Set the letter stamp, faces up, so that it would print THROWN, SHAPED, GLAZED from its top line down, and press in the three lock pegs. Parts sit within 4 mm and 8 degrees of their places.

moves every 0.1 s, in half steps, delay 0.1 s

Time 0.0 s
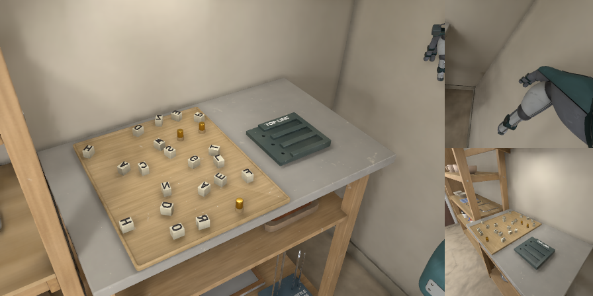C538 R649634517501600500512500599096t515488623i521606624m504606625e639536412

hold
B500500503
B500500512
B500500524
R497500500 B500500537
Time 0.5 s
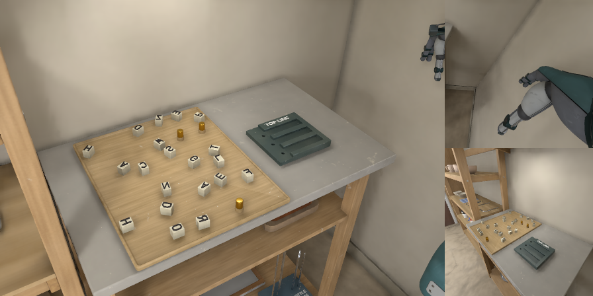C538 R645634517501600500510500600096t515488623i521606624m504606625e639536412

B500500547
B500500557
B500500565
R497498499 B500500572
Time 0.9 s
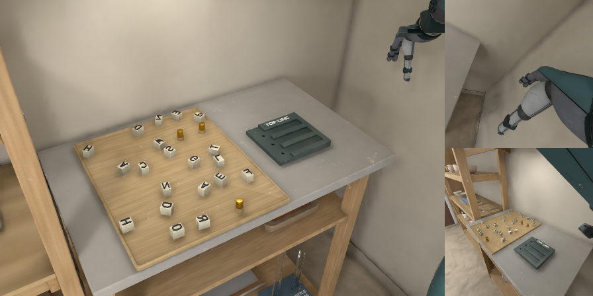C538 R620634516501600500495500600096t515488623i521606624m504606625e630536411

B500500577
B500500579
B500500579
B500500578
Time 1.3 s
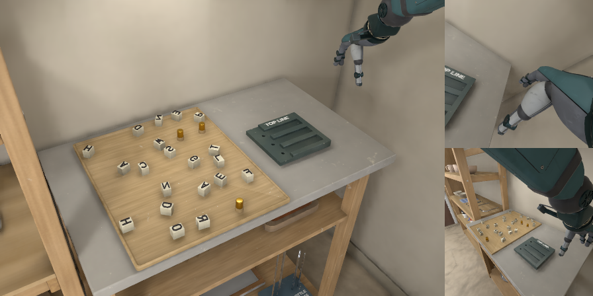C538 R583634507500600500473500596096t515488623i521606624m504606625e616536408

B500500575
B500500570
B500500563
B500500555
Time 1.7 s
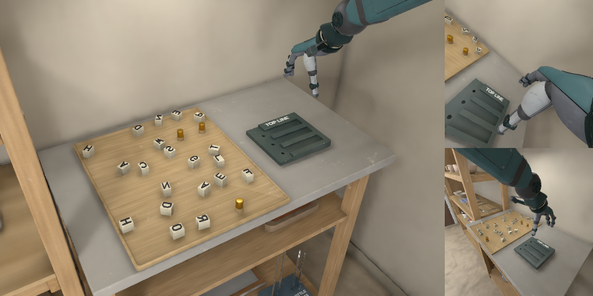C538 R550633491501600500453500588096t515488623i521606624m504606625e604536401

R500500500 B500500545
R502500500 B500500533
B500500521
R500500502 B501500510
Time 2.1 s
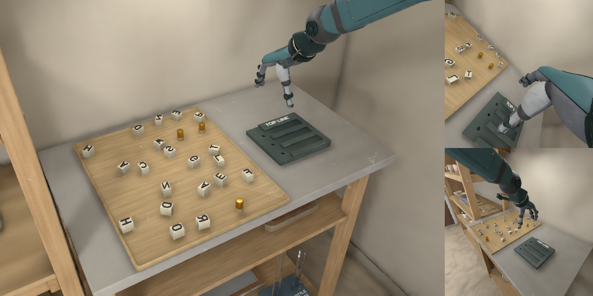C538 R534634479501600500442500582096t515488623i521606624m504606625e597536396

R500500502 B506500502
B518500499
B532500499
R494504502 B545500499
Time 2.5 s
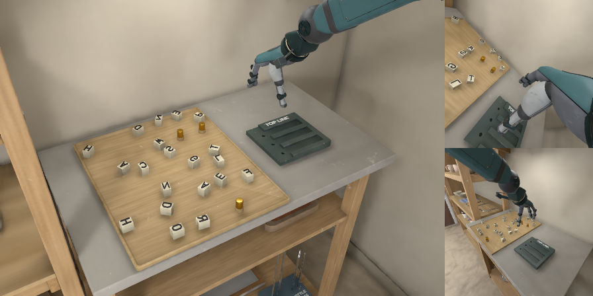C538 R529633480500600501442500581096t515488623i521606624m504606625e593536396

B554500499
B560500499
B563500499
B562500499
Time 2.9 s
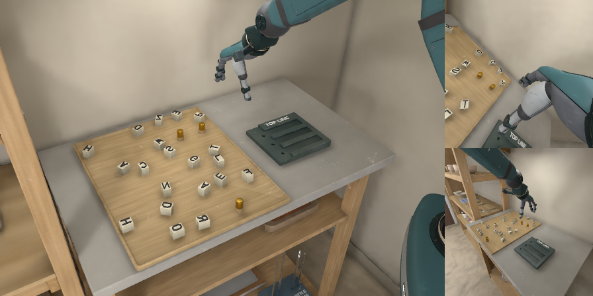C538 R506634488500600500442500581096t515488623i521606624m504606625e573536403

B557500499
B549500499
B538500499
B526500500
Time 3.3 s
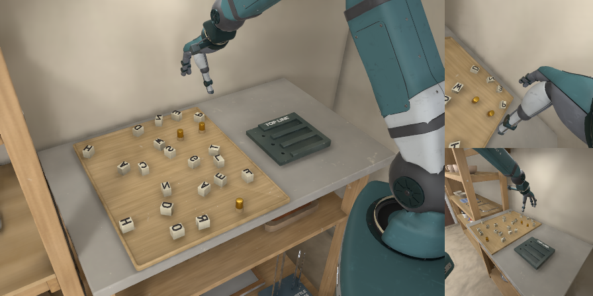C538 R485634496501600500442500581096t515488623i521606624m504606625e550536412

B512500500
hold
hold
hold
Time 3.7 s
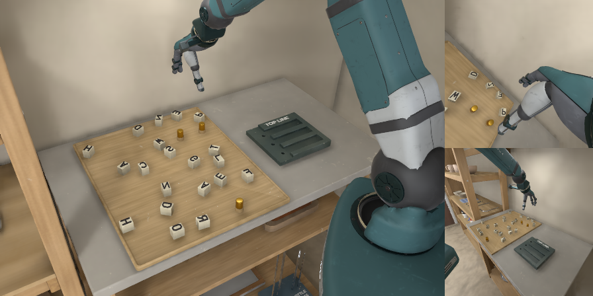C538 R481633498501600500442500581096t515488623i521606624m504606625e544536414

hold
hold
hold
E494499
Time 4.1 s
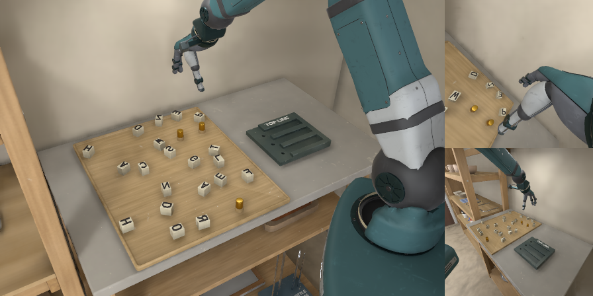C538 R481634498501600500442500581096t515488623i521606624m504606625e544536414

E475496
E444491
E410485
E381480
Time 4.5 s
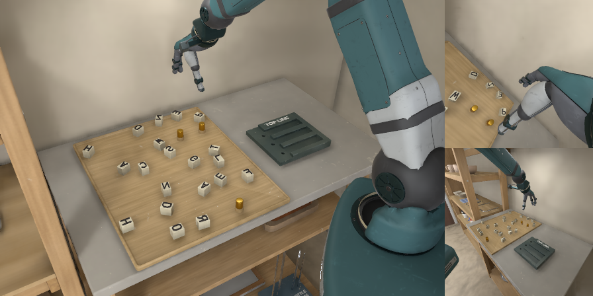C538 R481634498501600500442500581096t515488623i521606624m504606625e544536414

E362477
E354476
E360477
E378480
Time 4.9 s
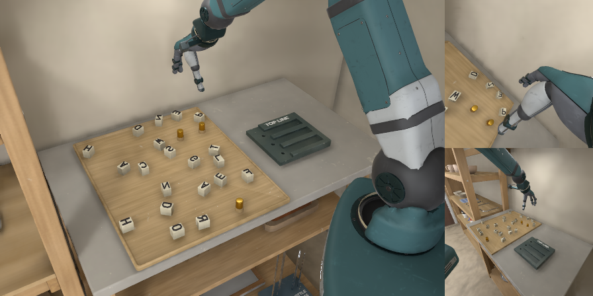C538 R481634498501600500442500581096t515488623i521606624m504606625e544536414

E408484
E444490
hold
hold
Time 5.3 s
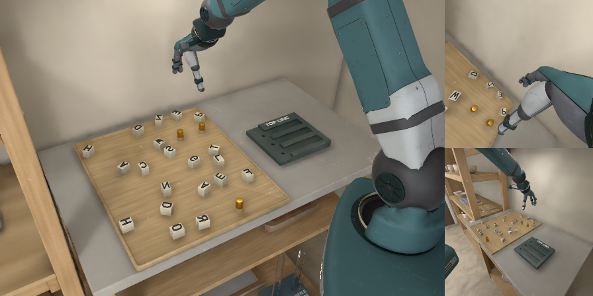C538 R481634498501600500442500581096t515488623i521606624m504606625e544536414

hold
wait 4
Ri499500500m500493500
Ri497500500m500467494
Ri495500500m501445473
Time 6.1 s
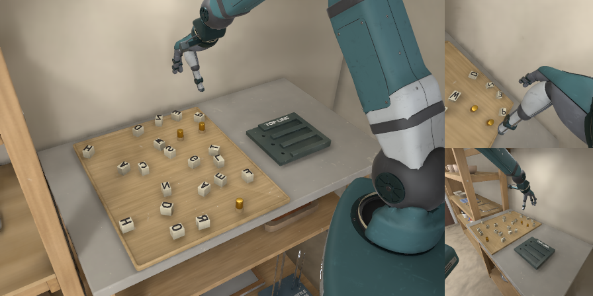C538 R481634498501600500442500581096t515488623i521606624m504604625e544536414

Ri495500500m502450457
Rm502474462
Rm501492479
hold
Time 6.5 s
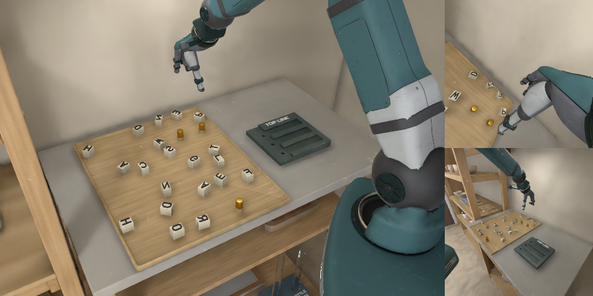C538 R481634498501600500442500581072t515488623i515605624m506545585e544536414

Rm500500494
Rm500500496
hold
hold
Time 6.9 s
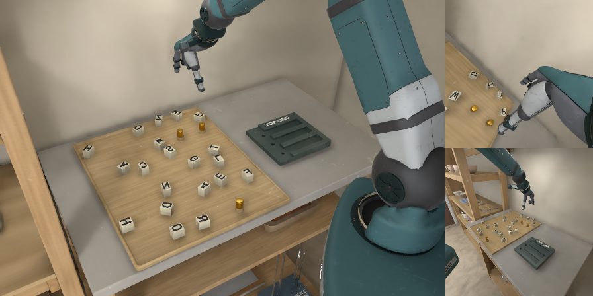C538 R481634498501600500442500581072t515488623i515605624m506544575e544536414

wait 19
R505506489504494497500t500508502i500486502
R510514478507486495500t500512502i500483502
R518520468513480491500t500512501i500485501
R520524463516476490500t500511500i500489500
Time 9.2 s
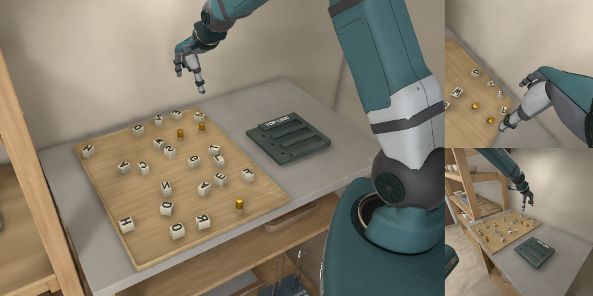C538 R482635496502600503438499579059t515495625i515593626m506543575e545535413

R521526461517474488500t500509500i500490500
R522528459515474487500t500510500i500491500
R522528459517474488500t500510500i500496500
R522528459517474488500t500509500i500498500
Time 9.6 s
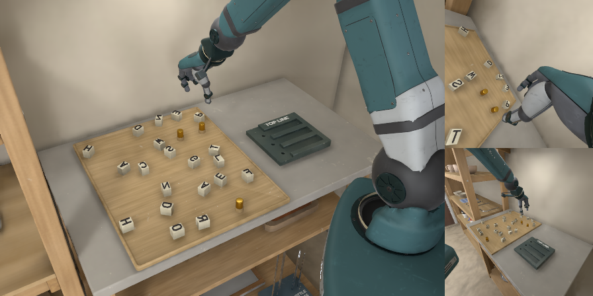C538 R487640488509598516425496566039t515508625i515580626m506543575e546533409

R522528459517476488500t500505499i501490498m500500499
R519528460517476488500t500501500i500499500m500500499
R519528460517476488500t500508499i500492499
R522528459518476486500t500501500i500504501m500500501
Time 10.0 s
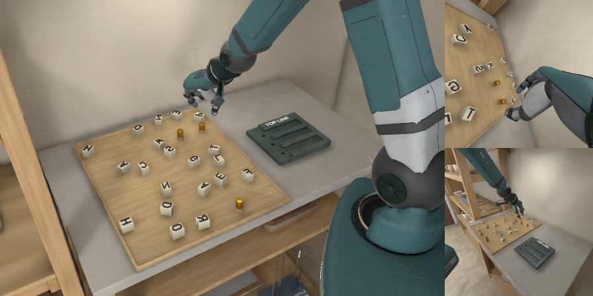C538 R491646480513594531414495550028t515516624i516573625m506543574e547531406

R524526460518476486500i500504500
R523524462518476486500
R517518470513482491500t500498500
R511512481508488493500
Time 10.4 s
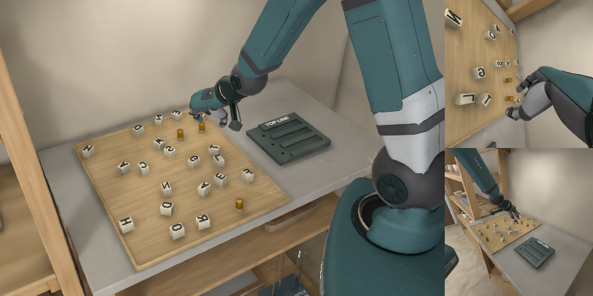C538 R496651473514588546406498533028t515517624i516577625m506543575e547530405

R504506491
R502502496501498498500
hold
hold
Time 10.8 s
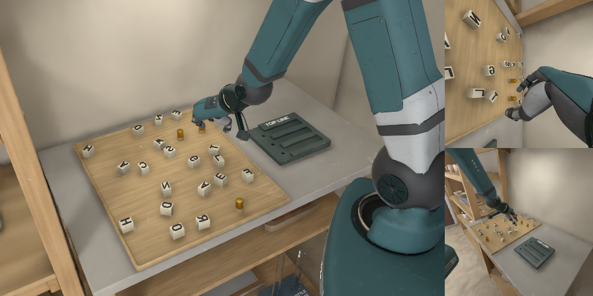C538 R498653470515585550404500528029t515516624i515578625m506543575e547530404

R499512502t500504500i500496500
R499528502
R499542502t500504500i500497500m500500499
R499548502t501515497i501487497m500500497
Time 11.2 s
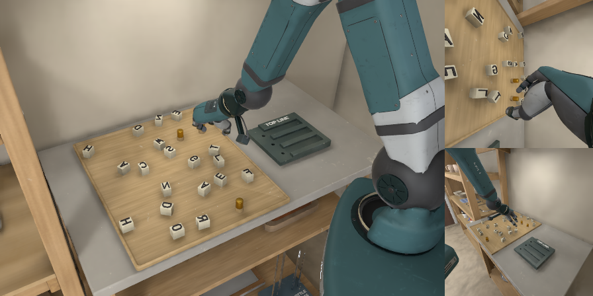C538 R498657471515585550404500528024t515519624i516574625m506543575e546532406

R498552499t500506499i500494499m500500499
R499552497t501515497i501485497m500500498
R499540497t499493502i499506502m500500502
R498524499t499491502i499508502
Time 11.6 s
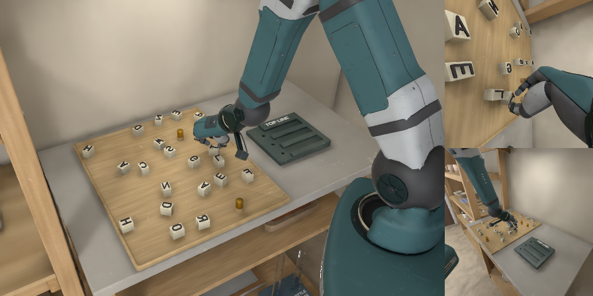C538 R498667471515586550404500528007t515531622i516563623m506543572e540538413

Rt502488502i499510502
R497514501500500500500t505491501i500504500
R497506501t503498500i500501500
Rt500501500
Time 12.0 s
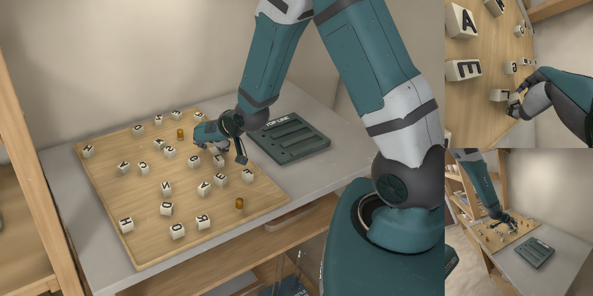C538 R497670471515586550404500528025t515518624i515573625m506543574e538540415

hold
hold
Rt500501500
hold
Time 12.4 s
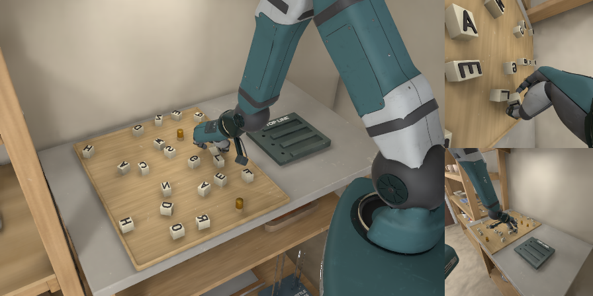C538 R497670470515585550404500528023t515520625i515573626m506543574e538540415

hold
hold
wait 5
R500498500
R497496501
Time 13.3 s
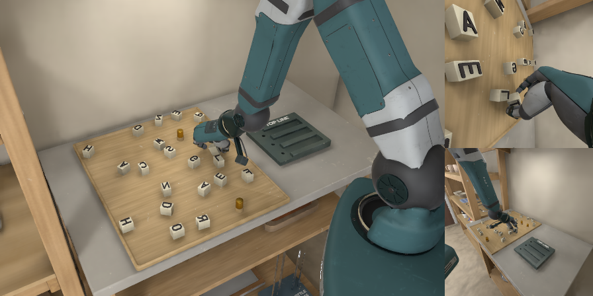C538 R498670470514585550404500528023t515520625i515573626m506543574e538540415

R496494503
R496492505
R495492506
R495494506
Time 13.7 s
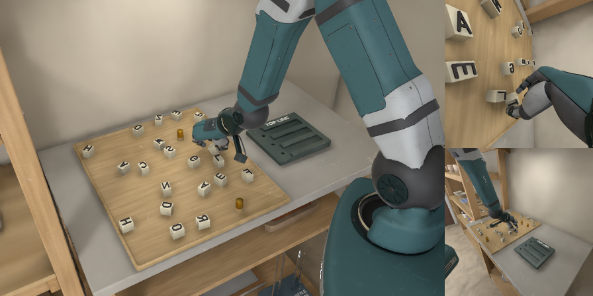C538 R497668471514585550404500528023t515520625i515573626m506543574e539540415

R494494504
R492494503
R490494502500498500500
R490496502
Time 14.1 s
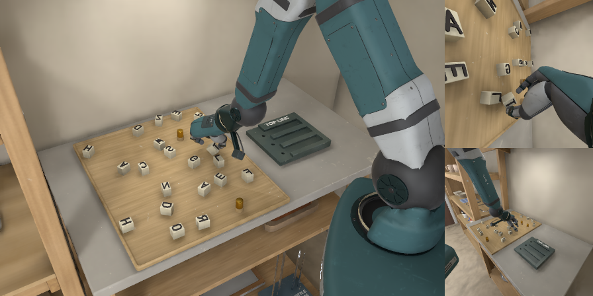C538 R495667472514586550404500528023t515520625i515573626m506543574e539539414

R490496502
R490496502
R490494502500498500500
R490496502
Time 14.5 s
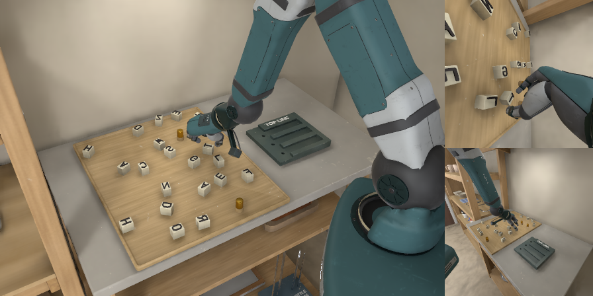C538 R493666472514586550404500527023t515520625i515573626m506543574e538539414

R490498502
R490498502
R489498504500498500500
R488498503
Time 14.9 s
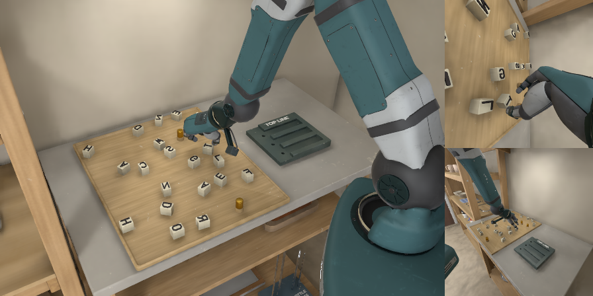C538 R491665473513586550403500526023t515520625i515573626m506543574e538539413

R488498501
R491498500
R493496501
R496492500
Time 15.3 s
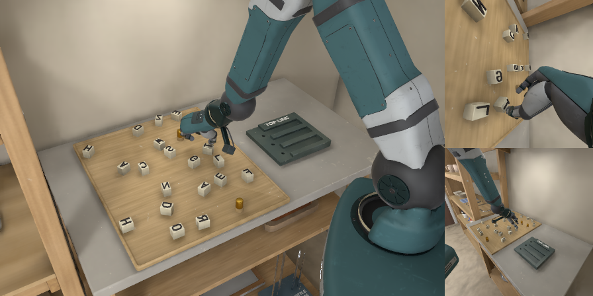C538 R489665473513586550403500525023t515520625i515573626m506543574e537539413

R497490501
R500490500
R500490500
hold
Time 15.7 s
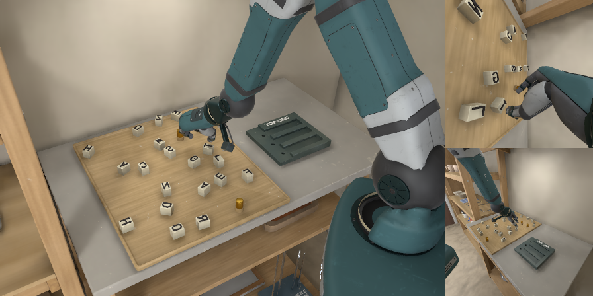C538 R489663473513586550403500525023t515520625i515573626m506543574e538538412

R500496500
hold
hold
hold
R510502494498502499500t500497500i500503500
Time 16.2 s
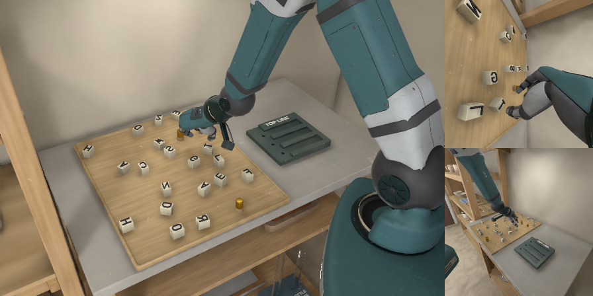C538 R489662473513586550403500525023t515520625i515573626m506543574e538538412

R519504489497504501500
R520506490495506502500
R518510491495506502500
R512516494
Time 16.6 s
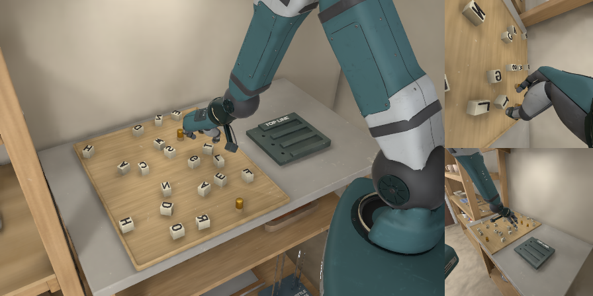C538 R492663472513587548404500527027t515518624i515576626m506543574e539537412

R505518498
R503518499
R502514501500500500500
R503510499
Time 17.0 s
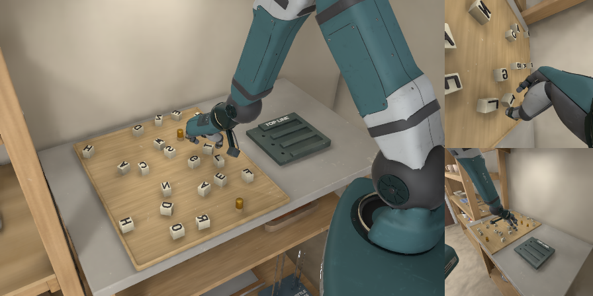C538 R493667471514587547404500529027t515518624i515576626m506543574e538539413

R500508500
R500508500
R500506500
hold
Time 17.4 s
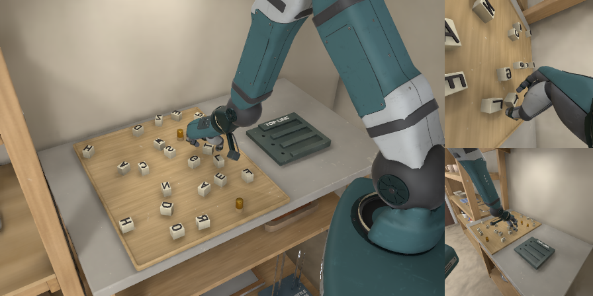C538 R493669471514587547404500529027t515518624i515576626m506543574e537540414

hold
hold
R502502501t500506500i500494500
R501502503
Rt500506500i500494500
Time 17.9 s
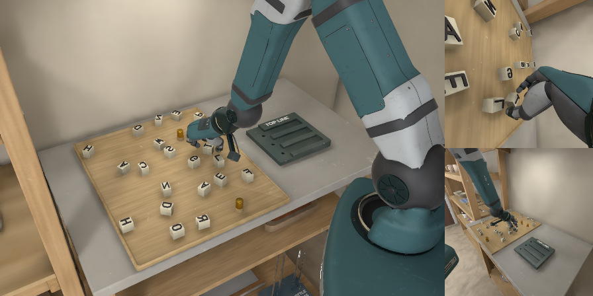C538 R493669471514587547404500529023t515520625i515573626m506543574e537540415

Rt500505500i500494500
Rt500504500i500494500
Rt500504500i500494500
Rt500505500i500494500
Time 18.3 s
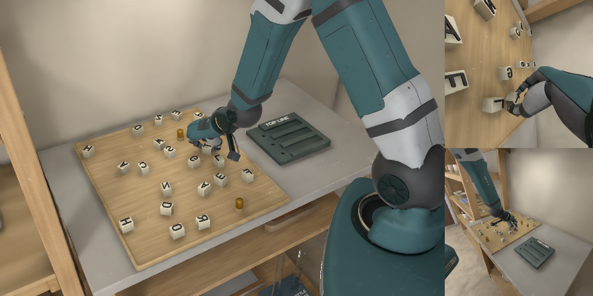C538 R493669471514587547404500529014t515526625i516566626m506543574e537540415

Rt500501499i500498499
Rt500504499i500495498m500500498
Rm500500497
Rt500505499m500500497
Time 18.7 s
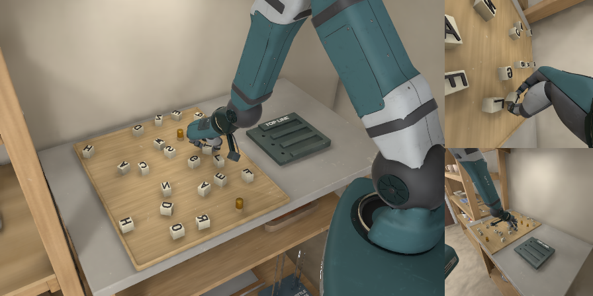C538 R493669471514587547404500529012t515526624i515564625m506543573e537540415

Rm500500497
hold
R501500503497504501500m500500497
R501500503494508504500
R501498503492508503500
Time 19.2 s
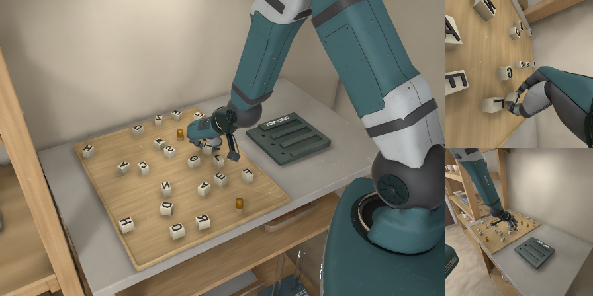C538 R493669471514588546405500530012t515527624i515564625m506544570e537540415

R499498502492508503500
R499498502491510505500
R499500502491510505500
R502500501491510505500
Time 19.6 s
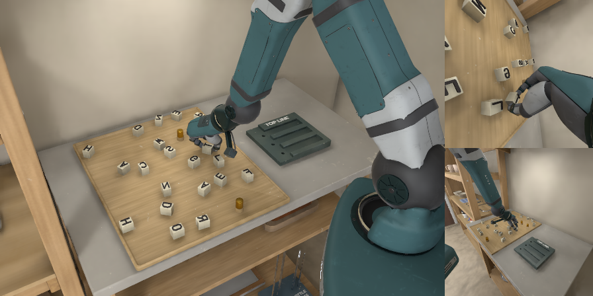C538 R493669471515591539407499536012t515527624i515564625m506544568e538540415

R502498501492510503500
R502498501490510502500
R499500502492510503500
R499500502494508504500
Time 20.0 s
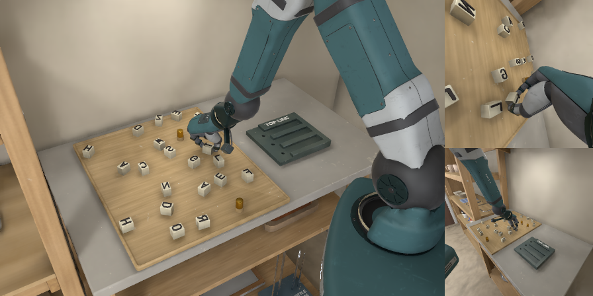C538 R494669471515593532410500543012t515527624i515564625m506544568e538540415

R499500502495506502500
R499500502497504501500
hold
hold
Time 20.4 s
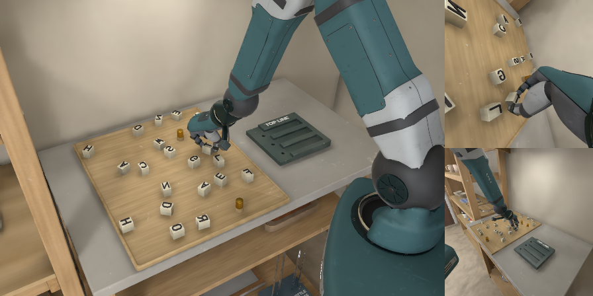C538 R494669472515595528412500547012t515527624i515564625m506544568e538540415

hold
R500502500t501504500i501497500
Rt501503500m500500501
Ri500497500
Rm500500502
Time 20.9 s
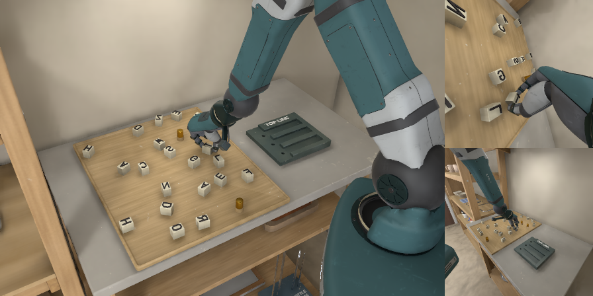C538 R494669472515595528412500547012t515527625i516564626m506544568e538540415

hold
Rt500502499i500498499m500500502
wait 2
Rm500500501
hold
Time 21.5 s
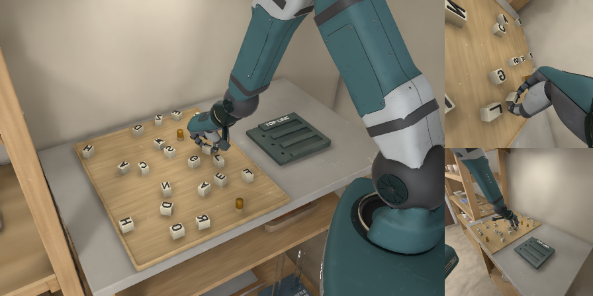C538 R494669472515595528412500547012t515527624i515565625m506543571e538540415

hold
R498502499
R497502496
hold
hold
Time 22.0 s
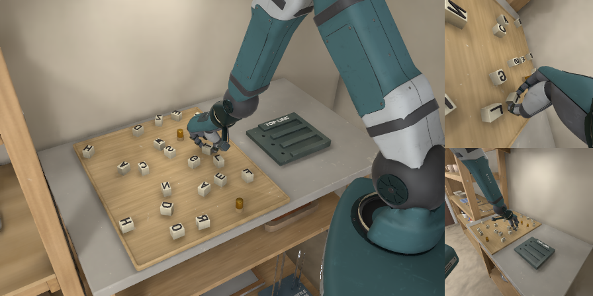C538 R493669471515595528412500547012t515527624i515565625m506543572e538540415

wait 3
R500498500t501506499i501495499
R501494498i501494499m500500498
R500488500500500500500m500500497
R499482502i501494499m500500497
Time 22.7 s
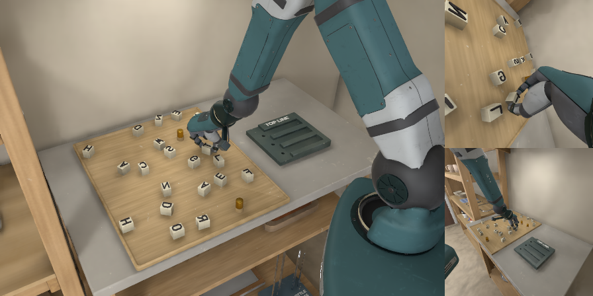C538 R493669471515595528412500547012t515527624i515564626m506543570e538540415

R503470504t500506499m500500497
R514460507500504500500m500501498
R541458520500510500500m500501498
R565462536500516500500
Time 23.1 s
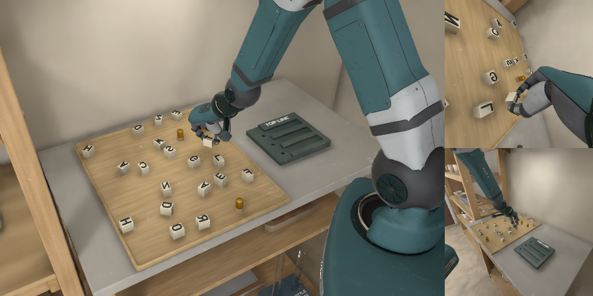C538 R495662472515595528413499549012t515527624i516564626m507544567e542536412

R581476544498520499500
R589490545498522499500
R591500551500524500500
R594502554500524500500
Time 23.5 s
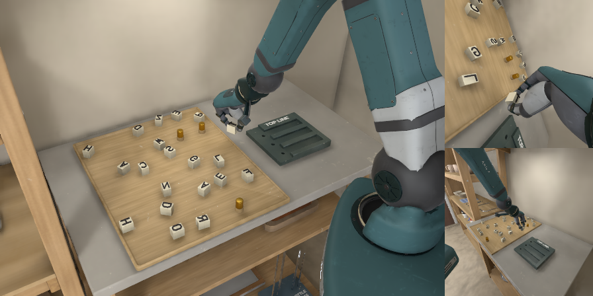C538 R512658481519595524421500561012t515527624i516564626m507544566e550533411

R595502553501524498500
R593500547501522498500
R592498545500522500500
R592498545500522500500
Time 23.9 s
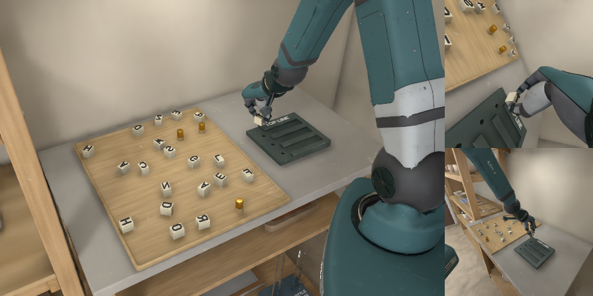C538 R531658491523595521433500574012t515527624i516564626m507544566e557533415

R587500545501520498500
R579502543501518498500
R566508534501514498500
R550514524500512500500
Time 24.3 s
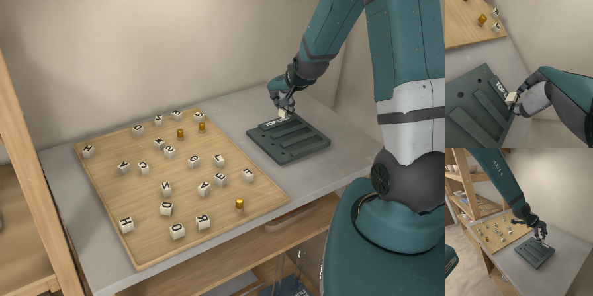C538 R547658500526595517444500583012t515527624i516564626m507544566e563534419

R537516516500508500500
R527516513503506499500
R520512510
R514510507500502500500
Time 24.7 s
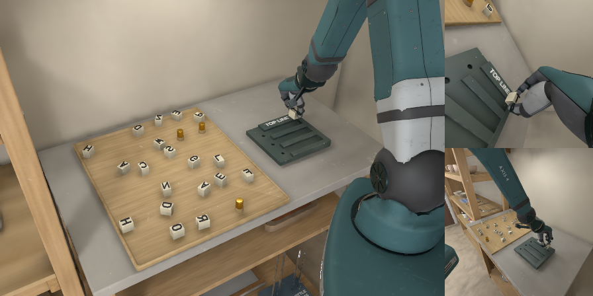C538 R554662503527595516449500586012t515527624i516564626m507544566e565537423

hold
R504502502
R502500501500500500500
hold
R501500498
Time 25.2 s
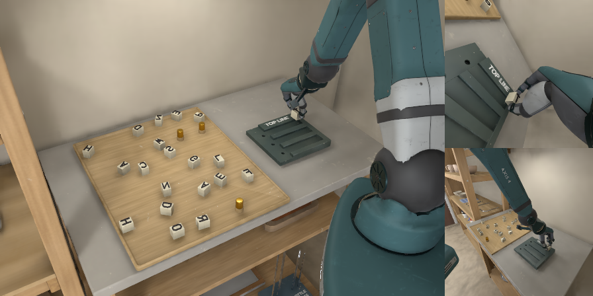C538 R556663504527595516449500586012t515527624i516564626m507544566e566538424

R502502496
R503504493
R503508495t501506499
R501508498
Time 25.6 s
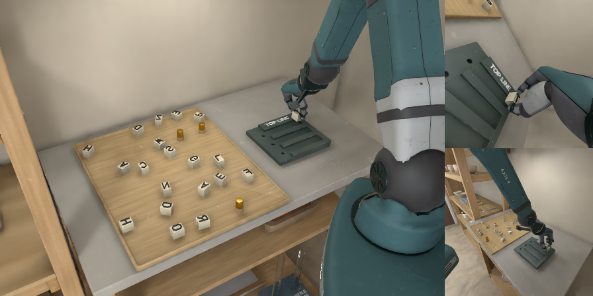C538 R556663503527595516449500586012t515527624i516564626m507544566e566538424

R500508500
R500506500
R500506500
R500506500
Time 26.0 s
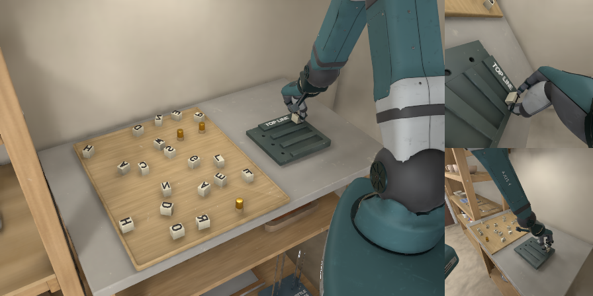C538 R556665503527595516449500586012t515527624i516564626m507544566e566539426

R500506500
R500506500
R502506501
R502506501500502500500
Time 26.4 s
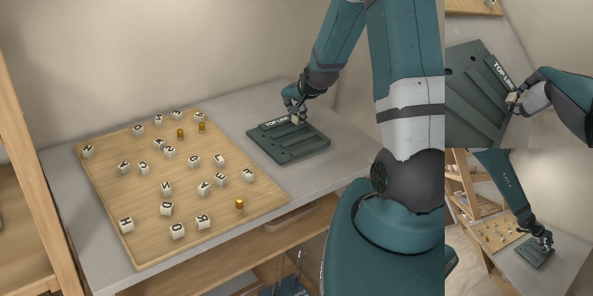C538 R556666503527595516449500586012t515527624i516564626m507544566e566539426

R504502502
hold
hold
R502502501
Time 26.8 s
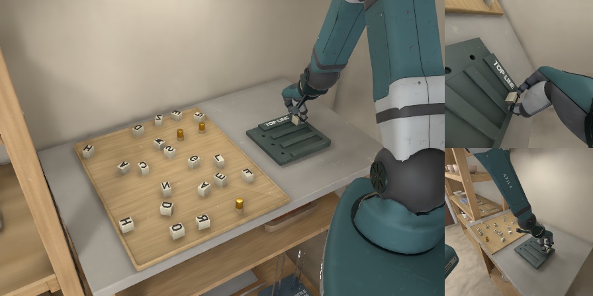C538 R557667503527595516450500587012t515527624i516564626m507544566e566540427

hold
R500502500
hold
hold
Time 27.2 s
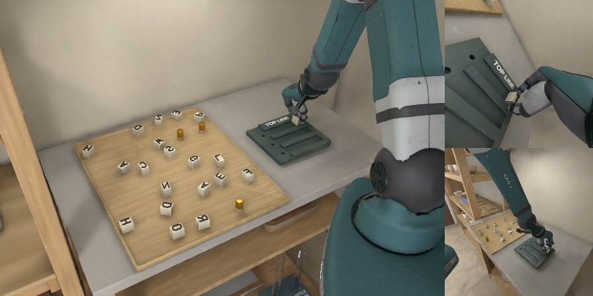C538 R557667503527595516450500587012t515527624i516564626m507544566e566540427

hold
Rt501503499i500497499
Rt500501500i500499500
Rt500498500i500502500
Rt500496500i500504500
Rt500493500i500509500m500500501
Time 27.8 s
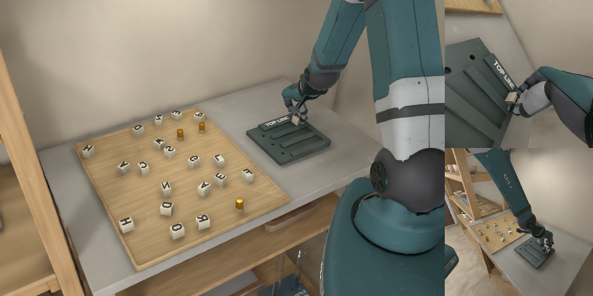C538 R557667503527595516450500587014t515526625i515564626m507544566e566540427

Rt500493500i500510500m500499503
Ri500509500m500499505
Rt500499500m500500506
R500500500t500502500
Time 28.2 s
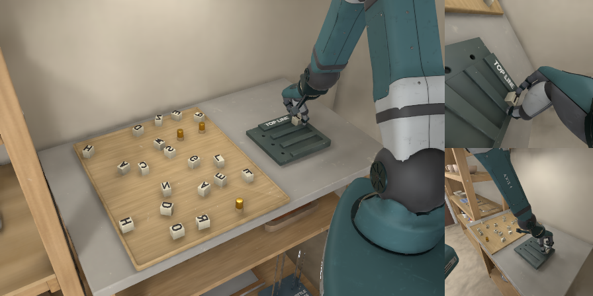C538 R557667503527595516450500587025t515519625i515573625m507543569e566540427

R500496500500500500500
R500492500t500502500i499500500m500500501
R500488500i499497500
R500482500i500497500
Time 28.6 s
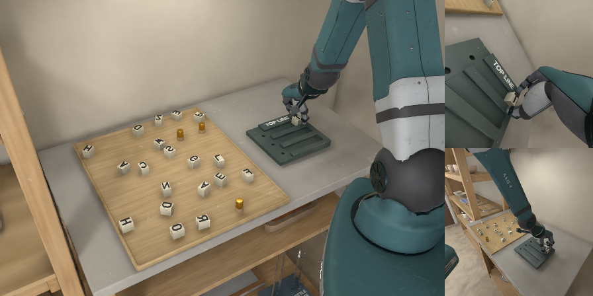C538 R557666503527595516450500587024t515521625i515576625m507544573e566539427

R496478498
R495480497
R496488498i500499500
hold
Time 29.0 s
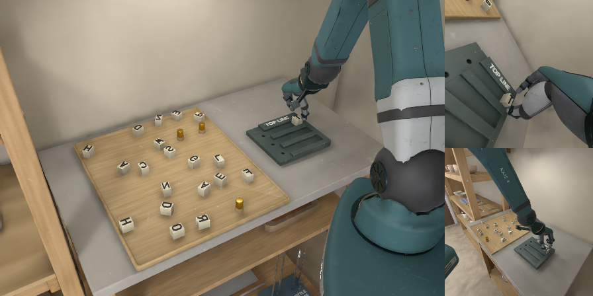C538 R556662503527595516450500587022t515521625i515573625m507544574e566537424

hold
R478486481500494500500t500496500i500503500
R456472458500488500500t500494500i500506500
R437470438500484500500i500505500
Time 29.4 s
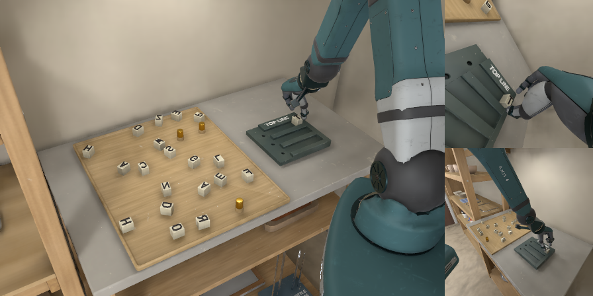C538 R555661501527595516449500586023t515520625i515573625m507544574e566536422

R427480431500480500500
R424486428500478500500
R422490427497478501500
R417494424497478501500
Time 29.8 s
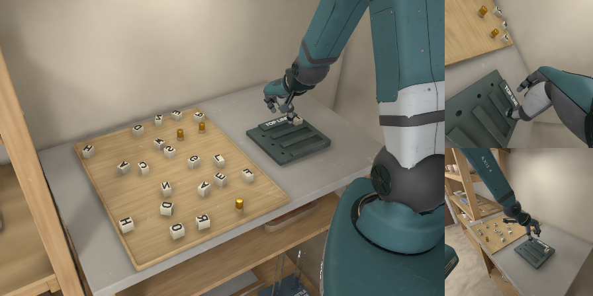C538 R541656488525595520437500578030t515515625i515578625m507544574e562530412

R414500425499476502500
R415500423499476502500
R416498421497476501500
R416496421497474501500
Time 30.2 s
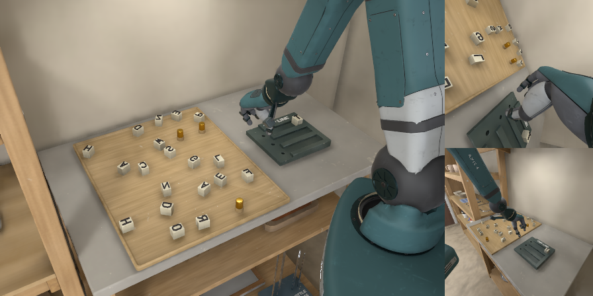C538 R524655473520595524425500566031t515515625i515578625m507544574e557527404

R415496423497472501500
R415498423497472501500
R414498421499472502500
R417502420499472502500
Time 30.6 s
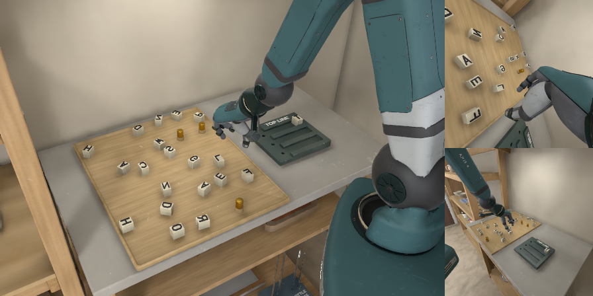C538 R508654457516595526413500550031t515515625i515578625m507544574e553526398

R417506420499472502500
R418504418497470501500
R418500413497470501500
R419500414499472502500
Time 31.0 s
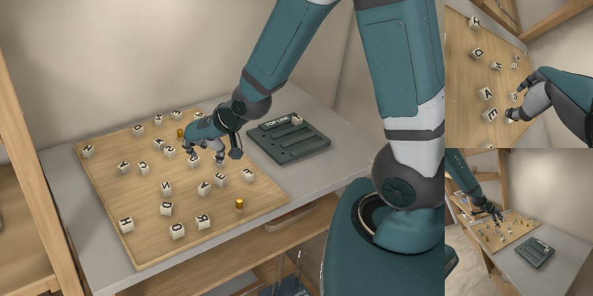C538 R491655441510595528405500531031t515515625i515578625m507544574e548526393

R418504418499472502500
R417508420499472502500
R417508420497474501500
R416510421497476501500
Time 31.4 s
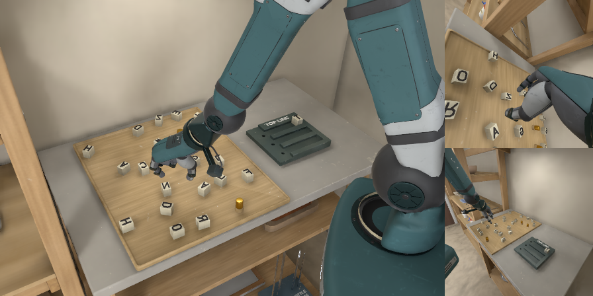C538 R475655425503595530401500511031t515515625i515578625m507544574e541528389

R416510426499476502500
R427516436500480500500
R441518447500486500500
R457520459499490502500
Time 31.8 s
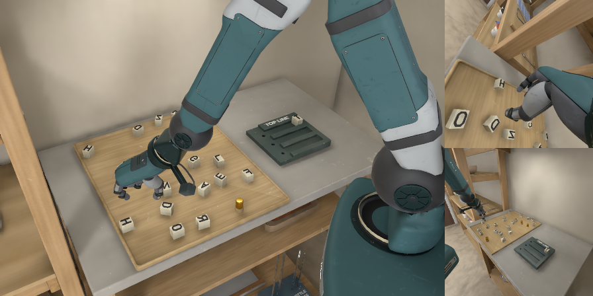C538 R459657412499595530400501495031t515515625i515578625m507544574e532531386

R471518473499494502500
R485512484
hold
hold
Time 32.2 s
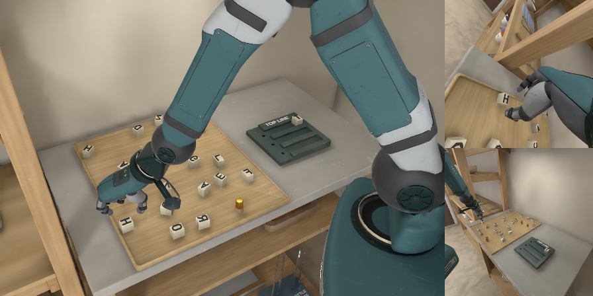C538 R452661406497596529401500490031t515515625i515578625m507544574e527534385

hold
R498514499
R496526500
R495526502
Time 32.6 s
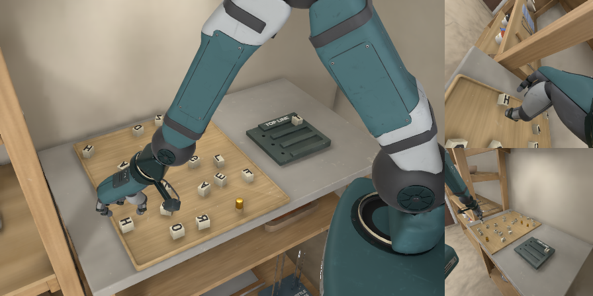C538 R452662405497596529401500490031t515515625i515578625m507544574e526535385

R497522501
R499518502
R499516502
R497514501
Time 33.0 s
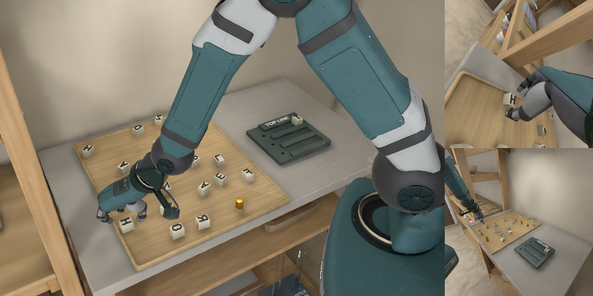C538 R452667406497596529401500490031t515515625i515578625m507544574e522538386

R498512499
R498510499
R498506499
R500504500
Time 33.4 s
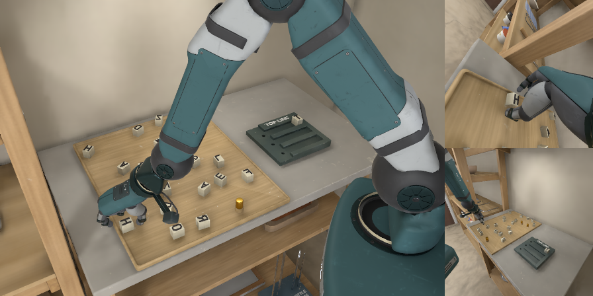C538 R451670406497596529401500490031t515515625i515578625m507544574e520540387

hold
hold
hold
R502496501
R502494501
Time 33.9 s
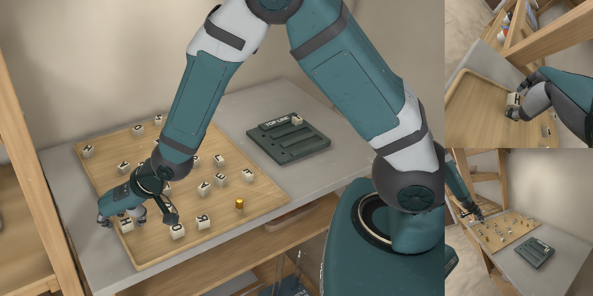C538 R451670406497596529401500490031t515515625i515578625m507544574e519540387

R502494501
hold
R500500500
hold
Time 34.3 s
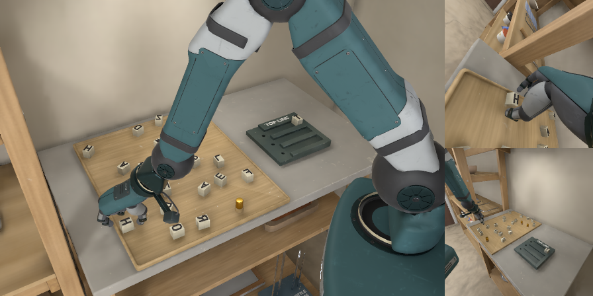C538 R451669406497596529401500490031t515515625i515578625m507544574e520540387

Rt500507500i500495500
hold
Rt500506500i500495500
Rt500505500i500495500
Rt500504500i500495500
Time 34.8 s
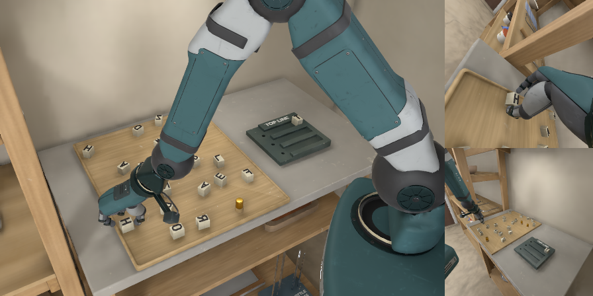C538 R451669406497596529401500490022t515522625i515573625m507544574e520540387

Rt500504500i500495500
Rt500505500i500495500
Rt500505500i500495500
Rt500501500i500498500
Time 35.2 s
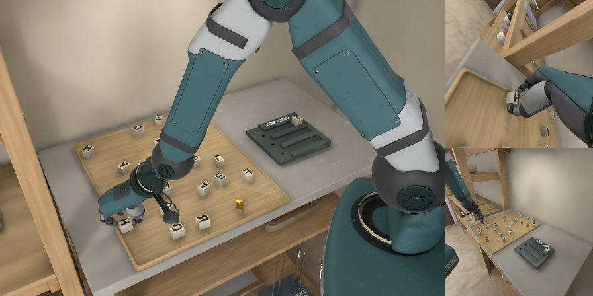C538 R451669406497596529401500490015t515526625i515568626m507544574e520540387

Rt500504499i500496499m500500499
Rm500500497
Rt500506499i500494499
Ri501494499m500500497
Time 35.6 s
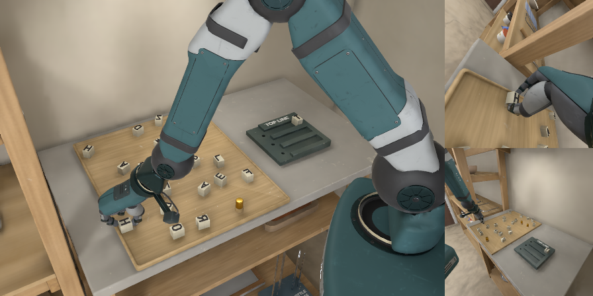C538 R451669406497596529401500490013t515527625i515567626m507544572e520540387

Rm500500497
hold
hold
hold
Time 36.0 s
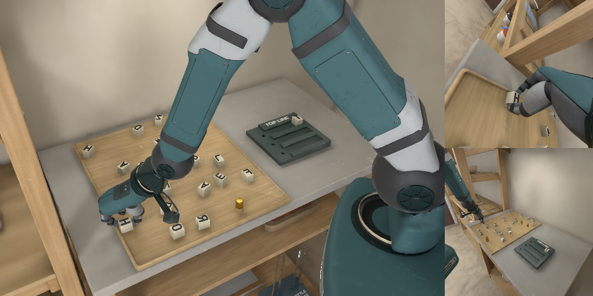C538 R451669406497596529401500490013t515527625i515567626m507544568e520540387

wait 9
Rt500501500i500499500m500500501
Rt500496500i500504500m500500503
Rt498496500i502505500
Rt492498500i507502500m500500503
Rt486502500i513497500m500500502
Rt485507500i515493500m500500502
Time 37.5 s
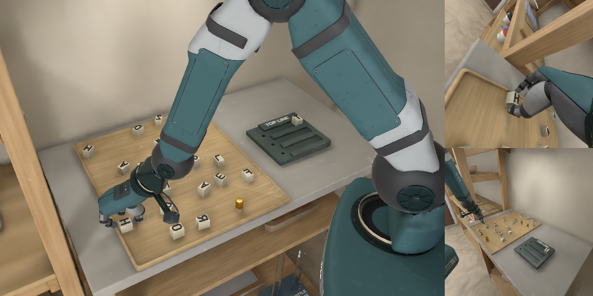C538 R451669406497596529401500490019t510524625i520570626m507544572e520540387

Rt490508500i510492500m500501502
Rt497508499i503493499
Rt503508500i497492499
Rt505507500i495491499m500500501
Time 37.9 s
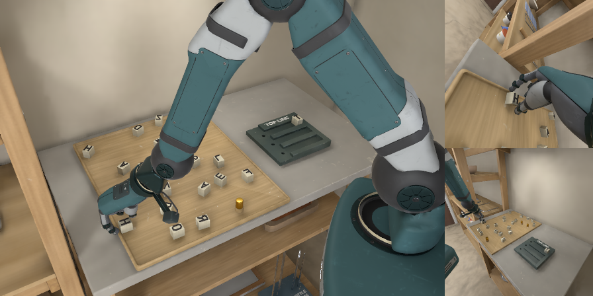C538 R451669406497596529401500490007t498532625i533564626m507545574e520540387

Rt505504500i495493499
hold
Rt504501500i496496498m500500501
Rt504501500
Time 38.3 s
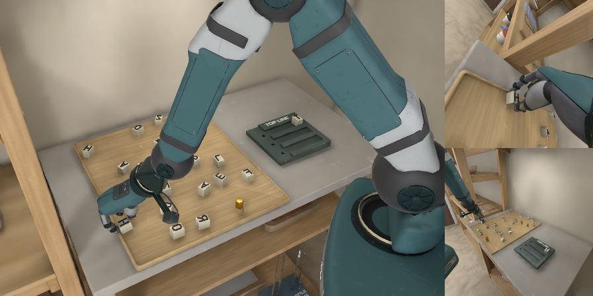C538 R451669405497596529401500490003t501535625i530561626m507544575e520539387

Rt505501500i496497499
Rt505501500i495497499
Rt506501500
Rt506501500i496497499
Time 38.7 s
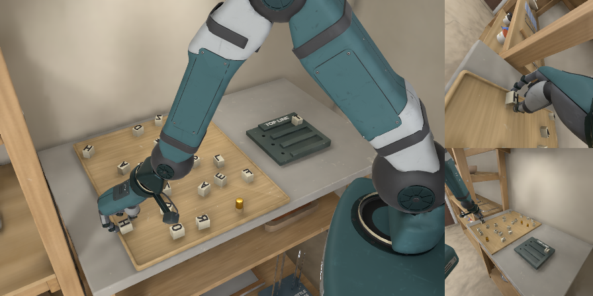C538 R451669405497596529401500490006t503533625i526563626m507544576e520540386

hold
Rt500497500i500501500
Rt498495500i502503500
Rt497495500i502504500
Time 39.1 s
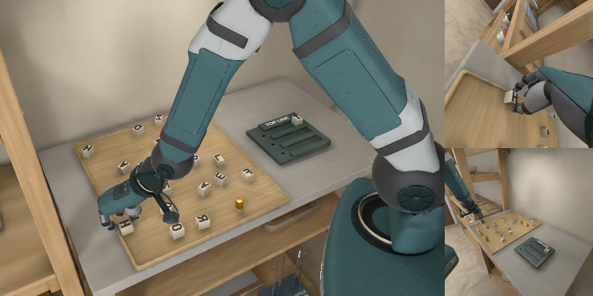C538 R451669406497596529401500490010t505530625i525565626m507544576e520540387

Rt496497500i503502500
Rt495501500i505500500
Rt494504500i506497500
Rt495505500i505496500
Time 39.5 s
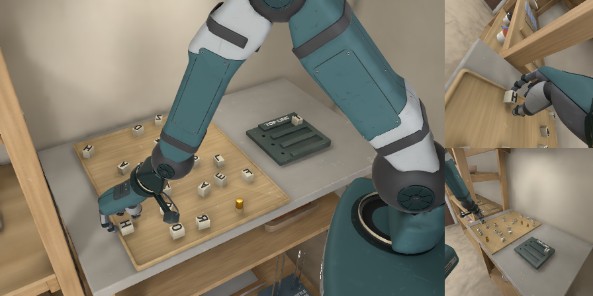C538 R451669406497596529401500490013t500527625i529566626m507544576e520540387

Rt499505500i502495500
Rt503506500i498494499
Rt505507500i495493499
Rt506505500
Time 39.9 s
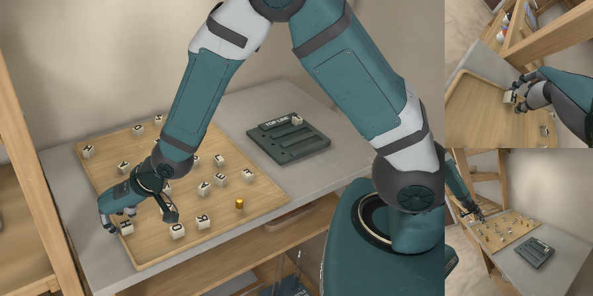C538 R451669406496596529401499490005t499533625i532562626m507544576e520540387

hold
Rt502500500
Rt501499500i497496499
hold
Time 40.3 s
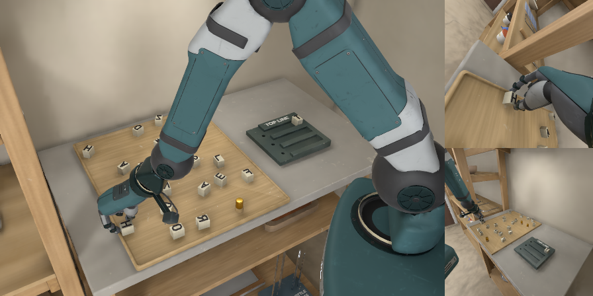C538 R451669405496596529401500490000t504537625i530561626m507544576e520540386

Rt501499500
hold
Rt501499500i497497499
hold
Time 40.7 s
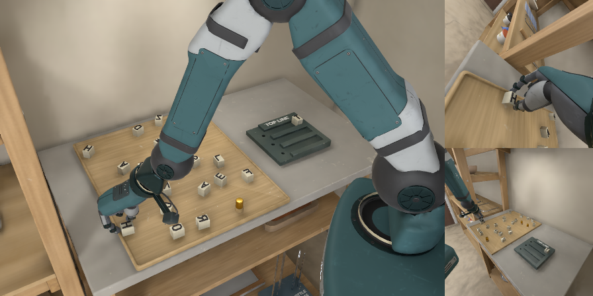C538 R451669405497596529401500490002t504536625i529561626m507544576e520540386

Rt497496500i499500499
Rt495495500i502502499
Rt494494500i503503500
Ri503502500
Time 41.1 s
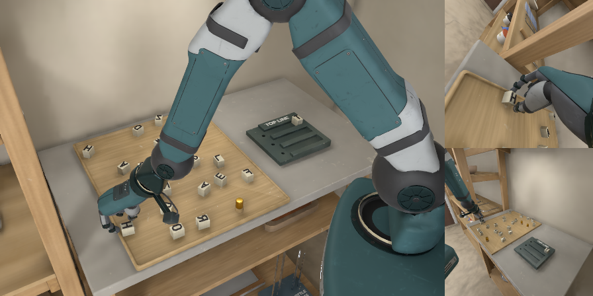C538 R451669406497596529401500490007t501532625i529563625m507544576e520540386

Rt497499500i503501500
Rt497501500i503500500
hold
Rt500503500i501499501
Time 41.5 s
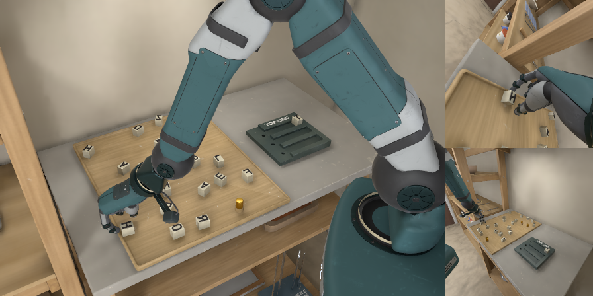C538 R451669406497596529401500490009t497530625i532563625m507544576e520540387

Rt503504500i499497500
Rt505506500i497495500
Rt506506500i496494499
Rt504502500i496495499
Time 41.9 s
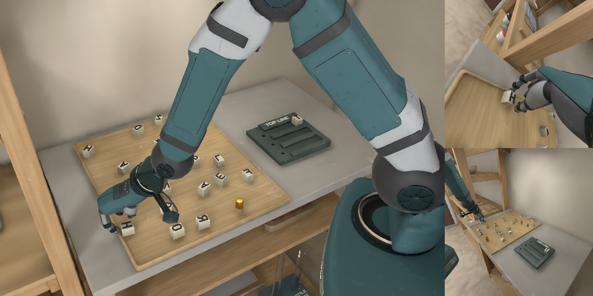C538 R451669406496596529401499490002t500536625i531561626m507544576e520539387

hold
hold
Ri498496499
Rt501500500
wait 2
Ri497496499
hold
Rt498499500i498497499
Rt495496500i501500499
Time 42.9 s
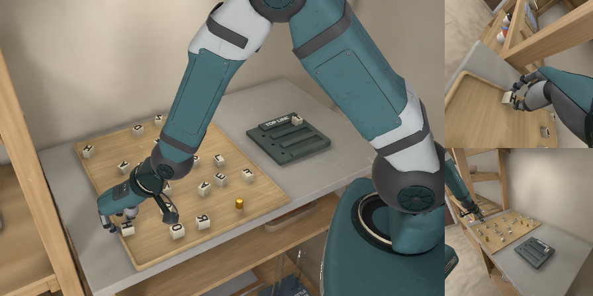C538 R451669405496596529401500490001t504537625i529561626m507544576e520539386

Rt493494500i503503500
Rt496494500i502504500
Rt503493500i497506500
Rt511492500i491508500
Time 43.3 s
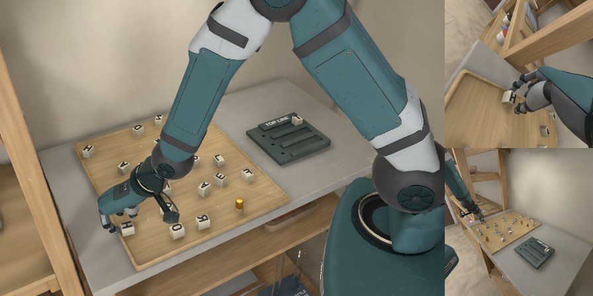C538 R451669406497596529401500490008t498531625i531563625m507544576e520539387

Rt515493500i487508501
Rt499501500i501499500
Rt501500500i499500500m500500499
Rt505498499i495501499m499499499
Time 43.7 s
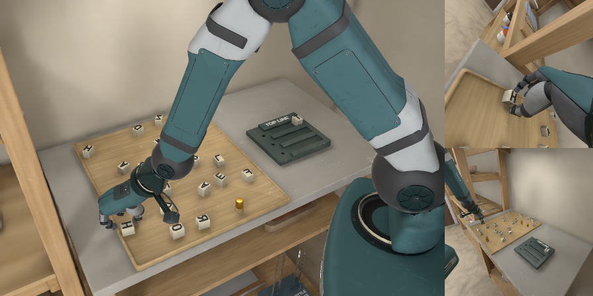C538 R451669406497596529401500490016t507526625i524569626m507544576e520540387

Ri492503500
Ri496502500
Rt502494500i497504500
Rt501495500
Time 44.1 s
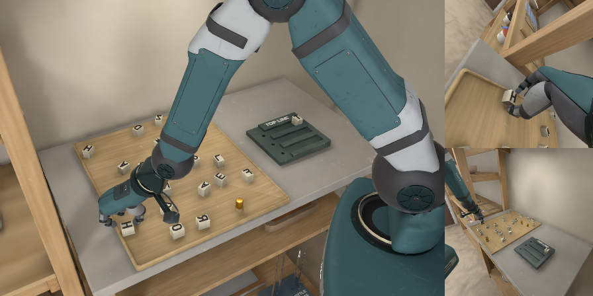C538 R451669406497596529401500490020t514523624i517572626m506544575e520540387

R498498499502498501500i499503500
R500500496506492501500
R503500495510488503500
R503500493512486503500
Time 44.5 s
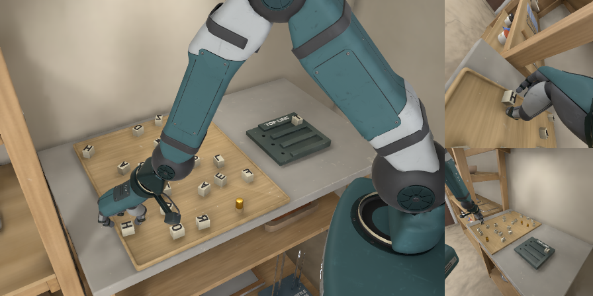C538 R451669406495595532401500486026t515519624i515575626m506543575e520540386

R504500491512486503500
R504500491512486503500
R503500493512486503500
R503500493512486503500
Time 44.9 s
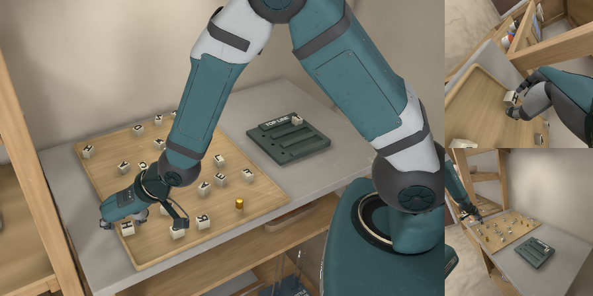C538 R452669404489591539403499476026t515518624i515575626m506543575e520540386

R503502493513486502500
R502500492512486503500
R501500494510488503500
R502500496508492502500
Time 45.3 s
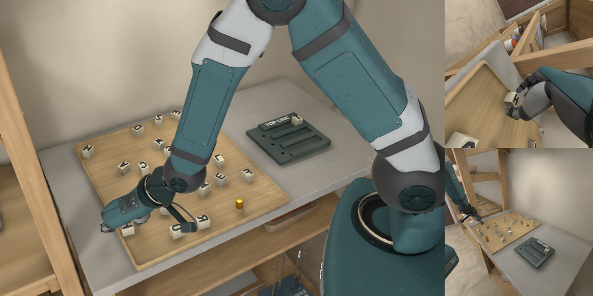C538 R452669403483587546406499466026t515518624i515575626m506543575e520540385

R501500498506494501500
R501500498
hold
hold
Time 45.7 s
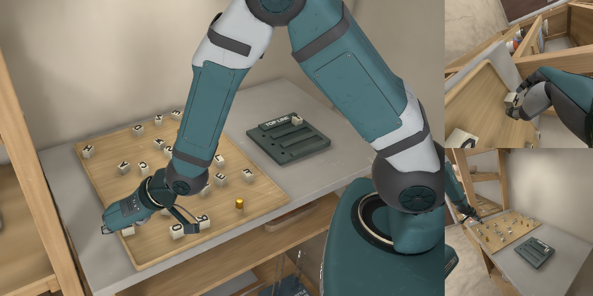C538 R452669403481586548407500463026t515518624i515575626m506543575e519540384

Rt500504500i500496500
R500498500t500506500i500494500
hold
Rt500504500i499494500
Rt500499500i499494500
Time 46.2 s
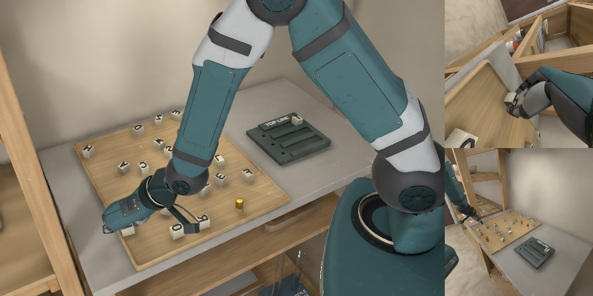C538 R452669403481586548407500463018t515523624i516570626m506543574e519540384

Ri500494500
Ri500493500
Ri501493500
Ri501493500
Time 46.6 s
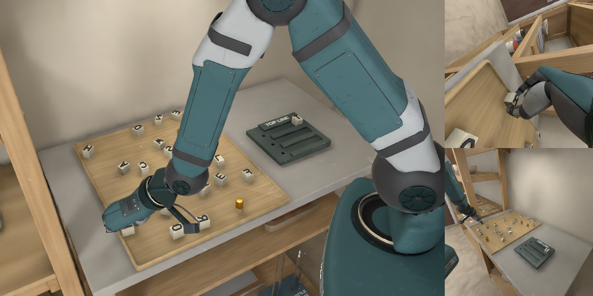C538 R452669403481586548407500463016t515522624i515562626m506543574e519540384

Rt500502500i500497499
Rm500500499
Rt501503500m500500498
hold
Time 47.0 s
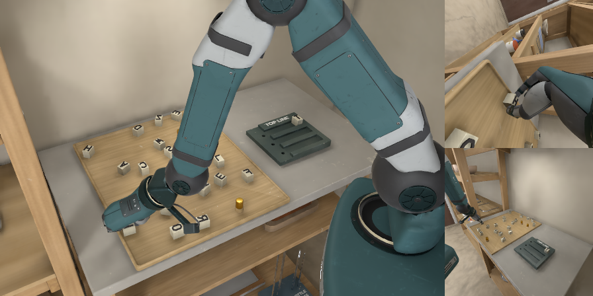C538 R452669403481586548407500463015t515521625i516560626m506544574e519540384

R500500500498502499500
R499500502495506497500
R499500502490510497500
R499500502488512497500
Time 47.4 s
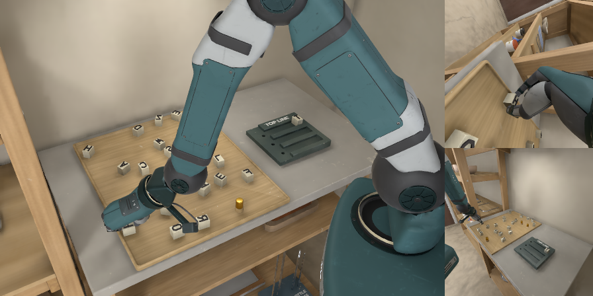C538 R452669403483587546406500465015t515522625i515560626m506544573e520540384

R498500504488512497500
R498500504488512497500
R498500504487514496500
R499500502487514496500
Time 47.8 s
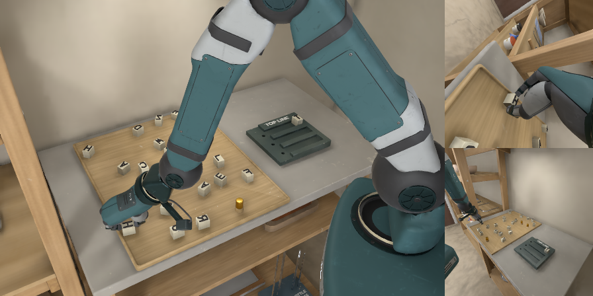C538 R452669403489591540403500474015t515522625i515560626m506544573e520539385

R499500502487514498500
R498500504487514498500
R498500504490512497500
R499500502492510498500
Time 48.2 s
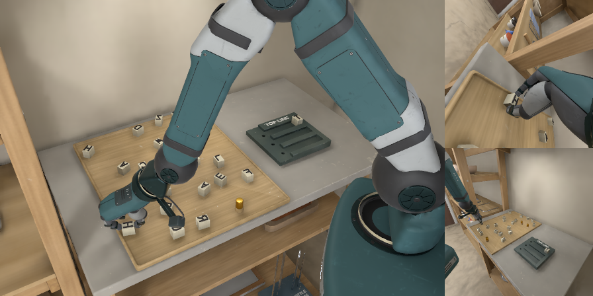C538 R452669403495595532401500484015t515522625i516560626m506544573e521539385

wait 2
Ri500499500
Rt500501500
Rt500499500i500501500
Rt500496500i500503500
Rt500494500i499505500
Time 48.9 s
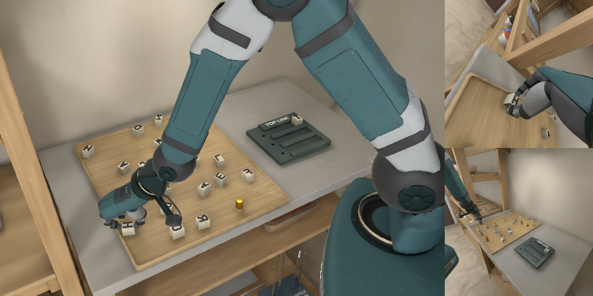C538 R452669403496596529401500487016t515521625i516561626m506544573e521539385

Rt500493500i499514500m500500501
Rt500498500
Rt500503500i500508500
hold
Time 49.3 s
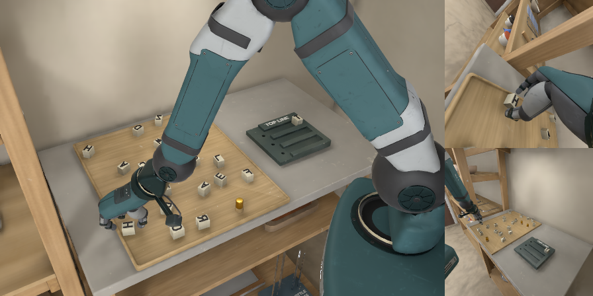C538 R452669403496596529401500487028t515516625i515573626m506544574e521539385

hold
hold
R504500502
R507500503500502500500
R507500503
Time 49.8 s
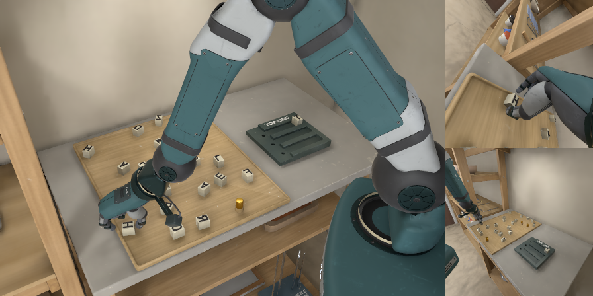C538 R452669403496596529401500487025t515519625i515574626m506544574e521539385

hold
hold
hold
R498498499t500507500i500493500
R497498496
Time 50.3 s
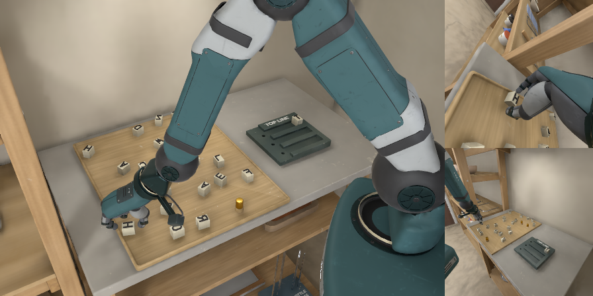C538 R453669404496596529401500488025t515519625i515574626m506544574e521539386

Rt500507499i500493499
R498500499500500500500t500506499i500493499
Rt500500499i500494500
Rt500499500
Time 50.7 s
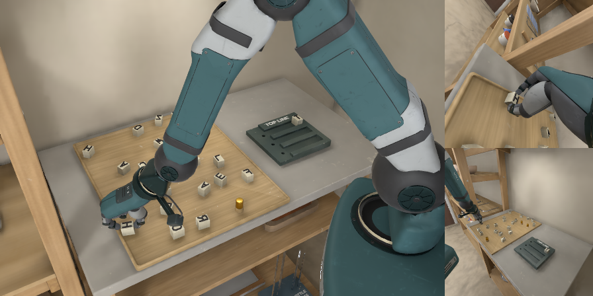C538 R453669403496596529401500488013t515526624i515566625m506544574e521539386

Rt501503499i500498499
Rt501507499i501497498m500500497
hold
Rt500507499i500496499m500500497
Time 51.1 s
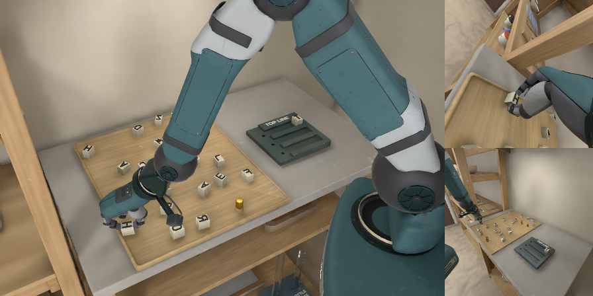C538 R453669403496596529401500488013t515526624i515564625m506544573e521539385

R500498500m500500497
R500494500t501506499m500500497
R500490500t501505499m500500497
R502480501
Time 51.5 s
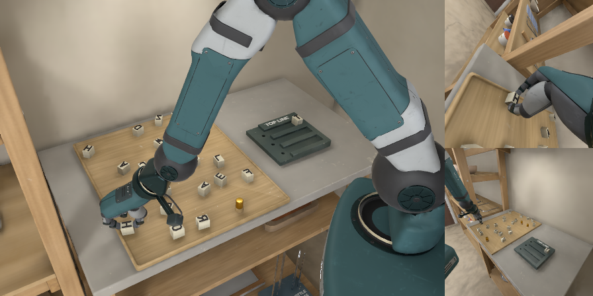C538 R453668403496596529401500488012t514527624i515565625m506544569e521538385

R504470502
R515462510500504500500
R531456524500508500500
R551462547500514500500
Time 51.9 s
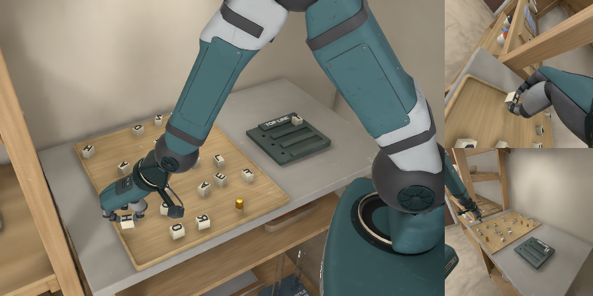C538 R454663404496596529401500489012t515527624i515565625m506544567e526535385

R564474565500520500500
R570488576500524500500
R573496580500526500500
R573498580500526500500
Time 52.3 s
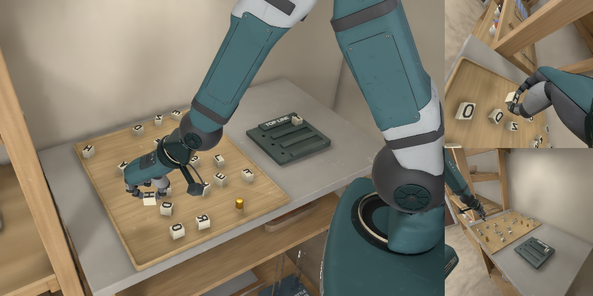C538 R466657416500596529400499502012t515527624i515565625m506544567e536529387

R571498579500528500500
R573498580499530502500
R574498580499530502500
R577498580500530500500
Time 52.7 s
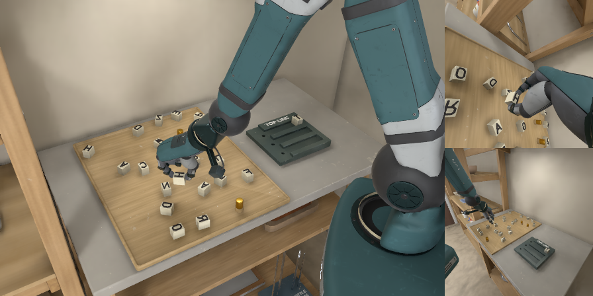C538 R481656431504596527402498522012t515527624i515565625m506544567e543528392

R579498580500530500500
R581500580502530501500
R581504580502532501500
R581506580501532503500
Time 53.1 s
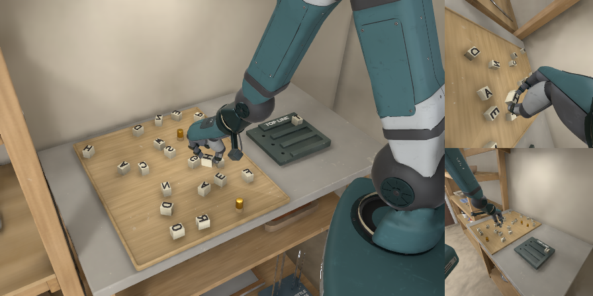C538 R497656446509596525409497542012t515527624i515565625m506544567e549527396

R581506580502532501500
R583502580502530501500
R583500580500530500500
R584500583500530500500
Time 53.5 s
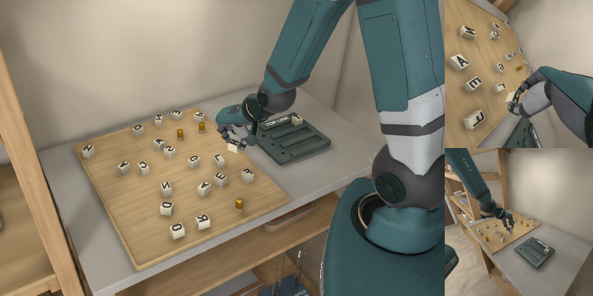C538 R512657462513596523421496561012t515527624i515565625m506544567e553528402

R582500584502528501500
R584500579502528501500
R587498573502528501500
R583496571502526501500
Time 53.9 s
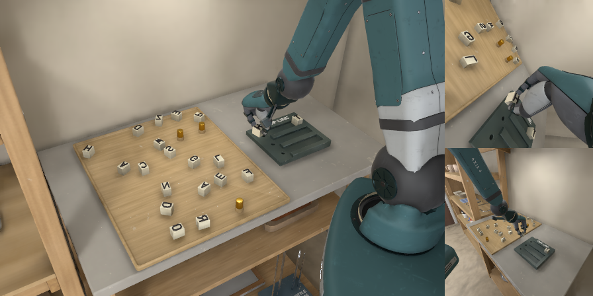C538 R529657478516597520436495576012t515527624i515565625m506544567e558529409

R576498572502522501500
R566506565500518500500
R555512556501514498500
R543518541501510498500
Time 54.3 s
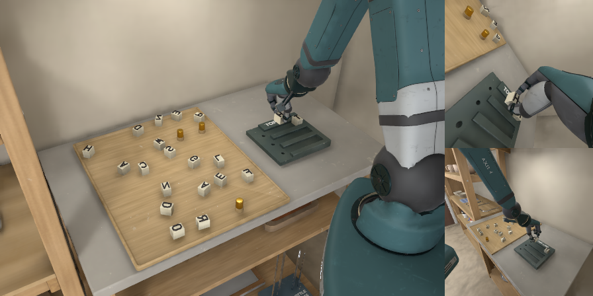C538 R544657492518597517449494586012t515527624i515565625m506544567e563532415

R533520529502508501500t499505499i501495499m500500499
R523520518502506501500
R515520510
R509514504
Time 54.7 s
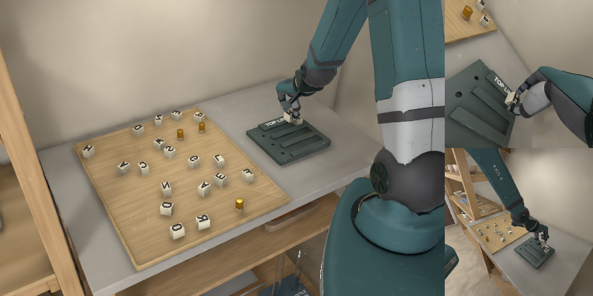C538 R550661498519597516455494589012t514527624i515564625m506544566e565535421

R505510503500500500500
R504506502
R502502501500500500500
hold
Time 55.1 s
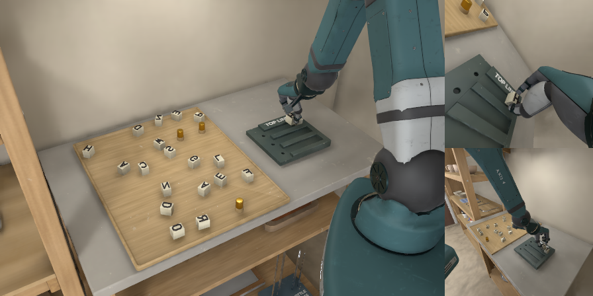C538 R552663499520597516455494589012t514527624i515564625m506544566e565537423

hold
R502500501
R503502504499504502500
R502502505
R502502505498504504500
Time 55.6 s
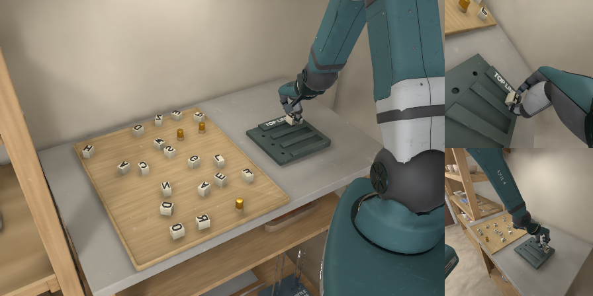C538 R552664500519597516457494590012t514527624i515564625m506544566e565537423

R501504503
R500506500501502503500t501505499
R500506500
R499506502500500500500
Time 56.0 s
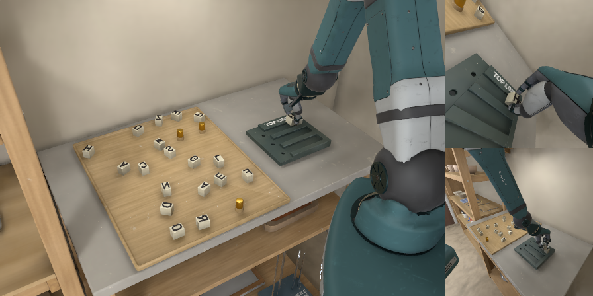C538 R552665500518597515458494591012t514527624i515564625m506544566e565538424

R499504502
R499504502
R500506500
R502508501
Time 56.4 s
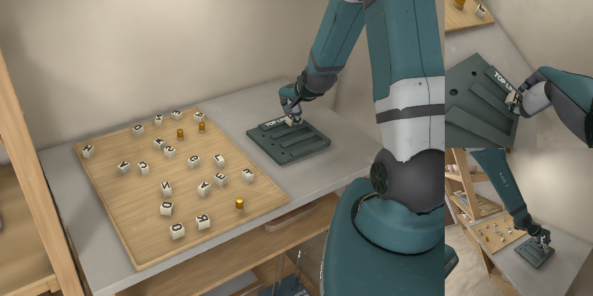C538 R552666500518597515458494591012t514527624i515564625m506544566e565538425

R503508504
R502506505
R502504505500502500500
R503504504
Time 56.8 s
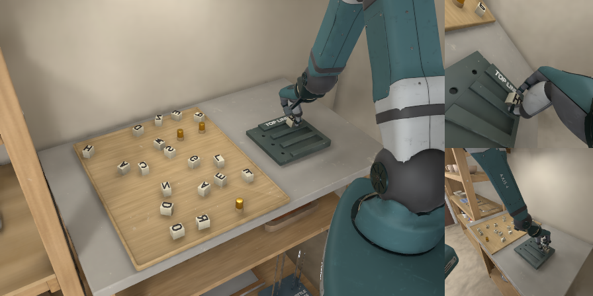C538 R553666500518597515459494591013t514525624i516563625m506544566e565539426

R501504503
R499500502500500500500
hold
hold
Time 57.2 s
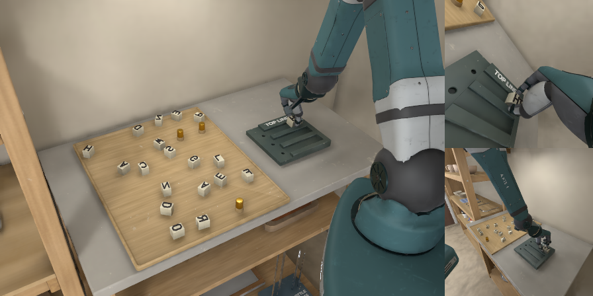C538 R553666501518597515459494591013t514526624i516563625m506544566e565539426

Rt502506499i500497499
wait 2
R500500500t501504500i500498500
R501498498t500501500i500499500
R501496498t500498500i500501500
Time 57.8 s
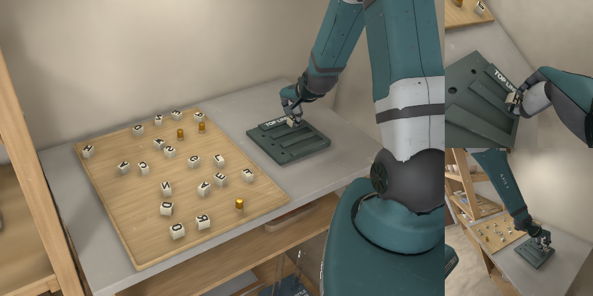C538 R553666501518597515459494591013t514526625i515564625m506544566e565539426

R500494500t500496500i500503500
R501490498t500495500i500507500m500500501
R501484498i500507500m500500502
R499480497t501499500m500500502
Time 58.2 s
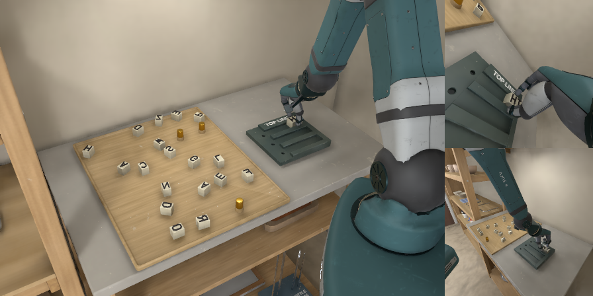C538 R553665500518597515459494591020t514521625i515569625m506544567e565538425

R497480496m500500506
R497486496m500500506
hold
Rm500500502
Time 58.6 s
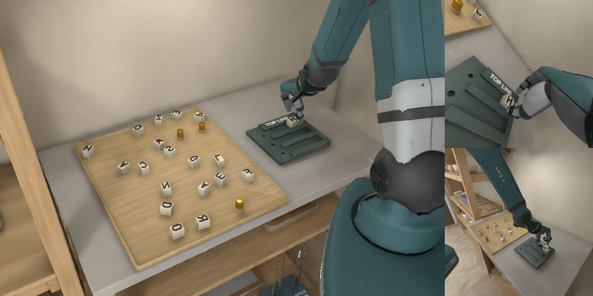C538 R553661500518597515459494591022t515521624i515572625m506543573e566536422

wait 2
R500502500
Re497498507
hold
Re496492513
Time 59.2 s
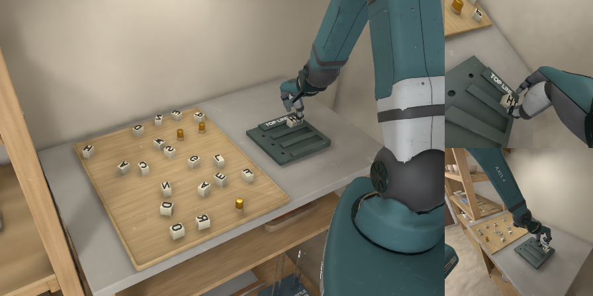C538 R553661500518597515459494591022t515521624i515572625m506543574e565536422

Re496490518
Re495486524
Re496490522
Re495488524
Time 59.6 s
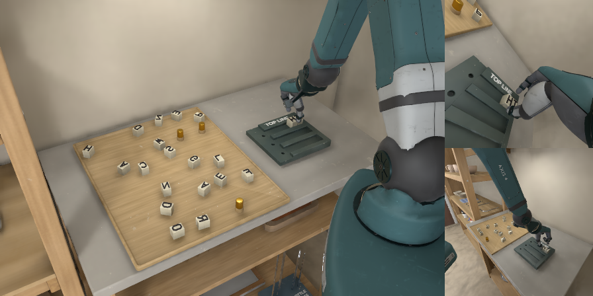C538 R553661500518597515459494591022t515521624i515572625m506543574e565534426

Re494488526
Re494486530
Re495488529
Re495488529
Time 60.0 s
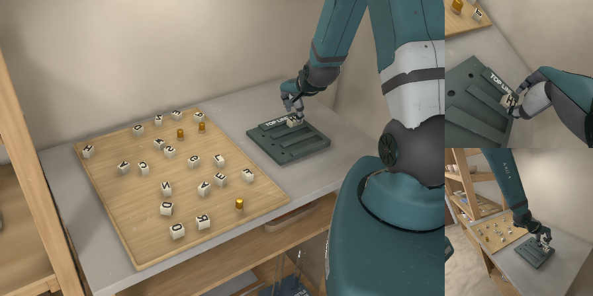C538 R553661500518597515459494591022t515521624i515572625m506543574e564531431

Re494488530
Re494488530
Re494490530
Re494492526
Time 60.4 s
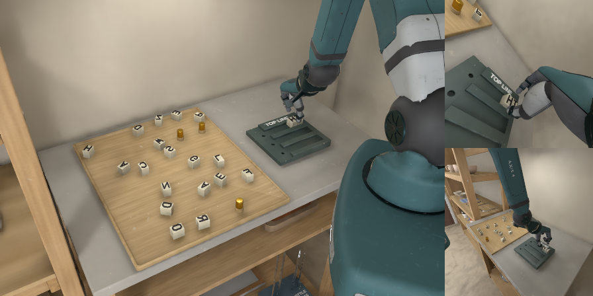C538 R553661500518597515459494591022t515521624i515572625m506543574e563528437

Re495492524
Re495492524
Re496494522
Re496496513
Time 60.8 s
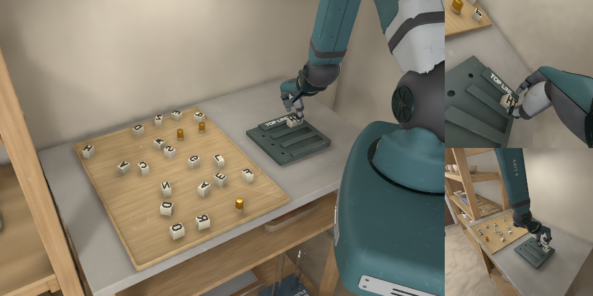C538 R553661500518597515459494591022t515521624i515572625m506543574e562527443

Re496494518
Re496494518
hold
R500500500e498498508
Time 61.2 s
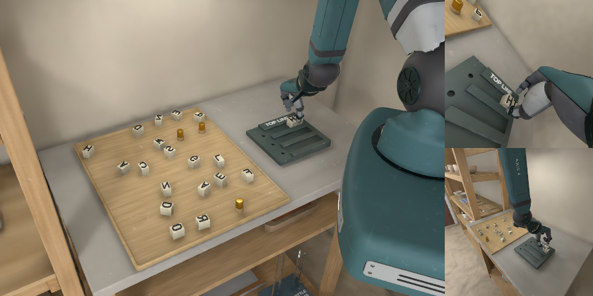C538 R553662500518597515459494591022t515521624i515572625m506543574e562526446

Re497496510
R500496500
hold
hold
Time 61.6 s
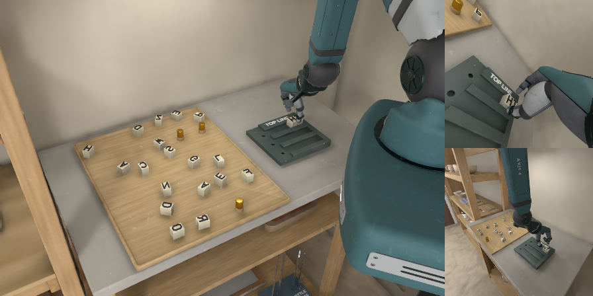C538 R553662500518597515459494591022t515521624i515572625m506543574e561525448

hold
hold
hold
R485484477500494500500t500495500i499505500
R469468454501490498500
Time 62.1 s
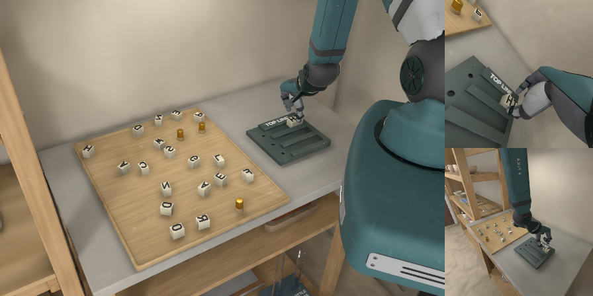C538 R553661500518597515459494591022t515521624i515572625m506543574e561525448

R454466433501484498500i500504500
R445474425502478496500
R444482422505474494500
R445488425509470491500
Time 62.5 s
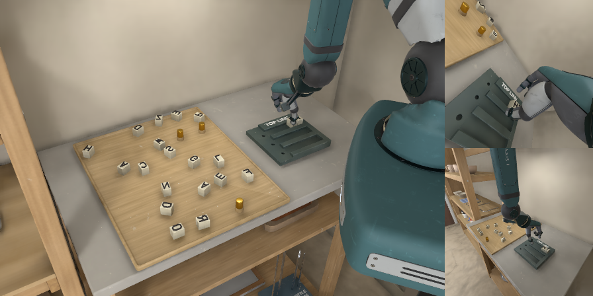C538 R544655487518597518449494586029t515516624i515577625m506543574e556518443

R447494430509468491500
R449498435509468491500
R449500440511468492500
R448502442511468492500
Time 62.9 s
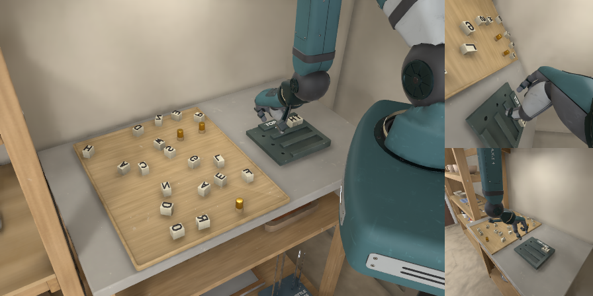C538 R534653473519594529431492572029t515516624i515577625m506543574e547516439

R452502439511468492500
R455500438511468492500
R456498434512466493500
R458498435512466493500
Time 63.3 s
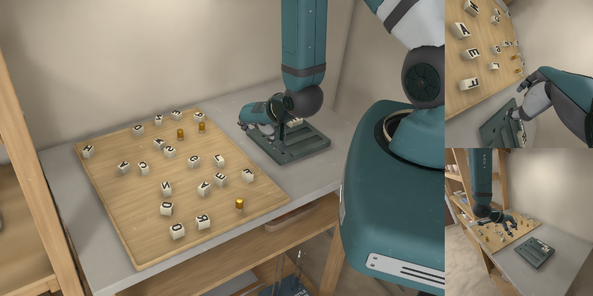C538 R524653461517590541415492553029t515516624i515577625m506543574e537519435

R463500435512468493500
R464502436512468494500
R465502434512468494500
R467504435512468494500
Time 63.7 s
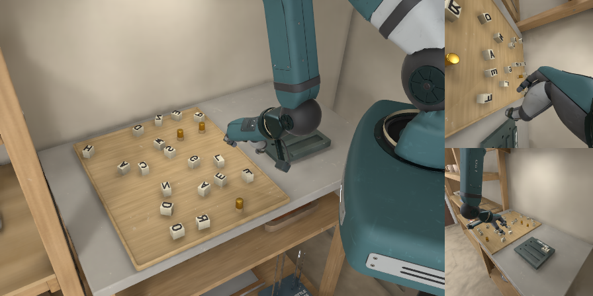C538 R516653448511584552405493530029t515516624i515577625m506543574e526522431

R468506438513468495500
R467508440513468495500
R470508439513468495500
R471510435513468495500
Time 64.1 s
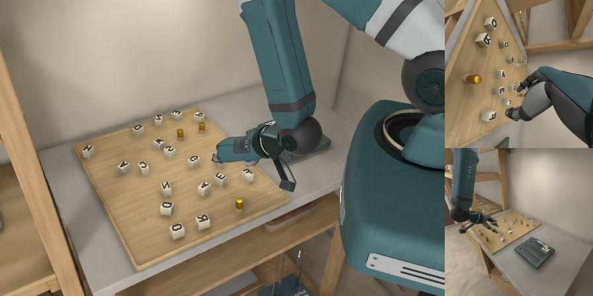C538 R509654435501579562400496507029t515516624i515577625m506543574e515528424

R470510434512466497500
R467510435513466500500
R464512436512468499500
R467514435510468498500
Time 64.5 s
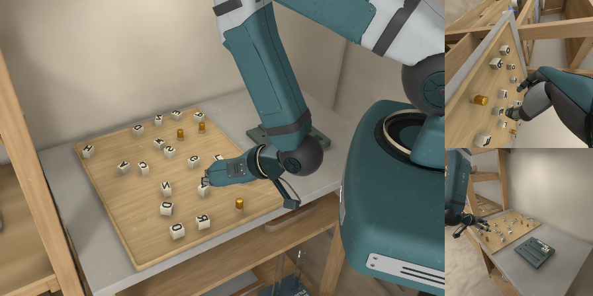C538 R502655422487572568402498482029t515516624i515577625m506543574e505535415

R468518442506474501500
R468520451502480501500
R475522465500486500500
R483522476500492500500
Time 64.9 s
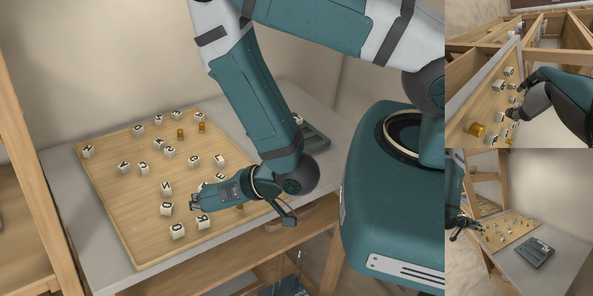C538 R495659411474569568407500464029t515516624i515577625m506543574e497541404

R493516488
hold
R498500499500500500500
hold
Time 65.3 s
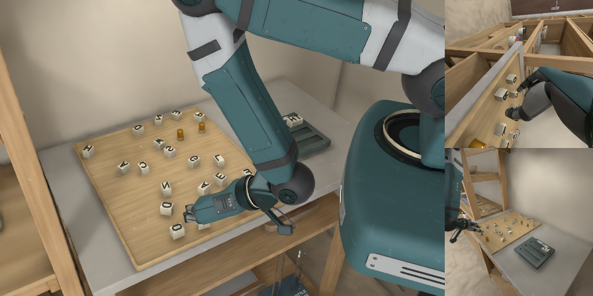C538 R493662408471569566408500460029t515516624i515577625m506543574e495544401

hold
R501508498498500499500
R501516498
R501520498
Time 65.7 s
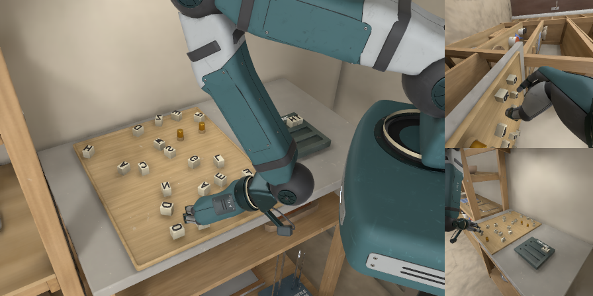C538 R493663407471569566408500460029t515516624i515577625m506543574e495544401

R498518499498500499500
R498514499
R498512499
R500510500
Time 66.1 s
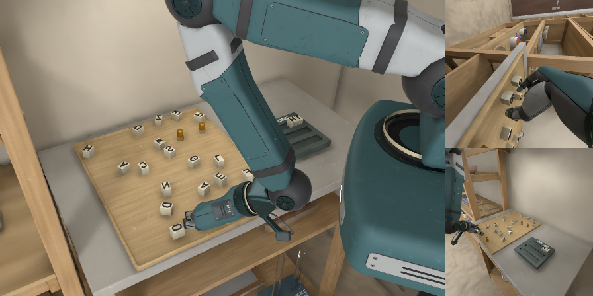C538 R492667407472570565408500460029t515516624i515577625m506543574e494548401

R500508500
R500506500
R498504499
hold
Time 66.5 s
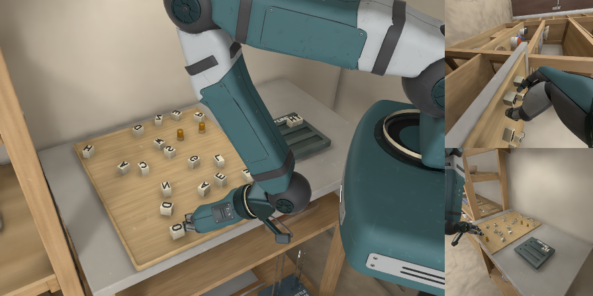C538 R492668407472570565408500460029t515516624i515577625m506543574e494550401

hold
hold
R502502501t500507500i500495500
R502504501
R502502501i500495500
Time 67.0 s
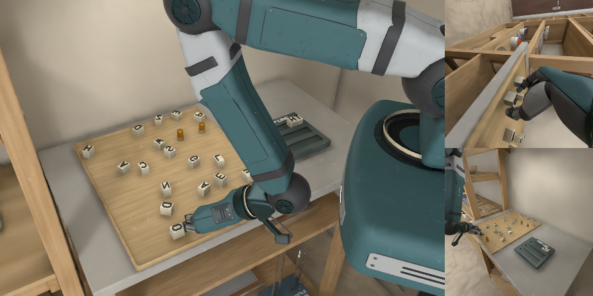C538 R492669407472570565408500460025t515519625i515575625m506543574e494550401

Rt500505500i500495500
Rt500504500i500495500
Rt500504500i500495500
Rt500505500i500495500
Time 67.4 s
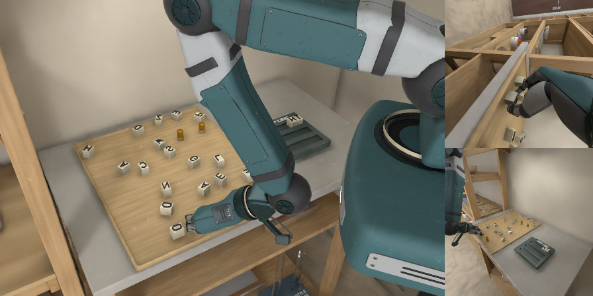C538 R492669407472570565408500460016t515525625i515569625m506543574e494551401

Rt500505500i500495500
Rt500502500i500495500
Rt500503499i500497499
Rt500504499i500496499m500500497
Rt501507499i501495499
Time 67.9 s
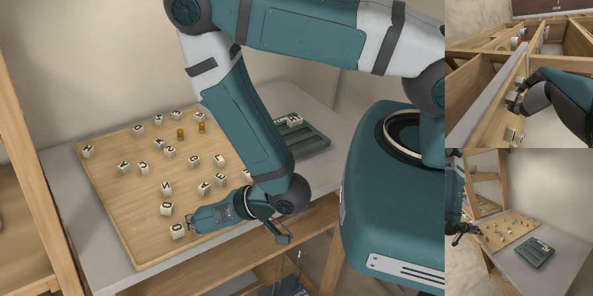C538 R492669407472570565408500460012t515527625i515565626m506543574e494550401

R500500500498502499500t500506499m500500497
R500500500495504497500t500505499m500500498
R500500500493506497500t500504499i500496499
R499500502488508497500
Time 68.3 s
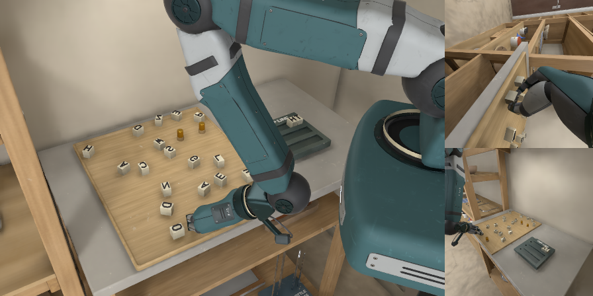C538 R492669407473571565408500461011t515528625i516566626m506544570e494550401

R499500502487510496500
R498498504485510495500t501503499m500500501
R498498504483512494500i500497499
R498500504483514494500
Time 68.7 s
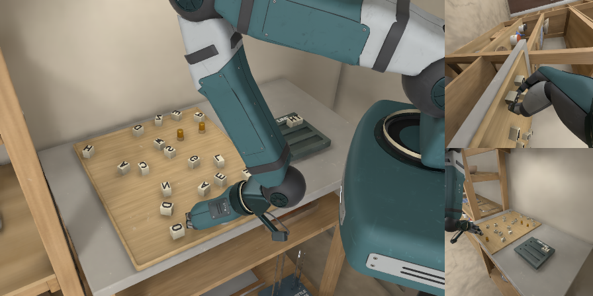C538 R492669407479578559406500467011t514528625i515566626m506544570e495545402

R498500504481516493500m500500501
R498500504480518495500
R498498504480518495500
R498498504481518498500
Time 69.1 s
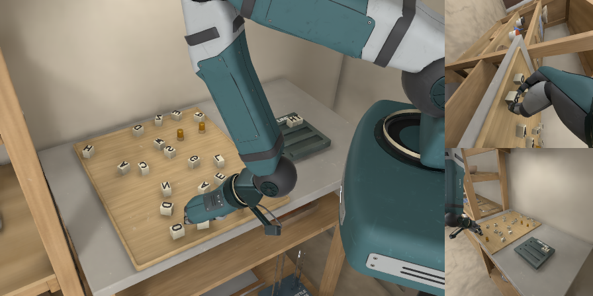C538 R492669408489586550402500478011t515529624i515565625m506543571e497539402

R496500503481520498500
R498500504481520498500
R498498504481520498500
R498498504483520498500
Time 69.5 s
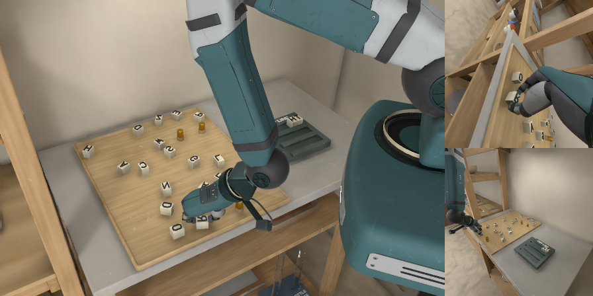C538 R492669408497592538400500492011t515529624i515565625m506543571e499534403

R498500504485518499500
R498500504488516501500
R499500502490514502500
R500500500493508501500
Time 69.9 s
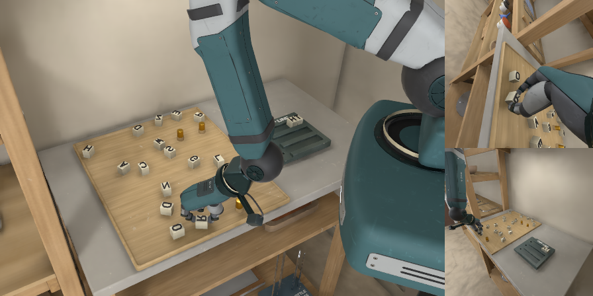C538 R492669408502596528400500506011t515529624i515565625m506543571e500532404

hold
hold
R502490501500500500500t500504500i500496500
R503476504t500505499i501495499m500500499
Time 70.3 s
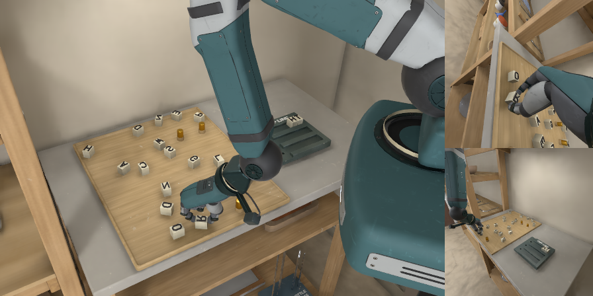C538 R492669408502597525400500510011t515529624i515565625m506543571e501531404

R506452512496508498500m500500498
R509432522492516498500
R520432541486532497500m500500498
R530448557479546497500
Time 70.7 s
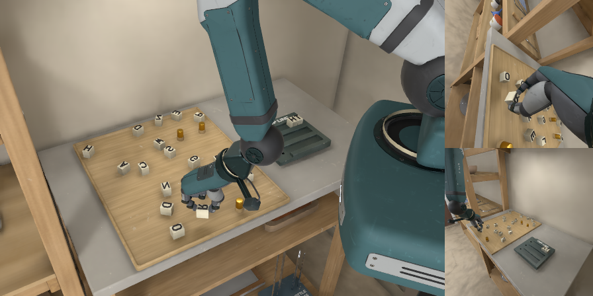C538 R493660410504597522401501515010t515529624i515565625m507544570e507520404

R533468560475552497500
R531482555475552497500
R527490551475552497500
R523492549474552499500
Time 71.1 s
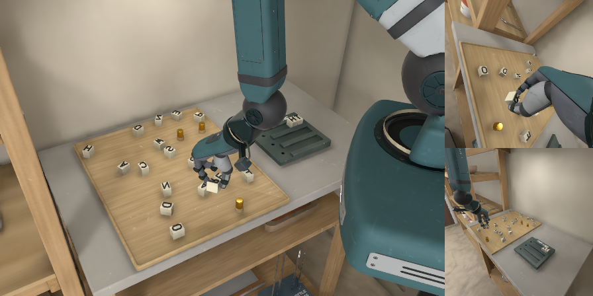C538 R499652420511599502413508548010t515529624i515565625m507544569e519509410

R525496545476552499500
R526496542476552499500
R526496539477552498500
R526496539477552498500
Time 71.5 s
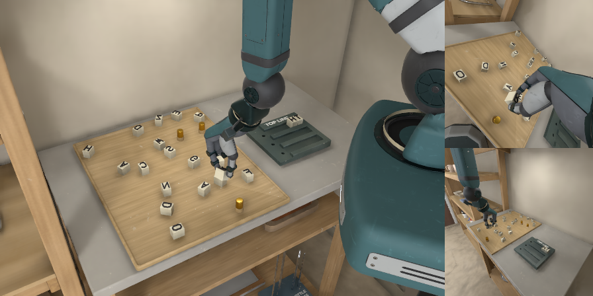C538 R504651429508598480437521575010t515529624i515565625m507544569e526506415

R526496542477552498500
R526498542479554498500
R526500542479554498500
R526500537479554497500
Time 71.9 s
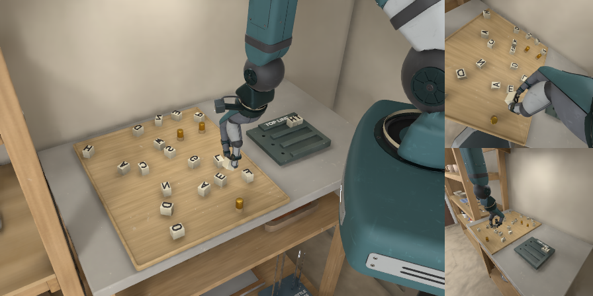C538 R508650436497592462470535589010t515529624i515565625m507544569e532505420

R527500535479554497500
R530500535480552495500
R529500532480552495500
R527500531482554496500
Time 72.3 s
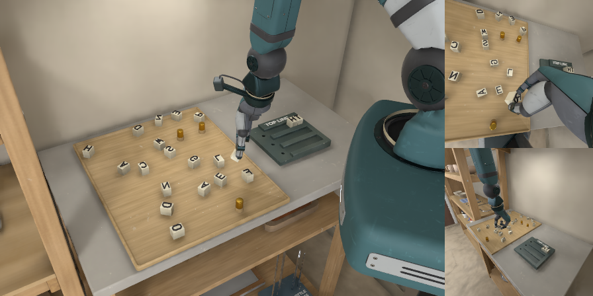C538 R513650443482586452507549587010t515529624i515565625m507544569e537505424

R527500535483556494500
R527498535481554493500
R527498535482554491500
R527500535485554490500
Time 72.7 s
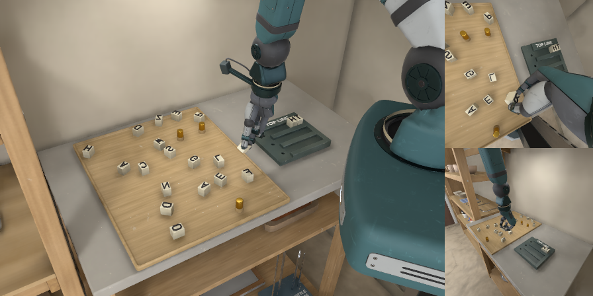C538 R518650450466581452542559569010t515529624i515565625m507544569e541507428

R525502535485554490500
R525502535486554489500
R525500536484554488500
R522500537485552486500
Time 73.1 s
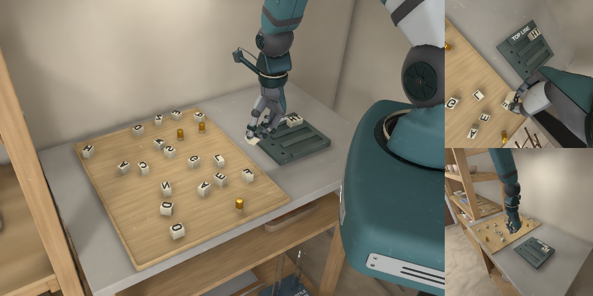C538 R524650458454578459569561539010t515529624i515565625m507543569e545509433

R522500533485552484500
R523500531485552484500
R524500534485552481500
R521502535485552480500
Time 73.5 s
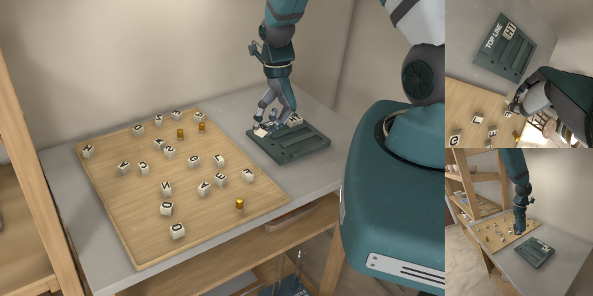C538 R529650465448580469583555503010t515529624i515565625m507543569e548513437

R520504536486552478500
R518504536487550476500
R518504536485550475500
R519504538486548473500
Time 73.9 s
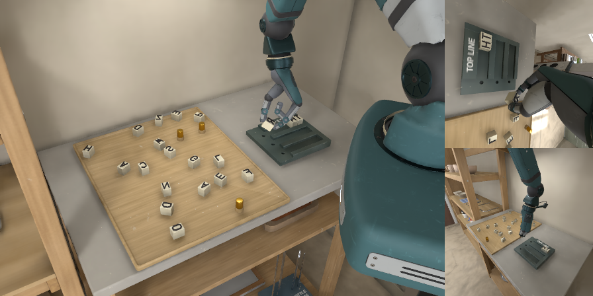C538 R534650474452585480585540465010t515529624i515565625m507543569e550520442

R521508544487548472500
R524510547487548472500
R527512551488546470500
R527512553489544472500
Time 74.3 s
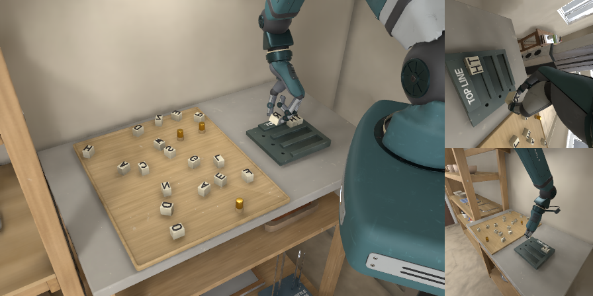C538 R539652483464592486572518433010t515529624i515565625m507543569e551532449

R530518552492536476500
R530522548493528483500
R522526537495516491500
R513524524500508496500
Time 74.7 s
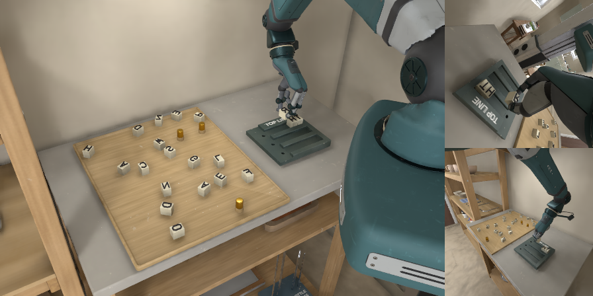C538 R546655494477597487553501415010t515529624i515565625m507543569e555549454

R503520512501504498500
R501514507
R501508503
hold
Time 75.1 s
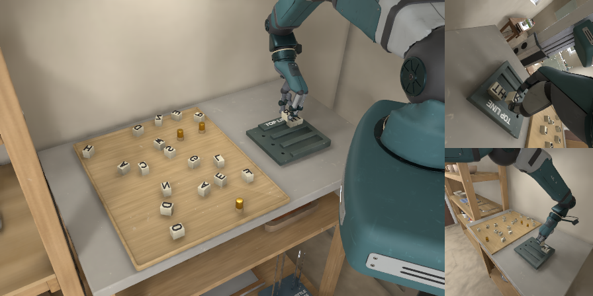C538 R548660497479597487549499413010t515529624i515565625m507543569e556557456

hold
hold
R495504496498498499500t501505499
R494508495496498498500
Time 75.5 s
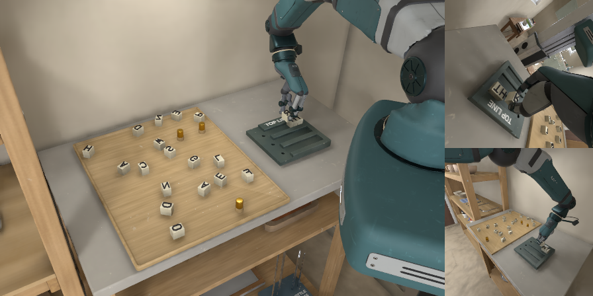C538 R548660498479597488549500413010t515529624i515565625m507543569e556558456

R495512496
R496512498
R498512499
R500512500
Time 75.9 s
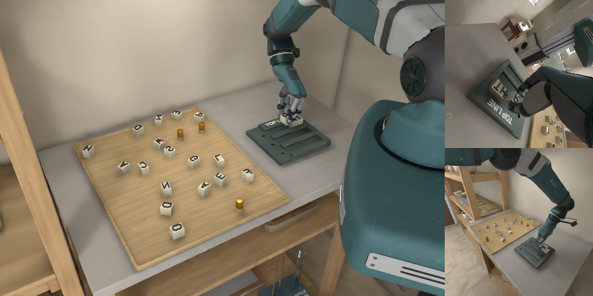C538 R547662497479597486550498413010t515529624i515565625m507543569e555560456

R502510501
R502506501500500500500
hold
hold
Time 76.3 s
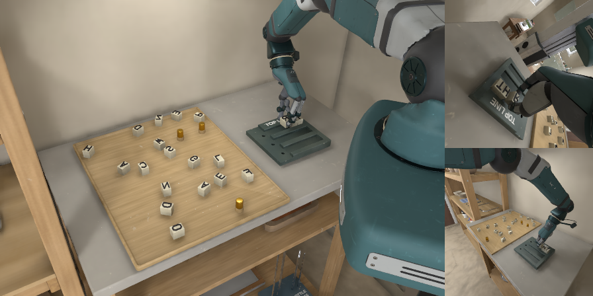C538 R547664497479597486550498413010t515529624i515565625m507543569e555563456

hold
R501500498
R502500496504504497500
hold
hold
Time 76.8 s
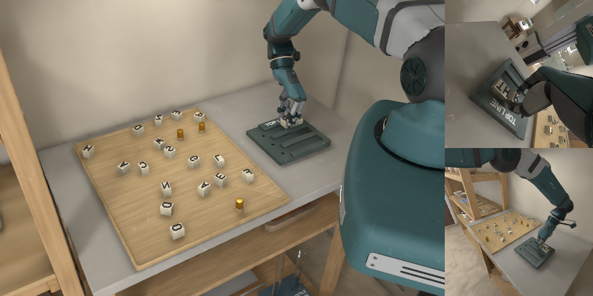C538 R547665496480597487548499413010t515529624i515565625m507543569e555562456

R502500501501502498500
R502502501
R501504498500500500500
R499504497
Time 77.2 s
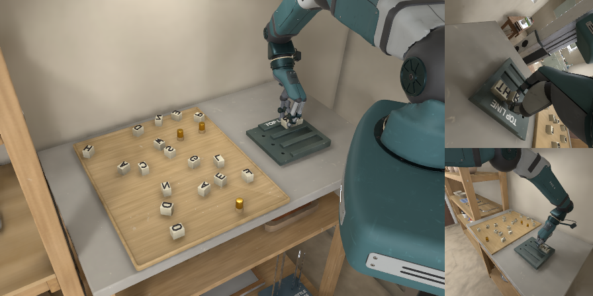C538 R548665496481597488547499412010t515529624i515565625m507543569e556561456

R499504497
R500506500
R500508500
R500508500
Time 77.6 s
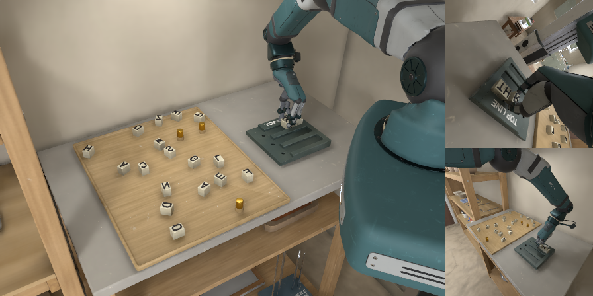C538 R547666496481597488548499412010t515529624i516564625m507543569e555562456

R503508499
hold
hold
R504504497
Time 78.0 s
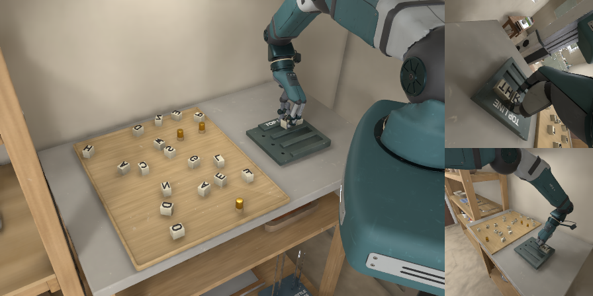C538 R548666497481597488548499412011t515528625i516564625m507543569e556563456

hold
R501504498
hold
hold
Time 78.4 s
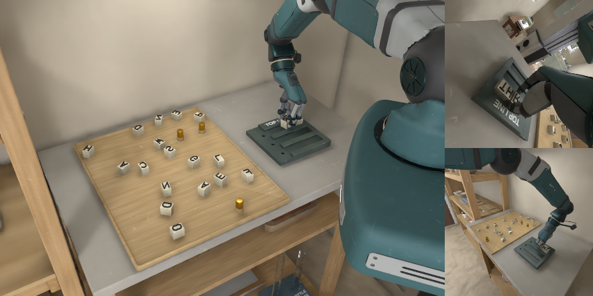C538 R548667497480597488548499412011t515528625i516563625m507543569e556563456

hold
R500500500
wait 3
R500500500
hold
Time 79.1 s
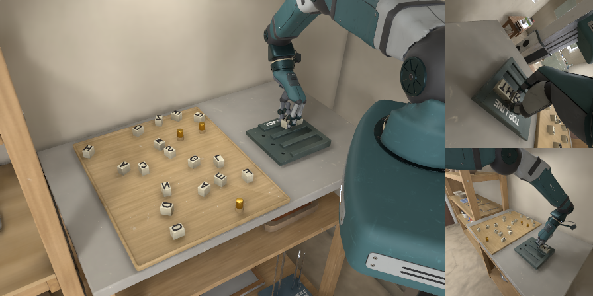C538 R548666497480597488548499412011t515528625i515564625m507543569e556563456

hold
hold
R501500498t501504499i500498499
R502500496t500501500i500499500
R502498496t500499500i500501500
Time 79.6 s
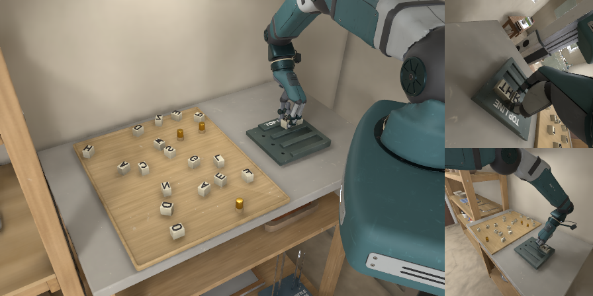C538 R548666497480597488548499412011t515528625i515564625m507543569e556563456

R501494498t500497500i500504500
R500488500t500495500i500506500
R500484500t501494499i500506500m500500502
R498482499t501496499i500504500
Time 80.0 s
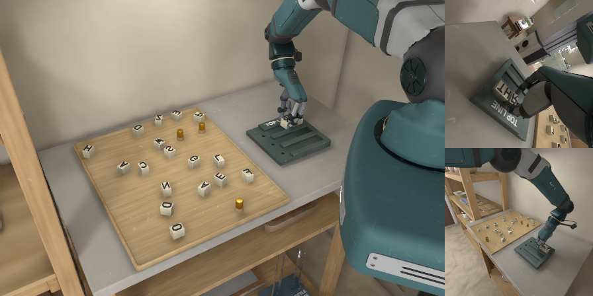C538 R548665496480597488548499412018t515523625i515569625m507543569e556561456

R498480499t500499500m500500504
R496484498i500501500m500500504
R497490501
R498496499
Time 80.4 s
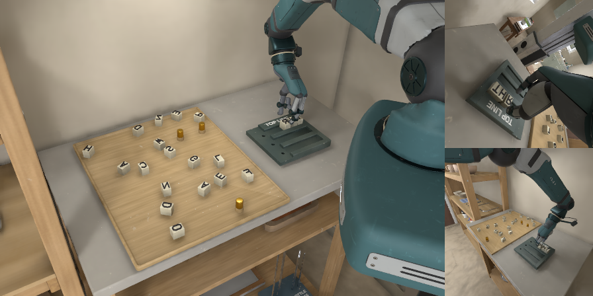C538 R547661496481597488548499412022t515521624i515572625m507543573e556558456

hold
hold
R500500500
R498498499501498503500t500495500i500505500
R494482488503492508500
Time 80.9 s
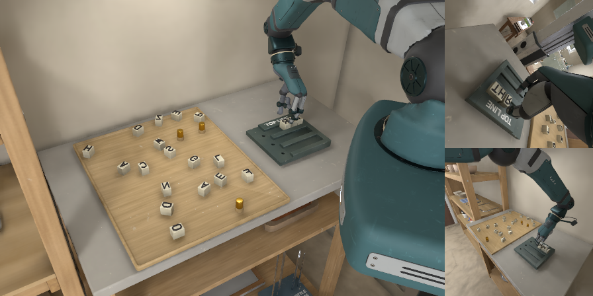C538 R547661496481597488548499412022t515521625i515572625m507543574e555557456

R487464476506482514500
R480458464509470522500
R474464456512458530500
R473476456515450534500
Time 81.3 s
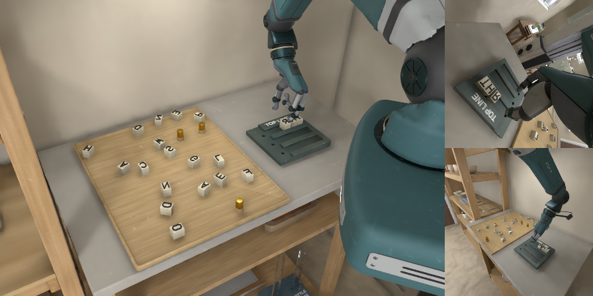C538 R544654491470595489562510422029t515516625i515577625m507543574e554543453

R472486457517446535500
R472492457516444532500
R472494457515444529500
R472496457516444528500
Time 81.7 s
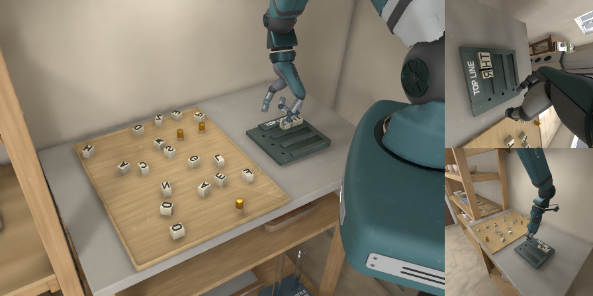C538 R537651481453587484581536454029t515516625i515577625m507543574e552527447

R471496459516442526500
R470498461517440524500
R471498464518440522500
R471496464517440519500
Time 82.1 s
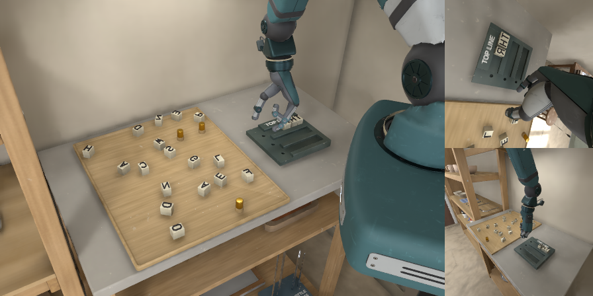C538 R530651472447580473584554496029t515516625i515577625m507543574e550517441

R472494462518440518500
R470494461519438516500
R467494462518438513500
R467496462519438511500
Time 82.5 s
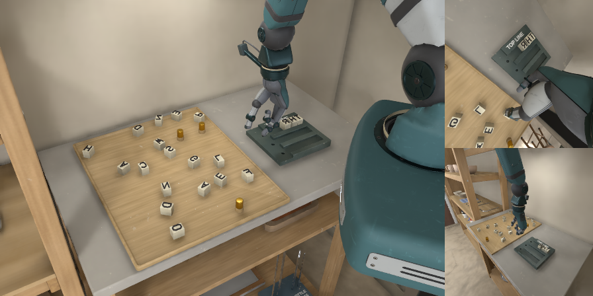C538 R524649464453579460568561540029t515516625i515577625m507543574e547511435

R468496465520438510500
R467496462520438510500
R466496459519438507500
R464496460522438506500
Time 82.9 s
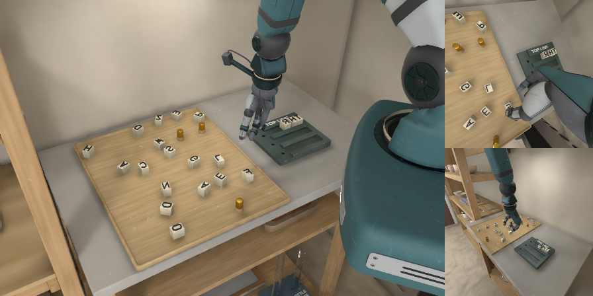C538 R518649455467582453537557573029t515516625i515577625m507543574e543508430

R463496462522438506500
R466498461522438504500
R466500461522438504500
R465500458523440502500
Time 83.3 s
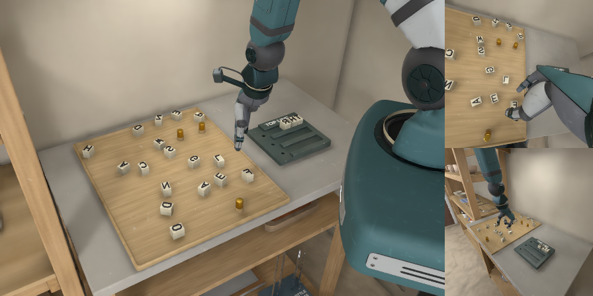C538 R511648448486589456497544590029t515516625i515577625m507543574e538505425

R465500457523440502500
R467500453526438501500
R468500451526438501500
R468502451526440501500
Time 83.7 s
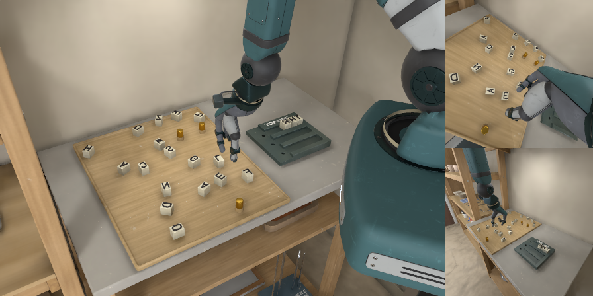C538 R505649439502596471456527585029t515516625i515577625m507543574e532505419

R467504453529442501500
R465504452529440501500
R465504452530442501500
R468504451530442501500
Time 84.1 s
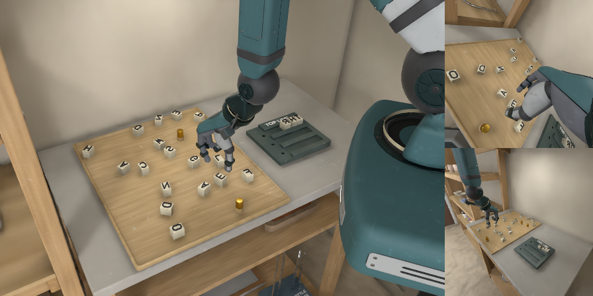C538 R499649431510599495422511562029t515516625i515577625m507543574e526506414

R473504451533442500500
R472504453535444501500
R473508451535444501500
R472510448537444502500
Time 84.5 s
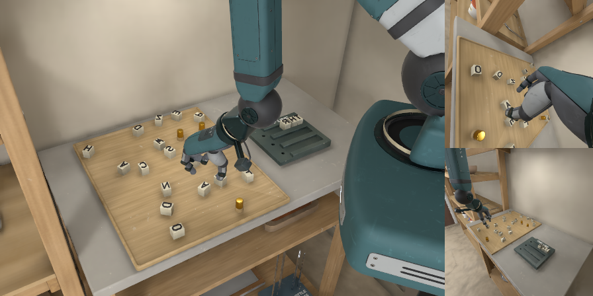C538 R493650422506597523403500526029t515516625i515577625m507543574e518509409

R473512447536446504500
R473514445538448505500
R473518445539448506500
R473522445537452507500
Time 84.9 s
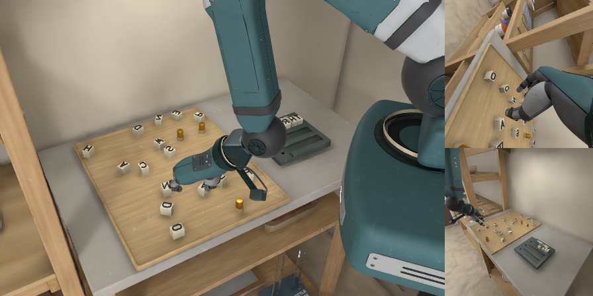C538 R487652413489587548401496485029t515516625i515577625m507543574e507517402

R472526448532458507500
R478528458524468505500
R484530470518476504500
R489528477512484503500
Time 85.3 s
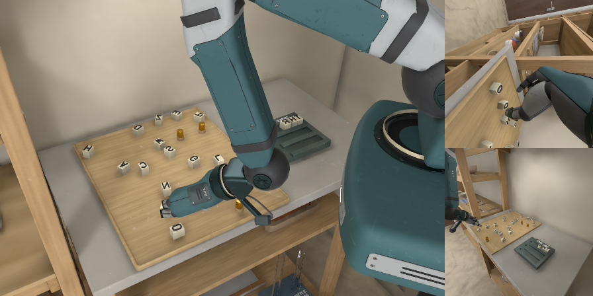C538 R481657404471574560409499458029t515516625i515577625m507543574e498530395

R493526483506490501500
R496520489504494502500
R497516492
R499508497500498500500
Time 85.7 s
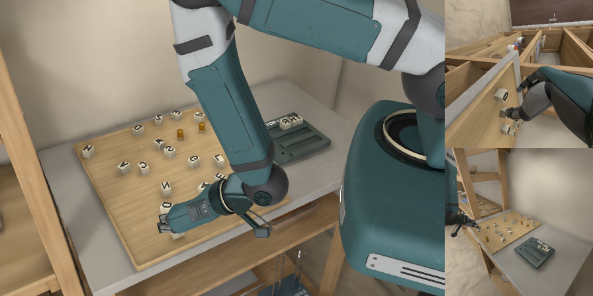C538 R480662401465570562413500451029t515516625i515577625m507543574e494538392

hold
R500500500
hold
hold
R500508500
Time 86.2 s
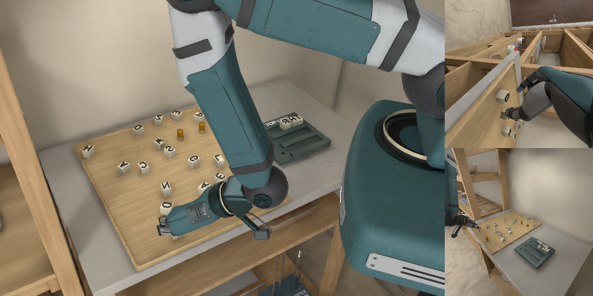C538 R480663401465571562413500451029t515516625i515577625m507543574e494539392

R499514502
R497516501
R496514503
R499514502498502499500
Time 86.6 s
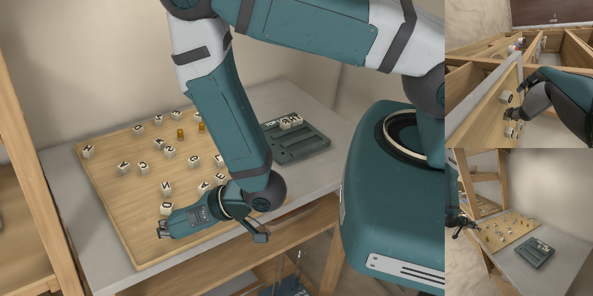C538 R479666401465571562413500451029t515516625i515577625m507543574e493542392

R499510502
R499508502
R500508500
R500508500
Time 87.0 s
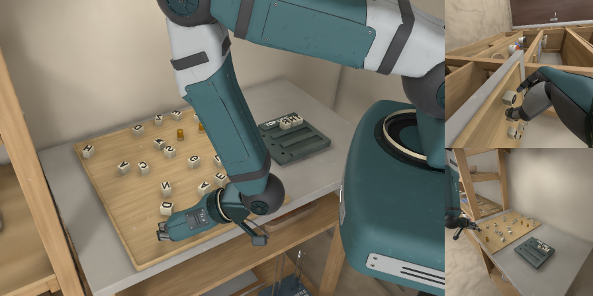C538 R479668401466571561412500452029t515516625i515577625m507543574e493544392

R501506498
hold
R500500500
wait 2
Rt500507500i499496500
hold
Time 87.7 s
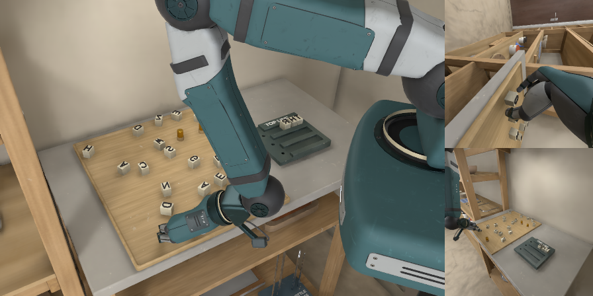C538 R479669401466571561412500452029t515516625i515577625m507543574e492545392

Rt500506500i500496500
Rt500505500i500496500
Rt500504500i500496500
Rt500505500i500496500
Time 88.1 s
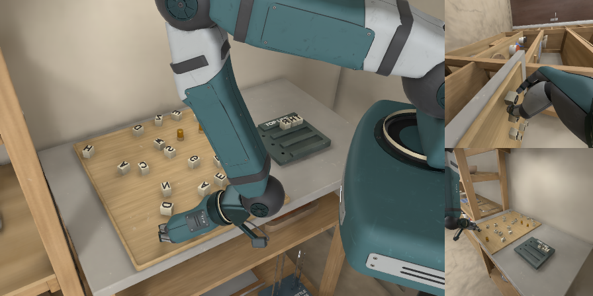C538 R479669401466571561412500452019t515524625i515572625m507543574e492545392

Rt500505500i500496500
Rt500505500i500496500
Rt500505500i500496500
Rt500502499i500498500
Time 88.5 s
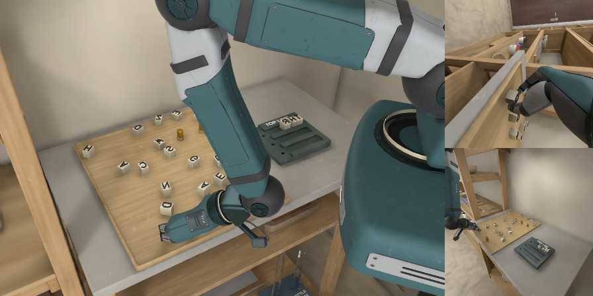C538 R479669401466571561412500452012t515529625i515568625m507543574e492545392

Rt500503499i501496499m500500498
Rt500505499i501494499m500500497
Rm500500497
R500500500496502498500t500504499i500496499m500500497
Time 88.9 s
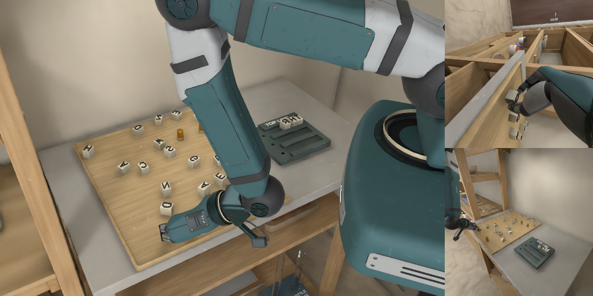C538 R479669401466571561412500452011t515529625i515567625m507543572e492545392

R500500500491506496500i500497499
R499500502487508494500m499500500
R497500501487510494500t501503499
R497500501486510493500i500497500m500500501
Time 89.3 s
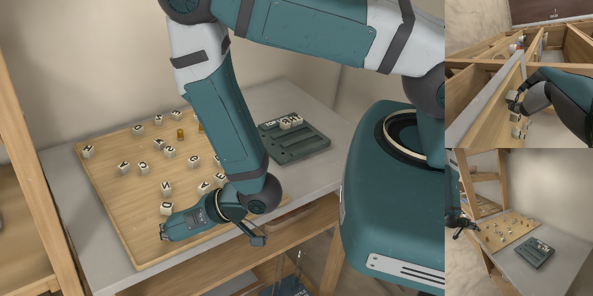C538 R479669401470575559411500455011t515530625i515567625m506543570e493543393

R496500503484512492500m500500501
R498498504482514491500
R498496504481516493500m500500501
R498498504479518492500
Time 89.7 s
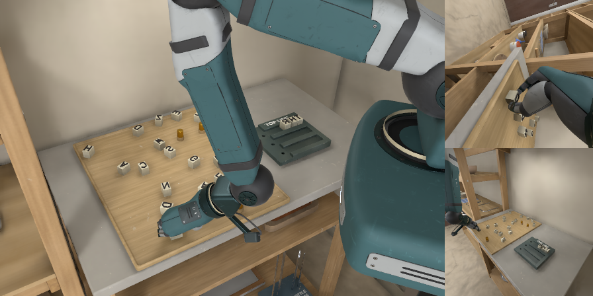C538 R479669401479583552407500463011t515530624i515567626m506543571e494538393

R498498504479520492500t500502500
R496498503478522494500m500500501
R496500503480522495500
R498500504479522497500
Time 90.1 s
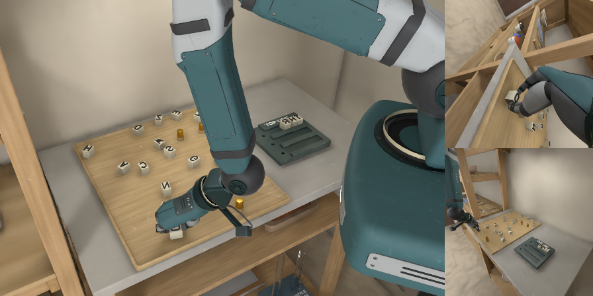C538 R479669401490591541403500477011t515530625i515567626m506543571e496533394

R498498504479524497500
R498498504481524498500
R498500504483524498500
R498500504482522500500
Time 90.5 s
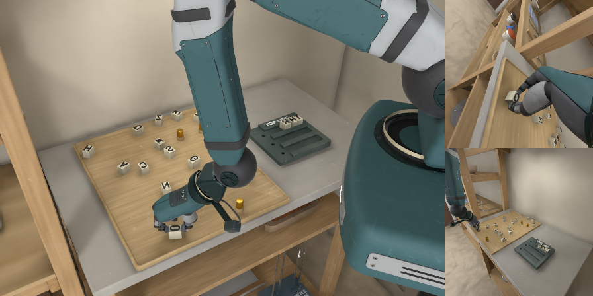C538 R479669402498596528400500494011t515530625i515567626m506543572e498530395

R498500504484522501500
R500500504487518500500
R500500504491514500500
R499500502498502499500
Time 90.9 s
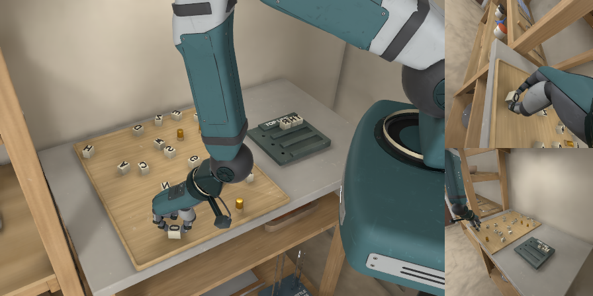C538 R479669402502599517400500510010t515530625i515567626m506543572e499529397

R501500498507490499500
R499500497511484501500
R499502497511484501500
R501502498507490499500
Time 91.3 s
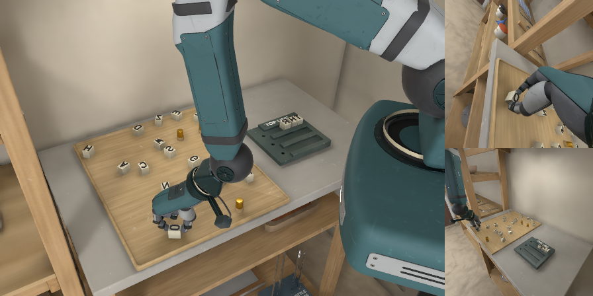C538 R479669402501598520400500506010t515530625i515567626m506543572e499529396

hold
R500500500
hold
Rt501504499i501496499
R500494500t501505499i501495499m500501499
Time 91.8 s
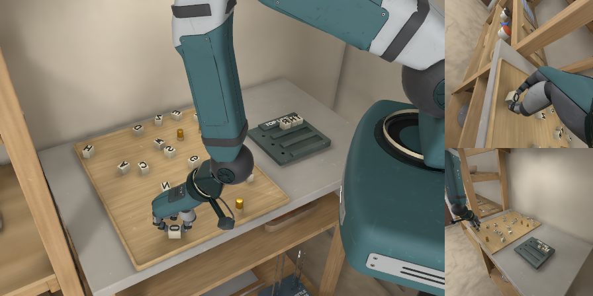C538 R479669402501597523400500501010t515530625i515567626m506543572e499529396

R500486500m500501498
R499474502
R503462508500502500500t500505499m500500498
R518450531500510500500
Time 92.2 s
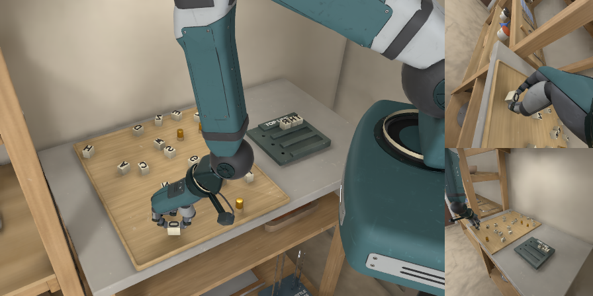C538 R478665402501597523400500502010t515530625i515567626m506544570e500526396

R534446554500518500500
R547462572500524500500
R554484582500528500500
R557496588500530500500
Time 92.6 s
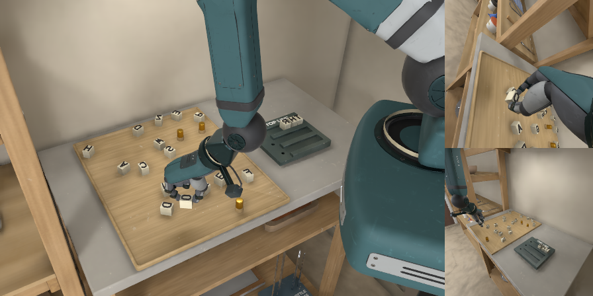C538 R486656413504597522401500516010t515530625i515567626m506544569e508516401

R560500591500532500500
R563500590500532500500
R564500589500532500500
R563500586500532500500
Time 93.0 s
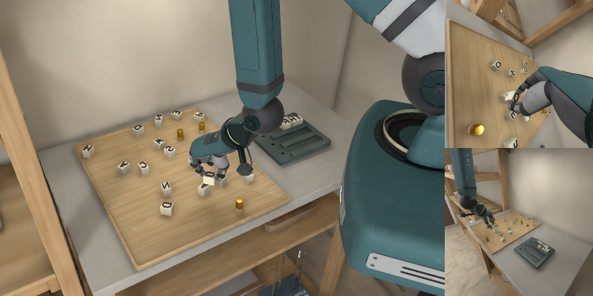C538 R498656431508598520407500538010t515530625i515567626m506544569e516516415

R563502586500532500500
R564504589500530500500
R563502590500530500500
R563500590500528500500
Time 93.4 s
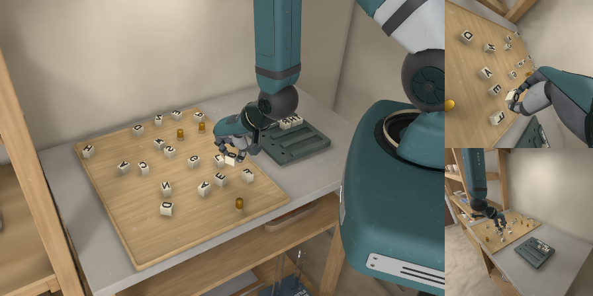C538 R511657449513598517418500558010t515530625i515567626m506544569e527516427

R562498592500528500500
R561496590502526501500
R561496590502526501500
R563498586500524500500
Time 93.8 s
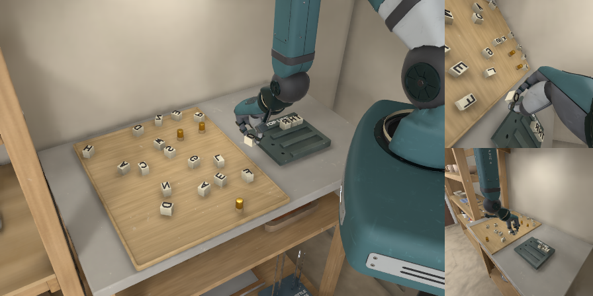C538 R523656467515598514432500573010t515530625i515567626m506544569e539516435

R565500582500522500500
R561502576500520500500
R553504570500518500500
R542510556500512500500
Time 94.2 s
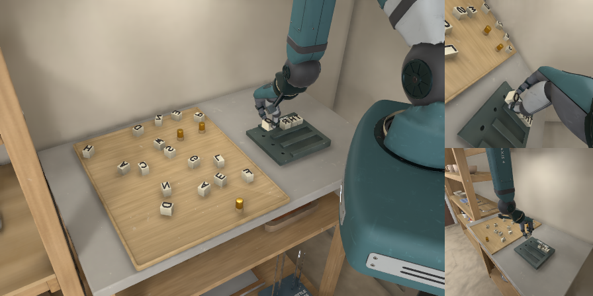C538 R535656484517598511445500583010t515530625i515567626m506544569e549517440

R535516543503510499500
R525518532
R515520525500504500500
R510518516
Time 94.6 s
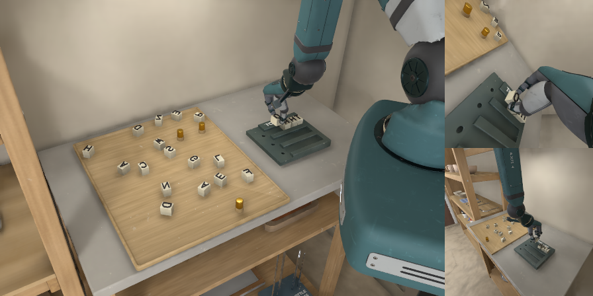C538 R541660492518598511450500587010t515530625i515567626m506544569e554521444

R507516508500502500500
R503514504
R502510501
R500506500
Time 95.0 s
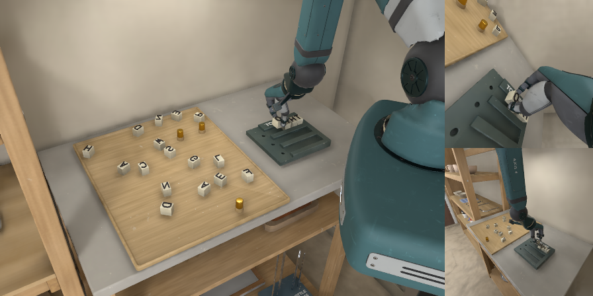C538 R542663494518598510451500587010t515530625i515567626m506544569e555525446

hold
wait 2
R502498501500502500500
R506500501497504501500
R506502501495506502500
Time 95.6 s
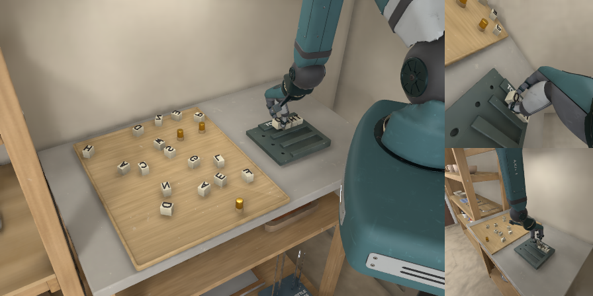C538 R542664494518598510451500587010t515530625i515567626m506544569e555525447

R504502500
R503502499
R501504498
R501506498
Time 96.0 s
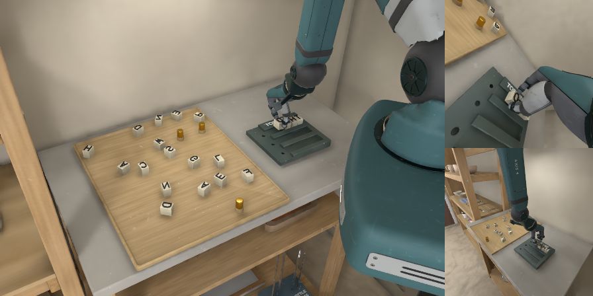C538 R543664494517598507454502589010t515530625i515567626m506544569e556525447

R500506500
R500504500
R501504498
R501504498
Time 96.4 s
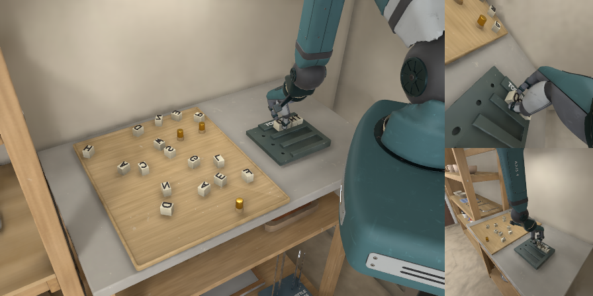C538 R543665494517598507454502589010t515530625i515567626m506544569e556526447

R504506502
R505506503
R506504501500502500500
R506500501
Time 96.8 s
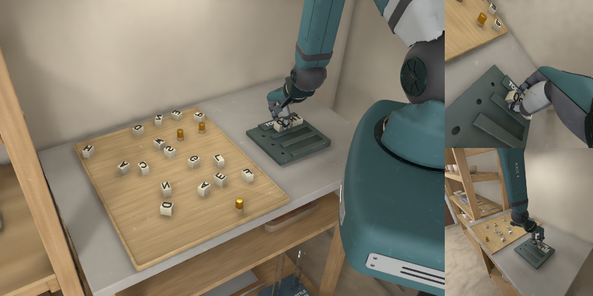C538 R544666494518598507454502589010t515531625i515567626m506544569e556527448

R505498503
R505500503
hold
R504500502
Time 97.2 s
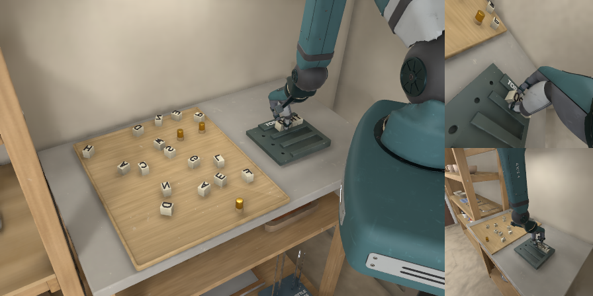C538 R545666495518598507455502589010t515531624i515567626m506544569e556528448

R502500501
hold
hold
hold
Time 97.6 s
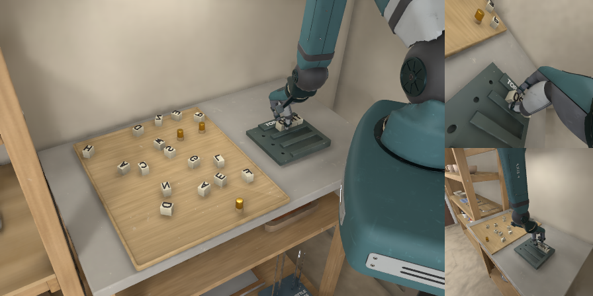C538 R545666495518598507455502589010t515531624i515567626m506544569e557528448

hold
Rt500502499i500497499
R500500500t501500500i500499500
Rt500498500i500502500
Rt500496500i500504500
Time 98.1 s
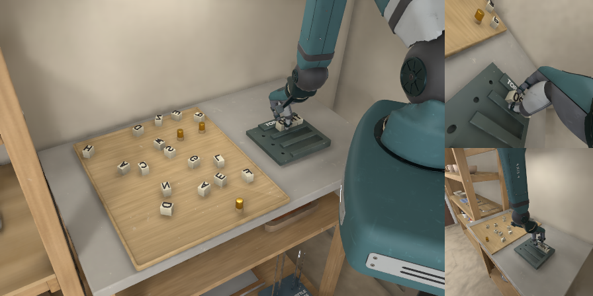C538 R545666495518598507455502589011t516530625i515568626m506544569e557528448

Rt499491500i500507500m500500501
Ri500505500m500500502
Rt500495500i500501500m500500504
Rm500500504
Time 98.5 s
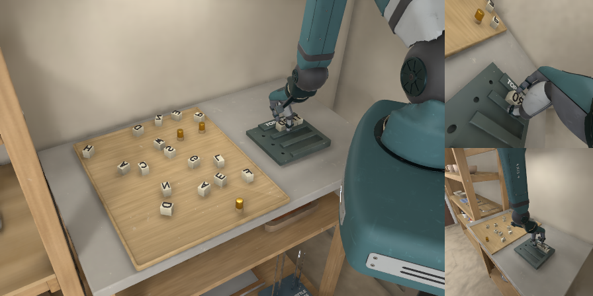C538 R545667495518598507455502589022t515522625i515574626m506544570e557528448

R500498500
R500494500m500500502
R500490500
R500486500
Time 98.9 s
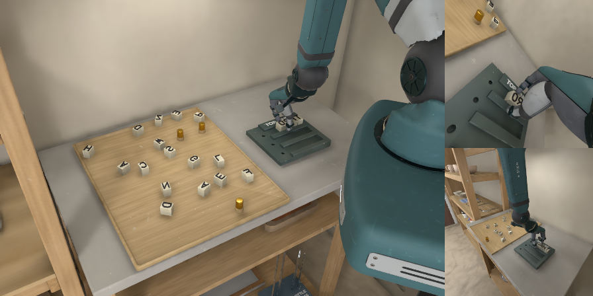C538 R545666495518598507455502589022t515521625i515573626m506544574e557527448

R500482500
R500478500
R498480499
R499486497
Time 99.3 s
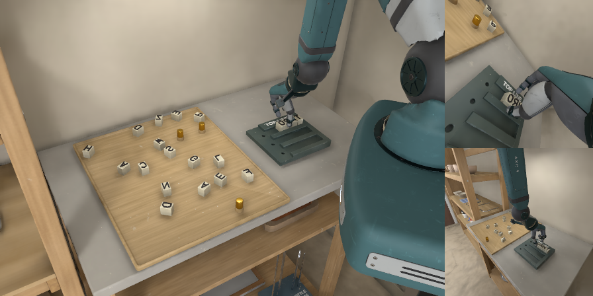C538 R545662495518598507455501589022t515521625i515573626m506544574e557524446

R498492499
hold
hold
hold
R478488491500496500500t500503499i500496499
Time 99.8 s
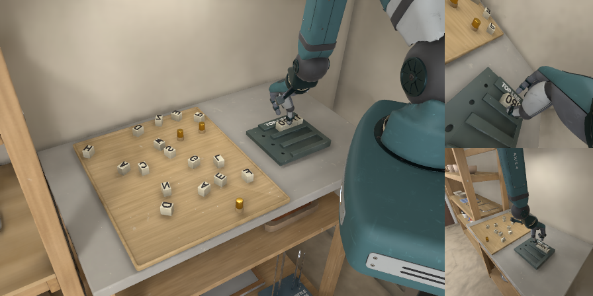C538 R545660495518598507455502589022t515521625i515573626m506544574e557522445

R451476481499490502500t500505499i500494499m500500497
R425476475498486504500t500502500i500497500m499500500
R408482471497486505500t500502500i500497500m500500498
R400488467497488507500t500498500i500501500m500500502
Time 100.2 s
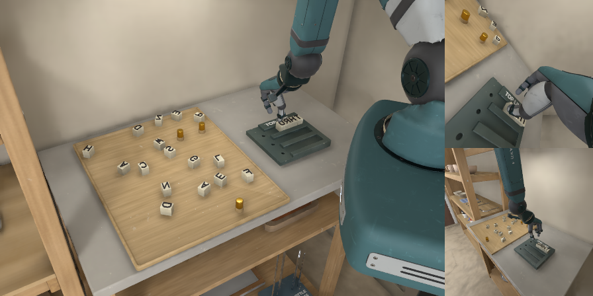C538 R536657492516598508449502586017t515524624i515569625m506543573e552519442

R400490467496492509500t500499500
R399494465495492511500
R396496463495492511500
R395500465495492511500
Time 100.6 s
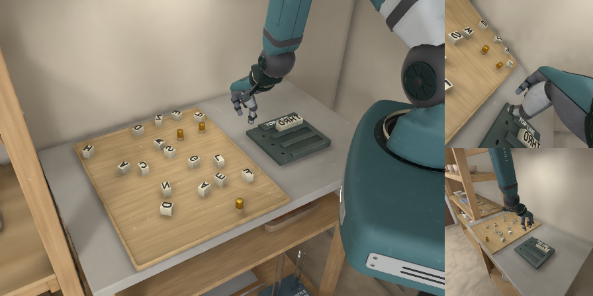C538 R515655485510599506443501582018t515523624i515570625m506543574e541517437

R395500469494492508500
R399502466494490508500
R400504463495490506500
R405510463497490507500
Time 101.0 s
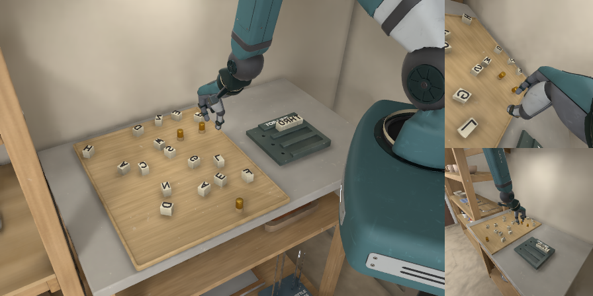C538 R494655478504600502438501578018t515523624i515570625m506543574e531519432

R410516465497492507500
R425520470497492505500
R445522476499492502500
R463522484500492500500
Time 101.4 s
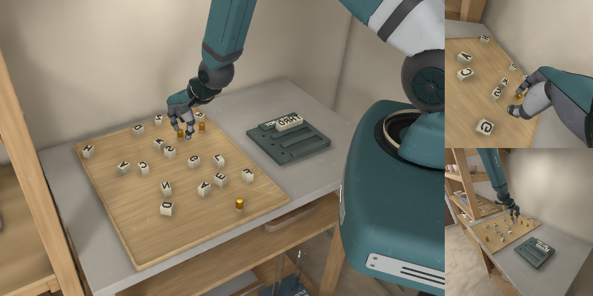C538 R476658471499600499433500574018t515523624i515570625m506543574e522524428

R476522490
R486520493500498500500
R491514496500498500500
R495510497
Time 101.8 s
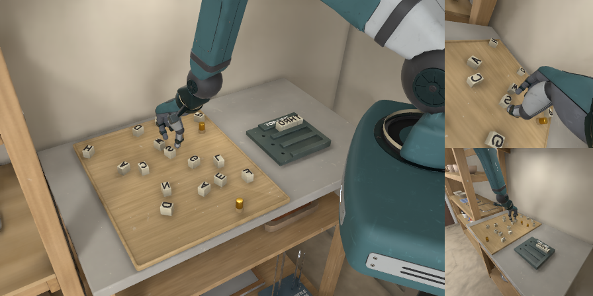C538 R470662469500600499430500571018t515523624i515570625m506543574e518529427

R495506497
hold
hold
hold
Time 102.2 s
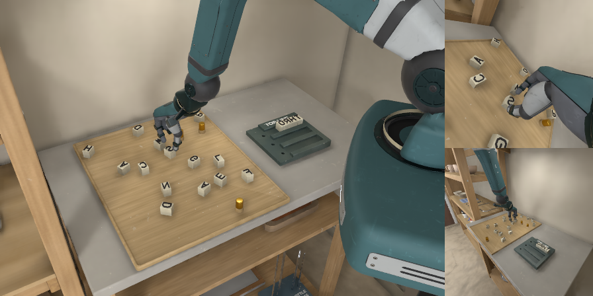C538 R469664469500600499429500571018t515523624i515570625m506543574e517530427

R500502500
R501506498500498500500
R502510496
R504510497
R501510498
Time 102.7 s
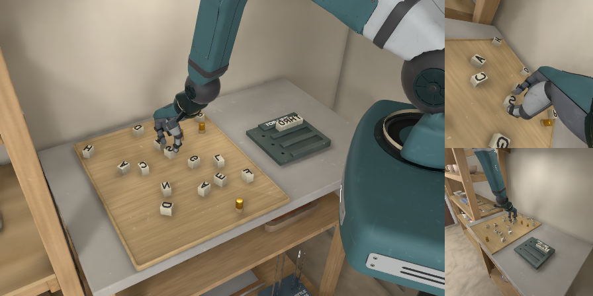C538 R469665468500600499429500570018t515523624i515570625m506543574e517531427

R500508500
R500508500
R501506498
R501506498
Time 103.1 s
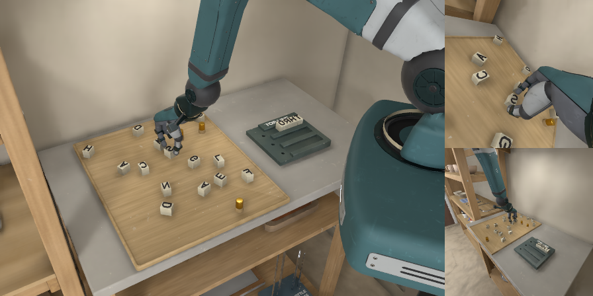C538 R469667468500600499429501570018t515523624i515570625m506543574e516532428

R500504500
hold
R500502500
hold
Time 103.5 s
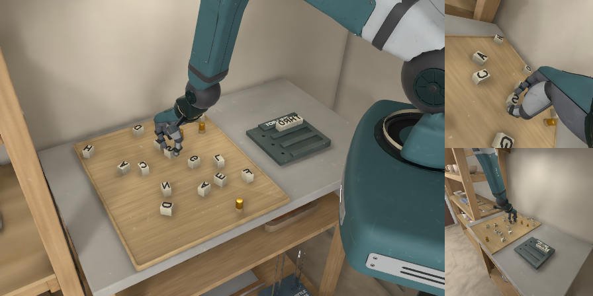C538 R469668468500600499429500570018t515523624i515570625m506543574e516533428

R500502500
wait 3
R501500503500500500500t500504500i500496500
R501502503
Rt500504500i500496500
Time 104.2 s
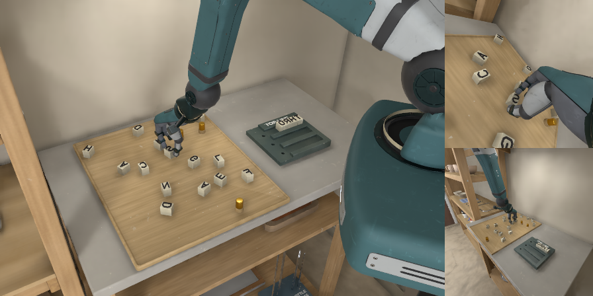C538 R469668468500600499429500570017t515524624i515569625m506543574e516534428

Rt500503500i500496500
Rt500499500i500496500
Rt500502499i500497499m500500499
Rt500503499m500500497
Rt500506499i500497499
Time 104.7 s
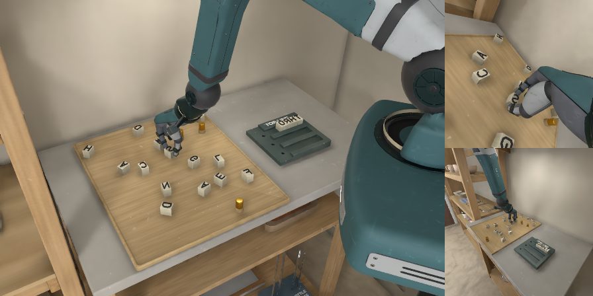C538 R469668468500600499429500570013t515526624i515565625m506543574e516534428

Rt500505500m500500497
Rm500500497
R500500500500498500500t501503500
R500502500504494497500t500502500i500497500
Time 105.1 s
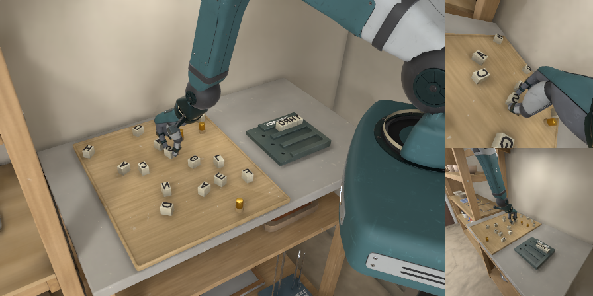C538 R469668468500600499429500570012t515528624i515565625m506544570e516534428

R498502499507486495500i500498500
R498504499511480492500m500500501
R499504497512478490500t500502499
R499504497514476489500t500501499
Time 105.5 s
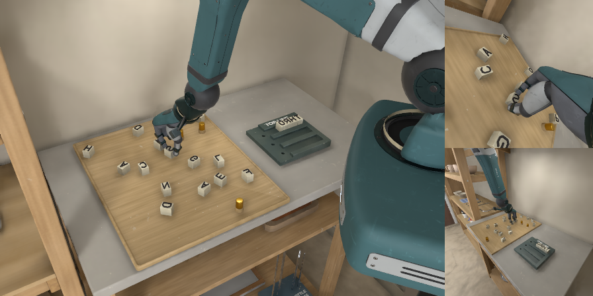C538 R469669468504600506422500562012t515527625i515565626m507543570e515534428

R497502496516474490500m500500501
R498500495516472490500t500501500i500499500
R498500495518472491500m500500502
R500500496518474491500
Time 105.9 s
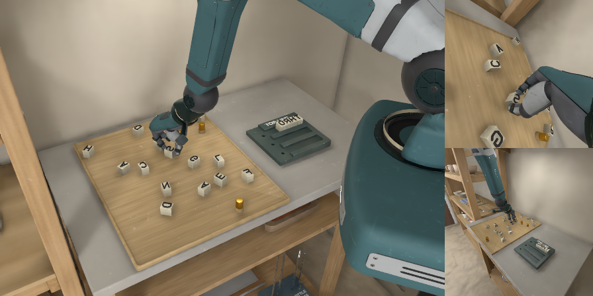C538 R469669468510598519411500546013t515527624i515566626m507543570e515534427

R500502496517476493500
R500502496516478494500
R500502496516480494500
R499502497515484496500
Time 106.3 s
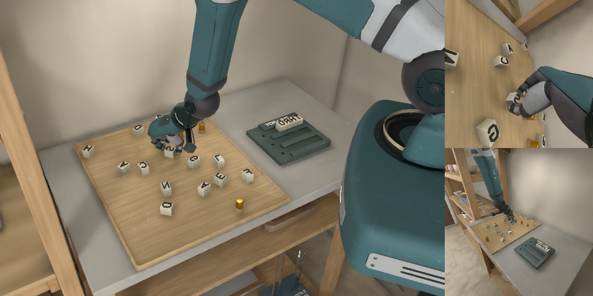C538 R469669468511594533405500530013t515527624i515566626m507543572e514535426

R501502498511488496500
R501500498503498499500
R502500501495508502500
R501500503489512504500
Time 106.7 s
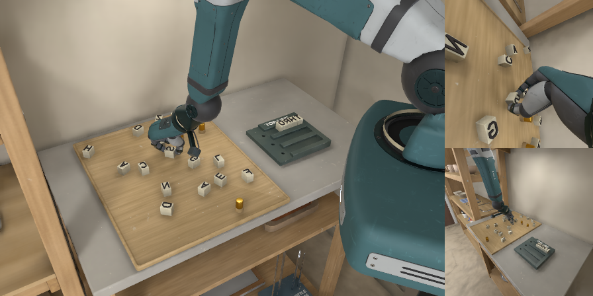C538 R469669467510592538403500525013t515527624i515566626m507543572e513535426

R501500503489512504500
R499500502492508503500
hold
hold
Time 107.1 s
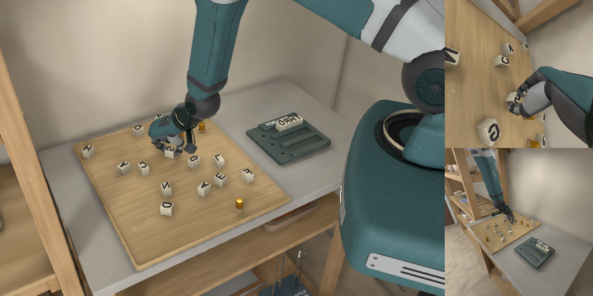C538 R469669468510594531405500532013t515527624i515566626m507543572e514535426

R500492500500500500500t500502499i501497499
R500484500t500504499i501496499m500500499
R502472501t500505499i501495499m500500498
R510462503500502500500
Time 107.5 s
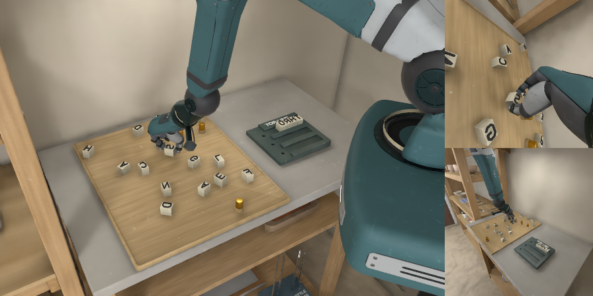C538 R469667468510594531405500532012t515527624i516565625m507543571e514533426

R534448512500506500500m500500498
R564446520500512500500
R586464524500516500500
R598488527501518498500
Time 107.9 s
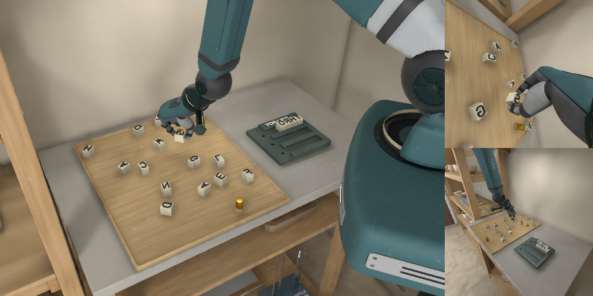C538 R479657470512594531407499538012t515528624i516565626m507543569e519524426

R602500532501520498500
R604502537501520498500
R603502535501520498500
R603504530501522498500
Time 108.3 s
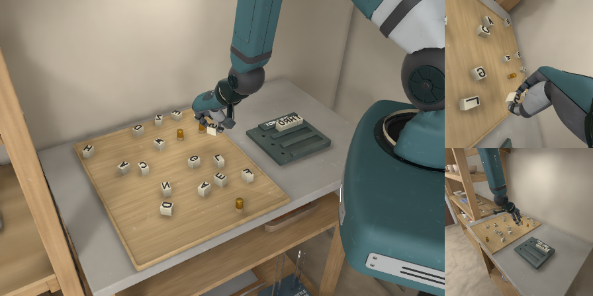C538 R500656477517594529414500550012t515528624i516565626m507543569e529520431

R605504526501522498500
R608502526501522498500
R610498529501522498500
R611496532502524496500
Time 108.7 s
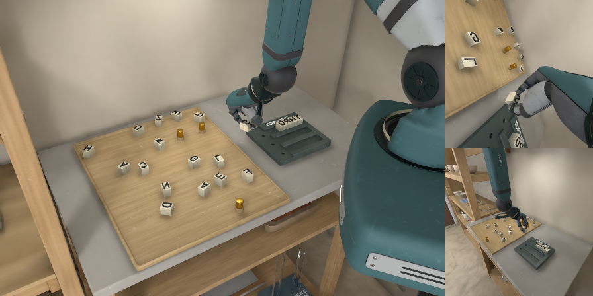C538 R521657482522594527423500564012t515528624i516565626m507543569e540520438

R610496531501524498500
R606496529501524498500
R601502527501522498500
R595508524501522498500
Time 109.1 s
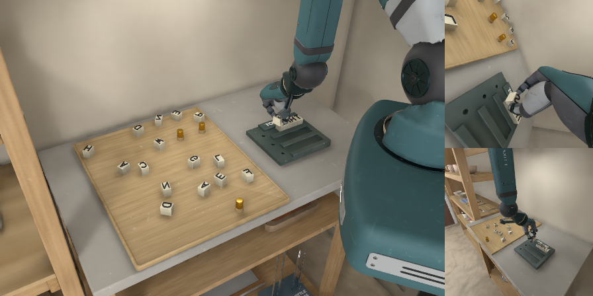C538 R543656488527594523435500576012t515528624i516565626m507543569e552518442

R577514520501518498500
R557518516500514500500
R539520512500510500500
R528520507t502504500m500500499
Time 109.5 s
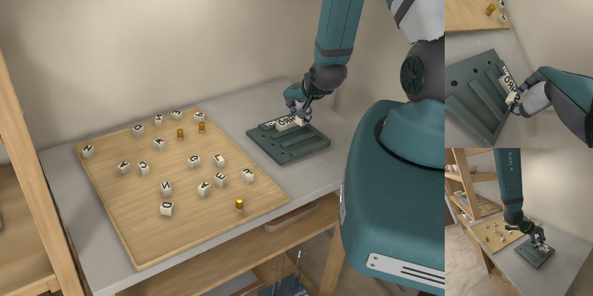C538 R557659491530594519445500583011t514528624i516565626m507543569e562521446

R520518505501504498500
R513514504
R506510501
R503506499
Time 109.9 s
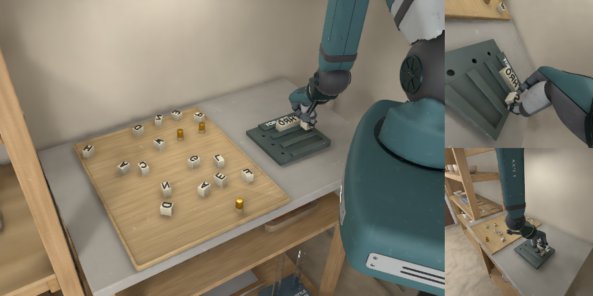C538 R561663492531593519447501585012t516527625i516565626m507543568e564525448

hold
R500502500
Rt499505499i500496499
R500500500
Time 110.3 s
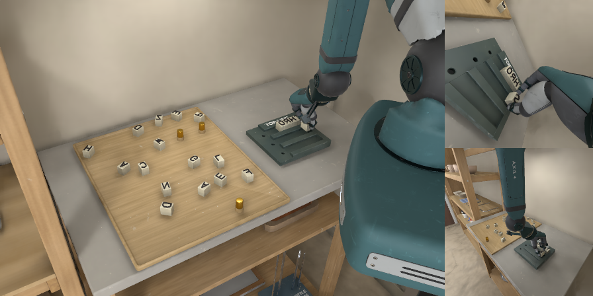C538 R561664492531593519447501585012t516528625i516565626m507543568e565526449

hold
R502500501496500500500
R505502504494502499500
hold
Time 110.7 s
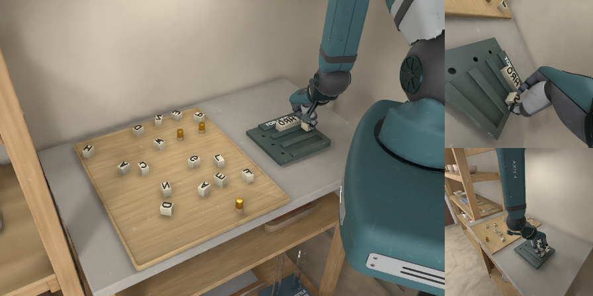C538 R561664492531594517447502585011t515528625i515565626m507543568e565526449

R502502501
R500504500
R500506500
R499506502
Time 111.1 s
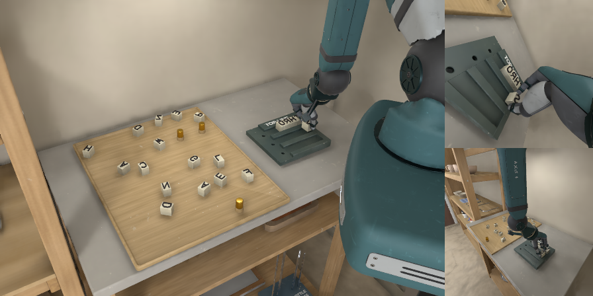C538 R562665493531594516447503585011t515528625i515565626m507543568e565526449

R499506502
R500506500
R500506500
R500504500
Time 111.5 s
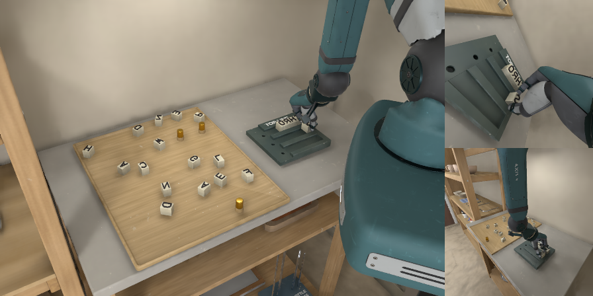C538 R562666493531594516447503585011t515528625i515565626m507543568e565527449

R502502501
R503500504
hold
hold
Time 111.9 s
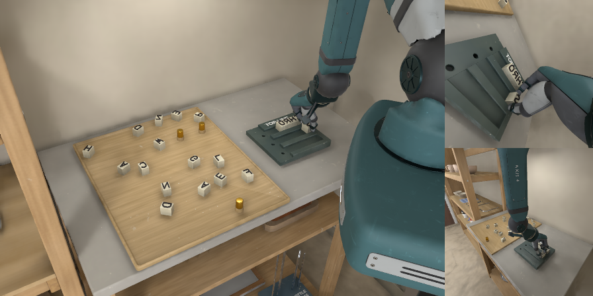C538 R562666493531594516447503585011t515528625i515565626m507543568e565528450

R500502500
hold
hold
hold
Rt500502499i500498499
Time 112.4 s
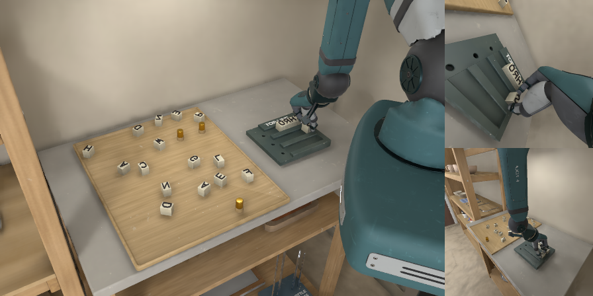C538 R562667493531594516447503585011t515528625i515565626m507543568e565528450

R500498500t500499500i500499500
Rt500498500i500502500
R500498500t500497500i500504500
Rt500497500
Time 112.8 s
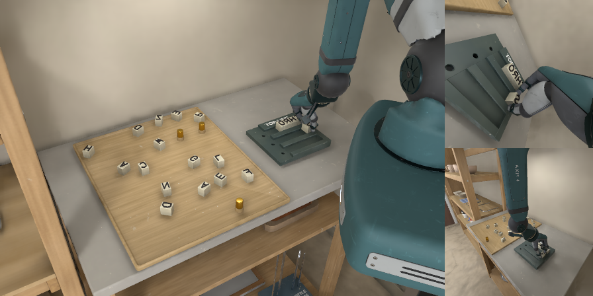C538 R562666493531594516447503585014t515526625i515566626m507543568e565528450

hold
hold
Ri500503500
hold
R500496500i500504501
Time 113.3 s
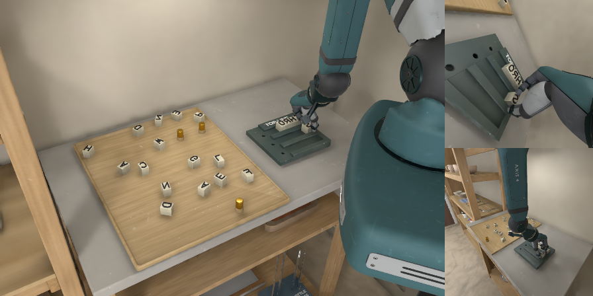C538 R562666493531594516447503585017t515523625i515567625m507543568e565528450

R500494500
R499492502
R500490500
R501486498
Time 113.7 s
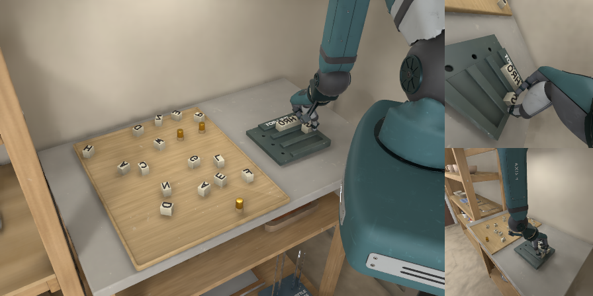C538 R562665493531594516447503585019t515523625i515570626m507543568e565526449

R501484498i500499500
R500482500t500501500m500500502
R498486499i500498500m500500504
R498492499m500500505
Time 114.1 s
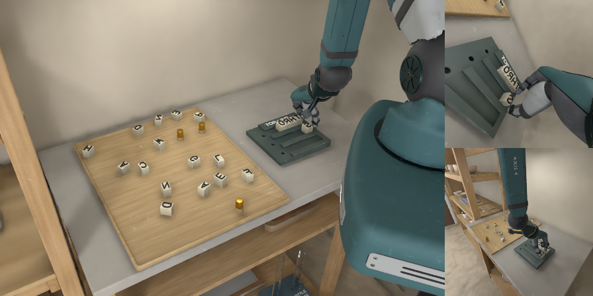C538 R562662493531594516447503585018t515523625i515570626m507543569e565523448

Rm500500502
R500498500m499500502
hold
hold
hold
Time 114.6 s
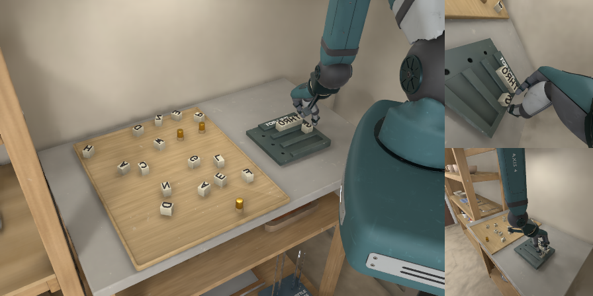C538 R562661493531594516447503585017t515524625i515569626m506543573e565522447

R473486496499494502500t501493500i500507500
R444472491499490502500
R420470486498488504500
R406478483497486507500i500502499
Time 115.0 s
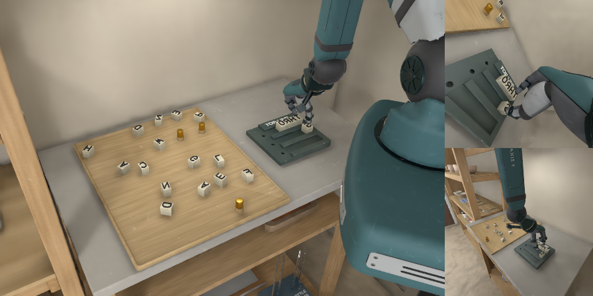C538 R554657492529594517443503582026t515518625i516575626m506543574e562520445

R399488484496488509500
R398492486495490511500
R396492485495492511500
R392490483494494513500
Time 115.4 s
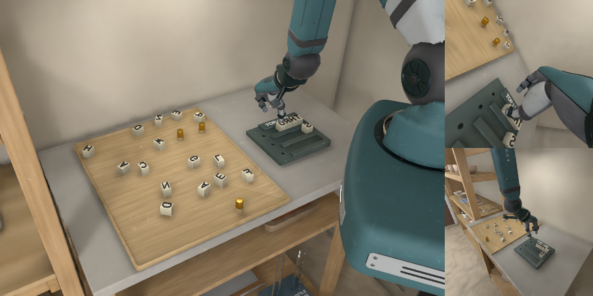C538 R534654489522596516437502577027t516517625i516576625m506543574e551517441

R392494481494494513500
R392498481493492510500
R392504483493492510500
R394506484493494510500
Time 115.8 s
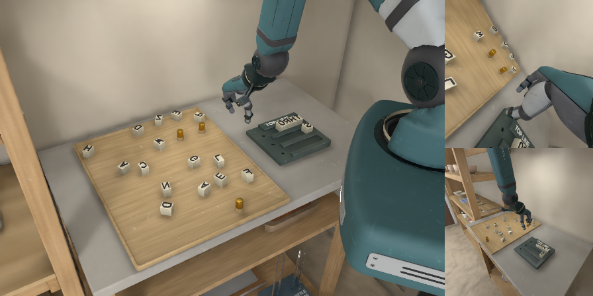C538 R511653485514598512433500574027t516517625i516576625m506543574e541517436

R396506481494494508500
R397502479494494508500
R397502479492494507500
R400502482492496507500
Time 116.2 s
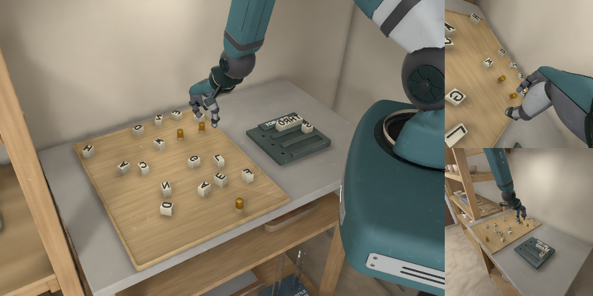C538 R490655482508599508430500571027t516517625i516576625m506543574e530520433

R406504483495496506500
R414506485496494505500
R429512486498492504500
R445518489499494502500
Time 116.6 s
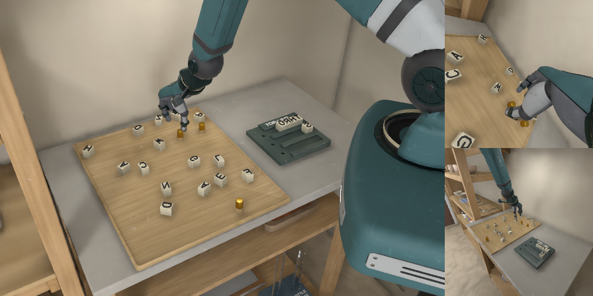C538 R471656479504600504427501568027t516517625i516576625m506543574e522525429

R460522492499494502500
R472522493
R481518493
R487512496502498501500
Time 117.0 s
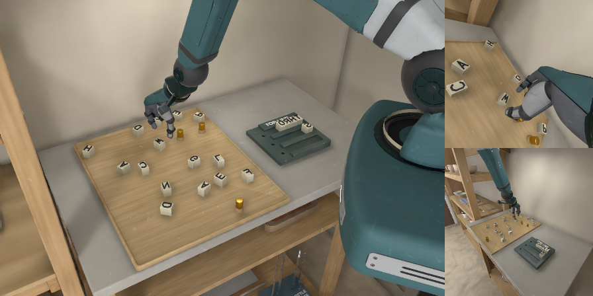C538 R463660477504600503425501566027t516517625i516576625m506543574e517531428

R490512497
R494510499500498500500
R496504498
hold
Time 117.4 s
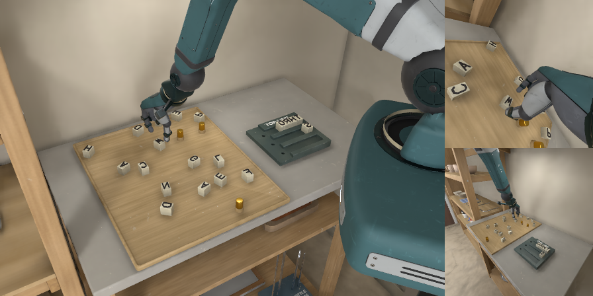C538 R461662477504600504424500565027t516517625i516576625m506543574e516533428

hold
hold
R502510501
R502520501499502502500
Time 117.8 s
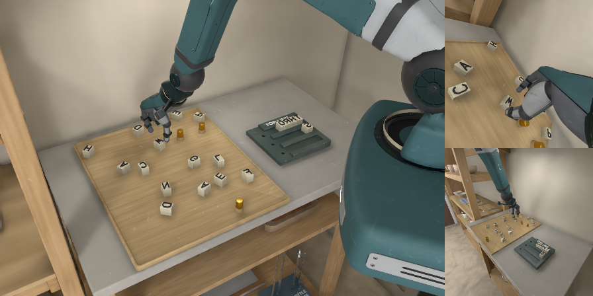C538 R461663477504600504424500565027t516517625i516576625m506543574e516533428

R502524501
R500518500
R500514500
R500512500
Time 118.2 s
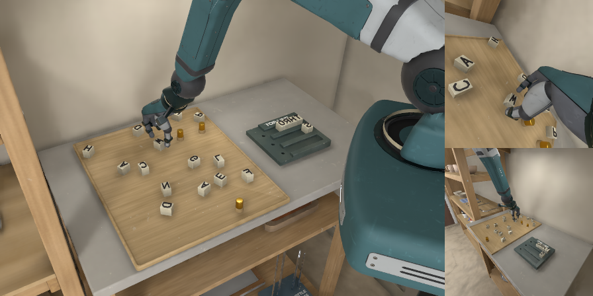C538 R462667477503600503424500565027t516517625i516576625m506543574e515537429

R500510500
R498506499
R498504499
hold
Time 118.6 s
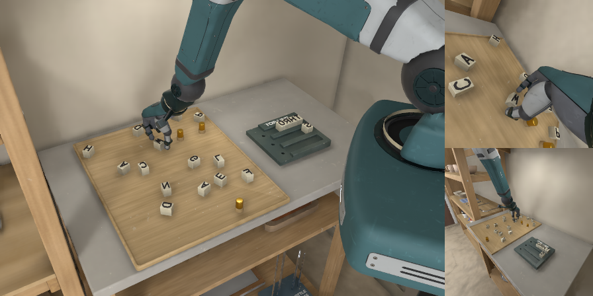C538 R461669477503600503424500565027t516517625i516576625m506543574e515539429

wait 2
R500498500t500506500i500496501
R500496500
Rt500506500i500495500
Rt499505500i499493500
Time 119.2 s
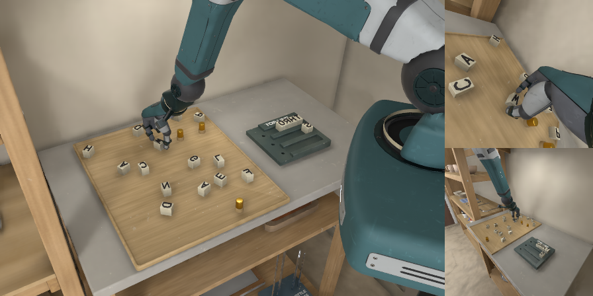C538 R461669477503600503424500565022t516521625i516574626m506543574e515539429

Rt499505500i499493500
Rt500505500i500494500
Rt500505500i500492500
R500500500500502500500t500501499i500496499
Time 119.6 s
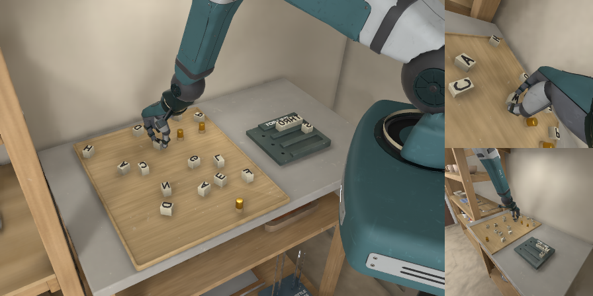C538 R461668477503600503424500565013t515527625i515567626m506543574e515539429

Rt500504499i500494498m500500499
Ri501495498m500500497
R500500500500500500500t501507499i501495499
Rt501506499m500500497
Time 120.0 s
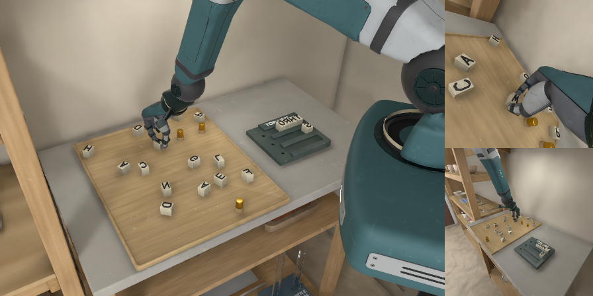C538 R461669477503600503425500566012t515527625i515564625m506543573e515539429

hold
R500502500504494497500t500504499i500496499
R501502498508486493500
R499502497511480492500
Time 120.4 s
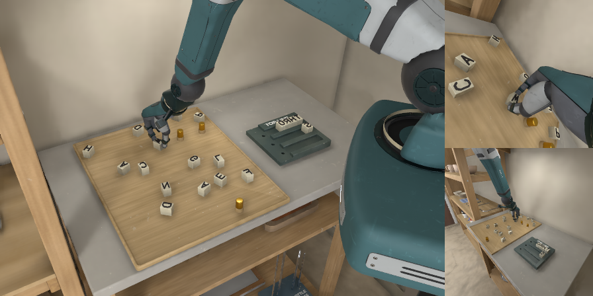C538 R461669477503600504424500565012t515527625i515565626m506543570e514539429

R497502496513478491500t500503499m500500501
R497502496513476491500
R497500496513476491500i501497499
R499500497512480493500m500500501
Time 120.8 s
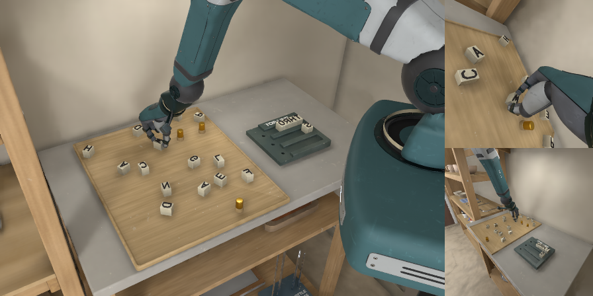C538 R461669476508599514414500552012t515527624i515564626m506543570e514539429

R499502497512484494500
R501502498505494498500t500503500
R500500500497504501500i500497500
R501500503494510504500
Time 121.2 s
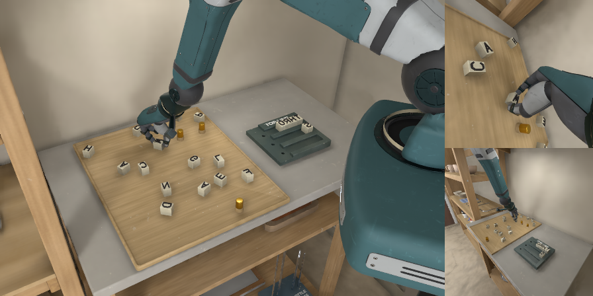C538 R461669476510597522409500542012t515527624i516565625m506543571e513539428

R501500503494510504500
Rm500500501
hold
hold
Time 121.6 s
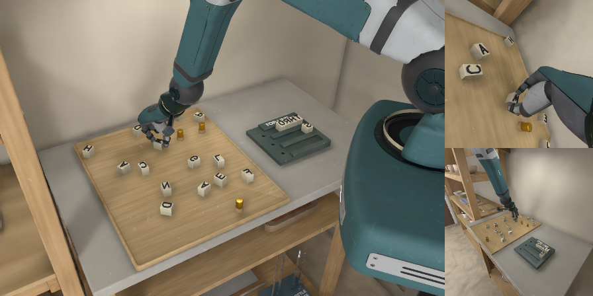C538 R461669476510598518412500547012t515527625i515565626m506543572e514539428

R500492500t501506499i500495499m500500499
R502478501498502499500m500500498
R514450507496508500500
R531428513492516503500i501494499m500501498
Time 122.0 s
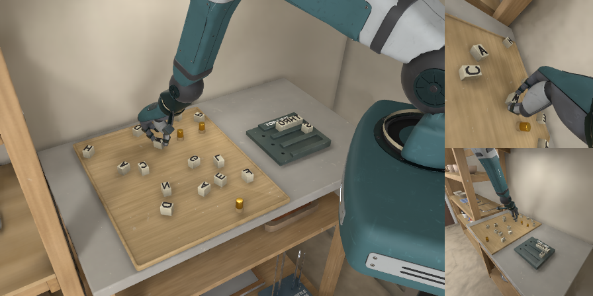C538 R461667476510598517412500547011t515528625i515565626m506543571e514537428

R549434517483528503500
R559454520476538504500
R554472517473544505500
R545484513471546504500
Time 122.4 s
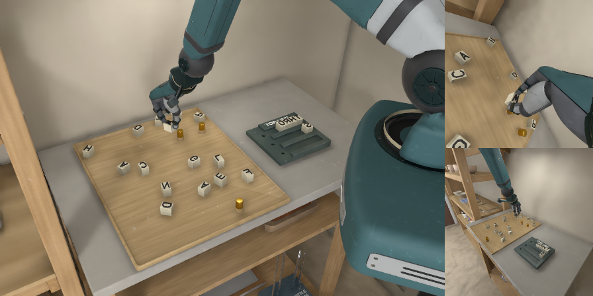C538 R470654479510599505423504563012t515528625i515565626m506544569e521525428

R539490512471546504500
R534492512473546505500
R532494511474546503500
R533496509474546503500
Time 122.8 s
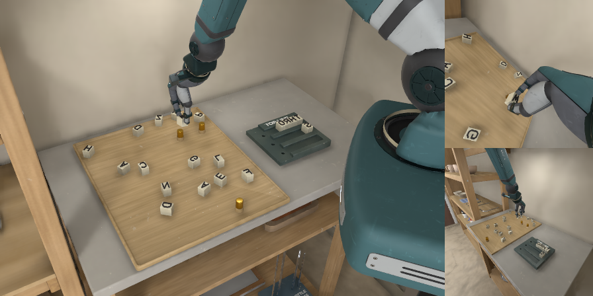C538 R478652480503598482447517583012t515528625i515565626m506544569e526522430

R534496508475546501500
R531498509477546502500
R531498510478546500500
R531500510478548500500
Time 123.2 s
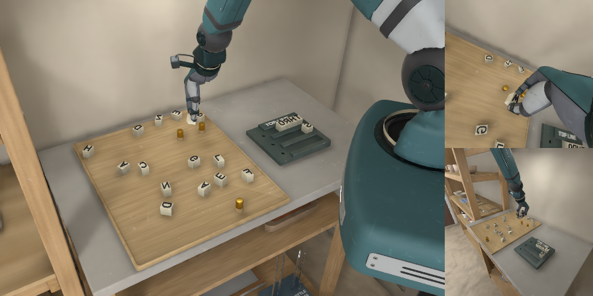C538 R484651481492593465477533592012t515528625i515565626m506544569e529521432

R530498508479548498500
R530498508479548498500
R530498508479548497500
R530498506480548495500
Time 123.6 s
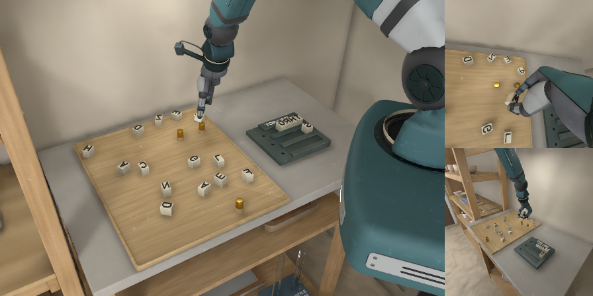C538 R490650483478587456510547588012t515528625i515565626m506544569e532522435

R530498506482548496500
R529498505483548494500
R529500505483548494500
R530500506484550492500
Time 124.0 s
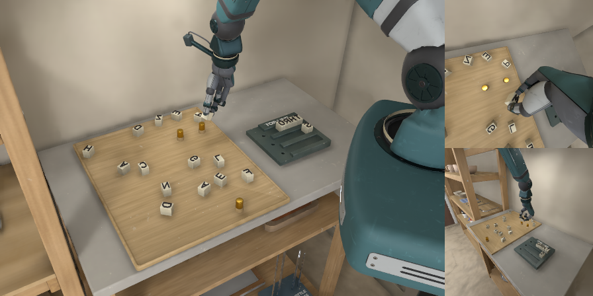C538 R496650484465582454541557571012t515528625i515565626m506544569e535522437

R530500506483550489500
R531500504483548489500
R530502501486548489500
R530502499486548487500
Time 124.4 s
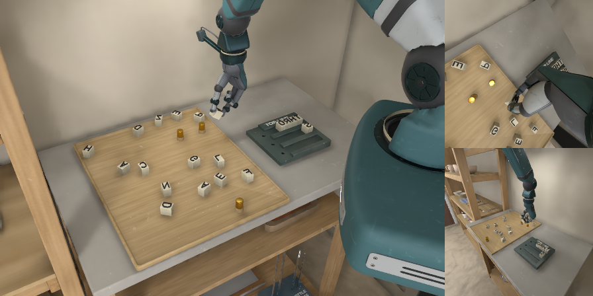C538 R502649485454579460566561544012t515528625i515565626m506544569e537524439

R527502500486548487500
R528502502487548485500
R526502501486548482500
R525500503486548482500
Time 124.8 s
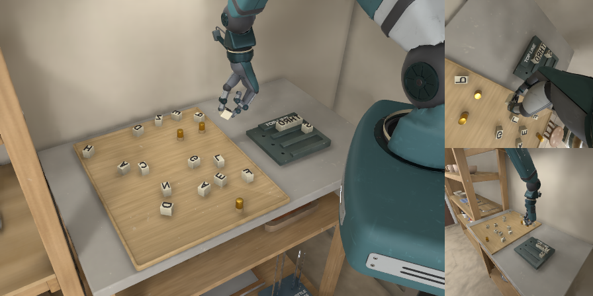C538 R508650486449581470582556511012t515528625i515565626m506544569e539526441

R524502501487546480500
R524502501488546479500
R524502501489546477500
R526504501489546477500
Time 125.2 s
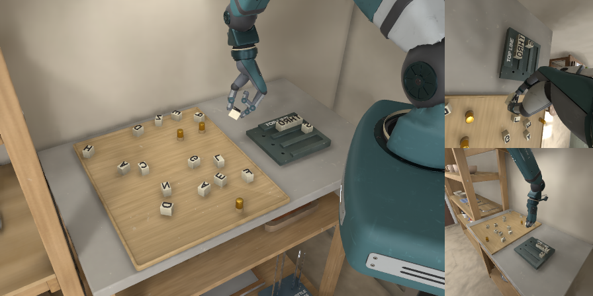C538 R514650487452585480587543476012t515528625i515565626m506544569e540529443

R525504503492544476500
R527504504490544475500
R529504505491544473500
R531508504492544471500
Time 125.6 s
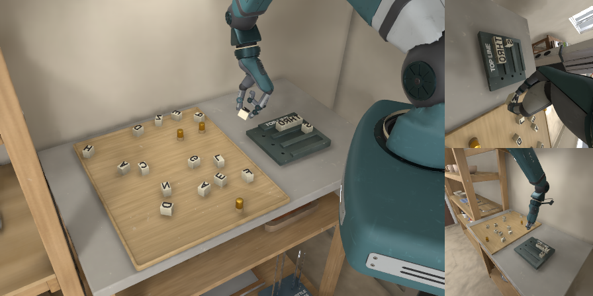C538 R520651488463592488580525446012t515528625i515565626m506544569e541535446

R536512504492542471500
R543514508493540474500
R547524509493536477500
R547534507495530482500
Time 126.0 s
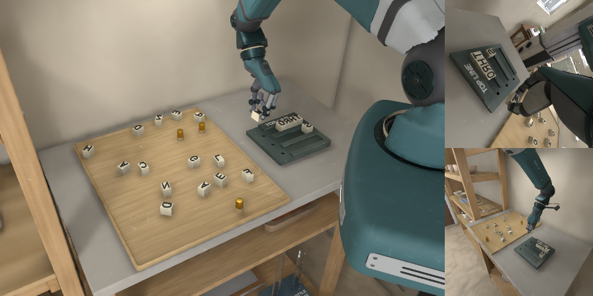C538 R529654489479597492562507422012t515528625i515565626m506544569e543543450

R538538505498520490500
R523534502500510496500
R511526501
R504516500
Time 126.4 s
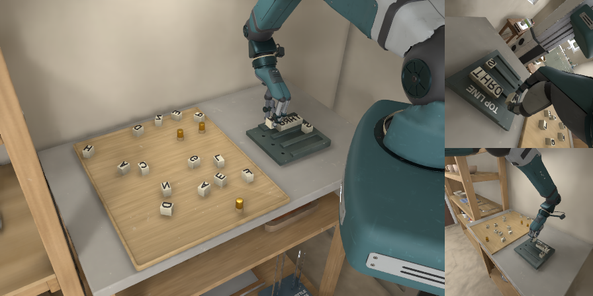C538 R537661490486599492549500413012t515528625i515565626m506544569e547552453

R503508499500500500500
hold
hold
hold
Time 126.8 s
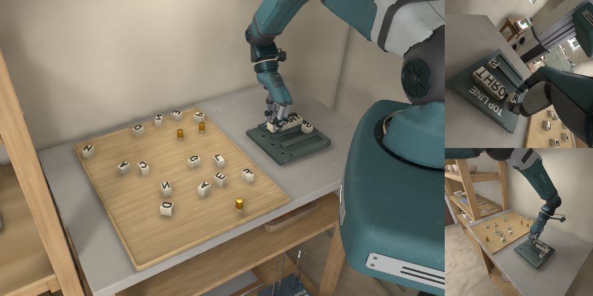C538 R538663490486599492549499413012t515528625i515565626m506544569e548553453

R503498504501502498500
R507498508499504497500
R509500509499504497500
R507502508
R505502504500502500500
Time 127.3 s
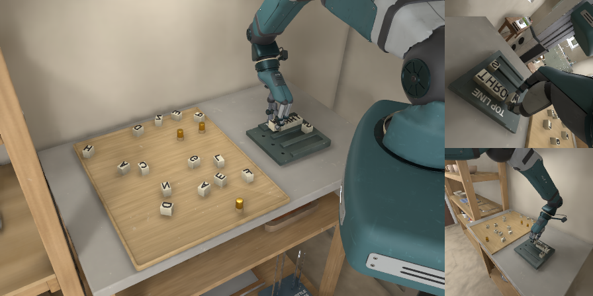C538 R539663492487599492547499412012t515528625i515565626m506544569e549555454

R501502503
hold
R500502500
hold
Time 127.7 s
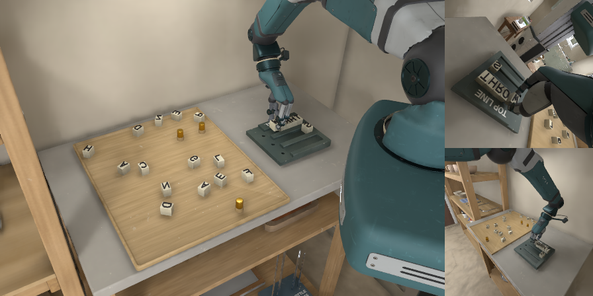C538 R540664492488599492546499411012t515528625i515565626m506544569e549556454

hold
hold
R501498498499498502500
R503500499496496503500
hold
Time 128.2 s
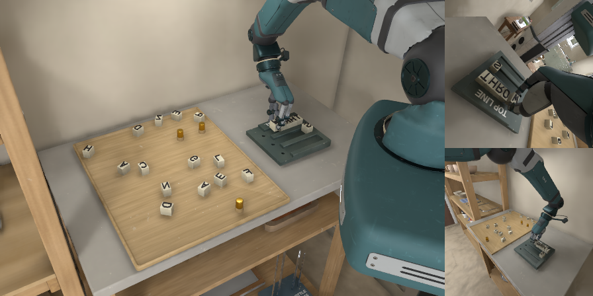C538 R540664492487599492546499411012t515528625i515565626m506544569e549556454

hold
R500502500
hold
R501504498
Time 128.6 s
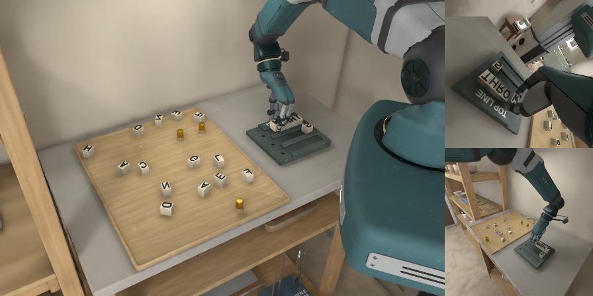C538 R540664492486599490548498412012t515528625i515565626m506544569e550557454

R500506500
R500506500
R500506500
R502506501
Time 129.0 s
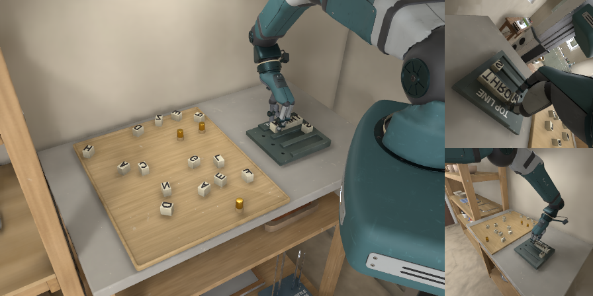C538 R540665492486599490547498412012t515528625i515565626m506544569e550558454

hold
R502502501
R502502501
hold
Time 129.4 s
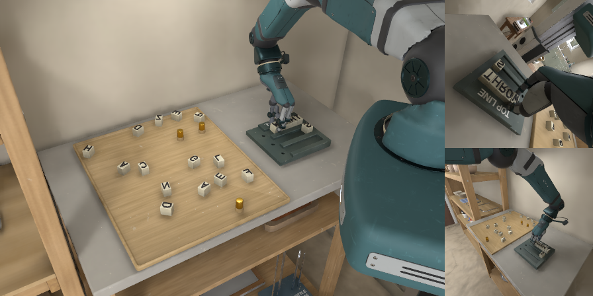C538 R540666492486599490547498412012t515528625i515564626m506544569e550559454

R502502501
hold
hold
hold
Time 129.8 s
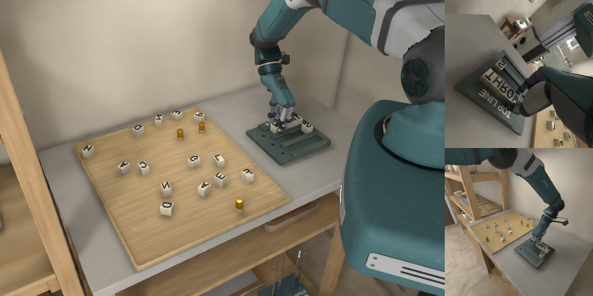C538 R541666492486599490547498412012t515528625i515565626m506544569e550559454

Rt500502499i500497499
R500498500500500500500t500499500i500499500
R500494500t500498500i500502500
R501492498t500496500i500505500
R501488498t500492500i500511499m500500501
R501484498t500495500i500508499m500500502
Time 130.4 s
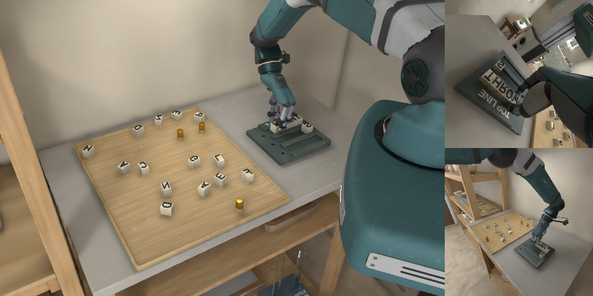C538 R541666492486599490547498412016t515525625i515567626m506544569e550558454

R500480500t500498500i500503500m500500502
R498480499t500501500i500499500m500499504
R496484498
R497490496500498500500m500500502
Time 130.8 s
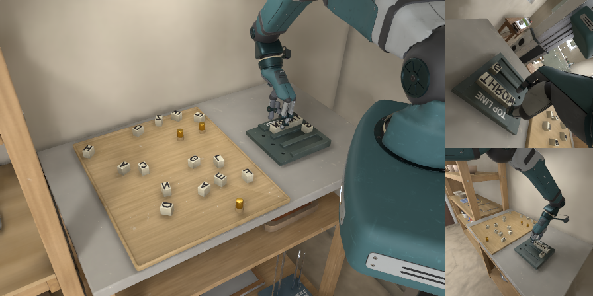C538 R541662492486599490547498412023t515520625i515574626m506544572e550555454

R498494499
hold
R500500500500500500500i500499500
hold
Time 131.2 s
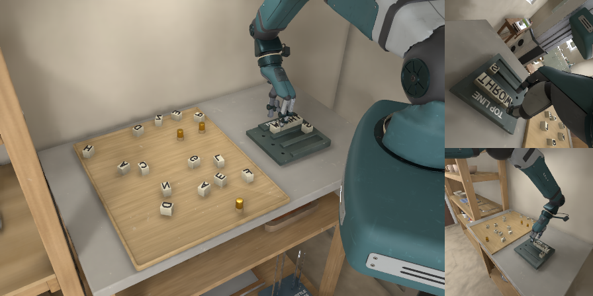C538 R540660492486599490548498412022t515521625i515573626m506544574e550553454

R499496497t500496500i500503500
R492476489504492506500
R481458480507484512500
R474458472510476516500
R470470470513472520500
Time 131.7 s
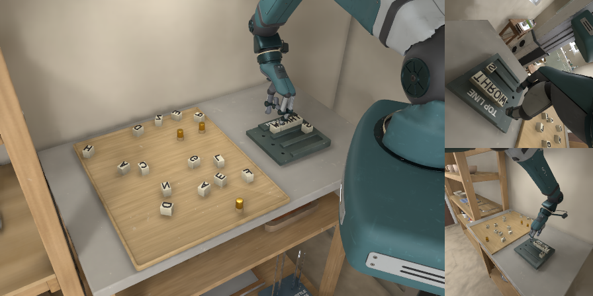C538 R538656490482598492553503415027t515518625i515576626m506544574e549545452

R469482472513470520500
R471490473513470520500
R475494474513470520500
R476492475514470518500
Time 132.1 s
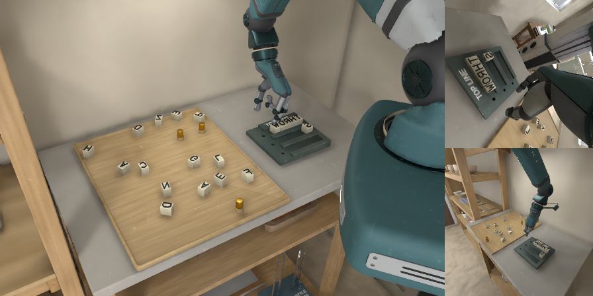C538 R531652484470595496568519429028t515517625i515576626m506544574e546531446

R476492477514468518500
R474492476514468518500
R474494476515468516500
R473496478515468516500
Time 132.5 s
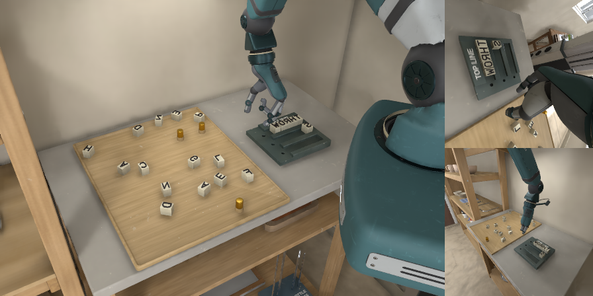C538 R525650479458591497579535449028t515517625i515576626m506544574e544522441

R475498479515468516500
R475498479515466514500
R475496479515466514500
R476496477514466511500
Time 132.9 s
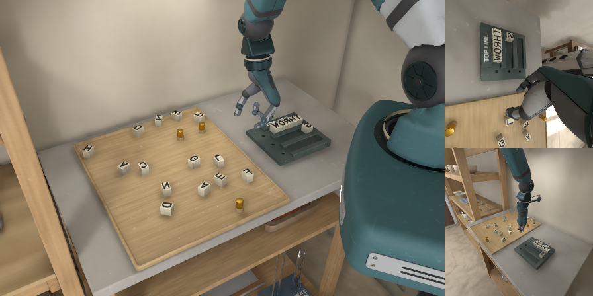C538 R519649474449586495583548474028t515517625i515576626m506544574e542516436

R476498477514468511500
R473500478516468512500
R473500478517466511500
R471500477515466510500
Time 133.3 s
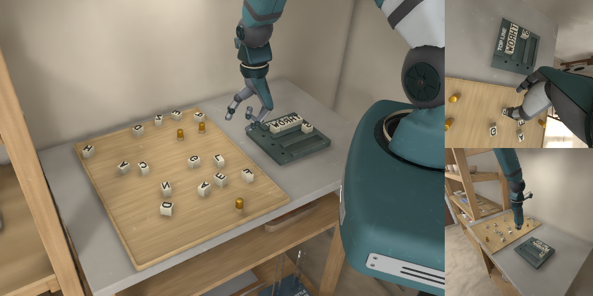C538 R513649469443582492582557500028t515517625i515576626m506544574e540512432

R473500478515466510500
R473500478518466509500
R475500479518466509500
R473500478516466508500
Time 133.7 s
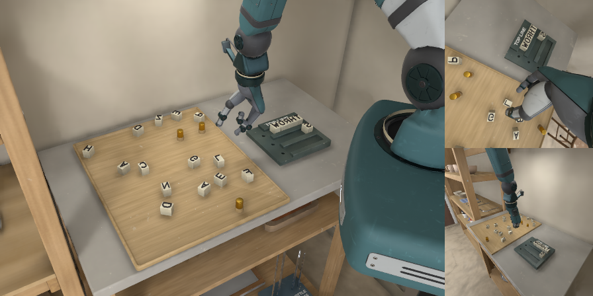C538 R507649464440579486574561527028t515517625i515576626m506544574e538510429

R473500478517468506500
R473500478519468507500
R473502478519466507500
R473504478519466507500
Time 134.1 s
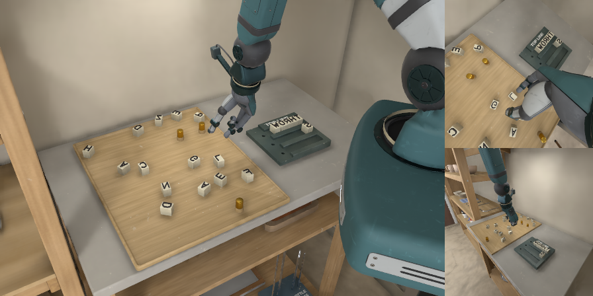C538 R502649460440578481561560552028t515517625i515576626m506544574e535509426

R470504479520468505500
R470502479520468505500
R472502475520468505500
R472504475520468505500
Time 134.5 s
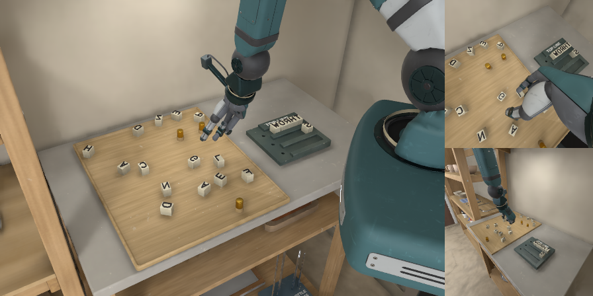C538 R496649455442578477543553573028t515517625i515576626m506544574e532509424

R471506477522468504500
R469504476522468504500
R467502475522468504500
R469502476522468504500
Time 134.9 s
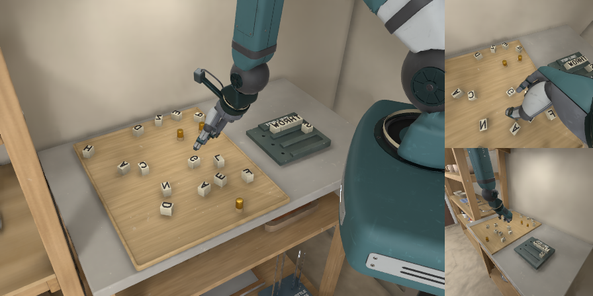C538 R490650450445580476521541589028t515517625i515576626m506544574e527512423

R470506474522468504500
R469508472522470504500
R467508473522470504500
R467510471523470502500
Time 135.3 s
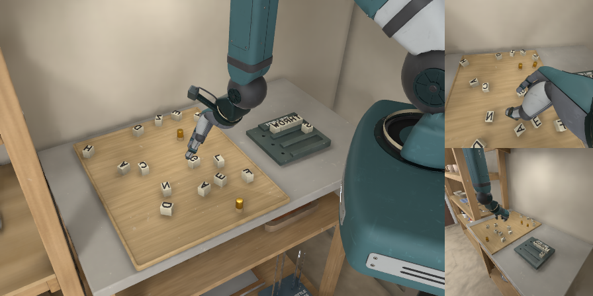C538 R484651445448583477499526597028t515517625i515576626m506544574e522515421

R464514469525470503500
R461518466522470504500
R463524466521474503500
R469530472514480503500
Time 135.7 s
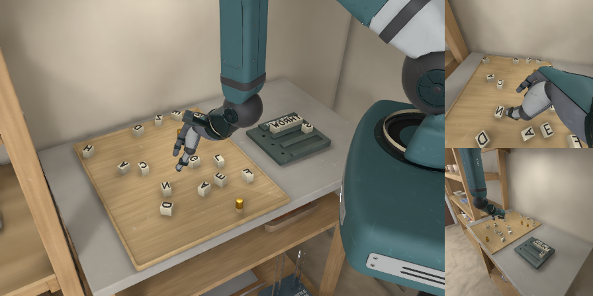C538 R477654439452585481477509597028t515517625i515576626m506544574e516521419

R476532480510486503500
R484530488505492503500
R491524491502496501500
R494514495
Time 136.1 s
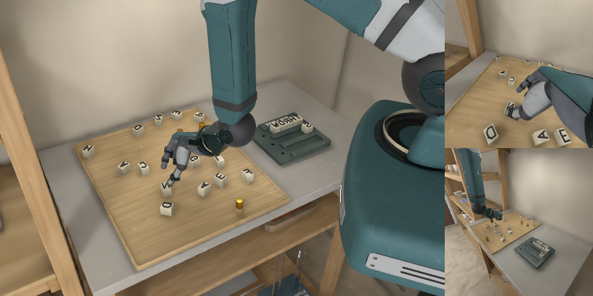C538 R472661435452586482466500594028t515517625i515576626m506544574e510529418

R496506498
R498502499500500500500
hold
hold
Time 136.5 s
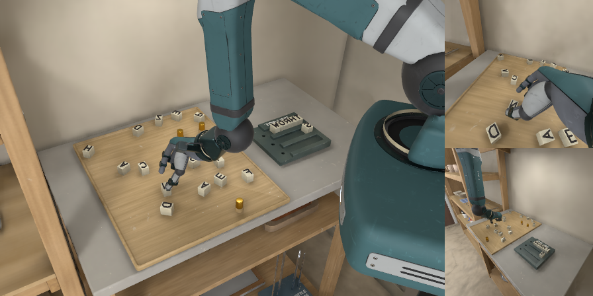C538 R471663434452586482465500594028t515517625i515576626m506544574e509531418

R502510501
R502520501
R500522500
R500516500
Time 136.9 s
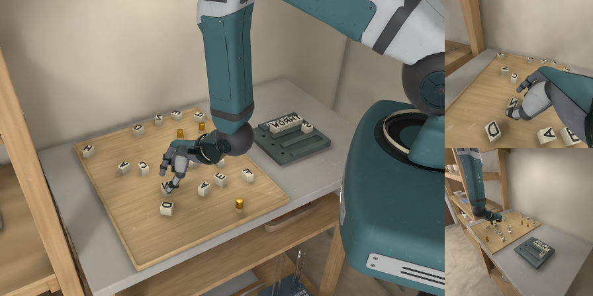C538 R471665434452586482465500594028t515517625i515576626m506544574e508533419

R503512499
R502510501
R500508500
R500506500499502502500
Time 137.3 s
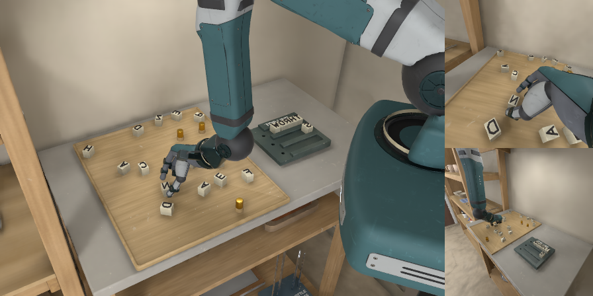C538 R471668434452586482465500594028t515517625i515576626m506544574e507536419

hold
R500502500500500500500
hold
R500500500
Rt501507500i500494500
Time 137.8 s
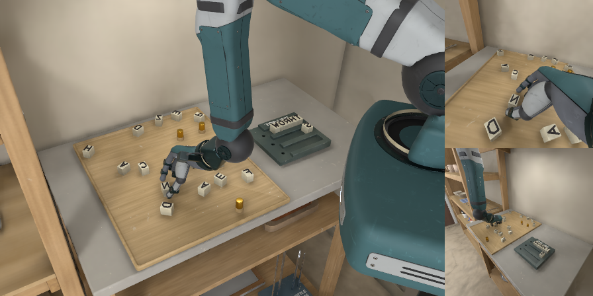C538 R471669434452586482465500594028t515517625i515576626m506544574e507537419

R503500499
R504500497t500507500i500494500
Rt500506500i500494500
Rt500505500i500494500
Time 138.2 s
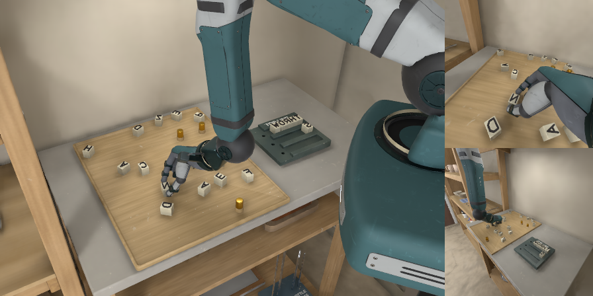C538 R471669434452586482465500594017t515525625i515570626m506544574e507537419

Rt500505500i500494500
Rt500503500
Rt500504498i500495498m500500499
Rm500500497
hold
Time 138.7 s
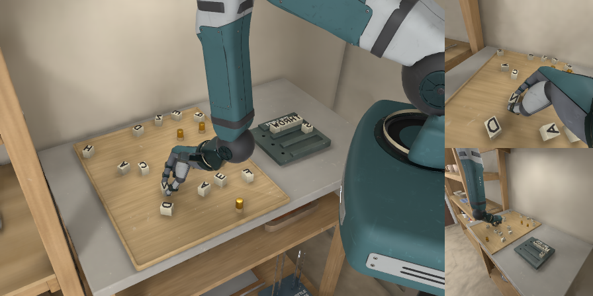C538 R471669434452586482465500594012t515528625i515565626m506544574e507537419

Rm500500497
Rm500500497
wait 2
R500498500502496496500t500503500i501498500
R498498499504492491500m500500501
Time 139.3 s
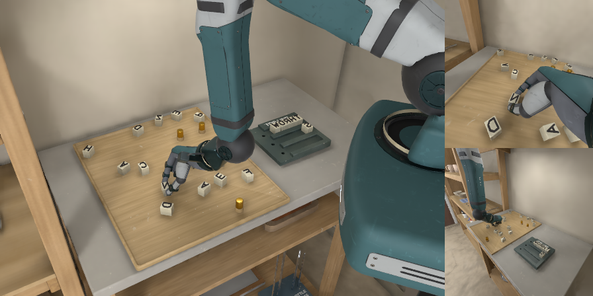C538 R471669434452586482465500594012t515527624i515565625m506544569e507537419

R496500498505488489500i500498500
R496500500506488487500t500502500
R497500501507486486500m500500501
R497500501508482484500m500500502
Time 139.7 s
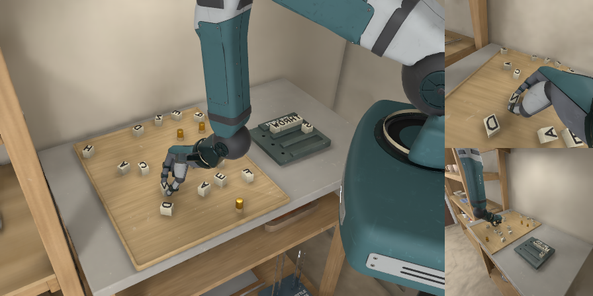C538 R471669434460590482458500591012t515527624i515566626m507544569e507535419

R496500498509480482500
R495498497509478482500
R495498497511476483500
R496498498512474484500
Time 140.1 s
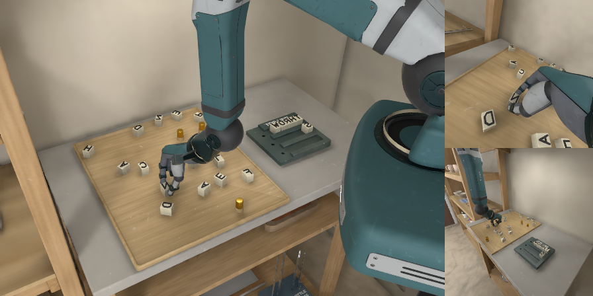C538 R471669434474595483446500584012t515527625i515566626m507544571e508532417

R496500498513472482500
R495500497515470483500
R495500497516470485500i500498500m500500501
R495500497516470485500
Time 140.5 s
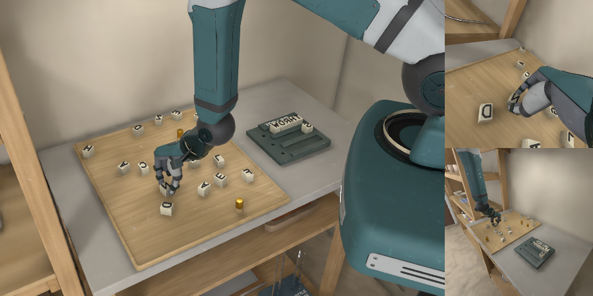C538 R471669434489599489430500571012t515527625i515565626m507544571e508530416

R496500498516470485500
R497500496517468488500
R497502496519470489500
R498502495518470491500
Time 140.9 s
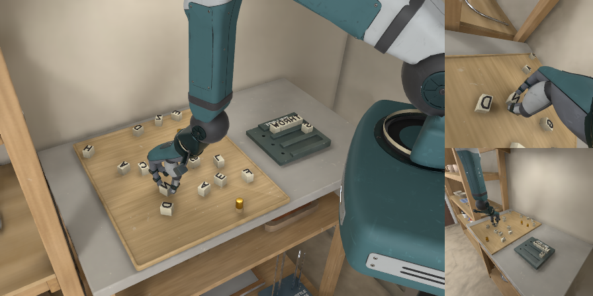C538 R470669434500600500416500554012t515527625i515566626m507544572e507529414

R498502495518472491500
R499500497517474493500
R499500497514478494500
R500500496513480495500
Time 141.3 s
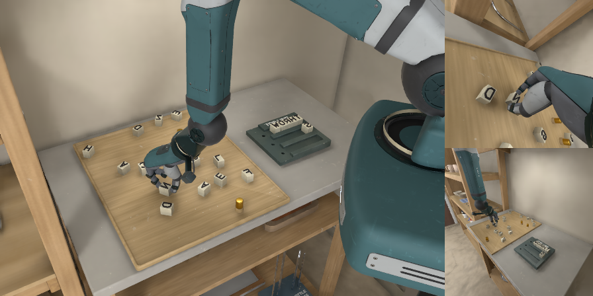C538 R470669433505599514406500535012t515527625i515566626m507544572e506529413

R500502496512482497500
R501502498510486498500
R500502500502498501500
R499500502493510501500
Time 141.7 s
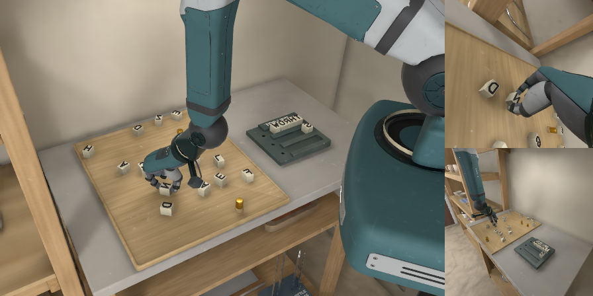C538 R470669433505597524403500523012t515527625i515566626m507544572e506530412

R499500502488516503500
R499500502489516504500
R499500502
hold
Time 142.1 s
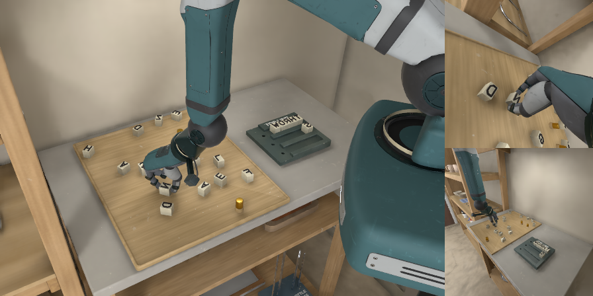C538 R470669433505598517405500531012t515527625i515566626m507544572e506529413

hold
hold
R502494501t500504499i501496499m500500499
R502486501i501495499m500500498
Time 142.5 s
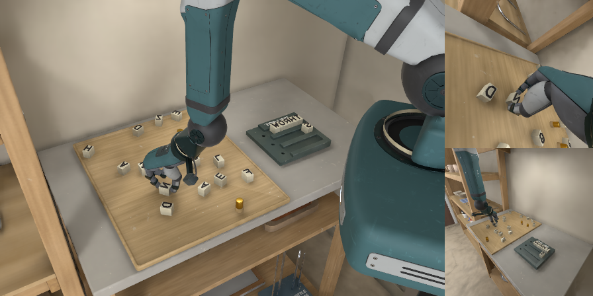C538 R470669433505599516405500532012t515527625i515566626m507544572e506529413

R504470502498502499500t500506499i501494499
R509458509500504500500m500500498
R529448532500510500500t500505499
R552450554500516500500
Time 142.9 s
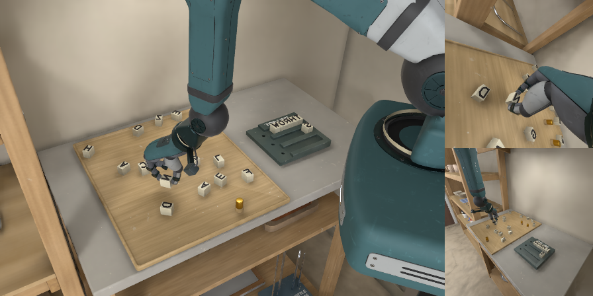C538 R472662435505599516406500534012t515528625i515565626m507544570e509524412

R569466564500520500500
R579486567501524498500
R580496568501524498500
R580500570503524499500
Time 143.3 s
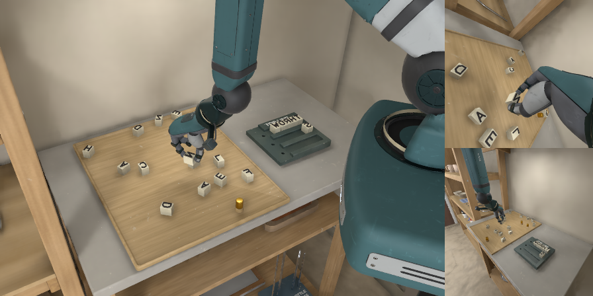C538 R486656448508599515412500548012t515528625i515565626m507544569e518517419

R580502572503524499500
R582504573503524499500
R582504573503524499500
R582506573504524497500
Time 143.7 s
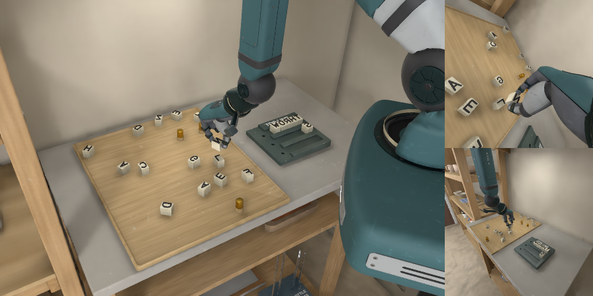C538 R502656462511598514422499563012t515528625i515565626m507544569e528517428

R584504574504522497500
R584502574504522497500
R584500570501522498500
R582504564501522498500
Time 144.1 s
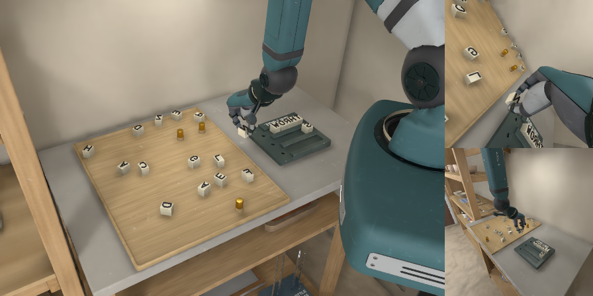C538 R519657477514598514434499575012t515528625i515565626m507544569e539518436

R568510553501518498500
R551516541500514500500
R535518528500510500500t501505499m500500499
R524518518502506501500
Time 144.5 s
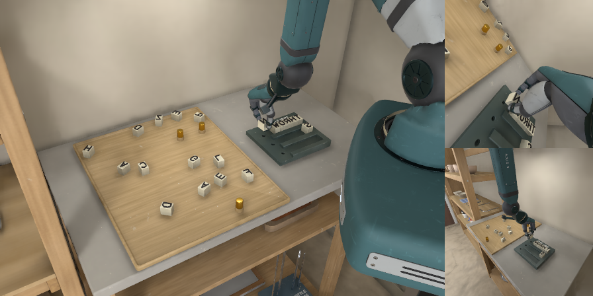C538 R532660487516598512444500583012t515528625i515565626m507544569e548521442

R516516512
R511512510501502498500
R506510505
R504508502
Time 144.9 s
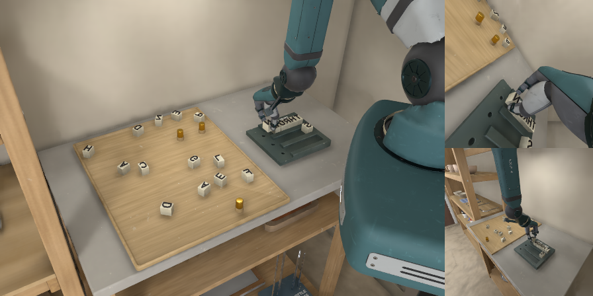C538 R535663490517598512446499584012t515528625i515565626m507544568e550524445

R502504501
hold
hold
R500500500499502502500
R504502502498506504500
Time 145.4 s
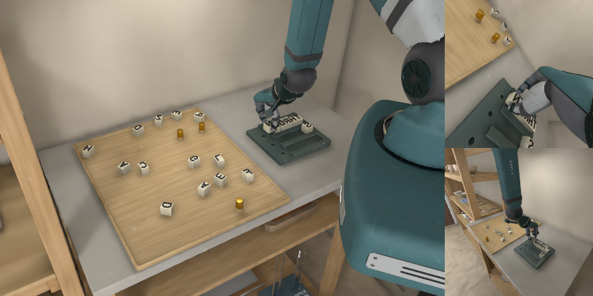C538 R535664490517598512446499584012t515528625i515565626m507544568e550525445

R504502502498506504500
hold
R500502500
R500504500
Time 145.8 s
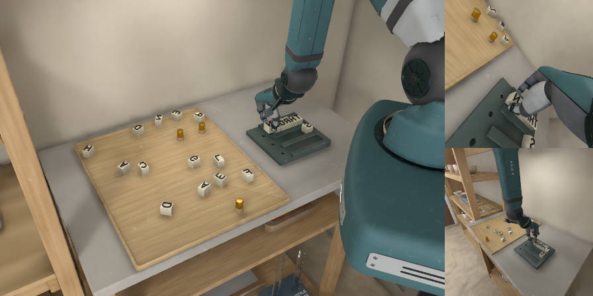C538 R535664490516598510448499586012t515528625i515565626m507544568e550526446

R500506500
R501506498
R501506498
R500506500
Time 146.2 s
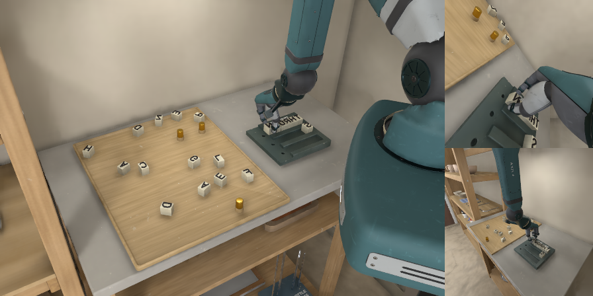C538 R535665490516598510448499586012t515528625i515565626m507544568e550527446

R502504501
R504504502502502501500
R504504500
R504502502
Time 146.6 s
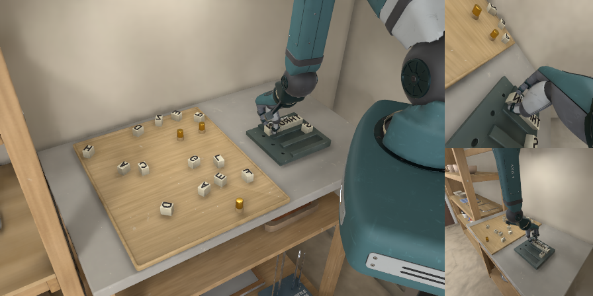C538 R536667490515598511449498586012t515528625i515565626m507544568e550528447

hold
hold
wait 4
Rt501503499i500497499
Rt499500500i500499500
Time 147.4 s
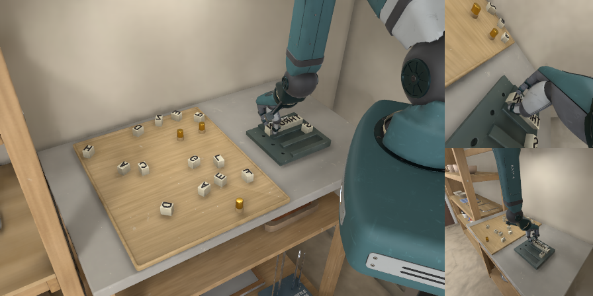C538 R536667490515598511449498586012t515528625i515565626m507544568e551528447

Rt500498500i500502500
Rt500496500i500504500
Rt500492500i500509500m500500502
Rt500494500i500507500
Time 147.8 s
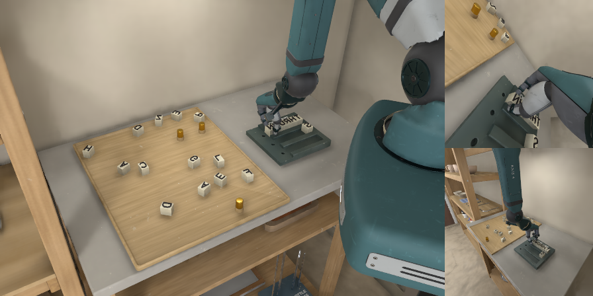C538 R536667490515598511449498586016t515524625i515568626m507544568e551528447

Rt500498500i500503500m500500502
Ri500500499m499500504
hold
hold
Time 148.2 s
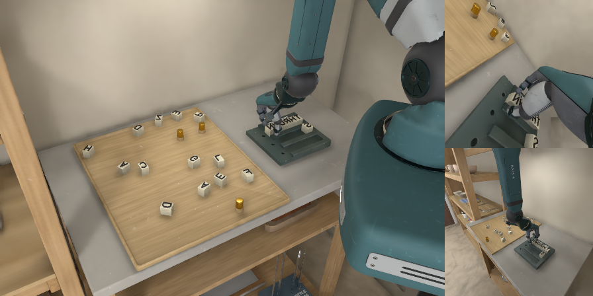C538 R536667490515598511449498586022t515521625i515573626m506543572e551528447

R500496500m500500501
R500494500
R502490501
R502486501
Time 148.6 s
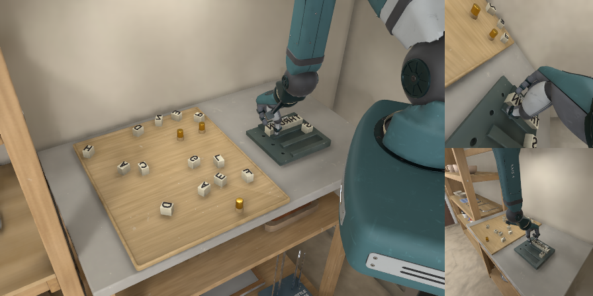C538 R536666490515598511449498586022t515521625i515573625m506543574e551527447

R500482500
R499480497
R497480496
R496486498
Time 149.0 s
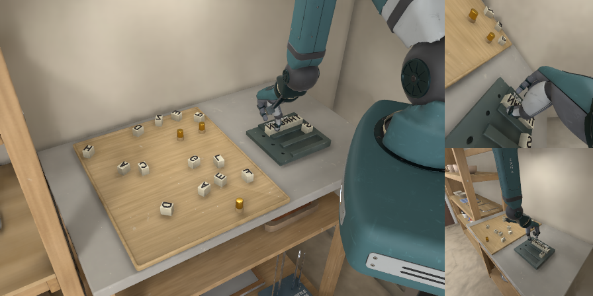C538 R536662490515598511449498586022t515521625i515573625m506543574e551524445

R497494501
hold
hold
hold
R473482496498494499500t500498500i499501500
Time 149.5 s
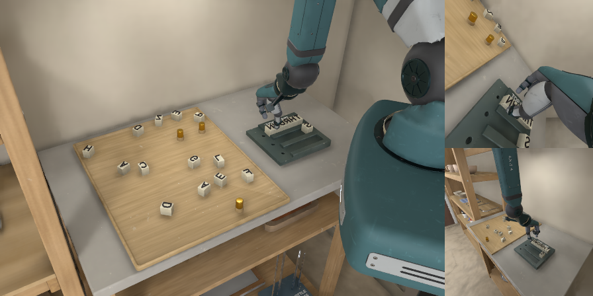C538 R536661490515598511449498586022t515521625i515573625m506543574e551523444

R444468491498488499500
R423468485500482500500i500501500
R411480481501478498500
R404488482501476498500
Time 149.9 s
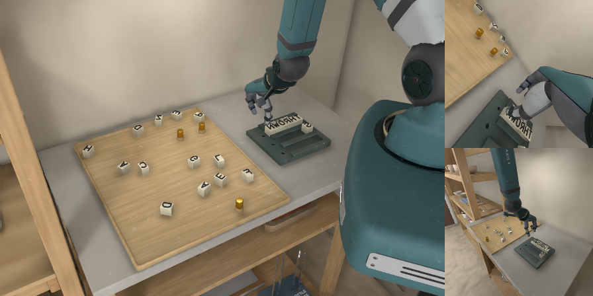C538 R526656488515598512442499582024t515519625i515574625m506543574e547519440

R401492483501476498500
R398494482500478500500
R395494478500478500500
R392496479500478500500
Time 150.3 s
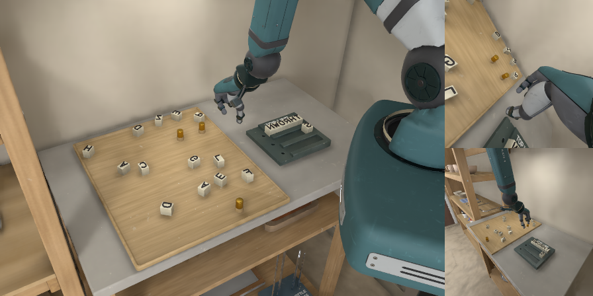C538 R506654485514598515429500571025t515519625i515574625m506543574e537518435

R394500480500478500500
R393500477500480500500
R391498478500480500500
R390500480502482501500
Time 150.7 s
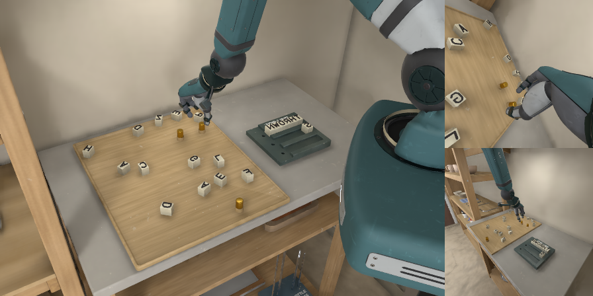C538 R484653481512598517419500559025t515519625i515574625m506543574e527521430

R393502482502482501500
R397502479500482500500
R399502473500482500500
R399504473502484501500
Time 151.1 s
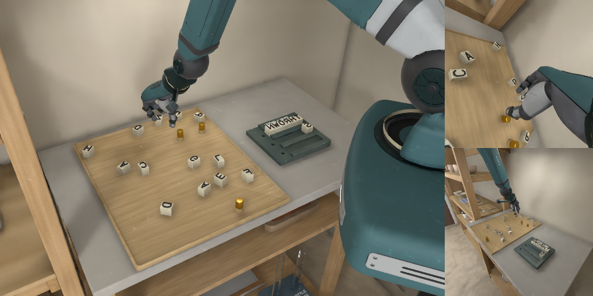C538 R462654478510598519412500547025t515519625i515574625m506543574e517527426

R399504475502484501500
R399504480500486500500
R400504482500486500500
R408506484502488501500
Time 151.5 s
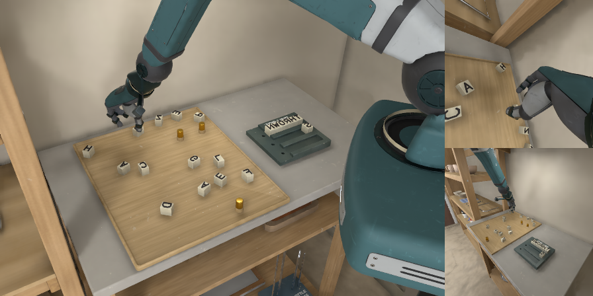C538 R441655473509598520407501536025t515519625i515574625m506543574e509535421

R417508482502490501500
R433512483501492503500
R447516485501494503500
R463520489500496500500
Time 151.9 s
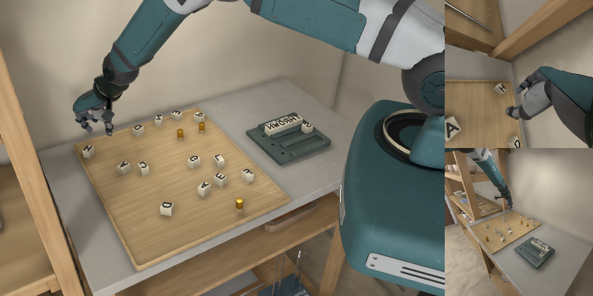C538 R423656470507598521404500529025t515519625i515574625m506543574e503545418

R473520491
R483518494500498500500
R490516497
R494512499
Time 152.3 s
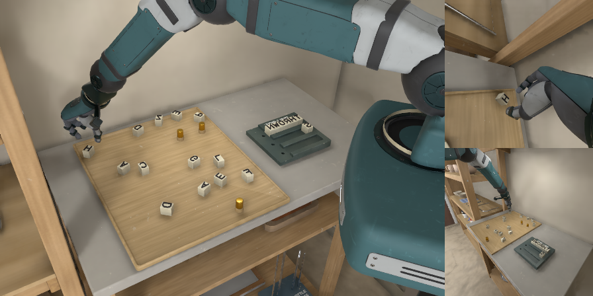C538 R417660469507598521404501527025t515519625i515574625m506543574e501553417

R494508499
hold
hold
R500500500
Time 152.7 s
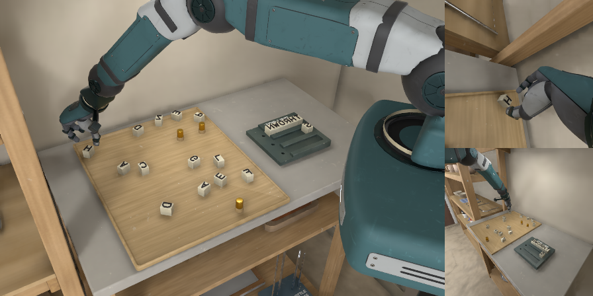C538 R416662468507598521404501526025t515519625i515574625m506543574e501556417

hold
R500502500
R501508498502500501500
R501516498502498501500
R502520496
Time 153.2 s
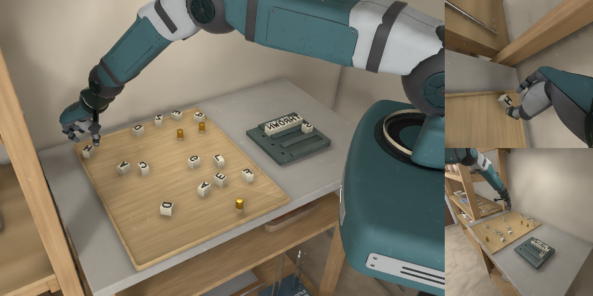C538 R416663468506598521404500526025t515519625i515574625m506543574e501556417

R502518496
R502516496500498500500
R501512498
R500510500
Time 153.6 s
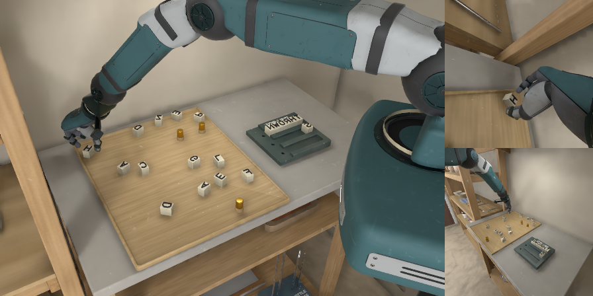C538 R416667468506597522403500525025t515519625i515574625m506543574e501559417

R500508500502498501500
R500506500
R500502500500500500500
hold
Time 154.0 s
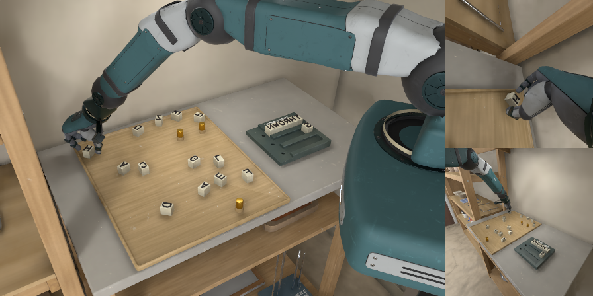C538 R416669468505597523403500524025t515519625i515574625m506543574e500561417

hold
Rt501506500i500496500
R500498500
Rt500506500i500496500
Rt500505500i500496500
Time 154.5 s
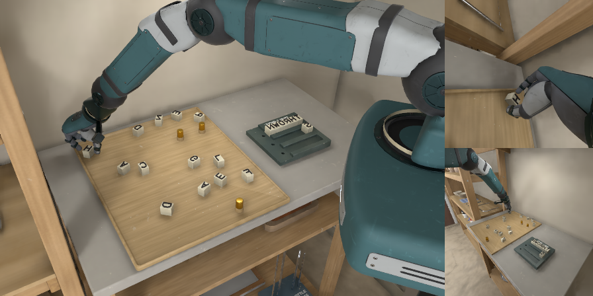C538 R416669468506597523403500525019t515523625i515571625m506543574e500561417

Rt500505500i500496500
Rt500505500i500496500
Rt500505500i500496500
Rt500504500i500496500
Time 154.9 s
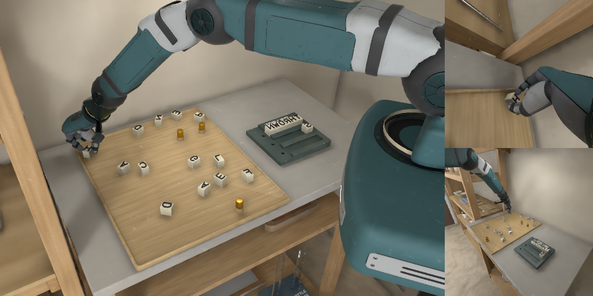C538 R416669468506597523403500525011t516529625i516567625m506543574e500561417

Rt500505500i500495500
Rt500505500i500495500
Rt500503499i500497499
Rt500504498i500497498m500500498
Rt500503498m500500497
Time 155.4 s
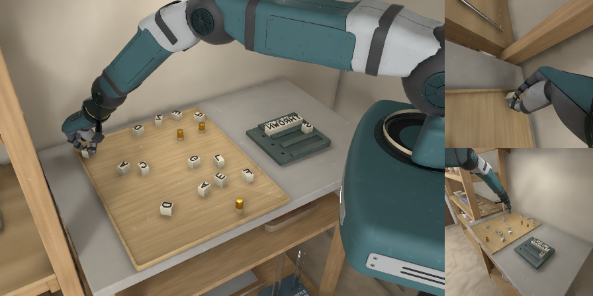C538 R416668468506597523403500525006t515533625i515564626m506543574e500561417

R502500501496506500500t500502499i500498499m500500497
R501500503490512502500m500500498
R500500504488516506500i500499500
R501500503487520505500t500501500
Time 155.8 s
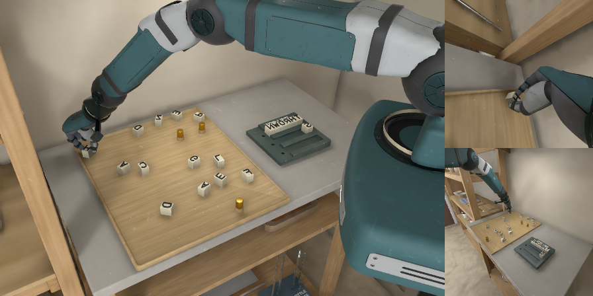C538 R416669468506598519404500529006t515533624i515564625m506544571e501561417

R503500504484522506500
R503500504483524507500m500500501
R503500504482526509500i500499500
R504500502482528509500
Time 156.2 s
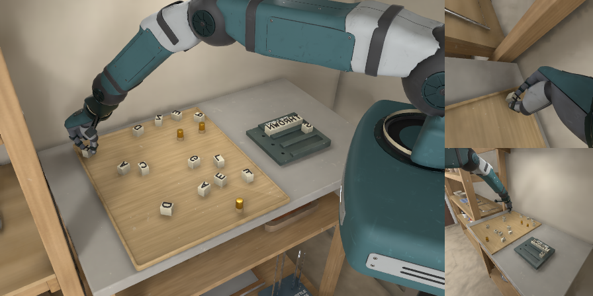C538 R417669468504600508410500544007t515532624i515564625m506544571e501562418

R504500502483530512500
R505500504482530514500
R505500504482530514500
R505502503484530515500
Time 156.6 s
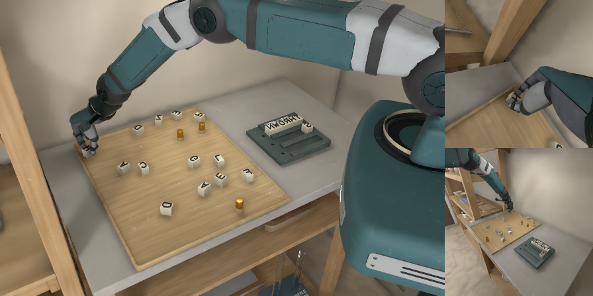C538 R417669468496600495422500562007t515532624i515565625m506544571e502561419

R505502503483530516500m500500501
R505502503485530517500
R505502503486530520500
R506502501486528520500
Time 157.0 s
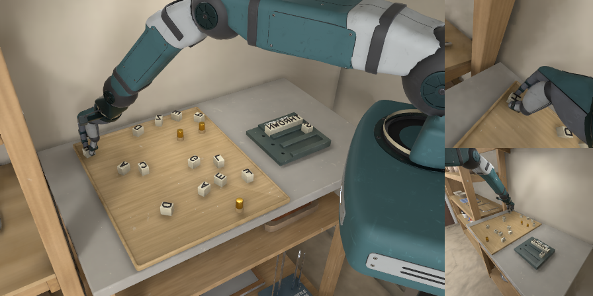C538 R417669468482597485437500578007t515532624i515565625m506544572e502559420

R506502501486526520500
R506502501489524519500
R506502501490522520500
R506502501490520520500
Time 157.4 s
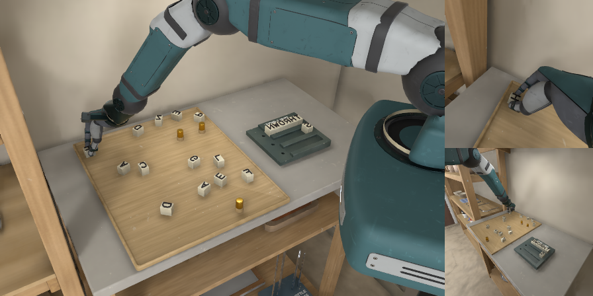C538 R418669468464592481454500589007t515532624i515565625m506544572e503558420

R506504501492518521500
R506504501493516519500
R504504500494514517500
R504504500494512517500
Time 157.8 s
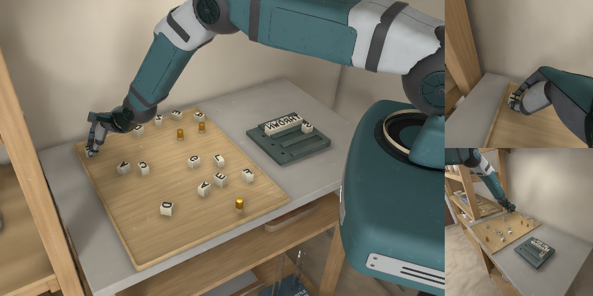C538 R419669468449584482466500594007t515532624i515565625m506544572e503558421

R504504500494512517500
R503504499495510515500
R503502499497508514500
R503502499499506511500
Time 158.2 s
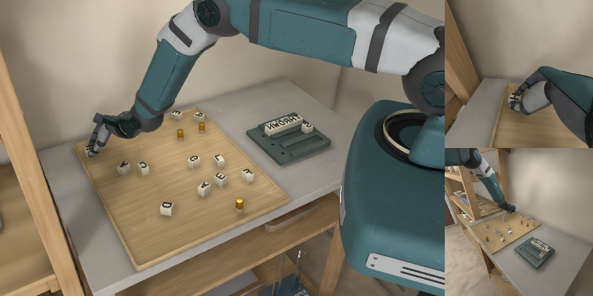C538 R419670468438577483475501597007t515533624i515565625m506544572e503559421

R500502500499504506500
Rt499501500
R500500500
hold
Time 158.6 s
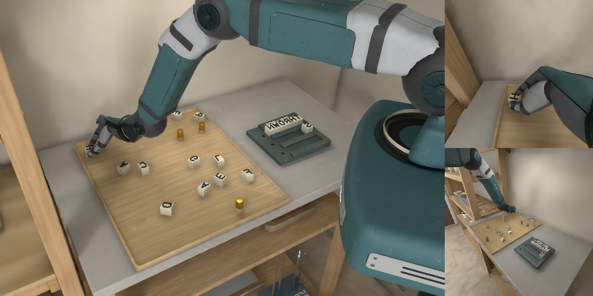C538 R419670468433573485478500597007t515532625i515565625m506544572e503561421

Ri500499500
R500498500499498497500t500501500
R498494499501496494500t500499500i500501500
R497490501503492488500t500496500i500503500
R497488501505488480500t500494500i500505500
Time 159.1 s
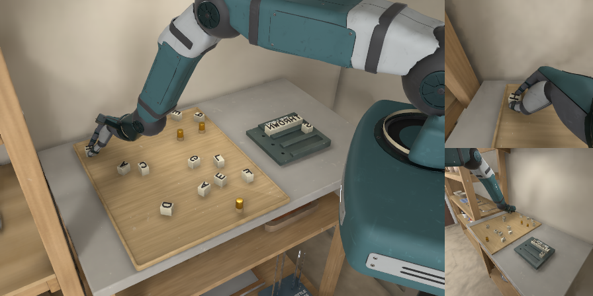C538 R419669468435574484477500597007t515532625i515565626m506544572e503560421

R495486502507484477500t500485500i500513500m500500501
R493486501509480473500i500510500
R494490499511476472500m500500501
R494490499510476474500m500500501
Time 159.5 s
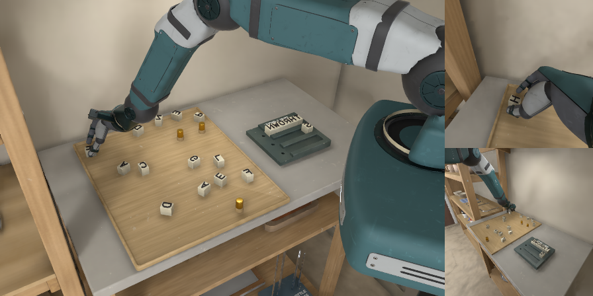C538 R419667469450585482466500594025t515520625i515576626m506544573e503556421

R496492500512474475500
R495494502512474475500m500500501
R496496500513472477500
R496496500514472480500
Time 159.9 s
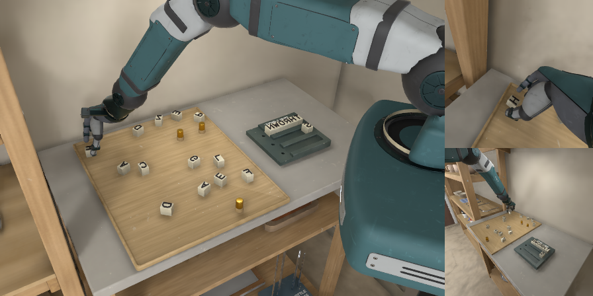C538 R418666469470594482449500586029t515516625i515577626m506544574e503555420

R496498500515472483500
R496500500515472483500
R495500497517470484500
R495498496516470485500
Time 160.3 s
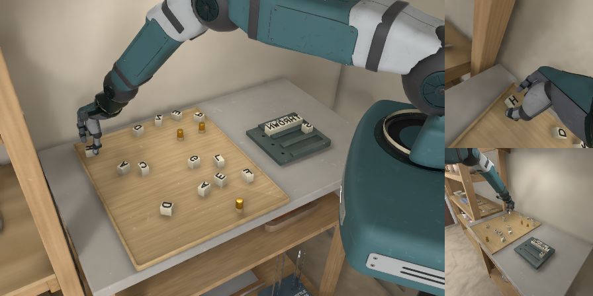C538 R418666469487598488432500573029t515516625i515577626m506544574e503557420

R497498496516470485500
R499500497518470486500
R497500496517470488500
R497500496519470489500
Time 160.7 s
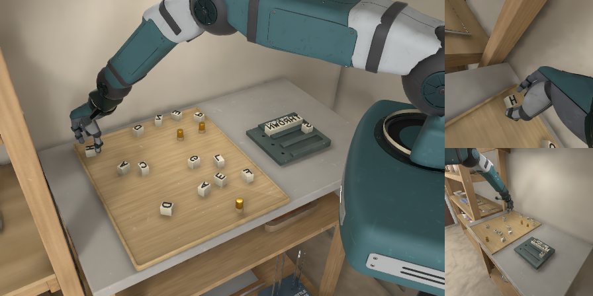C538 R418666469499600499417500556029t515516625i515577626m506544574e502558419

R497500496519470489500
R498500495520470492500
R498500495521470493500
R498502495521470493500
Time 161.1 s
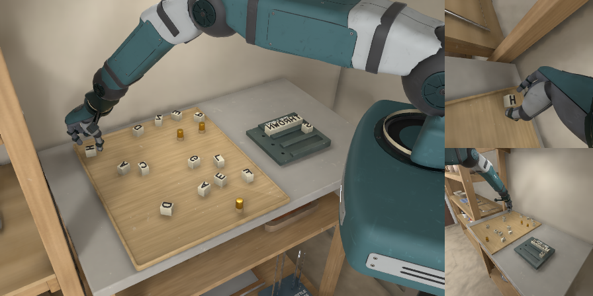C538 R418666468505599513407500537029t515516625i515577626m506544574e501558418

R500502496521472494500
R501502494522472495500
R500500496524472496500
R502502496525474499500
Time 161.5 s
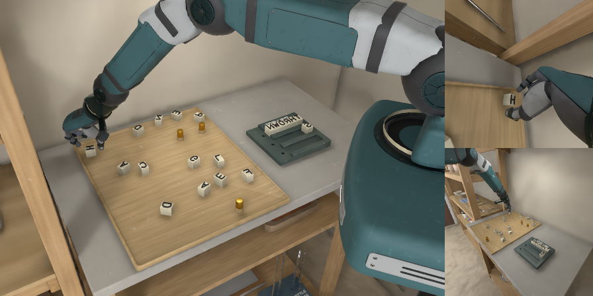C538 R417666468505595530401500516029t515516625i515577626m506544574e501557417

R502502496527474500500
R503504495527474500500
R503504495528476502500
R503504495528478502500
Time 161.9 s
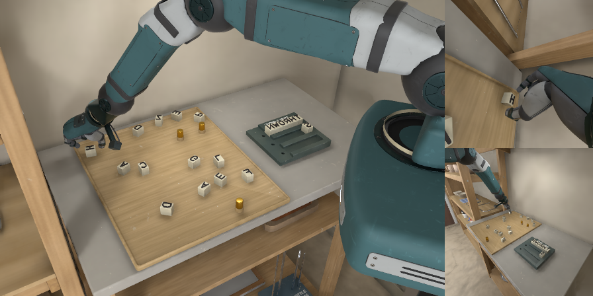C538 R417666468498587549400500496029t515516625i515577626m506544574e500555416

R502504496525482503500
R503504499521486503500
R503506499517490502500
R501504498513492502500
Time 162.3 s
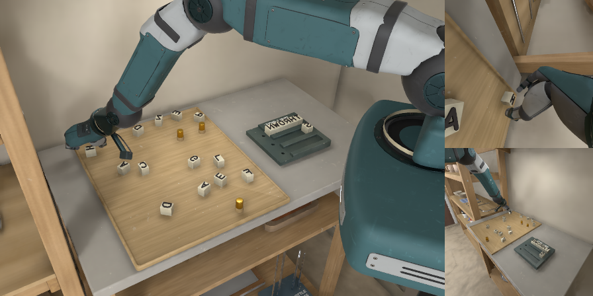C538 R418667467489577563402500483029t515516625i515577626m506544574e500555415

R501506498510494503500
R501504498508496502500
R500506500506496501500
R499506502
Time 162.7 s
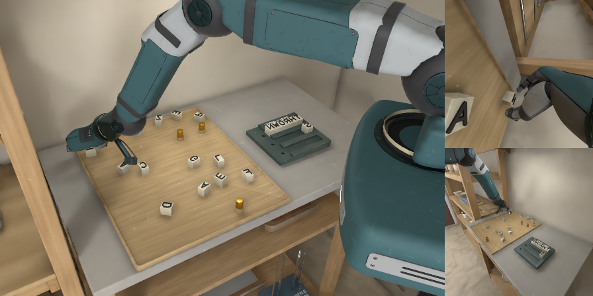C538 R418667467484572568403500478029t515516625i515577626m506544574e499557415

R500508500504498502500
R501508498
hold
hold
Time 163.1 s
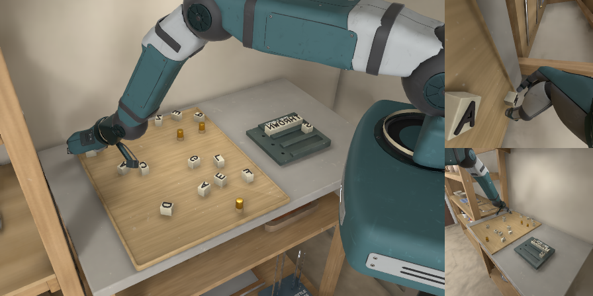C538 R418669467483570570403500476029t515516625i515577626m506544574e499558415

hold
R499498502t501506500i500495500
R501498503
Rt500506500i500495500
Rt500505500i500495500
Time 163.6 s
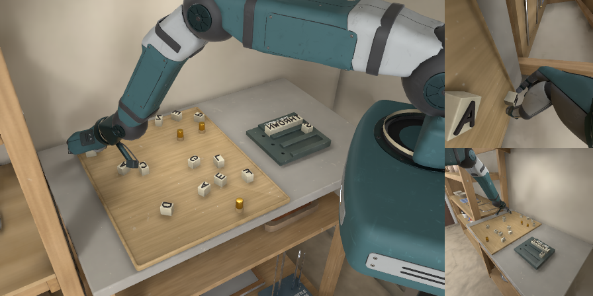C538 R418669468483570570403500476023t515521625i515573626m506544574e499558415

Rt500505500i500495500
Rt500505500i500494500
Rt500505500i500494500
Rt500506500i500494500
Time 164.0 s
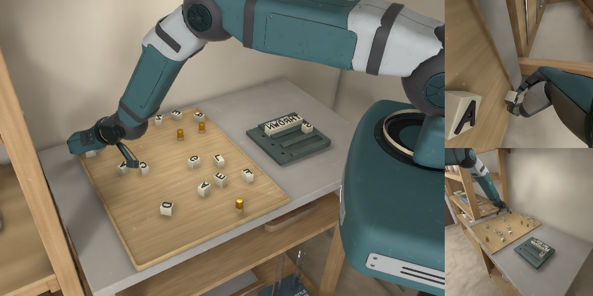C538 R418669468483570570403500476014t515527625i516567626m506544574e499558415

Rt500502499i500498499
Rt500504498i500495498m500500498
Rm500500497
Rt500505499m500500497
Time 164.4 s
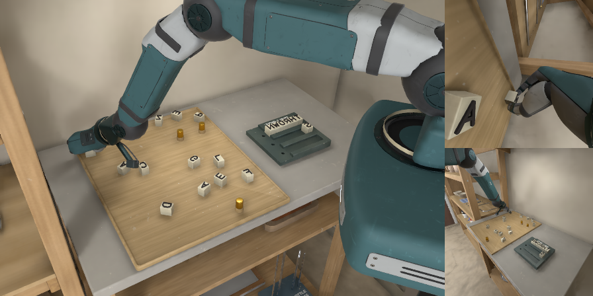C538 R418669468483570570403500476012t515528624i515565625m506544573e499558415

Rm500500497
R500498500496502500500t500504500i501497500
R499498502490506497500
R498498504487508496500
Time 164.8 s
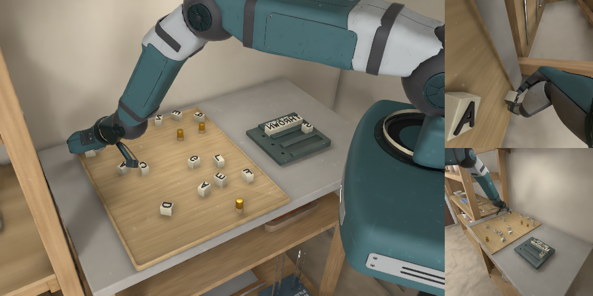C538 R418669468484571568403500477012t515528625i515566626m506544570e499558415

R498500504484510497500t500503499i500497499m500500501
R498500504481512498500
R499500502481512498500
R499498502479514497500m500500501
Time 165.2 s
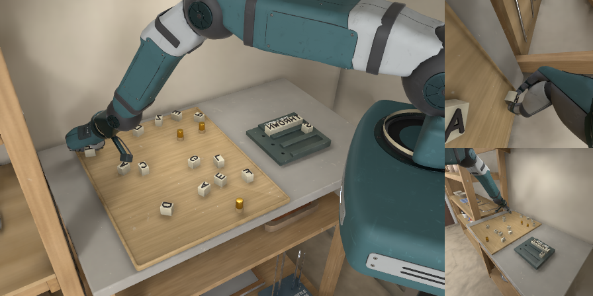C538 R417669468491579560401500485012t515528624i515566625m507544571e500558415

R498498504479516497500t500502500
R498498504479518498500
R500500504478520500500
R500500504478522500500
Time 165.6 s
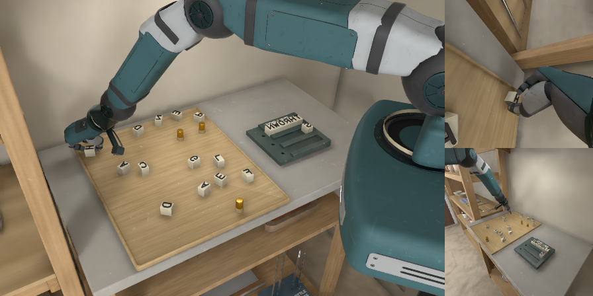C538 R417669468498588548400500497012t515527625i515566625m507544571e500558416

R500498504478522500500i500498500
R498498504479522501500
R498500504481522502500m500500501
R498500504481520502500
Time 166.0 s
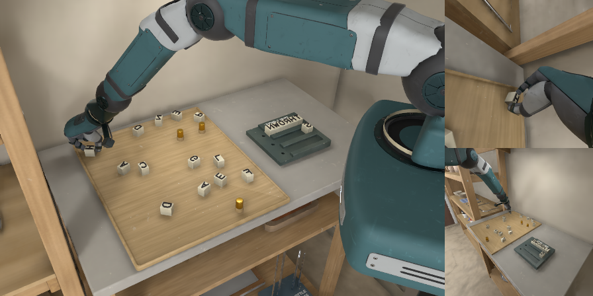C538 R418669468504594533401500513012t515528625i515566626m507544571e500559417

R500500504483520503500
R500500504485518504500
R501500503489514504500
R500500500500502500500
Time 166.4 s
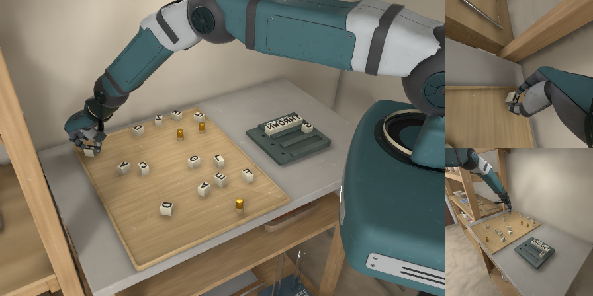C538 R418669469506598521404500527012t515528625i515566626m507544572e501560417

R499500497508488497500
R500502496512484497500
R502502496512484497500
R501502498510490498500
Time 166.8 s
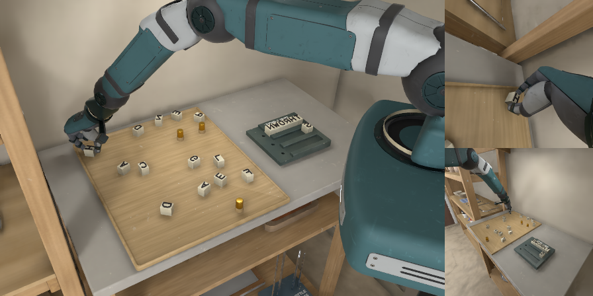C538 R418669469506596527402500520012t515528625i515566626m507544572e501560417

hold
hold
R500494500500500500500t501504499i500496499
R502484501t501505499i500495499m500500499
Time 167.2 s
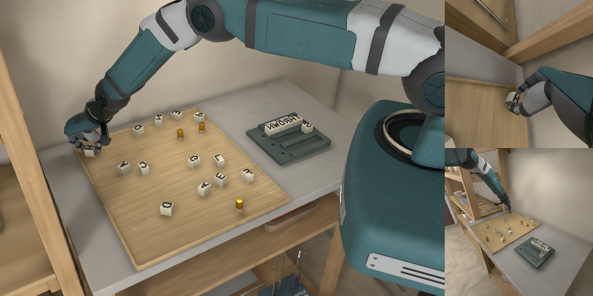C538 R418669469505595530401500517012t515528625i515566626m507544572e501560417

R502470501i501495499m500500498
R509458500m500500497
R537452507500504500500i501495499
R566454514498508499500
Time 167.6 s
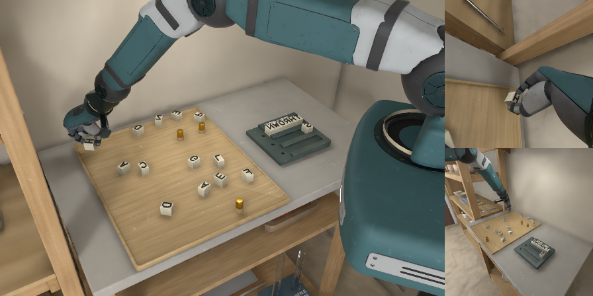C538 R419662469505595530402500517012t515528625i515565626m507544570e501554417

R590470517498510499500
R599488515498512499500
R603498517500514500500
R604502519500514500500
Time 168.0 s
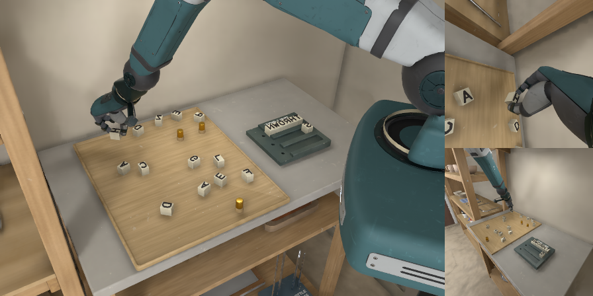C538 R438657472507595529403500525011t515528625i515565626m507544569e507538420

R606500520498514499500
R606496520498516499500
R604494519500516500500
R603496517500516500500
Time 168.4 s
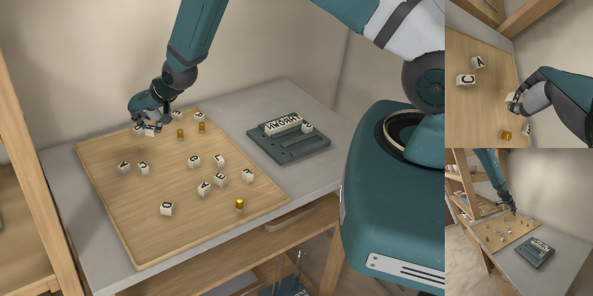C538 R460656475510596528407499536011t515528625i515565626m507544569e514529424

R608500515498518499500
R614504517498520499500
R612502521500520500500
R609500522500520500500
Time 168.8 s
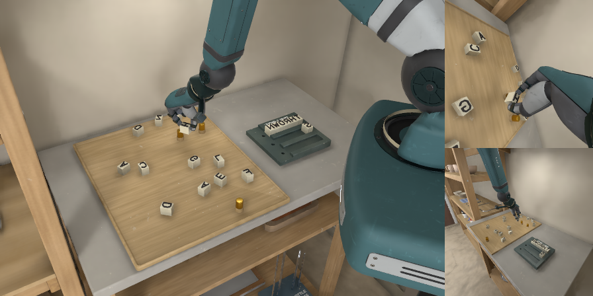C538 R482656478513596526412499548011t515528625i515565626m507544569e523524429

R606500520500520500500
R608502517500520500500
R608504517498522499500
R608504521498524499500
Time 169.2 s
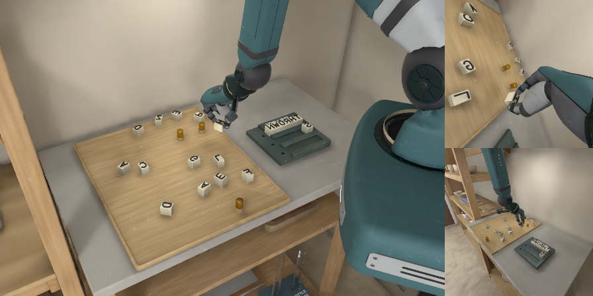C538 R505657481516596524421498561011t515528625i515565626m507544569e532521434

R608502521500524500500
R608498519500524500500
R609496517500524500500
R608496519500524500500
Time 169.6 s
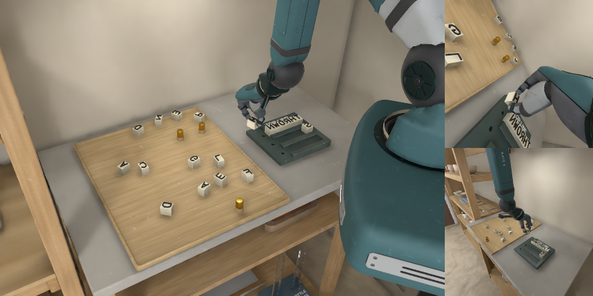C538 R526657485519596520433498574011t515528625i515565626m507544569e544519439

R606502520501524498500
R600508519501522498500
R581514517501520498500
R563516513500514500500
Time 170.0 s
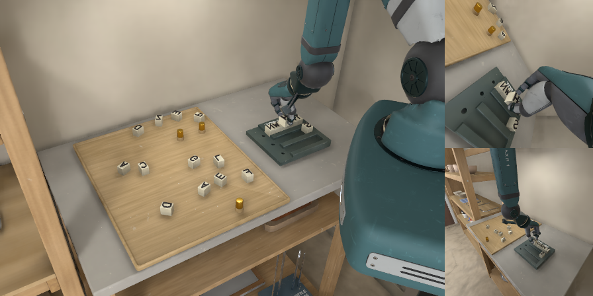C538 R547657489523596517446498584011t515528625i515565626m507544569e556519443

R546516507500510500500
R531516504500506500500
R521516503500504500500
R514514503
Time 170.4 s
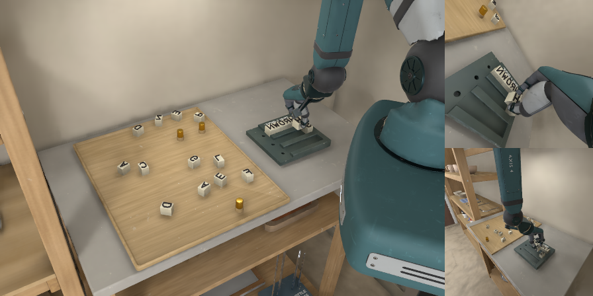C538 R555661490524596515452498588011t515528625i515565626m507544569e562522446

R510512503501502498500
R506510501
hold
hold
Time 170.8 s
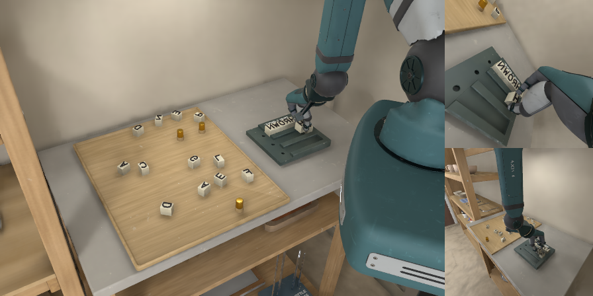C538 R557664490524596515453498588011t515528625i515565626m507544569e563525448

hold
R501500498500502500500
R503500499497504501500
hold
R502498501
R503500499
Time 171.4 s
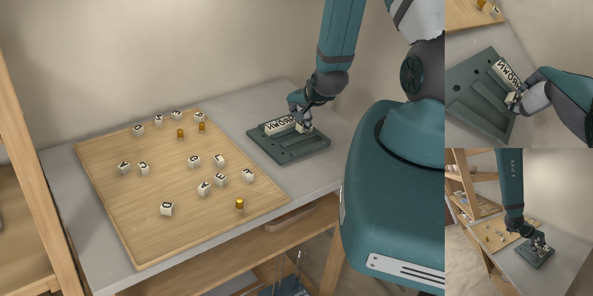C538 R557664490524596513454499589011t515528625i515565626m507544569e563525448

R501504498
R500506500
R499506502
R500506500
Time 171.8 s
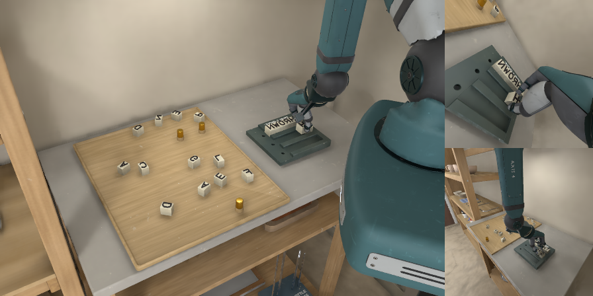C538 R558664490524596513454499589011t515528625i515565626m507544569e563525448

R500506500
R500506500
R502508501500502500500
hold
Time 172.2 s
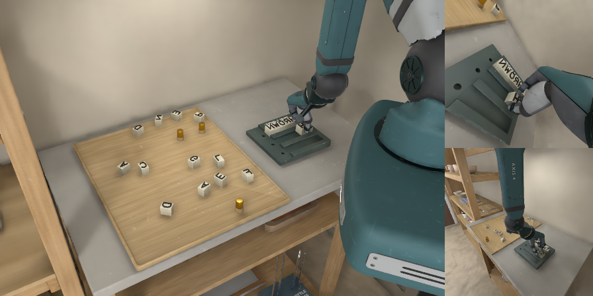C538 R558665490524596513454499589011t515528625i515565626m507544569e563527449

R503502504
R503500504
R502502501
hold
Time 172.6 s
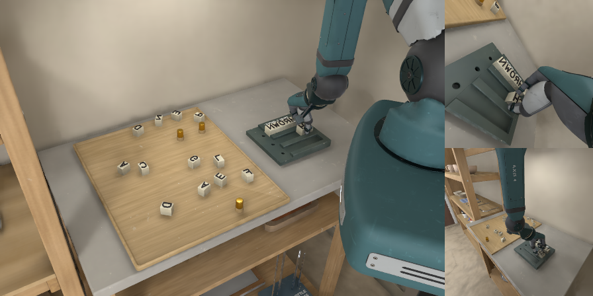C538 R558666491524596513455499589011t515528625i515565626m507544569e564527449

hold
hold
hold
R500498500t500502499i500497499
Rt500499500i500499500
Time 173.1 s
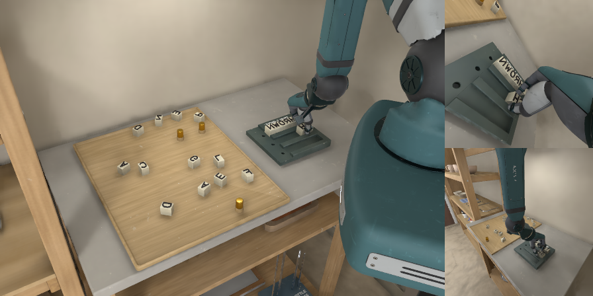C538 R558667491524596513455499589011t515528625i515565626m507544569e564528449

R502496501t500498500i500502500
R502494501t500497500i500504500
R500492500
R500492500m500500501
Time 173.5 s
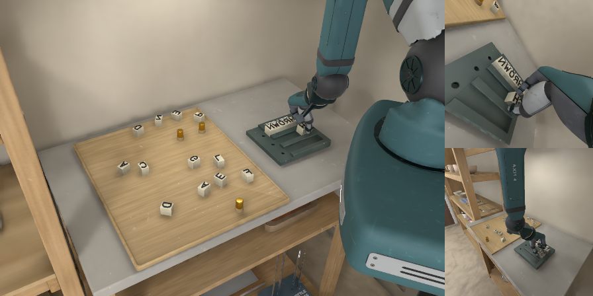C538 R559666491524596513455499589015t515526625i515567626m507544569e564527449

R501488498m500500502
R499486497
R498482499m500500502
R498482499m500500502
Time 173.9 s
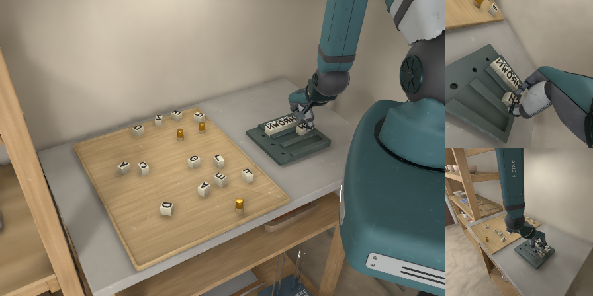C538 R559663491524596513455499589017t515524624i515569626m507544571e564525448

R498486499m499500502
R498492499m499500502
Rm500500502
hold
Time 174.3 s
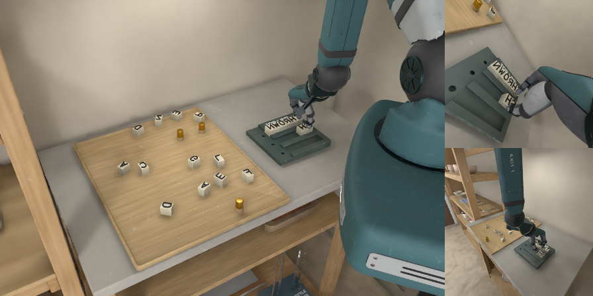C538 R558660490524596513455499589017t515524624i515569626m506543573e564522447

hold
R475486492499496502500t500495500i500505500
R446474483499490502500
R421474475498486504500
R407482473497484505500
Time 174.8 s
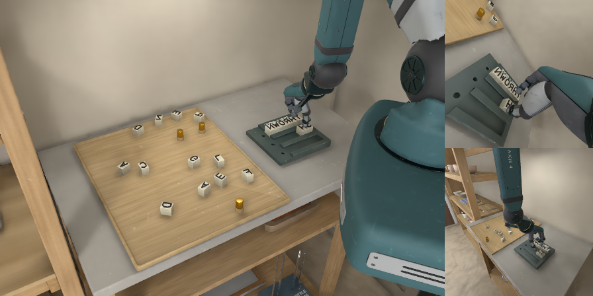C538 R553658489522596514452499588022t515521625i515573626m507543574e561519445

R402490468497484507500
R401494465497486507500
R402494464495486506500
R403494466495486506500
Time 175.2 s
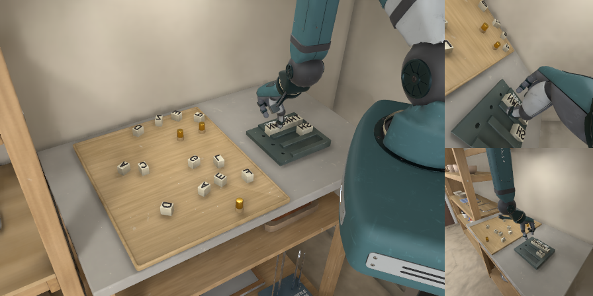C538 R533655482517598514442498582024t515519624i515574626m507543574e549516440

R399494469494486508500
R398494468494488508500
R398498468494488508500
R398500468495488506500
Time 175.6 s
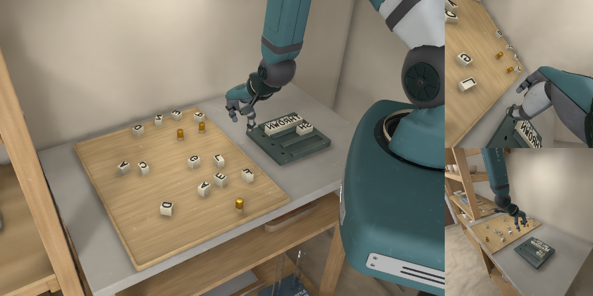C538 R513654476511599511435499576024t515519624i515574626m507543574e538516434

R399500466495486506500
R397500465495488506500
R398500462493488505500
R403500462493490505500
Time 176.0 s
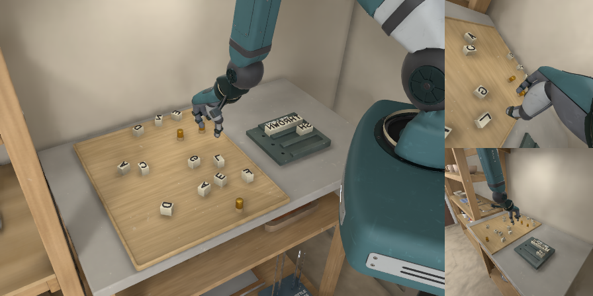C538 R492654469506600508428499569024t515519624i515574626m507543574e528517428

R402502464493490505500
R399506465493490505500
R398508464494490504500
R399508466496490505500
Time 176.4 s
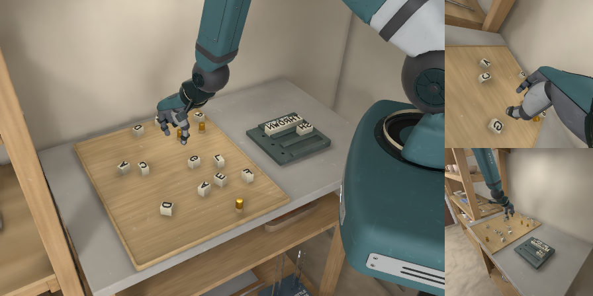C538 R471655462503600503423500564024t515519624i515574626m507543574e519520422

R407510468496492505500
R417510469496492503500
R435514473497492501500
R451516478499494502500
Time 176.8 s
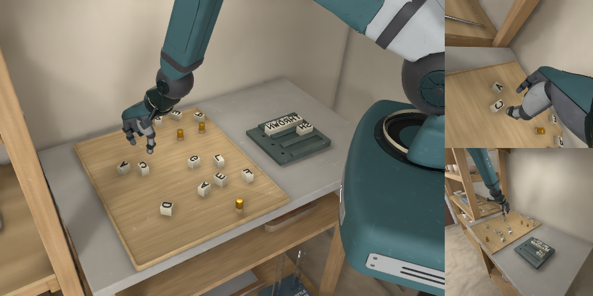C538 R452657455501600500419501559024t515519624i515574626m507543574e511526417

R467516486501496503500
R476516490500496500500
R483514494500498500500
R488514497
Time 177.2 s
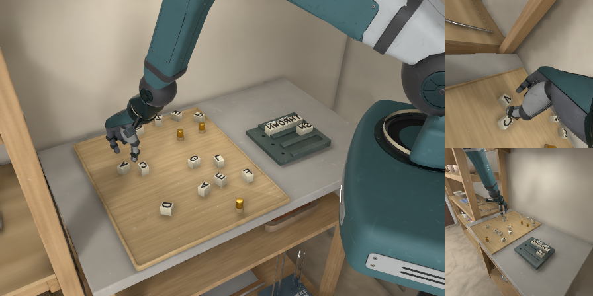C538 R444660452500600499417501555024t515519624i515574626m507543574e507531416

R494510499
R496506500
R498504499
hold
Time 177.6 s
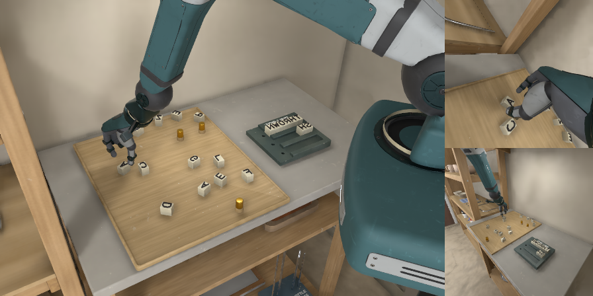C538 R442663452500600499417501555024t515519624i515574626m507543574e506534416

hold
hold
R502508501
R502518501
R502520501499502502500
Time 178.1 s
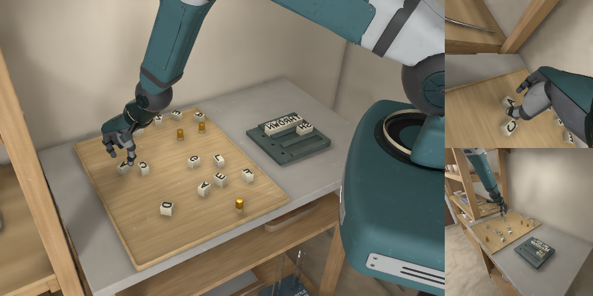C538 R442663452500600499417500555024t515519624i515574626m507543574e506535416

R499516502
R500514500499502502500
R500512500
R500508500
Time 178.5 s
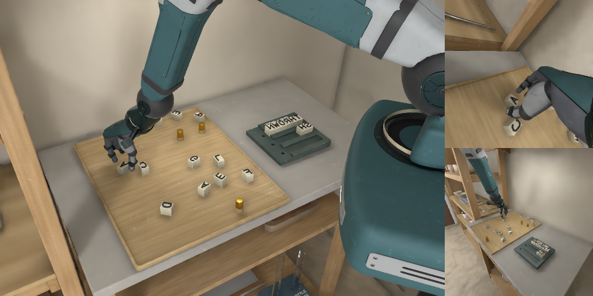C538 R442667452499600499417500556024t515519624i515574626m507543574e505538416

R500506500498502499500
R500504500
hold
hold
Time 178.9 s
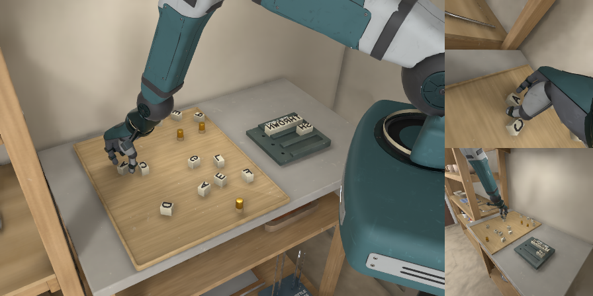C538 R442669452499600498418501557024t515519624i515574626m507543574e504539417

hold
Rt500507500i500494500
hold
Rt500506500i500494500
Rt500505500i500494500
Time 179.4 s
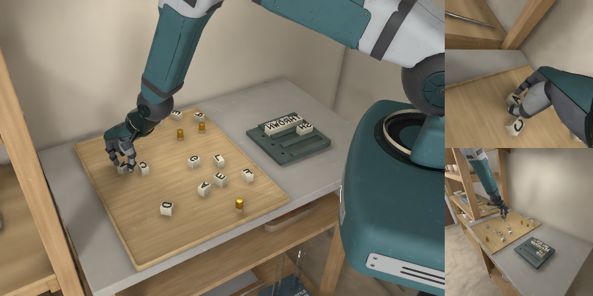C538 R442669452499600498418501557016t515525625i515569626m507543574e504539417

Rt500504500i500494500
Rt500505500i500494500
Rt500505500i500494500
Rt500505500i500494500
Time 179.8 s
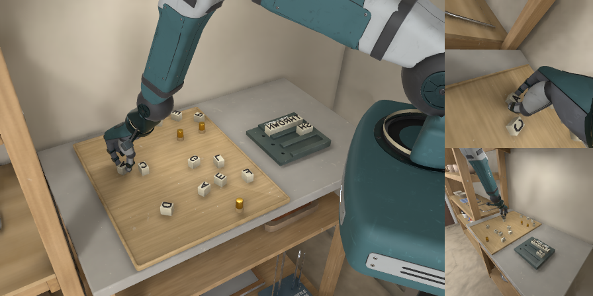C538 R442669452499600498418501557008t515530625i515563626m507543574e504539417

Rt500502499i500496499
Rt500504498i501495498m500500498
Rm500500497
Rm500500497
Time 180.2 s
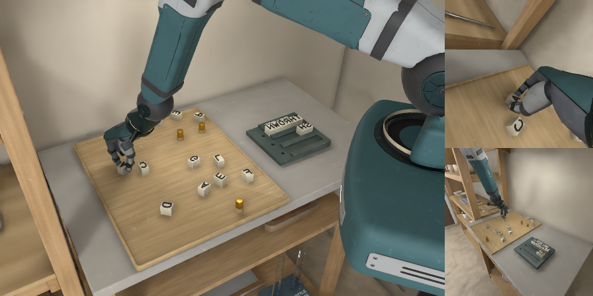C538 R442669452499600498418501557007t515530624i515561626m507544573e504539417

Rm500500497
hold
hold
Rm500500498
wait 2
R501500503496506503500t501503499i500497499
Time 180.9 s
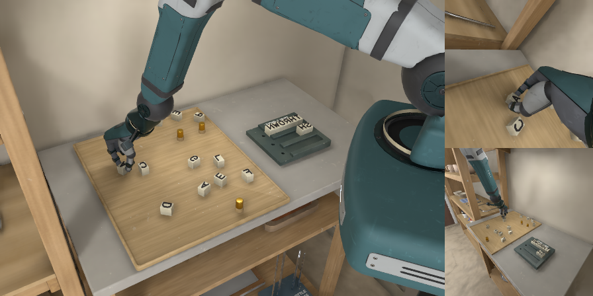C538 R442669452499600498418501557007t515531624i516561626m507544568e504539417

R500500504493514505500t501503500m500500501
R498500504491518509500t500502500i500498500
R497500501488520510500t500502500m500500502
R499502502488524512500
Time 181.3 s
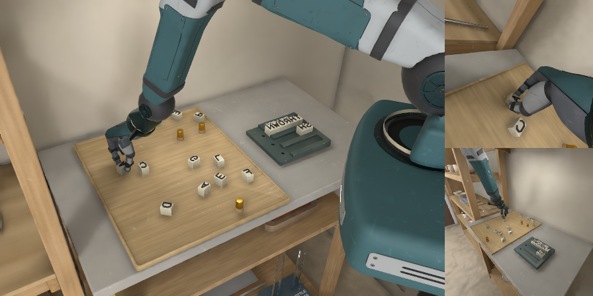C538 R442669452494600493424500565008t515530624i515561626m507544569e505539417

R499500502487524514500
R498500504487526514500i500498499m500500501
R498502504486526515500
R501502503487526518500
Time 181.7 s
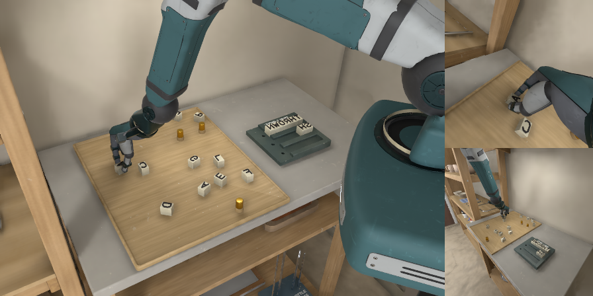C538 R441669453482597485437501578008t515530625i515561626m507544571e505540418

R501502503489526519500
R499502502489524519500m499500501
R499502502489524519500
R499504502490522522500m500500501
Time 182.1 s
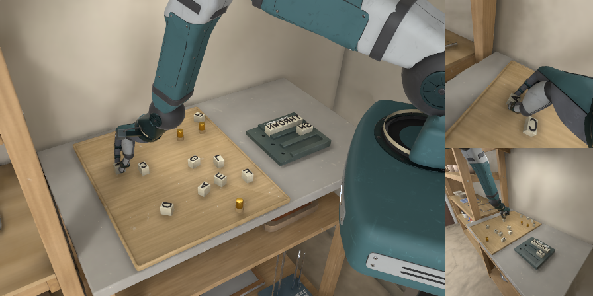C538 R440669453466592481452500588008t515530625i515561626m506544572e505541418

R499504502491520522500
R500504500492518521500
R500504500492518521500
R500504500492516521500
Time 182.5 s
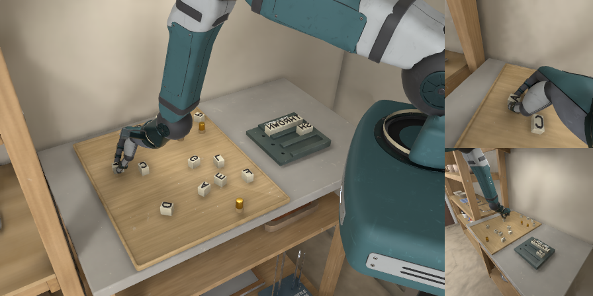C538 R439669453450584481465500594008t515530625i515561626m507544572e504544419

R497504501494514522500
R497504501495512520500
R498504499496510518500
R498502499496510518500
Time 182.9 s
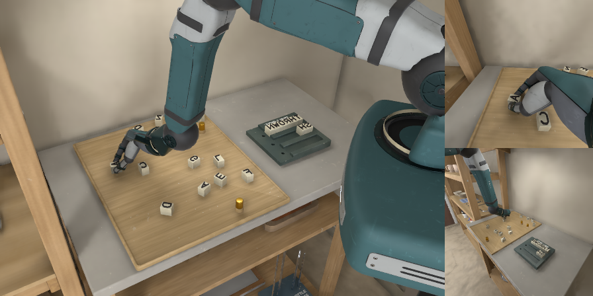C538 R438670453436575483475500597008t515530625i515561626m507544572e504548420

R498504499497508516500
R500504500497506514500
R500502500498506513500
hold
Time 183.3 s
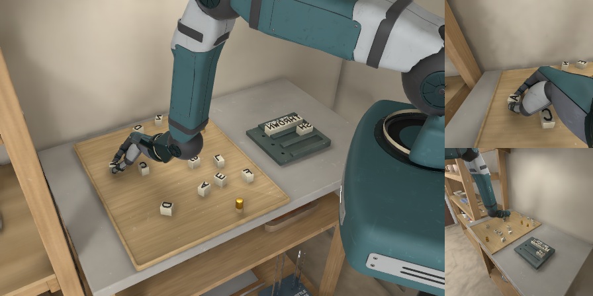C538 R438670453427567486481500598008t515530625i515561626m507544572e503552420

hold
hold
R499498502499498497500t500501500i500499500
R499494502501498494500t499500500i500499500
R498492499503494486500t500498500i500502500
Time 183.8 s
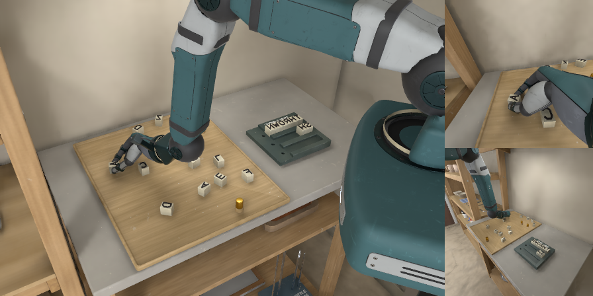C538 R438670453426566486481500598008t515530625i515561626m507544572e503552420

R498490499505490480500t500496500i500504500
R496488500508486475500t501490500i500512500
R496488500508482470500t501489500i500514500m500500501
R493488501509480471500t500492500m500500502
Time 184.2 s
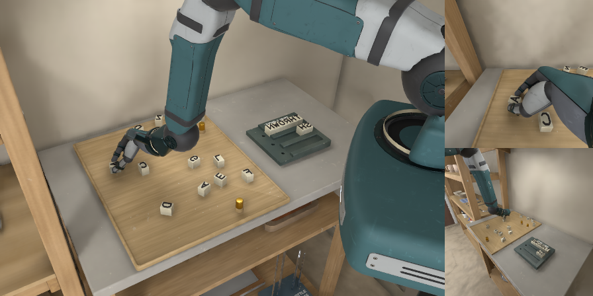C538 R438668453437575483474500597015t515525625i515566626m507544572e504547419

R493490501509478471500i500504500
R496492500511476472500
R496492500510476474500
R496494500512474475500
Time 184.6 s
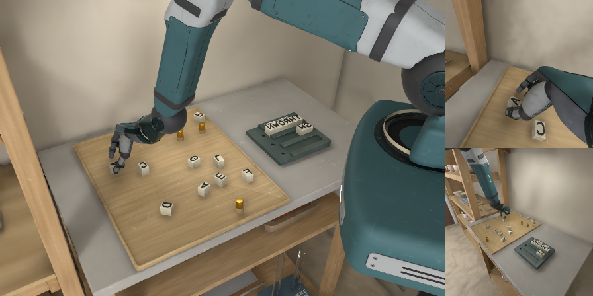C538 R437667453457588481459500591028t515517625i515576626m507544574e505542418

R494496499513472477500
R494496499514472480500
R495496497514472480500
R494496499513472482500
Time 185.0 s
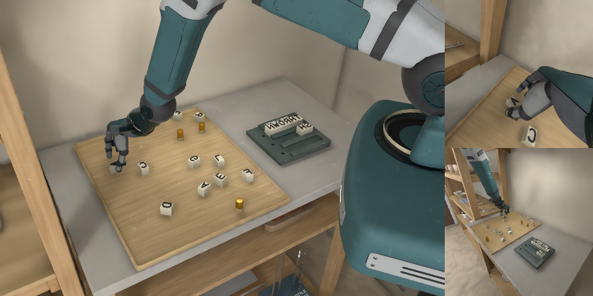C538 R437666453476596483442500581028t515517625i515576626m507544574e505540417

R496498498515472483500
R496500498517470484500
R495500496516470485500
R495500496516470485500
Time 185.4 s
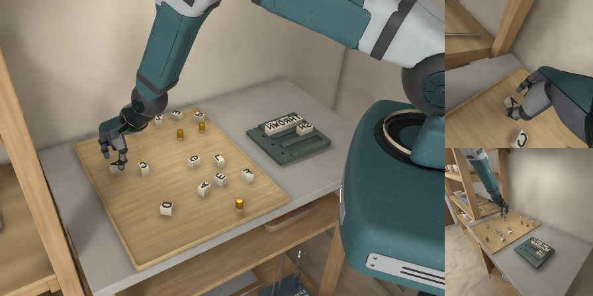C538 R437666453491599491426500567028t515517625i515576626m507544574e504539416

R495500496517470488500
R497500496519470489500
R498500495520470492500
R498498495520470492500
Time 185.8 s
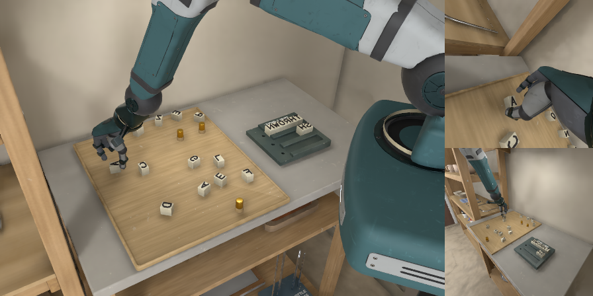C538 R436666453502600503413500549028t515517625i515576626m507544574e503539415

R498498495520470492500
R498500495520470492500
R501500494521470493500
R501500494522472495500
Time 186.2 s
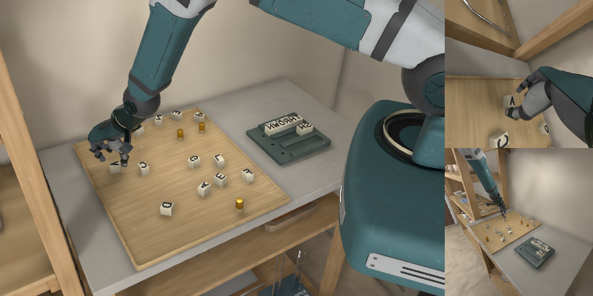C538 R436666452505598518404500529028t515517625i515576626m507544574e503539414

R501500494522472495500
R500502496524472496500
R500502496525474499500
R503504495526474501500
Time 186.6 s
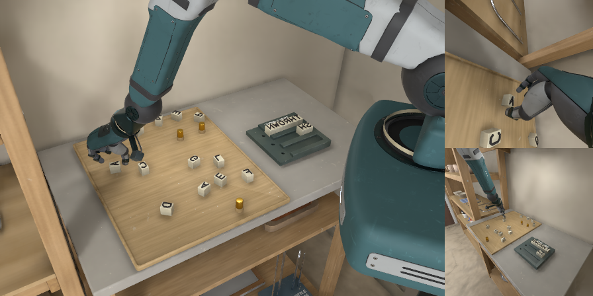C538 R436665452503593535400500508028t515517625i515576626m507544574e502539413

R503504495526474501500
R503504495528476502500
R503506495528478502500
R503506495525482503500
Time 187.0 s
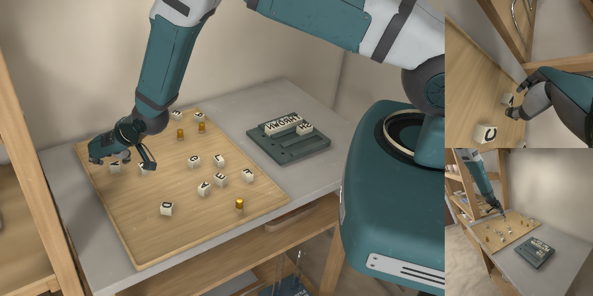C538 R436666452494585553401500489028t515517625i515576626m507544574e501540412

R504504497521486503500
R503506499516490503500
R503506499513492504500
R501506498510494503500
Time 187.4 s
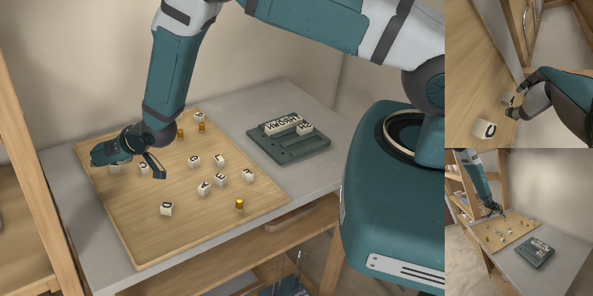C538 R436667451485575564402500478028t515517625i515576626m507544574e500543411

R500504500508496502500
R500506500506496501500
R502508501
R500508500502498501500
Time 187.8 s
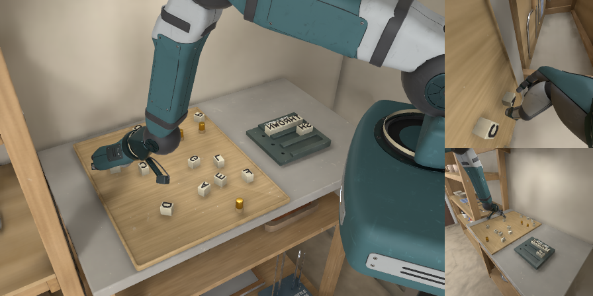C538 R436668451482571568403500474028t515517625i515576626m507544574e500545411

R500506500502498501500
R500504500
hold
R502500501500500500500
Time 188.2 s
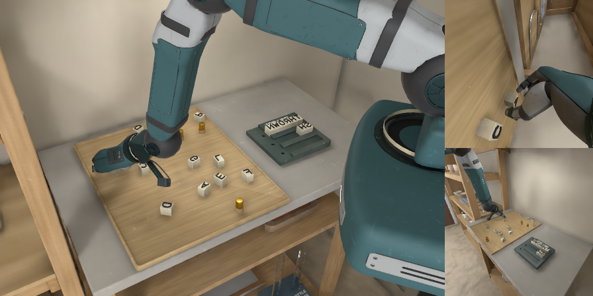C538 R436669451481570569404500473028t515517625i515576626m507544574e499546412

hold
R500500500
hold
Rt500507500i500494500
R501498503
Rt500507500i500493500
Rt500506500i500493500
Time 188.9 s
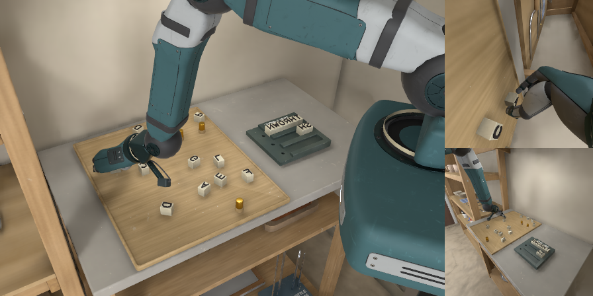C538 R436669451481570569404500473021t515522625i515572626m507544574e499546412

Rt500505500i500493500
Rt500506500i500493500
Rt500502499i500497499
Rt500505498i500494498m500500499
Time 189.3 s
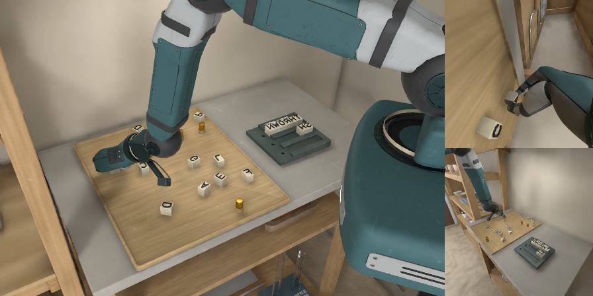C538 R436669452481570569404500473013t515527625i515565626m507544574e499546412

Rm500500497
Rt500506499i501494499
Rm500500497
Rm500500497
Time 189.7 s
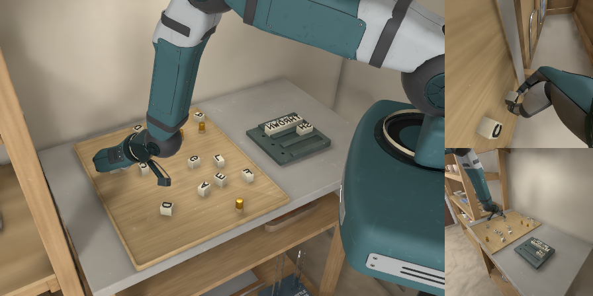C538 R436669452481570569404500473012t515527624i515564626m507544572e499546412

hold
R500498500497502501500t500505499i500495499
R499498502494504499500t500504499i500496499
R499500502490506497500m500500501
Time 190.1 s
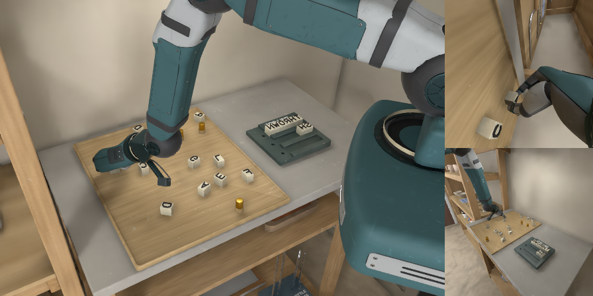C538 R436669452481570569403500474012t515527625i515564626m507544569e500546412

R497500501487508496500
R496498503484510497500t500504499i500497499
R496498503484512497500m500500501
R498500504482512496500
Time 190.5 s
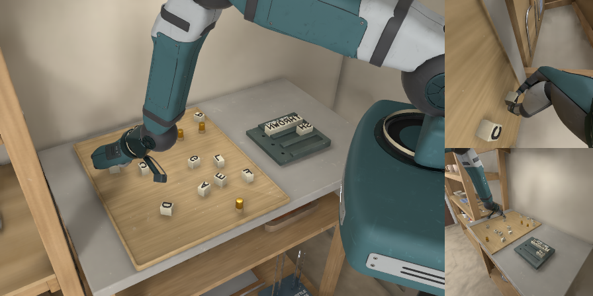C538 R436669452487577563402500479012t515527625i515564626m507544570e500544412

R499500502479514497500m499500501
R499498502479516497500t501503500
R499498502479518498500m500500501
R498498504479518498500
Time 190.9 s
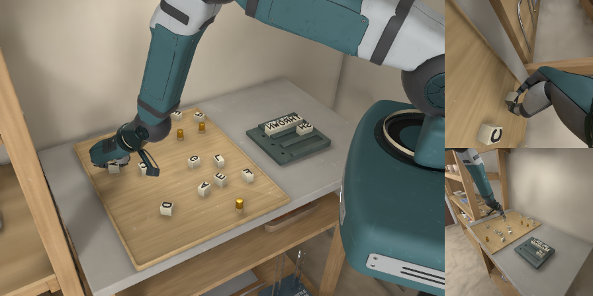C538 R436669452495585552401500489012t514527624i515565626m506544571e501543412

R498500504479520498500
R498500504478522500500
R498498504479522501500
R498498504481522502500
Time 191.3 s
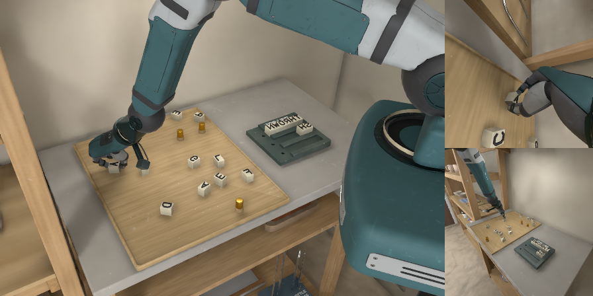C538 R436669452502592538400500504012t515527625i515564626m507544571e501542413

R500500504481522502500
R500500504483522503500
R500500504485520504500
R500500504485518504500
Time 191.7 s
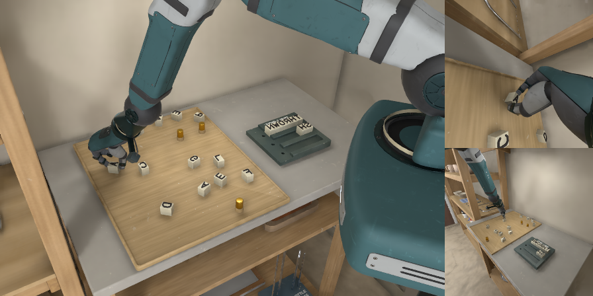C538 R436669452505597525402500520012t515527625i515564626m507544571e502542414

R501500503488516503500
R499500502
R498500499504494500500
R499500497512484497500
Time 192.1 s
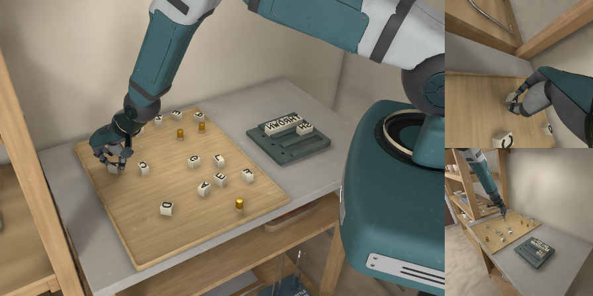C538 R436669453506599516405500531012t515527625i515564626m507544571e502542415

R500500496513482495500
R502500496511486496500
hold
R500500500502498501500
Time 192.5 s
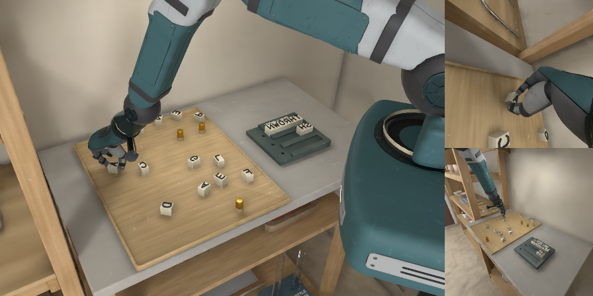C538 R436669452506597525402500520012t515527625i515564626m507544571e502542414

hold
hold
R500494500t500505499i501495499
R502486501t500506499m500500499
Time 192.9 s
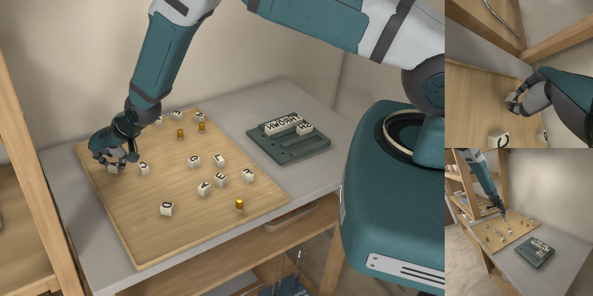C538 R436669452505597526402500519012t515527625i515564626m507544571e502542414

R504472502m500500498
R510460503500502500500i501495499
R534452512500506500500m500500498
R563454522500510500500
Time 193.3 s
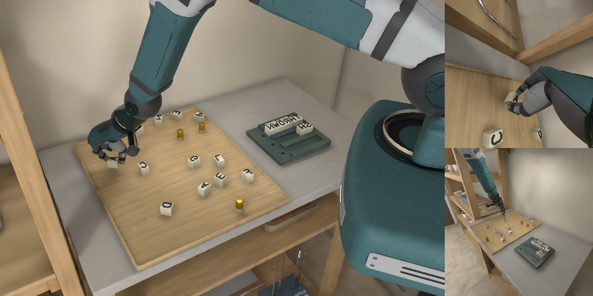C538 R437664453505597526402500520011t515528625i515564626m507544570e503537414

R587472527498514499500
R601490529500516500500
R608498530501516498500
R607498532501516498500
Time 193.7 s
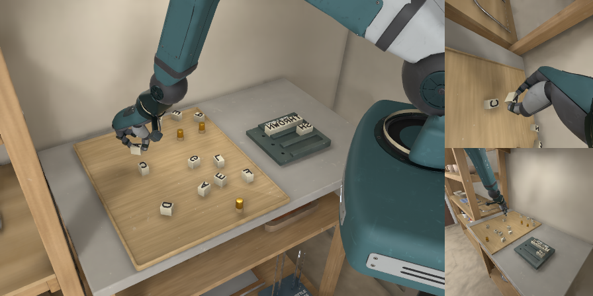C538 R454657457507597525404499529011t515528625i516564626m507544569e510526417

R608500534501518498500
R610504535501520498500
R609502537501520498500
R609500537501522498500
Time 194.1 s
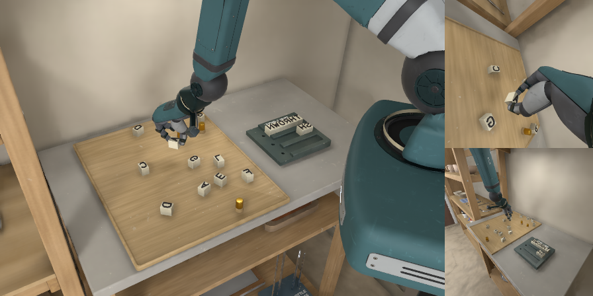C538 R476657464510596524409499541011t515528625i516564626m507544569e519522424

R610500535501522498500
R610500535501522498500
R607500536501522498500
R602498536501524498500
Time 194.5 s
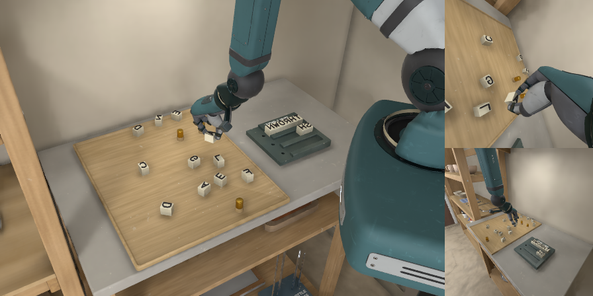C538 R499657471514596523416500555011t515528625i516564626m507544569e529520431

R603498535500524500500
R605498535501524498500
R608496534501526498500
R609496533501526498500
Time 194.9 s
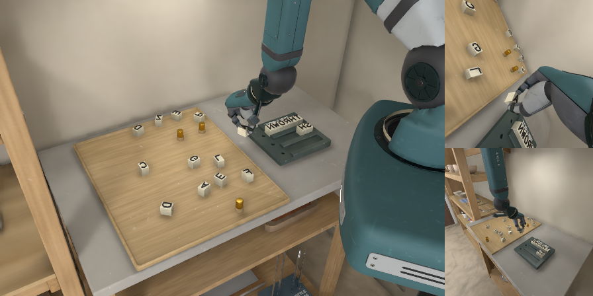C538 R520657477518596520427500568011t515528625i516564626m507544569e540518437

R608498530501526498500
R601502529501524498500
R583510527501520498500
R565516522501516498500
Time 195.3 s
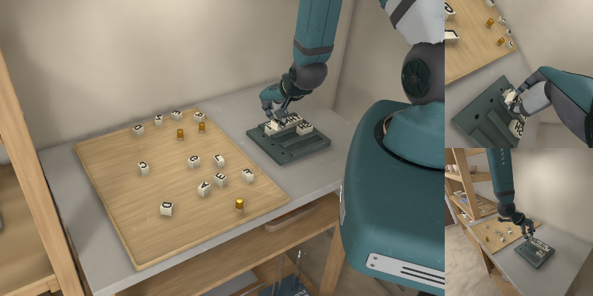C538 R541657484522596516441500581011t515528625i516564626m507544569e553518442

R545518517500512500500
R532518511500508500500
R522518506
R513516504501502498500
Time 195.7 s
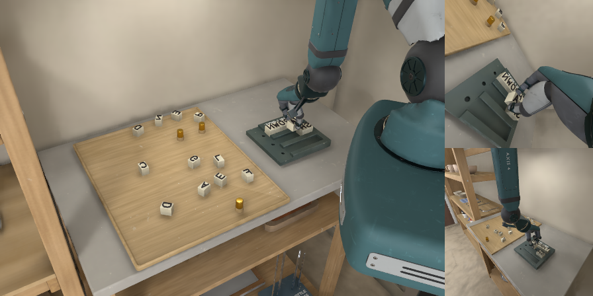C538 R551660487523596514449500586011t515528625i516564626m507544569e559521445

R507514503
R505510503
R503506499500502500500
hold
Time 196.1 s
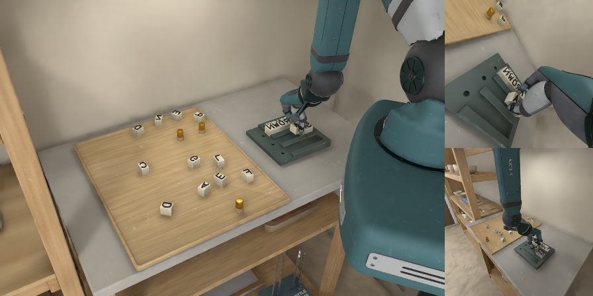C538 R553663488524596514449500586011t515528625i516564626m507544569e560524447

hold
hold
R500500500502502501500
R502500501500506504500
R502500501500506504500t501505499
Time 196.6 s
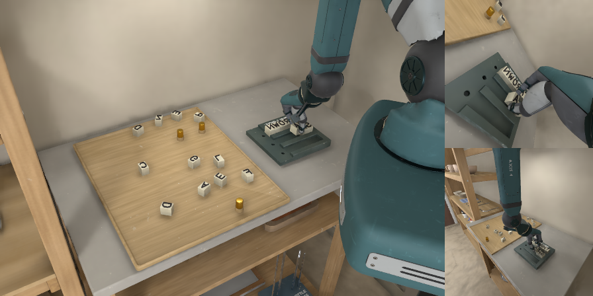C538 R553663488524596514450499587011t515528625i516564626m507544569e560524447

R500502500499504502500
R501504498
R500504500
R500506500
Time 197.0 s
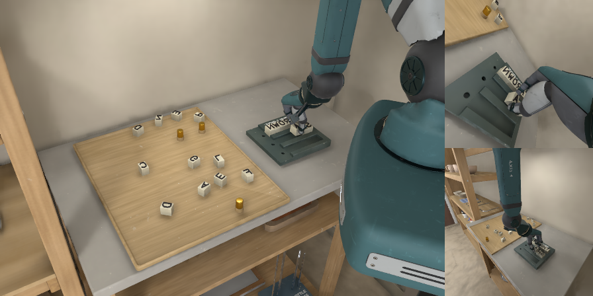C538 R554664488522597513453499588011t515528625i516564626m507544569e560525448

R500506500
R500506500
R501504503
R501506503
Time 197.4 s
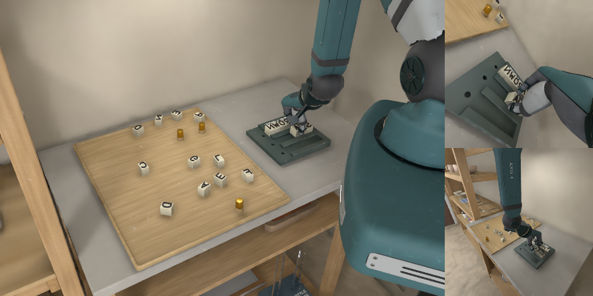C538 R554665488522597513453499588011t515528625i516564626m507544569e560526448

R502506501
R502504501
R502502501
R502502501
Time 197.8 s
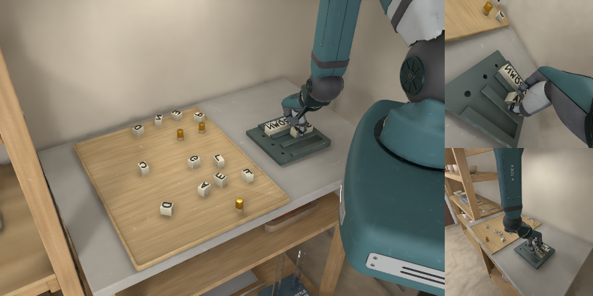C538 R554666488522597513453499588011t515528625i516564626m507544569e561527449

hold
R500502500
hold
hold
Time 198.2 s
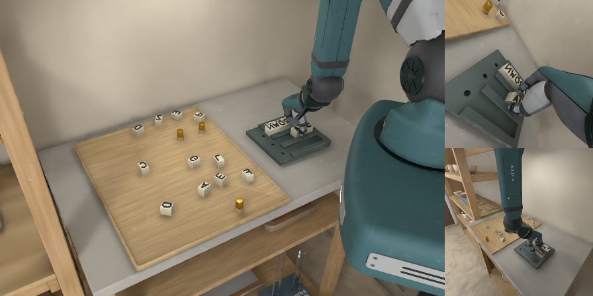C538 R554667488522597513453499588011t515528625i516564626m507544569e561527449

hold
Rt501503499i500497499
Rt500499500i500499500
R502498501t500498500i500502500
R502496501t500496500i500504500
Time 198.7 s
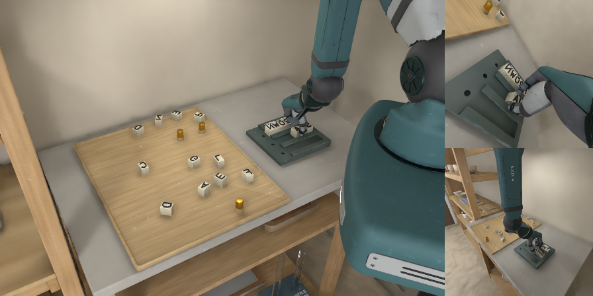C538 R554667488522597513453499588012t515528625i515565626m507544569e561527449

R501492498t500496500i500504500
R501490498i500503500
R500486500t500499500m500500502
R500484500t500501500
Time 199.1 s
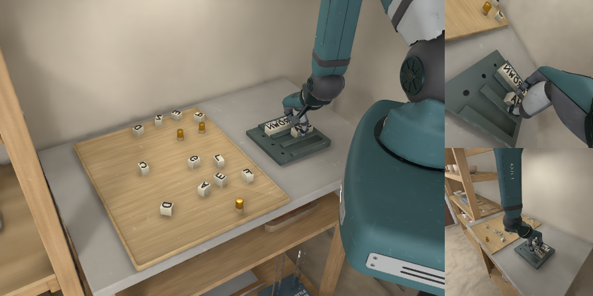C538 R554665488522597513453499588018t515523625i516569626m507544569e561526448

R498482499m500500502
R498482499i500499500m500500502
R498486499m499500502
R498492499m499500502
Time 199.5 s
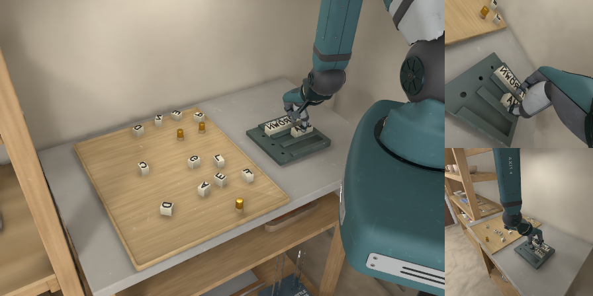C538 R554662488522597513453499588018t515524625i516569626m507544571e561523447

Rm500500502
Rm500500502
hold
hold
R473484509500494500500t500493500i500507500
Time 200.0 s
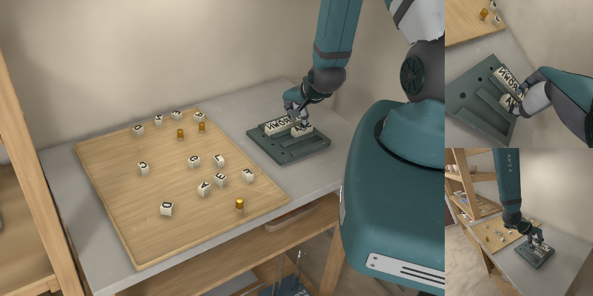C538 R554661488522597513453499588017t515524625i516569626m506544574e561522446

R445470518500488500500
R420468523501480498500
R407474526502476496500
R399482529504472495500
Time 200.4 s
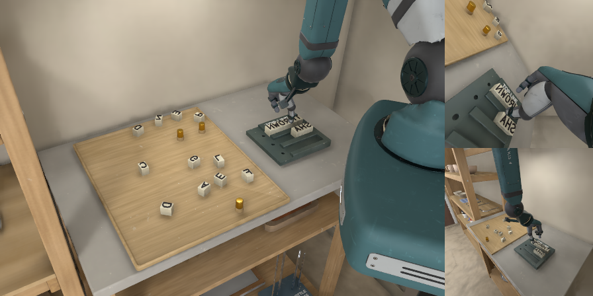C538 R542655492522596516444499583027t515518625i516576626m506544574e556518443

R396490527504472495500
R395500525504472495500
R395506525504474495500
R396506527504474495500
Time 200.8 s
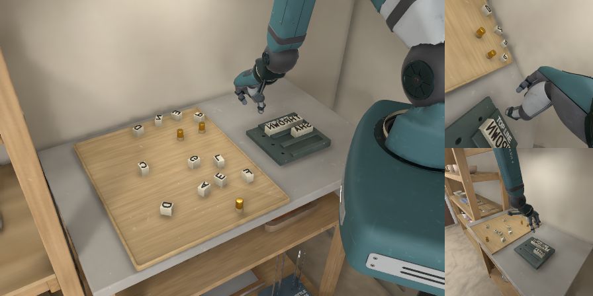C538 R521654498522595523428499570027t515517625i516576626m506544574e546520441

R395504529504476495500
R400504527504478495500
R408506524504482497500
R423510521503486499500
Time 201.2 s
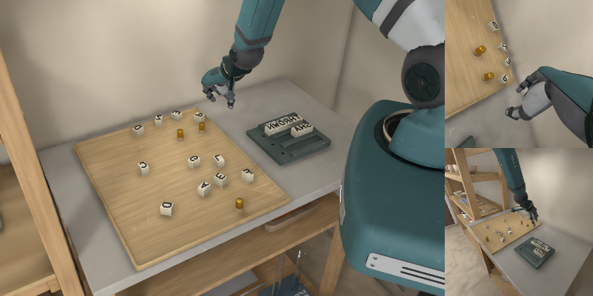C538 R500655505521593529418501557027t515517625i516576626m506544574e536526440

R439518515502492501500
R456522508502494501500
R470522503
R479518501
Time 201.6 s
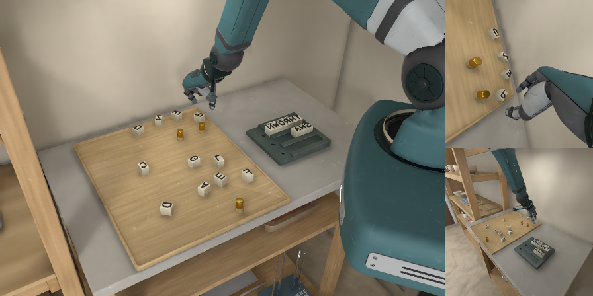C538 R488659508520593531414501552027t515517625i516576626m506544574e530533440

R487516500
R491512500500500500500
R493508501
R496504500
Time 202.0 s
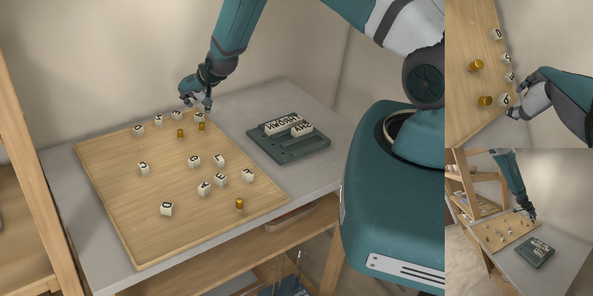C538 R486662508519593531414500551027t515517625i516576626m506544574e529537440

hold
R500500500
hold
R500502500
R501510498
R503518499503498499500
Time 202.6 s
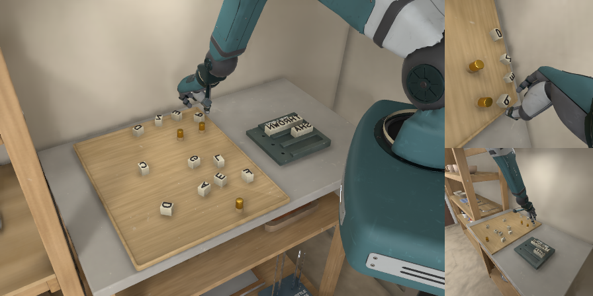C538 R486663508519593531414500551027t515517625i516576626m506544574e528538440

R503520499
R502518501
R500514500
R500512500
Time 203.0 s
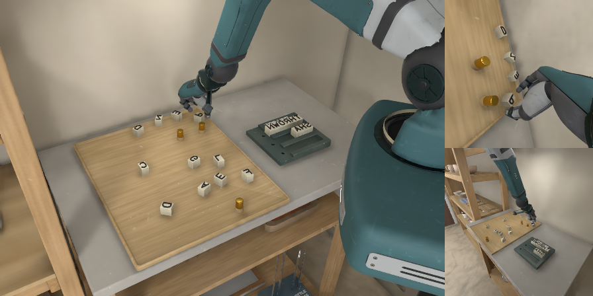C538 R486666508519593532414500550027t515517625i516576626m506544574e528541441

R500510500
R500508500
hold
hold
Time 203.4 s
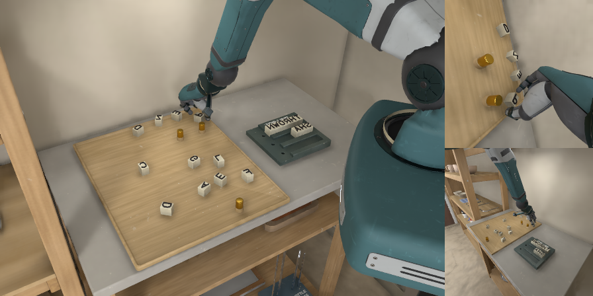C538 R486669508519593532414500550027t515517625i516576626m506544574e528543442

hold
R501498498t500508500i499494500
R499496497
R499496497i500493500
Rt500506499i500492499
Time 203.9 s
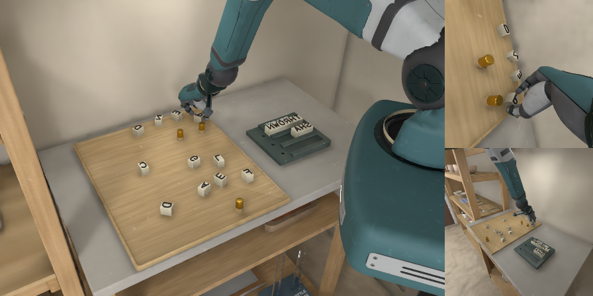C538 R486668508519593533414500550018t515524625i515571626m506544574e528543442

Rt500505500i500492500
Rt500504500i500493500
Rt500501499i500498499
Rt500503499i501496498m500500498
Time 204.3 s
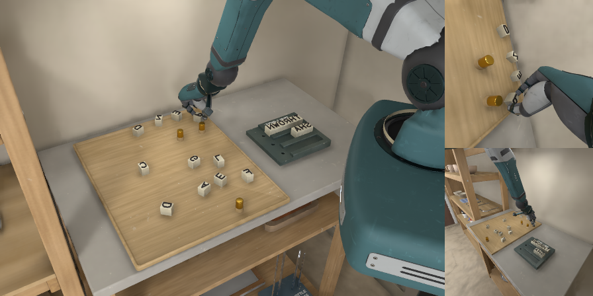C538 R486668508519593533414500550012t515527625i515565626m506544574e528543441

Rm500500497
Rt500507499i500495499m500500497
Rm500500497
hold
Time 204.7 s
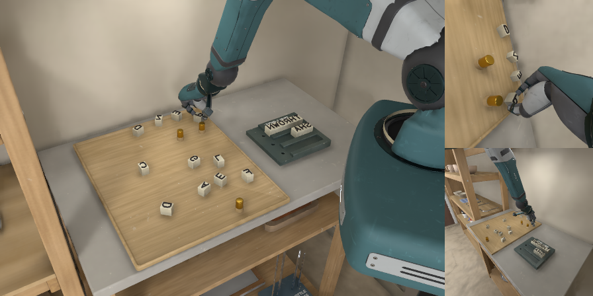C538 R486668508519593533414500550012t515527624i515564625m506544571e528543441

hold
R502500501497504501500t501504499i501495499m500500499
R502498501494510504500
R502498501490514506500t501503499i501496499
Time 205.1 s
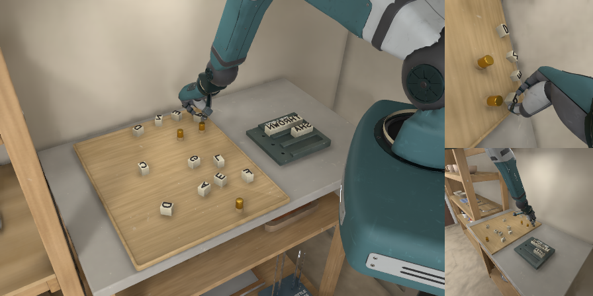C538 R486668508519593531414500552012t515528624i515565626m506544569e528543442

R501500503488518507500m500500501
R501500503487520509500t500503500
R501500503487520509500m500500502
R501500503489516508500i500497500
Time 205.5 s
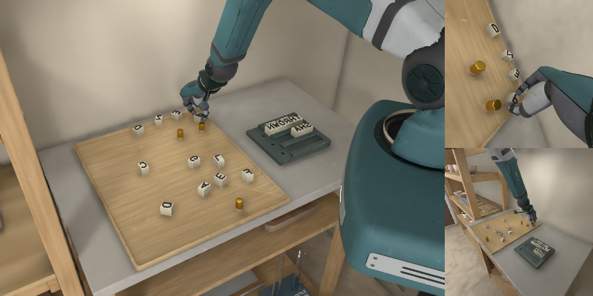C538 R486668508516597520422500562013t515527625i516564625m506544570e528542442

R502500501492514507500
R500500500498504504500
R498502499504496497500
R498502499504492495500
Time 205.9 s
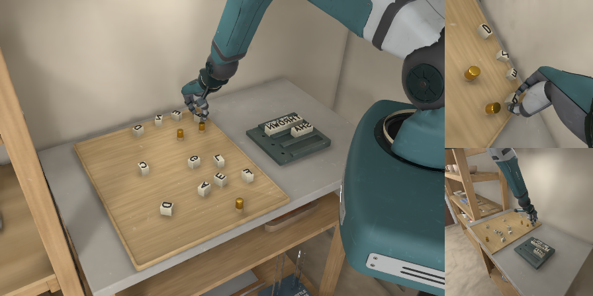C538 R486668508514598515426500567012t515527625i515565626m506544571e529542442

R500500500504492495500
R500500500504494497500
hold
hold
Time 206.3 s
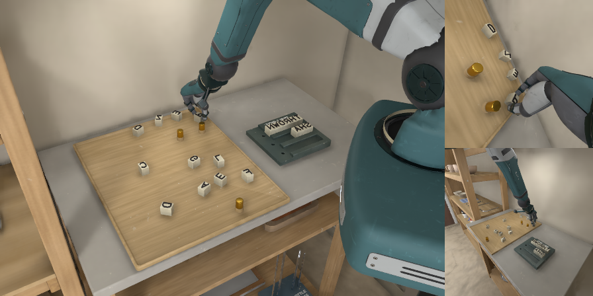C538 R486668508515597519423500564012t515527625i515565626m506544571e529542442

R500490500t501505499i501496499
R503476499t501506499i501494499m500500499
R514450494495506502500
R530432488489514504500m500500498
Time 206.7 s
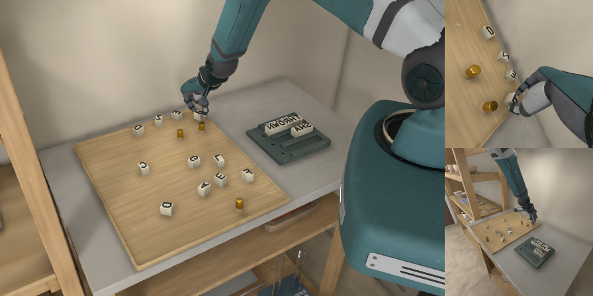C538 R487665508516597518423500564012t515527625i516565626m506544571e529540442

R547436485483526507500i500494498m500500498
R559454484478536509500
R554474489473540509500
R540486495473542509500
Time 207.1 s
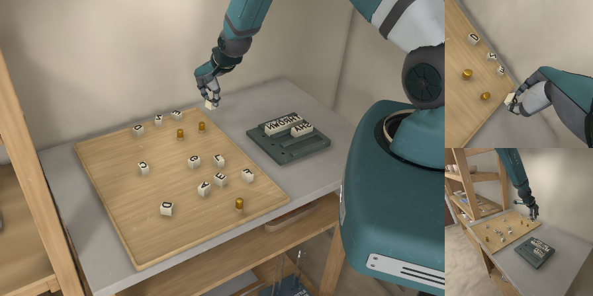C538 R496653504512599503438505578012t515527625i515564626m506544569e535527439

R530492497473542509500
R528492498473542509500
R526492497474542507500
R525494499474544507500
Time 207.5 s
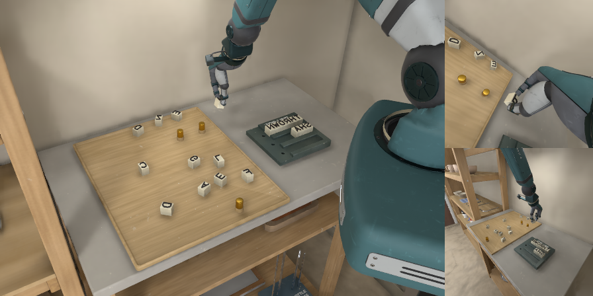C538 R502651502502598481464518591012t515527625i515564626m506544569e539524440

R523496498477544507500
R524498496477544507500
R525498494478544505500
R523498493479544503500
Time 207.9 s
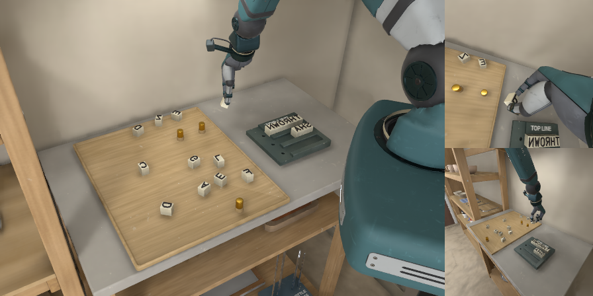C538 R507650501488593466493534594012t515527625i515564626m506544569e541524441

R522498495479544503500
R524498496479544501500
R525498494478544500500
R523500493480546499500
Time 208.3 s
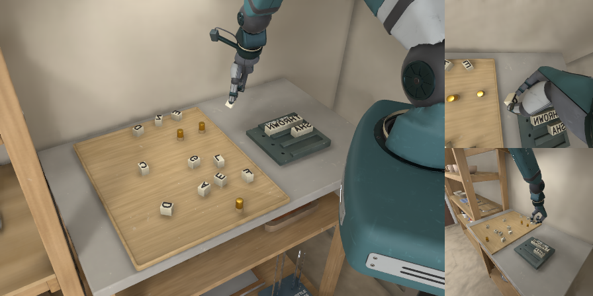C538 R511650499474587458522548585012t515527625i515564626m506544569e544524442

R523500493481546498500
R523500493481544498500
R523500493480544495500
R524500492481546493500
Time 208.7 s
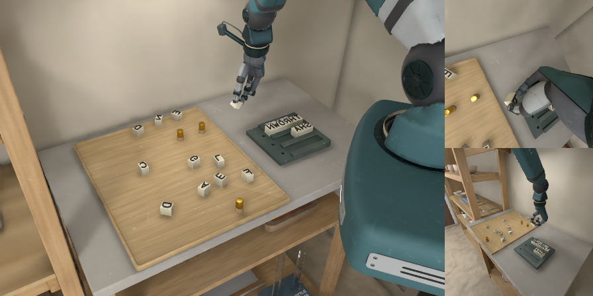C538 R515649498461581457549558565012t515527625i515564626m506544569e546524443

R526500493483546494500
R526500493484546492500
R523500489483546489500
R521500488483544489500
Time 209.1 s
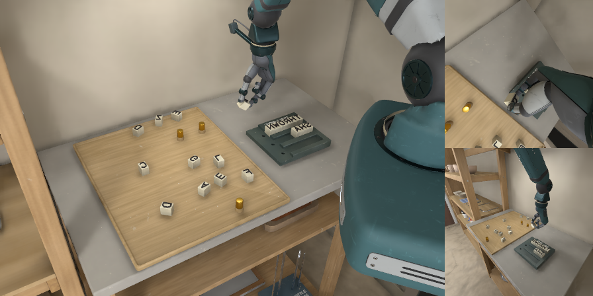C538 R521649496451578462570561537012t515527625i515564626m506544569e548526445

R520502487484544488500
R520504487485544486500
R519504489485544486500
R516502490484544483500
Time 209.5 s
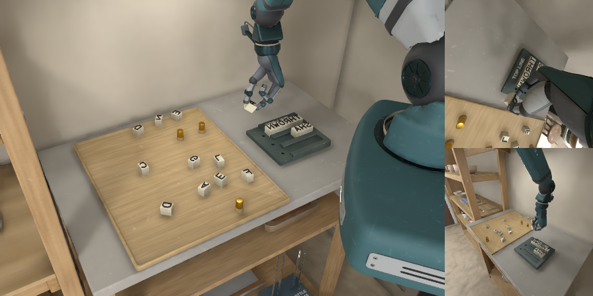C538 R525650494447579470582557505012t516527625i515564626m506544569e549527446

R516500490485544481500t499506499i501495499
R517502488485542480500
R517502488485542480500
R517502488486542478500
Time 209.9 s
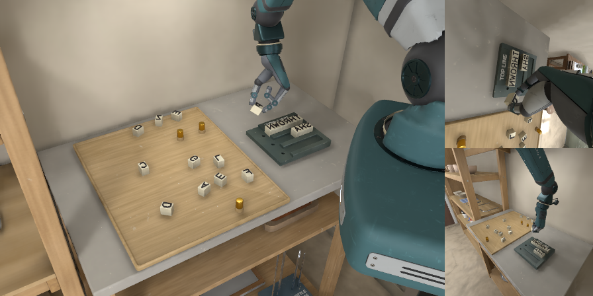C538 R529650492450584478585544471012t515527625i515564626m506544569e549530447

R517504488487542476500
R519506489487540476500
R520504490488538474500
R523506489486538473500
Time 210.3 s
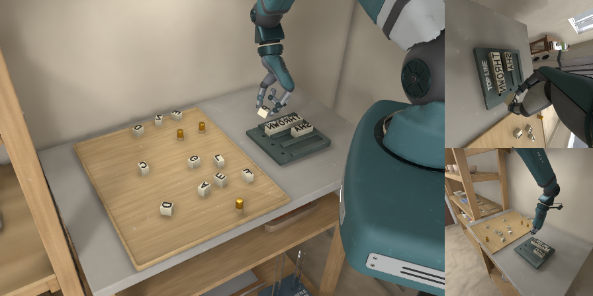C538 R533652490459590484578525443012t514527625i515564626m506544569e549535449

R527508486487538472500
R535514483489538472500t501506499
R540522482492534476500
R545530482494528481500
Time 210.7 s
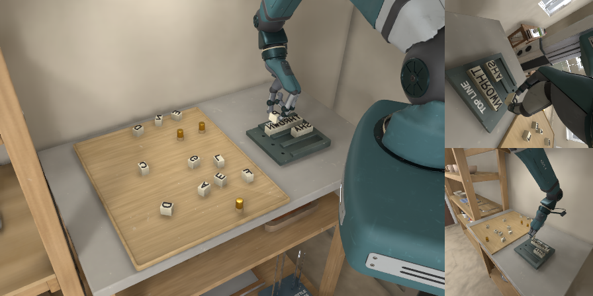C538 R540654487474595486562505422012t514528625i515564626m506544569e551540451

R536534484496518489500
R526530488497510496500
R515524492
R507516495500502500500
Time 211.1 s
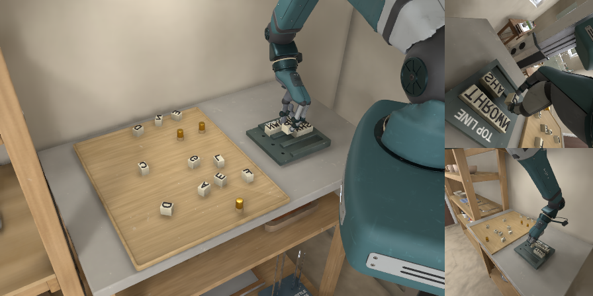C538 R548661484479597486552499415012t515528625i515564626m506544569e554545453

R501508498
hold
hold
hold
R504500502501502498500
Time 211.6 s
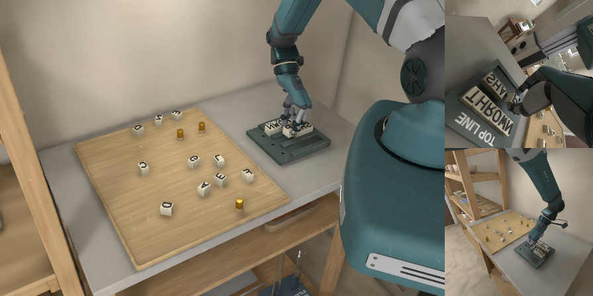C538 R548662484479597486552499414012t515528625i515564626m506544569e555546454

R506500505501504498500
R506502505501504498500
R505502504501504498500
R503502504
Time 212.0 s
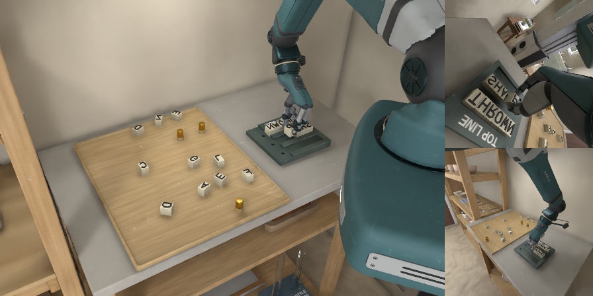C538 R549662485479597487550499413012t515528625i515564626m506544569e555547454

R502504501501502498500
R500506500
hold
R500502500
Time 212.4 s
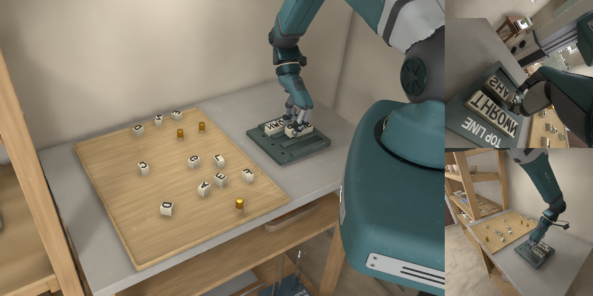C538 R550663485480597488548499413012t515528625i515564626m506544569e556548454

Rt502506499
hold
hold
hold
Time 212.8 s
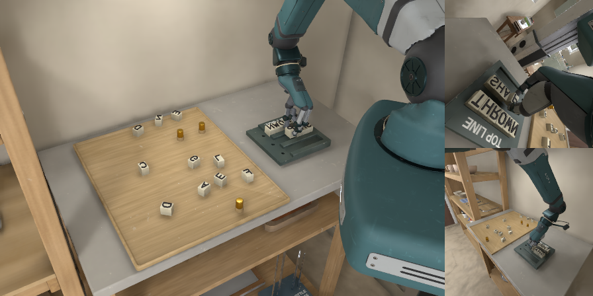C538 R550664485480597488548499413012t516528625i515564626m506544569e556548454

R501500498
R501502498499498502500
R500502500
R499502502500500500500
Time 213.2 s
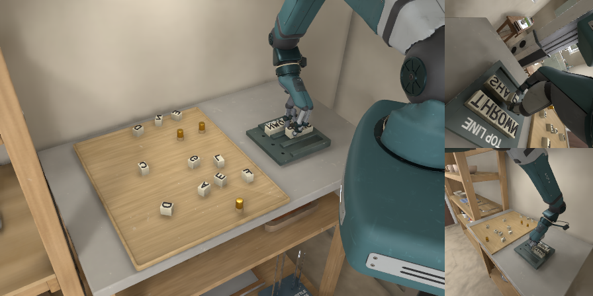C538 R550664485480597488549499413012t516528625i515564626m506544569e556548454

R500502500
R500504500
R500504500
R500504500
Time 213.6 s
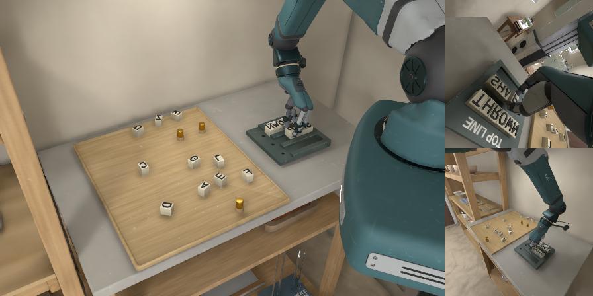C538 R550664485480597488549499413012t516528625i515564626m506544569e556549455

R502504501t499506498
R503506499
R503508499
R502506501
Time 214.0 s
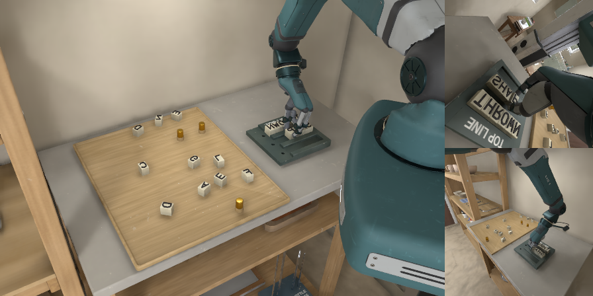C538 R550665485480597487549499413012t515528625i515564626m506544569e556550455

R502502501
R502500501
R502502501
R500502500t502506499
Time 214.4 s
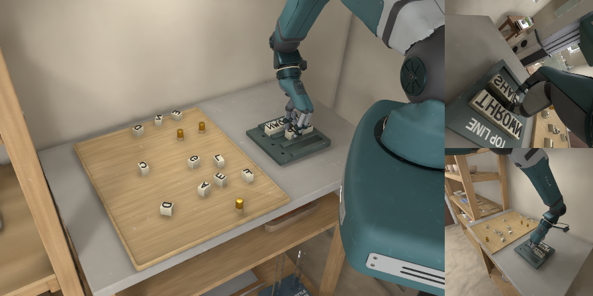C538 R550666485480597487549499413012t515528624i515564626m506544569e556550455

hold
hold
R500502500
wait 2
R501500498t501504499i500496499
Rt500501500i500499500
R501498498500500500500t500499500i500501500
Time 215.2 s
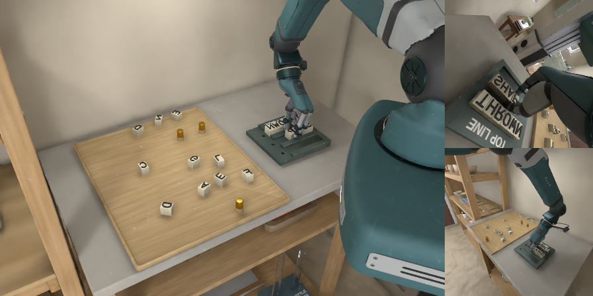C538 R550666485480597488549499413012t515527625i515564626m506544569e556551455

R500494500t500497500i500504500
R500492500t500497500i500504500
R500490500
R500488500t500501500i500502500m500500502
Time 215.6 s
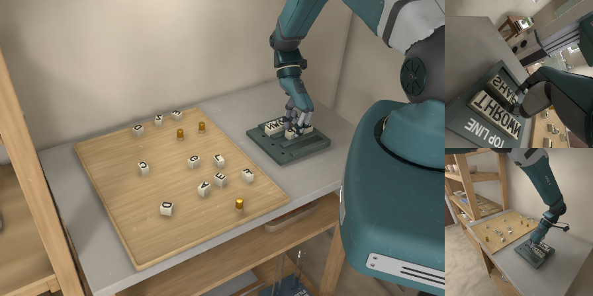C538 R550665485479597488549499413017t515524625i515568626m506544569e556550455

R500486500
R500484500i500500499m500500502
R498482499m500500502
R498486499m500500502
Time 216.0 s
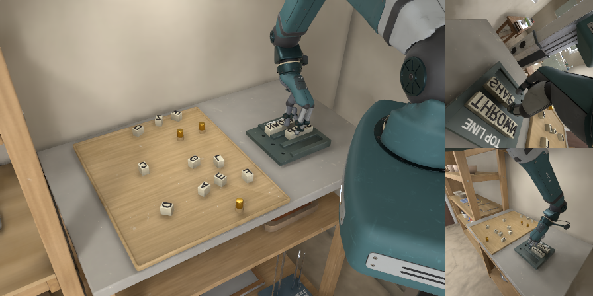C538 R550662485479597488549499413016t515525625i516569625m506544571e556547454

R496492498m500500502
R498496499m500500502
hold
hold
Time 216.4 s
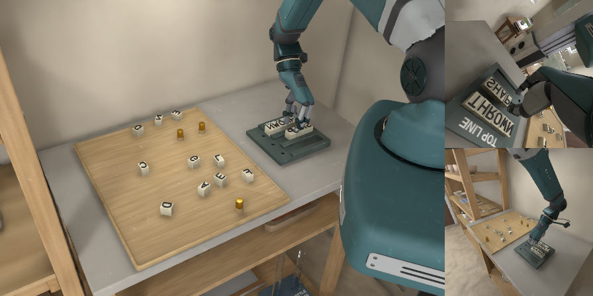C538 R550660485480597488549499413016t515525625i516569625m506544573e556545454

R482486482500494500500t500494499i499506500m500500501
R460472463500488500500t500492499i499507500
R439470446502486496500t500493500i500506500
R429478439503484495500
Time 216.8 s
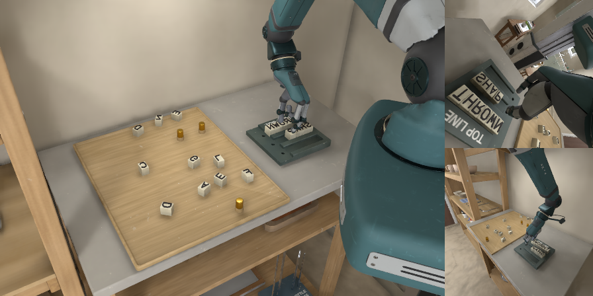C538 R544657480481597487554499416025t515519624i515575625m506544574e553541452

R427484436505484494500
R429486435505486494500
R429494435505486494500
R428502438505484494500
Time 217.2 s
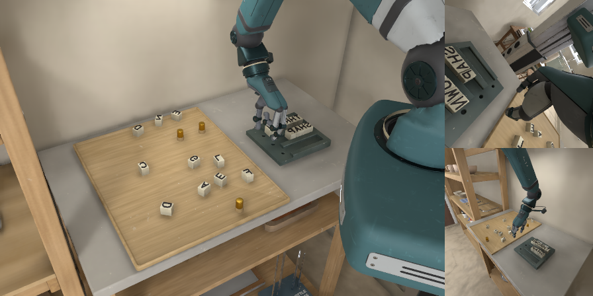C538 R529653466487599489563500422028t515517624i515576625m506544574e540532444

R424508441505482494500
R426510442505482494500
R434512444506482496500
R446514447504484497500
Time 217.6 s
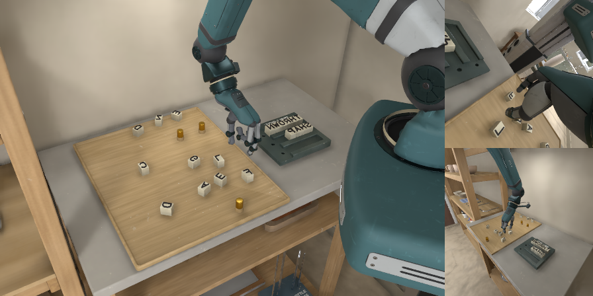C538 R512655453493599492572500431028t515517625i515576625m506544574e526530435

R459516460503486499500
R471518473500488500500
R484518483499490502500
R490516488499494502500
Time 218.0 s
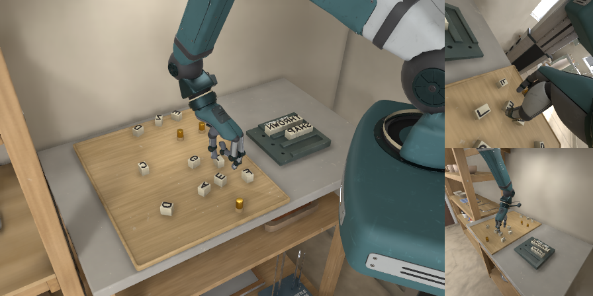C538 R504659444495600493579500438028t515517625i515576625m506544574e517532429

R493514492500496500500
R495512493500496500500
R496510494
R497508496
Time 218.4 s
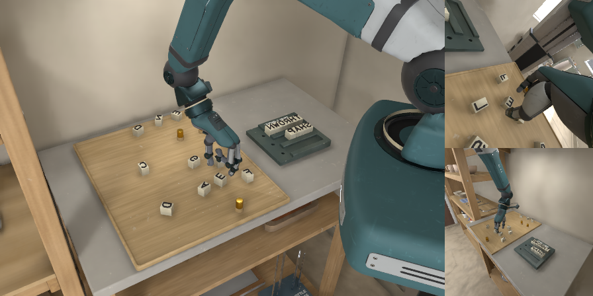C538 R502662442495600493581500441028t515517625i515576625m506544574e515534428

R498504499
hold
hold
R500508500
R500518500
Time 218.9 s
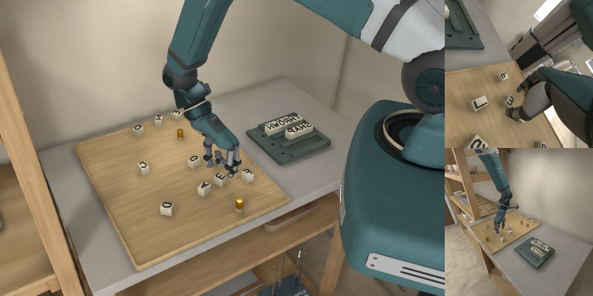C538 R502663442495600493581500441028t515517625i515576625m506544574e514535427

R501520498
R501516498
R501512498
R501512498
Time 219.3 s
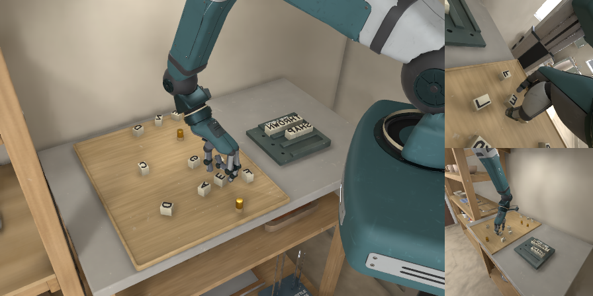C538 R502666442495600493581500441028t515517625i515576625m506544574e513538428

R500510500
R498508499
hold
hold
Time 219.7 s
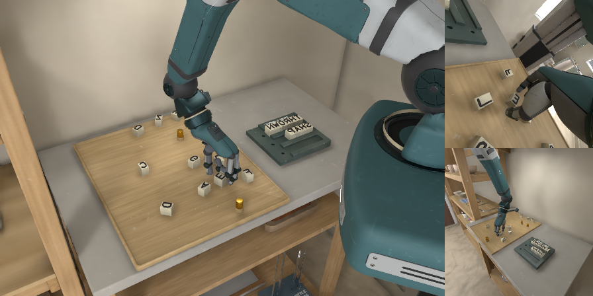C538 R502668442495600493581500441028t515517625i515576625m506544574e513540428

hold
R503500499t500506500i500496500
hold
R501498498t500506500i500496500
Rt500505500i500496500
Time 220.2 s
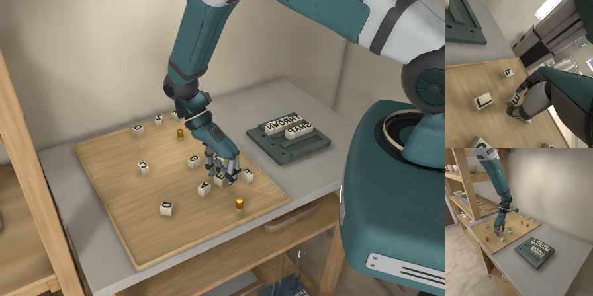C538 R502669441495600493581500441021t515522625i515573625m506544574e513540428

Rt500504500i500496500
Rt500504500i500496500
Rt500505500i500496500
Rt500505500i500496500
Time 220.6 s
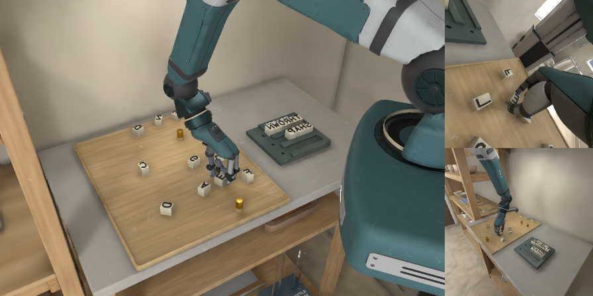C538 R502668441495600493581500441014t515527625i515568625m506544574e513540428

Rt500505500i500496500
Rt500502499i500498499
Rt500503499i500497499m500500497
Rt500505499i500495499
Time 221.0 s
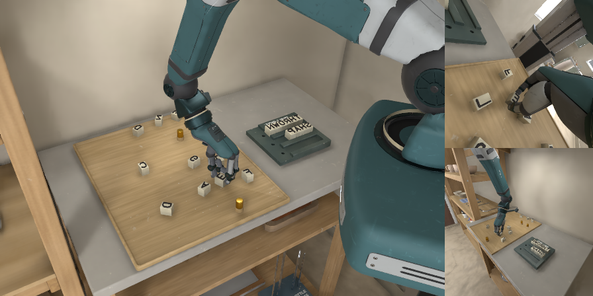C538 R502668441495600493581500441012t515529625i515567625m506544574e513540428

R500500500499498502500m500500497
R502502501496494503500t500504499i500496500m500500497
R502502501491488505500i500497499m500500498
R501502503488484507500t500503499
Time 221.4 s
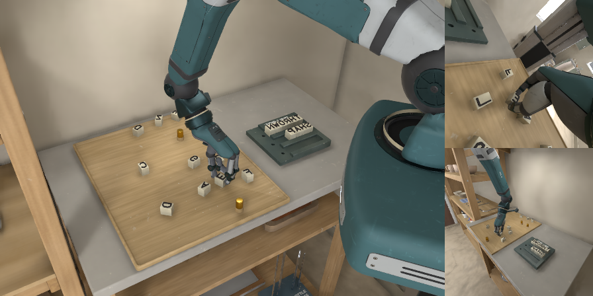C538 R502668441493599491582500443011t515529625i515567626m507544570e513540428

R503502504485482508500m500500501
R503502504485480508500
R501502503485482508500
R500502504486484506500i500498500m500500501
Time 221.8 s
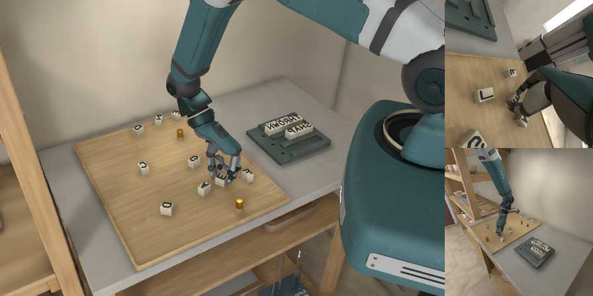C538 R503669442489597479589500455011t515529624i515567625m507544570e514541430

R501502503488488506500t500502500i501498500
R500502500497496501500
R498500499505506498500
R499500497509510495500
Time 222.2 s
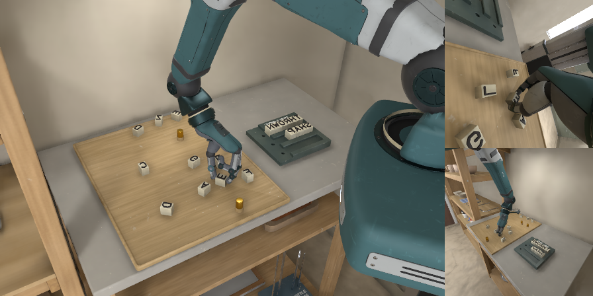C538 R503669442488596473592500460011t515529625i515567625m507544571e514543431

R499500497509510495500
R500500500505506498500m500500501
R500500500
hold
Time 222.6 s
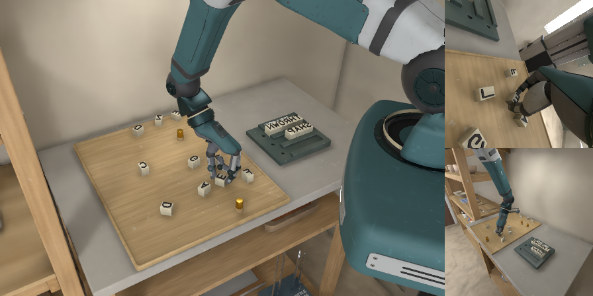C538 R502669442489597479589500455011t515529625i516567625m507544572e514541430

hold
R500490500t501504499i500495499m500500499
R503476504t501505499m500500498
R513452511500502504500
R524434520500502509500m500500498
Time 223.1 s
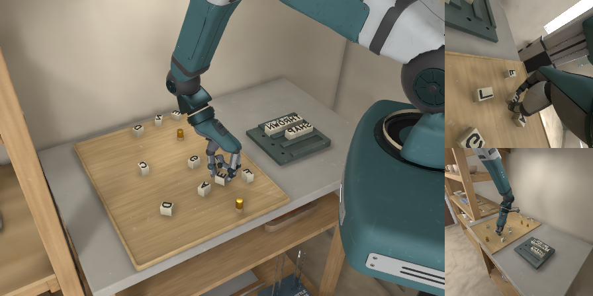C538 R503666442489597479589500455011t515529625i515567625m507544571e515539430

R538434536498496519500
R552448545498490528500
R545468540498482532500
R533486525500476531500
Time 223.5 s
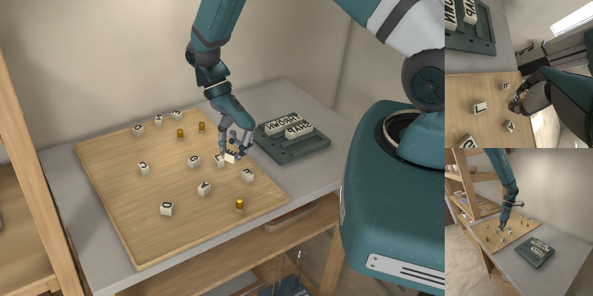C538 R510654449477595477590512457011t515529625i515567625m507544569e525525432

R522494515503472530500
R516496512506470529500
R515496514507468528500
R515496514506468525500
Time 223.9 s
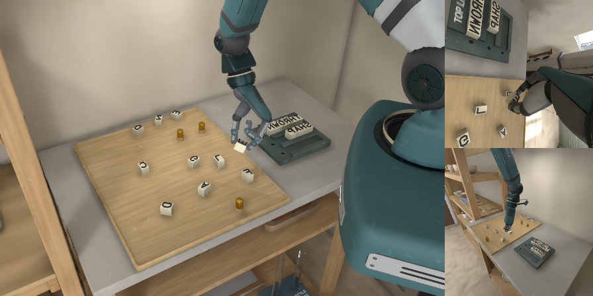C538 R515651453461588473591533476011t515529625i515567625m507544569e534518433

R514496513509468522500
R511498514509468522500
R510498512510466520500
R512498512513464520500
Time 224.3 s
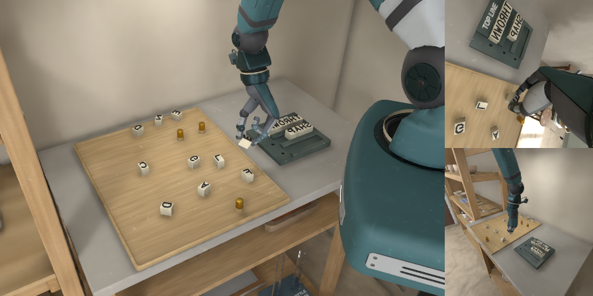C538 R518650456453582467587550500011t515529625i515567625m507544569e539514433

R510496512514464518500
R510496512513464515500
R510496512514464513500
R509498513515464514500
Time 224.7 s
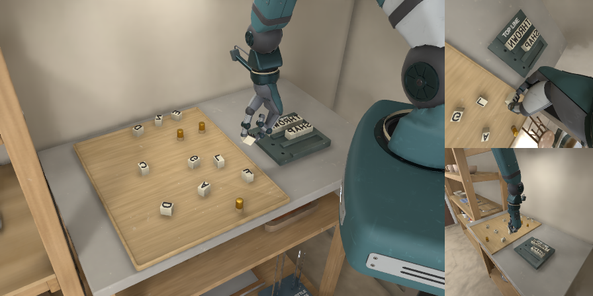C538 R521650459452579461576559527011t515529625i515567625m507544569e543511433

R509498513516464512500
R512498512515464510500
R512498512516464508500
R511498514519464507500
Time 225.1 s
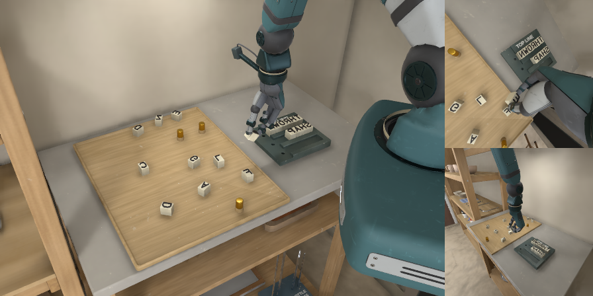C538 R523649462456579457560561552011t515529625i515567625m507544569e546509433

R512498512519462507500
R510498512518462504500
R510500512519464502500
R510500512520464501500
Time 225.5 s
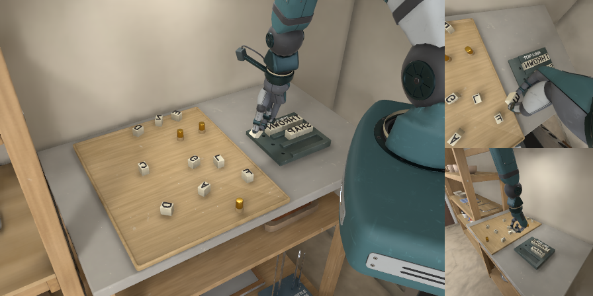C538 R526649464465583457539555574011t515529625i515567625m507544569e548508433

R509500509518464500500
R509500509519464498500
R509502509521464497500
R507502508521464497500
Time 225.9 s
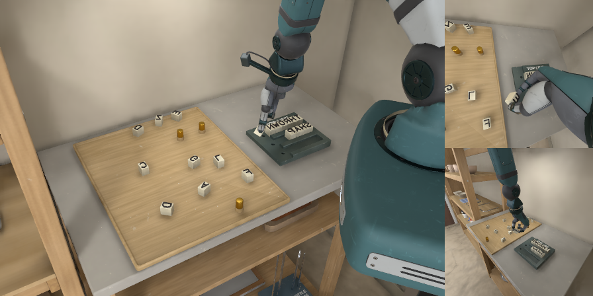C538 R528649467476589461517543588011t515529625i515567625m507544569e550508433

R506502510521464494500
R509504509521464493500
R509504509521464493500
R509504509521466493500
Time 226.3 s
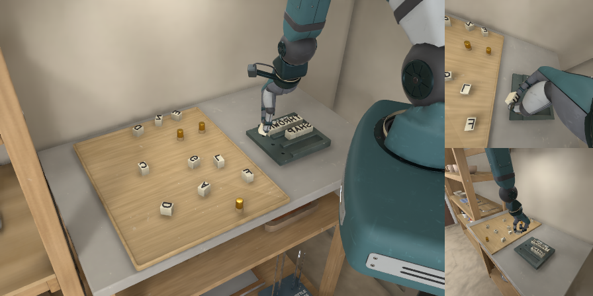C538 R530650469489595471493529596011t515529625i515567625m507544569e550508433

R510504507520466490500
R509504509523466489500
R510504507523468489500
R514504509524468487500
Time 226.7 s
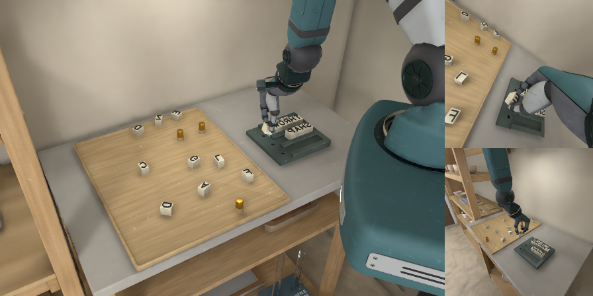C538 R533651471502599485471515594011t515529625i515567625m507544569e551509435

R518506513523470485500
R522512519523472485500
R533526529523478485500
R540538537518486486500
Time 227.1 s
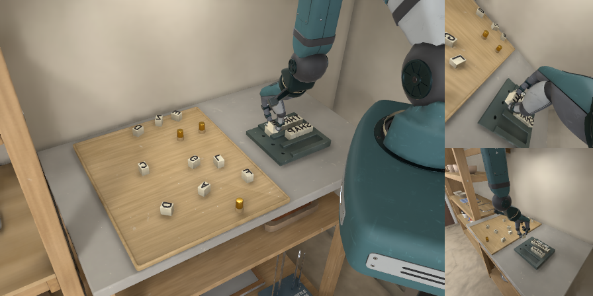C538 R537653475513599504451503587011t515529625i515567625m507544569e551512437

R532542531511496492500
R522536519t499505499m499500499
R511524510503502499500
R507516503
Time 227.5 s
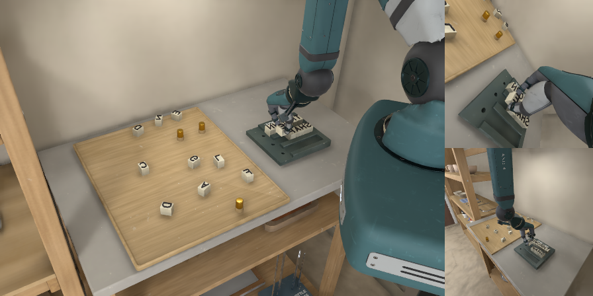C538 R543661481519597513446499584011t515529625i515567625m507544569e554521444

R506510501
hold
R500500500
hold
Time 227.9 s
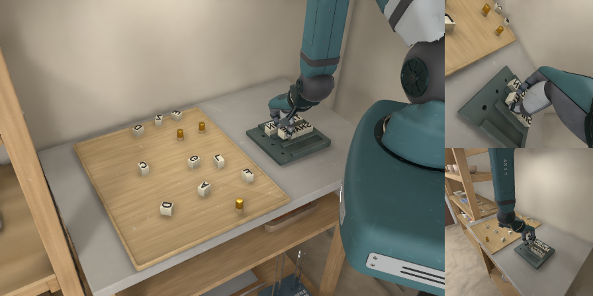C538 R544663482520597514447499585011t514530625i515567625m506544568e554524446

hold
R504500502496504503500
R507502503496508505500
R505504504498508504500
R501506503
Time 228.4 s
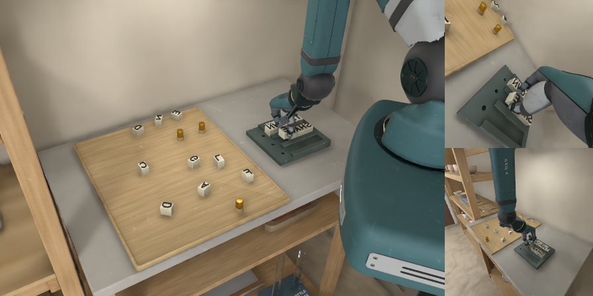C538 R545663482518598511450499587011t514530625i515567625m506544568e555523446

Rt502505499
R500504500
R502506501
R502506501
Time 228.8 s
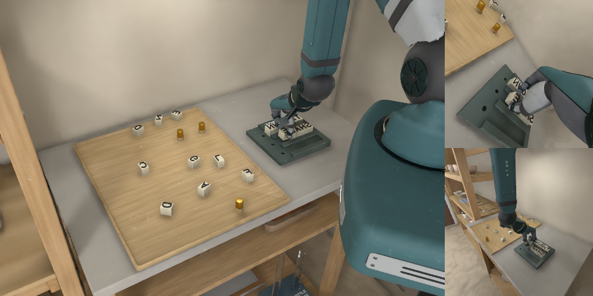C538 R545664483518598511451499587011t515530625i515567625m506544568e555524446

R500506500
R500506500
R500506500
R502508501
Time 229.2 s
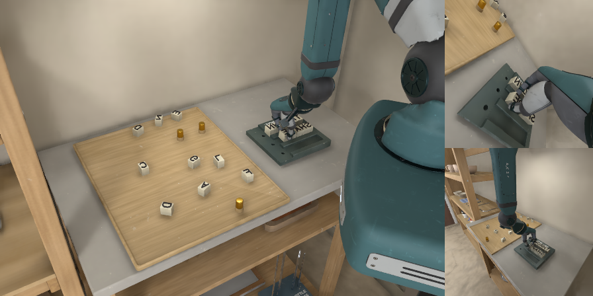C538 R545666483518598511451499587011t515529625i515566625m506544568e555526447

R503506504
R503504504500502500500
hold
hold
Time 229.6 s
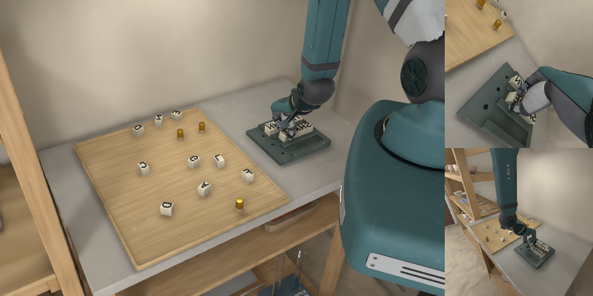C538 R546667483518598511451499587011t515529625i515566625m506544568e555527447

hold
hold
hold
Rt500503500i500498500
Rt499500500i500499500
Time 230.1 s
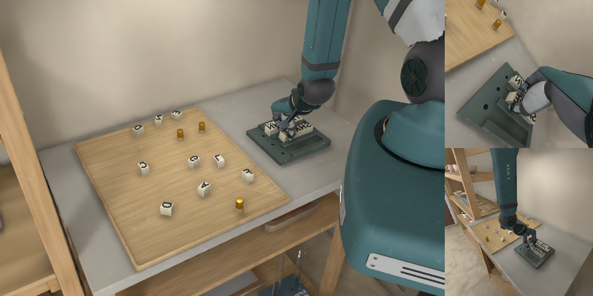C538 R546666483518598511451499587011t515529625i515566625m506544568e555527447

R499498502t500498500i500502500
R499494502t500497500i500503500
R500492500
R501492498t501497500i500501500
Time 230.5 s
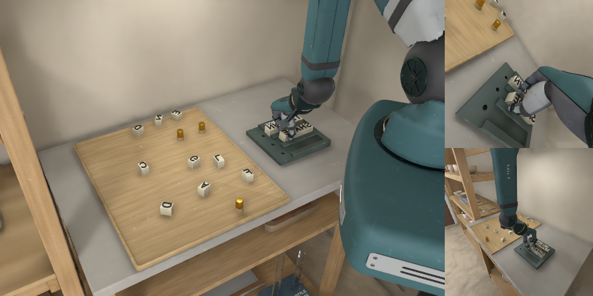C538 R546666483518598511451499587014t514527625i515568625m506544568e555526447

R501488498i500499500m500500502
R500484500m500499503
R499482502m500499503
R498484499m500500502
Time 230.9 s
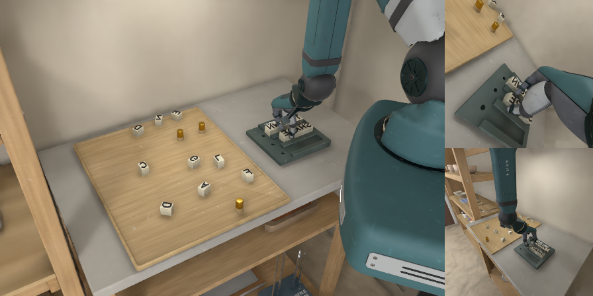C538 R546663483518598511451499587017t515524625i515569626m506543570e555524446

R496488498498498499500t500501500m500500502
Rm500500502
R498498499500500500500m500500502
Rm500501502
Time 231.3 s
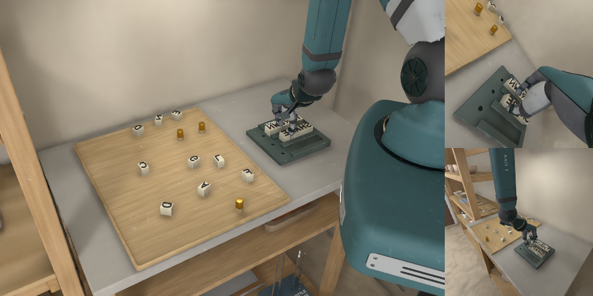C538 R545661483518598511451500587016t515525625i515569626m506542572e555521445

hold
hold
R481484484500494500500t500492500i500508500
R461470466500488500500
R441470452500482500500
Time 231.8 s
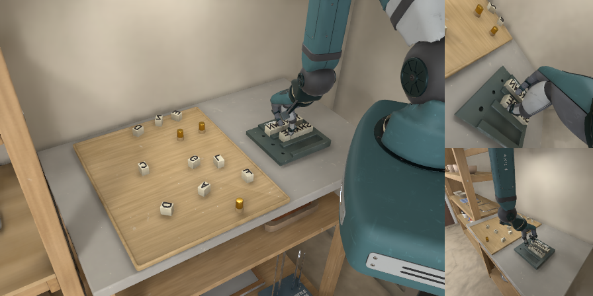C538 R544660482518598511450500586018t515523625i515570626m506543574e555520444

R429482441500480500500
R424486437499478502500
R426486433497476501500
R425490430497476501500
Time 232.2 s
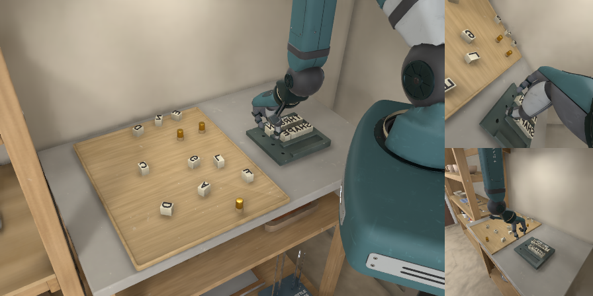C538 R530655470516598514438499578028t515517625i515577626m506543574e545515437

R421496428497474501500
R419498429499474502500
R419498429499474502500
R420500428497474501500
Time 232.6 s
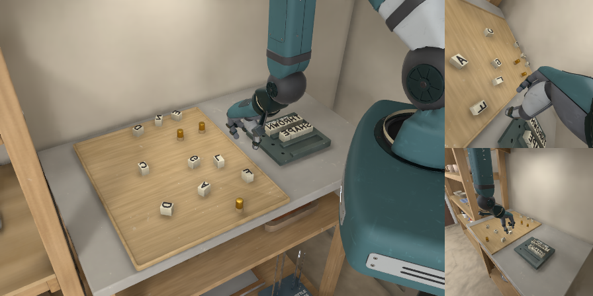C538 R515653456513598515424500565028t515517625i515577626m506543574e534513430

R418502427497474501500
R420504426497472501500
R422506427497474501500
R422506427497474501500
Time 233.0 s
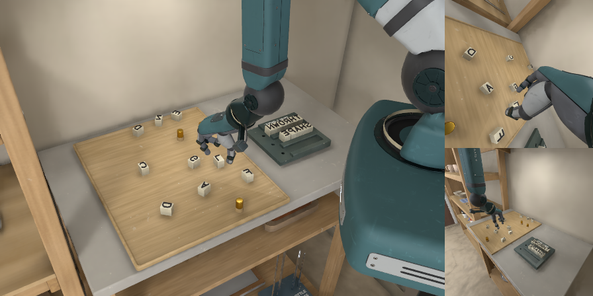C538 R499654441510598516413500549028t515517625i515577626m506543574e523513420

R420506426499474502500
R425508430499476502500
R435512437497480501500
R448516451497484501500
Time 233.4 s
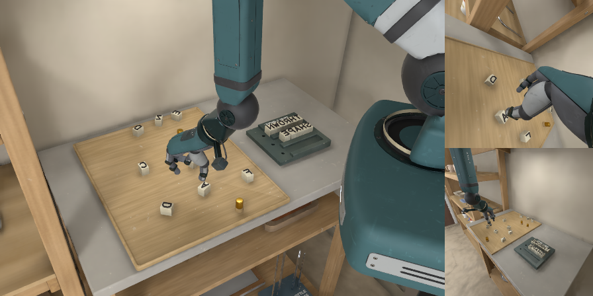C538 R483655427506598517405500532028t515517625i515577626m506543574e513515410

R462520464499488502500
R472520475499492502500
R480520481499494502500
R487516489500496500500
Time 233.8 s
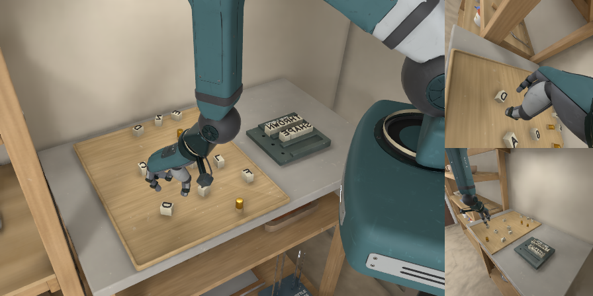C538 R474659419504599517403500523028t515517625i515577626m506543574e508519405

R492512494
R493508497
R495508496
hold
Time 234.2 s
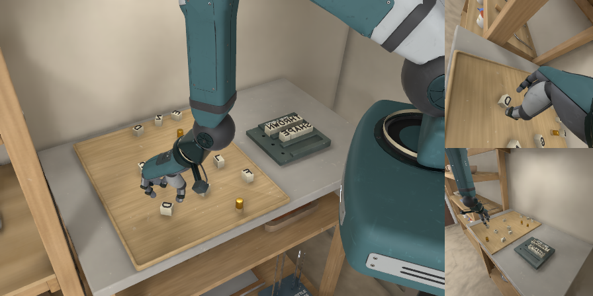C538 R472662418504599517402500521028t515517625i515577626m506543574e506521404

hold
R500500500
hold
R500502500
R500508500
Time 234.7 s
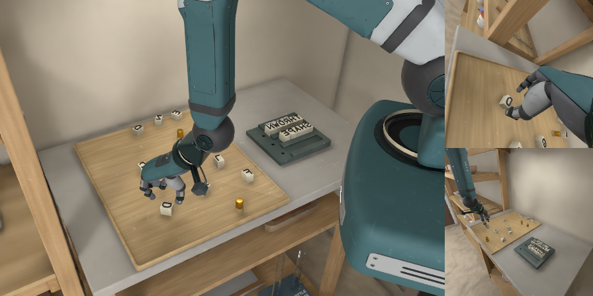C538 R472663418504599516402500521028t515517625i515577626m506543574e505522404

R502516501
R501518503
R499518502
R499514502
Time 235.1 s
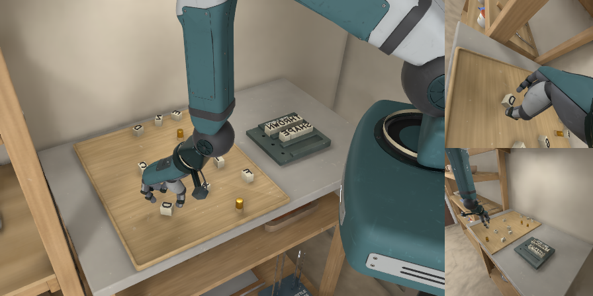C538 R472666418504599516402500521028t515517625i515577626m506543574e504525404

R500512500
R500510500
R500508500
hold
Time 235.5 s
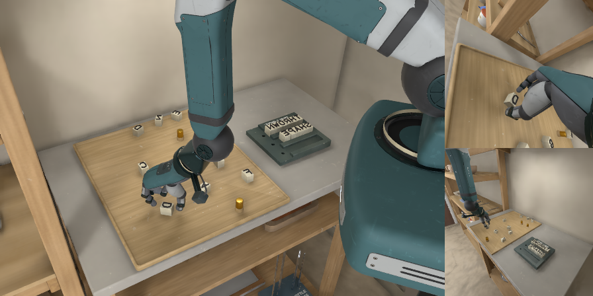C538 R472668418504599516402500521028t515517625i515577626m506543574e503527405

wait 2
Rt500508500i500495500
hold
Rt500508500i500495500
Rt500507500i500494500
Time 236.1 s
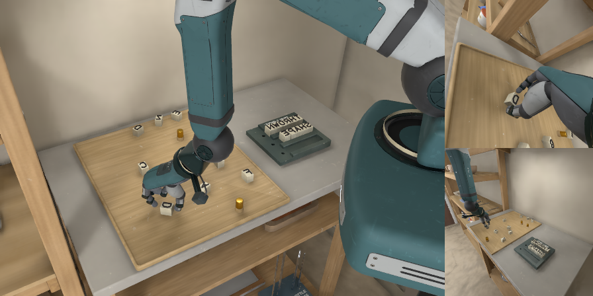C538 R472669418504599516402500521021t515523625i515573626m506543574e503528405

Rt500506500i500494500
Rt500506500i500494500
hold
Rt500505498i500495499m500500499
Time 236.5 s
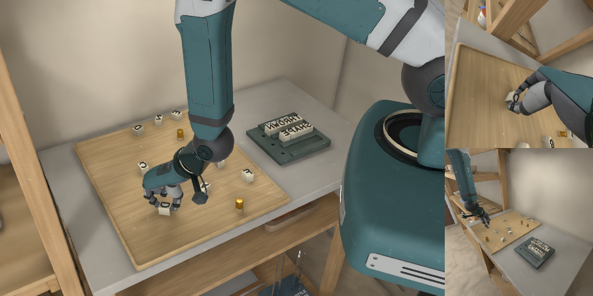C538 R472669418504599516402500521011t515529625i515568626m506543574e503528405

Rm500500497
hold
Rm500500497
Rm500500497
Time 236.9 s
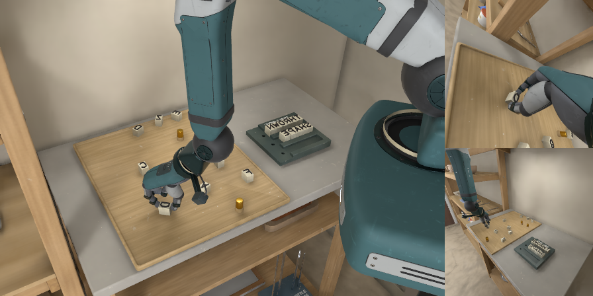C538 R472669418504599516402500521011t515530624i515567626m506544571e503528405

hold
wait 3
R502492501
R502484501
R502472501
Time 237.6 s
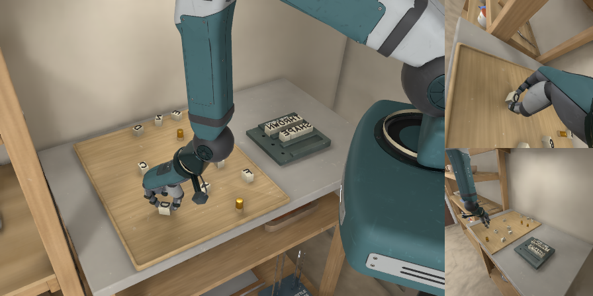C538 R472668418504599517402500521011t515530624i515567626m506544569e503527405

R505464503500502500500
R525456521500508500500
R549454541500516500500
R569470560500522500500
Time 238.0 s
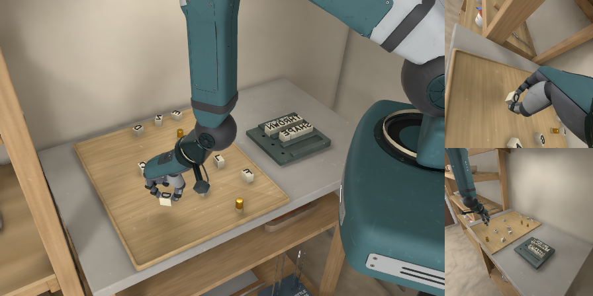C538 R474661420504599517403500524011t515530624i515567626m506544569e507520405

R577490571500526500500
R580502572501526498500
R581502572503528499500
R577500575502528501500
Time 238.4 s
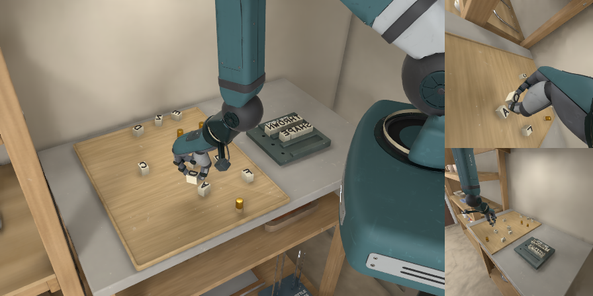C538 R489657433507599515409500540011t515530624i515567626m506544569e516516415

R573500578502528501500
R573502578503528499500
R579500576503528499500
R581498575503528499500
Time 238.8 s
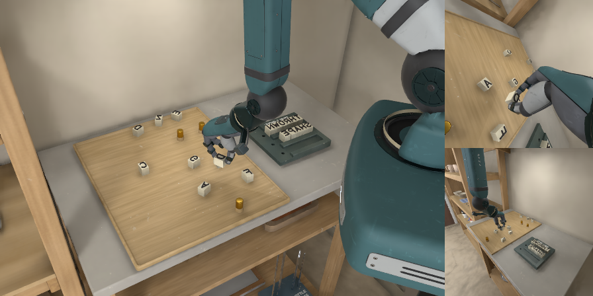C538 R504657448509598515419499558011t515530624i515567626m506544569e526517426

R581498575503528499500
R582498573503526499500
R582500569503526499500
R578500564503524499500
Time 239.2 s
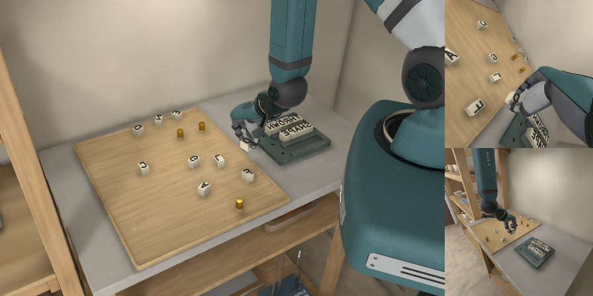C538 R521657463512598514432498573011t515530624i515567626m506544569e538517435

R571504559501522498500
R559510548501518498500
R546514538500514500500
R533516527500510500500
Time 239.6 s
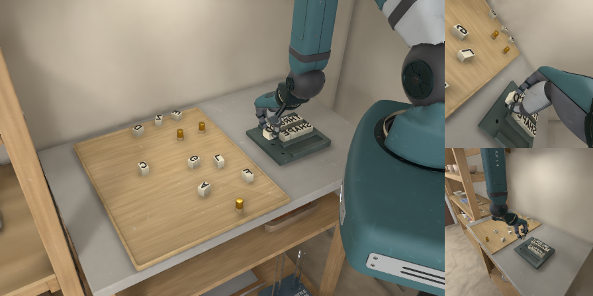C538 R535658475515598512444498583010t515530624i515567626m506544569e548518441

R524518518501506498500
R514516511
R508514506502502501500
R504510502
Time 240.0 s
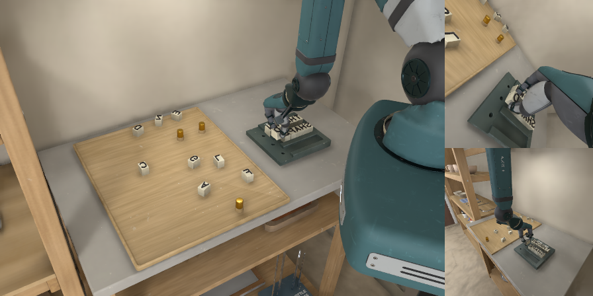C538 R540662479516598511449498586010t515530624i515567626m506544569e552522444

R502506501
hold
hold
R500500500500500500500
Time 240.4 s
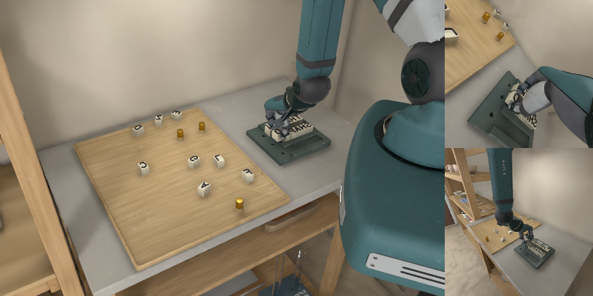C538 R540663480515598512450497586010t515530624i515567626m506544569e552524445

hold
R502500501
R504502502500502500500
hold
R502504501502502501500
R502504501
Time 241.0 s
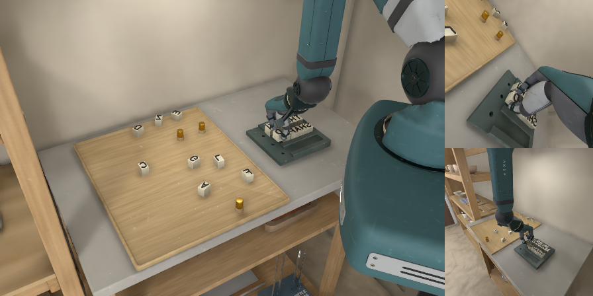C538 R541664480515598512450497587010t515530624i515567626m506544569e552524445

R502504501
R502504501
R500504500
R500506500
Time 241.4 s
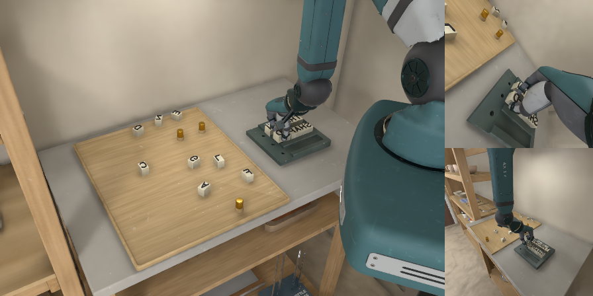C538 R541665480515598512451497587010t515530624i515567626m506544569e552525446

R500506500
R500506500
R502504501
R502504501
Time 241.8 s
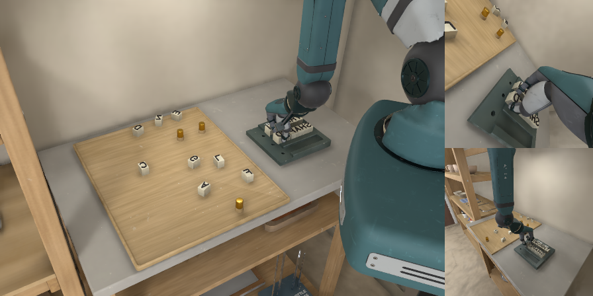C538 R541666480515598512451497587010t515530624i515567626m506544569e552526446

R504502502500502500500
R504500502
R504500502
R504502502500502500500
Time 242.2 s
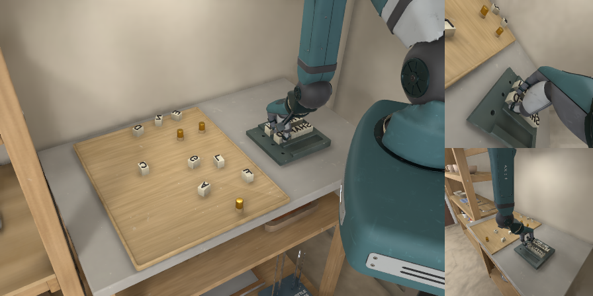C538 R542666481515598512451497587011t515530624i515567626m506544569e553527447

hold
R503504499
R501502498
R500500500
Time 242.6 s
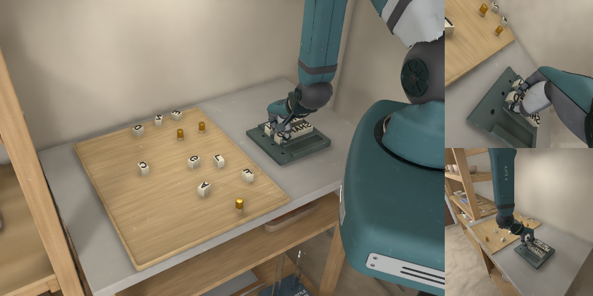C538 R542667481515598512452496588010t515530624i515567626m506544569e553527447

hold
hold
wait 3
Rt500503500m500500499
R500498500t500502500i500498500
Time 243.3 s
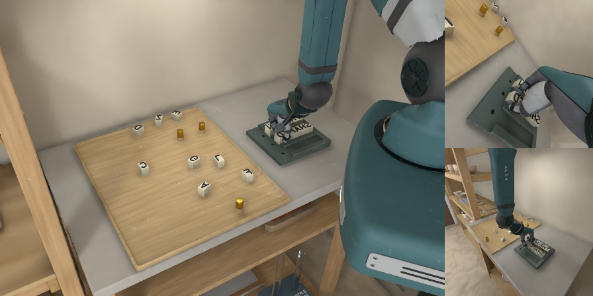C538 R542667481515598512452497588010t515530624i515567626m506544569e553527447

Rt500499500i500501500m500500501
R500496500t500498500i500503500m500500501
R500494500t500497500i500503500
R500494500
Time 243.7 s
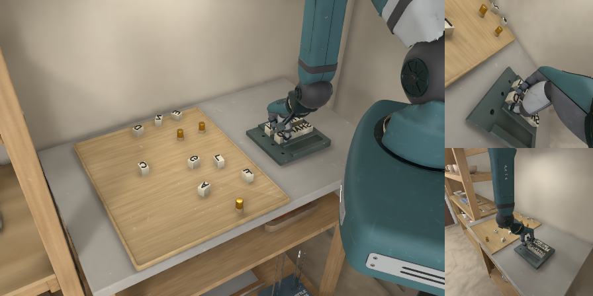C538 R542666481515598512452496588013t515528625i515569626m506544569e553527447

R500492500t500498500i500500499m500500502
R500488500t500498500
R500484500i500499500m500500502
R500482500m500500502
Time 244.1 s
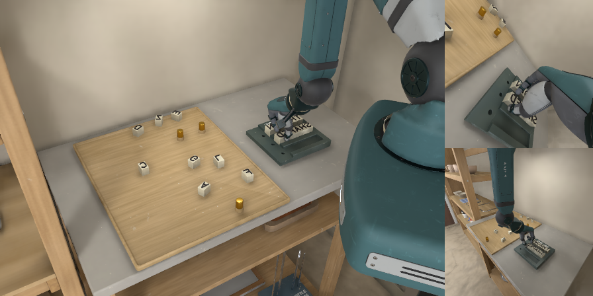C538 R542664481515598512452497588016t515526625i515570625m506543571e553525446

R500482500i500499500m500500502
R498488499m500500502
R496492498m500500502
R499498497500500500500
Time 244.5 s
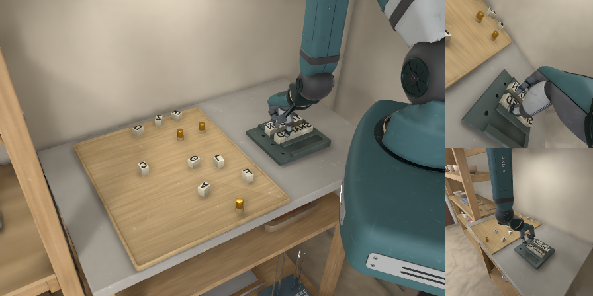C538 R542661481515598512452496588016t514525625i515569625m506543573e554522444

hold
R500500500
hold
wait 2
R475484488500494500500t501494500i500505500
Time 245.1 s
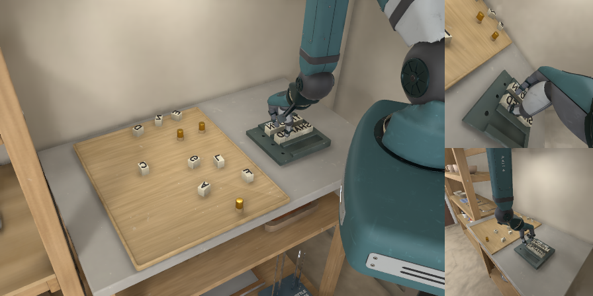C538 R542661480515598512452496588016t514525625i515569625m506543574e553521444

R447470476500486500500
R424466470497484501500
R412472466496484505500
R401478465492486507500
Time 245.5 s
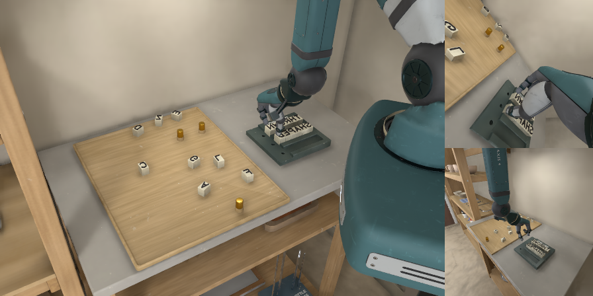C538 R533656476513598513445497583024t515520625i515574625m506543574e548517439

R397486465491488509500
R396496463492488507500
R398502459490486506500
R399510460491486505500
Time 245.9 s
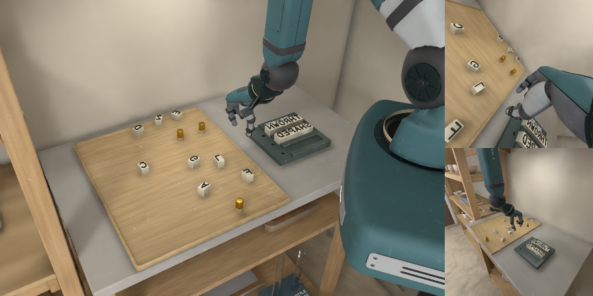C538 R512653469507599508437498578024t515519625i515574625m506543574e537514432

R406516465493488505500
R418522471496488505500
R438522477498490504500
R456522481499492502500
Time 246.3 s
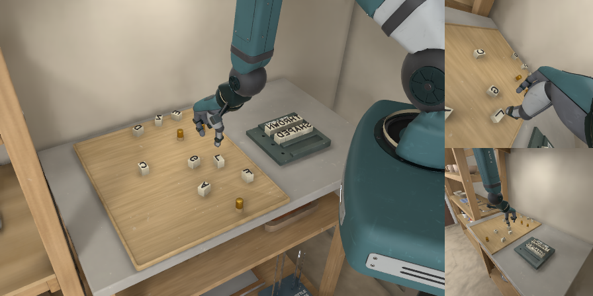C538 R493656462504600504430500572024t515519625i515574625m506543574e527517427

R469522485500494500500
R480520490500496500500
R486514493
R491512496500498500500
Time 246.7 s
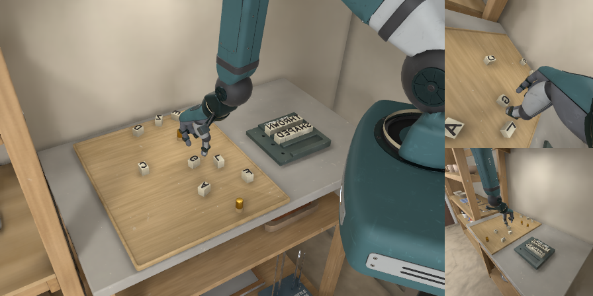C538 R486661459503600503427500568024t515519625i515574625m506543574e522522427

R495508497
R498504499
hold
hold
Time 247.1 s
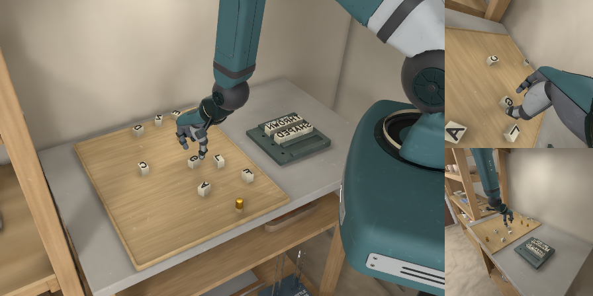C538 R485662459503600503426500567024t515519625i515574625m506543574e521524427

R500510500
R500518500502498501500
R500520500
R501516498
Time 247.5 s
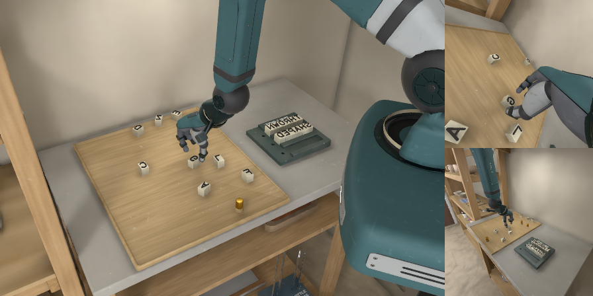C538 R485665459503600504426500567024t515519625i515574625m506543574e520525427

R501514498
R498512499
R500510500
R502508501501498498500
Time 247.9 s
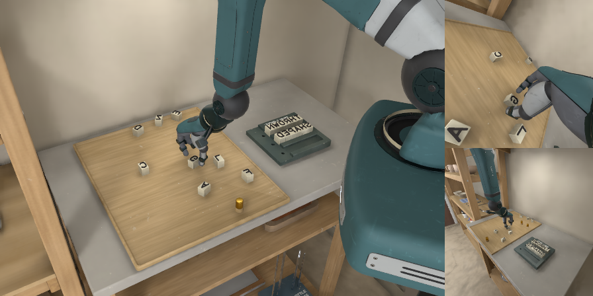C538 R485668459503600504426499567024t515519625i515574625m506543574e519528428

hold
R500502500500500500500
hold
hold
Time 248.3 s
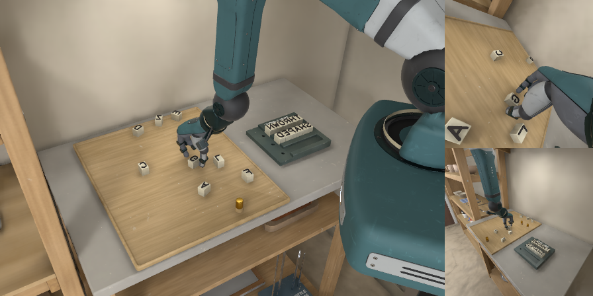C538 R485669459503600504425500567024t515519625i515574625m506543574e519529429

Rt500507500i500495500
hold
R500498500t500507500i500495500
Rt500505500i500495500
Rt500505500i500495500
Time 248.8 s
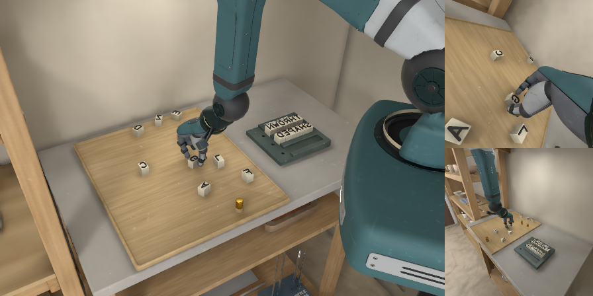C538 R485669459503600504425500567016t515526625i515569625m506543574e519529429

Rt500505500i500495500
Rt500505500i500495500
Rt500505500i500495500
Rt500501500i500499500
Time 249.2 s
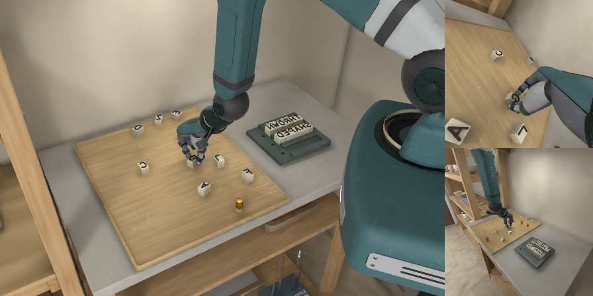C538 R485668459503600504425500567007t516531625i516564626m506543574e519529429

Rt500504498i500496498m500500499
Rm500500497
Rt500506499i501494499
Rt500506499m500500497
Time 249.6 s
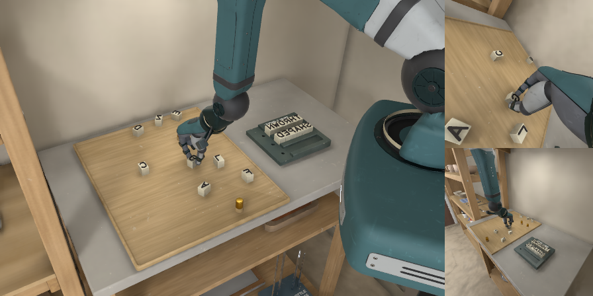C538 R485668459503600504425500567006t516532624i515563625m506543573e519529429

Rm500500497
hold
hold
hold
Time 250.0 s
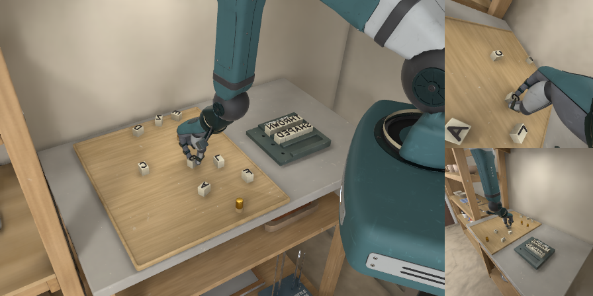C538 R485668459503600504425500567006t515532625i516562626m507544569e519529429

hold
R502502501496506503500t500505499i500496499
R501502503493514505500t500504499
R500502504491520509500m500500501
R500502504490522511500i500497499
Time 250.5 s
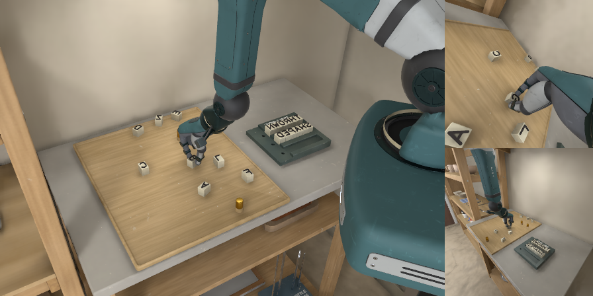C538 R485669459501600501430500571006t515532625i515562626m507544569e519529429

R501502503489524513500
R501504503489526514500t500504499m500500501
R503504504488526516500t501503499
R504502502489528517500m500500501
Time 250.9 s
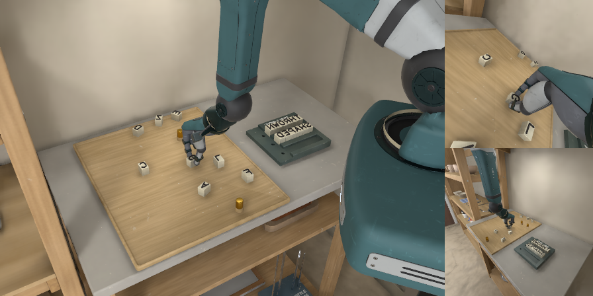C538 R485669459490599494444500583006t515532625i515563626m507543570e519530430

R504502502490528520500m500500501
R503502504490528520500
R502504501490528520500t500502500
R502504501491526522500
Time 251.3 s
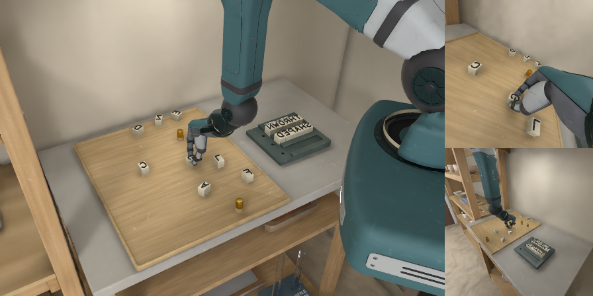C538 R485669460475596490462500592005t516533624i515562625m507543571e520532431

R504504502493526523500m500500501
R504504502493524523500i500498500
R504504502496522522500
R504502502496520522500
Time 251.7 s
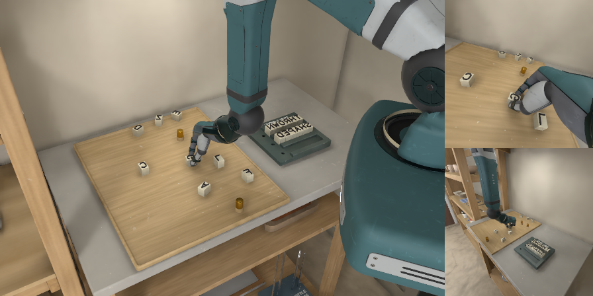C538 R485669460458590491480500598005t516533625i515562626m507543572e520535433

R502502501496520522500
R503504499498518523500
R501504498498516521500
R500504500498514521500
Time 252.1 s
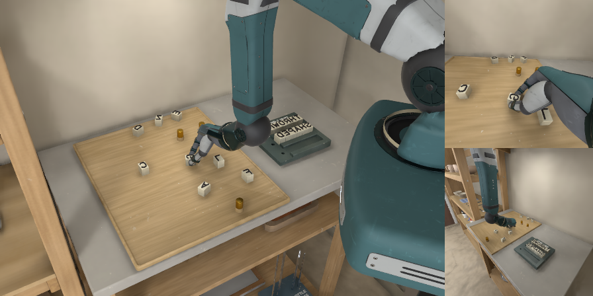C538 R485670460442582496494500600005t516533625i515562626m507543572e519540434

R500504500499512520500
R500504500500510518500
R499502502500510518500
R500502500501508516500
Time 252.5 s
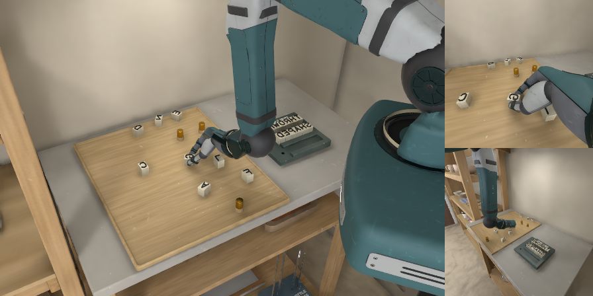C538 R484670460431573501502500600005t516533625i515562626m507543572e518545435

R500502500502506514500
R500502500501506512500
hold
hold
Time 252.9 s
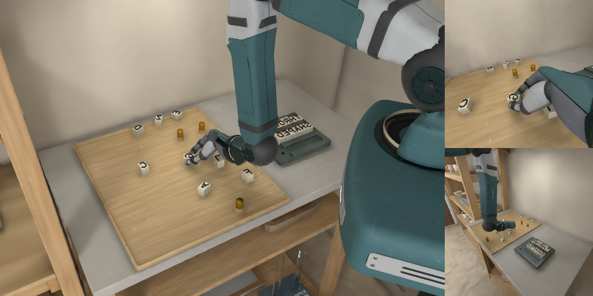C538 R484670460425566505507501600005t516533625i515562626m507543572e518549436

hold
R500496500501500498500t500501500i500499500
R499494502501498494500t500501500i500499500
R499490502500494487500t500498500i500502500
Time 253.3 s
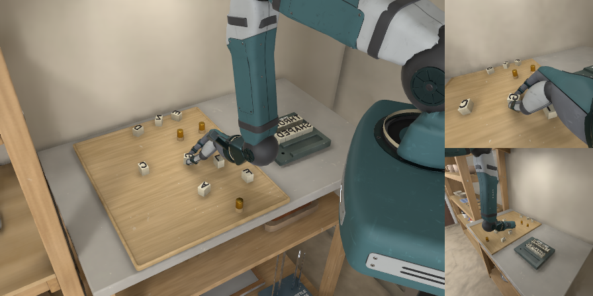C538 R484669461425566505506500600006t515532625i515562626m507543572e518549436

R497488501499490479500t500496500i500504500
R496486500499486475500t500489499i500510499
R495488502501482471500t500486499i500514499m500500501
R495490502501480470500i500510500m500500502
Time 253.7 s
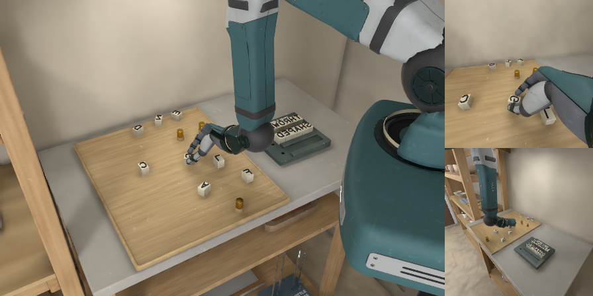C538 R484667461436577499498500600016t515525625i515569626m507543572e519542434

R495490502503478470500
R493492501502476472500t500498500
R493494501504476473500
R495494502506474474500
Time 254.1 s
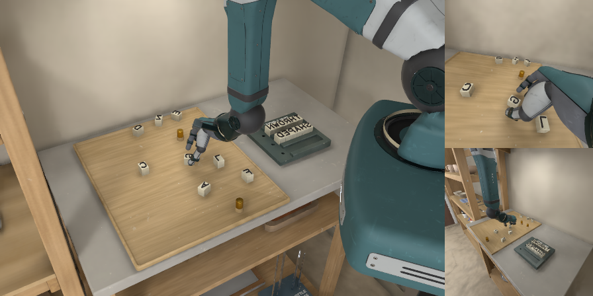C538 R483666461455589492482500598028t515517624i515577626m507543574e520534432

R496496500506474474500
R494496499507474477500
R493496501509472478500
R493496501510472480500
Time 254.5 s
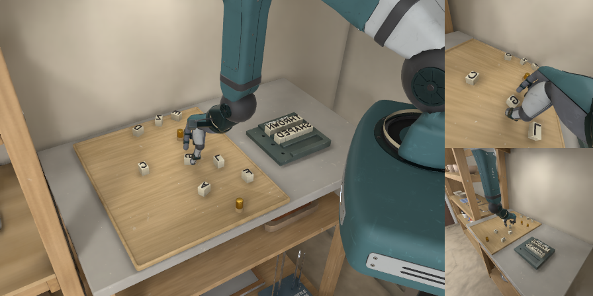C538 R483666461473596489463500593029t515517624i515577626m507543574e520530430

R496498500510472480500
R496500498510472480500
R495498497511470481500
R495498497512470484500
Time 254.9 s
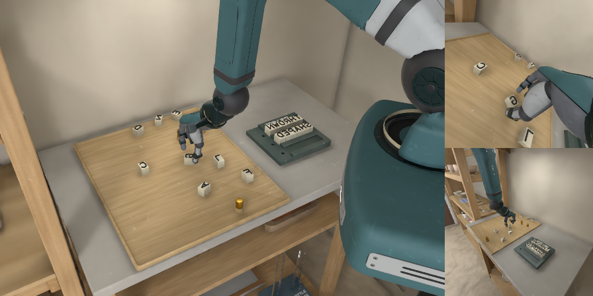C538 R482666461490599493444500583029t515517624i515577626m507543574e520528429

R496500498514470485500
R496500498516470485500
R497500496515470487500
R495498496515472487500
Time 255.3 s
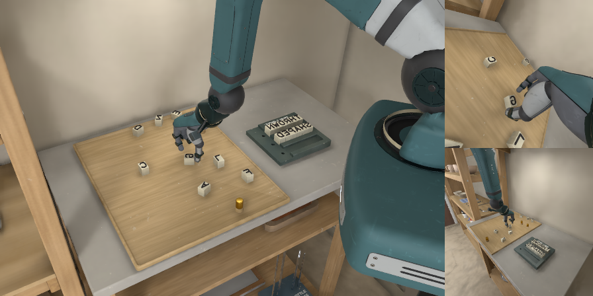C538 R482665461502600503427499568029t515517624i515577626m507543574e519527428

R495500496515470487500
R497500496517470488500
R498502495517470488500
R498502495519472489500
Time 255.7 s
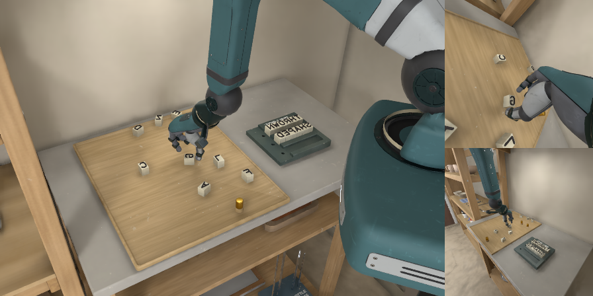C538 R482665461509598516414499551029t515517624i515577626m507543574e518527427

R500502496520472490500
R501502494522472491500
R499502493521472493500
R498502495523474493500
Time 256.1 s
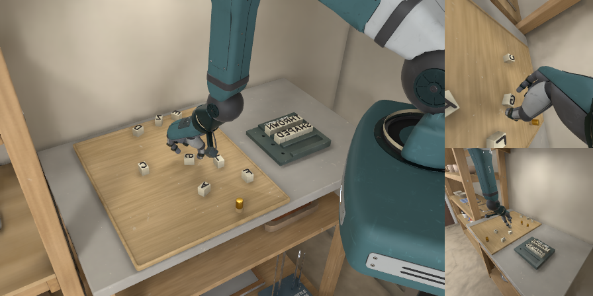C538 R482666460511594533405500532029t515517624i515577626m507543574e517528426

R500504496525474494500
R503506495527476495500
R502506496526478497500
R502504496521482497500
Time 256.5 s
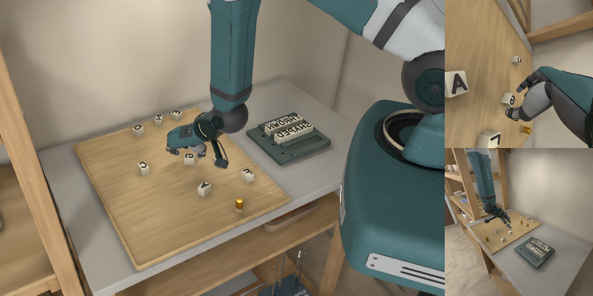C538 R482666460506585552401499514029t515517624i515577626m507543574e515531426

R502504496519486498500
R502504496516488499500
R502504496513492500500
R500504500509494500500
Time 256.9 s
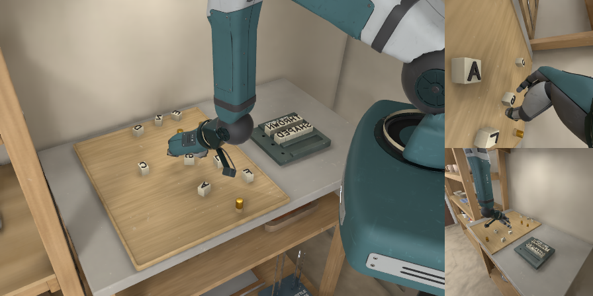C538 R482667459502578563400500503029t515517624i515577626m507543574e513535426

R500504500507496499500
R500506500504496500500
R502506501504498500500
R500506500504498500500
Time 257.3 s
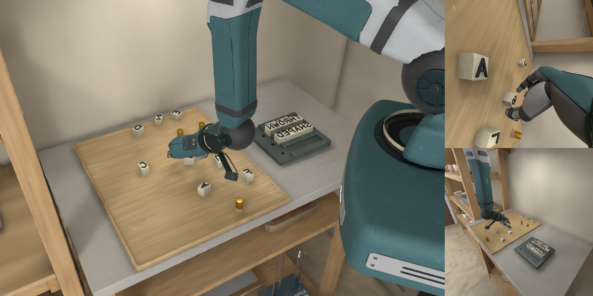C538 R482668460500575566400500500029t515517624i515577626m507543574e512537426

R501506498
hold
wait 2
R499502502t500505500i500494499
hold
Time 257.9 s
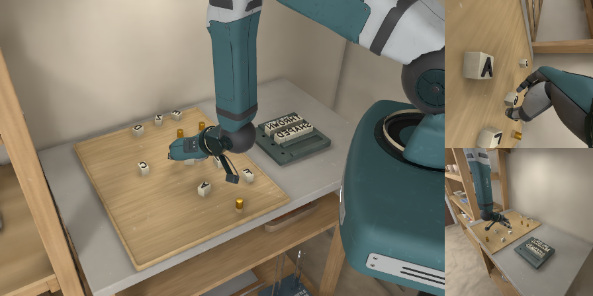C538 R482669459499574568400500499029t515517624i515577626m507543574e512539426

Rt500505500i500494500
Rt500504500i500496500
Rt500503500i500496500
Rt500503500i500495500
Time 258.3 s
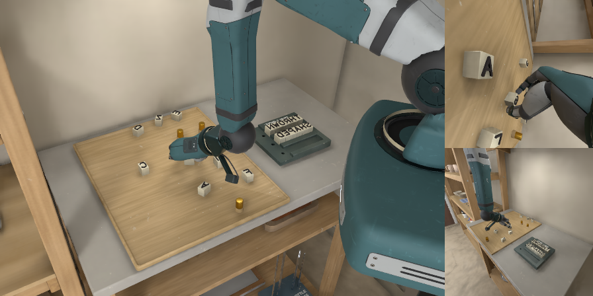C538 R482669460499574568400500500019t515522624i515570625m507543574e512539427

Rt500504500
Ri500496500
Rt500504500i500495500
Rt499500500i500499500
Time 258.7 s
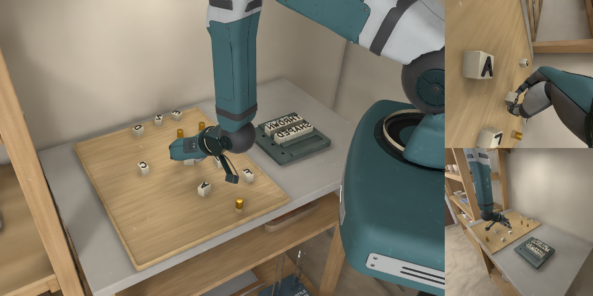C538 R482669460499574568400500500013t515526624i515565626m507543574e512539427

Rt500503499i500497499m500500499
Rm500500497
Rt500505499i500496499
R499500502496502500500t500504500m500500497
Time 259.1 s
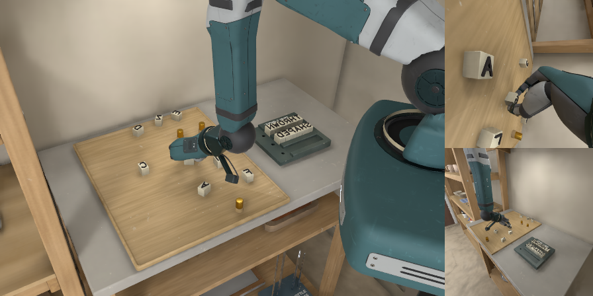C538 R482669460499574568400500500013t515526624i515564625m507544572e512539427

R499500502491506500500t500503500i500497500
R501500503487510500500
R500500504484510501500
R498500504482512500500t501502500m499500501
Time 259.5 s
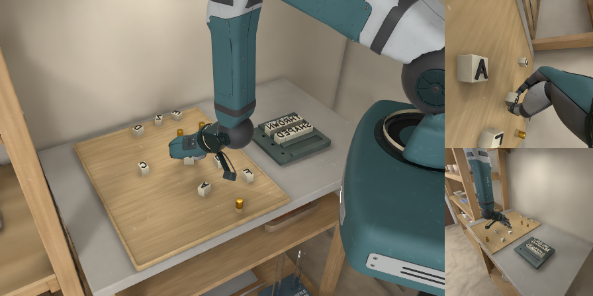C538 R482669460502578562400500504013t515527624i515564626m507544570e512538427

R498500504481514502500i501498499
R498498504479516503500
R498498504479518503500i500498499m500500501
R498498504479520503500
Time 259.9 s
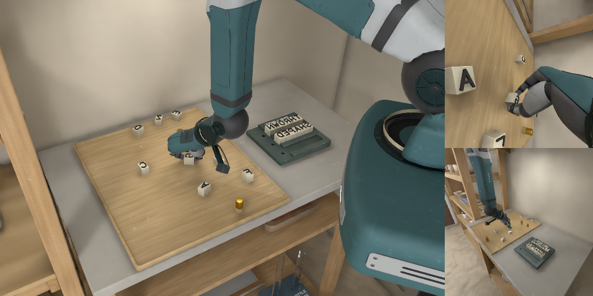C538 R482669460507587550401500516013t515526625i516564625m506544571e514534426

R500500504479520506500
R500498504479522506500
R499498506481522506500
R500500504484520506500
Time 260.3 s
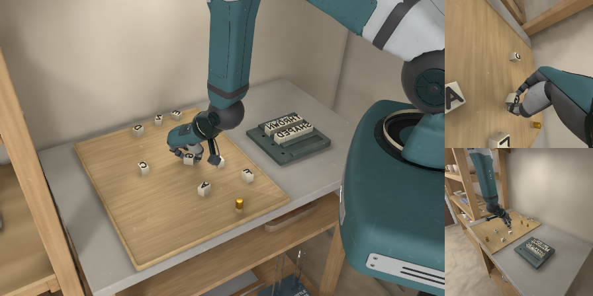C538 R482669460511593535405500531013t515526625i515564625m506544572e515532427

R501500503484518506500
R500500504487518505500
R498500504489514504500
R498500499499502502500
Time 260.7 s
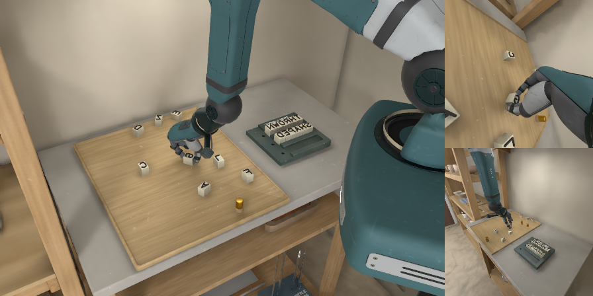C538 R482669461511597523410500543013t515526625i515564625m506544572e516531427

R499500497508488497500
R500502496512482494500
R501502498512484494500
R501502498508490497500
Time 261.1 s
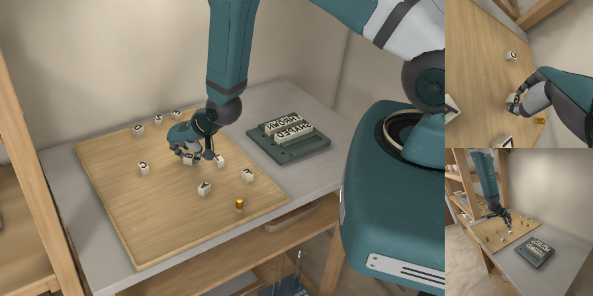C538 R482669461511595529407500537013t515526625i515564625m506544572e516531427

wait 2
R500500500
R500498500t500504499i500497500
R500492500t500505499i500496500m500500499
R500484500t500506499i501495499m500500498
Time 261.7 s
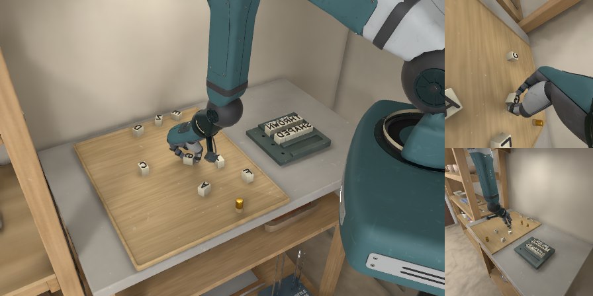C538 R482669461511594531406500534013t515526625i515564625m506544572e516531427

R504470502i501494499m500500498
R513458504500502500500m500500498
R539452510500508500500
R570456516500514500500
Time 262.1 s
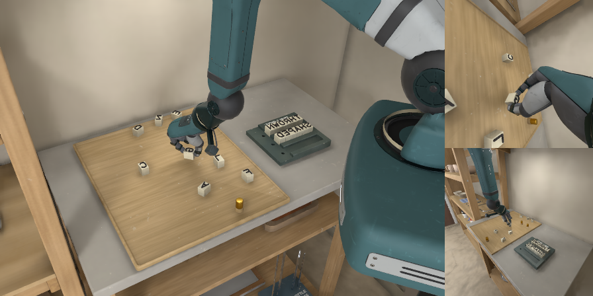C538 R483663461511594531406500535012t515527625i515564626m506544569e518526426

R592472522500518500500
R601490525500522500500
R608498526501524498500
R609498526501524498500
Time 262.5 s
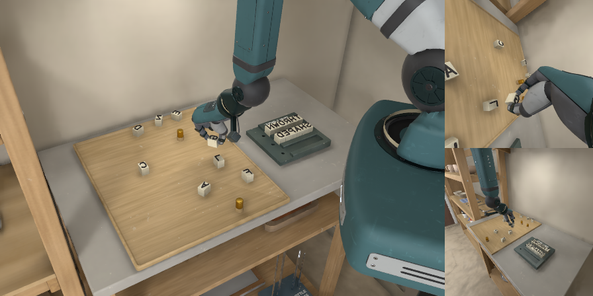C538 R500657465515594530411499546012t515527625i515564626m506544569e527519429

R609498528503524499500
R606500529503524499500
R604500533501524498500
R605498535501526498500
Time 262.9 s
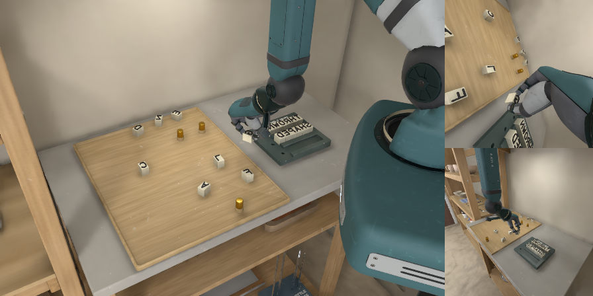C538 R522657470520594528421499561012t515527625i515564626m506544569e539518436

R606498538503526499500
R607500536503526499500
R606502534501526498500
R601504529501526498500
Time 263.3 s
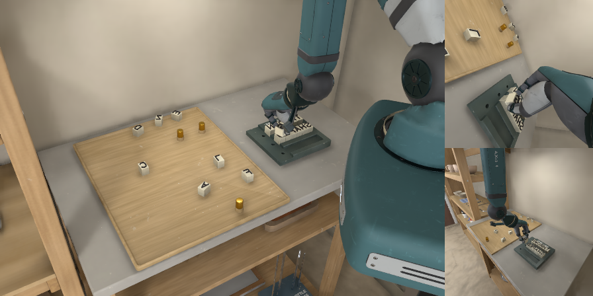C538 R543657477526594524434499575012t515527625i515564626m506544569e552518442

R586510524501522498500
R566516521501516498500
R545522513501510498500
R532522507500508500500
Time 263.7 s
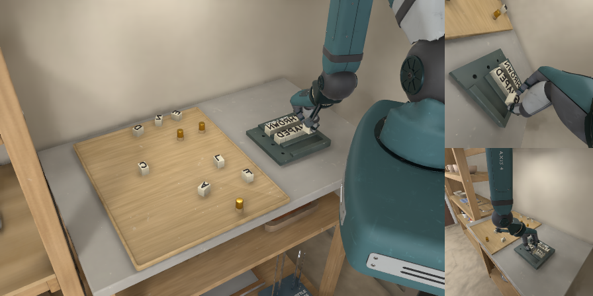C538 R561659482530593520446499584012t515527625i515564626m506544569e564520446

R521520503500506500500
R514516503
R508512502
R504510502
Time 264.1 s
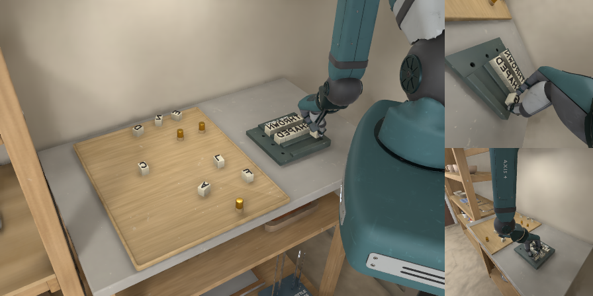C538 R565663483531593519450499587012t515527625i515564626m506544569e567525448

R502504501500500500500
hold
hold
hold
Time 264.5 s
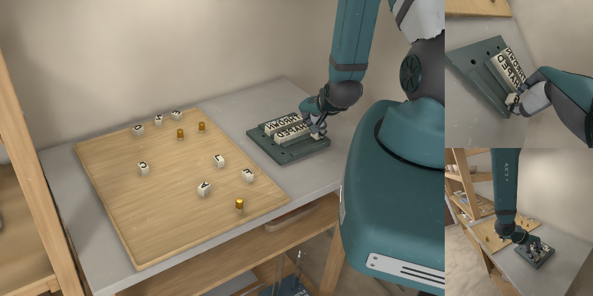C538 R566664483531593519450499587012t515527625i515564626m506544569e567526449

R502500501504502502500
R504500500508502502500
R504500500508502502500
hold
R502502501503500499500
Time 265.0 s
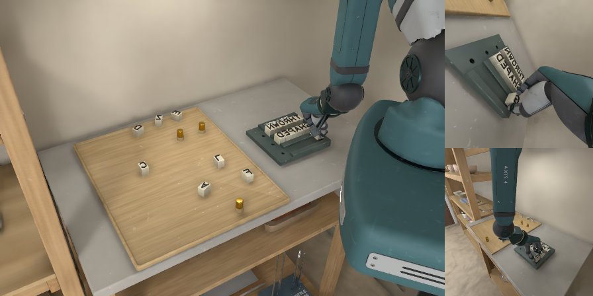C538 R567664483530593522451495587012t515527625i515564626m506544569e568527449

R503506499
R501506498
R500504500
R499504502
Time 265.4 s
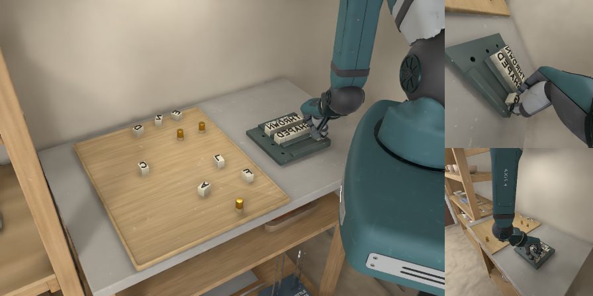C538 R567665483531592523451494587012t515527625i515564626m506544569e568528450

R500504500
R500504500
R500506500
R502504501
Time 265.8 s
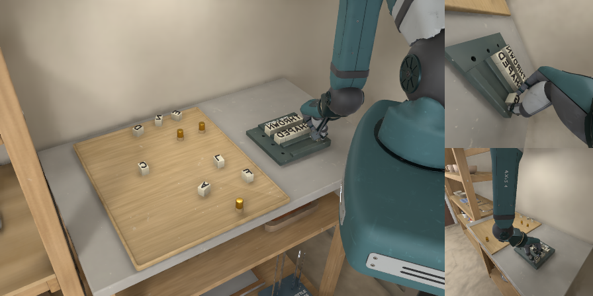C538 R567666483531592523451494587012t515527625i515564626m506544569e568529450

R502502501500502500500
R502500501
R502502501
hold
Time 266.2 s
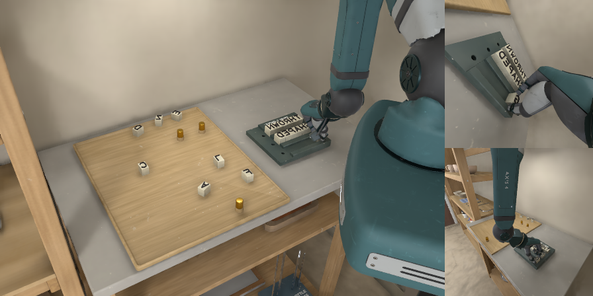C538 R567666483530592523452494587012t515527625i515564626m506544569e568530451

hold
hold
hold
Rt500503499i500497499
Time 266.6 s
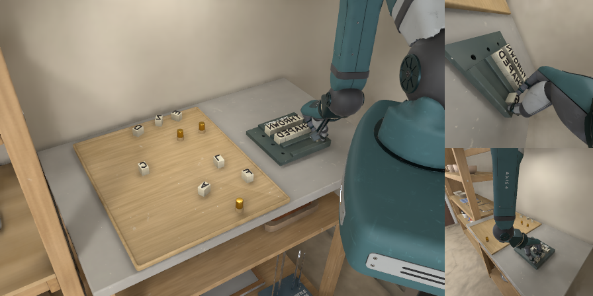C538 R567666484531592523452494588012t515527625i515564626m506544569e568530451

R500500500t500499500i500499500
R500498500t500498500i500502500
R501496498t500496500i500504500
R501492498t500496500i500505500
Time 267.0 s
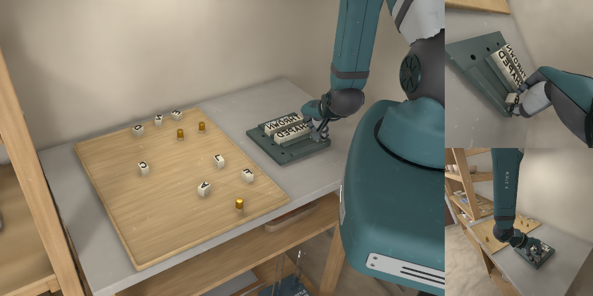C538 R567666484531592523452494588014t515525625i515565626m506544569e568530451

R501490498t500498500i500505500m500500501
R502486501t500501500i500502500m500500502
R501484503m500500502
R500482500m500500502
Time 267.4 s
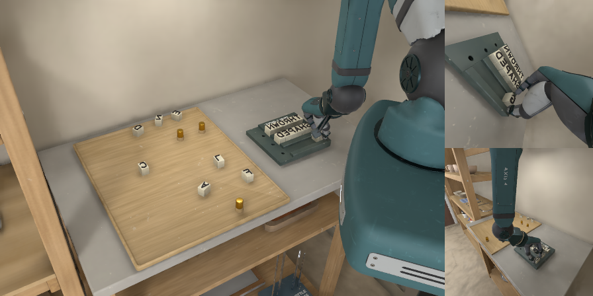C538 R568664483531592523452494588019t515523625i515570626m506544570e569528450

R497484496t500501500m500500502
R496488498i500499499m500500502
R496492500m500500502
R497496501500500500500m500500502
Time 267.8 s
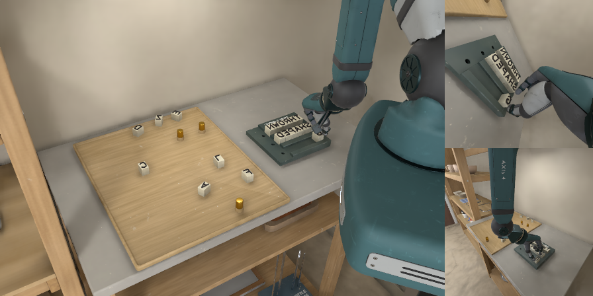C538 R567661483530592523452494587017t515524625i516569626m506543572e568524448

hold
hold
R474486490499494502500t500493500i499507500
R444470477497490505500
R423466471495492511500
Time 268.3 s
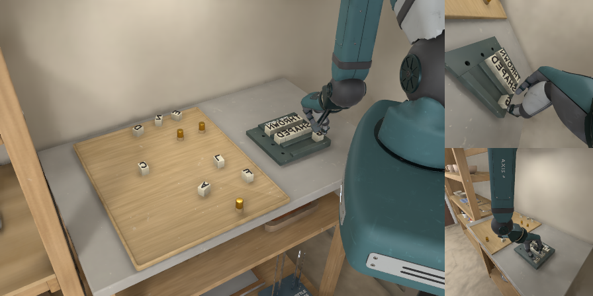C538 R565660483530593523451494587019t515523625i515571625m506543574e567523447

R412472471491496518500i500502500
R408478471489504523500
R408484471486510529500
R406490470483512530500
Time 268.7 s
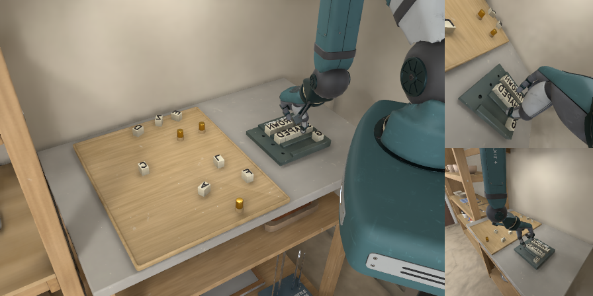C538 R548654476518597519449493586027t515518625i515576625m506543574e557516441

R402498468482510527500
R400504467482510524500
R400512467481508522500
R404516469484506519500
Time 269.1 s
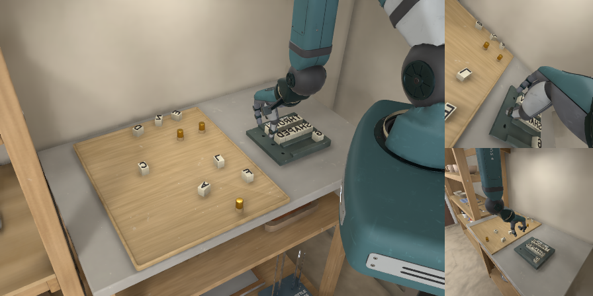C538 R527653470500600506458495590027t515517625i515576625m506543574e546514436

R410520470486502515500
R425520472491496509500
R439518475496492505500
R456518481499492502500
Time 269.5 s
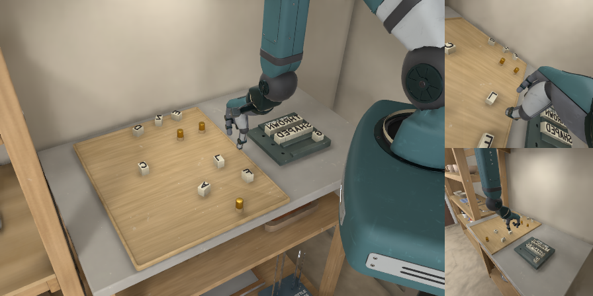C538 R509657463490599496459500591027t515517625i515576625m506543574e535517433

R471518486499494502500
R482518491500496500500
R487516494500496500500
R491512496
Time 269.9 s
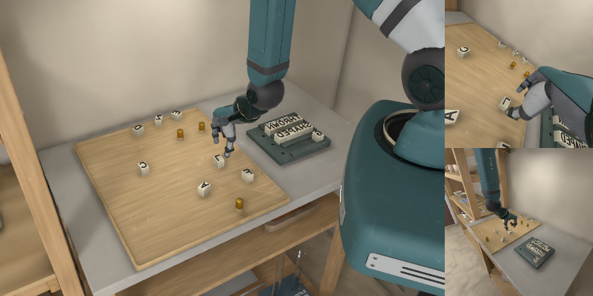C538 R502661460489599494455500589027t515517625i515576625m506543574e529521432

R495508497
R498504499
hold
R500500500
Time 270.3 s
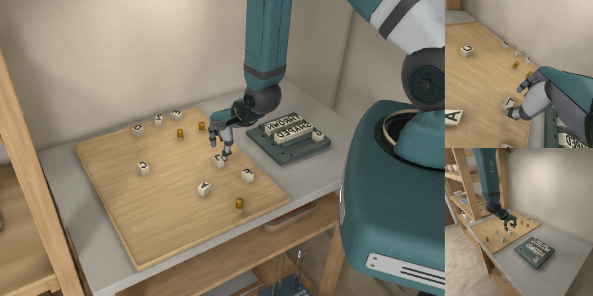C538 R501663460489599494454500589027t515517625i515576625m506543574e528523433

hold
R500502500
R500508500
R500516500
R500518500499502502500
R500516500
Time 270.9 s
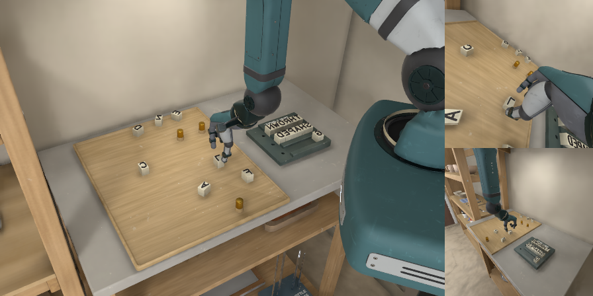C538 R501664460489599494454500589027t515517625i515576625m506543574e528525433

R500512500
R501510498
R501508498499502502500
R502508501
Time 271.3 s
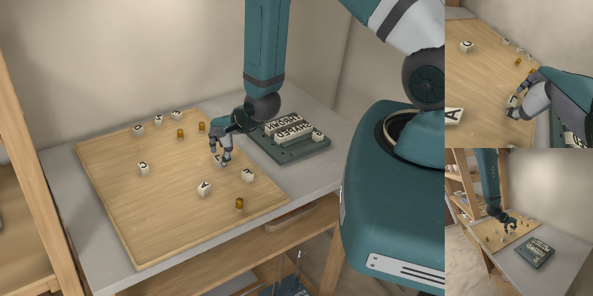C538 R501667460488599494455500589027t515517625i515576625m506543574e527528434

hold
hold
R501500498
hold
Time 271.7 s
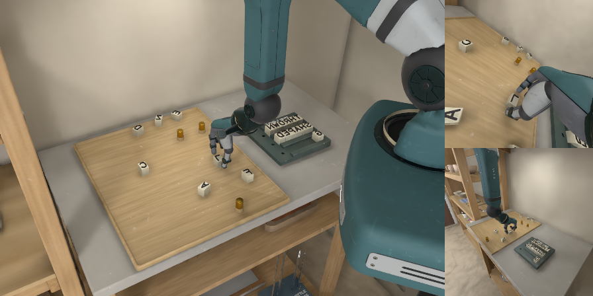C538 R501668460488599494456500590027t515517625i515576625m506543574e527529435

hold
hold
Rt500506500i500495500
hold
Rt500506500i500495500
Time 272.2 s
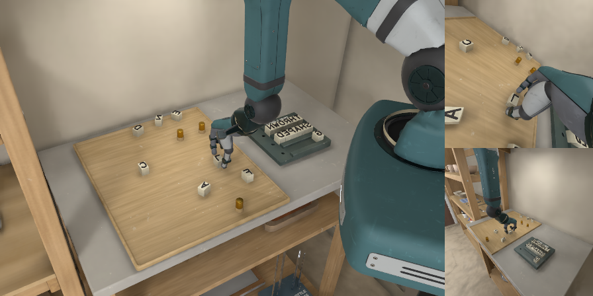C538 R501668460488599494456500590023t515520625i515574625m506543574e527529435

Rt500505500i500495500
Rt500505500i500495500
Rt500505500i500495500
Rt500505500i500495500
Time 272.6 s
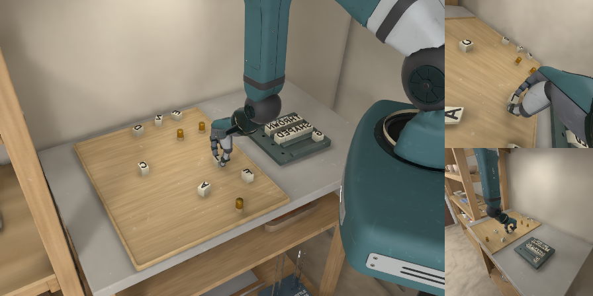C538 R501668460488599494456500590014t515527625i515568625m506543574e527529435

Rt500505500i500495500
Rt500503499i500497499
Rt500504499i500496499m500500497
Ri501496499
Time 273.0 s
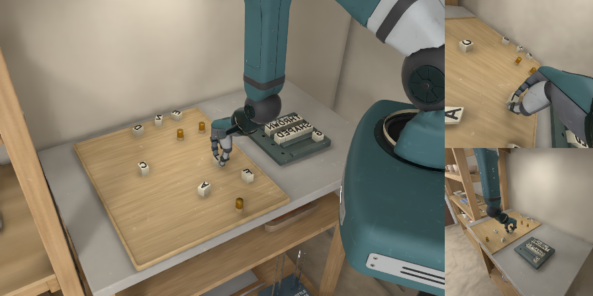C538 R501668460488599494456500590011t515528625i515566626m506543574e527529435

Rt500504499m500500497
Rm500500497
hold
hold
hold
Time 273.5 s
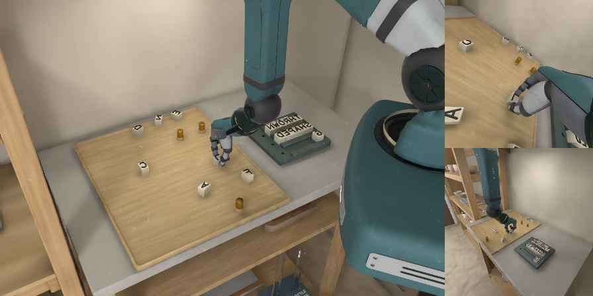C538 R501668460488599494456500590011t515529625i515566626m507544569e527529435

R498500499504492495500t500503499i500497499
R498500499506484492500t500502499i500498499
R496500498506480487500m500500501
R496500498509478486500
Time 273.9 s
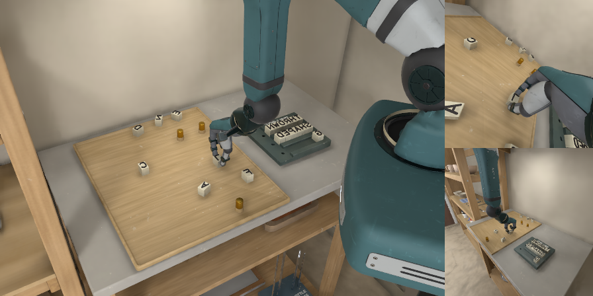C538 R501668459492600496450500586012t515528624i515566625m507544569e526529435

R496500498511474486500t500502500i500499500
R496502498512470484500m500500501
R495502497513468482500t500501500m500500502
R495502496514468485500
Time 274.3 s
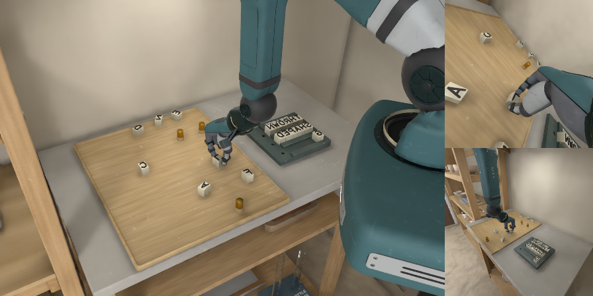C538 R501669459504600504433500574012t515528625i515567625m507543570e525528434

R495500496518468486500
R497500496518468486500
R498502495518470486500
R498502495520470487500
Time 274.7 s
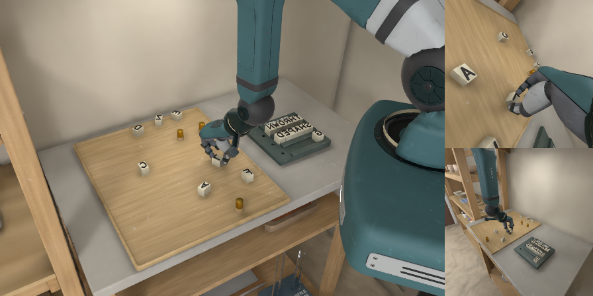C538 R501669459512598518418500557012t515528625i515567625m507543571e524528433

R498502495519472489500
R498502495518476491500
R500502496517478493500
R500502496516482494500
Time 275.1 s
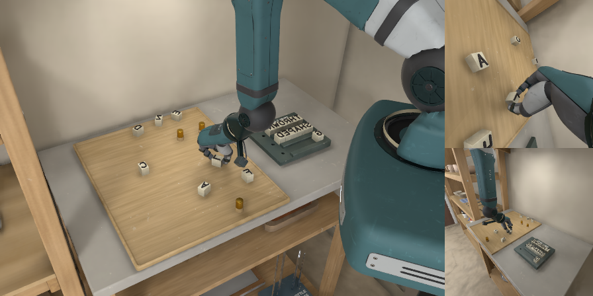C538 R500669459514593534408500540012t515528625i515567625m507543571e522530432

R500500496513484495500
R500500496511488496500t501501500
R501500498503498499500
R502500501495506502500
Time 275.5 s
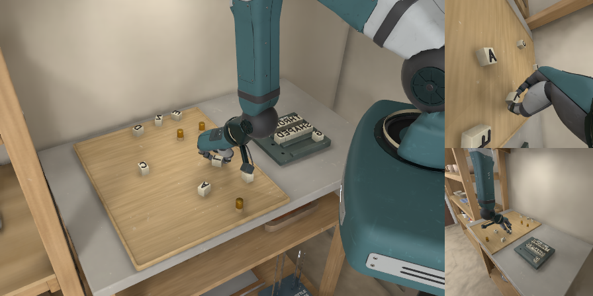C538 R500669458513589543405500530012t515528625i515567625m507543571e521532432

R501500503489512504500
R499500502489512504500
hold
R500500500497502501500
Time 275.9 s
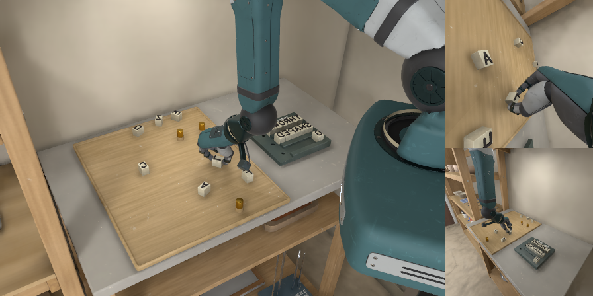C538 R500669458514592536407500537012t516528625i515567625m507543571e521531432

hold
hold
R500490500t500503499i500496499
R502476501500502500500t500504499m500500499
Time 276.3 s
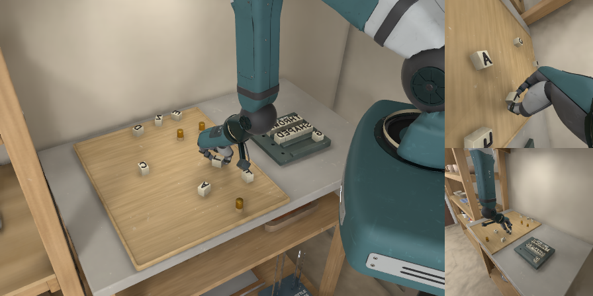C538 R500669458514592536407500537012t516528625i515567625m507543571e521531432

R512452508497506501500m500500498
R524434514493514501500t500504499i501496499
R541434522485528504500m500500498
R553448528477540507500
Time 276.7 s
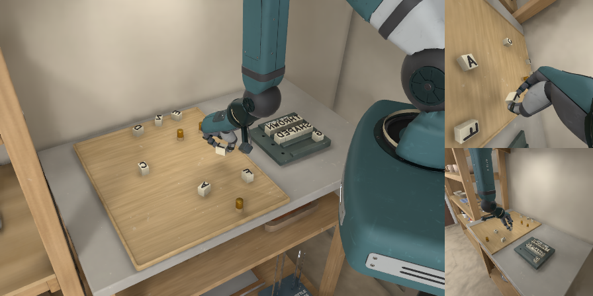C538 R504658460516594531410500544011t516529624i515566625m507543570e526521430

R550466526471546508500
R541478522471546508500
R533488518471546508500
R528492516471546508500
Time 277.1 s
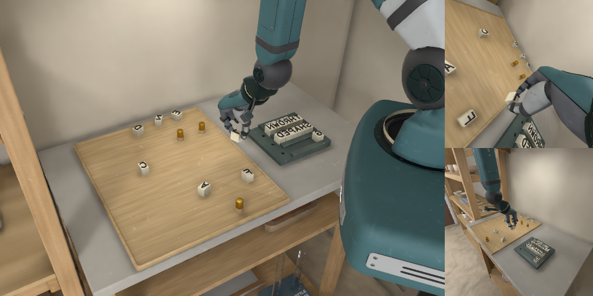C538 R513652464516599506429507570011t516529624i516566625m507543569e536511429

R526494515471546508500
R526492515472546507500
R524494514472546507500
R525498512475546506500
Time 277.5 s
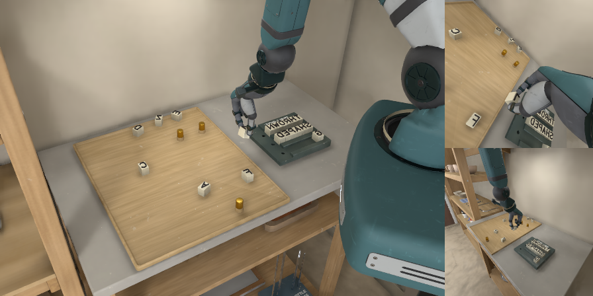C538 R518650466508598481456520587011t516529624i516566625m507543569e541509430

R523500511475548506500
R526500510476548504500
R526498510477548502500
R526498510477548502500
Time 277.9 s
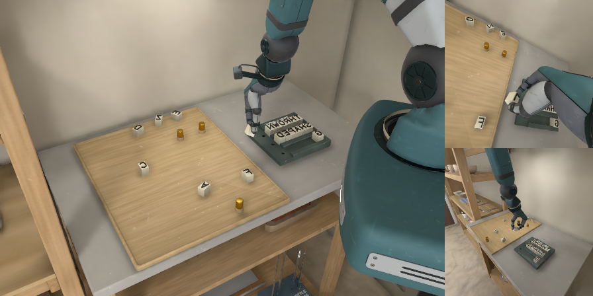C538 R522650467494593464487535593011t516529624i516566625m507543569e545508432

R524498510478548500500
R524500510478550500500
R522502509479550498500
R522502509479550497500
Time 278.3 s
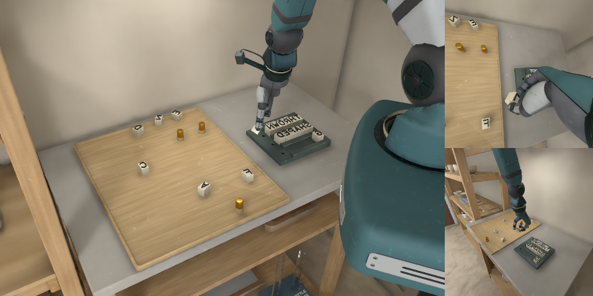C538 R526649469478586454520550584011t516529624i516566625m507543569e548509434

R523500507479548497500
R525500508480548495500
R526500506481550493500
R526500506481550493500
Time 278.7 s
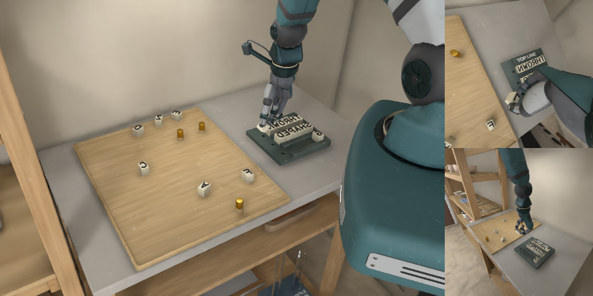C538 R531649470463580452549560563011t516529624i516566625m507543569e551511436

R524500505480550490500
R522502504481548489500
R522502504481548489500
R520502505482548487500
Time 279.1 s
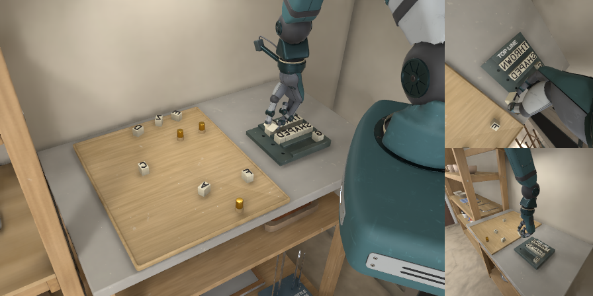C538 R536650471452576457571563532011t516529624i516566625m507543569e554513439

R518502504483548485500
R518502504482548482500
R518502504482546482500
R518502504483546481500
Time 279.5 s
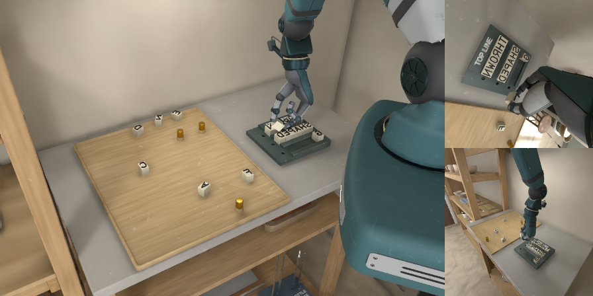C538 R540650473447577465583555496011t516529624i516566625m507543569e556517442

R518502504482546478500
R517502506483546476500
R519504507484544474500
R522504506484542474500
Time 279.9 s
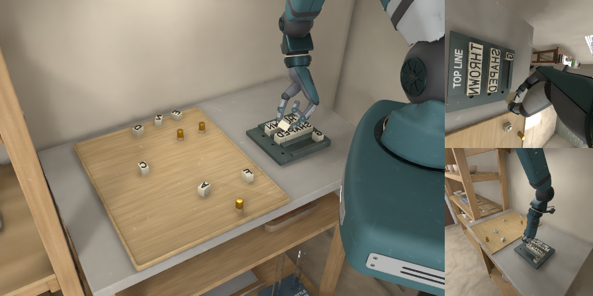C538 R544650474449582473583539461011t516529624i516566625m507543569e557522445

R522504506483542472500
R525506508483542472500
R533510509484542472500
R539514512486540473500
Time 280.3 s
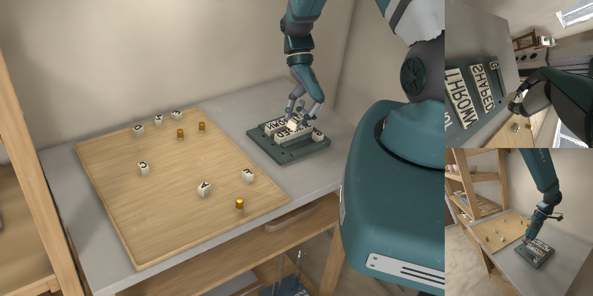C538 R550652476459588477572516433011t516529624i516566625m507543569e558529449

R542522514488534479500
R542532514492526485500
R532536511495516491500
R518534509498510495500
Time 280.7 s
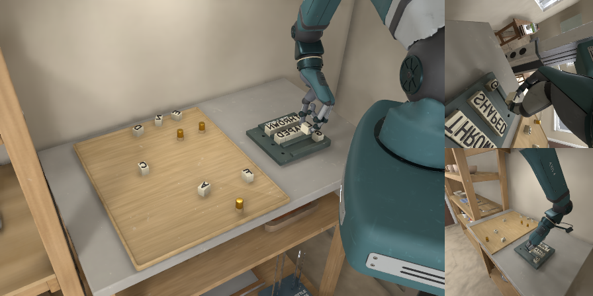C538 R560657479467592479556501417011t516529624i516566625m507543569e563539454

R509526504501504498500
R504518500
hold
hold
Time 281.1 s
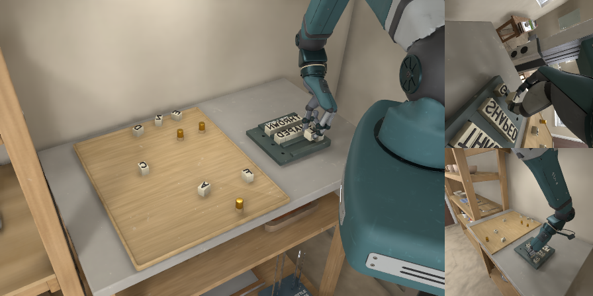C538 R562662479468592479554500416011t516529624i516566625m507543569e566545455

R498500499
hold
R500500500
R504500502501502498500
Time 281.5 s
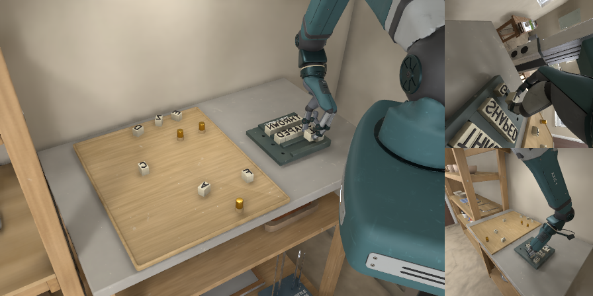C538 R561662479468592479554500416011t516529624i516566625m507543569e565545455

R507500503502506496500
R507502503502506496500
R505504504502504496500
R503506504
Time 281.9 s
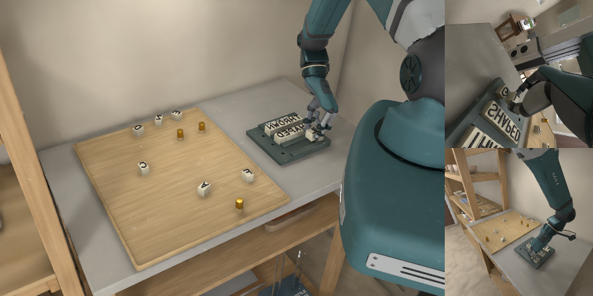C538 R563663480469593481551500414011t516529624i516566625m507543569e566545455

R502506501501502498500
R502506501
R500506500
hold
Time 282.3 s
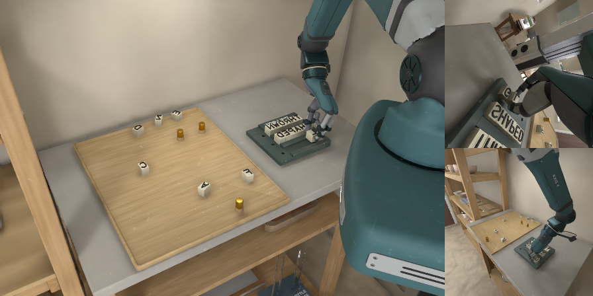C538 R563664481469594482550500413011t516529624i516566625m507543569e566546456

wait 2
R502500501
R502500501499498502500
R502502501
R502504501
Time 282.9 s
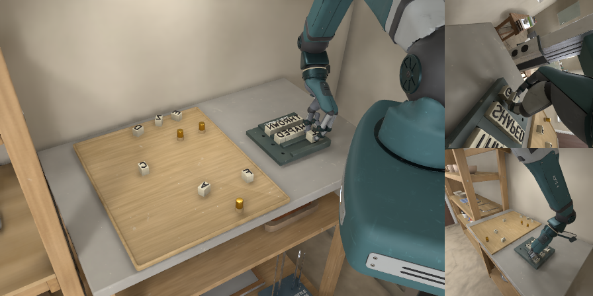C538 R563665481469593482550500413011t516529624i516566625m507543569e567547456

R502504501
R500504500
R501504498
R501504498
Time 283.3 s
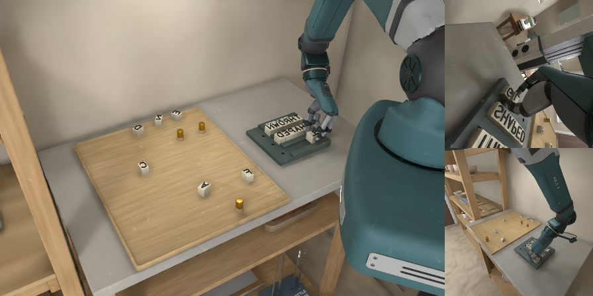C538 R563665481469593482550500414011t516529624i516566625m507543569e567548456

R502504501
R502506501500500500500
hold
R502502501
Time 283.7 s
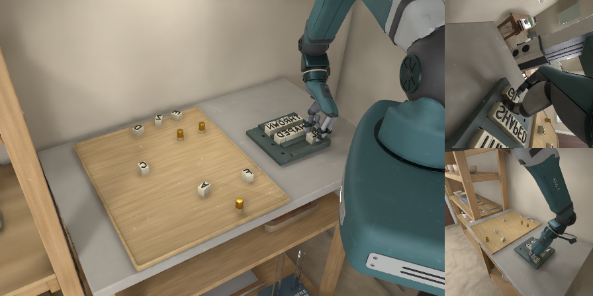C538 R564666481469593482550500413011t515528624i516566625m507543569e567549456

R502500501
hold
hold
hold
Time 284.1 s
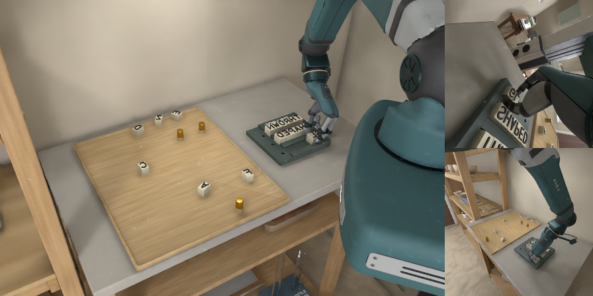C538 R564667481468593482550500413011t515528624i516566625m507543569e567549456

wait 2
Rt500502500i500498500
R501498498t500499500i500499500
R500496500t500498500i500502500
R500494500
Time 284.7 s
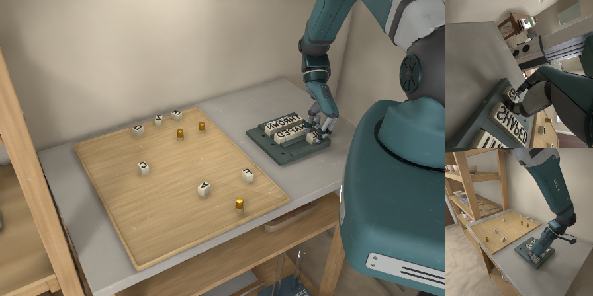C538 R564667481468593482550500413012t515528625i515566625m507543569e567549456

R498492499
R498490499t500499500i500499500m500500501
R499488502i500499500m500500502
R499486502t500499500i499500500
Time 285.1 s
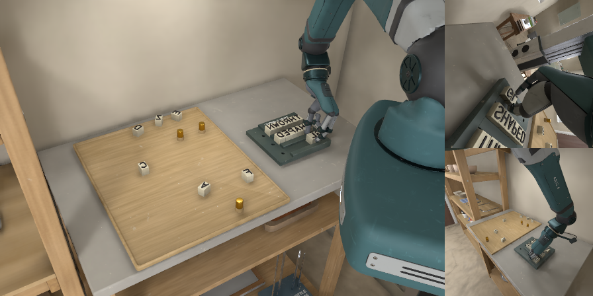C538 R564665481469593482550500413014t515526624i516568625m507543569e567547456

R500484500i500501500m500500502
R499482497i500501500m500500502
R497486496m499500502
Rm499500502
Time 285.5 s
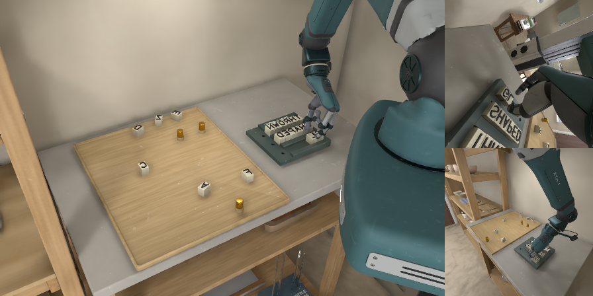C538 R564662481469593482550500413015t515525624i515568625m507543571e567544455

R498498499m500500502
R500498500
hold
hold
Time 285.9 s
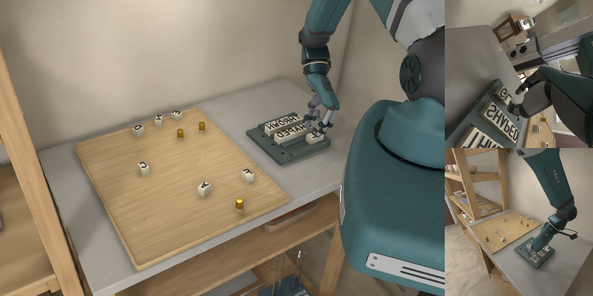C538 R563661481469593482550500414015t515525624i515568625m506543574e567543455

R490478493504490506500t500494500i500506500
R478458485507482512500
R467456477512472517500
R464470474514466522500
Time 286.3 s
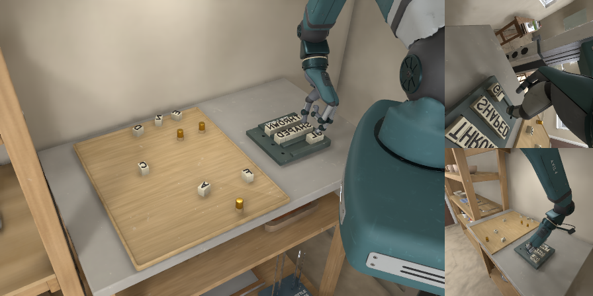C538 R560655479465592482557506418023t515521624i515574625m507543574e565537453

R466482474515464523500
R469488476515462523500
R471492477515462523500
R472494480516462521500
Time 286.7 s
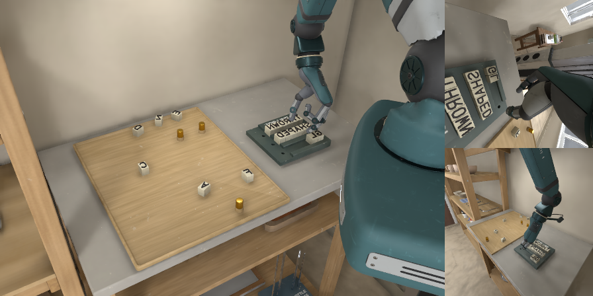C538 R552652473454587482574526439024t515520624i515574625m507543574e561525448

R473494482515462520500
R473494482515460519500
R473496482515460519500
R474496481516460517500
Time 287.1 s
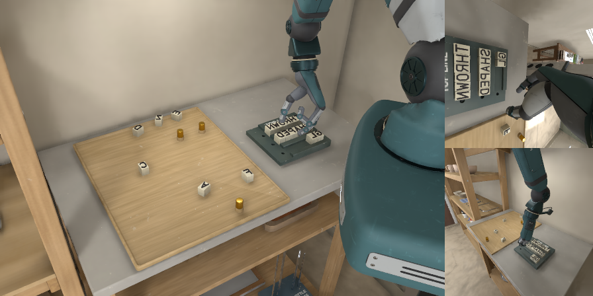C538 R546650469448582477583543466024t515520624i515574625m507543574e558518443

R473496482515460516500
R474494485515460516500
R474496485515458514500
R472498484515458514500
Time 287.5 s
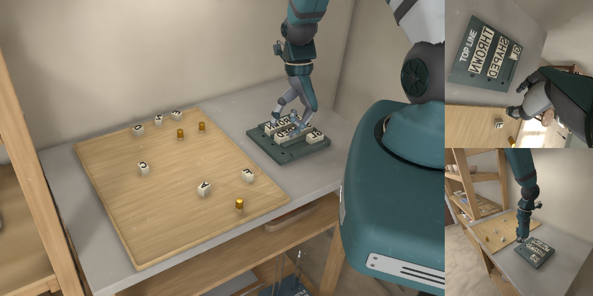C538 R540649465446579470583555496024t515520624i515574625m507543574e556513439

R472500484516458512500
R473498487516458512500
R474496485515458510500
R475496483515458510500
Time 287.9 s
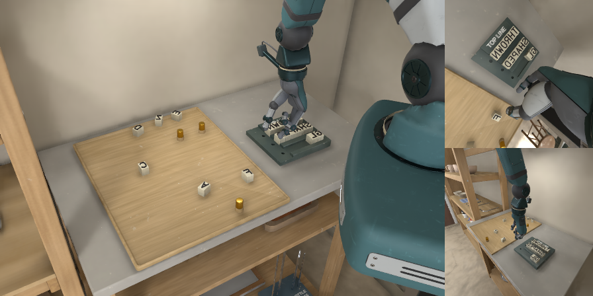C538 R534649462450578462574561528024t515520624i515574625m507543574e552510436

R473498482516458508500
R470500483516458508500
R468500482516458508500
R468500482517456506500
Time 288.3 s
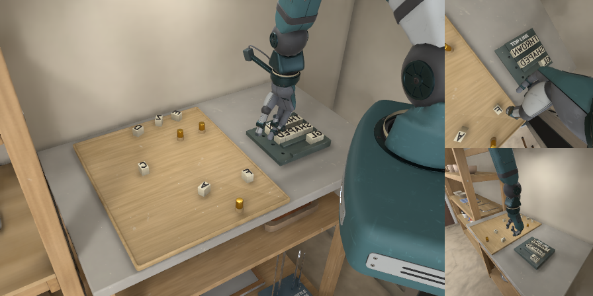C538 R528649458458580457556560556024t515520624i515574625m507543574e549507432

R470500483515458505500
R470500483515458505500
R470500483518458504500
R470498483518458504500
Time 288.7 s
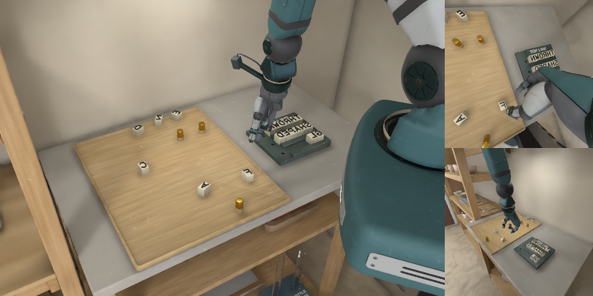C538 R522649454469584455532554578024t515520624i515574625m507543574e545506430

R468500482518458504500
R467502482519456502500
R468504480519456502500
R470502479519458502500
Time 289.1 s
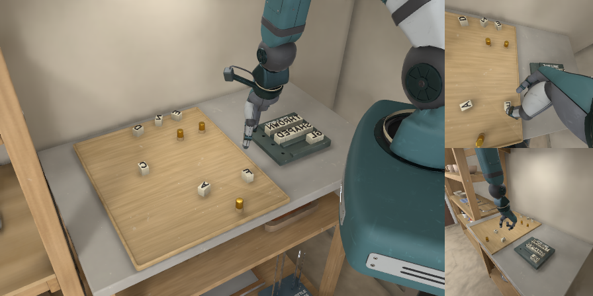C538 R516649451481589458504543590024t515520624i515574625m507543574e541506427

R470502479519458502500
R468504478520458501500
R467506477520458501500
R467504477521460502500
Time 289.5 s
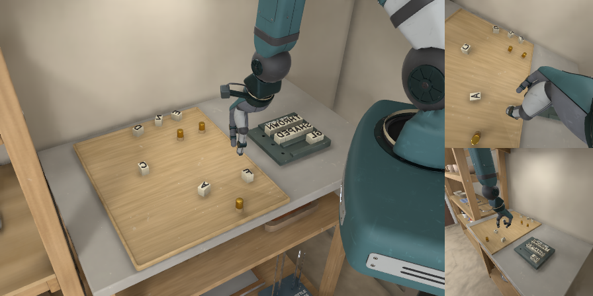C538 R511650447492594468475530592024t515520624i515574625m507543574e537506424

R467504477521460502500
R467506473522458500500
R465508472522458500500
R463510471522460500500
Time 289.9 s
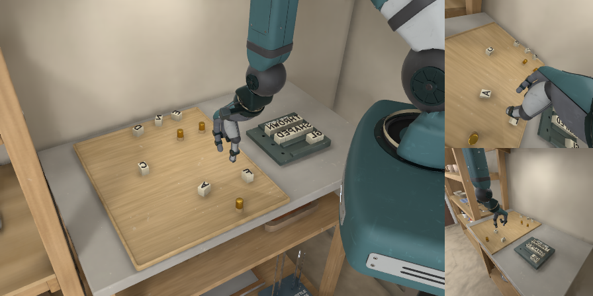C538 R504651443500598482447515584024t515520624i515574625m507543574e531508422

R462514468521462502500
R460518467520462501500
R465526472516468499500
R471532477513476500500
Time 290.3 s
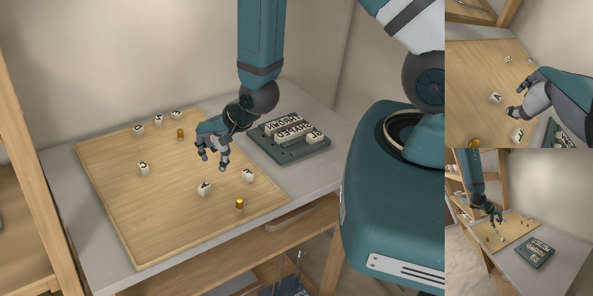C538 R497655437503600498426504567024t515520624i515574625m507543574e523512419

R479534483508484502500
R484530488504490502500
R489522490502494501500
R492516494
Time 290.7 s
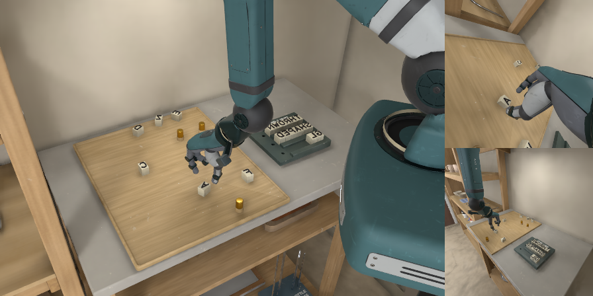C538 R493662435503600504419500558024t515520624i515574625m507543574e517520419

hold
hold
R501500498
hold
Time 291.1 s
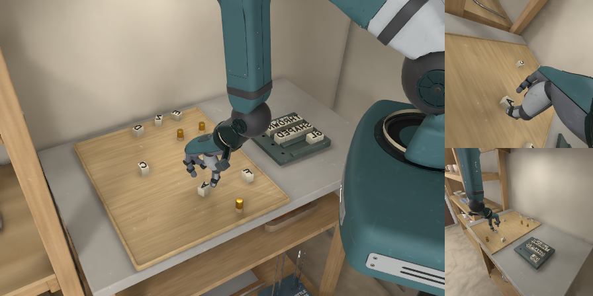C538 R492663434503600504418500558024t515520624i515574625m507543574e515522419

R500502500
R500508500
R502516501500498500500
R502518501
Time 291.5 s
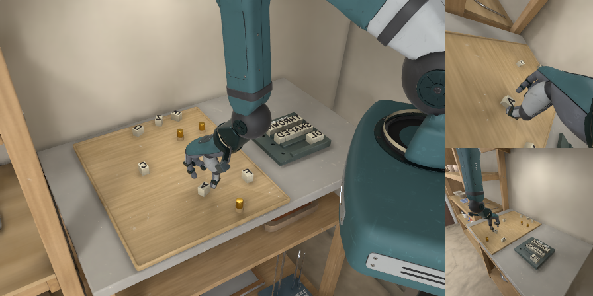C538 R492664434503600504418500558024t515520624i515574625m507543574e515523420

R502516501
R499512502500498500500
R499510502
R500508500
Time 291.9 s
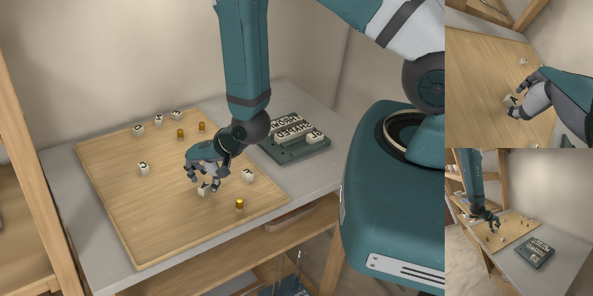C538 R492667434503600505418500557024t515520624i515574625m507543574e513526421

R501506498500500500500
hold
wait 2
R499500502t500506500i500496500
R499502502
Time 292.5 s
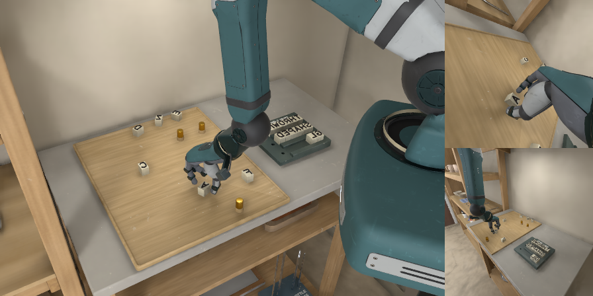C538 R492668434503600505418500557024t515520624i515574625m507543574e513528421

Rt500506500i500496500
Rt500505500i500496500
Rt500504500i500496500
Rt500504500i500496500
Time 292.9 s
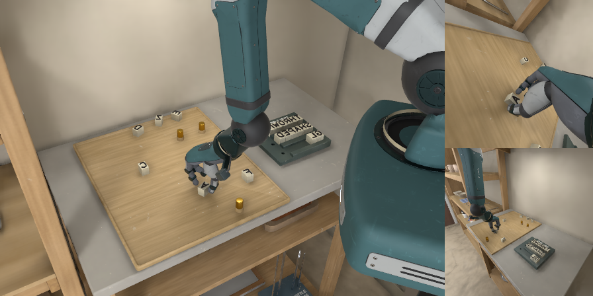C538 R492669434503600505418500557015t515527624i516570625m507543574e513528421

Rt500504500i500496500
Rt500504500i500496500
Rt500504500i500495500
Rt500504500i500495500
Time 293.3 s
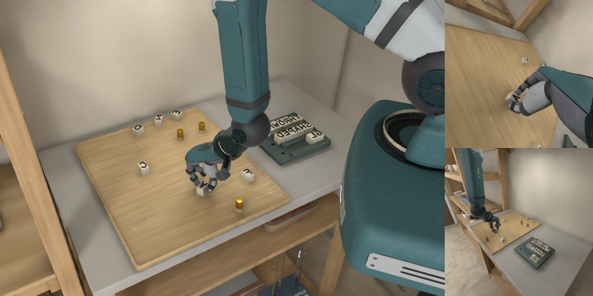C538 R492669434503600505418500557008t515531624i516565625m507543574e513528421

Rt500502499i500498499
Rt500503499i500497499m500500498
Rt500505499i500495499m500500497
R500500500496506503500t500504499i500496499
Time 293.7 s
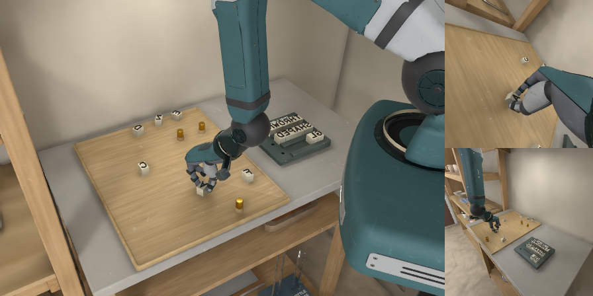C538 R492669434503600505418500557006t515532624i515563625m507543573e513528421

R502500501493514505500m500500498
R501500503489520508500i500497499
R501500503488522510500t500503499
R501502503488524510500i500498500
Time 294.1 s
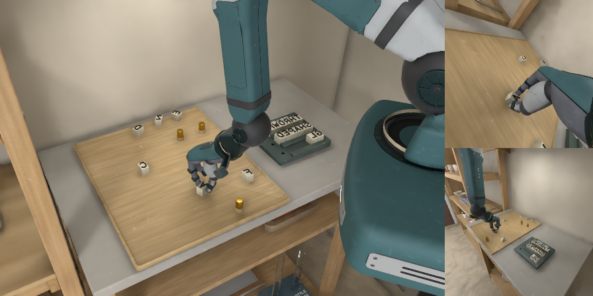C538 R492669434500600500423500564006t515532624i515563625m507543570e513528422

R501502503488524512500m500500501
R501502503489526514500
R504504502488528516500
R504504502488528516500
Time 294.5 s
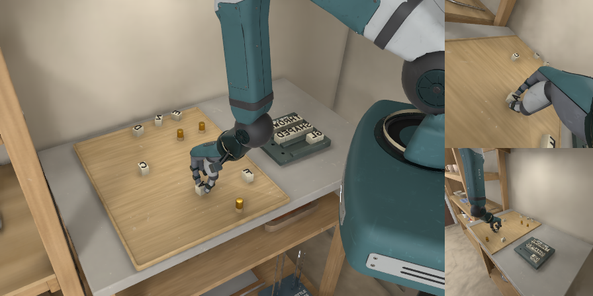C538 R492669434490599492436500577006t515533624i515564626m507543571e514529423

R504502502487528518500t500502500
R504502502489528519500
R504504500490528520500
R504504500490526520500m500500501
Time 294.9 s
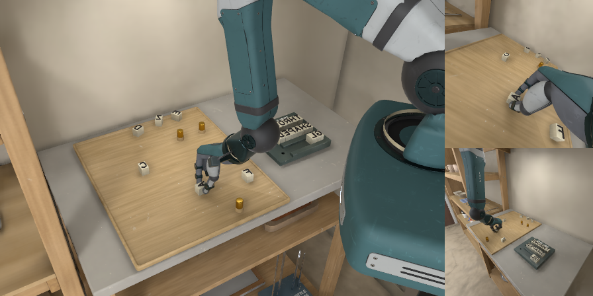C538 R492669434475596487453500588006t515532625i515564626m507543571e514532425

R504504500492524521500
R504504500493522523500
R504504500493522523500
R504504500494520522500
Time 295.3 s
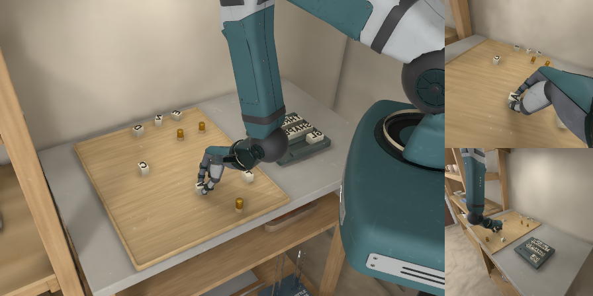C538 R492669434458590487470500595006t515532625i515564626m507543572e513537427

R503504499494518522500
R502502501497516521500
R502502501497514521500
R502504501498512519500
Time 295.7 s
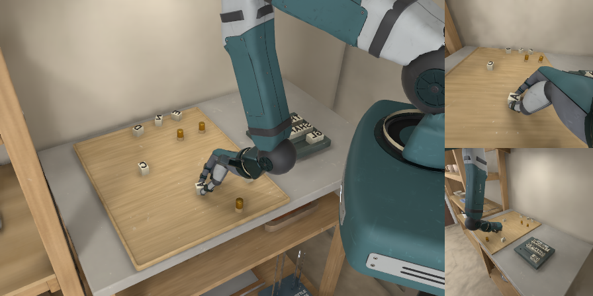C538 R492669434443581490483500599006t515532625i515564626m507543572e512544428

R500504500498510519500
R501502498498510517500
R503502499499508515500
R503502499500508513500
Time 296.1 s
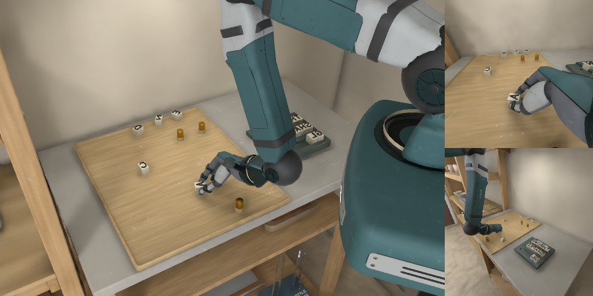C538 R492670434432573494491501600006t515532625i515564626m507543572e511550429

R502502501498506513500
hold
hold
R500500500502500501500
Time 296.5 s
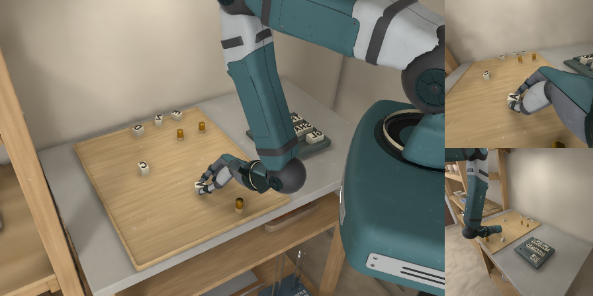C538 R492670435426567496495501600006t515532625i515564626m507543572e511554430

hold
hold
R500498500499498497500
R497496501499496493500t500501500i500499500
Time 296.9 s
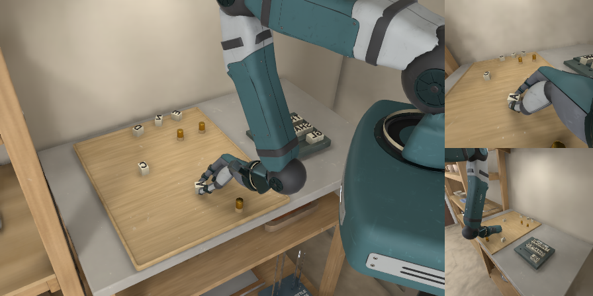C538 R492670435426567496495500600006t515532625i515564626m507543572e511555430

R497492501502494487500t500499500i500501500
R496488500502490481500t500497500i500503500
R496488500503486475500t500495500i500505500
R495488502503482470500t500485500i500513500m500500501
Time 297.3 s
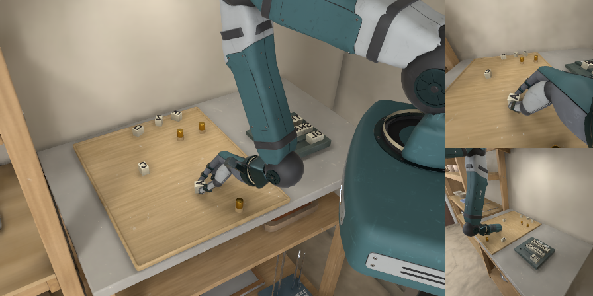C538 R492669435432573494491500600008t515531625i515565626m507543572e511549429

R495488502505480471500t501487499i500510499
R496490500505478471500t501492499m499500502
R496492500507476472500
R496494500507474472500
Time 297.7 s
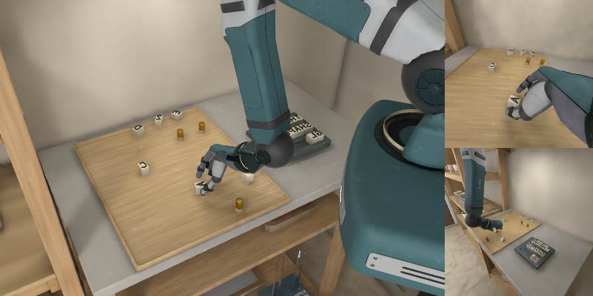C538 R491667435450586488477500597027t515518624i515576625m506543573e513538427

R496494500508474475500
R494494499509474478500
R494496499510472478500
R494498499512472479500
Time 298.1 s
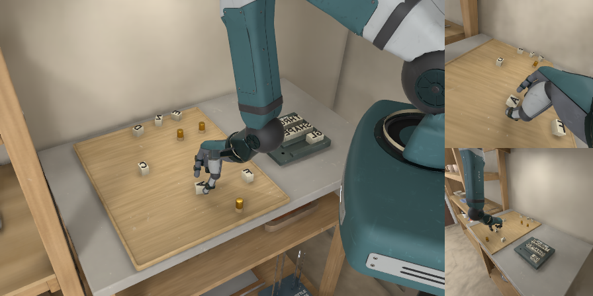C538 R491666435469594486459500591027t515518624i515576625m506543574e514530424

R495498502512472479500
R496498500511470481500
R496498500513470482500
R496498498512470484500
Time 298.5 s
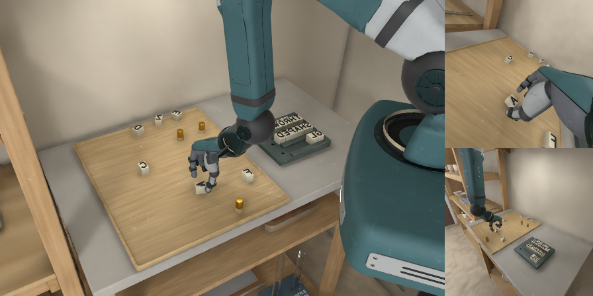C538 R491666435486599490440500580027t515517624i515576625m506543574e515527422

R497498496514470485500
R497500496515470487500
R495500496517470488500
R495500496517470488500
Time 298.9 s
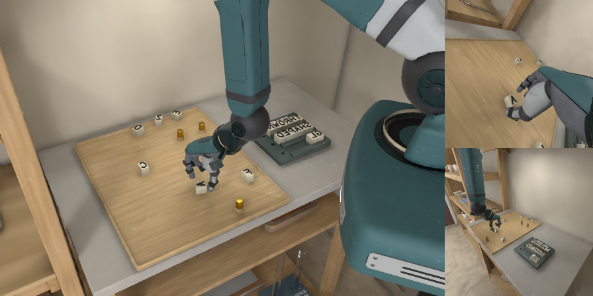C538 R491666435499600499424500565027t515517624i515576625m506543574e514525421

R497500496517470488500
R497500496518470491500
R497500496518470491500
R498500495518470491500
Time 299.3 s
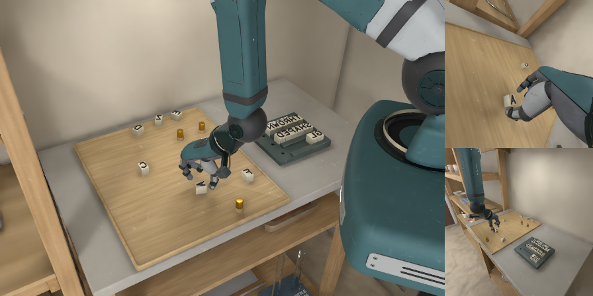C538 R490666435506599513411499546027t515517624i515576625m506543574e513525419

R499500493520470492500
R501500494521472493500
R501502494522472495500
R501502494524472496500
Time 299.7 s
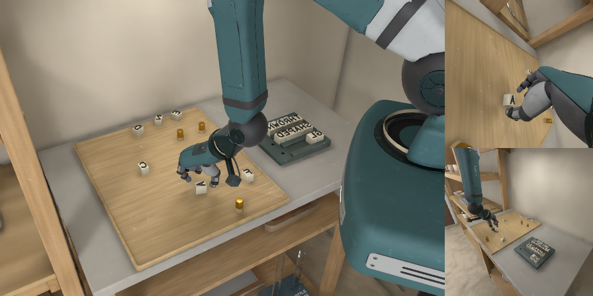C538 R490665434508596528404500526027t515517624i515576625m506543574e511526418

R500502496524474496500
R500502496526474497500
R503504495525476499500
R502504496525478499500
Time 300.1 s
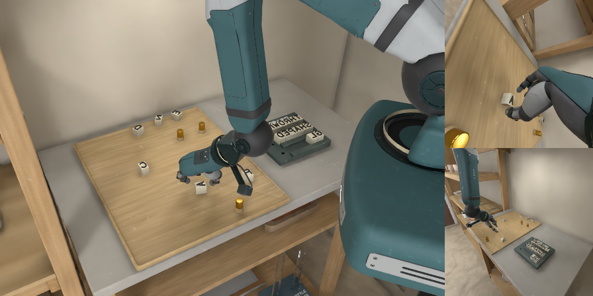C538 R490666434503589546400500506027t515517624i515576625m506543574e509530417

R501504498524480501500
R501506498520484501500
R502506496515490501500
R501504498513492502500
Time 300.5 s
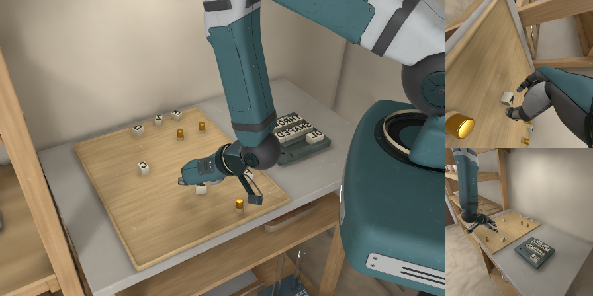C538 R490666434495580560400500492027t515517624i515576625m506543574e506535418

R501504498510494503500
R500504500508496502500
R503506499
R503508499504498500500
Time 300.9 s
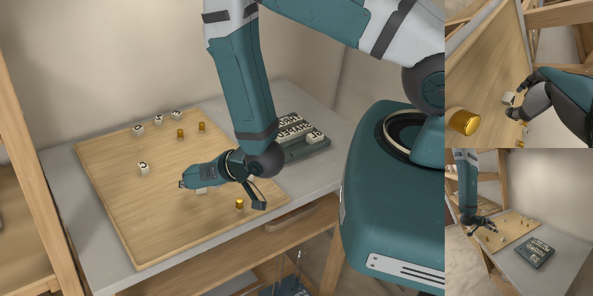C538 R490667434491575566401500487027t515517624i515576625m506543574e505539418

R502508501
R500508500502498501500
hold
hold
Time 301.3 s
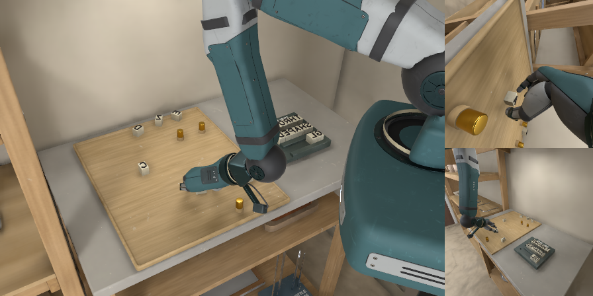C538 R490669434490573567401500486027t515517624i515576625m506543574e504542418

R499500502500500500500
hold
R500500500
hold
R498500499502498501500
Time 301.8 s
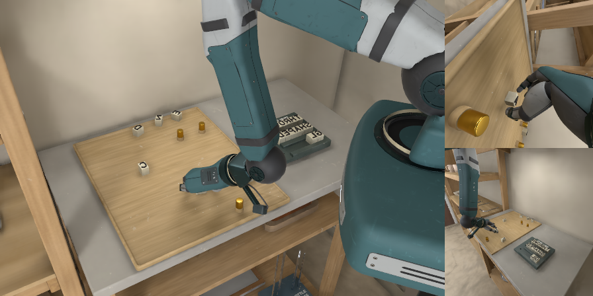C538 R490669434490573567401500486027t515517624i515576625m506543574e504542418

R497500501504498500500
R497502501506496501500
R497502501506496501500
R497502501
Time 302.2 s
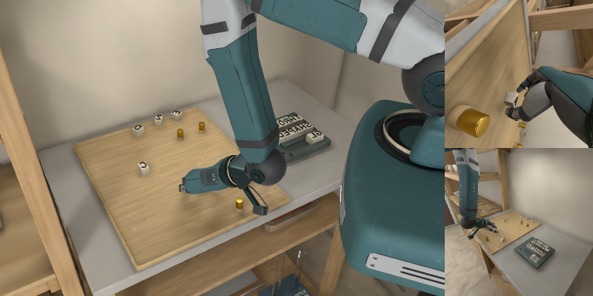C538 R490669434488571570401500483027t515517624i515576625m506543574e504543418

R497502501502498501500
R500500500
hold
R500500500500500500500
Rt500505500i500496500
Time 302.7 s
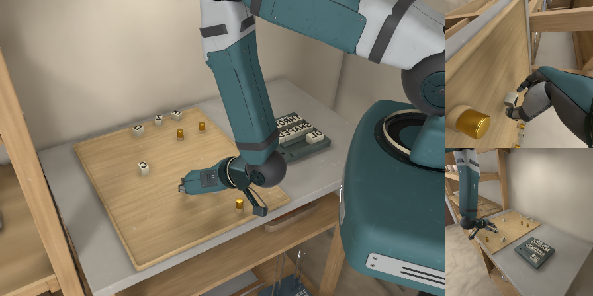C538 R489669434487570571402500482027t515517624i515576625m506543574e504544418

R502500501
R502500501i500496500
Rt500503500i500496500
Rt500503500i500496500
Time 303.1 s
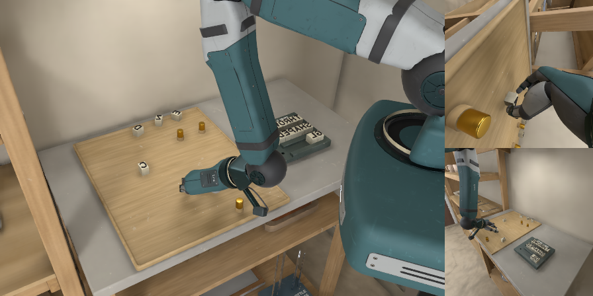C538 R489669434487570571402500483021t516522624i515573625m506543574e504545418

Ri500496500
Rt500503500i500496500
Rt500503500i500496500
Rt499503500i499496500
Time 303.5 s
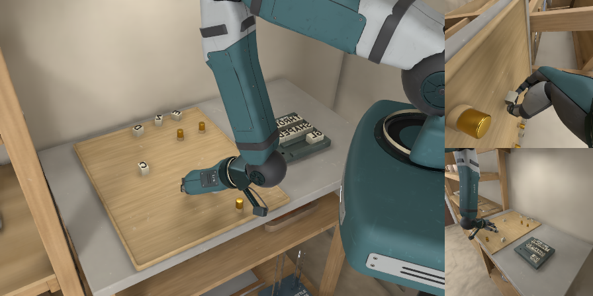C538 R489669434487570571402500483016t516525624i516568625m506543574e504545418

Rt499498500i499496500
Ri500495500
Rt500502500i500498500
Rt501506499i501497499m500500497
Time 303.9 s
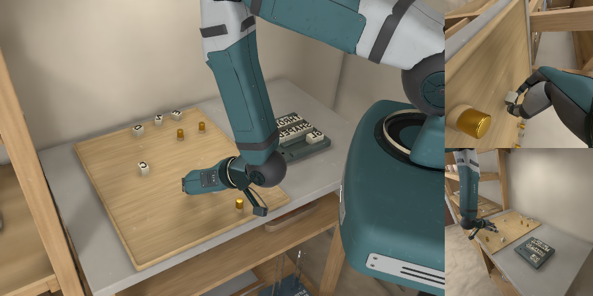C538 R489669434487570571402500483015t515524624i515564626m506543574e504545418

R499500502498502499500
R499500502494504499500t500503500i500498499
R499500502489506499500m500500498
R499500502486510497500i500499500
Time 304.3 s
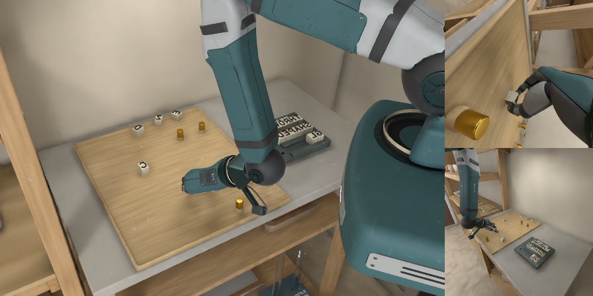C538 R489669434489572569401500484013t515526624i515564625m506543571e504544418

R499500502483512498500
R498500504481512498500m500500501
R498498504481514498500t501502500
R498498504479516498500
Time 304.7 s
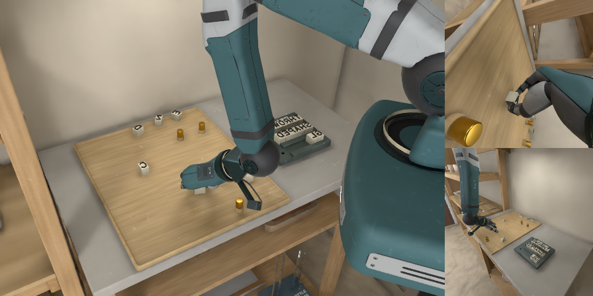C538 R489669434495580560400500493013t515527624i515565626m506543571e505539418

R498498504478518500500
R497498505478520500500
R497498505477522502500
R497498505477524502500m500500501
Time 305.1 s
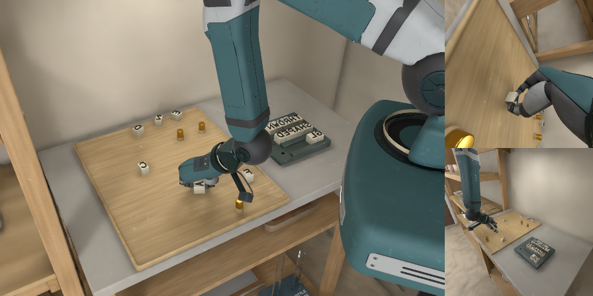C538 R489669435503589546400499507013t515527625i515565626m506543571e508534418

R500498504477524502500
R500498504479524503500
R500498504479524506500
R500498504479526506500
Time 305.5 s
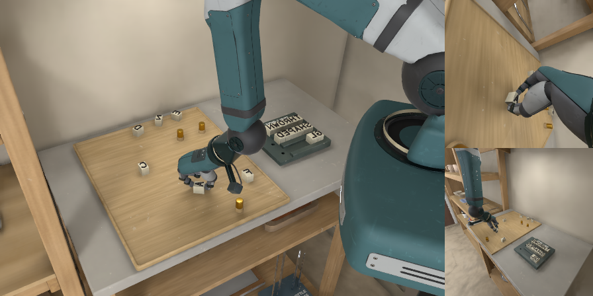C538 R489669435507595530403500524013t515527625i515565626m506543572e510530419

R500498504481524506500
R500500504484522506500
R500500504486520506500
R501500503488520507500
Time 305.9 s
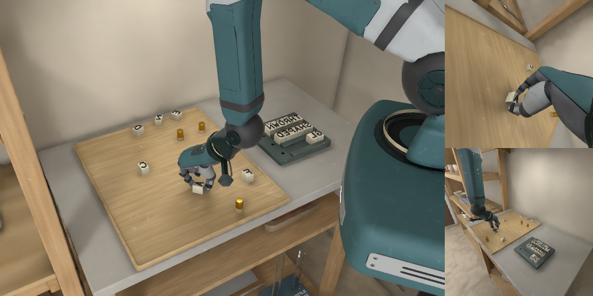C538 R489669435507598516409500541013t515527625i515565626m506543572e511529420

R502502501494510504500
R500502500504494497500
R499500497512482494500
R499500497514480494500
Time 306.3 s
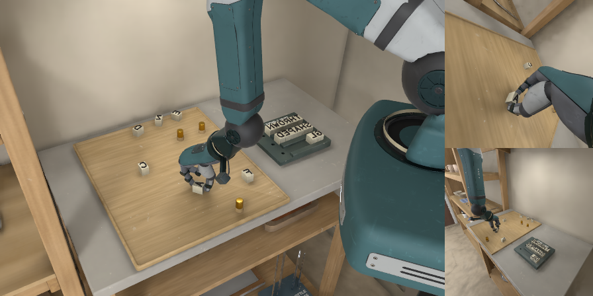C538 R489669435507599515410500543013t515527625i515565626m506543572e512529420

R501500498511484496500
hold
hold
hold
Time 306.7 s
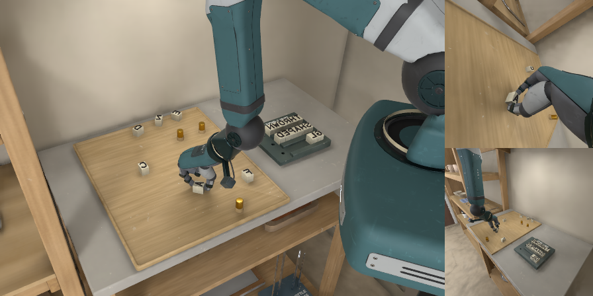C538 R489669435507597521406499535013t515527625i515565626m506543572e511529420

R500494500t500503499i500496499m500500499
R501484498i500495499m500500498
R503472499t500504499i500494499
R509460504500502500500m500500498
R530452521500510500500i501496499
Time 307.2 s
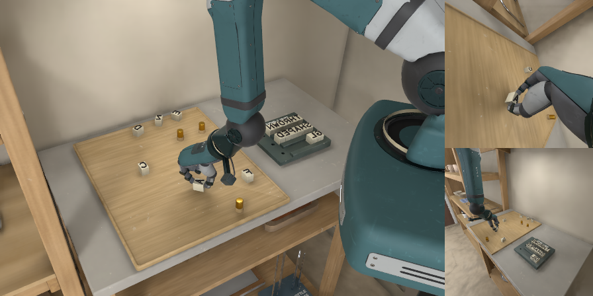C538 R490666435507597521406499535012t515527624i515564625m506543570e512526419

R555450538500518500500
R574466549501524498500
R584486556501526498500
R587496560501528498500
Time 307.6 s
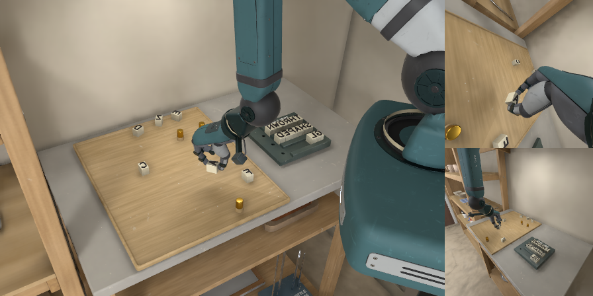C538 R500657442510597520411499546012t515527624i516564625m506543569e521517422

R587498560501528498500
R589496559503528499500
R591496555503528499500
R593500556503528499500
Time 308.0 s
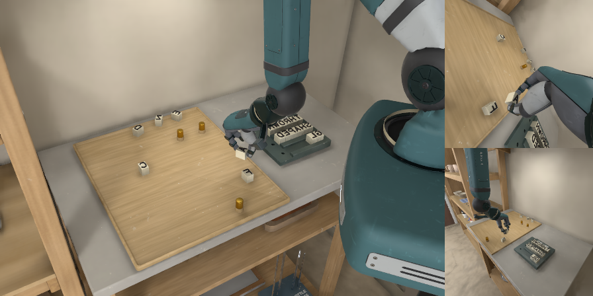C538 R517656453514597518422499563012t515527624i516564625m506543569e533516431

R593502556503528499500
R595504557501528498500
R595504557501528498500
R589504554501526498500
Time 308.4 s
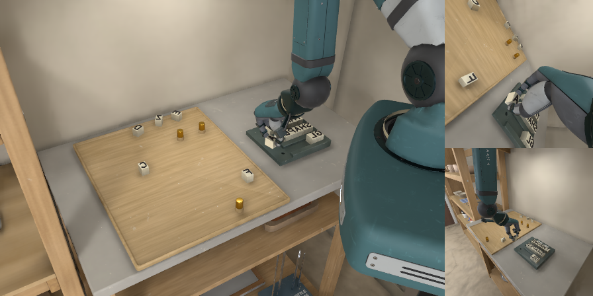C538 R536656465518597516437499577012t515527624i516564625m506543569e547516439

R580504550501524498500
R568510539501518498500
R552516530501514498500
R537518520501510498500
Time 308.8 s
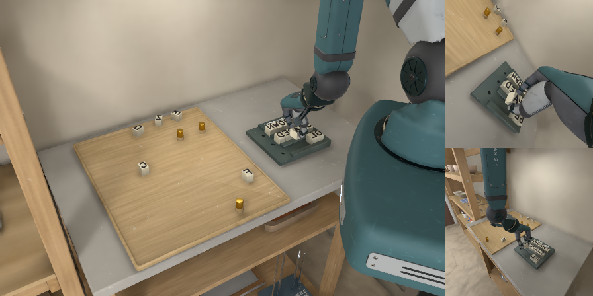C538 R552658475521597513451499587012t515527624i516564625m506543569e559518443

R524518514503506499500
R518518509502504501500
R512516508500504500500
R507512503
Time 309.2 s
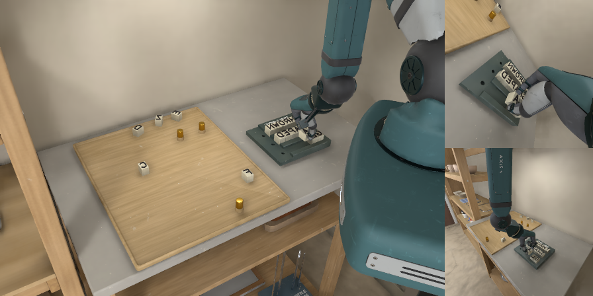C538 R558662478522597513456498590012t515527624i516564625m506543569e563522446

R503508499
R500504500
R500502500
hold
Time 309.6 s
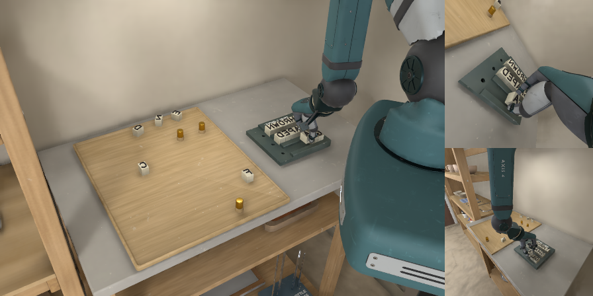C538 R559663478522597512456499590012t515527624i516564625m506543569e563524447

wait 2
R501500503500502500500
R503502504499504502500
R501504503
R500504500
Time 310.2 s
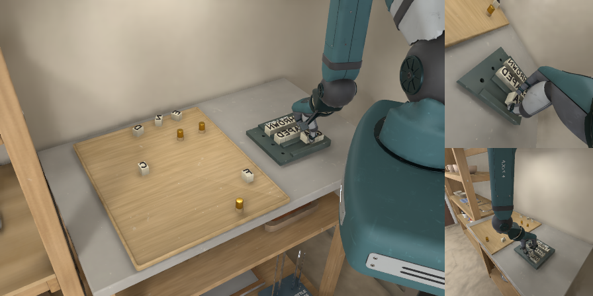C538 R559664479522597512457499590012t515527624i516564625m506543569e563524448

R498504499
R501506498
R501506498
R500506500
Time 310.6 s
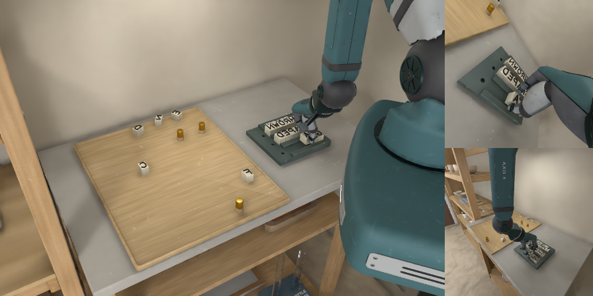C538 R559665479521597511458499591012t515527624i516564625m506543569e563525448

R500506500
R500506500
R502504501
R504502502
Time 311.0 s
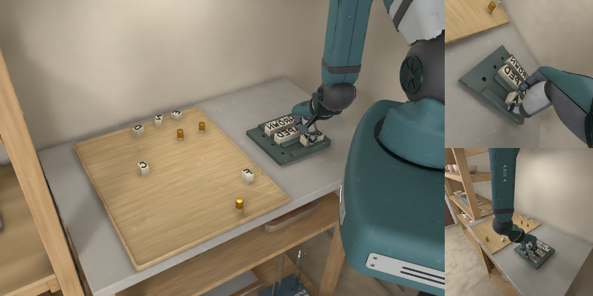C538 R559666479521597511458499591012t515527624i516564625m506543569e563526449

R505500503500502500500
R505500503
hold
R501502498
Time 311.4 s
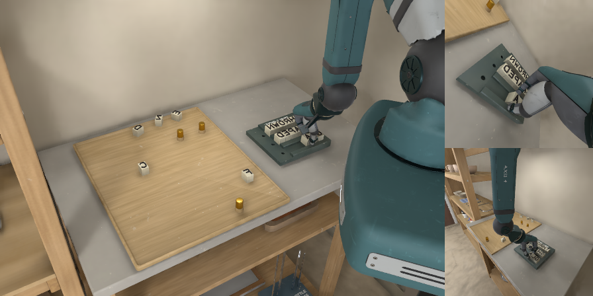C538 R560667479521597511459499591012t515527624i516564625m506543569e564527449

hold
hold
R500500500
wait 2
Rt500502500i500498500
R499498502t500501500i500500501
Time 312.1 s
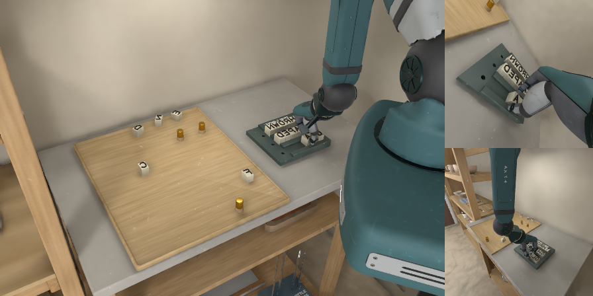C538 R560667479522597511459499591012t515527624i516565625m506543569e564527449

R500496500t500498500i500502500
R502494501t500497500i500503500
R502492501i500502499
R500492500t500499500i500502500m500500501
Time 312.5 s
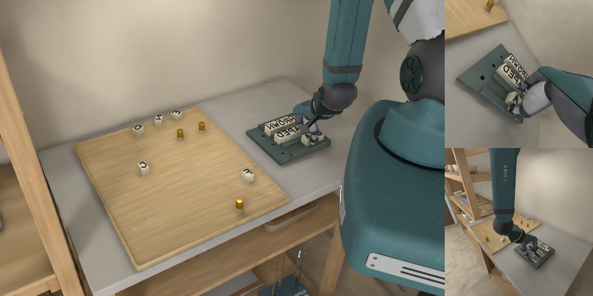C538 R560666479522597511459499591015t515525625i516567626m506543569e564526449

R500488500m500500502
R501484498m500500502
R501480498m500500502
R500482500m500500502
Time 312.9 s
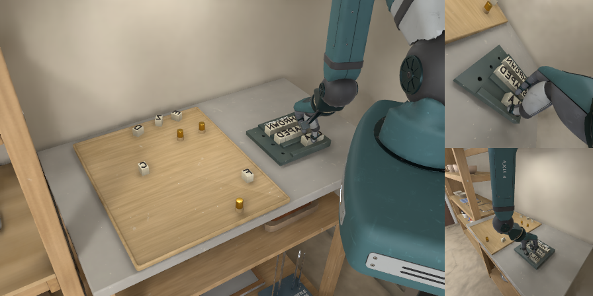C538 R560663479522597511459499591017t515524625i516569626m506543571e564524448

R497486501m500500502
Rm500500502
hold
R500498500
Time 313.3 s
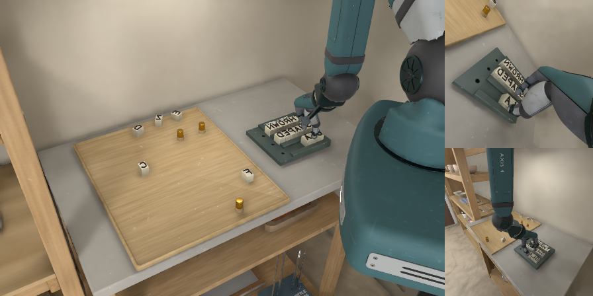C538 R560661479521597511459499591017t515524625i516569626m506543573e564521446

hold
R500500500
R496498500t500495500i499505500
R473486505501496503500t500493500i499508500
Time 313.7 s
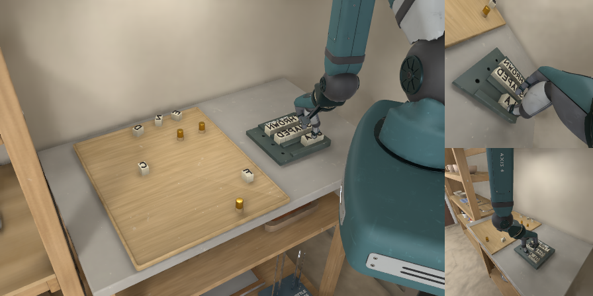C538 R560661479521597511459499591017t515524625i516569626m506543574e564521446

R446472511501494507500
R422472520498496513500
R405480527498502519500
R400486532499508524500
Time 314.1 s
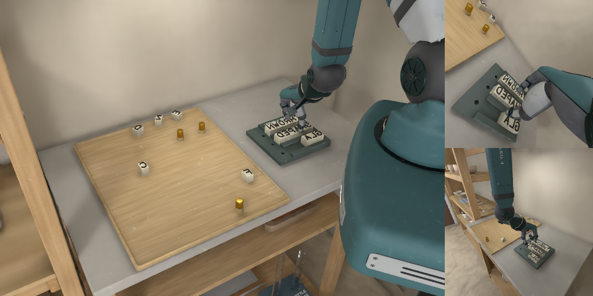C538 R547656482515598511457496590027t515518625i515577626m506543574e559517443

R399490529498512528500
R400494523496516531500
R402496519495518533500
R402496519493518532500
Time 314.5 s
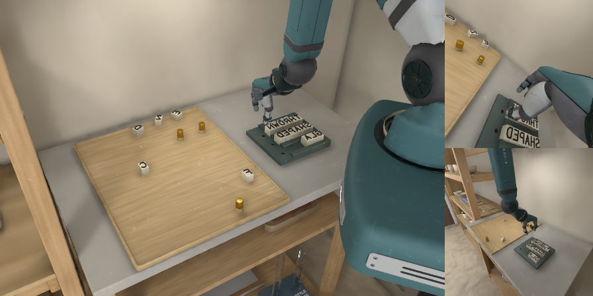C538 R526654488495600508467491594027t515518625i515577626m506543574e549518441

R402496524492516530500
R401500525492516530500
R400504527492516530500
R400506527492516530500
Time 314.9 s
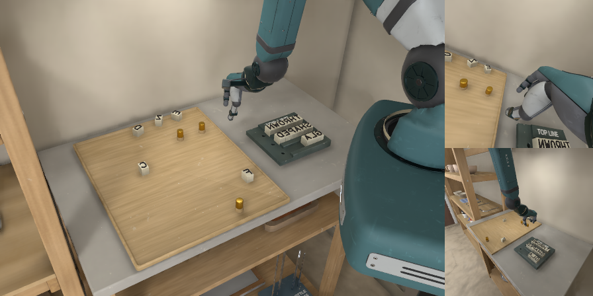C538 R505654493474597504481491598027t515517625i515577626m506543574e540522439

R401506525491516529500
R399506524489516528500
R401506525490514526500
R406510523491510522500
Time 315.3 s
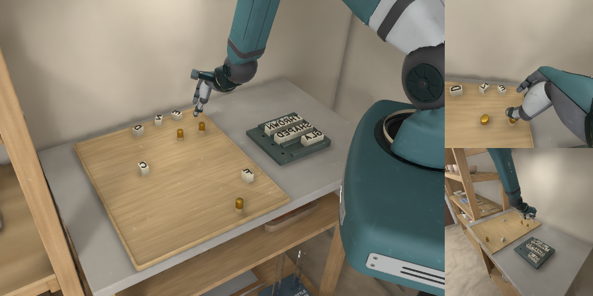C538 R483655499456590501494496600027t515517625i515577626m506543574e532529439

R414512521493508519500
R430514517497502512500
R447516514
R462520510499498502500
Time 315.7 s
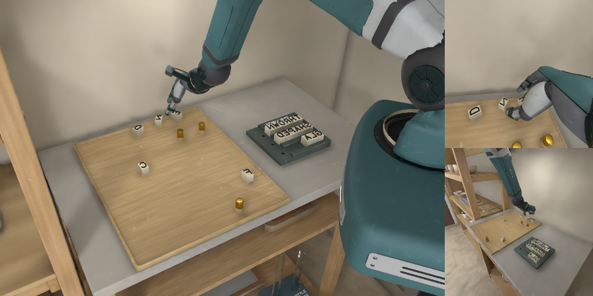C538 R465657503446584499498500600027t515517625i515577626m506543574e525538438

R474522507500498500500
R484518506
R489512504502498501500
R493510501
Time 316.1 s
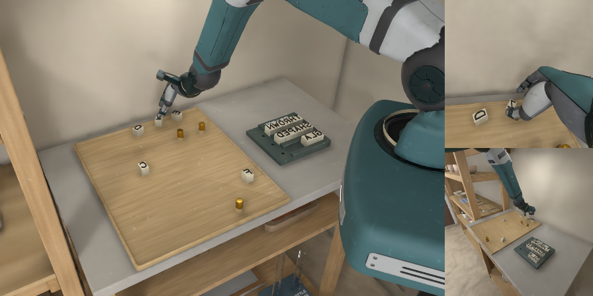C538 R460662504446584498497501600027t515517625i515577626m506543574e522545438

R493508501
hold
hold
hold
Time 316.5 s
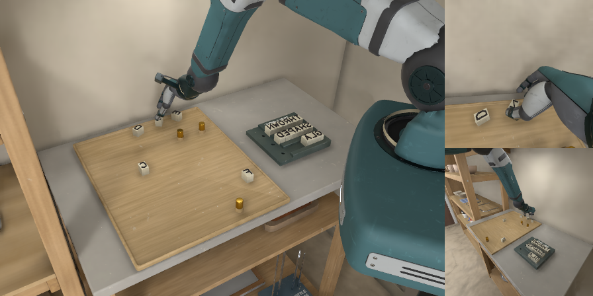C538 R459663504446584498496500600027t515517625i515577626m506543574e522547438

R501508498
R501516498
R500520500
R499516502
R502514501
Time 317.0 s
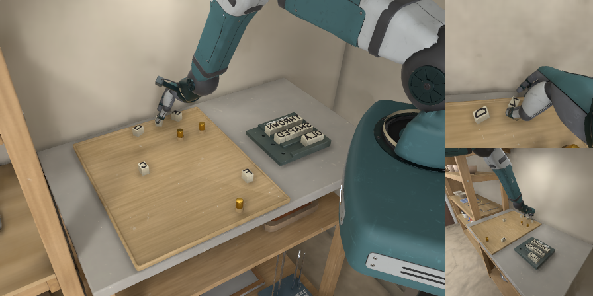C538 R459666504446584498496500600027t515517625i515577626m506543574e521550439

R502510501
R502510501
R500508500
hold
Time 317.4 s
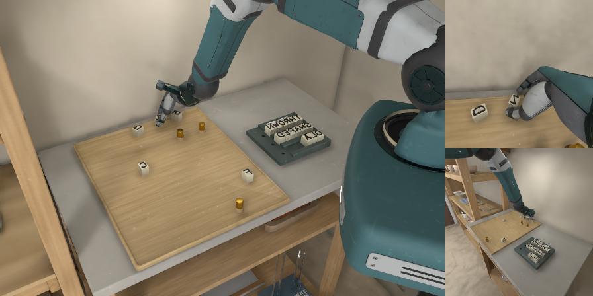C538 R459668504446584498496500600027t515517625i515577626m506543574e521552439

hold
hold
Rt500506500i500493500
hold
Rt500506500i500492500
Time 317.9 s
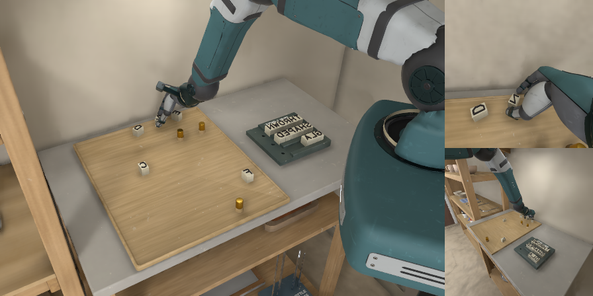C538 R459669504446584498496500600023t515520625i515573626m506543574e521552439

Rt500505500i500492500
R500502500t500504500i500492500
Rt500504500i501492499
Rt500501500i500496499
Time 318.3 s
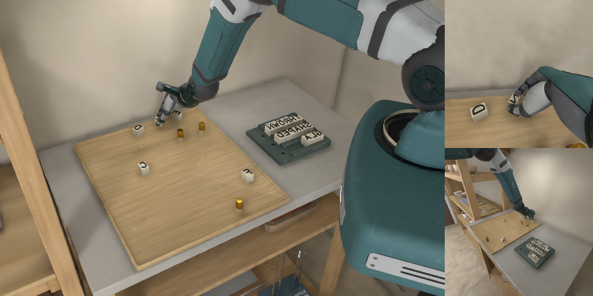C538 R459669504446584498496500600013t515526625i515564626m506543574e521553439

Rt500505499i501494498m500500499
Rm500500498
Rm500500497
Rm500500497
hold
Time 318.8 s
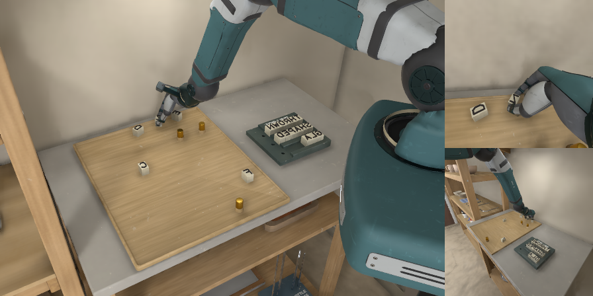C538 R459669504446584498496500600012t515526625i515563626m506543571e521553439

Rm500501498
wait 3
R500500500500496496500
R498500499500492491500t500504499i500496499
R498498499502490487500m500499501
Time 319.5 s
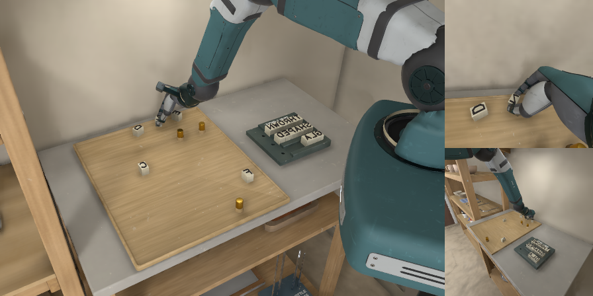C538 R459669504447585497495500600013t515526625i515563626m506544569e521553439

R498498499502488487500t500503499
R498500499501486485500i500497500
R497500496502484483500m500500501
R497498496502482483500
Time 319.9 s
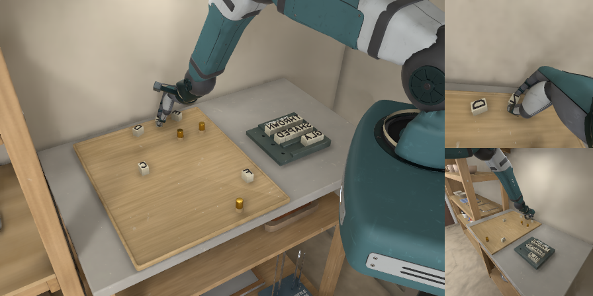C538 R459669504455589494487500599013t515525624i515563626m506543570e521552439

R496498498504482482500m500500501
R496498498504480482500m500500501
R497500496505476480500
R495500496508474479500
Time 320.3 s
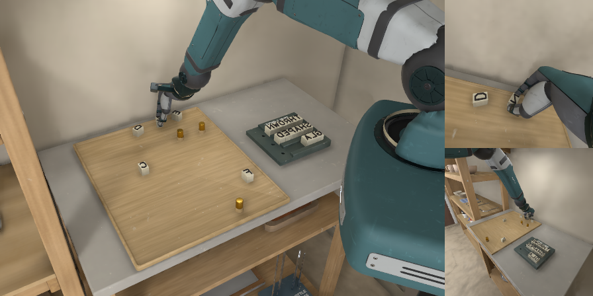C538 R459669503469595491474500596013t515526624i515563626m507543571e520551438

R495500496508474479500t500502500m500500501
R496500494510472480500
R496500494510470480500
R496500494511470481500
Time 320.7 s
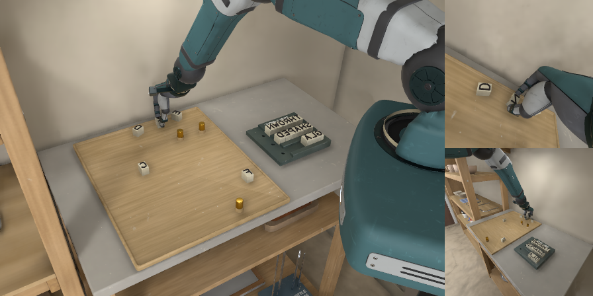C538 R459669503485599493455500589013t515525624i515563626m507543572e520551438

R496500494511470481500
R497500492513468482500
R496500494515468483500
R496498494516470485500
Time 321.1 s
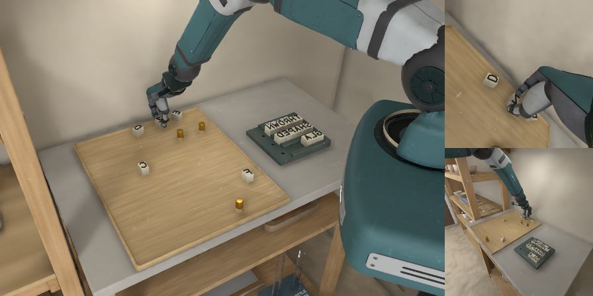C538 R459669501500600500436500577013t515525625i515563626m507543572e519551437

R495500493516470485500
R497500492516470485500
R500500491515472487500
R499500493516474490500
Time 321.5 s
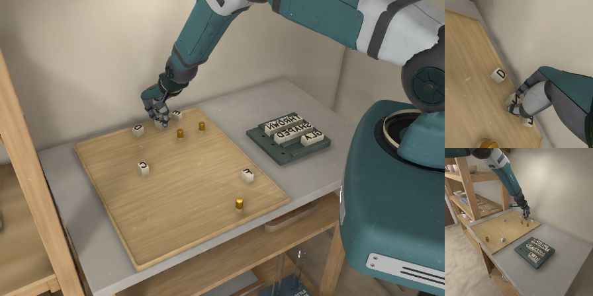C538 R459669501509599512420500560013t515525625i515563626m507543572e518550436

R499500493516476490500
R501500494515478492500
R501502494514480494500
R501502494514482494500
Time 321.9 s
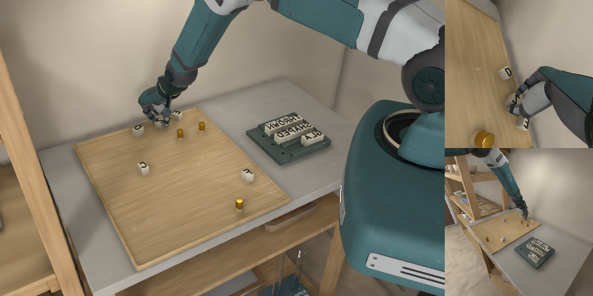C538 R459669500513596526411500545013t515525625i515563626m507543572e517549435

R500502496513484495500
R500502496511486496500
R502502496508490497500
R501502498500498500500
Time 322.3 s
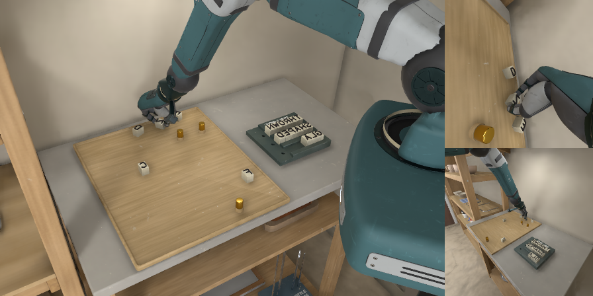C538 R459669499513592537406500534013t515525625i515563626m507543572e516549434

R500502500493508501500
R499500502489512504500
R499500502491512505500
R500500500494508504500
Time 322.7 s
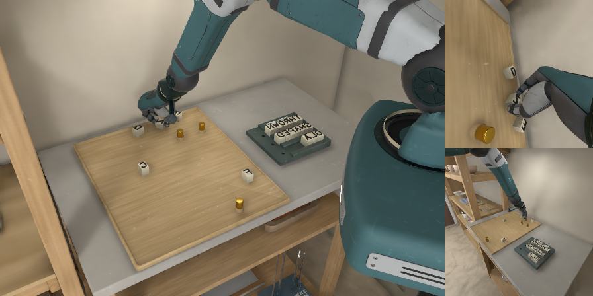C538 R459669499513593534407500537013t515525625i515563626m507543572e516549434

hold
hold
Ri500498499
R500502500t500501500i500499500
Rt500499500i500501500
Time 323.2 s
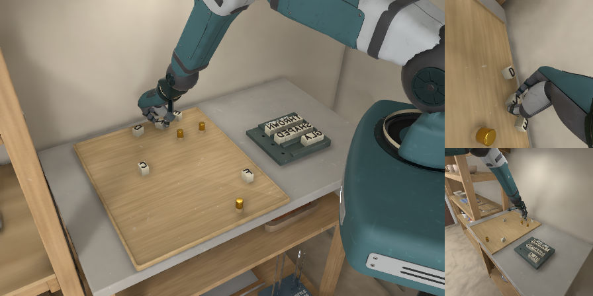C538 R459669499513594531409499540013t515525625i515563626m507543572e516549434

Rt500497500i500503500
Rt500495500i499505500
Rt501493500i500510500m500500501
Rt501498500i500508500
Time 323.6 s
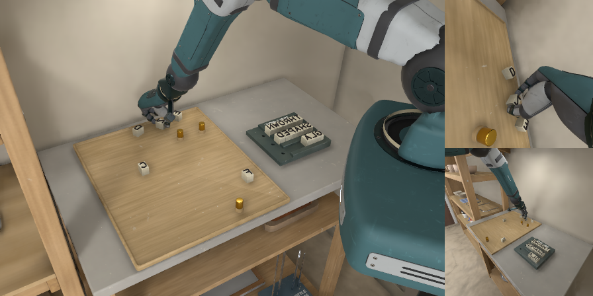C538 R459669499513594531408499540017t514522625i515566626m507543572e516549434

Rt500501500i500504499m500500502
Rt500502500
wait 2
R501500503
R501500503498502499500
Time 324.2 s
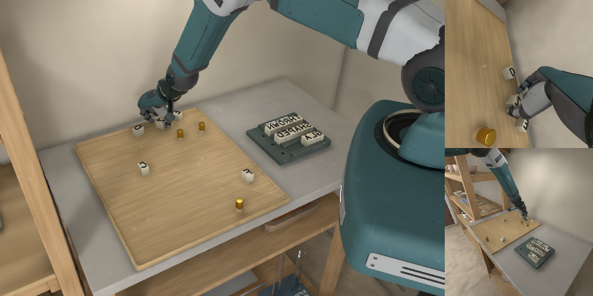C538 R459669499513594531408499540022t515521625i515573625m507543574e516549434

R503498504497504501500
R502496505497504501500
R500496504497504501500
R501498503
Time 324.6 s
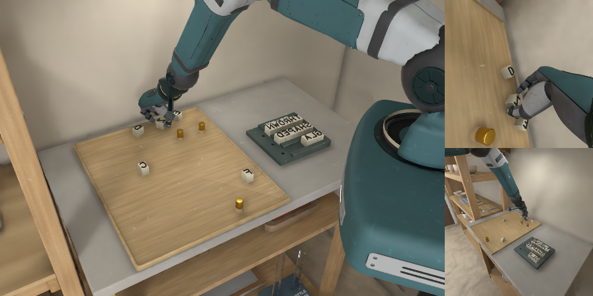C538 R459669499513595529409500542022t515521625i515573625m507543574e517549435

hold
hold
hold
R501500503t500506500i500495500
R503498504
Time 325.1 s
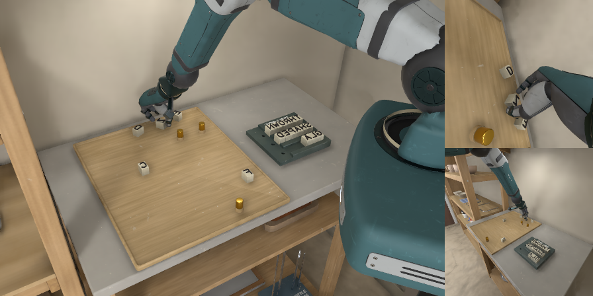C538 R459669500513595528410500543022t515521625i515573625m507543574e517549435

Rt500506500i500495500
Rt500505500i500495500
Rt500505500i500495500
Rt500500499i500497500
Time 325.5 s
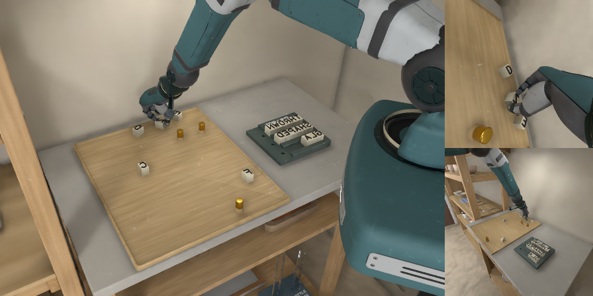C538 R460668500513595528410500543012t515528625i515567626m507543574e517549435

Rt501504499i501496499m500500499
Rm500500497
Rt500506499
Ri500496499m500500497
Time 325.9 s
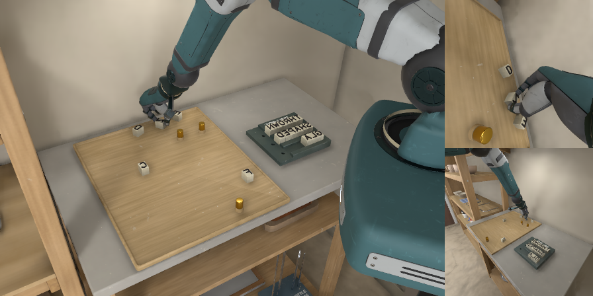C538 R460668500513595528410500543012t515528625i515566625m507543572e517549435

Rm500500497
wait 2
R500494500
R502486501
R504472502500502500500
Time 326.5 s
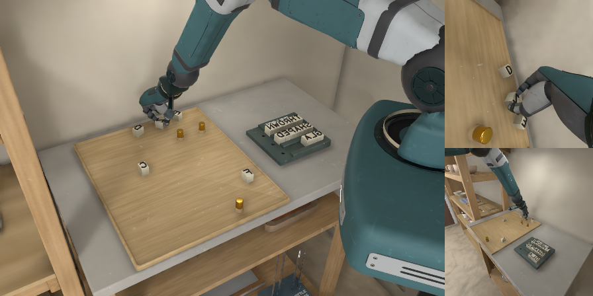C538 R459668500514595528410500543011t515529625i515566625m507544569e517548435

R510460498
R531450491500504500500
R556444485500506500500
R576458481500508500500
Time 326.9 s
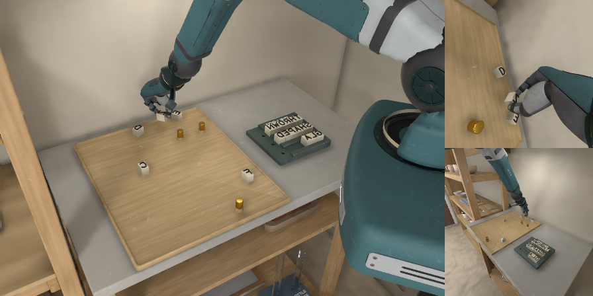C538 R462660499514595528410500544011t515529625i515566625m507544569e519540434

R588480478498510499500
R597494478498512499500
R602498478500514500500
R604500477499516502500
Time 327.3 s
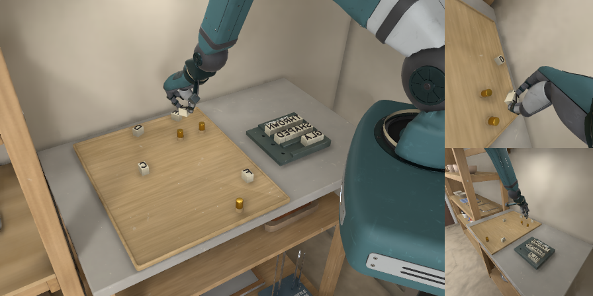C538 R480654495515595527414499551011t515529624i515566625m507544569e526527434

R603500476497516501500
R601500476498516499500
R599500475498516499500
R598502476497518501500
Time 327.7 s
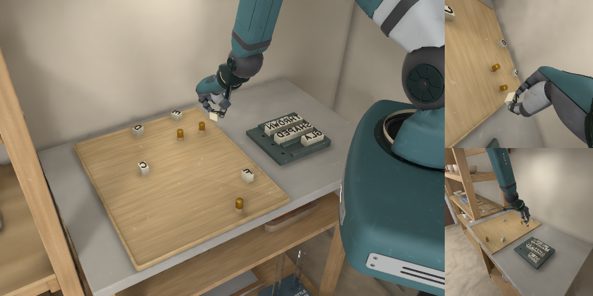C538 R501654489517595525420499560011t515529624i515566625m507544569e534521435

R599502479499520502500
R600504477499520502500
R596500476499520502500
R599500475500520500500
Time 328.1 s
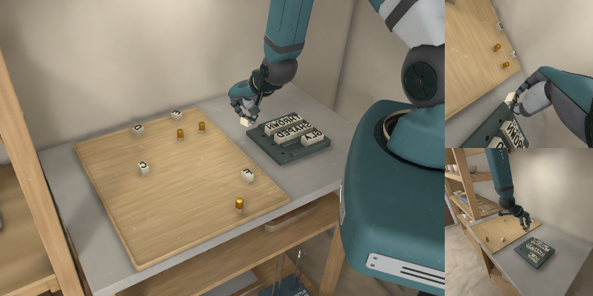C538 R521655484519596521429498571011t515529624i515566625m507544569e543518438

R603502476498522499500
R595506479498522499500
R584512483500520500500
R564518487500514500500
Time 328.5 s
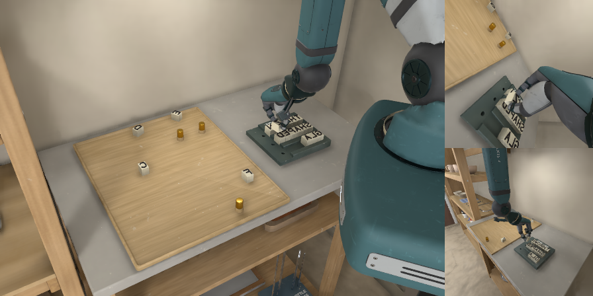C538 R541655478521596518441498581011t515529624i515566625m507544569e553516441

R547522494501510498500
R533522496501508498500
R526520497
R517516497498504499500
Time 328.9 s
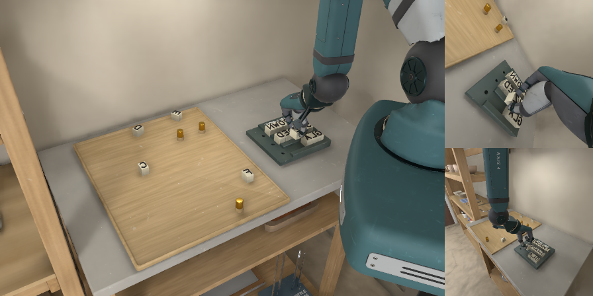C538 R552659476522596516448498586011t515529624i515566625m507544569e558520445

R512514499
R507512499500502500500
R504510500
hold
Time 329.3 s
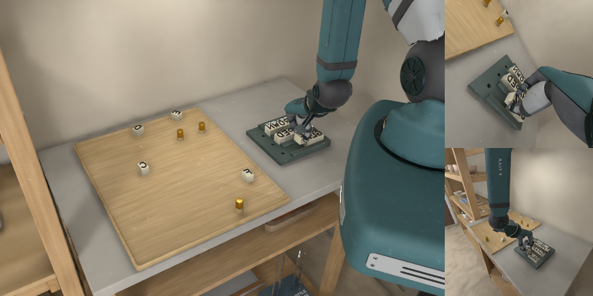C538 R554662476523596515450498587011t515529624i515566625m507544569e560523447

hold
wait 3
R501502498500502500500
hold
R500502500
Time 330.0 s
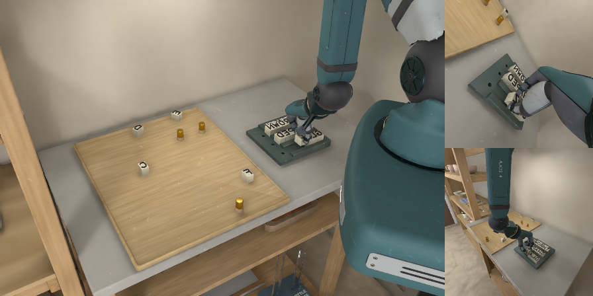C538 R555663476523596515451498587011t515529624i515566625m507544569e560524447

R500504500
R500506500
R500506500
R500506500
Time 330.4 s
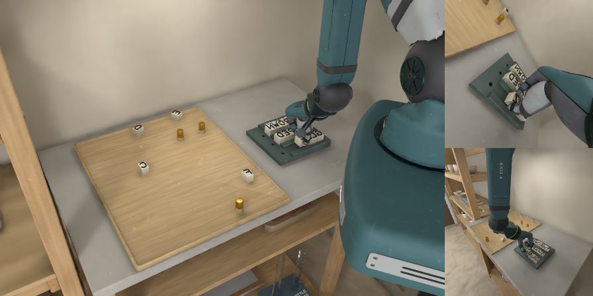C538 R555664476523596515451498587011t515529624i515566625m507544569e560525447

hold
R502504501
R504504502
R504504502500502500500
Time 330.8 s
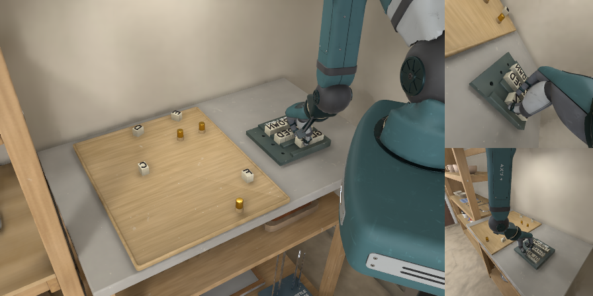C538 R555665476523596515451498587011t515529625i515566625m507544569e560526448

R504502502
R502502501
R502504501
hold
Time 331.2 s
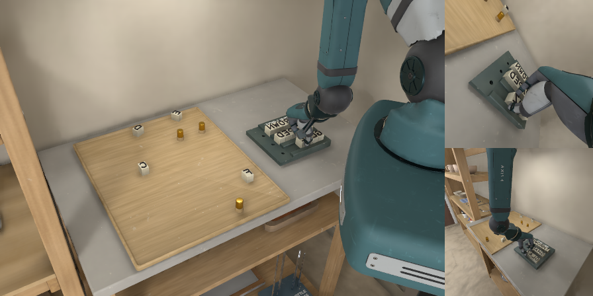C538 R556666476523596515451498587011t515529625i515566625m507544569e560526448

R500502500
hold
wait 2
R501498498t500502500i500498500
Rt499500500i500499500
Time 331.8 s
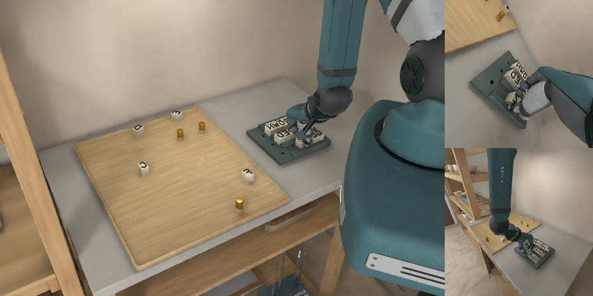C538 R556666476523596515451498587011t515528625i515566625m507544569e560527449

R501496498t500498500i500502500
R500494500t500497500i500503500
R500492500
R500492500t500498500i500501500m500500501
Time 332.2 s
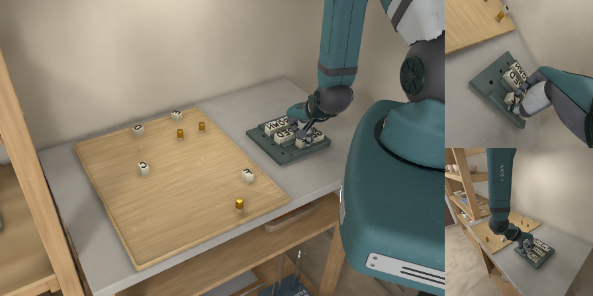C538 R556665476523596515452498587015t515526625i515568626m507543569e560526448

R500488500m500500502
R500486500m500499503
R500484500m499500502
R499484497m499500502
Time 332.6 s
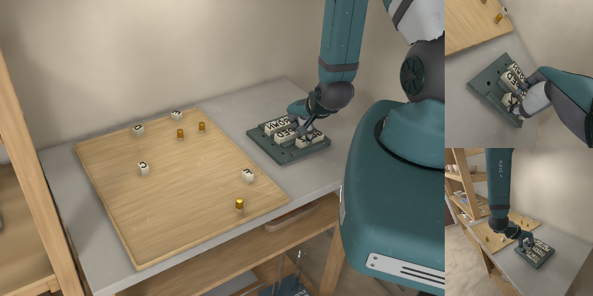C538 R556663476523596515452498587016t515525625i515569626m507543571e561524447

R496488498m500500502
R496494498m500500502
R498498499500500500500m500501502
hold
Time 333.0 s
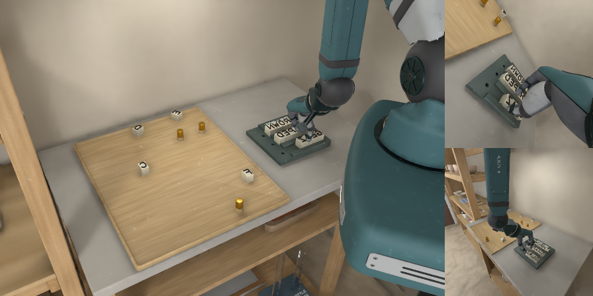C538 R555660476523596515451498587017t515525625i515569626m506543574e560521446

hold
R474484512500494500500t500493500i500507500
R447470523501486498500
R423470530501480498500
R409478532501478498500
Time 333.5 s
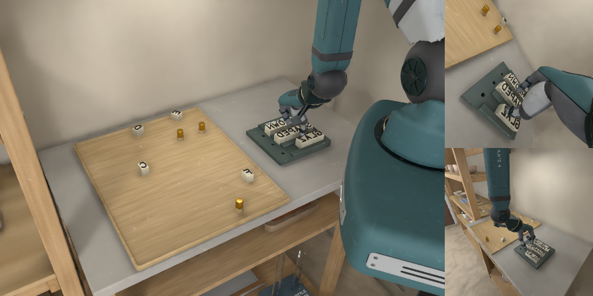C538 R548657479522596517446498584025t515519625i515575626m506544574e558518443

R400486536501476498500
R398490537501476498500
R398494537501478498500
R399498538501478498500
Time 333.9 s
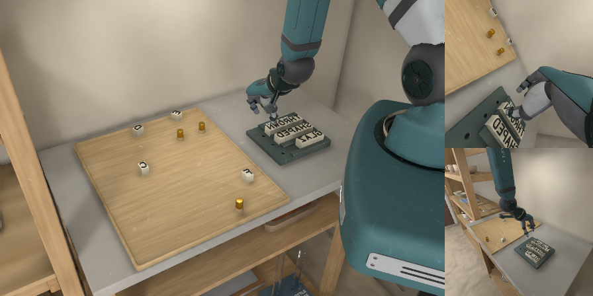C538 R528654487521596521432499573027t514518625i515576626m506544574e548517439

R398500537503480499500
R398500537503482499500
R398500537503482499500
R399500538503482499500
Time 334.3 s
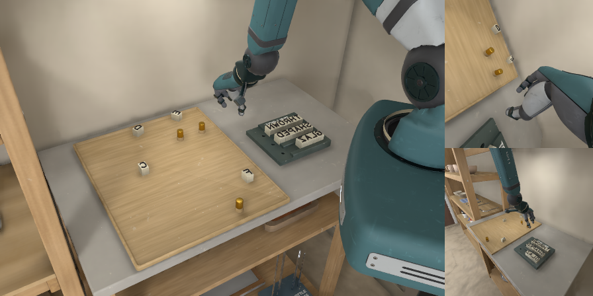C538 R507654495519595525422499563027t514518625i515576626m506544574e539521438

R401504539504484497500
R405506541503486499500
R408510538503486499500
R415514532503488499500
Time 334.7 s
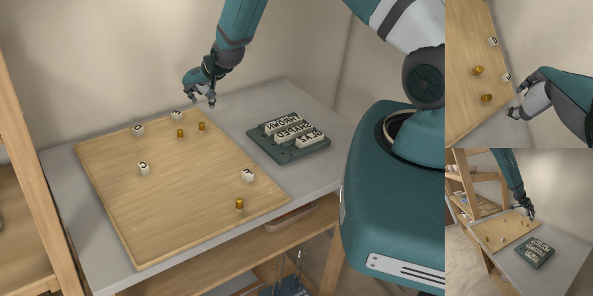C538 R487655504518594528416500554027t514518625i515576626m506544574e531528438

R431516524500492500500
R447516519500494500500
R463518511502496501500
R475518506
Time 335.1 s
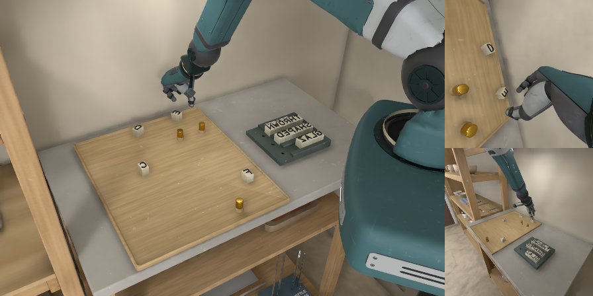C538 R473658510517594530413501548027t514518625i515576626m506544574e525538438

R483516503
R488514501
R493510501500498500500
R496508500
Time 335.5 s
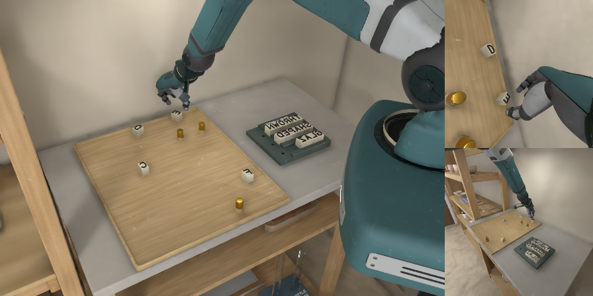C538 R470662510516594530412500548027t514518625i515576626m506544574e523543439

hold
R498502499
hold
hold
R500510500
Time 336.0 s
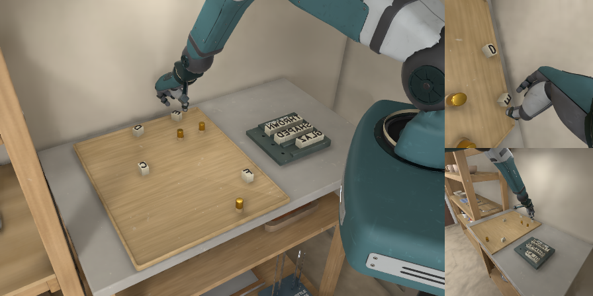C538 R470663510516594530412500547027t514518625i515576626m506544574e523545439

R500518500
R500520500
R498516499
R499512497
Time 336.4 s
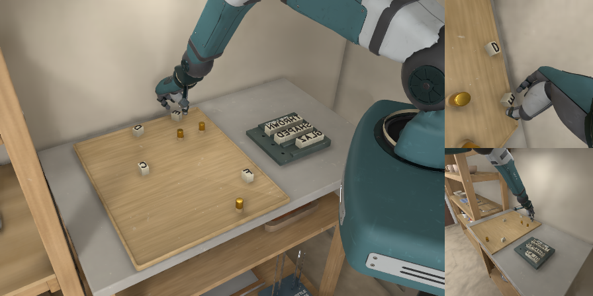C538 R470666510516594530412500547027t514518625i515576626m506544574e523547439

R499510497
R498508499
R500508500
hold
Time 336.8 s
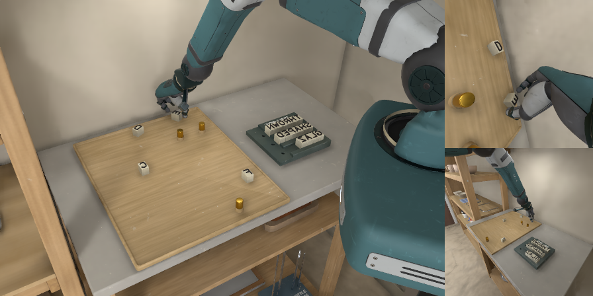C538 R469668510516594530412500547027t514518625i515576626m506544574e522549439

hold
hold
Rt501507500i500494500
R500498500
Rt500507500i500494500
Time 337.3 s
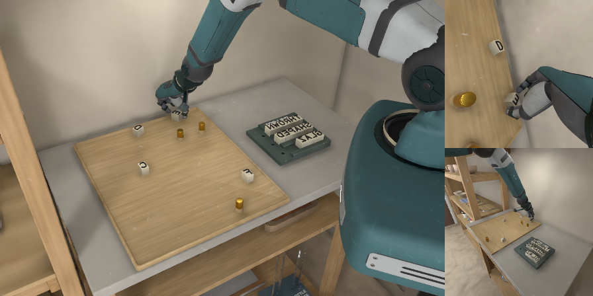C538 R470668510516594530412500547022t515521625i515573626m506544574e522550439

Rt500505500i500494500
Rt500505500i500494500
Rt500505500i500493500
Rt500505500i500493500
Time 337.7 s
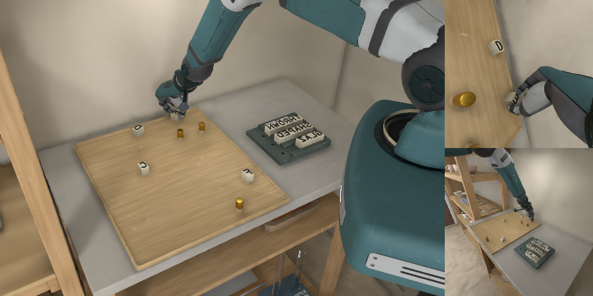C538 R470668510516594530412500547013t515528625i515567626m506544574e522549439

Rt500504499i500495499m500500499
Ri501495498m500500497
hold
Rm500500497
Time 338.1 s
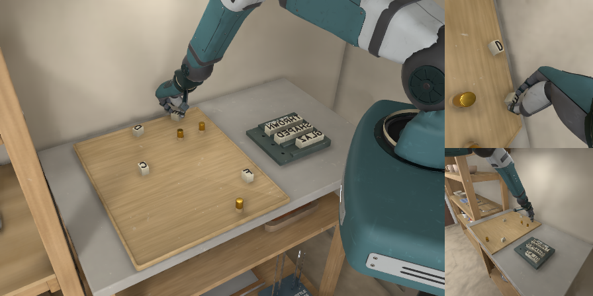C538 R470668510516594530412500547012t515527625i515565626m506544573e522549439

Ri500497499m500500497
hold
hold
hold
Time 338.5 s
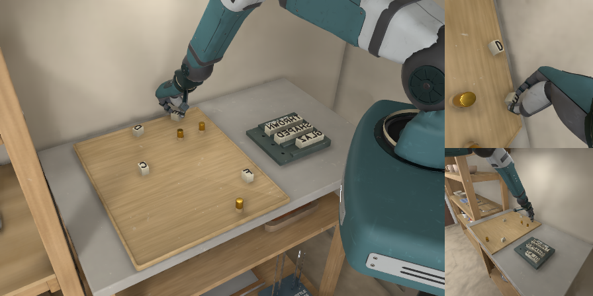C538 R470668510516594530412500547012t515528625i515565625m506544569e522549439

hold
R502500501496506503500m500500499
R502502501493512505500t500503499i500497499
R504502500490514506500m500500501
R505502498488516507500t501502499i501498499
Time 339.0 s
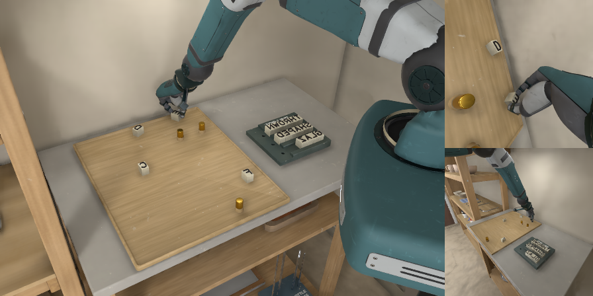C538 R470668510515595527414500551012t515528625i515565625m506544569e522550439

R507500499487520509500
R509500500487520509500i500498500m500500501
R509500500489518508500
R506500501493514505500m500500501
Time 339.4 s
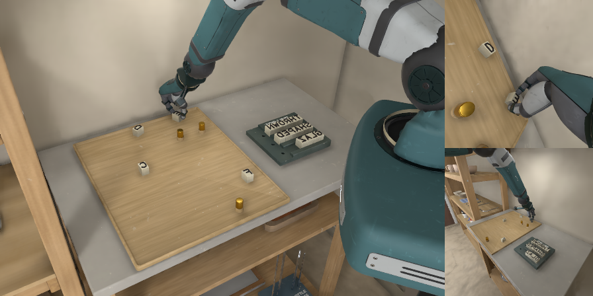C538 R471669509513598516422500562012t515528624i515566625m506544570e523549440

R502500501497504501500t500501500
R500502500504496497500m500500501
R498502499506492496500
R499500497504492495500
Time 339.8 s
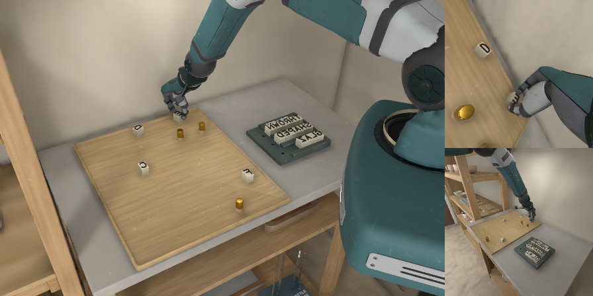C538 R472669509511598514424500565013t515527624i515566626m507544571e524549440

R499500497504494497500
Rm500500501
hold
hold
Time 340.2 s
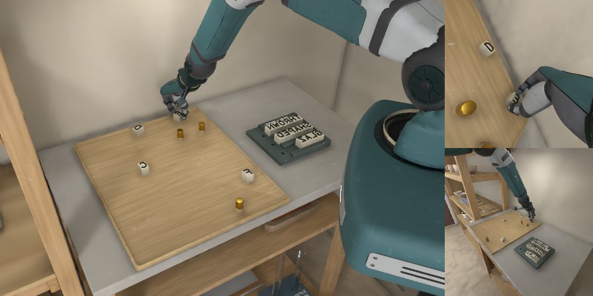C538 R471669509513598517421499562013t515527624i515566626m507544572e523549440

R500494500t500504499i501496499m500500499
R500486500t500505499m500500498
R499474502i501496499
R504460500m500500498
R524446492500502500500i500496499
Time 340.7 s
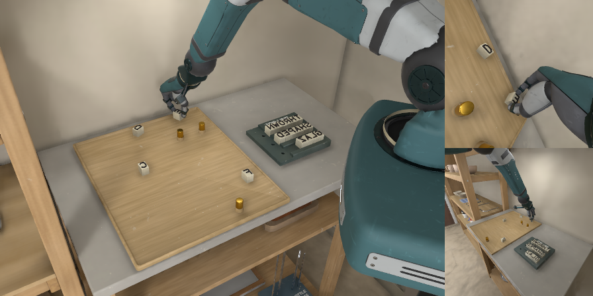C538 R471666509513598517421499562012t515528624i516565625m507544570e524546440

R550440480500504500500
R570456470498506499500
R582480464498508499500
R590496461501508498500
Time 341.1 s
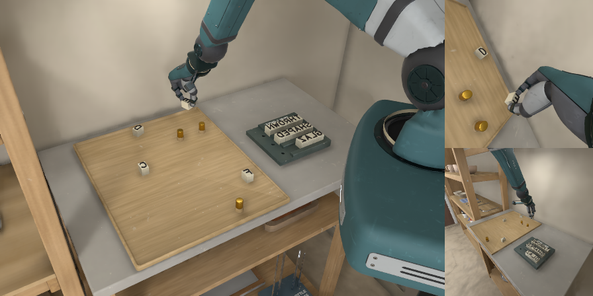C538 R480655505513598517423499564012t515528624i515565625m507544569e528532438

R593500460501508498500
R593500460499510497500
R592500462499510497500
R592502462501510498500
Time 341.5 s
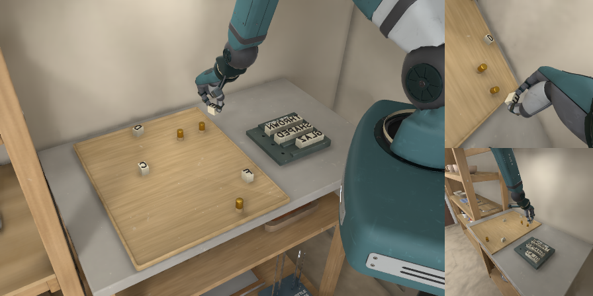C538 R499654497515598516427499569012t515528624i515565625m507544569e535523437

R593504460501510498500
R595504455501510498500
R595504455501512498500
R597504456499514497500
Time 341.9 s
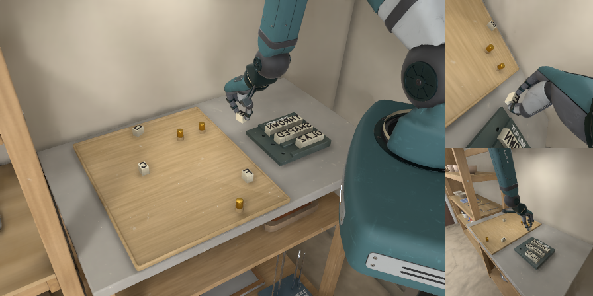C538 R518655488517597516433499574012t515528624i515565625m507544569e542518438

R596504458499514497500
R592506462501516498500
R582510469501516498500
R563518475499512497500
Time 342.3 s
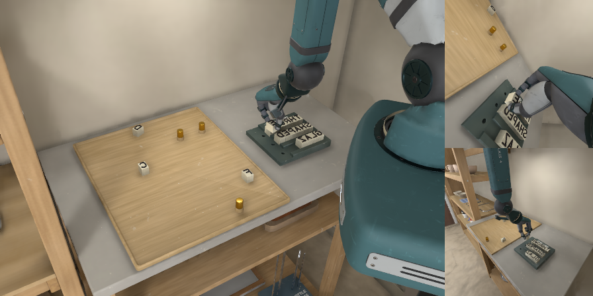C538 R538656479519597515441499581012t515528624i515565625m507544569e551516440

R545524480498510499500
R531524486
R522522491501504498500
R514518494
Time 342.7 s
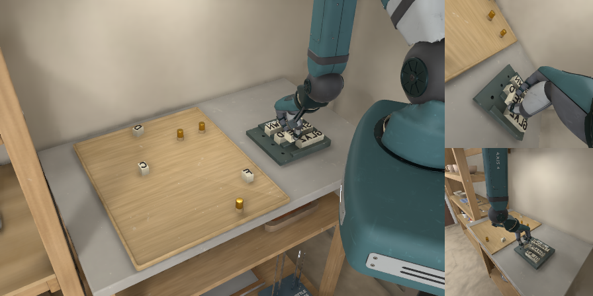C538 R548660474521597513447500585012t515528624i515565625m507544569e556520444

R508514497500502500500
R504510500
R504508500500502500500
hold
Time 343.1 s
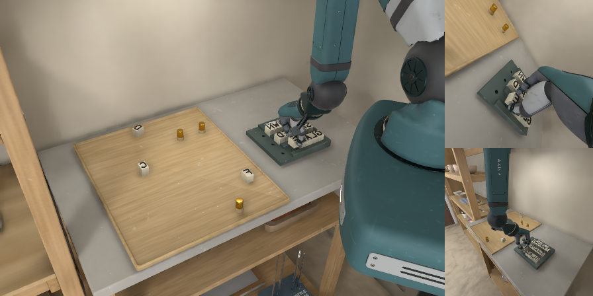C538 R550663473521597513448500586012t515528624i515565625m507544569e556523446

R500502500
hold
hold
hold
R504498502499504502500
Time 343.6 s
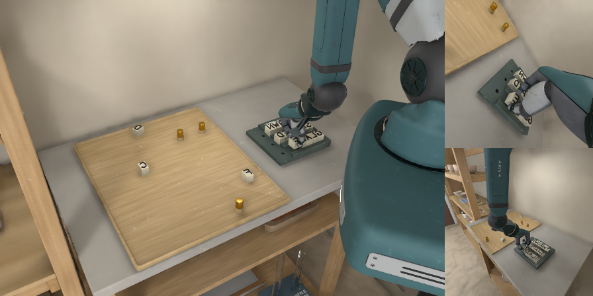C538 R550664473521597513449500586012t515528624i515565625m507544569e556524446

R505498503498506504500
hold
hold
R500502500
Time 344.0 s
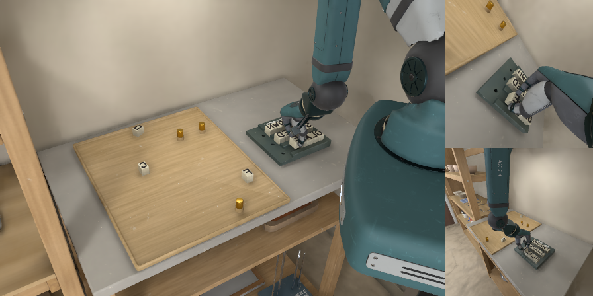C538 R551664473520597511451500587012t515528624i515565625m507544569e557523446

R500504500
R500506500
R500506500
R500504500
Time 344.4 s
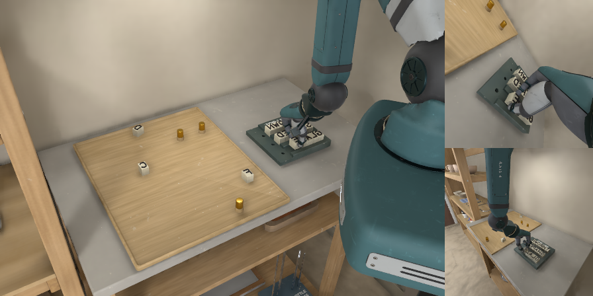C538 R551665473520597511451500587012t515528624i515565625m507544569e557524447

R502504501
R502504501
R502504501500502500500
R504502502
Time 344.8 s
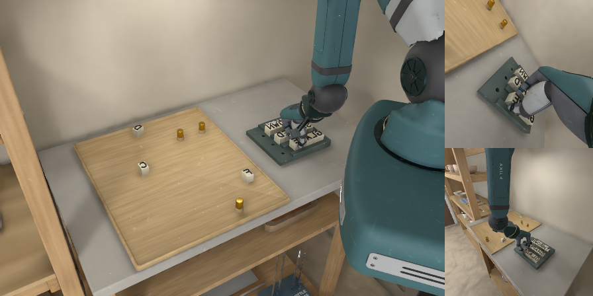C538 R551666474520597511451500587012t515528624i515565625m507544569e557525447

hold
R502502501
R500502500
hold
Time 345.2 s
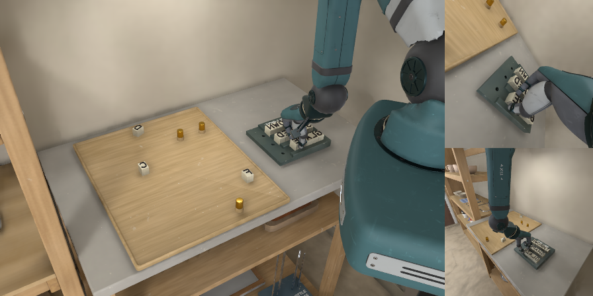C538 R551666474520597511452500588012t515528624i515565625m507544569e557526447

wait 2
Rt500502500i500498500
Rt500499500i500499500
Rt500498500i500502500
Rt500498500i500502500
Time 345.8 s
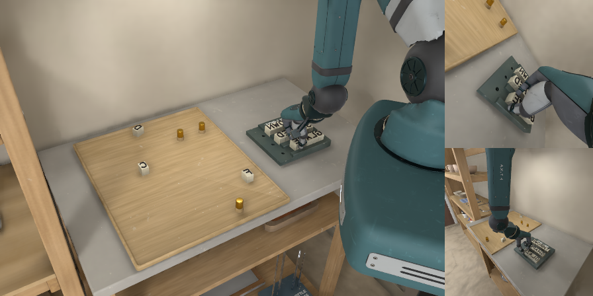C538 R551666474520597511452500588013t515527624i515566626m507544569e557526448

Ri500502500
Ri500502500
R500498500m500500502
R500496500
R500494500m500500502
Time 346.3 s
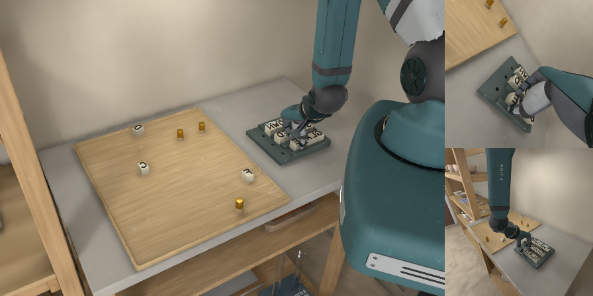C538 R551666474520597511452500588016t515525624i515568626m507544569e557526447

R500492500m499500502
R500488500m499500502
R500486500m500500502
R500484500m500500502
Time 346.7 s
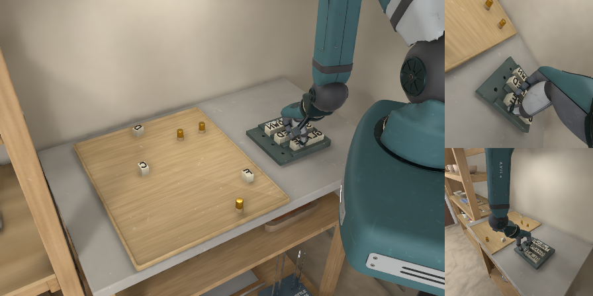C538 R551664474520597511452500588016t515525624i515569626m506543572e558524447

R497482501
R496484500
R496490498
R498496499498500499500
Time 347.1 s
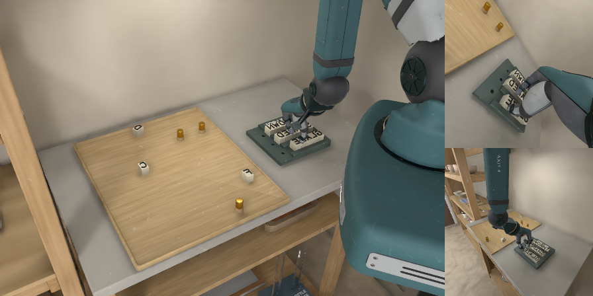C538 R551661474520597511452500588016t515525624i515569626m506543574e558521445

hold
R500500500500500500500
hold
hold
R471484504500492500500t500494500i500505500
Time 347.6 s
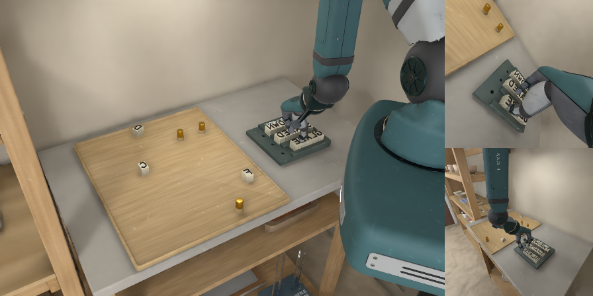C538 R551660474520597511452500588016t515525624i515569626m506543574e558520444

R440470509500486500500
R418472514499482502500
R404480515499480502500
R397488519499480502500
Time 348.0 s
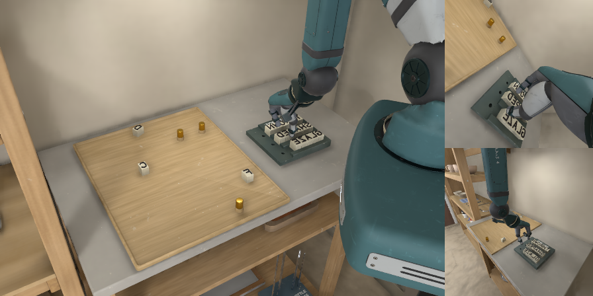C538 R541656475519597512444500583024t515520624i515574626m506543574e552516440

R394494517498482504500
R389496517498484504500
R387496518498484504500
R388496519498486504500
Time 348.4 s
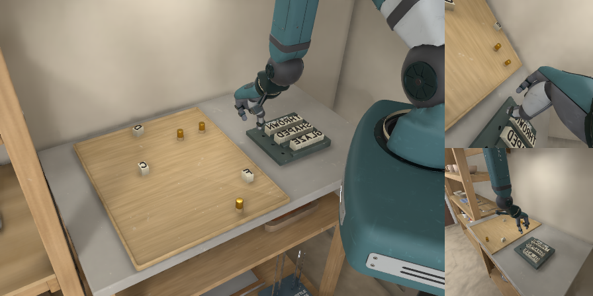C538 R519654480515598513434500575024t515520624i515574626m506543574e542516436

R391496518496488503500
R389496517496488503500
R386496516498488504500
R387500514498488504500
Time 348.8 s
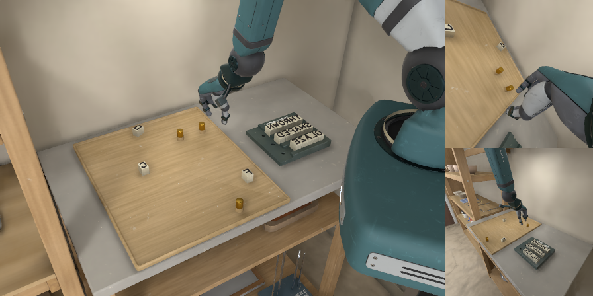C538 R496653484512598512426501568024t515520624i515574626m506543574e532519433

R387504512498490504500
R389506513498490504500
R391508514498492504500
R396508516498492504500
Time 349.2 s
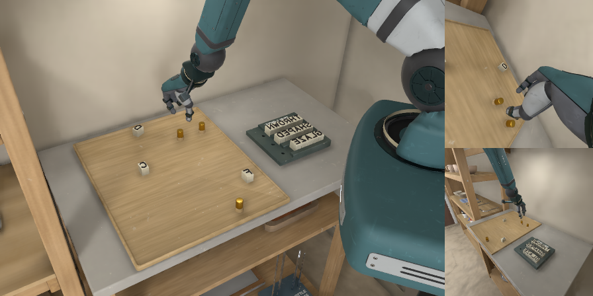C538 R472654488510599511421501562024t515520624i515574626m506543574e523527431

R404512515499492502500
R421514513501494503500
R439516511501496503500
R457520506502496501500
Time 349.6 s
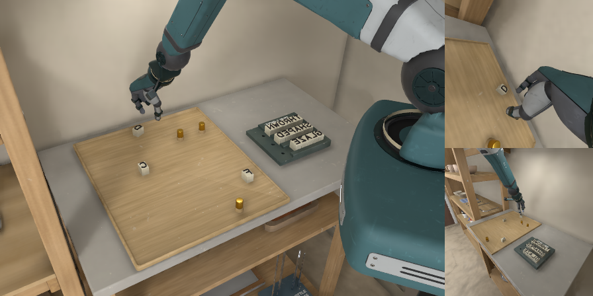C538 R453657491508599511418501557024t515520624i515574626m506543574e516538430

R471522504
R482518500502498501500
R487516498
R492512498
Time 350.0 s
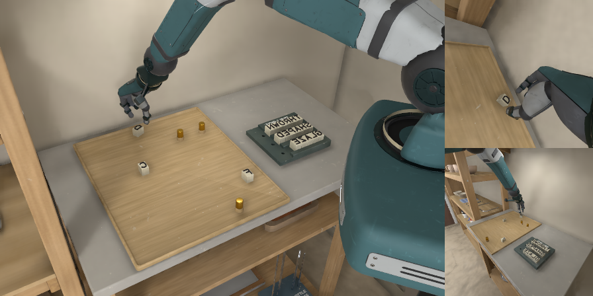C538 R446661492508599511417500555024t515520624i515574626m506543574e513546430

R496508498500500500500
R498502499
hold
hold
R500510500
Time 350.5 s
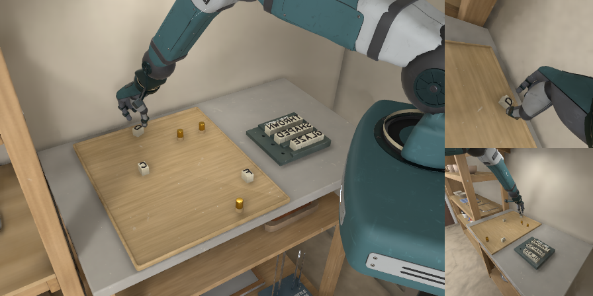C538 R445663492507599511417500555024t515520624i515574626m506543574e512548430

R499520502
R497522501500498500500
R498516499
R499512497
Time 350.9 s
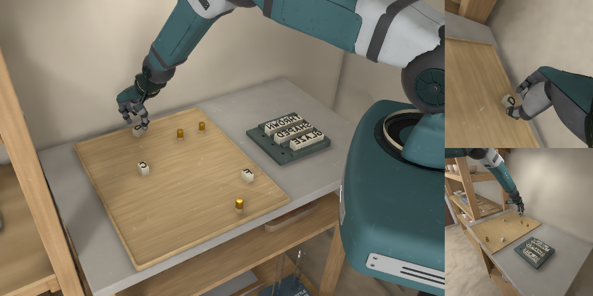C538 R444666492508599511416500555024t515520624i515574626m506543574e512551430

R501512498
R500510500
R499506502
R499502502
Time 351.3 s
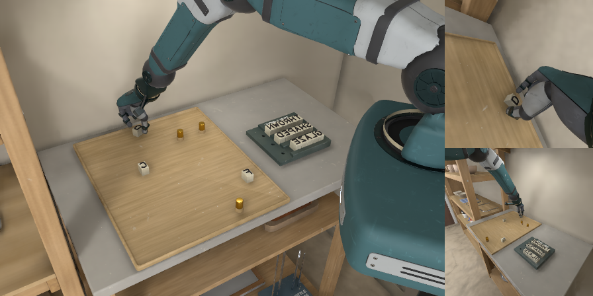C538 R444668492508599512416500554024t515520624i515574626m506543574e512553430

hold
hold
R502500501t501506500i500494500
hold
R502500501500500500500t500506500i500494500
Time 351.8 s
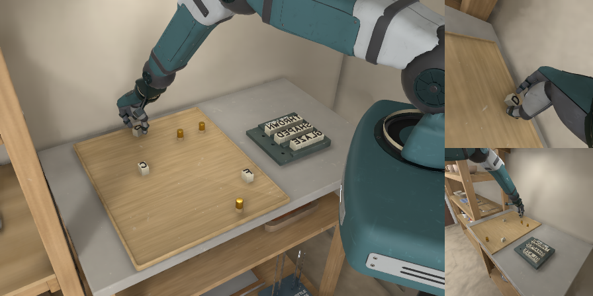C538 R444669492507599512416500555020t515522624i515571626m506543574e512554431

Rt500504500i500494500
Rt500504500i500494500
Rt500504500i500494500
Rt500504500i500494500
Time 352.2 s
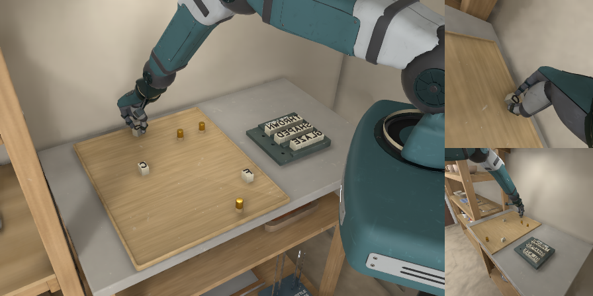C538 R444669492508599512416500555011t515528624i515564626m506543574e512554431

Rt500504500i501494500
Rt500501500i500497499
Rt500504499i501495498m500500499
Rm500500497
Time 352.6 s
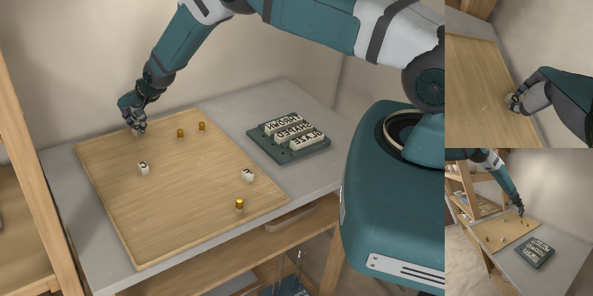C538 R444669492508599512416500555008t515529625i516560626m506543574e512554431

Rt500506499i500495499
R501500498503498499500t500505499i500495499m500500497
R501502498505492498500t500504499i500496499
R501502498509488495500
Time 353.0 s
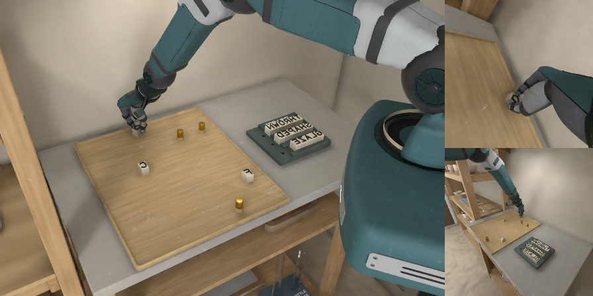C538 R444669492508599513415500553007t515530625i515560626m506544571e512553431

R501504498511482492500t500503499
R502504496513480491500i500497499
R503502495517478493500m500500501
R503502495519476494500
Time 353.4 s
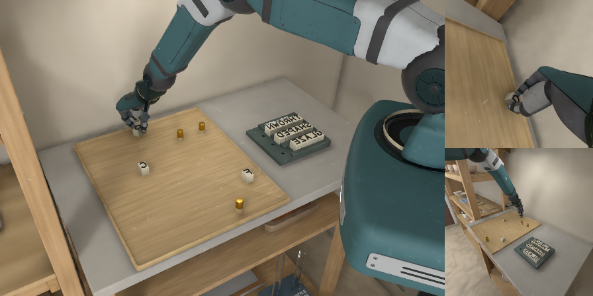C538 R445669492510597523409500542007t515530624i515560626m506544570e511553430

R503502495520476492500
R503502495521476493500
R504502495522476495500
R504502495522478495500m500500501
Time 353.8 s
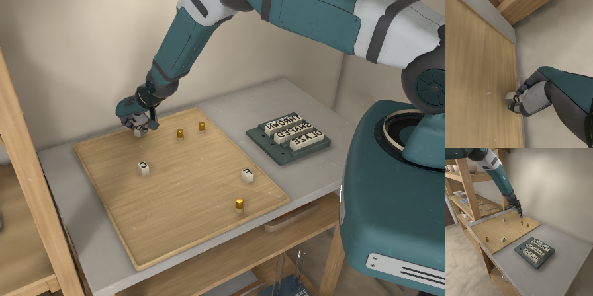C538 R445669491510592539403500525007t515530624i515560626m506544571e511552429

R504502495522480495500
R503502495524480496500
R503504495523482498500
R504504495521484497500
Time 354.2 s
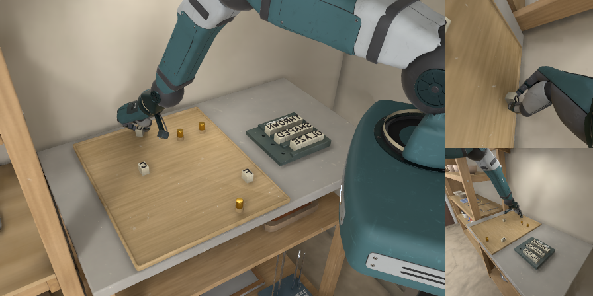C538 R446669491505583555400499510007t515530624i515560626m506544572e510551429

R504504495521486499500
R504504497521486499500
R504504497520488501500
R504504497518490500500
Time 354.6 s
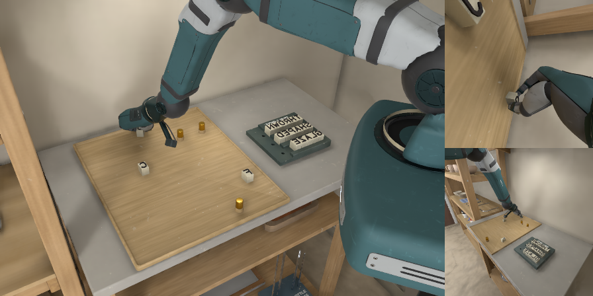C538 R446669491499574568400500499007t515530624i515560626m506544572e510552428

R503502499515492501500
R503502499513494502500
hold
hold
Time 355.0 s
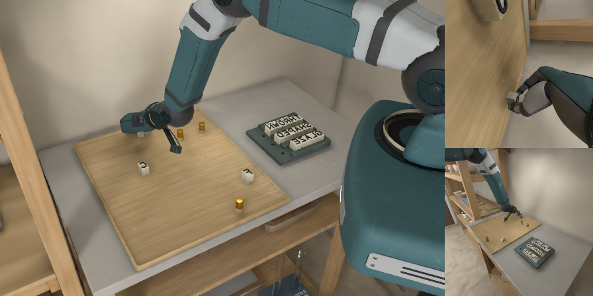C538 R447670490495566575400499494007t515530624i515560626m506544572e509554428

hold
R499498502498502499500t500501500i500498500
R499494502494502499500t500499500i500499500
R499488502487506500500t500498500i500502500
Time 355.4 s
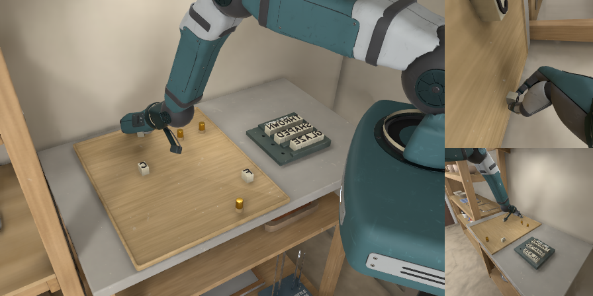C538 R447669490496567574400499495008t515529625i515561626m506544572e509554428

R499484502480510499500t500496500i500504500
R498482504473516500500t500490500i499513500
R497486505470520501500t500487500i499517500m500500501
R497488505470522501500t501491500m500500502
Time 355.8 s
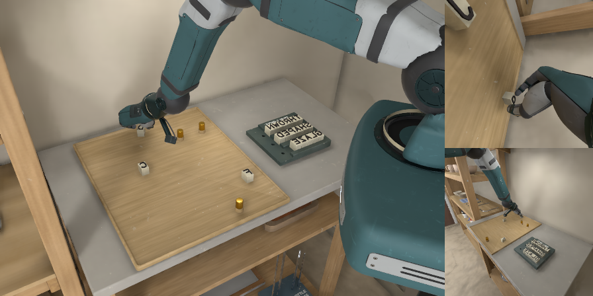C538 R447667491502578563400499504019t515522625i515569626m506544572e510550428

R497490505470522501500i500506499
R497490505471524504500t500499500
R497492505473526505500
R497494505474526507500
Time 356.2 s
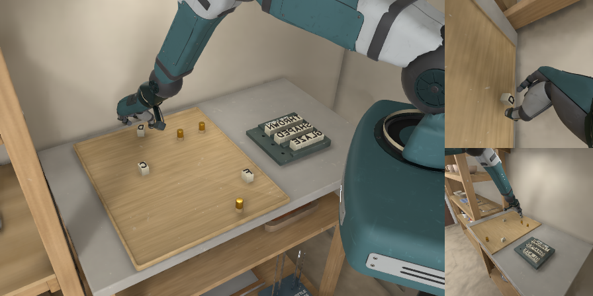C538 R446665491509590544402499521031t515515625i515578625m506544574e511548429

R497496505476528508500
R499498506476528508500
R502498505478528509500
R500498504480528510500
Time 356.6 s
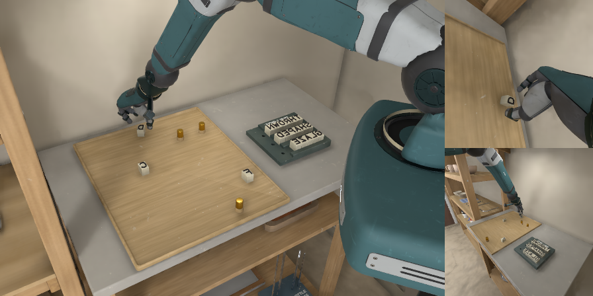C538 R446665492510596525408499540031t515515625i515578625m506544574e512548430

R500498504480528510500
R502498505481530511500
R503498504482530514500
R503498504484530515500
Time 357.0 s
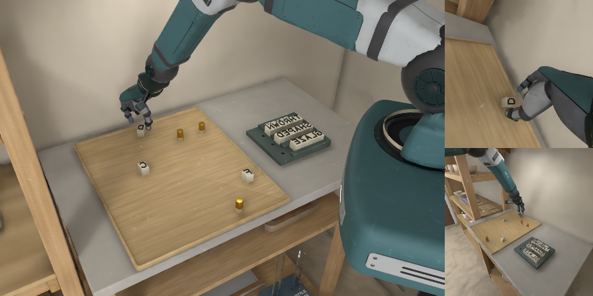C538 R446665492506599509419500559031t515515625i515578625m506544574e513549431

R505500504484530515500
R505500504486530515500
R505500504486530515500
R503500504485530517500
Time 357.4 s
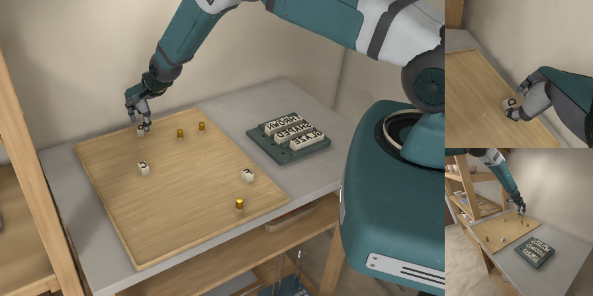C538 R447664492495600497434499575031t515515625i515578625m506544574e514548432

R502502501487530518500
R504502502487530518500
R505502503489528519500
R506502501490528520500
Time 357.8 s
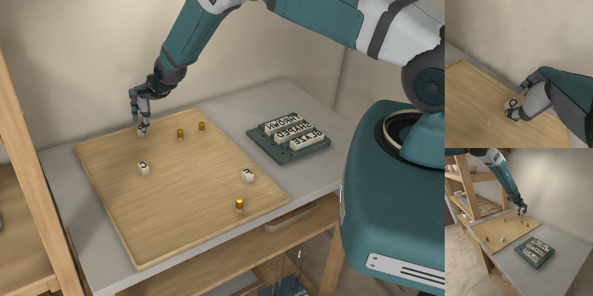C538 R447665492481598490453500588031t515515625i515578625m506544574e514548432

R504502500490528522500
R504502500491528522500
R506504501492526525500
R507504499494526526500
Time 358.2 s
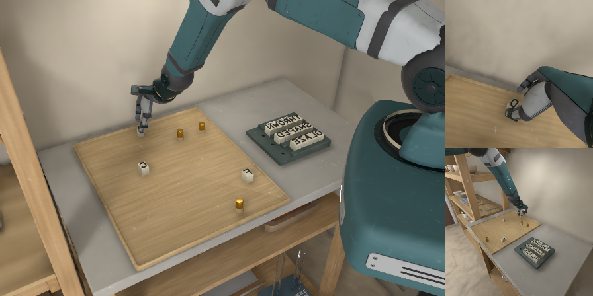C538 R447665492463592489472500596031t515515625i515578625m506544574e515548433

R504504500494524526500
R505506498496520522500
R505506498497516521500
R504506500498512517500
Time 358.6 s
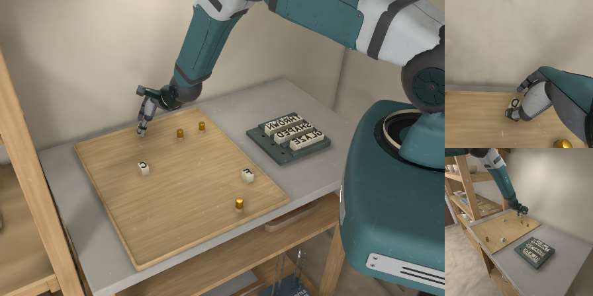C538 R447666492446584493487501599031t515515625i515578625m506544574e515549433

R504506502500508513500
R503506499500506509500
R501506498499504506500
R499508497499504506500
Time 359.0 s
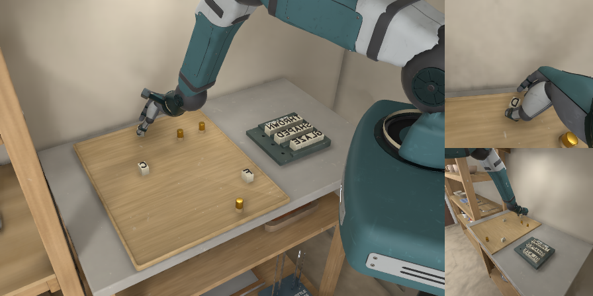C538 R448666492438578496494500600031t515515625i515578625m506544574e515551434

R499512497
R498512499501502503500
R499508502
R500504500
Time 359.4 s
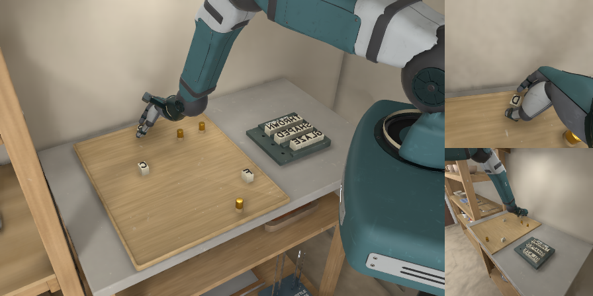C538 R447669492436576497495500600031t515515625i515578625m506544574e515554434

hold
hold
hold
R503498499t500506500i500495500
R505498498
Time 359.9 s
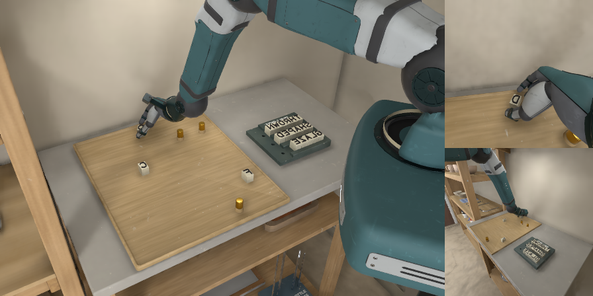C538 R447669492436576497495500600030t515516625i515578625m506544574e515554434

R505498498499502502500t500505500i500495500
Rt500505500i500495500
R500498500500500500500t500505500
Rt500505500i500495500
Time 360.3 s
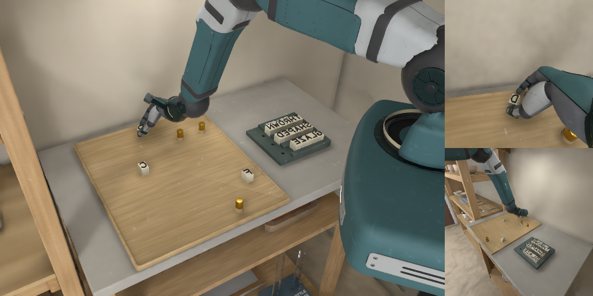C538 R448669492435576497496501600020t515523625i515572625m506544574e515554434

R500500500t500505500i500496500
Rt500505500i500495500
Rt500505500i500495500
Rt500503500i500498500
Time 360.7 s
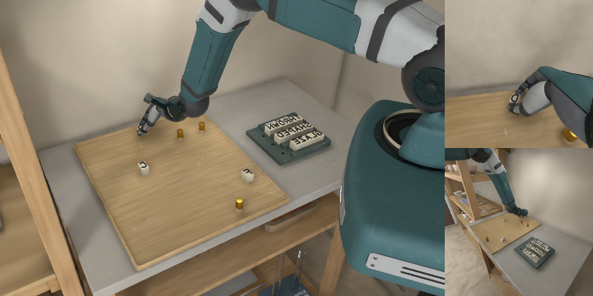C538 R448669492435576497496500600012t515528625i515567625m506544574e515554434

Rt500504499i501497499m500500499
Rm500500497
Rt500506498i500494499
Rm500500497
Rt500505499i500495499m500500497
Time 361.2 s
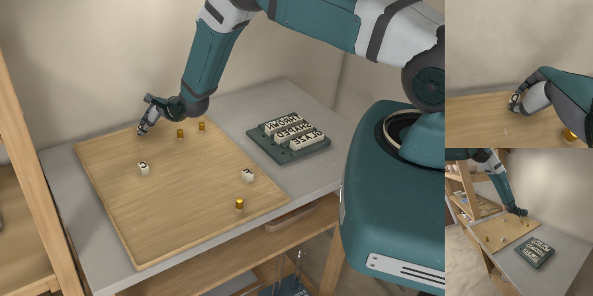C538 R448669492435576497496500600011t515529625i515567625m506544572e515554434

R499500502500498496500t500504499m500500498
R497500501500494491500t500503499i501496499
R497500501502492487500m500500501
R499500502501490485500i500497500
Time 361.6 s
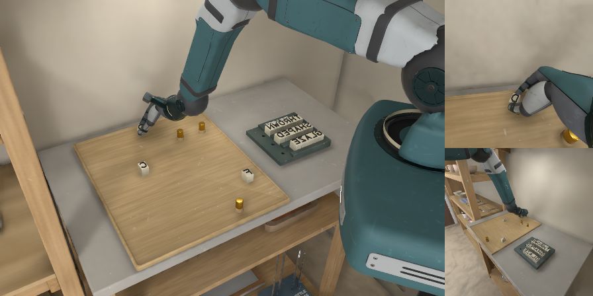C538 R448669492438578496494500600011t515529624i515566625m507544569e515553434

R499498502502490483500
R499498502502488483500t500503500m500500501
R497500501504486482500
R497498501504484482500m500500501
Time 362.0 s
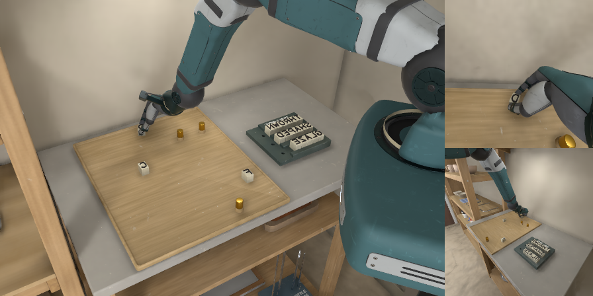C538 R448669492448585492486500599012t515529624i515566626m507544570e515552434

R497498501503482479500m500500501
R497500501503480479500
R496500500506478478500i501497499
R496500500508476479500
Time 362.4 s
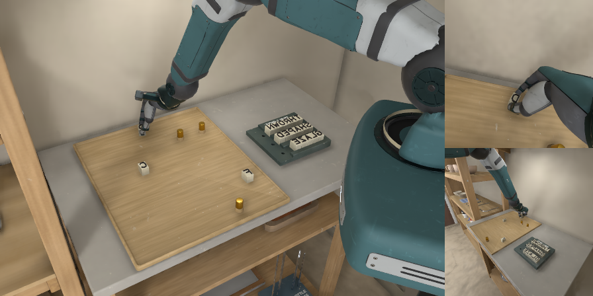C538 R448669492462592489473500596012t515529625i515566626m507544571e515551433

R496498500508476479500m500500501
R497498501510474480500
R498500499510472478500
R498500499512470479500
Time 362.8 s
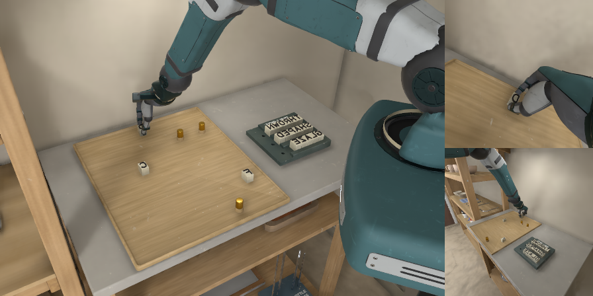C538 R448669492478597489456500590012t515529625i515566626m507544572e515551433

R496500498514470480500
R496500498513468482500
R496500498513468482500
R495500496515468483500
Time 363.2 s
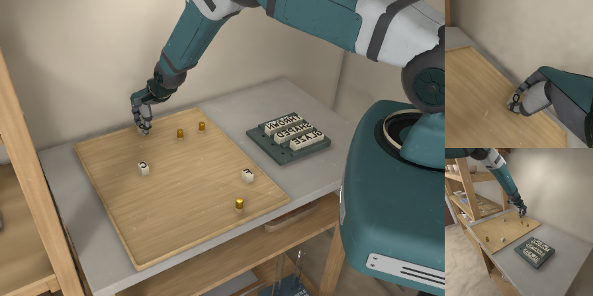C538 R448669492494600496437500578011t515529625i515566626m507544572e514551432

R497500496516470485500
R497500496515470487500
R500500496517472488500
R500500496516474490500
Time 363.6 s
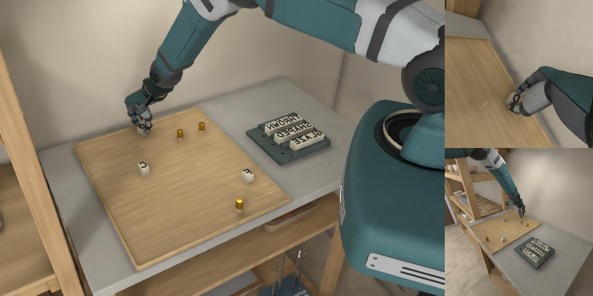C538 R448669492505600507421500561011t515529625i515566626m507544572e513551432

R499500497516476490500
R499500497515478492500
R500500496514480494500
R500502496512482493500
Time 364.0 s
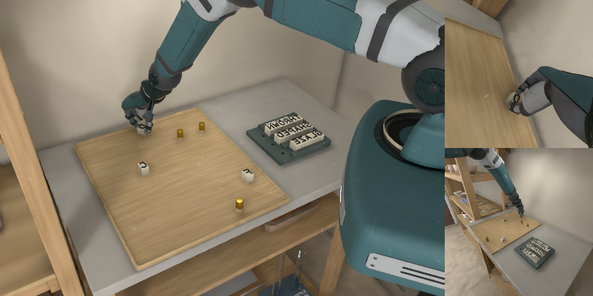C538 R448669492510597520411500546011t515529625i515566626m507544572e512551431

R499502497512484494500
R499502497509488495500
R500500500500500500500
R503500504492510503500
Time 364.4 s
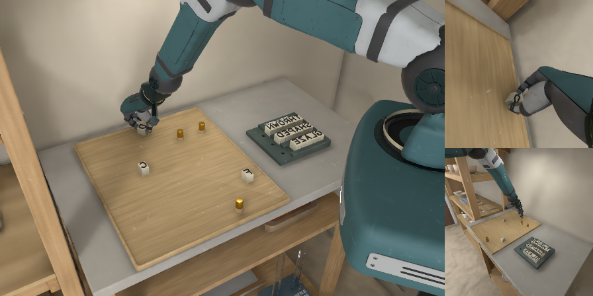C538 R448669492511595530406500535011t515529625i515566626m507544572e512550430

R503500504488516506500
R501500503488516506500
R501500503492510503500
R501500503497504501500
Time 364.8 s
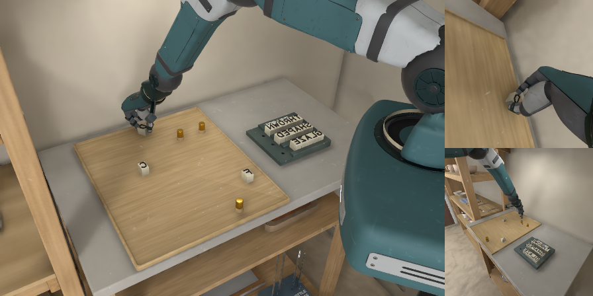C538 R448669492510597522410500544011t515529625i515566626m507544572e512551431

hold
R500500500
Rt501505499i500496499
R500494500i500495499m500500499
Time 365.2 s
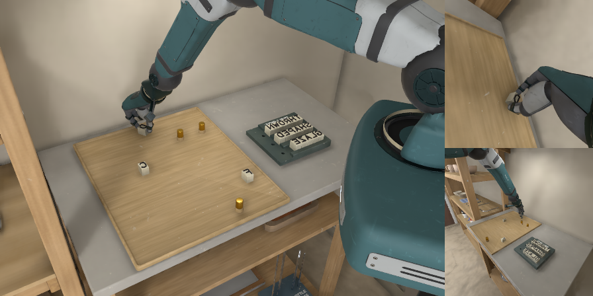C538 R448669492510597520411500545011t515529625i515566626m507544572e513551431

R500484500t501506499m500500498
R503470499m500500497
R508460497
R528444493500504500500
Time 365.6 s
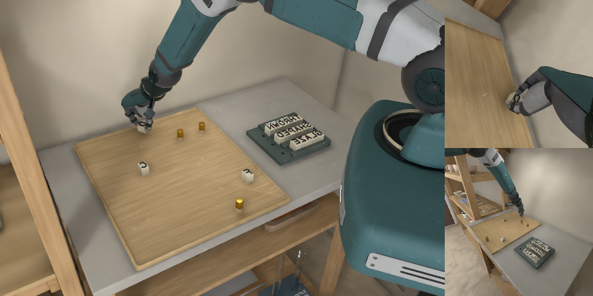C538 R449666492510597521411500545011t515529625i515566626m507544570e513548431

R553438488500506500500
R577454484500508500500
R592478480498510499500
R599494479498510499500
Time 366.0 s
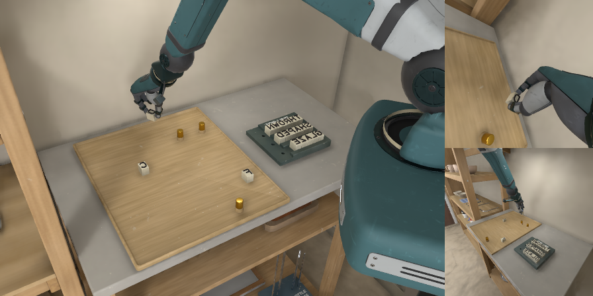C538 R459654490510597521413499549011t515529625i515566626m507544569e518533430

R601502480498512499500
R603504481498512499500
R602502478498512499500
R604502479498514499500
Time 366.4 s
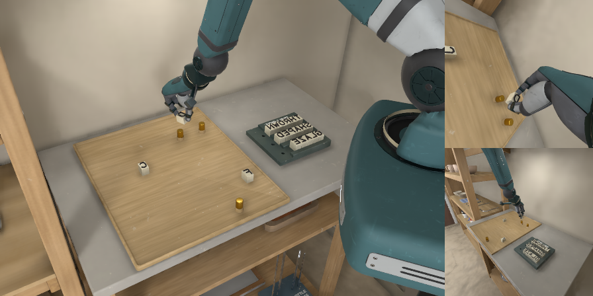C538 R479654485512597519417499556011t515529625i515566626m507544569e525524431

R605504480498516499500
R607504481500516500500
R606502483501516498500
R605502480499516497500
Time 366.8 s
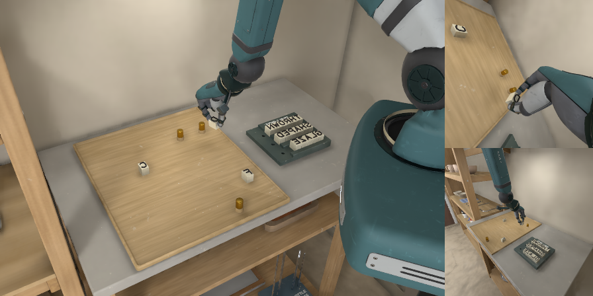C538 R501654480514598517424499565011t515529625i515566626m507544569e533518433

R604500479498518499500
R605498480498520499500
R604498482500520500500
R597502483500520500500
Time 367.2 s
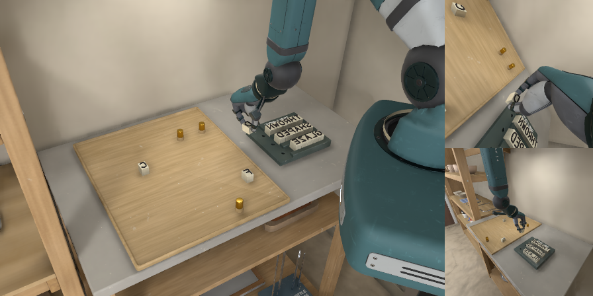C538 R522654475516598515433500574011t515529625i515566626m507544569e542515436

R586510484500520500500
R569518491498516499500
R552524494499512497500
R537526498501508498500
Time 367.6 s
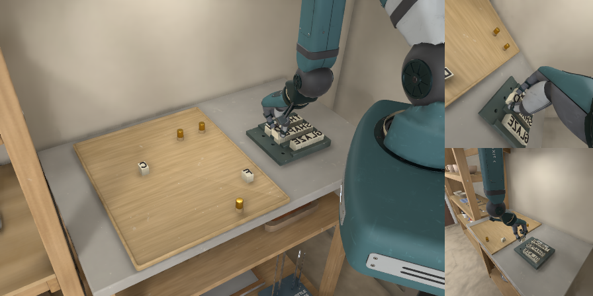C538 R540656472518598512444500583011t515529625i515566626m507544569e551516440

R524524496
R517518497501504498500
R511514496
R507512499500502500500
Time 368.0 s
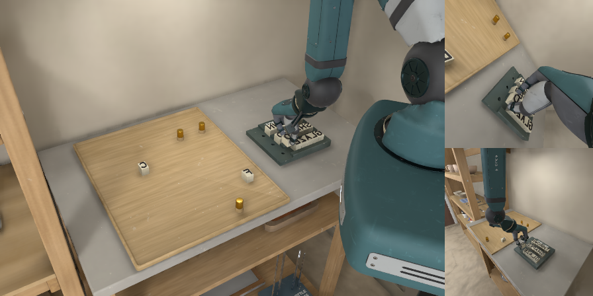C538 R545661471519597512447500585011t515529625i515566626m507544569e553521444

R504510500
R502506501
hold
hold
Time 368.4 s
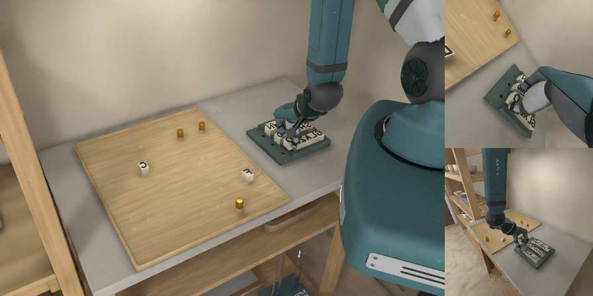C538 R546663471519598512448500585011t515529625i515566626m507544569e554523445

hold
R498500499
R499502497501498498500
hold
R501504498
R501504498
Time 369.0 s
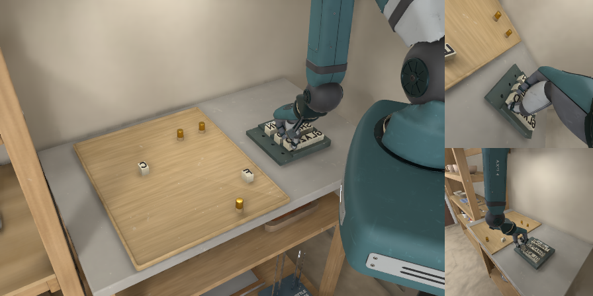C538 R546663470519597512447500585011t515529625i515566626m507544569e554523445

R500506500
R498506499
R498506499
R500504500
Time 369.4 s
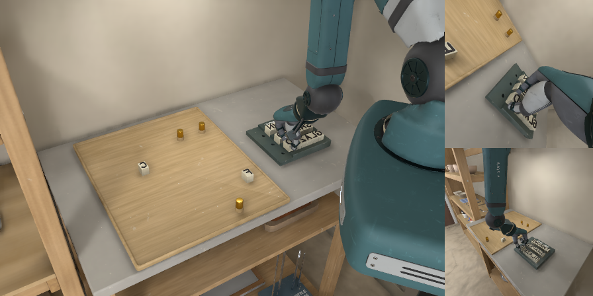C538 R546665470519597512447500585011t515529625i515566626m507544569e553524446

R502504501
hold
R502504501
R505504503
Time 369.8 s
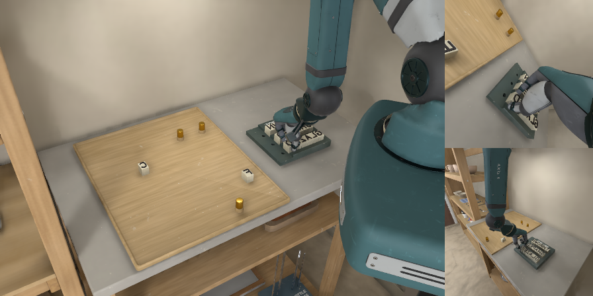C538 R546666470519597512447500585011t516529625i515566626m507544569e553525446

R505502503500502500500t500505499m500500499
R504502502
R500504500
hold
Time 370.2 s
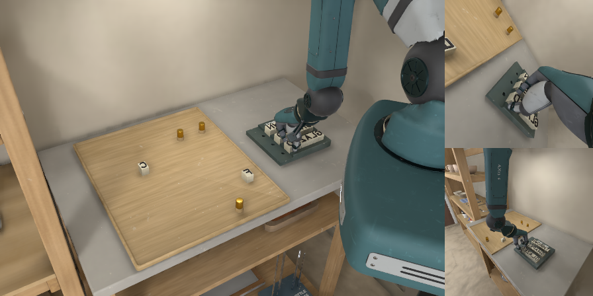C538 R547666471520597512448500585011t515530625i515566626m507544568e554526447

hold
hold
Rt500502499i501497499
R501498498t499500500i500499500
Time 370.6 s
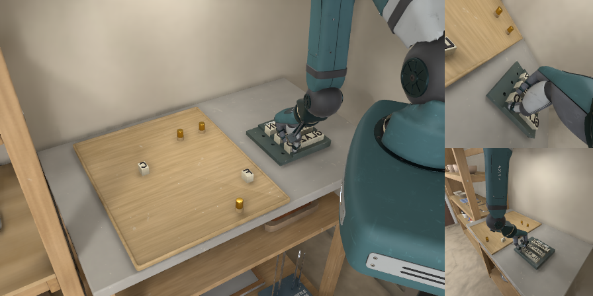C538 R547667471520597512448500585011t515529625i515566626m507544568e554526447

R501496498t500498500i500502500
R502494501t500496500i500504500
R502492501i500504500
R500490500t500496500
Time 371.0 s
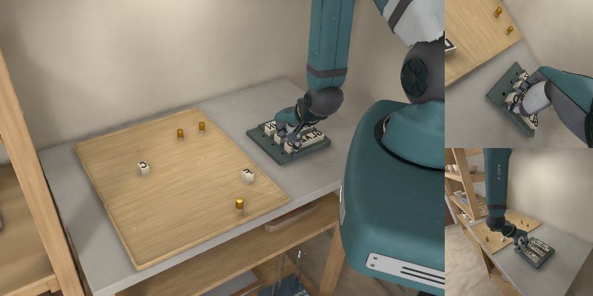C538 R547666471520597512448500585015t515526625i515569626m507544568e554526447

R500488500t500498500i500499500m500500503
R500484500m500500504
R498482499m499500505
R498482499m499500502
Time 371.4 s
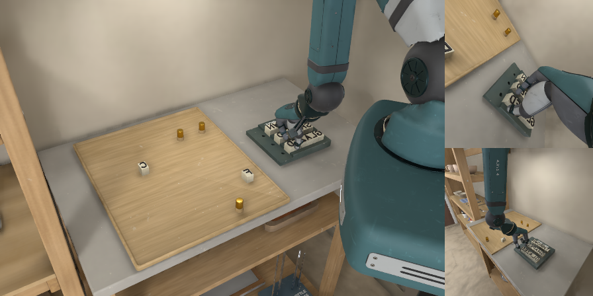C538 R547663471520597512448500585018t515524625i515570626m507543571e554523445

R498486499m500500502
R499492497500498500500t500501500
hold
hold
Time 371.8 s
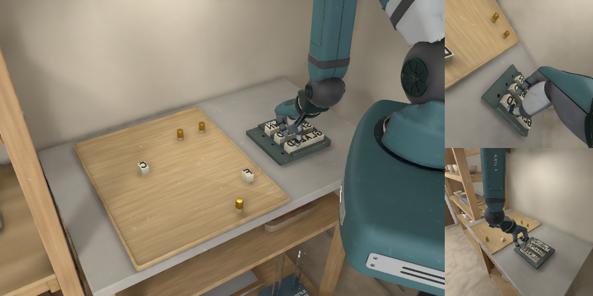C538 R547660470520597512447500585017t515524625i515569626m507543574e554520444

hold
R472488511500494500500t500496500i500504500
R441478525499488502500
R417476533499486502500
R406478539498486504500
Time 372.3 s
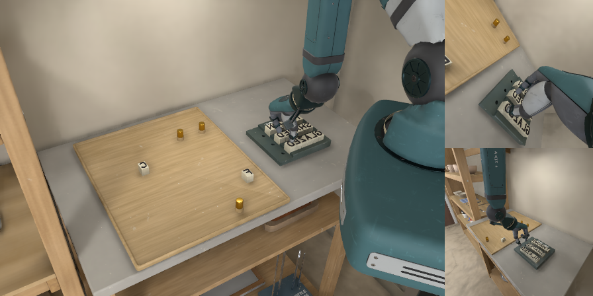C538 R541658473519597513444500583021t515522625i515572626m507543574e552518441

R400484541498486504500
R399492538498486504500
R399498538498488504500
R401500539498490504500
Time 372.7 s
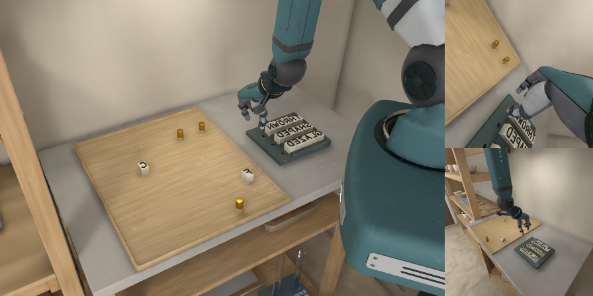C538 R521655481516598513435500576023t515521625i515573626m507543574e543517437

R401502539498490504500
R407504537498492504500
R421508530499492502500
R439510521499494502500
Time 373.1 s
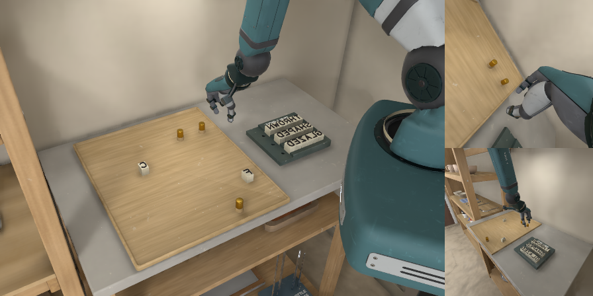C538 R501655490513598512430500571023t515521625i515573626m507543574e535522436

R455512514499496502500
R469516509502496501500
R479516506
R488514503
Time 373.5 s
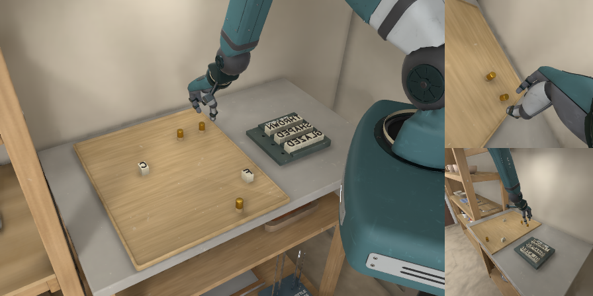C538 R491658494512598512427500569023t515521625i515573626m507543574e530527437

R492510503500500500500
R495508502
R496504503
hold
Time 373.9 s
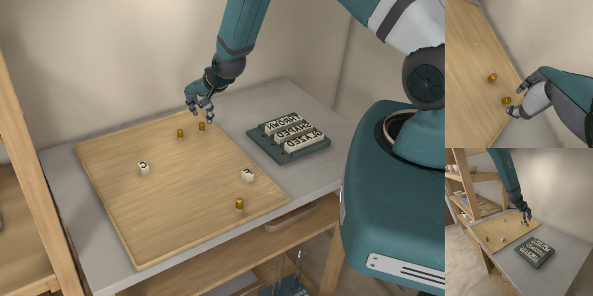C538 R489661494512599513427500568023t515521625i515573626m507543574e529530437

hold
hold
R499508497
R499518497
R498520499500500500500
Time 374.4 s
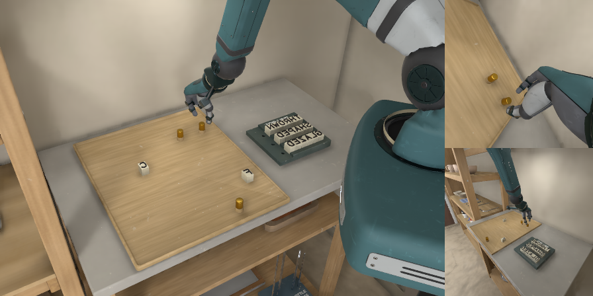C538 R489661494512599513427500568023t515521625i515573626m507543574e529531438

R498516499
R500510500
R500510500
R500508500
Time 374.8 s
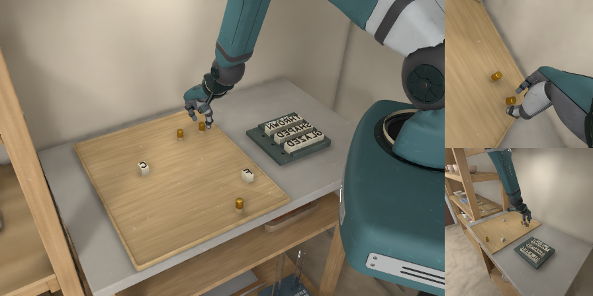C538 R489665494512599513427500568023t515521625i515573626m507543574e528533438

R500506500
R500504500
hold
hold
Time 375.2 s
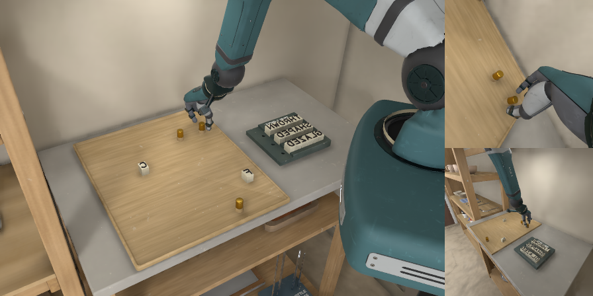C538 R489666494512599513427500568023t515521625i515573626m507543574e528535439

hold
R500500500t501508500i500494500
R500502500
Rt500507500i500494500
R500502500t500506500i500494500
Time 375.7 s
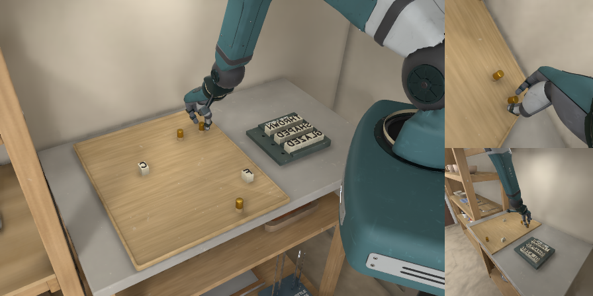C538 R489667494512599513427500568014t516527625i515568626m507543574e528535439

Rt500505500i500494500
Rt500506500i500494500
Rt500501500i501493500
Rt500500499i501493499
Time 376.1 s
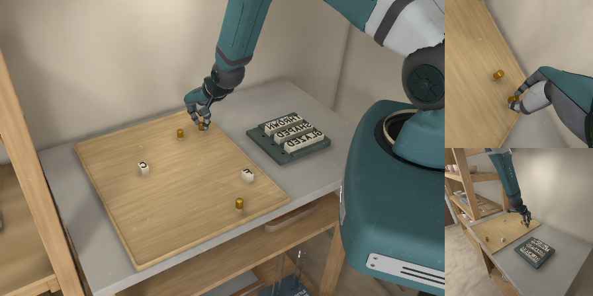C538 R489667494512599513427500568006t515532625i515562626m507543574e528535439

Rt500505498i500496498
Rt501511497i501494498m500500498
Rt501512497i501495498m500500497
Rt501510498m500500497
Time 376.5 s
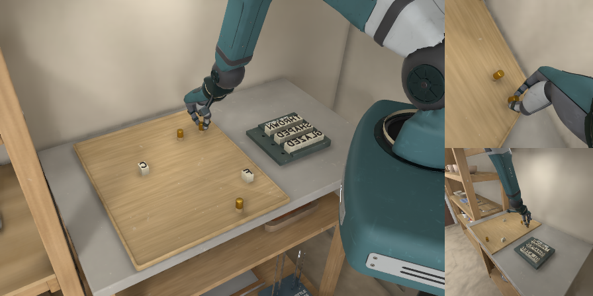C538 R489667494512599513427500568004t515533624i516560626m507544573e528535439

Rt501508498i501493498m500500497
Rm500500497
hold
R497498501m500500497
R497496501
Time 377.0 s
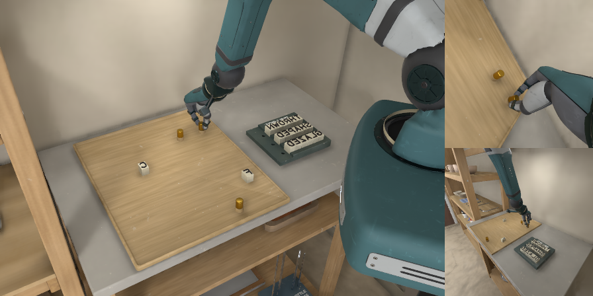C538 R489667494512599513427500568004t515533625i516561626m507544569e528535439

R500494500m500500497
R500490500
R500488500
R502488501
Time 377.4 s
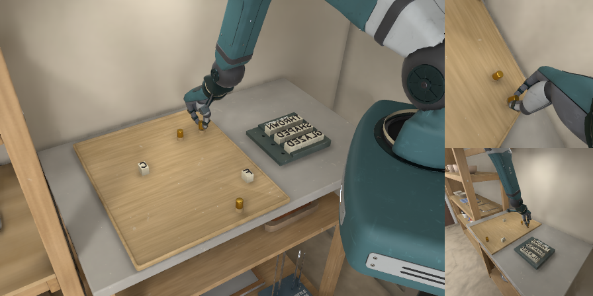C538 R488666494512599513427500568004t515533625i516560626m507544566e528534439

R502490501
R500488500
R498486499
R498488499
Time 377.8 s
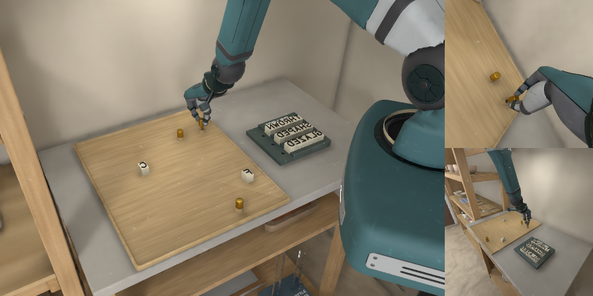C538 R489663495512599513427500568004t515533625i516561626m507544565e529532438

R500490500
R500492500
R501492498
R501494498
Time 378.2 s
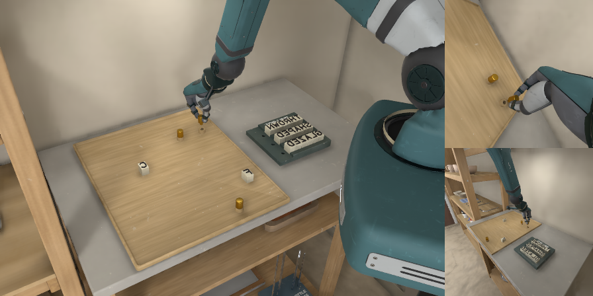C538 R488661495512599513427500568004t515533625i516561626m507544565e529530438

hold
hold
R514496498500502500500
R529490494500504500500
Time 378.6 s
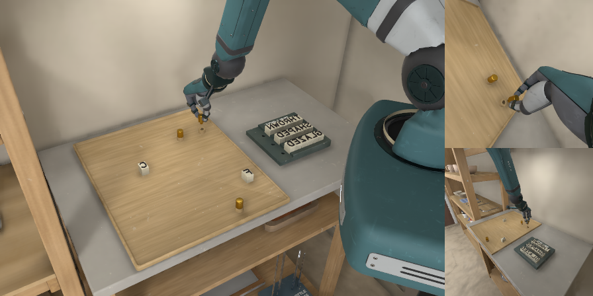C538 R489660494512599513427500568004t515533625i516561626m507544565e529530437

R553486492500508500500
R572488488500512500500
R588496489500516500500
R596504489499518502500
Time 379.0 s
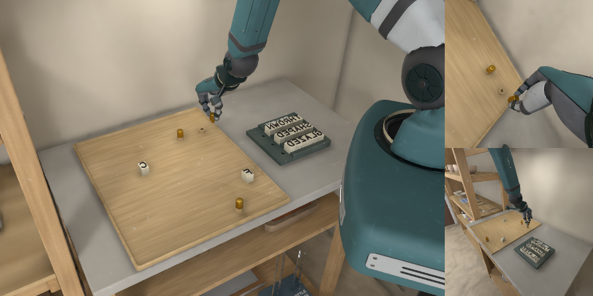C538 R499658493512599512431499572004t515533625i516561626m507544565e534525438

R595506488499520502500
R588504487499518502500
R574504489500514500500
R560506491500512500500
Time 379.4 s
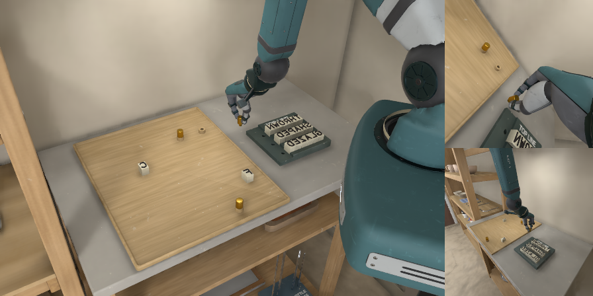C538 R518659490512599510441499581004t515533625i516561626m507544565e542522440

R546510493500508500500
R534512494500506500500
R527510495500504500500
R520508496500504500500
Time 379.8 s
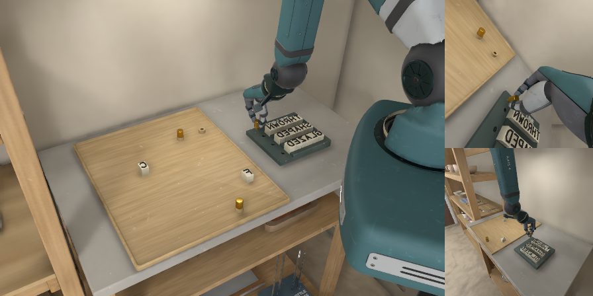C538 R527661488512599510447498585004t515533625i516561626m507544565e546523443

R514506498
R511506501
R506506501500502500500
R504506500
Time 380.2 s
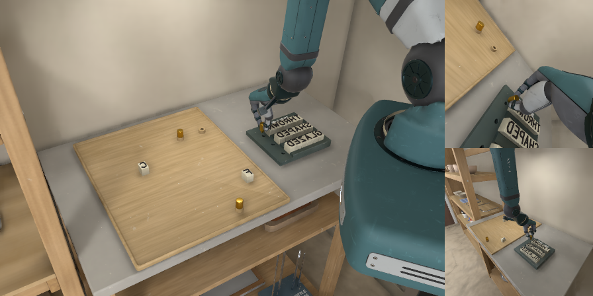C538 R531662487513599509448498586004t515533625i516561626m507544565e548524444

hold
hold
hold
R501502503
R502504505500502500500
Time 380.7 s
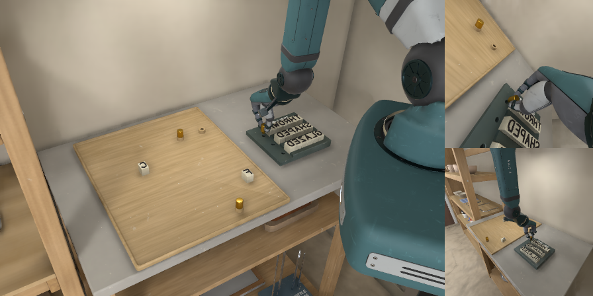C538 R531663487512599509449498586004t515533625i516561626m507544565e548524444

R502506505
R501508503t502508498m500501499
R500508500
R500506500
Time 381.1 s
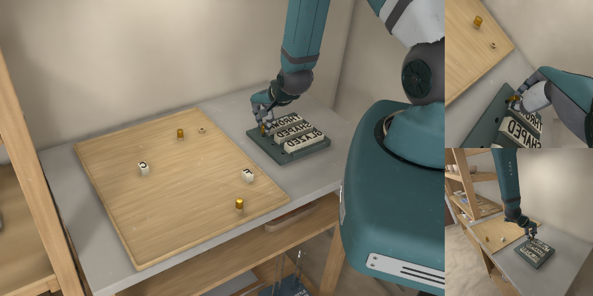C538 R532665488512599509450498586004t516533625i516561626m507544565e548526445

hold
R501502498
R501504498
hold
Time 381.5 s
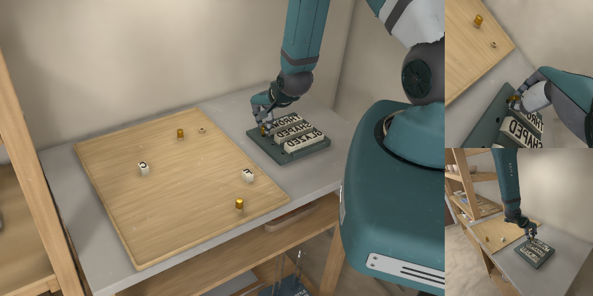C538 R532666488512599509450498586004t516533625i516561626m507545564e548527445

R497504501
R497506501
R499506502
R500500500
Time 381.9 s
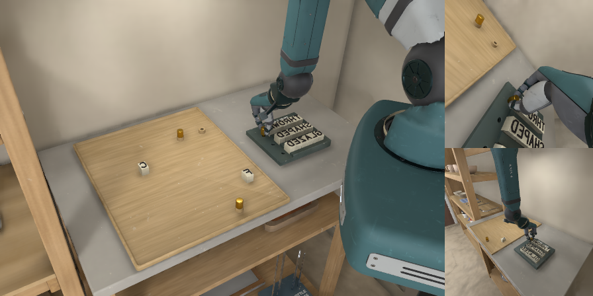C538 R532666488512599509450498586004t516533625i516560626m507545564e548527446

hold
hold
R499500502500500500500
hold
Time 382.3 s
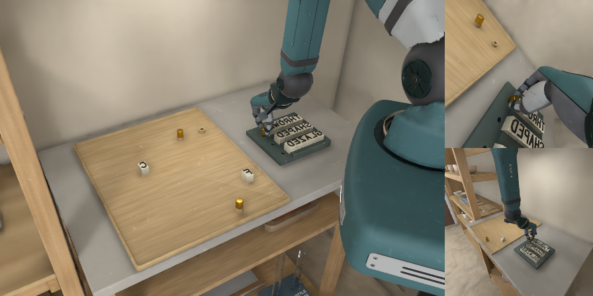C538 R532666488512599509450498586004t516533625i516561626m507545564e548527446

hold
Rt502510498i501490497
Rt502516495i502485494
Rt503521493i504480492
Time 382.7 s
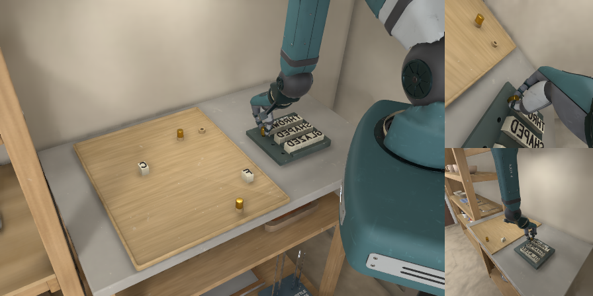C538 R532666488512599509450499586004t516533625i516560626m507545564e548527446

Rm500500499
hold
R500502500
R498504499
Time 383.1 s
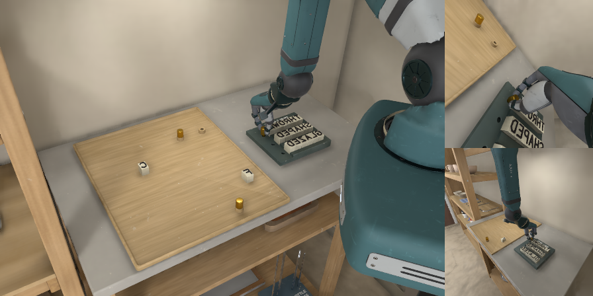C538 R532666488512599509450499586003t515534625i519559626m507545564e548527446

hold
R498504499
R498506499t506520493m500500499
R500508500
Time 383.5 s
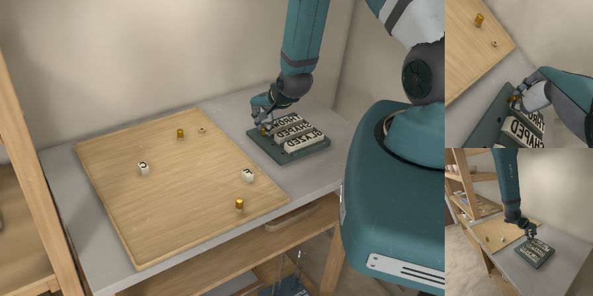C538 R532666488512599509450498586003t514534625i520559626m507545563e548528446

R500508500
R500508500
R500510500
R499510502t507520493i499480492
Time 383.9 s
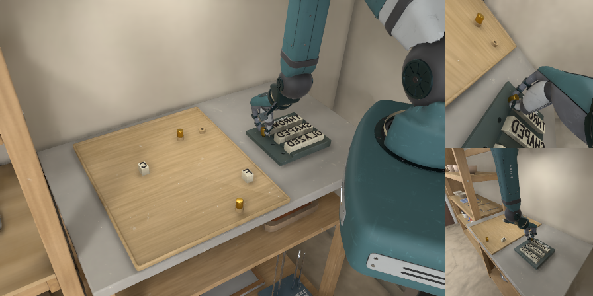C538 R532667488512599509450498586003t515534625i520559626m507545563e548528446

R497512501
hold
R499510502t507521492i503483493
R501510503
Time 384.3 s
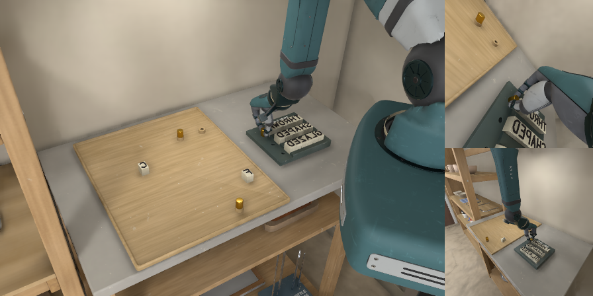C538 R532667488512599509450499586004t517533625i516559625m507545562e548529446

R499510502
hold
R497508501t502521493
hold
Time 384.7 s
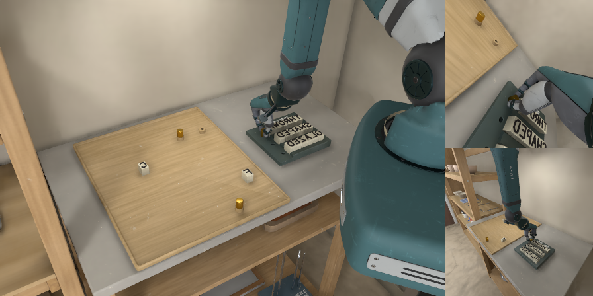C538 R532668488512599509450499586004t519533625i516558625m507545562e548529446

hold
R500506500t502519494i502486495
R502502501t502517495i502488496
R500500500t501515496i502490497
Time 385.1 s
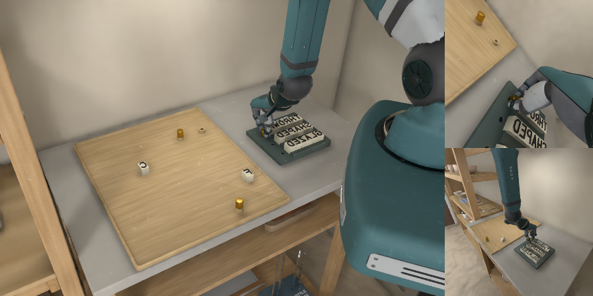C538 R532668488512599509450499586004t518533625i516559625m507545562e548529446

R500500500t500514496
R500498500t500513496i501490497
Ri501490497
Rt500512497i501491497
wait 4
R500498500t499511496
R500496500
hold
Rt499511497
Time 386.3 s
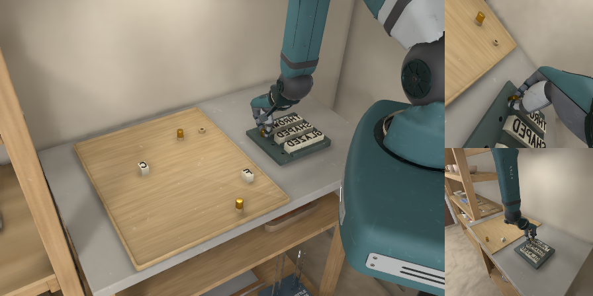C538 R532668488512599509450499586004t518533625i516560625m507545562e548528446

hold
hold
hold
R500500500
hold
hold
hold
Rt498511497
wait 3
Rt498508498i501493498
R499498497t499502499i500498499
R499496497t500499500i500501500
R498492499t500497500i499503500
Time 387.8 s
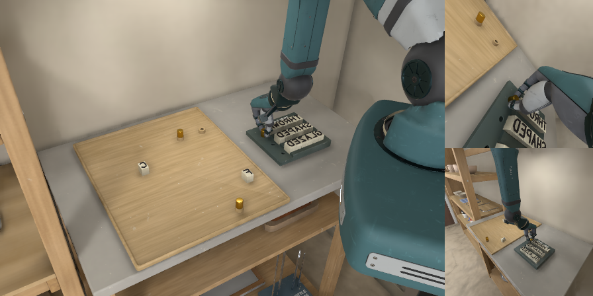C538 R532668488512599509450498586006t517532625i515561626m507545562e548529446

R498488499t500494500i500505500m500500501
R498484499t499490499i500510499m500500502
R498482499t499493500i500507500m500499507
R496480498
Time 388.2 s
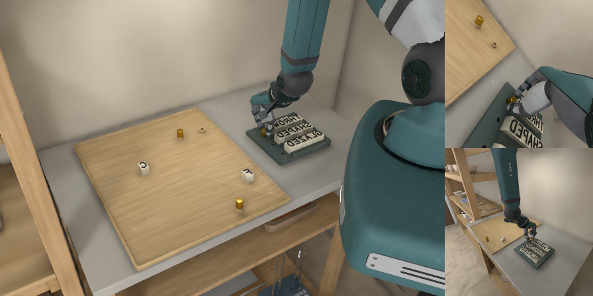C538 R531665488512599509450498586017t516525625i515568625m507545564e548526445

R496480498t499500500m499500506
R496482498m499500505
R498490499500500500500m500499503
Rm500500502
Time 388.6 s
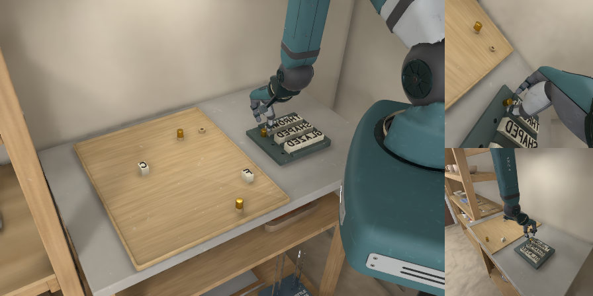C538 R531661487512599509449498586019t515523625i515571626m506543572e548523443

Rm500500502
hold
R496498500500498500500t500497500i500502500
R474488499500494500500
R448480497500488500500i500502500
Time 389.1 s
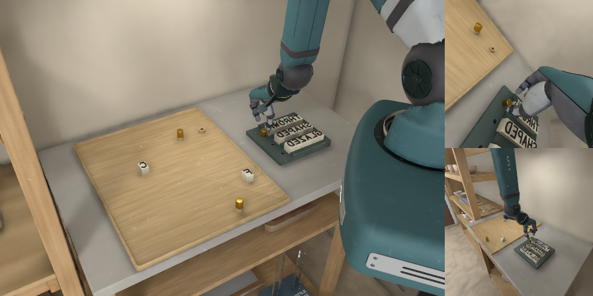C538 R530660487512599509449498586021t515522625i515572626m506543574e548522443

R421480497500482500500
R402482499501478498500
R396488499499478497500
R397492497499478497500
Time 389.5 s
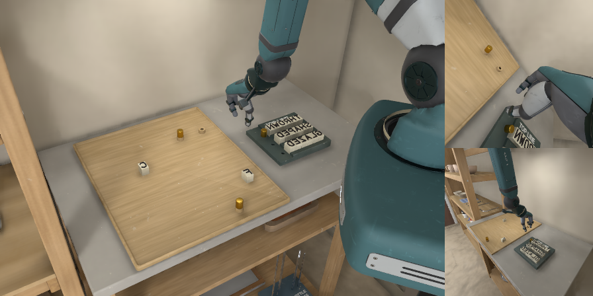C538 R513656487512599511437499578023t515521625i515573626m506543574e541520439

R398498495501480498500
R399502493502480501500
R406506492500482500500
R414508494500484500500
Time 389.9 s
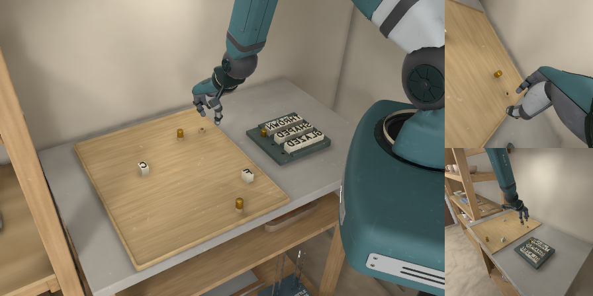C538 R492656487511599513426500568023t515521625i515573626m506543574e531523435

R430510497500488500500
R445510498500492500500
R460510496502494501500
R472510498502496501500
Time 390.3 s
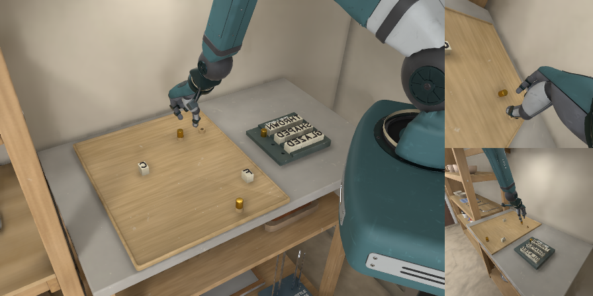C538 R479659486511599513421500562023t515521625i515573626m506543574e525528433

R479510497
R486510497500498500500
R489506499
R494506499
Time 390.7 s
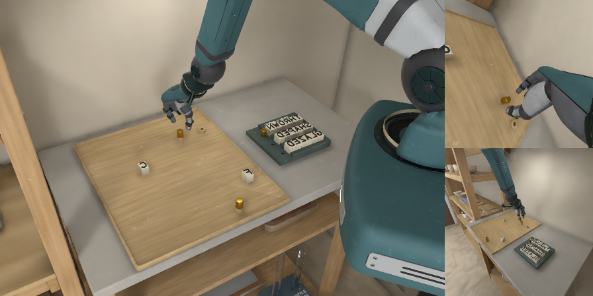C538 R475661486510598514420500560023t515521625i515573626m506543574e522530433

hold
hold
hold
R499508497500500500500
R499516497
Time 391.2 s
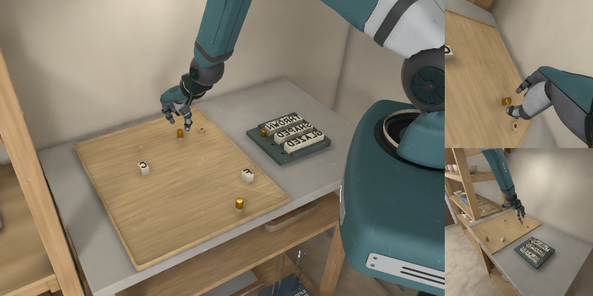C538 R474661486510599514420500560023t515521625i515573626m506543574e522531433

R498518499
R500514500
R501512498
R501510498
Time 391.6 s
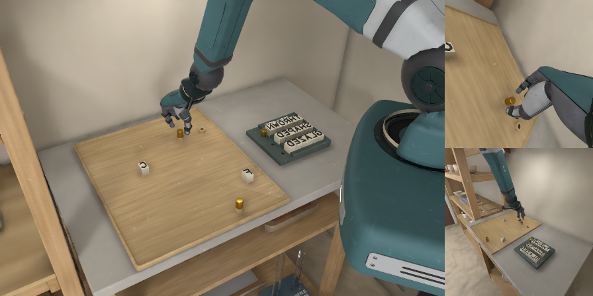C538 R474664486510599514420500560023t515521625i515573626m506543574e521534433

R500508500
R502506501
R502504501
hold
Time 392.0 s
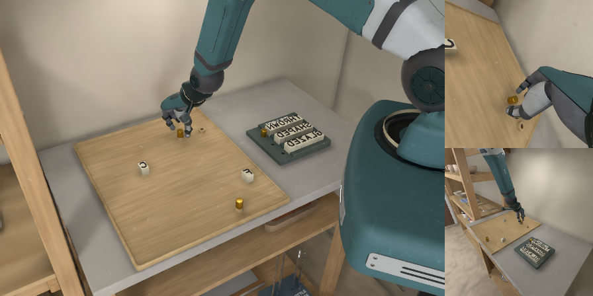C538 R474666486510599514420500560023t515521625i515573626m506543574e521535434

hold
Rt500506500i500494500
R498500499
Rt500506500i500494500
R498500499t500505500i500494500
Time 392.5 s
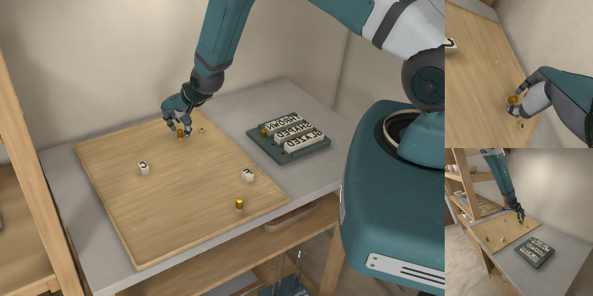C538 R474667486510599514420500560017t515525625i515569626m506543574e521536434

Rt500505500i500494500
Rt500505500i500494500
Rt500504500i501493500
Rt500505500i501493500
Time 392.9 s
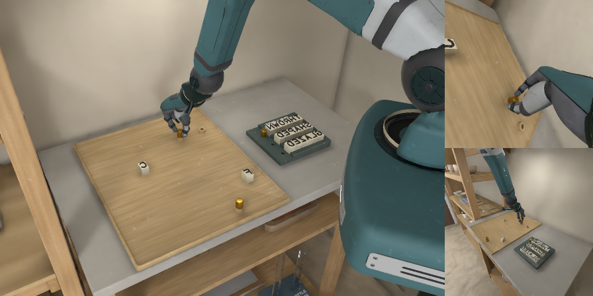C538 R474667486510599514420500560007t516530625i515562626m506543574e520536434

Rt500502499i501497499
Rt500506498i501493497m500500498
Rt500507498m500500497
Rt500509498i500492498m500500497
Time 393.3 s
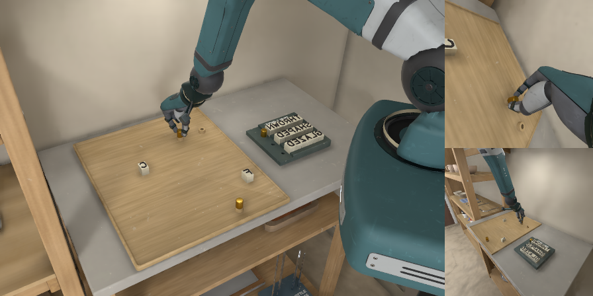C538 R474667486510599514420500560005t516531625i516559626m506543574e521536434

Rm500500497
Rt501508498m500500497
Rm500500497
hold
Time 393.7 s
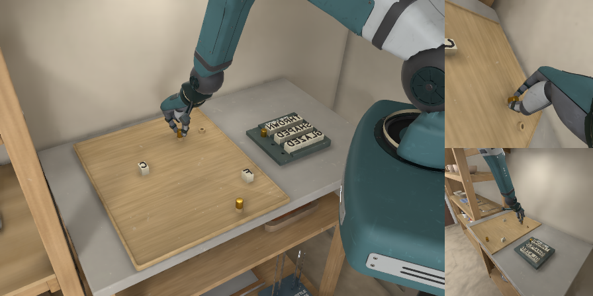C538 R474667486510599514420500560004t515532625i516559626m506544570e521536434

Ri501492497m500500497
hold
hold
Rm500501498
hold
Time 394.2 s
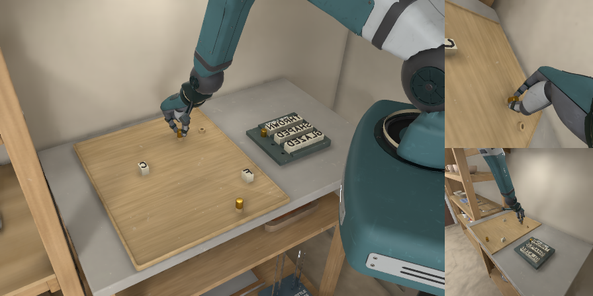C538 R474667486510599514420500560005t515532625i516559626m506544566e520536434

hold
R500496500
R500492500
R502488501
R503482499
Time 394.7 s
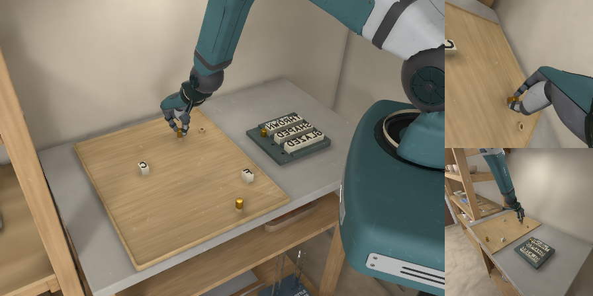C538 R474666486510599514420500560005t515532625i516559626m506545565e521535433

R507476499
R512474499
R532476498500504500500
R554480493500508500500
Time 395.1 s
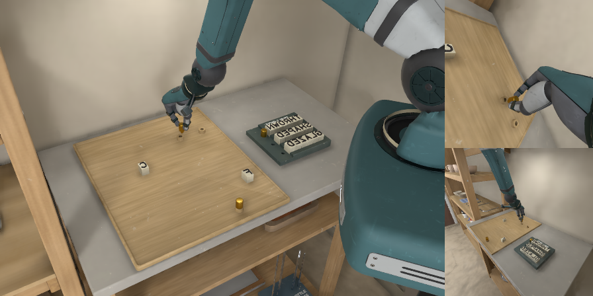C538 R476661485510598514420500560005t515532625i516559626m506545565e522531433

R577488488500510500500
R591498486500512500500
R601502489498514499500
R602498492499516497500
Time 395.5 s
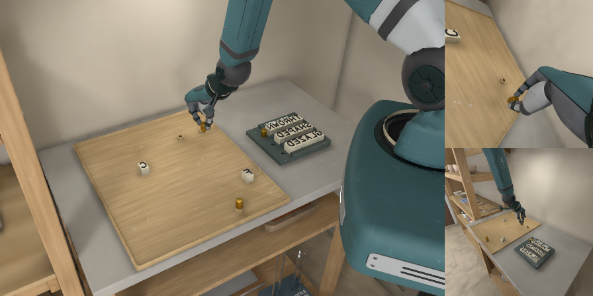C538 R493659483511598514425499566005t515532625i516559626m506545565e528525434

R605500489501516498500
R606502487501516498500
R604502488501518498500
R596500491499518497500
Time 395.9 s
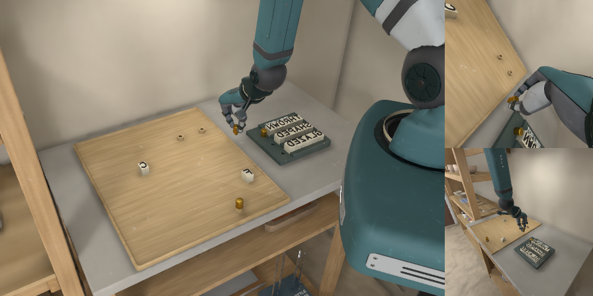C538 R514659480513598512434500575005t515532625i516559626m506545565e537521437

R580500495499516497500
R563502497500514500500
R547506499500510500500
R538510499500508500500
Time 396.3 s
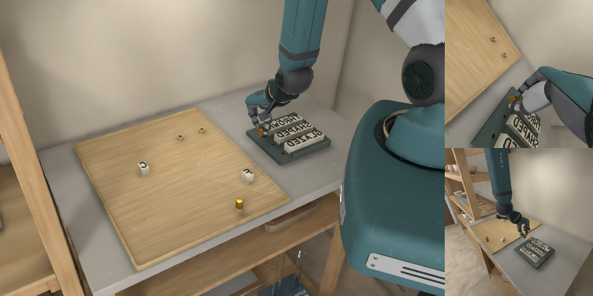C538 R530659478514598511442500582005t515532625i516559626m506545565e545519440

R530510499500506500500
R522510500501504498500
R516510499
R509510500500502500500
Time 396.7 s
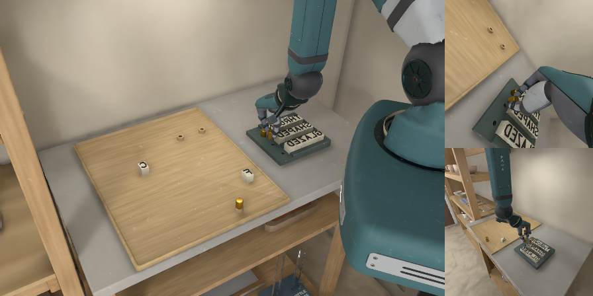C538 R535662478515598510445500584005t515532625i516559626m506545565e548521442

R506508501
R504506500500502500500
hold
R502500501
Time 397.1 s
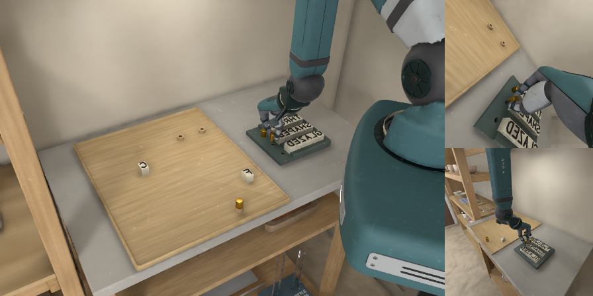C538 R536663478515598510447500584005t515532625i516559626m506545565e549523444

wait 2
R500500500
R502504501497502501500
R504506502497504501500
R504506502499504502500
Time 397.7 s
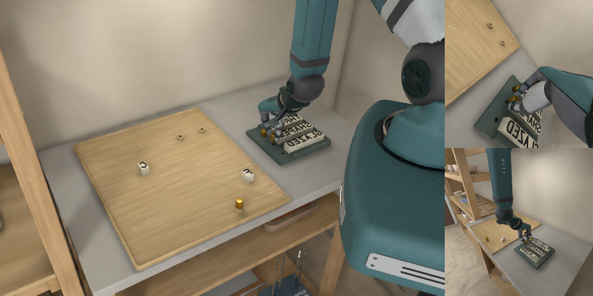C538 R537664478515598509447501585005t515532625i516559626m506545565e549523444

R504506502
R502506501
R500504500
R500504500
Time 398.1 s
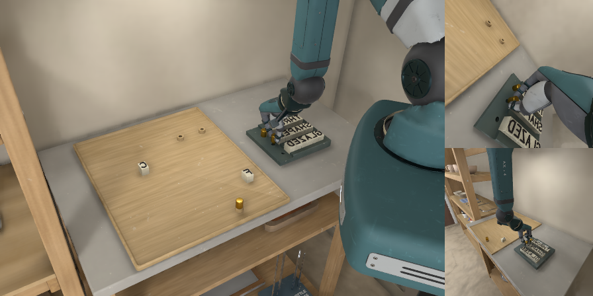C538 R537665479515599508449500586005t515532625i516559626m506545565e550524445

hold
R500502500
R500504500
hold
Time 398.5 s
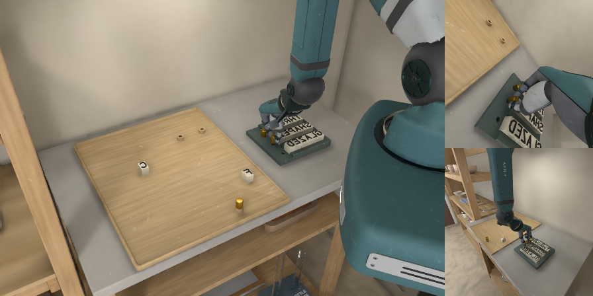C538 R537666478515599508449500586005t515532625i516559626m506545565e550525445

R500506500
R498506499
R500500500i501493498
hold
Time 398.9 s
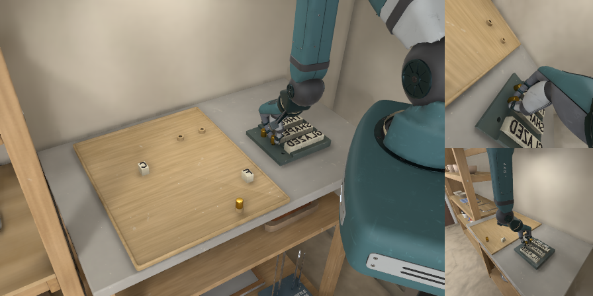C538 R537666478515599509449500586005t515532625i516559626m506545565e549526445

hold
hold
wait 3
R498500499t502513496i502489496
Rt503517495i503485495m500500499
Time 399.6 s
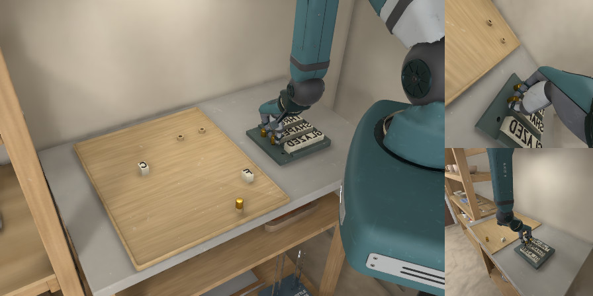C538 R537666478515599508449500586005t515532625i516559626m506545565e549525445

Ri503484494
R500502500t502517494m500500498
hold
R498504499
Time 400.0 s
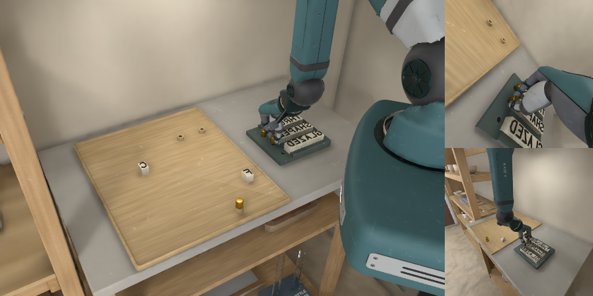C538 R537666478515599509449500586004t516533624i516559626m507545563e549525445

hold
R500506500
R500506500
R500508500
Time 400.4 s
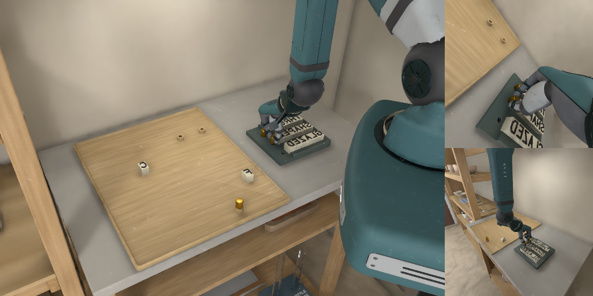C538 R537666478515599509448500586004t516533624i516559626m507545563e549526445

hold
R498508499
R498510499
R500510500
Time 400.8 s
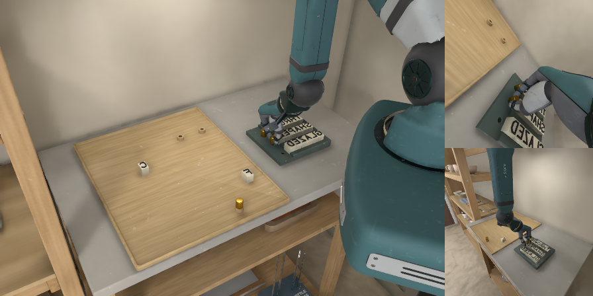C538 R537667478515599509448500586004t515533624i516559626m507545563e549526445

R500510500
R501512498
R501512498
hold
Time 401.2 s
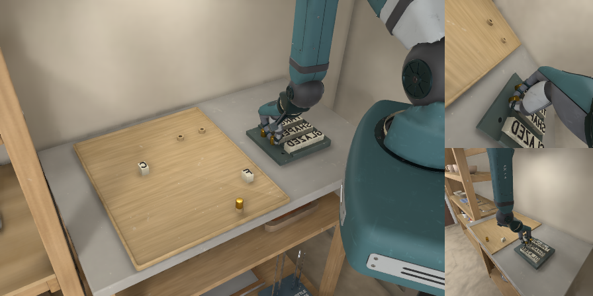C538 R537667478515599509448500586004t515533624i516559626m507545563e549527446

Rt504516495
hold
hold
R500504500t504515496i502485495
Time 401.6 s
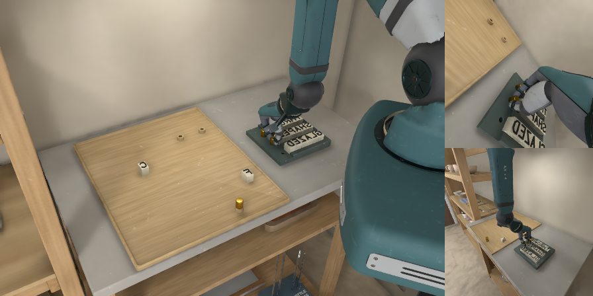C538 R537668478515599509448500586004t516533624i516559626m507545563e549527446

R500500500t503513496i501486495
R500500500t503512497i501488496
R500498500
Rt502508498i501492498
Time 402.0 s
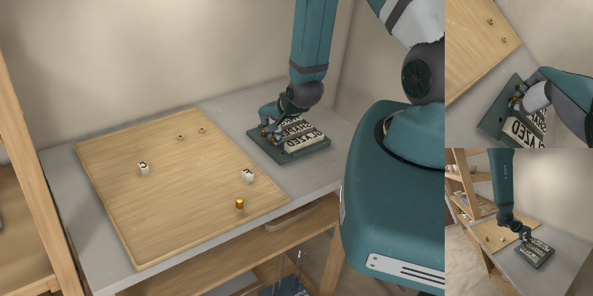C538 R537667478515599508448500586004t516533624i516559626m507545563e549527446

R499498502t502507498i501494498
Rt502506499i501495499m500500501
Rt501506499m500500502
R500498500t501507498i501494498m500500503
Rt501506498i500495498
Rm500499502
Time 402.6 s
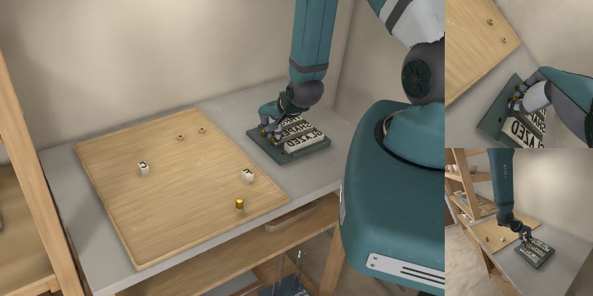C538 R537667478515599508448500586005t516532625i516559626m507545565e549526446

Rt501507498
Rt501508498i501494498
Rt501509498i501493498m500501499
Rt501507498i501494498
Rt500502500i500498500m500500499
Rt500499500i500501500m500499501
R500498500t500497500i499503500
R501496498t500495500i499505500
R501492498t500492500i500509500m500500502
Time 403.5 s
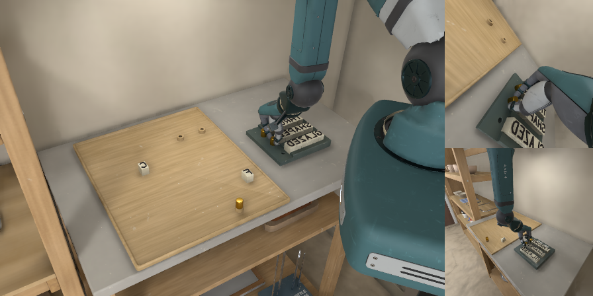C538 R537667479515599509448500586007t516530625i515561626m507544566e549526446

R499488497t499496500i500507500
R498482499m500500502
R498478499m500500502
R499478497m500500502
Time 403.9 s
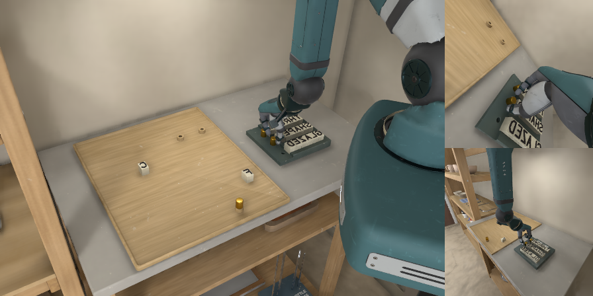C538 R537664478515599509448500586017t515524625i515569626m507544568e549524444

R498482499m500500502
R498490499m500500502
Rm499500502
Rm499500502
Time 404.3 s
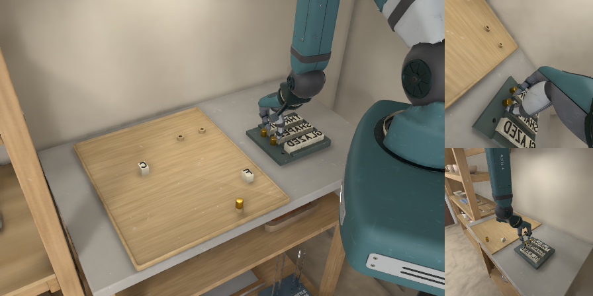C538 R536661478514599509448500586017t515524625i515569626m507543571e550520442

Rm500500502
R498500495500498500500t500496500i500504500m500500502
R488498470500494500500
R475494441500488500500
R461492419500482500500
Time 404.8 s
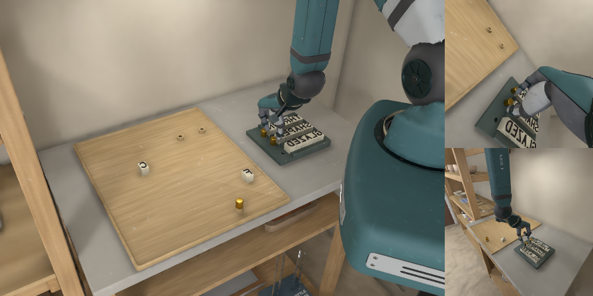C538 R535661475514599509447500585021t515522625i515572626m506543574e549520442

R456490408500480500500
R457492406500478500500
R459494405500476500500
R459496402500474500500
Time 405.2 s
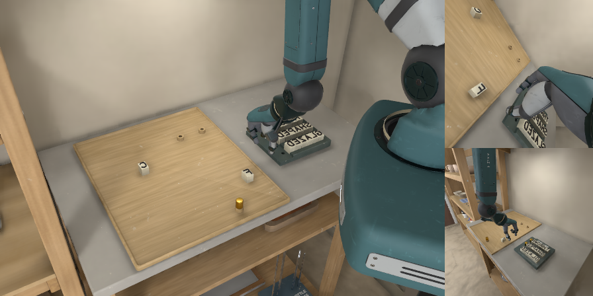C538 R527659457513599511435500576023t515520625i515573626m506543574e540518437

R459498400500472500500
R462504404500472500500
R464508409500472500500
R468508424499476502500
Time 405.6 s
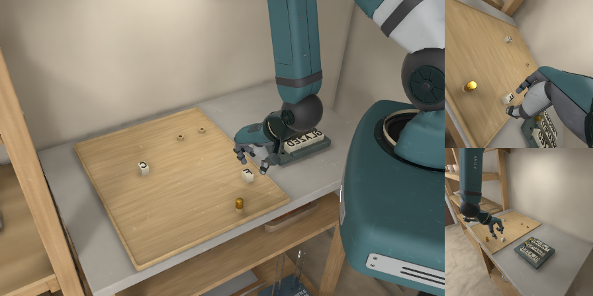C538 R520658438511598514421500562023t515520625i515573626m506543574e528519430

R472508442499480502500
R479508456498486499500
R484506468498488499500
R486506478500492500500
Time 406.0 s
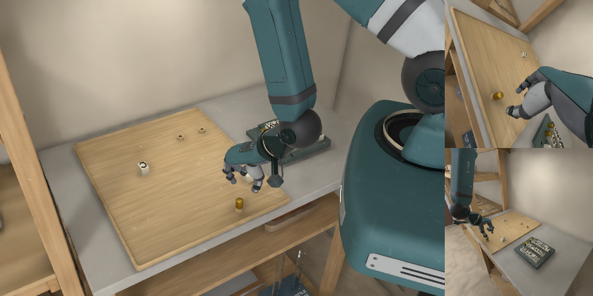C538 R514660425509598515413500549023t515520625i515573626m506543574e518523423

R489504481499494502500
R494504486500496500500
R496502489500496500500
R496502494
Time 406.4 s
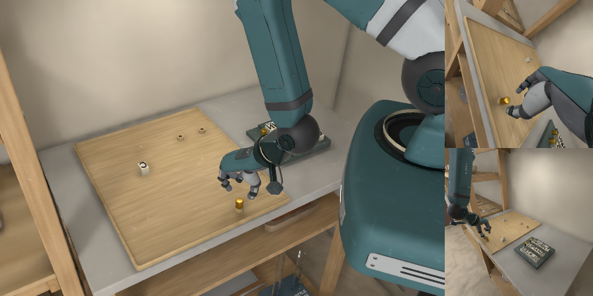C538 R512661421508598516411500545023t515520625i515573626m506543574e515524421

hold
hold
hold
hold
R500508500
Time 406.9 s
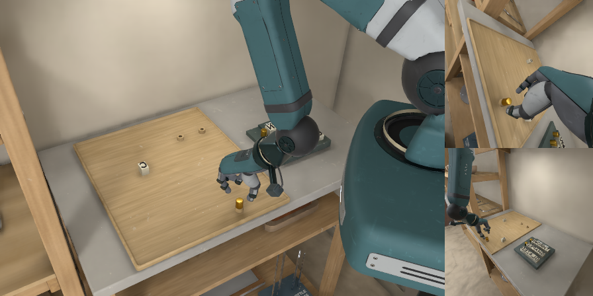C538 R512661420508598516410500544023t515520625i515573626m506543574e514525420

R501516498
R503518499
R503516499
R500512500
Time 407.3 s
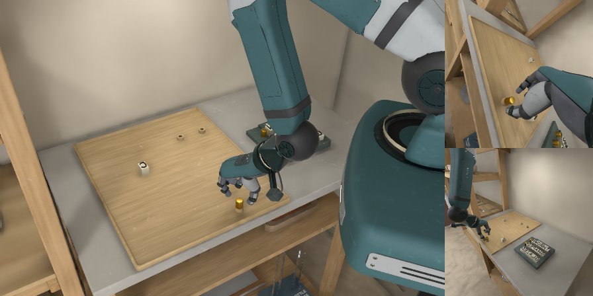C538 R512664420508598516410500544023t515520625i515573626m506543574e513528421

R500510500
R500508500
R501506498
R501504498
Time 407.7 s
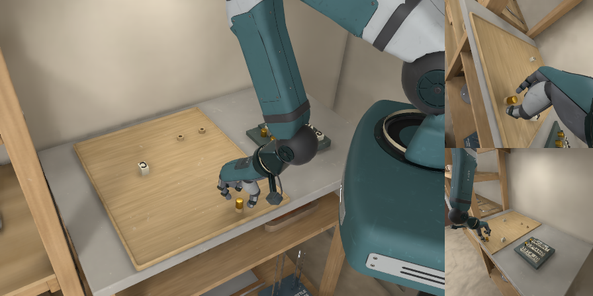C538 R512666420508598516410500544023t515520625i515573626m506543574e512531422

hold
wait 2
Rt500507500i500493500
R500502500
Rt500507500i500493500
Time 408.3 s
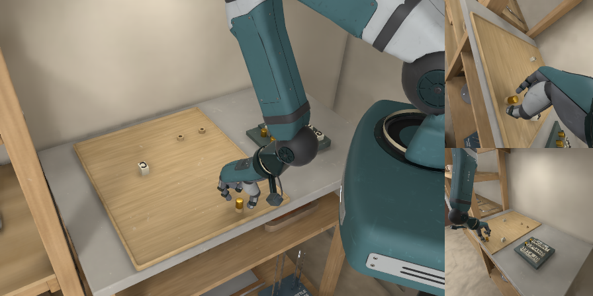C538 R512667420507598516410500544021t515522625i515572626m506543574e511532422

Rt500506500i500493500
Rt500505500i500493500
Rt500505499i500493499
Rt500506499i501493499
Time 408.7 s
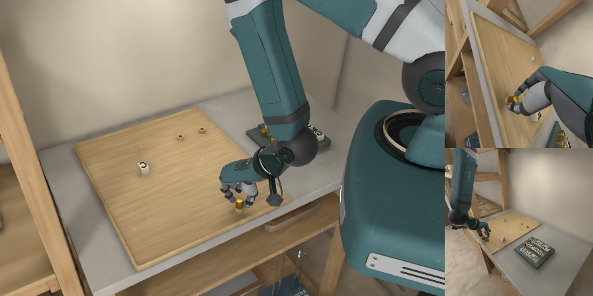C538 R512667420507598516410500544008t515530625i516563626m506543574e511532422

Rt500502499i501497499
Rt500506498i501493498m500500499
Rt501507498i501492498m500500497
Ri501493498
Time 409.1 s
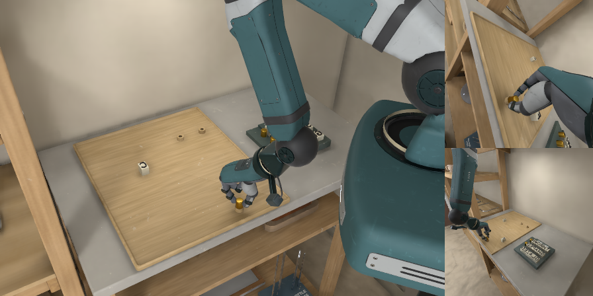C538 R512667420507598516410500544005t515531624i516560626m506543574e511532422

Rm500500497
Rm500500497
Rm500500497
R500498500
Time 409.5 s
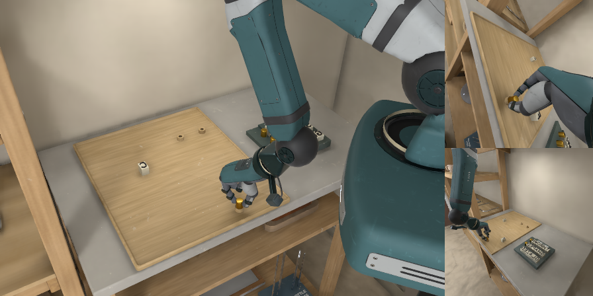C538 R512667420507598516410500544005t515532624i516559626m506544570e511532422

R500494500m500500497
R500490500
R500486500
R502482501m500501498
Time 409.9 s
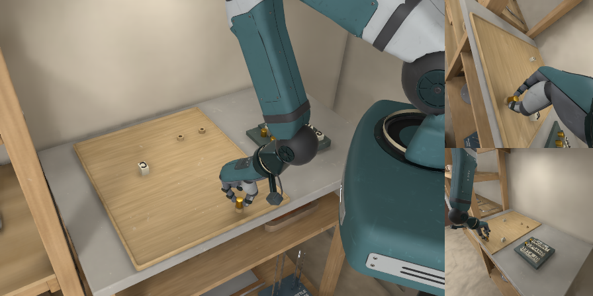C538 R512666420507598516410500544005t515532624i516559626m506544566e512531422

R504478506500502500500
R507478517500508500500
R521484535500516500500
R536488553500524500500
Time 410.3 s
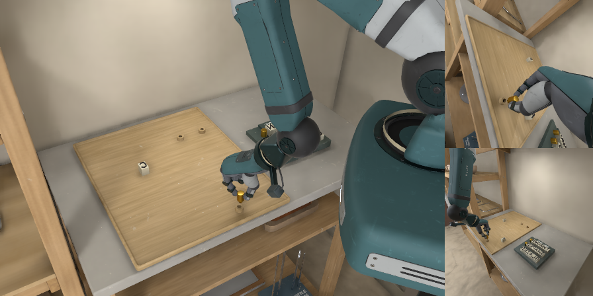C538 R513662421508599515411500546005t515532624i516559626m506545565e515525422

R549492573500530500500
R555496589500534500500
R555498593502534501500
R555498593502534501500
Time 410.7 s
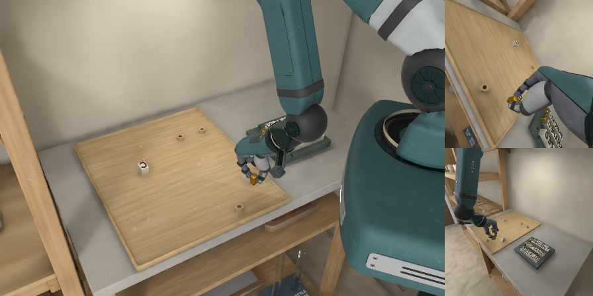C538 R522660435510599513423500563005t515532624i516559626m506545565e527522431

R557500594500532500500
R556500591500530500500
R550500580500524500500
R542500565501518498500
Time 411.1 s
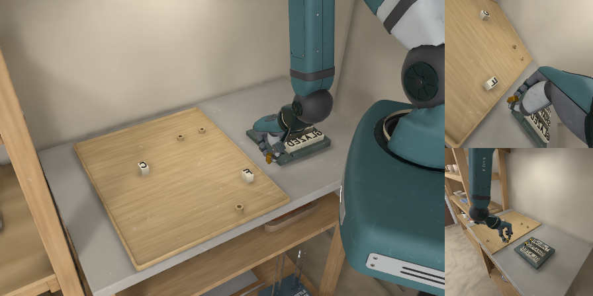C538 R533660454512599510439499580005t515532624i516559626m506545565e542520439

R534504550503512499500
R528506538503510499500
R522506528500508500500
R516506521500506500500
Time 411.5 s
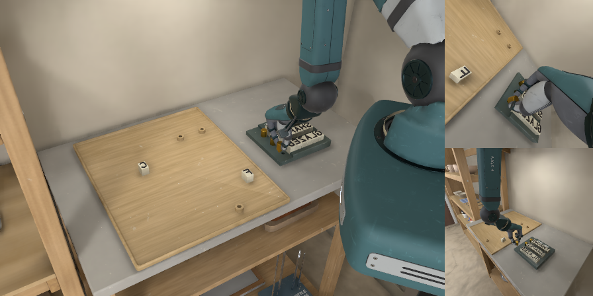C538 R540661465514599510448499586005t515532624i516559626m506545565e549521442

R511508514
R506508510500502500500
R504508506
R503508504
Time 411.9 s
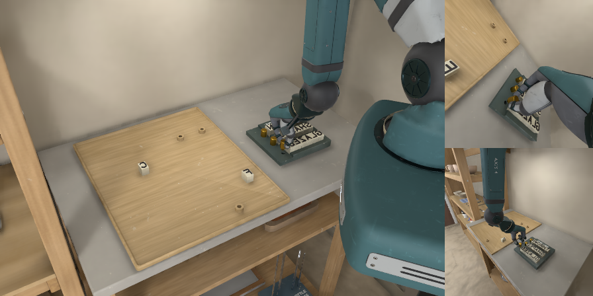C538 R542663469514599509451499587005t515532624i516559626m506545565e551522444

hold
hold
hold
R503500499
R503502499499502502500t502508498i500494498
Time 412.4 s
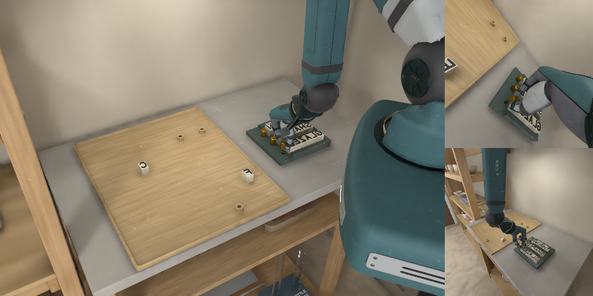C538 R543664469514599509451499587005t515532624i516559626m506545565e551523445

R503504499
R500504500
R500504500
R500506500
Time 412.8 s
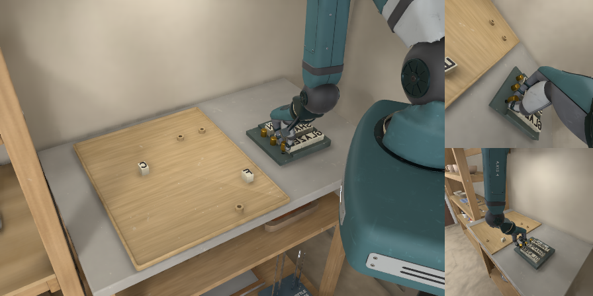C538 R543664469514599508452499588005t516532624i516559626m506545565e552524445

hold
R500504500
R502504501
R502504501
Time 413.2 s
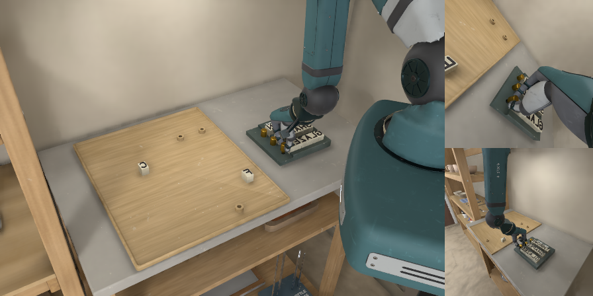C538 R543665469514599508452499588005t516532624i516559626m506545565e551525446

R500504500
R499504502
R499504502t500507498
R500504500
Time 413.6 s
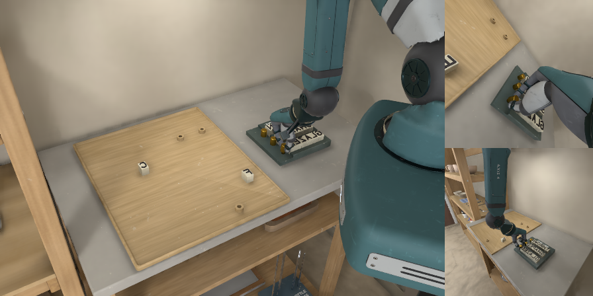C538 R543666469514599508452499588005t516532624i516559626m506545565e551526446

R500506500
R498508499
R500498500500500500500
hold
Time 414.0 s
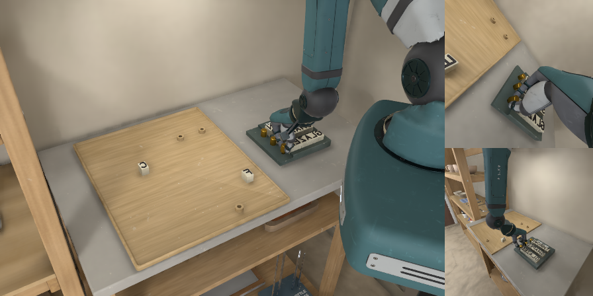C538 R543667469514599508452499588005t515532624i516559626m506545565e551526446

R500500500
hold
hold
hold
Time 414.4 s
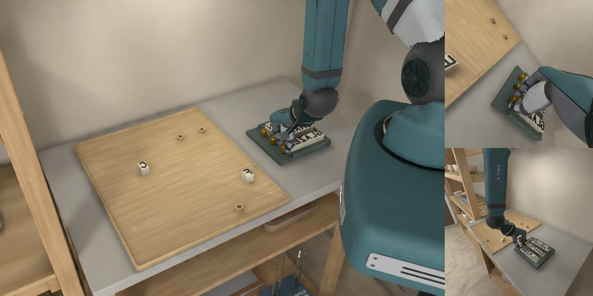C538 R543666469514599508452499588005t515532624i516559626m506545565e551526446

Rt501509498i501491497
Rt502514496i502486495
Rt502516495i503485494m500500499
Ri503484494
Rm500500499
R501502498m500500499
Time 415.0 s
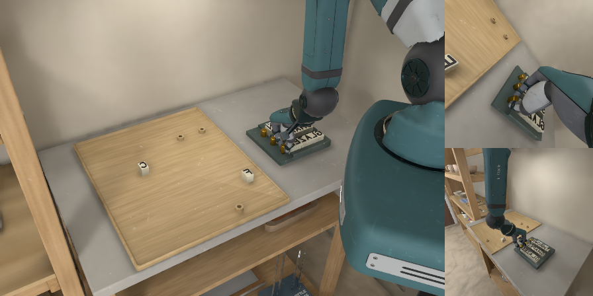C538 R543666469514599508452499588004t516532624i516559625m506545564e551526446

R501504498
R500504500
R500506500
R500508500
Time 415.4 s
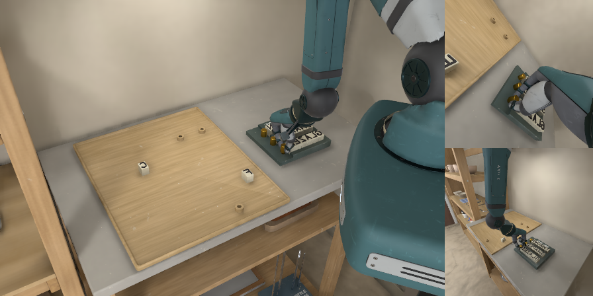C538 R543667469514599509452499588004t516533624i516559625m506545563e551526446

R498508499
R498508499
R498510499
hold
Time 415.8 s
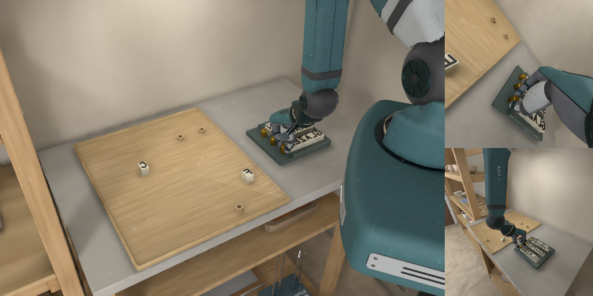C538 R543667469514599509452499588004t515533624i516559625m506545563e551527446

R499510497
R500512500
hold
Rt505515495
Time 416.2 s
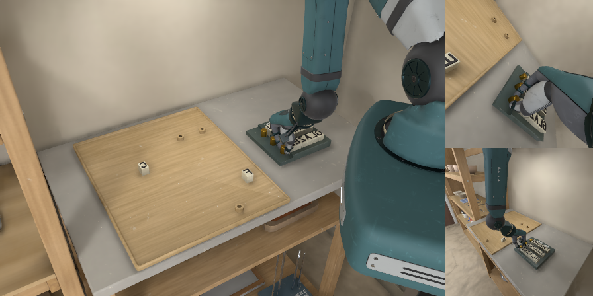C538 R543668469514599509452499588004t514533624i516559625m506545563e551527447

hold
hold
R500502500t504515496i502486495
R500500500t503513496i501488496
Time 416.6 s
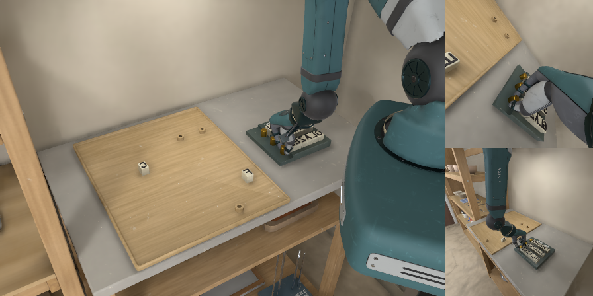C538 R543668469514599509452499588004t515532624i516558625m506545563e551528447

R500498500t503512497i501489497
R500496500t503511497i501490497
R500496500
R500494500t503511497
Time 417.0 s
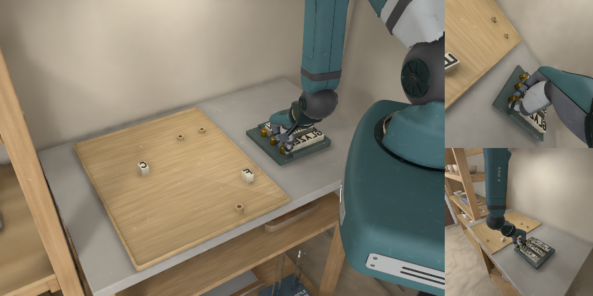C538 R543668469514599508452499588005t515532624i516559626m506545563e551527447

Rt503510497i501491497
hold
hold
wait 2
R500500500
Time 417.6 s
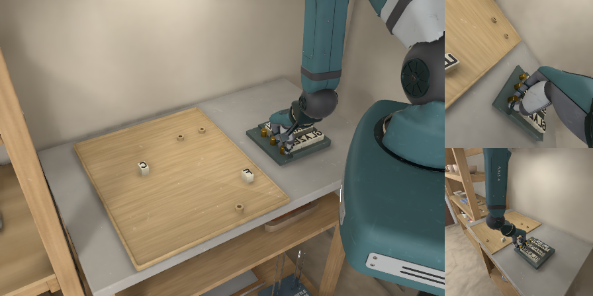C538 R543667469514599508452499588005t516532624i516559626m506545563e551527446

Rt501510497
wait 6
Rt501507498i501494498
Rt500502500i500498500
R500496500t500499500i500501500
R501494498t500497500i500503500
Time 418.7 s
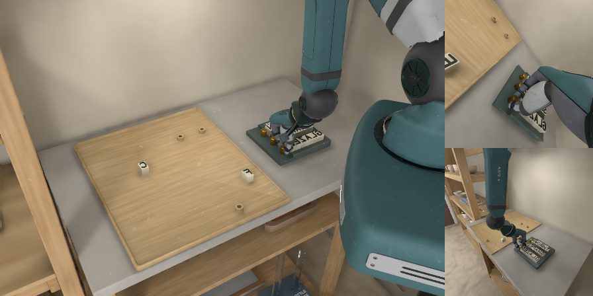C538 R543667469514599508452499588006t516531624i516559626m506545563e551527446

R501490498t500495500i499506500m500500501
R501486498t499492499i499510499m500501504
R501482498t499496500i499507500m500499504
R501478498m500499508
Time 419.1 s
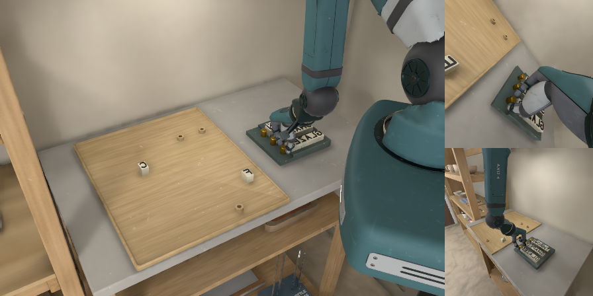C538 R543665469514599509452499588014t516526624i515566626m506545564e551525446

R501476498
R499474502t500501500i501499500m500501504
R499484502m500500502
R500494500m500500502
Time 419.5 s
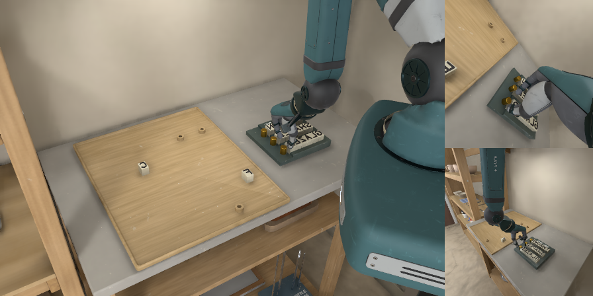C538 R543660469514599509452499588018t515524624i515570626m507544572e552520443

hold
hold
R501474503t500494500i500505500
R504448506500502500500t500483500i500517500
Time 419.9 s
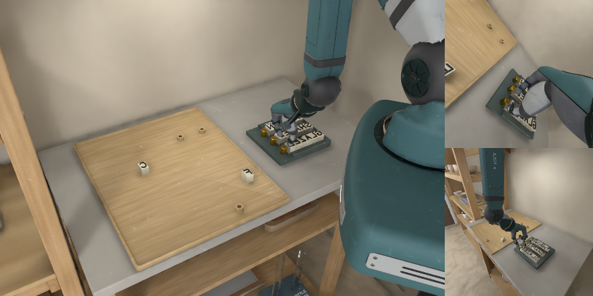C538 R543659469514599508452499588017t515525624i516569626m507544574e552519443

R510426516500504500500t500481500i500519500
R516420521500506500500t500486500
R522426528500508500500
R525440530500510500500
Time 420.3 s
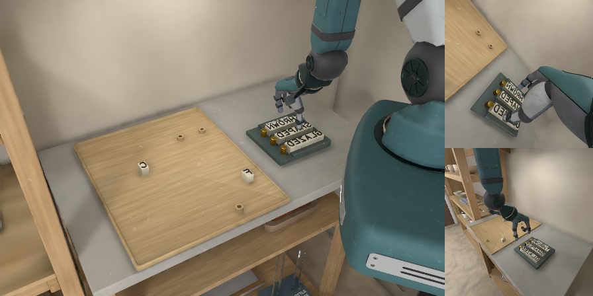C538 R545644473514599508455499589045t515506625i516588626m507544574e557506434

R524452529500508500500
R520464523500506500500
R517474519500504500500
R513484515500504500500
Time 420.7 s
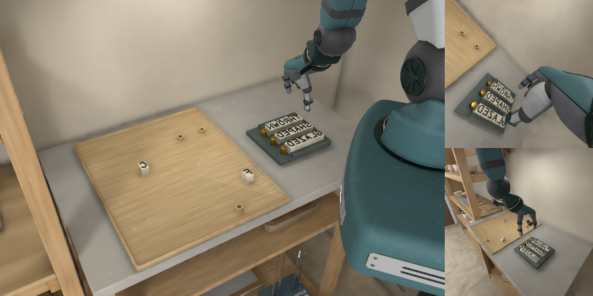C538 R550635478514599507460499592047t515504625i516589626m507544574e562498426

R507492508
hold
hold
hold
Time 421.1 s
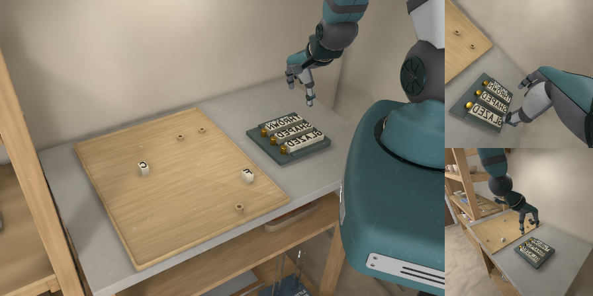C538 R551633479514599507461499592047t515504625i516589626m507544574e563497425

hold
hold
hold
hold
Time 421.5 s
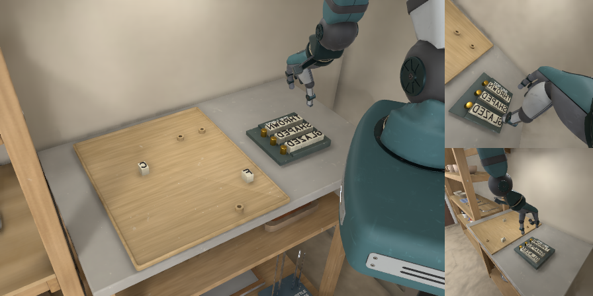C538 R551633479514599507461499592047t515504625i516589626m507544574e563497425

hold
hold
hold
hold
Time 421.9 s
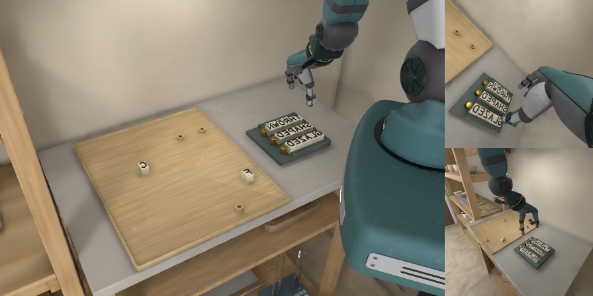C538 R551633479514599507461499592047t515504625i516589626m507544574e563497425

done
